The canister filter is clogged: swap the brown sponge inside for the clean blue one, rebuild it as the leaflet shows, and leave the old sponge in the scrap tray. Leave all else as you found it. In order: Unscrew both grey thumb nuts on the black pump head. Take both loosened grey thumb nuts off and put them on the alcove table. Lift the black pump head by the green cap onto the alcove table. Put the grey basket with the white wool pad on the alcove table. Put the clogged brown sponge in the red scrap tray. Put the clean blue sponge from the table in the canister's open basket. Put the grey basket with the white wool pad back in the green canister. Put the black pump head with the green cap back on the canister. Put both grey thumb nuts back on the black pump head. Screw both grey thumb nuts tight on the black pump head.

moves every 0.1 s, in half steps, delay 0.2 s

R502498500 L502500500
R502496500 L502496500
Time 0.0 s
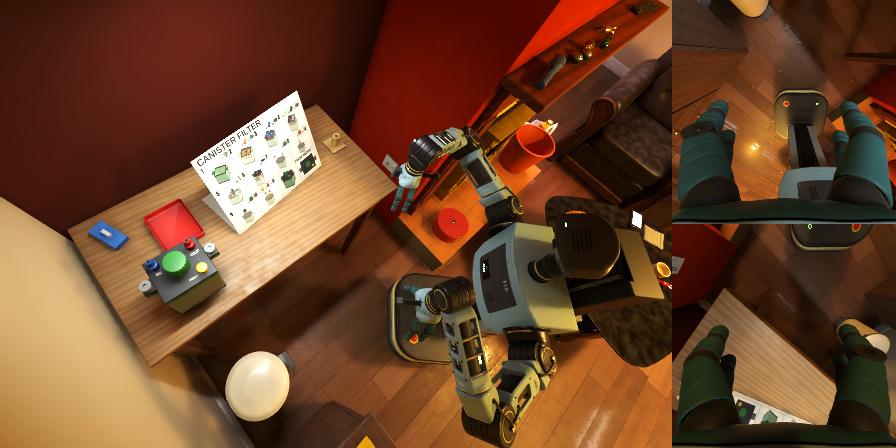C563 R589717388500600500494500400112t519434631i519566631m481566631r481434631e643697430 L589711288500600500508500600112t519566631i519434631m481434631r481566631e619691226

R502490500e498492498 L502490500e498492500
R502482498e498482498 L502482498e500482500
R502470498e498470498 L502472498e500472500
R502460498e500460498 L504460497e500462500
R502448500e498452498 L502448500e498454502
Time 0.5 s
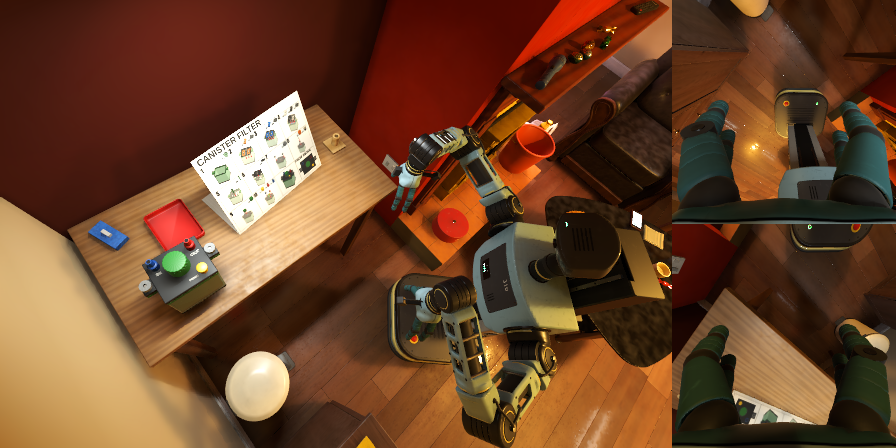C563 R589716389500600500494500400112t519434631i519566631m481566631r481434631e643695430 L589709288500600500508500600112t519566631i519434631m481434631r481566631e619688226

R502440500e498446498 L502440500e499444504
R502434500e497442496 L502434500e499440504
R502434500e497440496 L502434500e499440504
R504436499e498442498 L502438500e498442502
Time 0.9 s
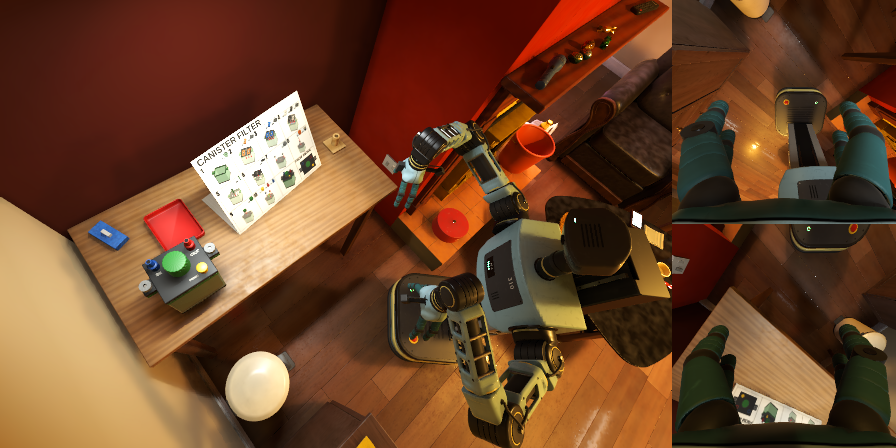C563 R588708388500600500494500400112t519434631i519566631m481566631r481434631e643686430 L589701288500600500508500600112t519566631i519434631m481434631r481566631e619680227

R504438499e498442498 L502438500e498442502
R502442500e498442498 L502442500e500444500
R502442500e498444498 L502442500e500444500
R502444498e498444498 L504446499e500446500
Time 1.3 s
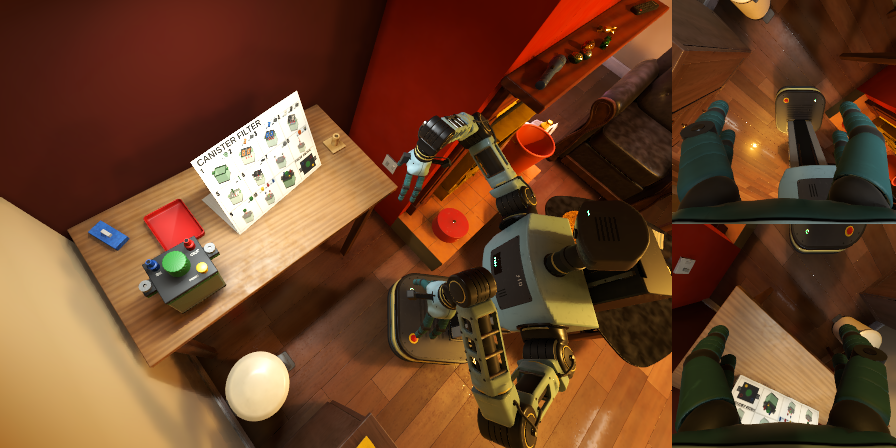C563 R589698388500600500494500400112t519434631i519566631m481566631r481434631e643677430 L589691288500600500508500600112t519566631i519434631m481434631r481566631e618671227

R502442498e498444498 L504444497e500446500
R502444498e498444498 L502444498e498446500
R502442500e498442498 L502440498e498444502
R502442500e498444500 L502442500e498444502
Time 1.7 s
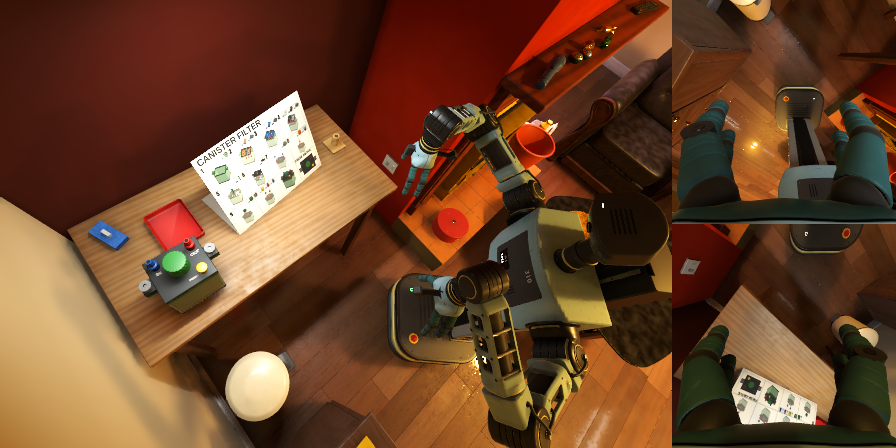C563 R588689388500600500494500400112t519434631i519566631m481566631r481434631e643668429 L589682288500600500508500600112t519566631i519434631m481434631r481566631e619662227

R502444500e500444500 L502444500e500444500
R504446499e500446500 L502446500e500446500
R504446499e498446500 L502446500e500446500
R502442500e498444498 L502444500e498444500
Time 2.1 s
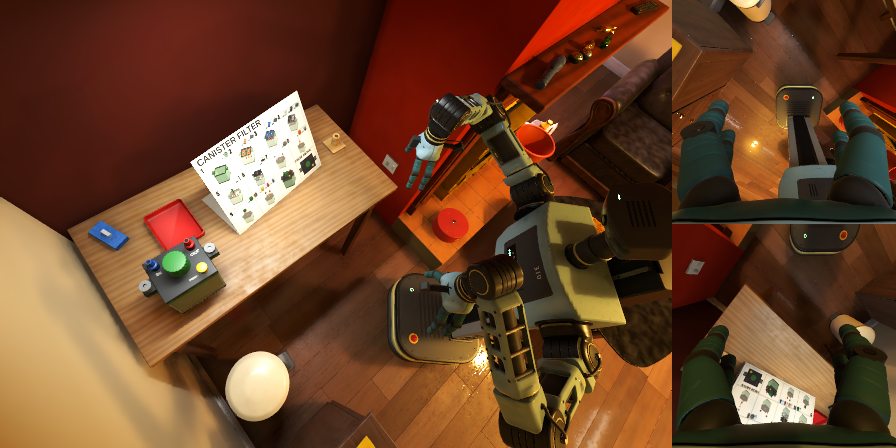C563 R588680388500600500494500400112t519434631i519566631m481566631r481434631e643659430 L589673288500600500508500600112t519566631i519434631m481434631r481566631e619653227

R502440500e498442498 L504442499e498442500
R502440498e498440498 L504440499e498442500
R504436497e498438498 L504436497e500440502
R504440497e498442498 L502440498e500442502
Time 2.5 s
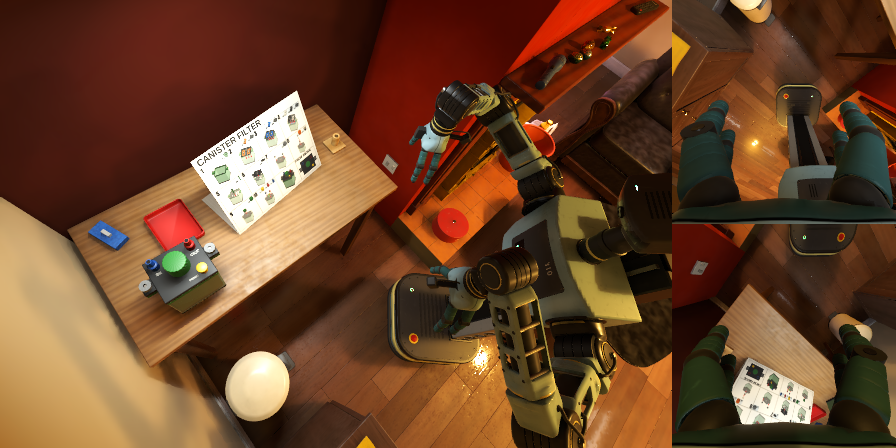C563 R588671389500600500494500400112t519434631i519566631m481566631r481434631e643650430 L589665288500600500508500600112t519566631i519434631m481434631r481566631e618644227

R502442500e498444498 L502442498e500444502
R502446500e498446498 L502446500e498446502
R502444500e498446498 L502446500e498446502
R502444500e498446498 L502446500e498446500
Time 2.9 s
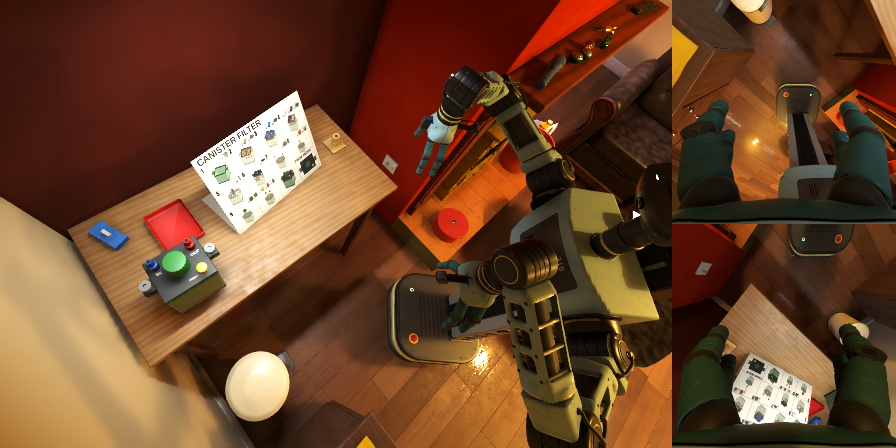C563 R589662388500600500494500400112t519434631i519566631m481566631r481434631e643641430 L589655288500600500508500600112t519566631i519434631m481434631r481566631e619635227

R504442499e498444498 L504442499e498444502
R504444499e498444498 L504444499e498446500
R504444497e498444500 L504444499e498446500
R502450498e500444500 L502450498e500446498
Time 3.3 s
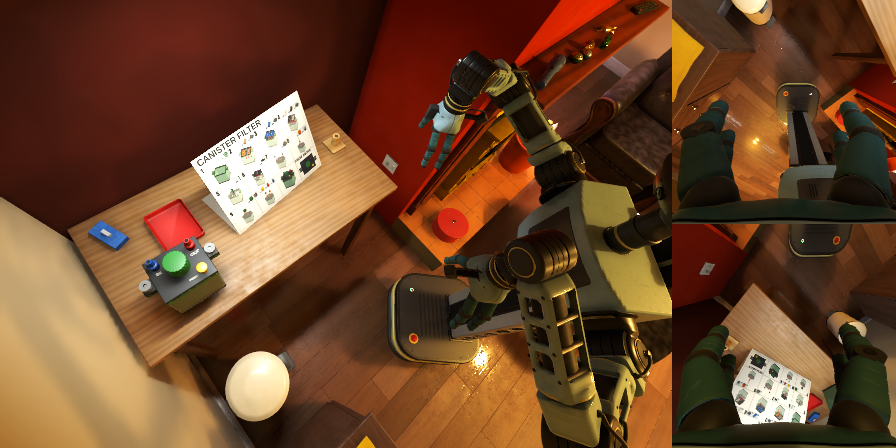C563 R588653389500600500494500400112t519434631i519566631m481566631r481434631e643632430 L589646288500600500508500600112t519566631i519434631m481434631r481566631e619626227

R502456498e500450502 L502456498e499450496
R502466500e500462502 L502466498e500462498
R502478500e498478500
R502488500e498488498 L504488499
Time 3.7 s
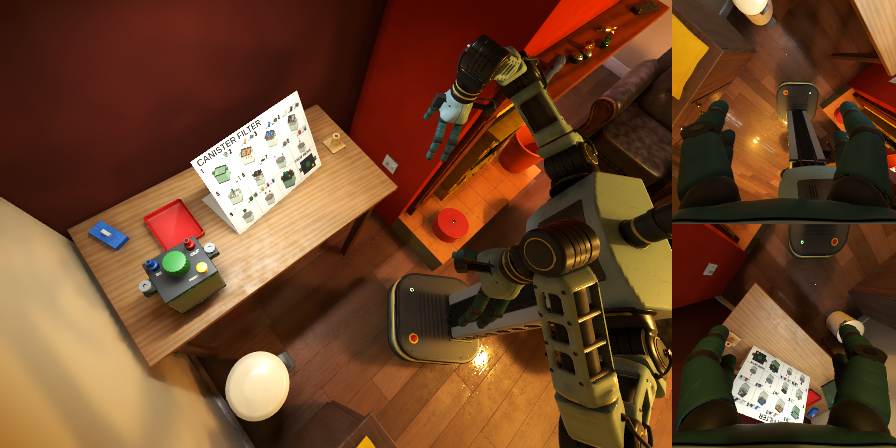C563 R589645388500600500494500400112t519434631i519566631m481566631r481434631e643624430 L589639288500600500508500600112t519566631i519434631m481434631r481566631e619618226

hold
hold
hold
hold
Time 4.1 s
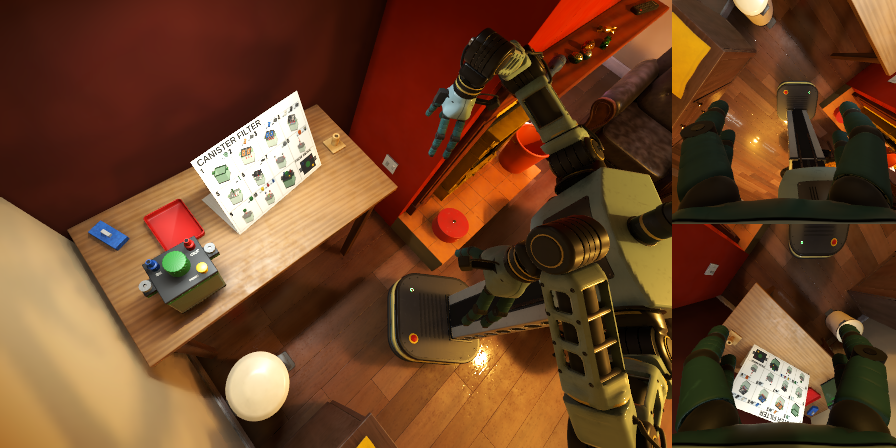C563 R588643389500600500494500400112t519434631i519566631m481566631r481434631e643623430 L589637288500600500508500600112t519566631i519434631m481434631r481566631e619617226

R508506468500508500500t500511500i500490500m500490500r500510500e497488493 L491518483500502500500t500489500i500511500m500511500r500489500e508500486
R514516434500516500500t500512500i500488500m500488500r500512500e493474485 L477542468500504500500t500488500i500512500m500512500r500488500e519500470
R522528394500526500500t500511500i500489500m500489500r500511500e483464473 L461570446500508500500t500489500i500511500m500511500r500488500e528502456
R527534366500532500500t500510499i500490499m500490499r500510499e470466461 L452588430500510502500t500489499i500511499m500511499r500489499e531512449
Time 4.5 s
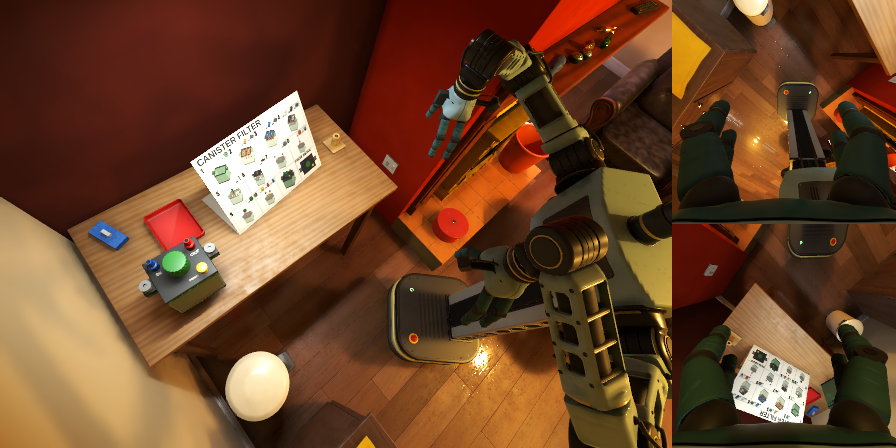C563 R589644385500600500490500400101t519442632i519559632m481559632r481441632e643621429 L587639286500600500508500600101t519558632i519441632m481441632r481559632e620616224

R532540349500536500500t500511500i500489500m500489500r500511500e456472449 L446600423500512502500t500489500i500511500m500511500r500489500e525528450
R533542343498538500500t500511500i500489500m500489500r500511500e448476439 L442606420500512502500t500488500i500511500m500511500r500489500e518542456
R533542343498538500500t500512500i500488500m500489500r500512500e443478427 L442606421500512502500t500488500i500512500m500512500r500488500e513548461
R533542345498538500500t500512500i500489500m500489500r500511500e441478418 L445600425500510502500t500488500i500512500m500512500r500488500e510546468
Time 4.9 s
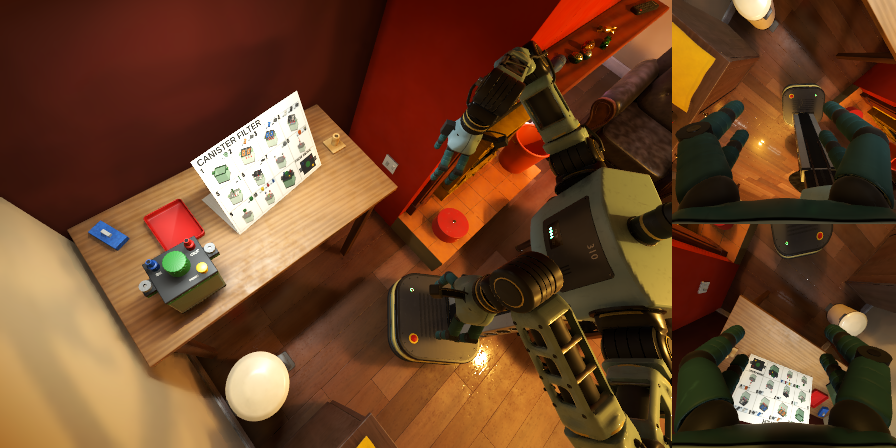C563 R593650363500600501472501404076t519455631i519547631m481547631r481453631e637616422 L579654275500600500514500599076t519545631i519453631m481453631r481547631e624620217

R535542345498538500500t500512500i500489500m500489500r500511500e441480407 L455586435500508502500t500488500i500511500m500511500r500488500
R535542345498538500500t500512500i500489500m500488500r500512500e444482397 L466568450500506502500t500488500i500512500m500512500r500488500
R535544343496538501500t500512500i500488500m500488500r500512500e448488386 L480544469t500488500i500512500m500512500r500488500
R535544343496540501500t500512500i500488500m500488500r500512500e450498379 Lt500488500i500512500m500512500r500488500
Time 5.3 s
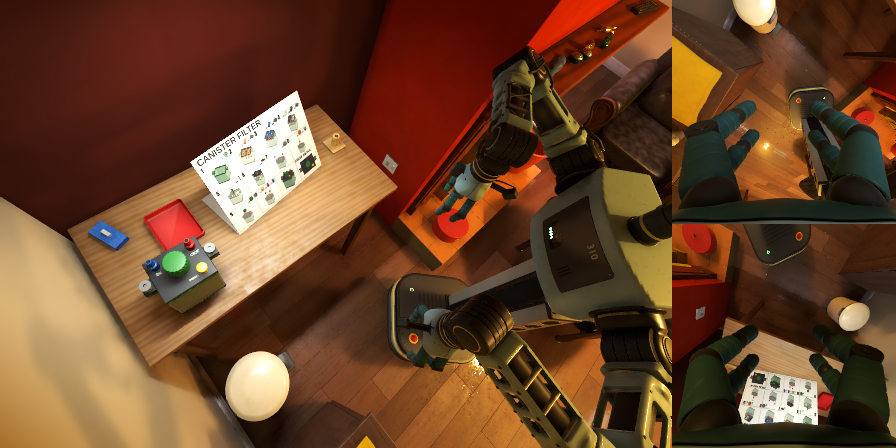C563 R598657339500600502453501412050t519469631i519535631m481535631r481465631e628612408 L571669264500600501519499598049t519531631i519466631m481466631r481533631e626626212

R535544345496540501500t500512500i500487500m500487500r500513500 L497508494498502502500t500489500i500512500m500512500r500487500
R534544347496540501500t500506500i500488500m500487500r500512500 Lt500495500i500512500m500512500r500489500
R534544347498538500500t500505500i500494500m500494500r500506500 L502498502t500496500i500506500m500506500r500494500
R534542351498536500500i500498499m500498499r500502499 L504498501500500500500i500502499m500502499r500498499
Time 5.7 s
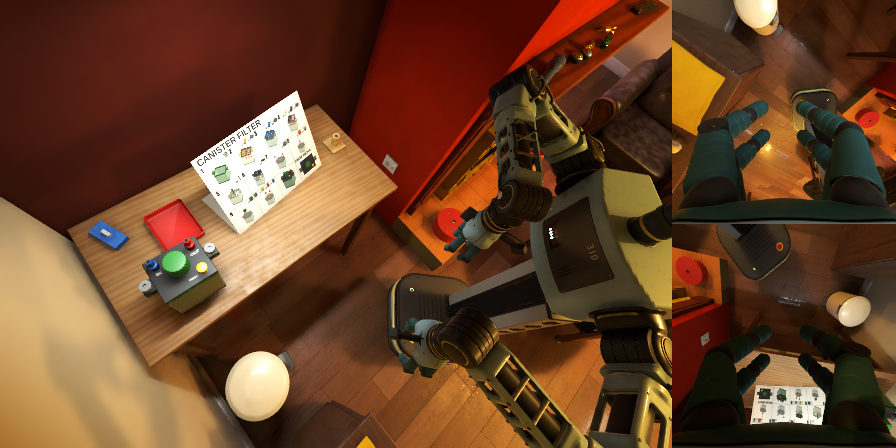C563 R603664314500600502435501424022t519483631i519521632m481521632r481479632e621612388 L569672262499600500520500598022t519518631i519479631m481479631r481520631e626628211

R532536372496532501500t500508498i500491497m500491497r500509497e498510382 Lt500491497i500510496m500510496r500490496
R527530397496526503500t500501500i500497500m500498500r500503500 Lt500498499i500503499m500503499r500497499
R518518435t500499500m500498500 L503498504t500494498i500511497m500511497r500489497
Rr500498501 Lt500504502i500498502m500498502r500503502
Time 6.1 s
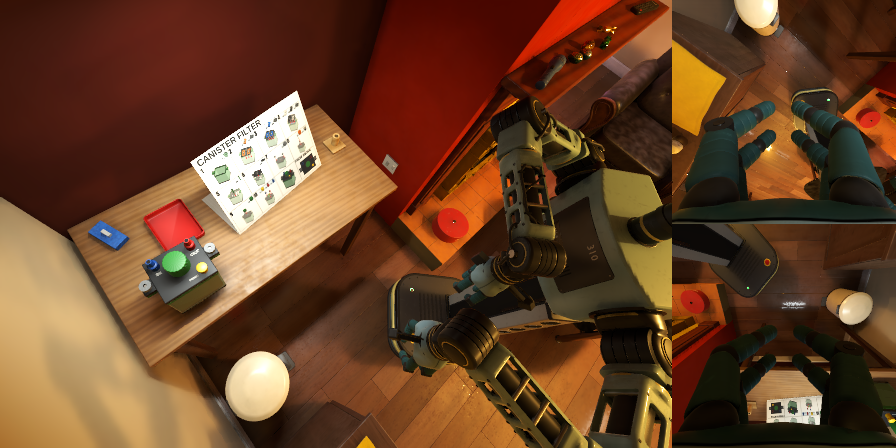C563 R607670292500600502422502437010t519488630i519514630m481514630r481486630e620613367 L569672262499600500520500598009t519512630i519487629m481487629r481513629e626628211

R504502489496504501500
Lt500504501i500495502m500495502
hold
hold
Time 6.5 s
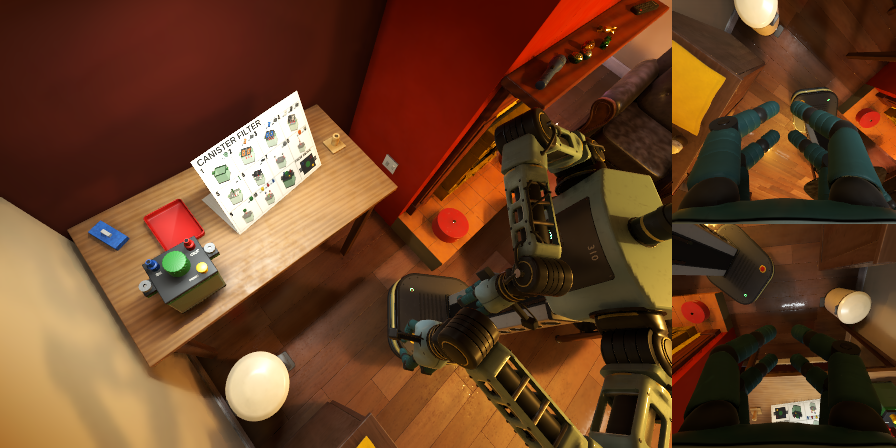C563 R608672288500600501420500440015t519485631i519515631m481515631r481484631e620614364 L569672262499600500520500598013t519515631i519486631m481486631r481514631e626628211

hold
hold
R505498503 L505496503
R505498505 L505496505
hold
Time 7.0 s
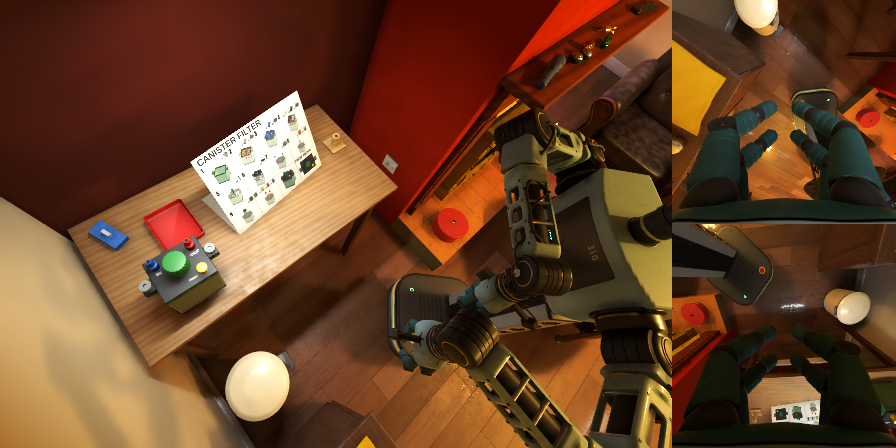C563 R608671288500600500420500440015t519485631i519516631m481515631r481484631e620614364 L569672262499600500520500598015t519516631i519485631m481485631r481515631e626628211

hold
hold
hold
B501500500
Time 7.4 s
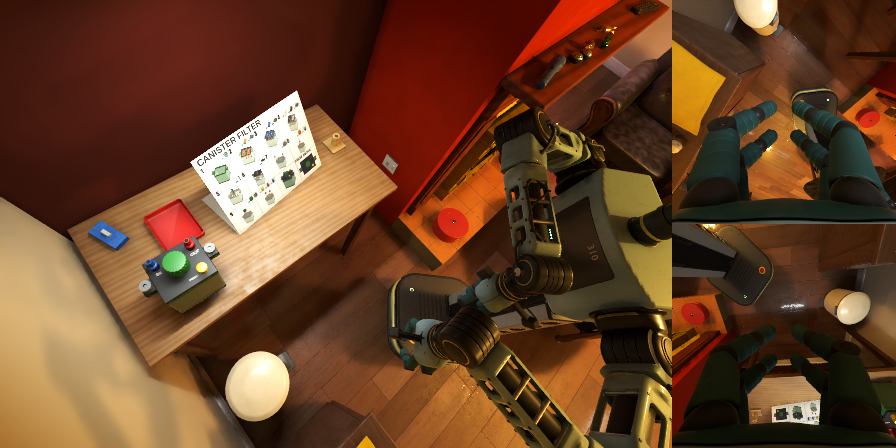C563 R608671288500600500420500440015t519485631i519516631m481515631r481484631e620613364 L570672263499600500520500598015t519516631i519485631m481485631r481515631e626628211

B504500500
B509500499
B514499499
B518499499
B522499498
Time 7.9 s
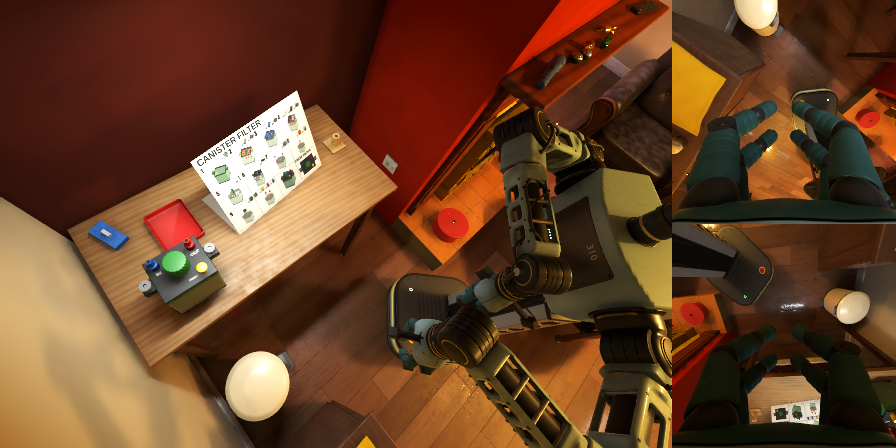C563 R606671289500600500420500440015t519485631i519516631m481515631r481484631e617614365 L567671263499600500521500598015t519516631i519485631m481485631r481515631e622628212

B527498498
B531498498
B535498497
B539498496
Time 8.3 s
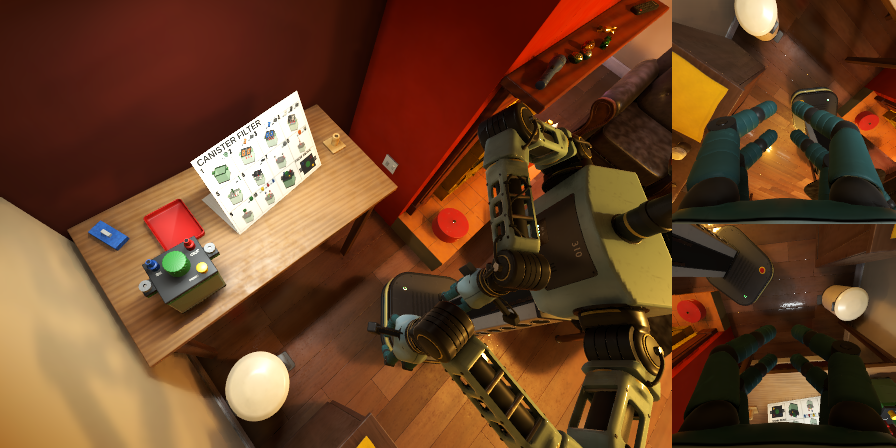C563 R595671290500600500420500441015t519485631i519516631m481515631r481484631e606614367 L556672265499600500521500598015t519516631i519485631m481485631r481515631e610628214

B542498497
B545498497
B548497496
B550497496
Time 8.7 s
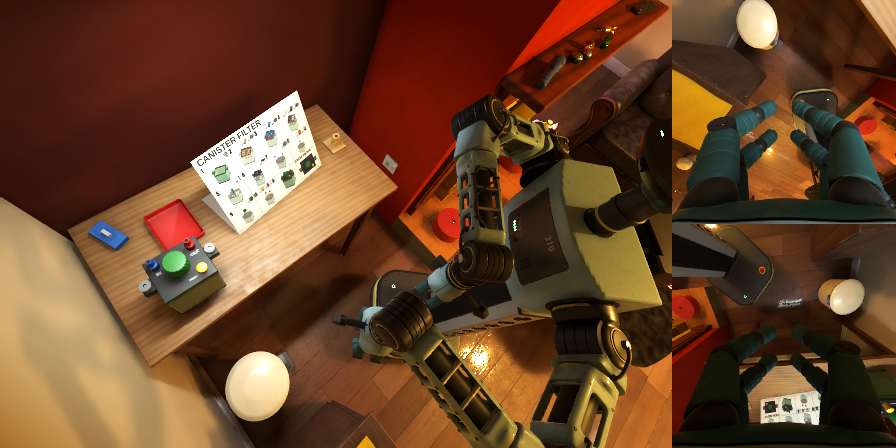C563 R578671294500600500419500441015t519485631i519516631m481515631r481484631e588614370 L539672268499600500522500598015t519516631i519485631m481485631r481515631e591628217

B553497496
B555497496
B556497496
B557497495
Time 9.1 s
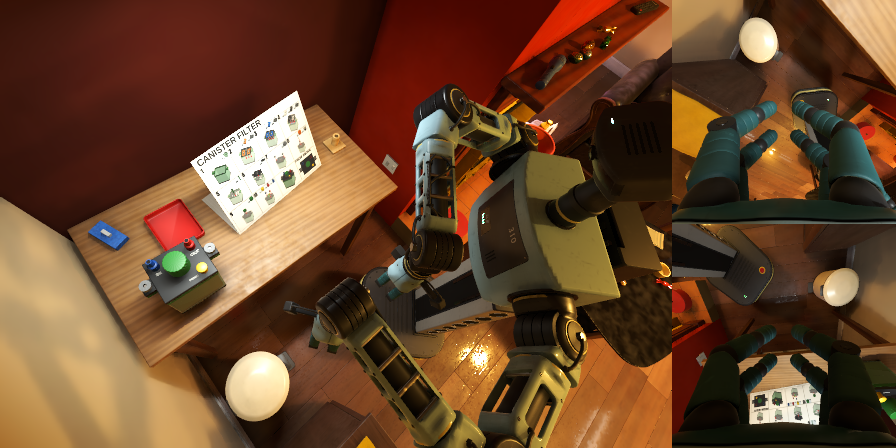C563 R556671298500600500418500442015t519485631i519516631m481515631r481484631e566614374 L516672273499600500523500597015t519516631i519485631m481485631r481515631e567628221

B558497495
B559497496
B559497496
B558497495
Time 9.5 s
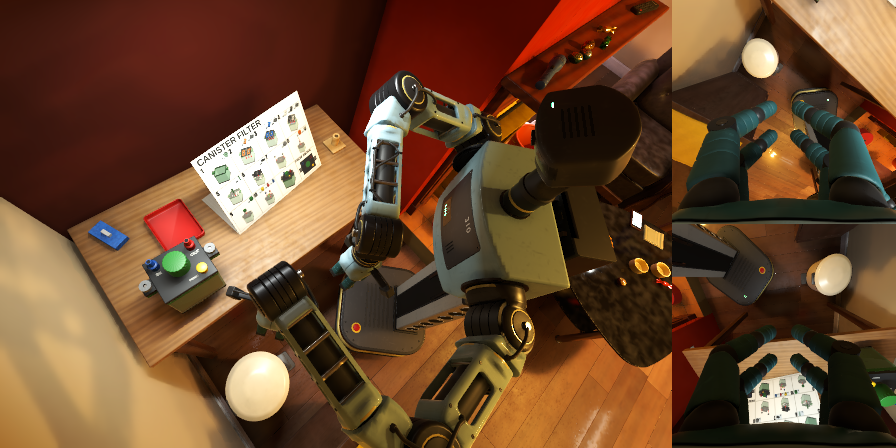C563 R530671303500600500417500444015t519485631i519516631m481515631r481484631e542613379 L490672279499600500524500597015t519516631i519485631m481485631r481515631e541628226

B557497495
B556497496
B555497496
B553497496
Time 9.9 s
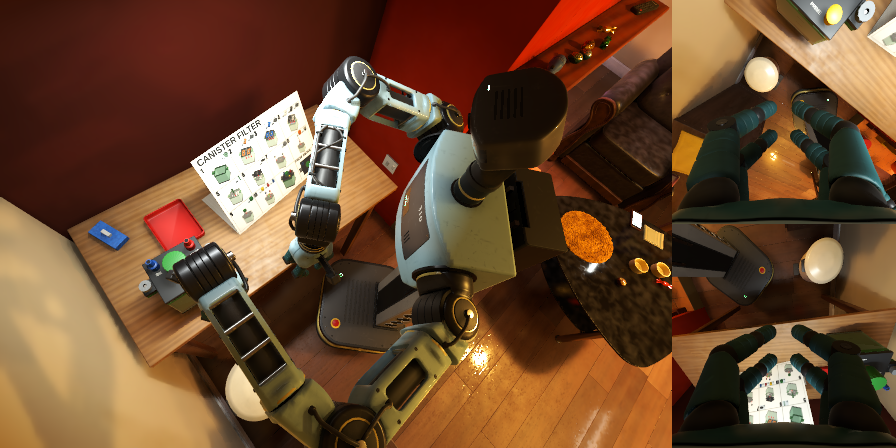C563 R505671308500600500417500445015t519485631i519516631m481515631r481484631e518613384 L465672285499600500526500597015t519516631i519485631m481485631r481515631e515628231

B551497496
B549497496
B546498496
B543498497
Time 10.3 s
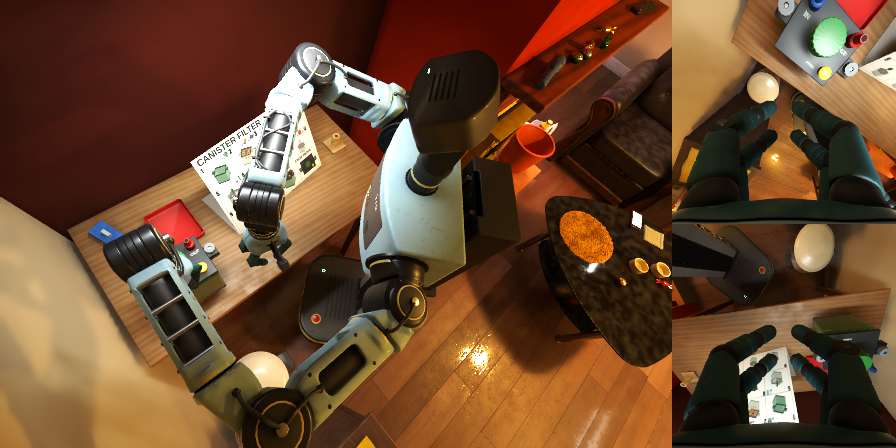C563 R482671313500600500416500446015t519485631i519516631m481515631r481484631e497613389 L442672290500600500527500596015t519516631i519485631m481485631r481515631e492628236

B539498497
B535498497
B532498498
B528498498
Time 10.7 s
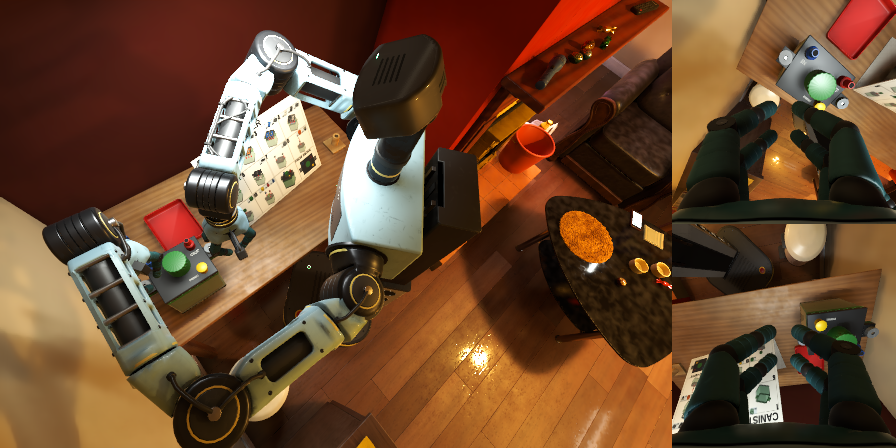C563 R466671317500600500416500446015t519485631i519516631m481515631r481484631e484613392 L425672294500600500528500596015t519516631i519485631m481485631r481515631e478628239

B523499498
B519499498
B515499499
B510500500
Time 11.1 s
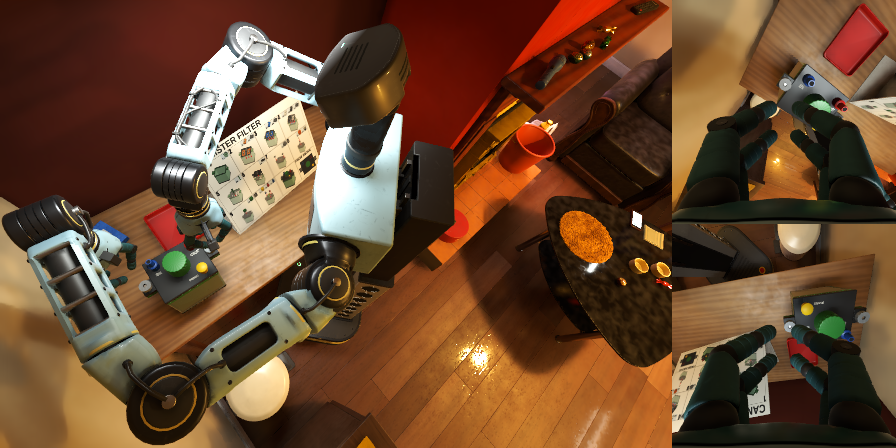C563 R452671321500600500415500447015t519485631i519516631m481515631r481484631e470613395 L412672298500600500529500596015t519516631i519485631m481485631r481515631e463628242

B505500500
hold
hold
hold
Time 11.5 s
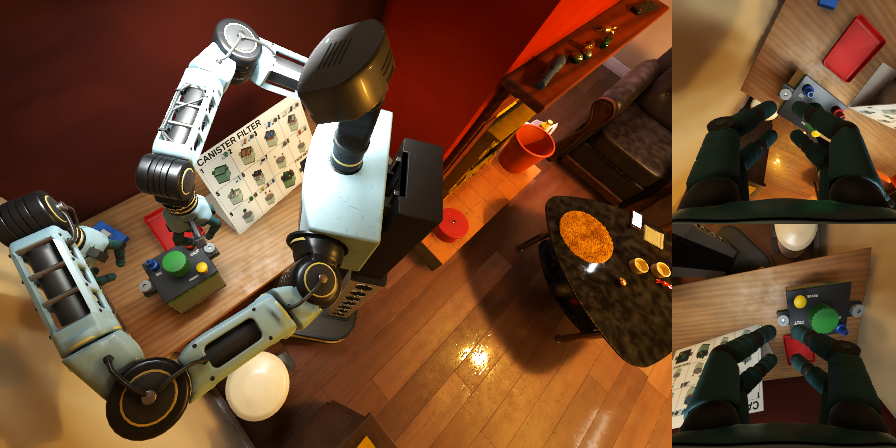C563 R449671321500600500415500447015t519485631i519516631m481515631r481484631e467613396 L408672299500600500529500596015t519516631i519485631m481485631r481515631e460628243

hold
hold
hold
hold
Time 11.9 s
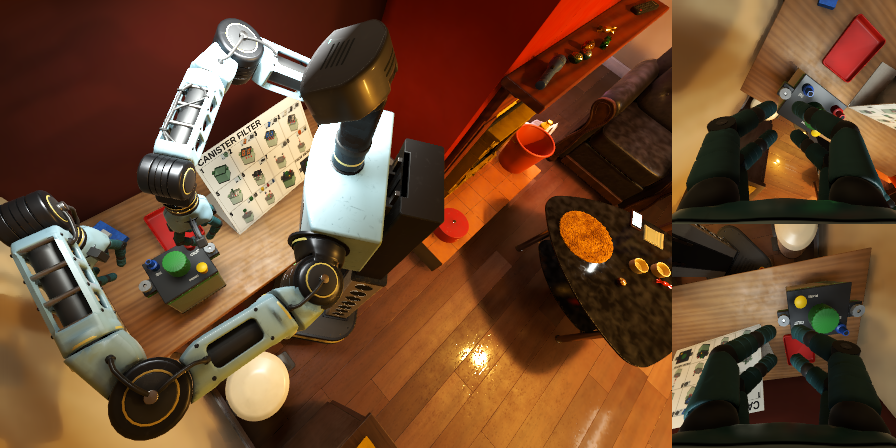C563 R449671321500600500415500447015t519485631i519516631m481515631r481484631e467614396 L408672299499600500529500596015t519516631i519485631m481485631r481515631e460628243

hold
R503514504 L505514503
R503528504 L503530504
R503542504 L503542504
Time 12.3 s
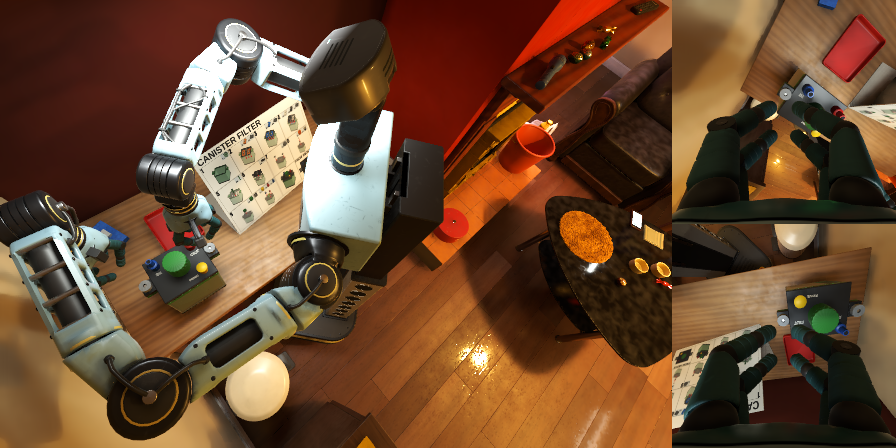C563 R449671321500600500415500447015t519485631i519516631m481515631r481484631e467614396 L408672299499600500529500596015t519516631i519485631m481485631r481515631e460628243

R503546504 L503546504
R503548504 L503548504
R503548504 L503548504
R503548504 L503548504
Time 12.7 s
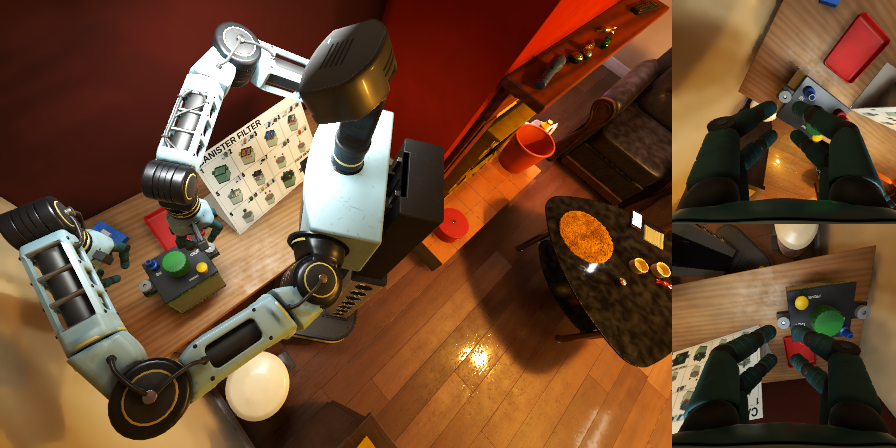C563 R449678322500600500415500447015t519485631i519515631m481515631r481484631e466617396 L408678299500600500529500596015t519516631i519485631m481485631r481515631e460630243

R502548502 L503546504
R503546504 L503548504
R503546504e495516497 L503548504
R503546504e496516499 L503548504
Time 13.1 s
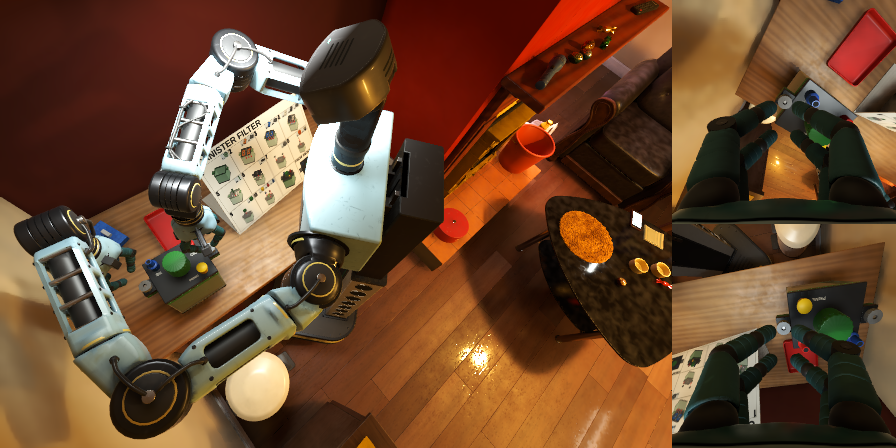C563 R449686322500600500415500447015t519485631i519515631m481515631r481484631e465620396 L408686300500600500529500596015t519516631i519485631m481485631r481515631e459633242

R503548504e495518497 L503546504
R505548503e495520495 L505546503
R505548503 L503546504
R504548501 L503548504
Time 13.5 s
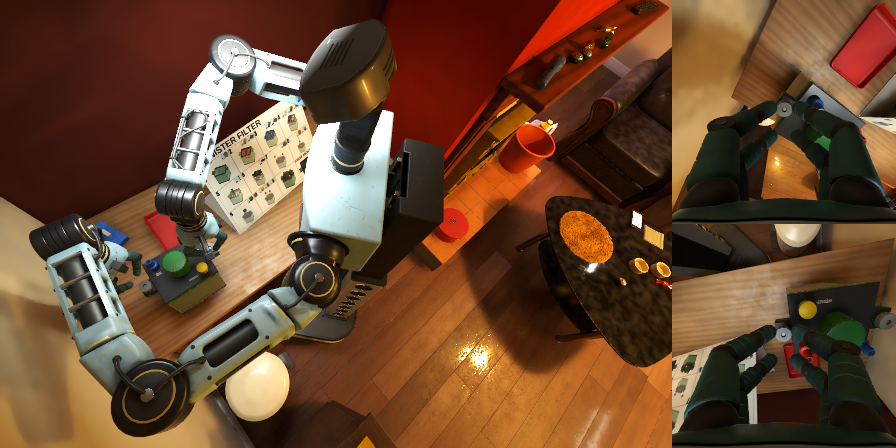C563 R449693322500600500415500447015t519485631i519515631m481515631r481484631e464623395 L408694300500600500529500596015t519516631i519485631m481485631r481515631e459636242

R503546504 L503548504
R502546502 L502546502
R503544504 L504546501
R502540502 L504540501
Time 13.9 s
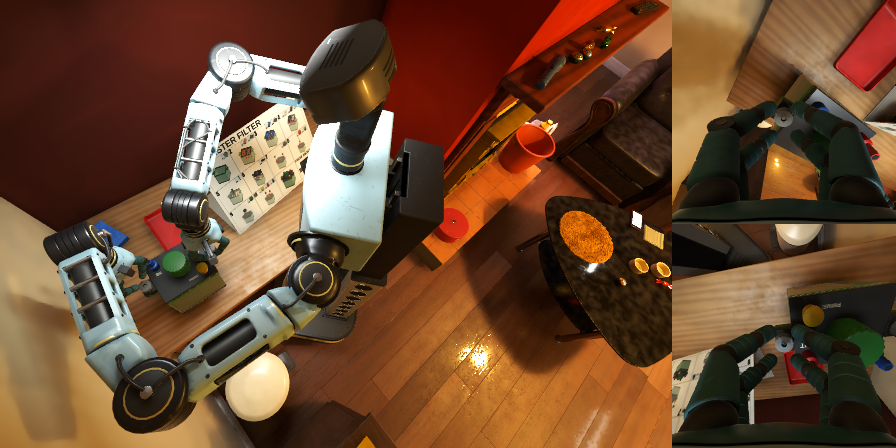C563 R449701322500600500415500447015t519485631i519515631m481515631r481484631e463626394 L408702300500600500529500596015t519516631i519485631m481485631r481515631e459638243

R503534504500492500500 L504534501498492500500
R507522507500450500500e498510502 L503522493500450500500e498502502
R513512514498402500500e496510513 L502512487500404500500
R516508519498366500500m500501501e496510521 L504510481500366500500
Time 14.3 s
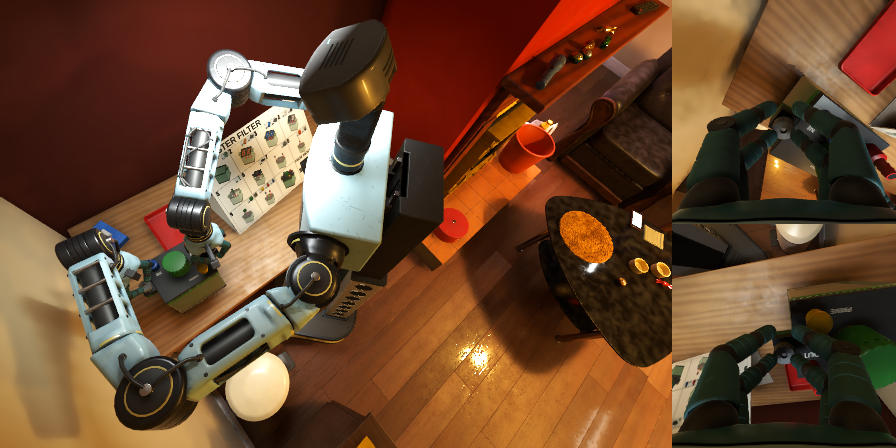C563 R449707322500600500416500445015t519485631i519515631m481515631r481484631e463629394 L408708300500600500526500597015t519516631i519485631m481485631r481515631e458640243

R515508524500348500500e495516527 L508510478500348500500m500499501
R509506527500340500500m500502502e495518527 L514510479500340500500
R503506528502338498500r500501500e495520529 L519508480500338500500
R497506527502338498500e497516525 L522508486500336500500m500498502
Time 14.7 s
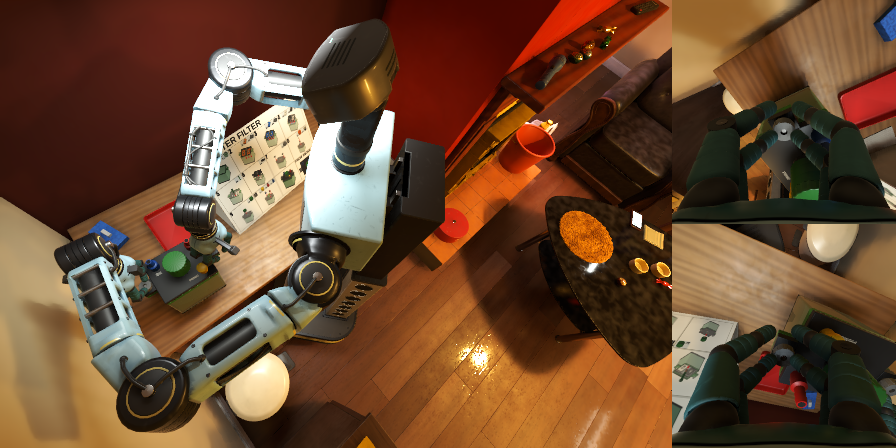C563 R451708325499600500471499404015t519485631i519515631m481514630r481484631e462630398 L409708297500600500459500591015t519516631i519485631m481485630r481516631e460639241

R493508526502338498500m500503502e497520525 L524508489500336500500
R486508523502336500500m500504502e498518519 L527508495500336500500m500497503
R481508518502336500500r500502500e498516513 L529510501498338498500m500496503
R478508512502336500500m500505502 L528510507498338498500
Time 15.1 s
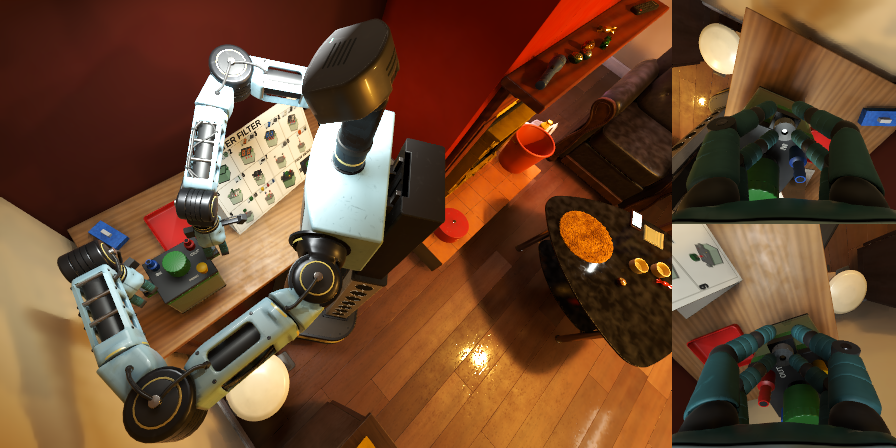C563 R451707329499600499555500417015t519485631i519515631m481513630r481483631e462632402 L412708294500600500403500525015t519516631i519485631m481486630r481516631e463639238

R477506508502346500500m500506503r500503500 L524508510500346498500m500495503r500498500
R482498503502386500500 L518500509500386498500m500493503
R492490500502442500500m500506503 L511492504500442498500r500497499
R506488499502520500500m500506502e501488494 L501490496498520498500m500492502r500497499
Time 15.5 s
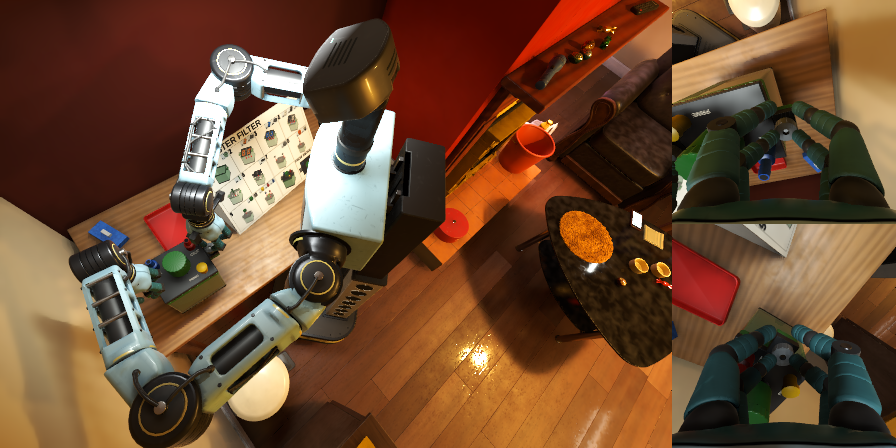C563 R448707331500600499599500488015t519485631i519515631m481514631r481484631e462635404 L415708295499600501418500443015t519516631i519485631m481488631r481517631e464640237

R516488497502586500500e501484494 L495490493498586498500m500493502r500497499
R524492495500630500500m500500499r500499500e502480489 L486492492498630500500m500497500r500499500
R525496493500650500500m500497498 L481494496500650500500m500502499
R522498488500658500500m500496498 L478498500500658500500m500504498r500501500
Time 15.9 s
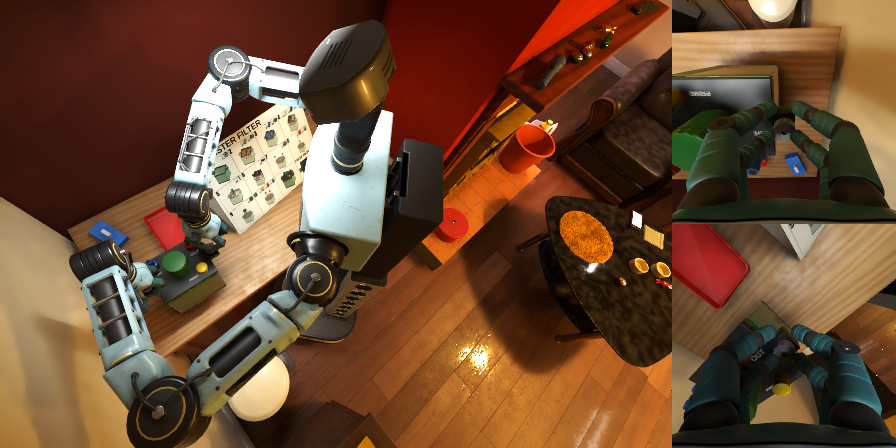C563 R448706330500600500597500477015t519485631i519515631m481520633r481486631e462633403 L415707294500600500412500453015t519516631i519485631m481481633r481515631e464639237

R517500482500660500500r500499500e502488479 L476498505500660500500e483498518
R514500479500662500500e503484475 L478500510500662500500r500501500e479496518
R510498478500662500500e503486473 L480498514500662502500e481496520
R504498477500662500500e503488473 L488498521500662502500e486498521
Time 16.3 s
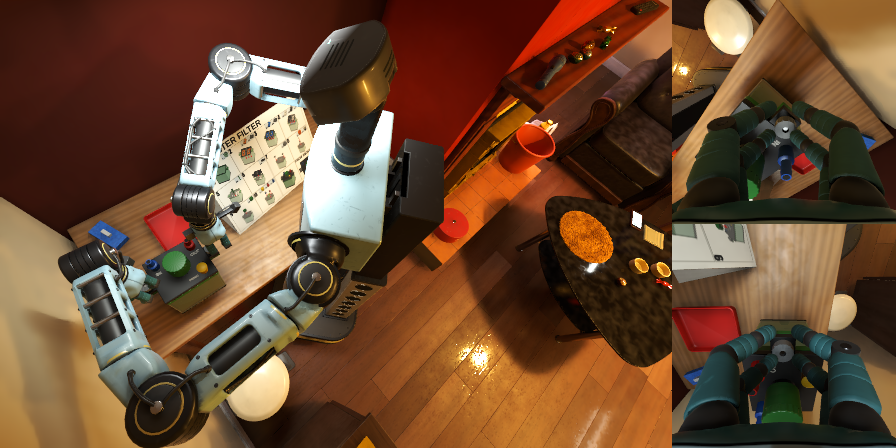C563 R451706328500600500547500411015t519484631i519515631m481516631r481485631e462630400 L411707294501600500406501535015t519516631i519485631m481483631r481515631e462640239

R500498478498662500500e504488469 L490498524500662502500e481500518
R492500479498662500500e505488473 L495500525500662502500e485500519
R488502482498652500500e505488475 L499502525500654502500
R490510490500612500500e502500481 L502508520500612502500
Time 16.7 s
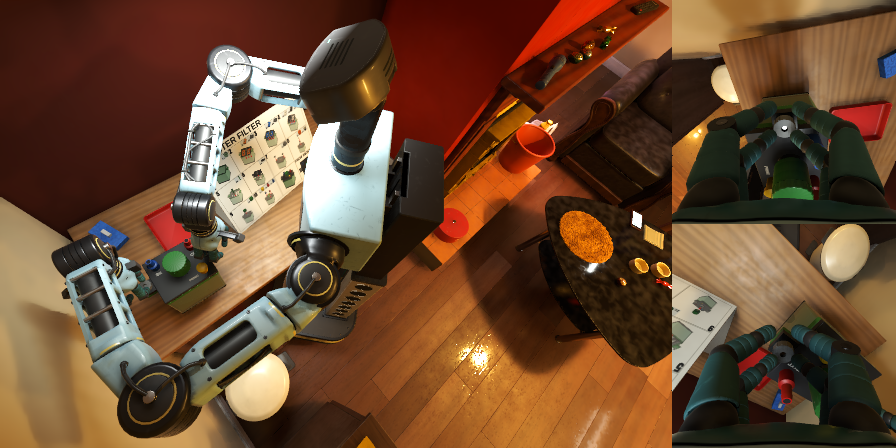C563 R451706324500600500461500408015t519484631i519515631m481516631r481485631e463628396 L409707297500600500469500595015t519516631i519485631m481484631r481515631e459639242

R497516494500556500500 L502516512500556500500
R505516505500478500500 L502516498500478500500
R512510512498412500500e496512513 L502510487500412500500
R516508519498368500500 L504508481500368500500
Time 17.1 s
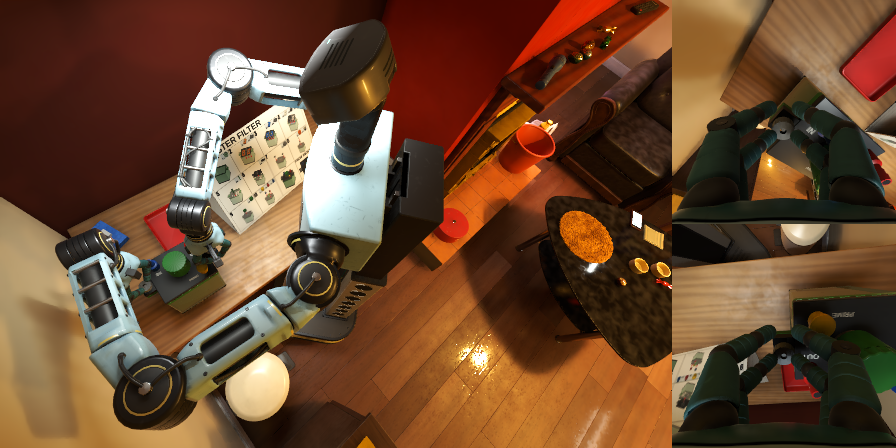C563 R449707322500600500418501443015t519484631i519515631m481516631r481485631e463628393 L408708300500600500524500597015t519516631i519485631m481484631r481515631e458639243

R513508524500348500500 L508508476500348500500m500500501
R509506527500340500500m500500501e495516527 L514508477500340500500r500500501
R503506526500336500500e495516529 L519508480500336500500
R497506527500336498500r500499501e495518529 L523508483500336500500
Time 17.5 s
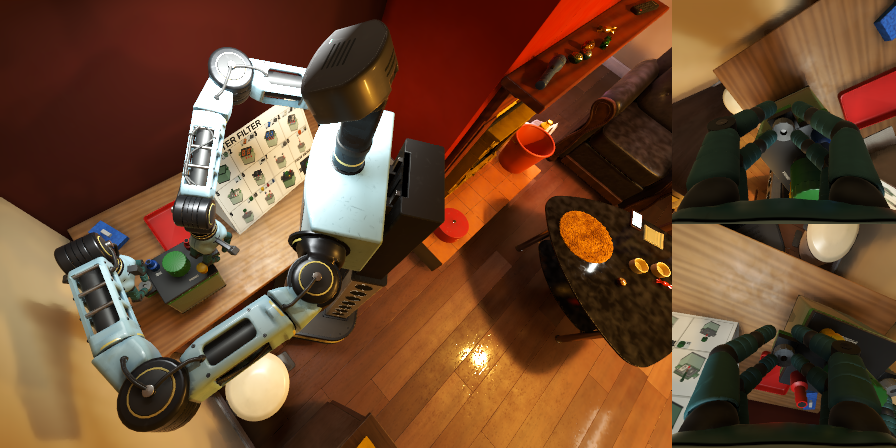C563 R451708325499600500470500404015t519484631i519515631m481516631r481485630e462630397 L409708297500600500459500591015t519516631i519485631m481485630r481516631e460640241

R491506526502336498500r500500501e497518525 L524508489500336500500m500499502
R486506523502336498500e498518519 L527508495498336498500m500498502
R481506518502336500500e498520519 L528508499498336498500r500498500
R478506512500336500500m500501501r500500501e498518509 L527508505500336498500
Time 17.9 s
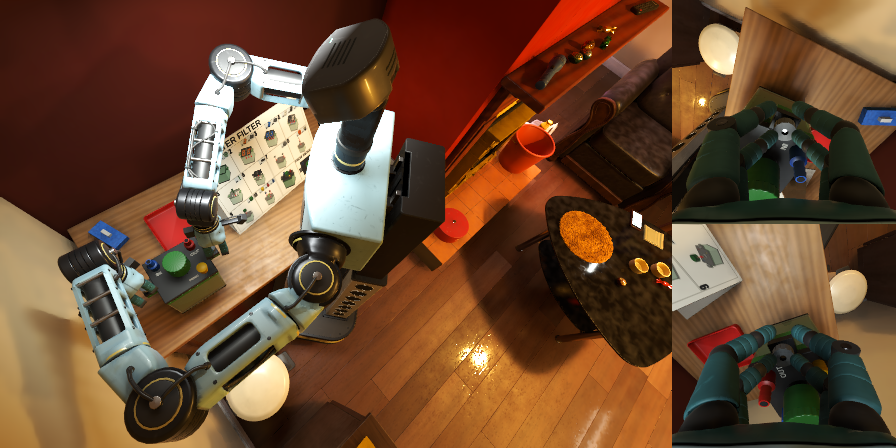C563 R451707329499600500555500417015t519484631i519515631m481515631r481484631e462631402 L412708294500600500404500526015t519516631i519485631m481486631r481517631e463640238

R477506508500344500500e498520509 L524510508500344498500m500497501
R482506503500384500500e498514500 L520510506500384498500r500497500
R492506500502432500500m500501501
Lm500497501r500496500
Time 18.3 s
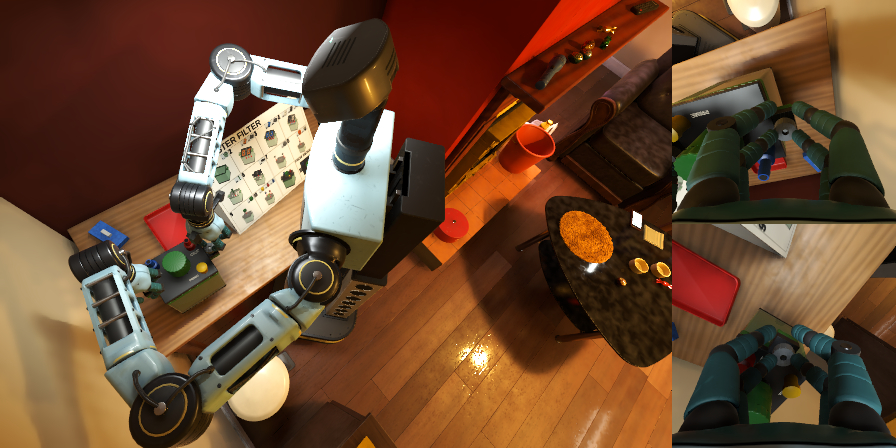C563 R448707331500600499599500487015t519484631i519515631m481515631r481484631e462634404 L415708295499600501417500444015t519516631i519485631m481486631r481517631e464640237

Lm500497501
Rm500501500r500500502 Lm500497501
Lm500497501r500496499
R502506500 L506508499
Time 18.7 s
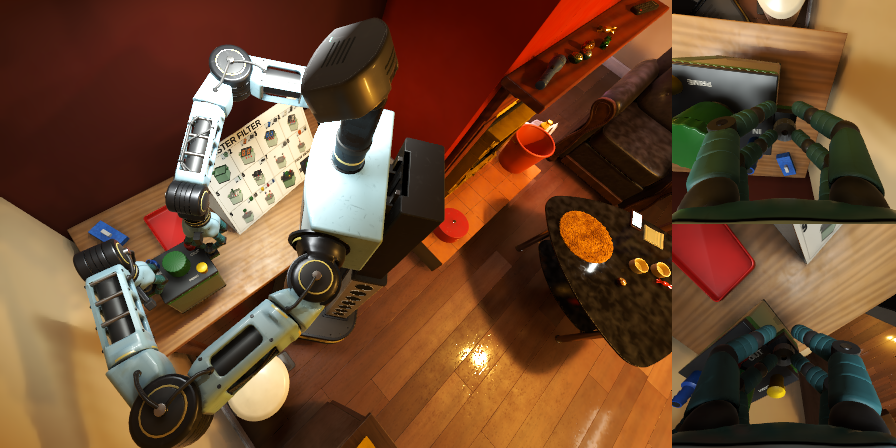C563 R447707331500600499600500506015t519484631i519515631m481515631r481485631e462634404 L416708296499600501429500429015t519516631i519485631m481485631r481516631e464640237

R502498502502496500500 L506498497499498496500m500497501
R503490504502504498500r500499501 L504490497497504496500
R511488502502544498500 L498488492497546496500m500497501
R518490501500594500500 L490490492498594498500
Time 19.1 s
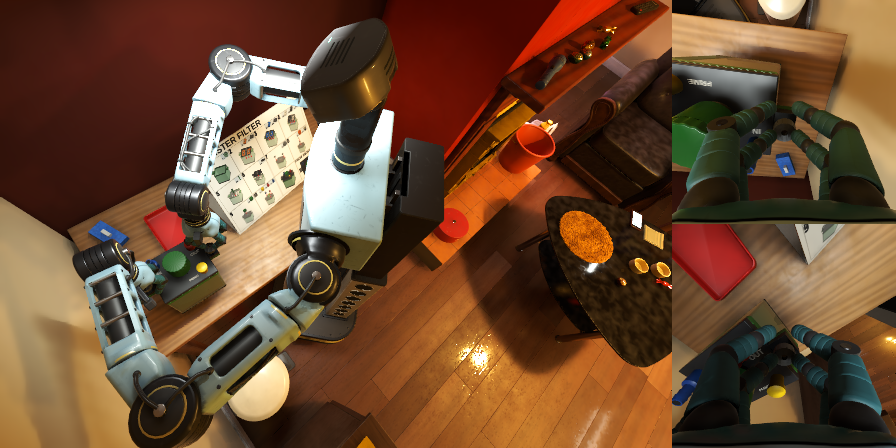C563 R446707331500600500600500507015t519485631i519515631m481516631r481485632e462634404 L416708295500600500429500429015t519516631i519485631m481483632r481515631e464640237

R524494495500632500500m500499500r500499499e503482493 L484492493498632498500m500501500r500499500
R525498491500650500500 L479494498500650500500m500502499r500502500e487494515
R522498488500658500500r500500499 L478498502500658500500
R519500482500660500500 L476498505500660500500
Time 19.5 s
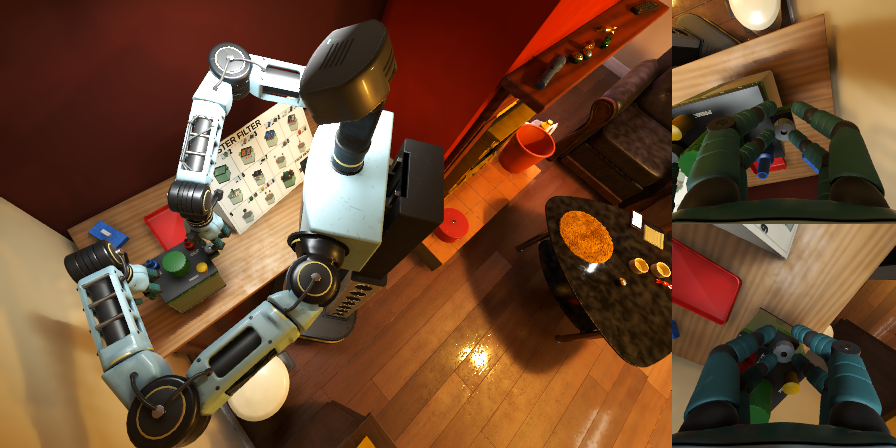C563 R449706330500600500586500450015t519484631i519515631m481516631r481484632e462631403 L414706294501600499402501481015t519516631i519485631m481483632r481513631e463640237

R514500479500662500500 L480500510500662502500
R510500478500662500500e503488473 L483498516500662502500
R504498477500662500500e505484471 L488498521500662502500
R498498478498662500500e505484471 L490498522500662502500
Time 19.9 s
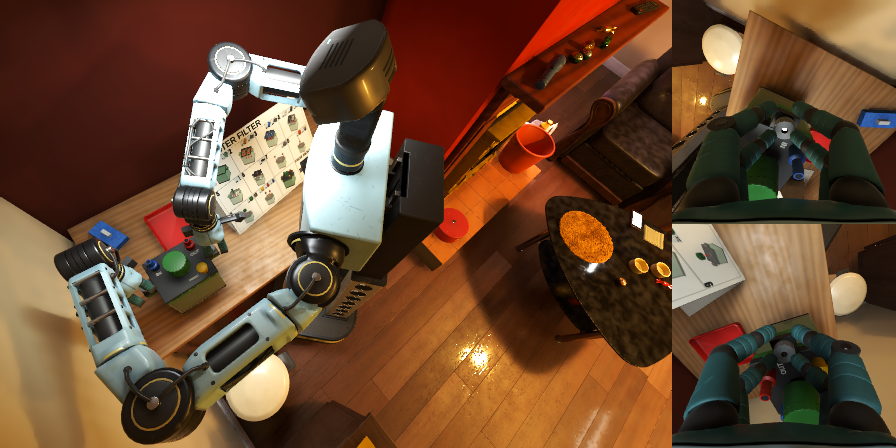C563 R451706327500600500516500401015t519484631i519515631m481515631r481484631e462629400 L410706295500600499423501564015t519516631i519485631m481484631r481515631e461640240

R492500479498662500500e505488473 L495498525500662502500
R488500482498654500500e505488473 L499500525500654500500
R491508487498612500500e502498479 L502510520500612500500
R497516494500556500500 L504518511500556500500
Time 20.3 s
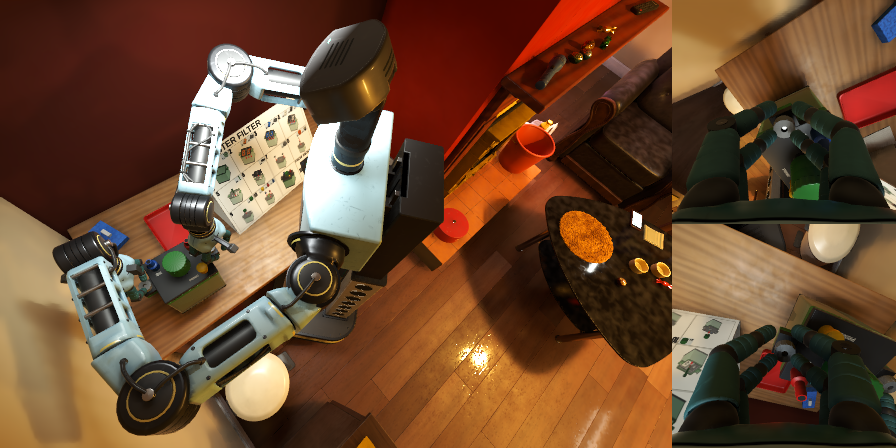C563 R450706324500600500434500425015t519484631i519515631m481515631r481484631e463627395 L408706299499600500500500600015t519516631i519485631m481484631r481515631e459640242

R505516505500478500500 L504516497500478502500
R512510512500412500500 L504510487500412502500
R516506519498368500500e494516523 L504508479500368500500m500501500r500501501
R513506524500348500500e495516527 L508508476500348500500
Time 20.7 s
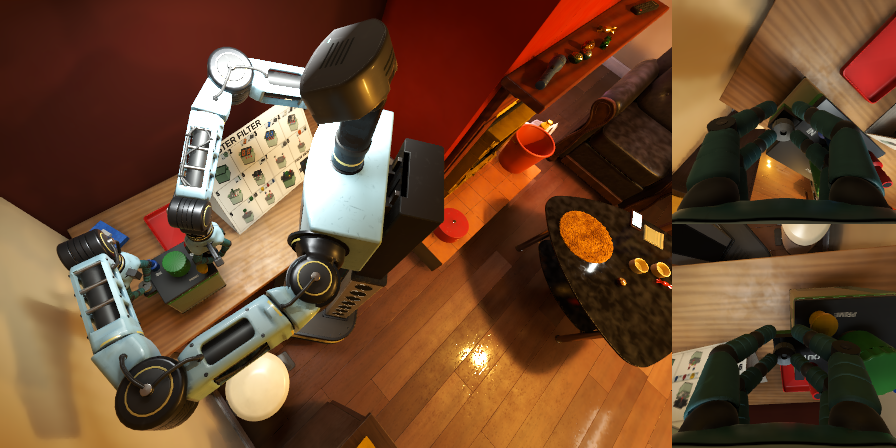C563 R450707323500600500429500430015t519484631i519515631m481515631r481485631e463628394 L408708299499600500508500600015t519516631i519485631m481484631r481515630e459640242

R509506527500340500500e495516527 L512508477500340500500e512496490
R505506527502338500500m500501500e495520529 L518508478498336500500m500501501
R499506527502336498500e497516525 L521508484498336498500
R493506526502336498500e496520523 L524508487498336498500r500500501
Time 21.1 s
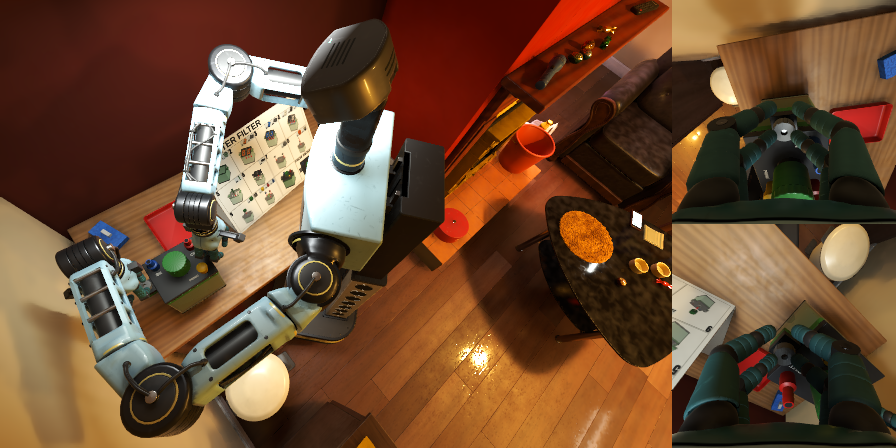C563 R451707327499600499504500400015t519484631i519515631m481515631r481485631e462629399 L409708296499600500431500573015t519516631i519485631m481485631r481516631e461640240

R488506523502336498500e498516519 L527508493498336498500
R484504521502336500500m500501501e497518517 L528508499498336498500
R481504516502336500500e498518511 L527508503498336498500
R480504512502344500500e498520509 L524506508500344498500r500499501
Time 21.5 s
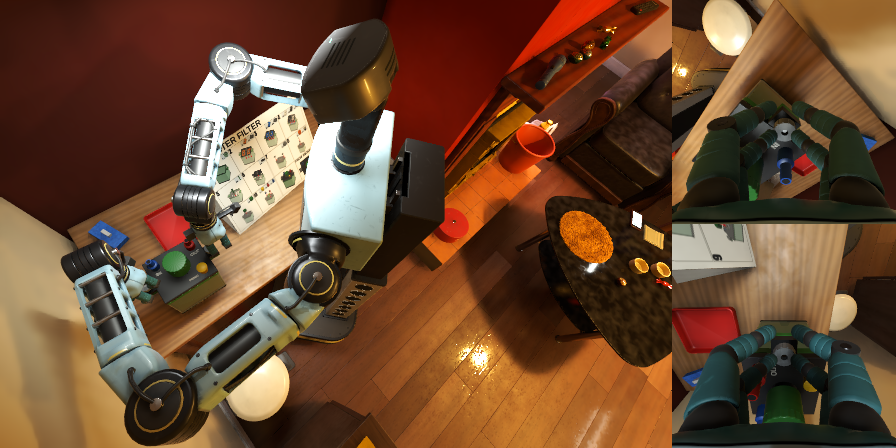C563 R449707330500600499580500440015t519484631i519515631m481515630r481484631e462632403 L413708294500600500400500493015t519516631i519485631m481485631r481516631e463640238

R485496507502384500500e499512506 L520498506500384498500m500499500
R493488505502440500500m500501502e500500502 L511488504498440498500
R507486503500518500500e502488500 L502488498498518498500
R516488499500584500500m500501501 L493490493498584498500
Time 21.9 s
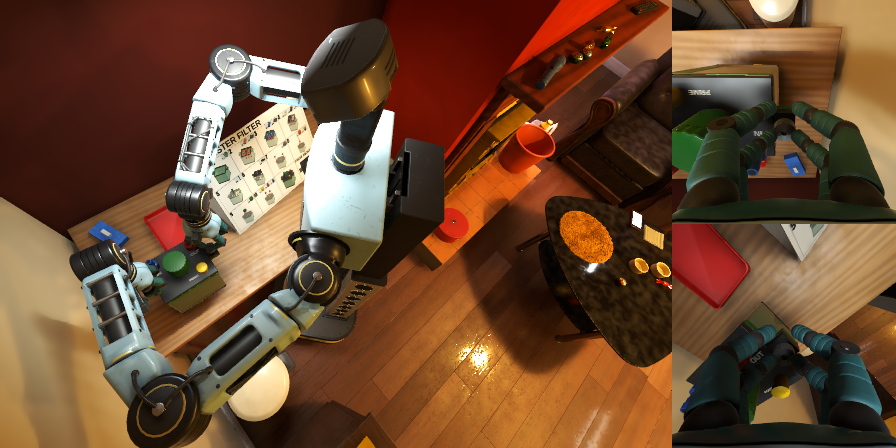C563 R447707331501600500600499503015t519484631i519515631m481516631r481484631e462633404 L416707295501600500427500432015t519516631i519485631m481484631r481516632e464640237

R524492495500630500500m500500499 L486492492500630500500
R525498491500650500500e502484487 L481496496500650500500r500500499
R522500488500658500500m500499499e502482479 L478498500500658500500
R517500482500660500500 L476500505500660500500
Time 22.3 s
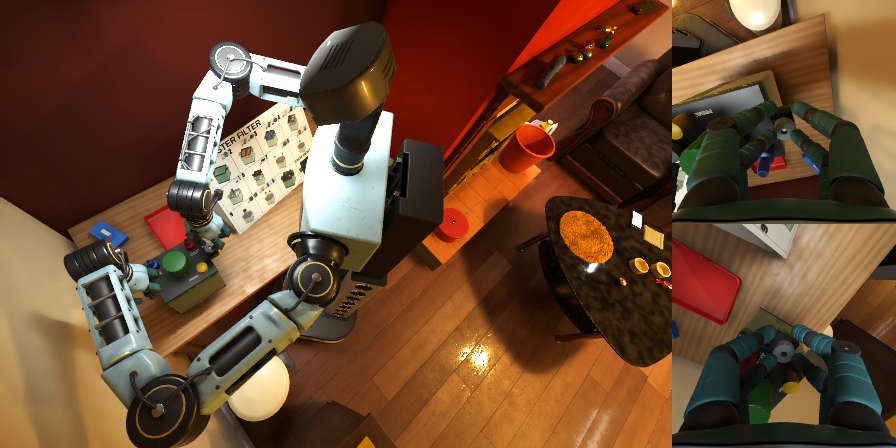C563 R449705330500600500586500450015t519484631i519515631m481516631r481484631e462631403 L414706294501600499402501481015t519516631i519485631m481484631r481515632e463640237

R513500481500662500500 L480500510500662502500
R508498478500662500500e503488473 L483498516500662502500
R504500477500662500500e505484471 L486498521500662502500
R497500476500662500500e504488469 L490498522500662502500
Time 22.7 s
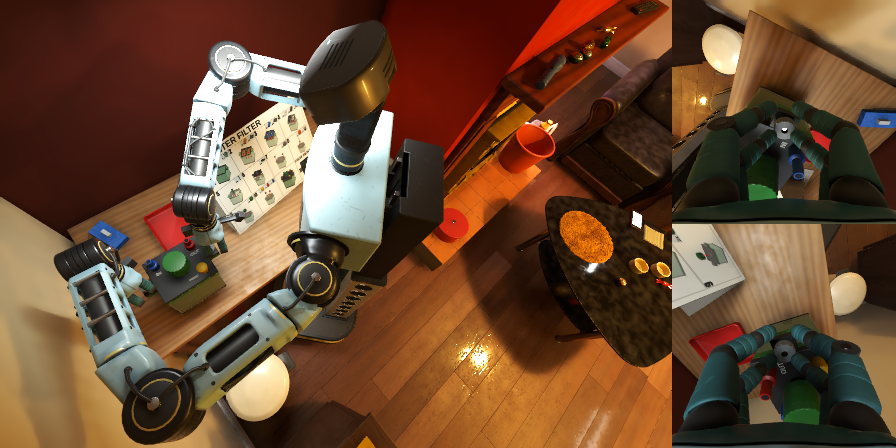C563 R451706327500600500516500401015t519484631i519515631m481516631r481484631e462628400 L410706295500600499423501564015t519516631i519485631m481484631r481516631e461640240

R494500479498662500500e505488471 L495498525500662502500
R488500482498654500500e505488475 L499500525500654502500
R492508489498612500500 L501508518500612500500
R497516496500556500500 L502516510500556500500
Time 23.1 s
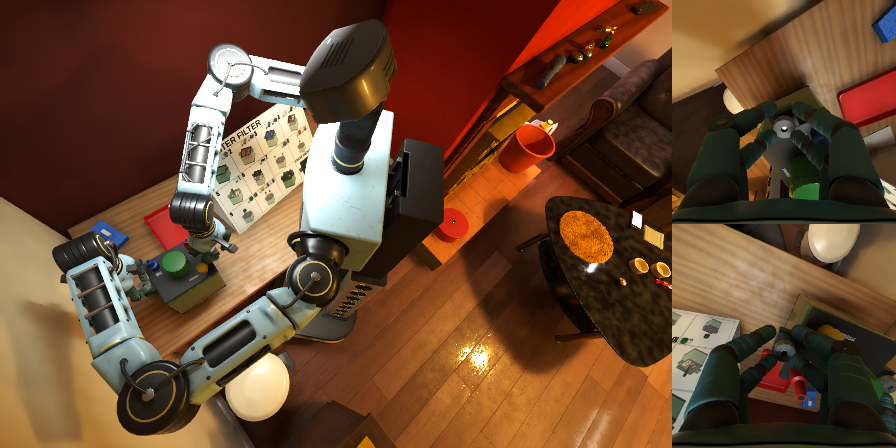C563 R450706324500600500434500425015t519484631i519515631m481516631r481484631e463626395 L408706299499600500500500600015t519516631i519485631m481484631r481516631e459640242

R505516505500478500500 L502516498500478500500
R511510514500412500500 L502510487500412500500
R514508520500368500500e494516523 L504508481500368500500e508500490
R512508522500348500500e495516527 L508508478500348500500m500501500r500501501e510498488
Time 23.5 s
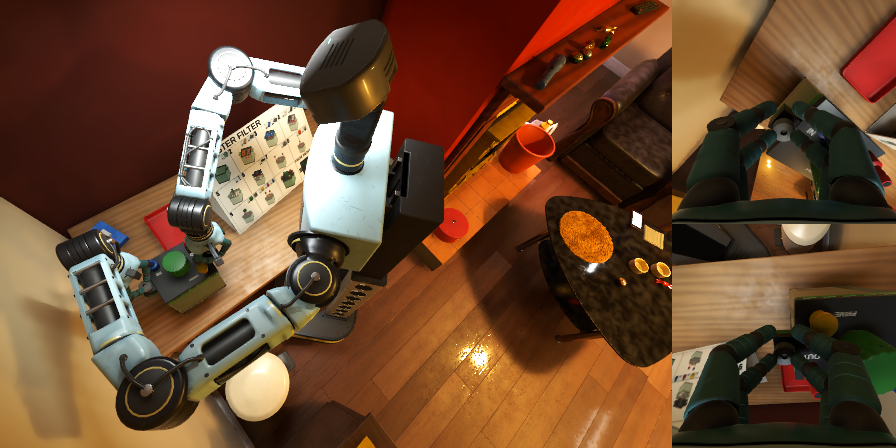C563 R450707324500600500429500430015t519484631i519515631m481516631r481485631e463627394 L408708299499600500508500600015t519516631i519485631m481484631r481515630e459641243

R509506525500340500500e495516527 L512508477498340500500
R505506527500338498500m500500501e495516529 L519508480498336500500
R499506529502336498500 L521508484498336500500
R495506527502336498500 L524508487498336500500
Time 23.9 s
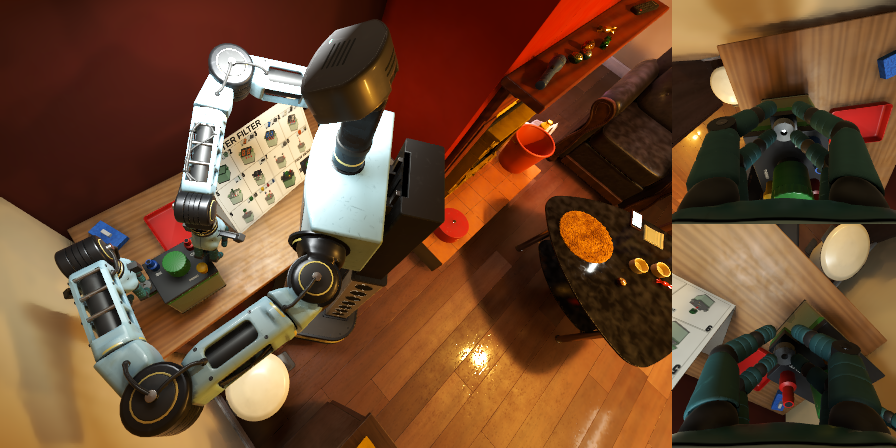C563 R451707327499600499504499400015t519484631i519515631m481515630r481484631e462628399 L409708296499600500431500573015t519516631i519485631m481484631r481515630e461640240

R488506523502336500500e496524523 L527508493498336498500
R484506521502336500500e497520515 L528508499500336498500r500501502
R481506516502336500500e498518509 L527508505500336498500
R480506512502344500500e498516500 L526508509500344498500m500501500
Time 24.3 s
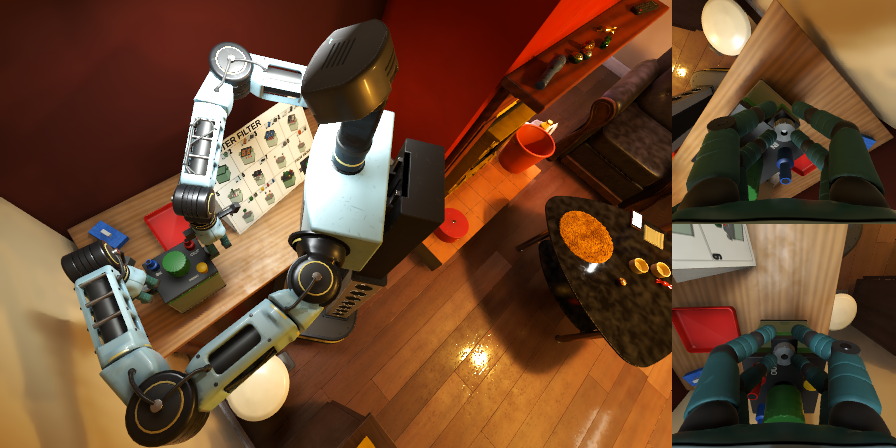C563 R449707330500600499580500440015t519484631i519515631m481515631r481484631e462631403 L413708294500600500400500493015t519516631i519485631m481484631r481516631e463640238

R485506507502384500500 L520508508497384496500
Rm500501502 L513508506497432496500
R497506505m500502502r500501499 Lr500500501
hold
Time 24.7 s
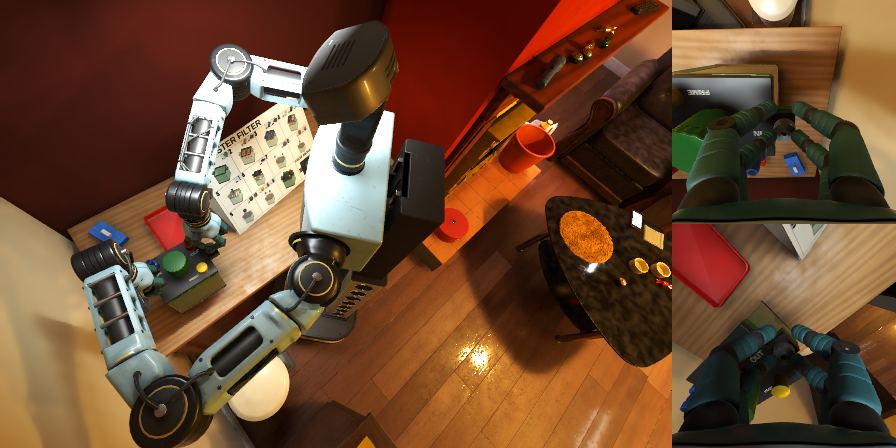C563 R447707331500600499600500504015t519484631i519515631m481515631r481484631e462633404 L416708295500600500427500431015t519516631i519485631m481484631r481516631e464641237

Rr500502499
hold
Rm500503502 L504506499m500502501
R501498506502498502500 L504498499
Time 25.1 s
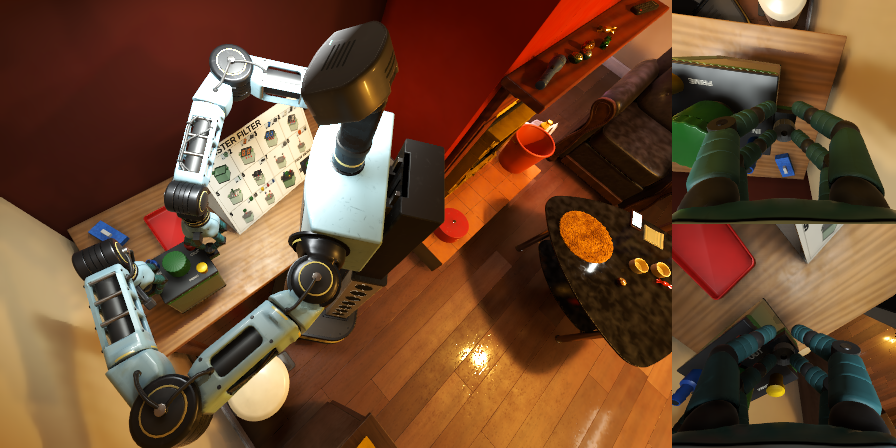C563 R447707331501600499600499508015t519484631i519515631m481514631r481484631e462633404 L416708295500600500430500428015t519516631i519485631m481484631r481516631e464641237

R503488507502506502500 L504490497500506498500
R509488506502546502500m500504501r500502500 L497488493500548498500
R519490502502594500500r500500501 L490490490500594498500r500499500e500492500
R526494495502632500500m500500499 L484494491500632500500m500501499e495492505
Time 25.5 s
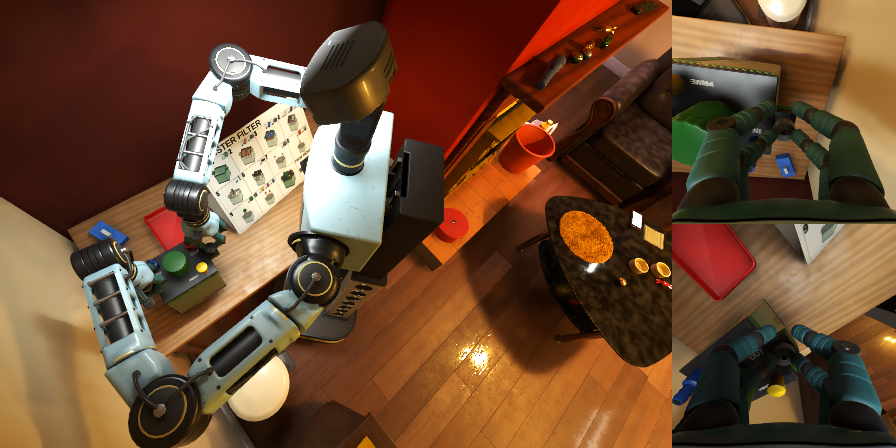C563 R446706331500600500600500502015t519484631i519515631m481517633r481485630e462632404 L416707295501600500426500433015t519516631i519485631m481485632r481516632e464641237

R527496491500652500500m500498499 L480496494500650500500m500499499e488492512
R522498486500658500500m500498499 L480498500498658500500r500500499
R519498482500660500500e502486481 L478498504498662500500
R513500481500662500500e503484475 L480498510500662502500
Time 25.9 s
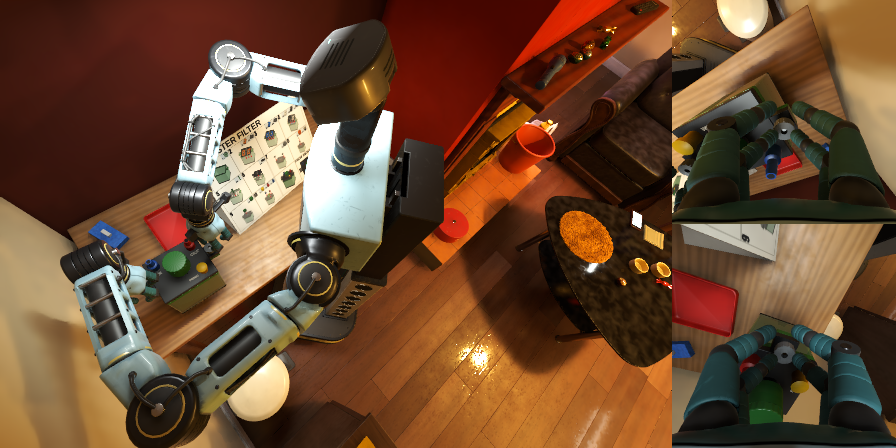C563 R450705330500600500574500432015t519484631i519515631m481517632r481485631e462630403 L412706294501600499400501502015t519516631i519485631m481485631r481515632e463640238

R508500478500662500500e505482473 L483498516500662502500
R504500477500662500500e505484471 L485498519500662502500
R498500478500662500500e505488471 L490498522500662502500
R492498479498662500500e505486473 L495500525500662500500
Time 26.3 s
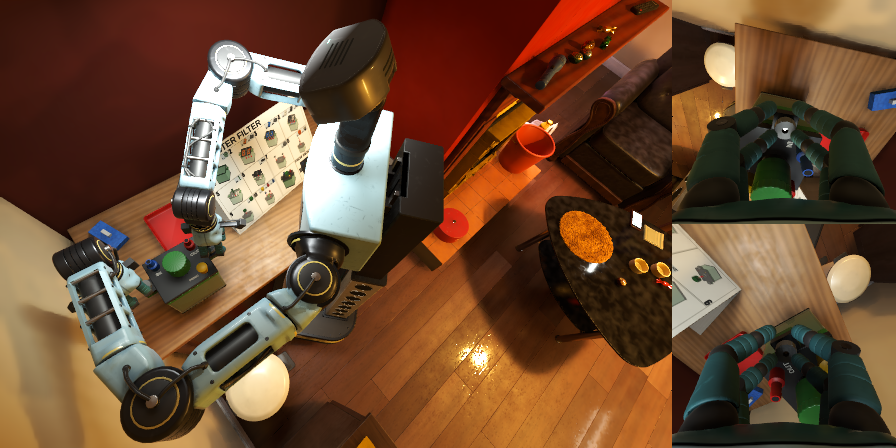C563 R451706327500600501494501400015t519484631i519515631m481516631r481485631e463627398 L409706295500600499439501579015t519516631i519485631m481485631r481516631e461640240

R488502482498654500500e505488475 L499502527500654500500
R492508489498612500500 L502510520500612500500
R497516494498556500500 L502516512500556502500
R505516505500478500500 L504516497500478502500
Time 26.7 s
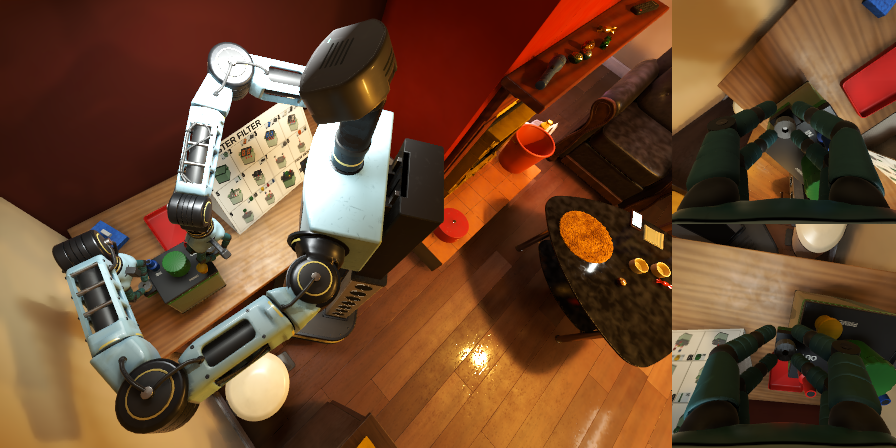C563 R449706323501600500423500436015t519484631i519515631m481516631r481485631e464625394 L408707299499600499516501599015t519516631i519485631m481485631r481516631e459640243

R512510512500412500500e496514511 L503512485500412500500
R514508518500368500500e494520522 L504510477500368500500
R512508522500348500500r500500499e494518523 L505510475500348500500
R509508525500340500500e493522528 L512510475498340500500r500502502
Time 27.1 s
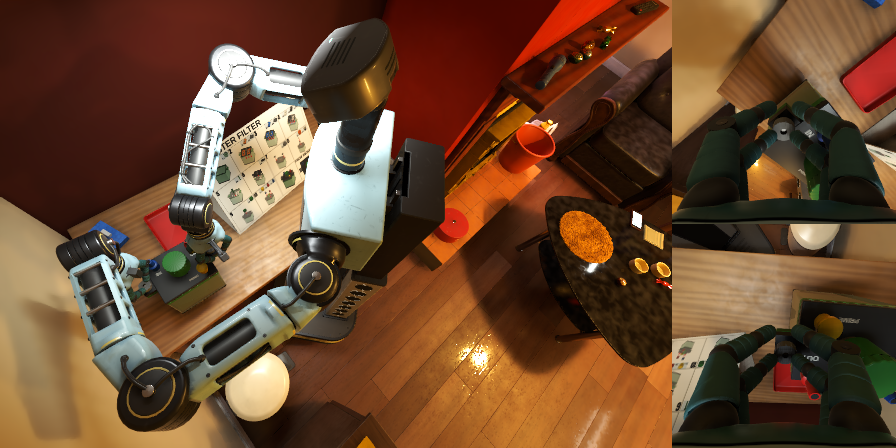C563 R450707325500600500443500418015t519484631i519515631m481516631r481485631e463626395 L408707298499600500489500599015t519516631i519485631m481485631r481515630e459640242

R505508527502336498500e494524532 L516510479498336500500
R501508528502336498500m500499501e495520527 L521510482498336498500
R495508527504336497500e496520523 L524510485498336498500
R490508524504336499500e498518519 L527510491498336498500r500502502
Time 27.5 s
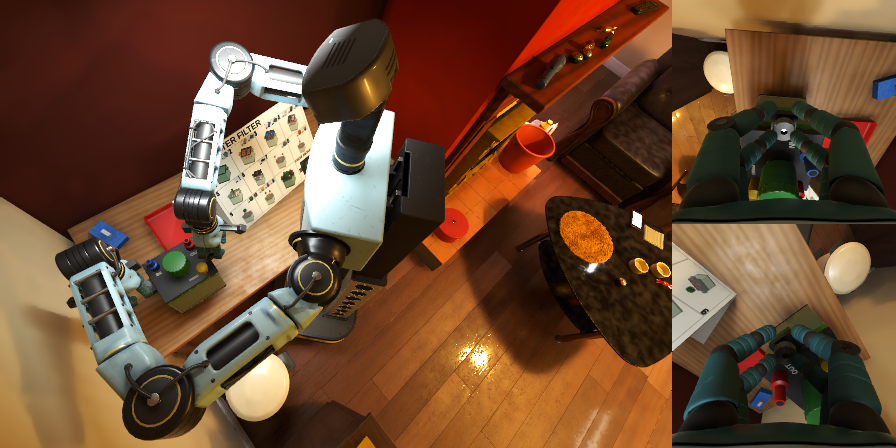C563 R451707328499600499526499403015t519484631i519515631m481516631r481484631e462629400 L410707295499600500417499556015t519516631i519485631m481485631r481515630e462641239

R484508521504336499500r500500501e497522515 L527508495497336496500m500499501
R481508518504336499500e496524513 L529508501497334496500r500502503
R478506514504344499500e497520507 L527508505497342496500
R484496511502384500500 L522500506497384496500
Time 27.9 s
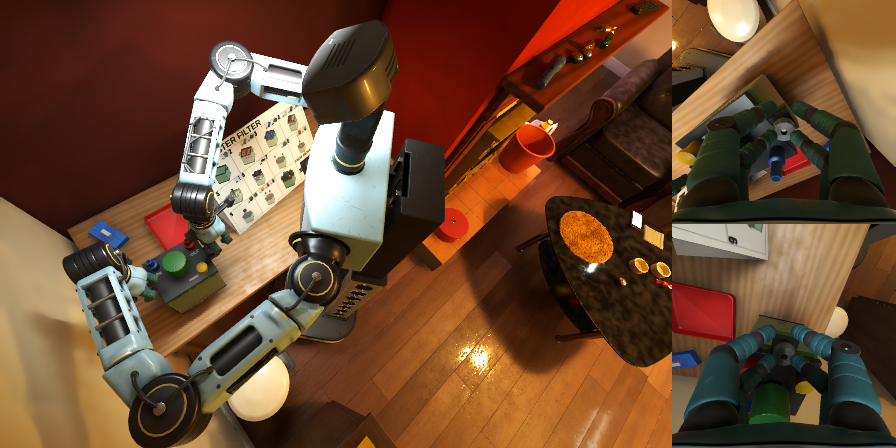C563 R449707330500600499591500459015t519484631i519515631m481515630r481484631e462631403 L414707294500600501404500471015t519516631i519485631m481484631r481515631e464641237

R493488507502440502500r500501500 L513492502497440496500r500503502
R505488503502520502500 L501490496497520496500r500504502
R516490499502586502500m500501501e502486498 L492492491498584498500m500501500
R524494495500630500500m500501500e502482491 L484494493500630498500r500501500
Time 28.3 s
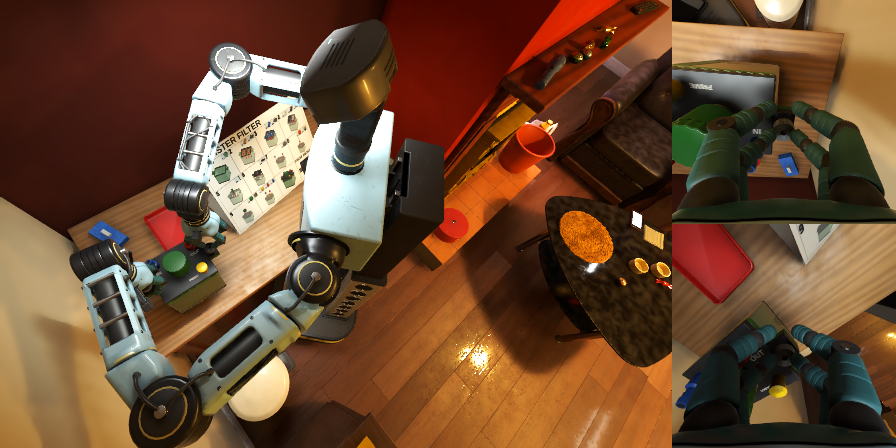C563 R446706331500600500600500500015t519484631i519515631m481515631r481484631e462632404 L416707295501600500425500434015t519516631i519485631m481484632r481516632e464641237

R525496491500650500500e503478485 L481496496500650500500r500499498
R522498488500658500500m500500499e503482483 L478498502500658500500r500498498
R517498484500660500500e502486481 L476498505500660502500
R515500481500662500500e503486475 L480498510500662502500
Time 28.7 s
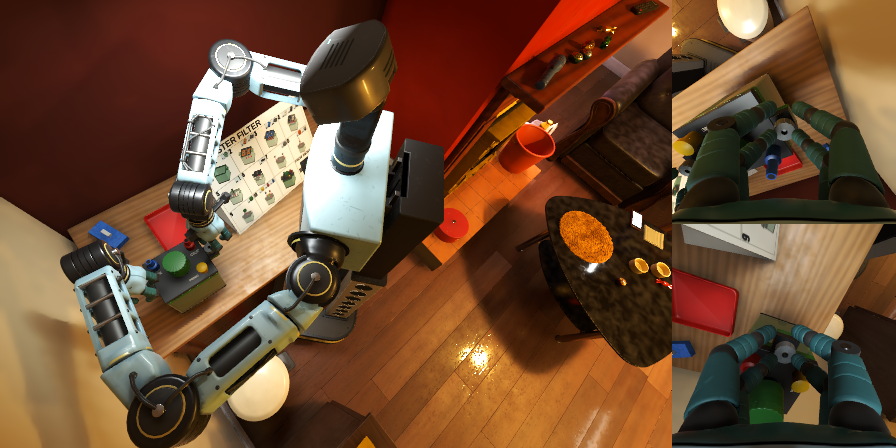C563 R450705330500600500573500432015t519484631i519515631m481516631r481485631e462629402 L412706294501600499400501502015t519516631i519485631m481484632r481516632e463640238

R510500478500662500500e505484471 L482498514500662502500
R504500477500662500500e505486471 L486498521500662502500
R497498476498662500500e505488471 L490498524500662502500
R492500479498662500500e505488475 L495498525500662502500
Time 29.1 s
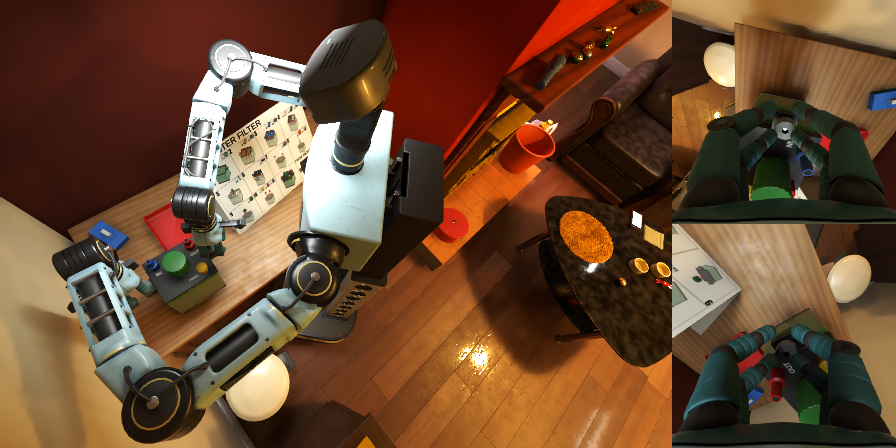C563 R451705327500600501494501400015t519484631i519515631m481516631r481485631e463626398 L409706295500600499439500579015t519516631i519485631m481485632r481516631e461640240

R488500482498652500500e507486472 L499500525500654502500
R491508487498612500500 L501508518500612500500
R497516494500556500500 L504518511500556500500
R505516505500478500500 L504518499500478500500
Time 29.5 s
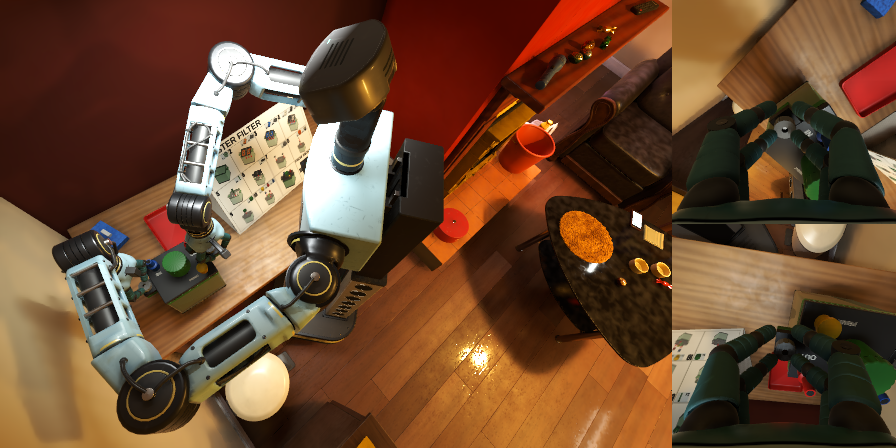C563 R449706323501600500423500436015t519484631i519515631m481516631r481485631e464624394 L408706299499600500516500599015t519516631i519485631m481485632r481516631e459641242

R512510512498412500500 L502512487500412500500e503502495
R516508519498368500500 L504510479498368500500m500500499e504502491
R514508522500348500500m500500501 L506510477498348500500e510500486
R511508526502340500500r500499500 L512510475498340500500e511502484
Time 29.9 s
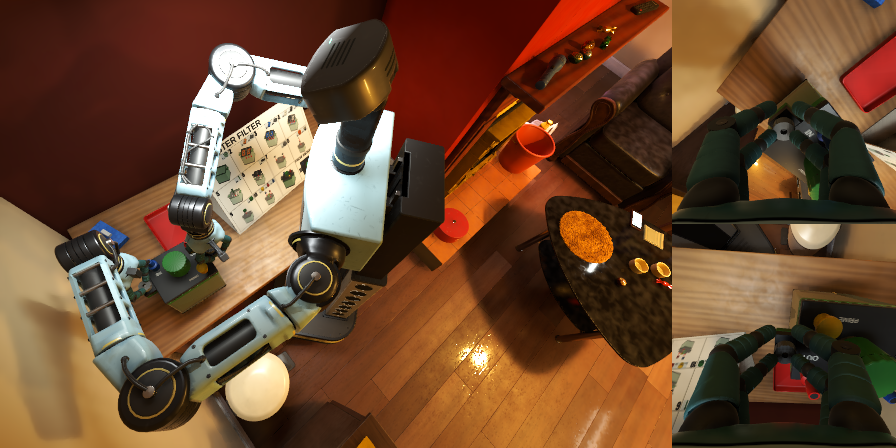C563 R450707324500600499443499418015t519484631i519515631m481516630r481485631e463626395 L408707298499600500489500599015t519516631i519485631m481484631r481514630e459641242

R505506527502336498500 L516510477498336500500m500501500r500503502e513504483
R501506528502336498500 L521510480498336500500e513504483
R495506527502336498500 L524510485498336498500e513504483
R488508525504336499500 L527510491498336498500m500501500r500503503e510502488
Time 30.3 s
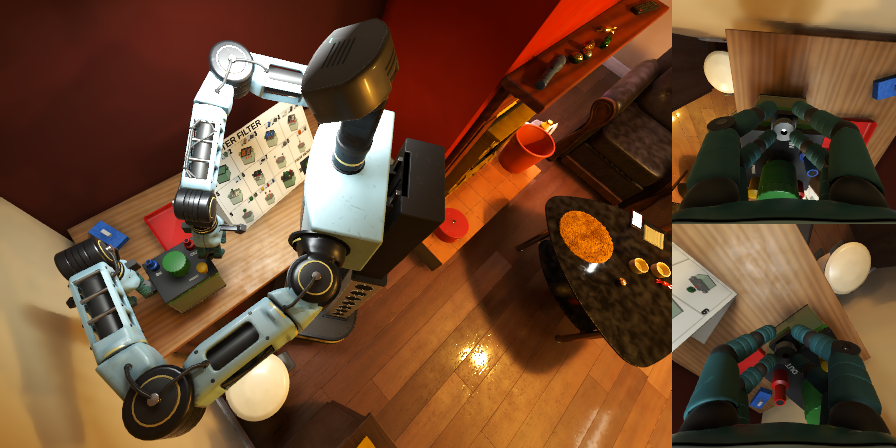C563 R451707328499600499526499403015t519484631i519515631m481516631r481484631e462628400 L410707295500600500417500556015t519516631i519485631m481484631r481514630e462641239

R484508521504336499500 L528510497497336496500e507504493
R481508516504336499500m500499502 L529510501497334496500e503504495
R480508514502344500500r500501499 L527510505497344496500r500504503e502504498
R484508511502384502500 L522512506497384496500e500502500
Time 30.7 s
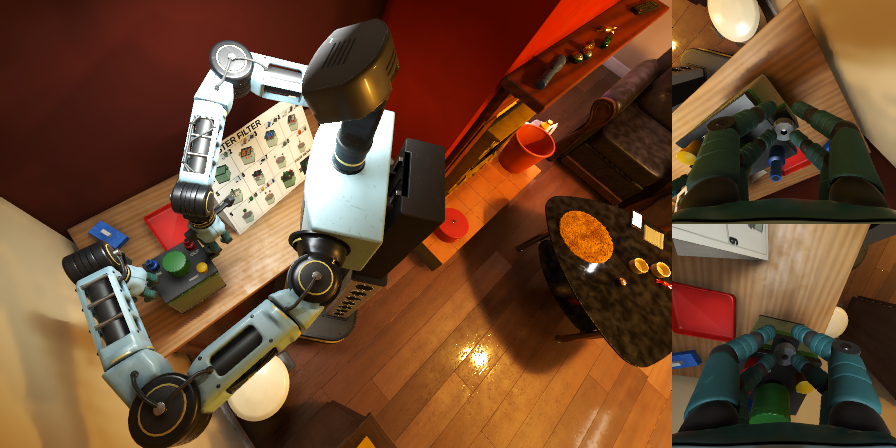C563 R449707330500600499591500459015t519484631i519515631m481515630r481483631e462631403 L414707294500600500404500471015t519516631i519485631m481484631r481514630e464641237

Rm500501502r500502499 Lr500505503
Rm500502502 L508512500m500501500
Rm500503502r500502500 Lr500506503
R499508504 Lm500501500
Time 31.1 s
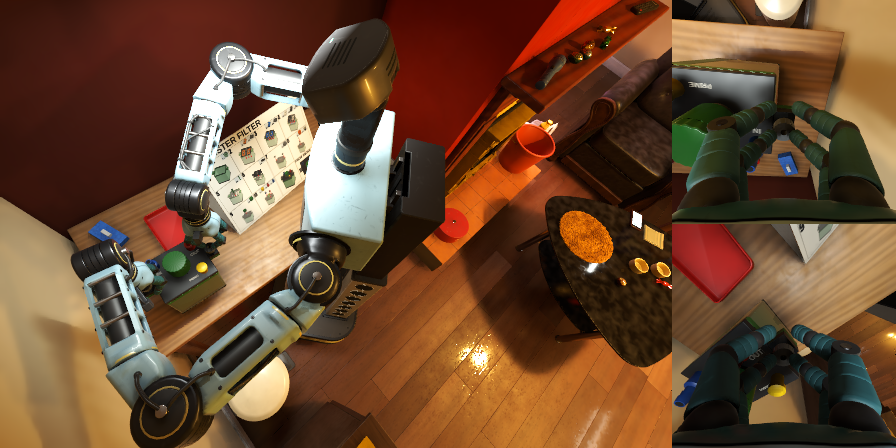C563 R447707331500600499600500507015t519484631i519515631m481513631r481484631e462632404 L416707295499600500429500430015t519516631i519485631m481484631r481514631e464641237

Rm500504502 L506512497499496496500
Rm500505502r500502500 Lr500507503
hold
hold
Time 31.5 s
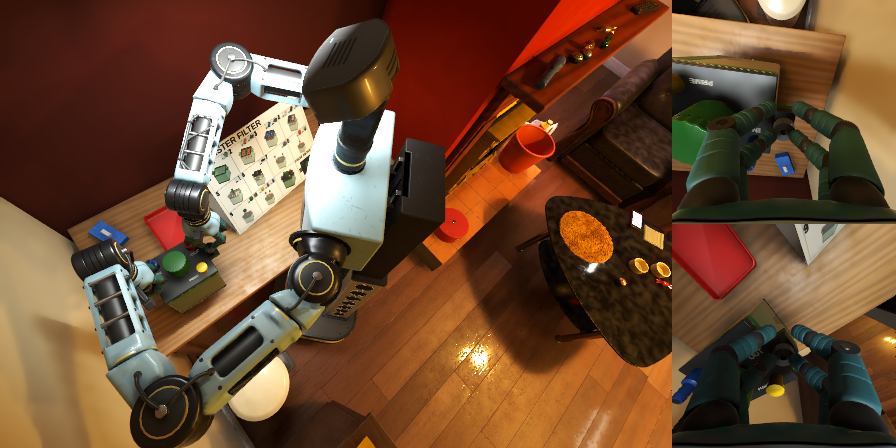C563 R447707331500600499600500508015t519484631i519515631m481514631r481484631e462632404 L416707295499600500430500428015t519516631i519485631m481484631r481514631e464641237

R501500504504498499500m500505502 L506500499497498494500r500508503
R501490506504506499500 L504490497497506494500
R509490502504548499500m500506501 L497488494497548494500m500501500r500508503
R518490501502594500500e503480493 L490490492498594498500m500499500r500507502
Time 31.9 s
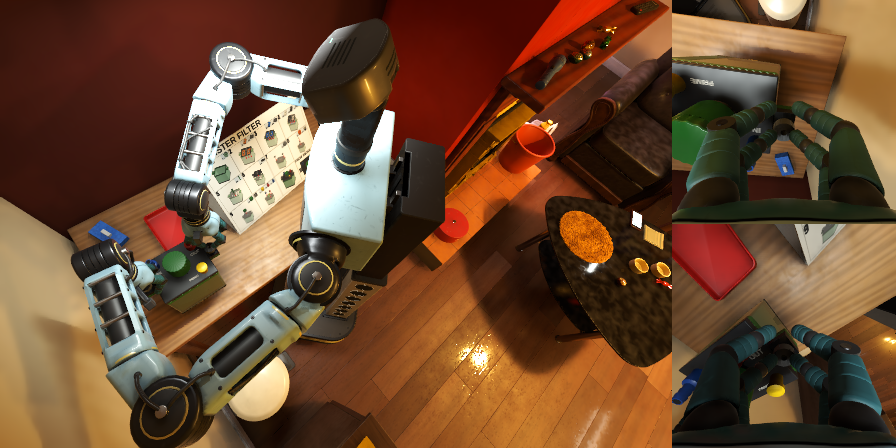C563 R446706332500600500600500507015t519484631i519515631m481516632r481485631e462632404 L416707295501600500430500429015t519516631i519485631m481485631r481515632e464641237

R526494495500632500500m500500499r500499500 L484492493500632500500m500499500r500499499
R525496493500650502500m500497499 L483494497500650500500r500495498
R522498488500658500500e503484483 L480498502500658500500e486496513
R517498482500662500500e504482477 L477500506498662500500r500496498e485494515
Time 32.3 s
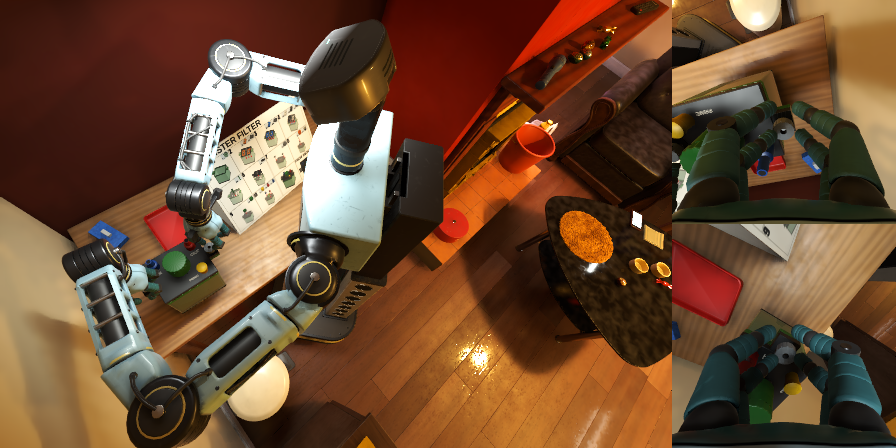C563 R449705331500600500587500450015t519484631i519515631m481518632r481485631e462629403 L414705294501600499402501480015t519516631i519485631m481484631r481519633e463641237

R512500479500662500500e504484477 L478500510500662502500r500498499
R510500478500662500500e505482473 L480498514500662502500
R504498477500662500500e505486471 L487498519500662502500
R499498476498662500500e507482470 L490498522500662502500
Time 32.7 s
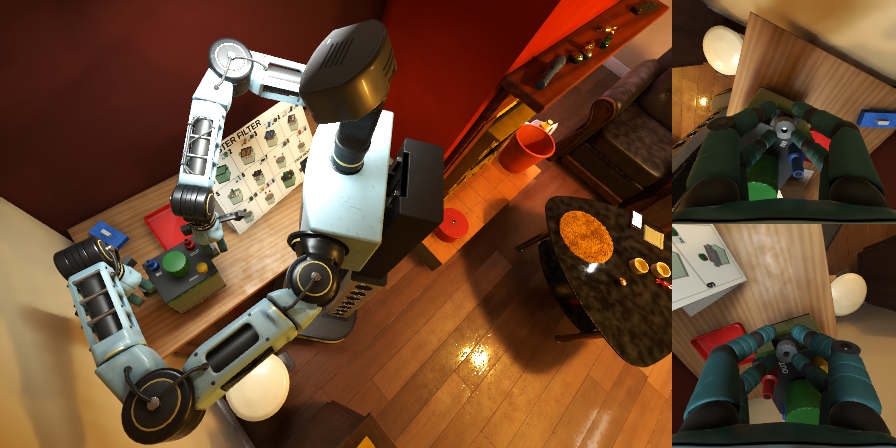C563 R451705328500600500516500401015t519484631i519515631m481516632r481485631e463626399 L410706295500600499423501564015t519516631i519485631m481484631r481516631e461640240

R492500479498662500500e507484472 L497500525500662502500
R488502482498654500500e507486472 L499502525500654500500
R491510487500612500500 L501510518500612500500
R497518494500556500500 L502516510500556500500
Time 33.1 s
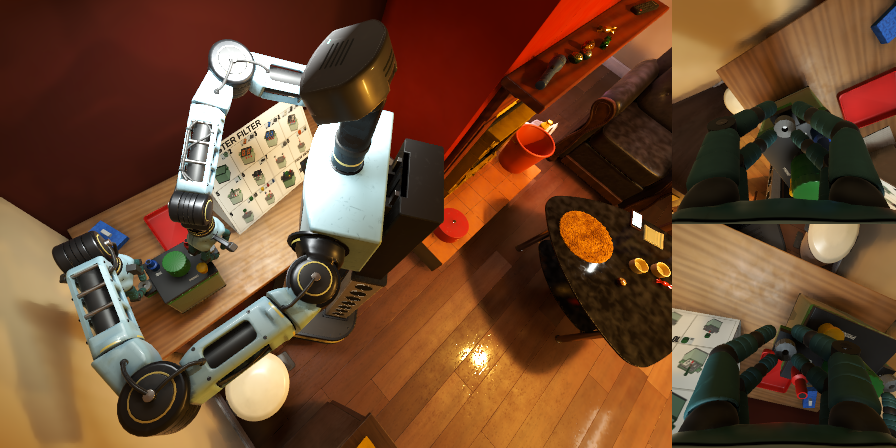C563 R450705324501600500434500425015t519484631i519515631m481516632r481485631e464623395 L408706298499600499500501600015t519516631i519485631m481484631r481516631e459640242

R505516505498478500500 L502516498500478502500
R512510512498412500500e493518518 L502510487500412502500
R516508519500368500500e492520524 L504508479500368500500
R512508522500348500500r500499501e493520526 L506508477500348500500
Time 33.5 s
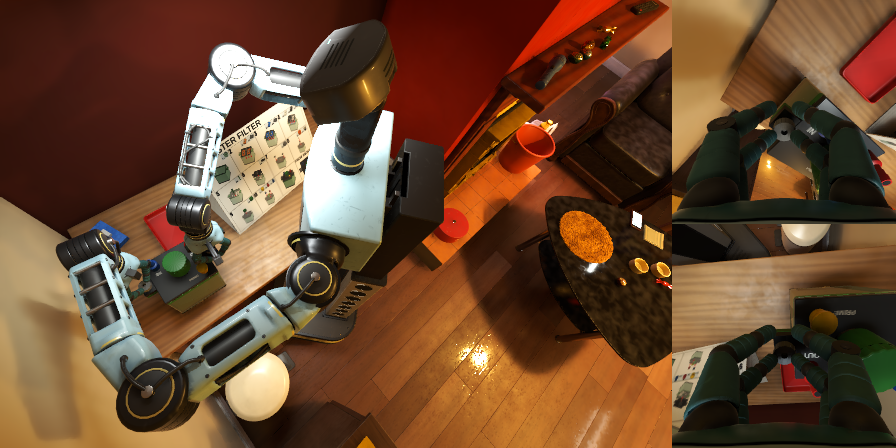C563 R450707324500600499429500430015t519484631i519515631m481517631r481485630e464624394 L408707299498600500507500600015t519516631i519485631m481484631r481515631e459641242

R509506525500340500500m500498500e493520528 L512506475498340498500m500501500r500501501
R503506528502336498500r500498501e493524528 L516506479498336498500
R499506529502336498500e493526528 L521506482498336498500
R495506527502336498500m500497499e495524525 L524506487498336500500
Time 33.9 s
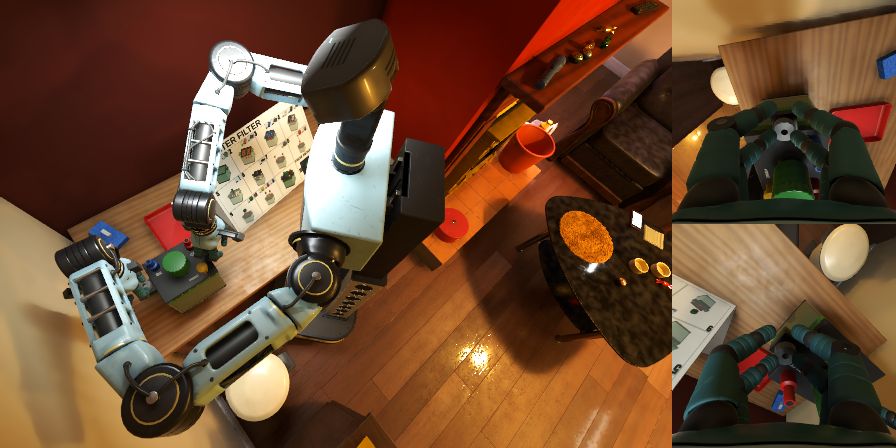C563 R451707327500600499504499400015t519484631i519515631m481517631r481486631e463627398 L409707296499600499431500572015t519516631i519485631m481484631r481515630e461641240

R488506525502336500500e496520521 L527506493498336498500
R486506523502336500500r500497501e497518517 L528506497498336498500
R481506518502336500500r500498501e496522513 L527506503498334498500
R480504514502344500500m500497500e497520507 L525504505498344498500r500501502
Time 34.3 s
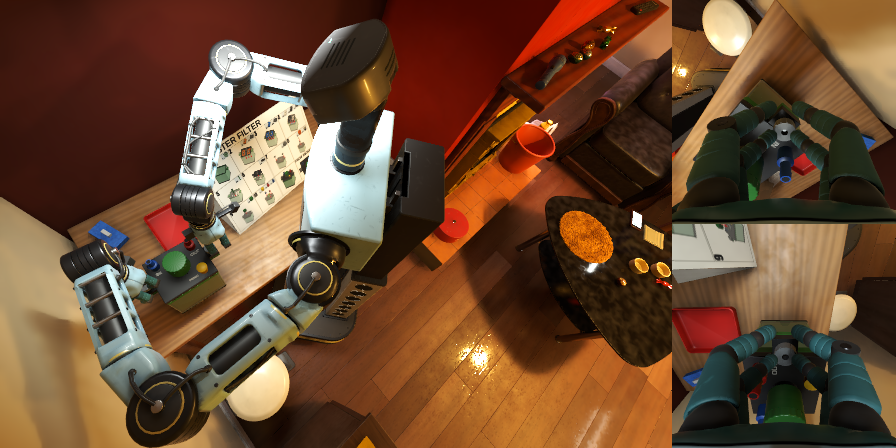C563 R449707330500600500580500440015t519484631i519515631m481516631r481485631e462630402 L413707294500600500400500493015t519516631i519485631m481484631r481515630e463641238

R486496511502384500500r500499501 L520496506497384496500
R493488507502440502500 L513488502499440496500r500502502
R505486505502518502500 L502488498500518498500
R514490499502586502500r500502500e503482495 L493490493500584498500
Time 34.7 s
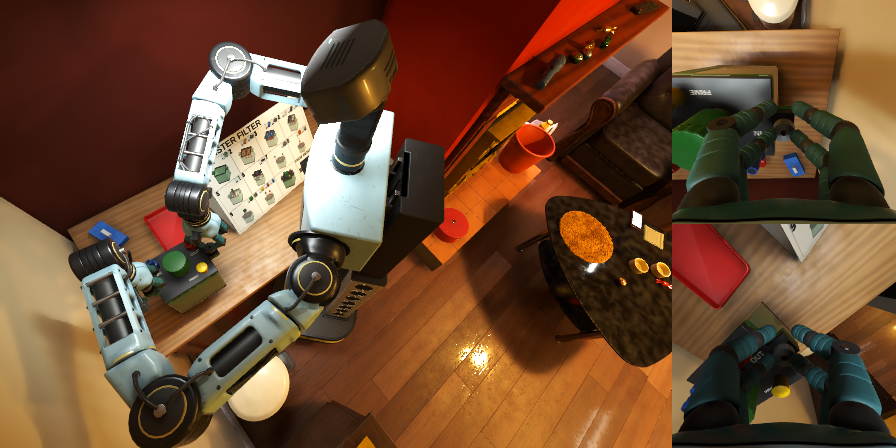C563 R447706331501600500600499503015t519484631i519515631m481514631r481482632e462631404 L416707295501600499427500432015t519516631i519485631m481484631r481515632e464641237

R522492496500630500500m500501501r500502499e502482491 L484492493500630500500r500500499
R525496491500650500500e503480485 L481496496500650500500
R522498488500658500500m500502500e503484483 L478498500500658500500r500499499
R519500484500660500500e502486481 L478498504498660502500
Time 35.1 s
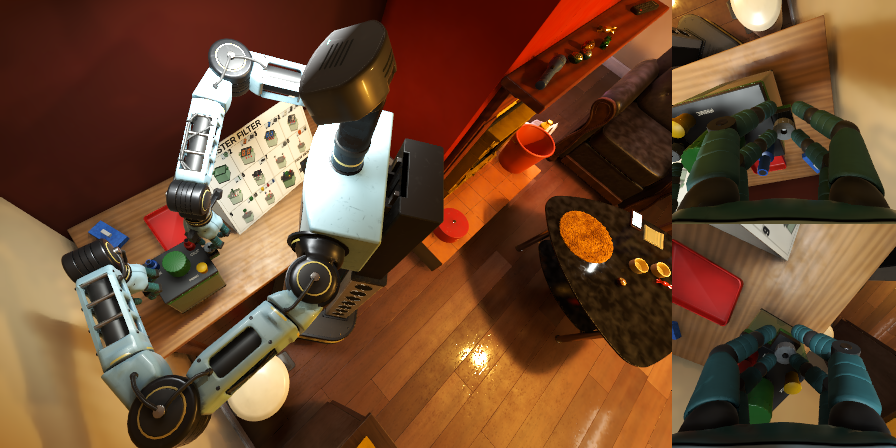C563 R449705331500600500586500450015t519484631i519515631m481514631r481484631e462629403 L414705294501600499402501481015t519516631i519485631m481485631r481516632e463641237

R515500481500662500500e503484475 L480498510500662502500
R510500478500662500500e505484473 L483498516500662502500
R502500477500662500500e506482468 L486498521500662502500
R498500478498662500500e507484470 L490500522500662502500
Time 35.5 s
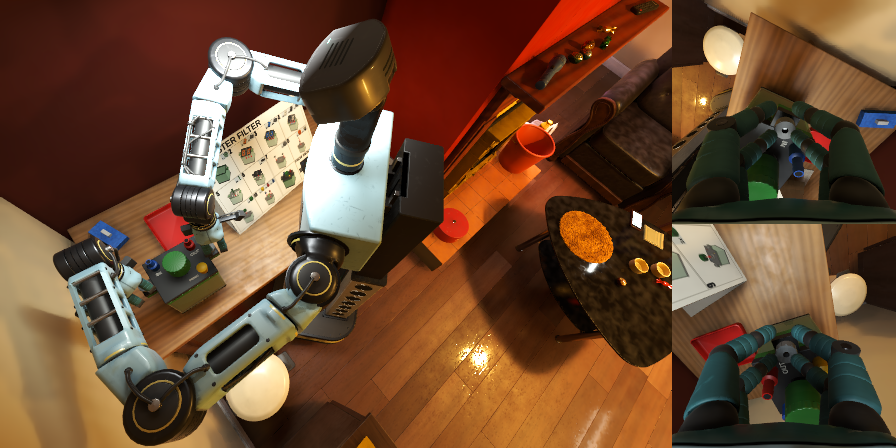C563 R451705328501600500516500401015t519484631i519515631m481515631r481484631e463626399 L410705295500600499423501563015t519516631i519485631m481485631r481516631e461640239

R492498479498662500500e507484472 L495498525500662502500
R488500482498654500500e507484474 L499502525500654500500
R491508487498612500500e504494479 L502508520500612500500
R497516494498556500500 L502518510500556500500
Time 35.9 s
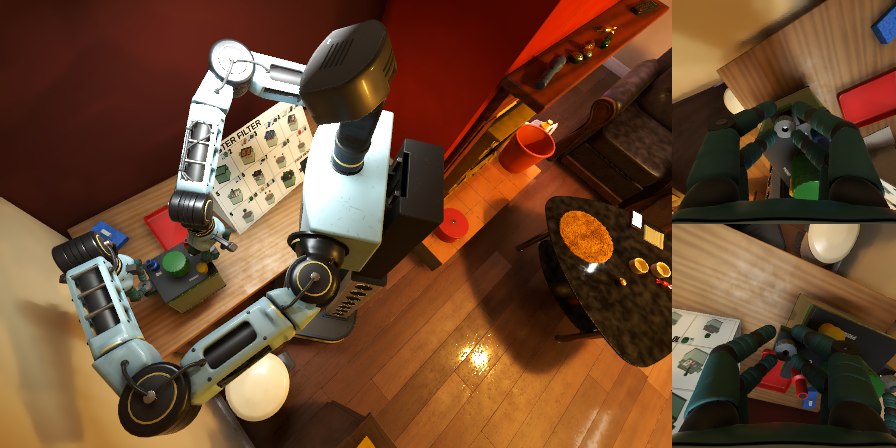C563 R450705324501600500434500425015t519484631i519515631m481516631r481484631e464623394 L408705298499600499500501600015t519516631i519485631m481485631r481516631e459640242

R507516505500478500500 L502516498500478502500
R512510512500412500500e494516513 L502510487500412502500
R516506519500368500500e492520522 L504508481500368500500
R514506522500348500500e491524528 L508506476500348500500
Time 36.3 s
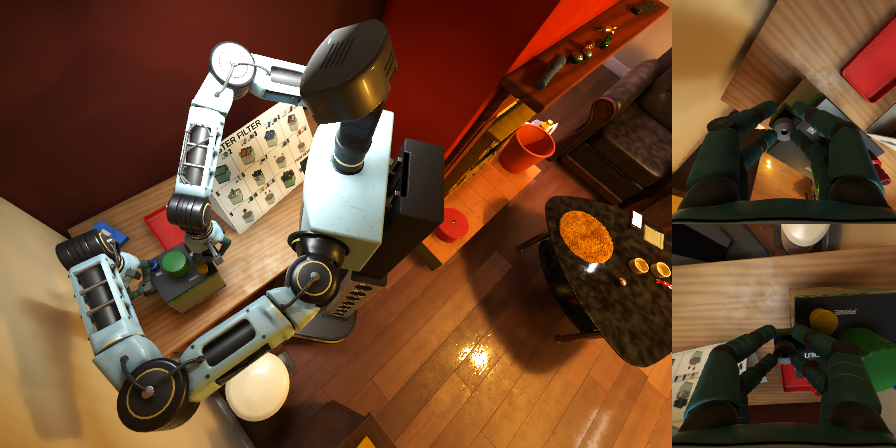C563 R450707324500600499429500430015t519484631i519515631m481516630r481485631e464623394 L408707299498600500507500600015t519516631i519485631m481485631r481515631e459641242

R509506525500340500500m500499501e492524530 L512506477498340500500r500501501
R505506527502336498500e493522530 L516506479498336500500
R499506529502336498500e493526528 L521506482498336500500r500501501
R495506527502336498500m500499501e494524523 L526506485498336498500
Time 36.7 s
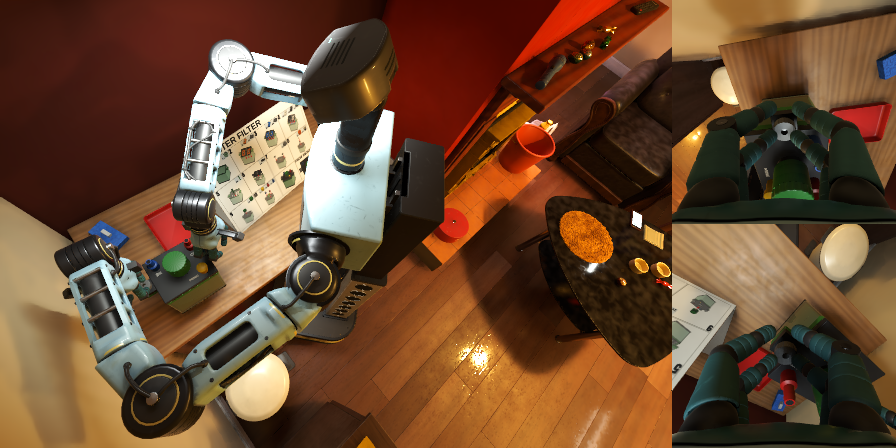C563 R451707327500600499504499400015t519484631i519515631m481516631r481485631e463626398 L409707296499600499431500572015t519516631i519485631m481485631r481515631e461641240

R490508524502336500500e496522519 L527506491498336498500
R484506521502336500500m500499501e496520513 L528506497498336498500m500499500r500501501
R481506518504336499500 L527506503498336498500
R478504514504344501500 L526504507500344498500e502500498
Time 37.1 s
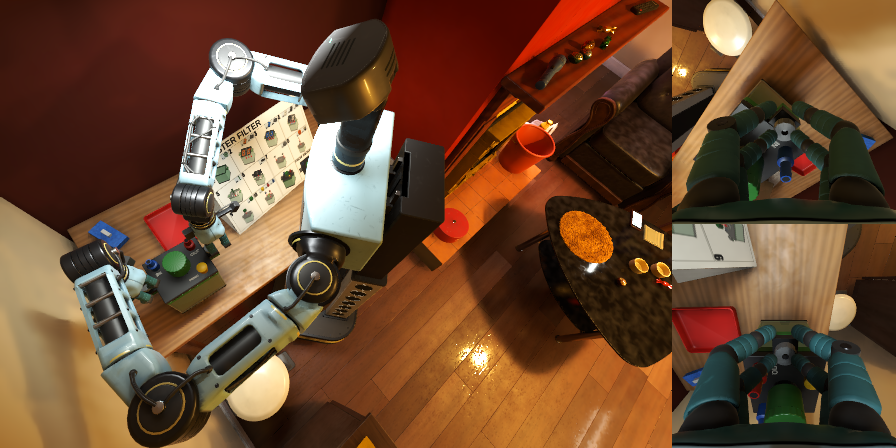C563 R449707330500600499580499440015t519484631i519515631m481515631r481484631e462629402 L413707294500600499400500492015t519516631i519485631m481485631r481515631e463642238

R484496511502384502500 L520496506499384496500e500496498
R491488508502438502500 L511486504499438496500e502492500
R503486506502506500500m500500501r500501500 L502484500500508498500r500501502e498492502
R513488502502560500500m500500501 L493488495498562498500r500501501
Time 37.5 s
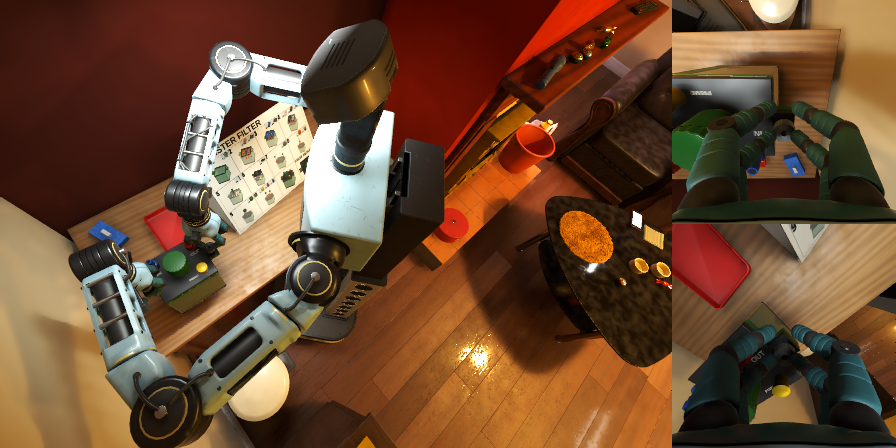C563 R446706332500600500600500503015t519484631i519515631m481515631r481484631e462631404 L416707295501600500427501432015t519516631i519485631m481484631r481516631e464641237

R520494498500594500500m500501500 L489492494498598500500m500501500r500499500
R522498496500604500500e503484493 L487496494500610500500r500499499
R516500497500578500500e502486491 L491498498500584500500
R508500500500546500500m500500499e501492496 L496500499500550500500
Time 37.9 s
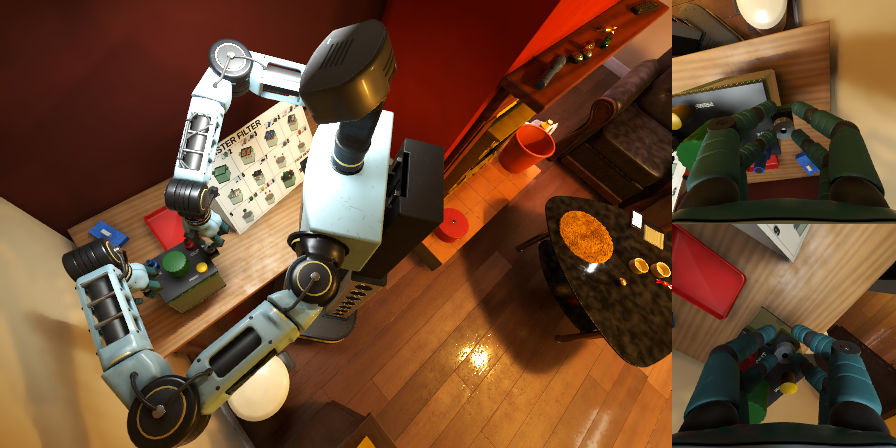C563 R448705331501600500594500465015t519484631i519515631m481516632r481485631e462629403 L414705294501600499406501466015t519516631i519485631m481484631r481516632e464641237

hold
hold
hold
hold
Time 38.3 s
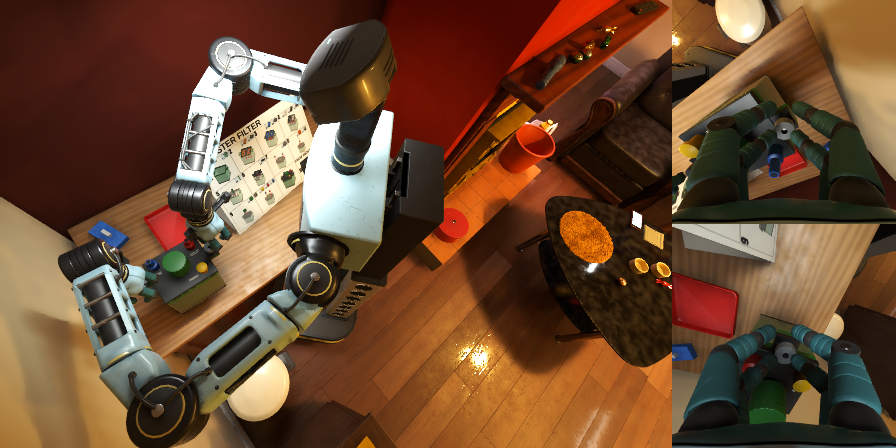C563 R449705331501600500585500447015t519484631i519515631m481515631r481485631e462628403 L413705293501600499401501488015t519516631i519485631m481485631r481515631e463641237

R504498499500506502500t500494500i500506500m500506500r500494500 L500498502500504502500t500506500i500493500m500494500r500506500
R506498497500510502500t500491500i500509500m500509500r500490500 L500498502500510502500t500509500i500490500m500491500r500509500
R506498497498514502500m500509500r500491500 L500498502502514502500i500491500m500491500
R506500499498516500500t500495500 L500500502500516502500
R504510501 L500508502
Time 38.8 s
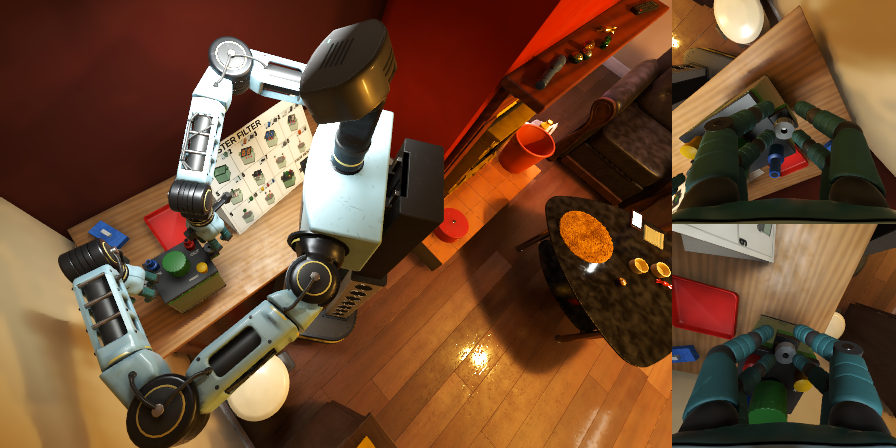C563 R449705331500600501583500444026t519478631i519521632m481521631r481479631e462628403 L413705293501600499400501491027t519522631i519479631m481479631r481521631e463641237

R505520503500508500500 L500518502
R503524504 L502522502500502500500r500501500
R502520502 L502518502
L502510502
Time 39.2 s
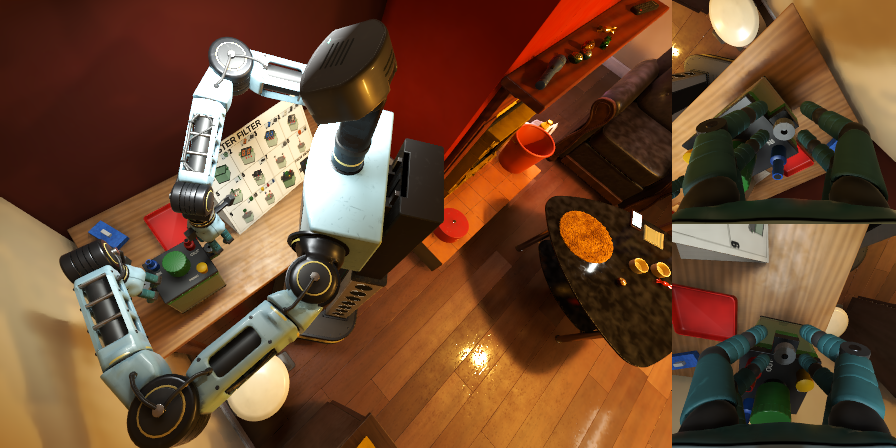C563 R450707331500600500579500439033t519475631i519524631m481525631r481475631e462629402 L413707294500600499400500497033t519525631i519475631m481475631r481524631e463641238

hold
hold
hold
R502502502500496500500t500506500i500493500m500494500r500506500 L503500504500498500500t500495500i500506500m500506500r500494500
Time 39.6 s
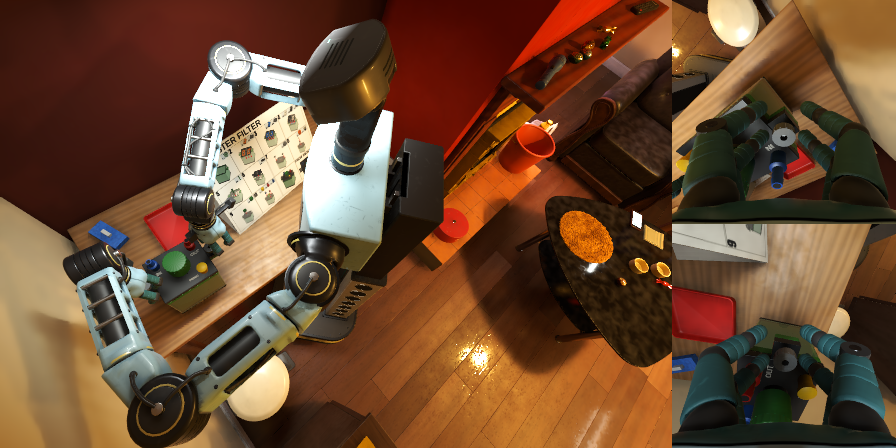C563 R450709330500600500579500439033t519475631i519524631m481525631r481475631e462630402 L413709294500600499400500497034t519525631i519475631m481475631r481525631e463642238

R502502502500494500500t500512500i500487500m500488500r500512500 L503500504500494500500t500489500i500512500m500512500r500488500
R502502502500492500500t500512500r500512500 L505500503500492500500t500489500i500512500r500488500
R500500502498490500500t500506500i500494500m500493500r500505500 L504500501500490500500t500499500i500503499m500502499r500497499
R500500502498490500500i500498499m500497499r500504499 L504500501500490500500t500500498i500505497m500507496r500492496
R500500502500488500500t500503498i500493497m500491496r500510496 L504500501500490500500t500496497i500510495m500514494r500485493
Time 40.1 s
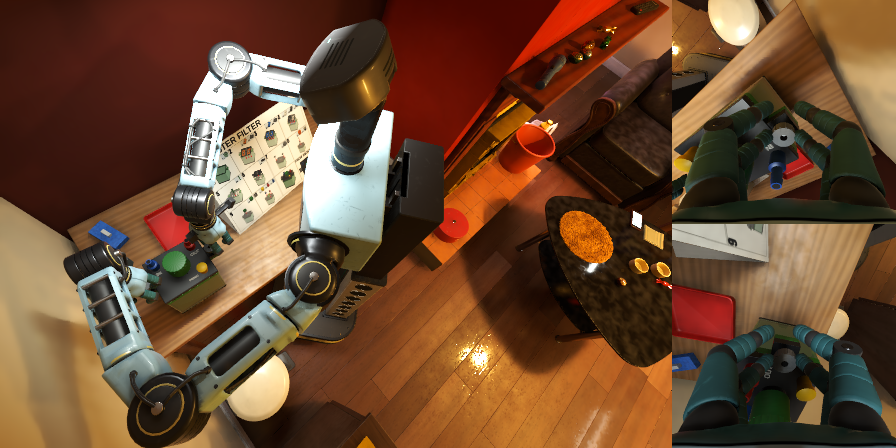C563 R450709330500600500581500441012t519486631i519514632m481519632r481481632e462630402 L413709294500600499400500494014t519515631i519485631m481481632r481519632e463642238

R500498502t500508496i500487493m500483493r500517493 L504496501t500491496i500515493m500519493r500480492
R502494502t500511495i500483492m500478491r500522491 L504492501m500518493
Rt500508496m500479491r500521491 L502492502500498502500i500506497
Ri500491496 L502494502t500499499
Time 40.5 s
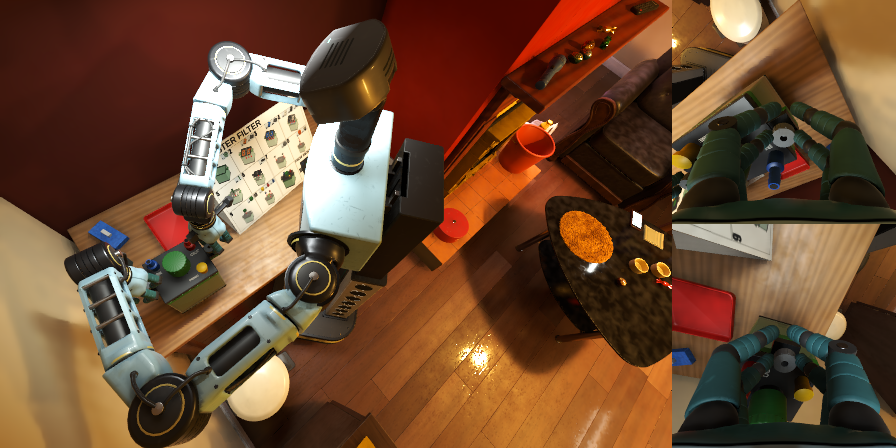C563 R449709331500600500584500446000t519491629i519506628m481519631r481482632e462630402 L413709294500600499401500489000t519511628i519495626m481482630r481518631e463642237

Ri500492496
hold
Lt500499500
hold
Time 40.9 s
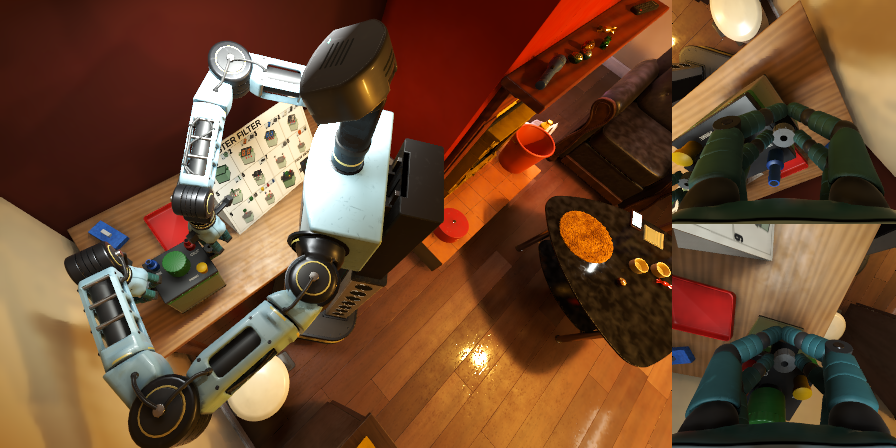C563 R449708330500600500584500446000t519492628i519504627m481519631r481482631e462630402 L413708294500600499401500488000t519510627i519496625m481482630r481518631e464642237

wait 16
R503472504 L503466504500502500500
R505446503500502502500 L500438508500506500500
R511438506500510502500e508462511 L492422522500520500500
R522452508500520500500 L483426538500538500500
R538488515500538500500 L471448559500562498500e457478551
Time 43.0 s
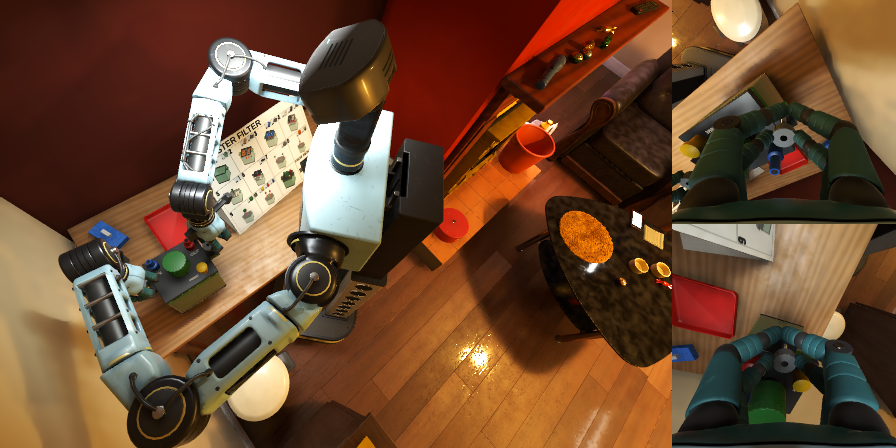C563 R450703331500600500583500445000t519492628i519504627m481519631r481482631e463627404 L412701295500600500400500492000t519510627i519496625m481482630r481518631e463640237

R551528521500552500500 L459468575500582500500e448482567
R556574524500560500500 L450486589500596500500
R557608524500560498500 L447500596500602502500
R553632520500554498500e489548484 L449520595500600502500
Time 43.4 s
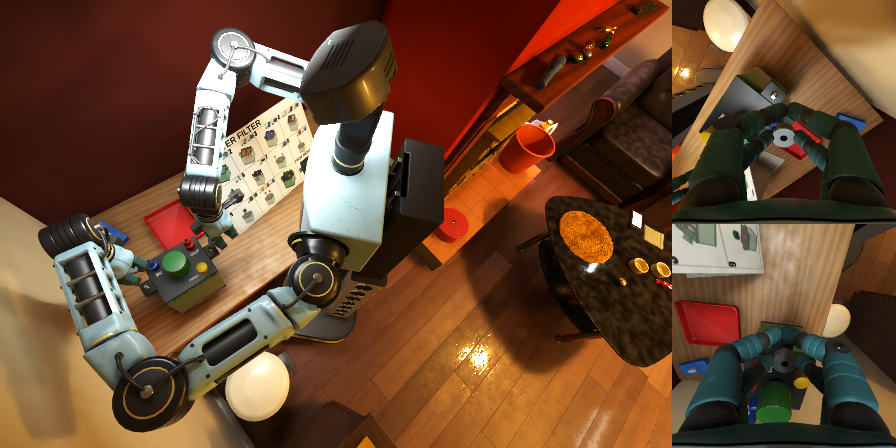C563 R456705333499600500568501426000t519492628i519504627m481519631r481482631e463625405 L406695305500600500405501531000t519510627i519496625m481482630r481518631e456637247

R548646517500546500500e489556474 L452544589500594502500
R542650516498540500500 L458580579500586502500
R538648515498534500500 L463612572500576502500
R529632511498526500500 L471640559501562504500
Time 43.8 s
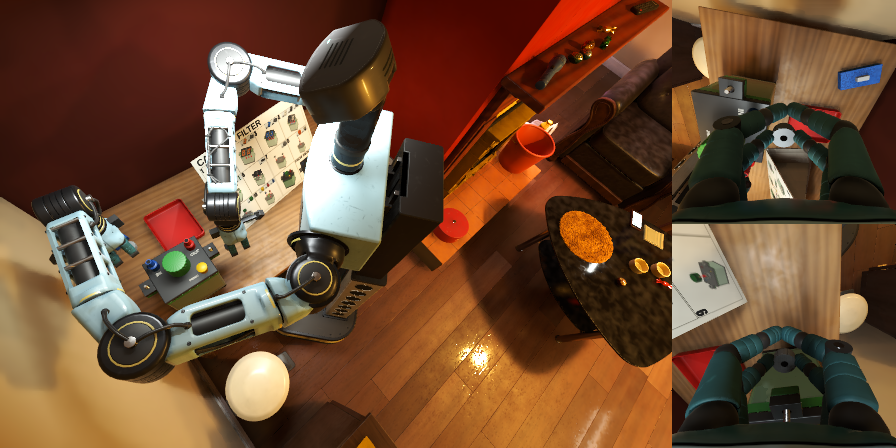C563 R463727336500600501545501411000t519492628i519504627m481518631r481482631e462634402 L398701319501600499433501574000t519510627i519496625m481482630r481518631e448639262

R522612508498518500500 L478654545501548504500
R513586504e505576493 L484662534501536504500
R509562502e505560503 L490664524501528504500
R506538501 L495652517501520504500
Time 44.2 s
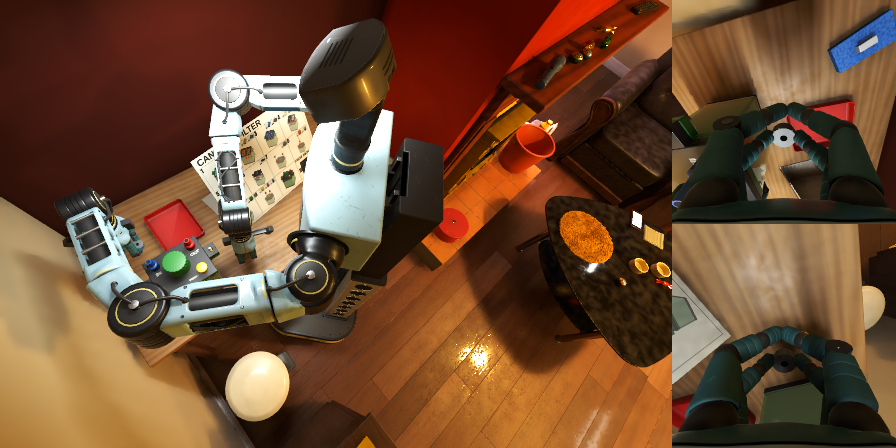C563 R467746337500600500534500406000t519492628i519504627m481518631r481482631e461646398 L393723327501600499459501591000t519510627i519496625m481482630r481518631e445650274

L498632511501514504500
R502506502 L501602504
L502576502
L504546499
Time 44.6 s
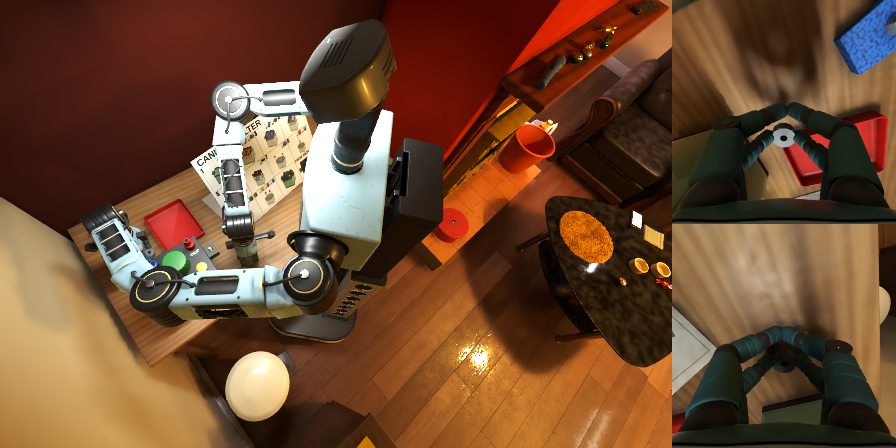C563 R467751337500600500533500406000t519492628i519504627m481518631r481482631e462651399 L392745330500600499468501595000t519510627i519496625m481482630r481518631e446661284

L502524500500500502500
hold
hold
hold
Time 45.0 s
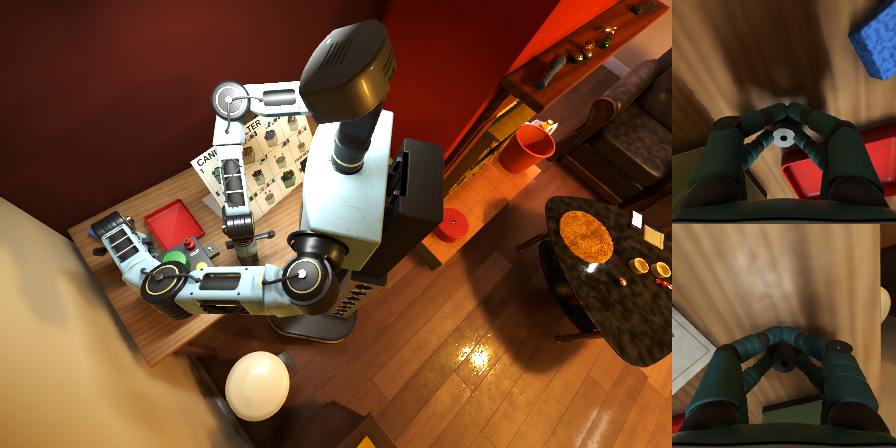C563 R467751338500600500533500406000t519492628i519504627m481518631r481482631e462651399 L392751330500600500468500595000t519510627i519496625m481482630r481518631e447665286

L504498499
hold
hold
hold
hold
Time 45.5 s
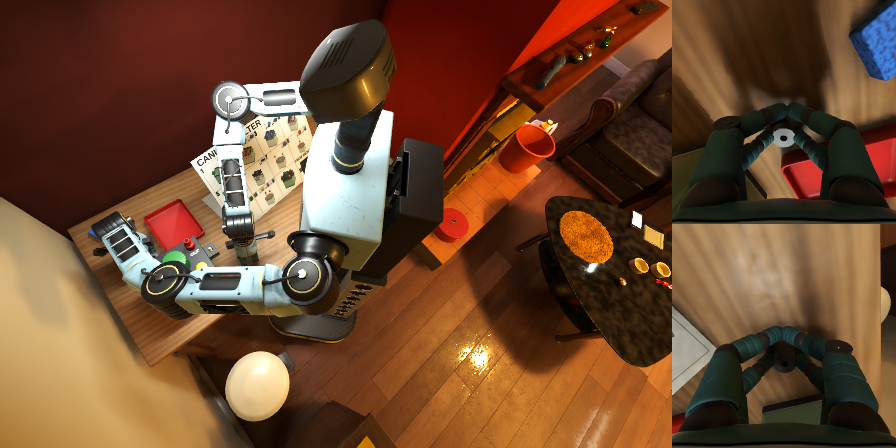C563 R467751338500600500533500406000t519492628i519504627m481518631r481482631e462651399 L392751330500600500468500595000t519510627i519496625m481482630r481518631e447665286

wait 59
Rt500504498m500480492 Li500501499r500482492
Rt500499500i500499499m500486495r500514494 Lt500503501i500496502m500512496r500488495
Rt500489502i500512502m500498498r500502498 Lt500510503i500486505m500501499r500499499
Rt500483503i500521504m500506500r500493500 Lt500515503i500479505m500493500r500507500
Ri500521504m500508500r500492500 Lt500513503m500492501r500508501
Rt500490501m500508500r500492500 Li500488502m500492501r500508500
Rm500504500r500495500 Li500494501m500496500r500504500
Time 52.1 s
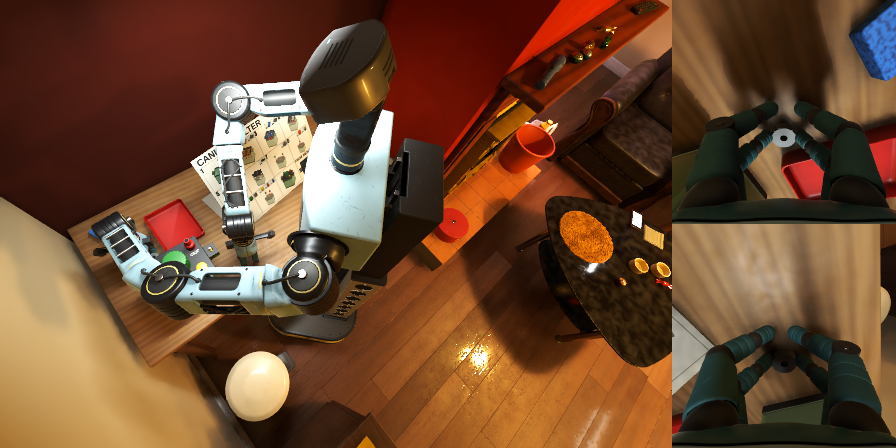C563 R467751338500600500533500406025t519478631i519519630m481522631r481478631e462651399 L392751330500600500468500595027t519523630i519480630m481477631r481523631e447665286

Rr500499500 Lm500499500r500501500
R502496500 L502494500
R502472500 L504468499
R500442502500504500500 L506434499
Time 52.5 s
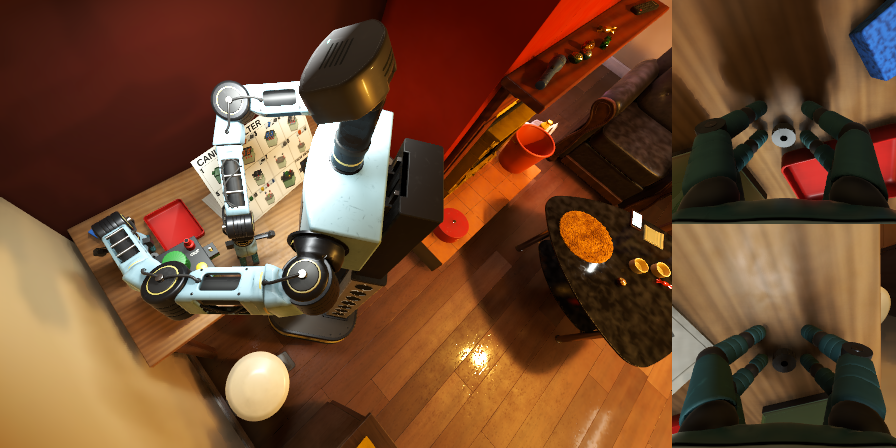C563 R467751338500600500533500406036t519474631i519526631m481527631r481474631e462651399 L392751330500600500468500595035t519526631i519474631m481474631r481526631e447665286

R496408509500514500500 L511394502500504500500
R488384521502528500500 L519368504500510500500
R480370534502544500500 L528350507500518500500
R472364546502558500500e509414569 L538346509500524498500
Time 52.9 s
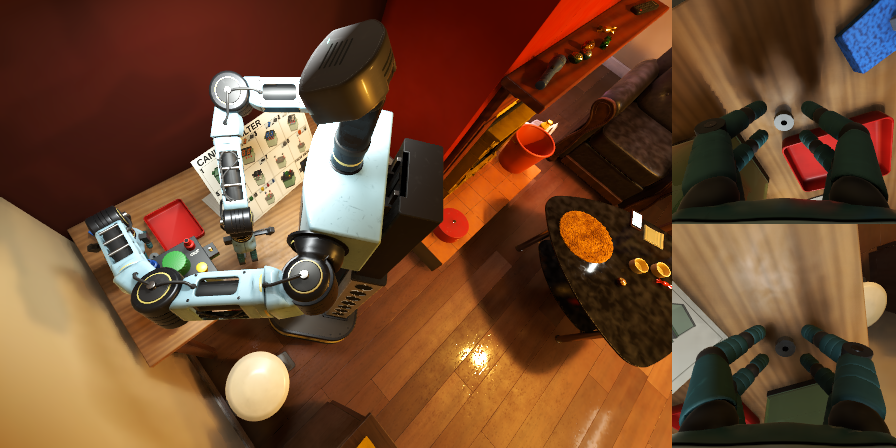C563 R466739338500600500527500404036t519474631i519526631m481527631r481474631e461644403 L393738330499600500470500595035t519526631i519474631m481474631r481526631e445657279

R467364551500568500500 L555348512500536498500
R465364553500572500500 L572354513500550498500
R466366555502574500500 L588364503500564498500
R464366558502574498500 L600372491499578496500
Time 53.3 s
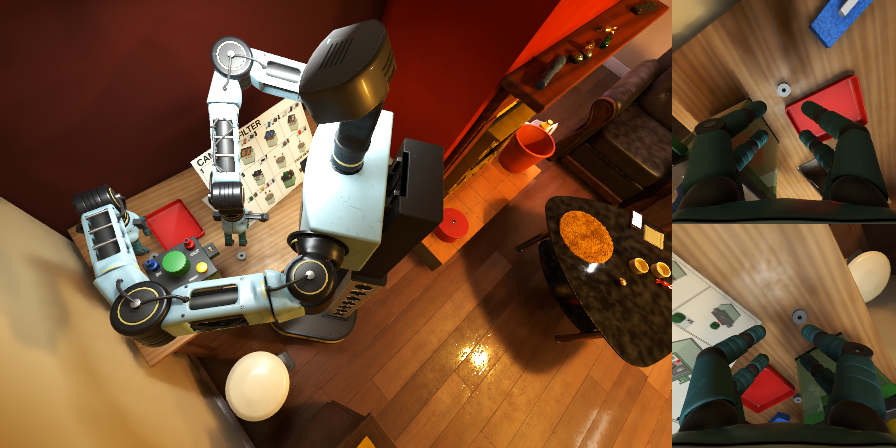C563 R461718346499600500494500400036t519474631i519526631m481527631r481474631e463630415 L400714332498600501487499599035t519526631i519474631m481474631r481526631e445646270

R462366558502576498500e539434568 L605388472497588496500
R460366557502576500500e542436561 L603402454497596496500
R462368556502574500500e545438553 L597418431498600498500
R465374553502572500500e544446547 L589432414497598496500
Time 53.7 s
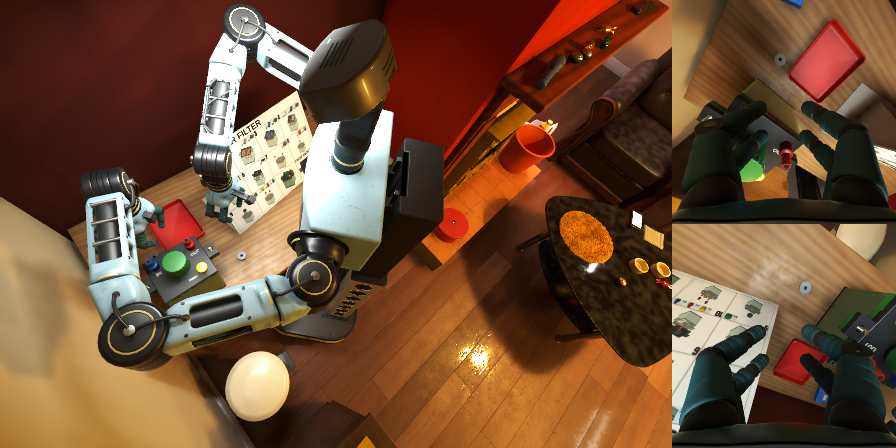C563 R454697355500600500455500411036t519474631i519526631m481527631r481474631e469620426 L415696329498600501531500595035t519526631i519474631m481474631r481526631e449638259

R470392546500562500500e537458536 L573446413497584496500
R479414537500548498500e529468525 L555460424497568496500
R486446525500530498500 L533476449497544496500
L517488472
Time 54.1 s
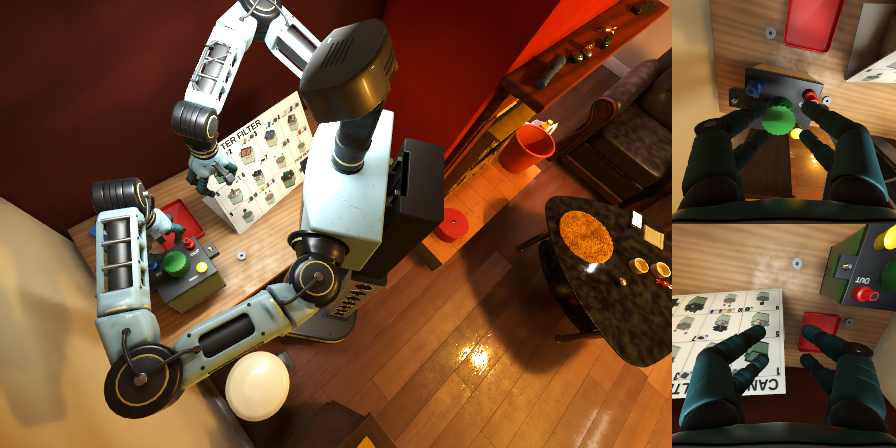C563 R449679362500600500427500432036t519474631i519526631m481527631r481474631e476612433 L428686316499600501571500570035t519526631i519474631m481474631r481526631e457635245

R499488506502506500500
hold
L504498499
L504498499500500500500
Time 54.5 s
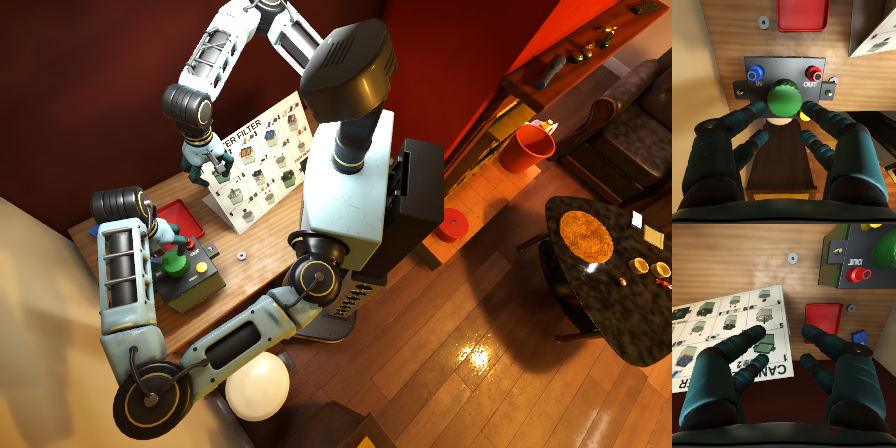C563 R448676364500600500423500437036t519474631i519526631m481527631r481474631e477611434 L429685312500600500578500562035t519526631i519474631m481474631r481526631e459634242

L504498501
L502504502t500506500i500494500m500495500r500505500
L502530502t500515500i500485500m500486500r500514500
L503558504m500486500r500514500
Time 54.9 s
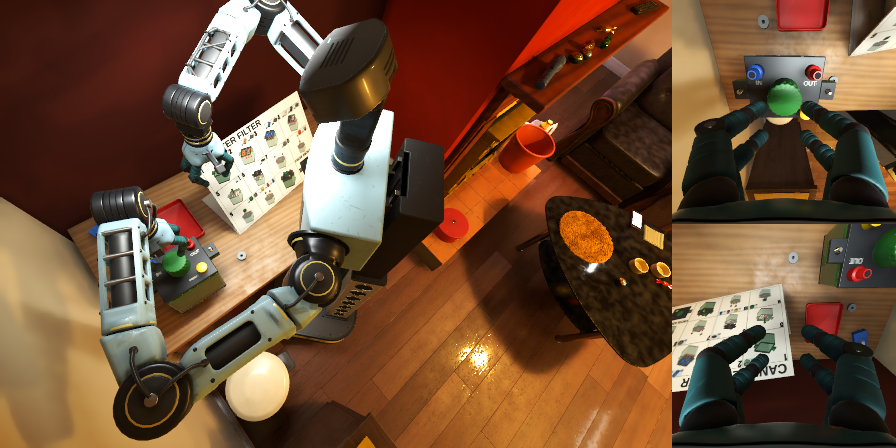C563 R448675364500600501423501437036t519474631i519526631m481527631r481474631e477611434 L430685312500600500578500562037t519527631i519474631m481473631r481527631e460634242

L505574503
L504574501
L506564501
L504552501502500502500
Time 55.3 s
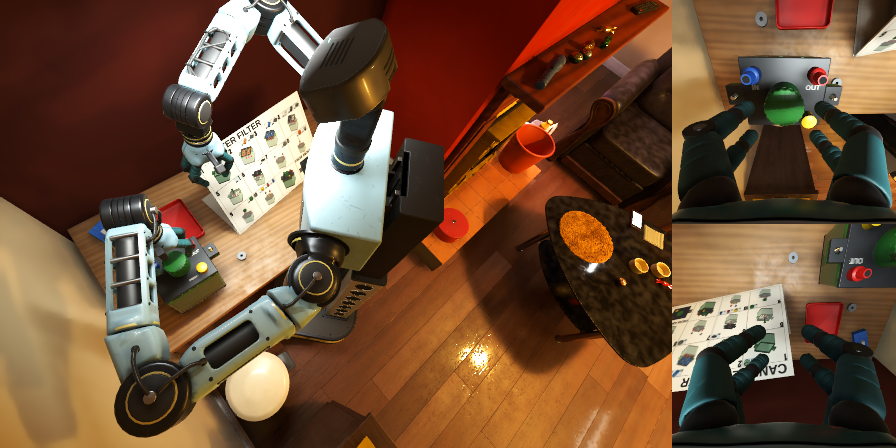C563 R448675364500600501423501437036t519474631i519526631m481527631r481474631e477611434 L430695313500600500578500563064t519540631i519460631m481460631r481540631e459638242

L504544501e500512498
L504538501e498508500
L504526501
hold
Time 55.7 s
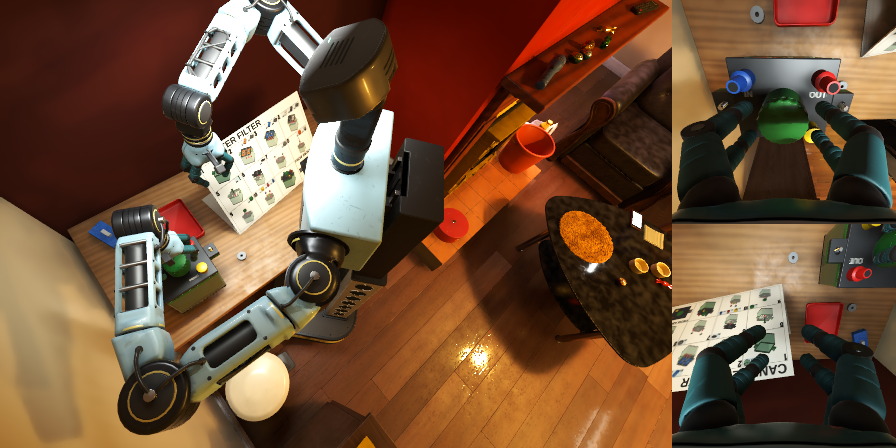C563 R448675364500600501423501437036t519474631i519526631m481527631r481474631e477611434 L430703313500600501578499563065t519540631i519460631m481460631r481540631e459641242

hold
hold
hold
Lt500494500i500506500m500506500r500494500
Lt500488500i500512500m500512500r500488500
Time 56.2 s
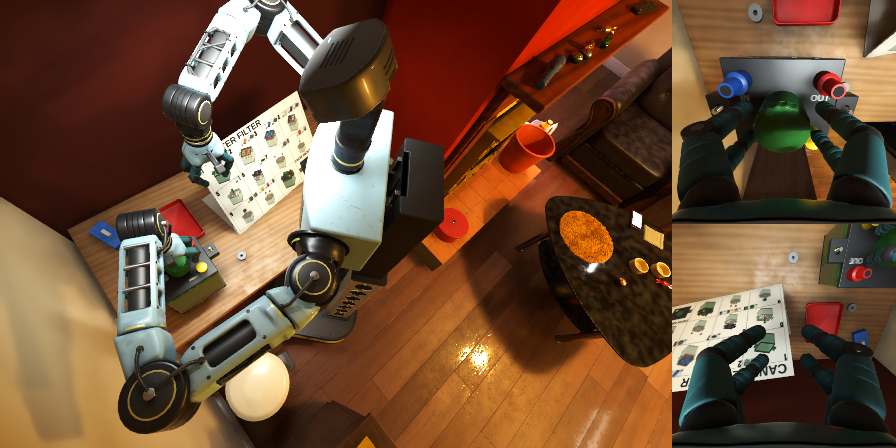C563 R448675364500600501423501437036t519474631i519526631m481527631r481474631e477611434 L430705313500600501578500563065t519540631i519460631m481460631r481540631e459641242

Lt500488500i500512500m500512500r500488500
Lt500489500i500512500m500512500r500488500
Lt500490498i500516497m500516497r500484497
Lt500475490i500540483m500539483r500462483
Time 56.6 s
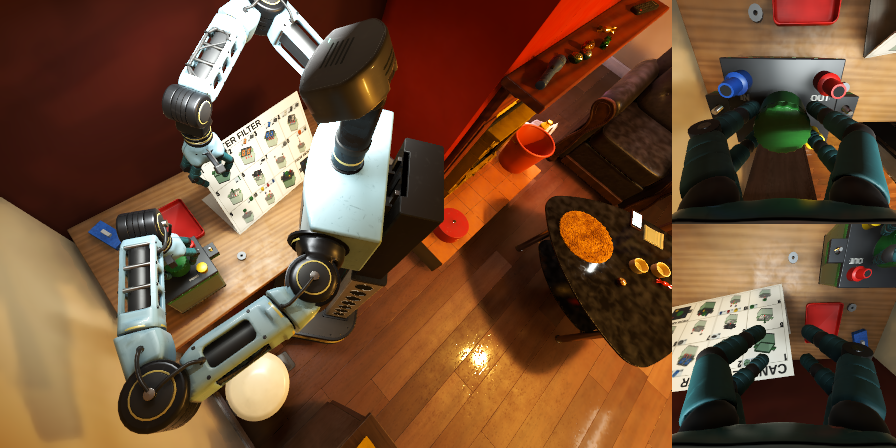C563 R448675364500600501423501437036t519474631i519526631m481527631r481474631e477611434 L430705313500600501578500563045t519529632i519468631m481470631r481529631e459641242

Lt500461478i500556461m500554461r500448462
Lt500462478i500556460m500553461r500449462
Lt499468484i500550469m500547470r500455471
Lt498474489i500545476m500542477r500461478
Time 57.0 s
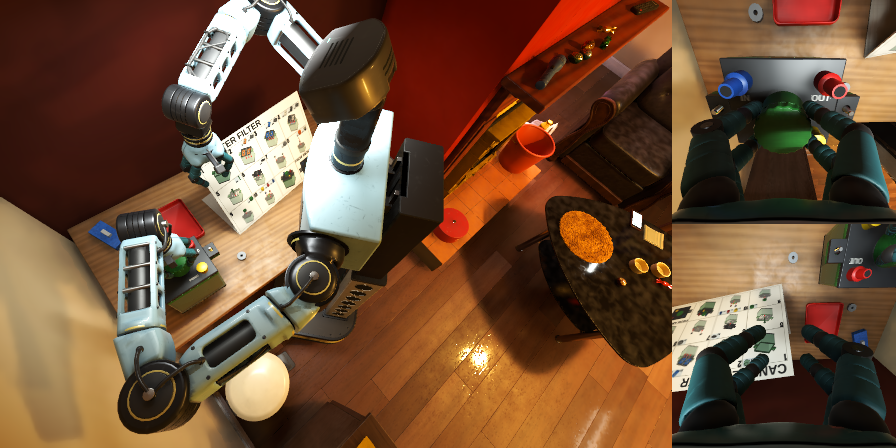C563 R448675364500600501423501437036t519474631i519526631m481527631r481474631e477611434 L430705313500600501578500562038t520526630i519471631m481474630r481524630e459641242

Lt498472488i500547473m500544474r500458476
Lt498476491i500542479m500540480r500463481
R501498506 L502492500
R493488528 L502472500500500500500
R486474554 L502446502
R478462577 L507420503t499473489i500545476m500542477r500461478
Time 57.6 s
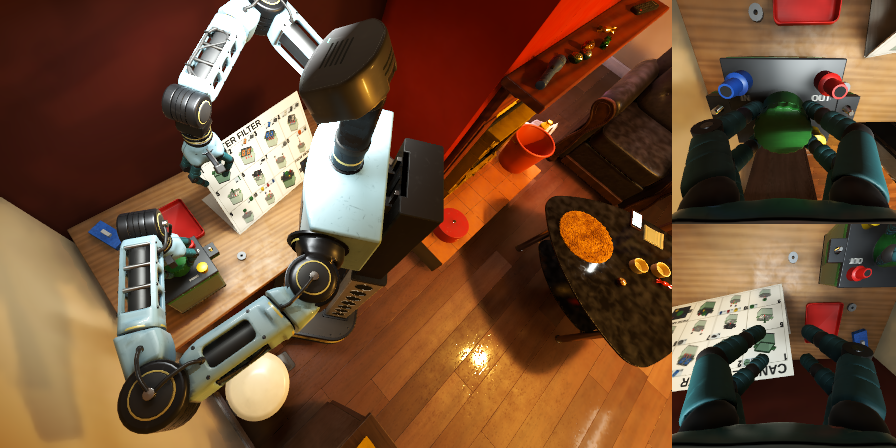C563 R448675365500600501423501437036t519474631i519526631m481527631r481474631e477611435 L430704312500600501578500563038t520526630i519471631m481473630r481525630e459641242

R475456590 L515406505
R475460584 L532416508t499470486i500549471m500546472r500456473
R480468567 L553438512500498500500t498467484i500552465m500550467r500452468
R488480543 L586466522500496500500t498465482i500554462m500551464r500451465
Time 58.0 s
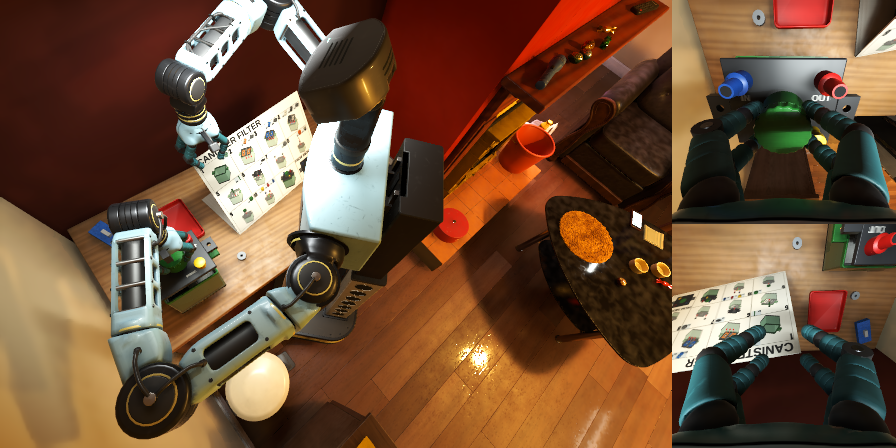C563 R443669377500600500423500437036t519474631i519526631m481527631r481474631e483612443 L432692313500600501578500563038t520525630i519471631m481474630r481525630e460637241

R496488521 L616490531500494500500e496490509
R500494508500502502500 L637504545500494500500i501553463e484490521
L645512558500494498500t498466483i501553464m501550465r501452466e468490543
Re502494498 L646516570500494498500e451492573
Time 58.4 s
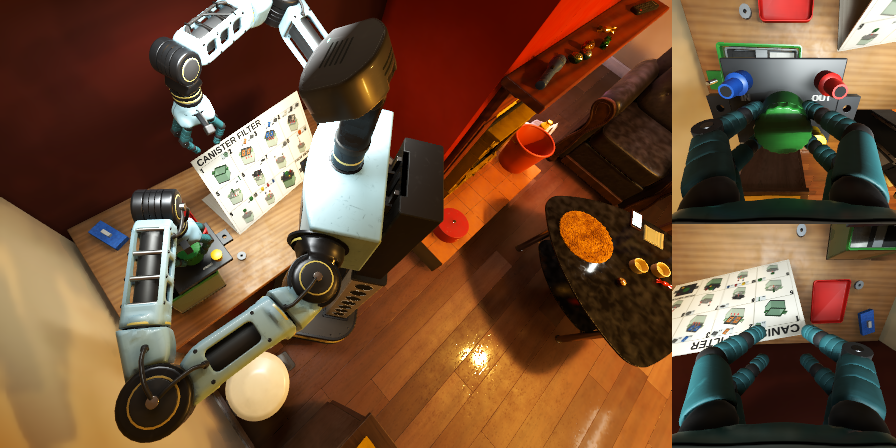C563 R441667382500600500423500437036t519474631i519526631m481527631r481474631e485612446 L447689318499600501576500565037t520525629i519472631m481474630r481524630e460635242

R502500502500500500500 L639524577500492498500e440496601
L625546580t498467484i501552465m501550466r501452467e437510616
L611568579500494498500e442526631
L596592577502494498500e453546635
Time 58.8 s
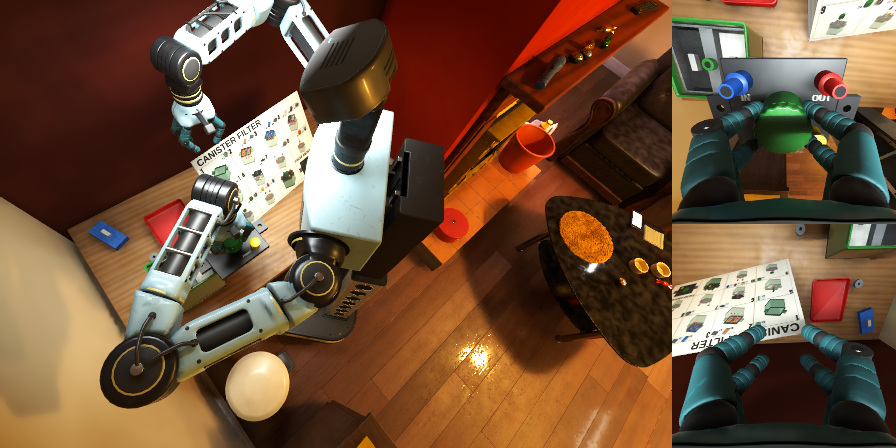C563 R441667382500600500422500437036t519474631i519526631m481527631r481474631e485612446 L468693329499600500574501567037t520525629i519472631m481474630r481524630e451634255

Re500500500 L586608577e463558637
L581616580502496500500i501552465m501549466r501453468
L575618583502496500500
L571618584502496500500i501551466m501549467r501453468
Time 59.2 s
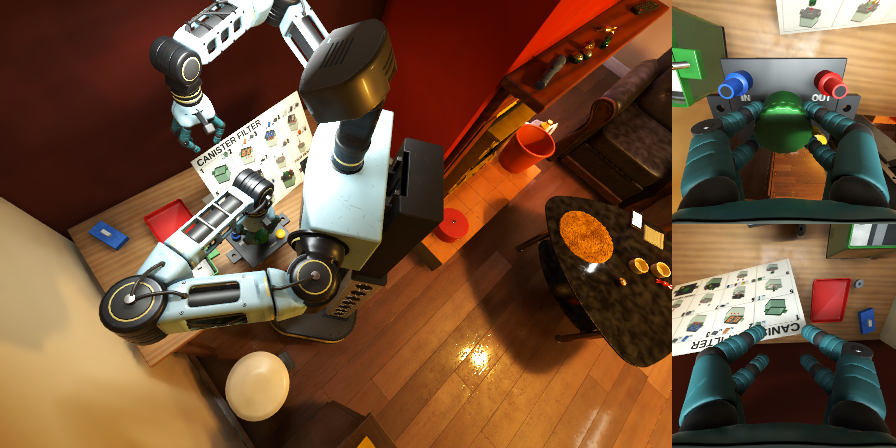C563 R441667383500600500422500437036t519474631i519526631m481527631r481474631e485612445 L482709342499600499572501570037t520525629i519472631m481474630r481524630e444642278

L564618581504496499500
L551610566
L535600546i501551466m501549467r501453468
L521580526t498468484i501551466m501549467r501453468
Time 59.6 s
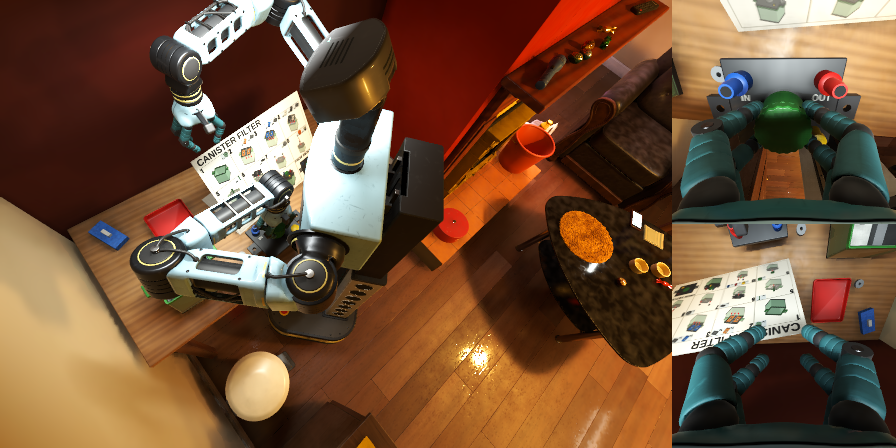C563 R441667383500600500422500437036t519474631i519526631m481527631r481474631e485612445 L491729355500600499570501571037t520525629i519472631m481474630r481524630e446655297

L510560512i501551466m501549467r501453469
L507536503i501551466m501549467r501453469
Li501551466m501549467r502453468
Lt498468485i502551466m502549467r502453468
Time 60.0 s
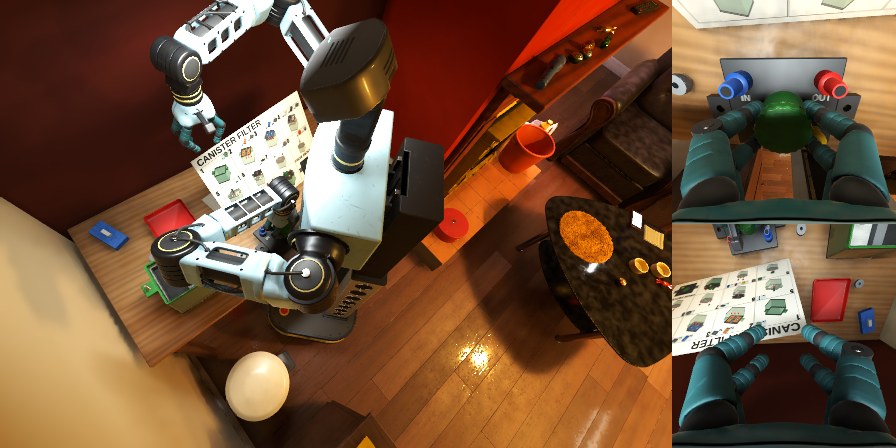C563 R441667383500600500422500437036t519474631i519526631m481527631r481474631e485612445 L493740358500600500570500571037t520525629i519472631m481474630r481524630e448662302

Li502551466m502549467r502453468
Li502551466m502549467r502453469
Li502551466m502549467r502453469
Li502551466m502549467r502453468
Li502551466m502548467r502453468
R503498495 Li502551466m502548467r502453468
L499498496i502551466m502548467r502453469
Li502551466m502548467r502453468
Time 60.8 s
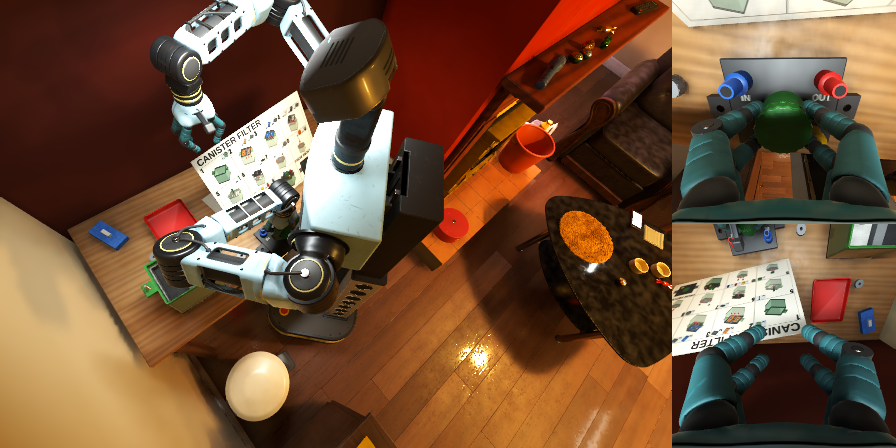C563 R441667383500600500422500437036t519474631i519526631m481527631r481474631e485612445 L494741358500600500570500571037t520525629i519472631m481474630r481524630e448662302

Li502551466m502549467r502453468
R501500496 L502496498i502551466m502549467r502453468
Li502551466m502549467r502453468
Li502551466m502548467r502453468
Li502551466m502548467r502453468
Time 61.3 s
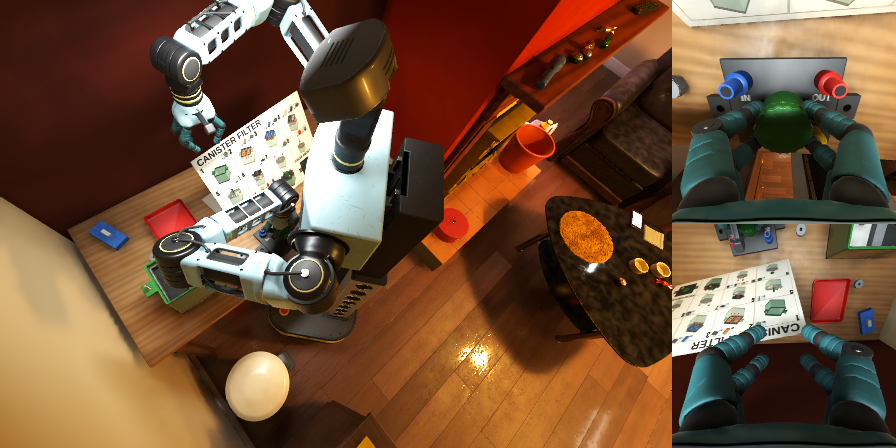C563 R441667382500600500422500437036t519474631i519526631m481527631r481474631e485612445 L493741358500600500570500571037t520525629i519472631m481474630r481524630e448662301

Rt500503500i500495499m500496499r500505499 L502498500t499483494i502530488m502529488r502472488
Rt500511497i500483495m500483495r500517495 Lt500501500i500501500m500500501r500501500
Rt500504499i500492498m500493499r500508498 Lt500502500i500498500m500498500r500502500
Rt500499501i500503501m500502501r500497501 L502498498t500504500i500496500m500496500r500504500
Rt500495502 Lt499510501i500490500m500489500r500511500
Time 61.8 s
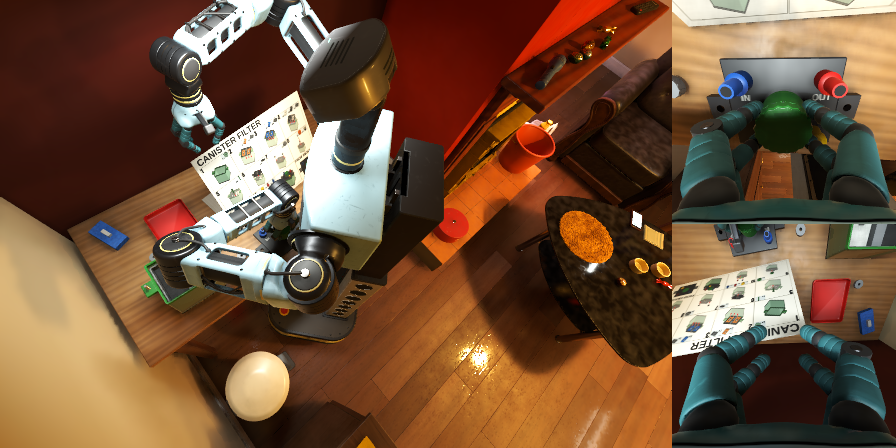C563 R441667382500600500422500437023t519479630i519518629m481519629r481482629e485612445 L494742358500600500570500571040t521527630i519471631m481473631r481526630e448662302

Ri500507502m500506502 Lt499514501i500487500m500485500r500515500
Lt498513501i500490500r500514500
Lt498505500i500496500m500494500r500507500
Lt499500500m500499500r500502500
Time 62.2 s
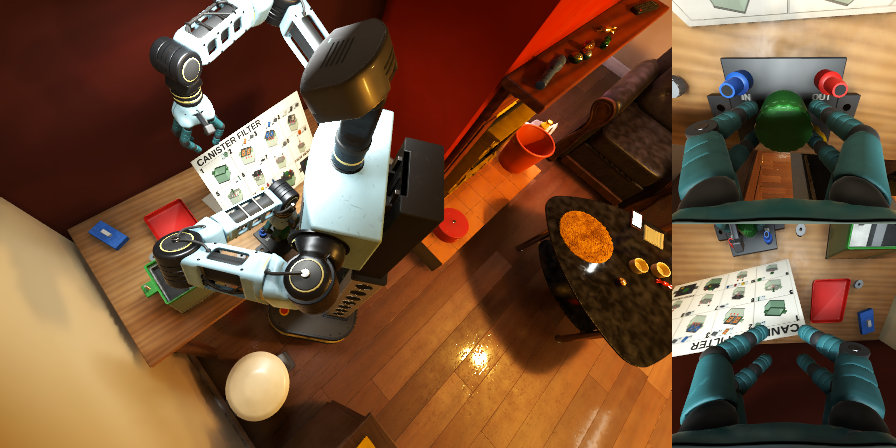C563 R441667382500600500422500437031t519476631i519523631m481524631r481477631e485612445 L494741358500600500570500571062t520538631i519461631m481462631r481537631e448662301

Li500501500
L502482498
L502450498i500501500
L497420494
L488400488500498500500
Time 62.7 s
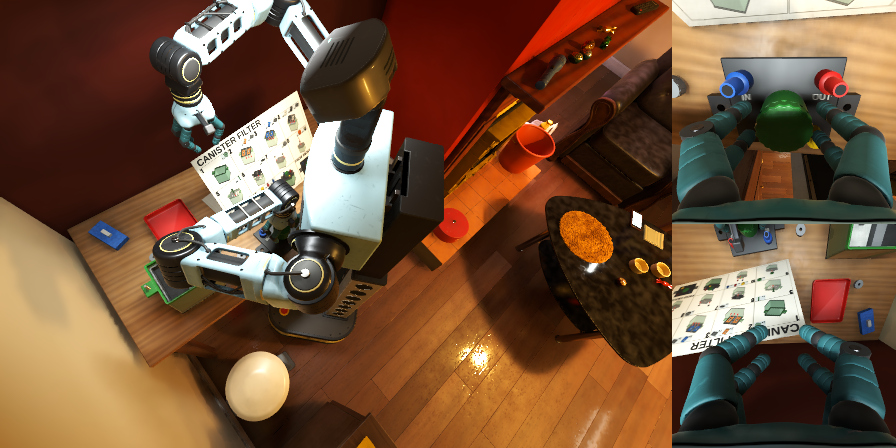C563 R441667382500600500422500437032t519476631i519524631m481524631r481476631e485612445 L493740358500600501570500571066t519541631i519459631m481459631r481541631e448661301

L468398473
L442406452498496500500
L417418428498494500500
L399426411498492500500
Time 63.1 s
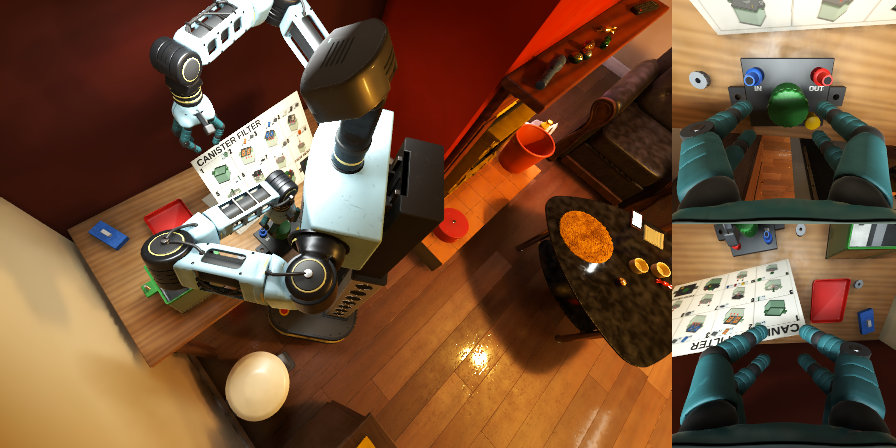C563 R441667382500600500422500437032t519476631i519524631m481524631r481476631e485612445 L490725356499600501570500572066t519541631i519459631m481459631r481541631e445652294

Re494512503 L411440417
R504498497e487530507 L442462444
Re479550508 L472480473498498500500
Re477558508 L490492490
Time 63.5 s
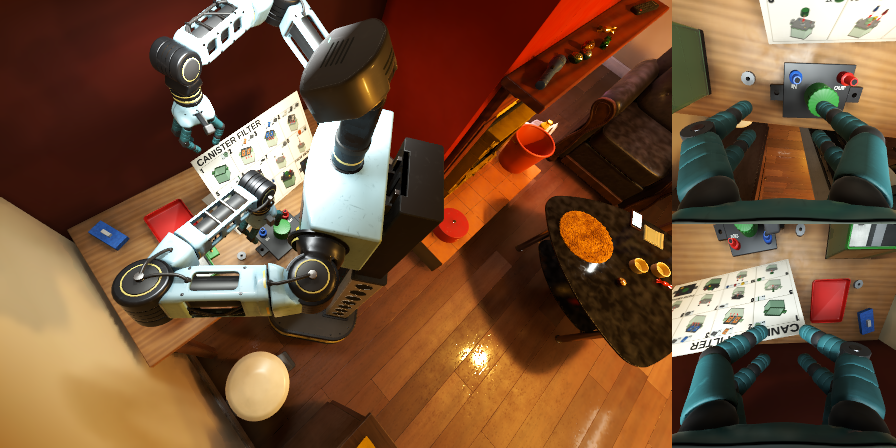C563 R441667382500600500422500437032t519476631i519524631m481524631r481476631e484613446 L476714343499600501567500574066t519541631i519459631m481459631r481541631e444644274

R499506484 L474482472498498500500
R493516452 L448462439498494500500
R485528413 L426444402500492500500
R479538382 L418434379500492500500
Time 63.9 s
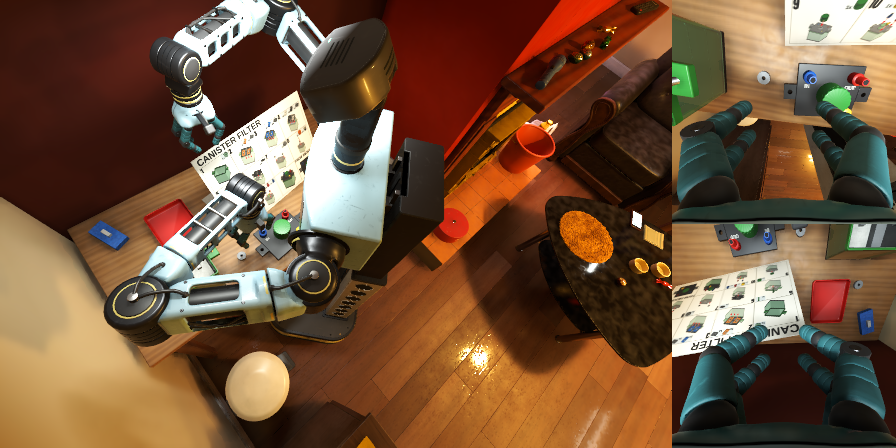C563 R441667381500600500422500437032t519476631i519524631m481524631r481476631e480620445 L472712340499600500566500575066t519541631i519459631m481459631r481541631e446641267

R478546364 L421434366500492500500
R477550358e433530383 L429434363498490500500
R477552358e441532375 L440436359498490500500
R479552357e452532369 L454436354498490500500
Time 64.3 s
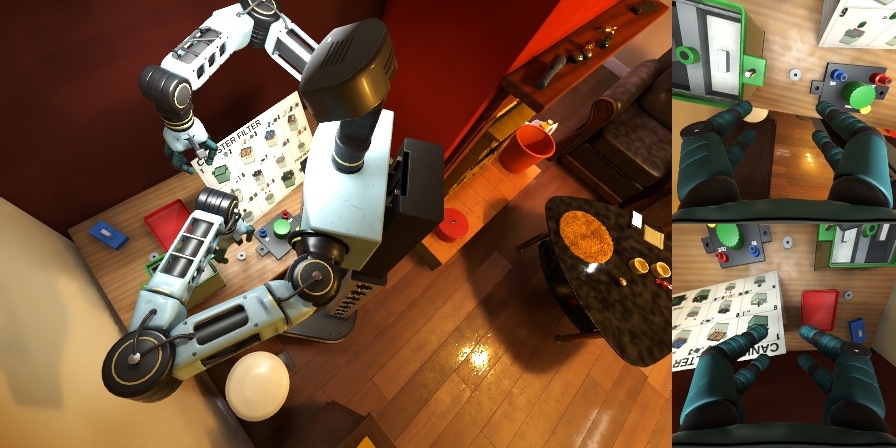C563 R438673363501600501422501437032t519476631i519524631m481524631r481476631e469622430 L459702321500600501563500578066t519541631i519459631m481459631r481541631e459637242

R479552357e463532362 L467436348498490500500
R478552355e477530358 L480436343498490500500
R479552357 L492438341498490498500
R479550361 L500440341498492498500
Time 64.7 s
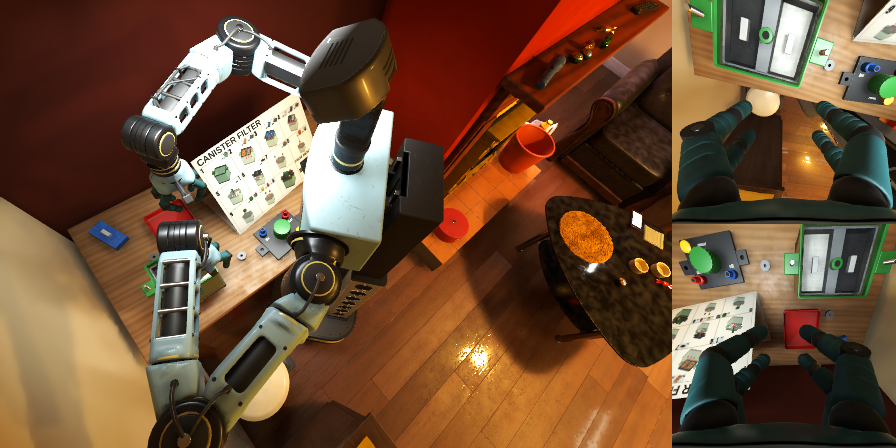C563 R434681341501600501422502437032t519476631i519524631m481524631r481476631e463627408 L451692298499600501559499581066t519541631i519459631m481459631r481541631e482637224

R481544377 L509442344496492499500
R483536399 L519446346496492499500
R489526433 L525452365496492499500e606536492
L526462389e581528499
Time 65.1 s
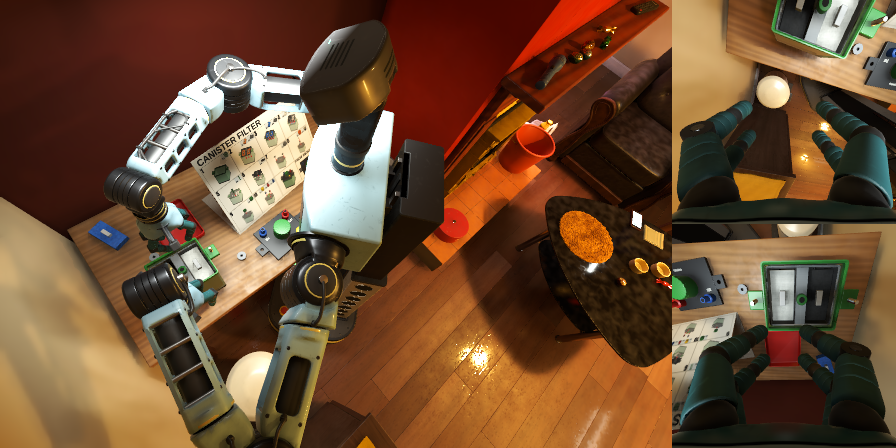C563 R430689319501600501422502437032t519476631i519524631m481524631r481476631e464633386 L451682273499600501555499584066t519541631i519459631m481459631r481541631e505643218

L518474425498496498500e553516500
L512484459
hold
hold
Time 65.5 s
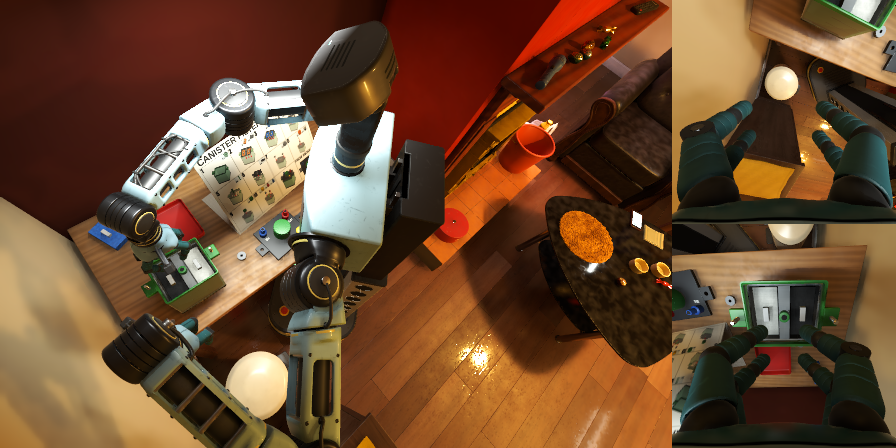C563 R429692313500600501422501437032t519476631i519524631m481524631r481476631e465635380 L454677256499600501552499585066t519541631i519459631m481459631r481541631e516646218

hold
hold
R502498502
hold
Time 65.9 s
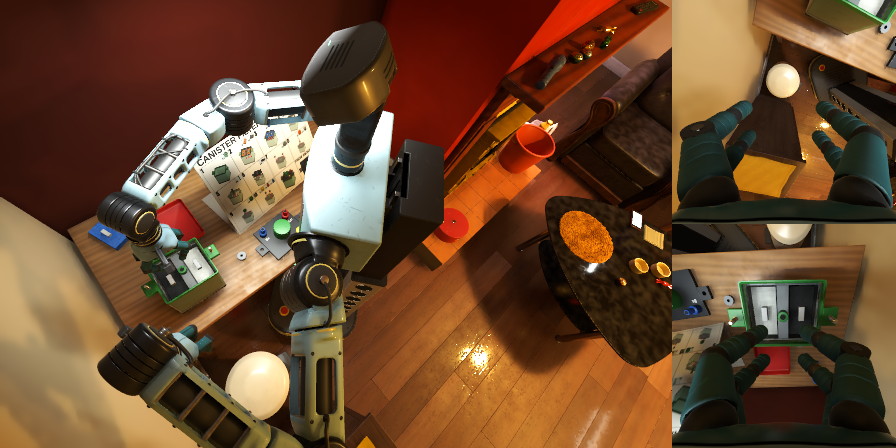C563 R429692313500600500422500437032t519476631i519524631m481524631r481476631e465635380 L454676254500600500552500585066t519541631i519459631m481459631r481541631e517646218

hold
L501498506
hold
hold
hold
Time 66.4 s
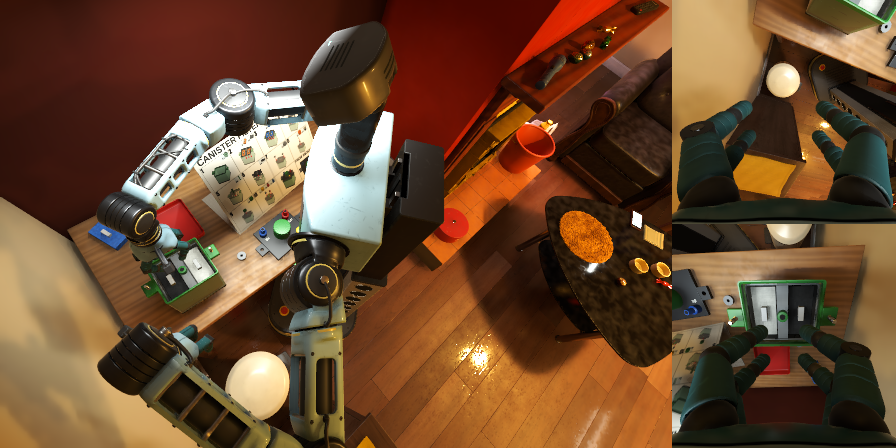C563 R429692313500600500422500437032t519476631i519524631m481524631r481476631e465635380 L454676255500600500552500585066t519541631i519459631m481459631r481541631e516646217

hold
R500526508
R495556515e497520507
R492584520
R492598522
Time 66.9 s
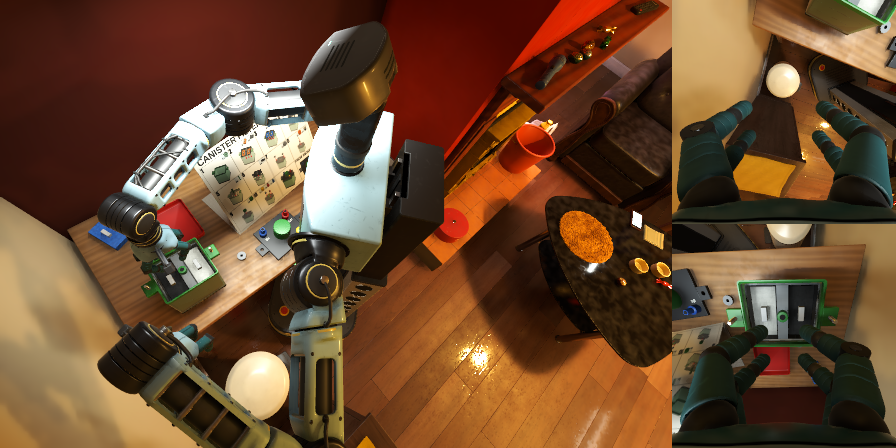C563 R428695313500600501422500437032t519476631i519524631m481524631r481476631e465636381 L454676255500600500552500585066t519541631i519459631m481459631r481541631e516646217

R493590518
R498574513
R501556506
R503546504
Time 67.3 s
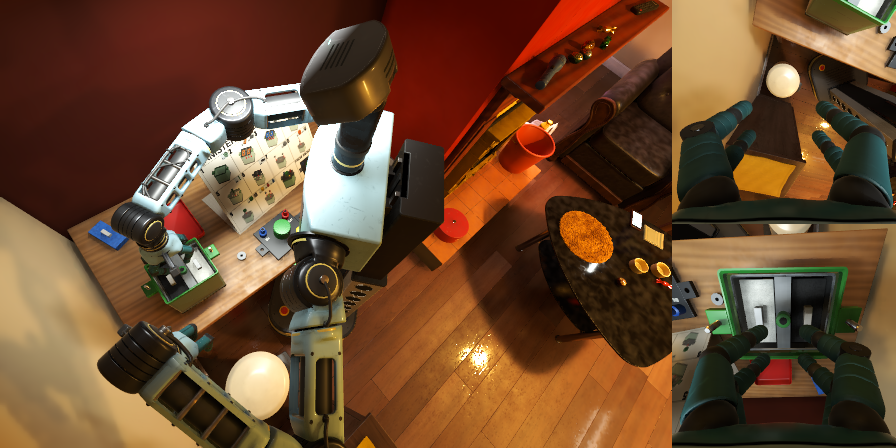C563 R427709316500600500422500437032t519476631i519524631m481524631r481476631e464643382 L454676255500600500552500585066t519541631i519459631m481459631r481541631e516645218

R502540502
R502534502
R504524501
hold
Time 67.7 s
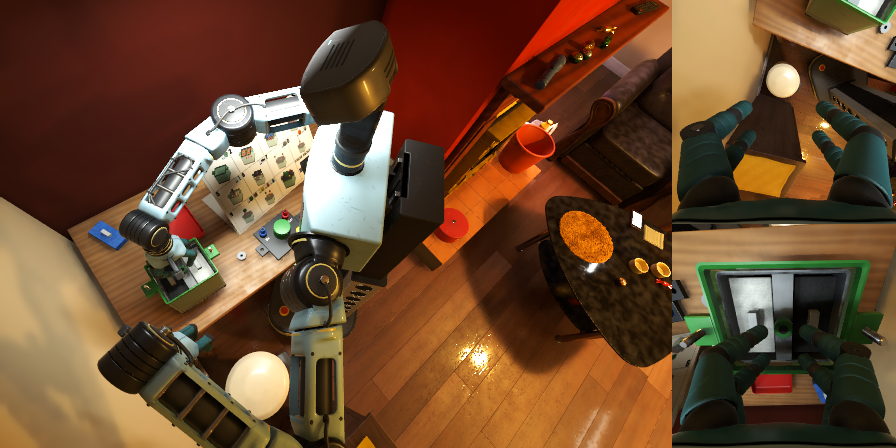C563 R427717316500600500422500437032t519476631i519524631m481524631r481476631e465647381 L454676255500600500552500585066t519541631i519459631m481459631r481541631e516645218

hold
R502500502
hold
hold
Rt500506500i500494500m500494500r500506500
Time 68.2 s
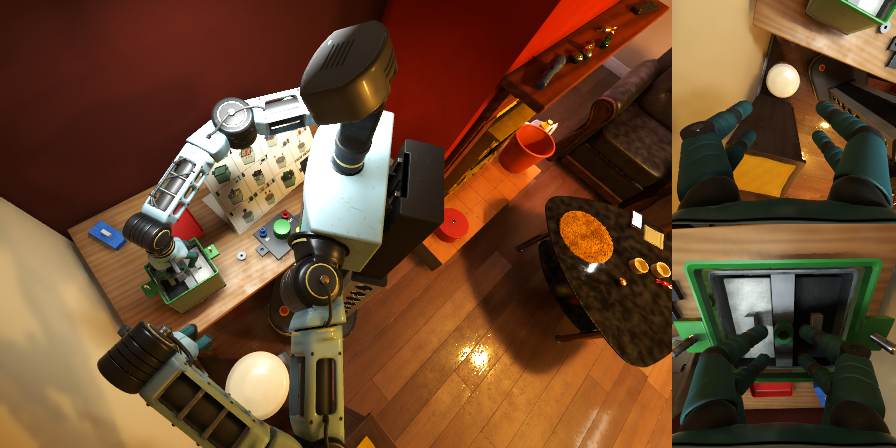C563 R427718316500600500422500437032t519476631i519524631m481524631r481476631e465648381 L454676255500600500552500585066t519541631i519459631m481459631r481541631e516645218

Rt500504500i500498500m500498500r500503500
Rt500506498i500491497m500491497r500510497
Rt500505500i500495500m500495500r500506500
hold
Rt500500501i500501501m500498501r500502501
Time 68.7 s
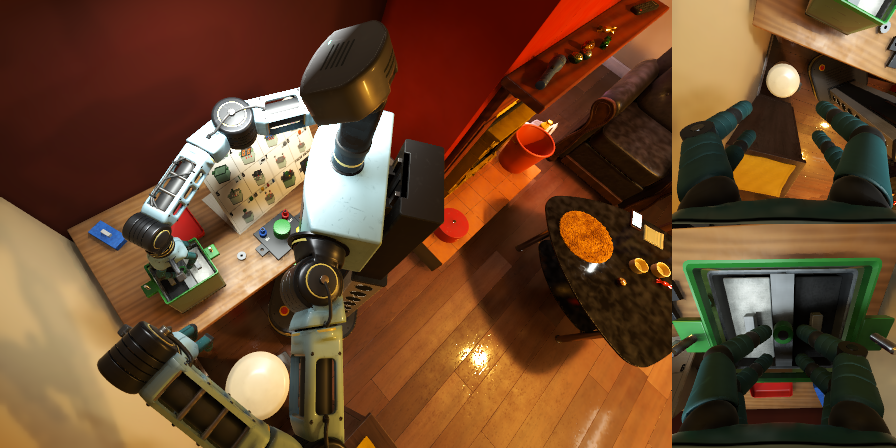C563 R427718316500600500422500437021t519481630i519519630m481519630r481482630e465648381 L454676255500600500552500585066t519541631i519459631m481459631r481541631e516645217

Rt500498500i500503500m500496500r500504500
Rt500503499i500497499m500497499r500503499
Rt500508498i500490497m500492497r500509497
Rt500512496i500483494m500487494r500513494
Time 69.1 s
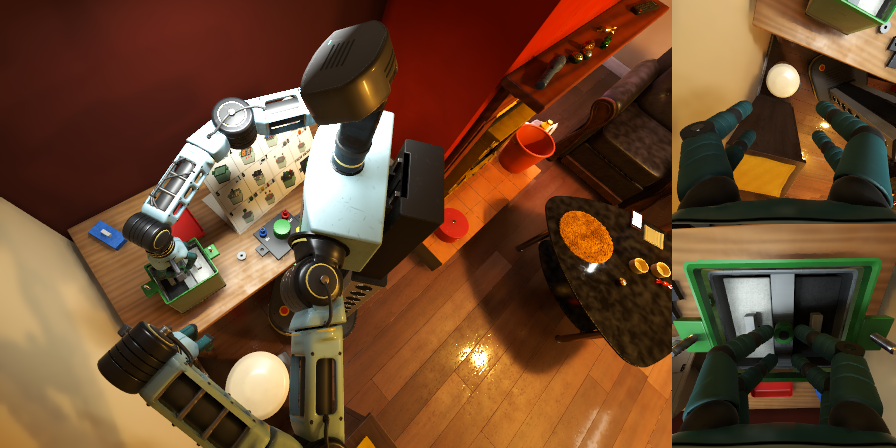C563 R427718316500600500422500437021t519482631i519519631m481514631r481486631e465648381 L454676255500600500552500585066t519541631i519459631m481459631r481541631e516645217

R505494503t500511496i500482494m500486494r500514494
R505468503t500512495i500482493m500489495r500511495
R503438504i500482493
R502410502i500481492e495450507
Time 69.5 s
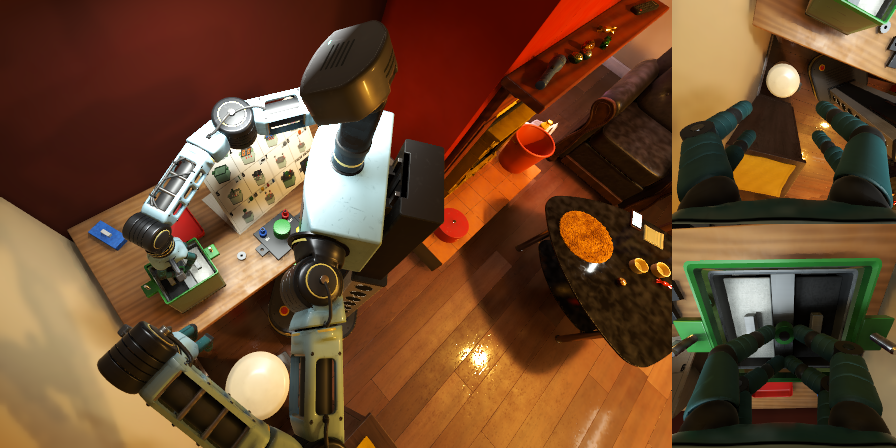C563 R427717316500600500422500437015t519485630i519516631m481506627r481495627e465647381 L454676255500600500552500585066t519541631i519459631m481459631r481541631e516645217

R504394501t500513495i500480491m500490495r500510495e499440506
R504384501i500479491m500489495r500511495
R505380503
R503372504
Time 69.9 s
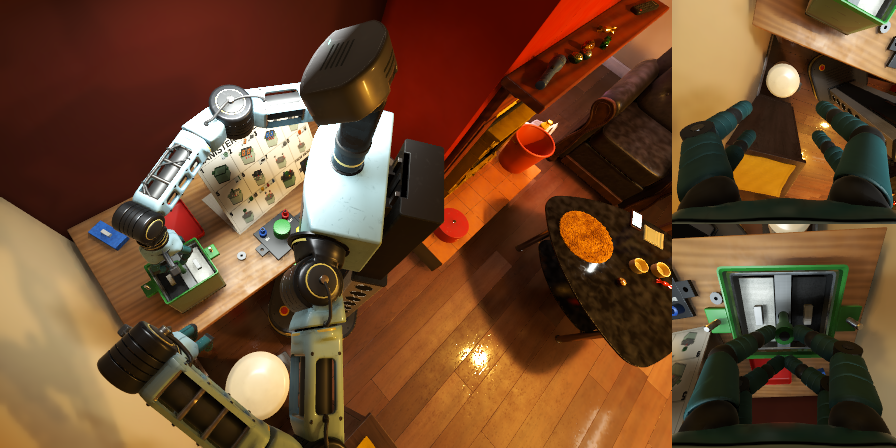C563 R427702316499600500422500437015t519485630i519516631m481506627r481495627e464639383 L454676255500600500552500585066t519541631i519459631m481459631r481541631e516646217

R504368509
R508378523
R516394540500500500500e499446539
R526414572e492452577
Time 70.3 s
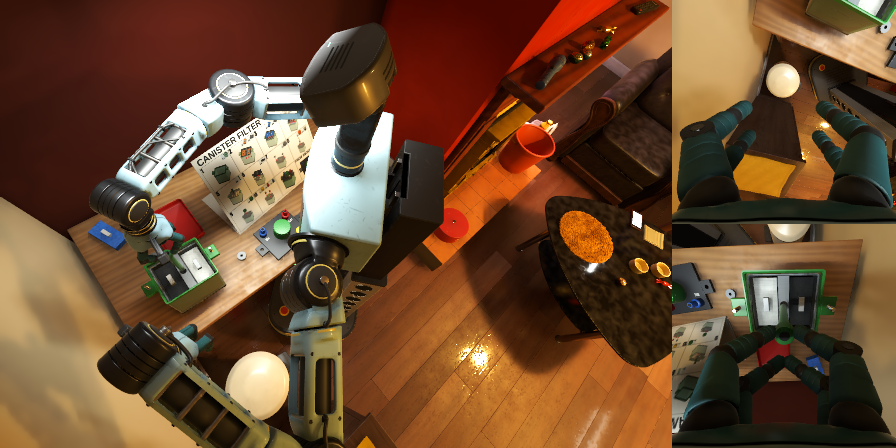C563 R427682317499600500422500437015t519485630i519516631m481506628r481495628e465630384 L454676255500600500552500585066t519541631i519459631m481459631r481541631e516646217

R534430605e494456615
R542440633e500464638
R546446646e512470646
R549448649
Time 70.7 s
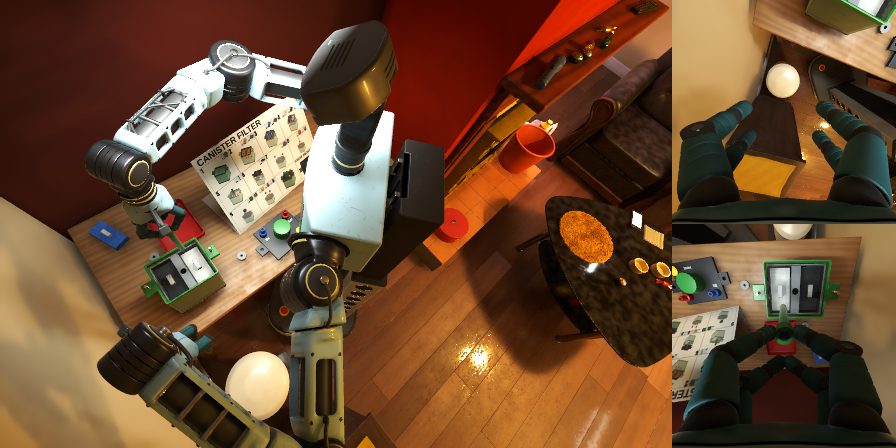C563 R431670330499600500422499437015t519485630i519516631m481506628r481495628e464622400 L454676255500600500552500585066t519541631i519459631m481459631r481541631e516645218

R551448649
R551448649
R551450651
R551450651e565494624
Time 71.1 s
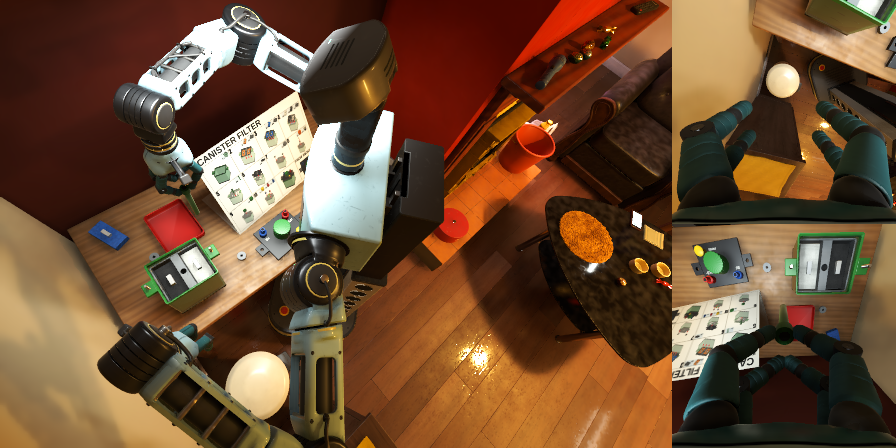C563 R438661353498600499422498437015t519485630i519516631m481506628r481495628e468619424 L454676255500600500552500585066t519541631i519459631m481459631r481541631e517646218

R549450651e573496616
R549450651e582498608
R551452651e597492602
R552456653e604498594
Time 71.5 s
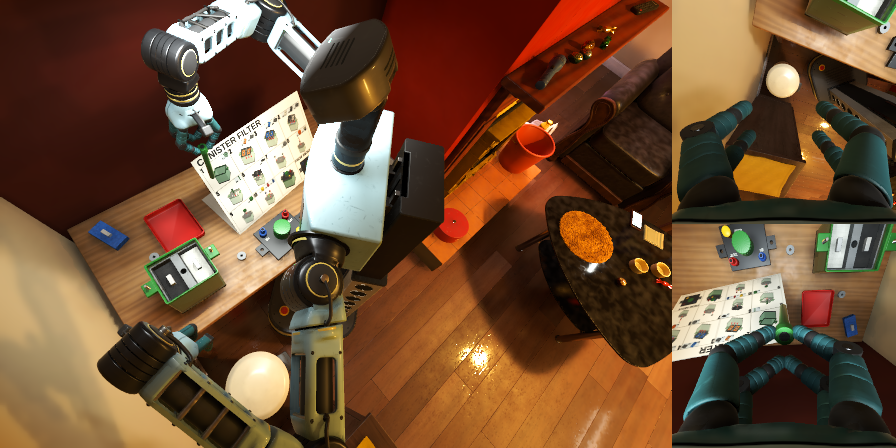C563 R446653377498600499422498437014t519485630i519516631m481506628r481495628e480619444 L454676255500600500552500585066t519541631i519459631m481459631r481541631e517645218

R552460653e608508587
R552462653
R549464647
R543470628
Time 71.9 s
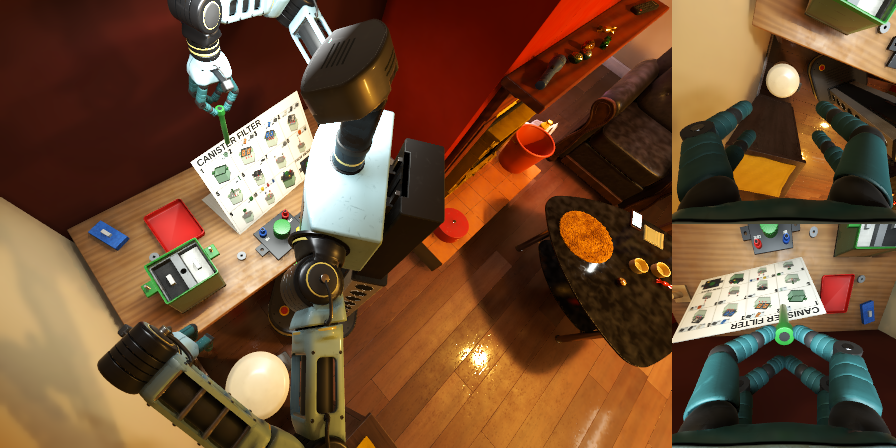C563 R453646401498600499422498437014t519485630i519516631m481506628r481495628e496619459 L454676255500600500552500585066t519541631i519459631m481459631r481541631e517645218

R536476601e568518534
R525486565e544506518
L502500500
hold
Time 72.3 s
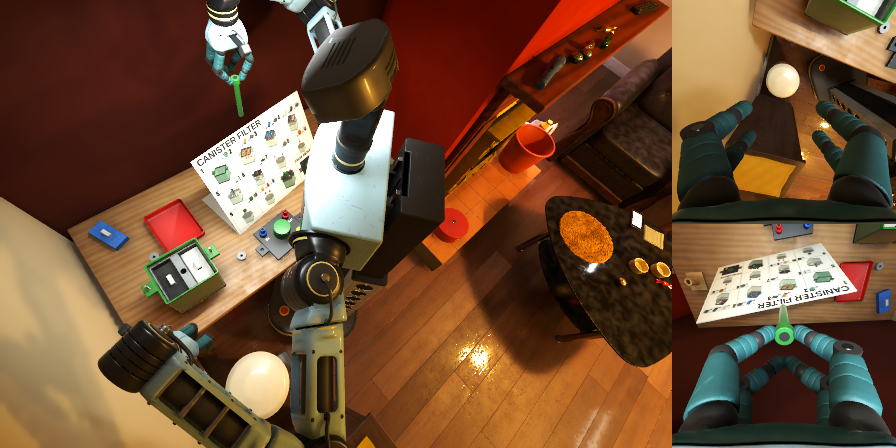C563 R459642418499600499422499437014t519485630i519516631m481506628r481495628e508623465 L454676255500600500552500585066t519541631i519459631m481459631r481541631e516645218

hold
hold
R502498502
B500500499
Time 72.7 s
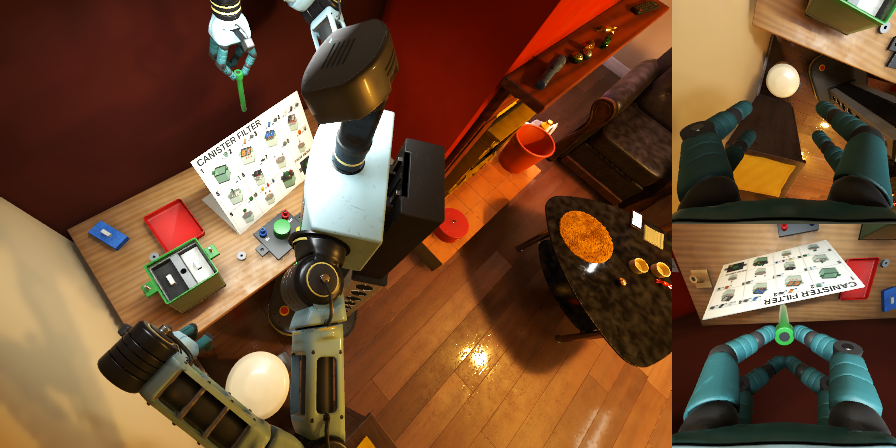C563 R459642420500600500422500437014t519485630i519516631m481506628r481495628e510623466 L454676255500600500552500585066t519541631i519459631m481459631r481541631e516645217

B498500491
B496500476
B493500459
B491500445
B489500437
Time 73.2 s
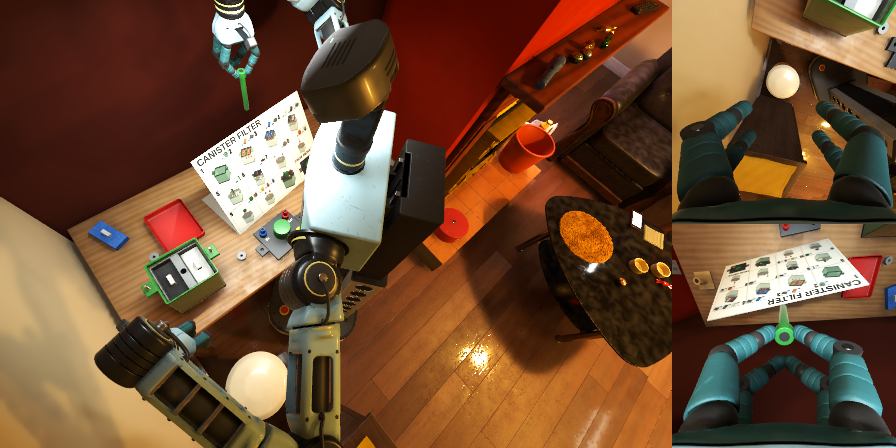C563 R464642423500600500419500441014t519485630i519516631m481506628r481495628e520623467 L451676259500600500556500583066t519541631i519459631m481459631r481541631e510645219

B488501435
B489501437
B491500444
B493500456
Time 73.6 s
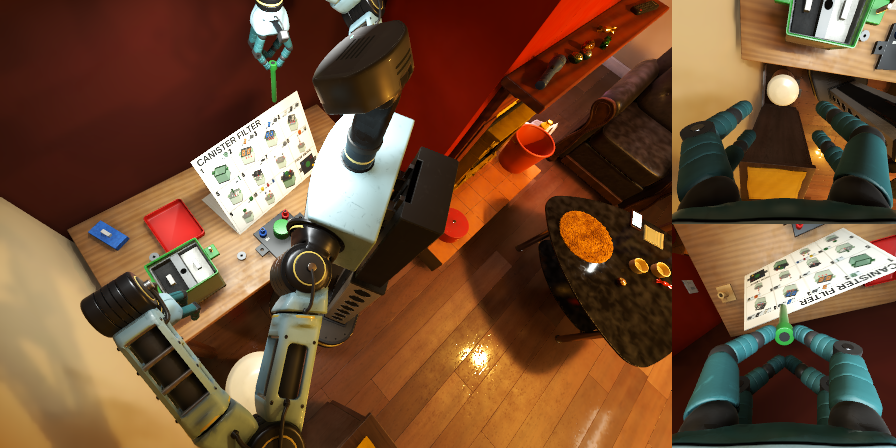C563 R486642435500600500410500457014t519485630i519516631m481506628r481495628e549623467 L442676276500600500571500571066t519541631i519459631m481459631r481541631e492645226

B495500472
hold
hold
hold
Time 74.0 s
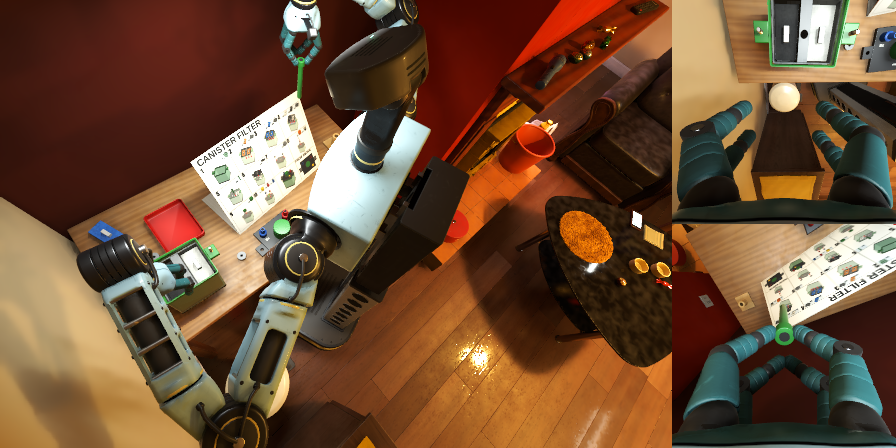C563 R499642440500600500405500468014t519485630i519516631m481506628r481495628e562623465 L438676287500600500578500562066t519541631i519459631m481459631r481541631e483645230

hold
hold
hold
L494510523t500492500i500507500m500507500r500492500
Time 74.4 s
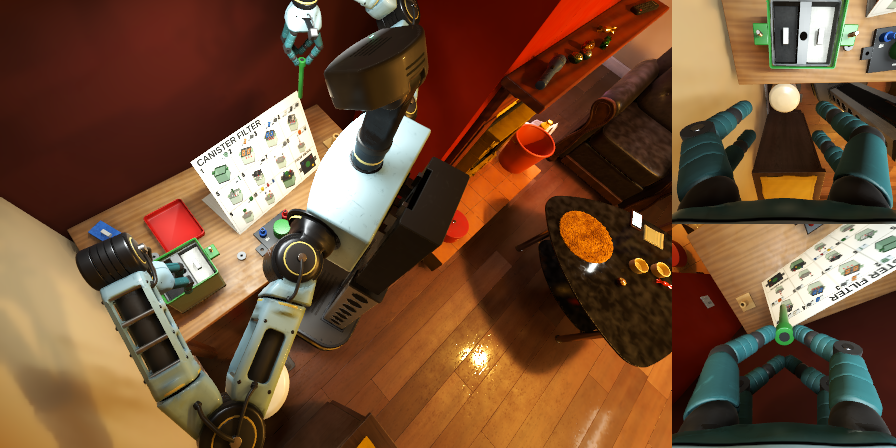C563 R499642440500600500405500467014t519485630i519516631m481506628r481495628e562623465 L438676286500600500578500562066t519541631i519459631m481459631r481541631e483645230

L485522550t500488500i500512500m500512500r500487500
L473538583t500488500i500512500m500512500
Ri500478490 L465546604t500488500i500512500m500512500r500488500
L461552617t500496499i500507499m500507499r500493499
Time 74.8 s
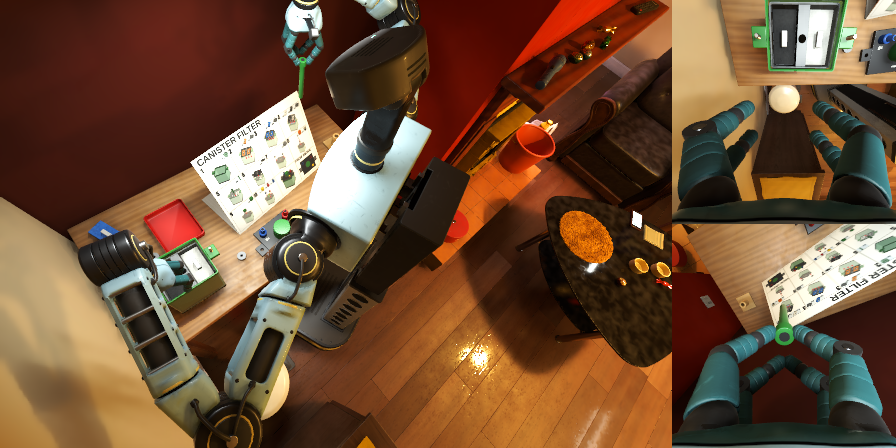C563 R499642440500600500405500467014t519485630i519516631m481506628r481495628e562623465 L437677289500600500578500562055t519535631i519464631m481464631r481536631e481644231

L461552617t500481494i500529490m500529490r500472491
L469546602t500498500i500504500m500504500r500497500
L477536582503500504500t500483495i500524491m500524491r500476492
L487522551t500506503i500490504m500490504r500509504
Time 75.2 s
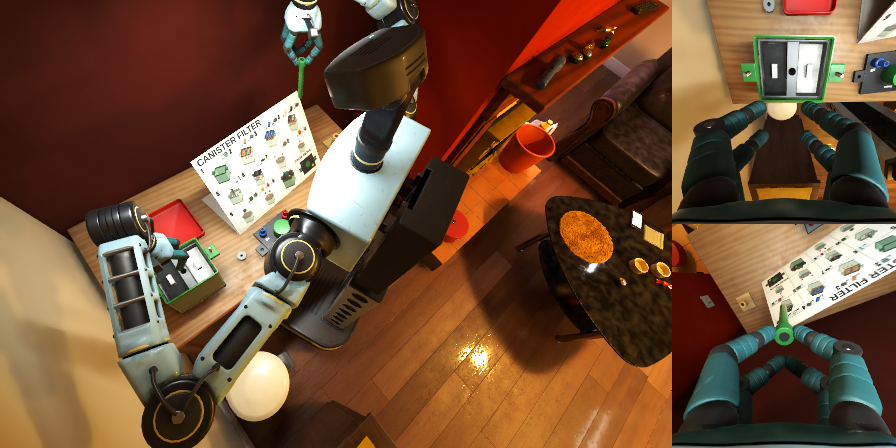C563 R499642440500600500405500467014t519485630i519516631m481506628r481495628e562623465 L430686308501600499578500563019t519519628i519484628m481483628r481517628e461640241

hold
L500504510
Lm500493502
hold
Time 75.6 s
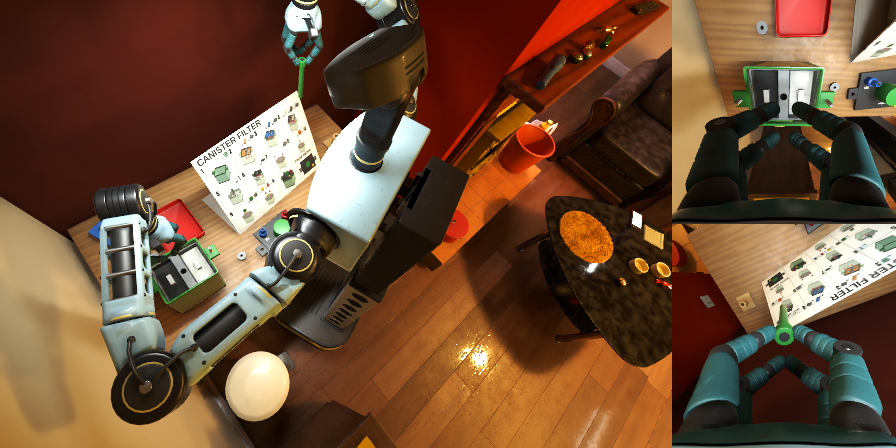C563 R499642440500600500405500467014t519485630i519516631m481506628r481495628e562623465 L427690316500600500578500562022t519520630i519482630m481482630r481518630e456639246

hold
hold
hold
L502498498
hold
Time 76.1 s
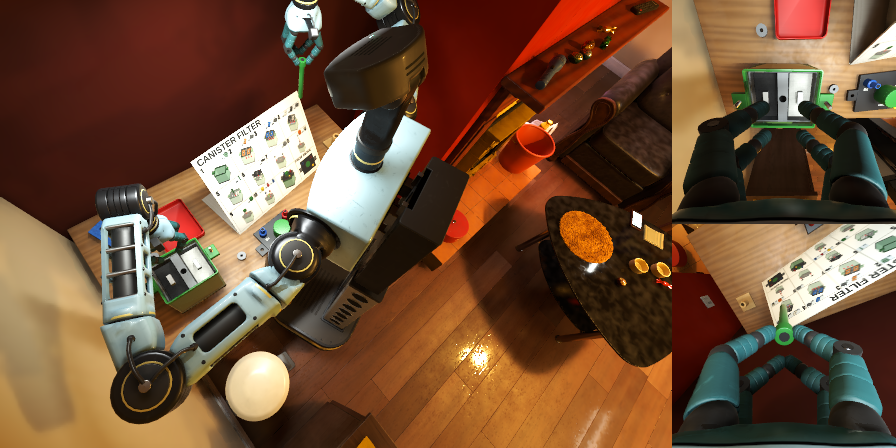C563 R499642440500600500405500467014t519485630i519516631m481506628r481495628e562623465 L427690317500600500578500562029t519522631i519477631m481478631r481522631e456639246

hold
L504528491
L508560486
L512592479
L514606477
L514602479
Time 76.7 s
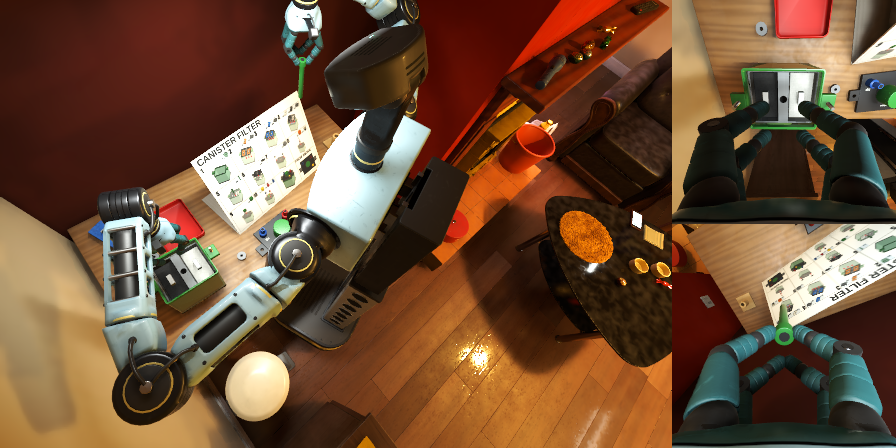C563 R499642440500600500405500467014t519485630i519516631m481506628r481495628e562623465 L428695316500600500578500563029t519522631i519477631m481478631r481522631e457641244

L511588486
L508568490
L505552495
L502542498
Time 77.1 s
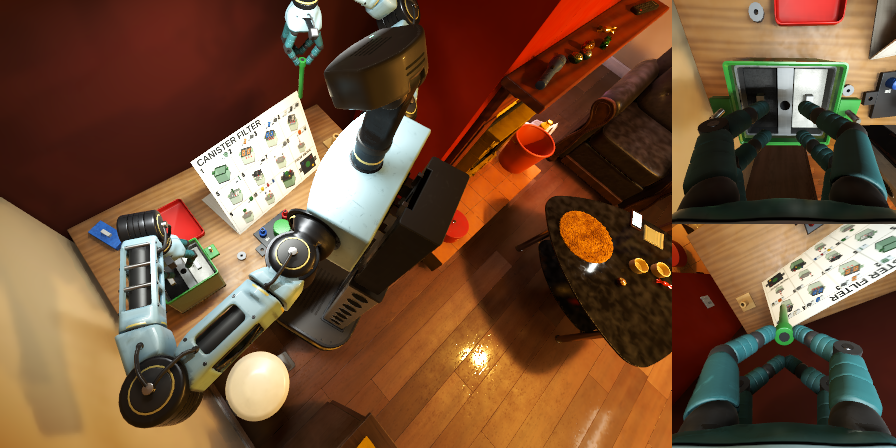C563 R499642440500600500405500467014t519485630i519516631m481506628r481495628e562623465 L429711313500600500578500563029t519522631i519477631m481478631r481522631e458643243

L502538500
L502536500
L504534501
L502524502
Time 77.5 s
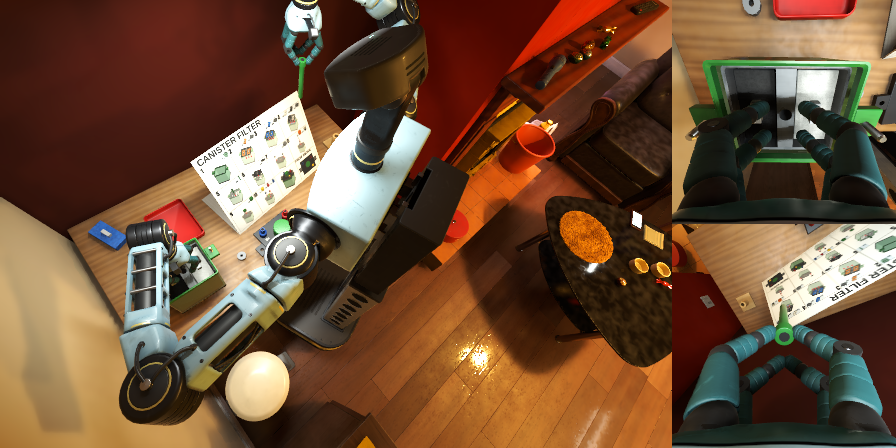C563 R499642440500600500405500467014t519485630i519516631m481506628r481495628e562623465 L429718312500600500578500562029t519522631i519477631m481478631r481522631e458644244

hold
L502504500
L502500498500500500500
L502500498
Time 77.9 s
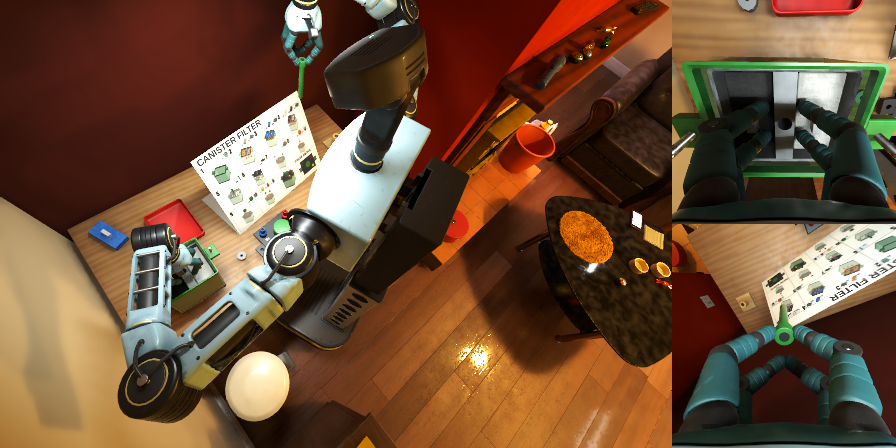C563 R499642440500600500405500467014t519485630i519516631m481506628r481495628e562623465 L429722313500600500578500562029t519522631i519477631m481478631r481522631e457645245

hold
L502500500t500495500i500505500m500505500r500495500
hold
Li500505500m500505500r500495500
Lt499500500i500505500m500505500r500495500
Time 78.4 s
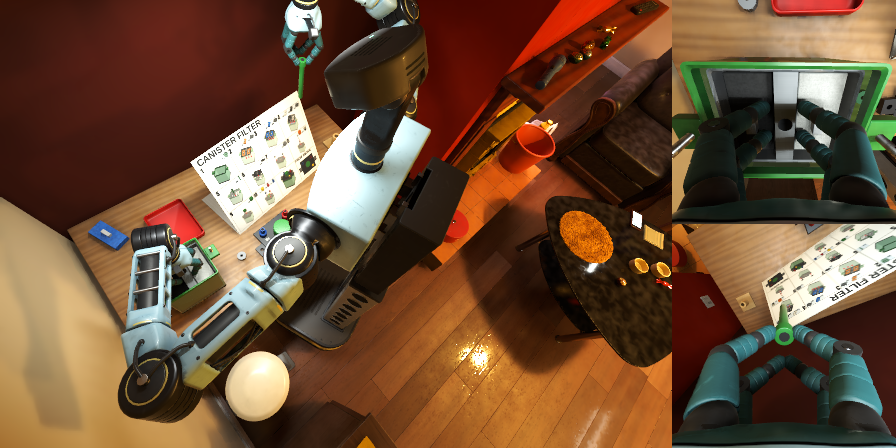C563 R499642440500600500405500467014t519485630i519516631m481506628r481495628e562623465 L429722313500600500578500562023t519519631i519480631m481480631r481520631e457645245

Lt500492497i500512496m500512496r500488496
Lt500476488i500535480m500535480r500465480
Lt500464476i500548459m500548458r500451458
Lt500464476i500548456m500549455r500451455
Lt500466478i500547458m500548457r500452457
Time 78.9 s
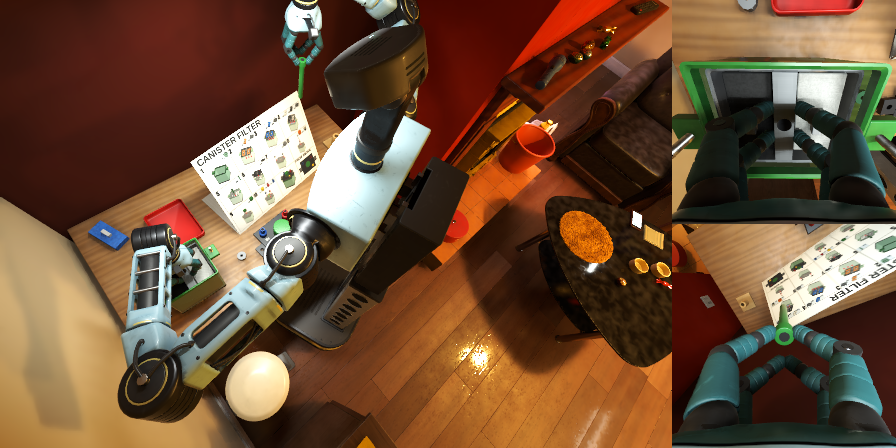C563 R499642440500600500405500467014t519485630i519516631m481506628r481495628e562623465 L429723313500600500578500562016t519516630i519484630m481484631r481516631e457645245

Lt500465476i500548455m500549454r500452455
Lr500452454
hold
L502494500
L500472500i500549454m500549453r500451454
L500446498
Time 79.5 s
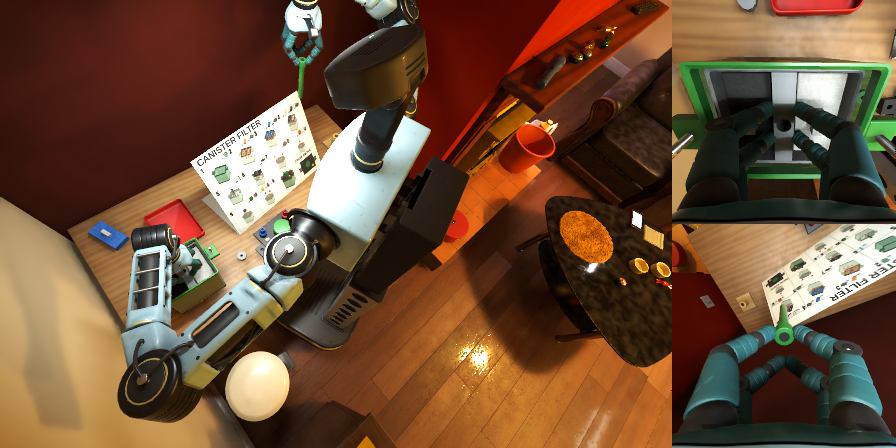C563 R499642440500600500405500467014t519485630i519516631m481506628r481495628e562623465 L430722313500600500578500562015t519515629i519484630m481485630r481515630e457645245

L500424498
L502410500
L505402503
L508400511
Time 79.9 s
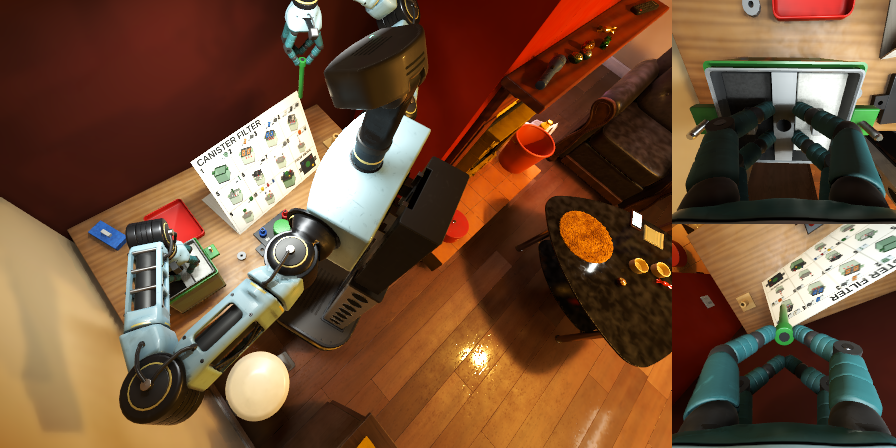C563 R499642440500600500405500467014t519485630i519516631m481506628r481495628e562623465 L429713313500600500578500562015t519515629i519485630m481485630r481515630e459643243

L519412527
Re500500500 L534432549e470482526
L555458577500498500500e450480548
L572478600500496500500
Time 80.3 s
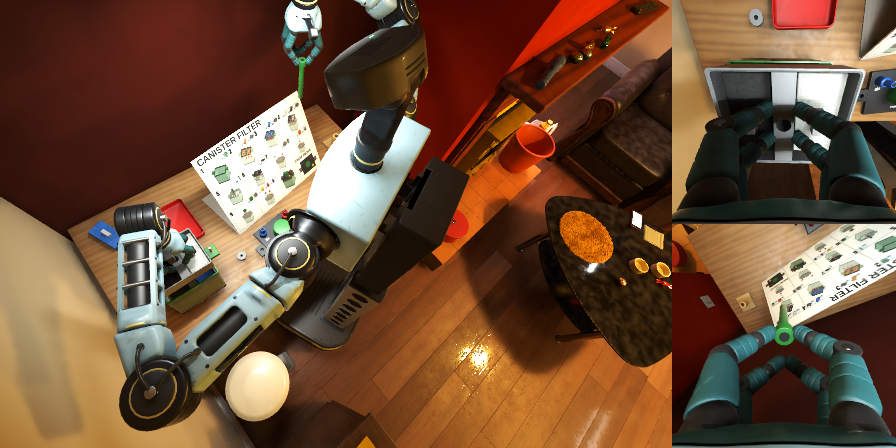C563 R499642440500600500405500467014t519485630i519516631m481506628r481495628e562623465 L432699316500600501578500562014t519515629i519484630m481485630r481515630e458641244

L587492616
Rt500512496i500478489 L595498622500496498500
L603502621i500549453m500549452r500451453
L608506618502496500500e433490641
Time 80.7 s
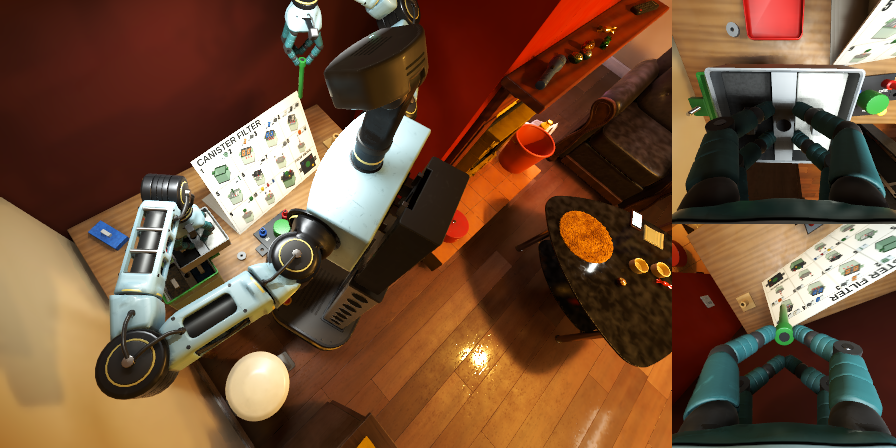C563 R499642440500600500405500467014t519485630i519516630m481506628r481495628e562622465 L443696333499600500577501564014t519515629i519484630m481485630r481515630e446638257

L614516615502496500500e443496647
L617524610502496500500e458498661
L618530608502496498500
L620534605
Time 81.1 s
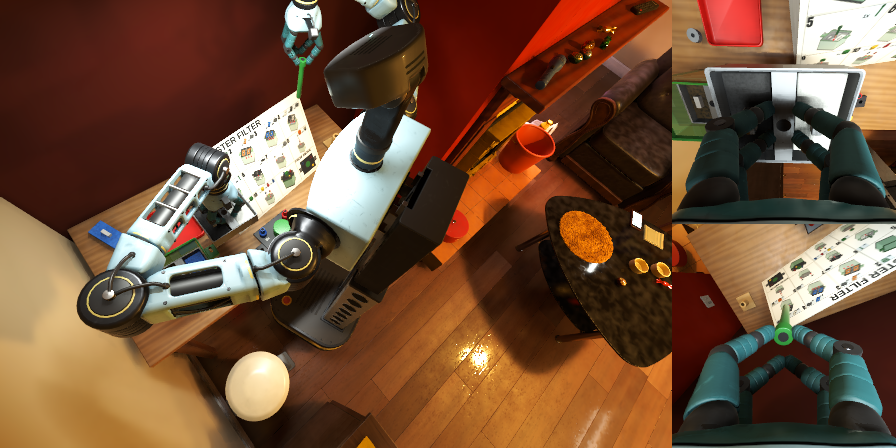C563 R499642440500600500405500467014t519484631i519515630m481506628r481495628e562622465 L460699352499600499575501566014t519515629i519484630m481485630r481515630e436637280

L621538601504496499500
L624544594504496499500
L624556586
L625566580502496498500
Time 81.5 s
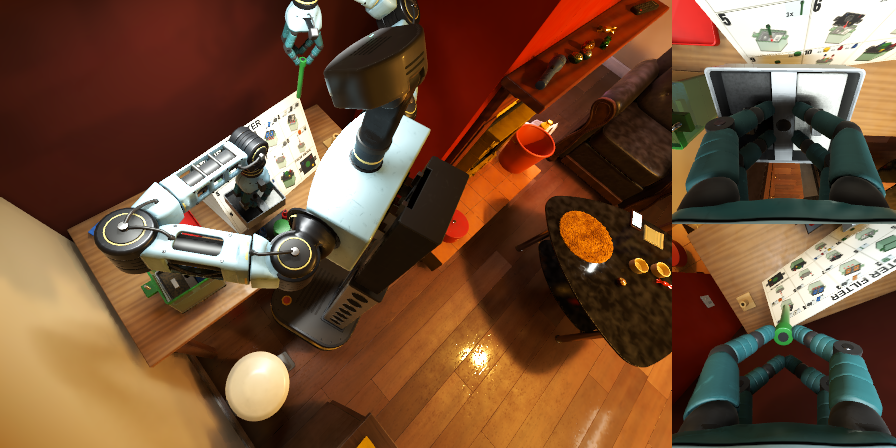C563 R499642440500600500405500467014t519484631i519515630m481506628r481495628e562623465 L478705368499600499574501567014t519515629i519484630m481485630r481515630e435640307

L622574574
L622578572i500549452m500549451
L623582568504498499500
L623584566504496499500
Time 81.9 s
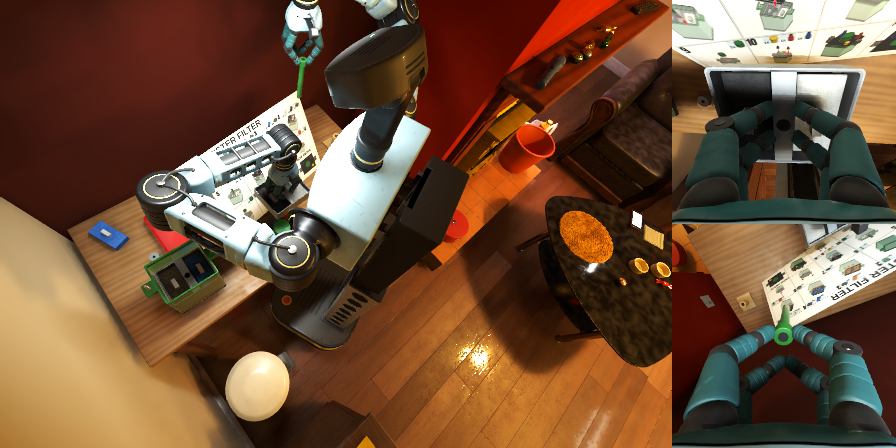C563 R499642440500600500405500467014t519484631i519515630m481506628r481495628e562623465 L497716381499600498573502568014t519515629i519484630m481485630r481515630e443648330

Rt500514495i500480491 L619590559
L611592550
L586592536504498499500
L561586523e563572520
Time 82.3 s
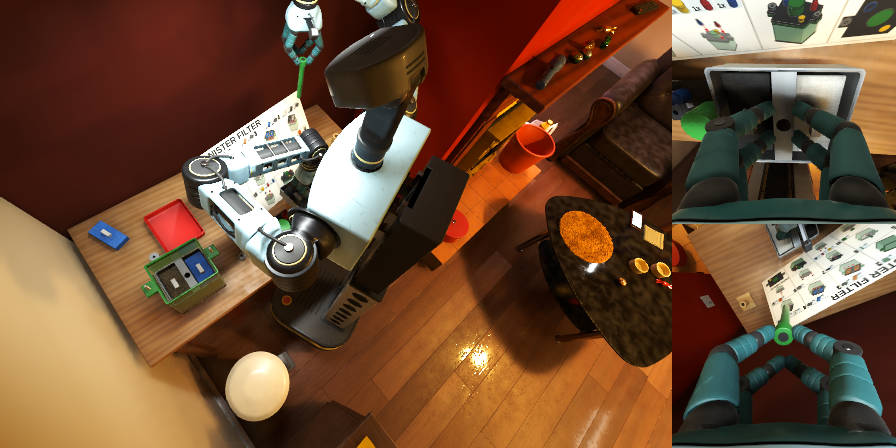C563 R499642440500600500405500467014t519485631i519515630m481506628r481495628e562623465 L515730391499600498572502570014t519515629i519484630m481485630r481515630e458657345

L535574512e540574496
L519558502e528572485
L508538498
hold
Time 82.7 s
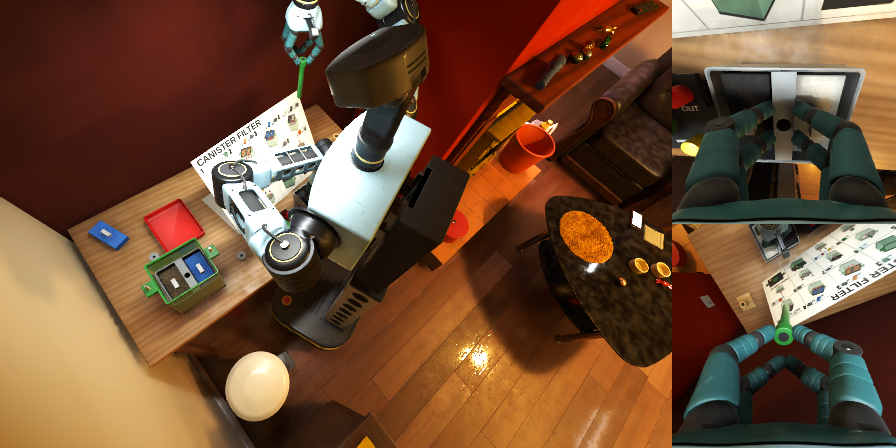C563 R499642440500600500405500467014t519485631i519515630m481506628r481495628e562622465 L523743395499600499571501570014t519515629i519484630m481485630r481515630e466668348

hold
hold
hold
hold
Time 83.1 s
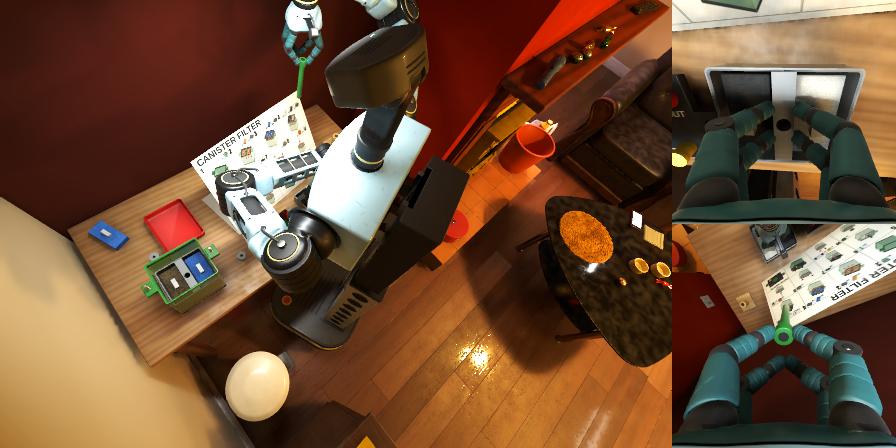C563 R499642440500600500405500467014t519485631i519515630m481506628r481495628e562622465 L523746395499600500571501570014t519515629i519484630m481485630r481515630e467671347

hold
hold
L499498496
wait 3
L502500498t500472485i500543467m500543466r500458468
Lt500490496i500518492m500518492r500483492
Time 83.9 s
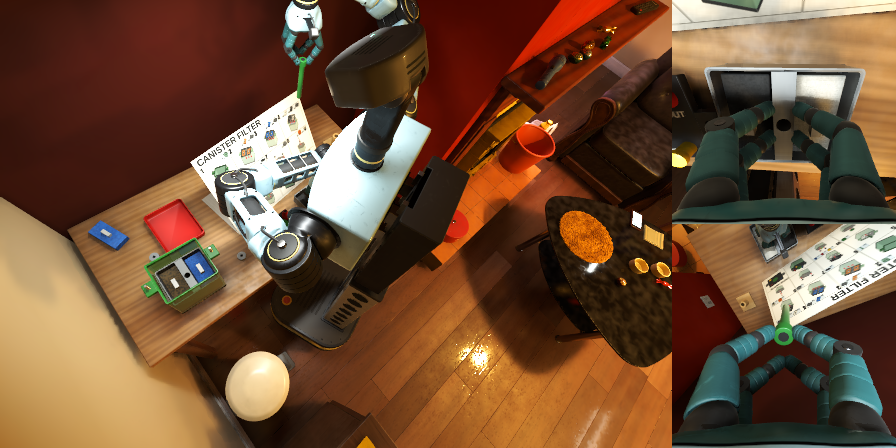C563 R499642440500600500405500467014t519485631i519515630m481506628r481495628e562622465 L523746395500600500571500570015t519515629i519484630m481485630r481515630e467671346

Lt500501500i500499500m500499500r500501500
Lt500503500i500497500m500497500r500503500
Lt500503500i500497500m500497500r500503500
hold
hold
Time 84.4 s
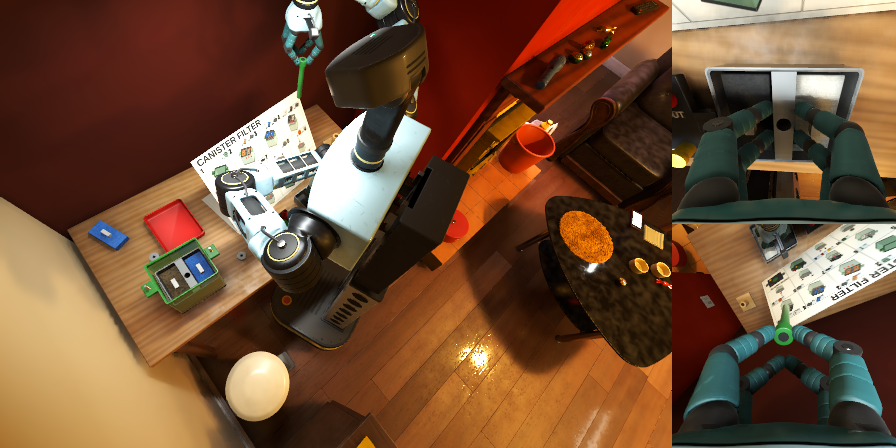C563 R499642440500600500405500467014t519485631i519515630m481506628r481495628e562622465 L523746395500600500571500570021t519518630i519481631m481481631r481519631e467671346

Li500498500m500498500r500502500
L500494498t500502501i500497500m500497500r500503500
L499466496t500503501
L495436493
L479418488
L459414479m500499500
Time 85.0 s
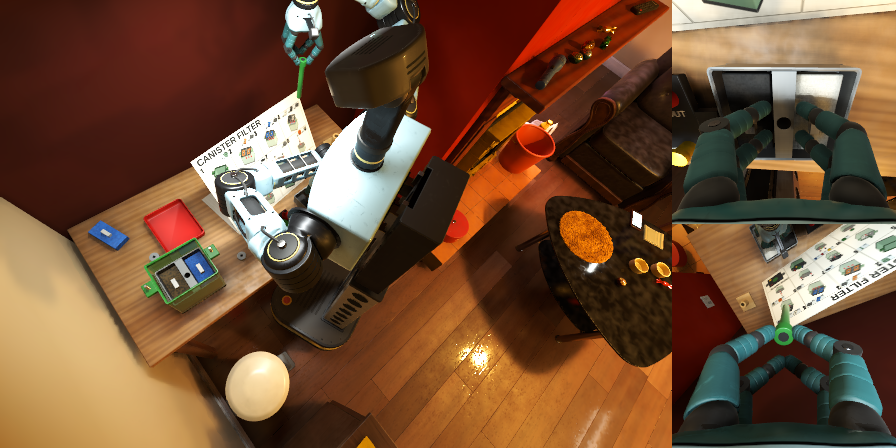C563 R499642440500600500405500467014t519485631i519515630m481506628r481495628e562622465 L523743395500600500571500570027t519521630i519478631m481478631r481522631e466669346

L424424464500502500500
L393432449
L371440435500504500500
L362444427
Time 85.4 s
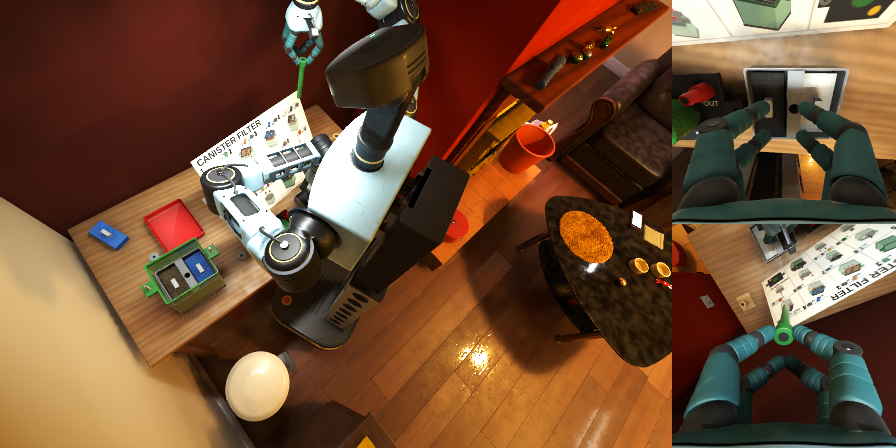C563 R499642440500600500405500467014t519485631i519515630m481506628r481495628e562622465 L516730391500600501572500570028t519522630i519478631m481477631r481522631e455663341

L360446419498504500500
L361448415498504500500
L365448410498504500500
L366450406498504500500
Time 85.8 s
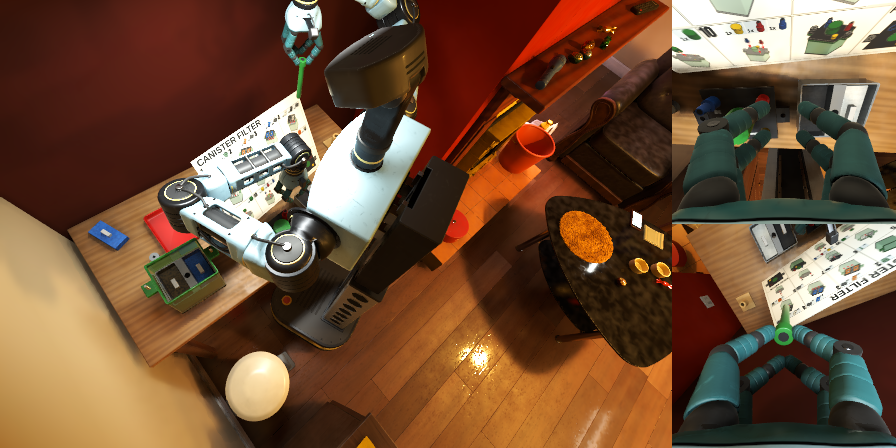C563 R499642440500600500405500467014t519485631i519515630m481506628r481495628e562623465 L494721380500600501573499568028t519522630i519478631m481477631r481522631e440655321

L369448401
L373446398498504500500
L376446394
L379446391498504502500
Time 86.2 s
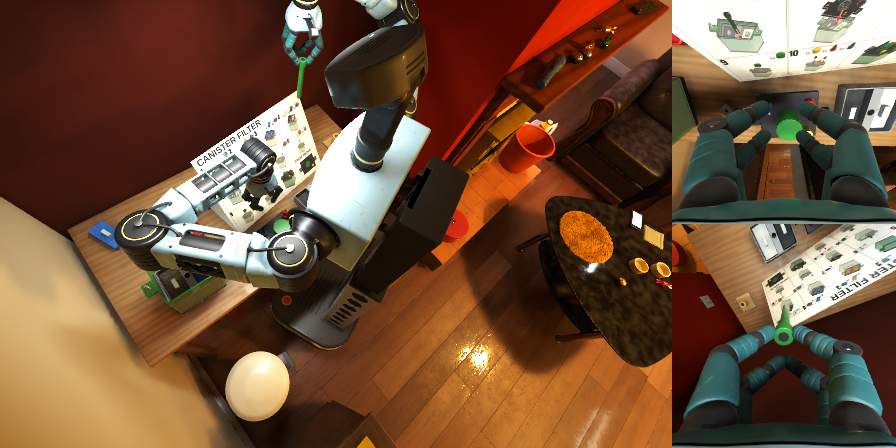C563 R499642440500600500405500467014t519485631i519515630m481506628r481495628e562623465 L473713366501600501574499567028t519522630i519478631m481477631r481522631e434648296

L384446386
L388448383498504502500
L393448378498504500500
L397450375496504501500
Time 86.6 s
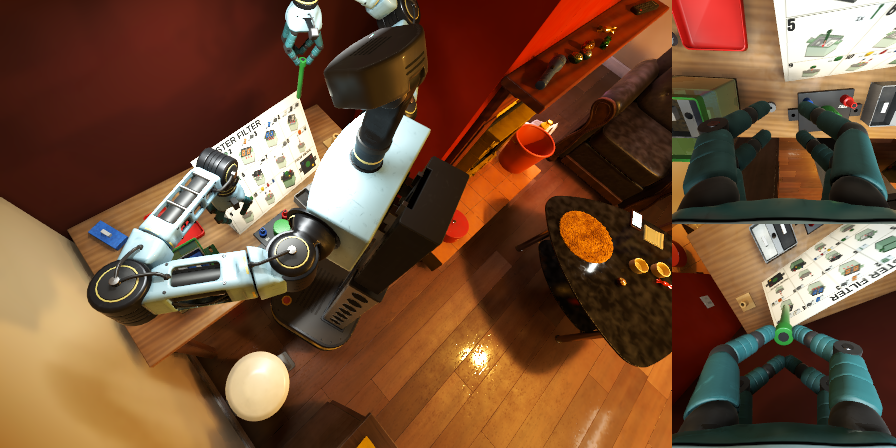C563 R499642440500600500405500467014t519485631i519515630m481506628r481495628e562623465 L454705349500600502576499565028t519522630i519478631m481477631r481522631e439643270

L400448373498504500500
L404450374
L419456387498504500500
L438464408
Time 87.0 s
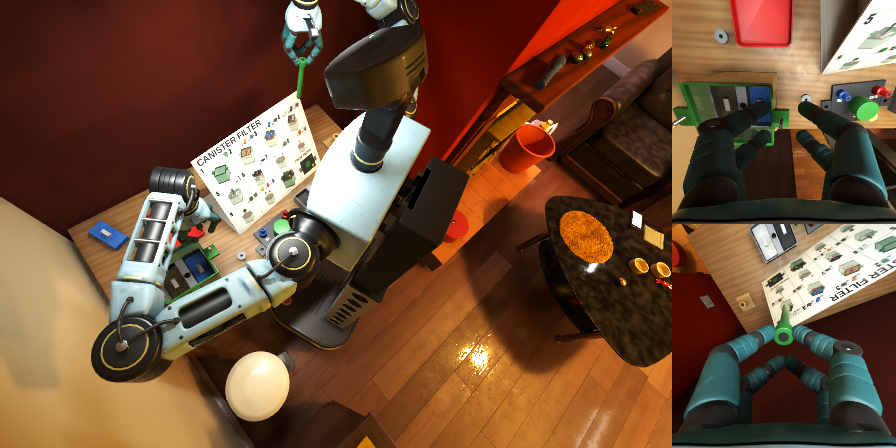C563 R499642440500600500405500467014t519485631i519515630m481506628r481495628e562623465 L437697330500600502577499564028t519522630i519478631m481477631r481522631e450641251

L462478440
hold
hold
hold
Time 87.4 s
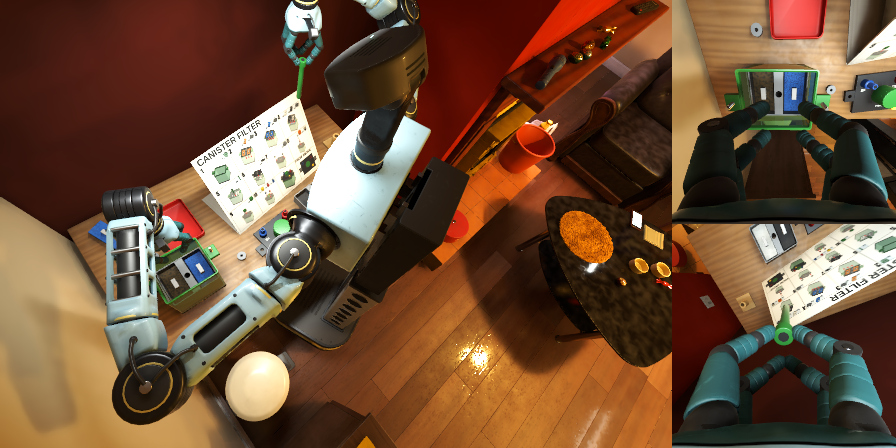C563 R499642440500600500405500467014t519485631i519515630m481506628r481495628e562623465 L428691316500600501578499562028t519522630i519478631m481477631r481522631e457640244

L502498498
hold
hold
hold
hold
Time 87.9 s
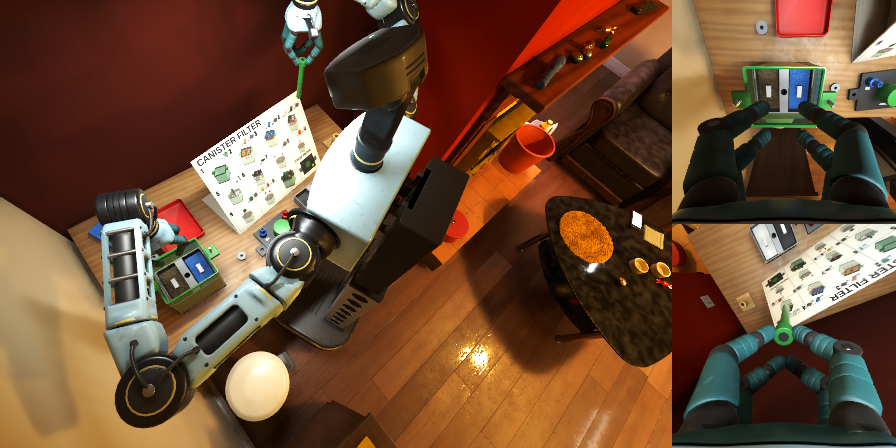C563 R499642440500600500405500467014t519485631i519515630m481506628r481495628e562623465 L427691315500600501578500562028t519522630i519478631m481477631r481522631e457640244

L502498502
hold
hold
L502500500
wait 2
Lt500501501i500516499m500497501r500503501
Li500524491
Rt500514494i500481492 Li500524490m500498500
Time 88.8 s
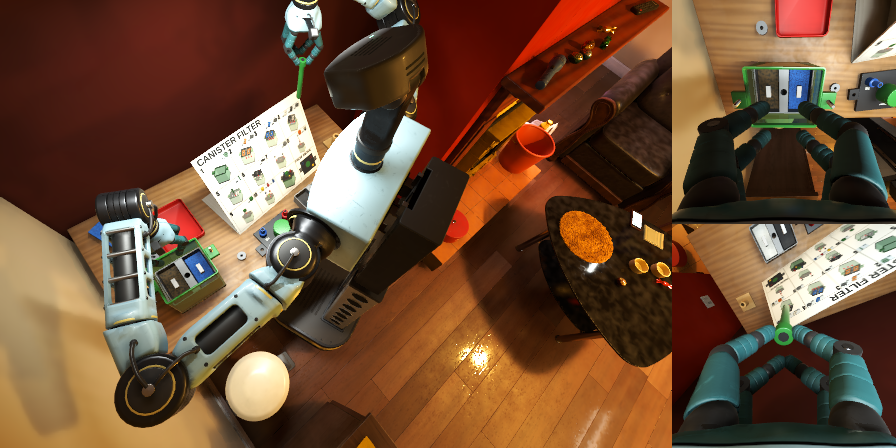C563 R499642440500600500405500467014t519485631i519515630m481506628r481495628e562623465 L427691315500600501578500562028t519522630i519478631m481477631r481522631e457640244

Li500523488r500502500
Li500520486
Li500518485
Li500512487
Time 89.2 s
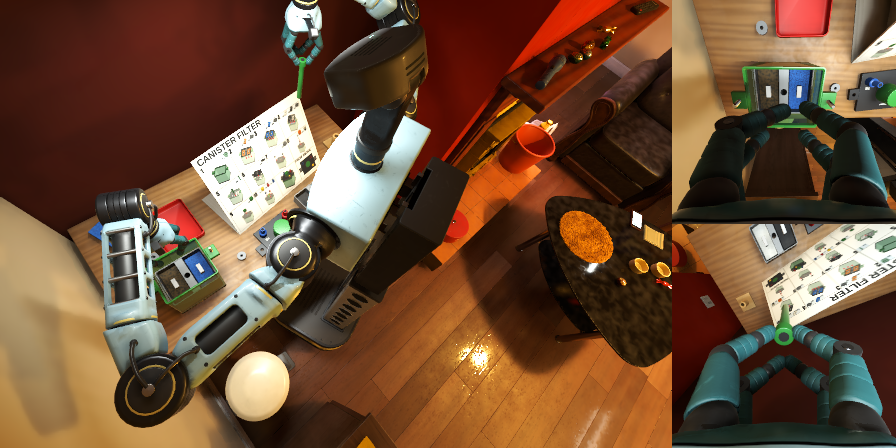C563 R499642440500600500405500467014t519485631i519515630m481506628r481495628e562623465 L427691315500600501578500562003t519523631i519505621m481475631r481525631e457640244

Li500507489
Li500504490
Li500503490
Li500503490
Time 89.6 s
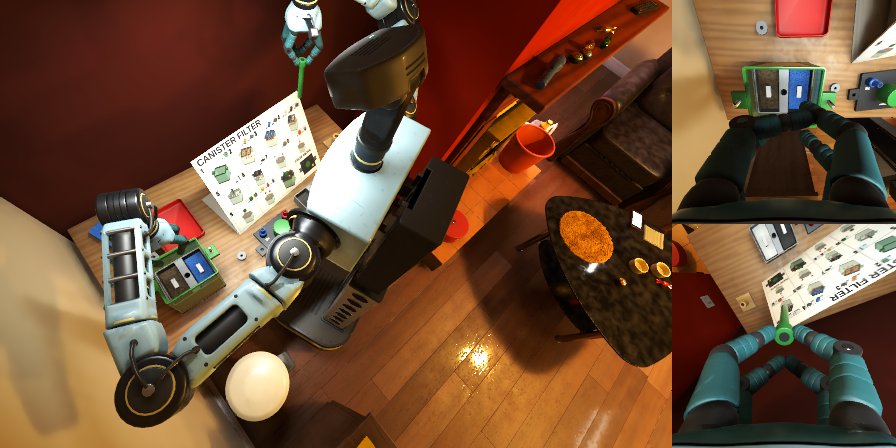C563 R499642440500600500405500467014t519485631i519516630m481506628r481495628e562623465 L427691315500600501578500562000t519523631i519518607m481475631r481526631e457640244

Li500502490
Li500502490
Li500501491
L502500500500502500500i500500491
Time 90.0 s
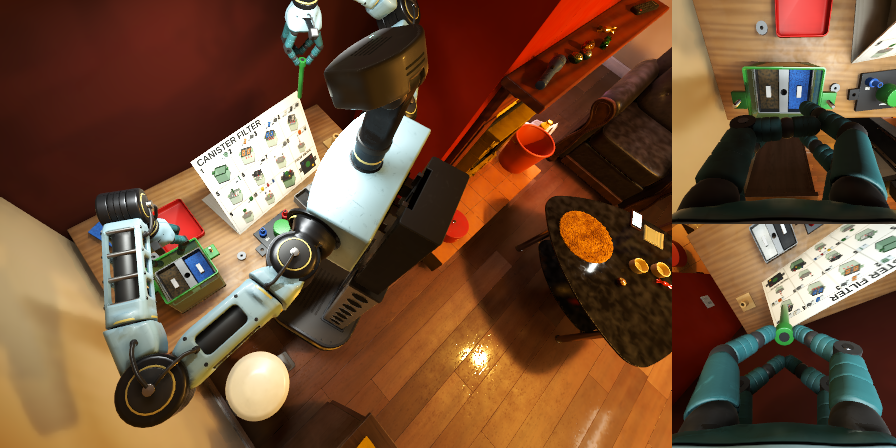C563 R499642440500600500405500467014t519485631i519516630m481506628r481495628e562623465 L427691315500600501578500562000t519523631i519521596m481475631r481526631e457640244

L502504498500518500500i500499492
L501510494500536500500
L502516489500558502500
L502522487500576502500i500500499
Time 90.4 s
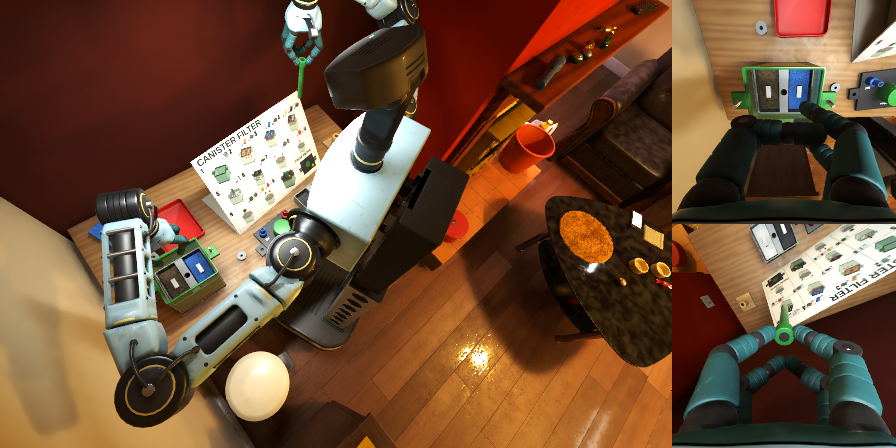C563 R499642440500600500405500467014t519485631i519516630m481506628r481495628e562623465 L427692315500600501581500559000t519523631i519521586m481475631r481526631e457640244

L502526487500588500500
L500528488500592500500
L500528488500594500500
L500526488500594500500
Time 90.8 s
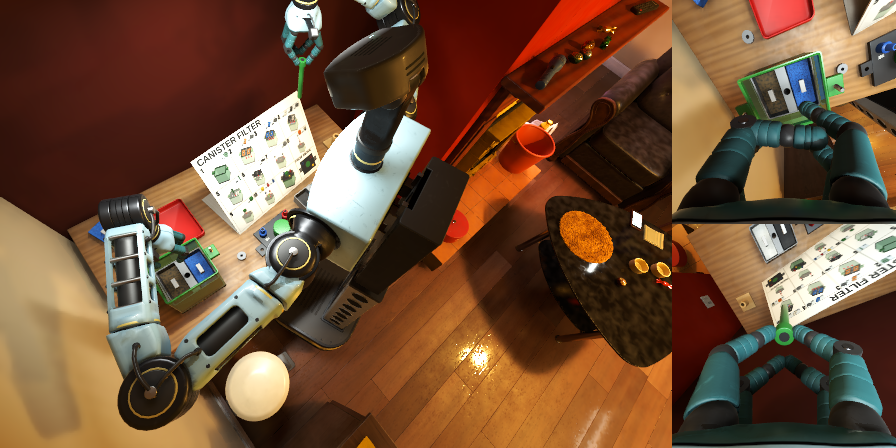C563 R499642440500600500405500467014t519485631i519516630m481506628r481495628e562623465 L427695314500600501598500522000t519523631i519521584m481475631r481526631e458641243

L499526486500594500500
L499526486500594502500
L501528485500592502500
L502526487500588502500
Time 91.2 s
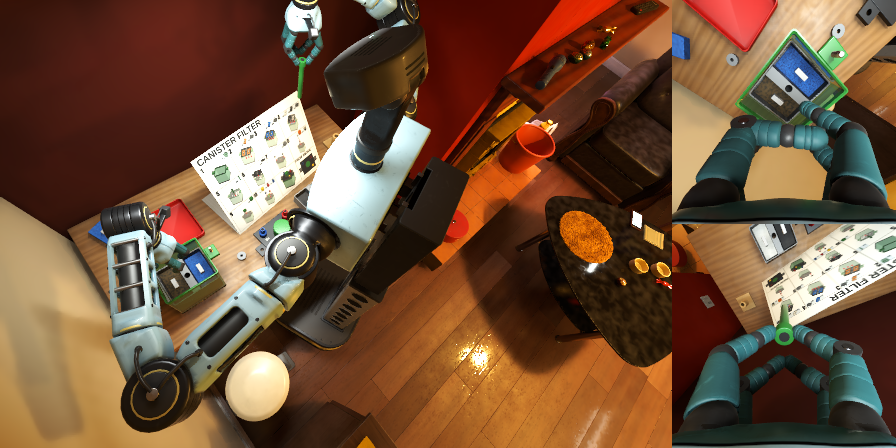C563 R499642440500600500405500467014t519485631i519516630m481506628r481495628e562623465 L427700312500600501596500471000t519523631i519521584m481475631r481526631e460642242

L500522490500576500500
L500516492500560500500
L501510496500538500500
L502506498
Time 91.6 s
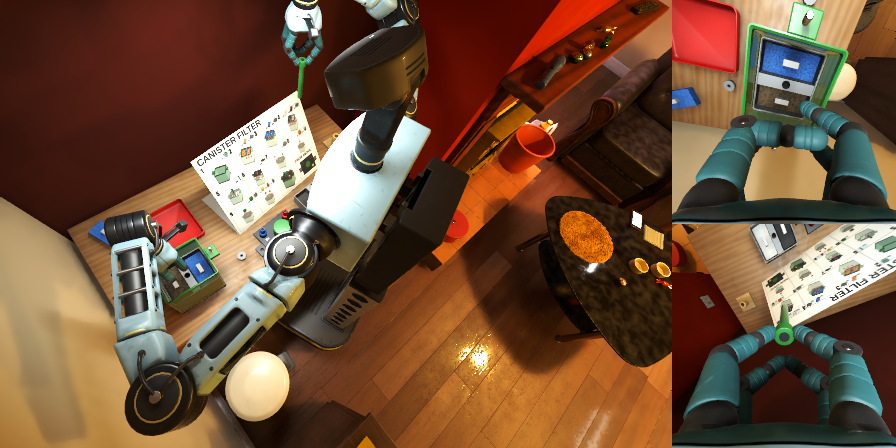C563 R499642440500600500405500467014t519485631i519516630m481506628r481495628e562623465 L427704310500600501572500431000t519523631i519521584m481475631r481526631e461642241

hold
hold
hold
hold
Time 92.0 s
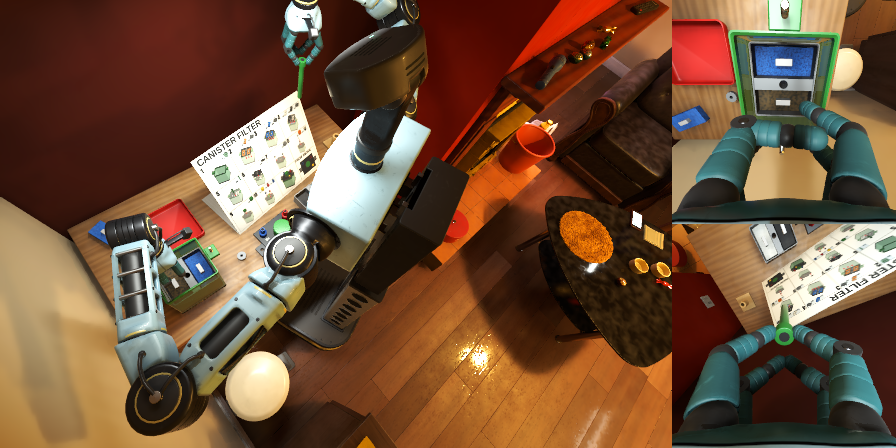C563 R499642440500600500405500467014t519485631i519516630m481506628r481495628e562623465 L427705309500600501563500422000t519523631i519521584m481475631r481526631e461642241

Lt500482498
Lt500467489
Lt500463481
Lt500467474
hold
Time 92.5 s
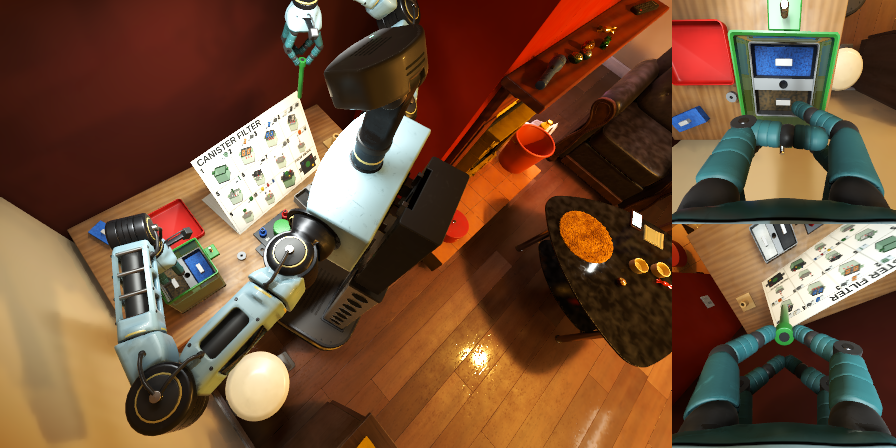C563 R499642440500600500405500467014t519485631i519516630m481506628r481495628e562623465 L427705309500600501563500423000t519503627i519520585m481475631r481526631e461642241

Ri500479491
Lt500488490
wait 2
L500526498
L500556498498500500500
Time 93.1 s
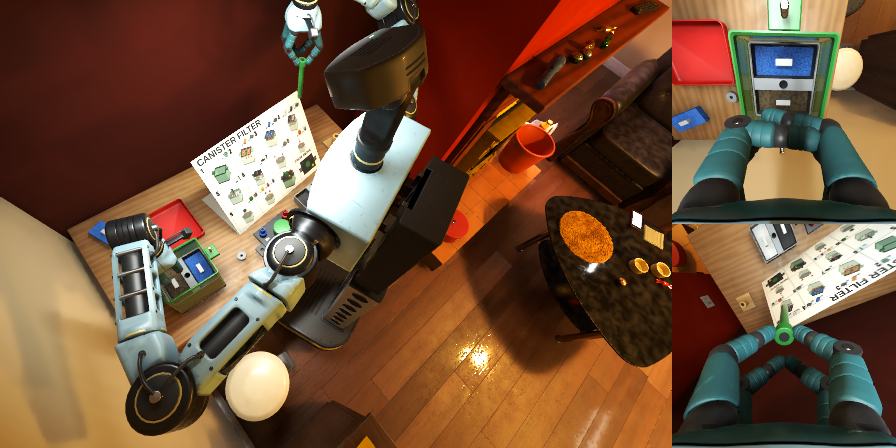C563 R499642440500600500405500467014t519485631i519516630m481506628r481495628e562623465 L427705309500600501563500423000t519487614i519517584m481475631r481526631e461642241

L500586498
L502600498
L502594498
L504578497
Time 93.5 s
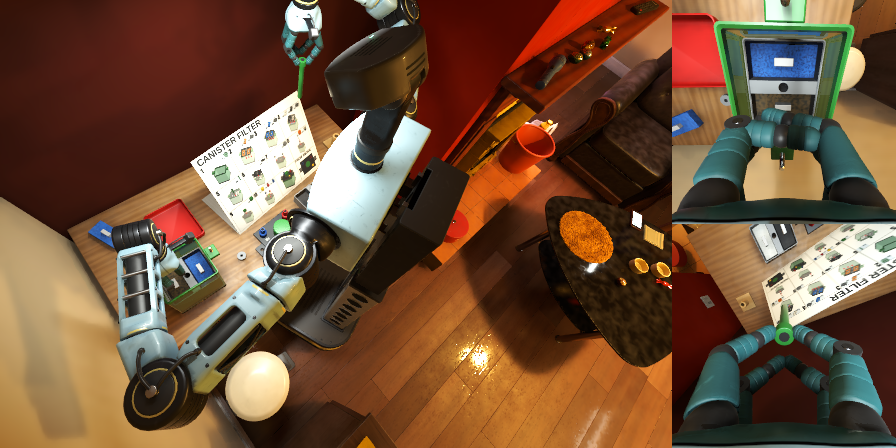C563 R499642440500600500405500467014t519485631i519516630m481506628r481495628e562623465 L426716309501600500563499423000t519487614i519517584m481475631r481526631e459644243

L504560499
L504546499
L502538500
L502534500
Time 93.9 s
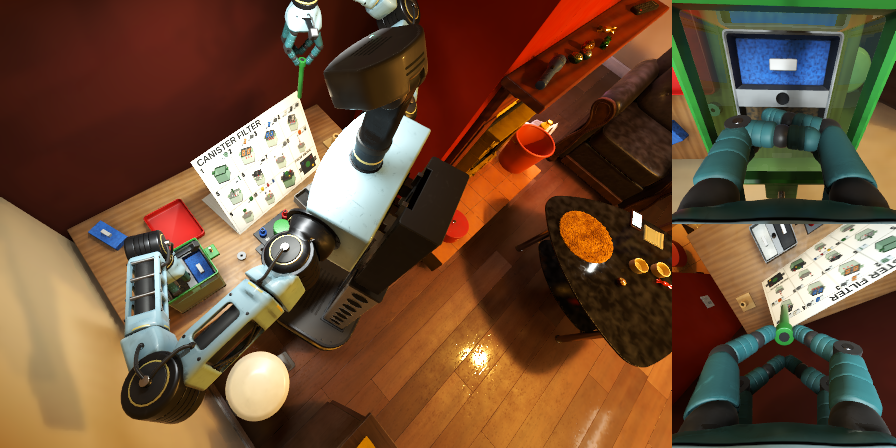C563 R499642440500600500405500467014t519485631i519516630m481506628r481495628e562623465 L426727309500600500563499423000t519487614i519517584m481475631r481526631e457647244

L502524500
hold
hold
hold
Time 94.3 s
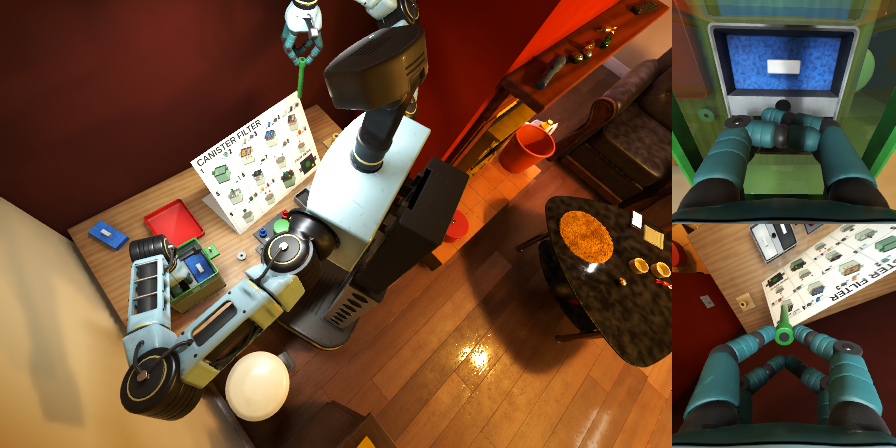C563 R499642440500600500405500467014t519485631i519516630m481506628r481495628e562623465 L426732309500600500563499423000t519487614i519517584m481475631r481526631e456648245

L502500500
Lr500499500
Lm500508500r500501500
Lm500514501r500493500
Lr500486501
Lm500514500
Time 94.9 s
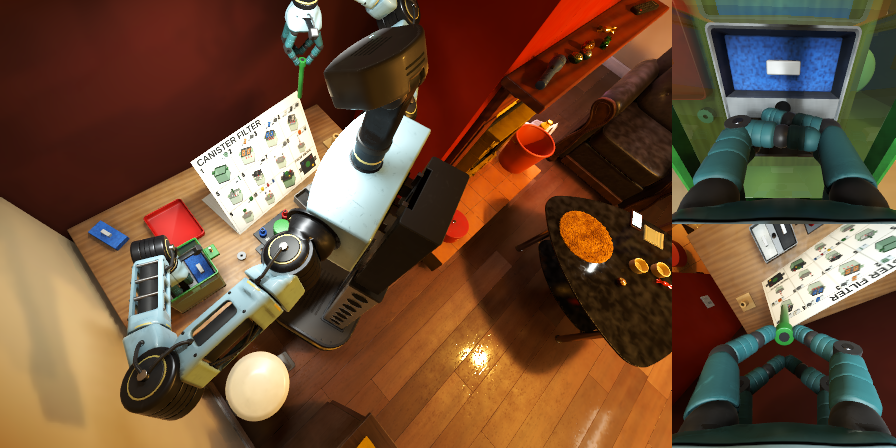C563 R499642440500600500405500467014t519485631i519516630m481506628r481495628e562623465 L426732309500600500563500423000t519487614i519517584m481480631r481525631e456648245

Lm500515499r500487501
Lm500518497r500484499
Lr500482497
Lm500517495
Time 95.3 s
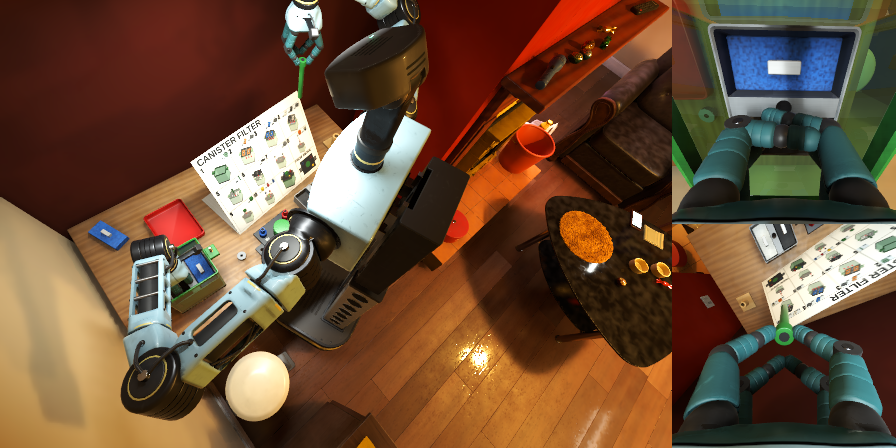C563 R499642440500600500405500467014t519485631i519516630m481506628r481495628e562623465 L426732309500600500563500423000t519487614i519517584m481482635r481523635e456648245

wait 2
L502474498
L502444500
L504414499
L504396499
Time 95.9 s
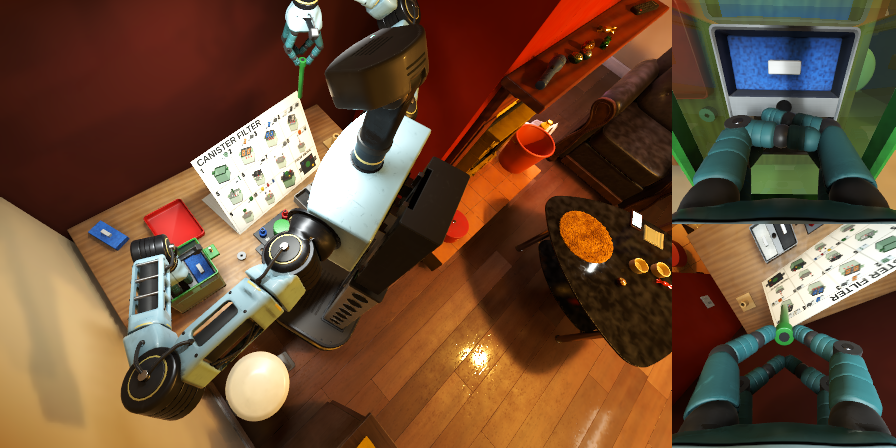C563 R499642440500600500405500467014t519485631i519516630m481506628r481495628e562623465 L426730309500600500563500422000t519487614i519517584m481482635r481523636e457647245

L504388501
L502386502500500500500
L501390506500496500500
L496396513500490500500
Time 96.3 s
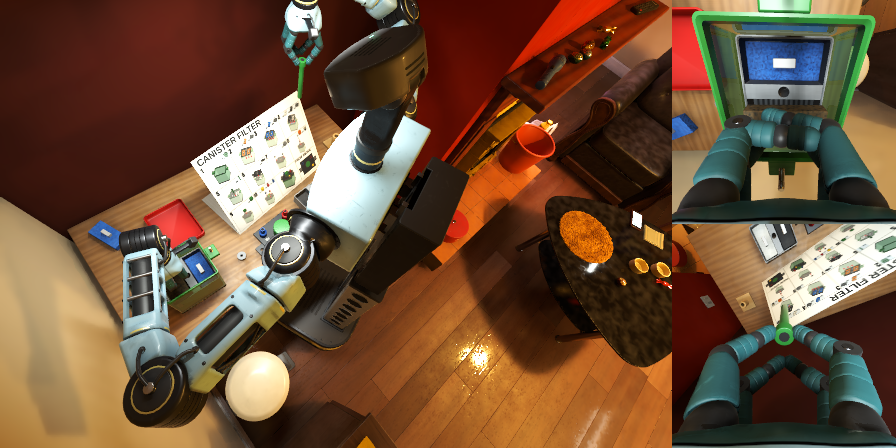C563 R499642440500600500405500467014t519485631i519516630m481506628r481495628e562623465 L426714309500600500563500423000t519487614i519517584m481482635r481523636e460644242

L488422531500474500500
L479452551500454500500
L468484577500432500500e431504566
L460506599500414500500e421506586
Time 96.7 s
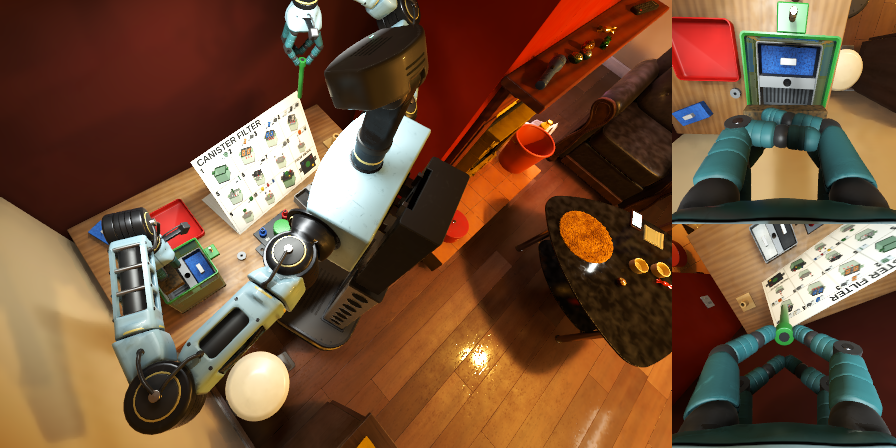C563 R499642440500600500405500467014t519485631i519516630m481506628r481495628e562623465 L426700311499600500567501426000t519487614i519517584m481482635r481523636e459642242

L455520615500402500500e418508603
L454528619500398500500
L456540619500398502500
L459556614500402502500
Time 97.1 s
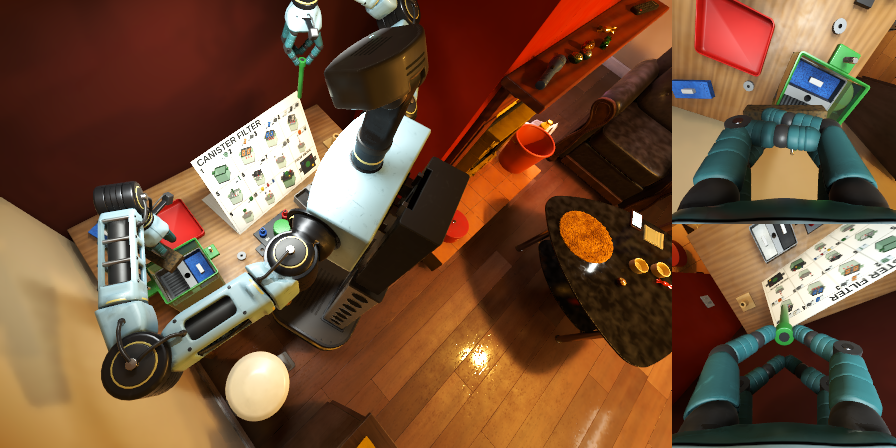C563 R499642440500600500405500467014t519485631i519516630m481506628r481495628e562623465 L418700327501600500594499466000t519487614i519517584m481482635r481523636e445644259

L460582608501408504500
L462606601501412504500
L463622595501418504500
L466626586503422504500
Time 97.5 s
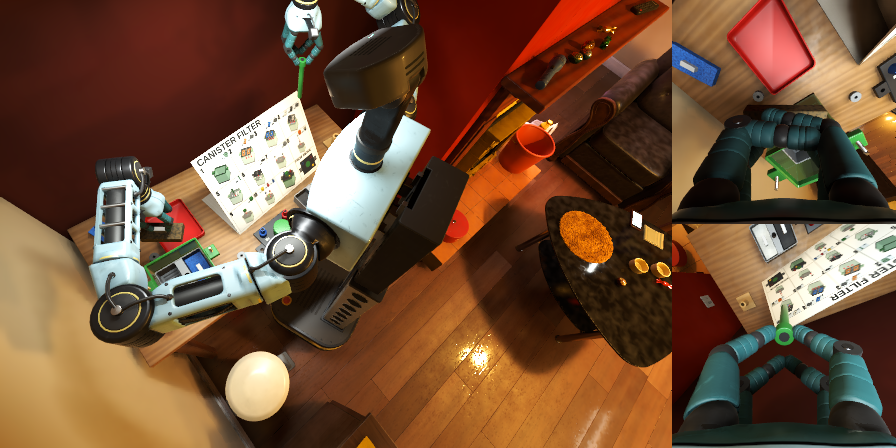C563 R499642440500600500405500467014t519485631i519516630m481506628r481495628e562623465 L411710345501600499598499519000t519487614i519517584m481482635r481523636e437649277

L471610573503434504500
L478586555503448504500
L488554533501468504500
hold
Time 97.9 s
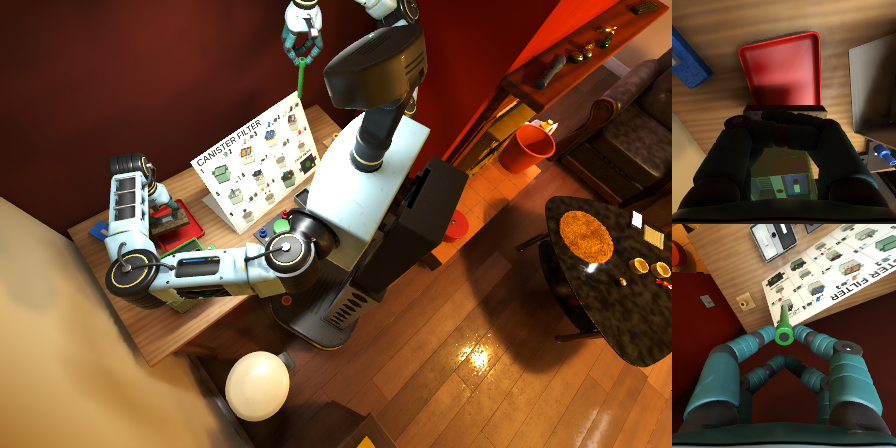C563 R499642440500600500405500467014t519485631i519516630m481506628r481495628e562623465 L405728359501600499583499556000t519487614i519517584m481482635r481523636e436657293

hold
hold
hold
L500500498502500502500
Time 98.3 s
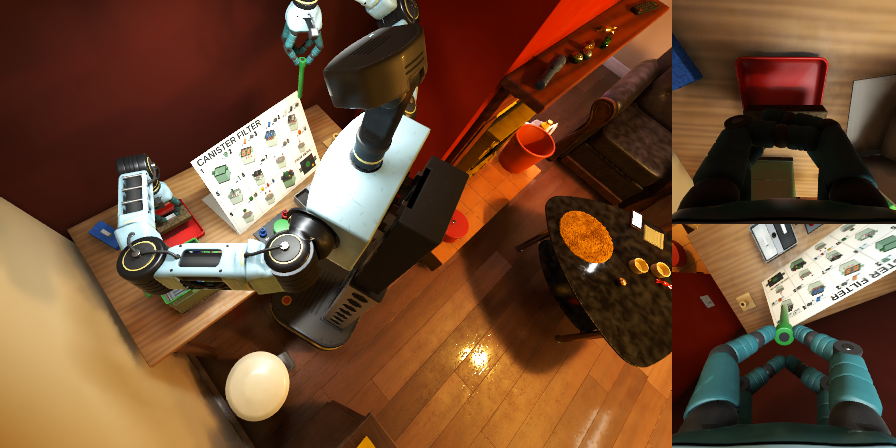C563 R499642440500600500405500467014t519485631i519516630m481506628r481495628e562623465 L404733362500600499576500565000t519487614i519517584m481482635r481523636e436659296

hold
hold
L502498500500500500500
hold
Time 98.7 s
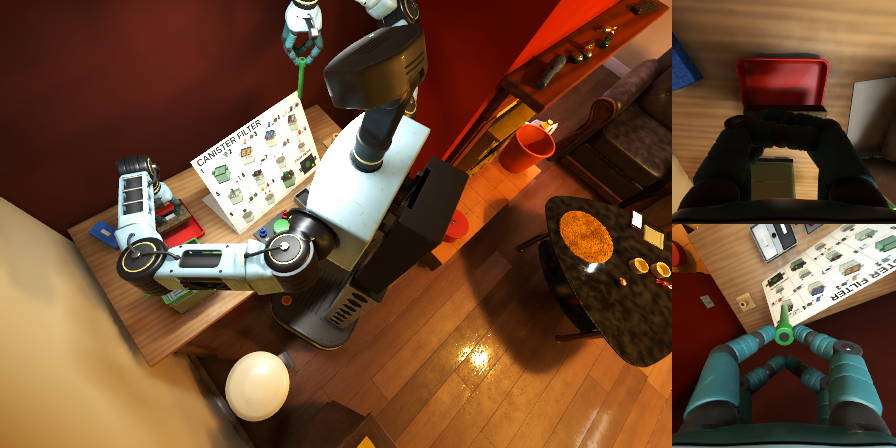C563 R499642440500600500405500467014t519485631i519516630m481506628r481495628e562623465 L404733362500600500576500565000t519487614i519517584m481482635r481523636e436659295

hold
L499518494
L496538491
L496548491
L498548492
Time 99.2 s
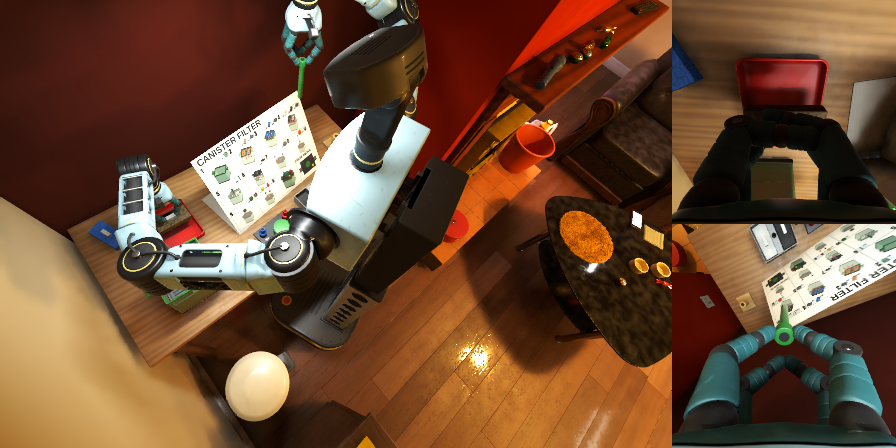C563 R499642440500600500405500467014t519485631i519516630m481506628r481495628e562623465 L404735362500600500576500565000t519487614i519517584m481482635r481523636e437660296

L499542496
L502538498
L502526498
hold
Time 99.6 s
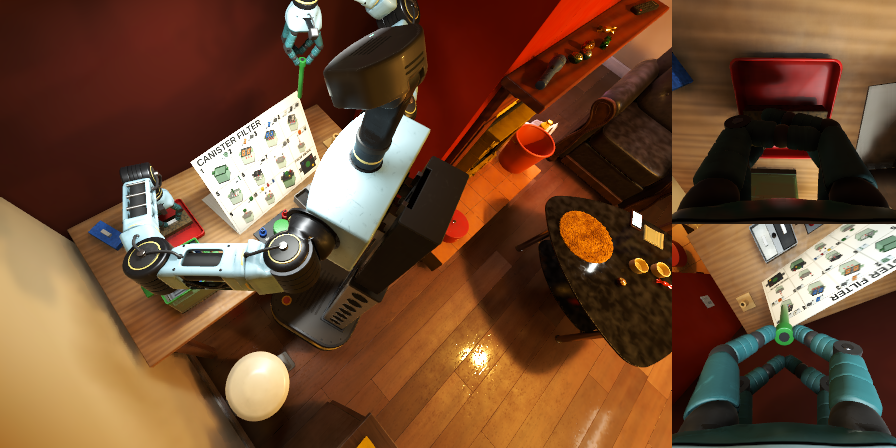C563 R499642440500600500405500467014t519485631i519516630m481506628r481495628e562623465 L403742361500600499576500565000t519487614i519517584m481482635r481523636e438663298

hold
hold
hold
Lm500495500r500505500
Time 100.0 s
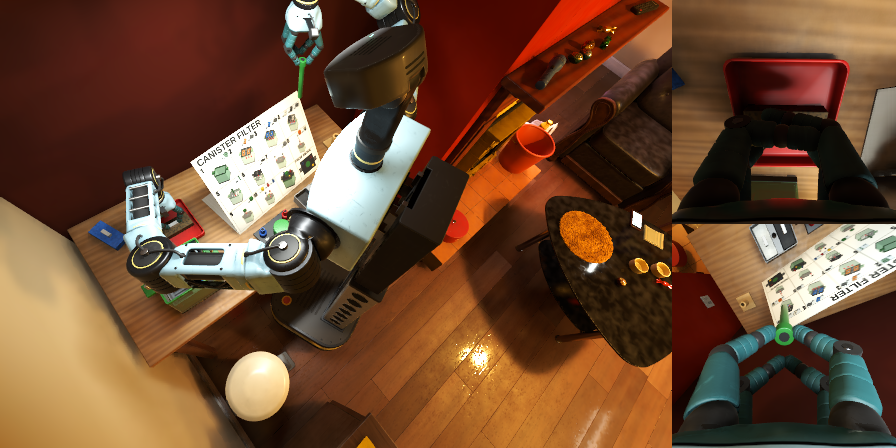C563 R499642440500600500405500467014t519485631i519516630m481506628r481495628e562623465 L403745361500600500576500565000t519487614i519517584m481482635r481522636e438664298

Lm500483499r500513499
Lr500518499
Lm500484498r500513498
Lm500495498r500502498
Lm500501497r500495497
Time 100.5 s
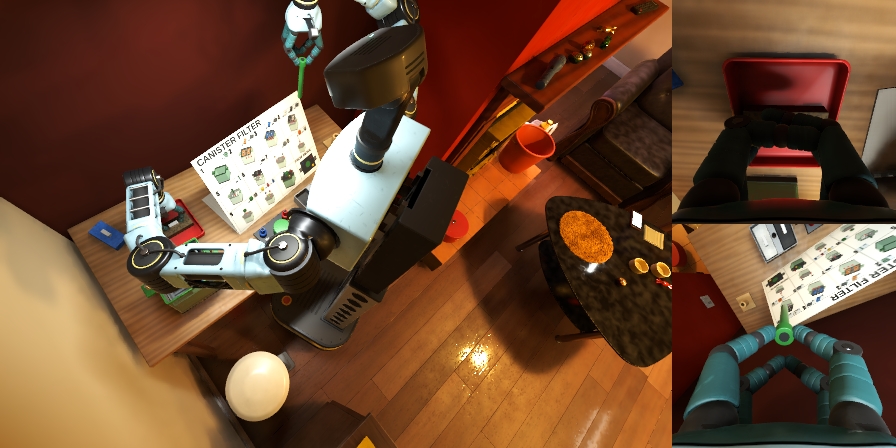C563 R499642440500600500405500467014t519485631i519516630m481506628r481495628e562623465 L403745361500600500576500565000t519487614i519517584m481468635r481534635e438664298

Lm500504498
Lm500503498r500496498
hold
hold
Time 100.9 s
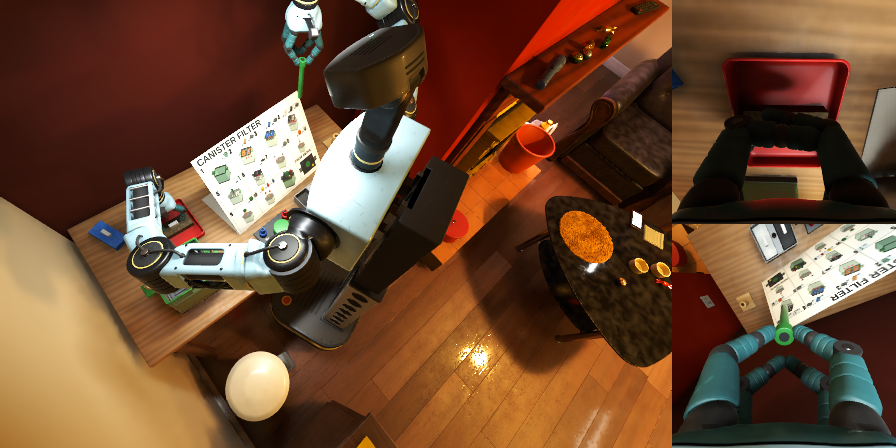C563 R499642440500600500405500467014t519485631i519516630m481506628r481495628e562623465 L403745361500600500576500565000t519487614i519517584m481468632r481532632e438664298

L502466500r500500499
L501434496500504500500
L495412487500514500500
L488410472500528500500
L480424447500552500500
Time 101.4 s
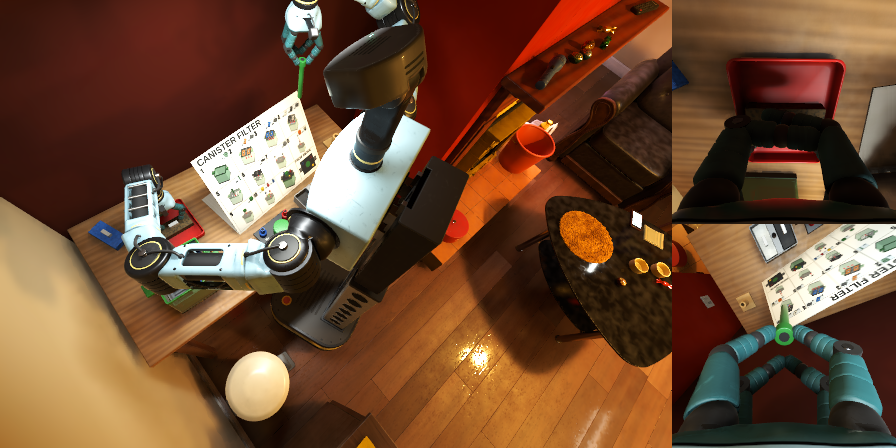C563 R499642440500600500405500467014t519485631i519516630m481506628r481495628e562623465 L403739361499600500577501564000t519487614i519517584m481469631r481531631e437661295

L470438426500572498500
L462448409500590498500
L459454402500598498500
L458458400500602500500
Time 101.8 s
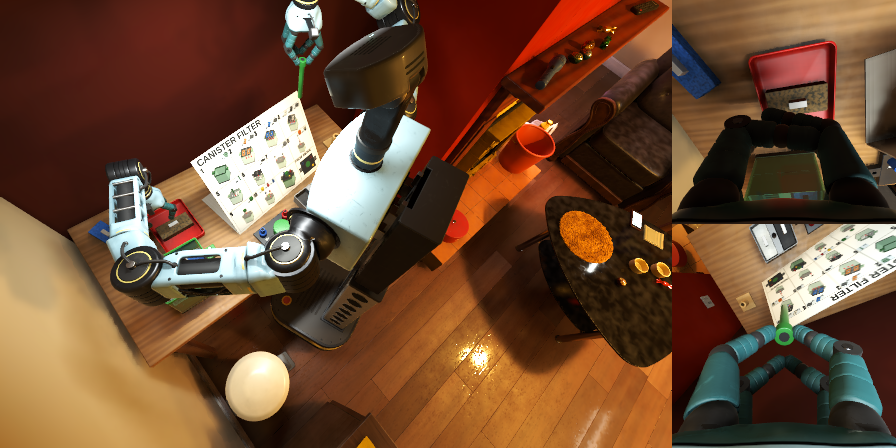C563 R499642440500600500405500467014t519485631i519516630m481506628r481495628e562623465 L400727353499600500592501540000t519487614i519517584m481469631r481531631e436655286

L459460402500600500500
L465466415500588500500
L473472432500572500500
L483482456498546500500
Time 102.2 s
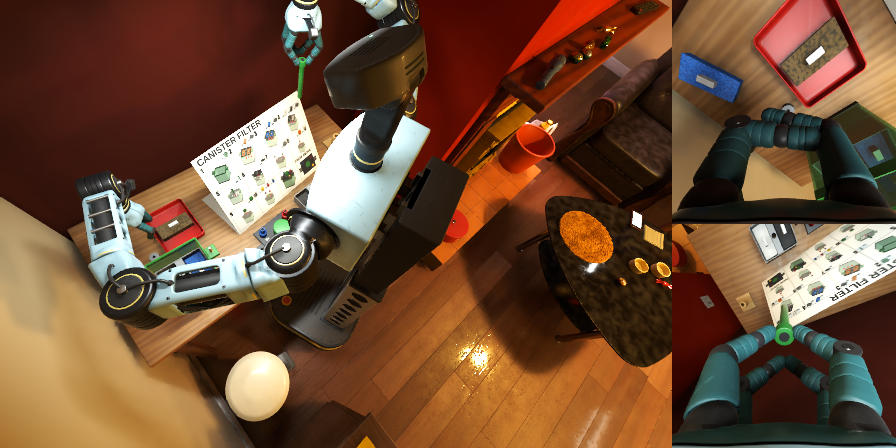C563 R499642440500600500405500467014t519485631i519516630m481506628r481495628e562623465 L393721338499600501599501486000t519487614i519517584m481469631r481531631e438652275

hold
L498496490
hold
hold
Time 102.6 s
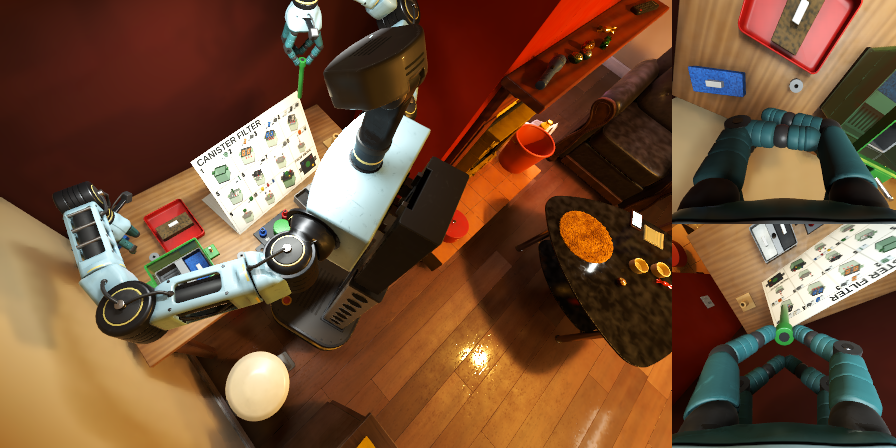C563 R499642440500600500405500467014t519485631i519516630m481506628r481495628e562623465 L390718331500600501592501461000t519487614i519517584m481469631r481531631e439650272

hold
hold
B508503495
B520508488
B532512482
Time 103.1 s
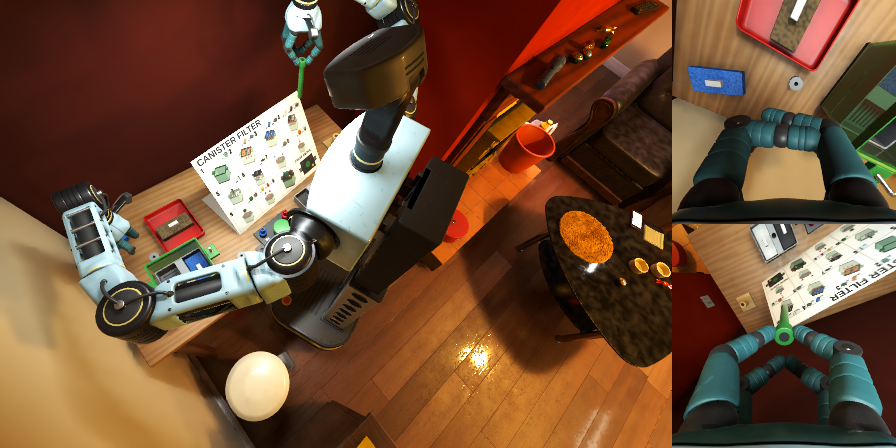C563 R499642440499600500405500468014t519485631i519516630m481506628r481495628e561623466 L389718331499600500592501461000t519487614i519517584m481469631r481531631e437650273

B538514478
B539514478
B533512481
B523508487
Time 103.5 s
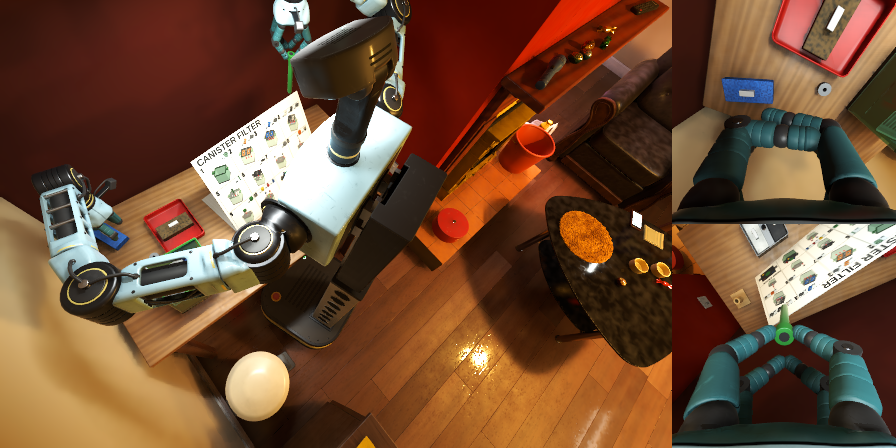C563 R487642446500600500404500474014t519485631i519516630m481506628r481495628e553623467 L372719344500600500589500455000t519487614i519517584m481469631r481531631e417651283

hold
hold
hold
hold
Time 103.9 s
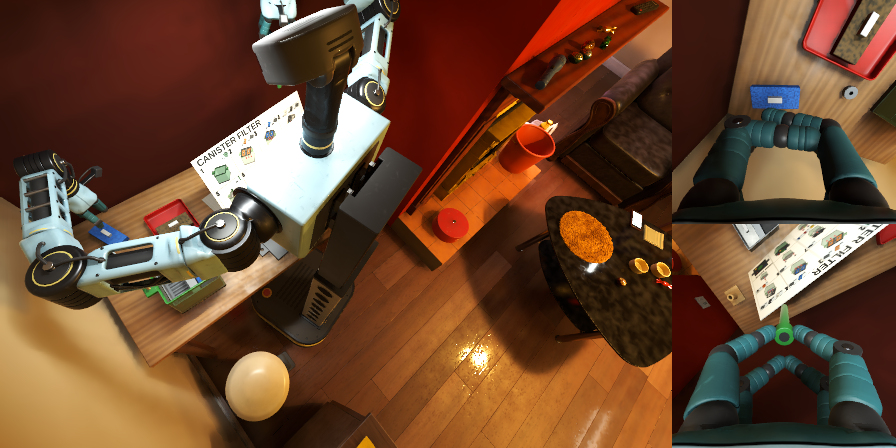C563 R485642448500600500403500476014t519485631i519516630m481506628r481495628e551623468 L367718348500600500588500453000t519487614i519517584m481469631r481531631e410650286

hold
hold
hold
hold
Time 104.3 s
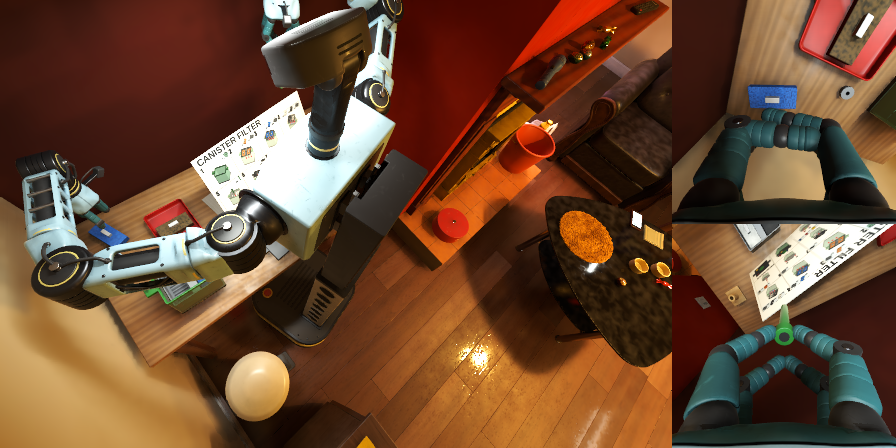C563 R484642448500600500403500476014t519485631i519516630m481506628r481495628e550623468 L366718349500600500588500453000t519487614i519517584m481469631r481531631e410650287

L504502499
L494526503
L485558509
L478586512
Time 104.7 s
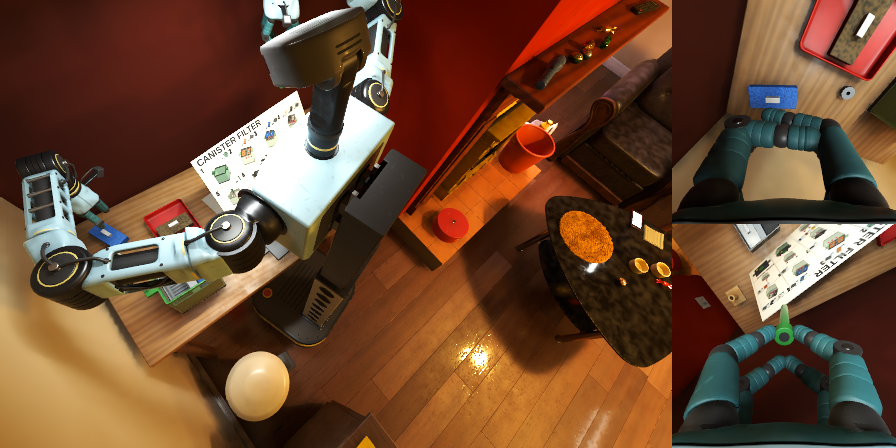C563 R485642448500600500403500476014t519485631i519516630m481506628r481495628e550623468 L367719349500600500588500453000t519487614i519517584m481469631r481531631e410651287

L476600513
L483596509
L491582506
L496562503502502502500
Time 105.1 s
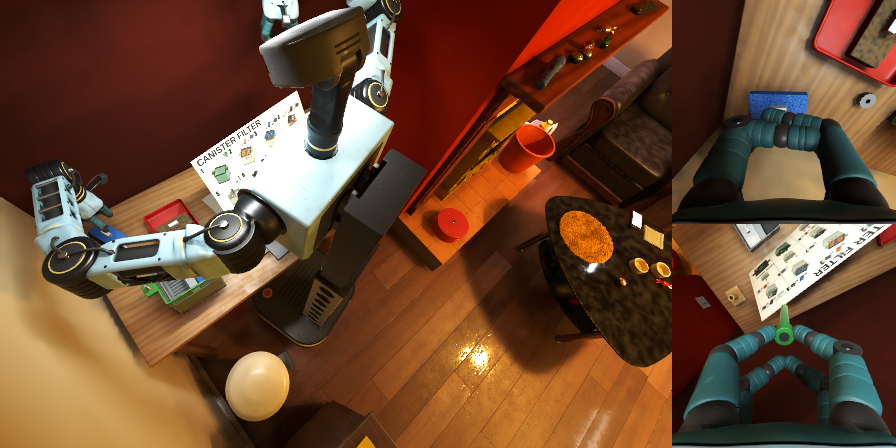C563 R485642448500600500403500476014t519485631i519516630m481506628r481495628e550623468 L363732350500600500588499453000t519487614i519517584m481469631r481531631e410655292

L500548500
L502542498
L502536498
L502526500
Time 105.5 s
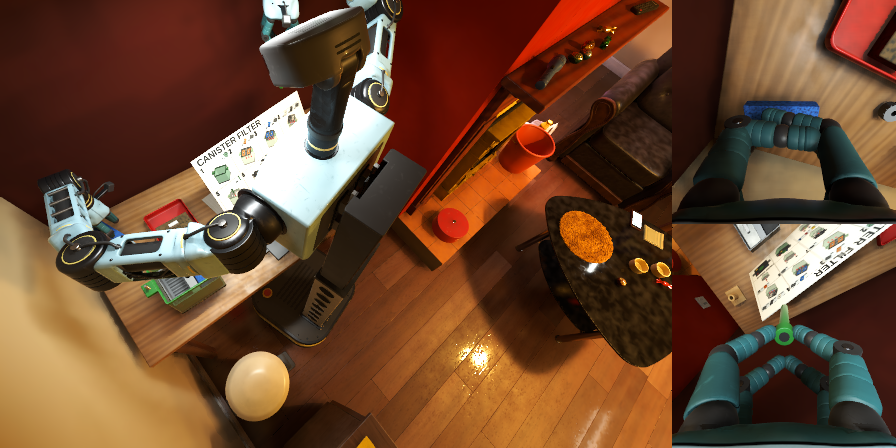C563 R485642448500600500403500476014t519485631i519516630m481506628r481495628e550623468 L362743351500600500588500452000t519487614i519517584m481469631r481531631e410661298

hold
hold
Rt500512495i500478490
hold
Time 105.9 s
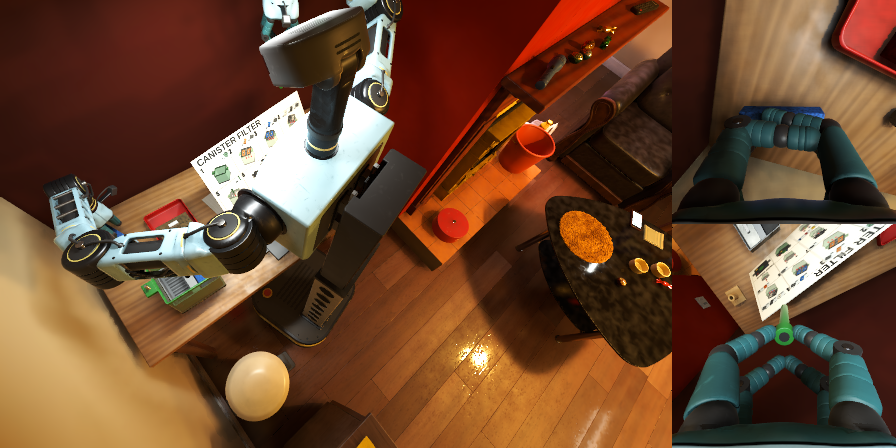C563 R485642448500600500403500476014t519485631i519515630m481506628r481495628e550623468 L362746351500600501588500452000t519487614i519517584m481469631r481531631e411662299

hold
L502498498m500516500r500484500
Lm500515501r500486501
Lm500515501r500486501
Lm500516499r500485499
Lm500517498r500485499
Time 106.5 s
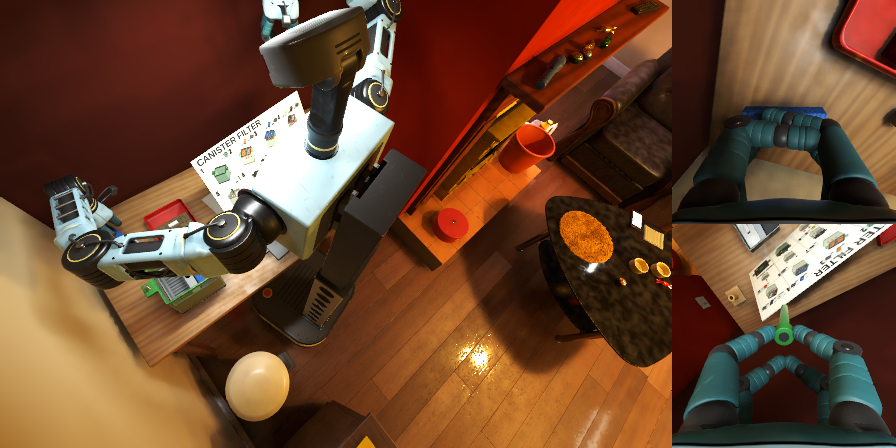C563 R485642448500600500403500476014t519485631i519515630m481506628r481495628e550623468 L362746351500600501588500452000t519487614i519517584m481479633r481521632e411662299

Lm500518496r500484498
Lm500518496r500483497
Lr500482496
hold
hold
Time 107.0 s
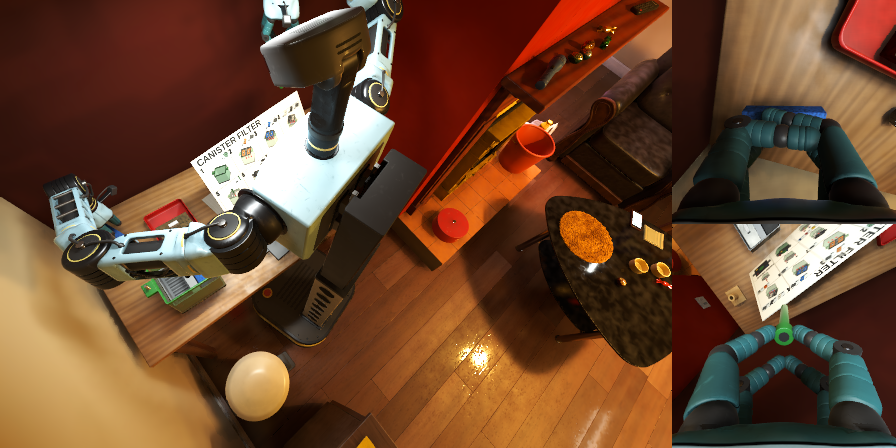C563 R485642448500600500403500476014t519485631i519515630m481506628r481495628e550623468 L362746351500600500588500452000t519487614i519517584m481479635r481520635e411662299

L504478499
L506452501
L513418504
L522400506500500500500
L526404507
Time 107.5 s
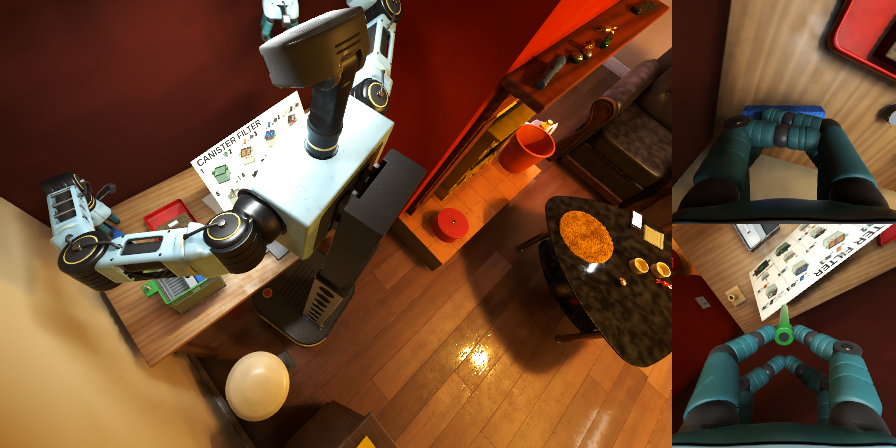C563 R485642448500600500403500476014t519485631i519515630m481506628r481495628e550623468 L363740351500600501588500452000t519487614i519517584m481479635r481520636e410660296

L526422507
L519450504
hold
hold
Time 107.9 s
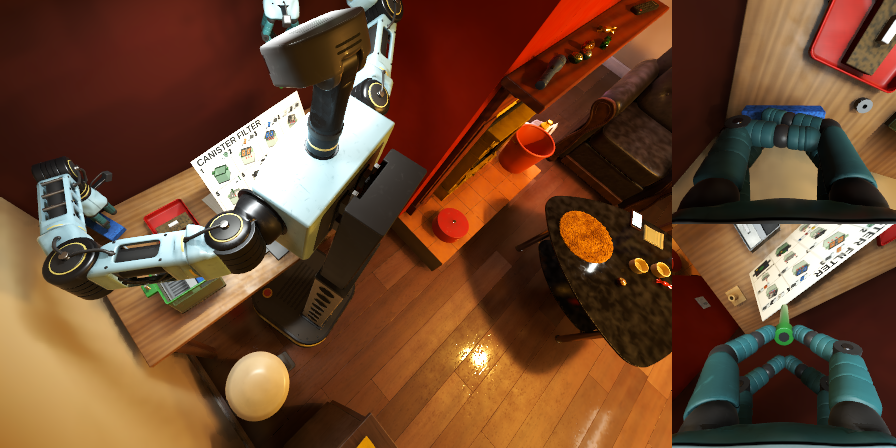C563 R485642448500600500403500476014t519485631i519515630m481506628r481495628e550623468 L366727353499600501588501452000t519487614i519517584m481480635r481520636e410654291

hold
hold
B499500501
L502498500 B491496505
B477491513
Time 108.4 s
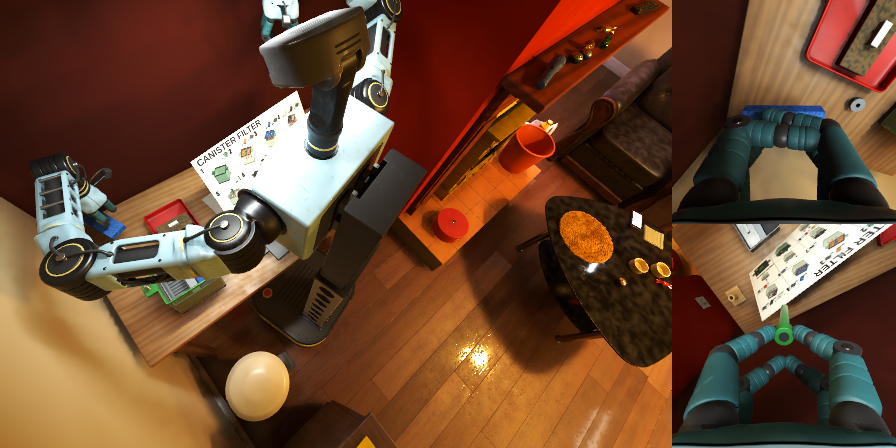C563 R485642448500600500403500476014t519485631i519515630m481506628r481495628e550623468 L367726353500600500588500452000t519487614i519517584m481480635r481520636e410654291

B465486522
B459483525
B461484523
B470488517
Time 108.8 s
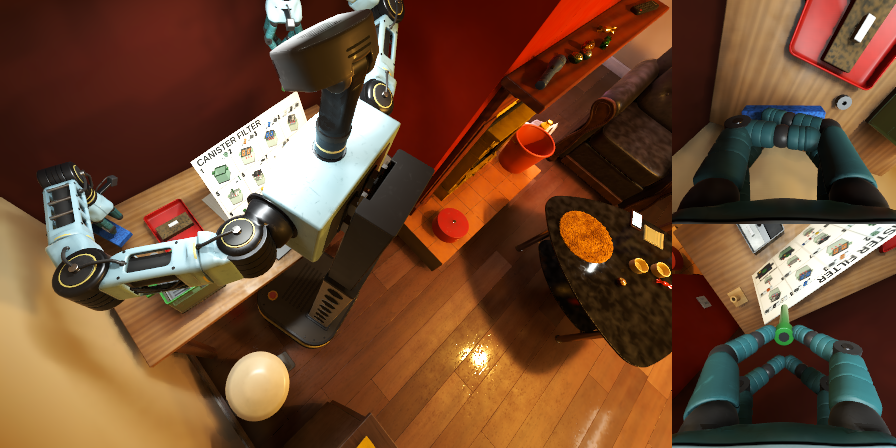C563 R491642443500600500404500471014t519485631i519515630m481506628r481495628e558623466 L378726343500600500590500457000t519487614i519517584m481480635r481520636e427654281

B486494509
hold
hold
hold
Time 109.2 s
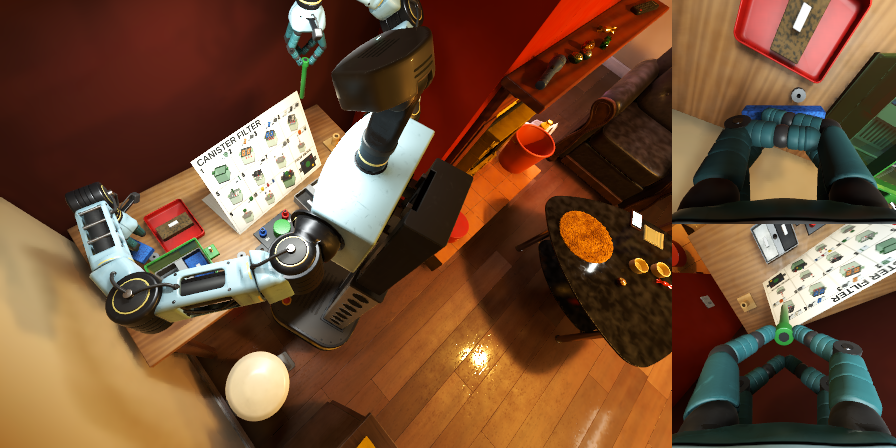C563 R500641440499600500406499467014t519485631i519515630m481506628r481495628e561623466 L391725335499600500592501460000t519487614i519517584m481480635r481520636e437654278

hold
hold
hold
hold
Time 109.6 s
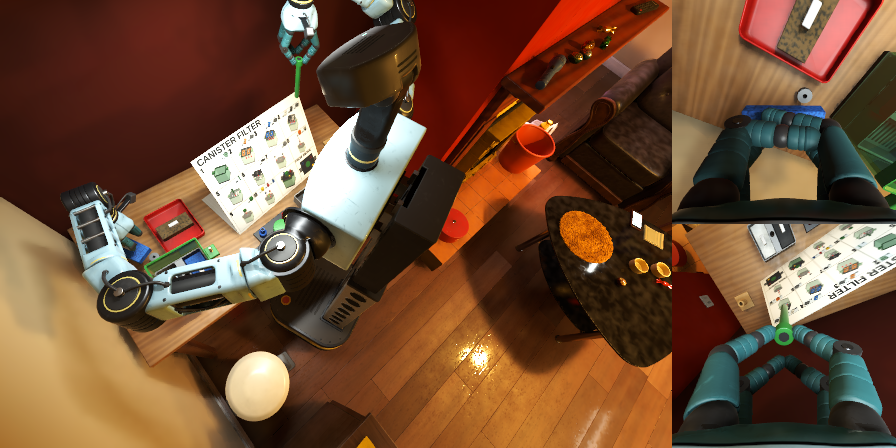C563 R497642440500600500405500467014t519485631i519515630m481506628r481495628e561623466 L388726335500600500592500460000t519487614i519517584m481480635r481520636e437654277

hold
hold
hold
hold
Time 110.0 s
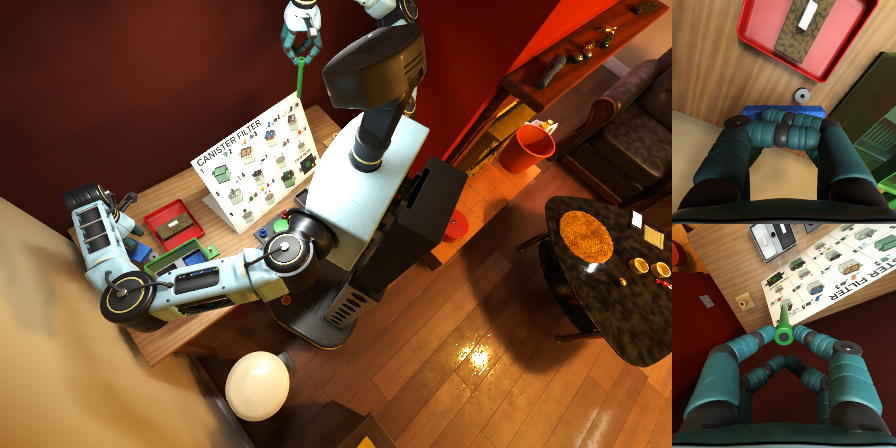C563 R498642440500600500405500467014t519485631i519515630m481506628r481495628e561623466 L389726335500600500592500460000t519487614i519517584m481480635r481520636e437654277

hold
hold
L511470492500504500500
L523436483500508500500
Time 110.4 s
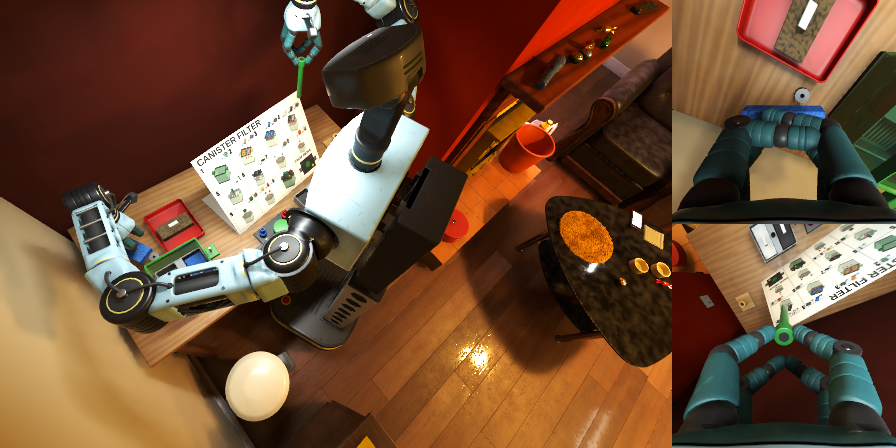C563 R498642440500600500405500467014t519485631i519515630m481506628r481495628e561623466 L389726335500600500592500460000t519487614i519517584m481480635r481520636e437654277

L539398472500514500500
L556378463500518498500
L572380452500526498500
L588396438500532498500
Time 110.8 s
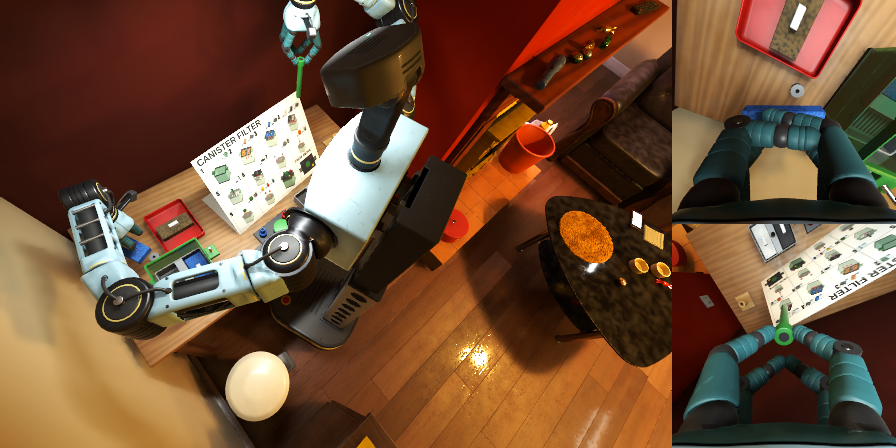C563 R498642440500600500405500467014t519485631i519515630m481506628r481495628e561623466 L392716332499600501590501456000t519487614i519517584m481480635r481520636e439649270

L604418427498538498500
L619440418498542498500
L623460417498544498500
L617478420497542496500
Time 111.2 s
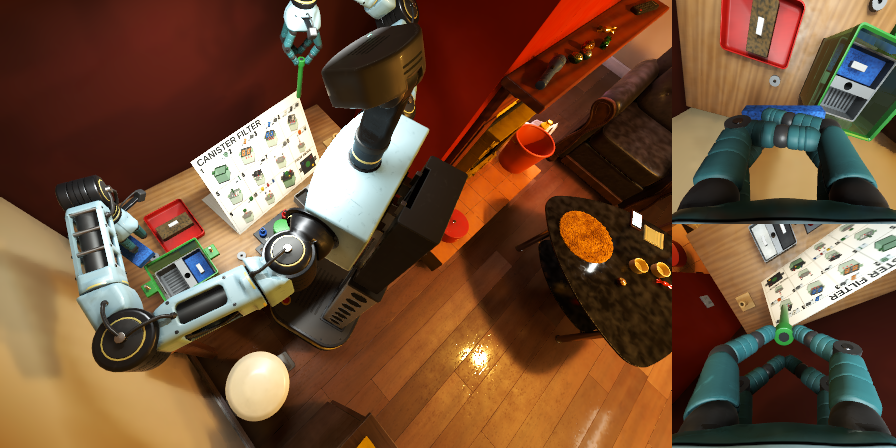C563 R498642440500600500405500467014t519485631i519515630m481506628r481495628e561623466 L406700323499600501581501441000t519487614i519517584m481480635r481520636e447644255

L594504437499534496500
L569530456499526496500
L542548474
L524554485
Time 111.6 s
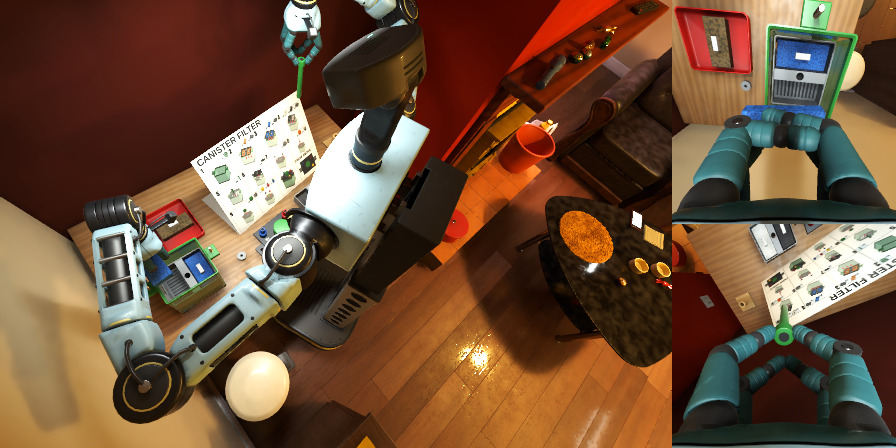C563 R498642440500600500405500467014t519485631i519515630m481506628r481495628e561623466 L423697312499600501566501425000t519487614i519517584m481480635r481520636e459642242

L511542492
hold
hold
hold
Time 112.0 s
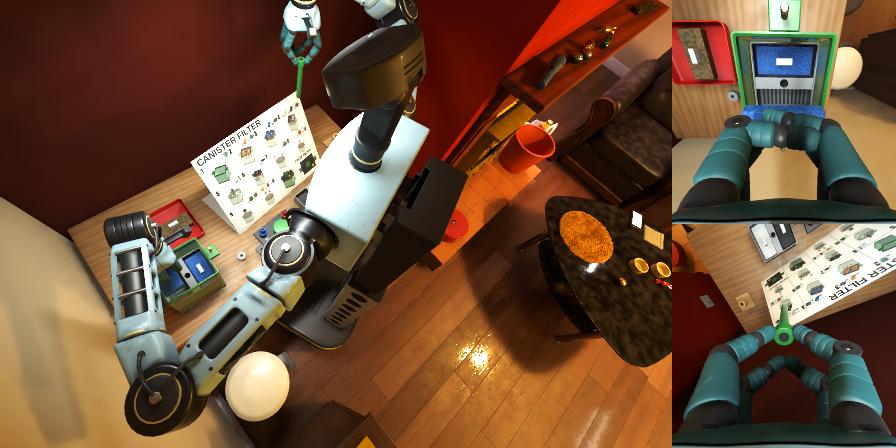C563 R498642440500600500405500467014t519485631i519515630m481506628r481495628e561623466 L427705309500600500563500422000t519487614i519517584m481480635r481520636e461643241

hold
hold
L500512502
L498528502500498500500
L498540502
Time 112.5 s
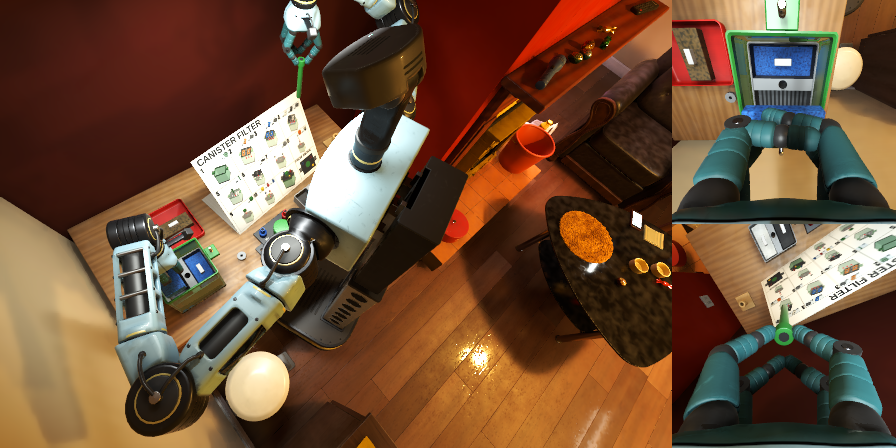C563 R498642440500600500405500467014t519485631i519515630m481506628r481495628e561623466 L427705309500600500563500422000t519487614i519517584m481480635r481520636e461643241

L500544500
L502544498
L502544498
L502546498
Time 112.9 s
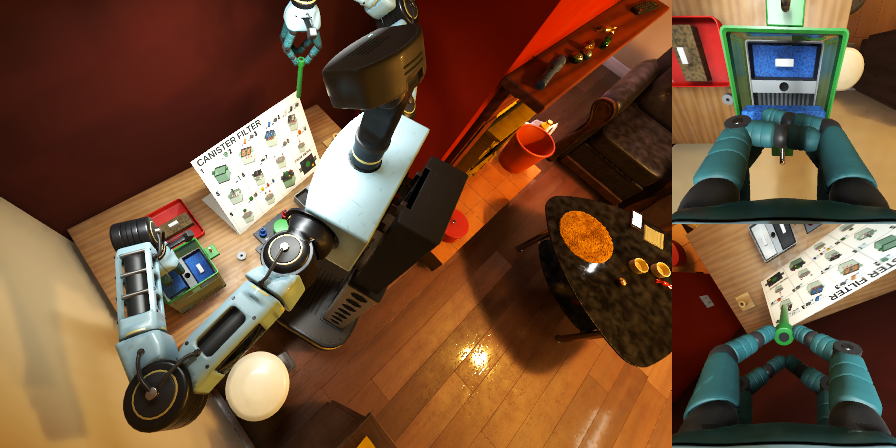C563 R498642440500600500405500467014t519485631i519515630m481506628r481495628e561623466 L426711309501600500563500423000t519487614i519517584m481480635r481520636e460644242

L502546500
L504546499
L504544499
L504544499
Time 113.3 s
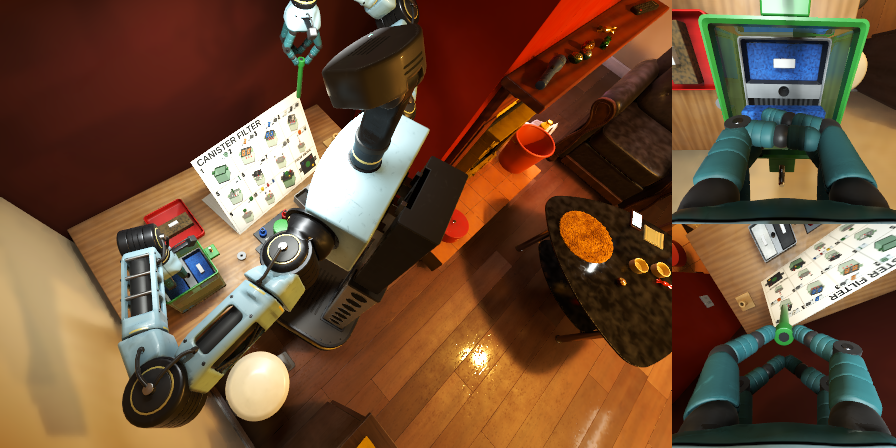C563 R498642440500600500405500467014t519485631i519515630m481506628r481495628e561623466 L426719309501600500563500423000t519487614i519517584m481480635r481520636e459645243

L502544500
L502544500
L502542500
L502530500
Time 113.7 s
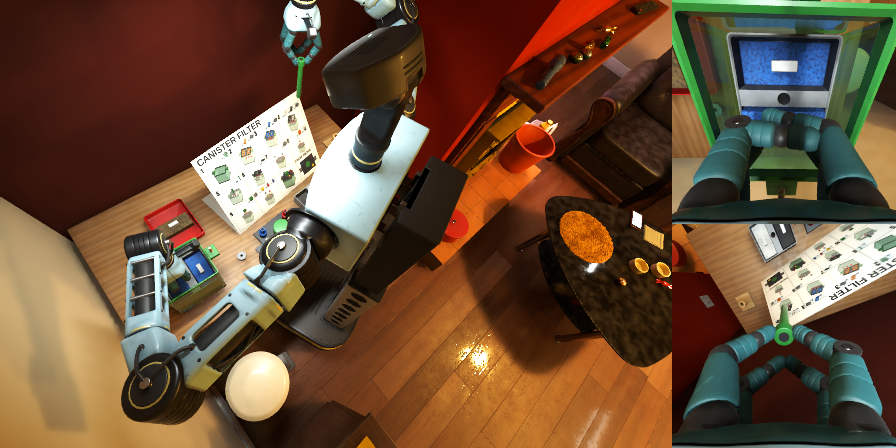C563 R498642440500600500405500467014t519485631i519515630m481506628r481495628e561623466 L426726309501600500563500423000t519487614i519517584m481480635r481520636e457647244

hold
hold
hold
hold
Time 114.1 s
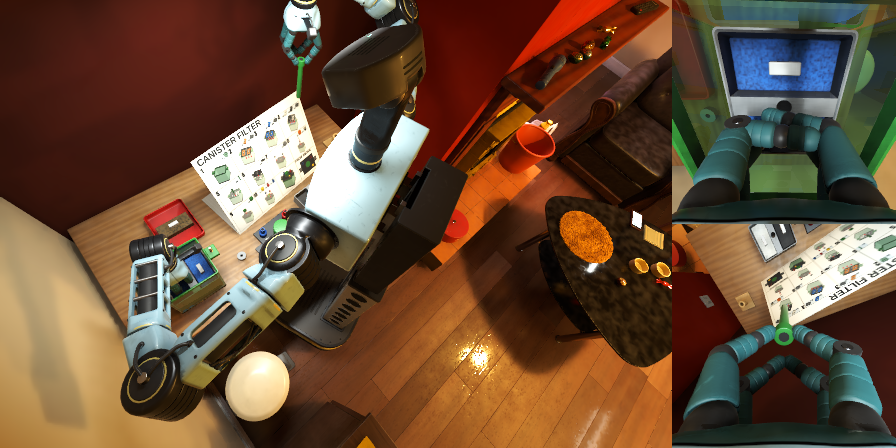C563 R498642440500600500405500467014t519485631i519515630m481506628r481495628e561623466 L426731309501600500563500423000t519487614i519517584m481479635r481520636e457648245

Lm500492500r500508500
Lm500488499r500512499
Lm500485499r500516499
Lm500491498r500509498
Lm500501498r500500498
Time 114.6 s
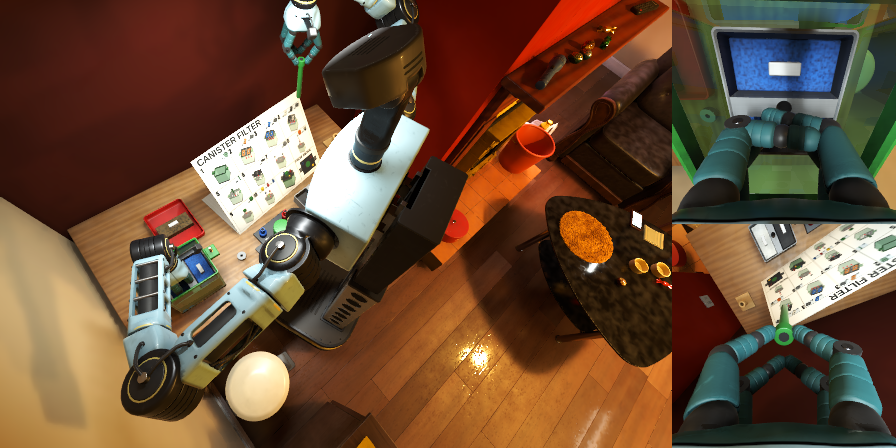C563 R498642440500600500405500467014t519485631i519515630m481506628r481495628e561623466 L426731309500600500563500423000t519487614i519517584m481473635r481527635e457648245

Lm500505497r500494497
Lm500506498
hold
Lm500502499
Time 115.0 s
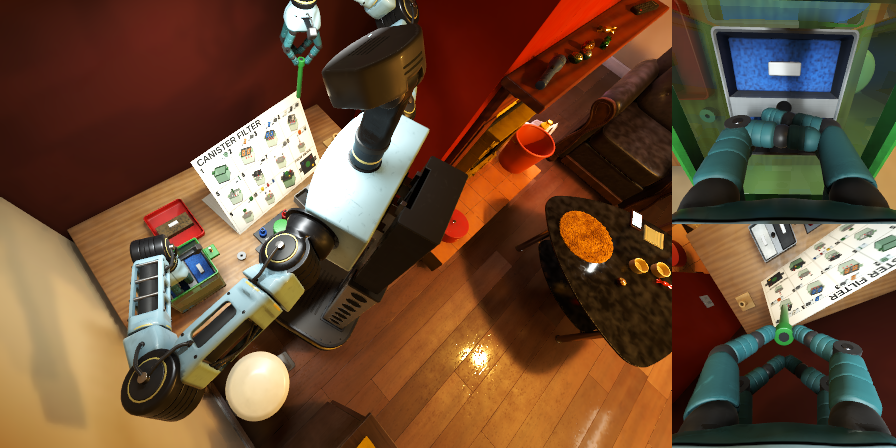C563 R498642440500600500405500467014t519485631i519515630m481506628r481495628e561623466 L426731309500600500563500423000t519487614i519517584m481471633r481529633e457648245

Lr500499499
L502500500r500500499
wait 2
L502478498
L504456497r500501500
L504438499r500502500
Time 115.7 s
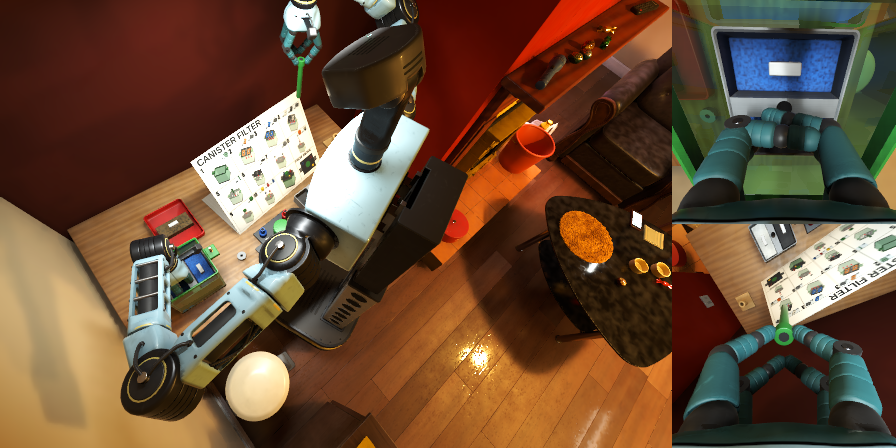C563 R498642440500600500405500467014t519485631i519515630m481506628r481495628e561623466 L426731309500600500563500423000t519487614i519517584m481474631r481526631e457648245

L504428499
L502414500r500501500
L502398500
L507386505r500499500
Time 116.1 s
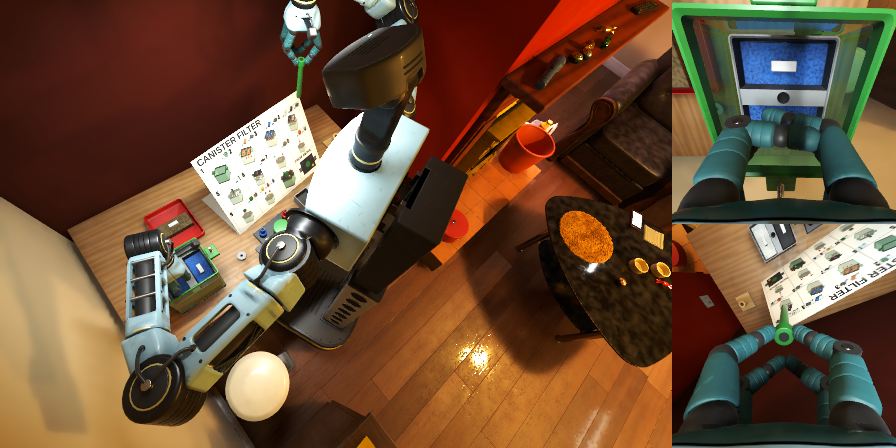C563 R498642440500600500405500467014t519485631i519515630m481506628r481495628e561623466 L427720309500600500563500423000t519487614i519517584m481473631r481528631e459645243

L512382510
L519398513
L519420513
L516450507
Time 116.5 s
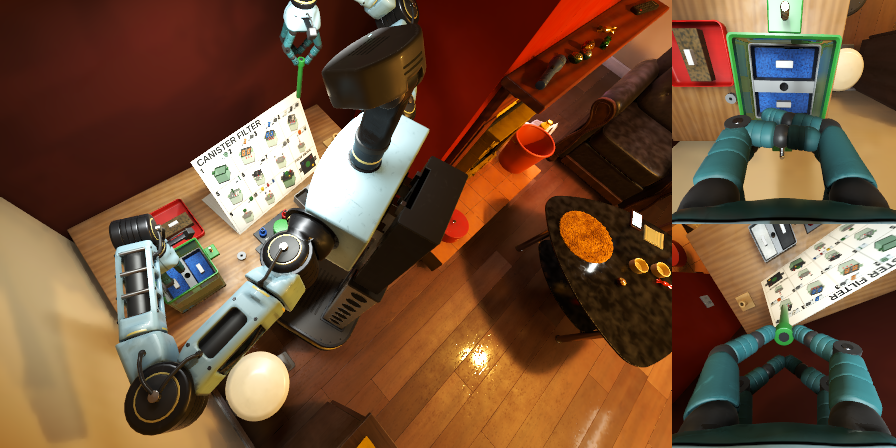C563 R498642440500600500405500467014t519485631i519515630m481506628r481495628e561623466 L427704310500600501563501423000t519487614i519517584m481473631r481527631e461643241

L509474504
hold
hold
hold
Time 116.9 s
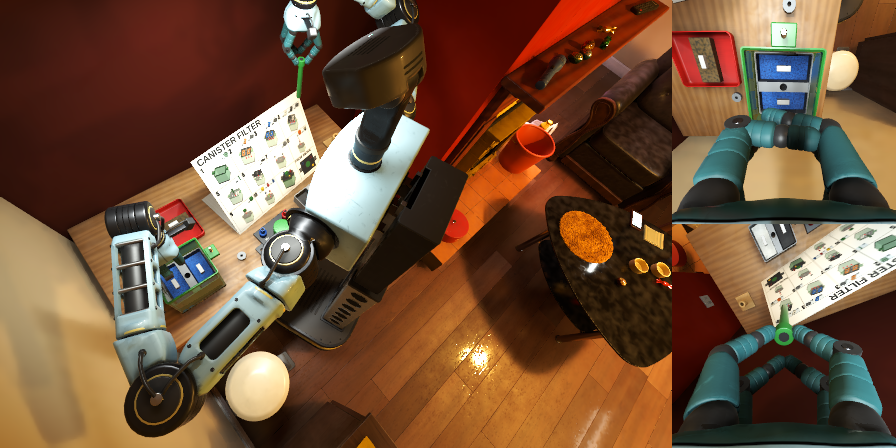C563 R498642440500600500405500467014t519485631i519515630m481506628r481495628e561623466 L430696311500600500563500423000t519487614i519517584m481473631r481527631e460642241

L517502525500488500500t500501503i500495524m500503500r500497500
Re500500500 L535506554500476500500t500534516i500460547e463504531
L554512589500462500500t500535516i500460547r500497500e439508554
L568518611500452500500t500528510i500459545e425512576
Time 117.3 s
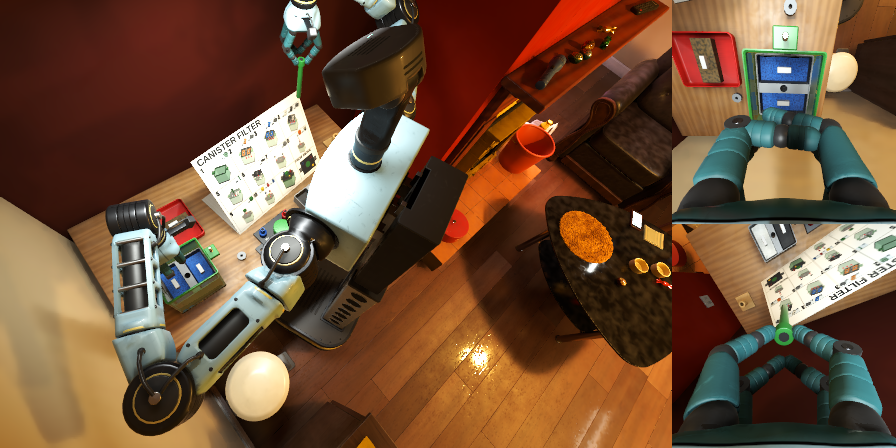C563 R498642440500600500405500467014t519485631i519515630m481506628r481495628e561623466 L431697315500600500567500426000t519495621i519517586m481475631r481525631e458642243

L583520623500446500500t500510502e417516599
L591522625500442500500
L597522624502440500500
L601522621502440500500
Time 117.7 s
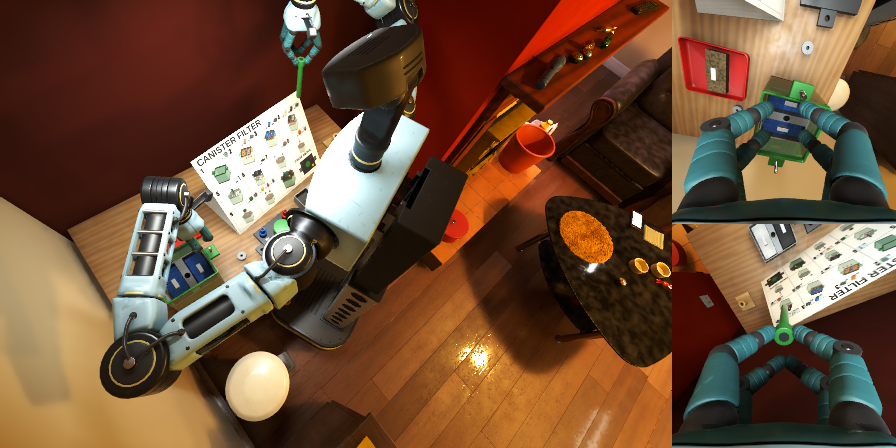C563 R498642440500600500405500467014t519485631i519515630m481506628r481495628e561622466 L442700333500600499585500447029t519523631i519478631m481476631r481524631e445645257

L605520620502440500500
L608518618502440500500
L614518615502438500500e474526662
L619520612502438500500
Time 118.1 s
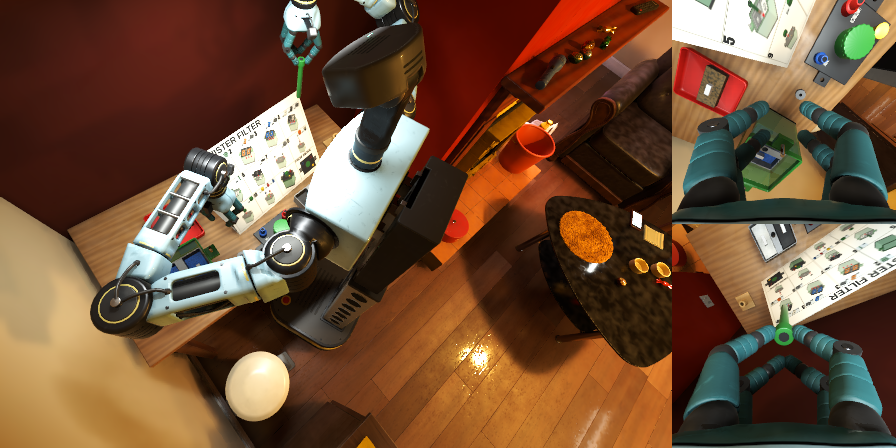C563 R498642440500600500405500467014t519485631i519515630m481506628r481495628e561622466 L458703353500600499597500478031t519524631i519477631m481476631r481524631e436649280

L622522607502438502500
L626522602504440501500
L631522597504440499500
L632522593504440499500
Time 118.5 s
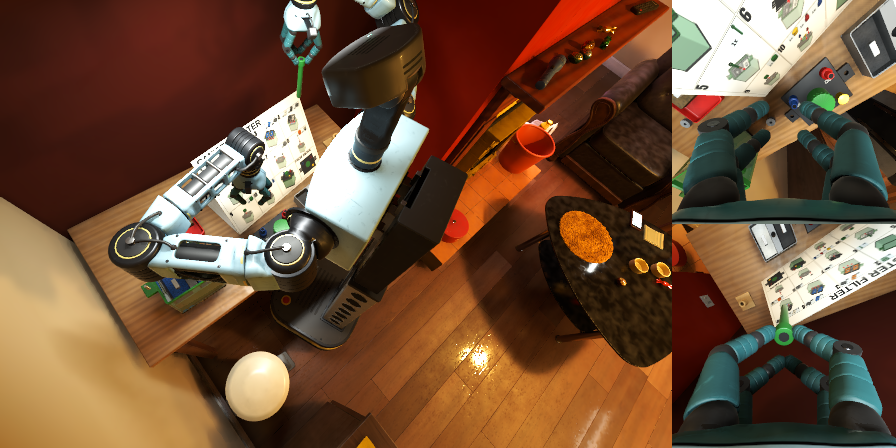C563 R498642440500600500405500467014t519485631i519515630m481506628r481495628e561623466 L476707370499600499599501511031t519524631i519477631m481476631r481524631e435654307

L633522588504440499500
L634520584502440500500
L637518580504440499500
L636518574504442499500
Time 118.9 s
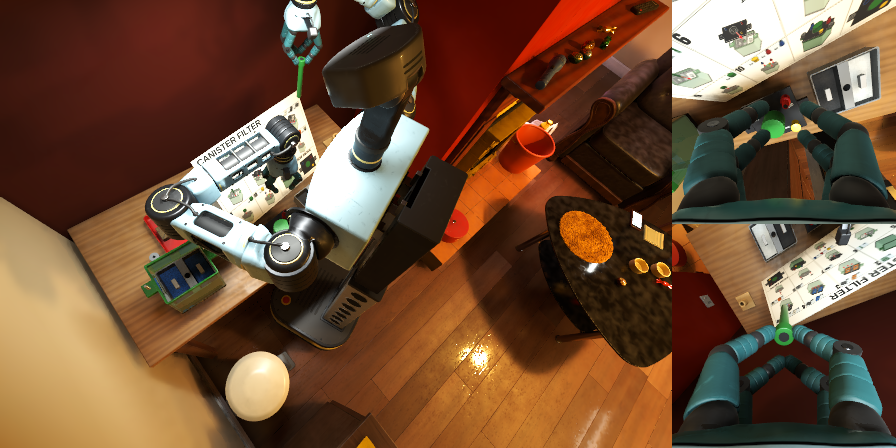C563 R498642440500600500405500467014t519485631i519515630m481506628r481495628e561623466 L496710385499600499590501543031t519524631i519477631m481476631r481524631e445658330

L620516561504450499500
L594514545504462499500
L560508527504476497500
hold
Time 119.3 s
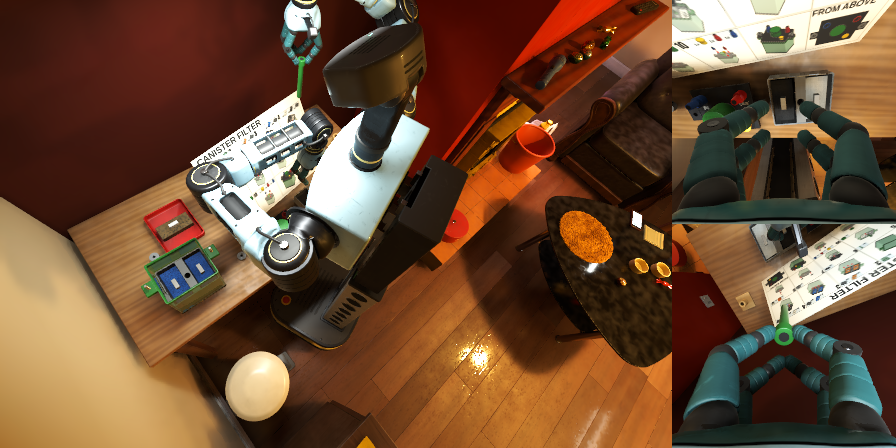C563 R498642440500600500405500467014t519485631i519515630m481506628r481495628e561622466 L515713396499600499575502566031t519524631i519477631m481476631r481524631e459661346

hold
hold
L502500500500500500500
hold
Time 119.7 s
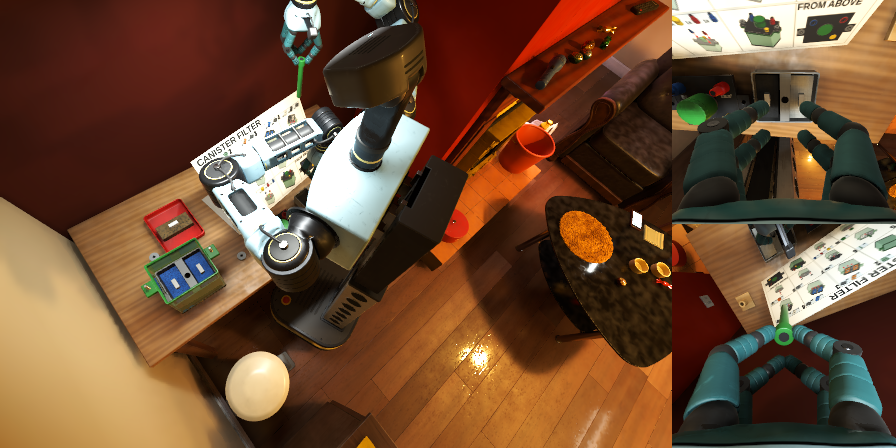C563 R498642440500600500405500467014t519485631i519515630m481506628r481495628e561622466 L519714398500600500571500570031t519524631i519477631m481476631r481524631e462662348

L502498498
L501504496t500499500i500502500m500502500r500499500
L507528493i500501500m500501500
L512558488
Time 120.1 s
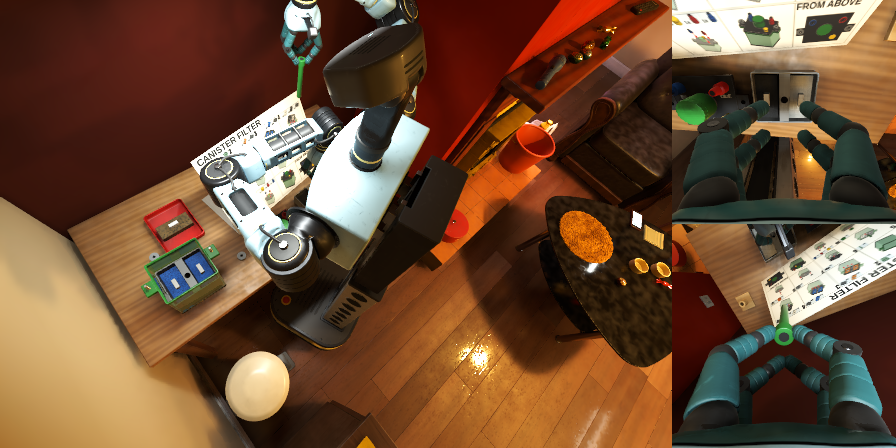C563 R498642440500600500405500467014t519485631i519515630m481506628r481495628e561623466 L519714398500600500571500570031t519524631i519477631m481477631r481524631e462662348

L519588482e515542491
L521604480i500499500
L519602482502498500500
L515588485
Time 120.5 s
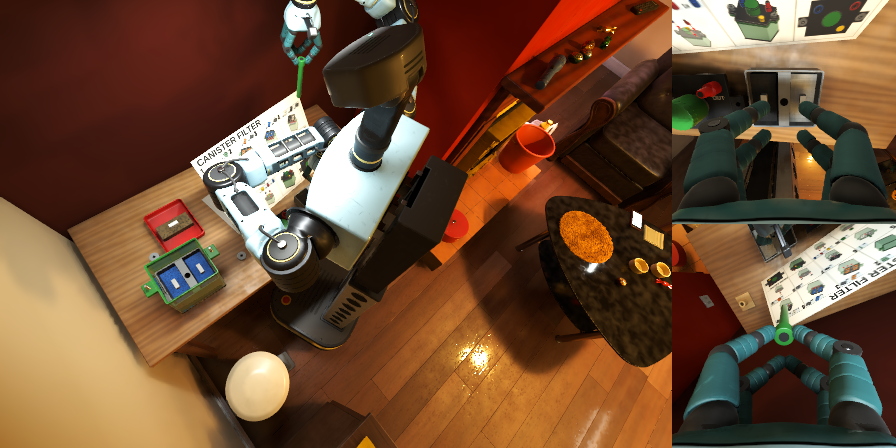C563 R498642440500600500405500467014t519485631i519515630m481506628r481495628e561622466 L521726396500600499571501570029t519523631i519478631m481477631r481523631e464667347

L508568490
L505552493
L501542496
L501538496
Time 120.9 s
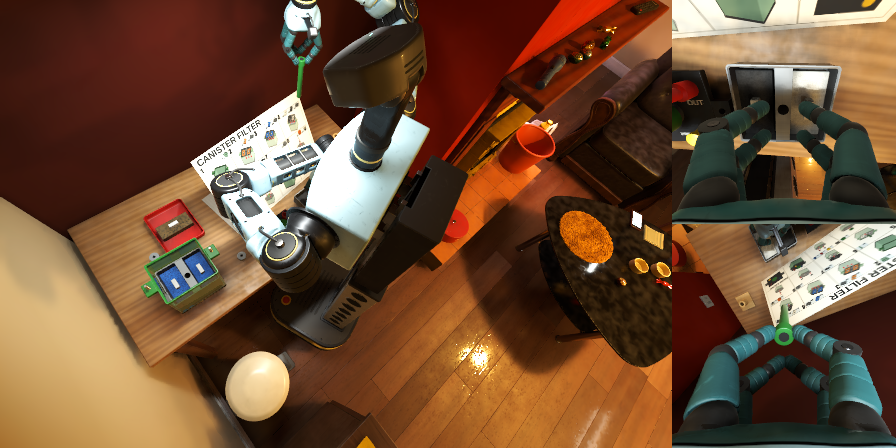C563 R498642440500600500405500467014t519485631i519515630m481506628r481495628e561622466 L523738395500600500571500571030t519523631i519477631m481477631r481523631e466672346

L502536498
L502534498
L502524498
hold
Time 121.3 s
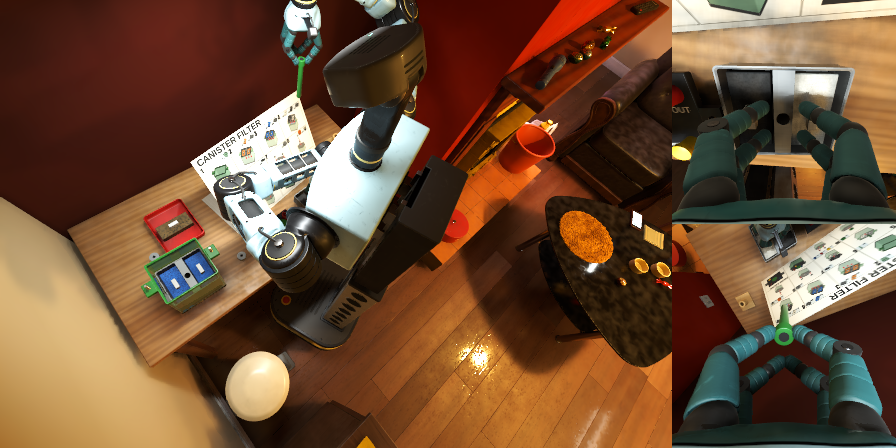C563 R498642440500600500405500467014t519485631i519515630m481506628r481495628e561622466 L523744395500600500571500571030t519523631i519477631m481477631r481523631e467674345

hold
hold
hold
hold
hold
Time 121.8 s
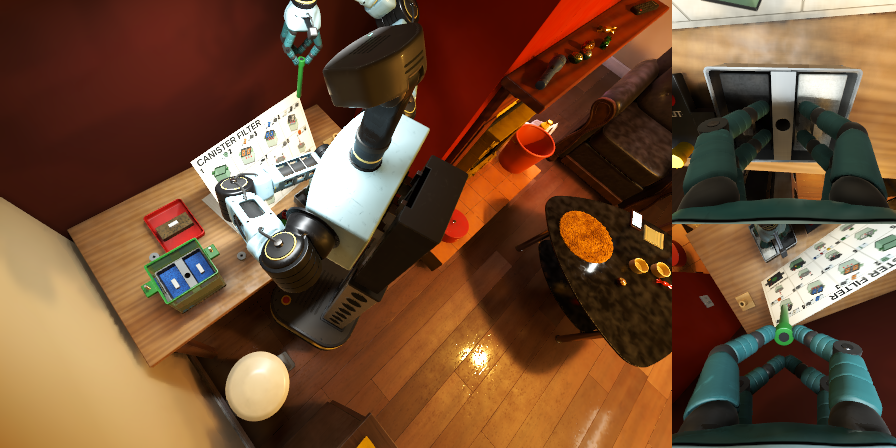C563 R498642440500600500405500467014t519485631i519515630m481506628r481495628e561622466 L523746395500600500571500571030t519523631i519477631m481477631r481523631e467675345

Lt500495500i500505500m500506500r500495500
hold
Li500505500
Lt500495500i500505500m500501500r500495500
Lt500493498i500511497m500512496r500489497
Lt500477488i500534480m500536479r500466480
Lt500466477i500548459m500550458r500453460
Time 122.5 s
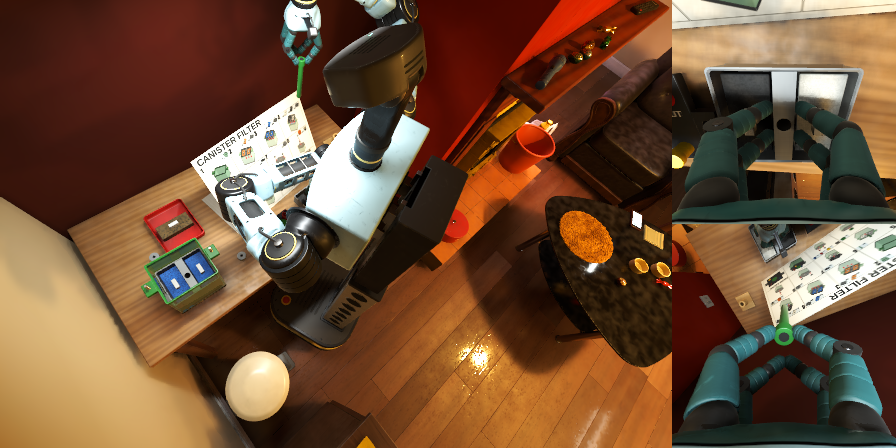C563 R498642440500600500405500467014t519485631i519515630m481506628r481495628e561622466 L523746395500600500571500571019t519517631i519482631m481482631r481517631e467675345

Li500547460m500548459
Lt500469480i500546462m500547461r500456463
Lt500469480i500546461m500547460r500455463
Lt500468479i500547459m500548458r500455461
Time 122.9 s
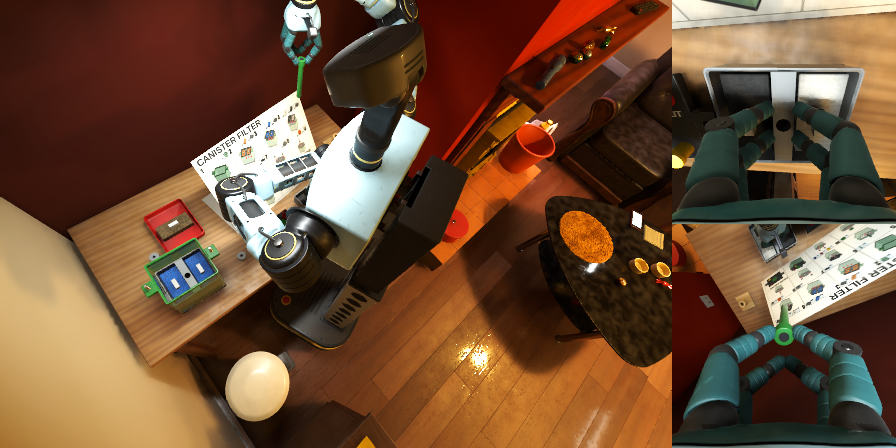C563 R498642440500600500405500467014t519485631i519515630m481506628r481495628e561622466 L523746395500600500571500571015t519515629i519484630m481484631r481515630e467675345

hold
L500484498
L497458496
L484430491
L466410482
L441404471498502500500
L416404457
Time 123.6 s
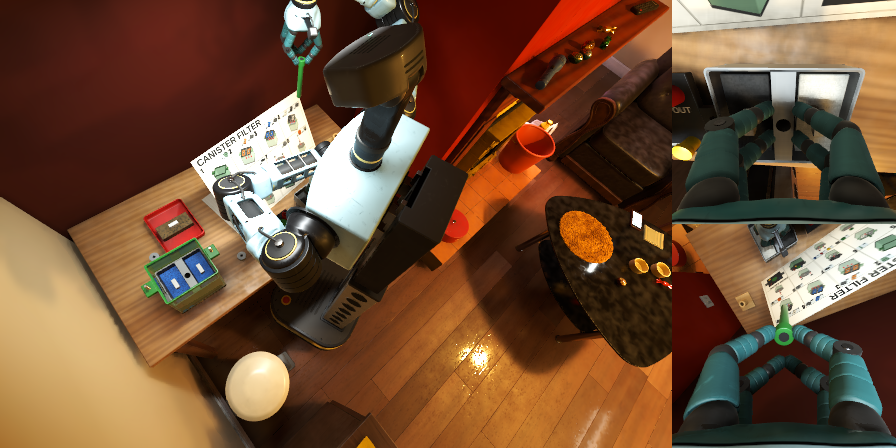C563 R498642440500600500405500467014t519485631i519515630m481506628r481495628e561622466 L522739394500600501571500571015t519515629i519484630m481484631r481515630e464671344

L396408447498504500500
L386410438e410456415
L383414433500504502500
L384416429
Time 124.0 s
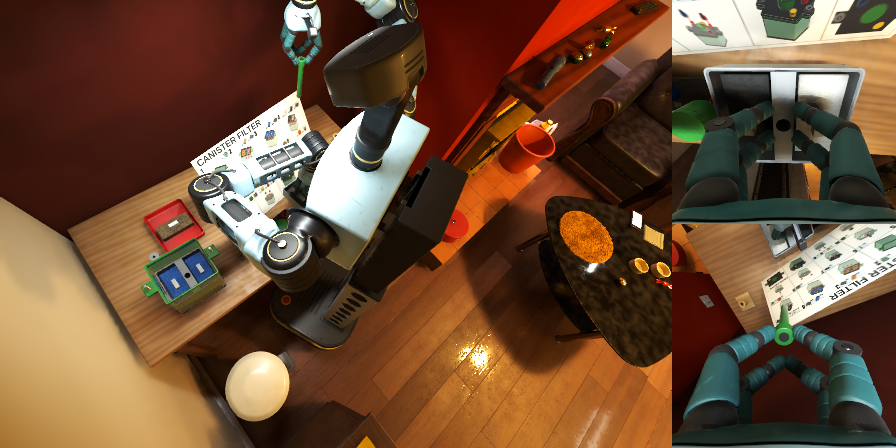C563 R498642440500600500405500467014t519485631i519515630m481506628r481495628e561622466 L509724388500600501572499570015t519515629i519484630m481484631r481515630e450664335

L385420422498504502500
L386422418
L383430412
L382442407496504501500
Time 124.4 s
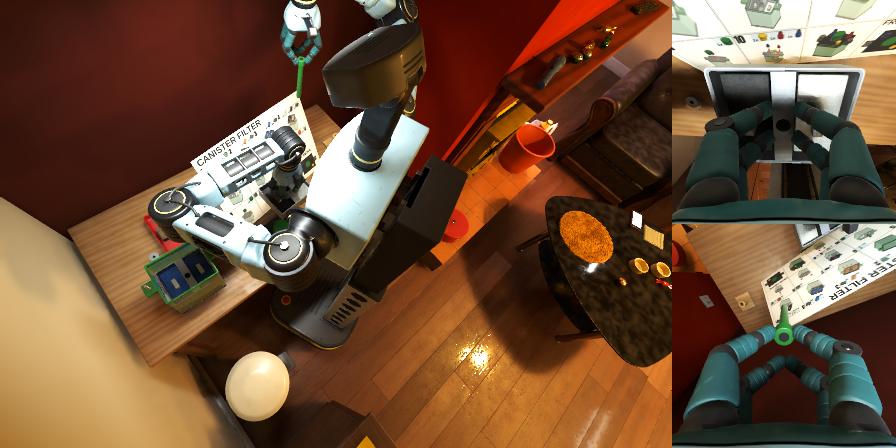C563 R498642440500600500405500467014t519485631i519515630m481506628r481495628e561623466 L491711377500600501573499569015t519515629i519484630m481484631r481515630e438657317

L383452402
L384458396498504500500
L386462392498504500500
L389468387
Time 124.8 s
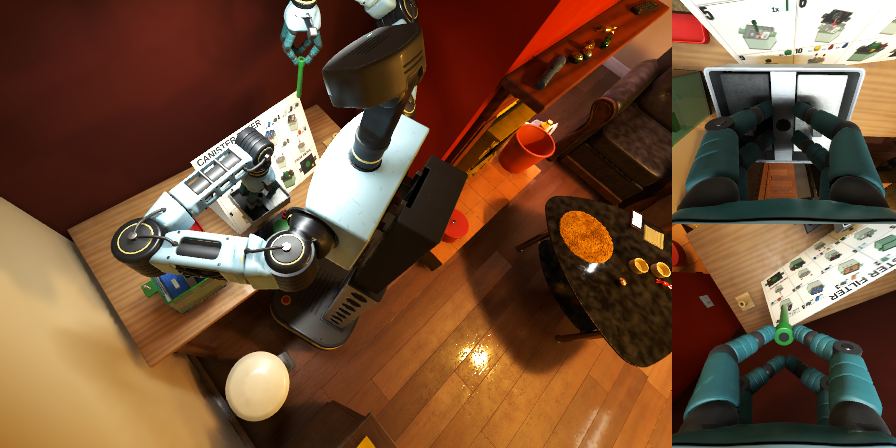C563 R498642440500600500405500467014t519485631i519515630m481506628r481495628e561623466 L472702363500600501574499567015t519515629i519484630m481484631r481515630e434651293

L392474384498504502500
L395482380
L399488375498504502500
L402492372
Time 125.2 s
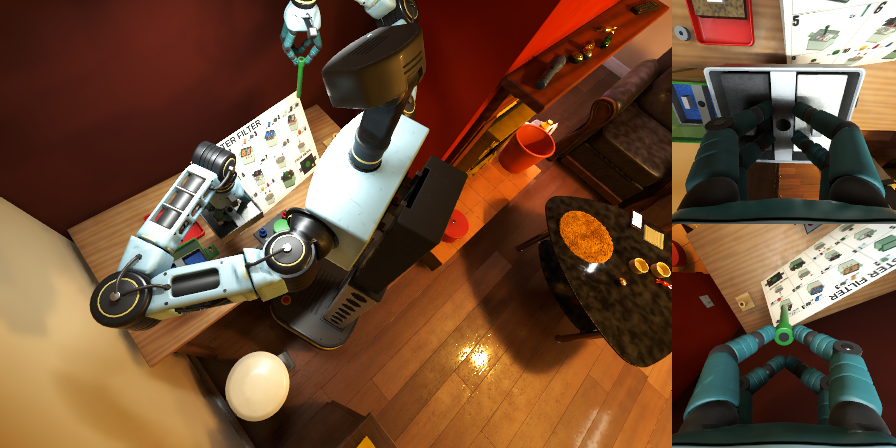C563 R498642440500600500405500467014t519485631i519515630m481506628r481495628e561623466 L455697346500600501575499566015t519515629i519484630m481484631r481515630e440647267

L408496373498504500500
L415500376
L431512393t500469480i500547458m500548457
L450530418
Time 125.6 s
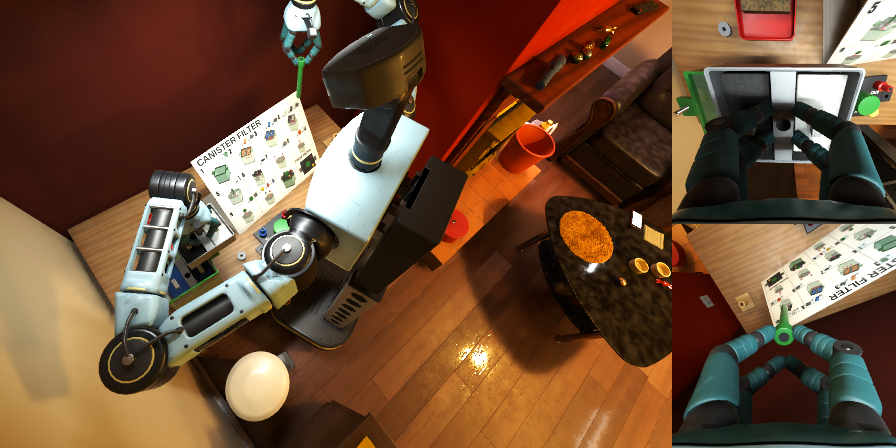C563 R498642440500600500405500467014t519485631i519515630m481506628r481495628e561623466 L439696326500600501577499564015t519514629i519484630m481484631r481515630e453644248

L469544445498502502500
L484550468
L493542485
L499526494
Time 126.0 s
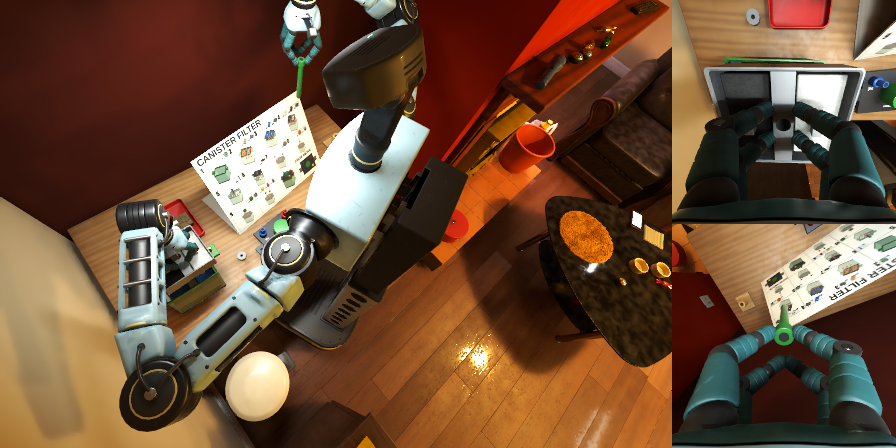C563 R498642440500600500405500467014t519485631i519515630m481506628r481495628e561623466 L431701314500600501577499563015t519515629i519484630m481484631r481515630e460643242

L502512498
hold
hold
hold
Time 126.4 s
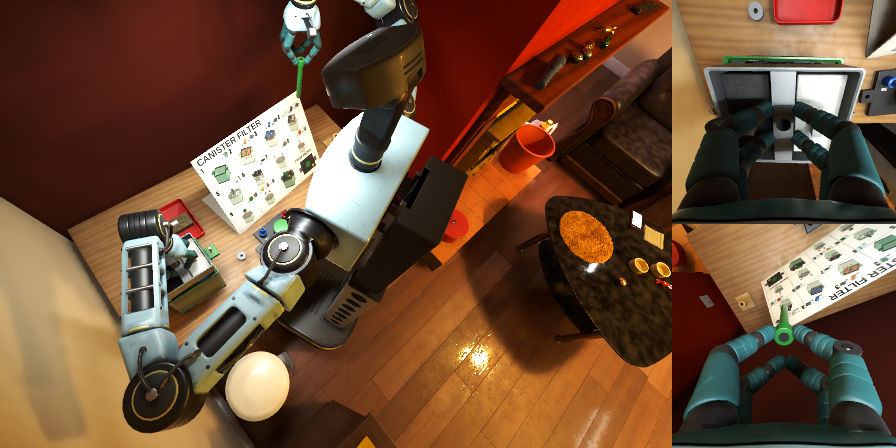C563 R498642440500600500405500467014t519485631i519515630m481506628r481495628e561623466 L430706313500600500578500563015t519515629i519484630m481484631r481515630e460643242

L502502500i500548457m500548456r500454460
L500508500500502500500
L500510500
L500512500
L502512500
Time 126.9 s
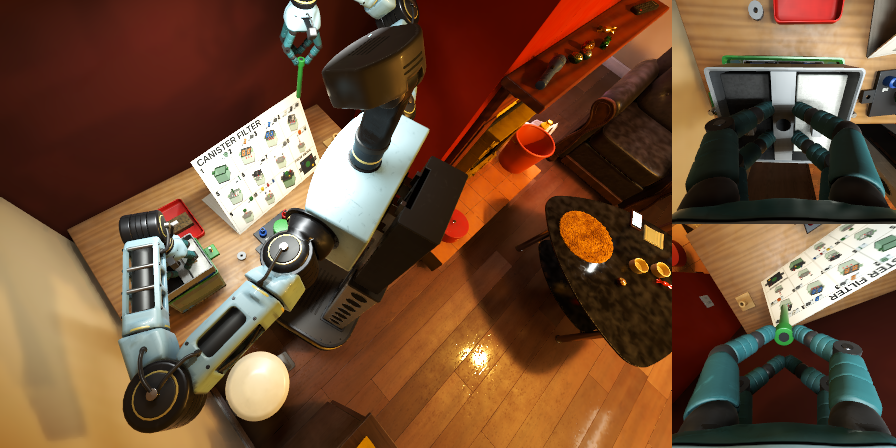C563 R498642440500600500405500467014t519485631i519515630m481506628r481495628e561623466 L430707312500600500578500563015t519515629i519484630m481484631r481515630e460644242

L504512499
hold
hold
hold
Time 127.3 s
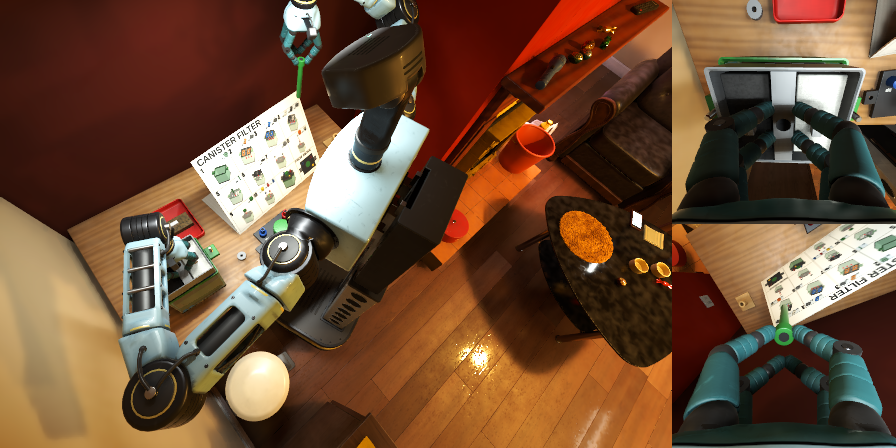C563 R498642440500600500405500467014t519485631i519515630m481506628r481495628e561623466 L430709313500600500578500562015t519515629i519484630m481484631r481515630e459644242

hold
L502506500
L502516498
L502526500
L502534500i500548455m500549454
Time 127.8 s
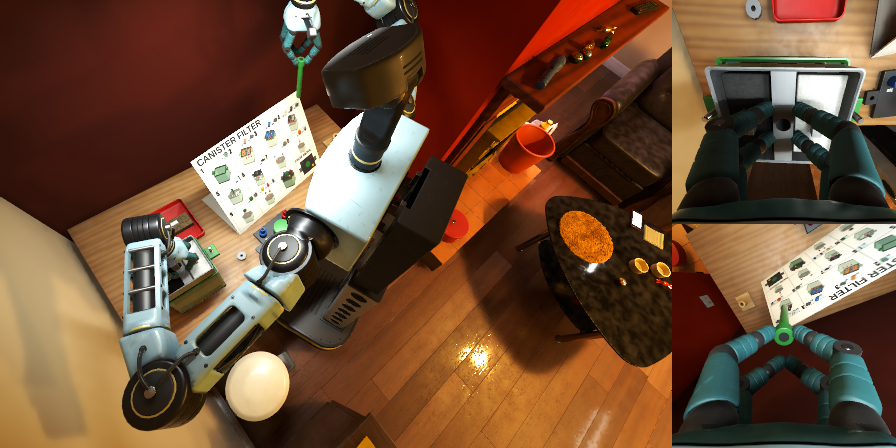C563 R498642440500600500405500467014t519485631i519515630m481506628r481495628e561623466 L430710312500600500578500562014t519514629i519484631m481484631r481514630e459644242

L504540501t500468480i500550451m500551451r500454459
L504542501t500469480i500552446m500553446r500455458
L504550499t500467477i500552448m500553447r500454456
L504560499r500455457
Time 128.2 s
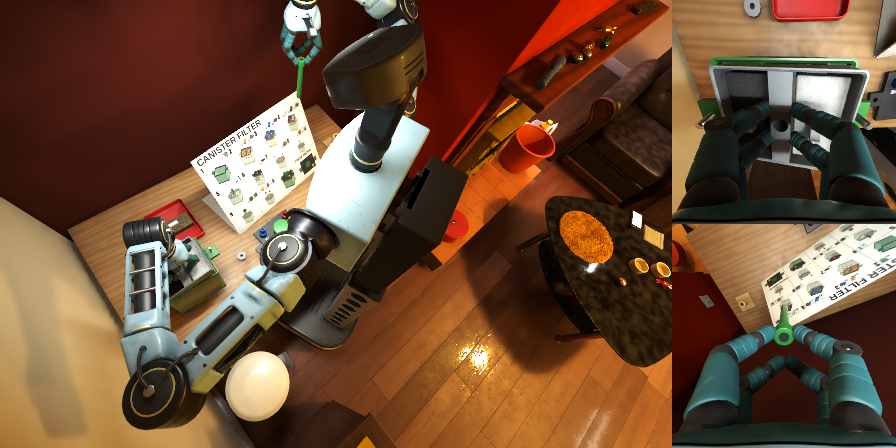C563 R499642440499600500405500467014t519485631i519515630m481506628r481495628e561622466 L430713312499600501578500563014t519512627i519482631m481482631r481512627e459644243

L496502499
L493502497m500554446r500456459
Li500554447
hold
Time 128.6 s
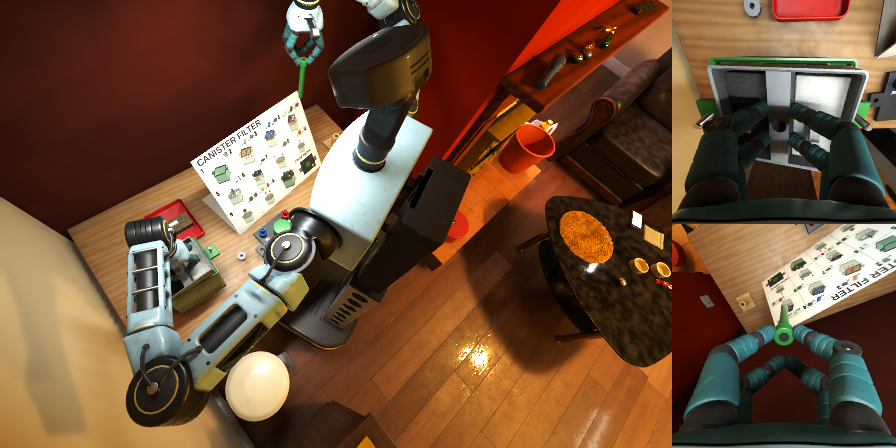C563 R499642440500600500405500467014t519485631i519515630m481506628r481495628e561623466 L430713312500600500578500562014t518511626i519481631m481481631r481511627e459645243

hold
L493502497t500472482i500550458m500551457r500459465
L491500494t500487494i500526488m500527488r500479489
Lt500501500i500499500m500499500r500501500
Lt500503500i500497500m500497500r500503500
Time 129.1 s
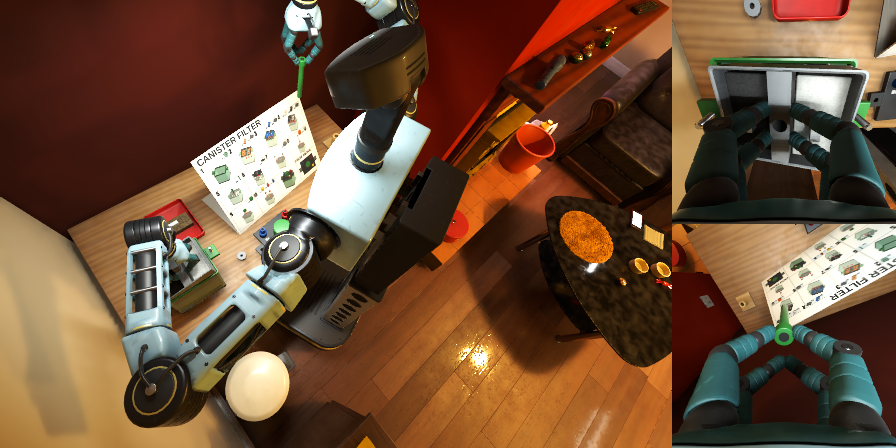C563 R499642440500600500405500467014t519485631i519515630m481506628r481495628e561623466 L430713312500600500578500562014t518511627i519481631m481481631r481511627e459645243

hold
R499500496 L493500495
L493488497
L496472499t500497499r500497499
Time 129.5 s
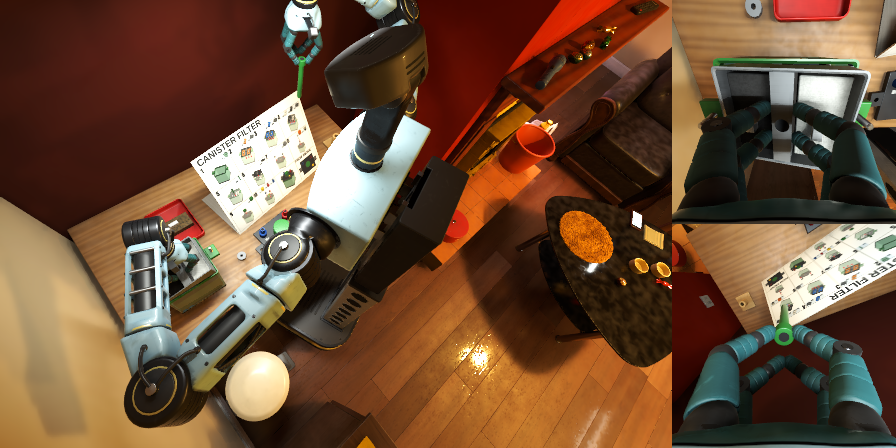C563 R498642440500600500405500467014t519485631i519515630m481506628r481495628e561623466 L429713312500600500578500562022t518516627i519479631m481479632r481516628e459645243

L496452499t500496499r500496499
L500440498r500495499
L502450498t500498500i500499500m500499500r500498500
Lt500504503r500504502
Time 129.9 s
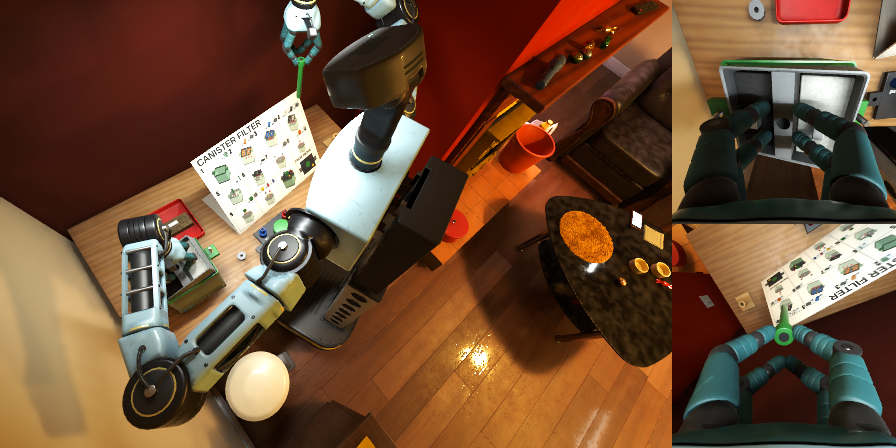C563 R498642440500600500405500467014t519485631i519515630m481506628r481495628e561623466 L428708312500600500578500562020t518514627i519478631m481478632r481515627e459644242

Lt500507504r500507503
Lt500507503r500507503
Lt500505501r500505502
Lt500503501
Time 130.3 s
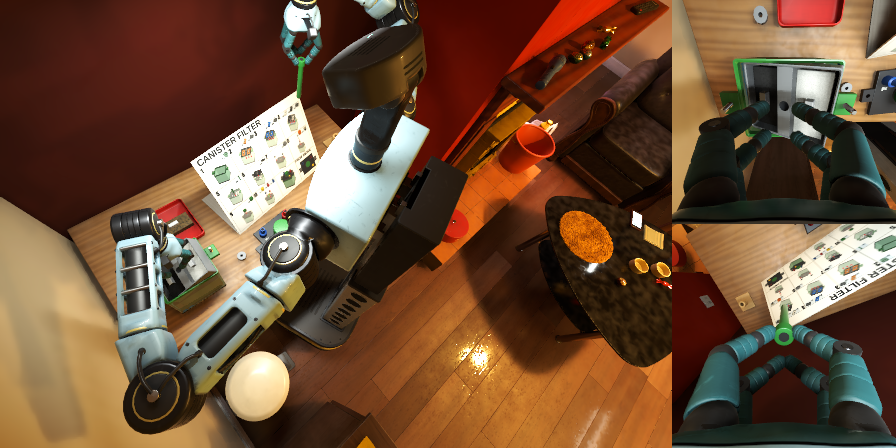C563 R498642440500600500405500467014t519485631i519515630m481506628r481495628e561623466 L428703312499600500578500562025t518518630i519477631m481477632r481518629e460643242

L502500498502500500500t500502501r500503501
L499506496509500492500
L497512494515500483500
L495518493522500475500
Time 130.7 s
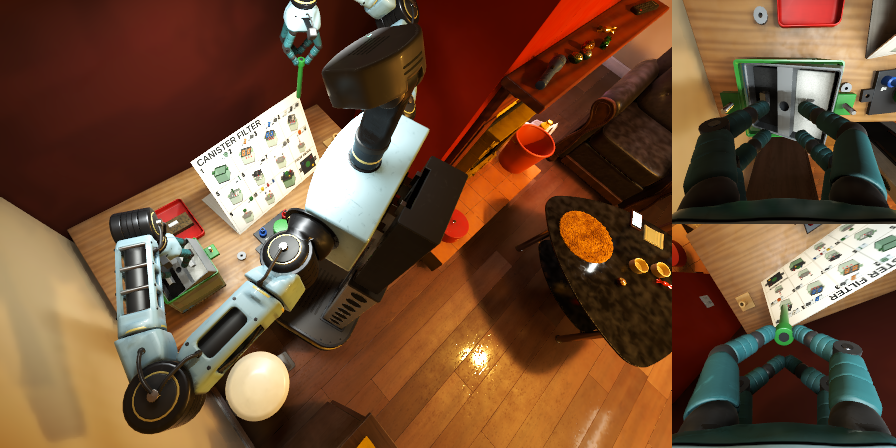C563 R498642440500600500405500467014t519485631i519515630m481506628r481495628e561623466 L428703312500600502578499562029t518522631i519477631m481477632r481522631e460643242

L492520489523500471500
L492520489525500471500
L490520490525500471500
L492522489525500471500
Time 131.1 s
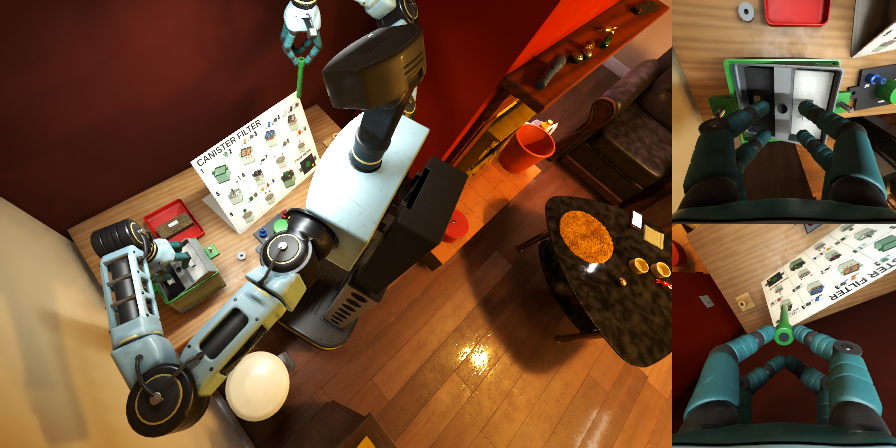C563 R498642440500600500405500467014t519485631i519515630m481506628r481495628e561623466 L427706311515598513577480561029t518522631i519477631m481477632r481523631e461643241

L494522491525500471500
hold
L497508496510500488500
L500502498
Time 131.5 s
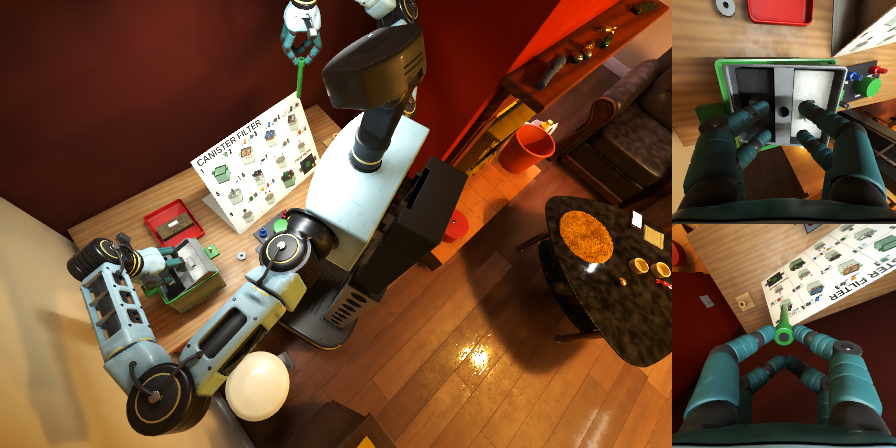C563 R498642440500600500405500467014t519485631i519515630m481506628r481495628e561623466 L426710310530592526572461557029t518522631i519477631m481477632r481523631e461644241

hold
hold
hold
L502500502
L505506503
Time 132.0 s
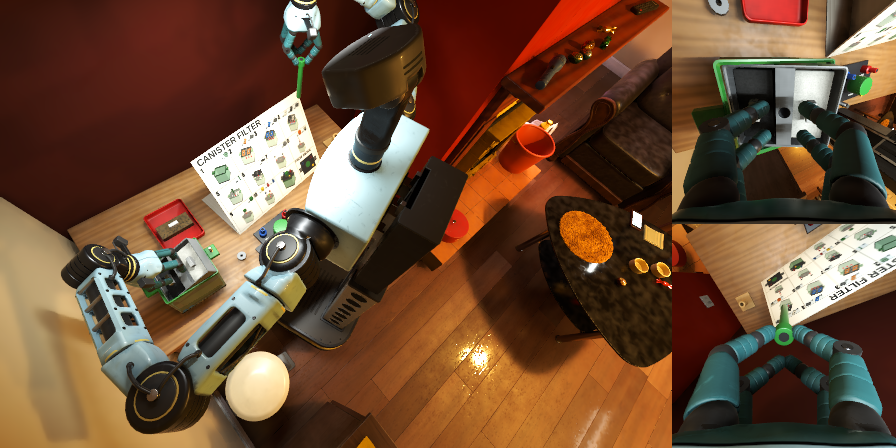C563 R498642440500600500405500467014t519485631i519515630m481506628r481495628e561623466 L426710310532591527571458556029t518522631i519477631m481477632r481523631e461644241

L507510505
L509512504
L509512504
L509512502
L507514503
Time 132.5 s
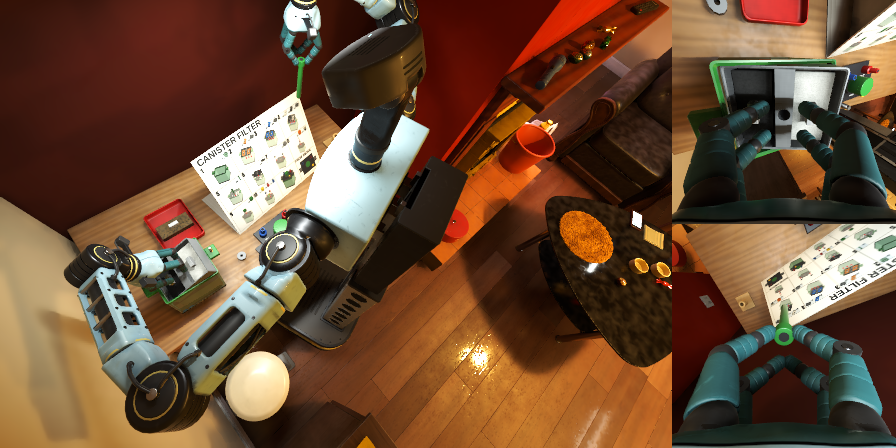C563 R498642440500600500405500467014t519485631i519515630m481506628r481495628e561623466 L427712310532591527571458556029t518522631i519477631m481477632r481523631e460644241

L507514503
L507514505
L507512505
L507510505
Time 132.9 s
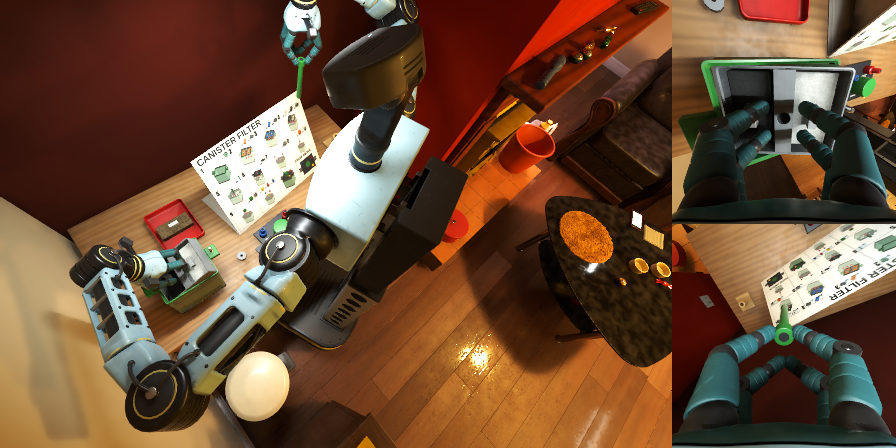C563 R498642440500600500405500467014t519485631i519515630m481506628r481495628e561623466 L427714311532591527571458556029t518522631i519477631m481477632r481523631e460645242

L507510505
L507508503
hold
hold
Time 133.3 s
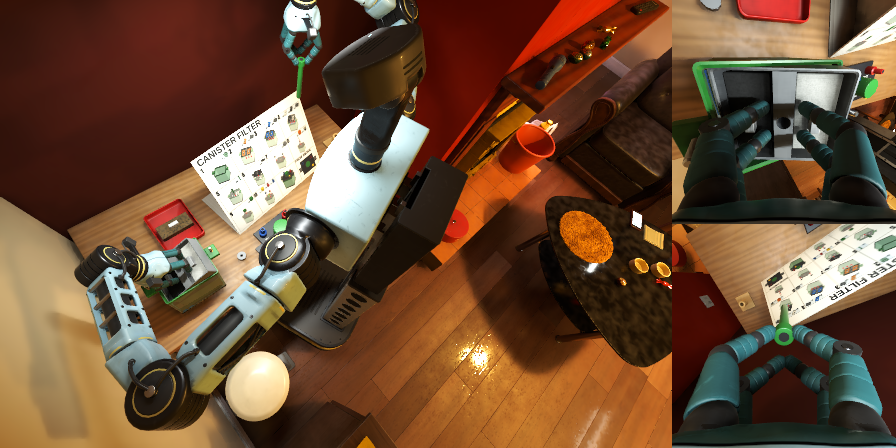C563 R498642440500600500405500467014t519485631i519515630m481506628r481495628e561623466 L428716312532591527571458556029t518522631i519477631m481477632r481523631e460645242

hold
Lt500496500i500505500m500505500r500496500
Lt500494500i500506500m500506500r500495500
Lm500506500r500495500
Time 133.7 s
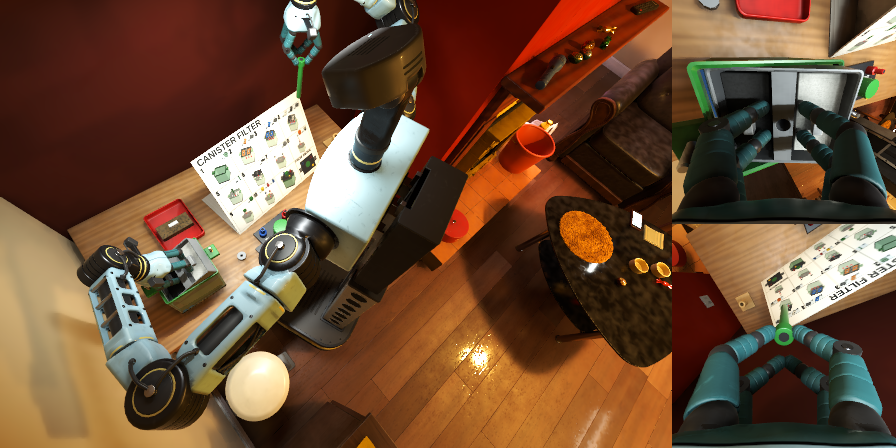C563 R498642440500600500405500467014t519485631i519515630m481506628r481495628e561623466 L428716312532591527571458556028t518522631i519478631m481478632r481522631e460645242

Lt500495500i500506500m500506500r500495500
Lt500496498i500507497m500508497r500494498
Lt500483492i500526487m500526487r500476488
Lt500473485i500539475m500540474r500463476
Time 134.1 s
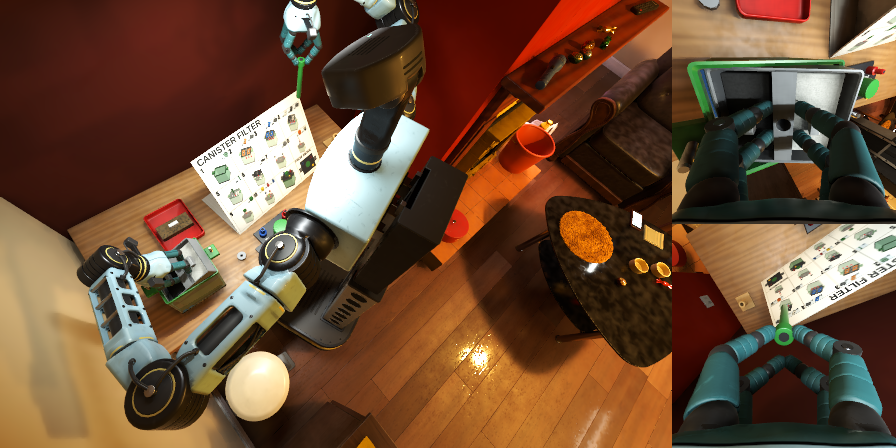C563 R498642440500600500405500467014t519485631i519515630m481506628r481495628e561623466 L428716312532591527571458556019t518517632i519482632m481482632r481517631e460645242

Lt500473485i500539474m500540473r500462475
Lt500471483i500542469m500543469r500459471
Lt500470482i500544467m500544466r500458469
Lt500470481i500545465m500545464r500458467
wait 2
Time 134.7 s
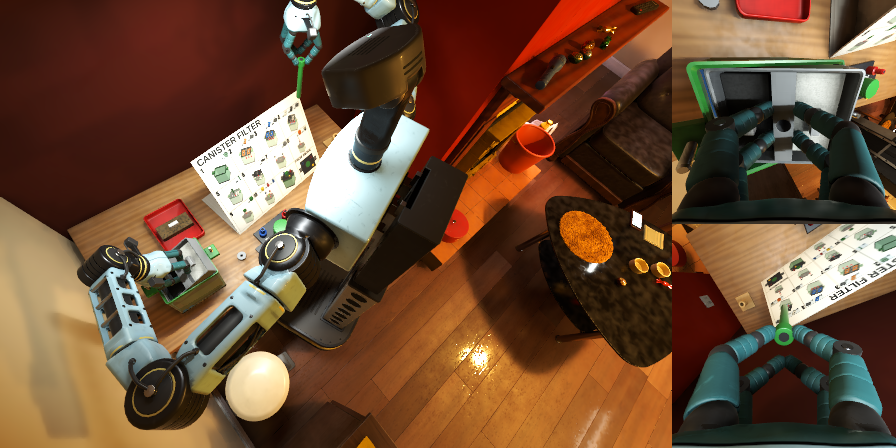C563 R498642440500600500405500467014t519485631i519515630m481506628r481495628e561623466 L428716312532591527571458556015t518515630i519484631m481484631r481515630e460645242

L502496500t500469481i500545463m500546463r500457466
L502492500500502500500i500546463
L502488500
L502484502498500502500
L504482501496500503500
L504482501495500505500
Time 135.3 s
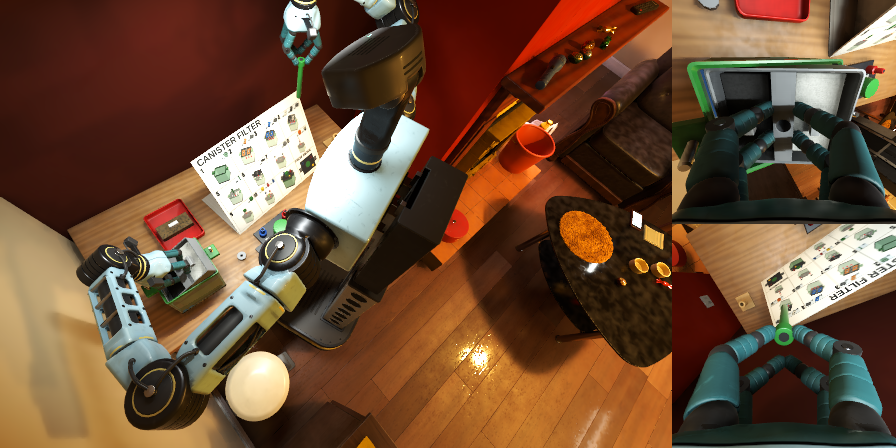C563 R498642440500600500405500467014t519485631i519515630m481506628r481495628e561623466 L428715312532591527572458556015t518515630i519484631m481484631r481515630e460645242

L504482501492500510500
L504480501490500514500
L504480501489500516500
L506480501485500517500
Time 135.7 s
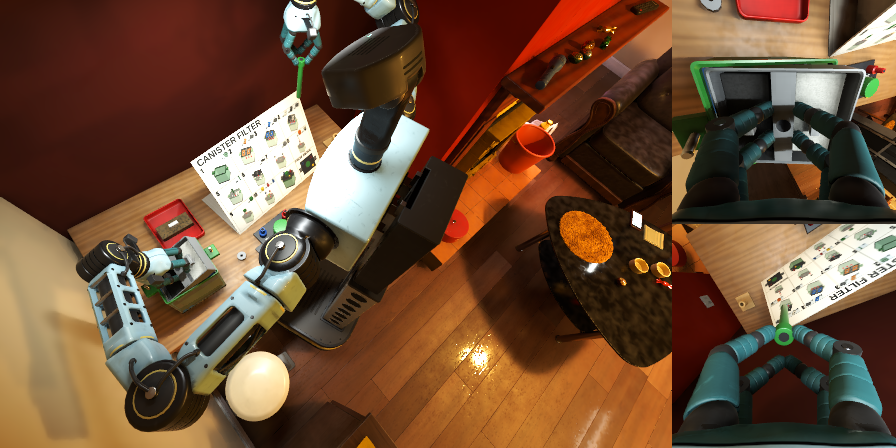C563 R498642440500600500405500467014t519485631i519515630m481506628r481495628e561623466 L429713312529593524573462557015t518515630i519484631m481484631r481515630e461644241

L506482501483500519500
L506482501482500522500
L505482503480500524500
L507482503481500526500
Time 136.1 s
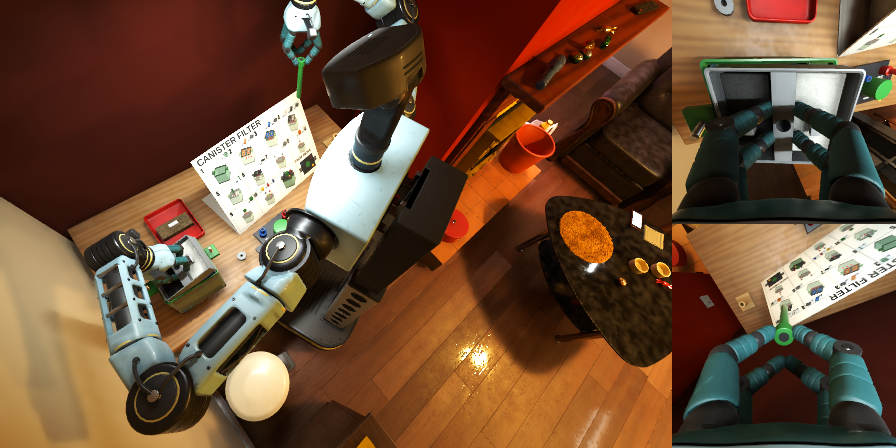C563 R498642440500600500405500467014t519485631i519515630m481506628r481495628e561623466 L429710312520597516576475560015t518515630i519484631m481484631r481515630e461644241

L507486503484500521500
hold
hold
hold
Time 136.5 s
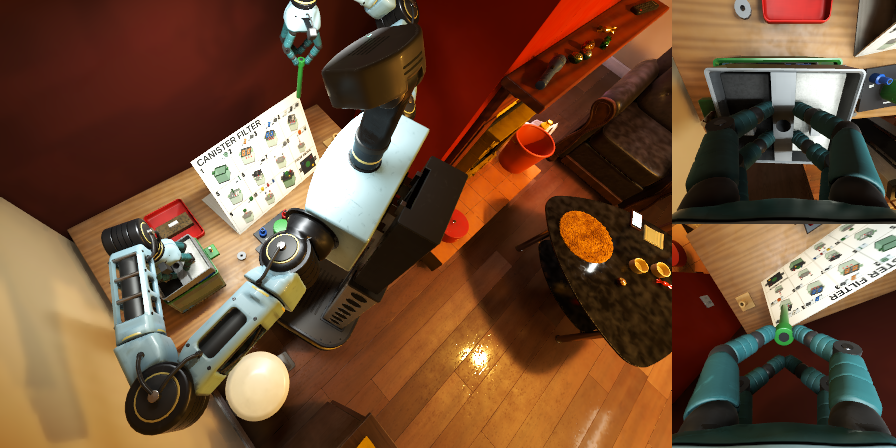C563 R498642440500600500405500467014t519485631i519515630m481506628r481495628e561623466 L429708312508599507578489562015t518515630i519484631m481484631r481515630e461643241

hold
hold
L500500498t500470482i500545463r500457467
L496502499
L495502497
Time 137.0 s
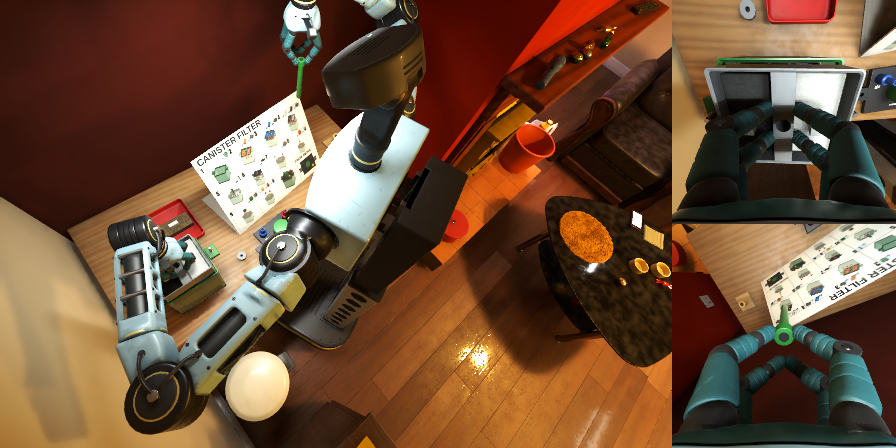C563 R498642440500600500405500467014t519485631i519515630m481506628r481495628e561623466 L430708312506600505578492562015t518515630i519484631m481484631r481515630e460644241

hold
hold
hold
hold
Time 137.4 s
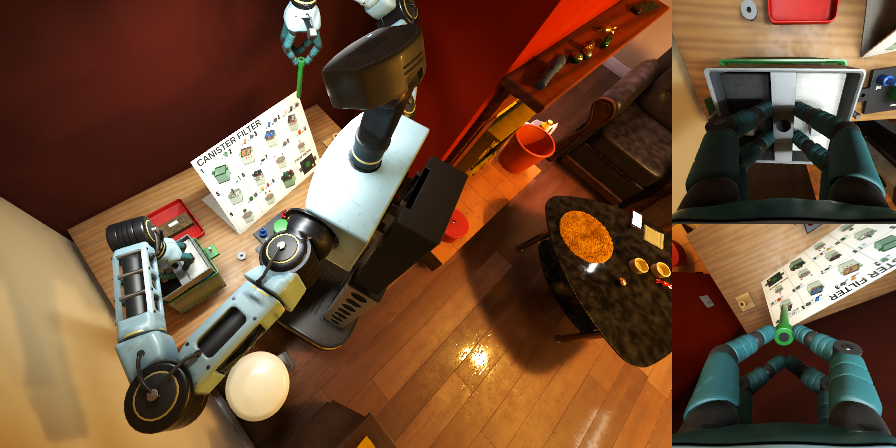C563 R498642440500600500405500467014t519485631i519515630m481506628r481495628e561623466 L429708312506600505578492562015t518515630i519484631m481484631r481515630e460644241

hold
L502500500498500502500
L504502501495500507500
L507506503492500510500
L507510505492500512500
L505512503494500509500
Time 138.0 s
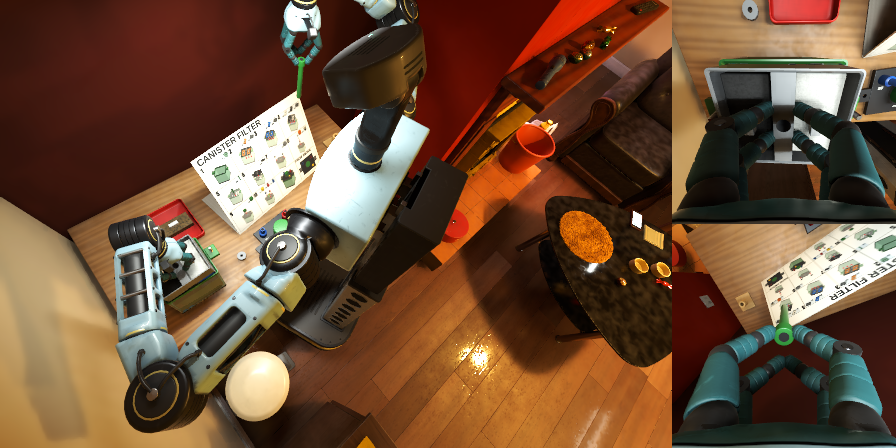C563 R498642440500600500405500467014t519485631i519515630m481506628r481495628e561623466 L429709312503600503578495562015t518515630i519484631m481484631r481515630e460644242

L504512501
L504512501
L504508499498500502500
hold
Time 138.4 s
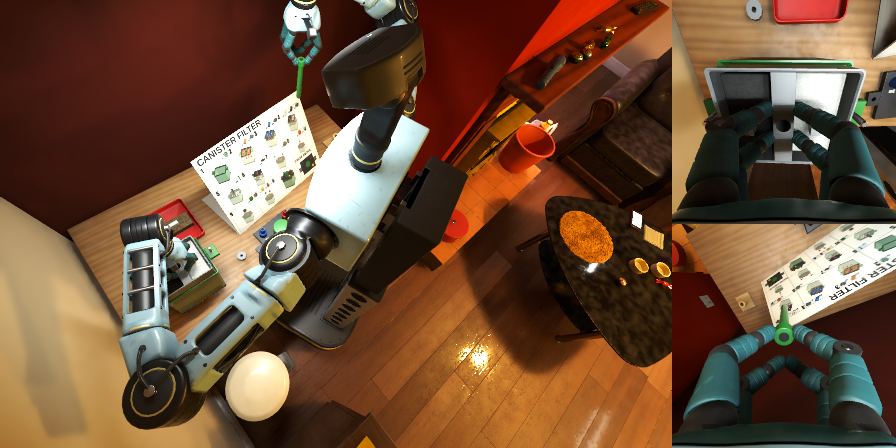C563 R498642440500600500405500467014t519485631i519515630m481506628r481495628e561623466 L429711313499600500578500562015t518515630i519484631m481484631r481515630e459645243

L502502500
hold
hold
L502498500
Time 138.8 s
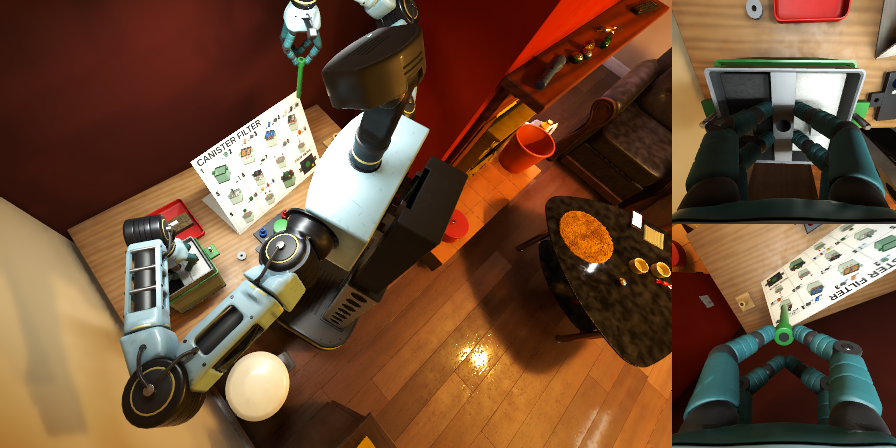C563 R498642440500600500405500467014t519485631i519515630m481506628r481495628e561623466 L429712313499600500578501562015t518515630i519484631m481484631r481515630e459645243

hold
L502502500
L504508499
L504512499
L504512499
L504512497
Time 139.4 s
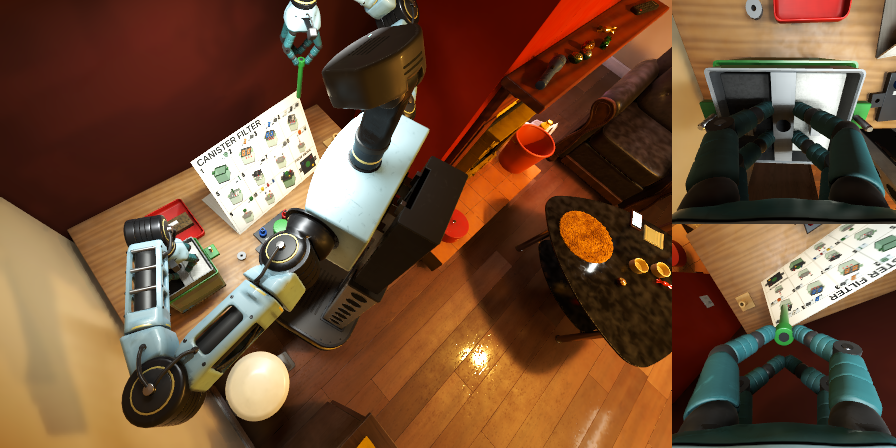C563 R498642440500600500405500467014t519485631i519515630m481506628r481495628e561623466 L430713313499600500578501562015t518515630i519484631m481484631r481515630e459645243

L502512500
L502514500
L502514500
L502514500
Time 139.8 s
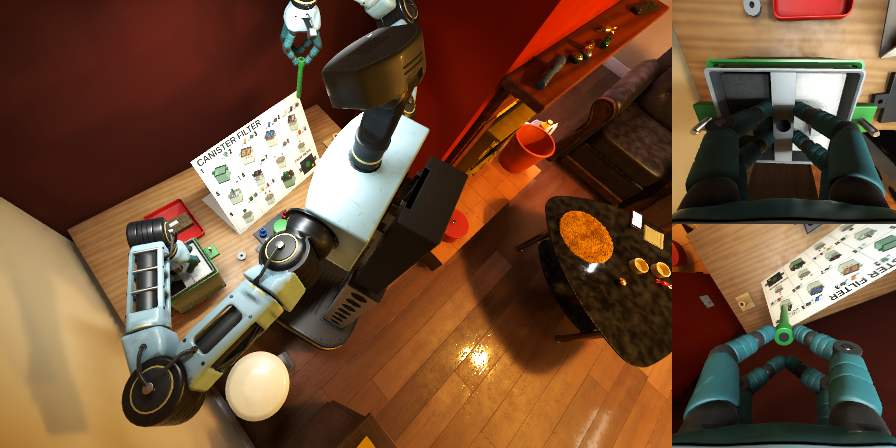C563 R498642440500600500405500467014t519485631i519515630m481506628r481495628e561623466 L430716313499600500578501562015t518515630i519484631m481484631r481515630e458646243

L502514500
L502514500
L502512500
L502512500
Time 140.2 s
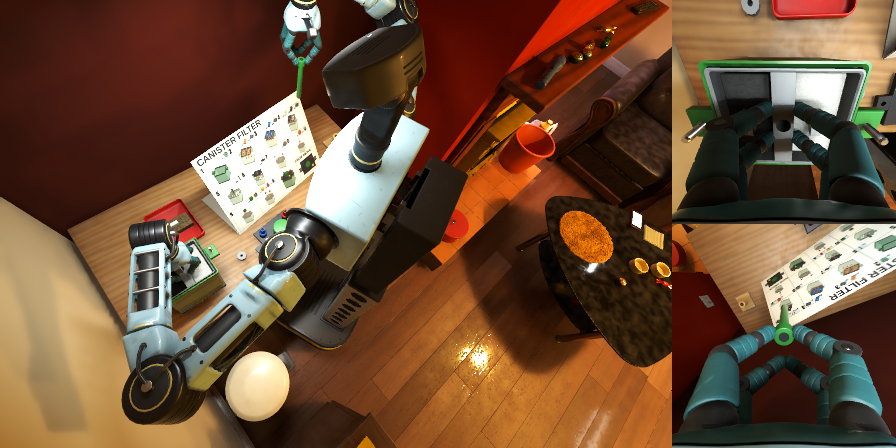C563 R498642440500600500405500467014t519485631i519515630m481506628r481495628e561623466 L430718313499600500578501562015t518515630i519484631m481484631r481515630e458646243

L502512500
L502514500t501471483i500546462m500546462
L502514500
L502512500
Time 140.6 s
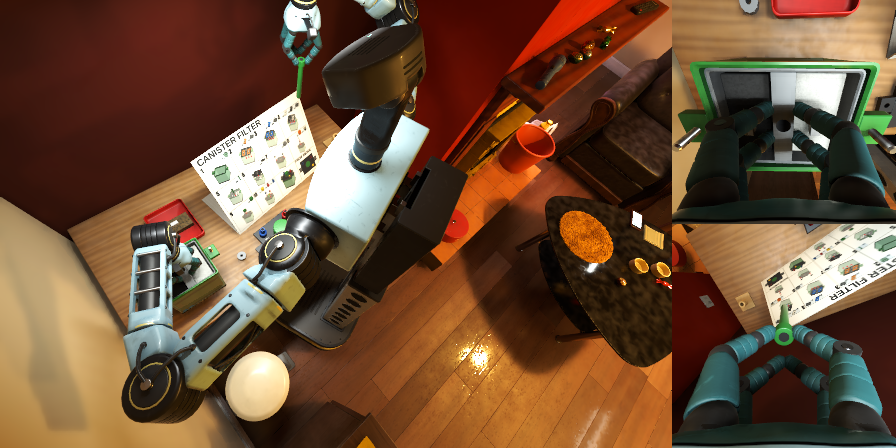C563 R498642440500600500405500467014t519485631i519515630m481506628r481495628e561623466 L430721313499600500578501562015t518515630i519484631m481484631r481515630e458647244

L502510500
hold
hold
hold
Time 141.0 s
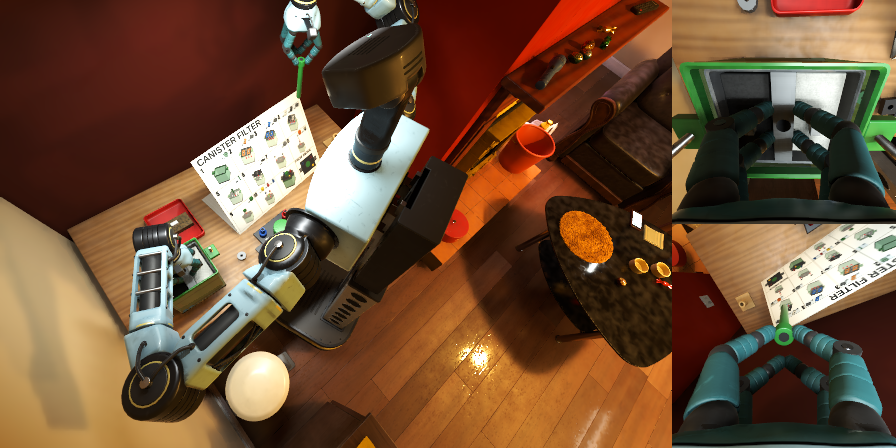C563 R498642440500600500405500467014t519485631i519515630m481506628r481495628e561623466 L430723313499600500578501562015t519515630i519484631m481484631r481515630e457648244

Lt500473485i500543467m500543467r500460471
Lt500487495i500523489m500523489r500479490
L502500500502500498500t500501500i500499500m500499500r500501500
Lt500503500i500497500m500497500r500503500
Lt500504500i500495500m500495500r500504500
Li500497500m500497500
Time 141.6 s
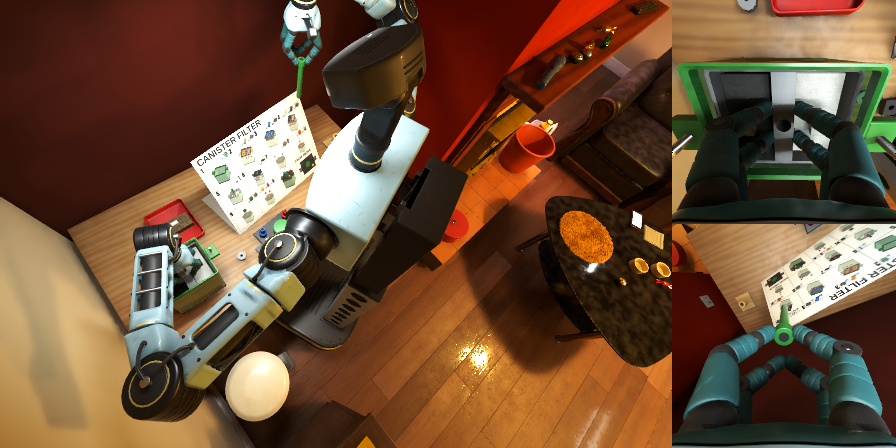C563 R498642440500600500405500467014t519485631i519515630m481506628r481495628e561623466 L430723313499600500578501562018t519517630i519483631m481483631r481517630e457648244

hold
Lt500502500i500498500m500498500r500502500
L502498498
L502482498
L502456498m500499500
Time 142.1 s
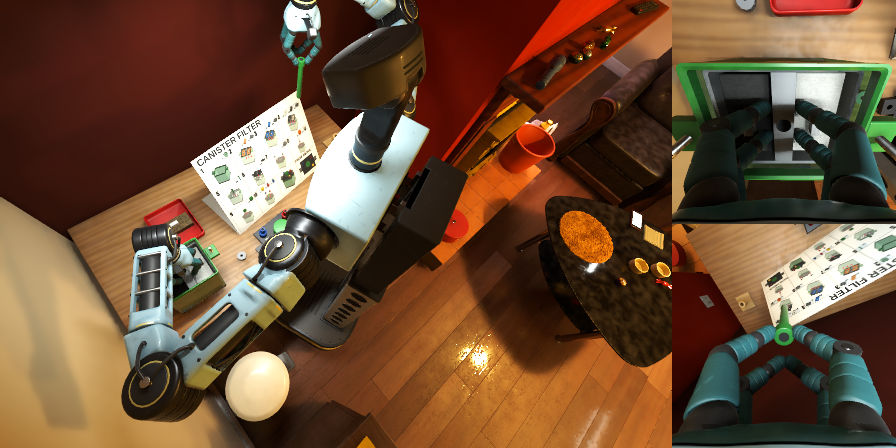C563 R498642440500600500405500467014t519485631i519515630m481506628r481495628e561623466 L430723313500600500578500562026t519521630i519478631m481479631r481521630e457648244

L500424502t500501501r500501501
L499398506
L494382511t500501501r500501501
L489378518r500501500e484482511
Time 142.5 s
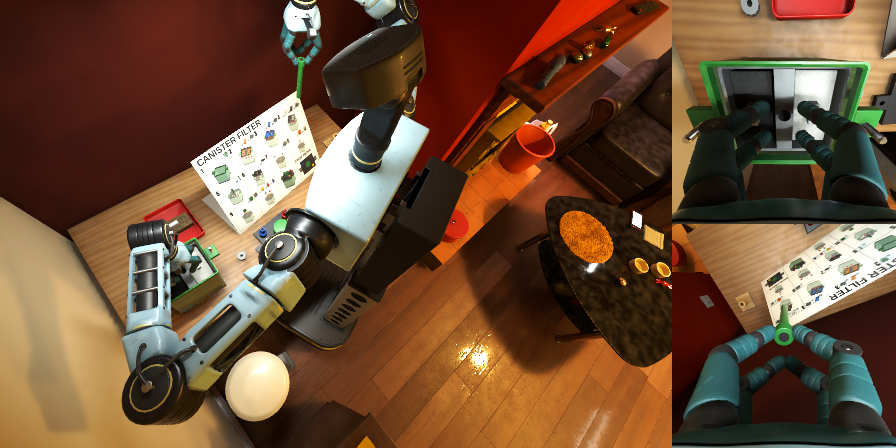C563 R498642440500600500405500467014t519485631i519515630m481506628r481495628e561623466 L429713313499600500578500562028t519522631i519478631m481478631r481522631e458645243

L487390519e479484516
L487410517e479488516
L492440512e484492513
L497466507
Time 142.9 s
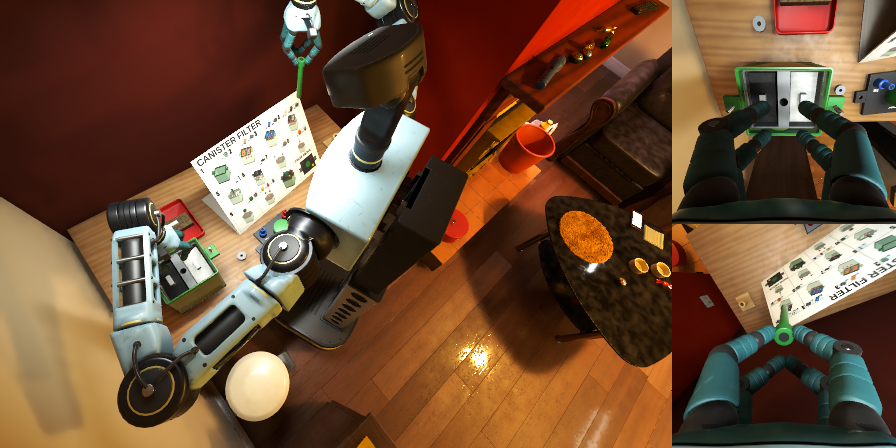C563 R498642440500600500405500467014t519485631i519515630m481506628r481495628e561622466 L427696316500600500578500562029t519522631i519478631m481478631r481523631e456643245

hold
hold
hold
hold
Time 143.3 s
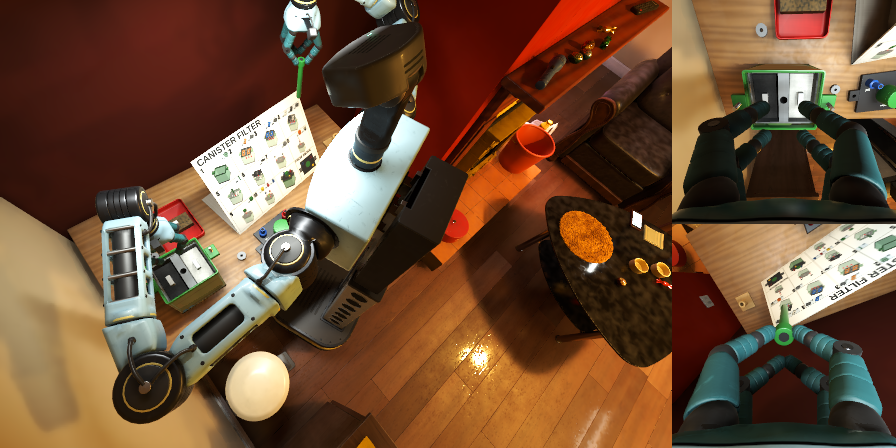C563 R498642440500600500405500467014t519485631i519515630m481506628r481495628e561622466 L427692317500600500578500562029t519522631i519478631m481478631r481523631e455642246

L510486476
L519472452
L532458421
L540448401
L544440388
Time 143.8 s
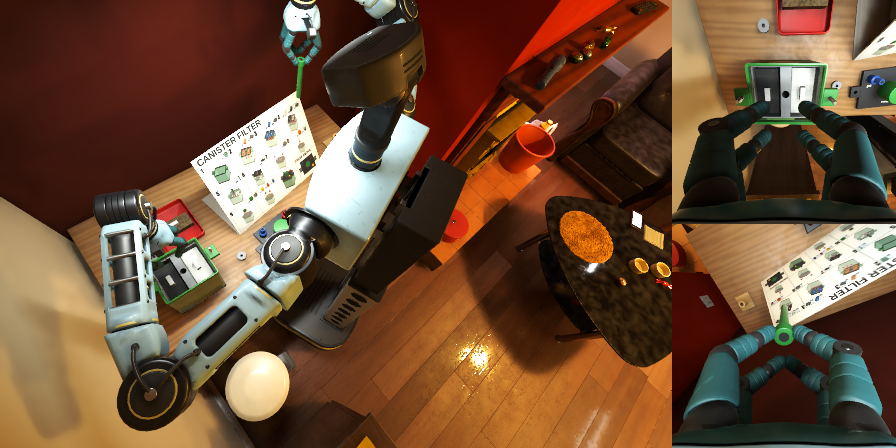C563 R498642440500600500405500467014t519485631i519515630m481506628r481495628e561622466 L429688311500600500578500562029t519522631i519478631m481478631r481523631e461640241

L544438388500498498500e611488444
L538446403
L532458425
L522474453
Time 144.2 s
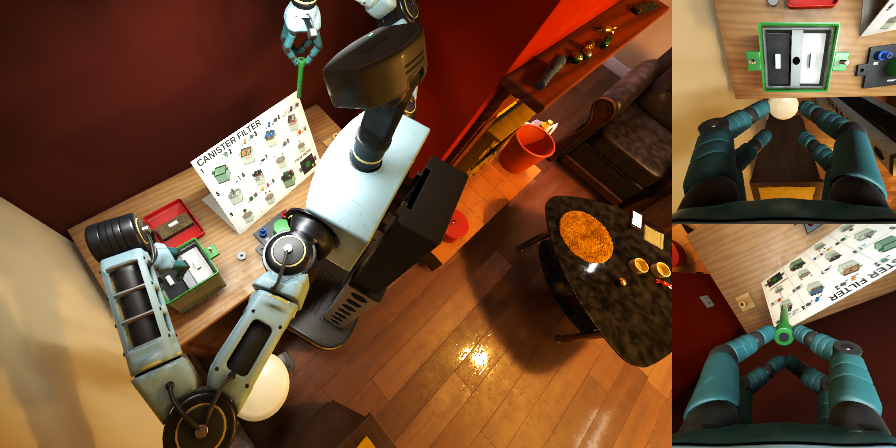C563 R498642440500600500405500467014t519485631i519515630m481506628r481495628e561622466 L435679294499600501578500562029t519522631i519478631m481478631r481523631e478637231

L514486475
hold
L503498495
hold
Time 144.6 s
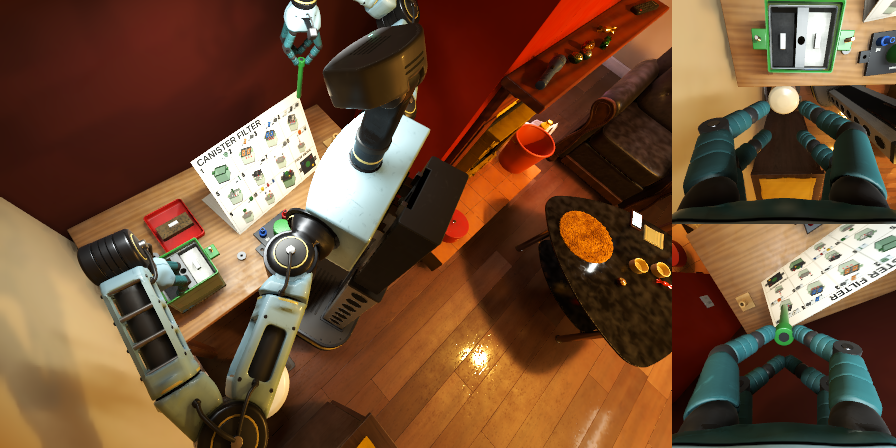C563 R498642440500600500405500467014t519485631i519515630m481506628r481495628e561622466 L438676288500600501578500563029t519522631i519478631m481478631r481523631e485637230

hold
B501500504
B503501517
B505501534
B508501549
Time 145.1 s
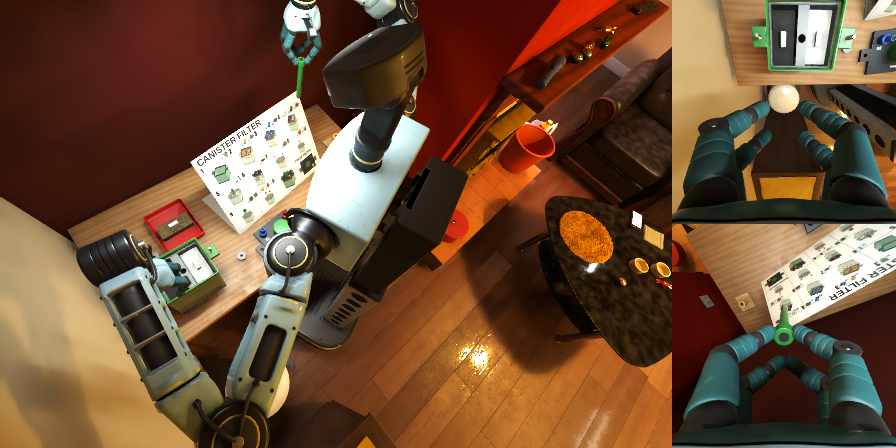C563 R497642440500600500406500466014t519485631i519515630m481506628r481495628e558622466 L438676287500600500577500563029t519522631i519478631m481478631r481523631e486637228

B510502559
B511503565
B510502565
B510502560
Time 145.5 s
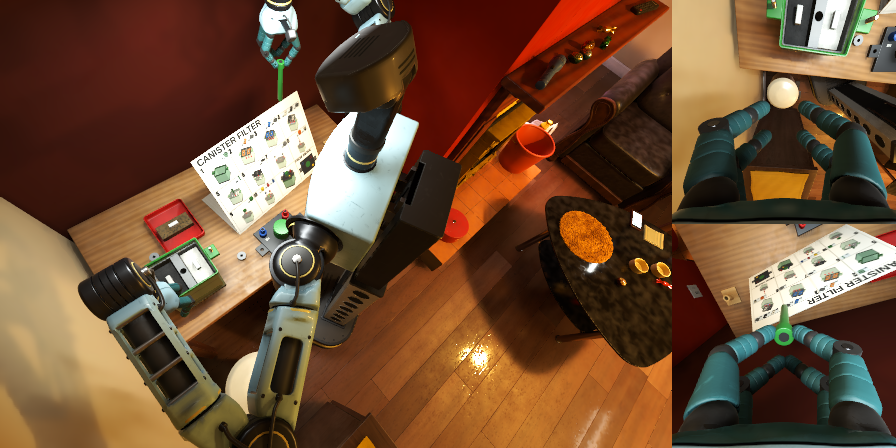C563 R478642432500600500412500452014t519485631i519515630m481506628r481495628e533622467 L444676272500600500567500575029t519522631i519478631m481478631r481523631e502637221

B508502550
B506501535
B503500518
hold
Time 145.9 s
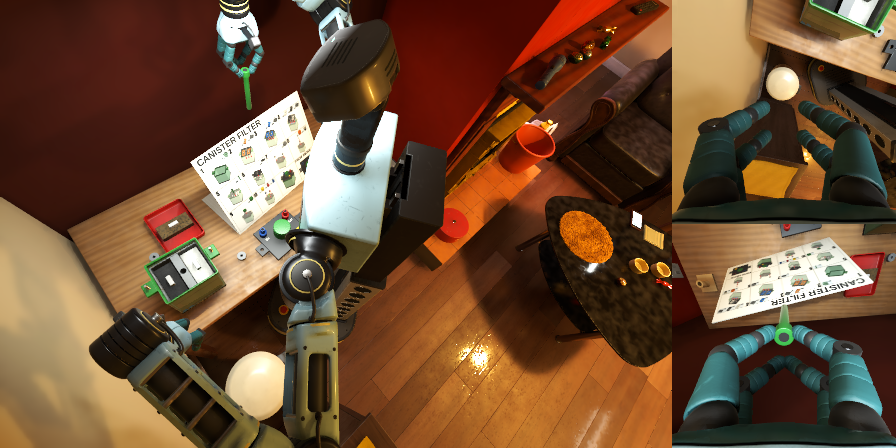C563 R460642420500600500421500438014t519485631i519515630m481506628r481495628e510622465 L452676256500600501553499585029t519522631i519478631m481478631r481523631e517637217

hold
hold
hold
hold
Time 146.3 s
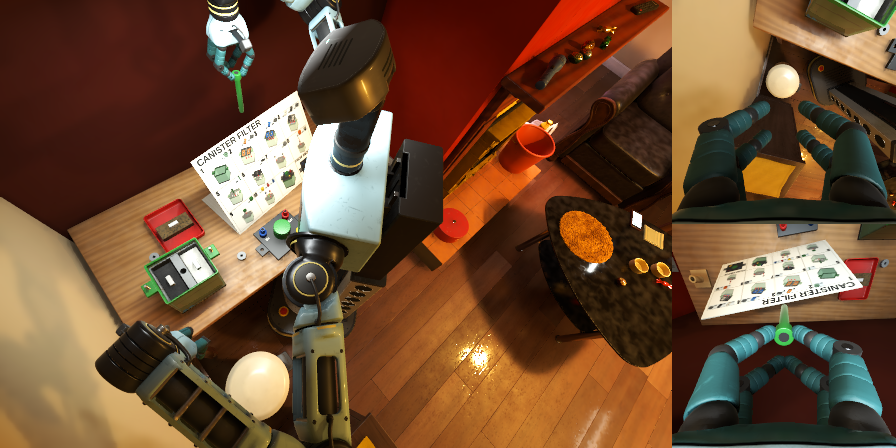C563 R458642419500600500422500437014t519485631i519515630m481506628r481495628e509622465 L454676255500600500552500586029t519522631i519478631m481478631r481523631e518637217

R493506473
R485512442
R472520406
R463526381
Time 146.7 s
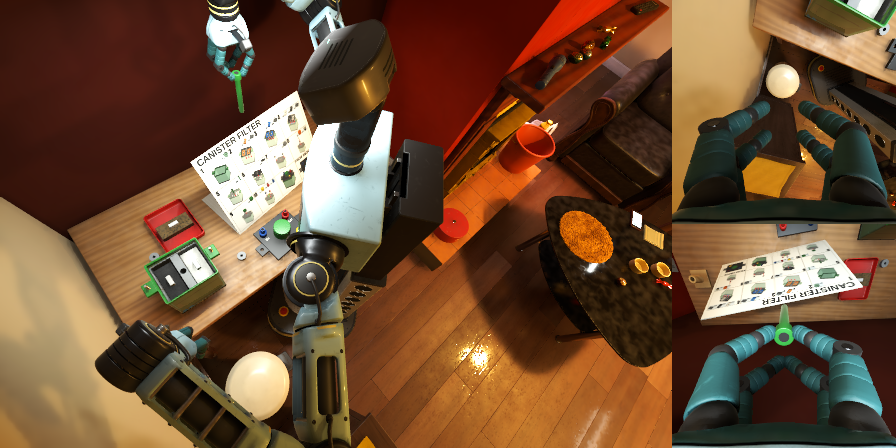C563 R458642417500600500422500437014t519485631i519515630m481506628r481495628e506622464 L454676255500600500552500586029t519522631i519478631m481478631r481523631e518637217

R456530364e406468437
R452534356e404468425
R452538354e404472415
R454542354e407480406
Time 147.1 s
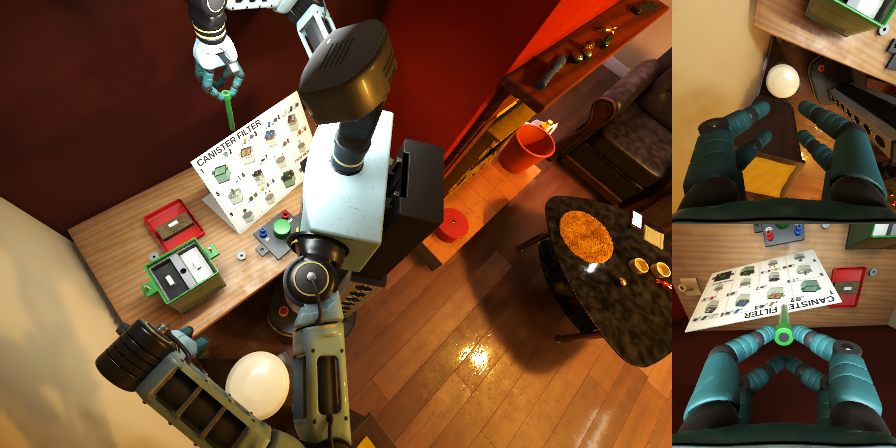C563 R451646399500600501422501437014t519485631i519515630m481506628r481495628e492617455 L453676255500600500552500586029t519522631i519478631m481478631r481523631e518637217

R456548358e414488400
R459552359e419496397
R457554362e426502392
R455556362e433508385
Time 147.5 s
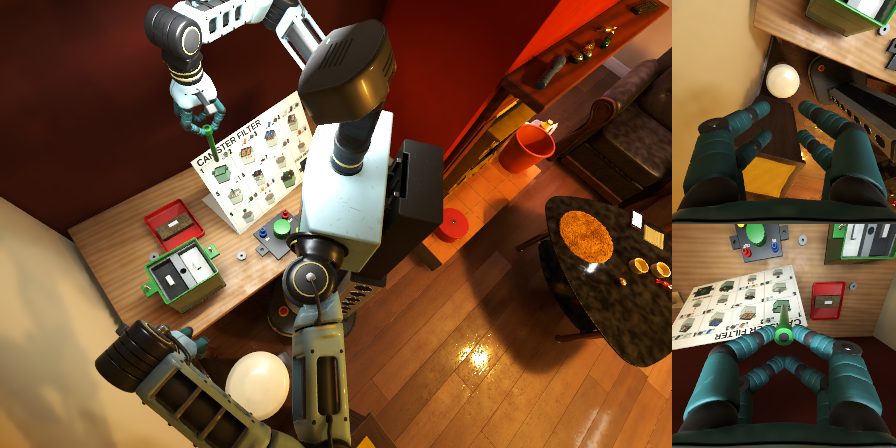C563 R444653376501600501422501437014t519485631i519515630m481506628r481495628e478614439 L454676255500600500552500586029t519522631i519478631m481478631r481523631e518638217

R455558362
R455560360
R455560362
R455560362
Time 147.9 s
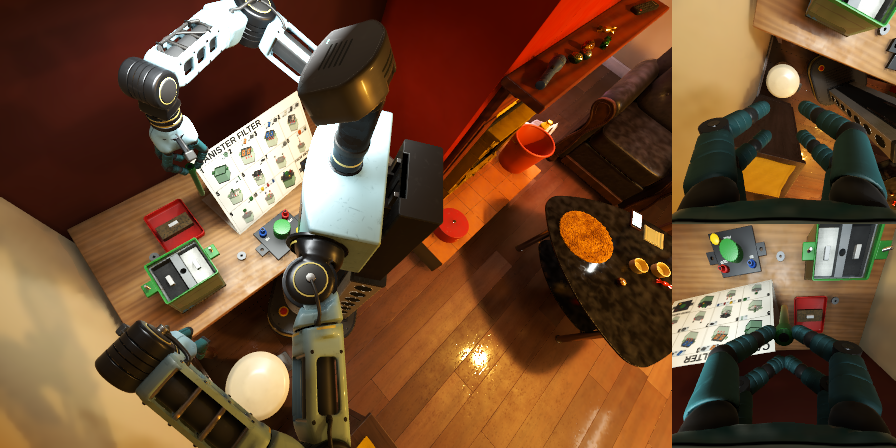C563 R436662354501600501422502437014t519485631i519515630m481506628r481495628e468616420 L454676255500600500552500586029t519522631i519478631m481478631r481523631e518638217

R456558364e480532355
R459560369
R467564390
R476570417
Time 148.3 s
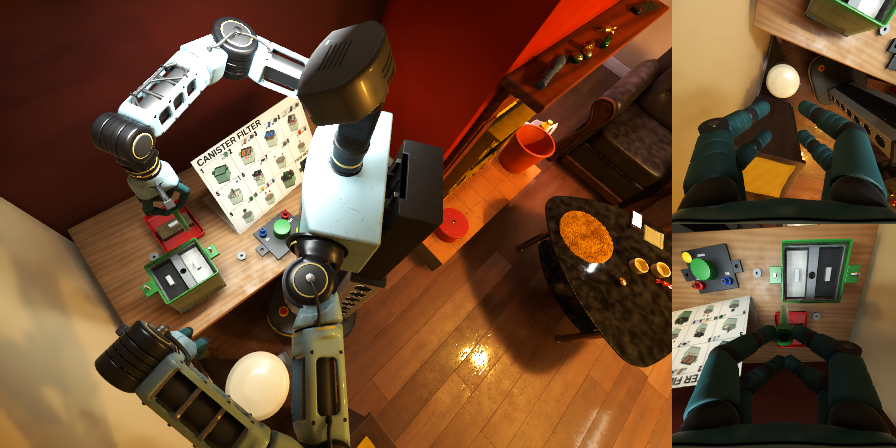C563 R429672332501600501422502437014t519485631i519515630m481506628r481495628e463621397 L453676255500600500552500586029t519522631i519478631m481478631r481523631e518638217

R486570450
R493562475
R496542491
R500522498
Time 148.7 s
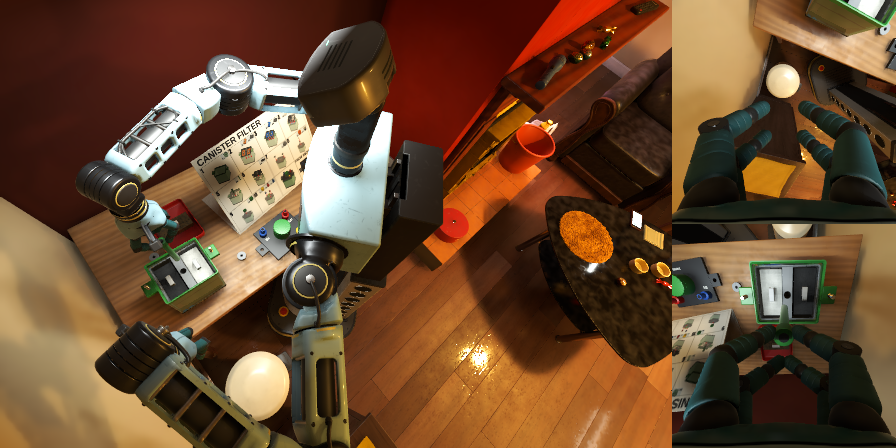C563 R425683319501600501422501437014t519485631i519515630m481506628r481495628e464628385 L454676255500600500552500586029t519522631i519478631m481478631r481523631e518638217

hold
hold
R502500502
R502500502
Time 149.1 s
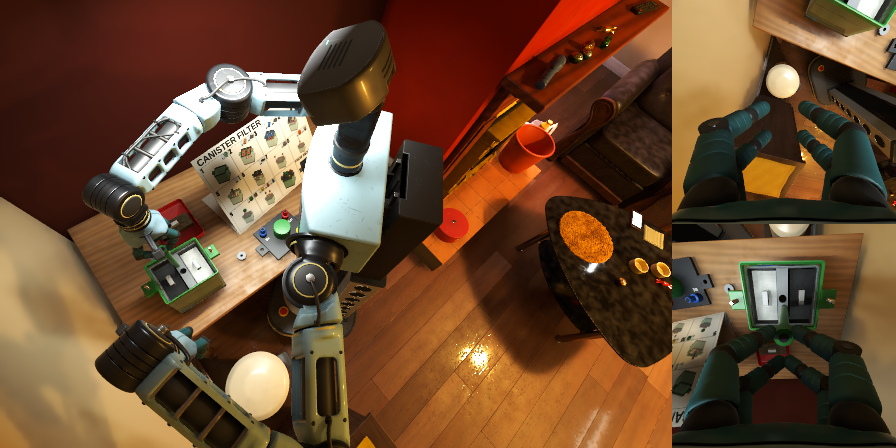C563 R424687318500600500422500437014t519485631i519515630m481506628r481495628e464630384 L454676255500600501552500586029t519522631i519478631m481478631r481523631e518638217

hold
R506502499
R510504498
R513504495
R513506495
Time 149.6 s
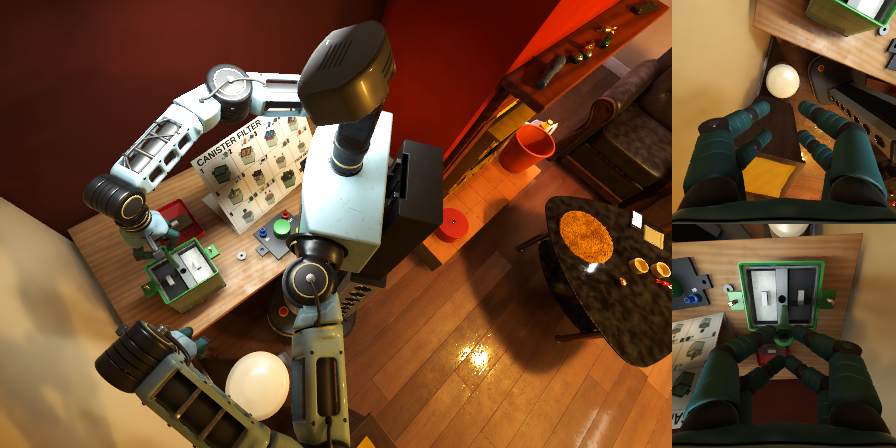C563 R424687318500600500422500437014t519485631i519515630m481506628r481495628e464630384 L454676255500600501552499586029t519522631i519478631m481478631r481523631e518638217

R515506493
R515506495
R513506495
R510508498
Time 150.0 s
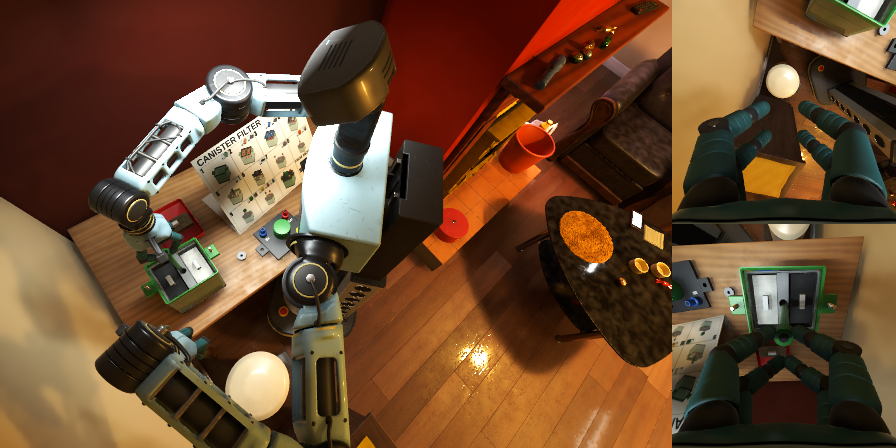C563 R426688316500600500422500437014t519485631i519515630m481506628r481495628e464630384 L454676255500600501552499586029t519522631i519478631m481478631r481523631e518638217

R506512499
R504514501
R502514502
R502514502
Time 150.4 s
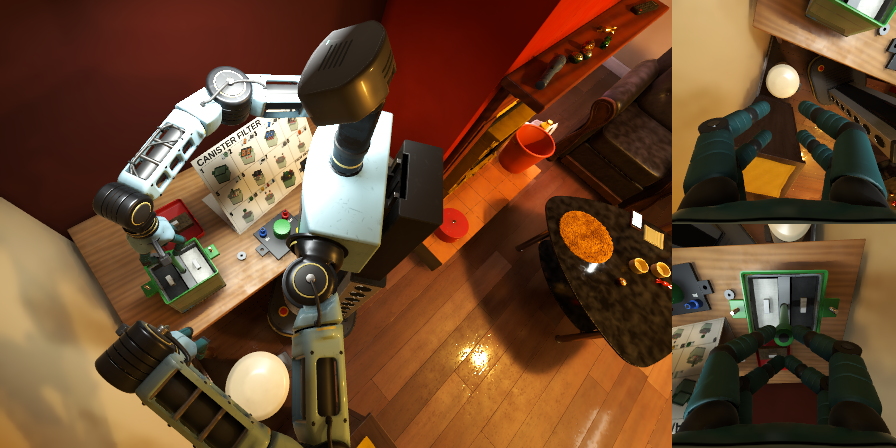C563 R427690316500600500422500437014t519485631i519515630m481506628r481495628e463631384 L454676255500600501552499586029t519522631i519478631m481478631r481523631e518638217

hold
hold
Rt500512496i500478489
R505500503
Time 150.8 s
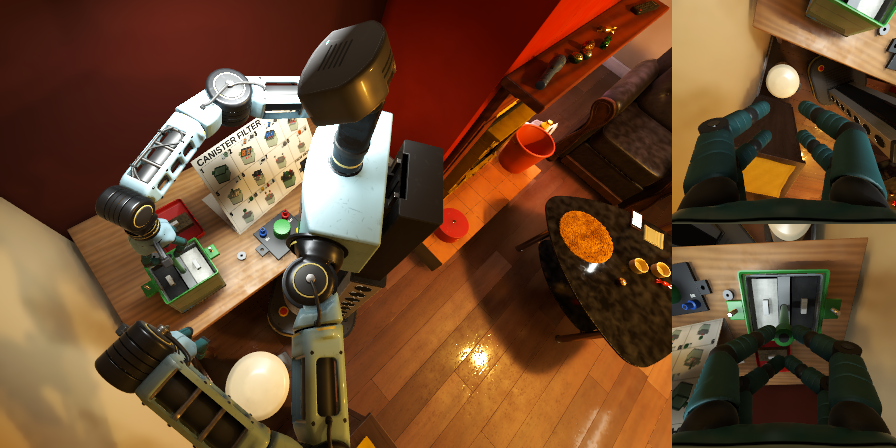C563 R427692316500600500422500437014t519485631i519515630m481506628r481495628e463632384 L454676255500600501552499586029t519522631i519478631m481478631r481523631e518638217

hold
hold
R502516502e500504492
R502536502e500510492
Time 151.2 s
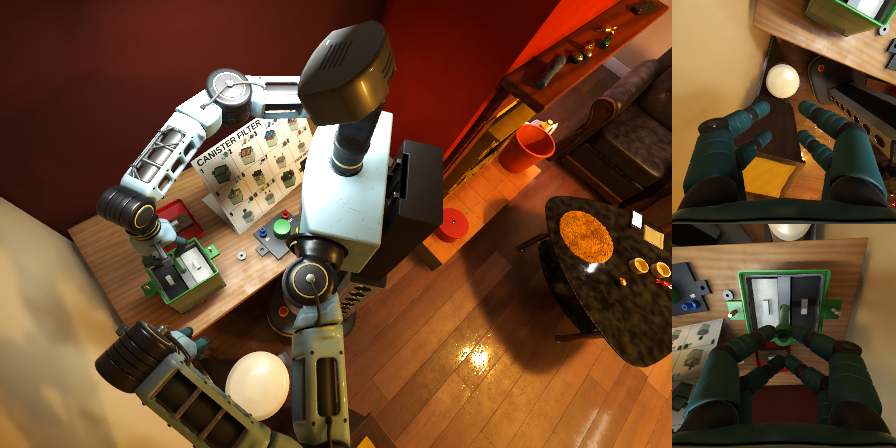C563 R427692316500600500422500437014t519485631i519515630m481506628r481495628e463632384 L454676255500600501552499586029t519522631i519478631m481478631r481523631e518638217

R502560502
R503576504
R503586504
R503588504
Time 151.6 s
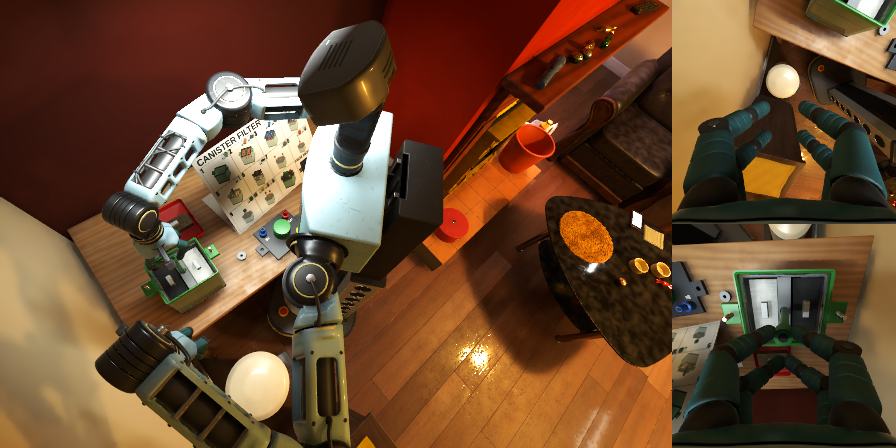C563 R427700316500600500422500437014t519485631i519514630m481506628r481495628e463635383 L454676255500600501552499586029t519522631i519478631m481478631r481523631e518637217

R503580504
R500568502
R502550502
R502534502
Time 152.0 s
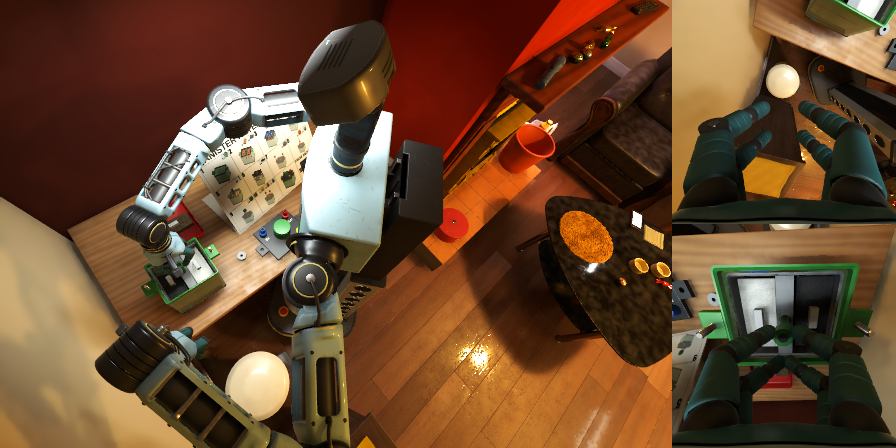C563 R427713316500600500422500437014t519484631i519514630m481506628r481495628e463642382 L454676255500600501552499586029t519522631i519478631m481478631r481523631e518637217

R502518502
hold
hold
hold
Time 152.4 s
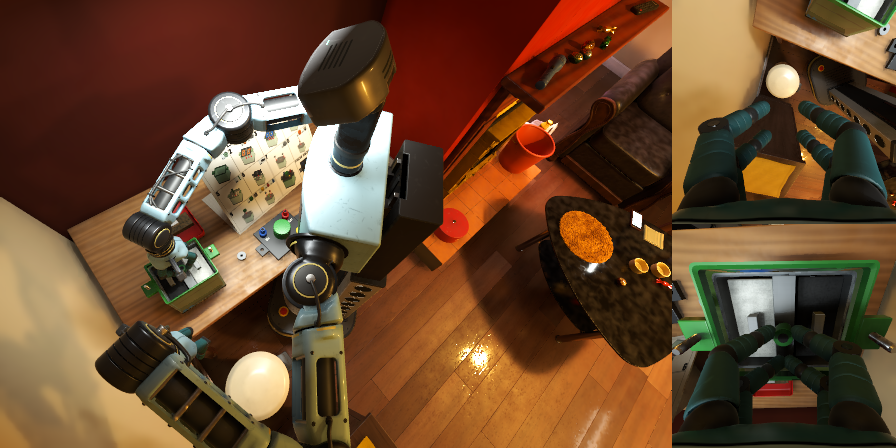C563 R427718316500600500422500437014t519484631i519514630m481506628r481495628e464645381 L454676255500600501552499586029t519522631i519478631m481478631r481523631e518637217

hold
hold
hold
R501500506
R502500508
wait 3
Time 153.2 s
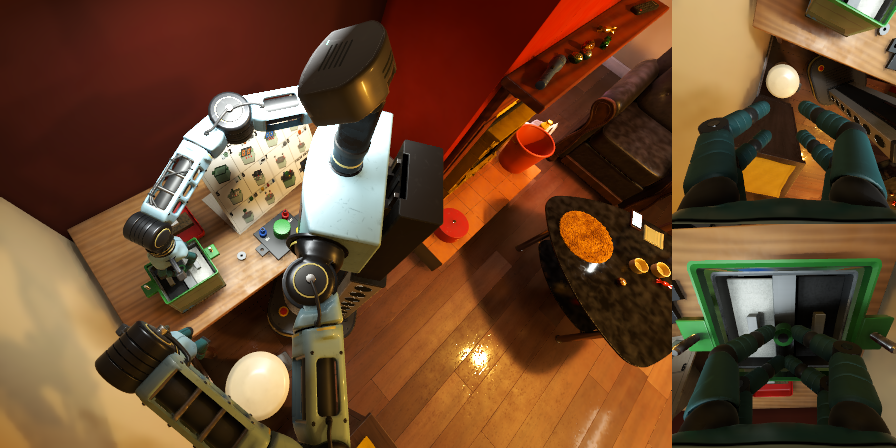C563 R427718316500600500422500437014t519485631i519514630m481506628r481495628e463645382 L454676255500600501552499586029t519522631i519478631m481478631r481523631e518637217

Rt500511496i500483493m500491496r500509496 Lt500505500i500495500m500495500r500504500
Rt500504499i500493498m500497499r500503499 Lt500517500i500483500m500483500r500516500
Rt500499500i500501500m500501500r500499500 Lt500518500i500482500m500482500r500517500
Rt500497500i500503500m500503500r500497500 Lt500513500i500486500m500486500
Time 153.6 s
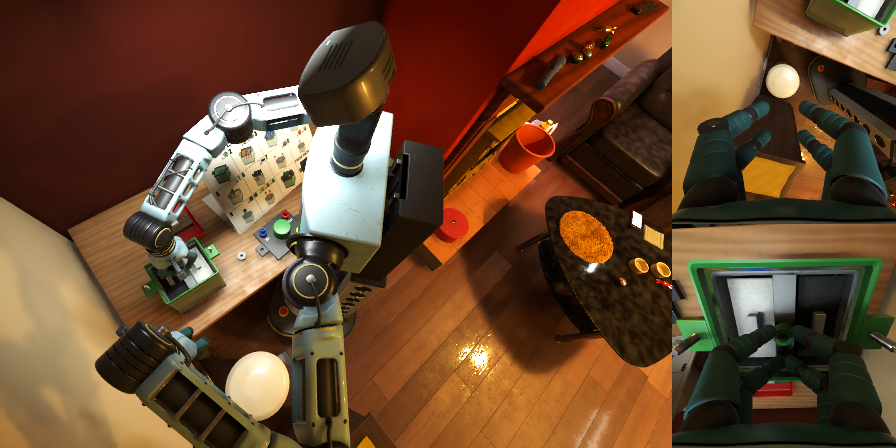C563 R427718316500600500422500437014t519485631i519515630m481507628r481495628e463645382 L454676255500600501552499586038t519527631i519473631m481473631r481526631e518637217

Rt500495500i500504500m500505500r500495500
Rt500491500i500509500m500512502r500487502
Rt500493500i500509500m500513502r500486502
Rt500496500i500505500m500511502r500487502
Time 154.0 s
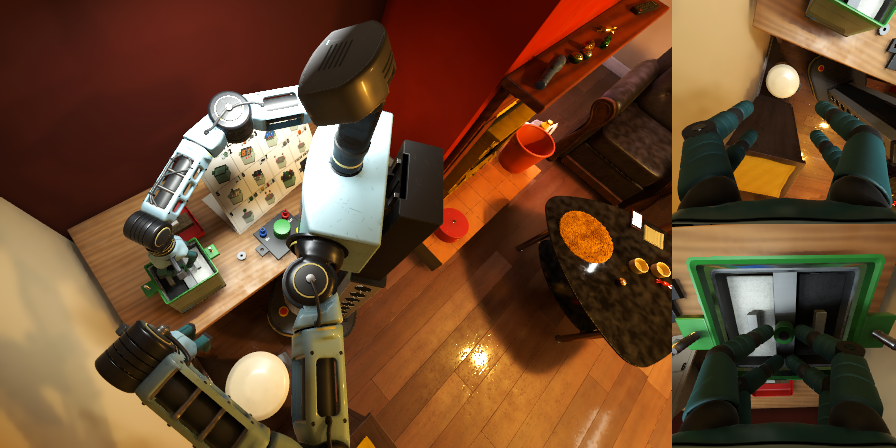C563 R427718317500600500422500437024t519479631i519520631m481512628r481490629e463645382 L453676255500600501552499586064t519540631i519460631m481460631r481540631e518637217

Ri500501500m500507501
Rm500504501r500495501
R502494502m500503501 L501500506
R503470504 L497506529
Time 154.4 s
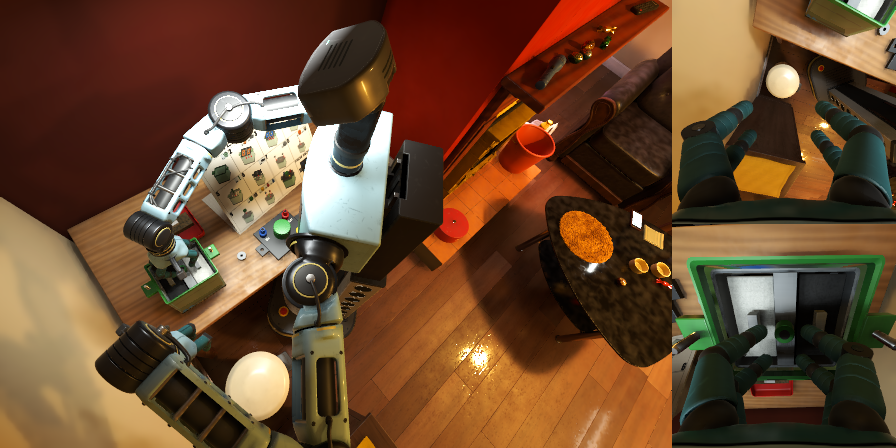C563 R427718317500600500422500437033t519475631i519525631m481522630r481477631e463645382 L454676255500600501552499586064t519540631i519460631m481460631r481540631e518637217

R503438506e496464509 L491516559498502500500
R506414521e493444530 L486528594498504500500
R512404542 L481538624498506502500
R521406575 L485544643500508502500
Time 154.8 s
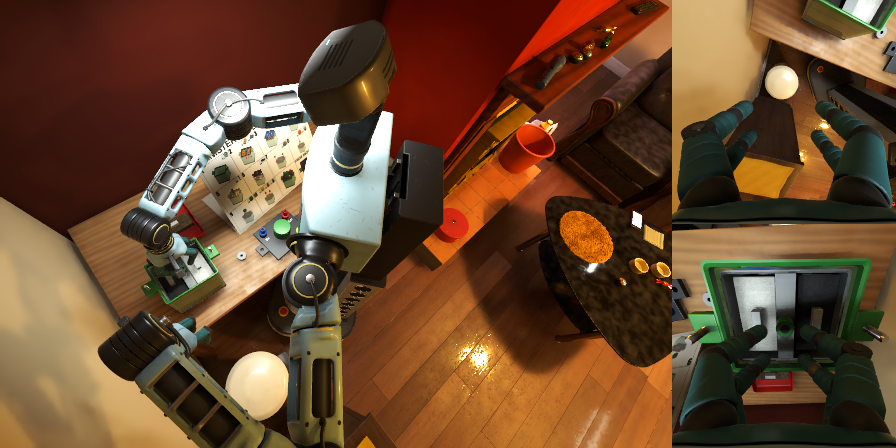C563 R427711317499600500422499437033t519475631i519524631m481524631r481476631e463640384 L452678262500600500552500585064t519540631i519460631m481460631r481540631e511637216

R526408605 L490546651500508502500e355516532
R532412626 L503548654502508500500
R535414638502500498500 L513550652502508500500
R537416641 L525552652502508502500
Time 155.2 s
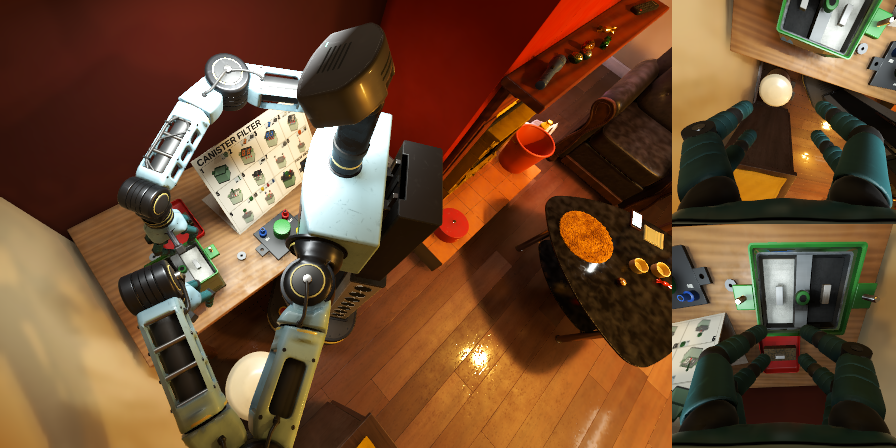C563 R430696331499600500422499437033t519475631i519524631m481524631r481476631e461629401 L449686284500600499556501583064t519540631i519460631m481460631r481540631e488641220

R535418642 L533554650502508502500e365538593
R535418642 L545554648502508502500
R536418644e560466623 L554554644502508502500
R536418644e569470617 L566554640502508502500
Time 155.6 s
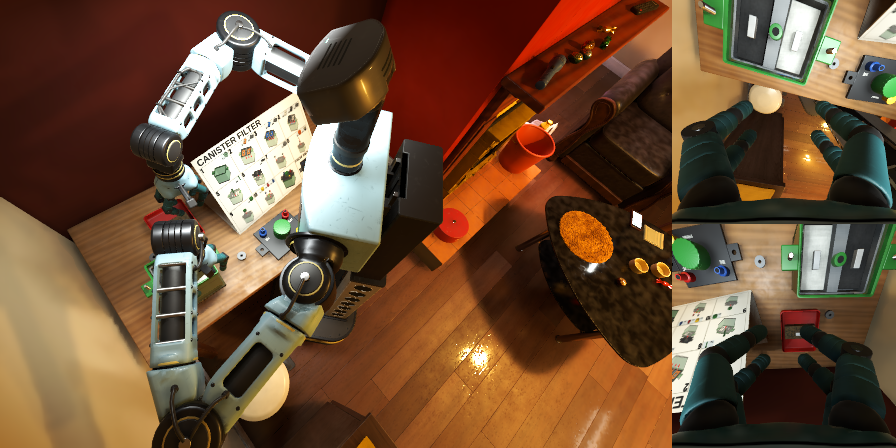C563 R435683353498600500423499437033t519475631i519524631m481524631r481476631e466622423 L453694308500600499559501580064t519540631i519460631m481460631r481540631e466647234

R537422640e576476610 L573558635502510500500
R534432622 L582560629502508500500
R527444599 L588562621502508500500
R516464564 L597562614502508502500
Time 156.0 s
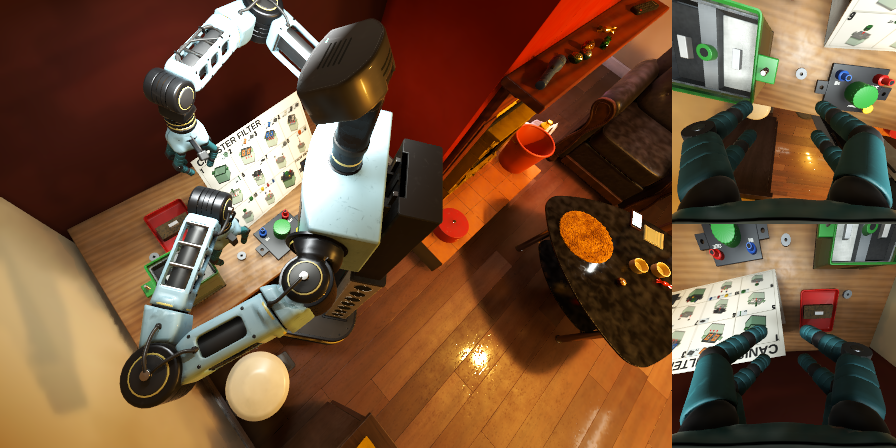C563 R439672372499600500423499437033t519475631i519524631m481524631r481476631e475619438 L462702327500600499563501578064t519540631i519460631m481460631r481540631e454652249

L602562607502508502500
R505492513 L607560600504508499500
L609558591504508499500
R504498499 L600550575
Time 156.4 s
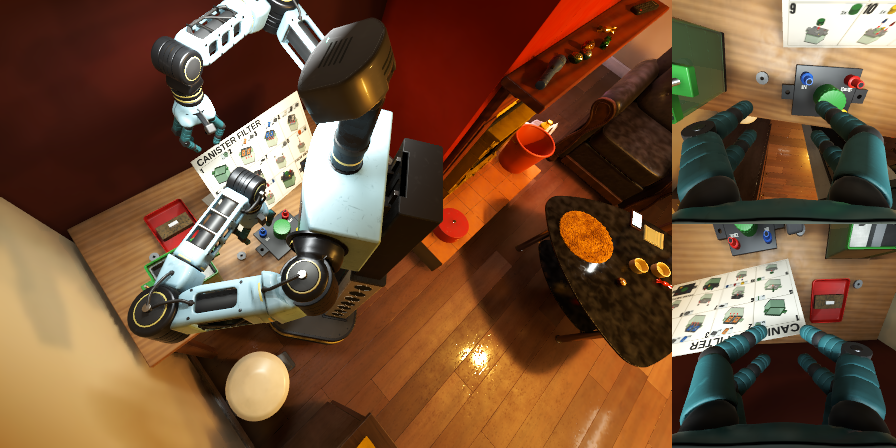C563 R442667383500600500422500437033t519475631i519524631m481524631r481476631e483618447 L478714348500600498566501575064t519540631i519460631m481460631r481540631e446662279

L584540557502504502500
L556524536
L530512517502502500500
hold
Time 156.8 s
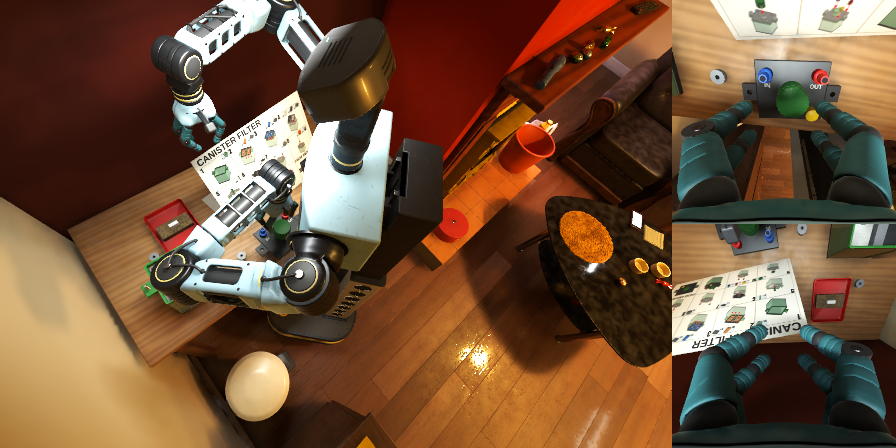C563 R442666383500600500422500437033t519475631i519524631m481524631r481476631e483618447 L492720358499600499568501573064t519540631i519460631m481460631r481540631e449668296

hold
hold
hold
hold
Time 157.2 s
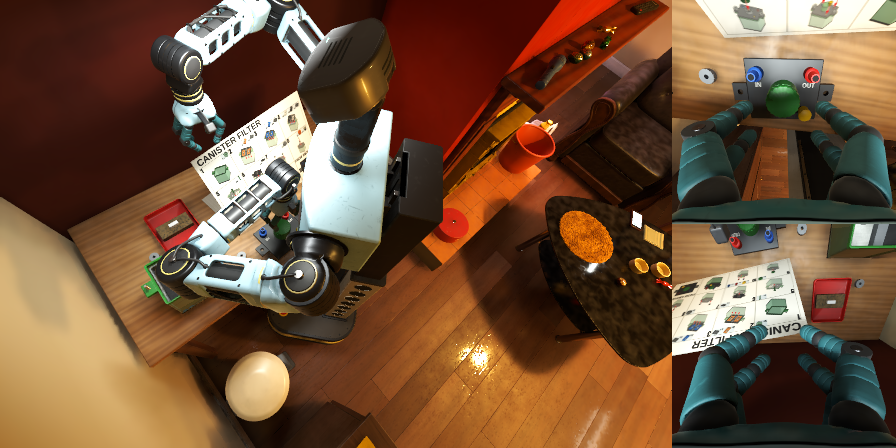C563 R442667383500600500422500437033t519475631i519524631m481524631r481476631e483618447 L493721359500600500569500573064t519540631i519460631m481460631r481540631e450669297

hold
L502500498
R501498494
hold
L502500498
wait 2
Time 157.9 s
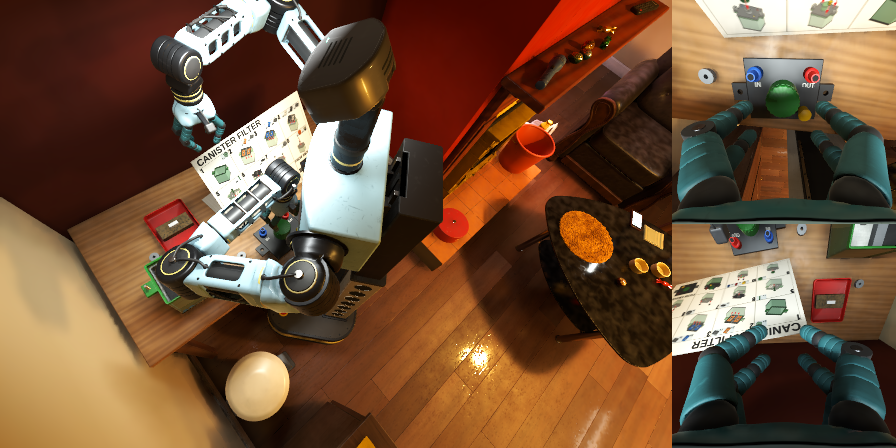C563 R442666383500600500422500437033t519475631i519524631m481524631r481476631e482618447 L493721359500600500569500573064t519540631i519460631m481460631r481540631e450669297

L501530496
L501560494
L503578493
L503578493500502502500
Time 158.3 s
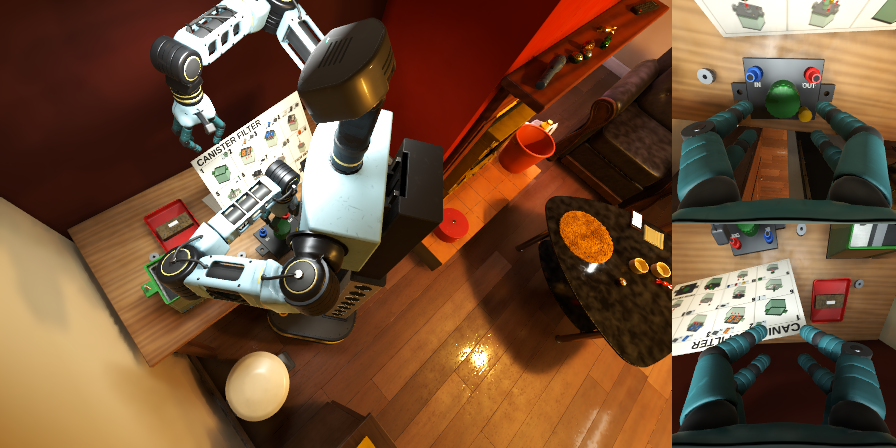C563 R442666383500600500422500437033t519475631i519524631m481524631r481476631e482618447 L493725359500600500569500573065t519540631i519460631m481460631r481540631e450670296

L503564495
L502552498
L502544498502500500500
L502538498
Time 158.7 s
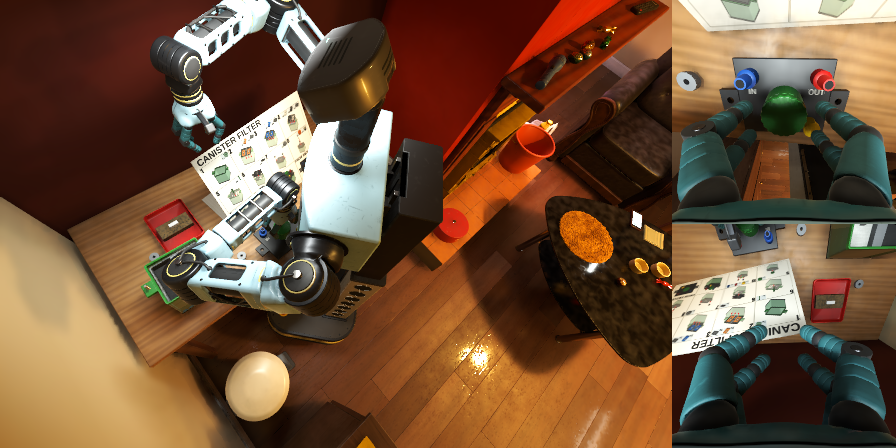C563 R442666383500600500422500437033t519475631i519524631m481524631r481476631e482618447 L493736358499600499569501572065t519540631i519460631m481460631r481540631e452674295

L502526498
L502514498
hold
hold
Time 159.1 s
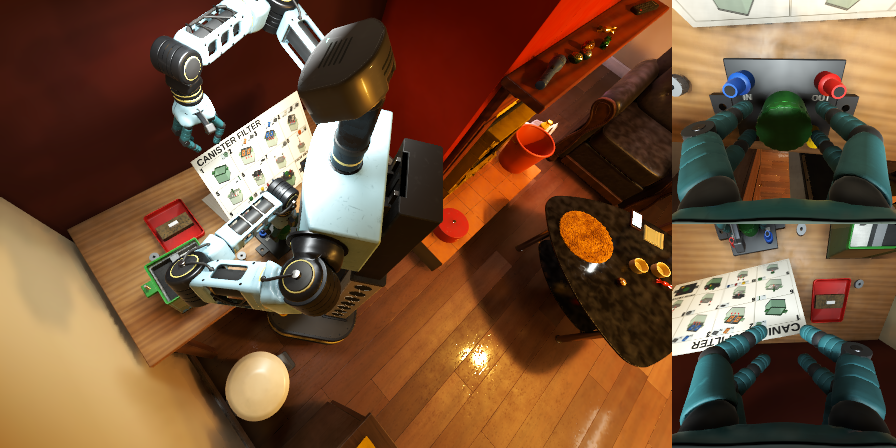C563 R442666383500600500422500437033t519475631i519524631m481524631r481476631e482618447 L493741358500600500569500572065t519540631i519460631m481460631r481540631e453675295

hold
Lt500495500i500506500m500506500r500494500
Lt500488500i500512500m500512500r500488500
Li500512500m500512500r500488500
Lt500488500i500512500m500512500r500488500
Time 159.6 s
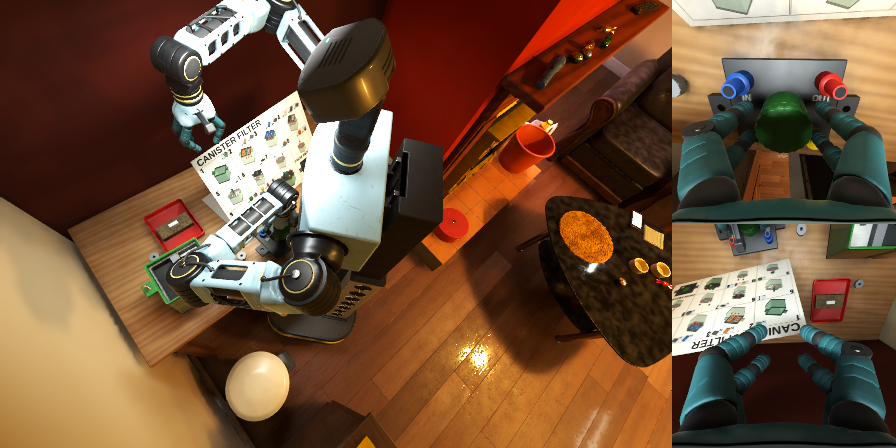C563 R442666383500600500422500437033t519475631i519524631m481524631r481476631e482618447 L493741358500600500569500572056t519536631i519464631m481464631r481536631e453675295

Lt500488497i500518496m500518496r500483496
Lt500473489i500540482m500540482r500460482
Lt499460478i500556460m500555460r500445461
Lt499460477i500556458m500555458r500445459
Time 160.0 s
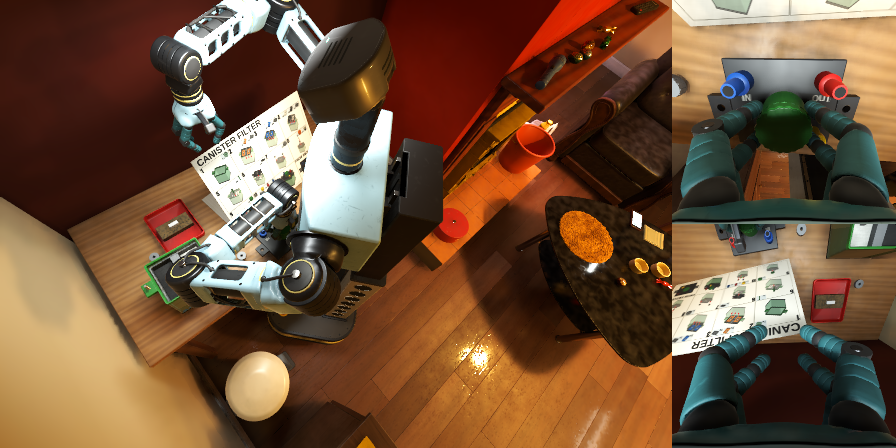C563 R442666383500600500422500437033t519475631i519524631m481524631r481476631e482618447 L493741358500600500569500572039t519527631i519472631m481473631r481527631e453675295

Lt499464481i500553463m500552463r500449464
Lt499470486i500547471m500547471r500455472
Lt499475490i500541479m500540479r500461480
Lt498473488i500544475m500543475r500458476
L502494498t498470486i500549470m500547471r500454472
L499470496i500548471
L496442491t499475490i500541479m500540479r500461480
L487410474i500543478m500541478r500460479
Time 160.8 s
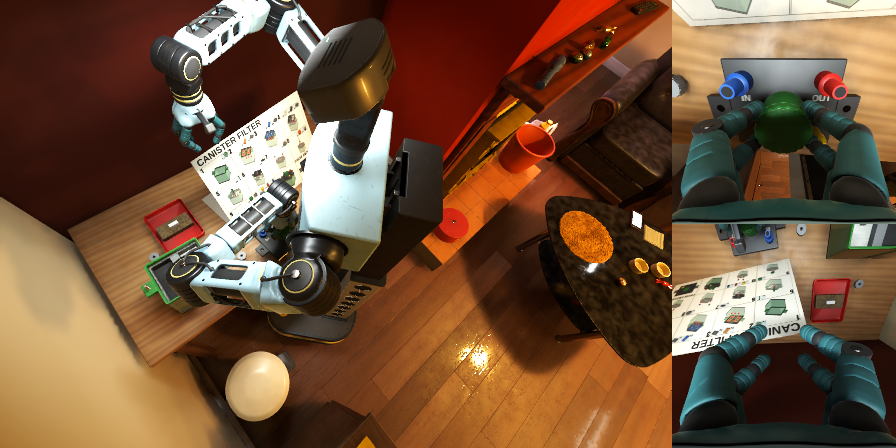C563 R442666383500600500422500437033t519475631i519524631m481524631r481476631e482618447 L493741358500600500569500572037t520525630i519472631m481473631r481526630e453675294

L475386454500502500500
L463376436500504500500t498471487i500547472m500546473r500455474
L455374423500506500500t498468484i500551467m500549467r500452468
L448376418t498466483i500552464m500551465r500450466
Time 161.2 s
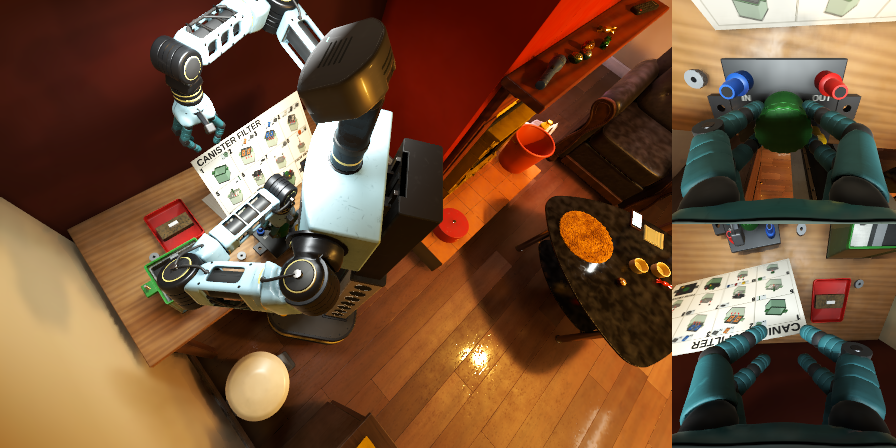C563 R442666383500600500422500437033t519475631i519524631m481524631r481476631e482618447 L491728354500600501569500572037t520525630i519472631m481473631r481526630e448668288

L444376419498506502500i500552465
L439378424i500551466m500550466r500451467
L435382425498506500500
L424400425498506500500t498467484
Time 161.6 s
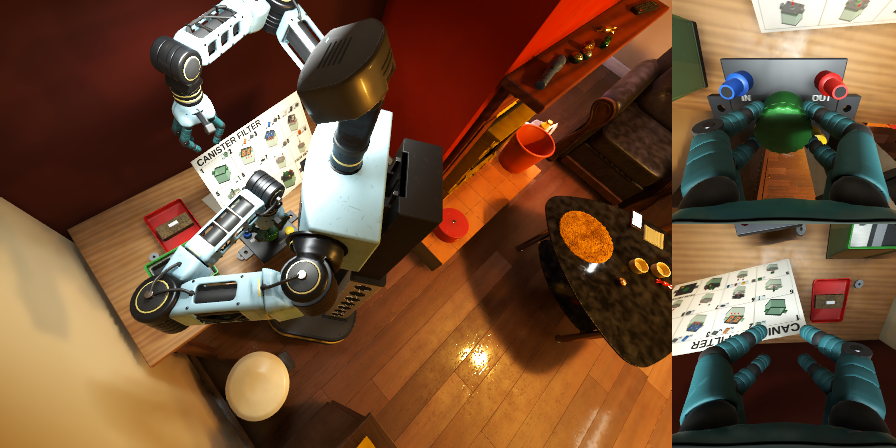C563 R442666382500600500422500437033t519475631i519524631m481524631r481476631e482618447 L482708342500600501571499570036t520525630i519473631m481474631r481525630e446657272

L412420423498506500500t498468484i501550467m501549467r501452468
L395444420498506500500
L383462421498506500500
L372472425498506502500
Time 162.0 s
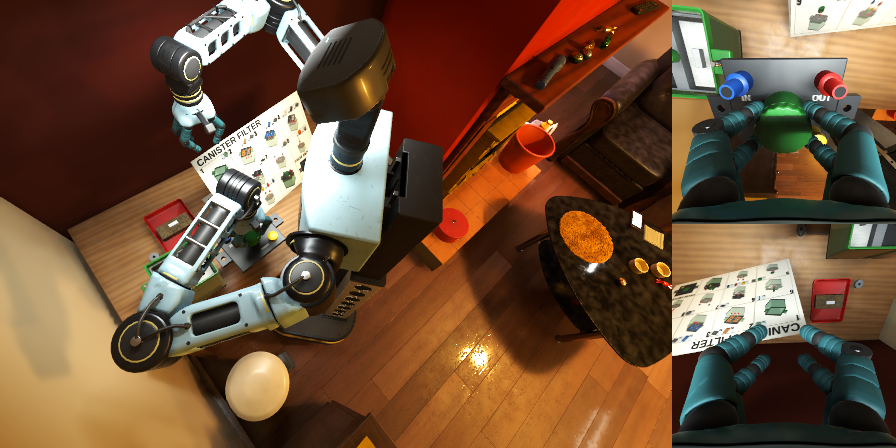C563 R442666382500600500422500437033t519475631i519524631m481524631r481476631e482618447 L470693330500600501574499568036t520525630i519473631m481474631r481525630e450648254

L364478430498508502500
L362480441
L367486452498506502500
L390502466498506502500
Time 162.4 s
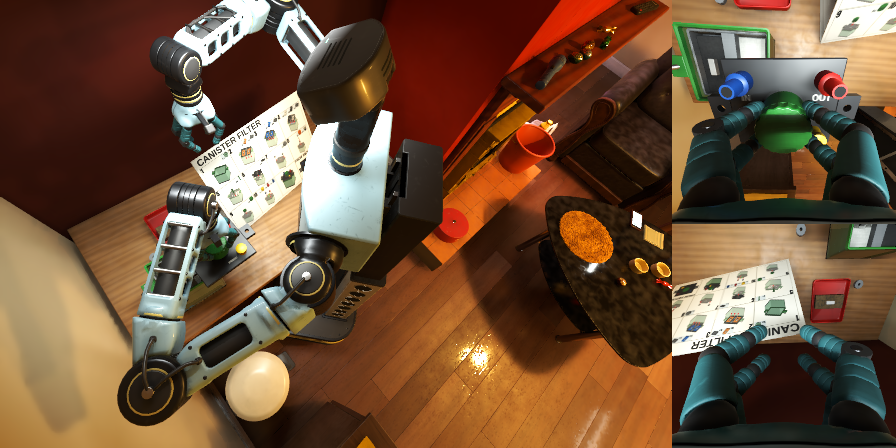C563 R442666382500600500422500437033t519475631i519524631m481524631r481476631e482618447 L450689318500600501576499565036t520525630i519473631m481474631r481525630e458646242

L416518475
R504500501 L448534485
L472542491
L487534496
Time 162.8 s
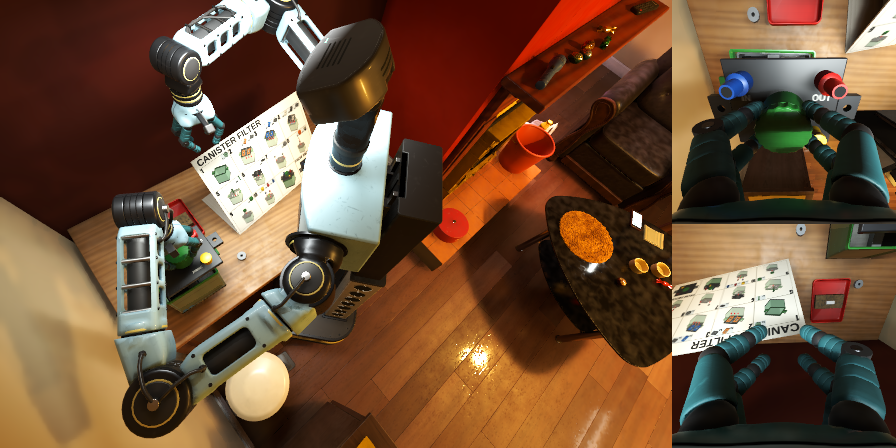C563 R441666382500600500422500437033t519475631i519524631m481524631r481476631e482618447 L433691313500600500578499563036t520525630i519473631m481474631r481525630e458647242

L496518499
hold
hold
hold
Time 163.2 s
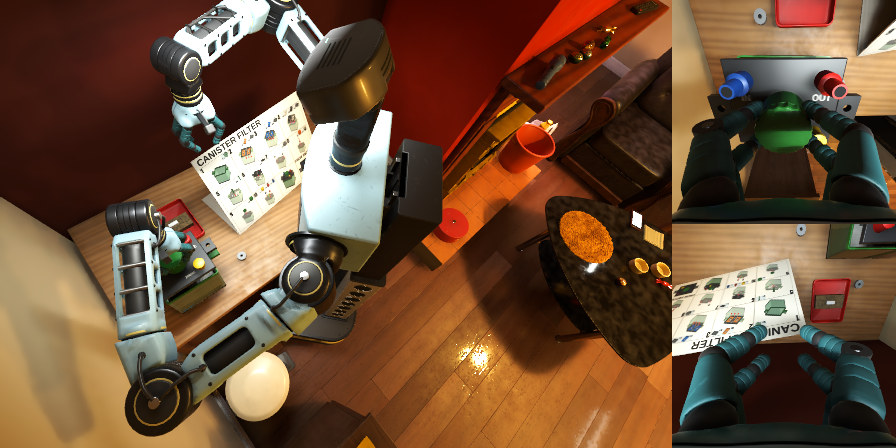C563 R442666382500600501422500437033t519475631i519524631m481524631r481476631e483618447 L430696312500600500578500562036t520525630i519473631m481474631r481525630e459649242

hold
Lt498468485i501550467m501549467r501452468
Li501550466m501549467r501452467
L505494503i501550466m501549467r501452467
Li501550467m501549467r501452468
Li501550467m501549467r501452468
Li501550467m501549467r501452468
Li501550467m501549467r501452468
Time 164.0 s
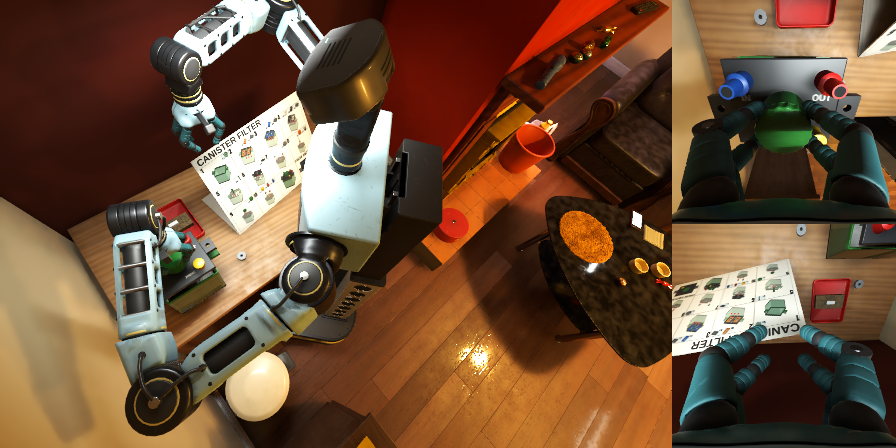C563 R442667382500600501422500437033t519475631i519524631m481524631r481476631e483618447 L430696312499600500578500562036t520525630i519473631m481474631r481525630e459649242

Li501550467m501549467r501452468
Li501550467m501549467r501452468
L502496500500502500500i501550467m501549467r501452468
L502498500i501550467m501549468r501452468
L502502498502504500500i502550467m502549468r502452468
L502506500i502550467m502549468r502452468
L502508500i502550467m502549467r502452468
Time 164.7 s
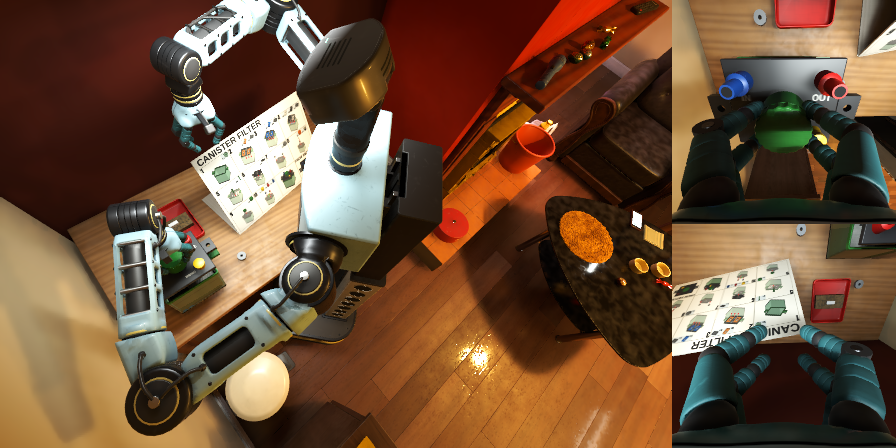C563 R442667382500600501422500437033t519475631i519524631m481524631r481476631e482618447 L430696312500600500579500562036t520525630i519473631m481474631r481525630e459649242

L502510500t498469486i502550467m502549467r502452468
L504510499i502550467m502549467r502452468
L504510501i502550467m502549467r502452468
L504510501i502550467m502549468r502452468
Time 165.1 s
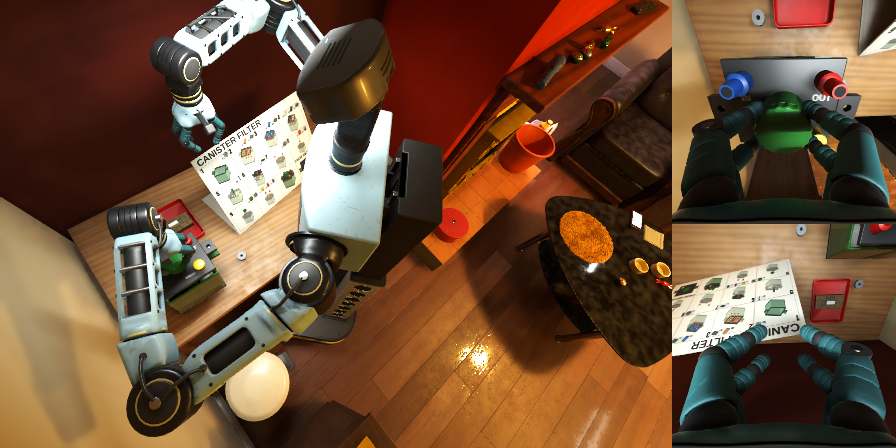C563 R442667382500600501422500437033t519475631i519524631m481524631r481476631e483618447 L430698312500600501579500561036t520525630i519473631m481474631r481525630e459650241

L502510502i502550467m502549468r502452468
L502510502i502550467m502549468r502452468
L502510502i502550467m502549467r502452468
L504510499i502550467m502549467r502452468
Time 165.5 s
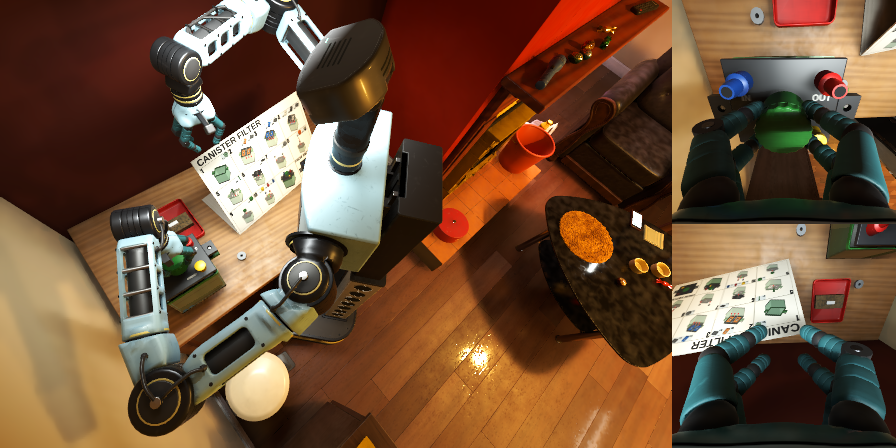C563 R442667382500600501422500437033t519475631i519524631m481524631r481476631e482618447 L430701312500600501579500561036t520525630i519473631m481474631r481525630e459650241

L504510499i502550467m502549467r502452468
L502510500i502550467m502549468r502452468
L502512502i502550467m502549467r502452468
L502510502i502550467m502549467r502452468
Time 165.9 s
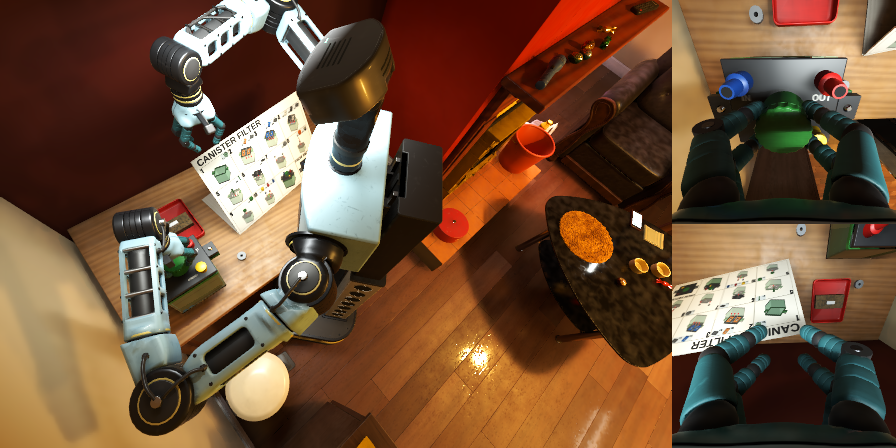C563 R442667382500600501422500437033t519475631i519524631m481524631r481476631e482618447 L430703312500600501579500561036t520525630i519473631m481474631r481525630e459651241

L504506501i502550467m502549467r502452468
Li502550467m502549468r502452468
L504500499500500500500i502550466m502549467r502452467
L502496500i502550466m502549467r502452467
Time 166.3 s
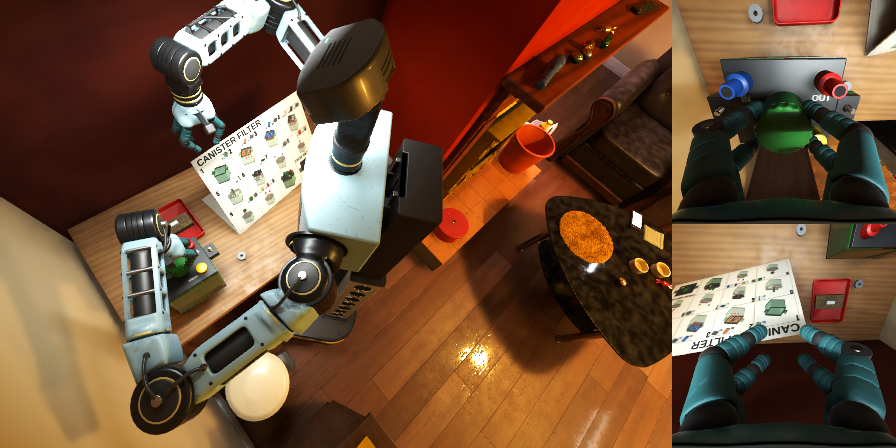C563 R442666382500600500422500437033t519475631i519524631m481524631r481476631e482618447 L430705312500600500579500561036t520525630i519473631m481474630r481525630e459652241

Li502550466m502549467r502452467
Li502550466m502549467r502452467
Li502550466m502549467r502452467
Li502550466m502549467r502452467
Li502550466m502549467r502452467
L502500500t498475490i502541478m502540478r502460478
Lt499491498i501516496m501515496r501485496
Lt500501500i500499500m500499500r500501500
Lt500503500i500497500m500497500r500503500
Lt500505500i500495500m500495500r500505500
Lt499514500i500487500m500487500r500514500
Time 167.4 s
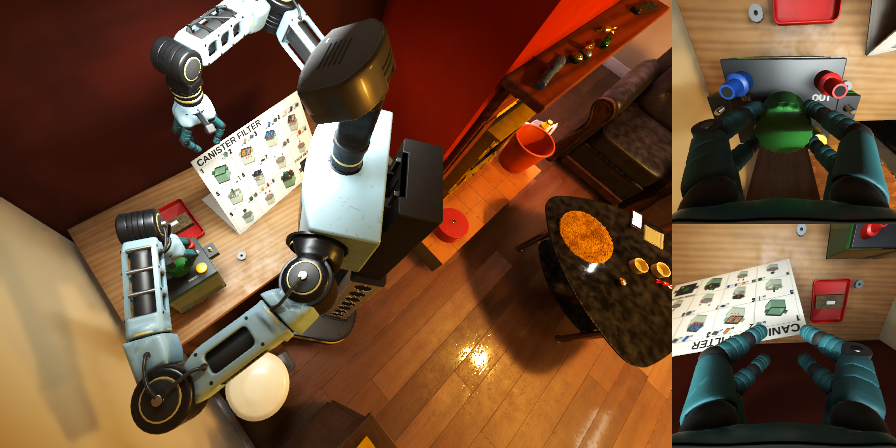C563 R442666382500600500422500437033t519475631i519524631m481524631r481476631e482618447 L430705312500600500579500561041t521528630i519470631m481472631r481528631e459652241

Lt499515501i500486500m500485500r500515500
L504498501t498511501i500491500m500489500r500512500
Lt499503500i500497500m500496500r500504500
Lt499499500i500501500
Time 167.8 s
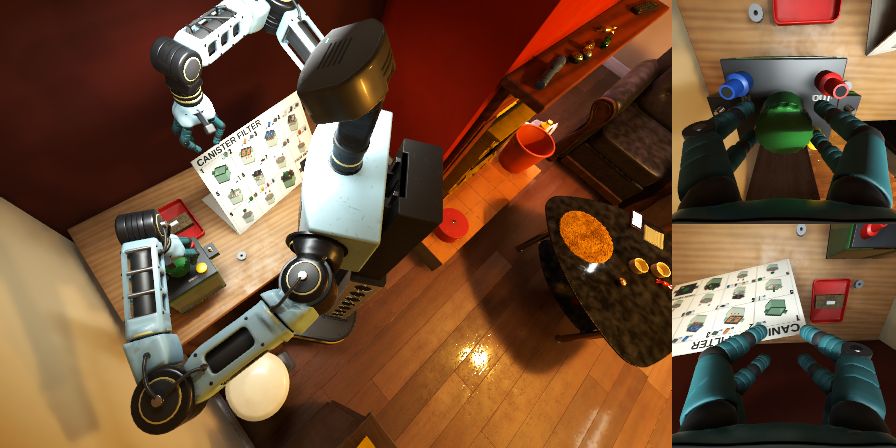C563 R442667382500600500422500437033t519475631i519524631m481524631r481476631e482618447 L430705312500600501579500561068t520542631i519458631m481459631r481541631e459652241

L502494500t500498500m500501500
L502474500r500499500
L502450502
L502422502
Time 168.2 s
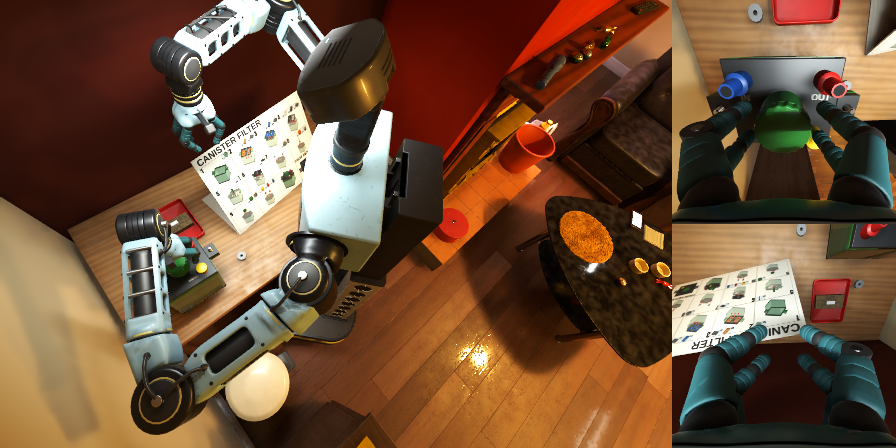C563 R442667382500600500422500437033t519475631i519524631m481524631r481476631e482618447 L430704312500600501579500561066t519541631i519459631m481459631r481542631e459652241

L500404502
L500408500
L500424500
L502450500
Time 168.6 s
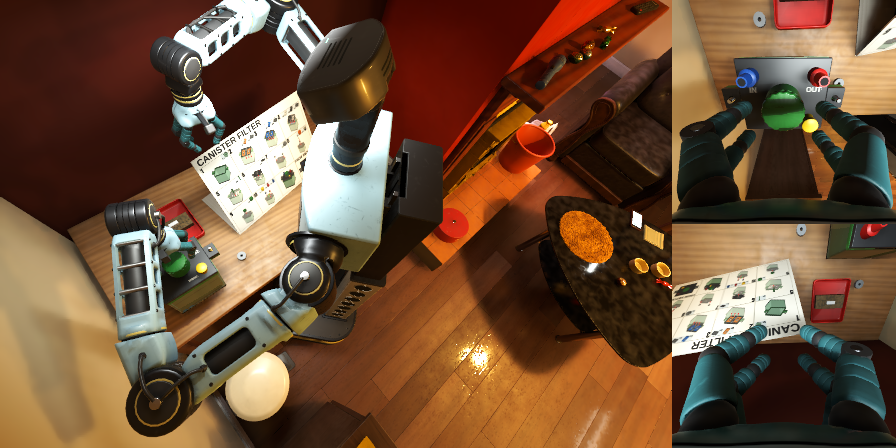C563 R442667382500600501422500437033t519475631i519524631m481524631r481476631e482618447 L430691312499600501579500561066t519541631i519459631m481459631r481541631e458647242

hold
hold
hold
hold
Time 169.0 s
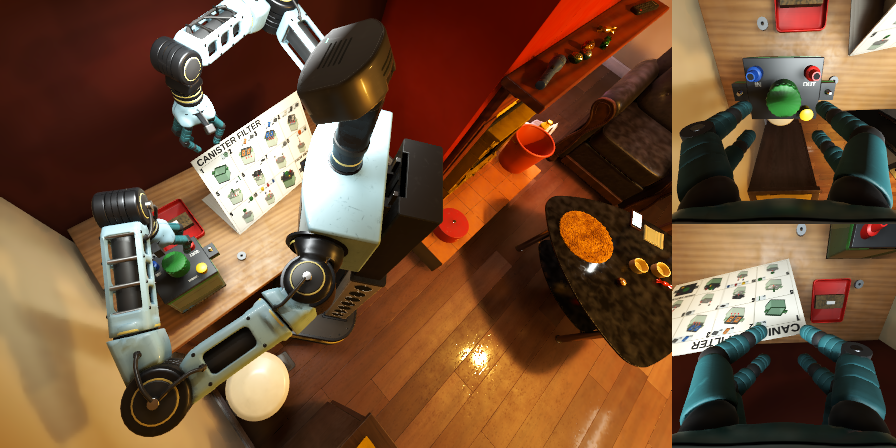C563 R442667382500600500422500437033t519475631i519524631m481524631r481476631e482618447 L430685312500600501579500561066t519541631i519459631m481459631r481541631e458645242

hold
R514520479500484500500t500499500i500502500m500502500r500498500 L487510527500480500500t500488500i500512500m500513500r500488500
R524546457500466500500 L472522554500456500500
R538576432500446500500 L448540581500430500500t500488500i500512500m500512500r500488500
R547596418500434500500 L430552591500412500500t500495499i500508499m500508499r500492499
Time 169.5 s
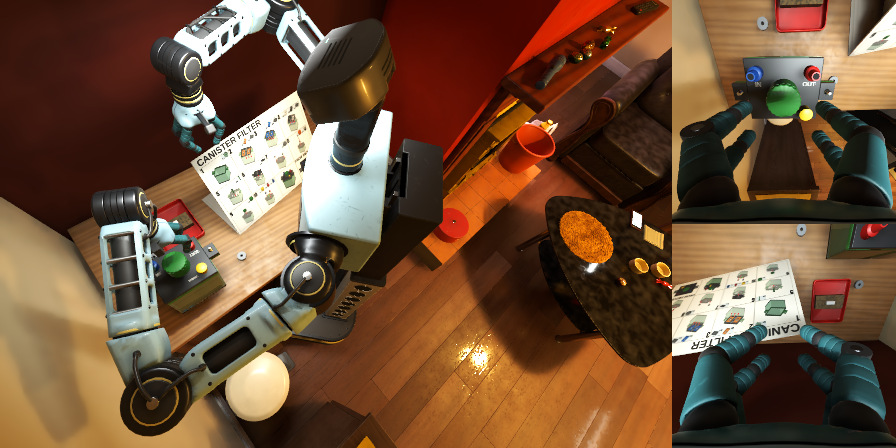C563 R443668381500600501425500434034t519475631i519525631m481525631r481475631e481619446 L429685314500600501576500565056t519535631i519463631m481463631r481537631e455646245

R556612410498430500500e447540447 L414570584500400500500t500481495i500529491m500529491r500471491
R560622407498428500500e446542441 L405584569500398502500t500493499i500510498m500510498r500490498
R560626407498428500500 L401602546501402504500t500480493i500529488m500529488r500471488
R558628407498428498500 L403616525501410504500t500509503i500488504m500488504r500512504
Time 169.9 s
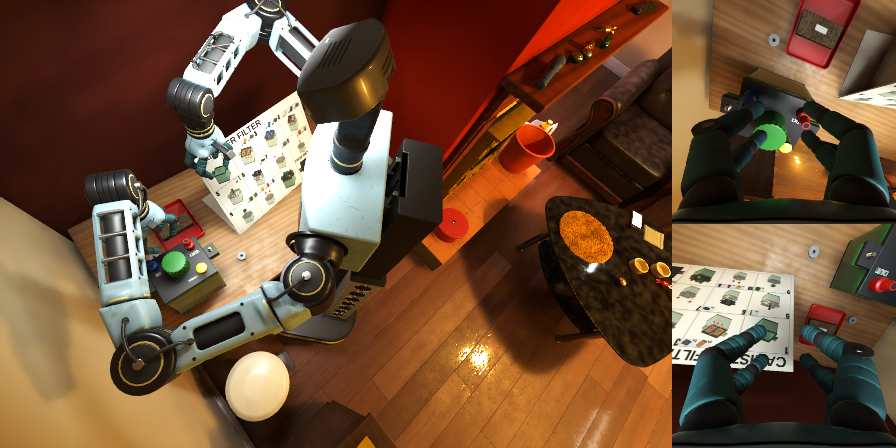C563 R449683368500600501452501413036t519474631i519526631m481526631r481474631e473624438 L417694327501600500539499592022t519520629i519482628m481482628r481518628e448650260

R556628410498430498500 L407628504501420504500
R554626410498430500500 L413634492499430504500
R554624412498430500500e463566403 L428620487499444504500
R553620415496432501500e471562402 L444594486499458504500e500532545
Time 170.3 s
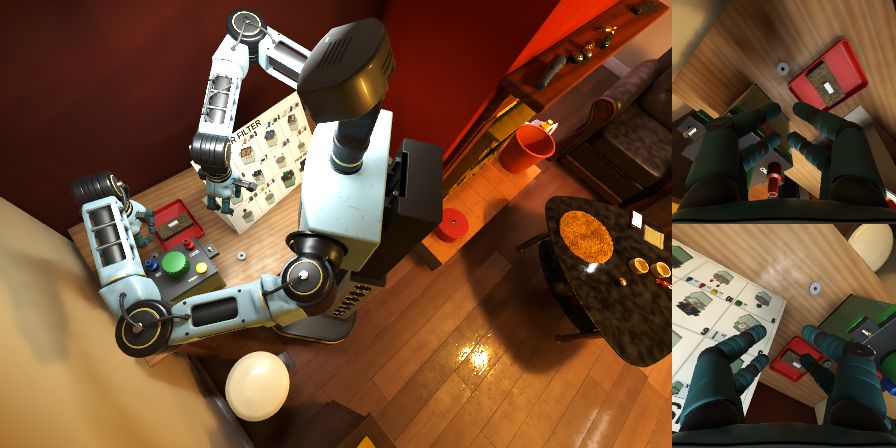C563 R458704354500600501488501401036t519474631i519526631m481526631r481474631e465633425 L401712332502600500491500600027t519523631i519480630m481481630r481520630e446657271

R547604426496442501500 L466560490501474504500
R537582440496454501500 L482530493m500499500
R525554463498470500500
hold
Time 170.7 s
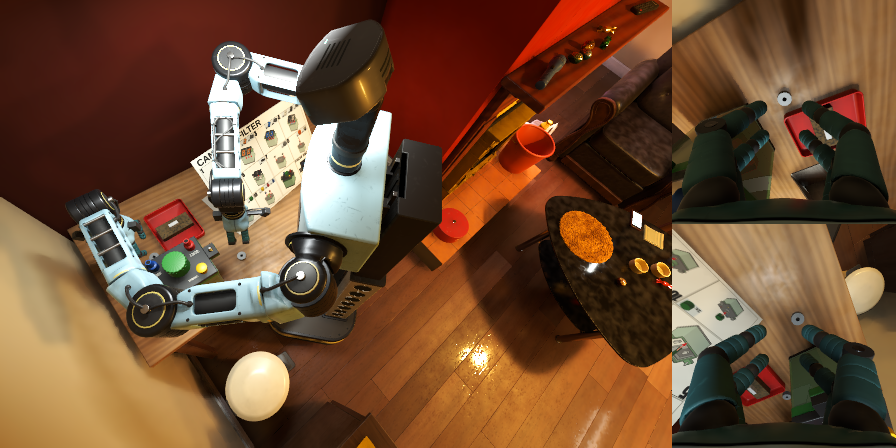C563 R465722341500600501523501403036t519474631i519526631m481526631r481474631e461642411 L392727330501600500469500595036t519526631i519474631m481475631r481526631e446661276

hold
hold
hold
hold
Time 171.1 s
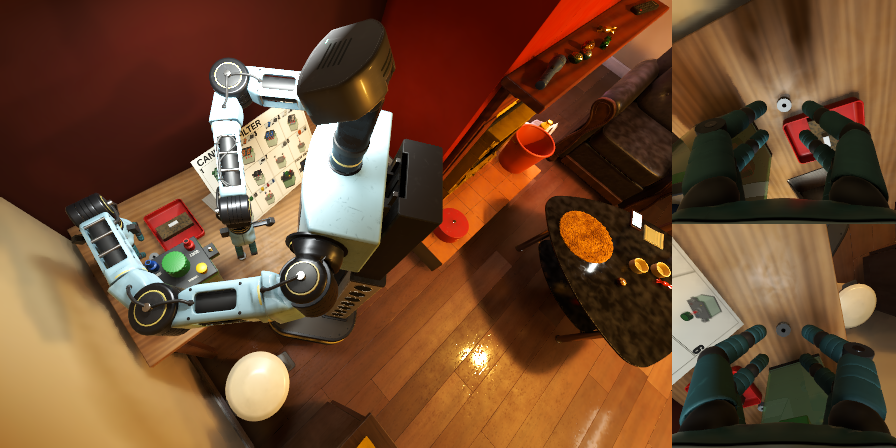C563 R467727337500600500533500405036t519474631i519526631m481526631r481474631e461645408 L392728329500600500468500595036t519526631i519474631m481474631r481526631e446661276

hold
hold
R503500504
hold
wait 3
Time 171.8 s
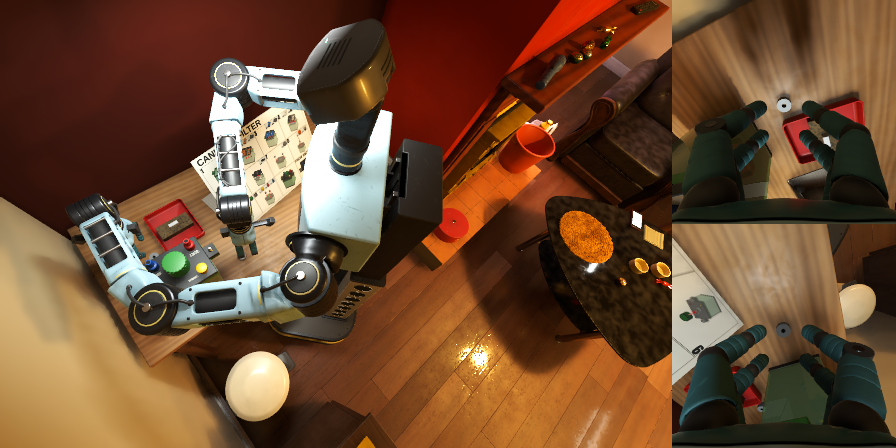C563 R467727337500600500533500406036t519474631i519526631m481526631r481474631e461645408 L392728329500600500468500595036t519526631i519474631m481474631r481526631e446661276

R500524500 L502524502
R500552500 L502550502498500502500
R500576502 L504576501
R498588502498500502500 L504588501
R501578504 L504578501
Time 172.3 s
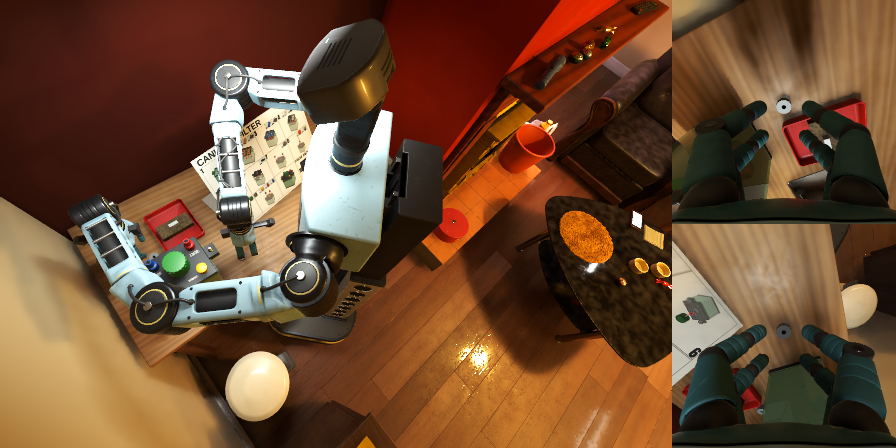C563 R467732337500600500533500406036t519474631i519526631m481526631r481474631e461648407 L392732330500600500468500595036t519526631i519474631m481474631r481526631e447663278

R500564502 L502562502
R502548502 L504546501
R502540502 L504538501
R502536500 L504534501
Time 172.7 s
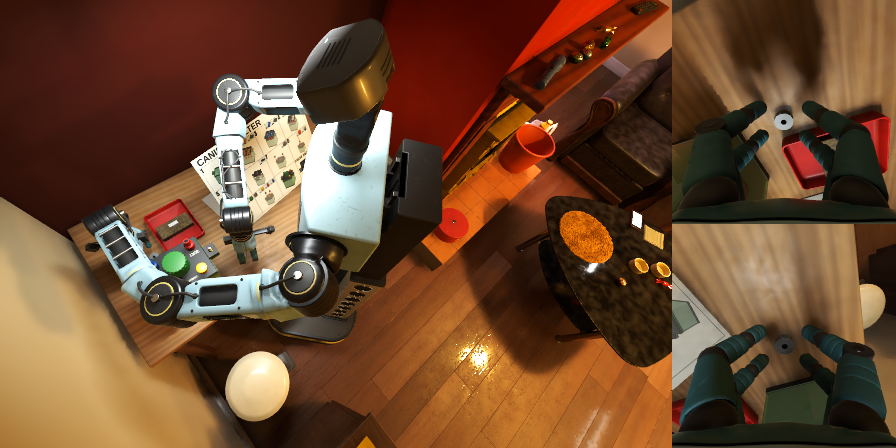C563 R467744338500600500533500406036t519474631i519526631m481526631r481474631e462655405 L392744330500600500468500595036t519526631i519474631m481474631r481526631e448668282

R502532500 L504530501
R502522500 L502522500
hold
hold
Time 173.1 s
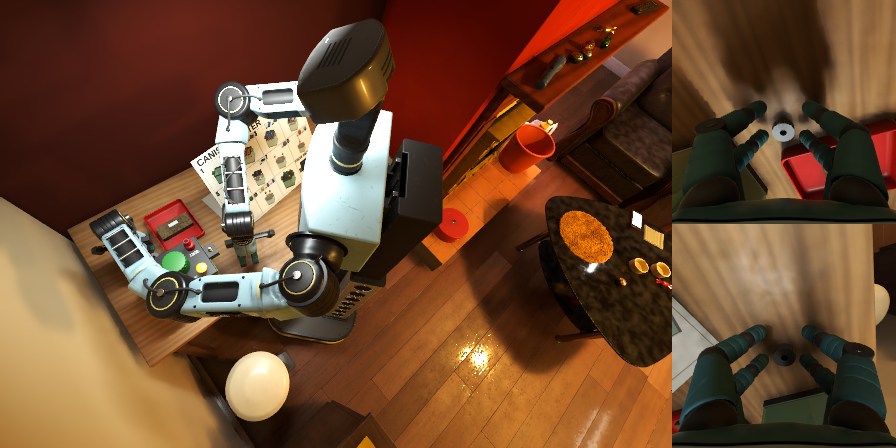C563 R467750337500600500533500405036t519474631i519526631m481526631r481474631e463658404 L392750330500600500468500595036t519526631i519474631m481474631r481526631e449670284

hold
hold
R502500502500498500500t500506500i500495500m500494500r500506500e499496494 L504498501500498500500t500494500i500506500m500506500r500494500
R502500502500496500500t500512500i500489500m500488500r500512500 L504498501500496500500t500488500i500512500m500512500r500488500
R502500502500494500500t500512500i500489500m500488500r500512500 L504498501500494500500t500487500i500512500m500512500r500488500
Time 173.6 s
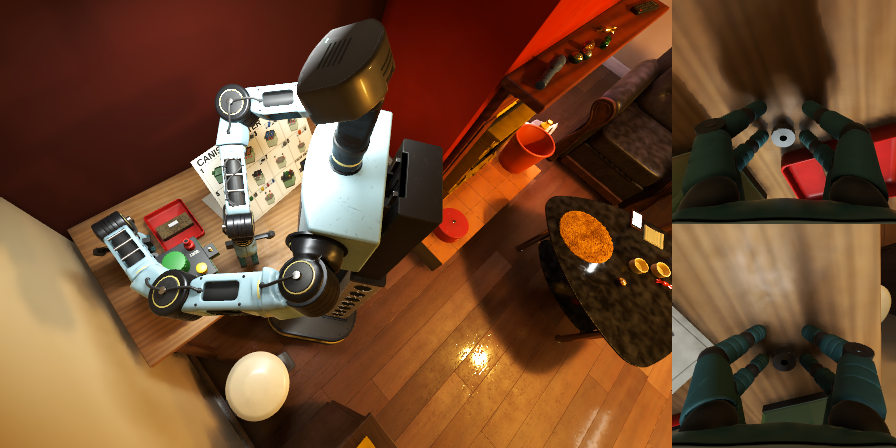C563 R467751337499600500533500406036t519474631i519526631m481526631r481474631e463658404 L392751330499600500468500595036t519526631i519474631m481474631r481526631e449670285

R502498500500494500500t500506500i500489500m500493500r500507500 L502498500500494500500t500498499i500503499m500503499r500497499
R502498502500494500500t500504499i500496500m500501499r500499499 L502498500500494500500t500497498i500506497m500508497r500492497
R502500502500494500500t500501500m500497499r500503499 L502498502500494500500t500494496i500511494m500515493r500485493
R502500502500494500500t500504498i500497498m500491497r500509497 L502498502500494500500t500490496i500516493m500519492r500480492
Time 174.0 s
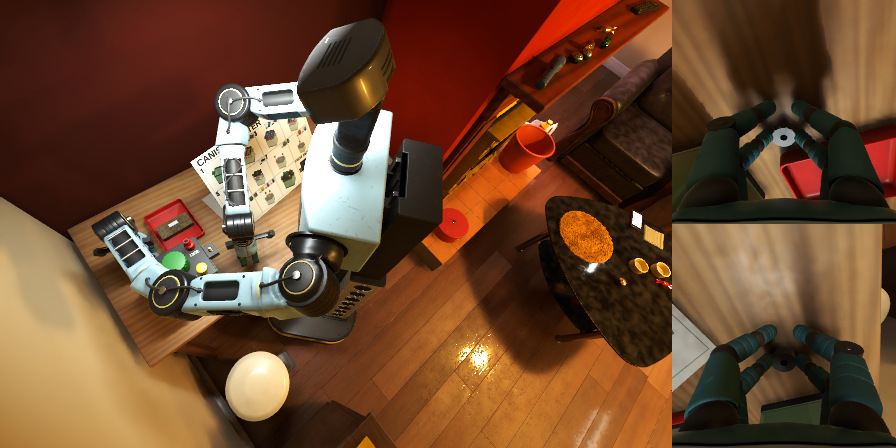C563 R467751337499600500535500407013t519486631i519515631m481519632r481481632e462658403 L392751330499600500465500594016t519516631i519484631m481480632r481520632e449670285

R502494500500494500500t500508497i500490496m500484495r500516495 L502492502500494500500
R500468500t500512495i500484492m500477491r500522491 L502468500i500507498
R498434498i500485493r500523491 L504434499t500498499i500503499
R493396495500494500500i500490496 L506396497
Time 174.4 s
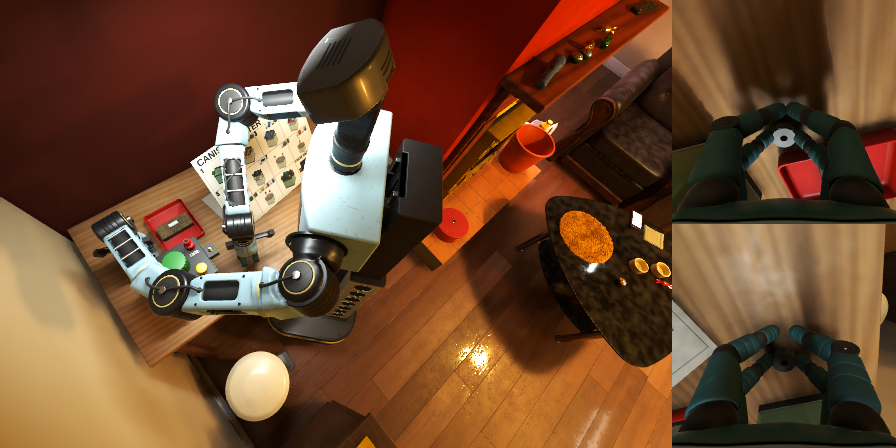C563 R467751337500600500539500408002t519491629i519509629m481518631r481481631e462657404 L392751330500600500462500593000t519509627i519496625m481482631r481518631e449670284

R487368494502488500500i500492496 L509370492500496500500
R482350491502480500500r500522491e492414520 L511354486500490500500
R478342490502476500500i500492496e497412517 L514348479500484498500e490466459
R471342487500470500500e501418514 L519346472500476498500e494446448
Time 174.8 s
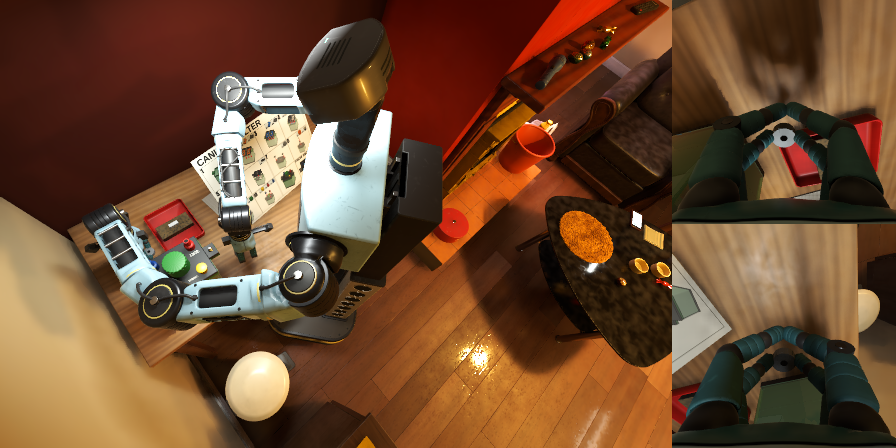C563 R465734337499600500542500409000t519494628i519506627m481518631r481482631e461647407 L392735329499600500461500592000t519509627i519496626m481482631r481518631e447663275

R464346484500462500500e503426507 L524348465500466498500e498438445
R449360477500448500500 L532358453500454498500
R437380471502436500500 L538372444500442498500
R440418473502438500500 L544400432500428498500
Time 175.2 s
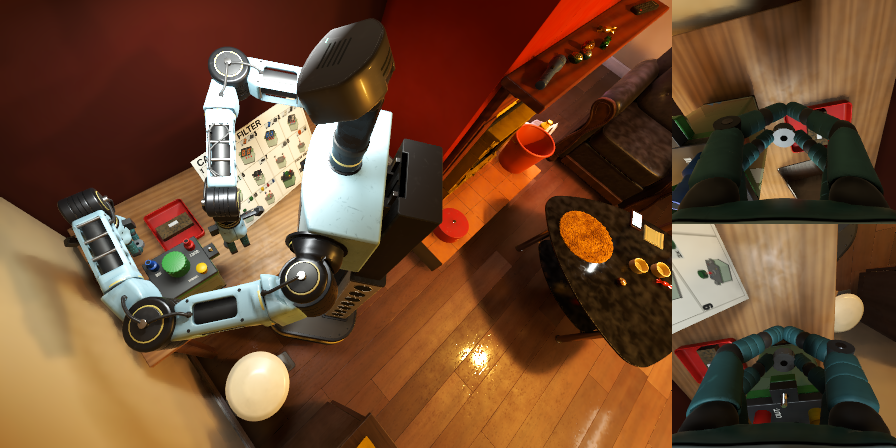C563 R460710334499600499557500418000t519494628i519506627m481518631r481482631e461634408 L395711325498600500448499586000t519509627i519496626m481482631r481518631e447654266

R451458477500448500500 L548428423500416498500
R469500486500464500500 L551454417499408496500
R482528491500478500500 L555470414499404496500
R491530498 L555482416499404496500
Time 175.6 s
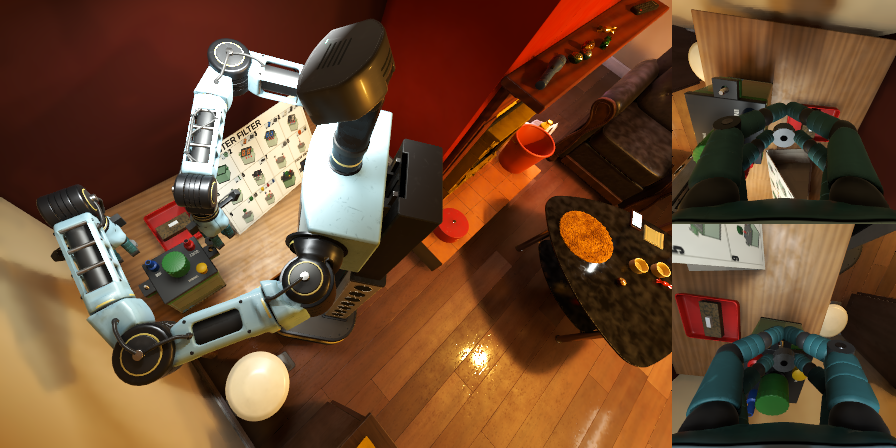C563 R451698330500600500580500440000t519494628i519506627m481518631r481482631e461632405 L401696314498600500420499559000t519509627i519496626m481482631r481518631e451650253

R498520500498494502500 L554492418500408498500
L546508430500422498500
L537526446500438498500
R502500502500500500500 L524544465499460496500
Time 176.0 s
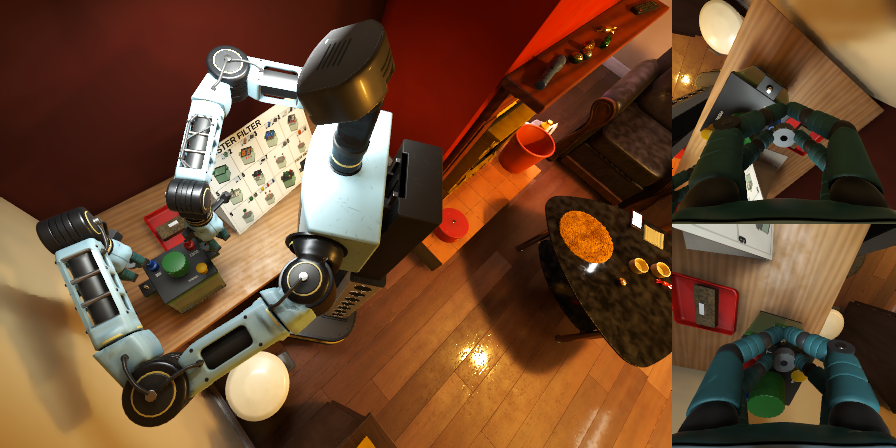C563 R449702329500600500584500446000t519494628i519506627m481518631r481482631e461635404 L409693301499600500401499513000t519509627i519496626m481482631r481518631e459650241

L515552481500476498500
L508542490
hold
hold
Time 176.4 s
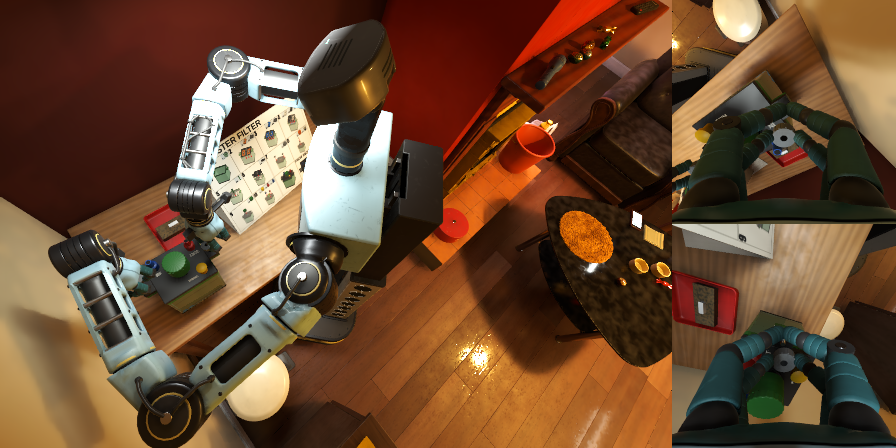C563 R449702329500600500584500446000t519494628i519506627m481518631r481482631e461635404 L413700295500600500401500490000t519509627i519496626m481482631r481518631e463652237

hold
hold
hold
hold
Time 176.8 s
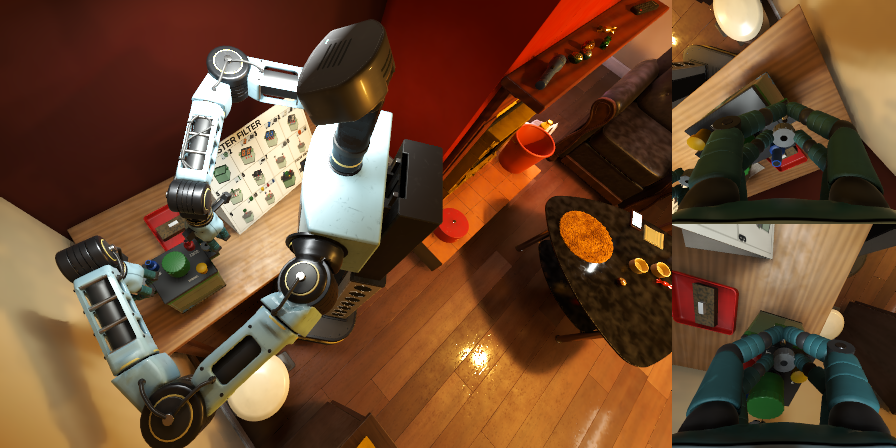C563 R449702329500600500584500446000t519494628i519506627m481518631r481482631e461635404 L413702294500600500401500489000t519509627i519496626m481482631r481518631e464652237

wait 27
R503514507 L502514500
R504526511 L500526500
R504526509 L500526500
hold
hold
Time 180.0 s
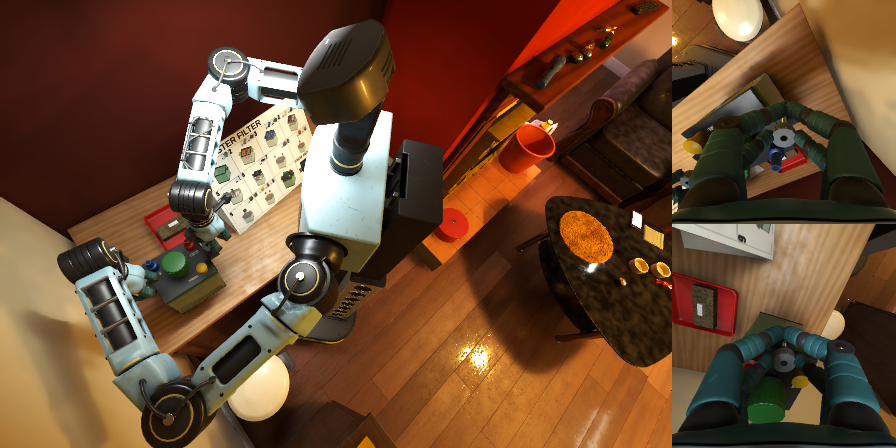C563 R449705330500600500584500446000t519494628i519506627m481518631r481482631e461636405 L413705294500600500401500489000t519509627i519496626m481482631r481518631e464653237

hold
hold
hold
hold
hold
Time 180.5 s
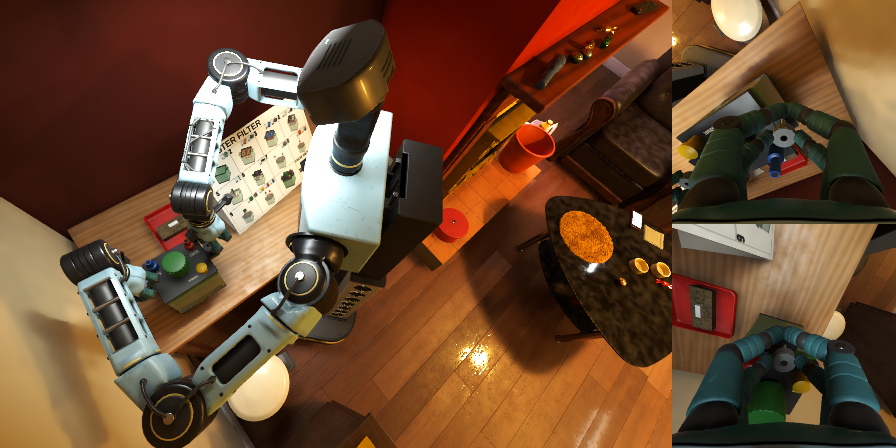C563 R449706330500600500584500446000t519494628i519506627m481518631r481482631e461637405 L413706294500600500401500489000t519509627i519496626m481482631r481518631e464653237

R503500504 L502500502
R503506504 L502504502
R502510502 L502508502
R502514502 L502512502
R502514502 L502512502
R502514502 L502512502
R502512502e500502498 L502512502
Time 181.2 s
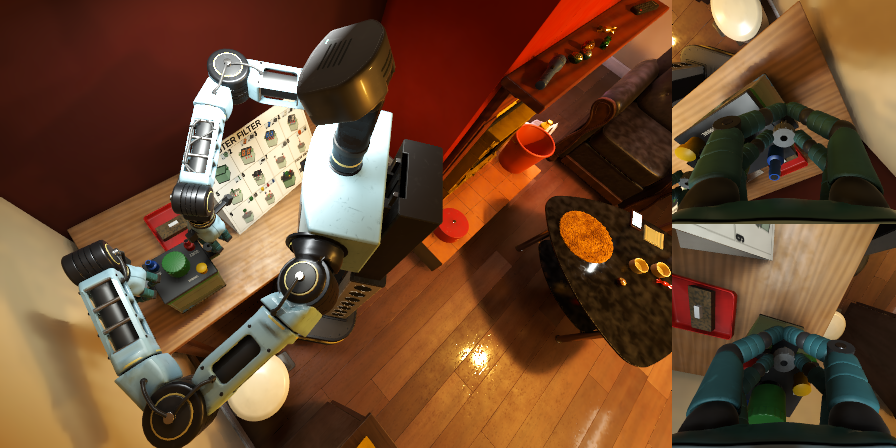C563 R449708330500600500584500446000t519494628i519506627m481518631r481482631e460638405 L413707294500600500401500489000t519509627i519496626m481482631r481518631e464654237

R502508502e500500500
Re500500500
hold
hold
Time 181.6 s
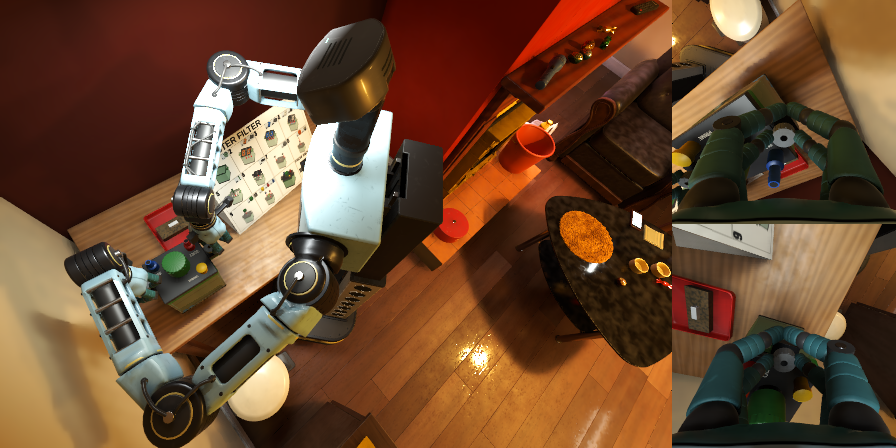C563 R449709330500600500584500446000t519494628i519506627m481518631r481482631e460638405 L413709294500600500401500489000t519509627i519496626m481482631r481518631e464654237

L502498502
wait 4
R506502499500538500500 L496498503500536498500
R511500494500574500500e500496488 L490498502498574498500
R512500490502604500500e499498486 L485498505498604500500
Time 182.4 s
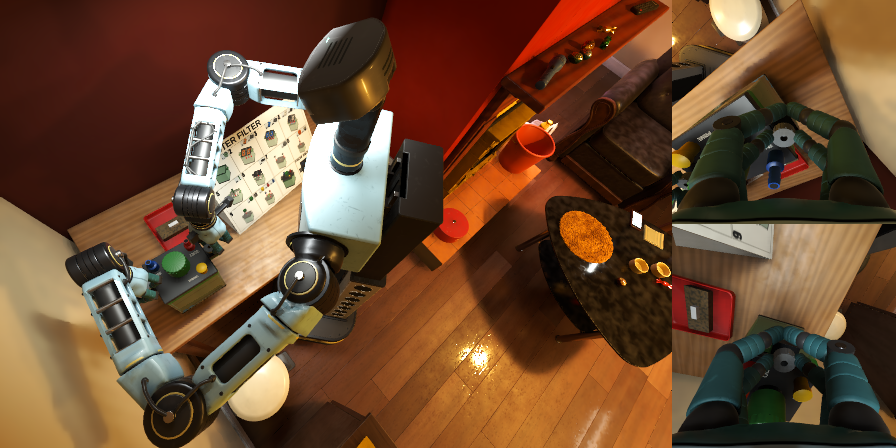C563 R449709330499600499582500443000t519494628i519506627m481518631r481482631e460638405 L413709294500600500400500492000t519509627i519496626m481482631r481518631e464654237

R512500488502616500500e500494480 L483498507500616500500
R509500484500620498500e500496478 L483498509500618500500
R507502484500622500500 L486498513500620500500
R503500483500622500500 L487498515500620502500
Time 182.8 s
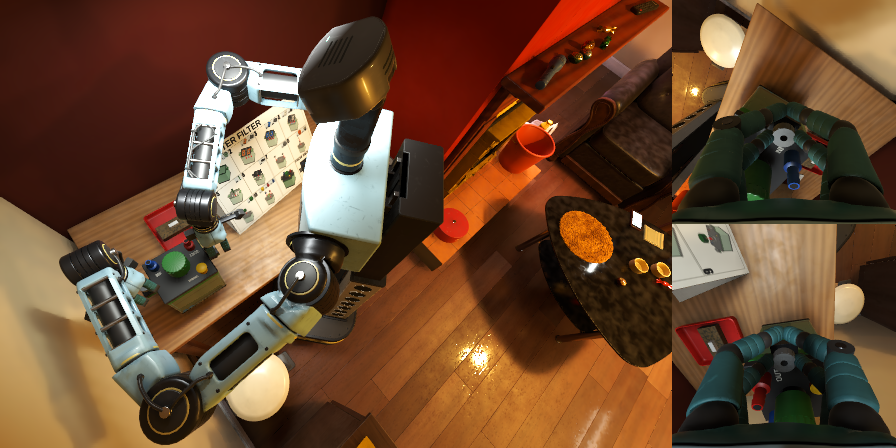C563 R451709328499600500537501407000t519494628i519506627m481518631r481482631e460637402 L410709295500600499413501549000t519509627i519496626m481482631r481518631e462654239

R501500484500616500500 L489498516500614502500
R500500490500584500500 L492498514500584502500
R501500496498550500500
hold
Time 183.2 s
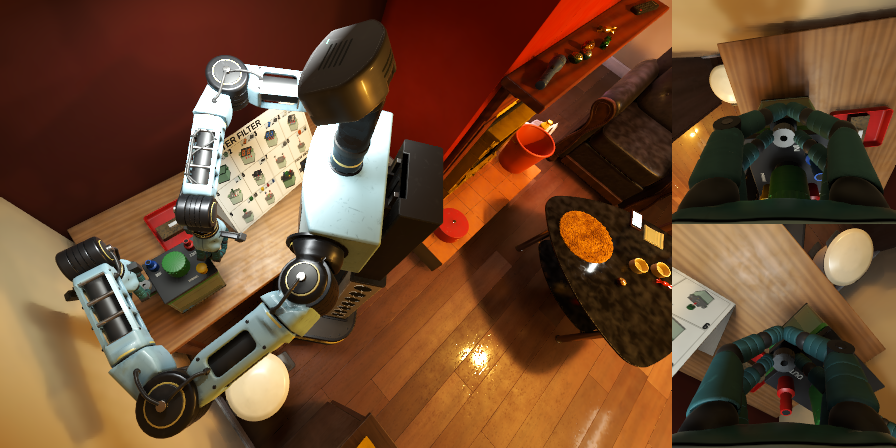C563 R451709325500600501477501403000t519494628i519506627m481518631r481482631e460637399 L408709297500600499457501590000t519509627i519496626m481482631r481518631e460654241

hold
R503500504500502500500 L500498502500502500500
hold
hold
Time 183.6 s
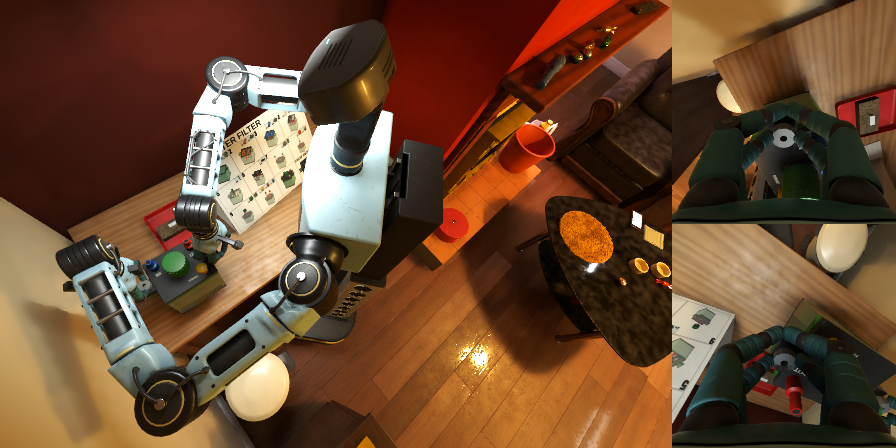C563 R451709325500600500467500405000t519494628i519506627m481518632r481482631e460637399 L408709297499600499465500594000t519509627i519496626m481482631r481518631e460654241

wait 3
R501500504500496500500 L502498502500496500500r500482493
R501498506500486500500t500499500i500498499m500484494r500515494 L502496502500486500500t500502501i500498501m500513495r500487495
R500494512500448500500t500490502i500509502m500496498r500503498 L507490497500448500500t500509503i500488504m500503499r500498499
R502486520500406500500t500483503i500517504m500504500r500495500e500490512 L510484490500404500500t500514503i500482505m500496500r500505500
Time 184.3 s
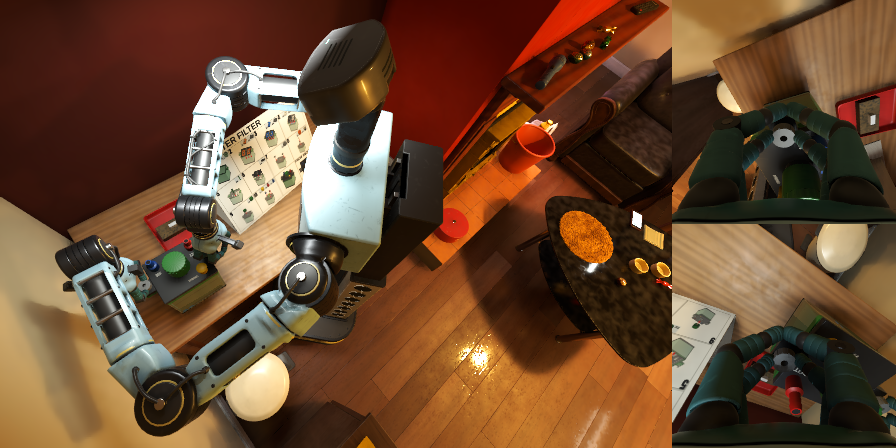C563 R451709325500600500470500405000t519494628i519506627m481518632r481482631e460637399 L408709297500600499464500593000t519509627i519496626m481481631r481518631e460654241

R499478525500370500500i500517504m500505500r500494500 L516478487500368500500i500483504m500495500r500506500e513492483
R499474527500352500500t500490501i500512502m500505499r500494500 L522476488500350500500t500508501m500496500r500506500
R494478523500344500500r500497500 L527482491500344500500m500497500r500503500
R492486520500348500500m500501499 L527488495500348500500m500499500
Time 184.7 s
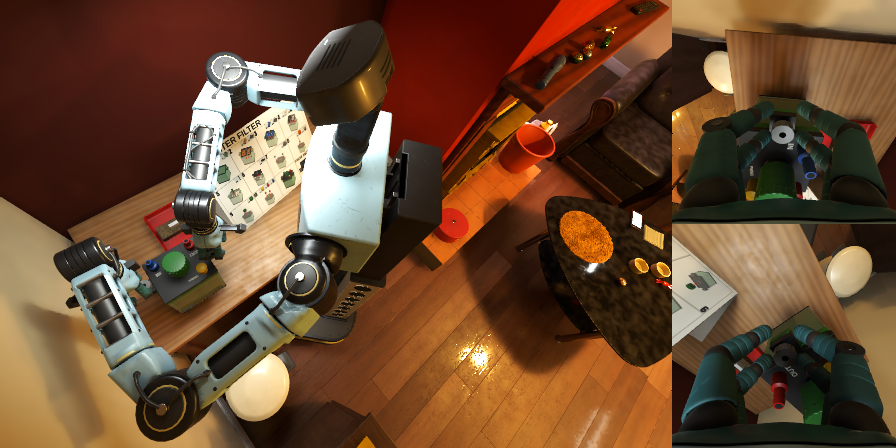C563 R451707328500600500528500404027t519478631i519521631m481523632r481477631e460635402 L410707295500600500417500556027t519522630i519479631m481477631r481523631e462653239

R492494514500388500500 L520494496500388500500
R496498509m500499500 Lm500501500
R499498504500472502500 L506498501500472498500
hold
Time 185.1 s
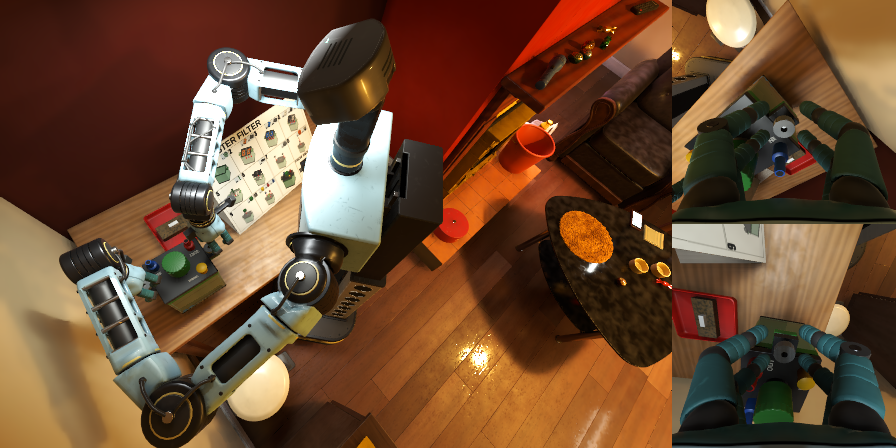C563 R449705330500600500582500442031t519476631i519523631m481524631r481476631e461636405 L413705294500600500400500493031t519524631i519477631m481476631r481524631e464653237

hold
L502498502500500500500
R502500502500494500500t500504500i500495500m500496500r500505500 L502498502500494500500t500496500i500504500m500505500r500496500
R499500504500468500500 L507500503500466502500
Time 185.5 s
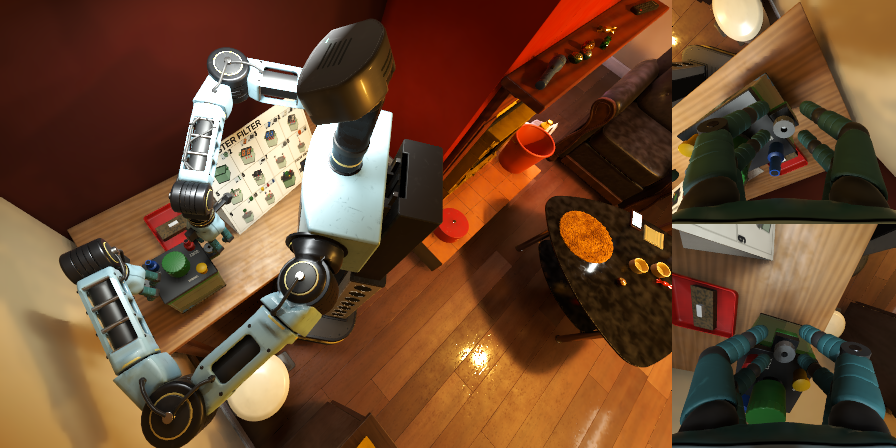C563 R449705330499600500584500446031t519476631i519523631m481524631r481476631e461636405 L413705294500600500401500488031t519524631i519477631m481476631r481524631e464653237

R493500505500436500500t500504500m500496500r500505500e500500500 L513500504500432502500t500496500i500504500r500496500
R489500506500410500500t500504500i500495500m500496500r500505500 L518500507500406502500t500496500i500504500m500504500r500496500
R487500507500404500500t500504500m500496500r500504500 L518500509500398500500t500496500i500504500m500504500r500496500
R491500506500428500500t500501500i500499500m500499500r500502500 L514500508500422500500r500496500
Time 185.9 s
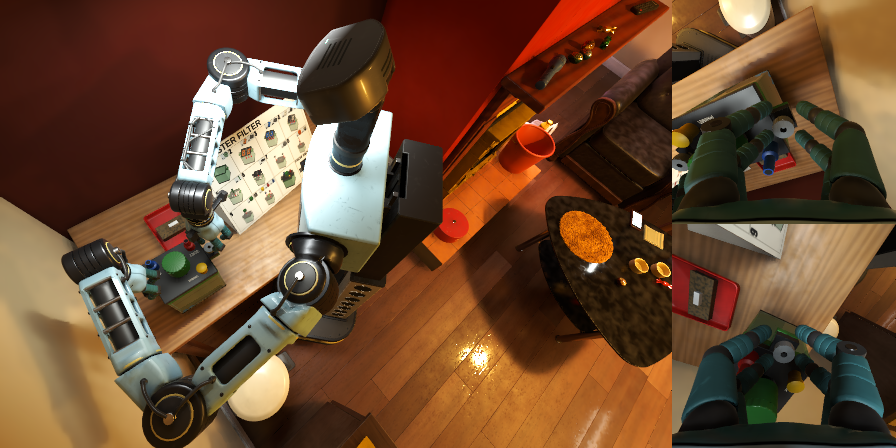C563 R448705331500600500596500471022t519481631i519519631m481520631r481481631e461637405 L414706294500600500408499461022t519519631i519481631m481481631r481520631e464653236

R494500503500458500500t500504499i500494498m500493498r500507498 Lt500499500r500498500
Rt500502500i500499500m500498500r500501500 Lt500495498i500509497m500509497r500492497
Rt500504499i500493498m500494498r500507498 Lt500499499i500503499m500503499r500497499
Rt500508497i500488495m500488496r500513495 Lt500494498i500509497m500509497r500491497
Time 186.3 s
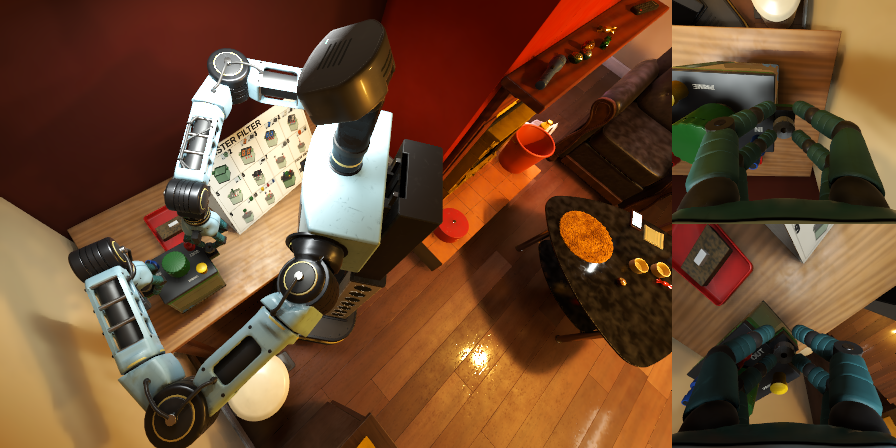C563 R447705331500600500600500502014t519484630i519514630m481515630r481486630e460637406 L416706295500600500426500433015t519516630i519485630m481485631r481516630e465654236

R504500501t500499501i500502501m500501501r500498501 L502500502t500501500i500500501m500501500r500500501
R504508501i500505502 L502508502t500496499i500507498m500507498r500493498
R505518503500508500500 L502516502500508500500t500503502i500494502m500494502r500505502
R510518500500546500500e500504498 L495516497500548500500i500494502
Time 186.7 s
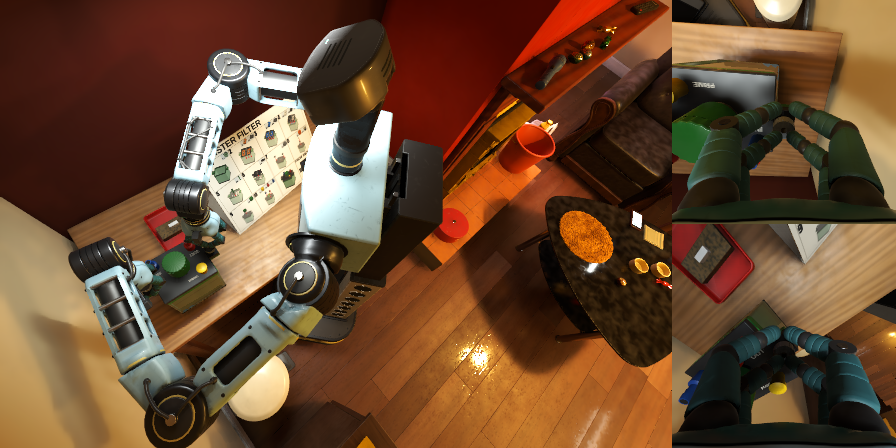C563 R447706331500600500600500502009t519486630i519511630m481512630r481489630e460637405 L416706295500600500426500432007t519513629i519490629m481491629r481511629e465654236

R516514499500592500500e499502496 L489510494500592500500
R522512496502628500500e500496488 L482510493500628500500m500491503r500507503
R521512494502646498500r500496502 L477510496500646498500m500490503r500508503
R520512488502654498500r500495503 L476510501498654498500m500488504r500509504e484498513
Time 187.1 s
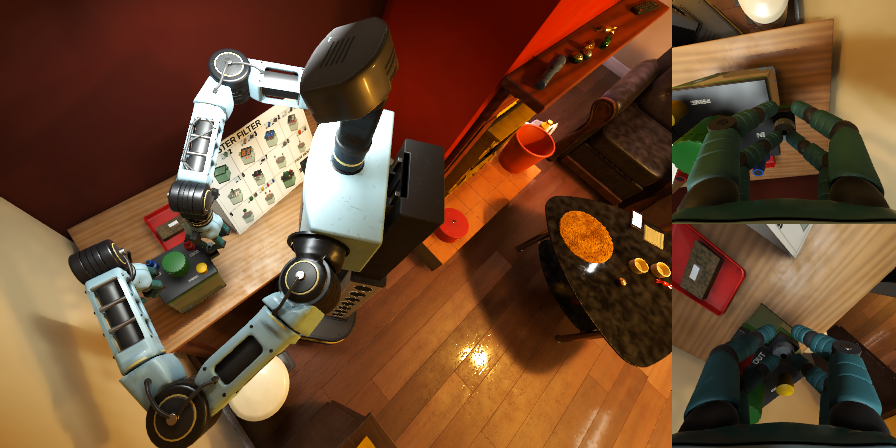C563 R448706330499600499594501465015t519484631i519515631m481515631r481487629e460637405 L414707294499600500407500464014t519515631i519485631m481491628r481510628e465653237

R517512484501656496500r500494503 L477510506498656500500m500487504r500511504
R513510481499656496500 L480510512498656500500m500486505r500512505
R508510480499656496500r500492504e500502478 L483510516498656500500m500485505r500513505
R504510479500656498500e501498471 L485510519498656500500m500485505r500514505
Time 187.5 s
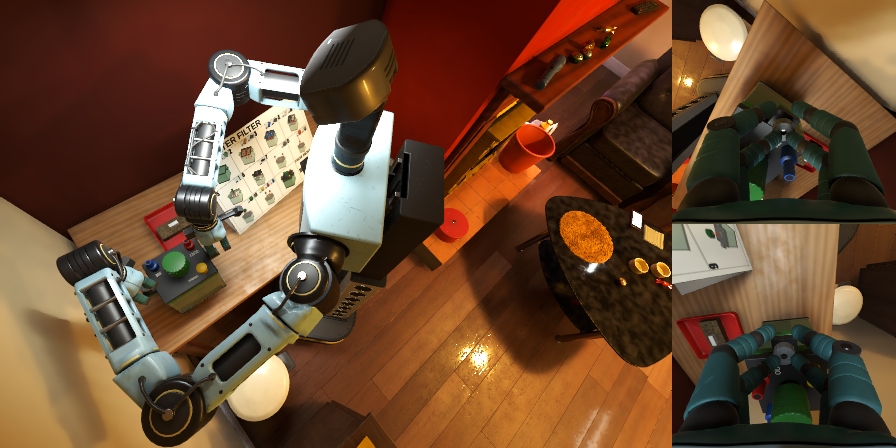C563 R451707328498600500537501407015t519484631i519515631m481516631r481488629e460637402 L410707295500600501411500545015t519515631i519485631m481490628r481510629e462653238

R498510480500656498500r500491505 L488512523498658502500m500484505r500515505
R494510479500656498500r500489505 L492512524500658502500m500484505r500516505
R490508481498650498500r500488505 L496510523500650502500m500483505r500517505
R491500487498610498500r500487505 L497502517500610500500m500482505r500517505
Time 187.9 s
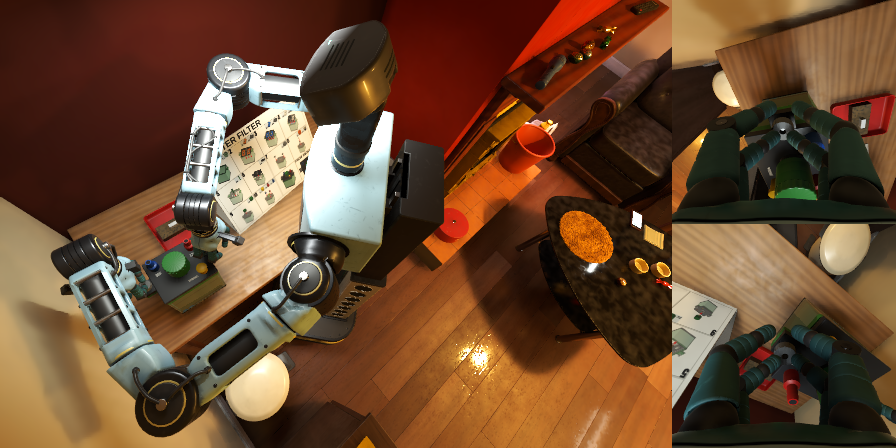C563 R451707325499600501455501411015t519484631i519515631m481516631r481489629e461636398 L408707298500600500476500597015t519515631i519485631m481488629r481511629e459653241

R495492497498556498500r500486505 L498494509500556502500m500482505r500499500
R505490505498480498500r500485505e499492506 L499492496500480502500m500482505r500492498
R512490512498418498500r500500499e499492516 L502492487500418502500m500495502r500490497
R518494517498376500500r500506498e499494516 L509492482500374502500m500508498
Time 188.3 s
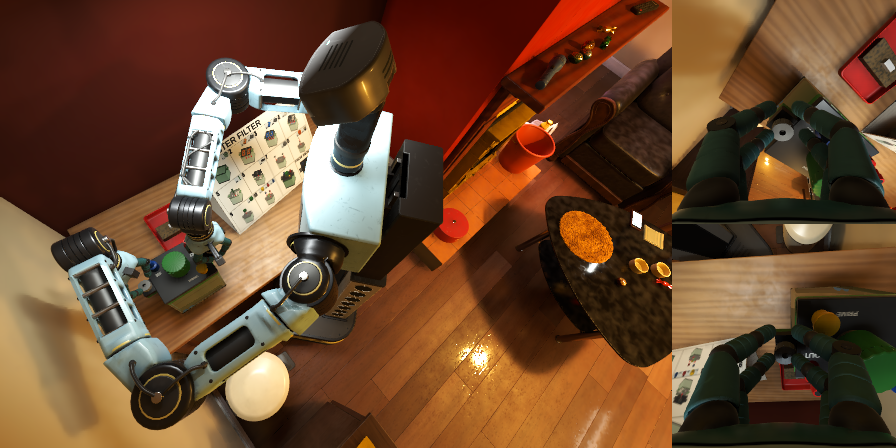C563 R449706323500600501423501436015t519484631i519515631m481516631r481478634e461636397 L407707300501600500516500599015t519515631i519485631m481474634r481522633e458653243

R515496524500356500500r500508497 L513496481498356500500m500512497
R509498525500348500500 L515498481498348500500m500510497
R503500526500346500500 L517498482500346500500e513498485
R497500525500346500500 L520498486500344500500e515494483
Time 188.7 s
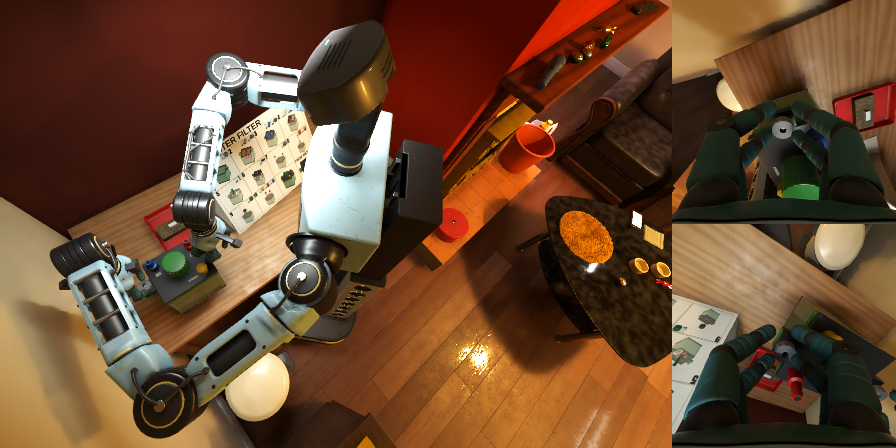C563 R451705326499600500484500401015t519484631i519515631m481516631r481483632e461636401 L409706297500600500447500585015t519515631i519485631m481481632r481516631e461653240

R494500523502346500500 L524498489500344500500e515500485
R490498520502346500500 L527498495500344500500m500501500e514504487
R485498519500344500500 L529498501500346500500e509504492
R480500514500344500500 L525500505500346498500
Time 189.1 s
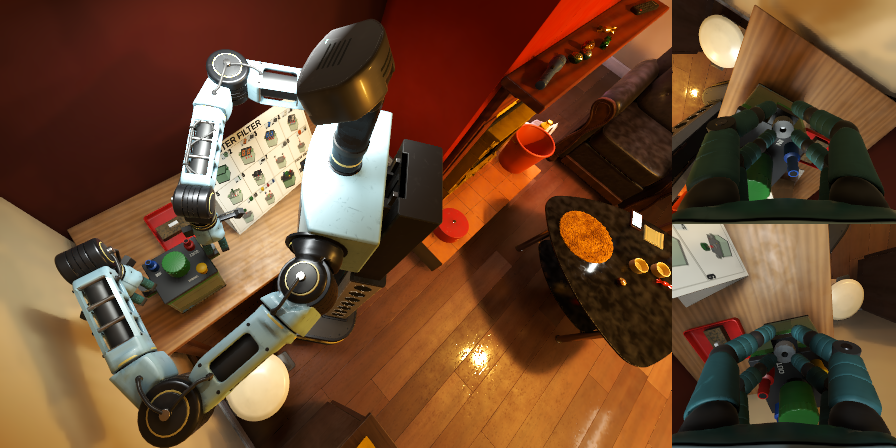C563 R450705329500600500564500423015t519484631i519515631m481516631r481484631e460636404 L412706294499600500401499516015t519515631i519485631m481484631r481516631e463652237

R480502510500352500500 L522502510500354498500
R487510507500392502500 L516510509500392498500
R495518505500446502500e500506498 L509516506500444500500
R507518503500520502500e500504498 L500516500500520500500
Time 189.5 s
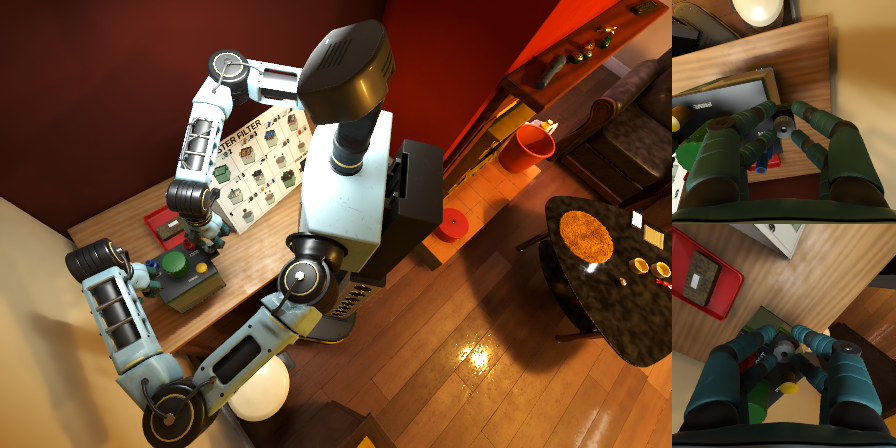C563 R447706331500600500600500491015t519484631i519515631m481516631r481484631e460638405 L415706295500600500419500441015t519515631i519485631m481484631r481516631e464653236

R516510499500584500500e500500498 L491510496500584500500
R521508494500626500500e500500492 L484510493500626500500
R522508490500646500500e500498488 L478508494500646500500r500499500e491498508
R520506486500654500500e499502486 L477508498500654500500
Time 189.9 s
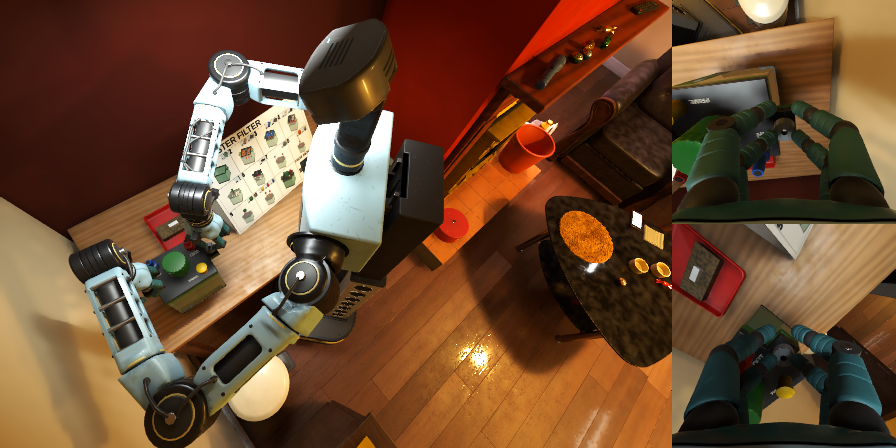C563 R449707331499600500594501465015t519484631i519515631m481515631r481484631e460638405 L414707295500600500407500464015t519515631i519485631m481485631r481517631e464653237

R517506482500656498500e499502482 L476508503498658500500m500498501r500498500
R513506481500658498500e500502478 L478508510498658500500e483498518
R506506478500658498500e500502478 L480506514498658502500
R502506477500658498500m500500501e501500471 L483506518498658502500m500499501
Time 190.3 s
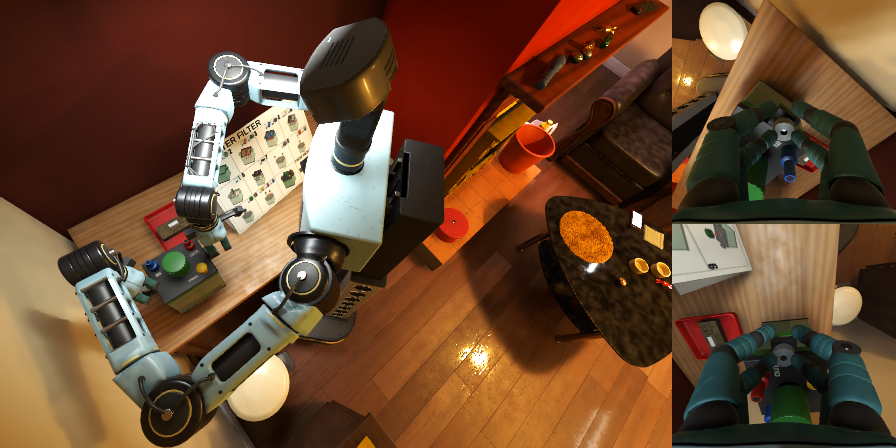C563 R451707328499600500537500407015t519484631i519515631m481516631r481484631e460638403 L410707295500600501411500545015t519515631i519485631m481484631r481516631e462652238

R498506478500658498500 L486506521498658502500
R492506481500658498500 L490508524498658502500
R489506484500650498500 L494508523500650502500m500499502
R490506490500610498500r500500501 L498508519500610502500
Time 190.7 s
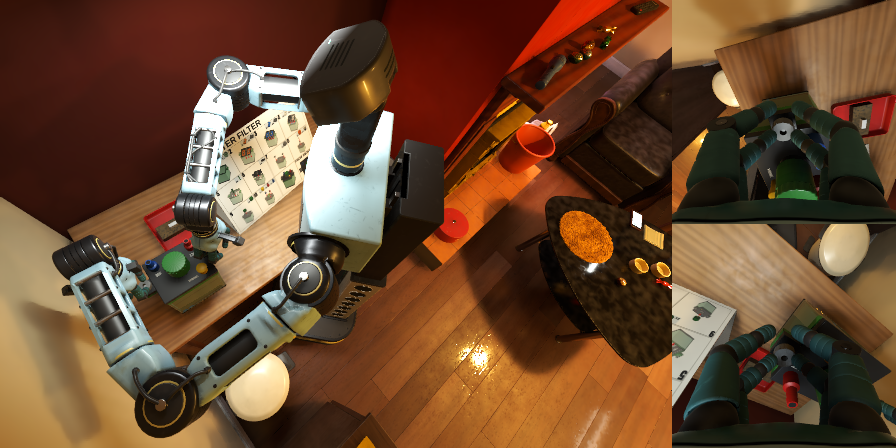C563 R451707324499600501455500411015t519484631i519515631m481516631r481485631e460637399 L408708298500600500475500597015t519515631i519485631m481484631r481516631e459653241

R495506495500564500500 L500508510500564502500m500500502
R498506500m500498500 L499508506
Lm500500501
hold
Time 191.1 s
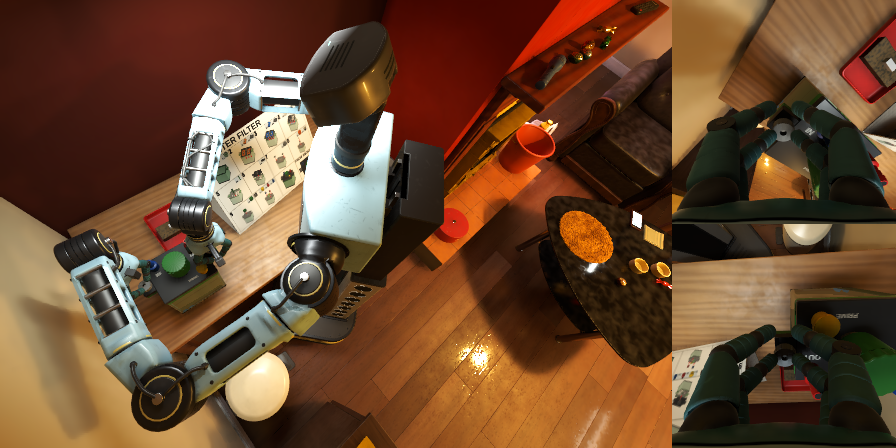C563 R450707323500600501420500441015t519484631i519515631m481517631r481485631e461638397 L408708300500600500522500598015t519515631i519485631m481484631r481516631e458653243

hold
R500496502498504498500r500499501 L498498502
R500488502497496496500m500497500 L498490500500494502500
R505488507497456496500e500492508 L497488494500456502500
R510490512500410498500e500490510 L499490486500410502500
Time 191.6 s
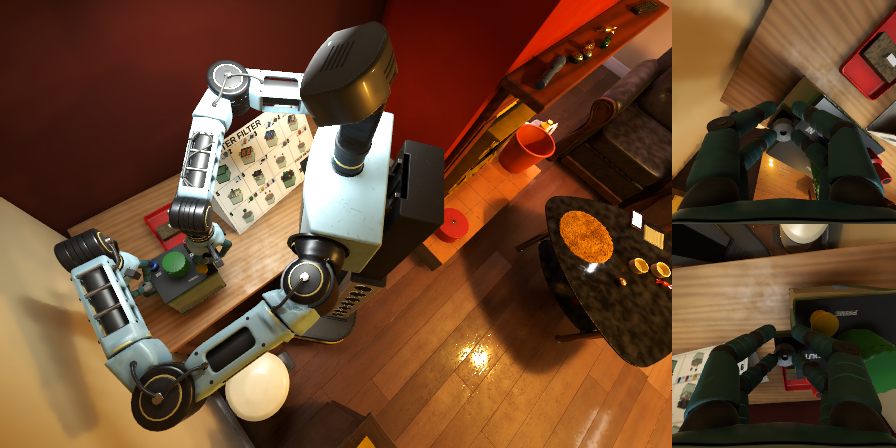C563 R449707323500600501419500442015t519484631i519515631m481516631r481485631e461638397 L408707300500600500523500597015t519515631i519485631m481484632r481516631e458653243

R516494517500374500500m500500499r500500499 L506492480500374502500
R514496522500356500500m500501500 L512496477500356500500m500501499r500501500
R511498524500348500500 L515498481500348500500
R503498526500346500500m500501500e500502520 L517498482500346500500
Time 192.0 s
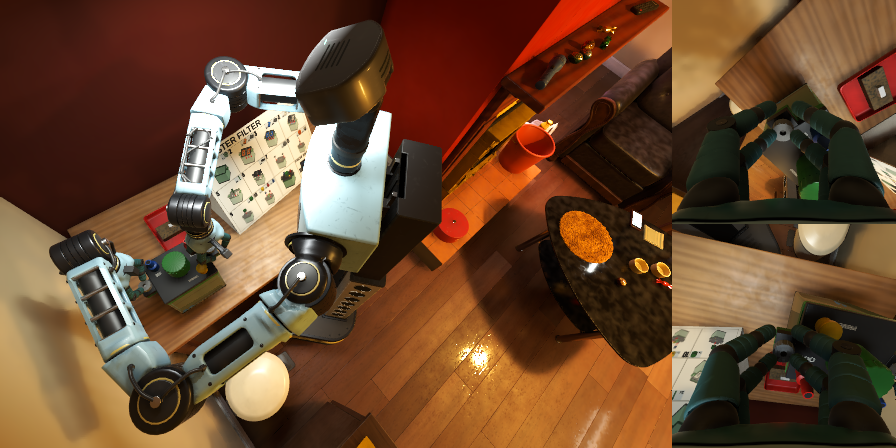C563 R450706324501600500454500411015t519484631i519515631m481514631r481484632e460637399 L408706298499600500476500597015t519515631i519485631m481484632r481515631e460652241

R497500525500346500500m500501500e500500520 L520500488500344500500e512498488
R492500524500346500500e500502520 L523500492500344500500
R490500522500346500500e501504516 L526498495500344498500
R487500519500344500500e500504510 L526498499500346498500
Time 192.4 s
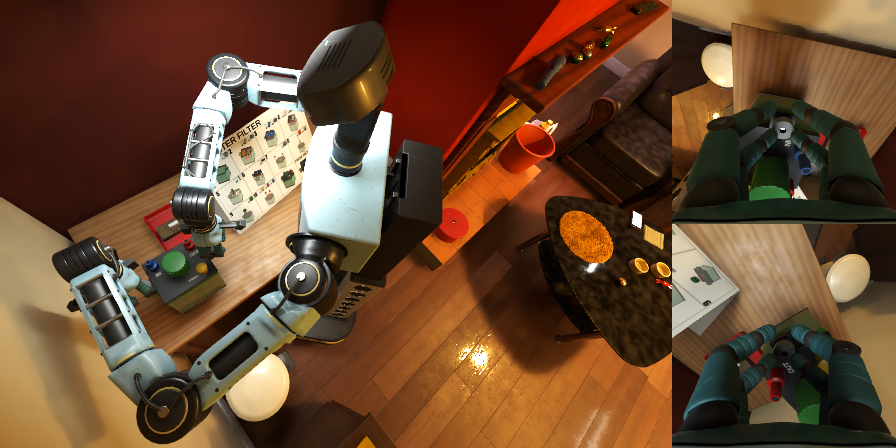C563 R450705328500600500535500406015t519484631i519515631m481515631r481484631e460637403 L410706295499600500411499546015t519515631i519485631m481485631r481516631e463652238

R483500516500344502500e500506510 L525498505500346498500
R480498512500352502500e501504504 L522500508500352500500
R487510509500392502500 L518510509500392500500
R495518505500446500500 L511520506500446500500
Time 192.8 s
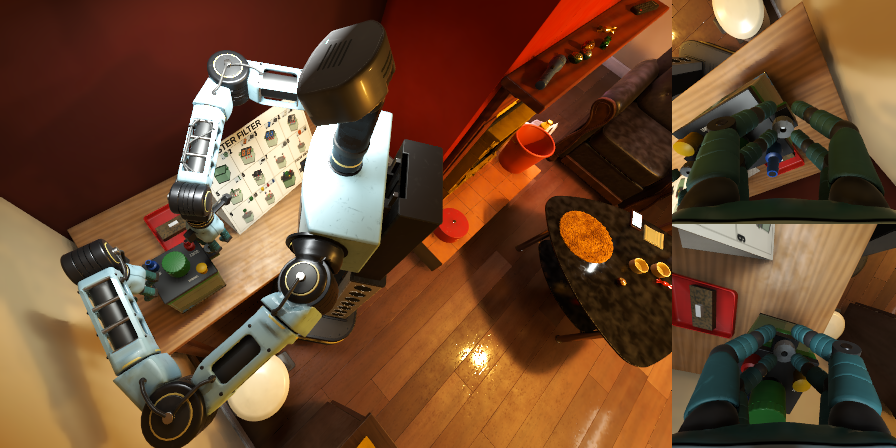C563 R448705330500600500594500465015t519484631i519515631m481515631r481484631e460638405 L414706294500600500407500464015t519515631i519485631m481485631r481516631e464652237

R506516501500520500500 L500516500500520500500
R516512497500584500500 L491512494500584498500m500499500e497498505
R519508494500626500500 L480510494498626498500m500498501e493494507
R520508490502646500500r500501500 L476510492498646498500r500499500e490492510
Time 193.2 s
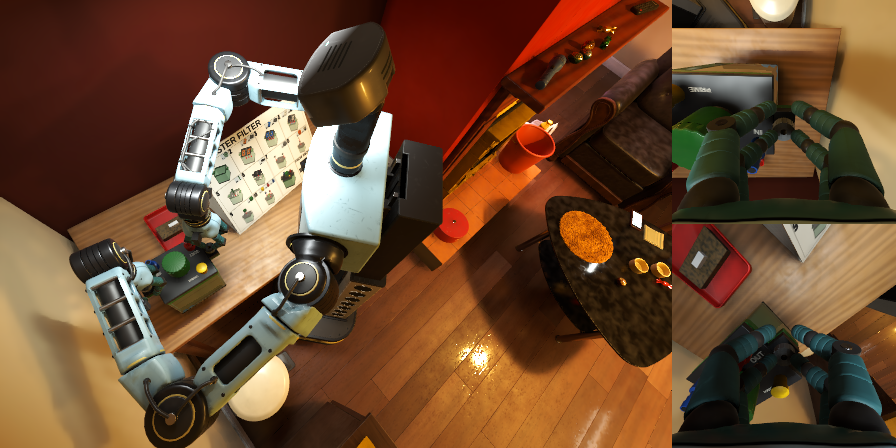C563 R447707331500600500599500489015t519484631i519515631m481515631r481484631e460639405 L415707295499600500418500442015t519515631i519485631m481486630r481516631e464654236

R517508484502654500500 L475510499498654500500m500497502
R515508481502656500500m500501501 L476510503498656500500
R510508480500658498500m500502501 L477510508498658502500m500497502
R506508477500658498500e500504480 L478510512498658502500
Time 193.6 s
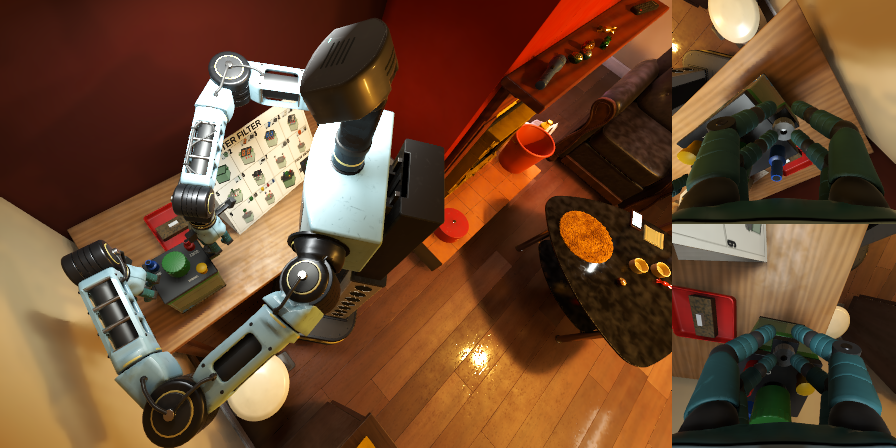C563 R450707329500600500564501423015t519484631i519515631m481515630r481484631e460639403 L412707294500600500401500515015t519515631i519485631m481486630r481516631e463653238

R502508477500658498500m500502502e500504478 L481510516498658502500m500496503r500499500
R495508476500658498500e499502476 L486510521500658502500
R492508477500658498500r500501501e501500475 L490510522500658502500
R488506480500650498500 L494508523500650502500m500496503
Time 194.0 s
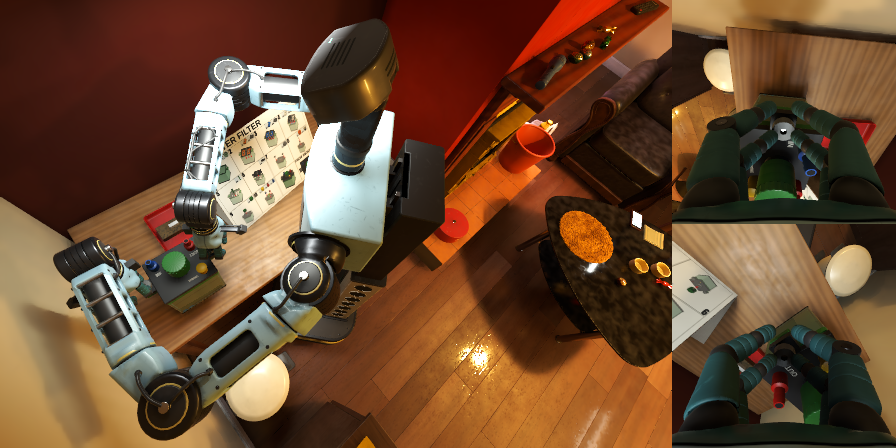C563 R451707326500600500484500401015t519484631i519515631m481516631r481484631e460639400 L409707297500600500447500585015t519515631i519485631m481485630r481516631e460652241

R490496488500610500500 L497500517500610502500
R493488495500558500500 L498492509500556502500m500495503
R503488504500482498500 L498490498500482502500
R512490512498418498500 L502492487500418502500
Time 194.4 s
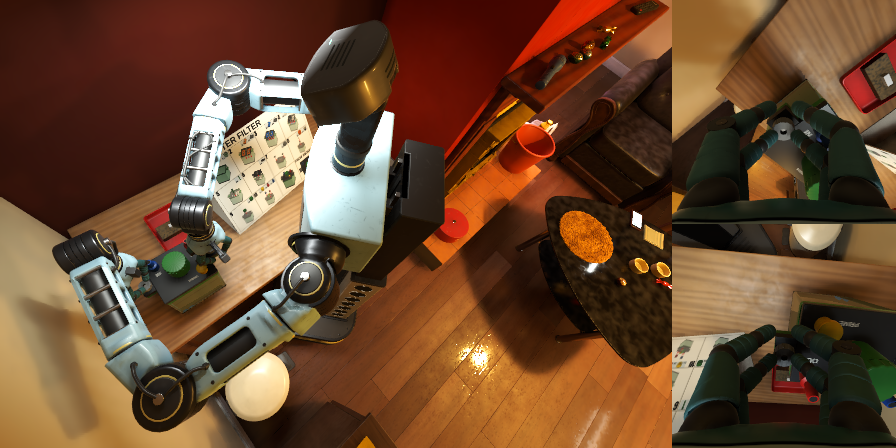C563 R449707323500600500423500437015t519484631i519515631m481516631r481484632e461638397 L408707300500600500516500599015t519515631i519485631m481486631r481515631e458652243

R518494519498376500500m500499499r500501499e499500518 L507492482500376502500m500500499e510494488
R517496523500356500500r500500499e500498520 L512496479500356502500m500502498e511492486
R511498524500348500500e499498518 L515498481500348500500m500503498e513496485
R503500526500346500500r500499500e499502518 L517500482500346500500r500501500
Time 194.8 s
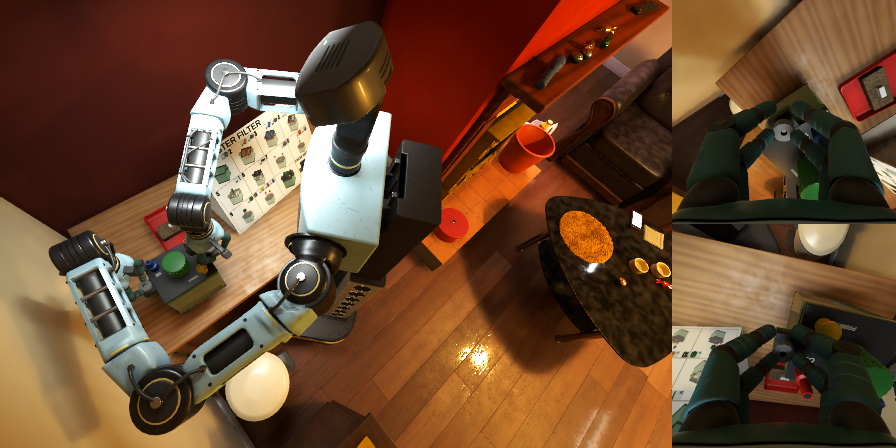C563 R450706324500600500454500411015t519484631i519515631m481517632r481485631e460638400 L407706298500600500476500597015t519515631i519485631m481482633r481515631e460652241

R497500525500346500500e500504520 L520500486500346500500
R492500524500346500500e500506520 L523498492500346500500
R490500522500346500500e501502516 L526498495500344500500
R487500519500344500500 L527498501500344498500
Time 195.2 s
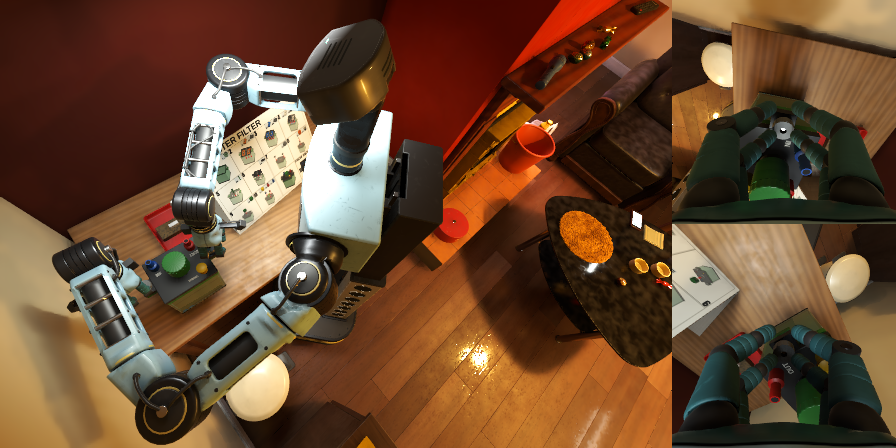C563 R451706328500600500535500406015t519484631i519515631m481516631r481485631e460638403 L410706295499600500412499547015t519515631i519485631m481484631r481516631e463652238

R483500516500344502500 L525498505500344498500
R480500512500352502500 L524500510500352498500
R485510507500392502500 L518510509500392498500
R494518503500446500500 L511518506500446500500
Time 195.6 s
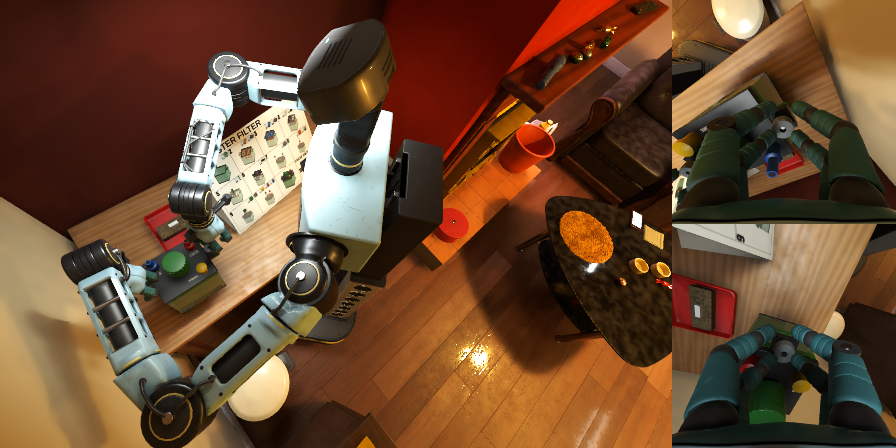C563 R448706330500600500594500465015t519484631i519515631m481516631r481485631e460639405 L414706294500600500407500464015t519515631i519485631m481484631r481516631e464653237

R506516501500520500500e499506496 L500516500500522500500
R516510497500584500500e499500494 L491510494500584500500
R521508494502626500500e498500492 L482510493498626500500r500499500
R520508490502646500500e500500488 L477508494498646500500
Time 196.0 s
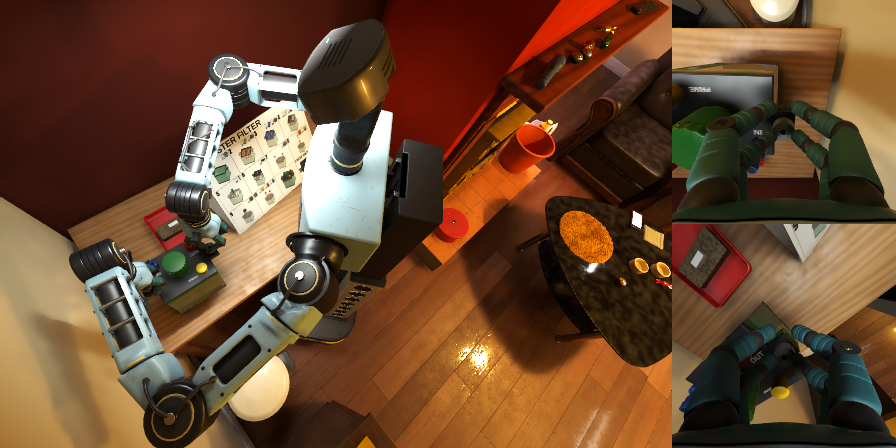C563 R447707331500600500599500489015t519484631i519515631m481515631r481484631e460640405 L415707295500600500418500443015t519515631i519485631m481485630r481517631e464653237

R520506486502654500500e500500488 L475508499498654500500
R515506483502656500500e499504486 L476508503498656500500
R512506479500658500500m500501501r500501500e498506480 L477508508498658500500m500499502
R508508478500658498500e500506480 L478508512498658500500r500499500
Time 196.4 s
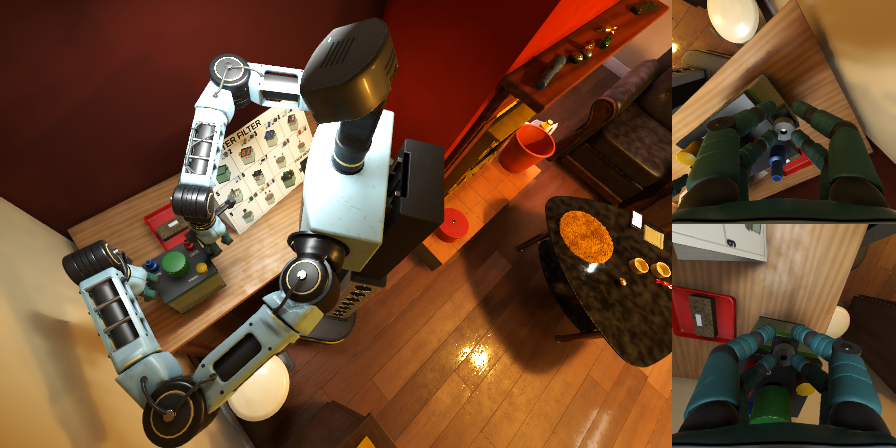C563 R450707329500600500564500423015t519484631i519515631m481515631r481484631e460640403 L412708294500600500401500515015t519515631i519485631m481485630r481516631e463653238

R502508477500658498500e500504480 L481508516498658502500
R496506478500658498500e500504480 L485510519500658502500m500499502r500498500
R492506479500658498500e500506480 L490510522500658502500
R488506482500650498500e501506482 L494510523500650502500m500498502
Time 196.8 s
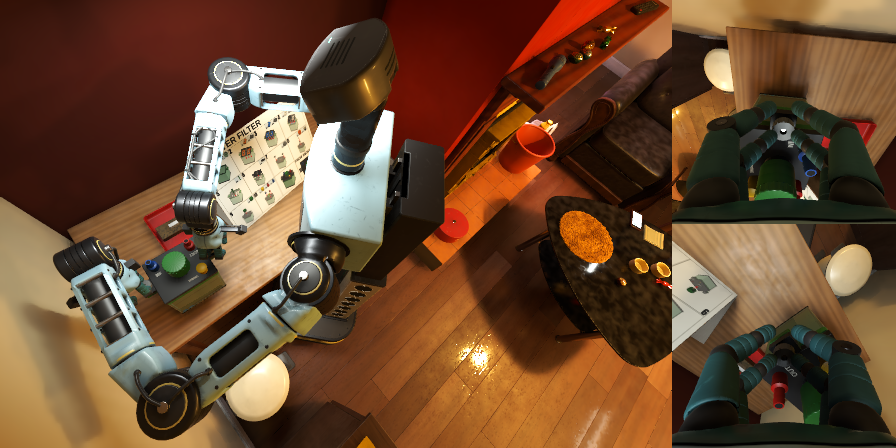C563 R451707326500600500484500401015t519484631i519515631m481516631r481484631e460640400 L409707297500600500447500585015t519515631i519485631m481485631r481516631e460652241

R490506488500610498500e501500484 L496510519500610502500r500498499
R495506495500564500500e500502490 L498510513500564502500
R498506498m500500501r500501501
Lm500497502
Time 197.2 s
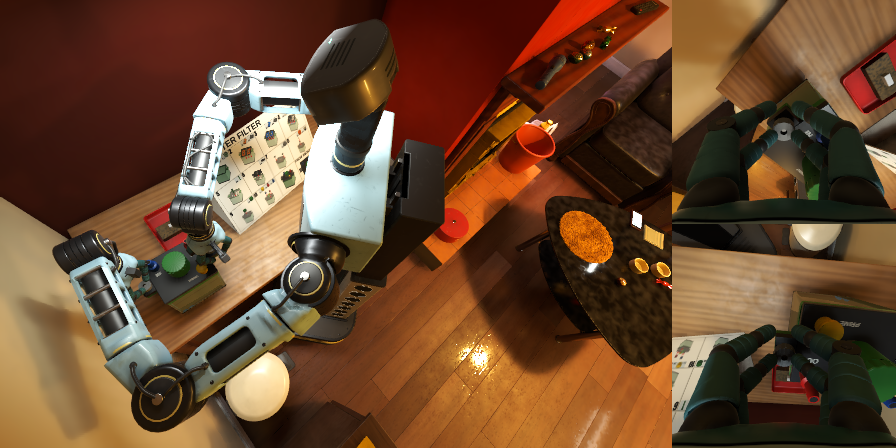C563 R450707323500600500423501437015t519484631i519515631m481516631r481484631e460640397 L408708300501600500516500599015t519515631i519485631m481485631r481516631e458652243

R500506502498506498500
Rm500500501
hold
L498508502m500497502
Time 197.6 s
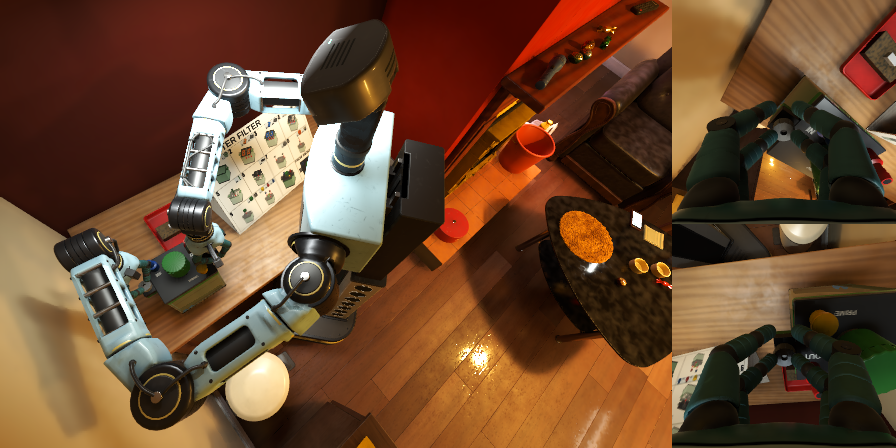C563 R449707323500600500418500443015t519484631i519515631m481516631r481485631e460640397 L408708300500600499523500597015t519515631i519485631m481485631r481515631e458652243

R500498500 L496500501
R502490500500492498500 L498492500502494502500r500499500
R507488505500454498500 L497490493503454504500m500497502
R512490512500408500500r500500499 L499490486501408504500
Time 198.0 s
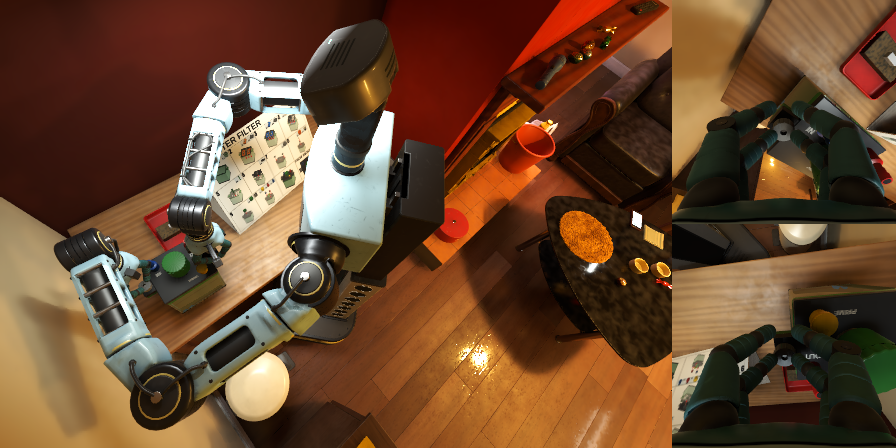C563 R449707323500600500418500443015t519484631i519515631m481516632r481485632e460640397 L408707300500600500523500597015t519515631i519485631m481485631r481515631e458652243

R516492519500372500500e499494516 L506492480500372502500m500499500r500501500e507502493
R517496523500356500500m500500499e499494518 L510494480500356500500m500502498e510498488
R511498524500348500500e500496520 L515498481500348500500
R503500526500346500500e500502520 L517498482500346500500
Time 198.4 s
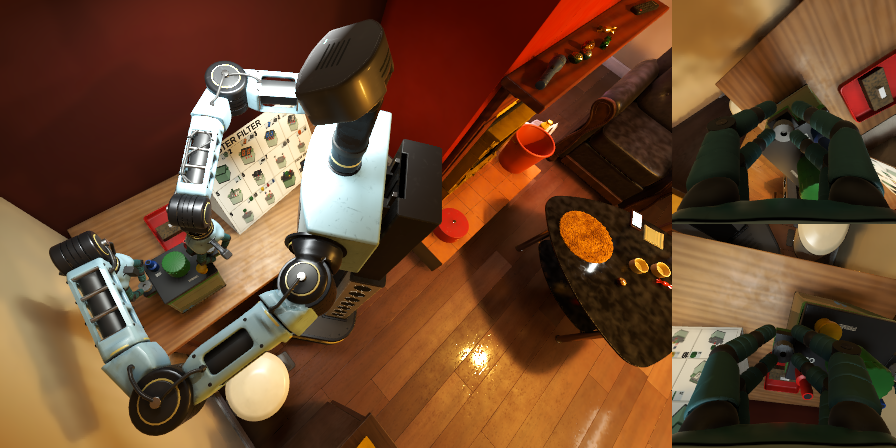C563 R450706324500600500454500411015t519484631i519515631m481516632r481485631e460639400 L407706298499600500476500597015t519515631i519485631m481482633r481515631e460652241

R497500525500346500500e500504520 L520500486500346500500
R494500523500346500500e499504516 L523500492500346500500
R490498520500346500500e501500514 L526500495500344500500e507496493
R487498519500344500500e500500510 L527500501500344498500e507510495
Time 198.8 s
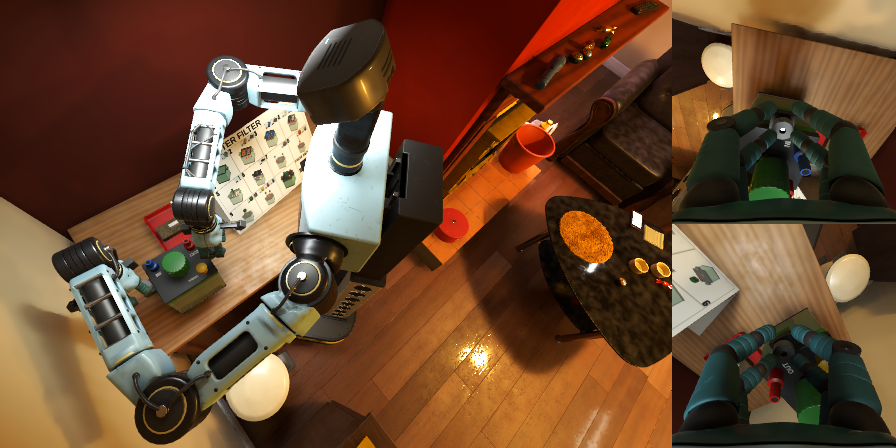C563 R451706328500600500535500406015t519484631i519515631m481516631r481484631e460639403 L410706295499600500412499547015t519515631i519485631m481484631r481515631e463651238

R483500516500344502500e501502506 L525500505500344498500e504510497
R480500512500352502500e501504504 L524500510500352498500e502510500
R485510507500392502500e500508500 L518508509500392500500e500510502
R494518503500446500500 L511518506500446500500
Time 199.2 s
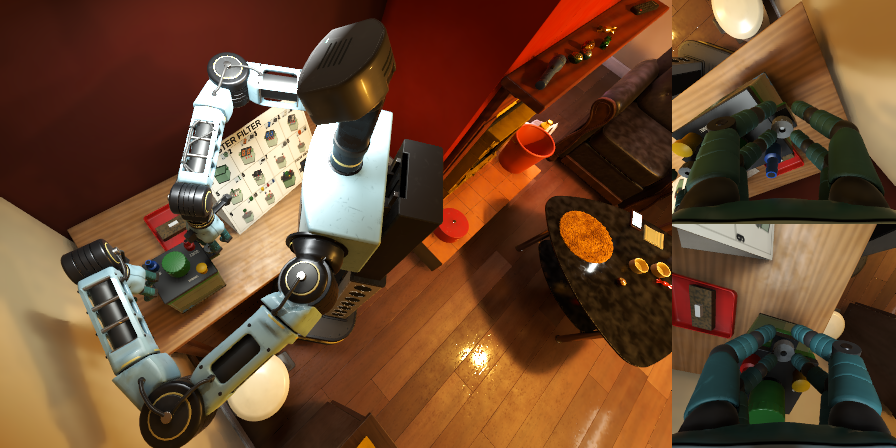C563 R448706330500600500594500465015t519484631i519515631m481516631r481484631e460639405 L413706294500600499407500464015t519515631i519485631m481484631r481515631e464652237

R506518501500520500500 L500516500500522500500
R516512497500584500500 L491512494500584500500
R519508494500626500500e498502492 L482510493498626498500
R520506490502646500500e498500488 L478510492498646498500m500498502
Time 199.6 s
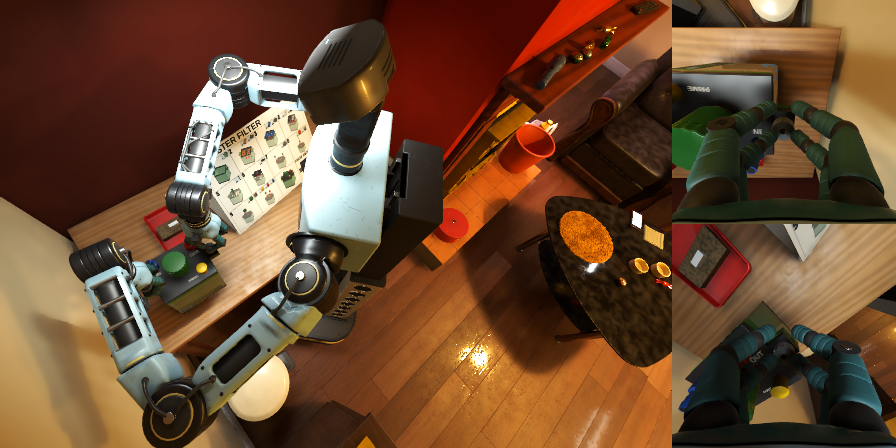C563 R447707331500600500599500489015t519484631i519515631m481515631r481484631e460641405 L415708295500600500418500443015t519515631i519485631m481486630r481516631e464653237

R520506486502654500500e499500484 L475510497498654500500
R517506482502656498500r500501501e499504482 L476510501498656500500
R512506479500658498500m500500501e498504480 L477510506498658502500m500498503r500500501
R508506476500658498500e498504480 L478510510498658502500
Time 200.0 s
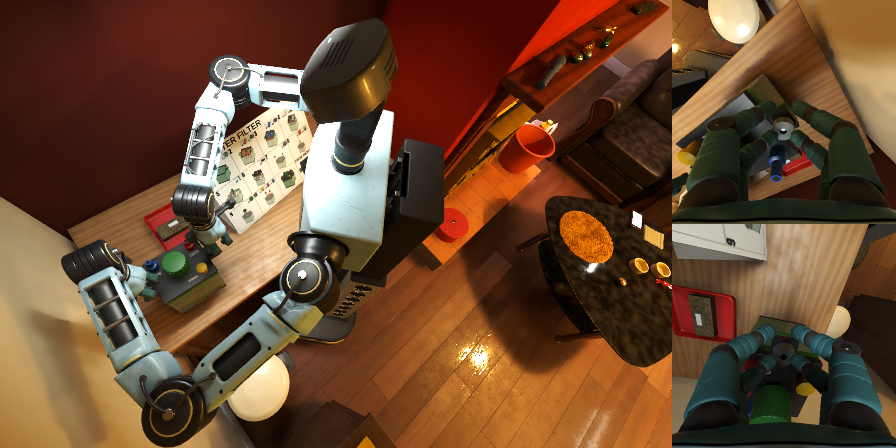C563 R450707329499600500564501423015t519484631i519515631m481516631r481484630e460640403 L412708295500600500401500516015t519515631i519485631m481485630r481516631e463653238

R502506477500658498500e498504478 L481510516498658502500
R497506476500656498500 L483510519500656502500m500497502
R494506477500656498500 L488510521500656502500m500497502
R490506480500650498500 L492510522501650504500
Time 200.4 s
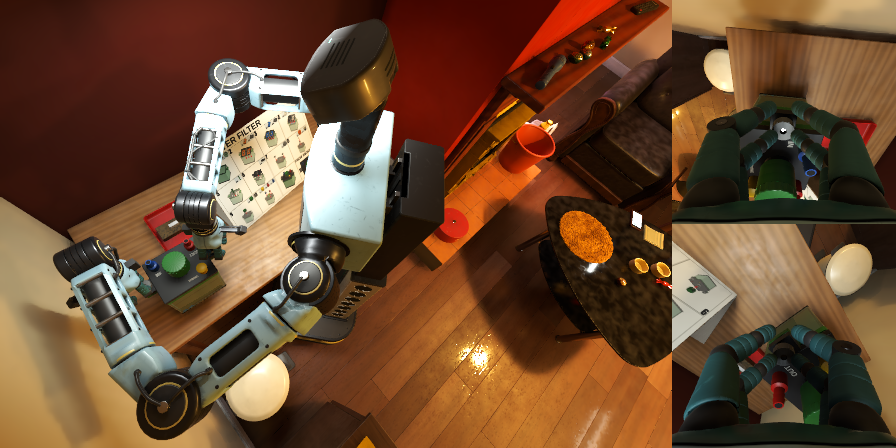C563 R451707325500600500484500401015t519484631i519515631m481516631r481484631e460640399 L409707297500600500447500585015t519515631i519485631m481485631r481516632e460652241

R491498487498610498500 L497500517501610504500
R497488494498556500500 L498492509501558504500
R505488503498482500500e497492507 L500490498500482502500m500496502r500499499
R510490510500418500500e498492511 L500492488500418502500m500495502
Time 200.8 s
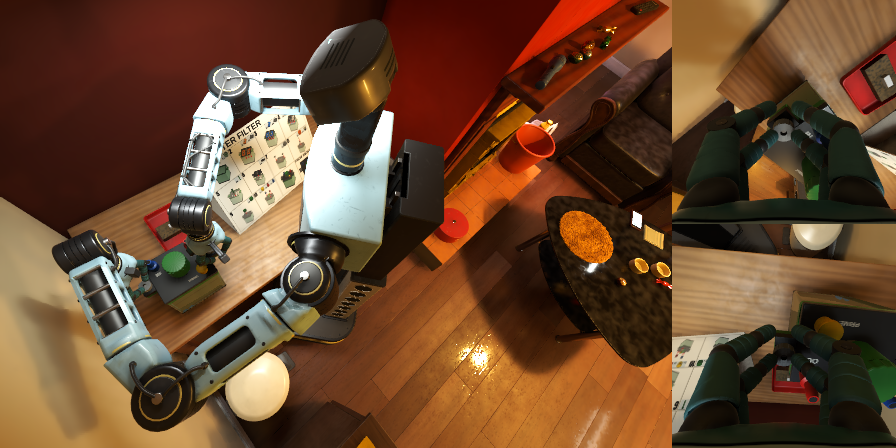C563 R450707323501600500423501437015t519484631i519515631m481516631r481484631e460641397 L408707300500600500516500599015t519515631i519485631m481486631r481516632e458652243

R516494517500376500500e497494517 L507494482500376502500m500499500
R515496524500356500500e498498519 L512496479500356502500m500501499
R509498527500348500500e498500521 L517498481500348500500r500501500
R503498526500346500500e498500521 L517498484500346500500m500502499
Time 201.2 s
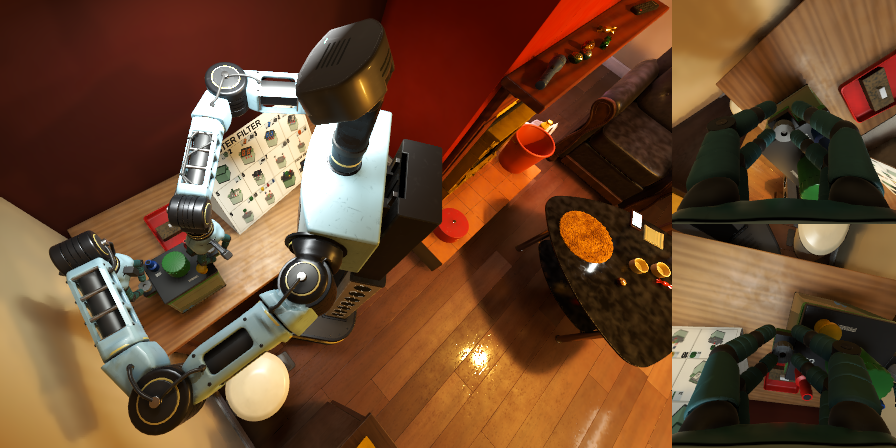C563 R450706324500600500454500411015t519484631i519515631m481516632r481485631e460640400 L407706297499600500476500597015t519515631i519485631m481482633r481515631e460651241

R499500525500346500500r500499500e499500518 L520498488500346500500
R494500523502346500500e499500518 L523498492500346500500
R490500522502346500500e499500516 L526500495500344500500
R487500519502344500500e500502510 L527500501500344500500
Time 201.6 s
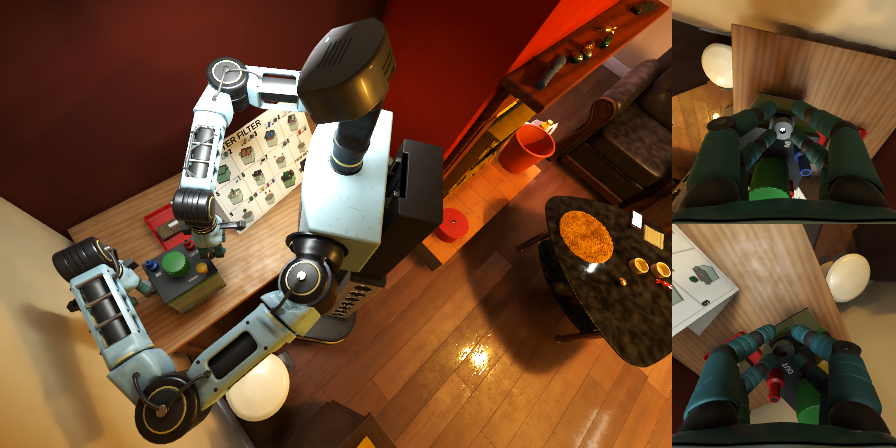C563 R451706328500600500536500407015t519484631i519515631m481516632r481485631e460640403 L410706295499600500412499547015t519515631i519485631m481484631r481516631e463652238

R483498516500344500500e500502510 L525500505500344498500
R480500512500352500500e499502504 L524500510500352498500
R485510507500392500500e500504500 L518510509500392498500
R494518503500446500500 L509518506500446500500
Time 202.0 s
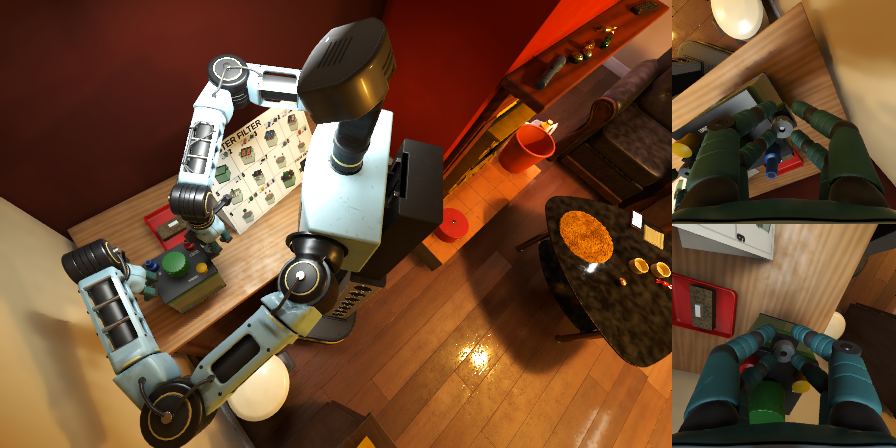C563 R448706330500600500594500465015t519484631i519515631m481516632r481484631e460640405 L414706294500600499407499464015t519515631i519485631m481484631r481516631e464653237

R506516501500520502500 L498516498500520500500
R516510499500584502500 L491510494500584500500
R519508494500626500500m500501500r500501500 L482510491500626500500e493494505
R520508490500646500500 L478510494498646500500r500499500e489490508
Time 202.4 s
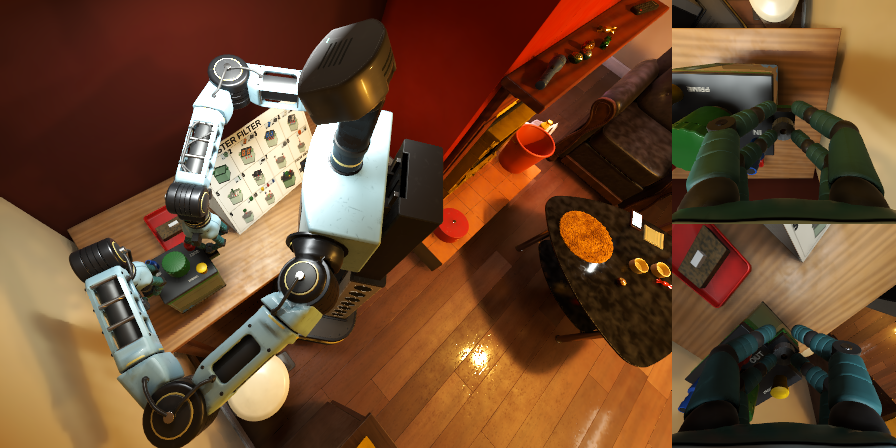C563 R447707331499600500599501489015t519484631i519515631m481515631r481483631e460641405 L415708295500600500418500442015t519515631i519485631m481485631r481516631e464653237

R519508484500654498500 L475508497498654500500m500499501e488492510
R517508482500656498500r500502499e499500484 L476508501498656500500m500499501
R512508479500658498500 L477508506498658500500
R508506476502658498500 L478510512498658502500m500499501
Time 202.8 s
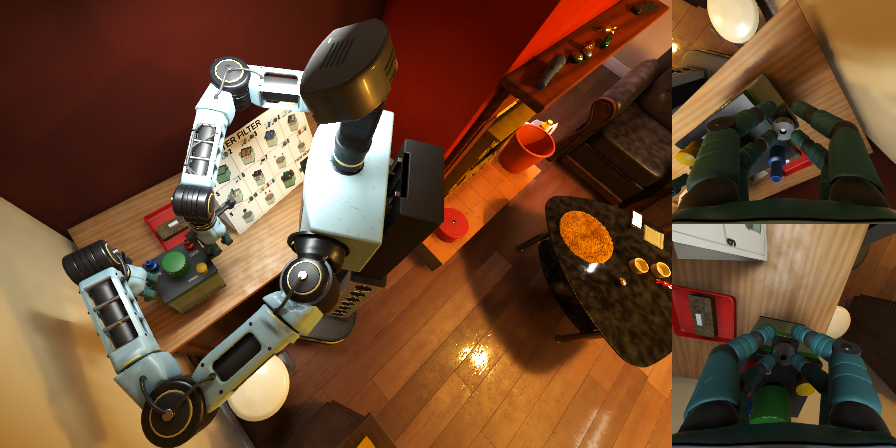C563 R450708329499600500564501423015t519484631i519515631m481515631r481483631e460641403 L412708295500600500401500515015t519515631i519485631m481485630r481516631e462652238

R503506475502658498500 L483510516498658502500
R497506476500658498500r500502500 L485508517500658502500
R492506479500658498500e501504482 L490508520500658502500m500499502r500499501
R488506482498650498500 L494508522500650502500e490496512
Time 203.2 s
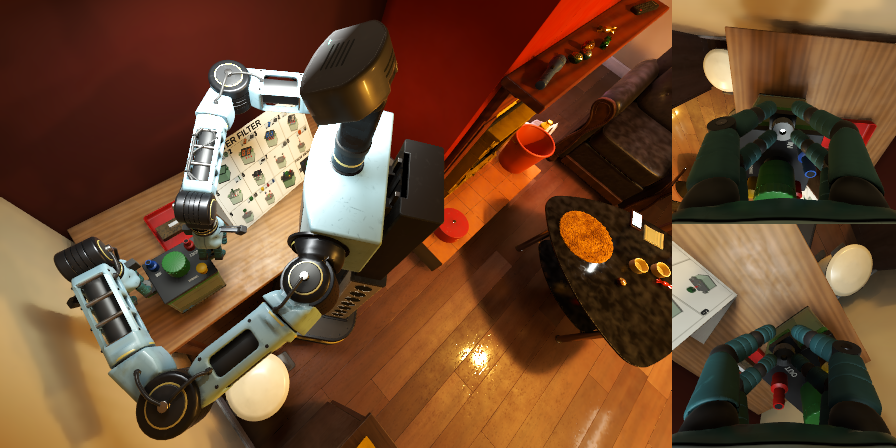C563 R451708325500600501484501401015t519484631i519515631m481516631r481484631e460642400 L409708297500600500447500585015t519515631i519485631m481484630r481516631e460652241

R491506487500610500500 L495508517501610504500
R495506493500564500500 L496508511500564502500r500499500
Rm500500501r500502501 L497508505m500498502
hold
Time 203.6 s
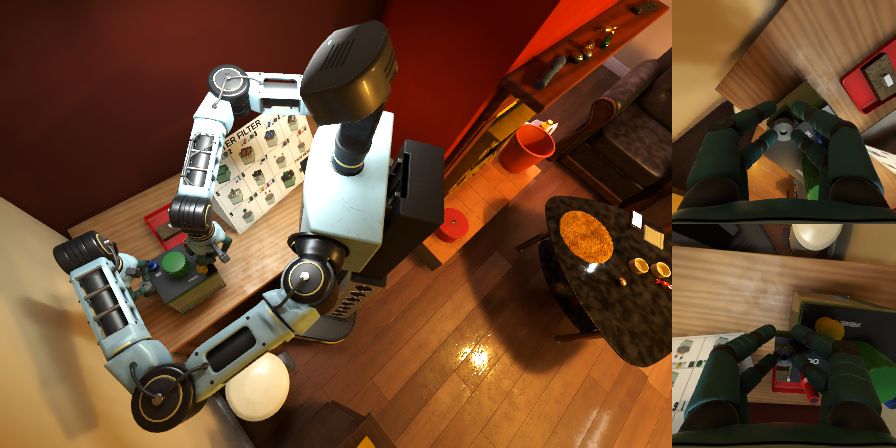C563 R450708323500600501423501437015t519484631i519515631m481516631r481484631e460641397 L408708300500600500516500599015t519515631i519485631m481485631r481516632e458651243

Lm500497502
hold
R500506500498502498500r500501500
R500498500 L496500503m500496502r500498499
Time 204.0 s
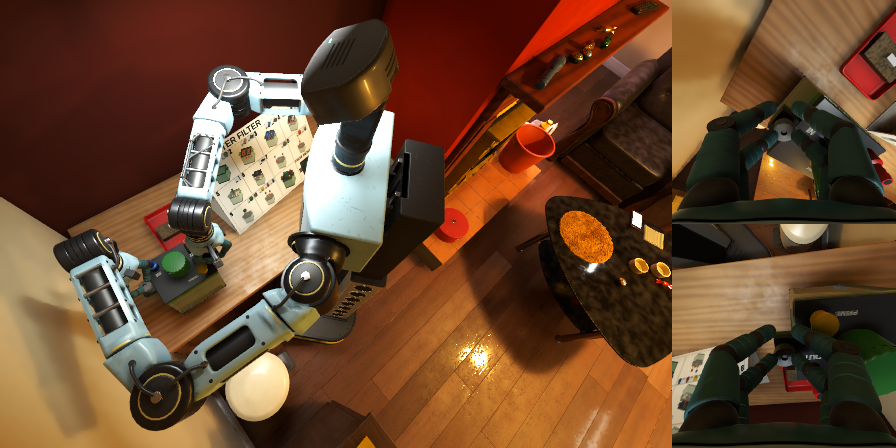C563 R449708323500600501418500442015t519484631i519515631m481516631r481485632e460641397 L408708300500600500523500597015t519515631i519485631m481486631r481516632e458651243

R500488500498494498500 L496490501501494504500
R505488503498454500500m500499500 L497490494501454504500m500496502
R510490510498408500500m500499500r500501499 L499490486500410502500
R516492517500372500500 L506492480500374502500m500499500r500501500
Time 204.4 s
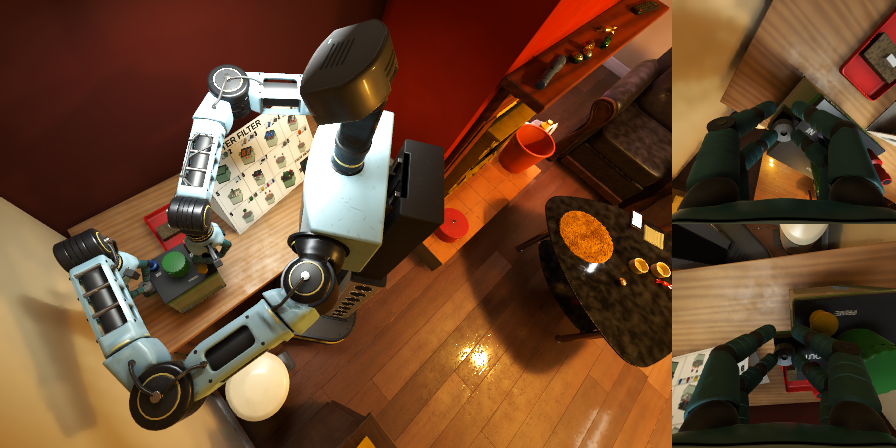C563 R449707323501600500419501441015t519484631i519515631m481516632r481485632e460641398 L407707300500600500521500598015t519515631i519485631m481484632r481515631e458651242

R517496523500356500500r500500499 L512494479500356500500m500502499
R511498526500350500500r500499500e498498521 L515496483500348500500m500502498
R503500526500346500500 L517500482500346500500
R499500525500346500500 L520500486498344500500
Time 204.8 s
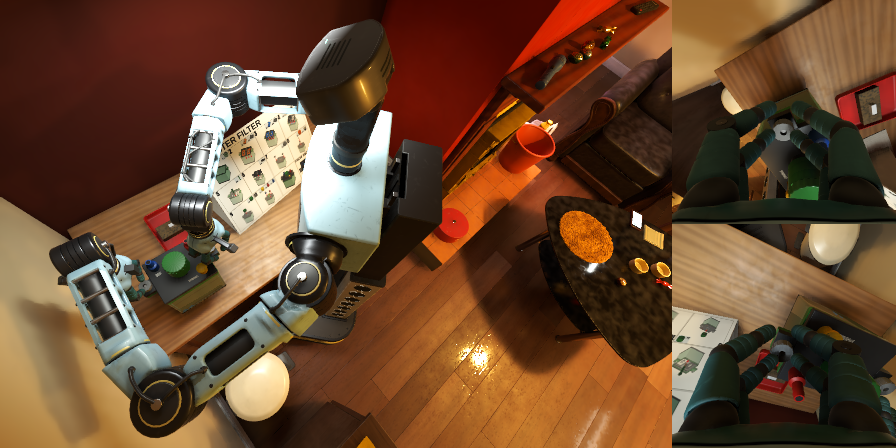C563 R451706325500600500473500404015t519484631i519515631m481515631r481485631e460641401 L408706297499600500457499590015t519515631i519485631m481483632r481515631e460652240

R492500524502346500500 L522500490498344500500e512500488
R490500522502346500500 L526500495500344498500e508496490
R487500519500344500500 L527500501500346498500e507500493
R482500514500344500500 L528500507500346500500
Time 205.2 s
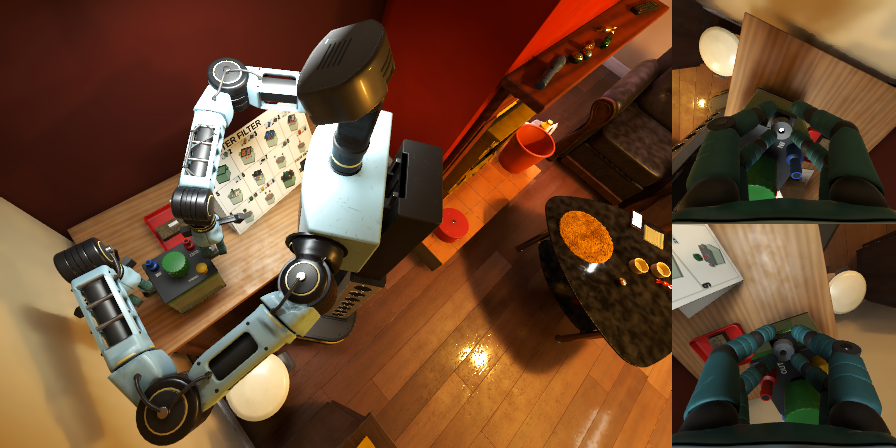C563 R450706328500600500554500416015t519484631i519515631m481515631r481485631e460641404 L410706294499600499404499527015t519515631i519485631m481484631r481516631e463652238

R481500510500352500500e498496502 L524500510500352500500
R487510507500392502500 L518510509500392500500
R494518503500446502500 L511518504500446498500
R506516501500520502500 L500516500500520498500
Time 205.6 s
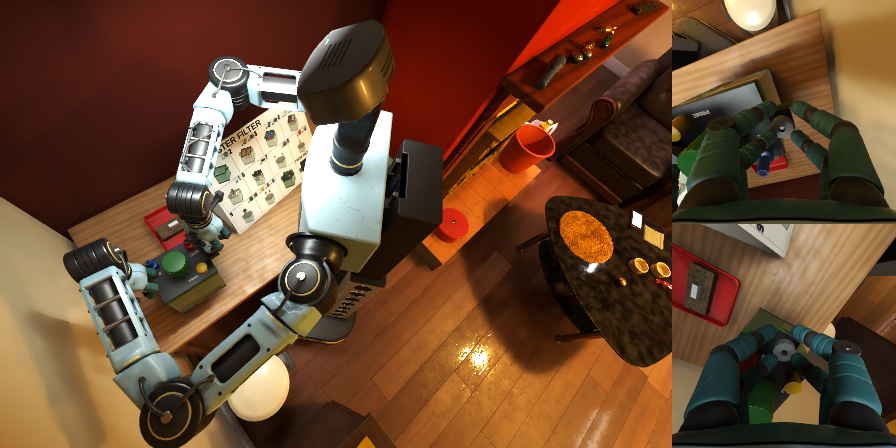C563 R447706330500600500599500483015t519484631i519515631m481515631r481485631e460641405 L414707295500600499415500447015t519515631i519485631m481484631r481516631e464652237

R516510499500584500500 L491512496500584500500
R519508494500626500500m500501500 L482510493500626500500m500499501
R520508490500646500500m500502500e498504492 L477508494500646500500
R518508486500654500500 L475508499498654500500m500498502r500499500e486496513
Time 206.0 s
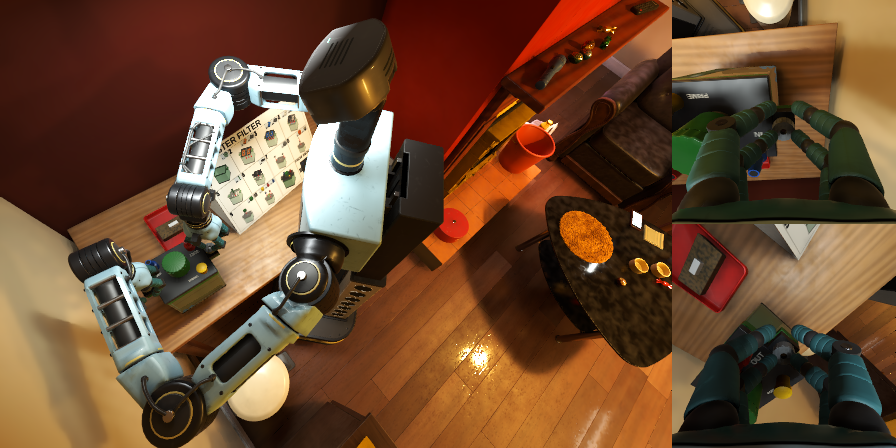C563 R448707330500600500598500482015t519484631i519515631m481514631r481484631e460642405 L414708295500600499414500449015t519515631i519485631m481486630r481516631e464653237

R515506483500656498500 L474508503498656500500
R512506479500658498500m500503501 L475508507498658502500
R508506476500658498500 L478510510498658502500m500499502
R503506475500658498500 L483508516498658502500
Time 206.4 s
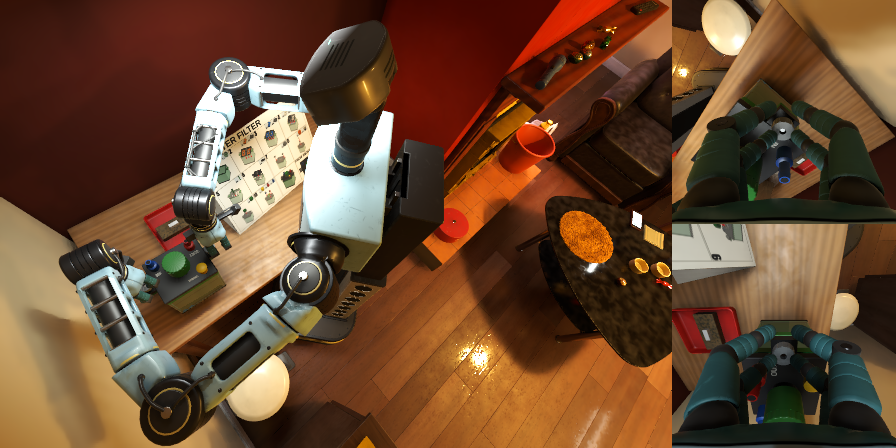C563 R450708328499600500546500411015t519484631i519515631m481515630r481484631e460642402 L410708295500600500407500536015t519515631i519485631m481484630r481516631e462652239

R497506476500658498500m500503502 L485508519498656502500m500499503
R492506477500656498500e502510477 L490510520500656502500
R490504480498650498500r500501501e501504484 L494508522500650502500
R491496485498610498500 L497500517503610504500
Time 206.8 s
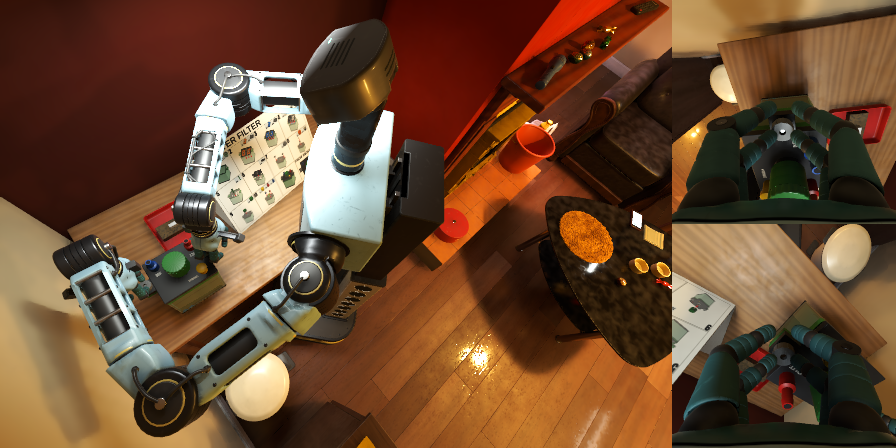C563 R450708325500600501463500407015t519484631i519515631m481515631r481484631e460643399 L408708297500600499466501594015t519515631i519485631m481485631r481516631e459651242

R497488493498556500500 L498492511503558504500m500497502
R504486501498482500500 L498490498502482502500
R510490510498418500500m500499500 L500492488500418502500m500496501
R516494519500376500500m500498499 L507494482500376502500m500498500
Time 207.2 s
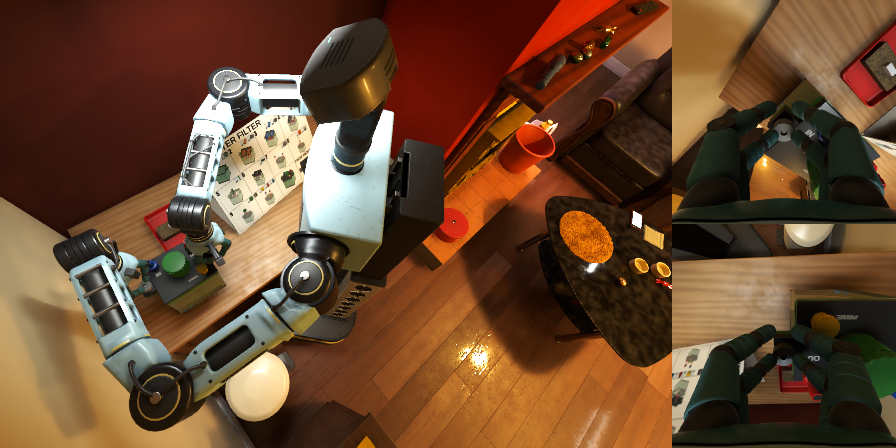C563 R449707322500600500421500439015t519484631i519515631m481518632r481484632e460643398 L407707300499600500519500598015t519515631i519485631m481485632r481515631e458651242

R517496523500356500500e499498516 L513496481498356502500m500500499
R511498524500348500500e499494518 L515496483500348500500m500501498
R503498526500346500500e499494518 L517498482500346500500
R497500525500346500500r500499499e500494520 L520500486500346500500m500501499
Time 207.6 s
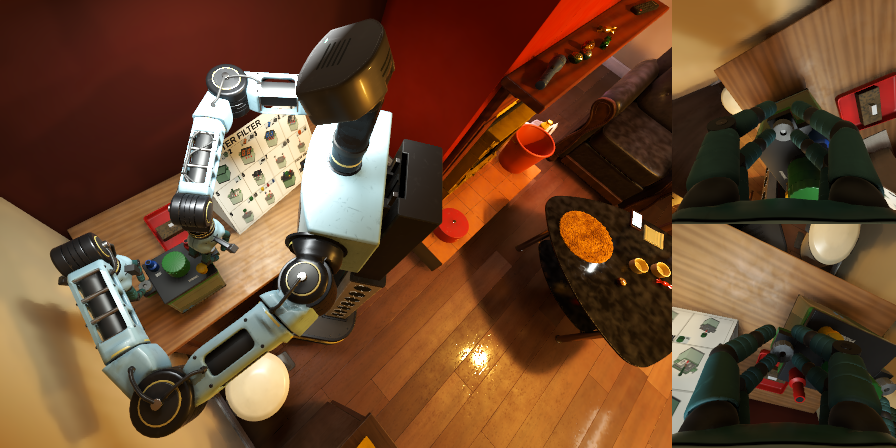C563 R451706325500600500473500404015t519484631i519515631m481516631r481485632e460642401 L408707297499600500457500590015t519515631i519485631m481483632r481515631e460651240

R492500524502346500500 L522500490500346500500e508498490
R490500522502346500500 L524498495500344500500
R487500519502344500500 L527498501500344498500
R483500516500344500500 L526498507500344498500
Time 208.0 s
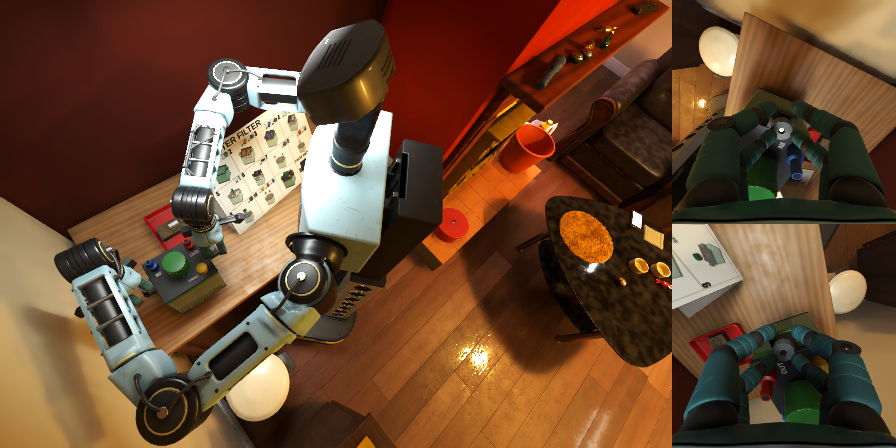C563 R450706328500600500554500416015t519484631i519515631m481516631r481484631e460641404 L410707294499600499404499527015t519515631i519485631m481484631r481515631e463651238

R481502510500352500500 L524500510500352498500
R485510507500392500500 L518510509500392500500
R494518503500446500500e500502500 L511518504500446500500
R506516501500520502500 L500516498500522500500e498502502
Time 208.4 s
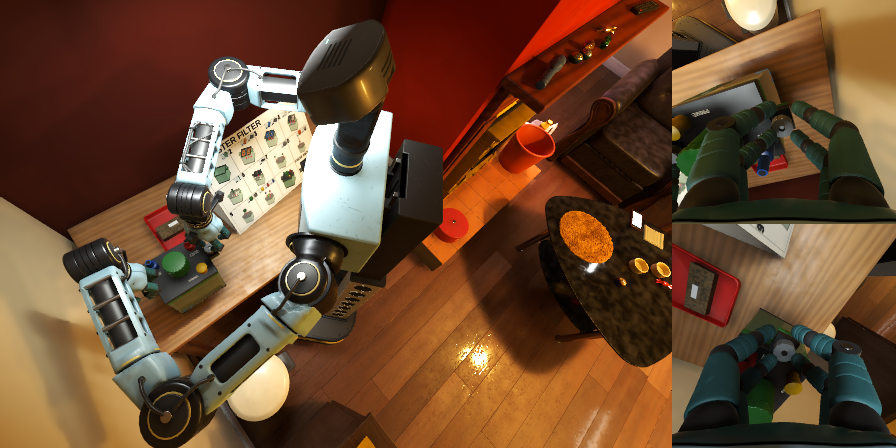C563 R447706330500600500599500483015t519484631i519515631m481516631r481484631e460642405 L414707295500600499415500447015t519515631i519485631m481484631r481515631e464652237

R516510499500584502500 L491512494500584500500
R519508494500626500500 L482510491498626498500
R520508490500646500500 L478510492498646500500
R519506484500654500500r500502501 L475510497498654500500m500498502
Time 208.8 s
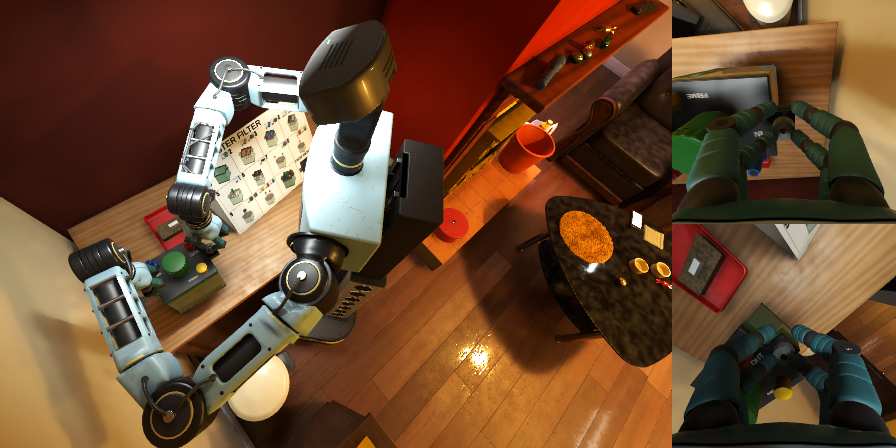C563 R448708330500600500596500473015t519484631i519515631m481515630r481483631e460642405 L414708295500600500410500456015t519515631i519485631m481485630r481515631e464652237

R517506481502656498500 L474510501498656500500
R512506477500658498500m500502501 L475510507498656502500
R508506476500658498500e500506480 L478510510498658502500m500499502
R501506475500658498500 L480510514498658502500
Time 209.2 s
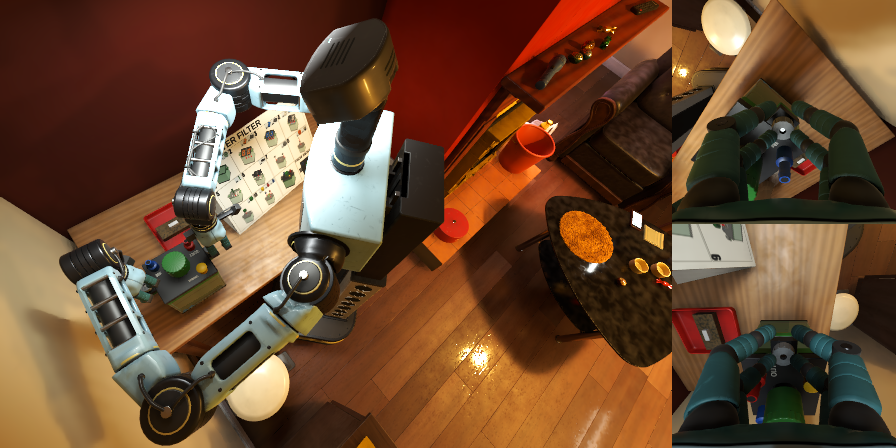C563 R451708328500600500546500411015t519484631i519515631m481515630r481483631e460643403 L411708295500600500407500536015t519515631i519485631m481484630r481515631e462652239

R497506474500658498500r500503500 L485510517498658502500
R493506475500658498500 L487510519501658504500
R488504478500650498500m500501502e502506479 L492508520501650504500m500498502
R491496485498610498500r500503499 L495500515501610504500m500498503
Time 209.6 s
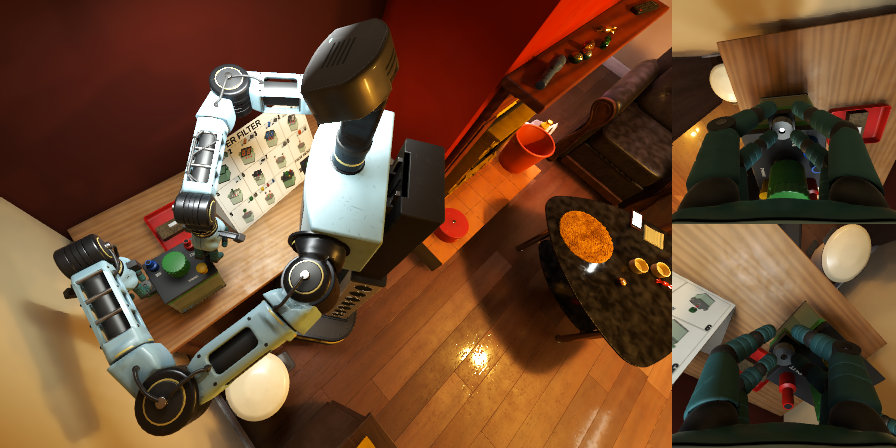C563 R451708325500600500463500407015t519484631i519515631m481515631r481484632e460644399 L408708298500600499466501594015t519515631i519485631m481485630r481515631e459652242

R495486493498558500500r500503499 L498490509500560502500
R502486500498494500500 L500490500500496502500m500496503
R507490507498442500500m500500499 L500490492500446502500m500495502
R513494514500410500500m500499499r500499500 L504492487500414502500m500497500
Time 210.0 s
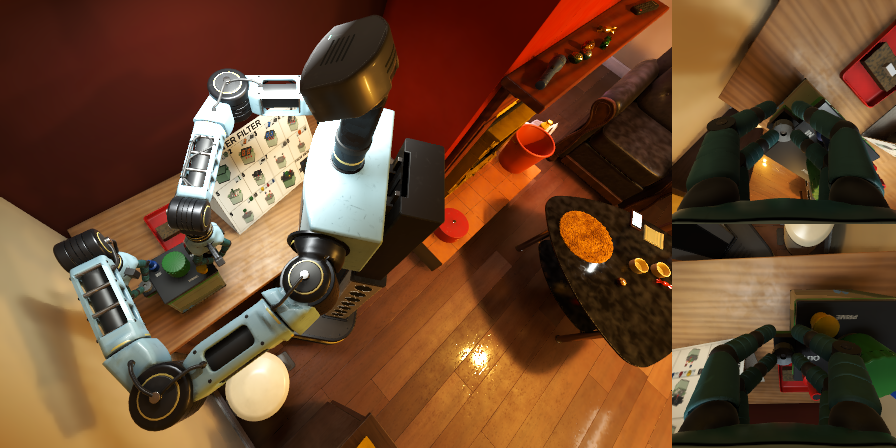C563 R449707322500600500421501439015t519484631i519515631m481517632r481485631e461644398 L407707300500600500520500598015t519515631i519485631m481486632r481515631e458650243

R515496515500400500500 L506494487500406502500m500500499
R512498512500424500500 L506498491500428500500m500502498
R508498509500454500500 L503500495500458500500
hold
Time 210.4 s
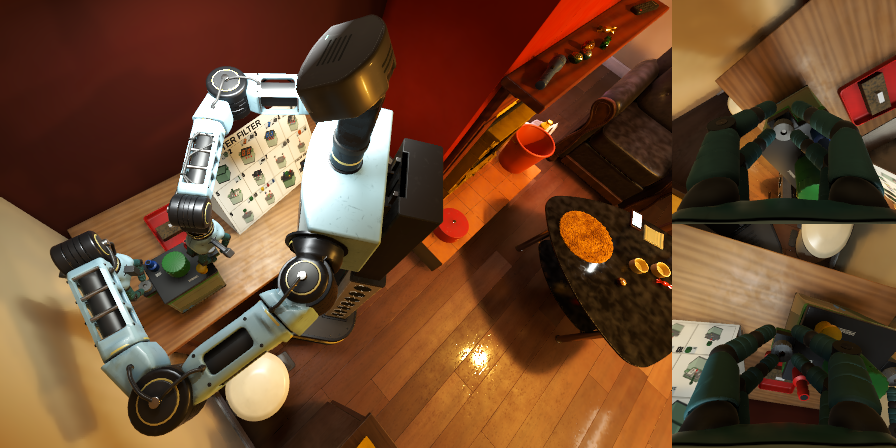C563 R450706324500600500455500411015t519484631i519515631m481516632r481485631e460644400 L407706298499600500478500597015t519515631i519485631m481483632r481515631e460651241

hold
R502500502
hold
R502500502500494500500t500495500i500506500m500505500r500494500 L504498501500494500500t500506500i500494500m500494500r500506500
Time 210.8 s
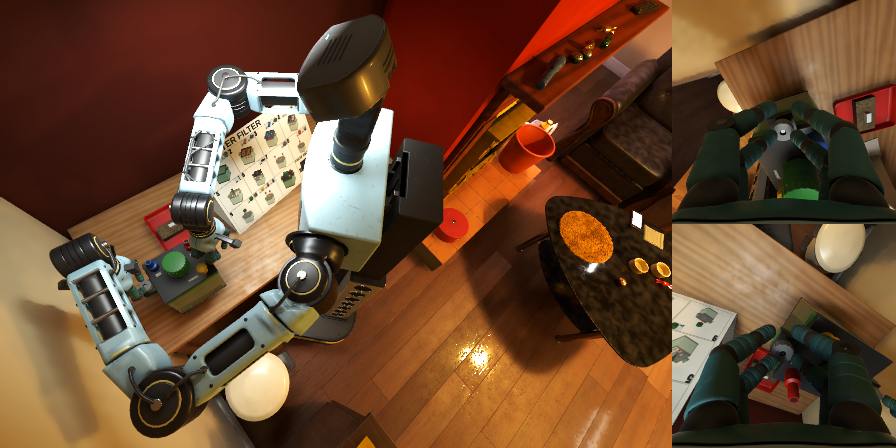C563 R451706324500600500467500406015t519484631i519515631m481516632r481485631e460643400 L407707297499600500466500594015t519515631i519485631m481485631r481515631e460651241

R503500507500462500500t500491500i500509500m500509500r500490500 L507498497500462500500t500510500i500491500m500490500r500510500
R507500515500424500500r500491500 L513498491500424500500m500491500r500509500
R506500519500396500500 L516498489500394500500
R504500522500380500500i500503500 L520498488500380500500i500497500
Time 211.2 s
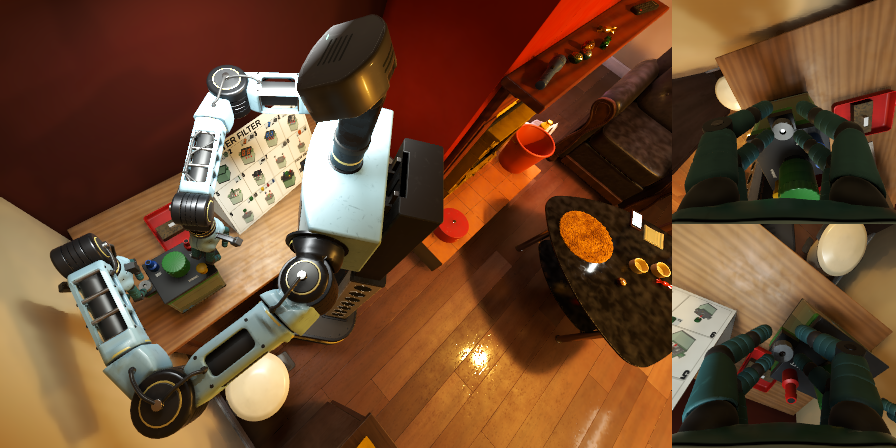C563 R451706325500600500483500401029t519477631i519522631m481522632r481477631e460644401 L408707297499600500451500587029t519523631i519478631m481478631r481522631e460651240

R498500521500376500500e499490518 L520500490500374500500
R496502519500380500500 L519502492500380500500e510502490
R495510515500412500500e500496510 L515510495500412498500
R498518509500448500500e501506506 L510516498500448498500
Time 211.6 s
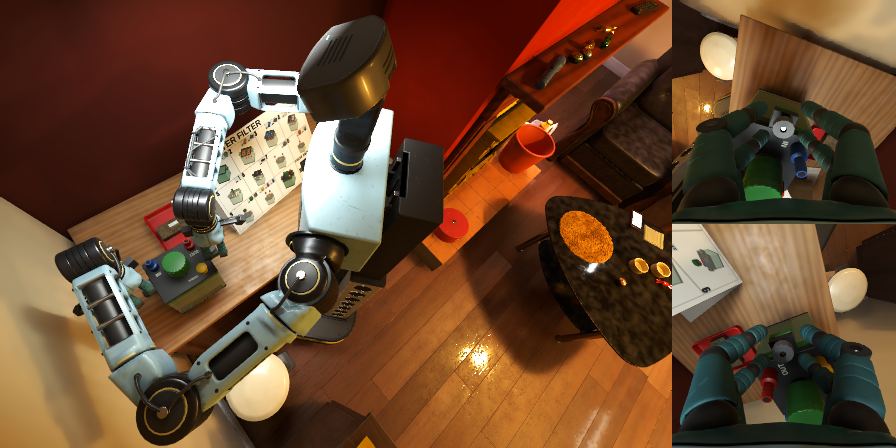C563 R451706328500600500547500412033t519475631i519525631m481525632r481475631e460643404 L411707294499600499408500538034t519525631i519475631m481475631r481525631e463652238

R501524506e502518498 L506522501
R503520504e501516496 L502518502
R502514502e502510498
L502506502
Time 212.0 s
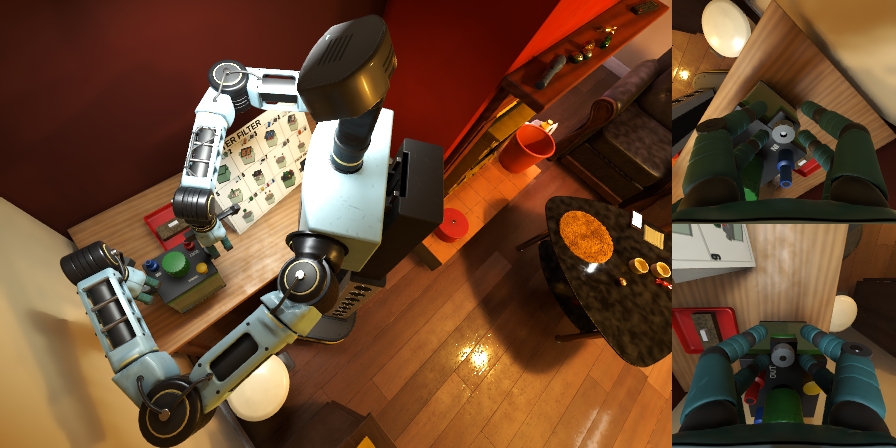C563 R450709329500600500566500425034t519475631i519525631m481525632r481475631e461644404 L411709294500600499401501516034t519525631i519475631m481475631r481525631e463652238

hold
hold
hold
R503498504500504500500t500507500i500494500m500493500r500506500 L502498502500504502500t500494500i500506500m500506500r500494500
R505496503500506500500t500513500i500488500m500487500r500512500 L504498501500508502500t500488500i500512500m500512500r500488500
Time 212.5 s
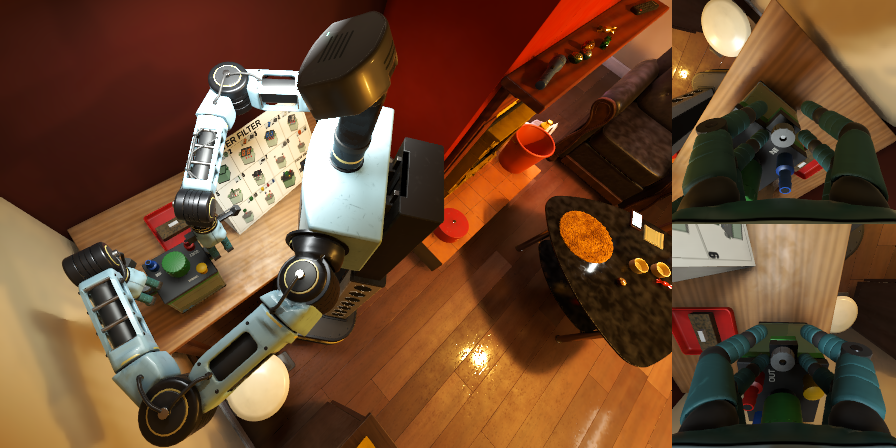C563 R450710329500600500566500425034t519475631i519525631m481525632r481475631e461644404 L411710294500600499401501516034t519525631i519475631m481475631r481525631e463652238

R505496503500508500500i500488500r500512500 L502498502500510502500t500488500i500512500m500512500r500488500
R504496501500516500500t500501499i500498499m500497498r500503499 L502498502500514500500t500499499i500503499m500503499r500497499
R507498497500544500500t500500498i500496497m500491495r500509496 L496498503500542500500t500499498i500505497m500508496r500492496
R508498490500576500500t500504496i500490495m500483492r500516493 L491500506500576500500t500496497i500510494m500516493r500485493
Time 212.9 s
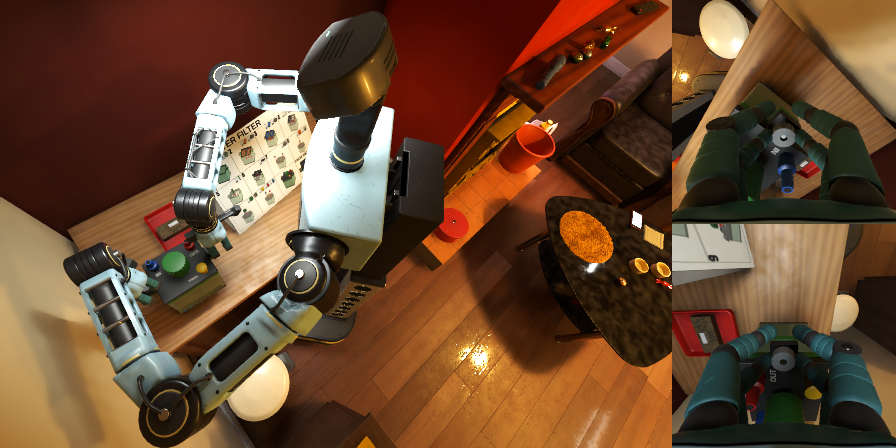C563 R450710329500600500562500422012t519487631i519515631m481520633r481479633e461644404 L411710294500600500402500521013t519514631i519485631m481481632r481519632e463652238

R508498486500602502500t500509495i500486493m500479491r500520491 L488498510500602500500t500491496i500515493m500520491r500480491
R507498484500614502500 L488498512500614500500
R505498483498618502500t500503498i500494497e501506482 L489496516500620502500i500507497r500481492
R503498483498614500500t500501500i500498499m500482492e501506482 L491496518500616502500t500499499i500502499
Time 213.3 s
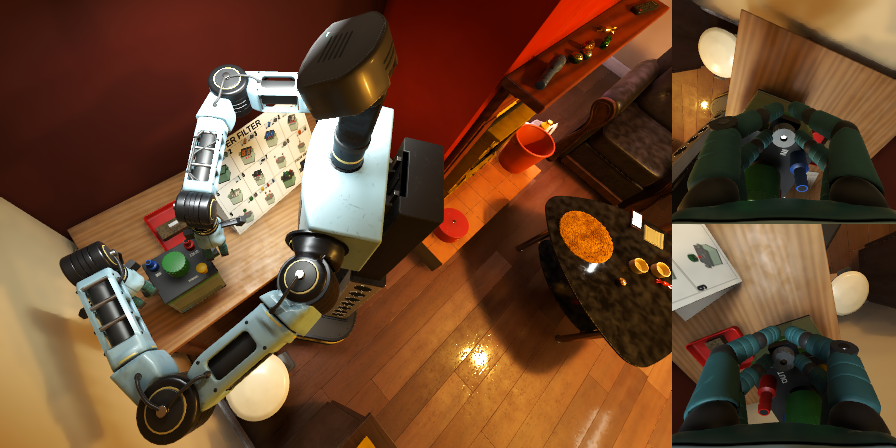C563 R451710327500600501520501402000t519492627i519505625m481518631r481481631e461646402 L409711295500600500422500562000t519509627i519496625m481481631r481519631e462652239

R502498489498584500500e500500490 L497496515500584502500i500502499
R503498493e500504492 L498498509500548500500
R502498498500522500500e500498498 L501498504
hold
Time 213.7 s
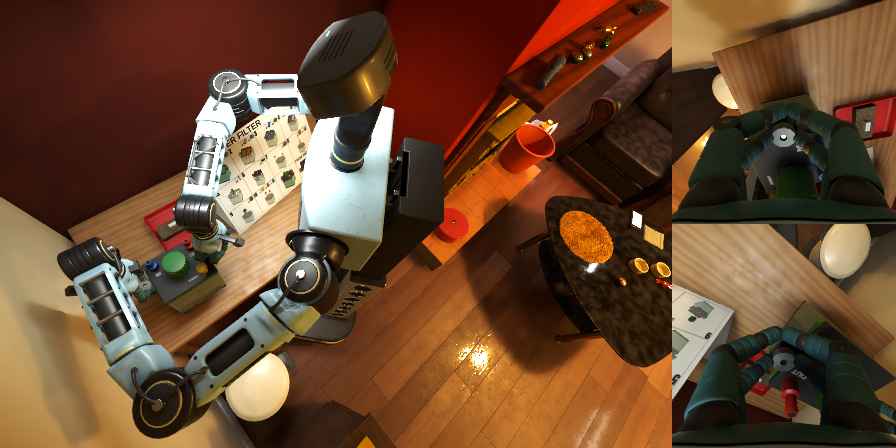C563 R451710325500600500471500404000t519491627i519505625m481518631r481481631e461646400 L408710297500600500462500592000t519510627i519496625m481481631r481518630e460651241

hold
hold
hold
hold
hold
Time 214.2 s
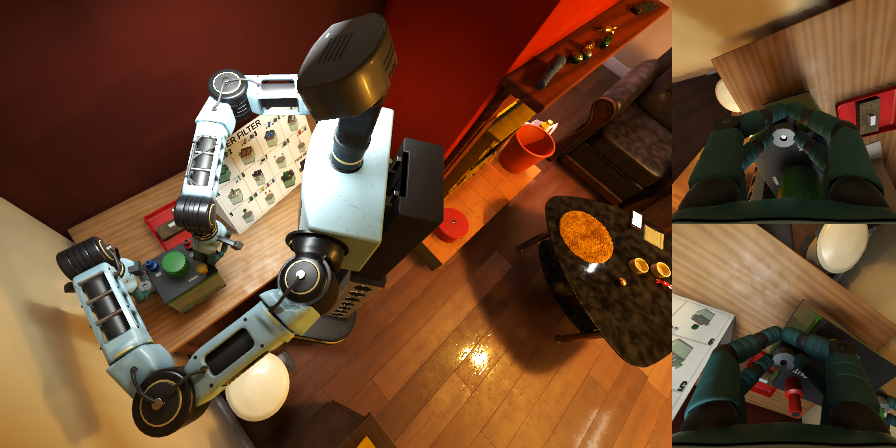C563 R451710325500600500468500405000t519491627i519505625m481518631r481481631e461646400 L408710297500600500464500593000t519510627i519496625m481481631r481518630e460652241

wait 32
Rt500499500i500501500m500485494r500515494 Lt500501501i500499501m500515494r500485495
Rt500492503i500510504m500495498r500506498 Lt500507503i500490504m500506498r500495498
Rt500486504i500518505m500505500r500497500 Lt500513504i500481505m500496500r500504500
Rt500485503i500518505m500507500r500495500 Lt500514503i500480505m500494500r500507500
Rt500490502m500507501r500494501 Li500486503m500494500r500507501
Rm500505500
Rm500502500r500498500 Lm500498500r500502500
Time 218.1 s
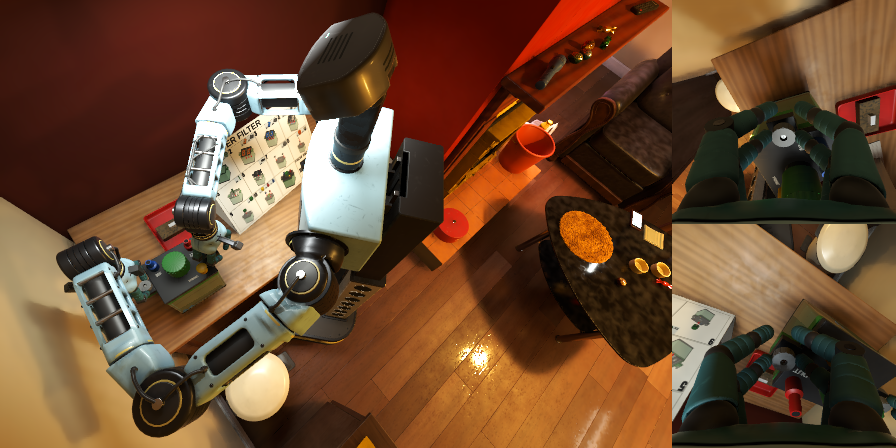C563 R451710325500600500467500405027t519478631i519520630m481522631r481478631e461646400 L408710297500600500465500594027t519522631i519480630m481478631r481522630e460652241

R502498502
R502476502 L502478502r500499500
R504446501 L502448502
R507414507 L506416499
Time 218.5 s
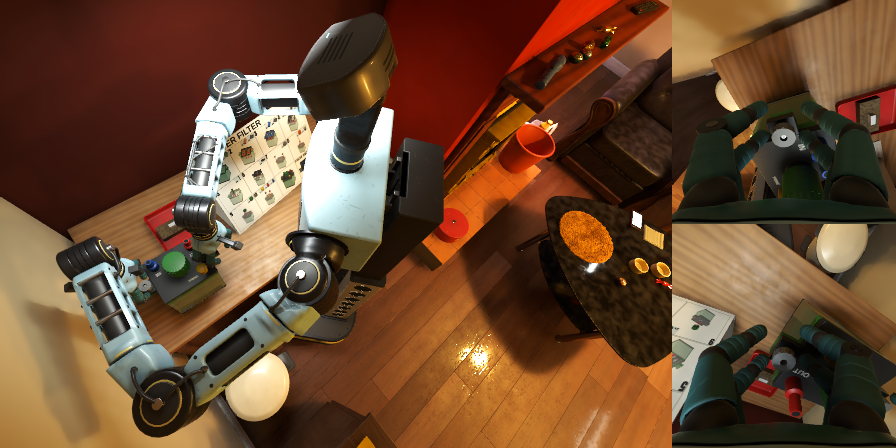C563 R451709325500600500467500406033t519475631i519524631m481525631r481475631e461646400 L408710297500600500465500594033t519525631i519476631m481475631r481525631e460652241

R512394512 L513396493
R532388530 L533388479
R553394551 L558392462e536456456
R575402571 L581400446
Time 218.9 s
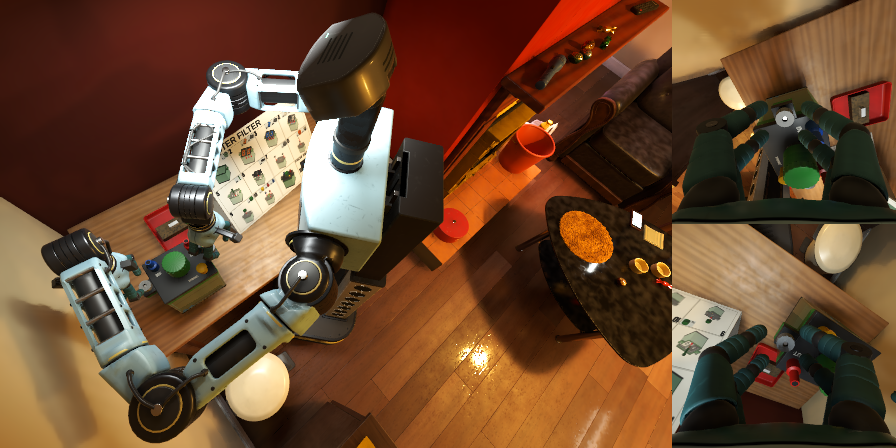C563 R453694326500600500467500406033t519475631i519524631m481525631r481475631e460640403 L409696296499600500465499594033t519525631i519476631m481475631r481525631e461647239

R588410585 L596408437
R585424583502500500500 L592422440
R573440574502500500500 L578436448500500498500
R551460551 L554458465
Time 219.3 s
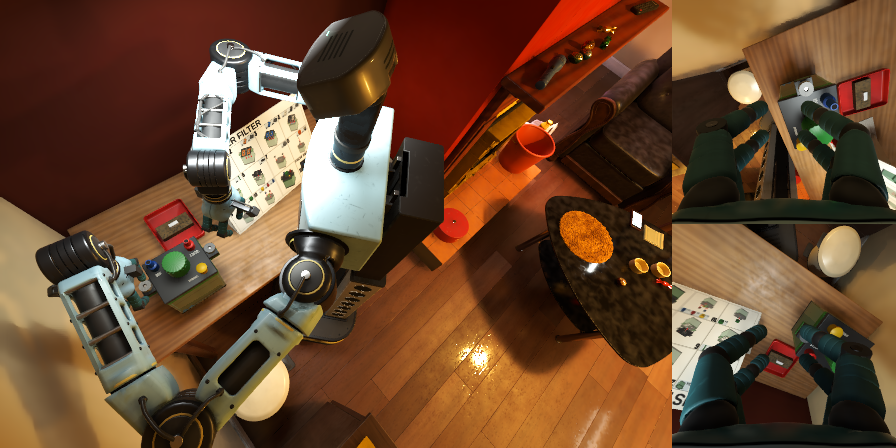C563 R464680338499600499467499406033t519475631i519524631m481525631r481475631e462633414 L422681287498600501465499594034t519525631i519476631m481475631r481525631e471641229

L531476480
R513492514
hold
hold
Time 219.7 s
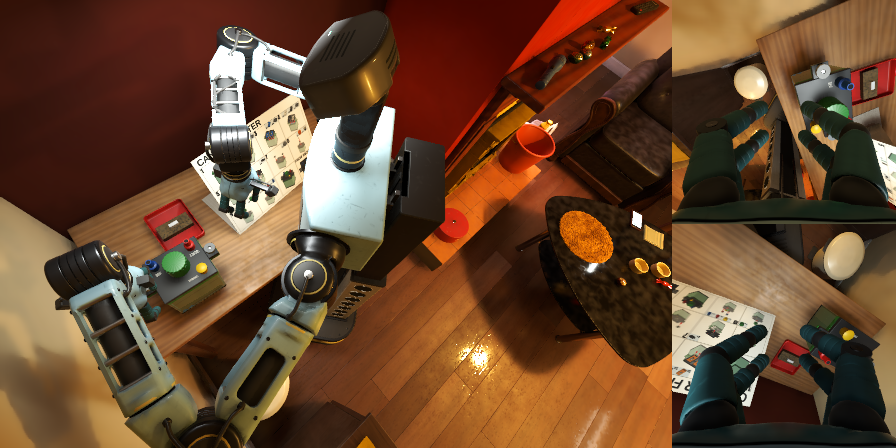C563 R470675344499600500467499406033t519475631i519524631m481525631r481475631e463632419 L429675282499600501465499594033t519525631i519476631m481475631r481525631e477639225

hold
hold
L503498504
hold
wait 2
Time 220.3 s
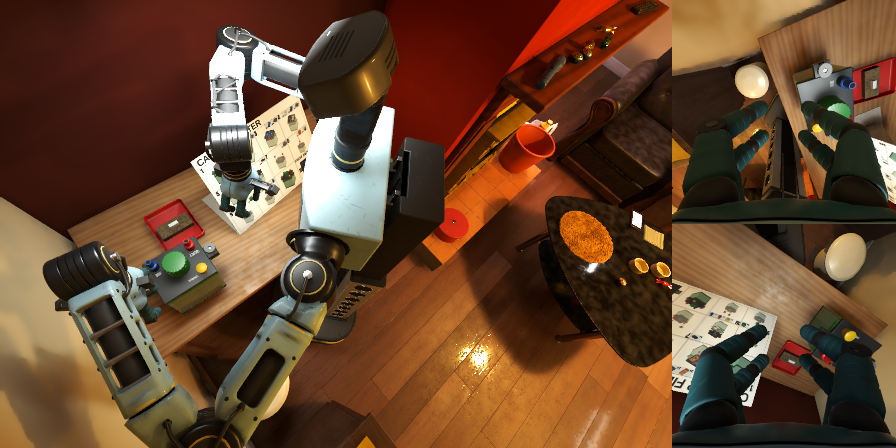C563 R471675344500600500467500406033t519475631i519524631m481525631r481475631e463632419 L429675282499600500465499594033t519525631i519476631m481475631r481525631e477639225

hold
hold
hold
hold
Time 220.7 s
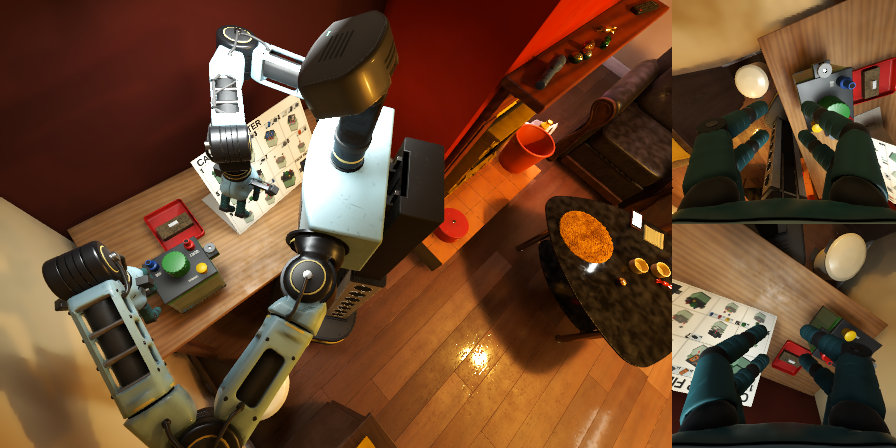C563 R471675344500600500467500406033t519475631i519524631m481525631r481475631e463632419 L429675282500600500465499594033t519525631i519476631m481475631r481525631e477639225

hold
hold
hold
hold
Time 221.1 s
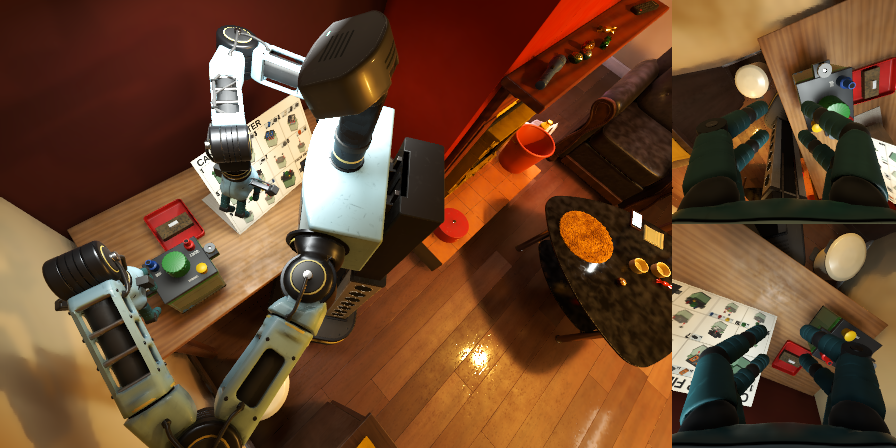C563 R471675344500600500467500406033t519475631i519524631m481525631r481475631e463632419 L429675282500600500465499594033t519525631i519476631m481475631r481525631e477639225

done
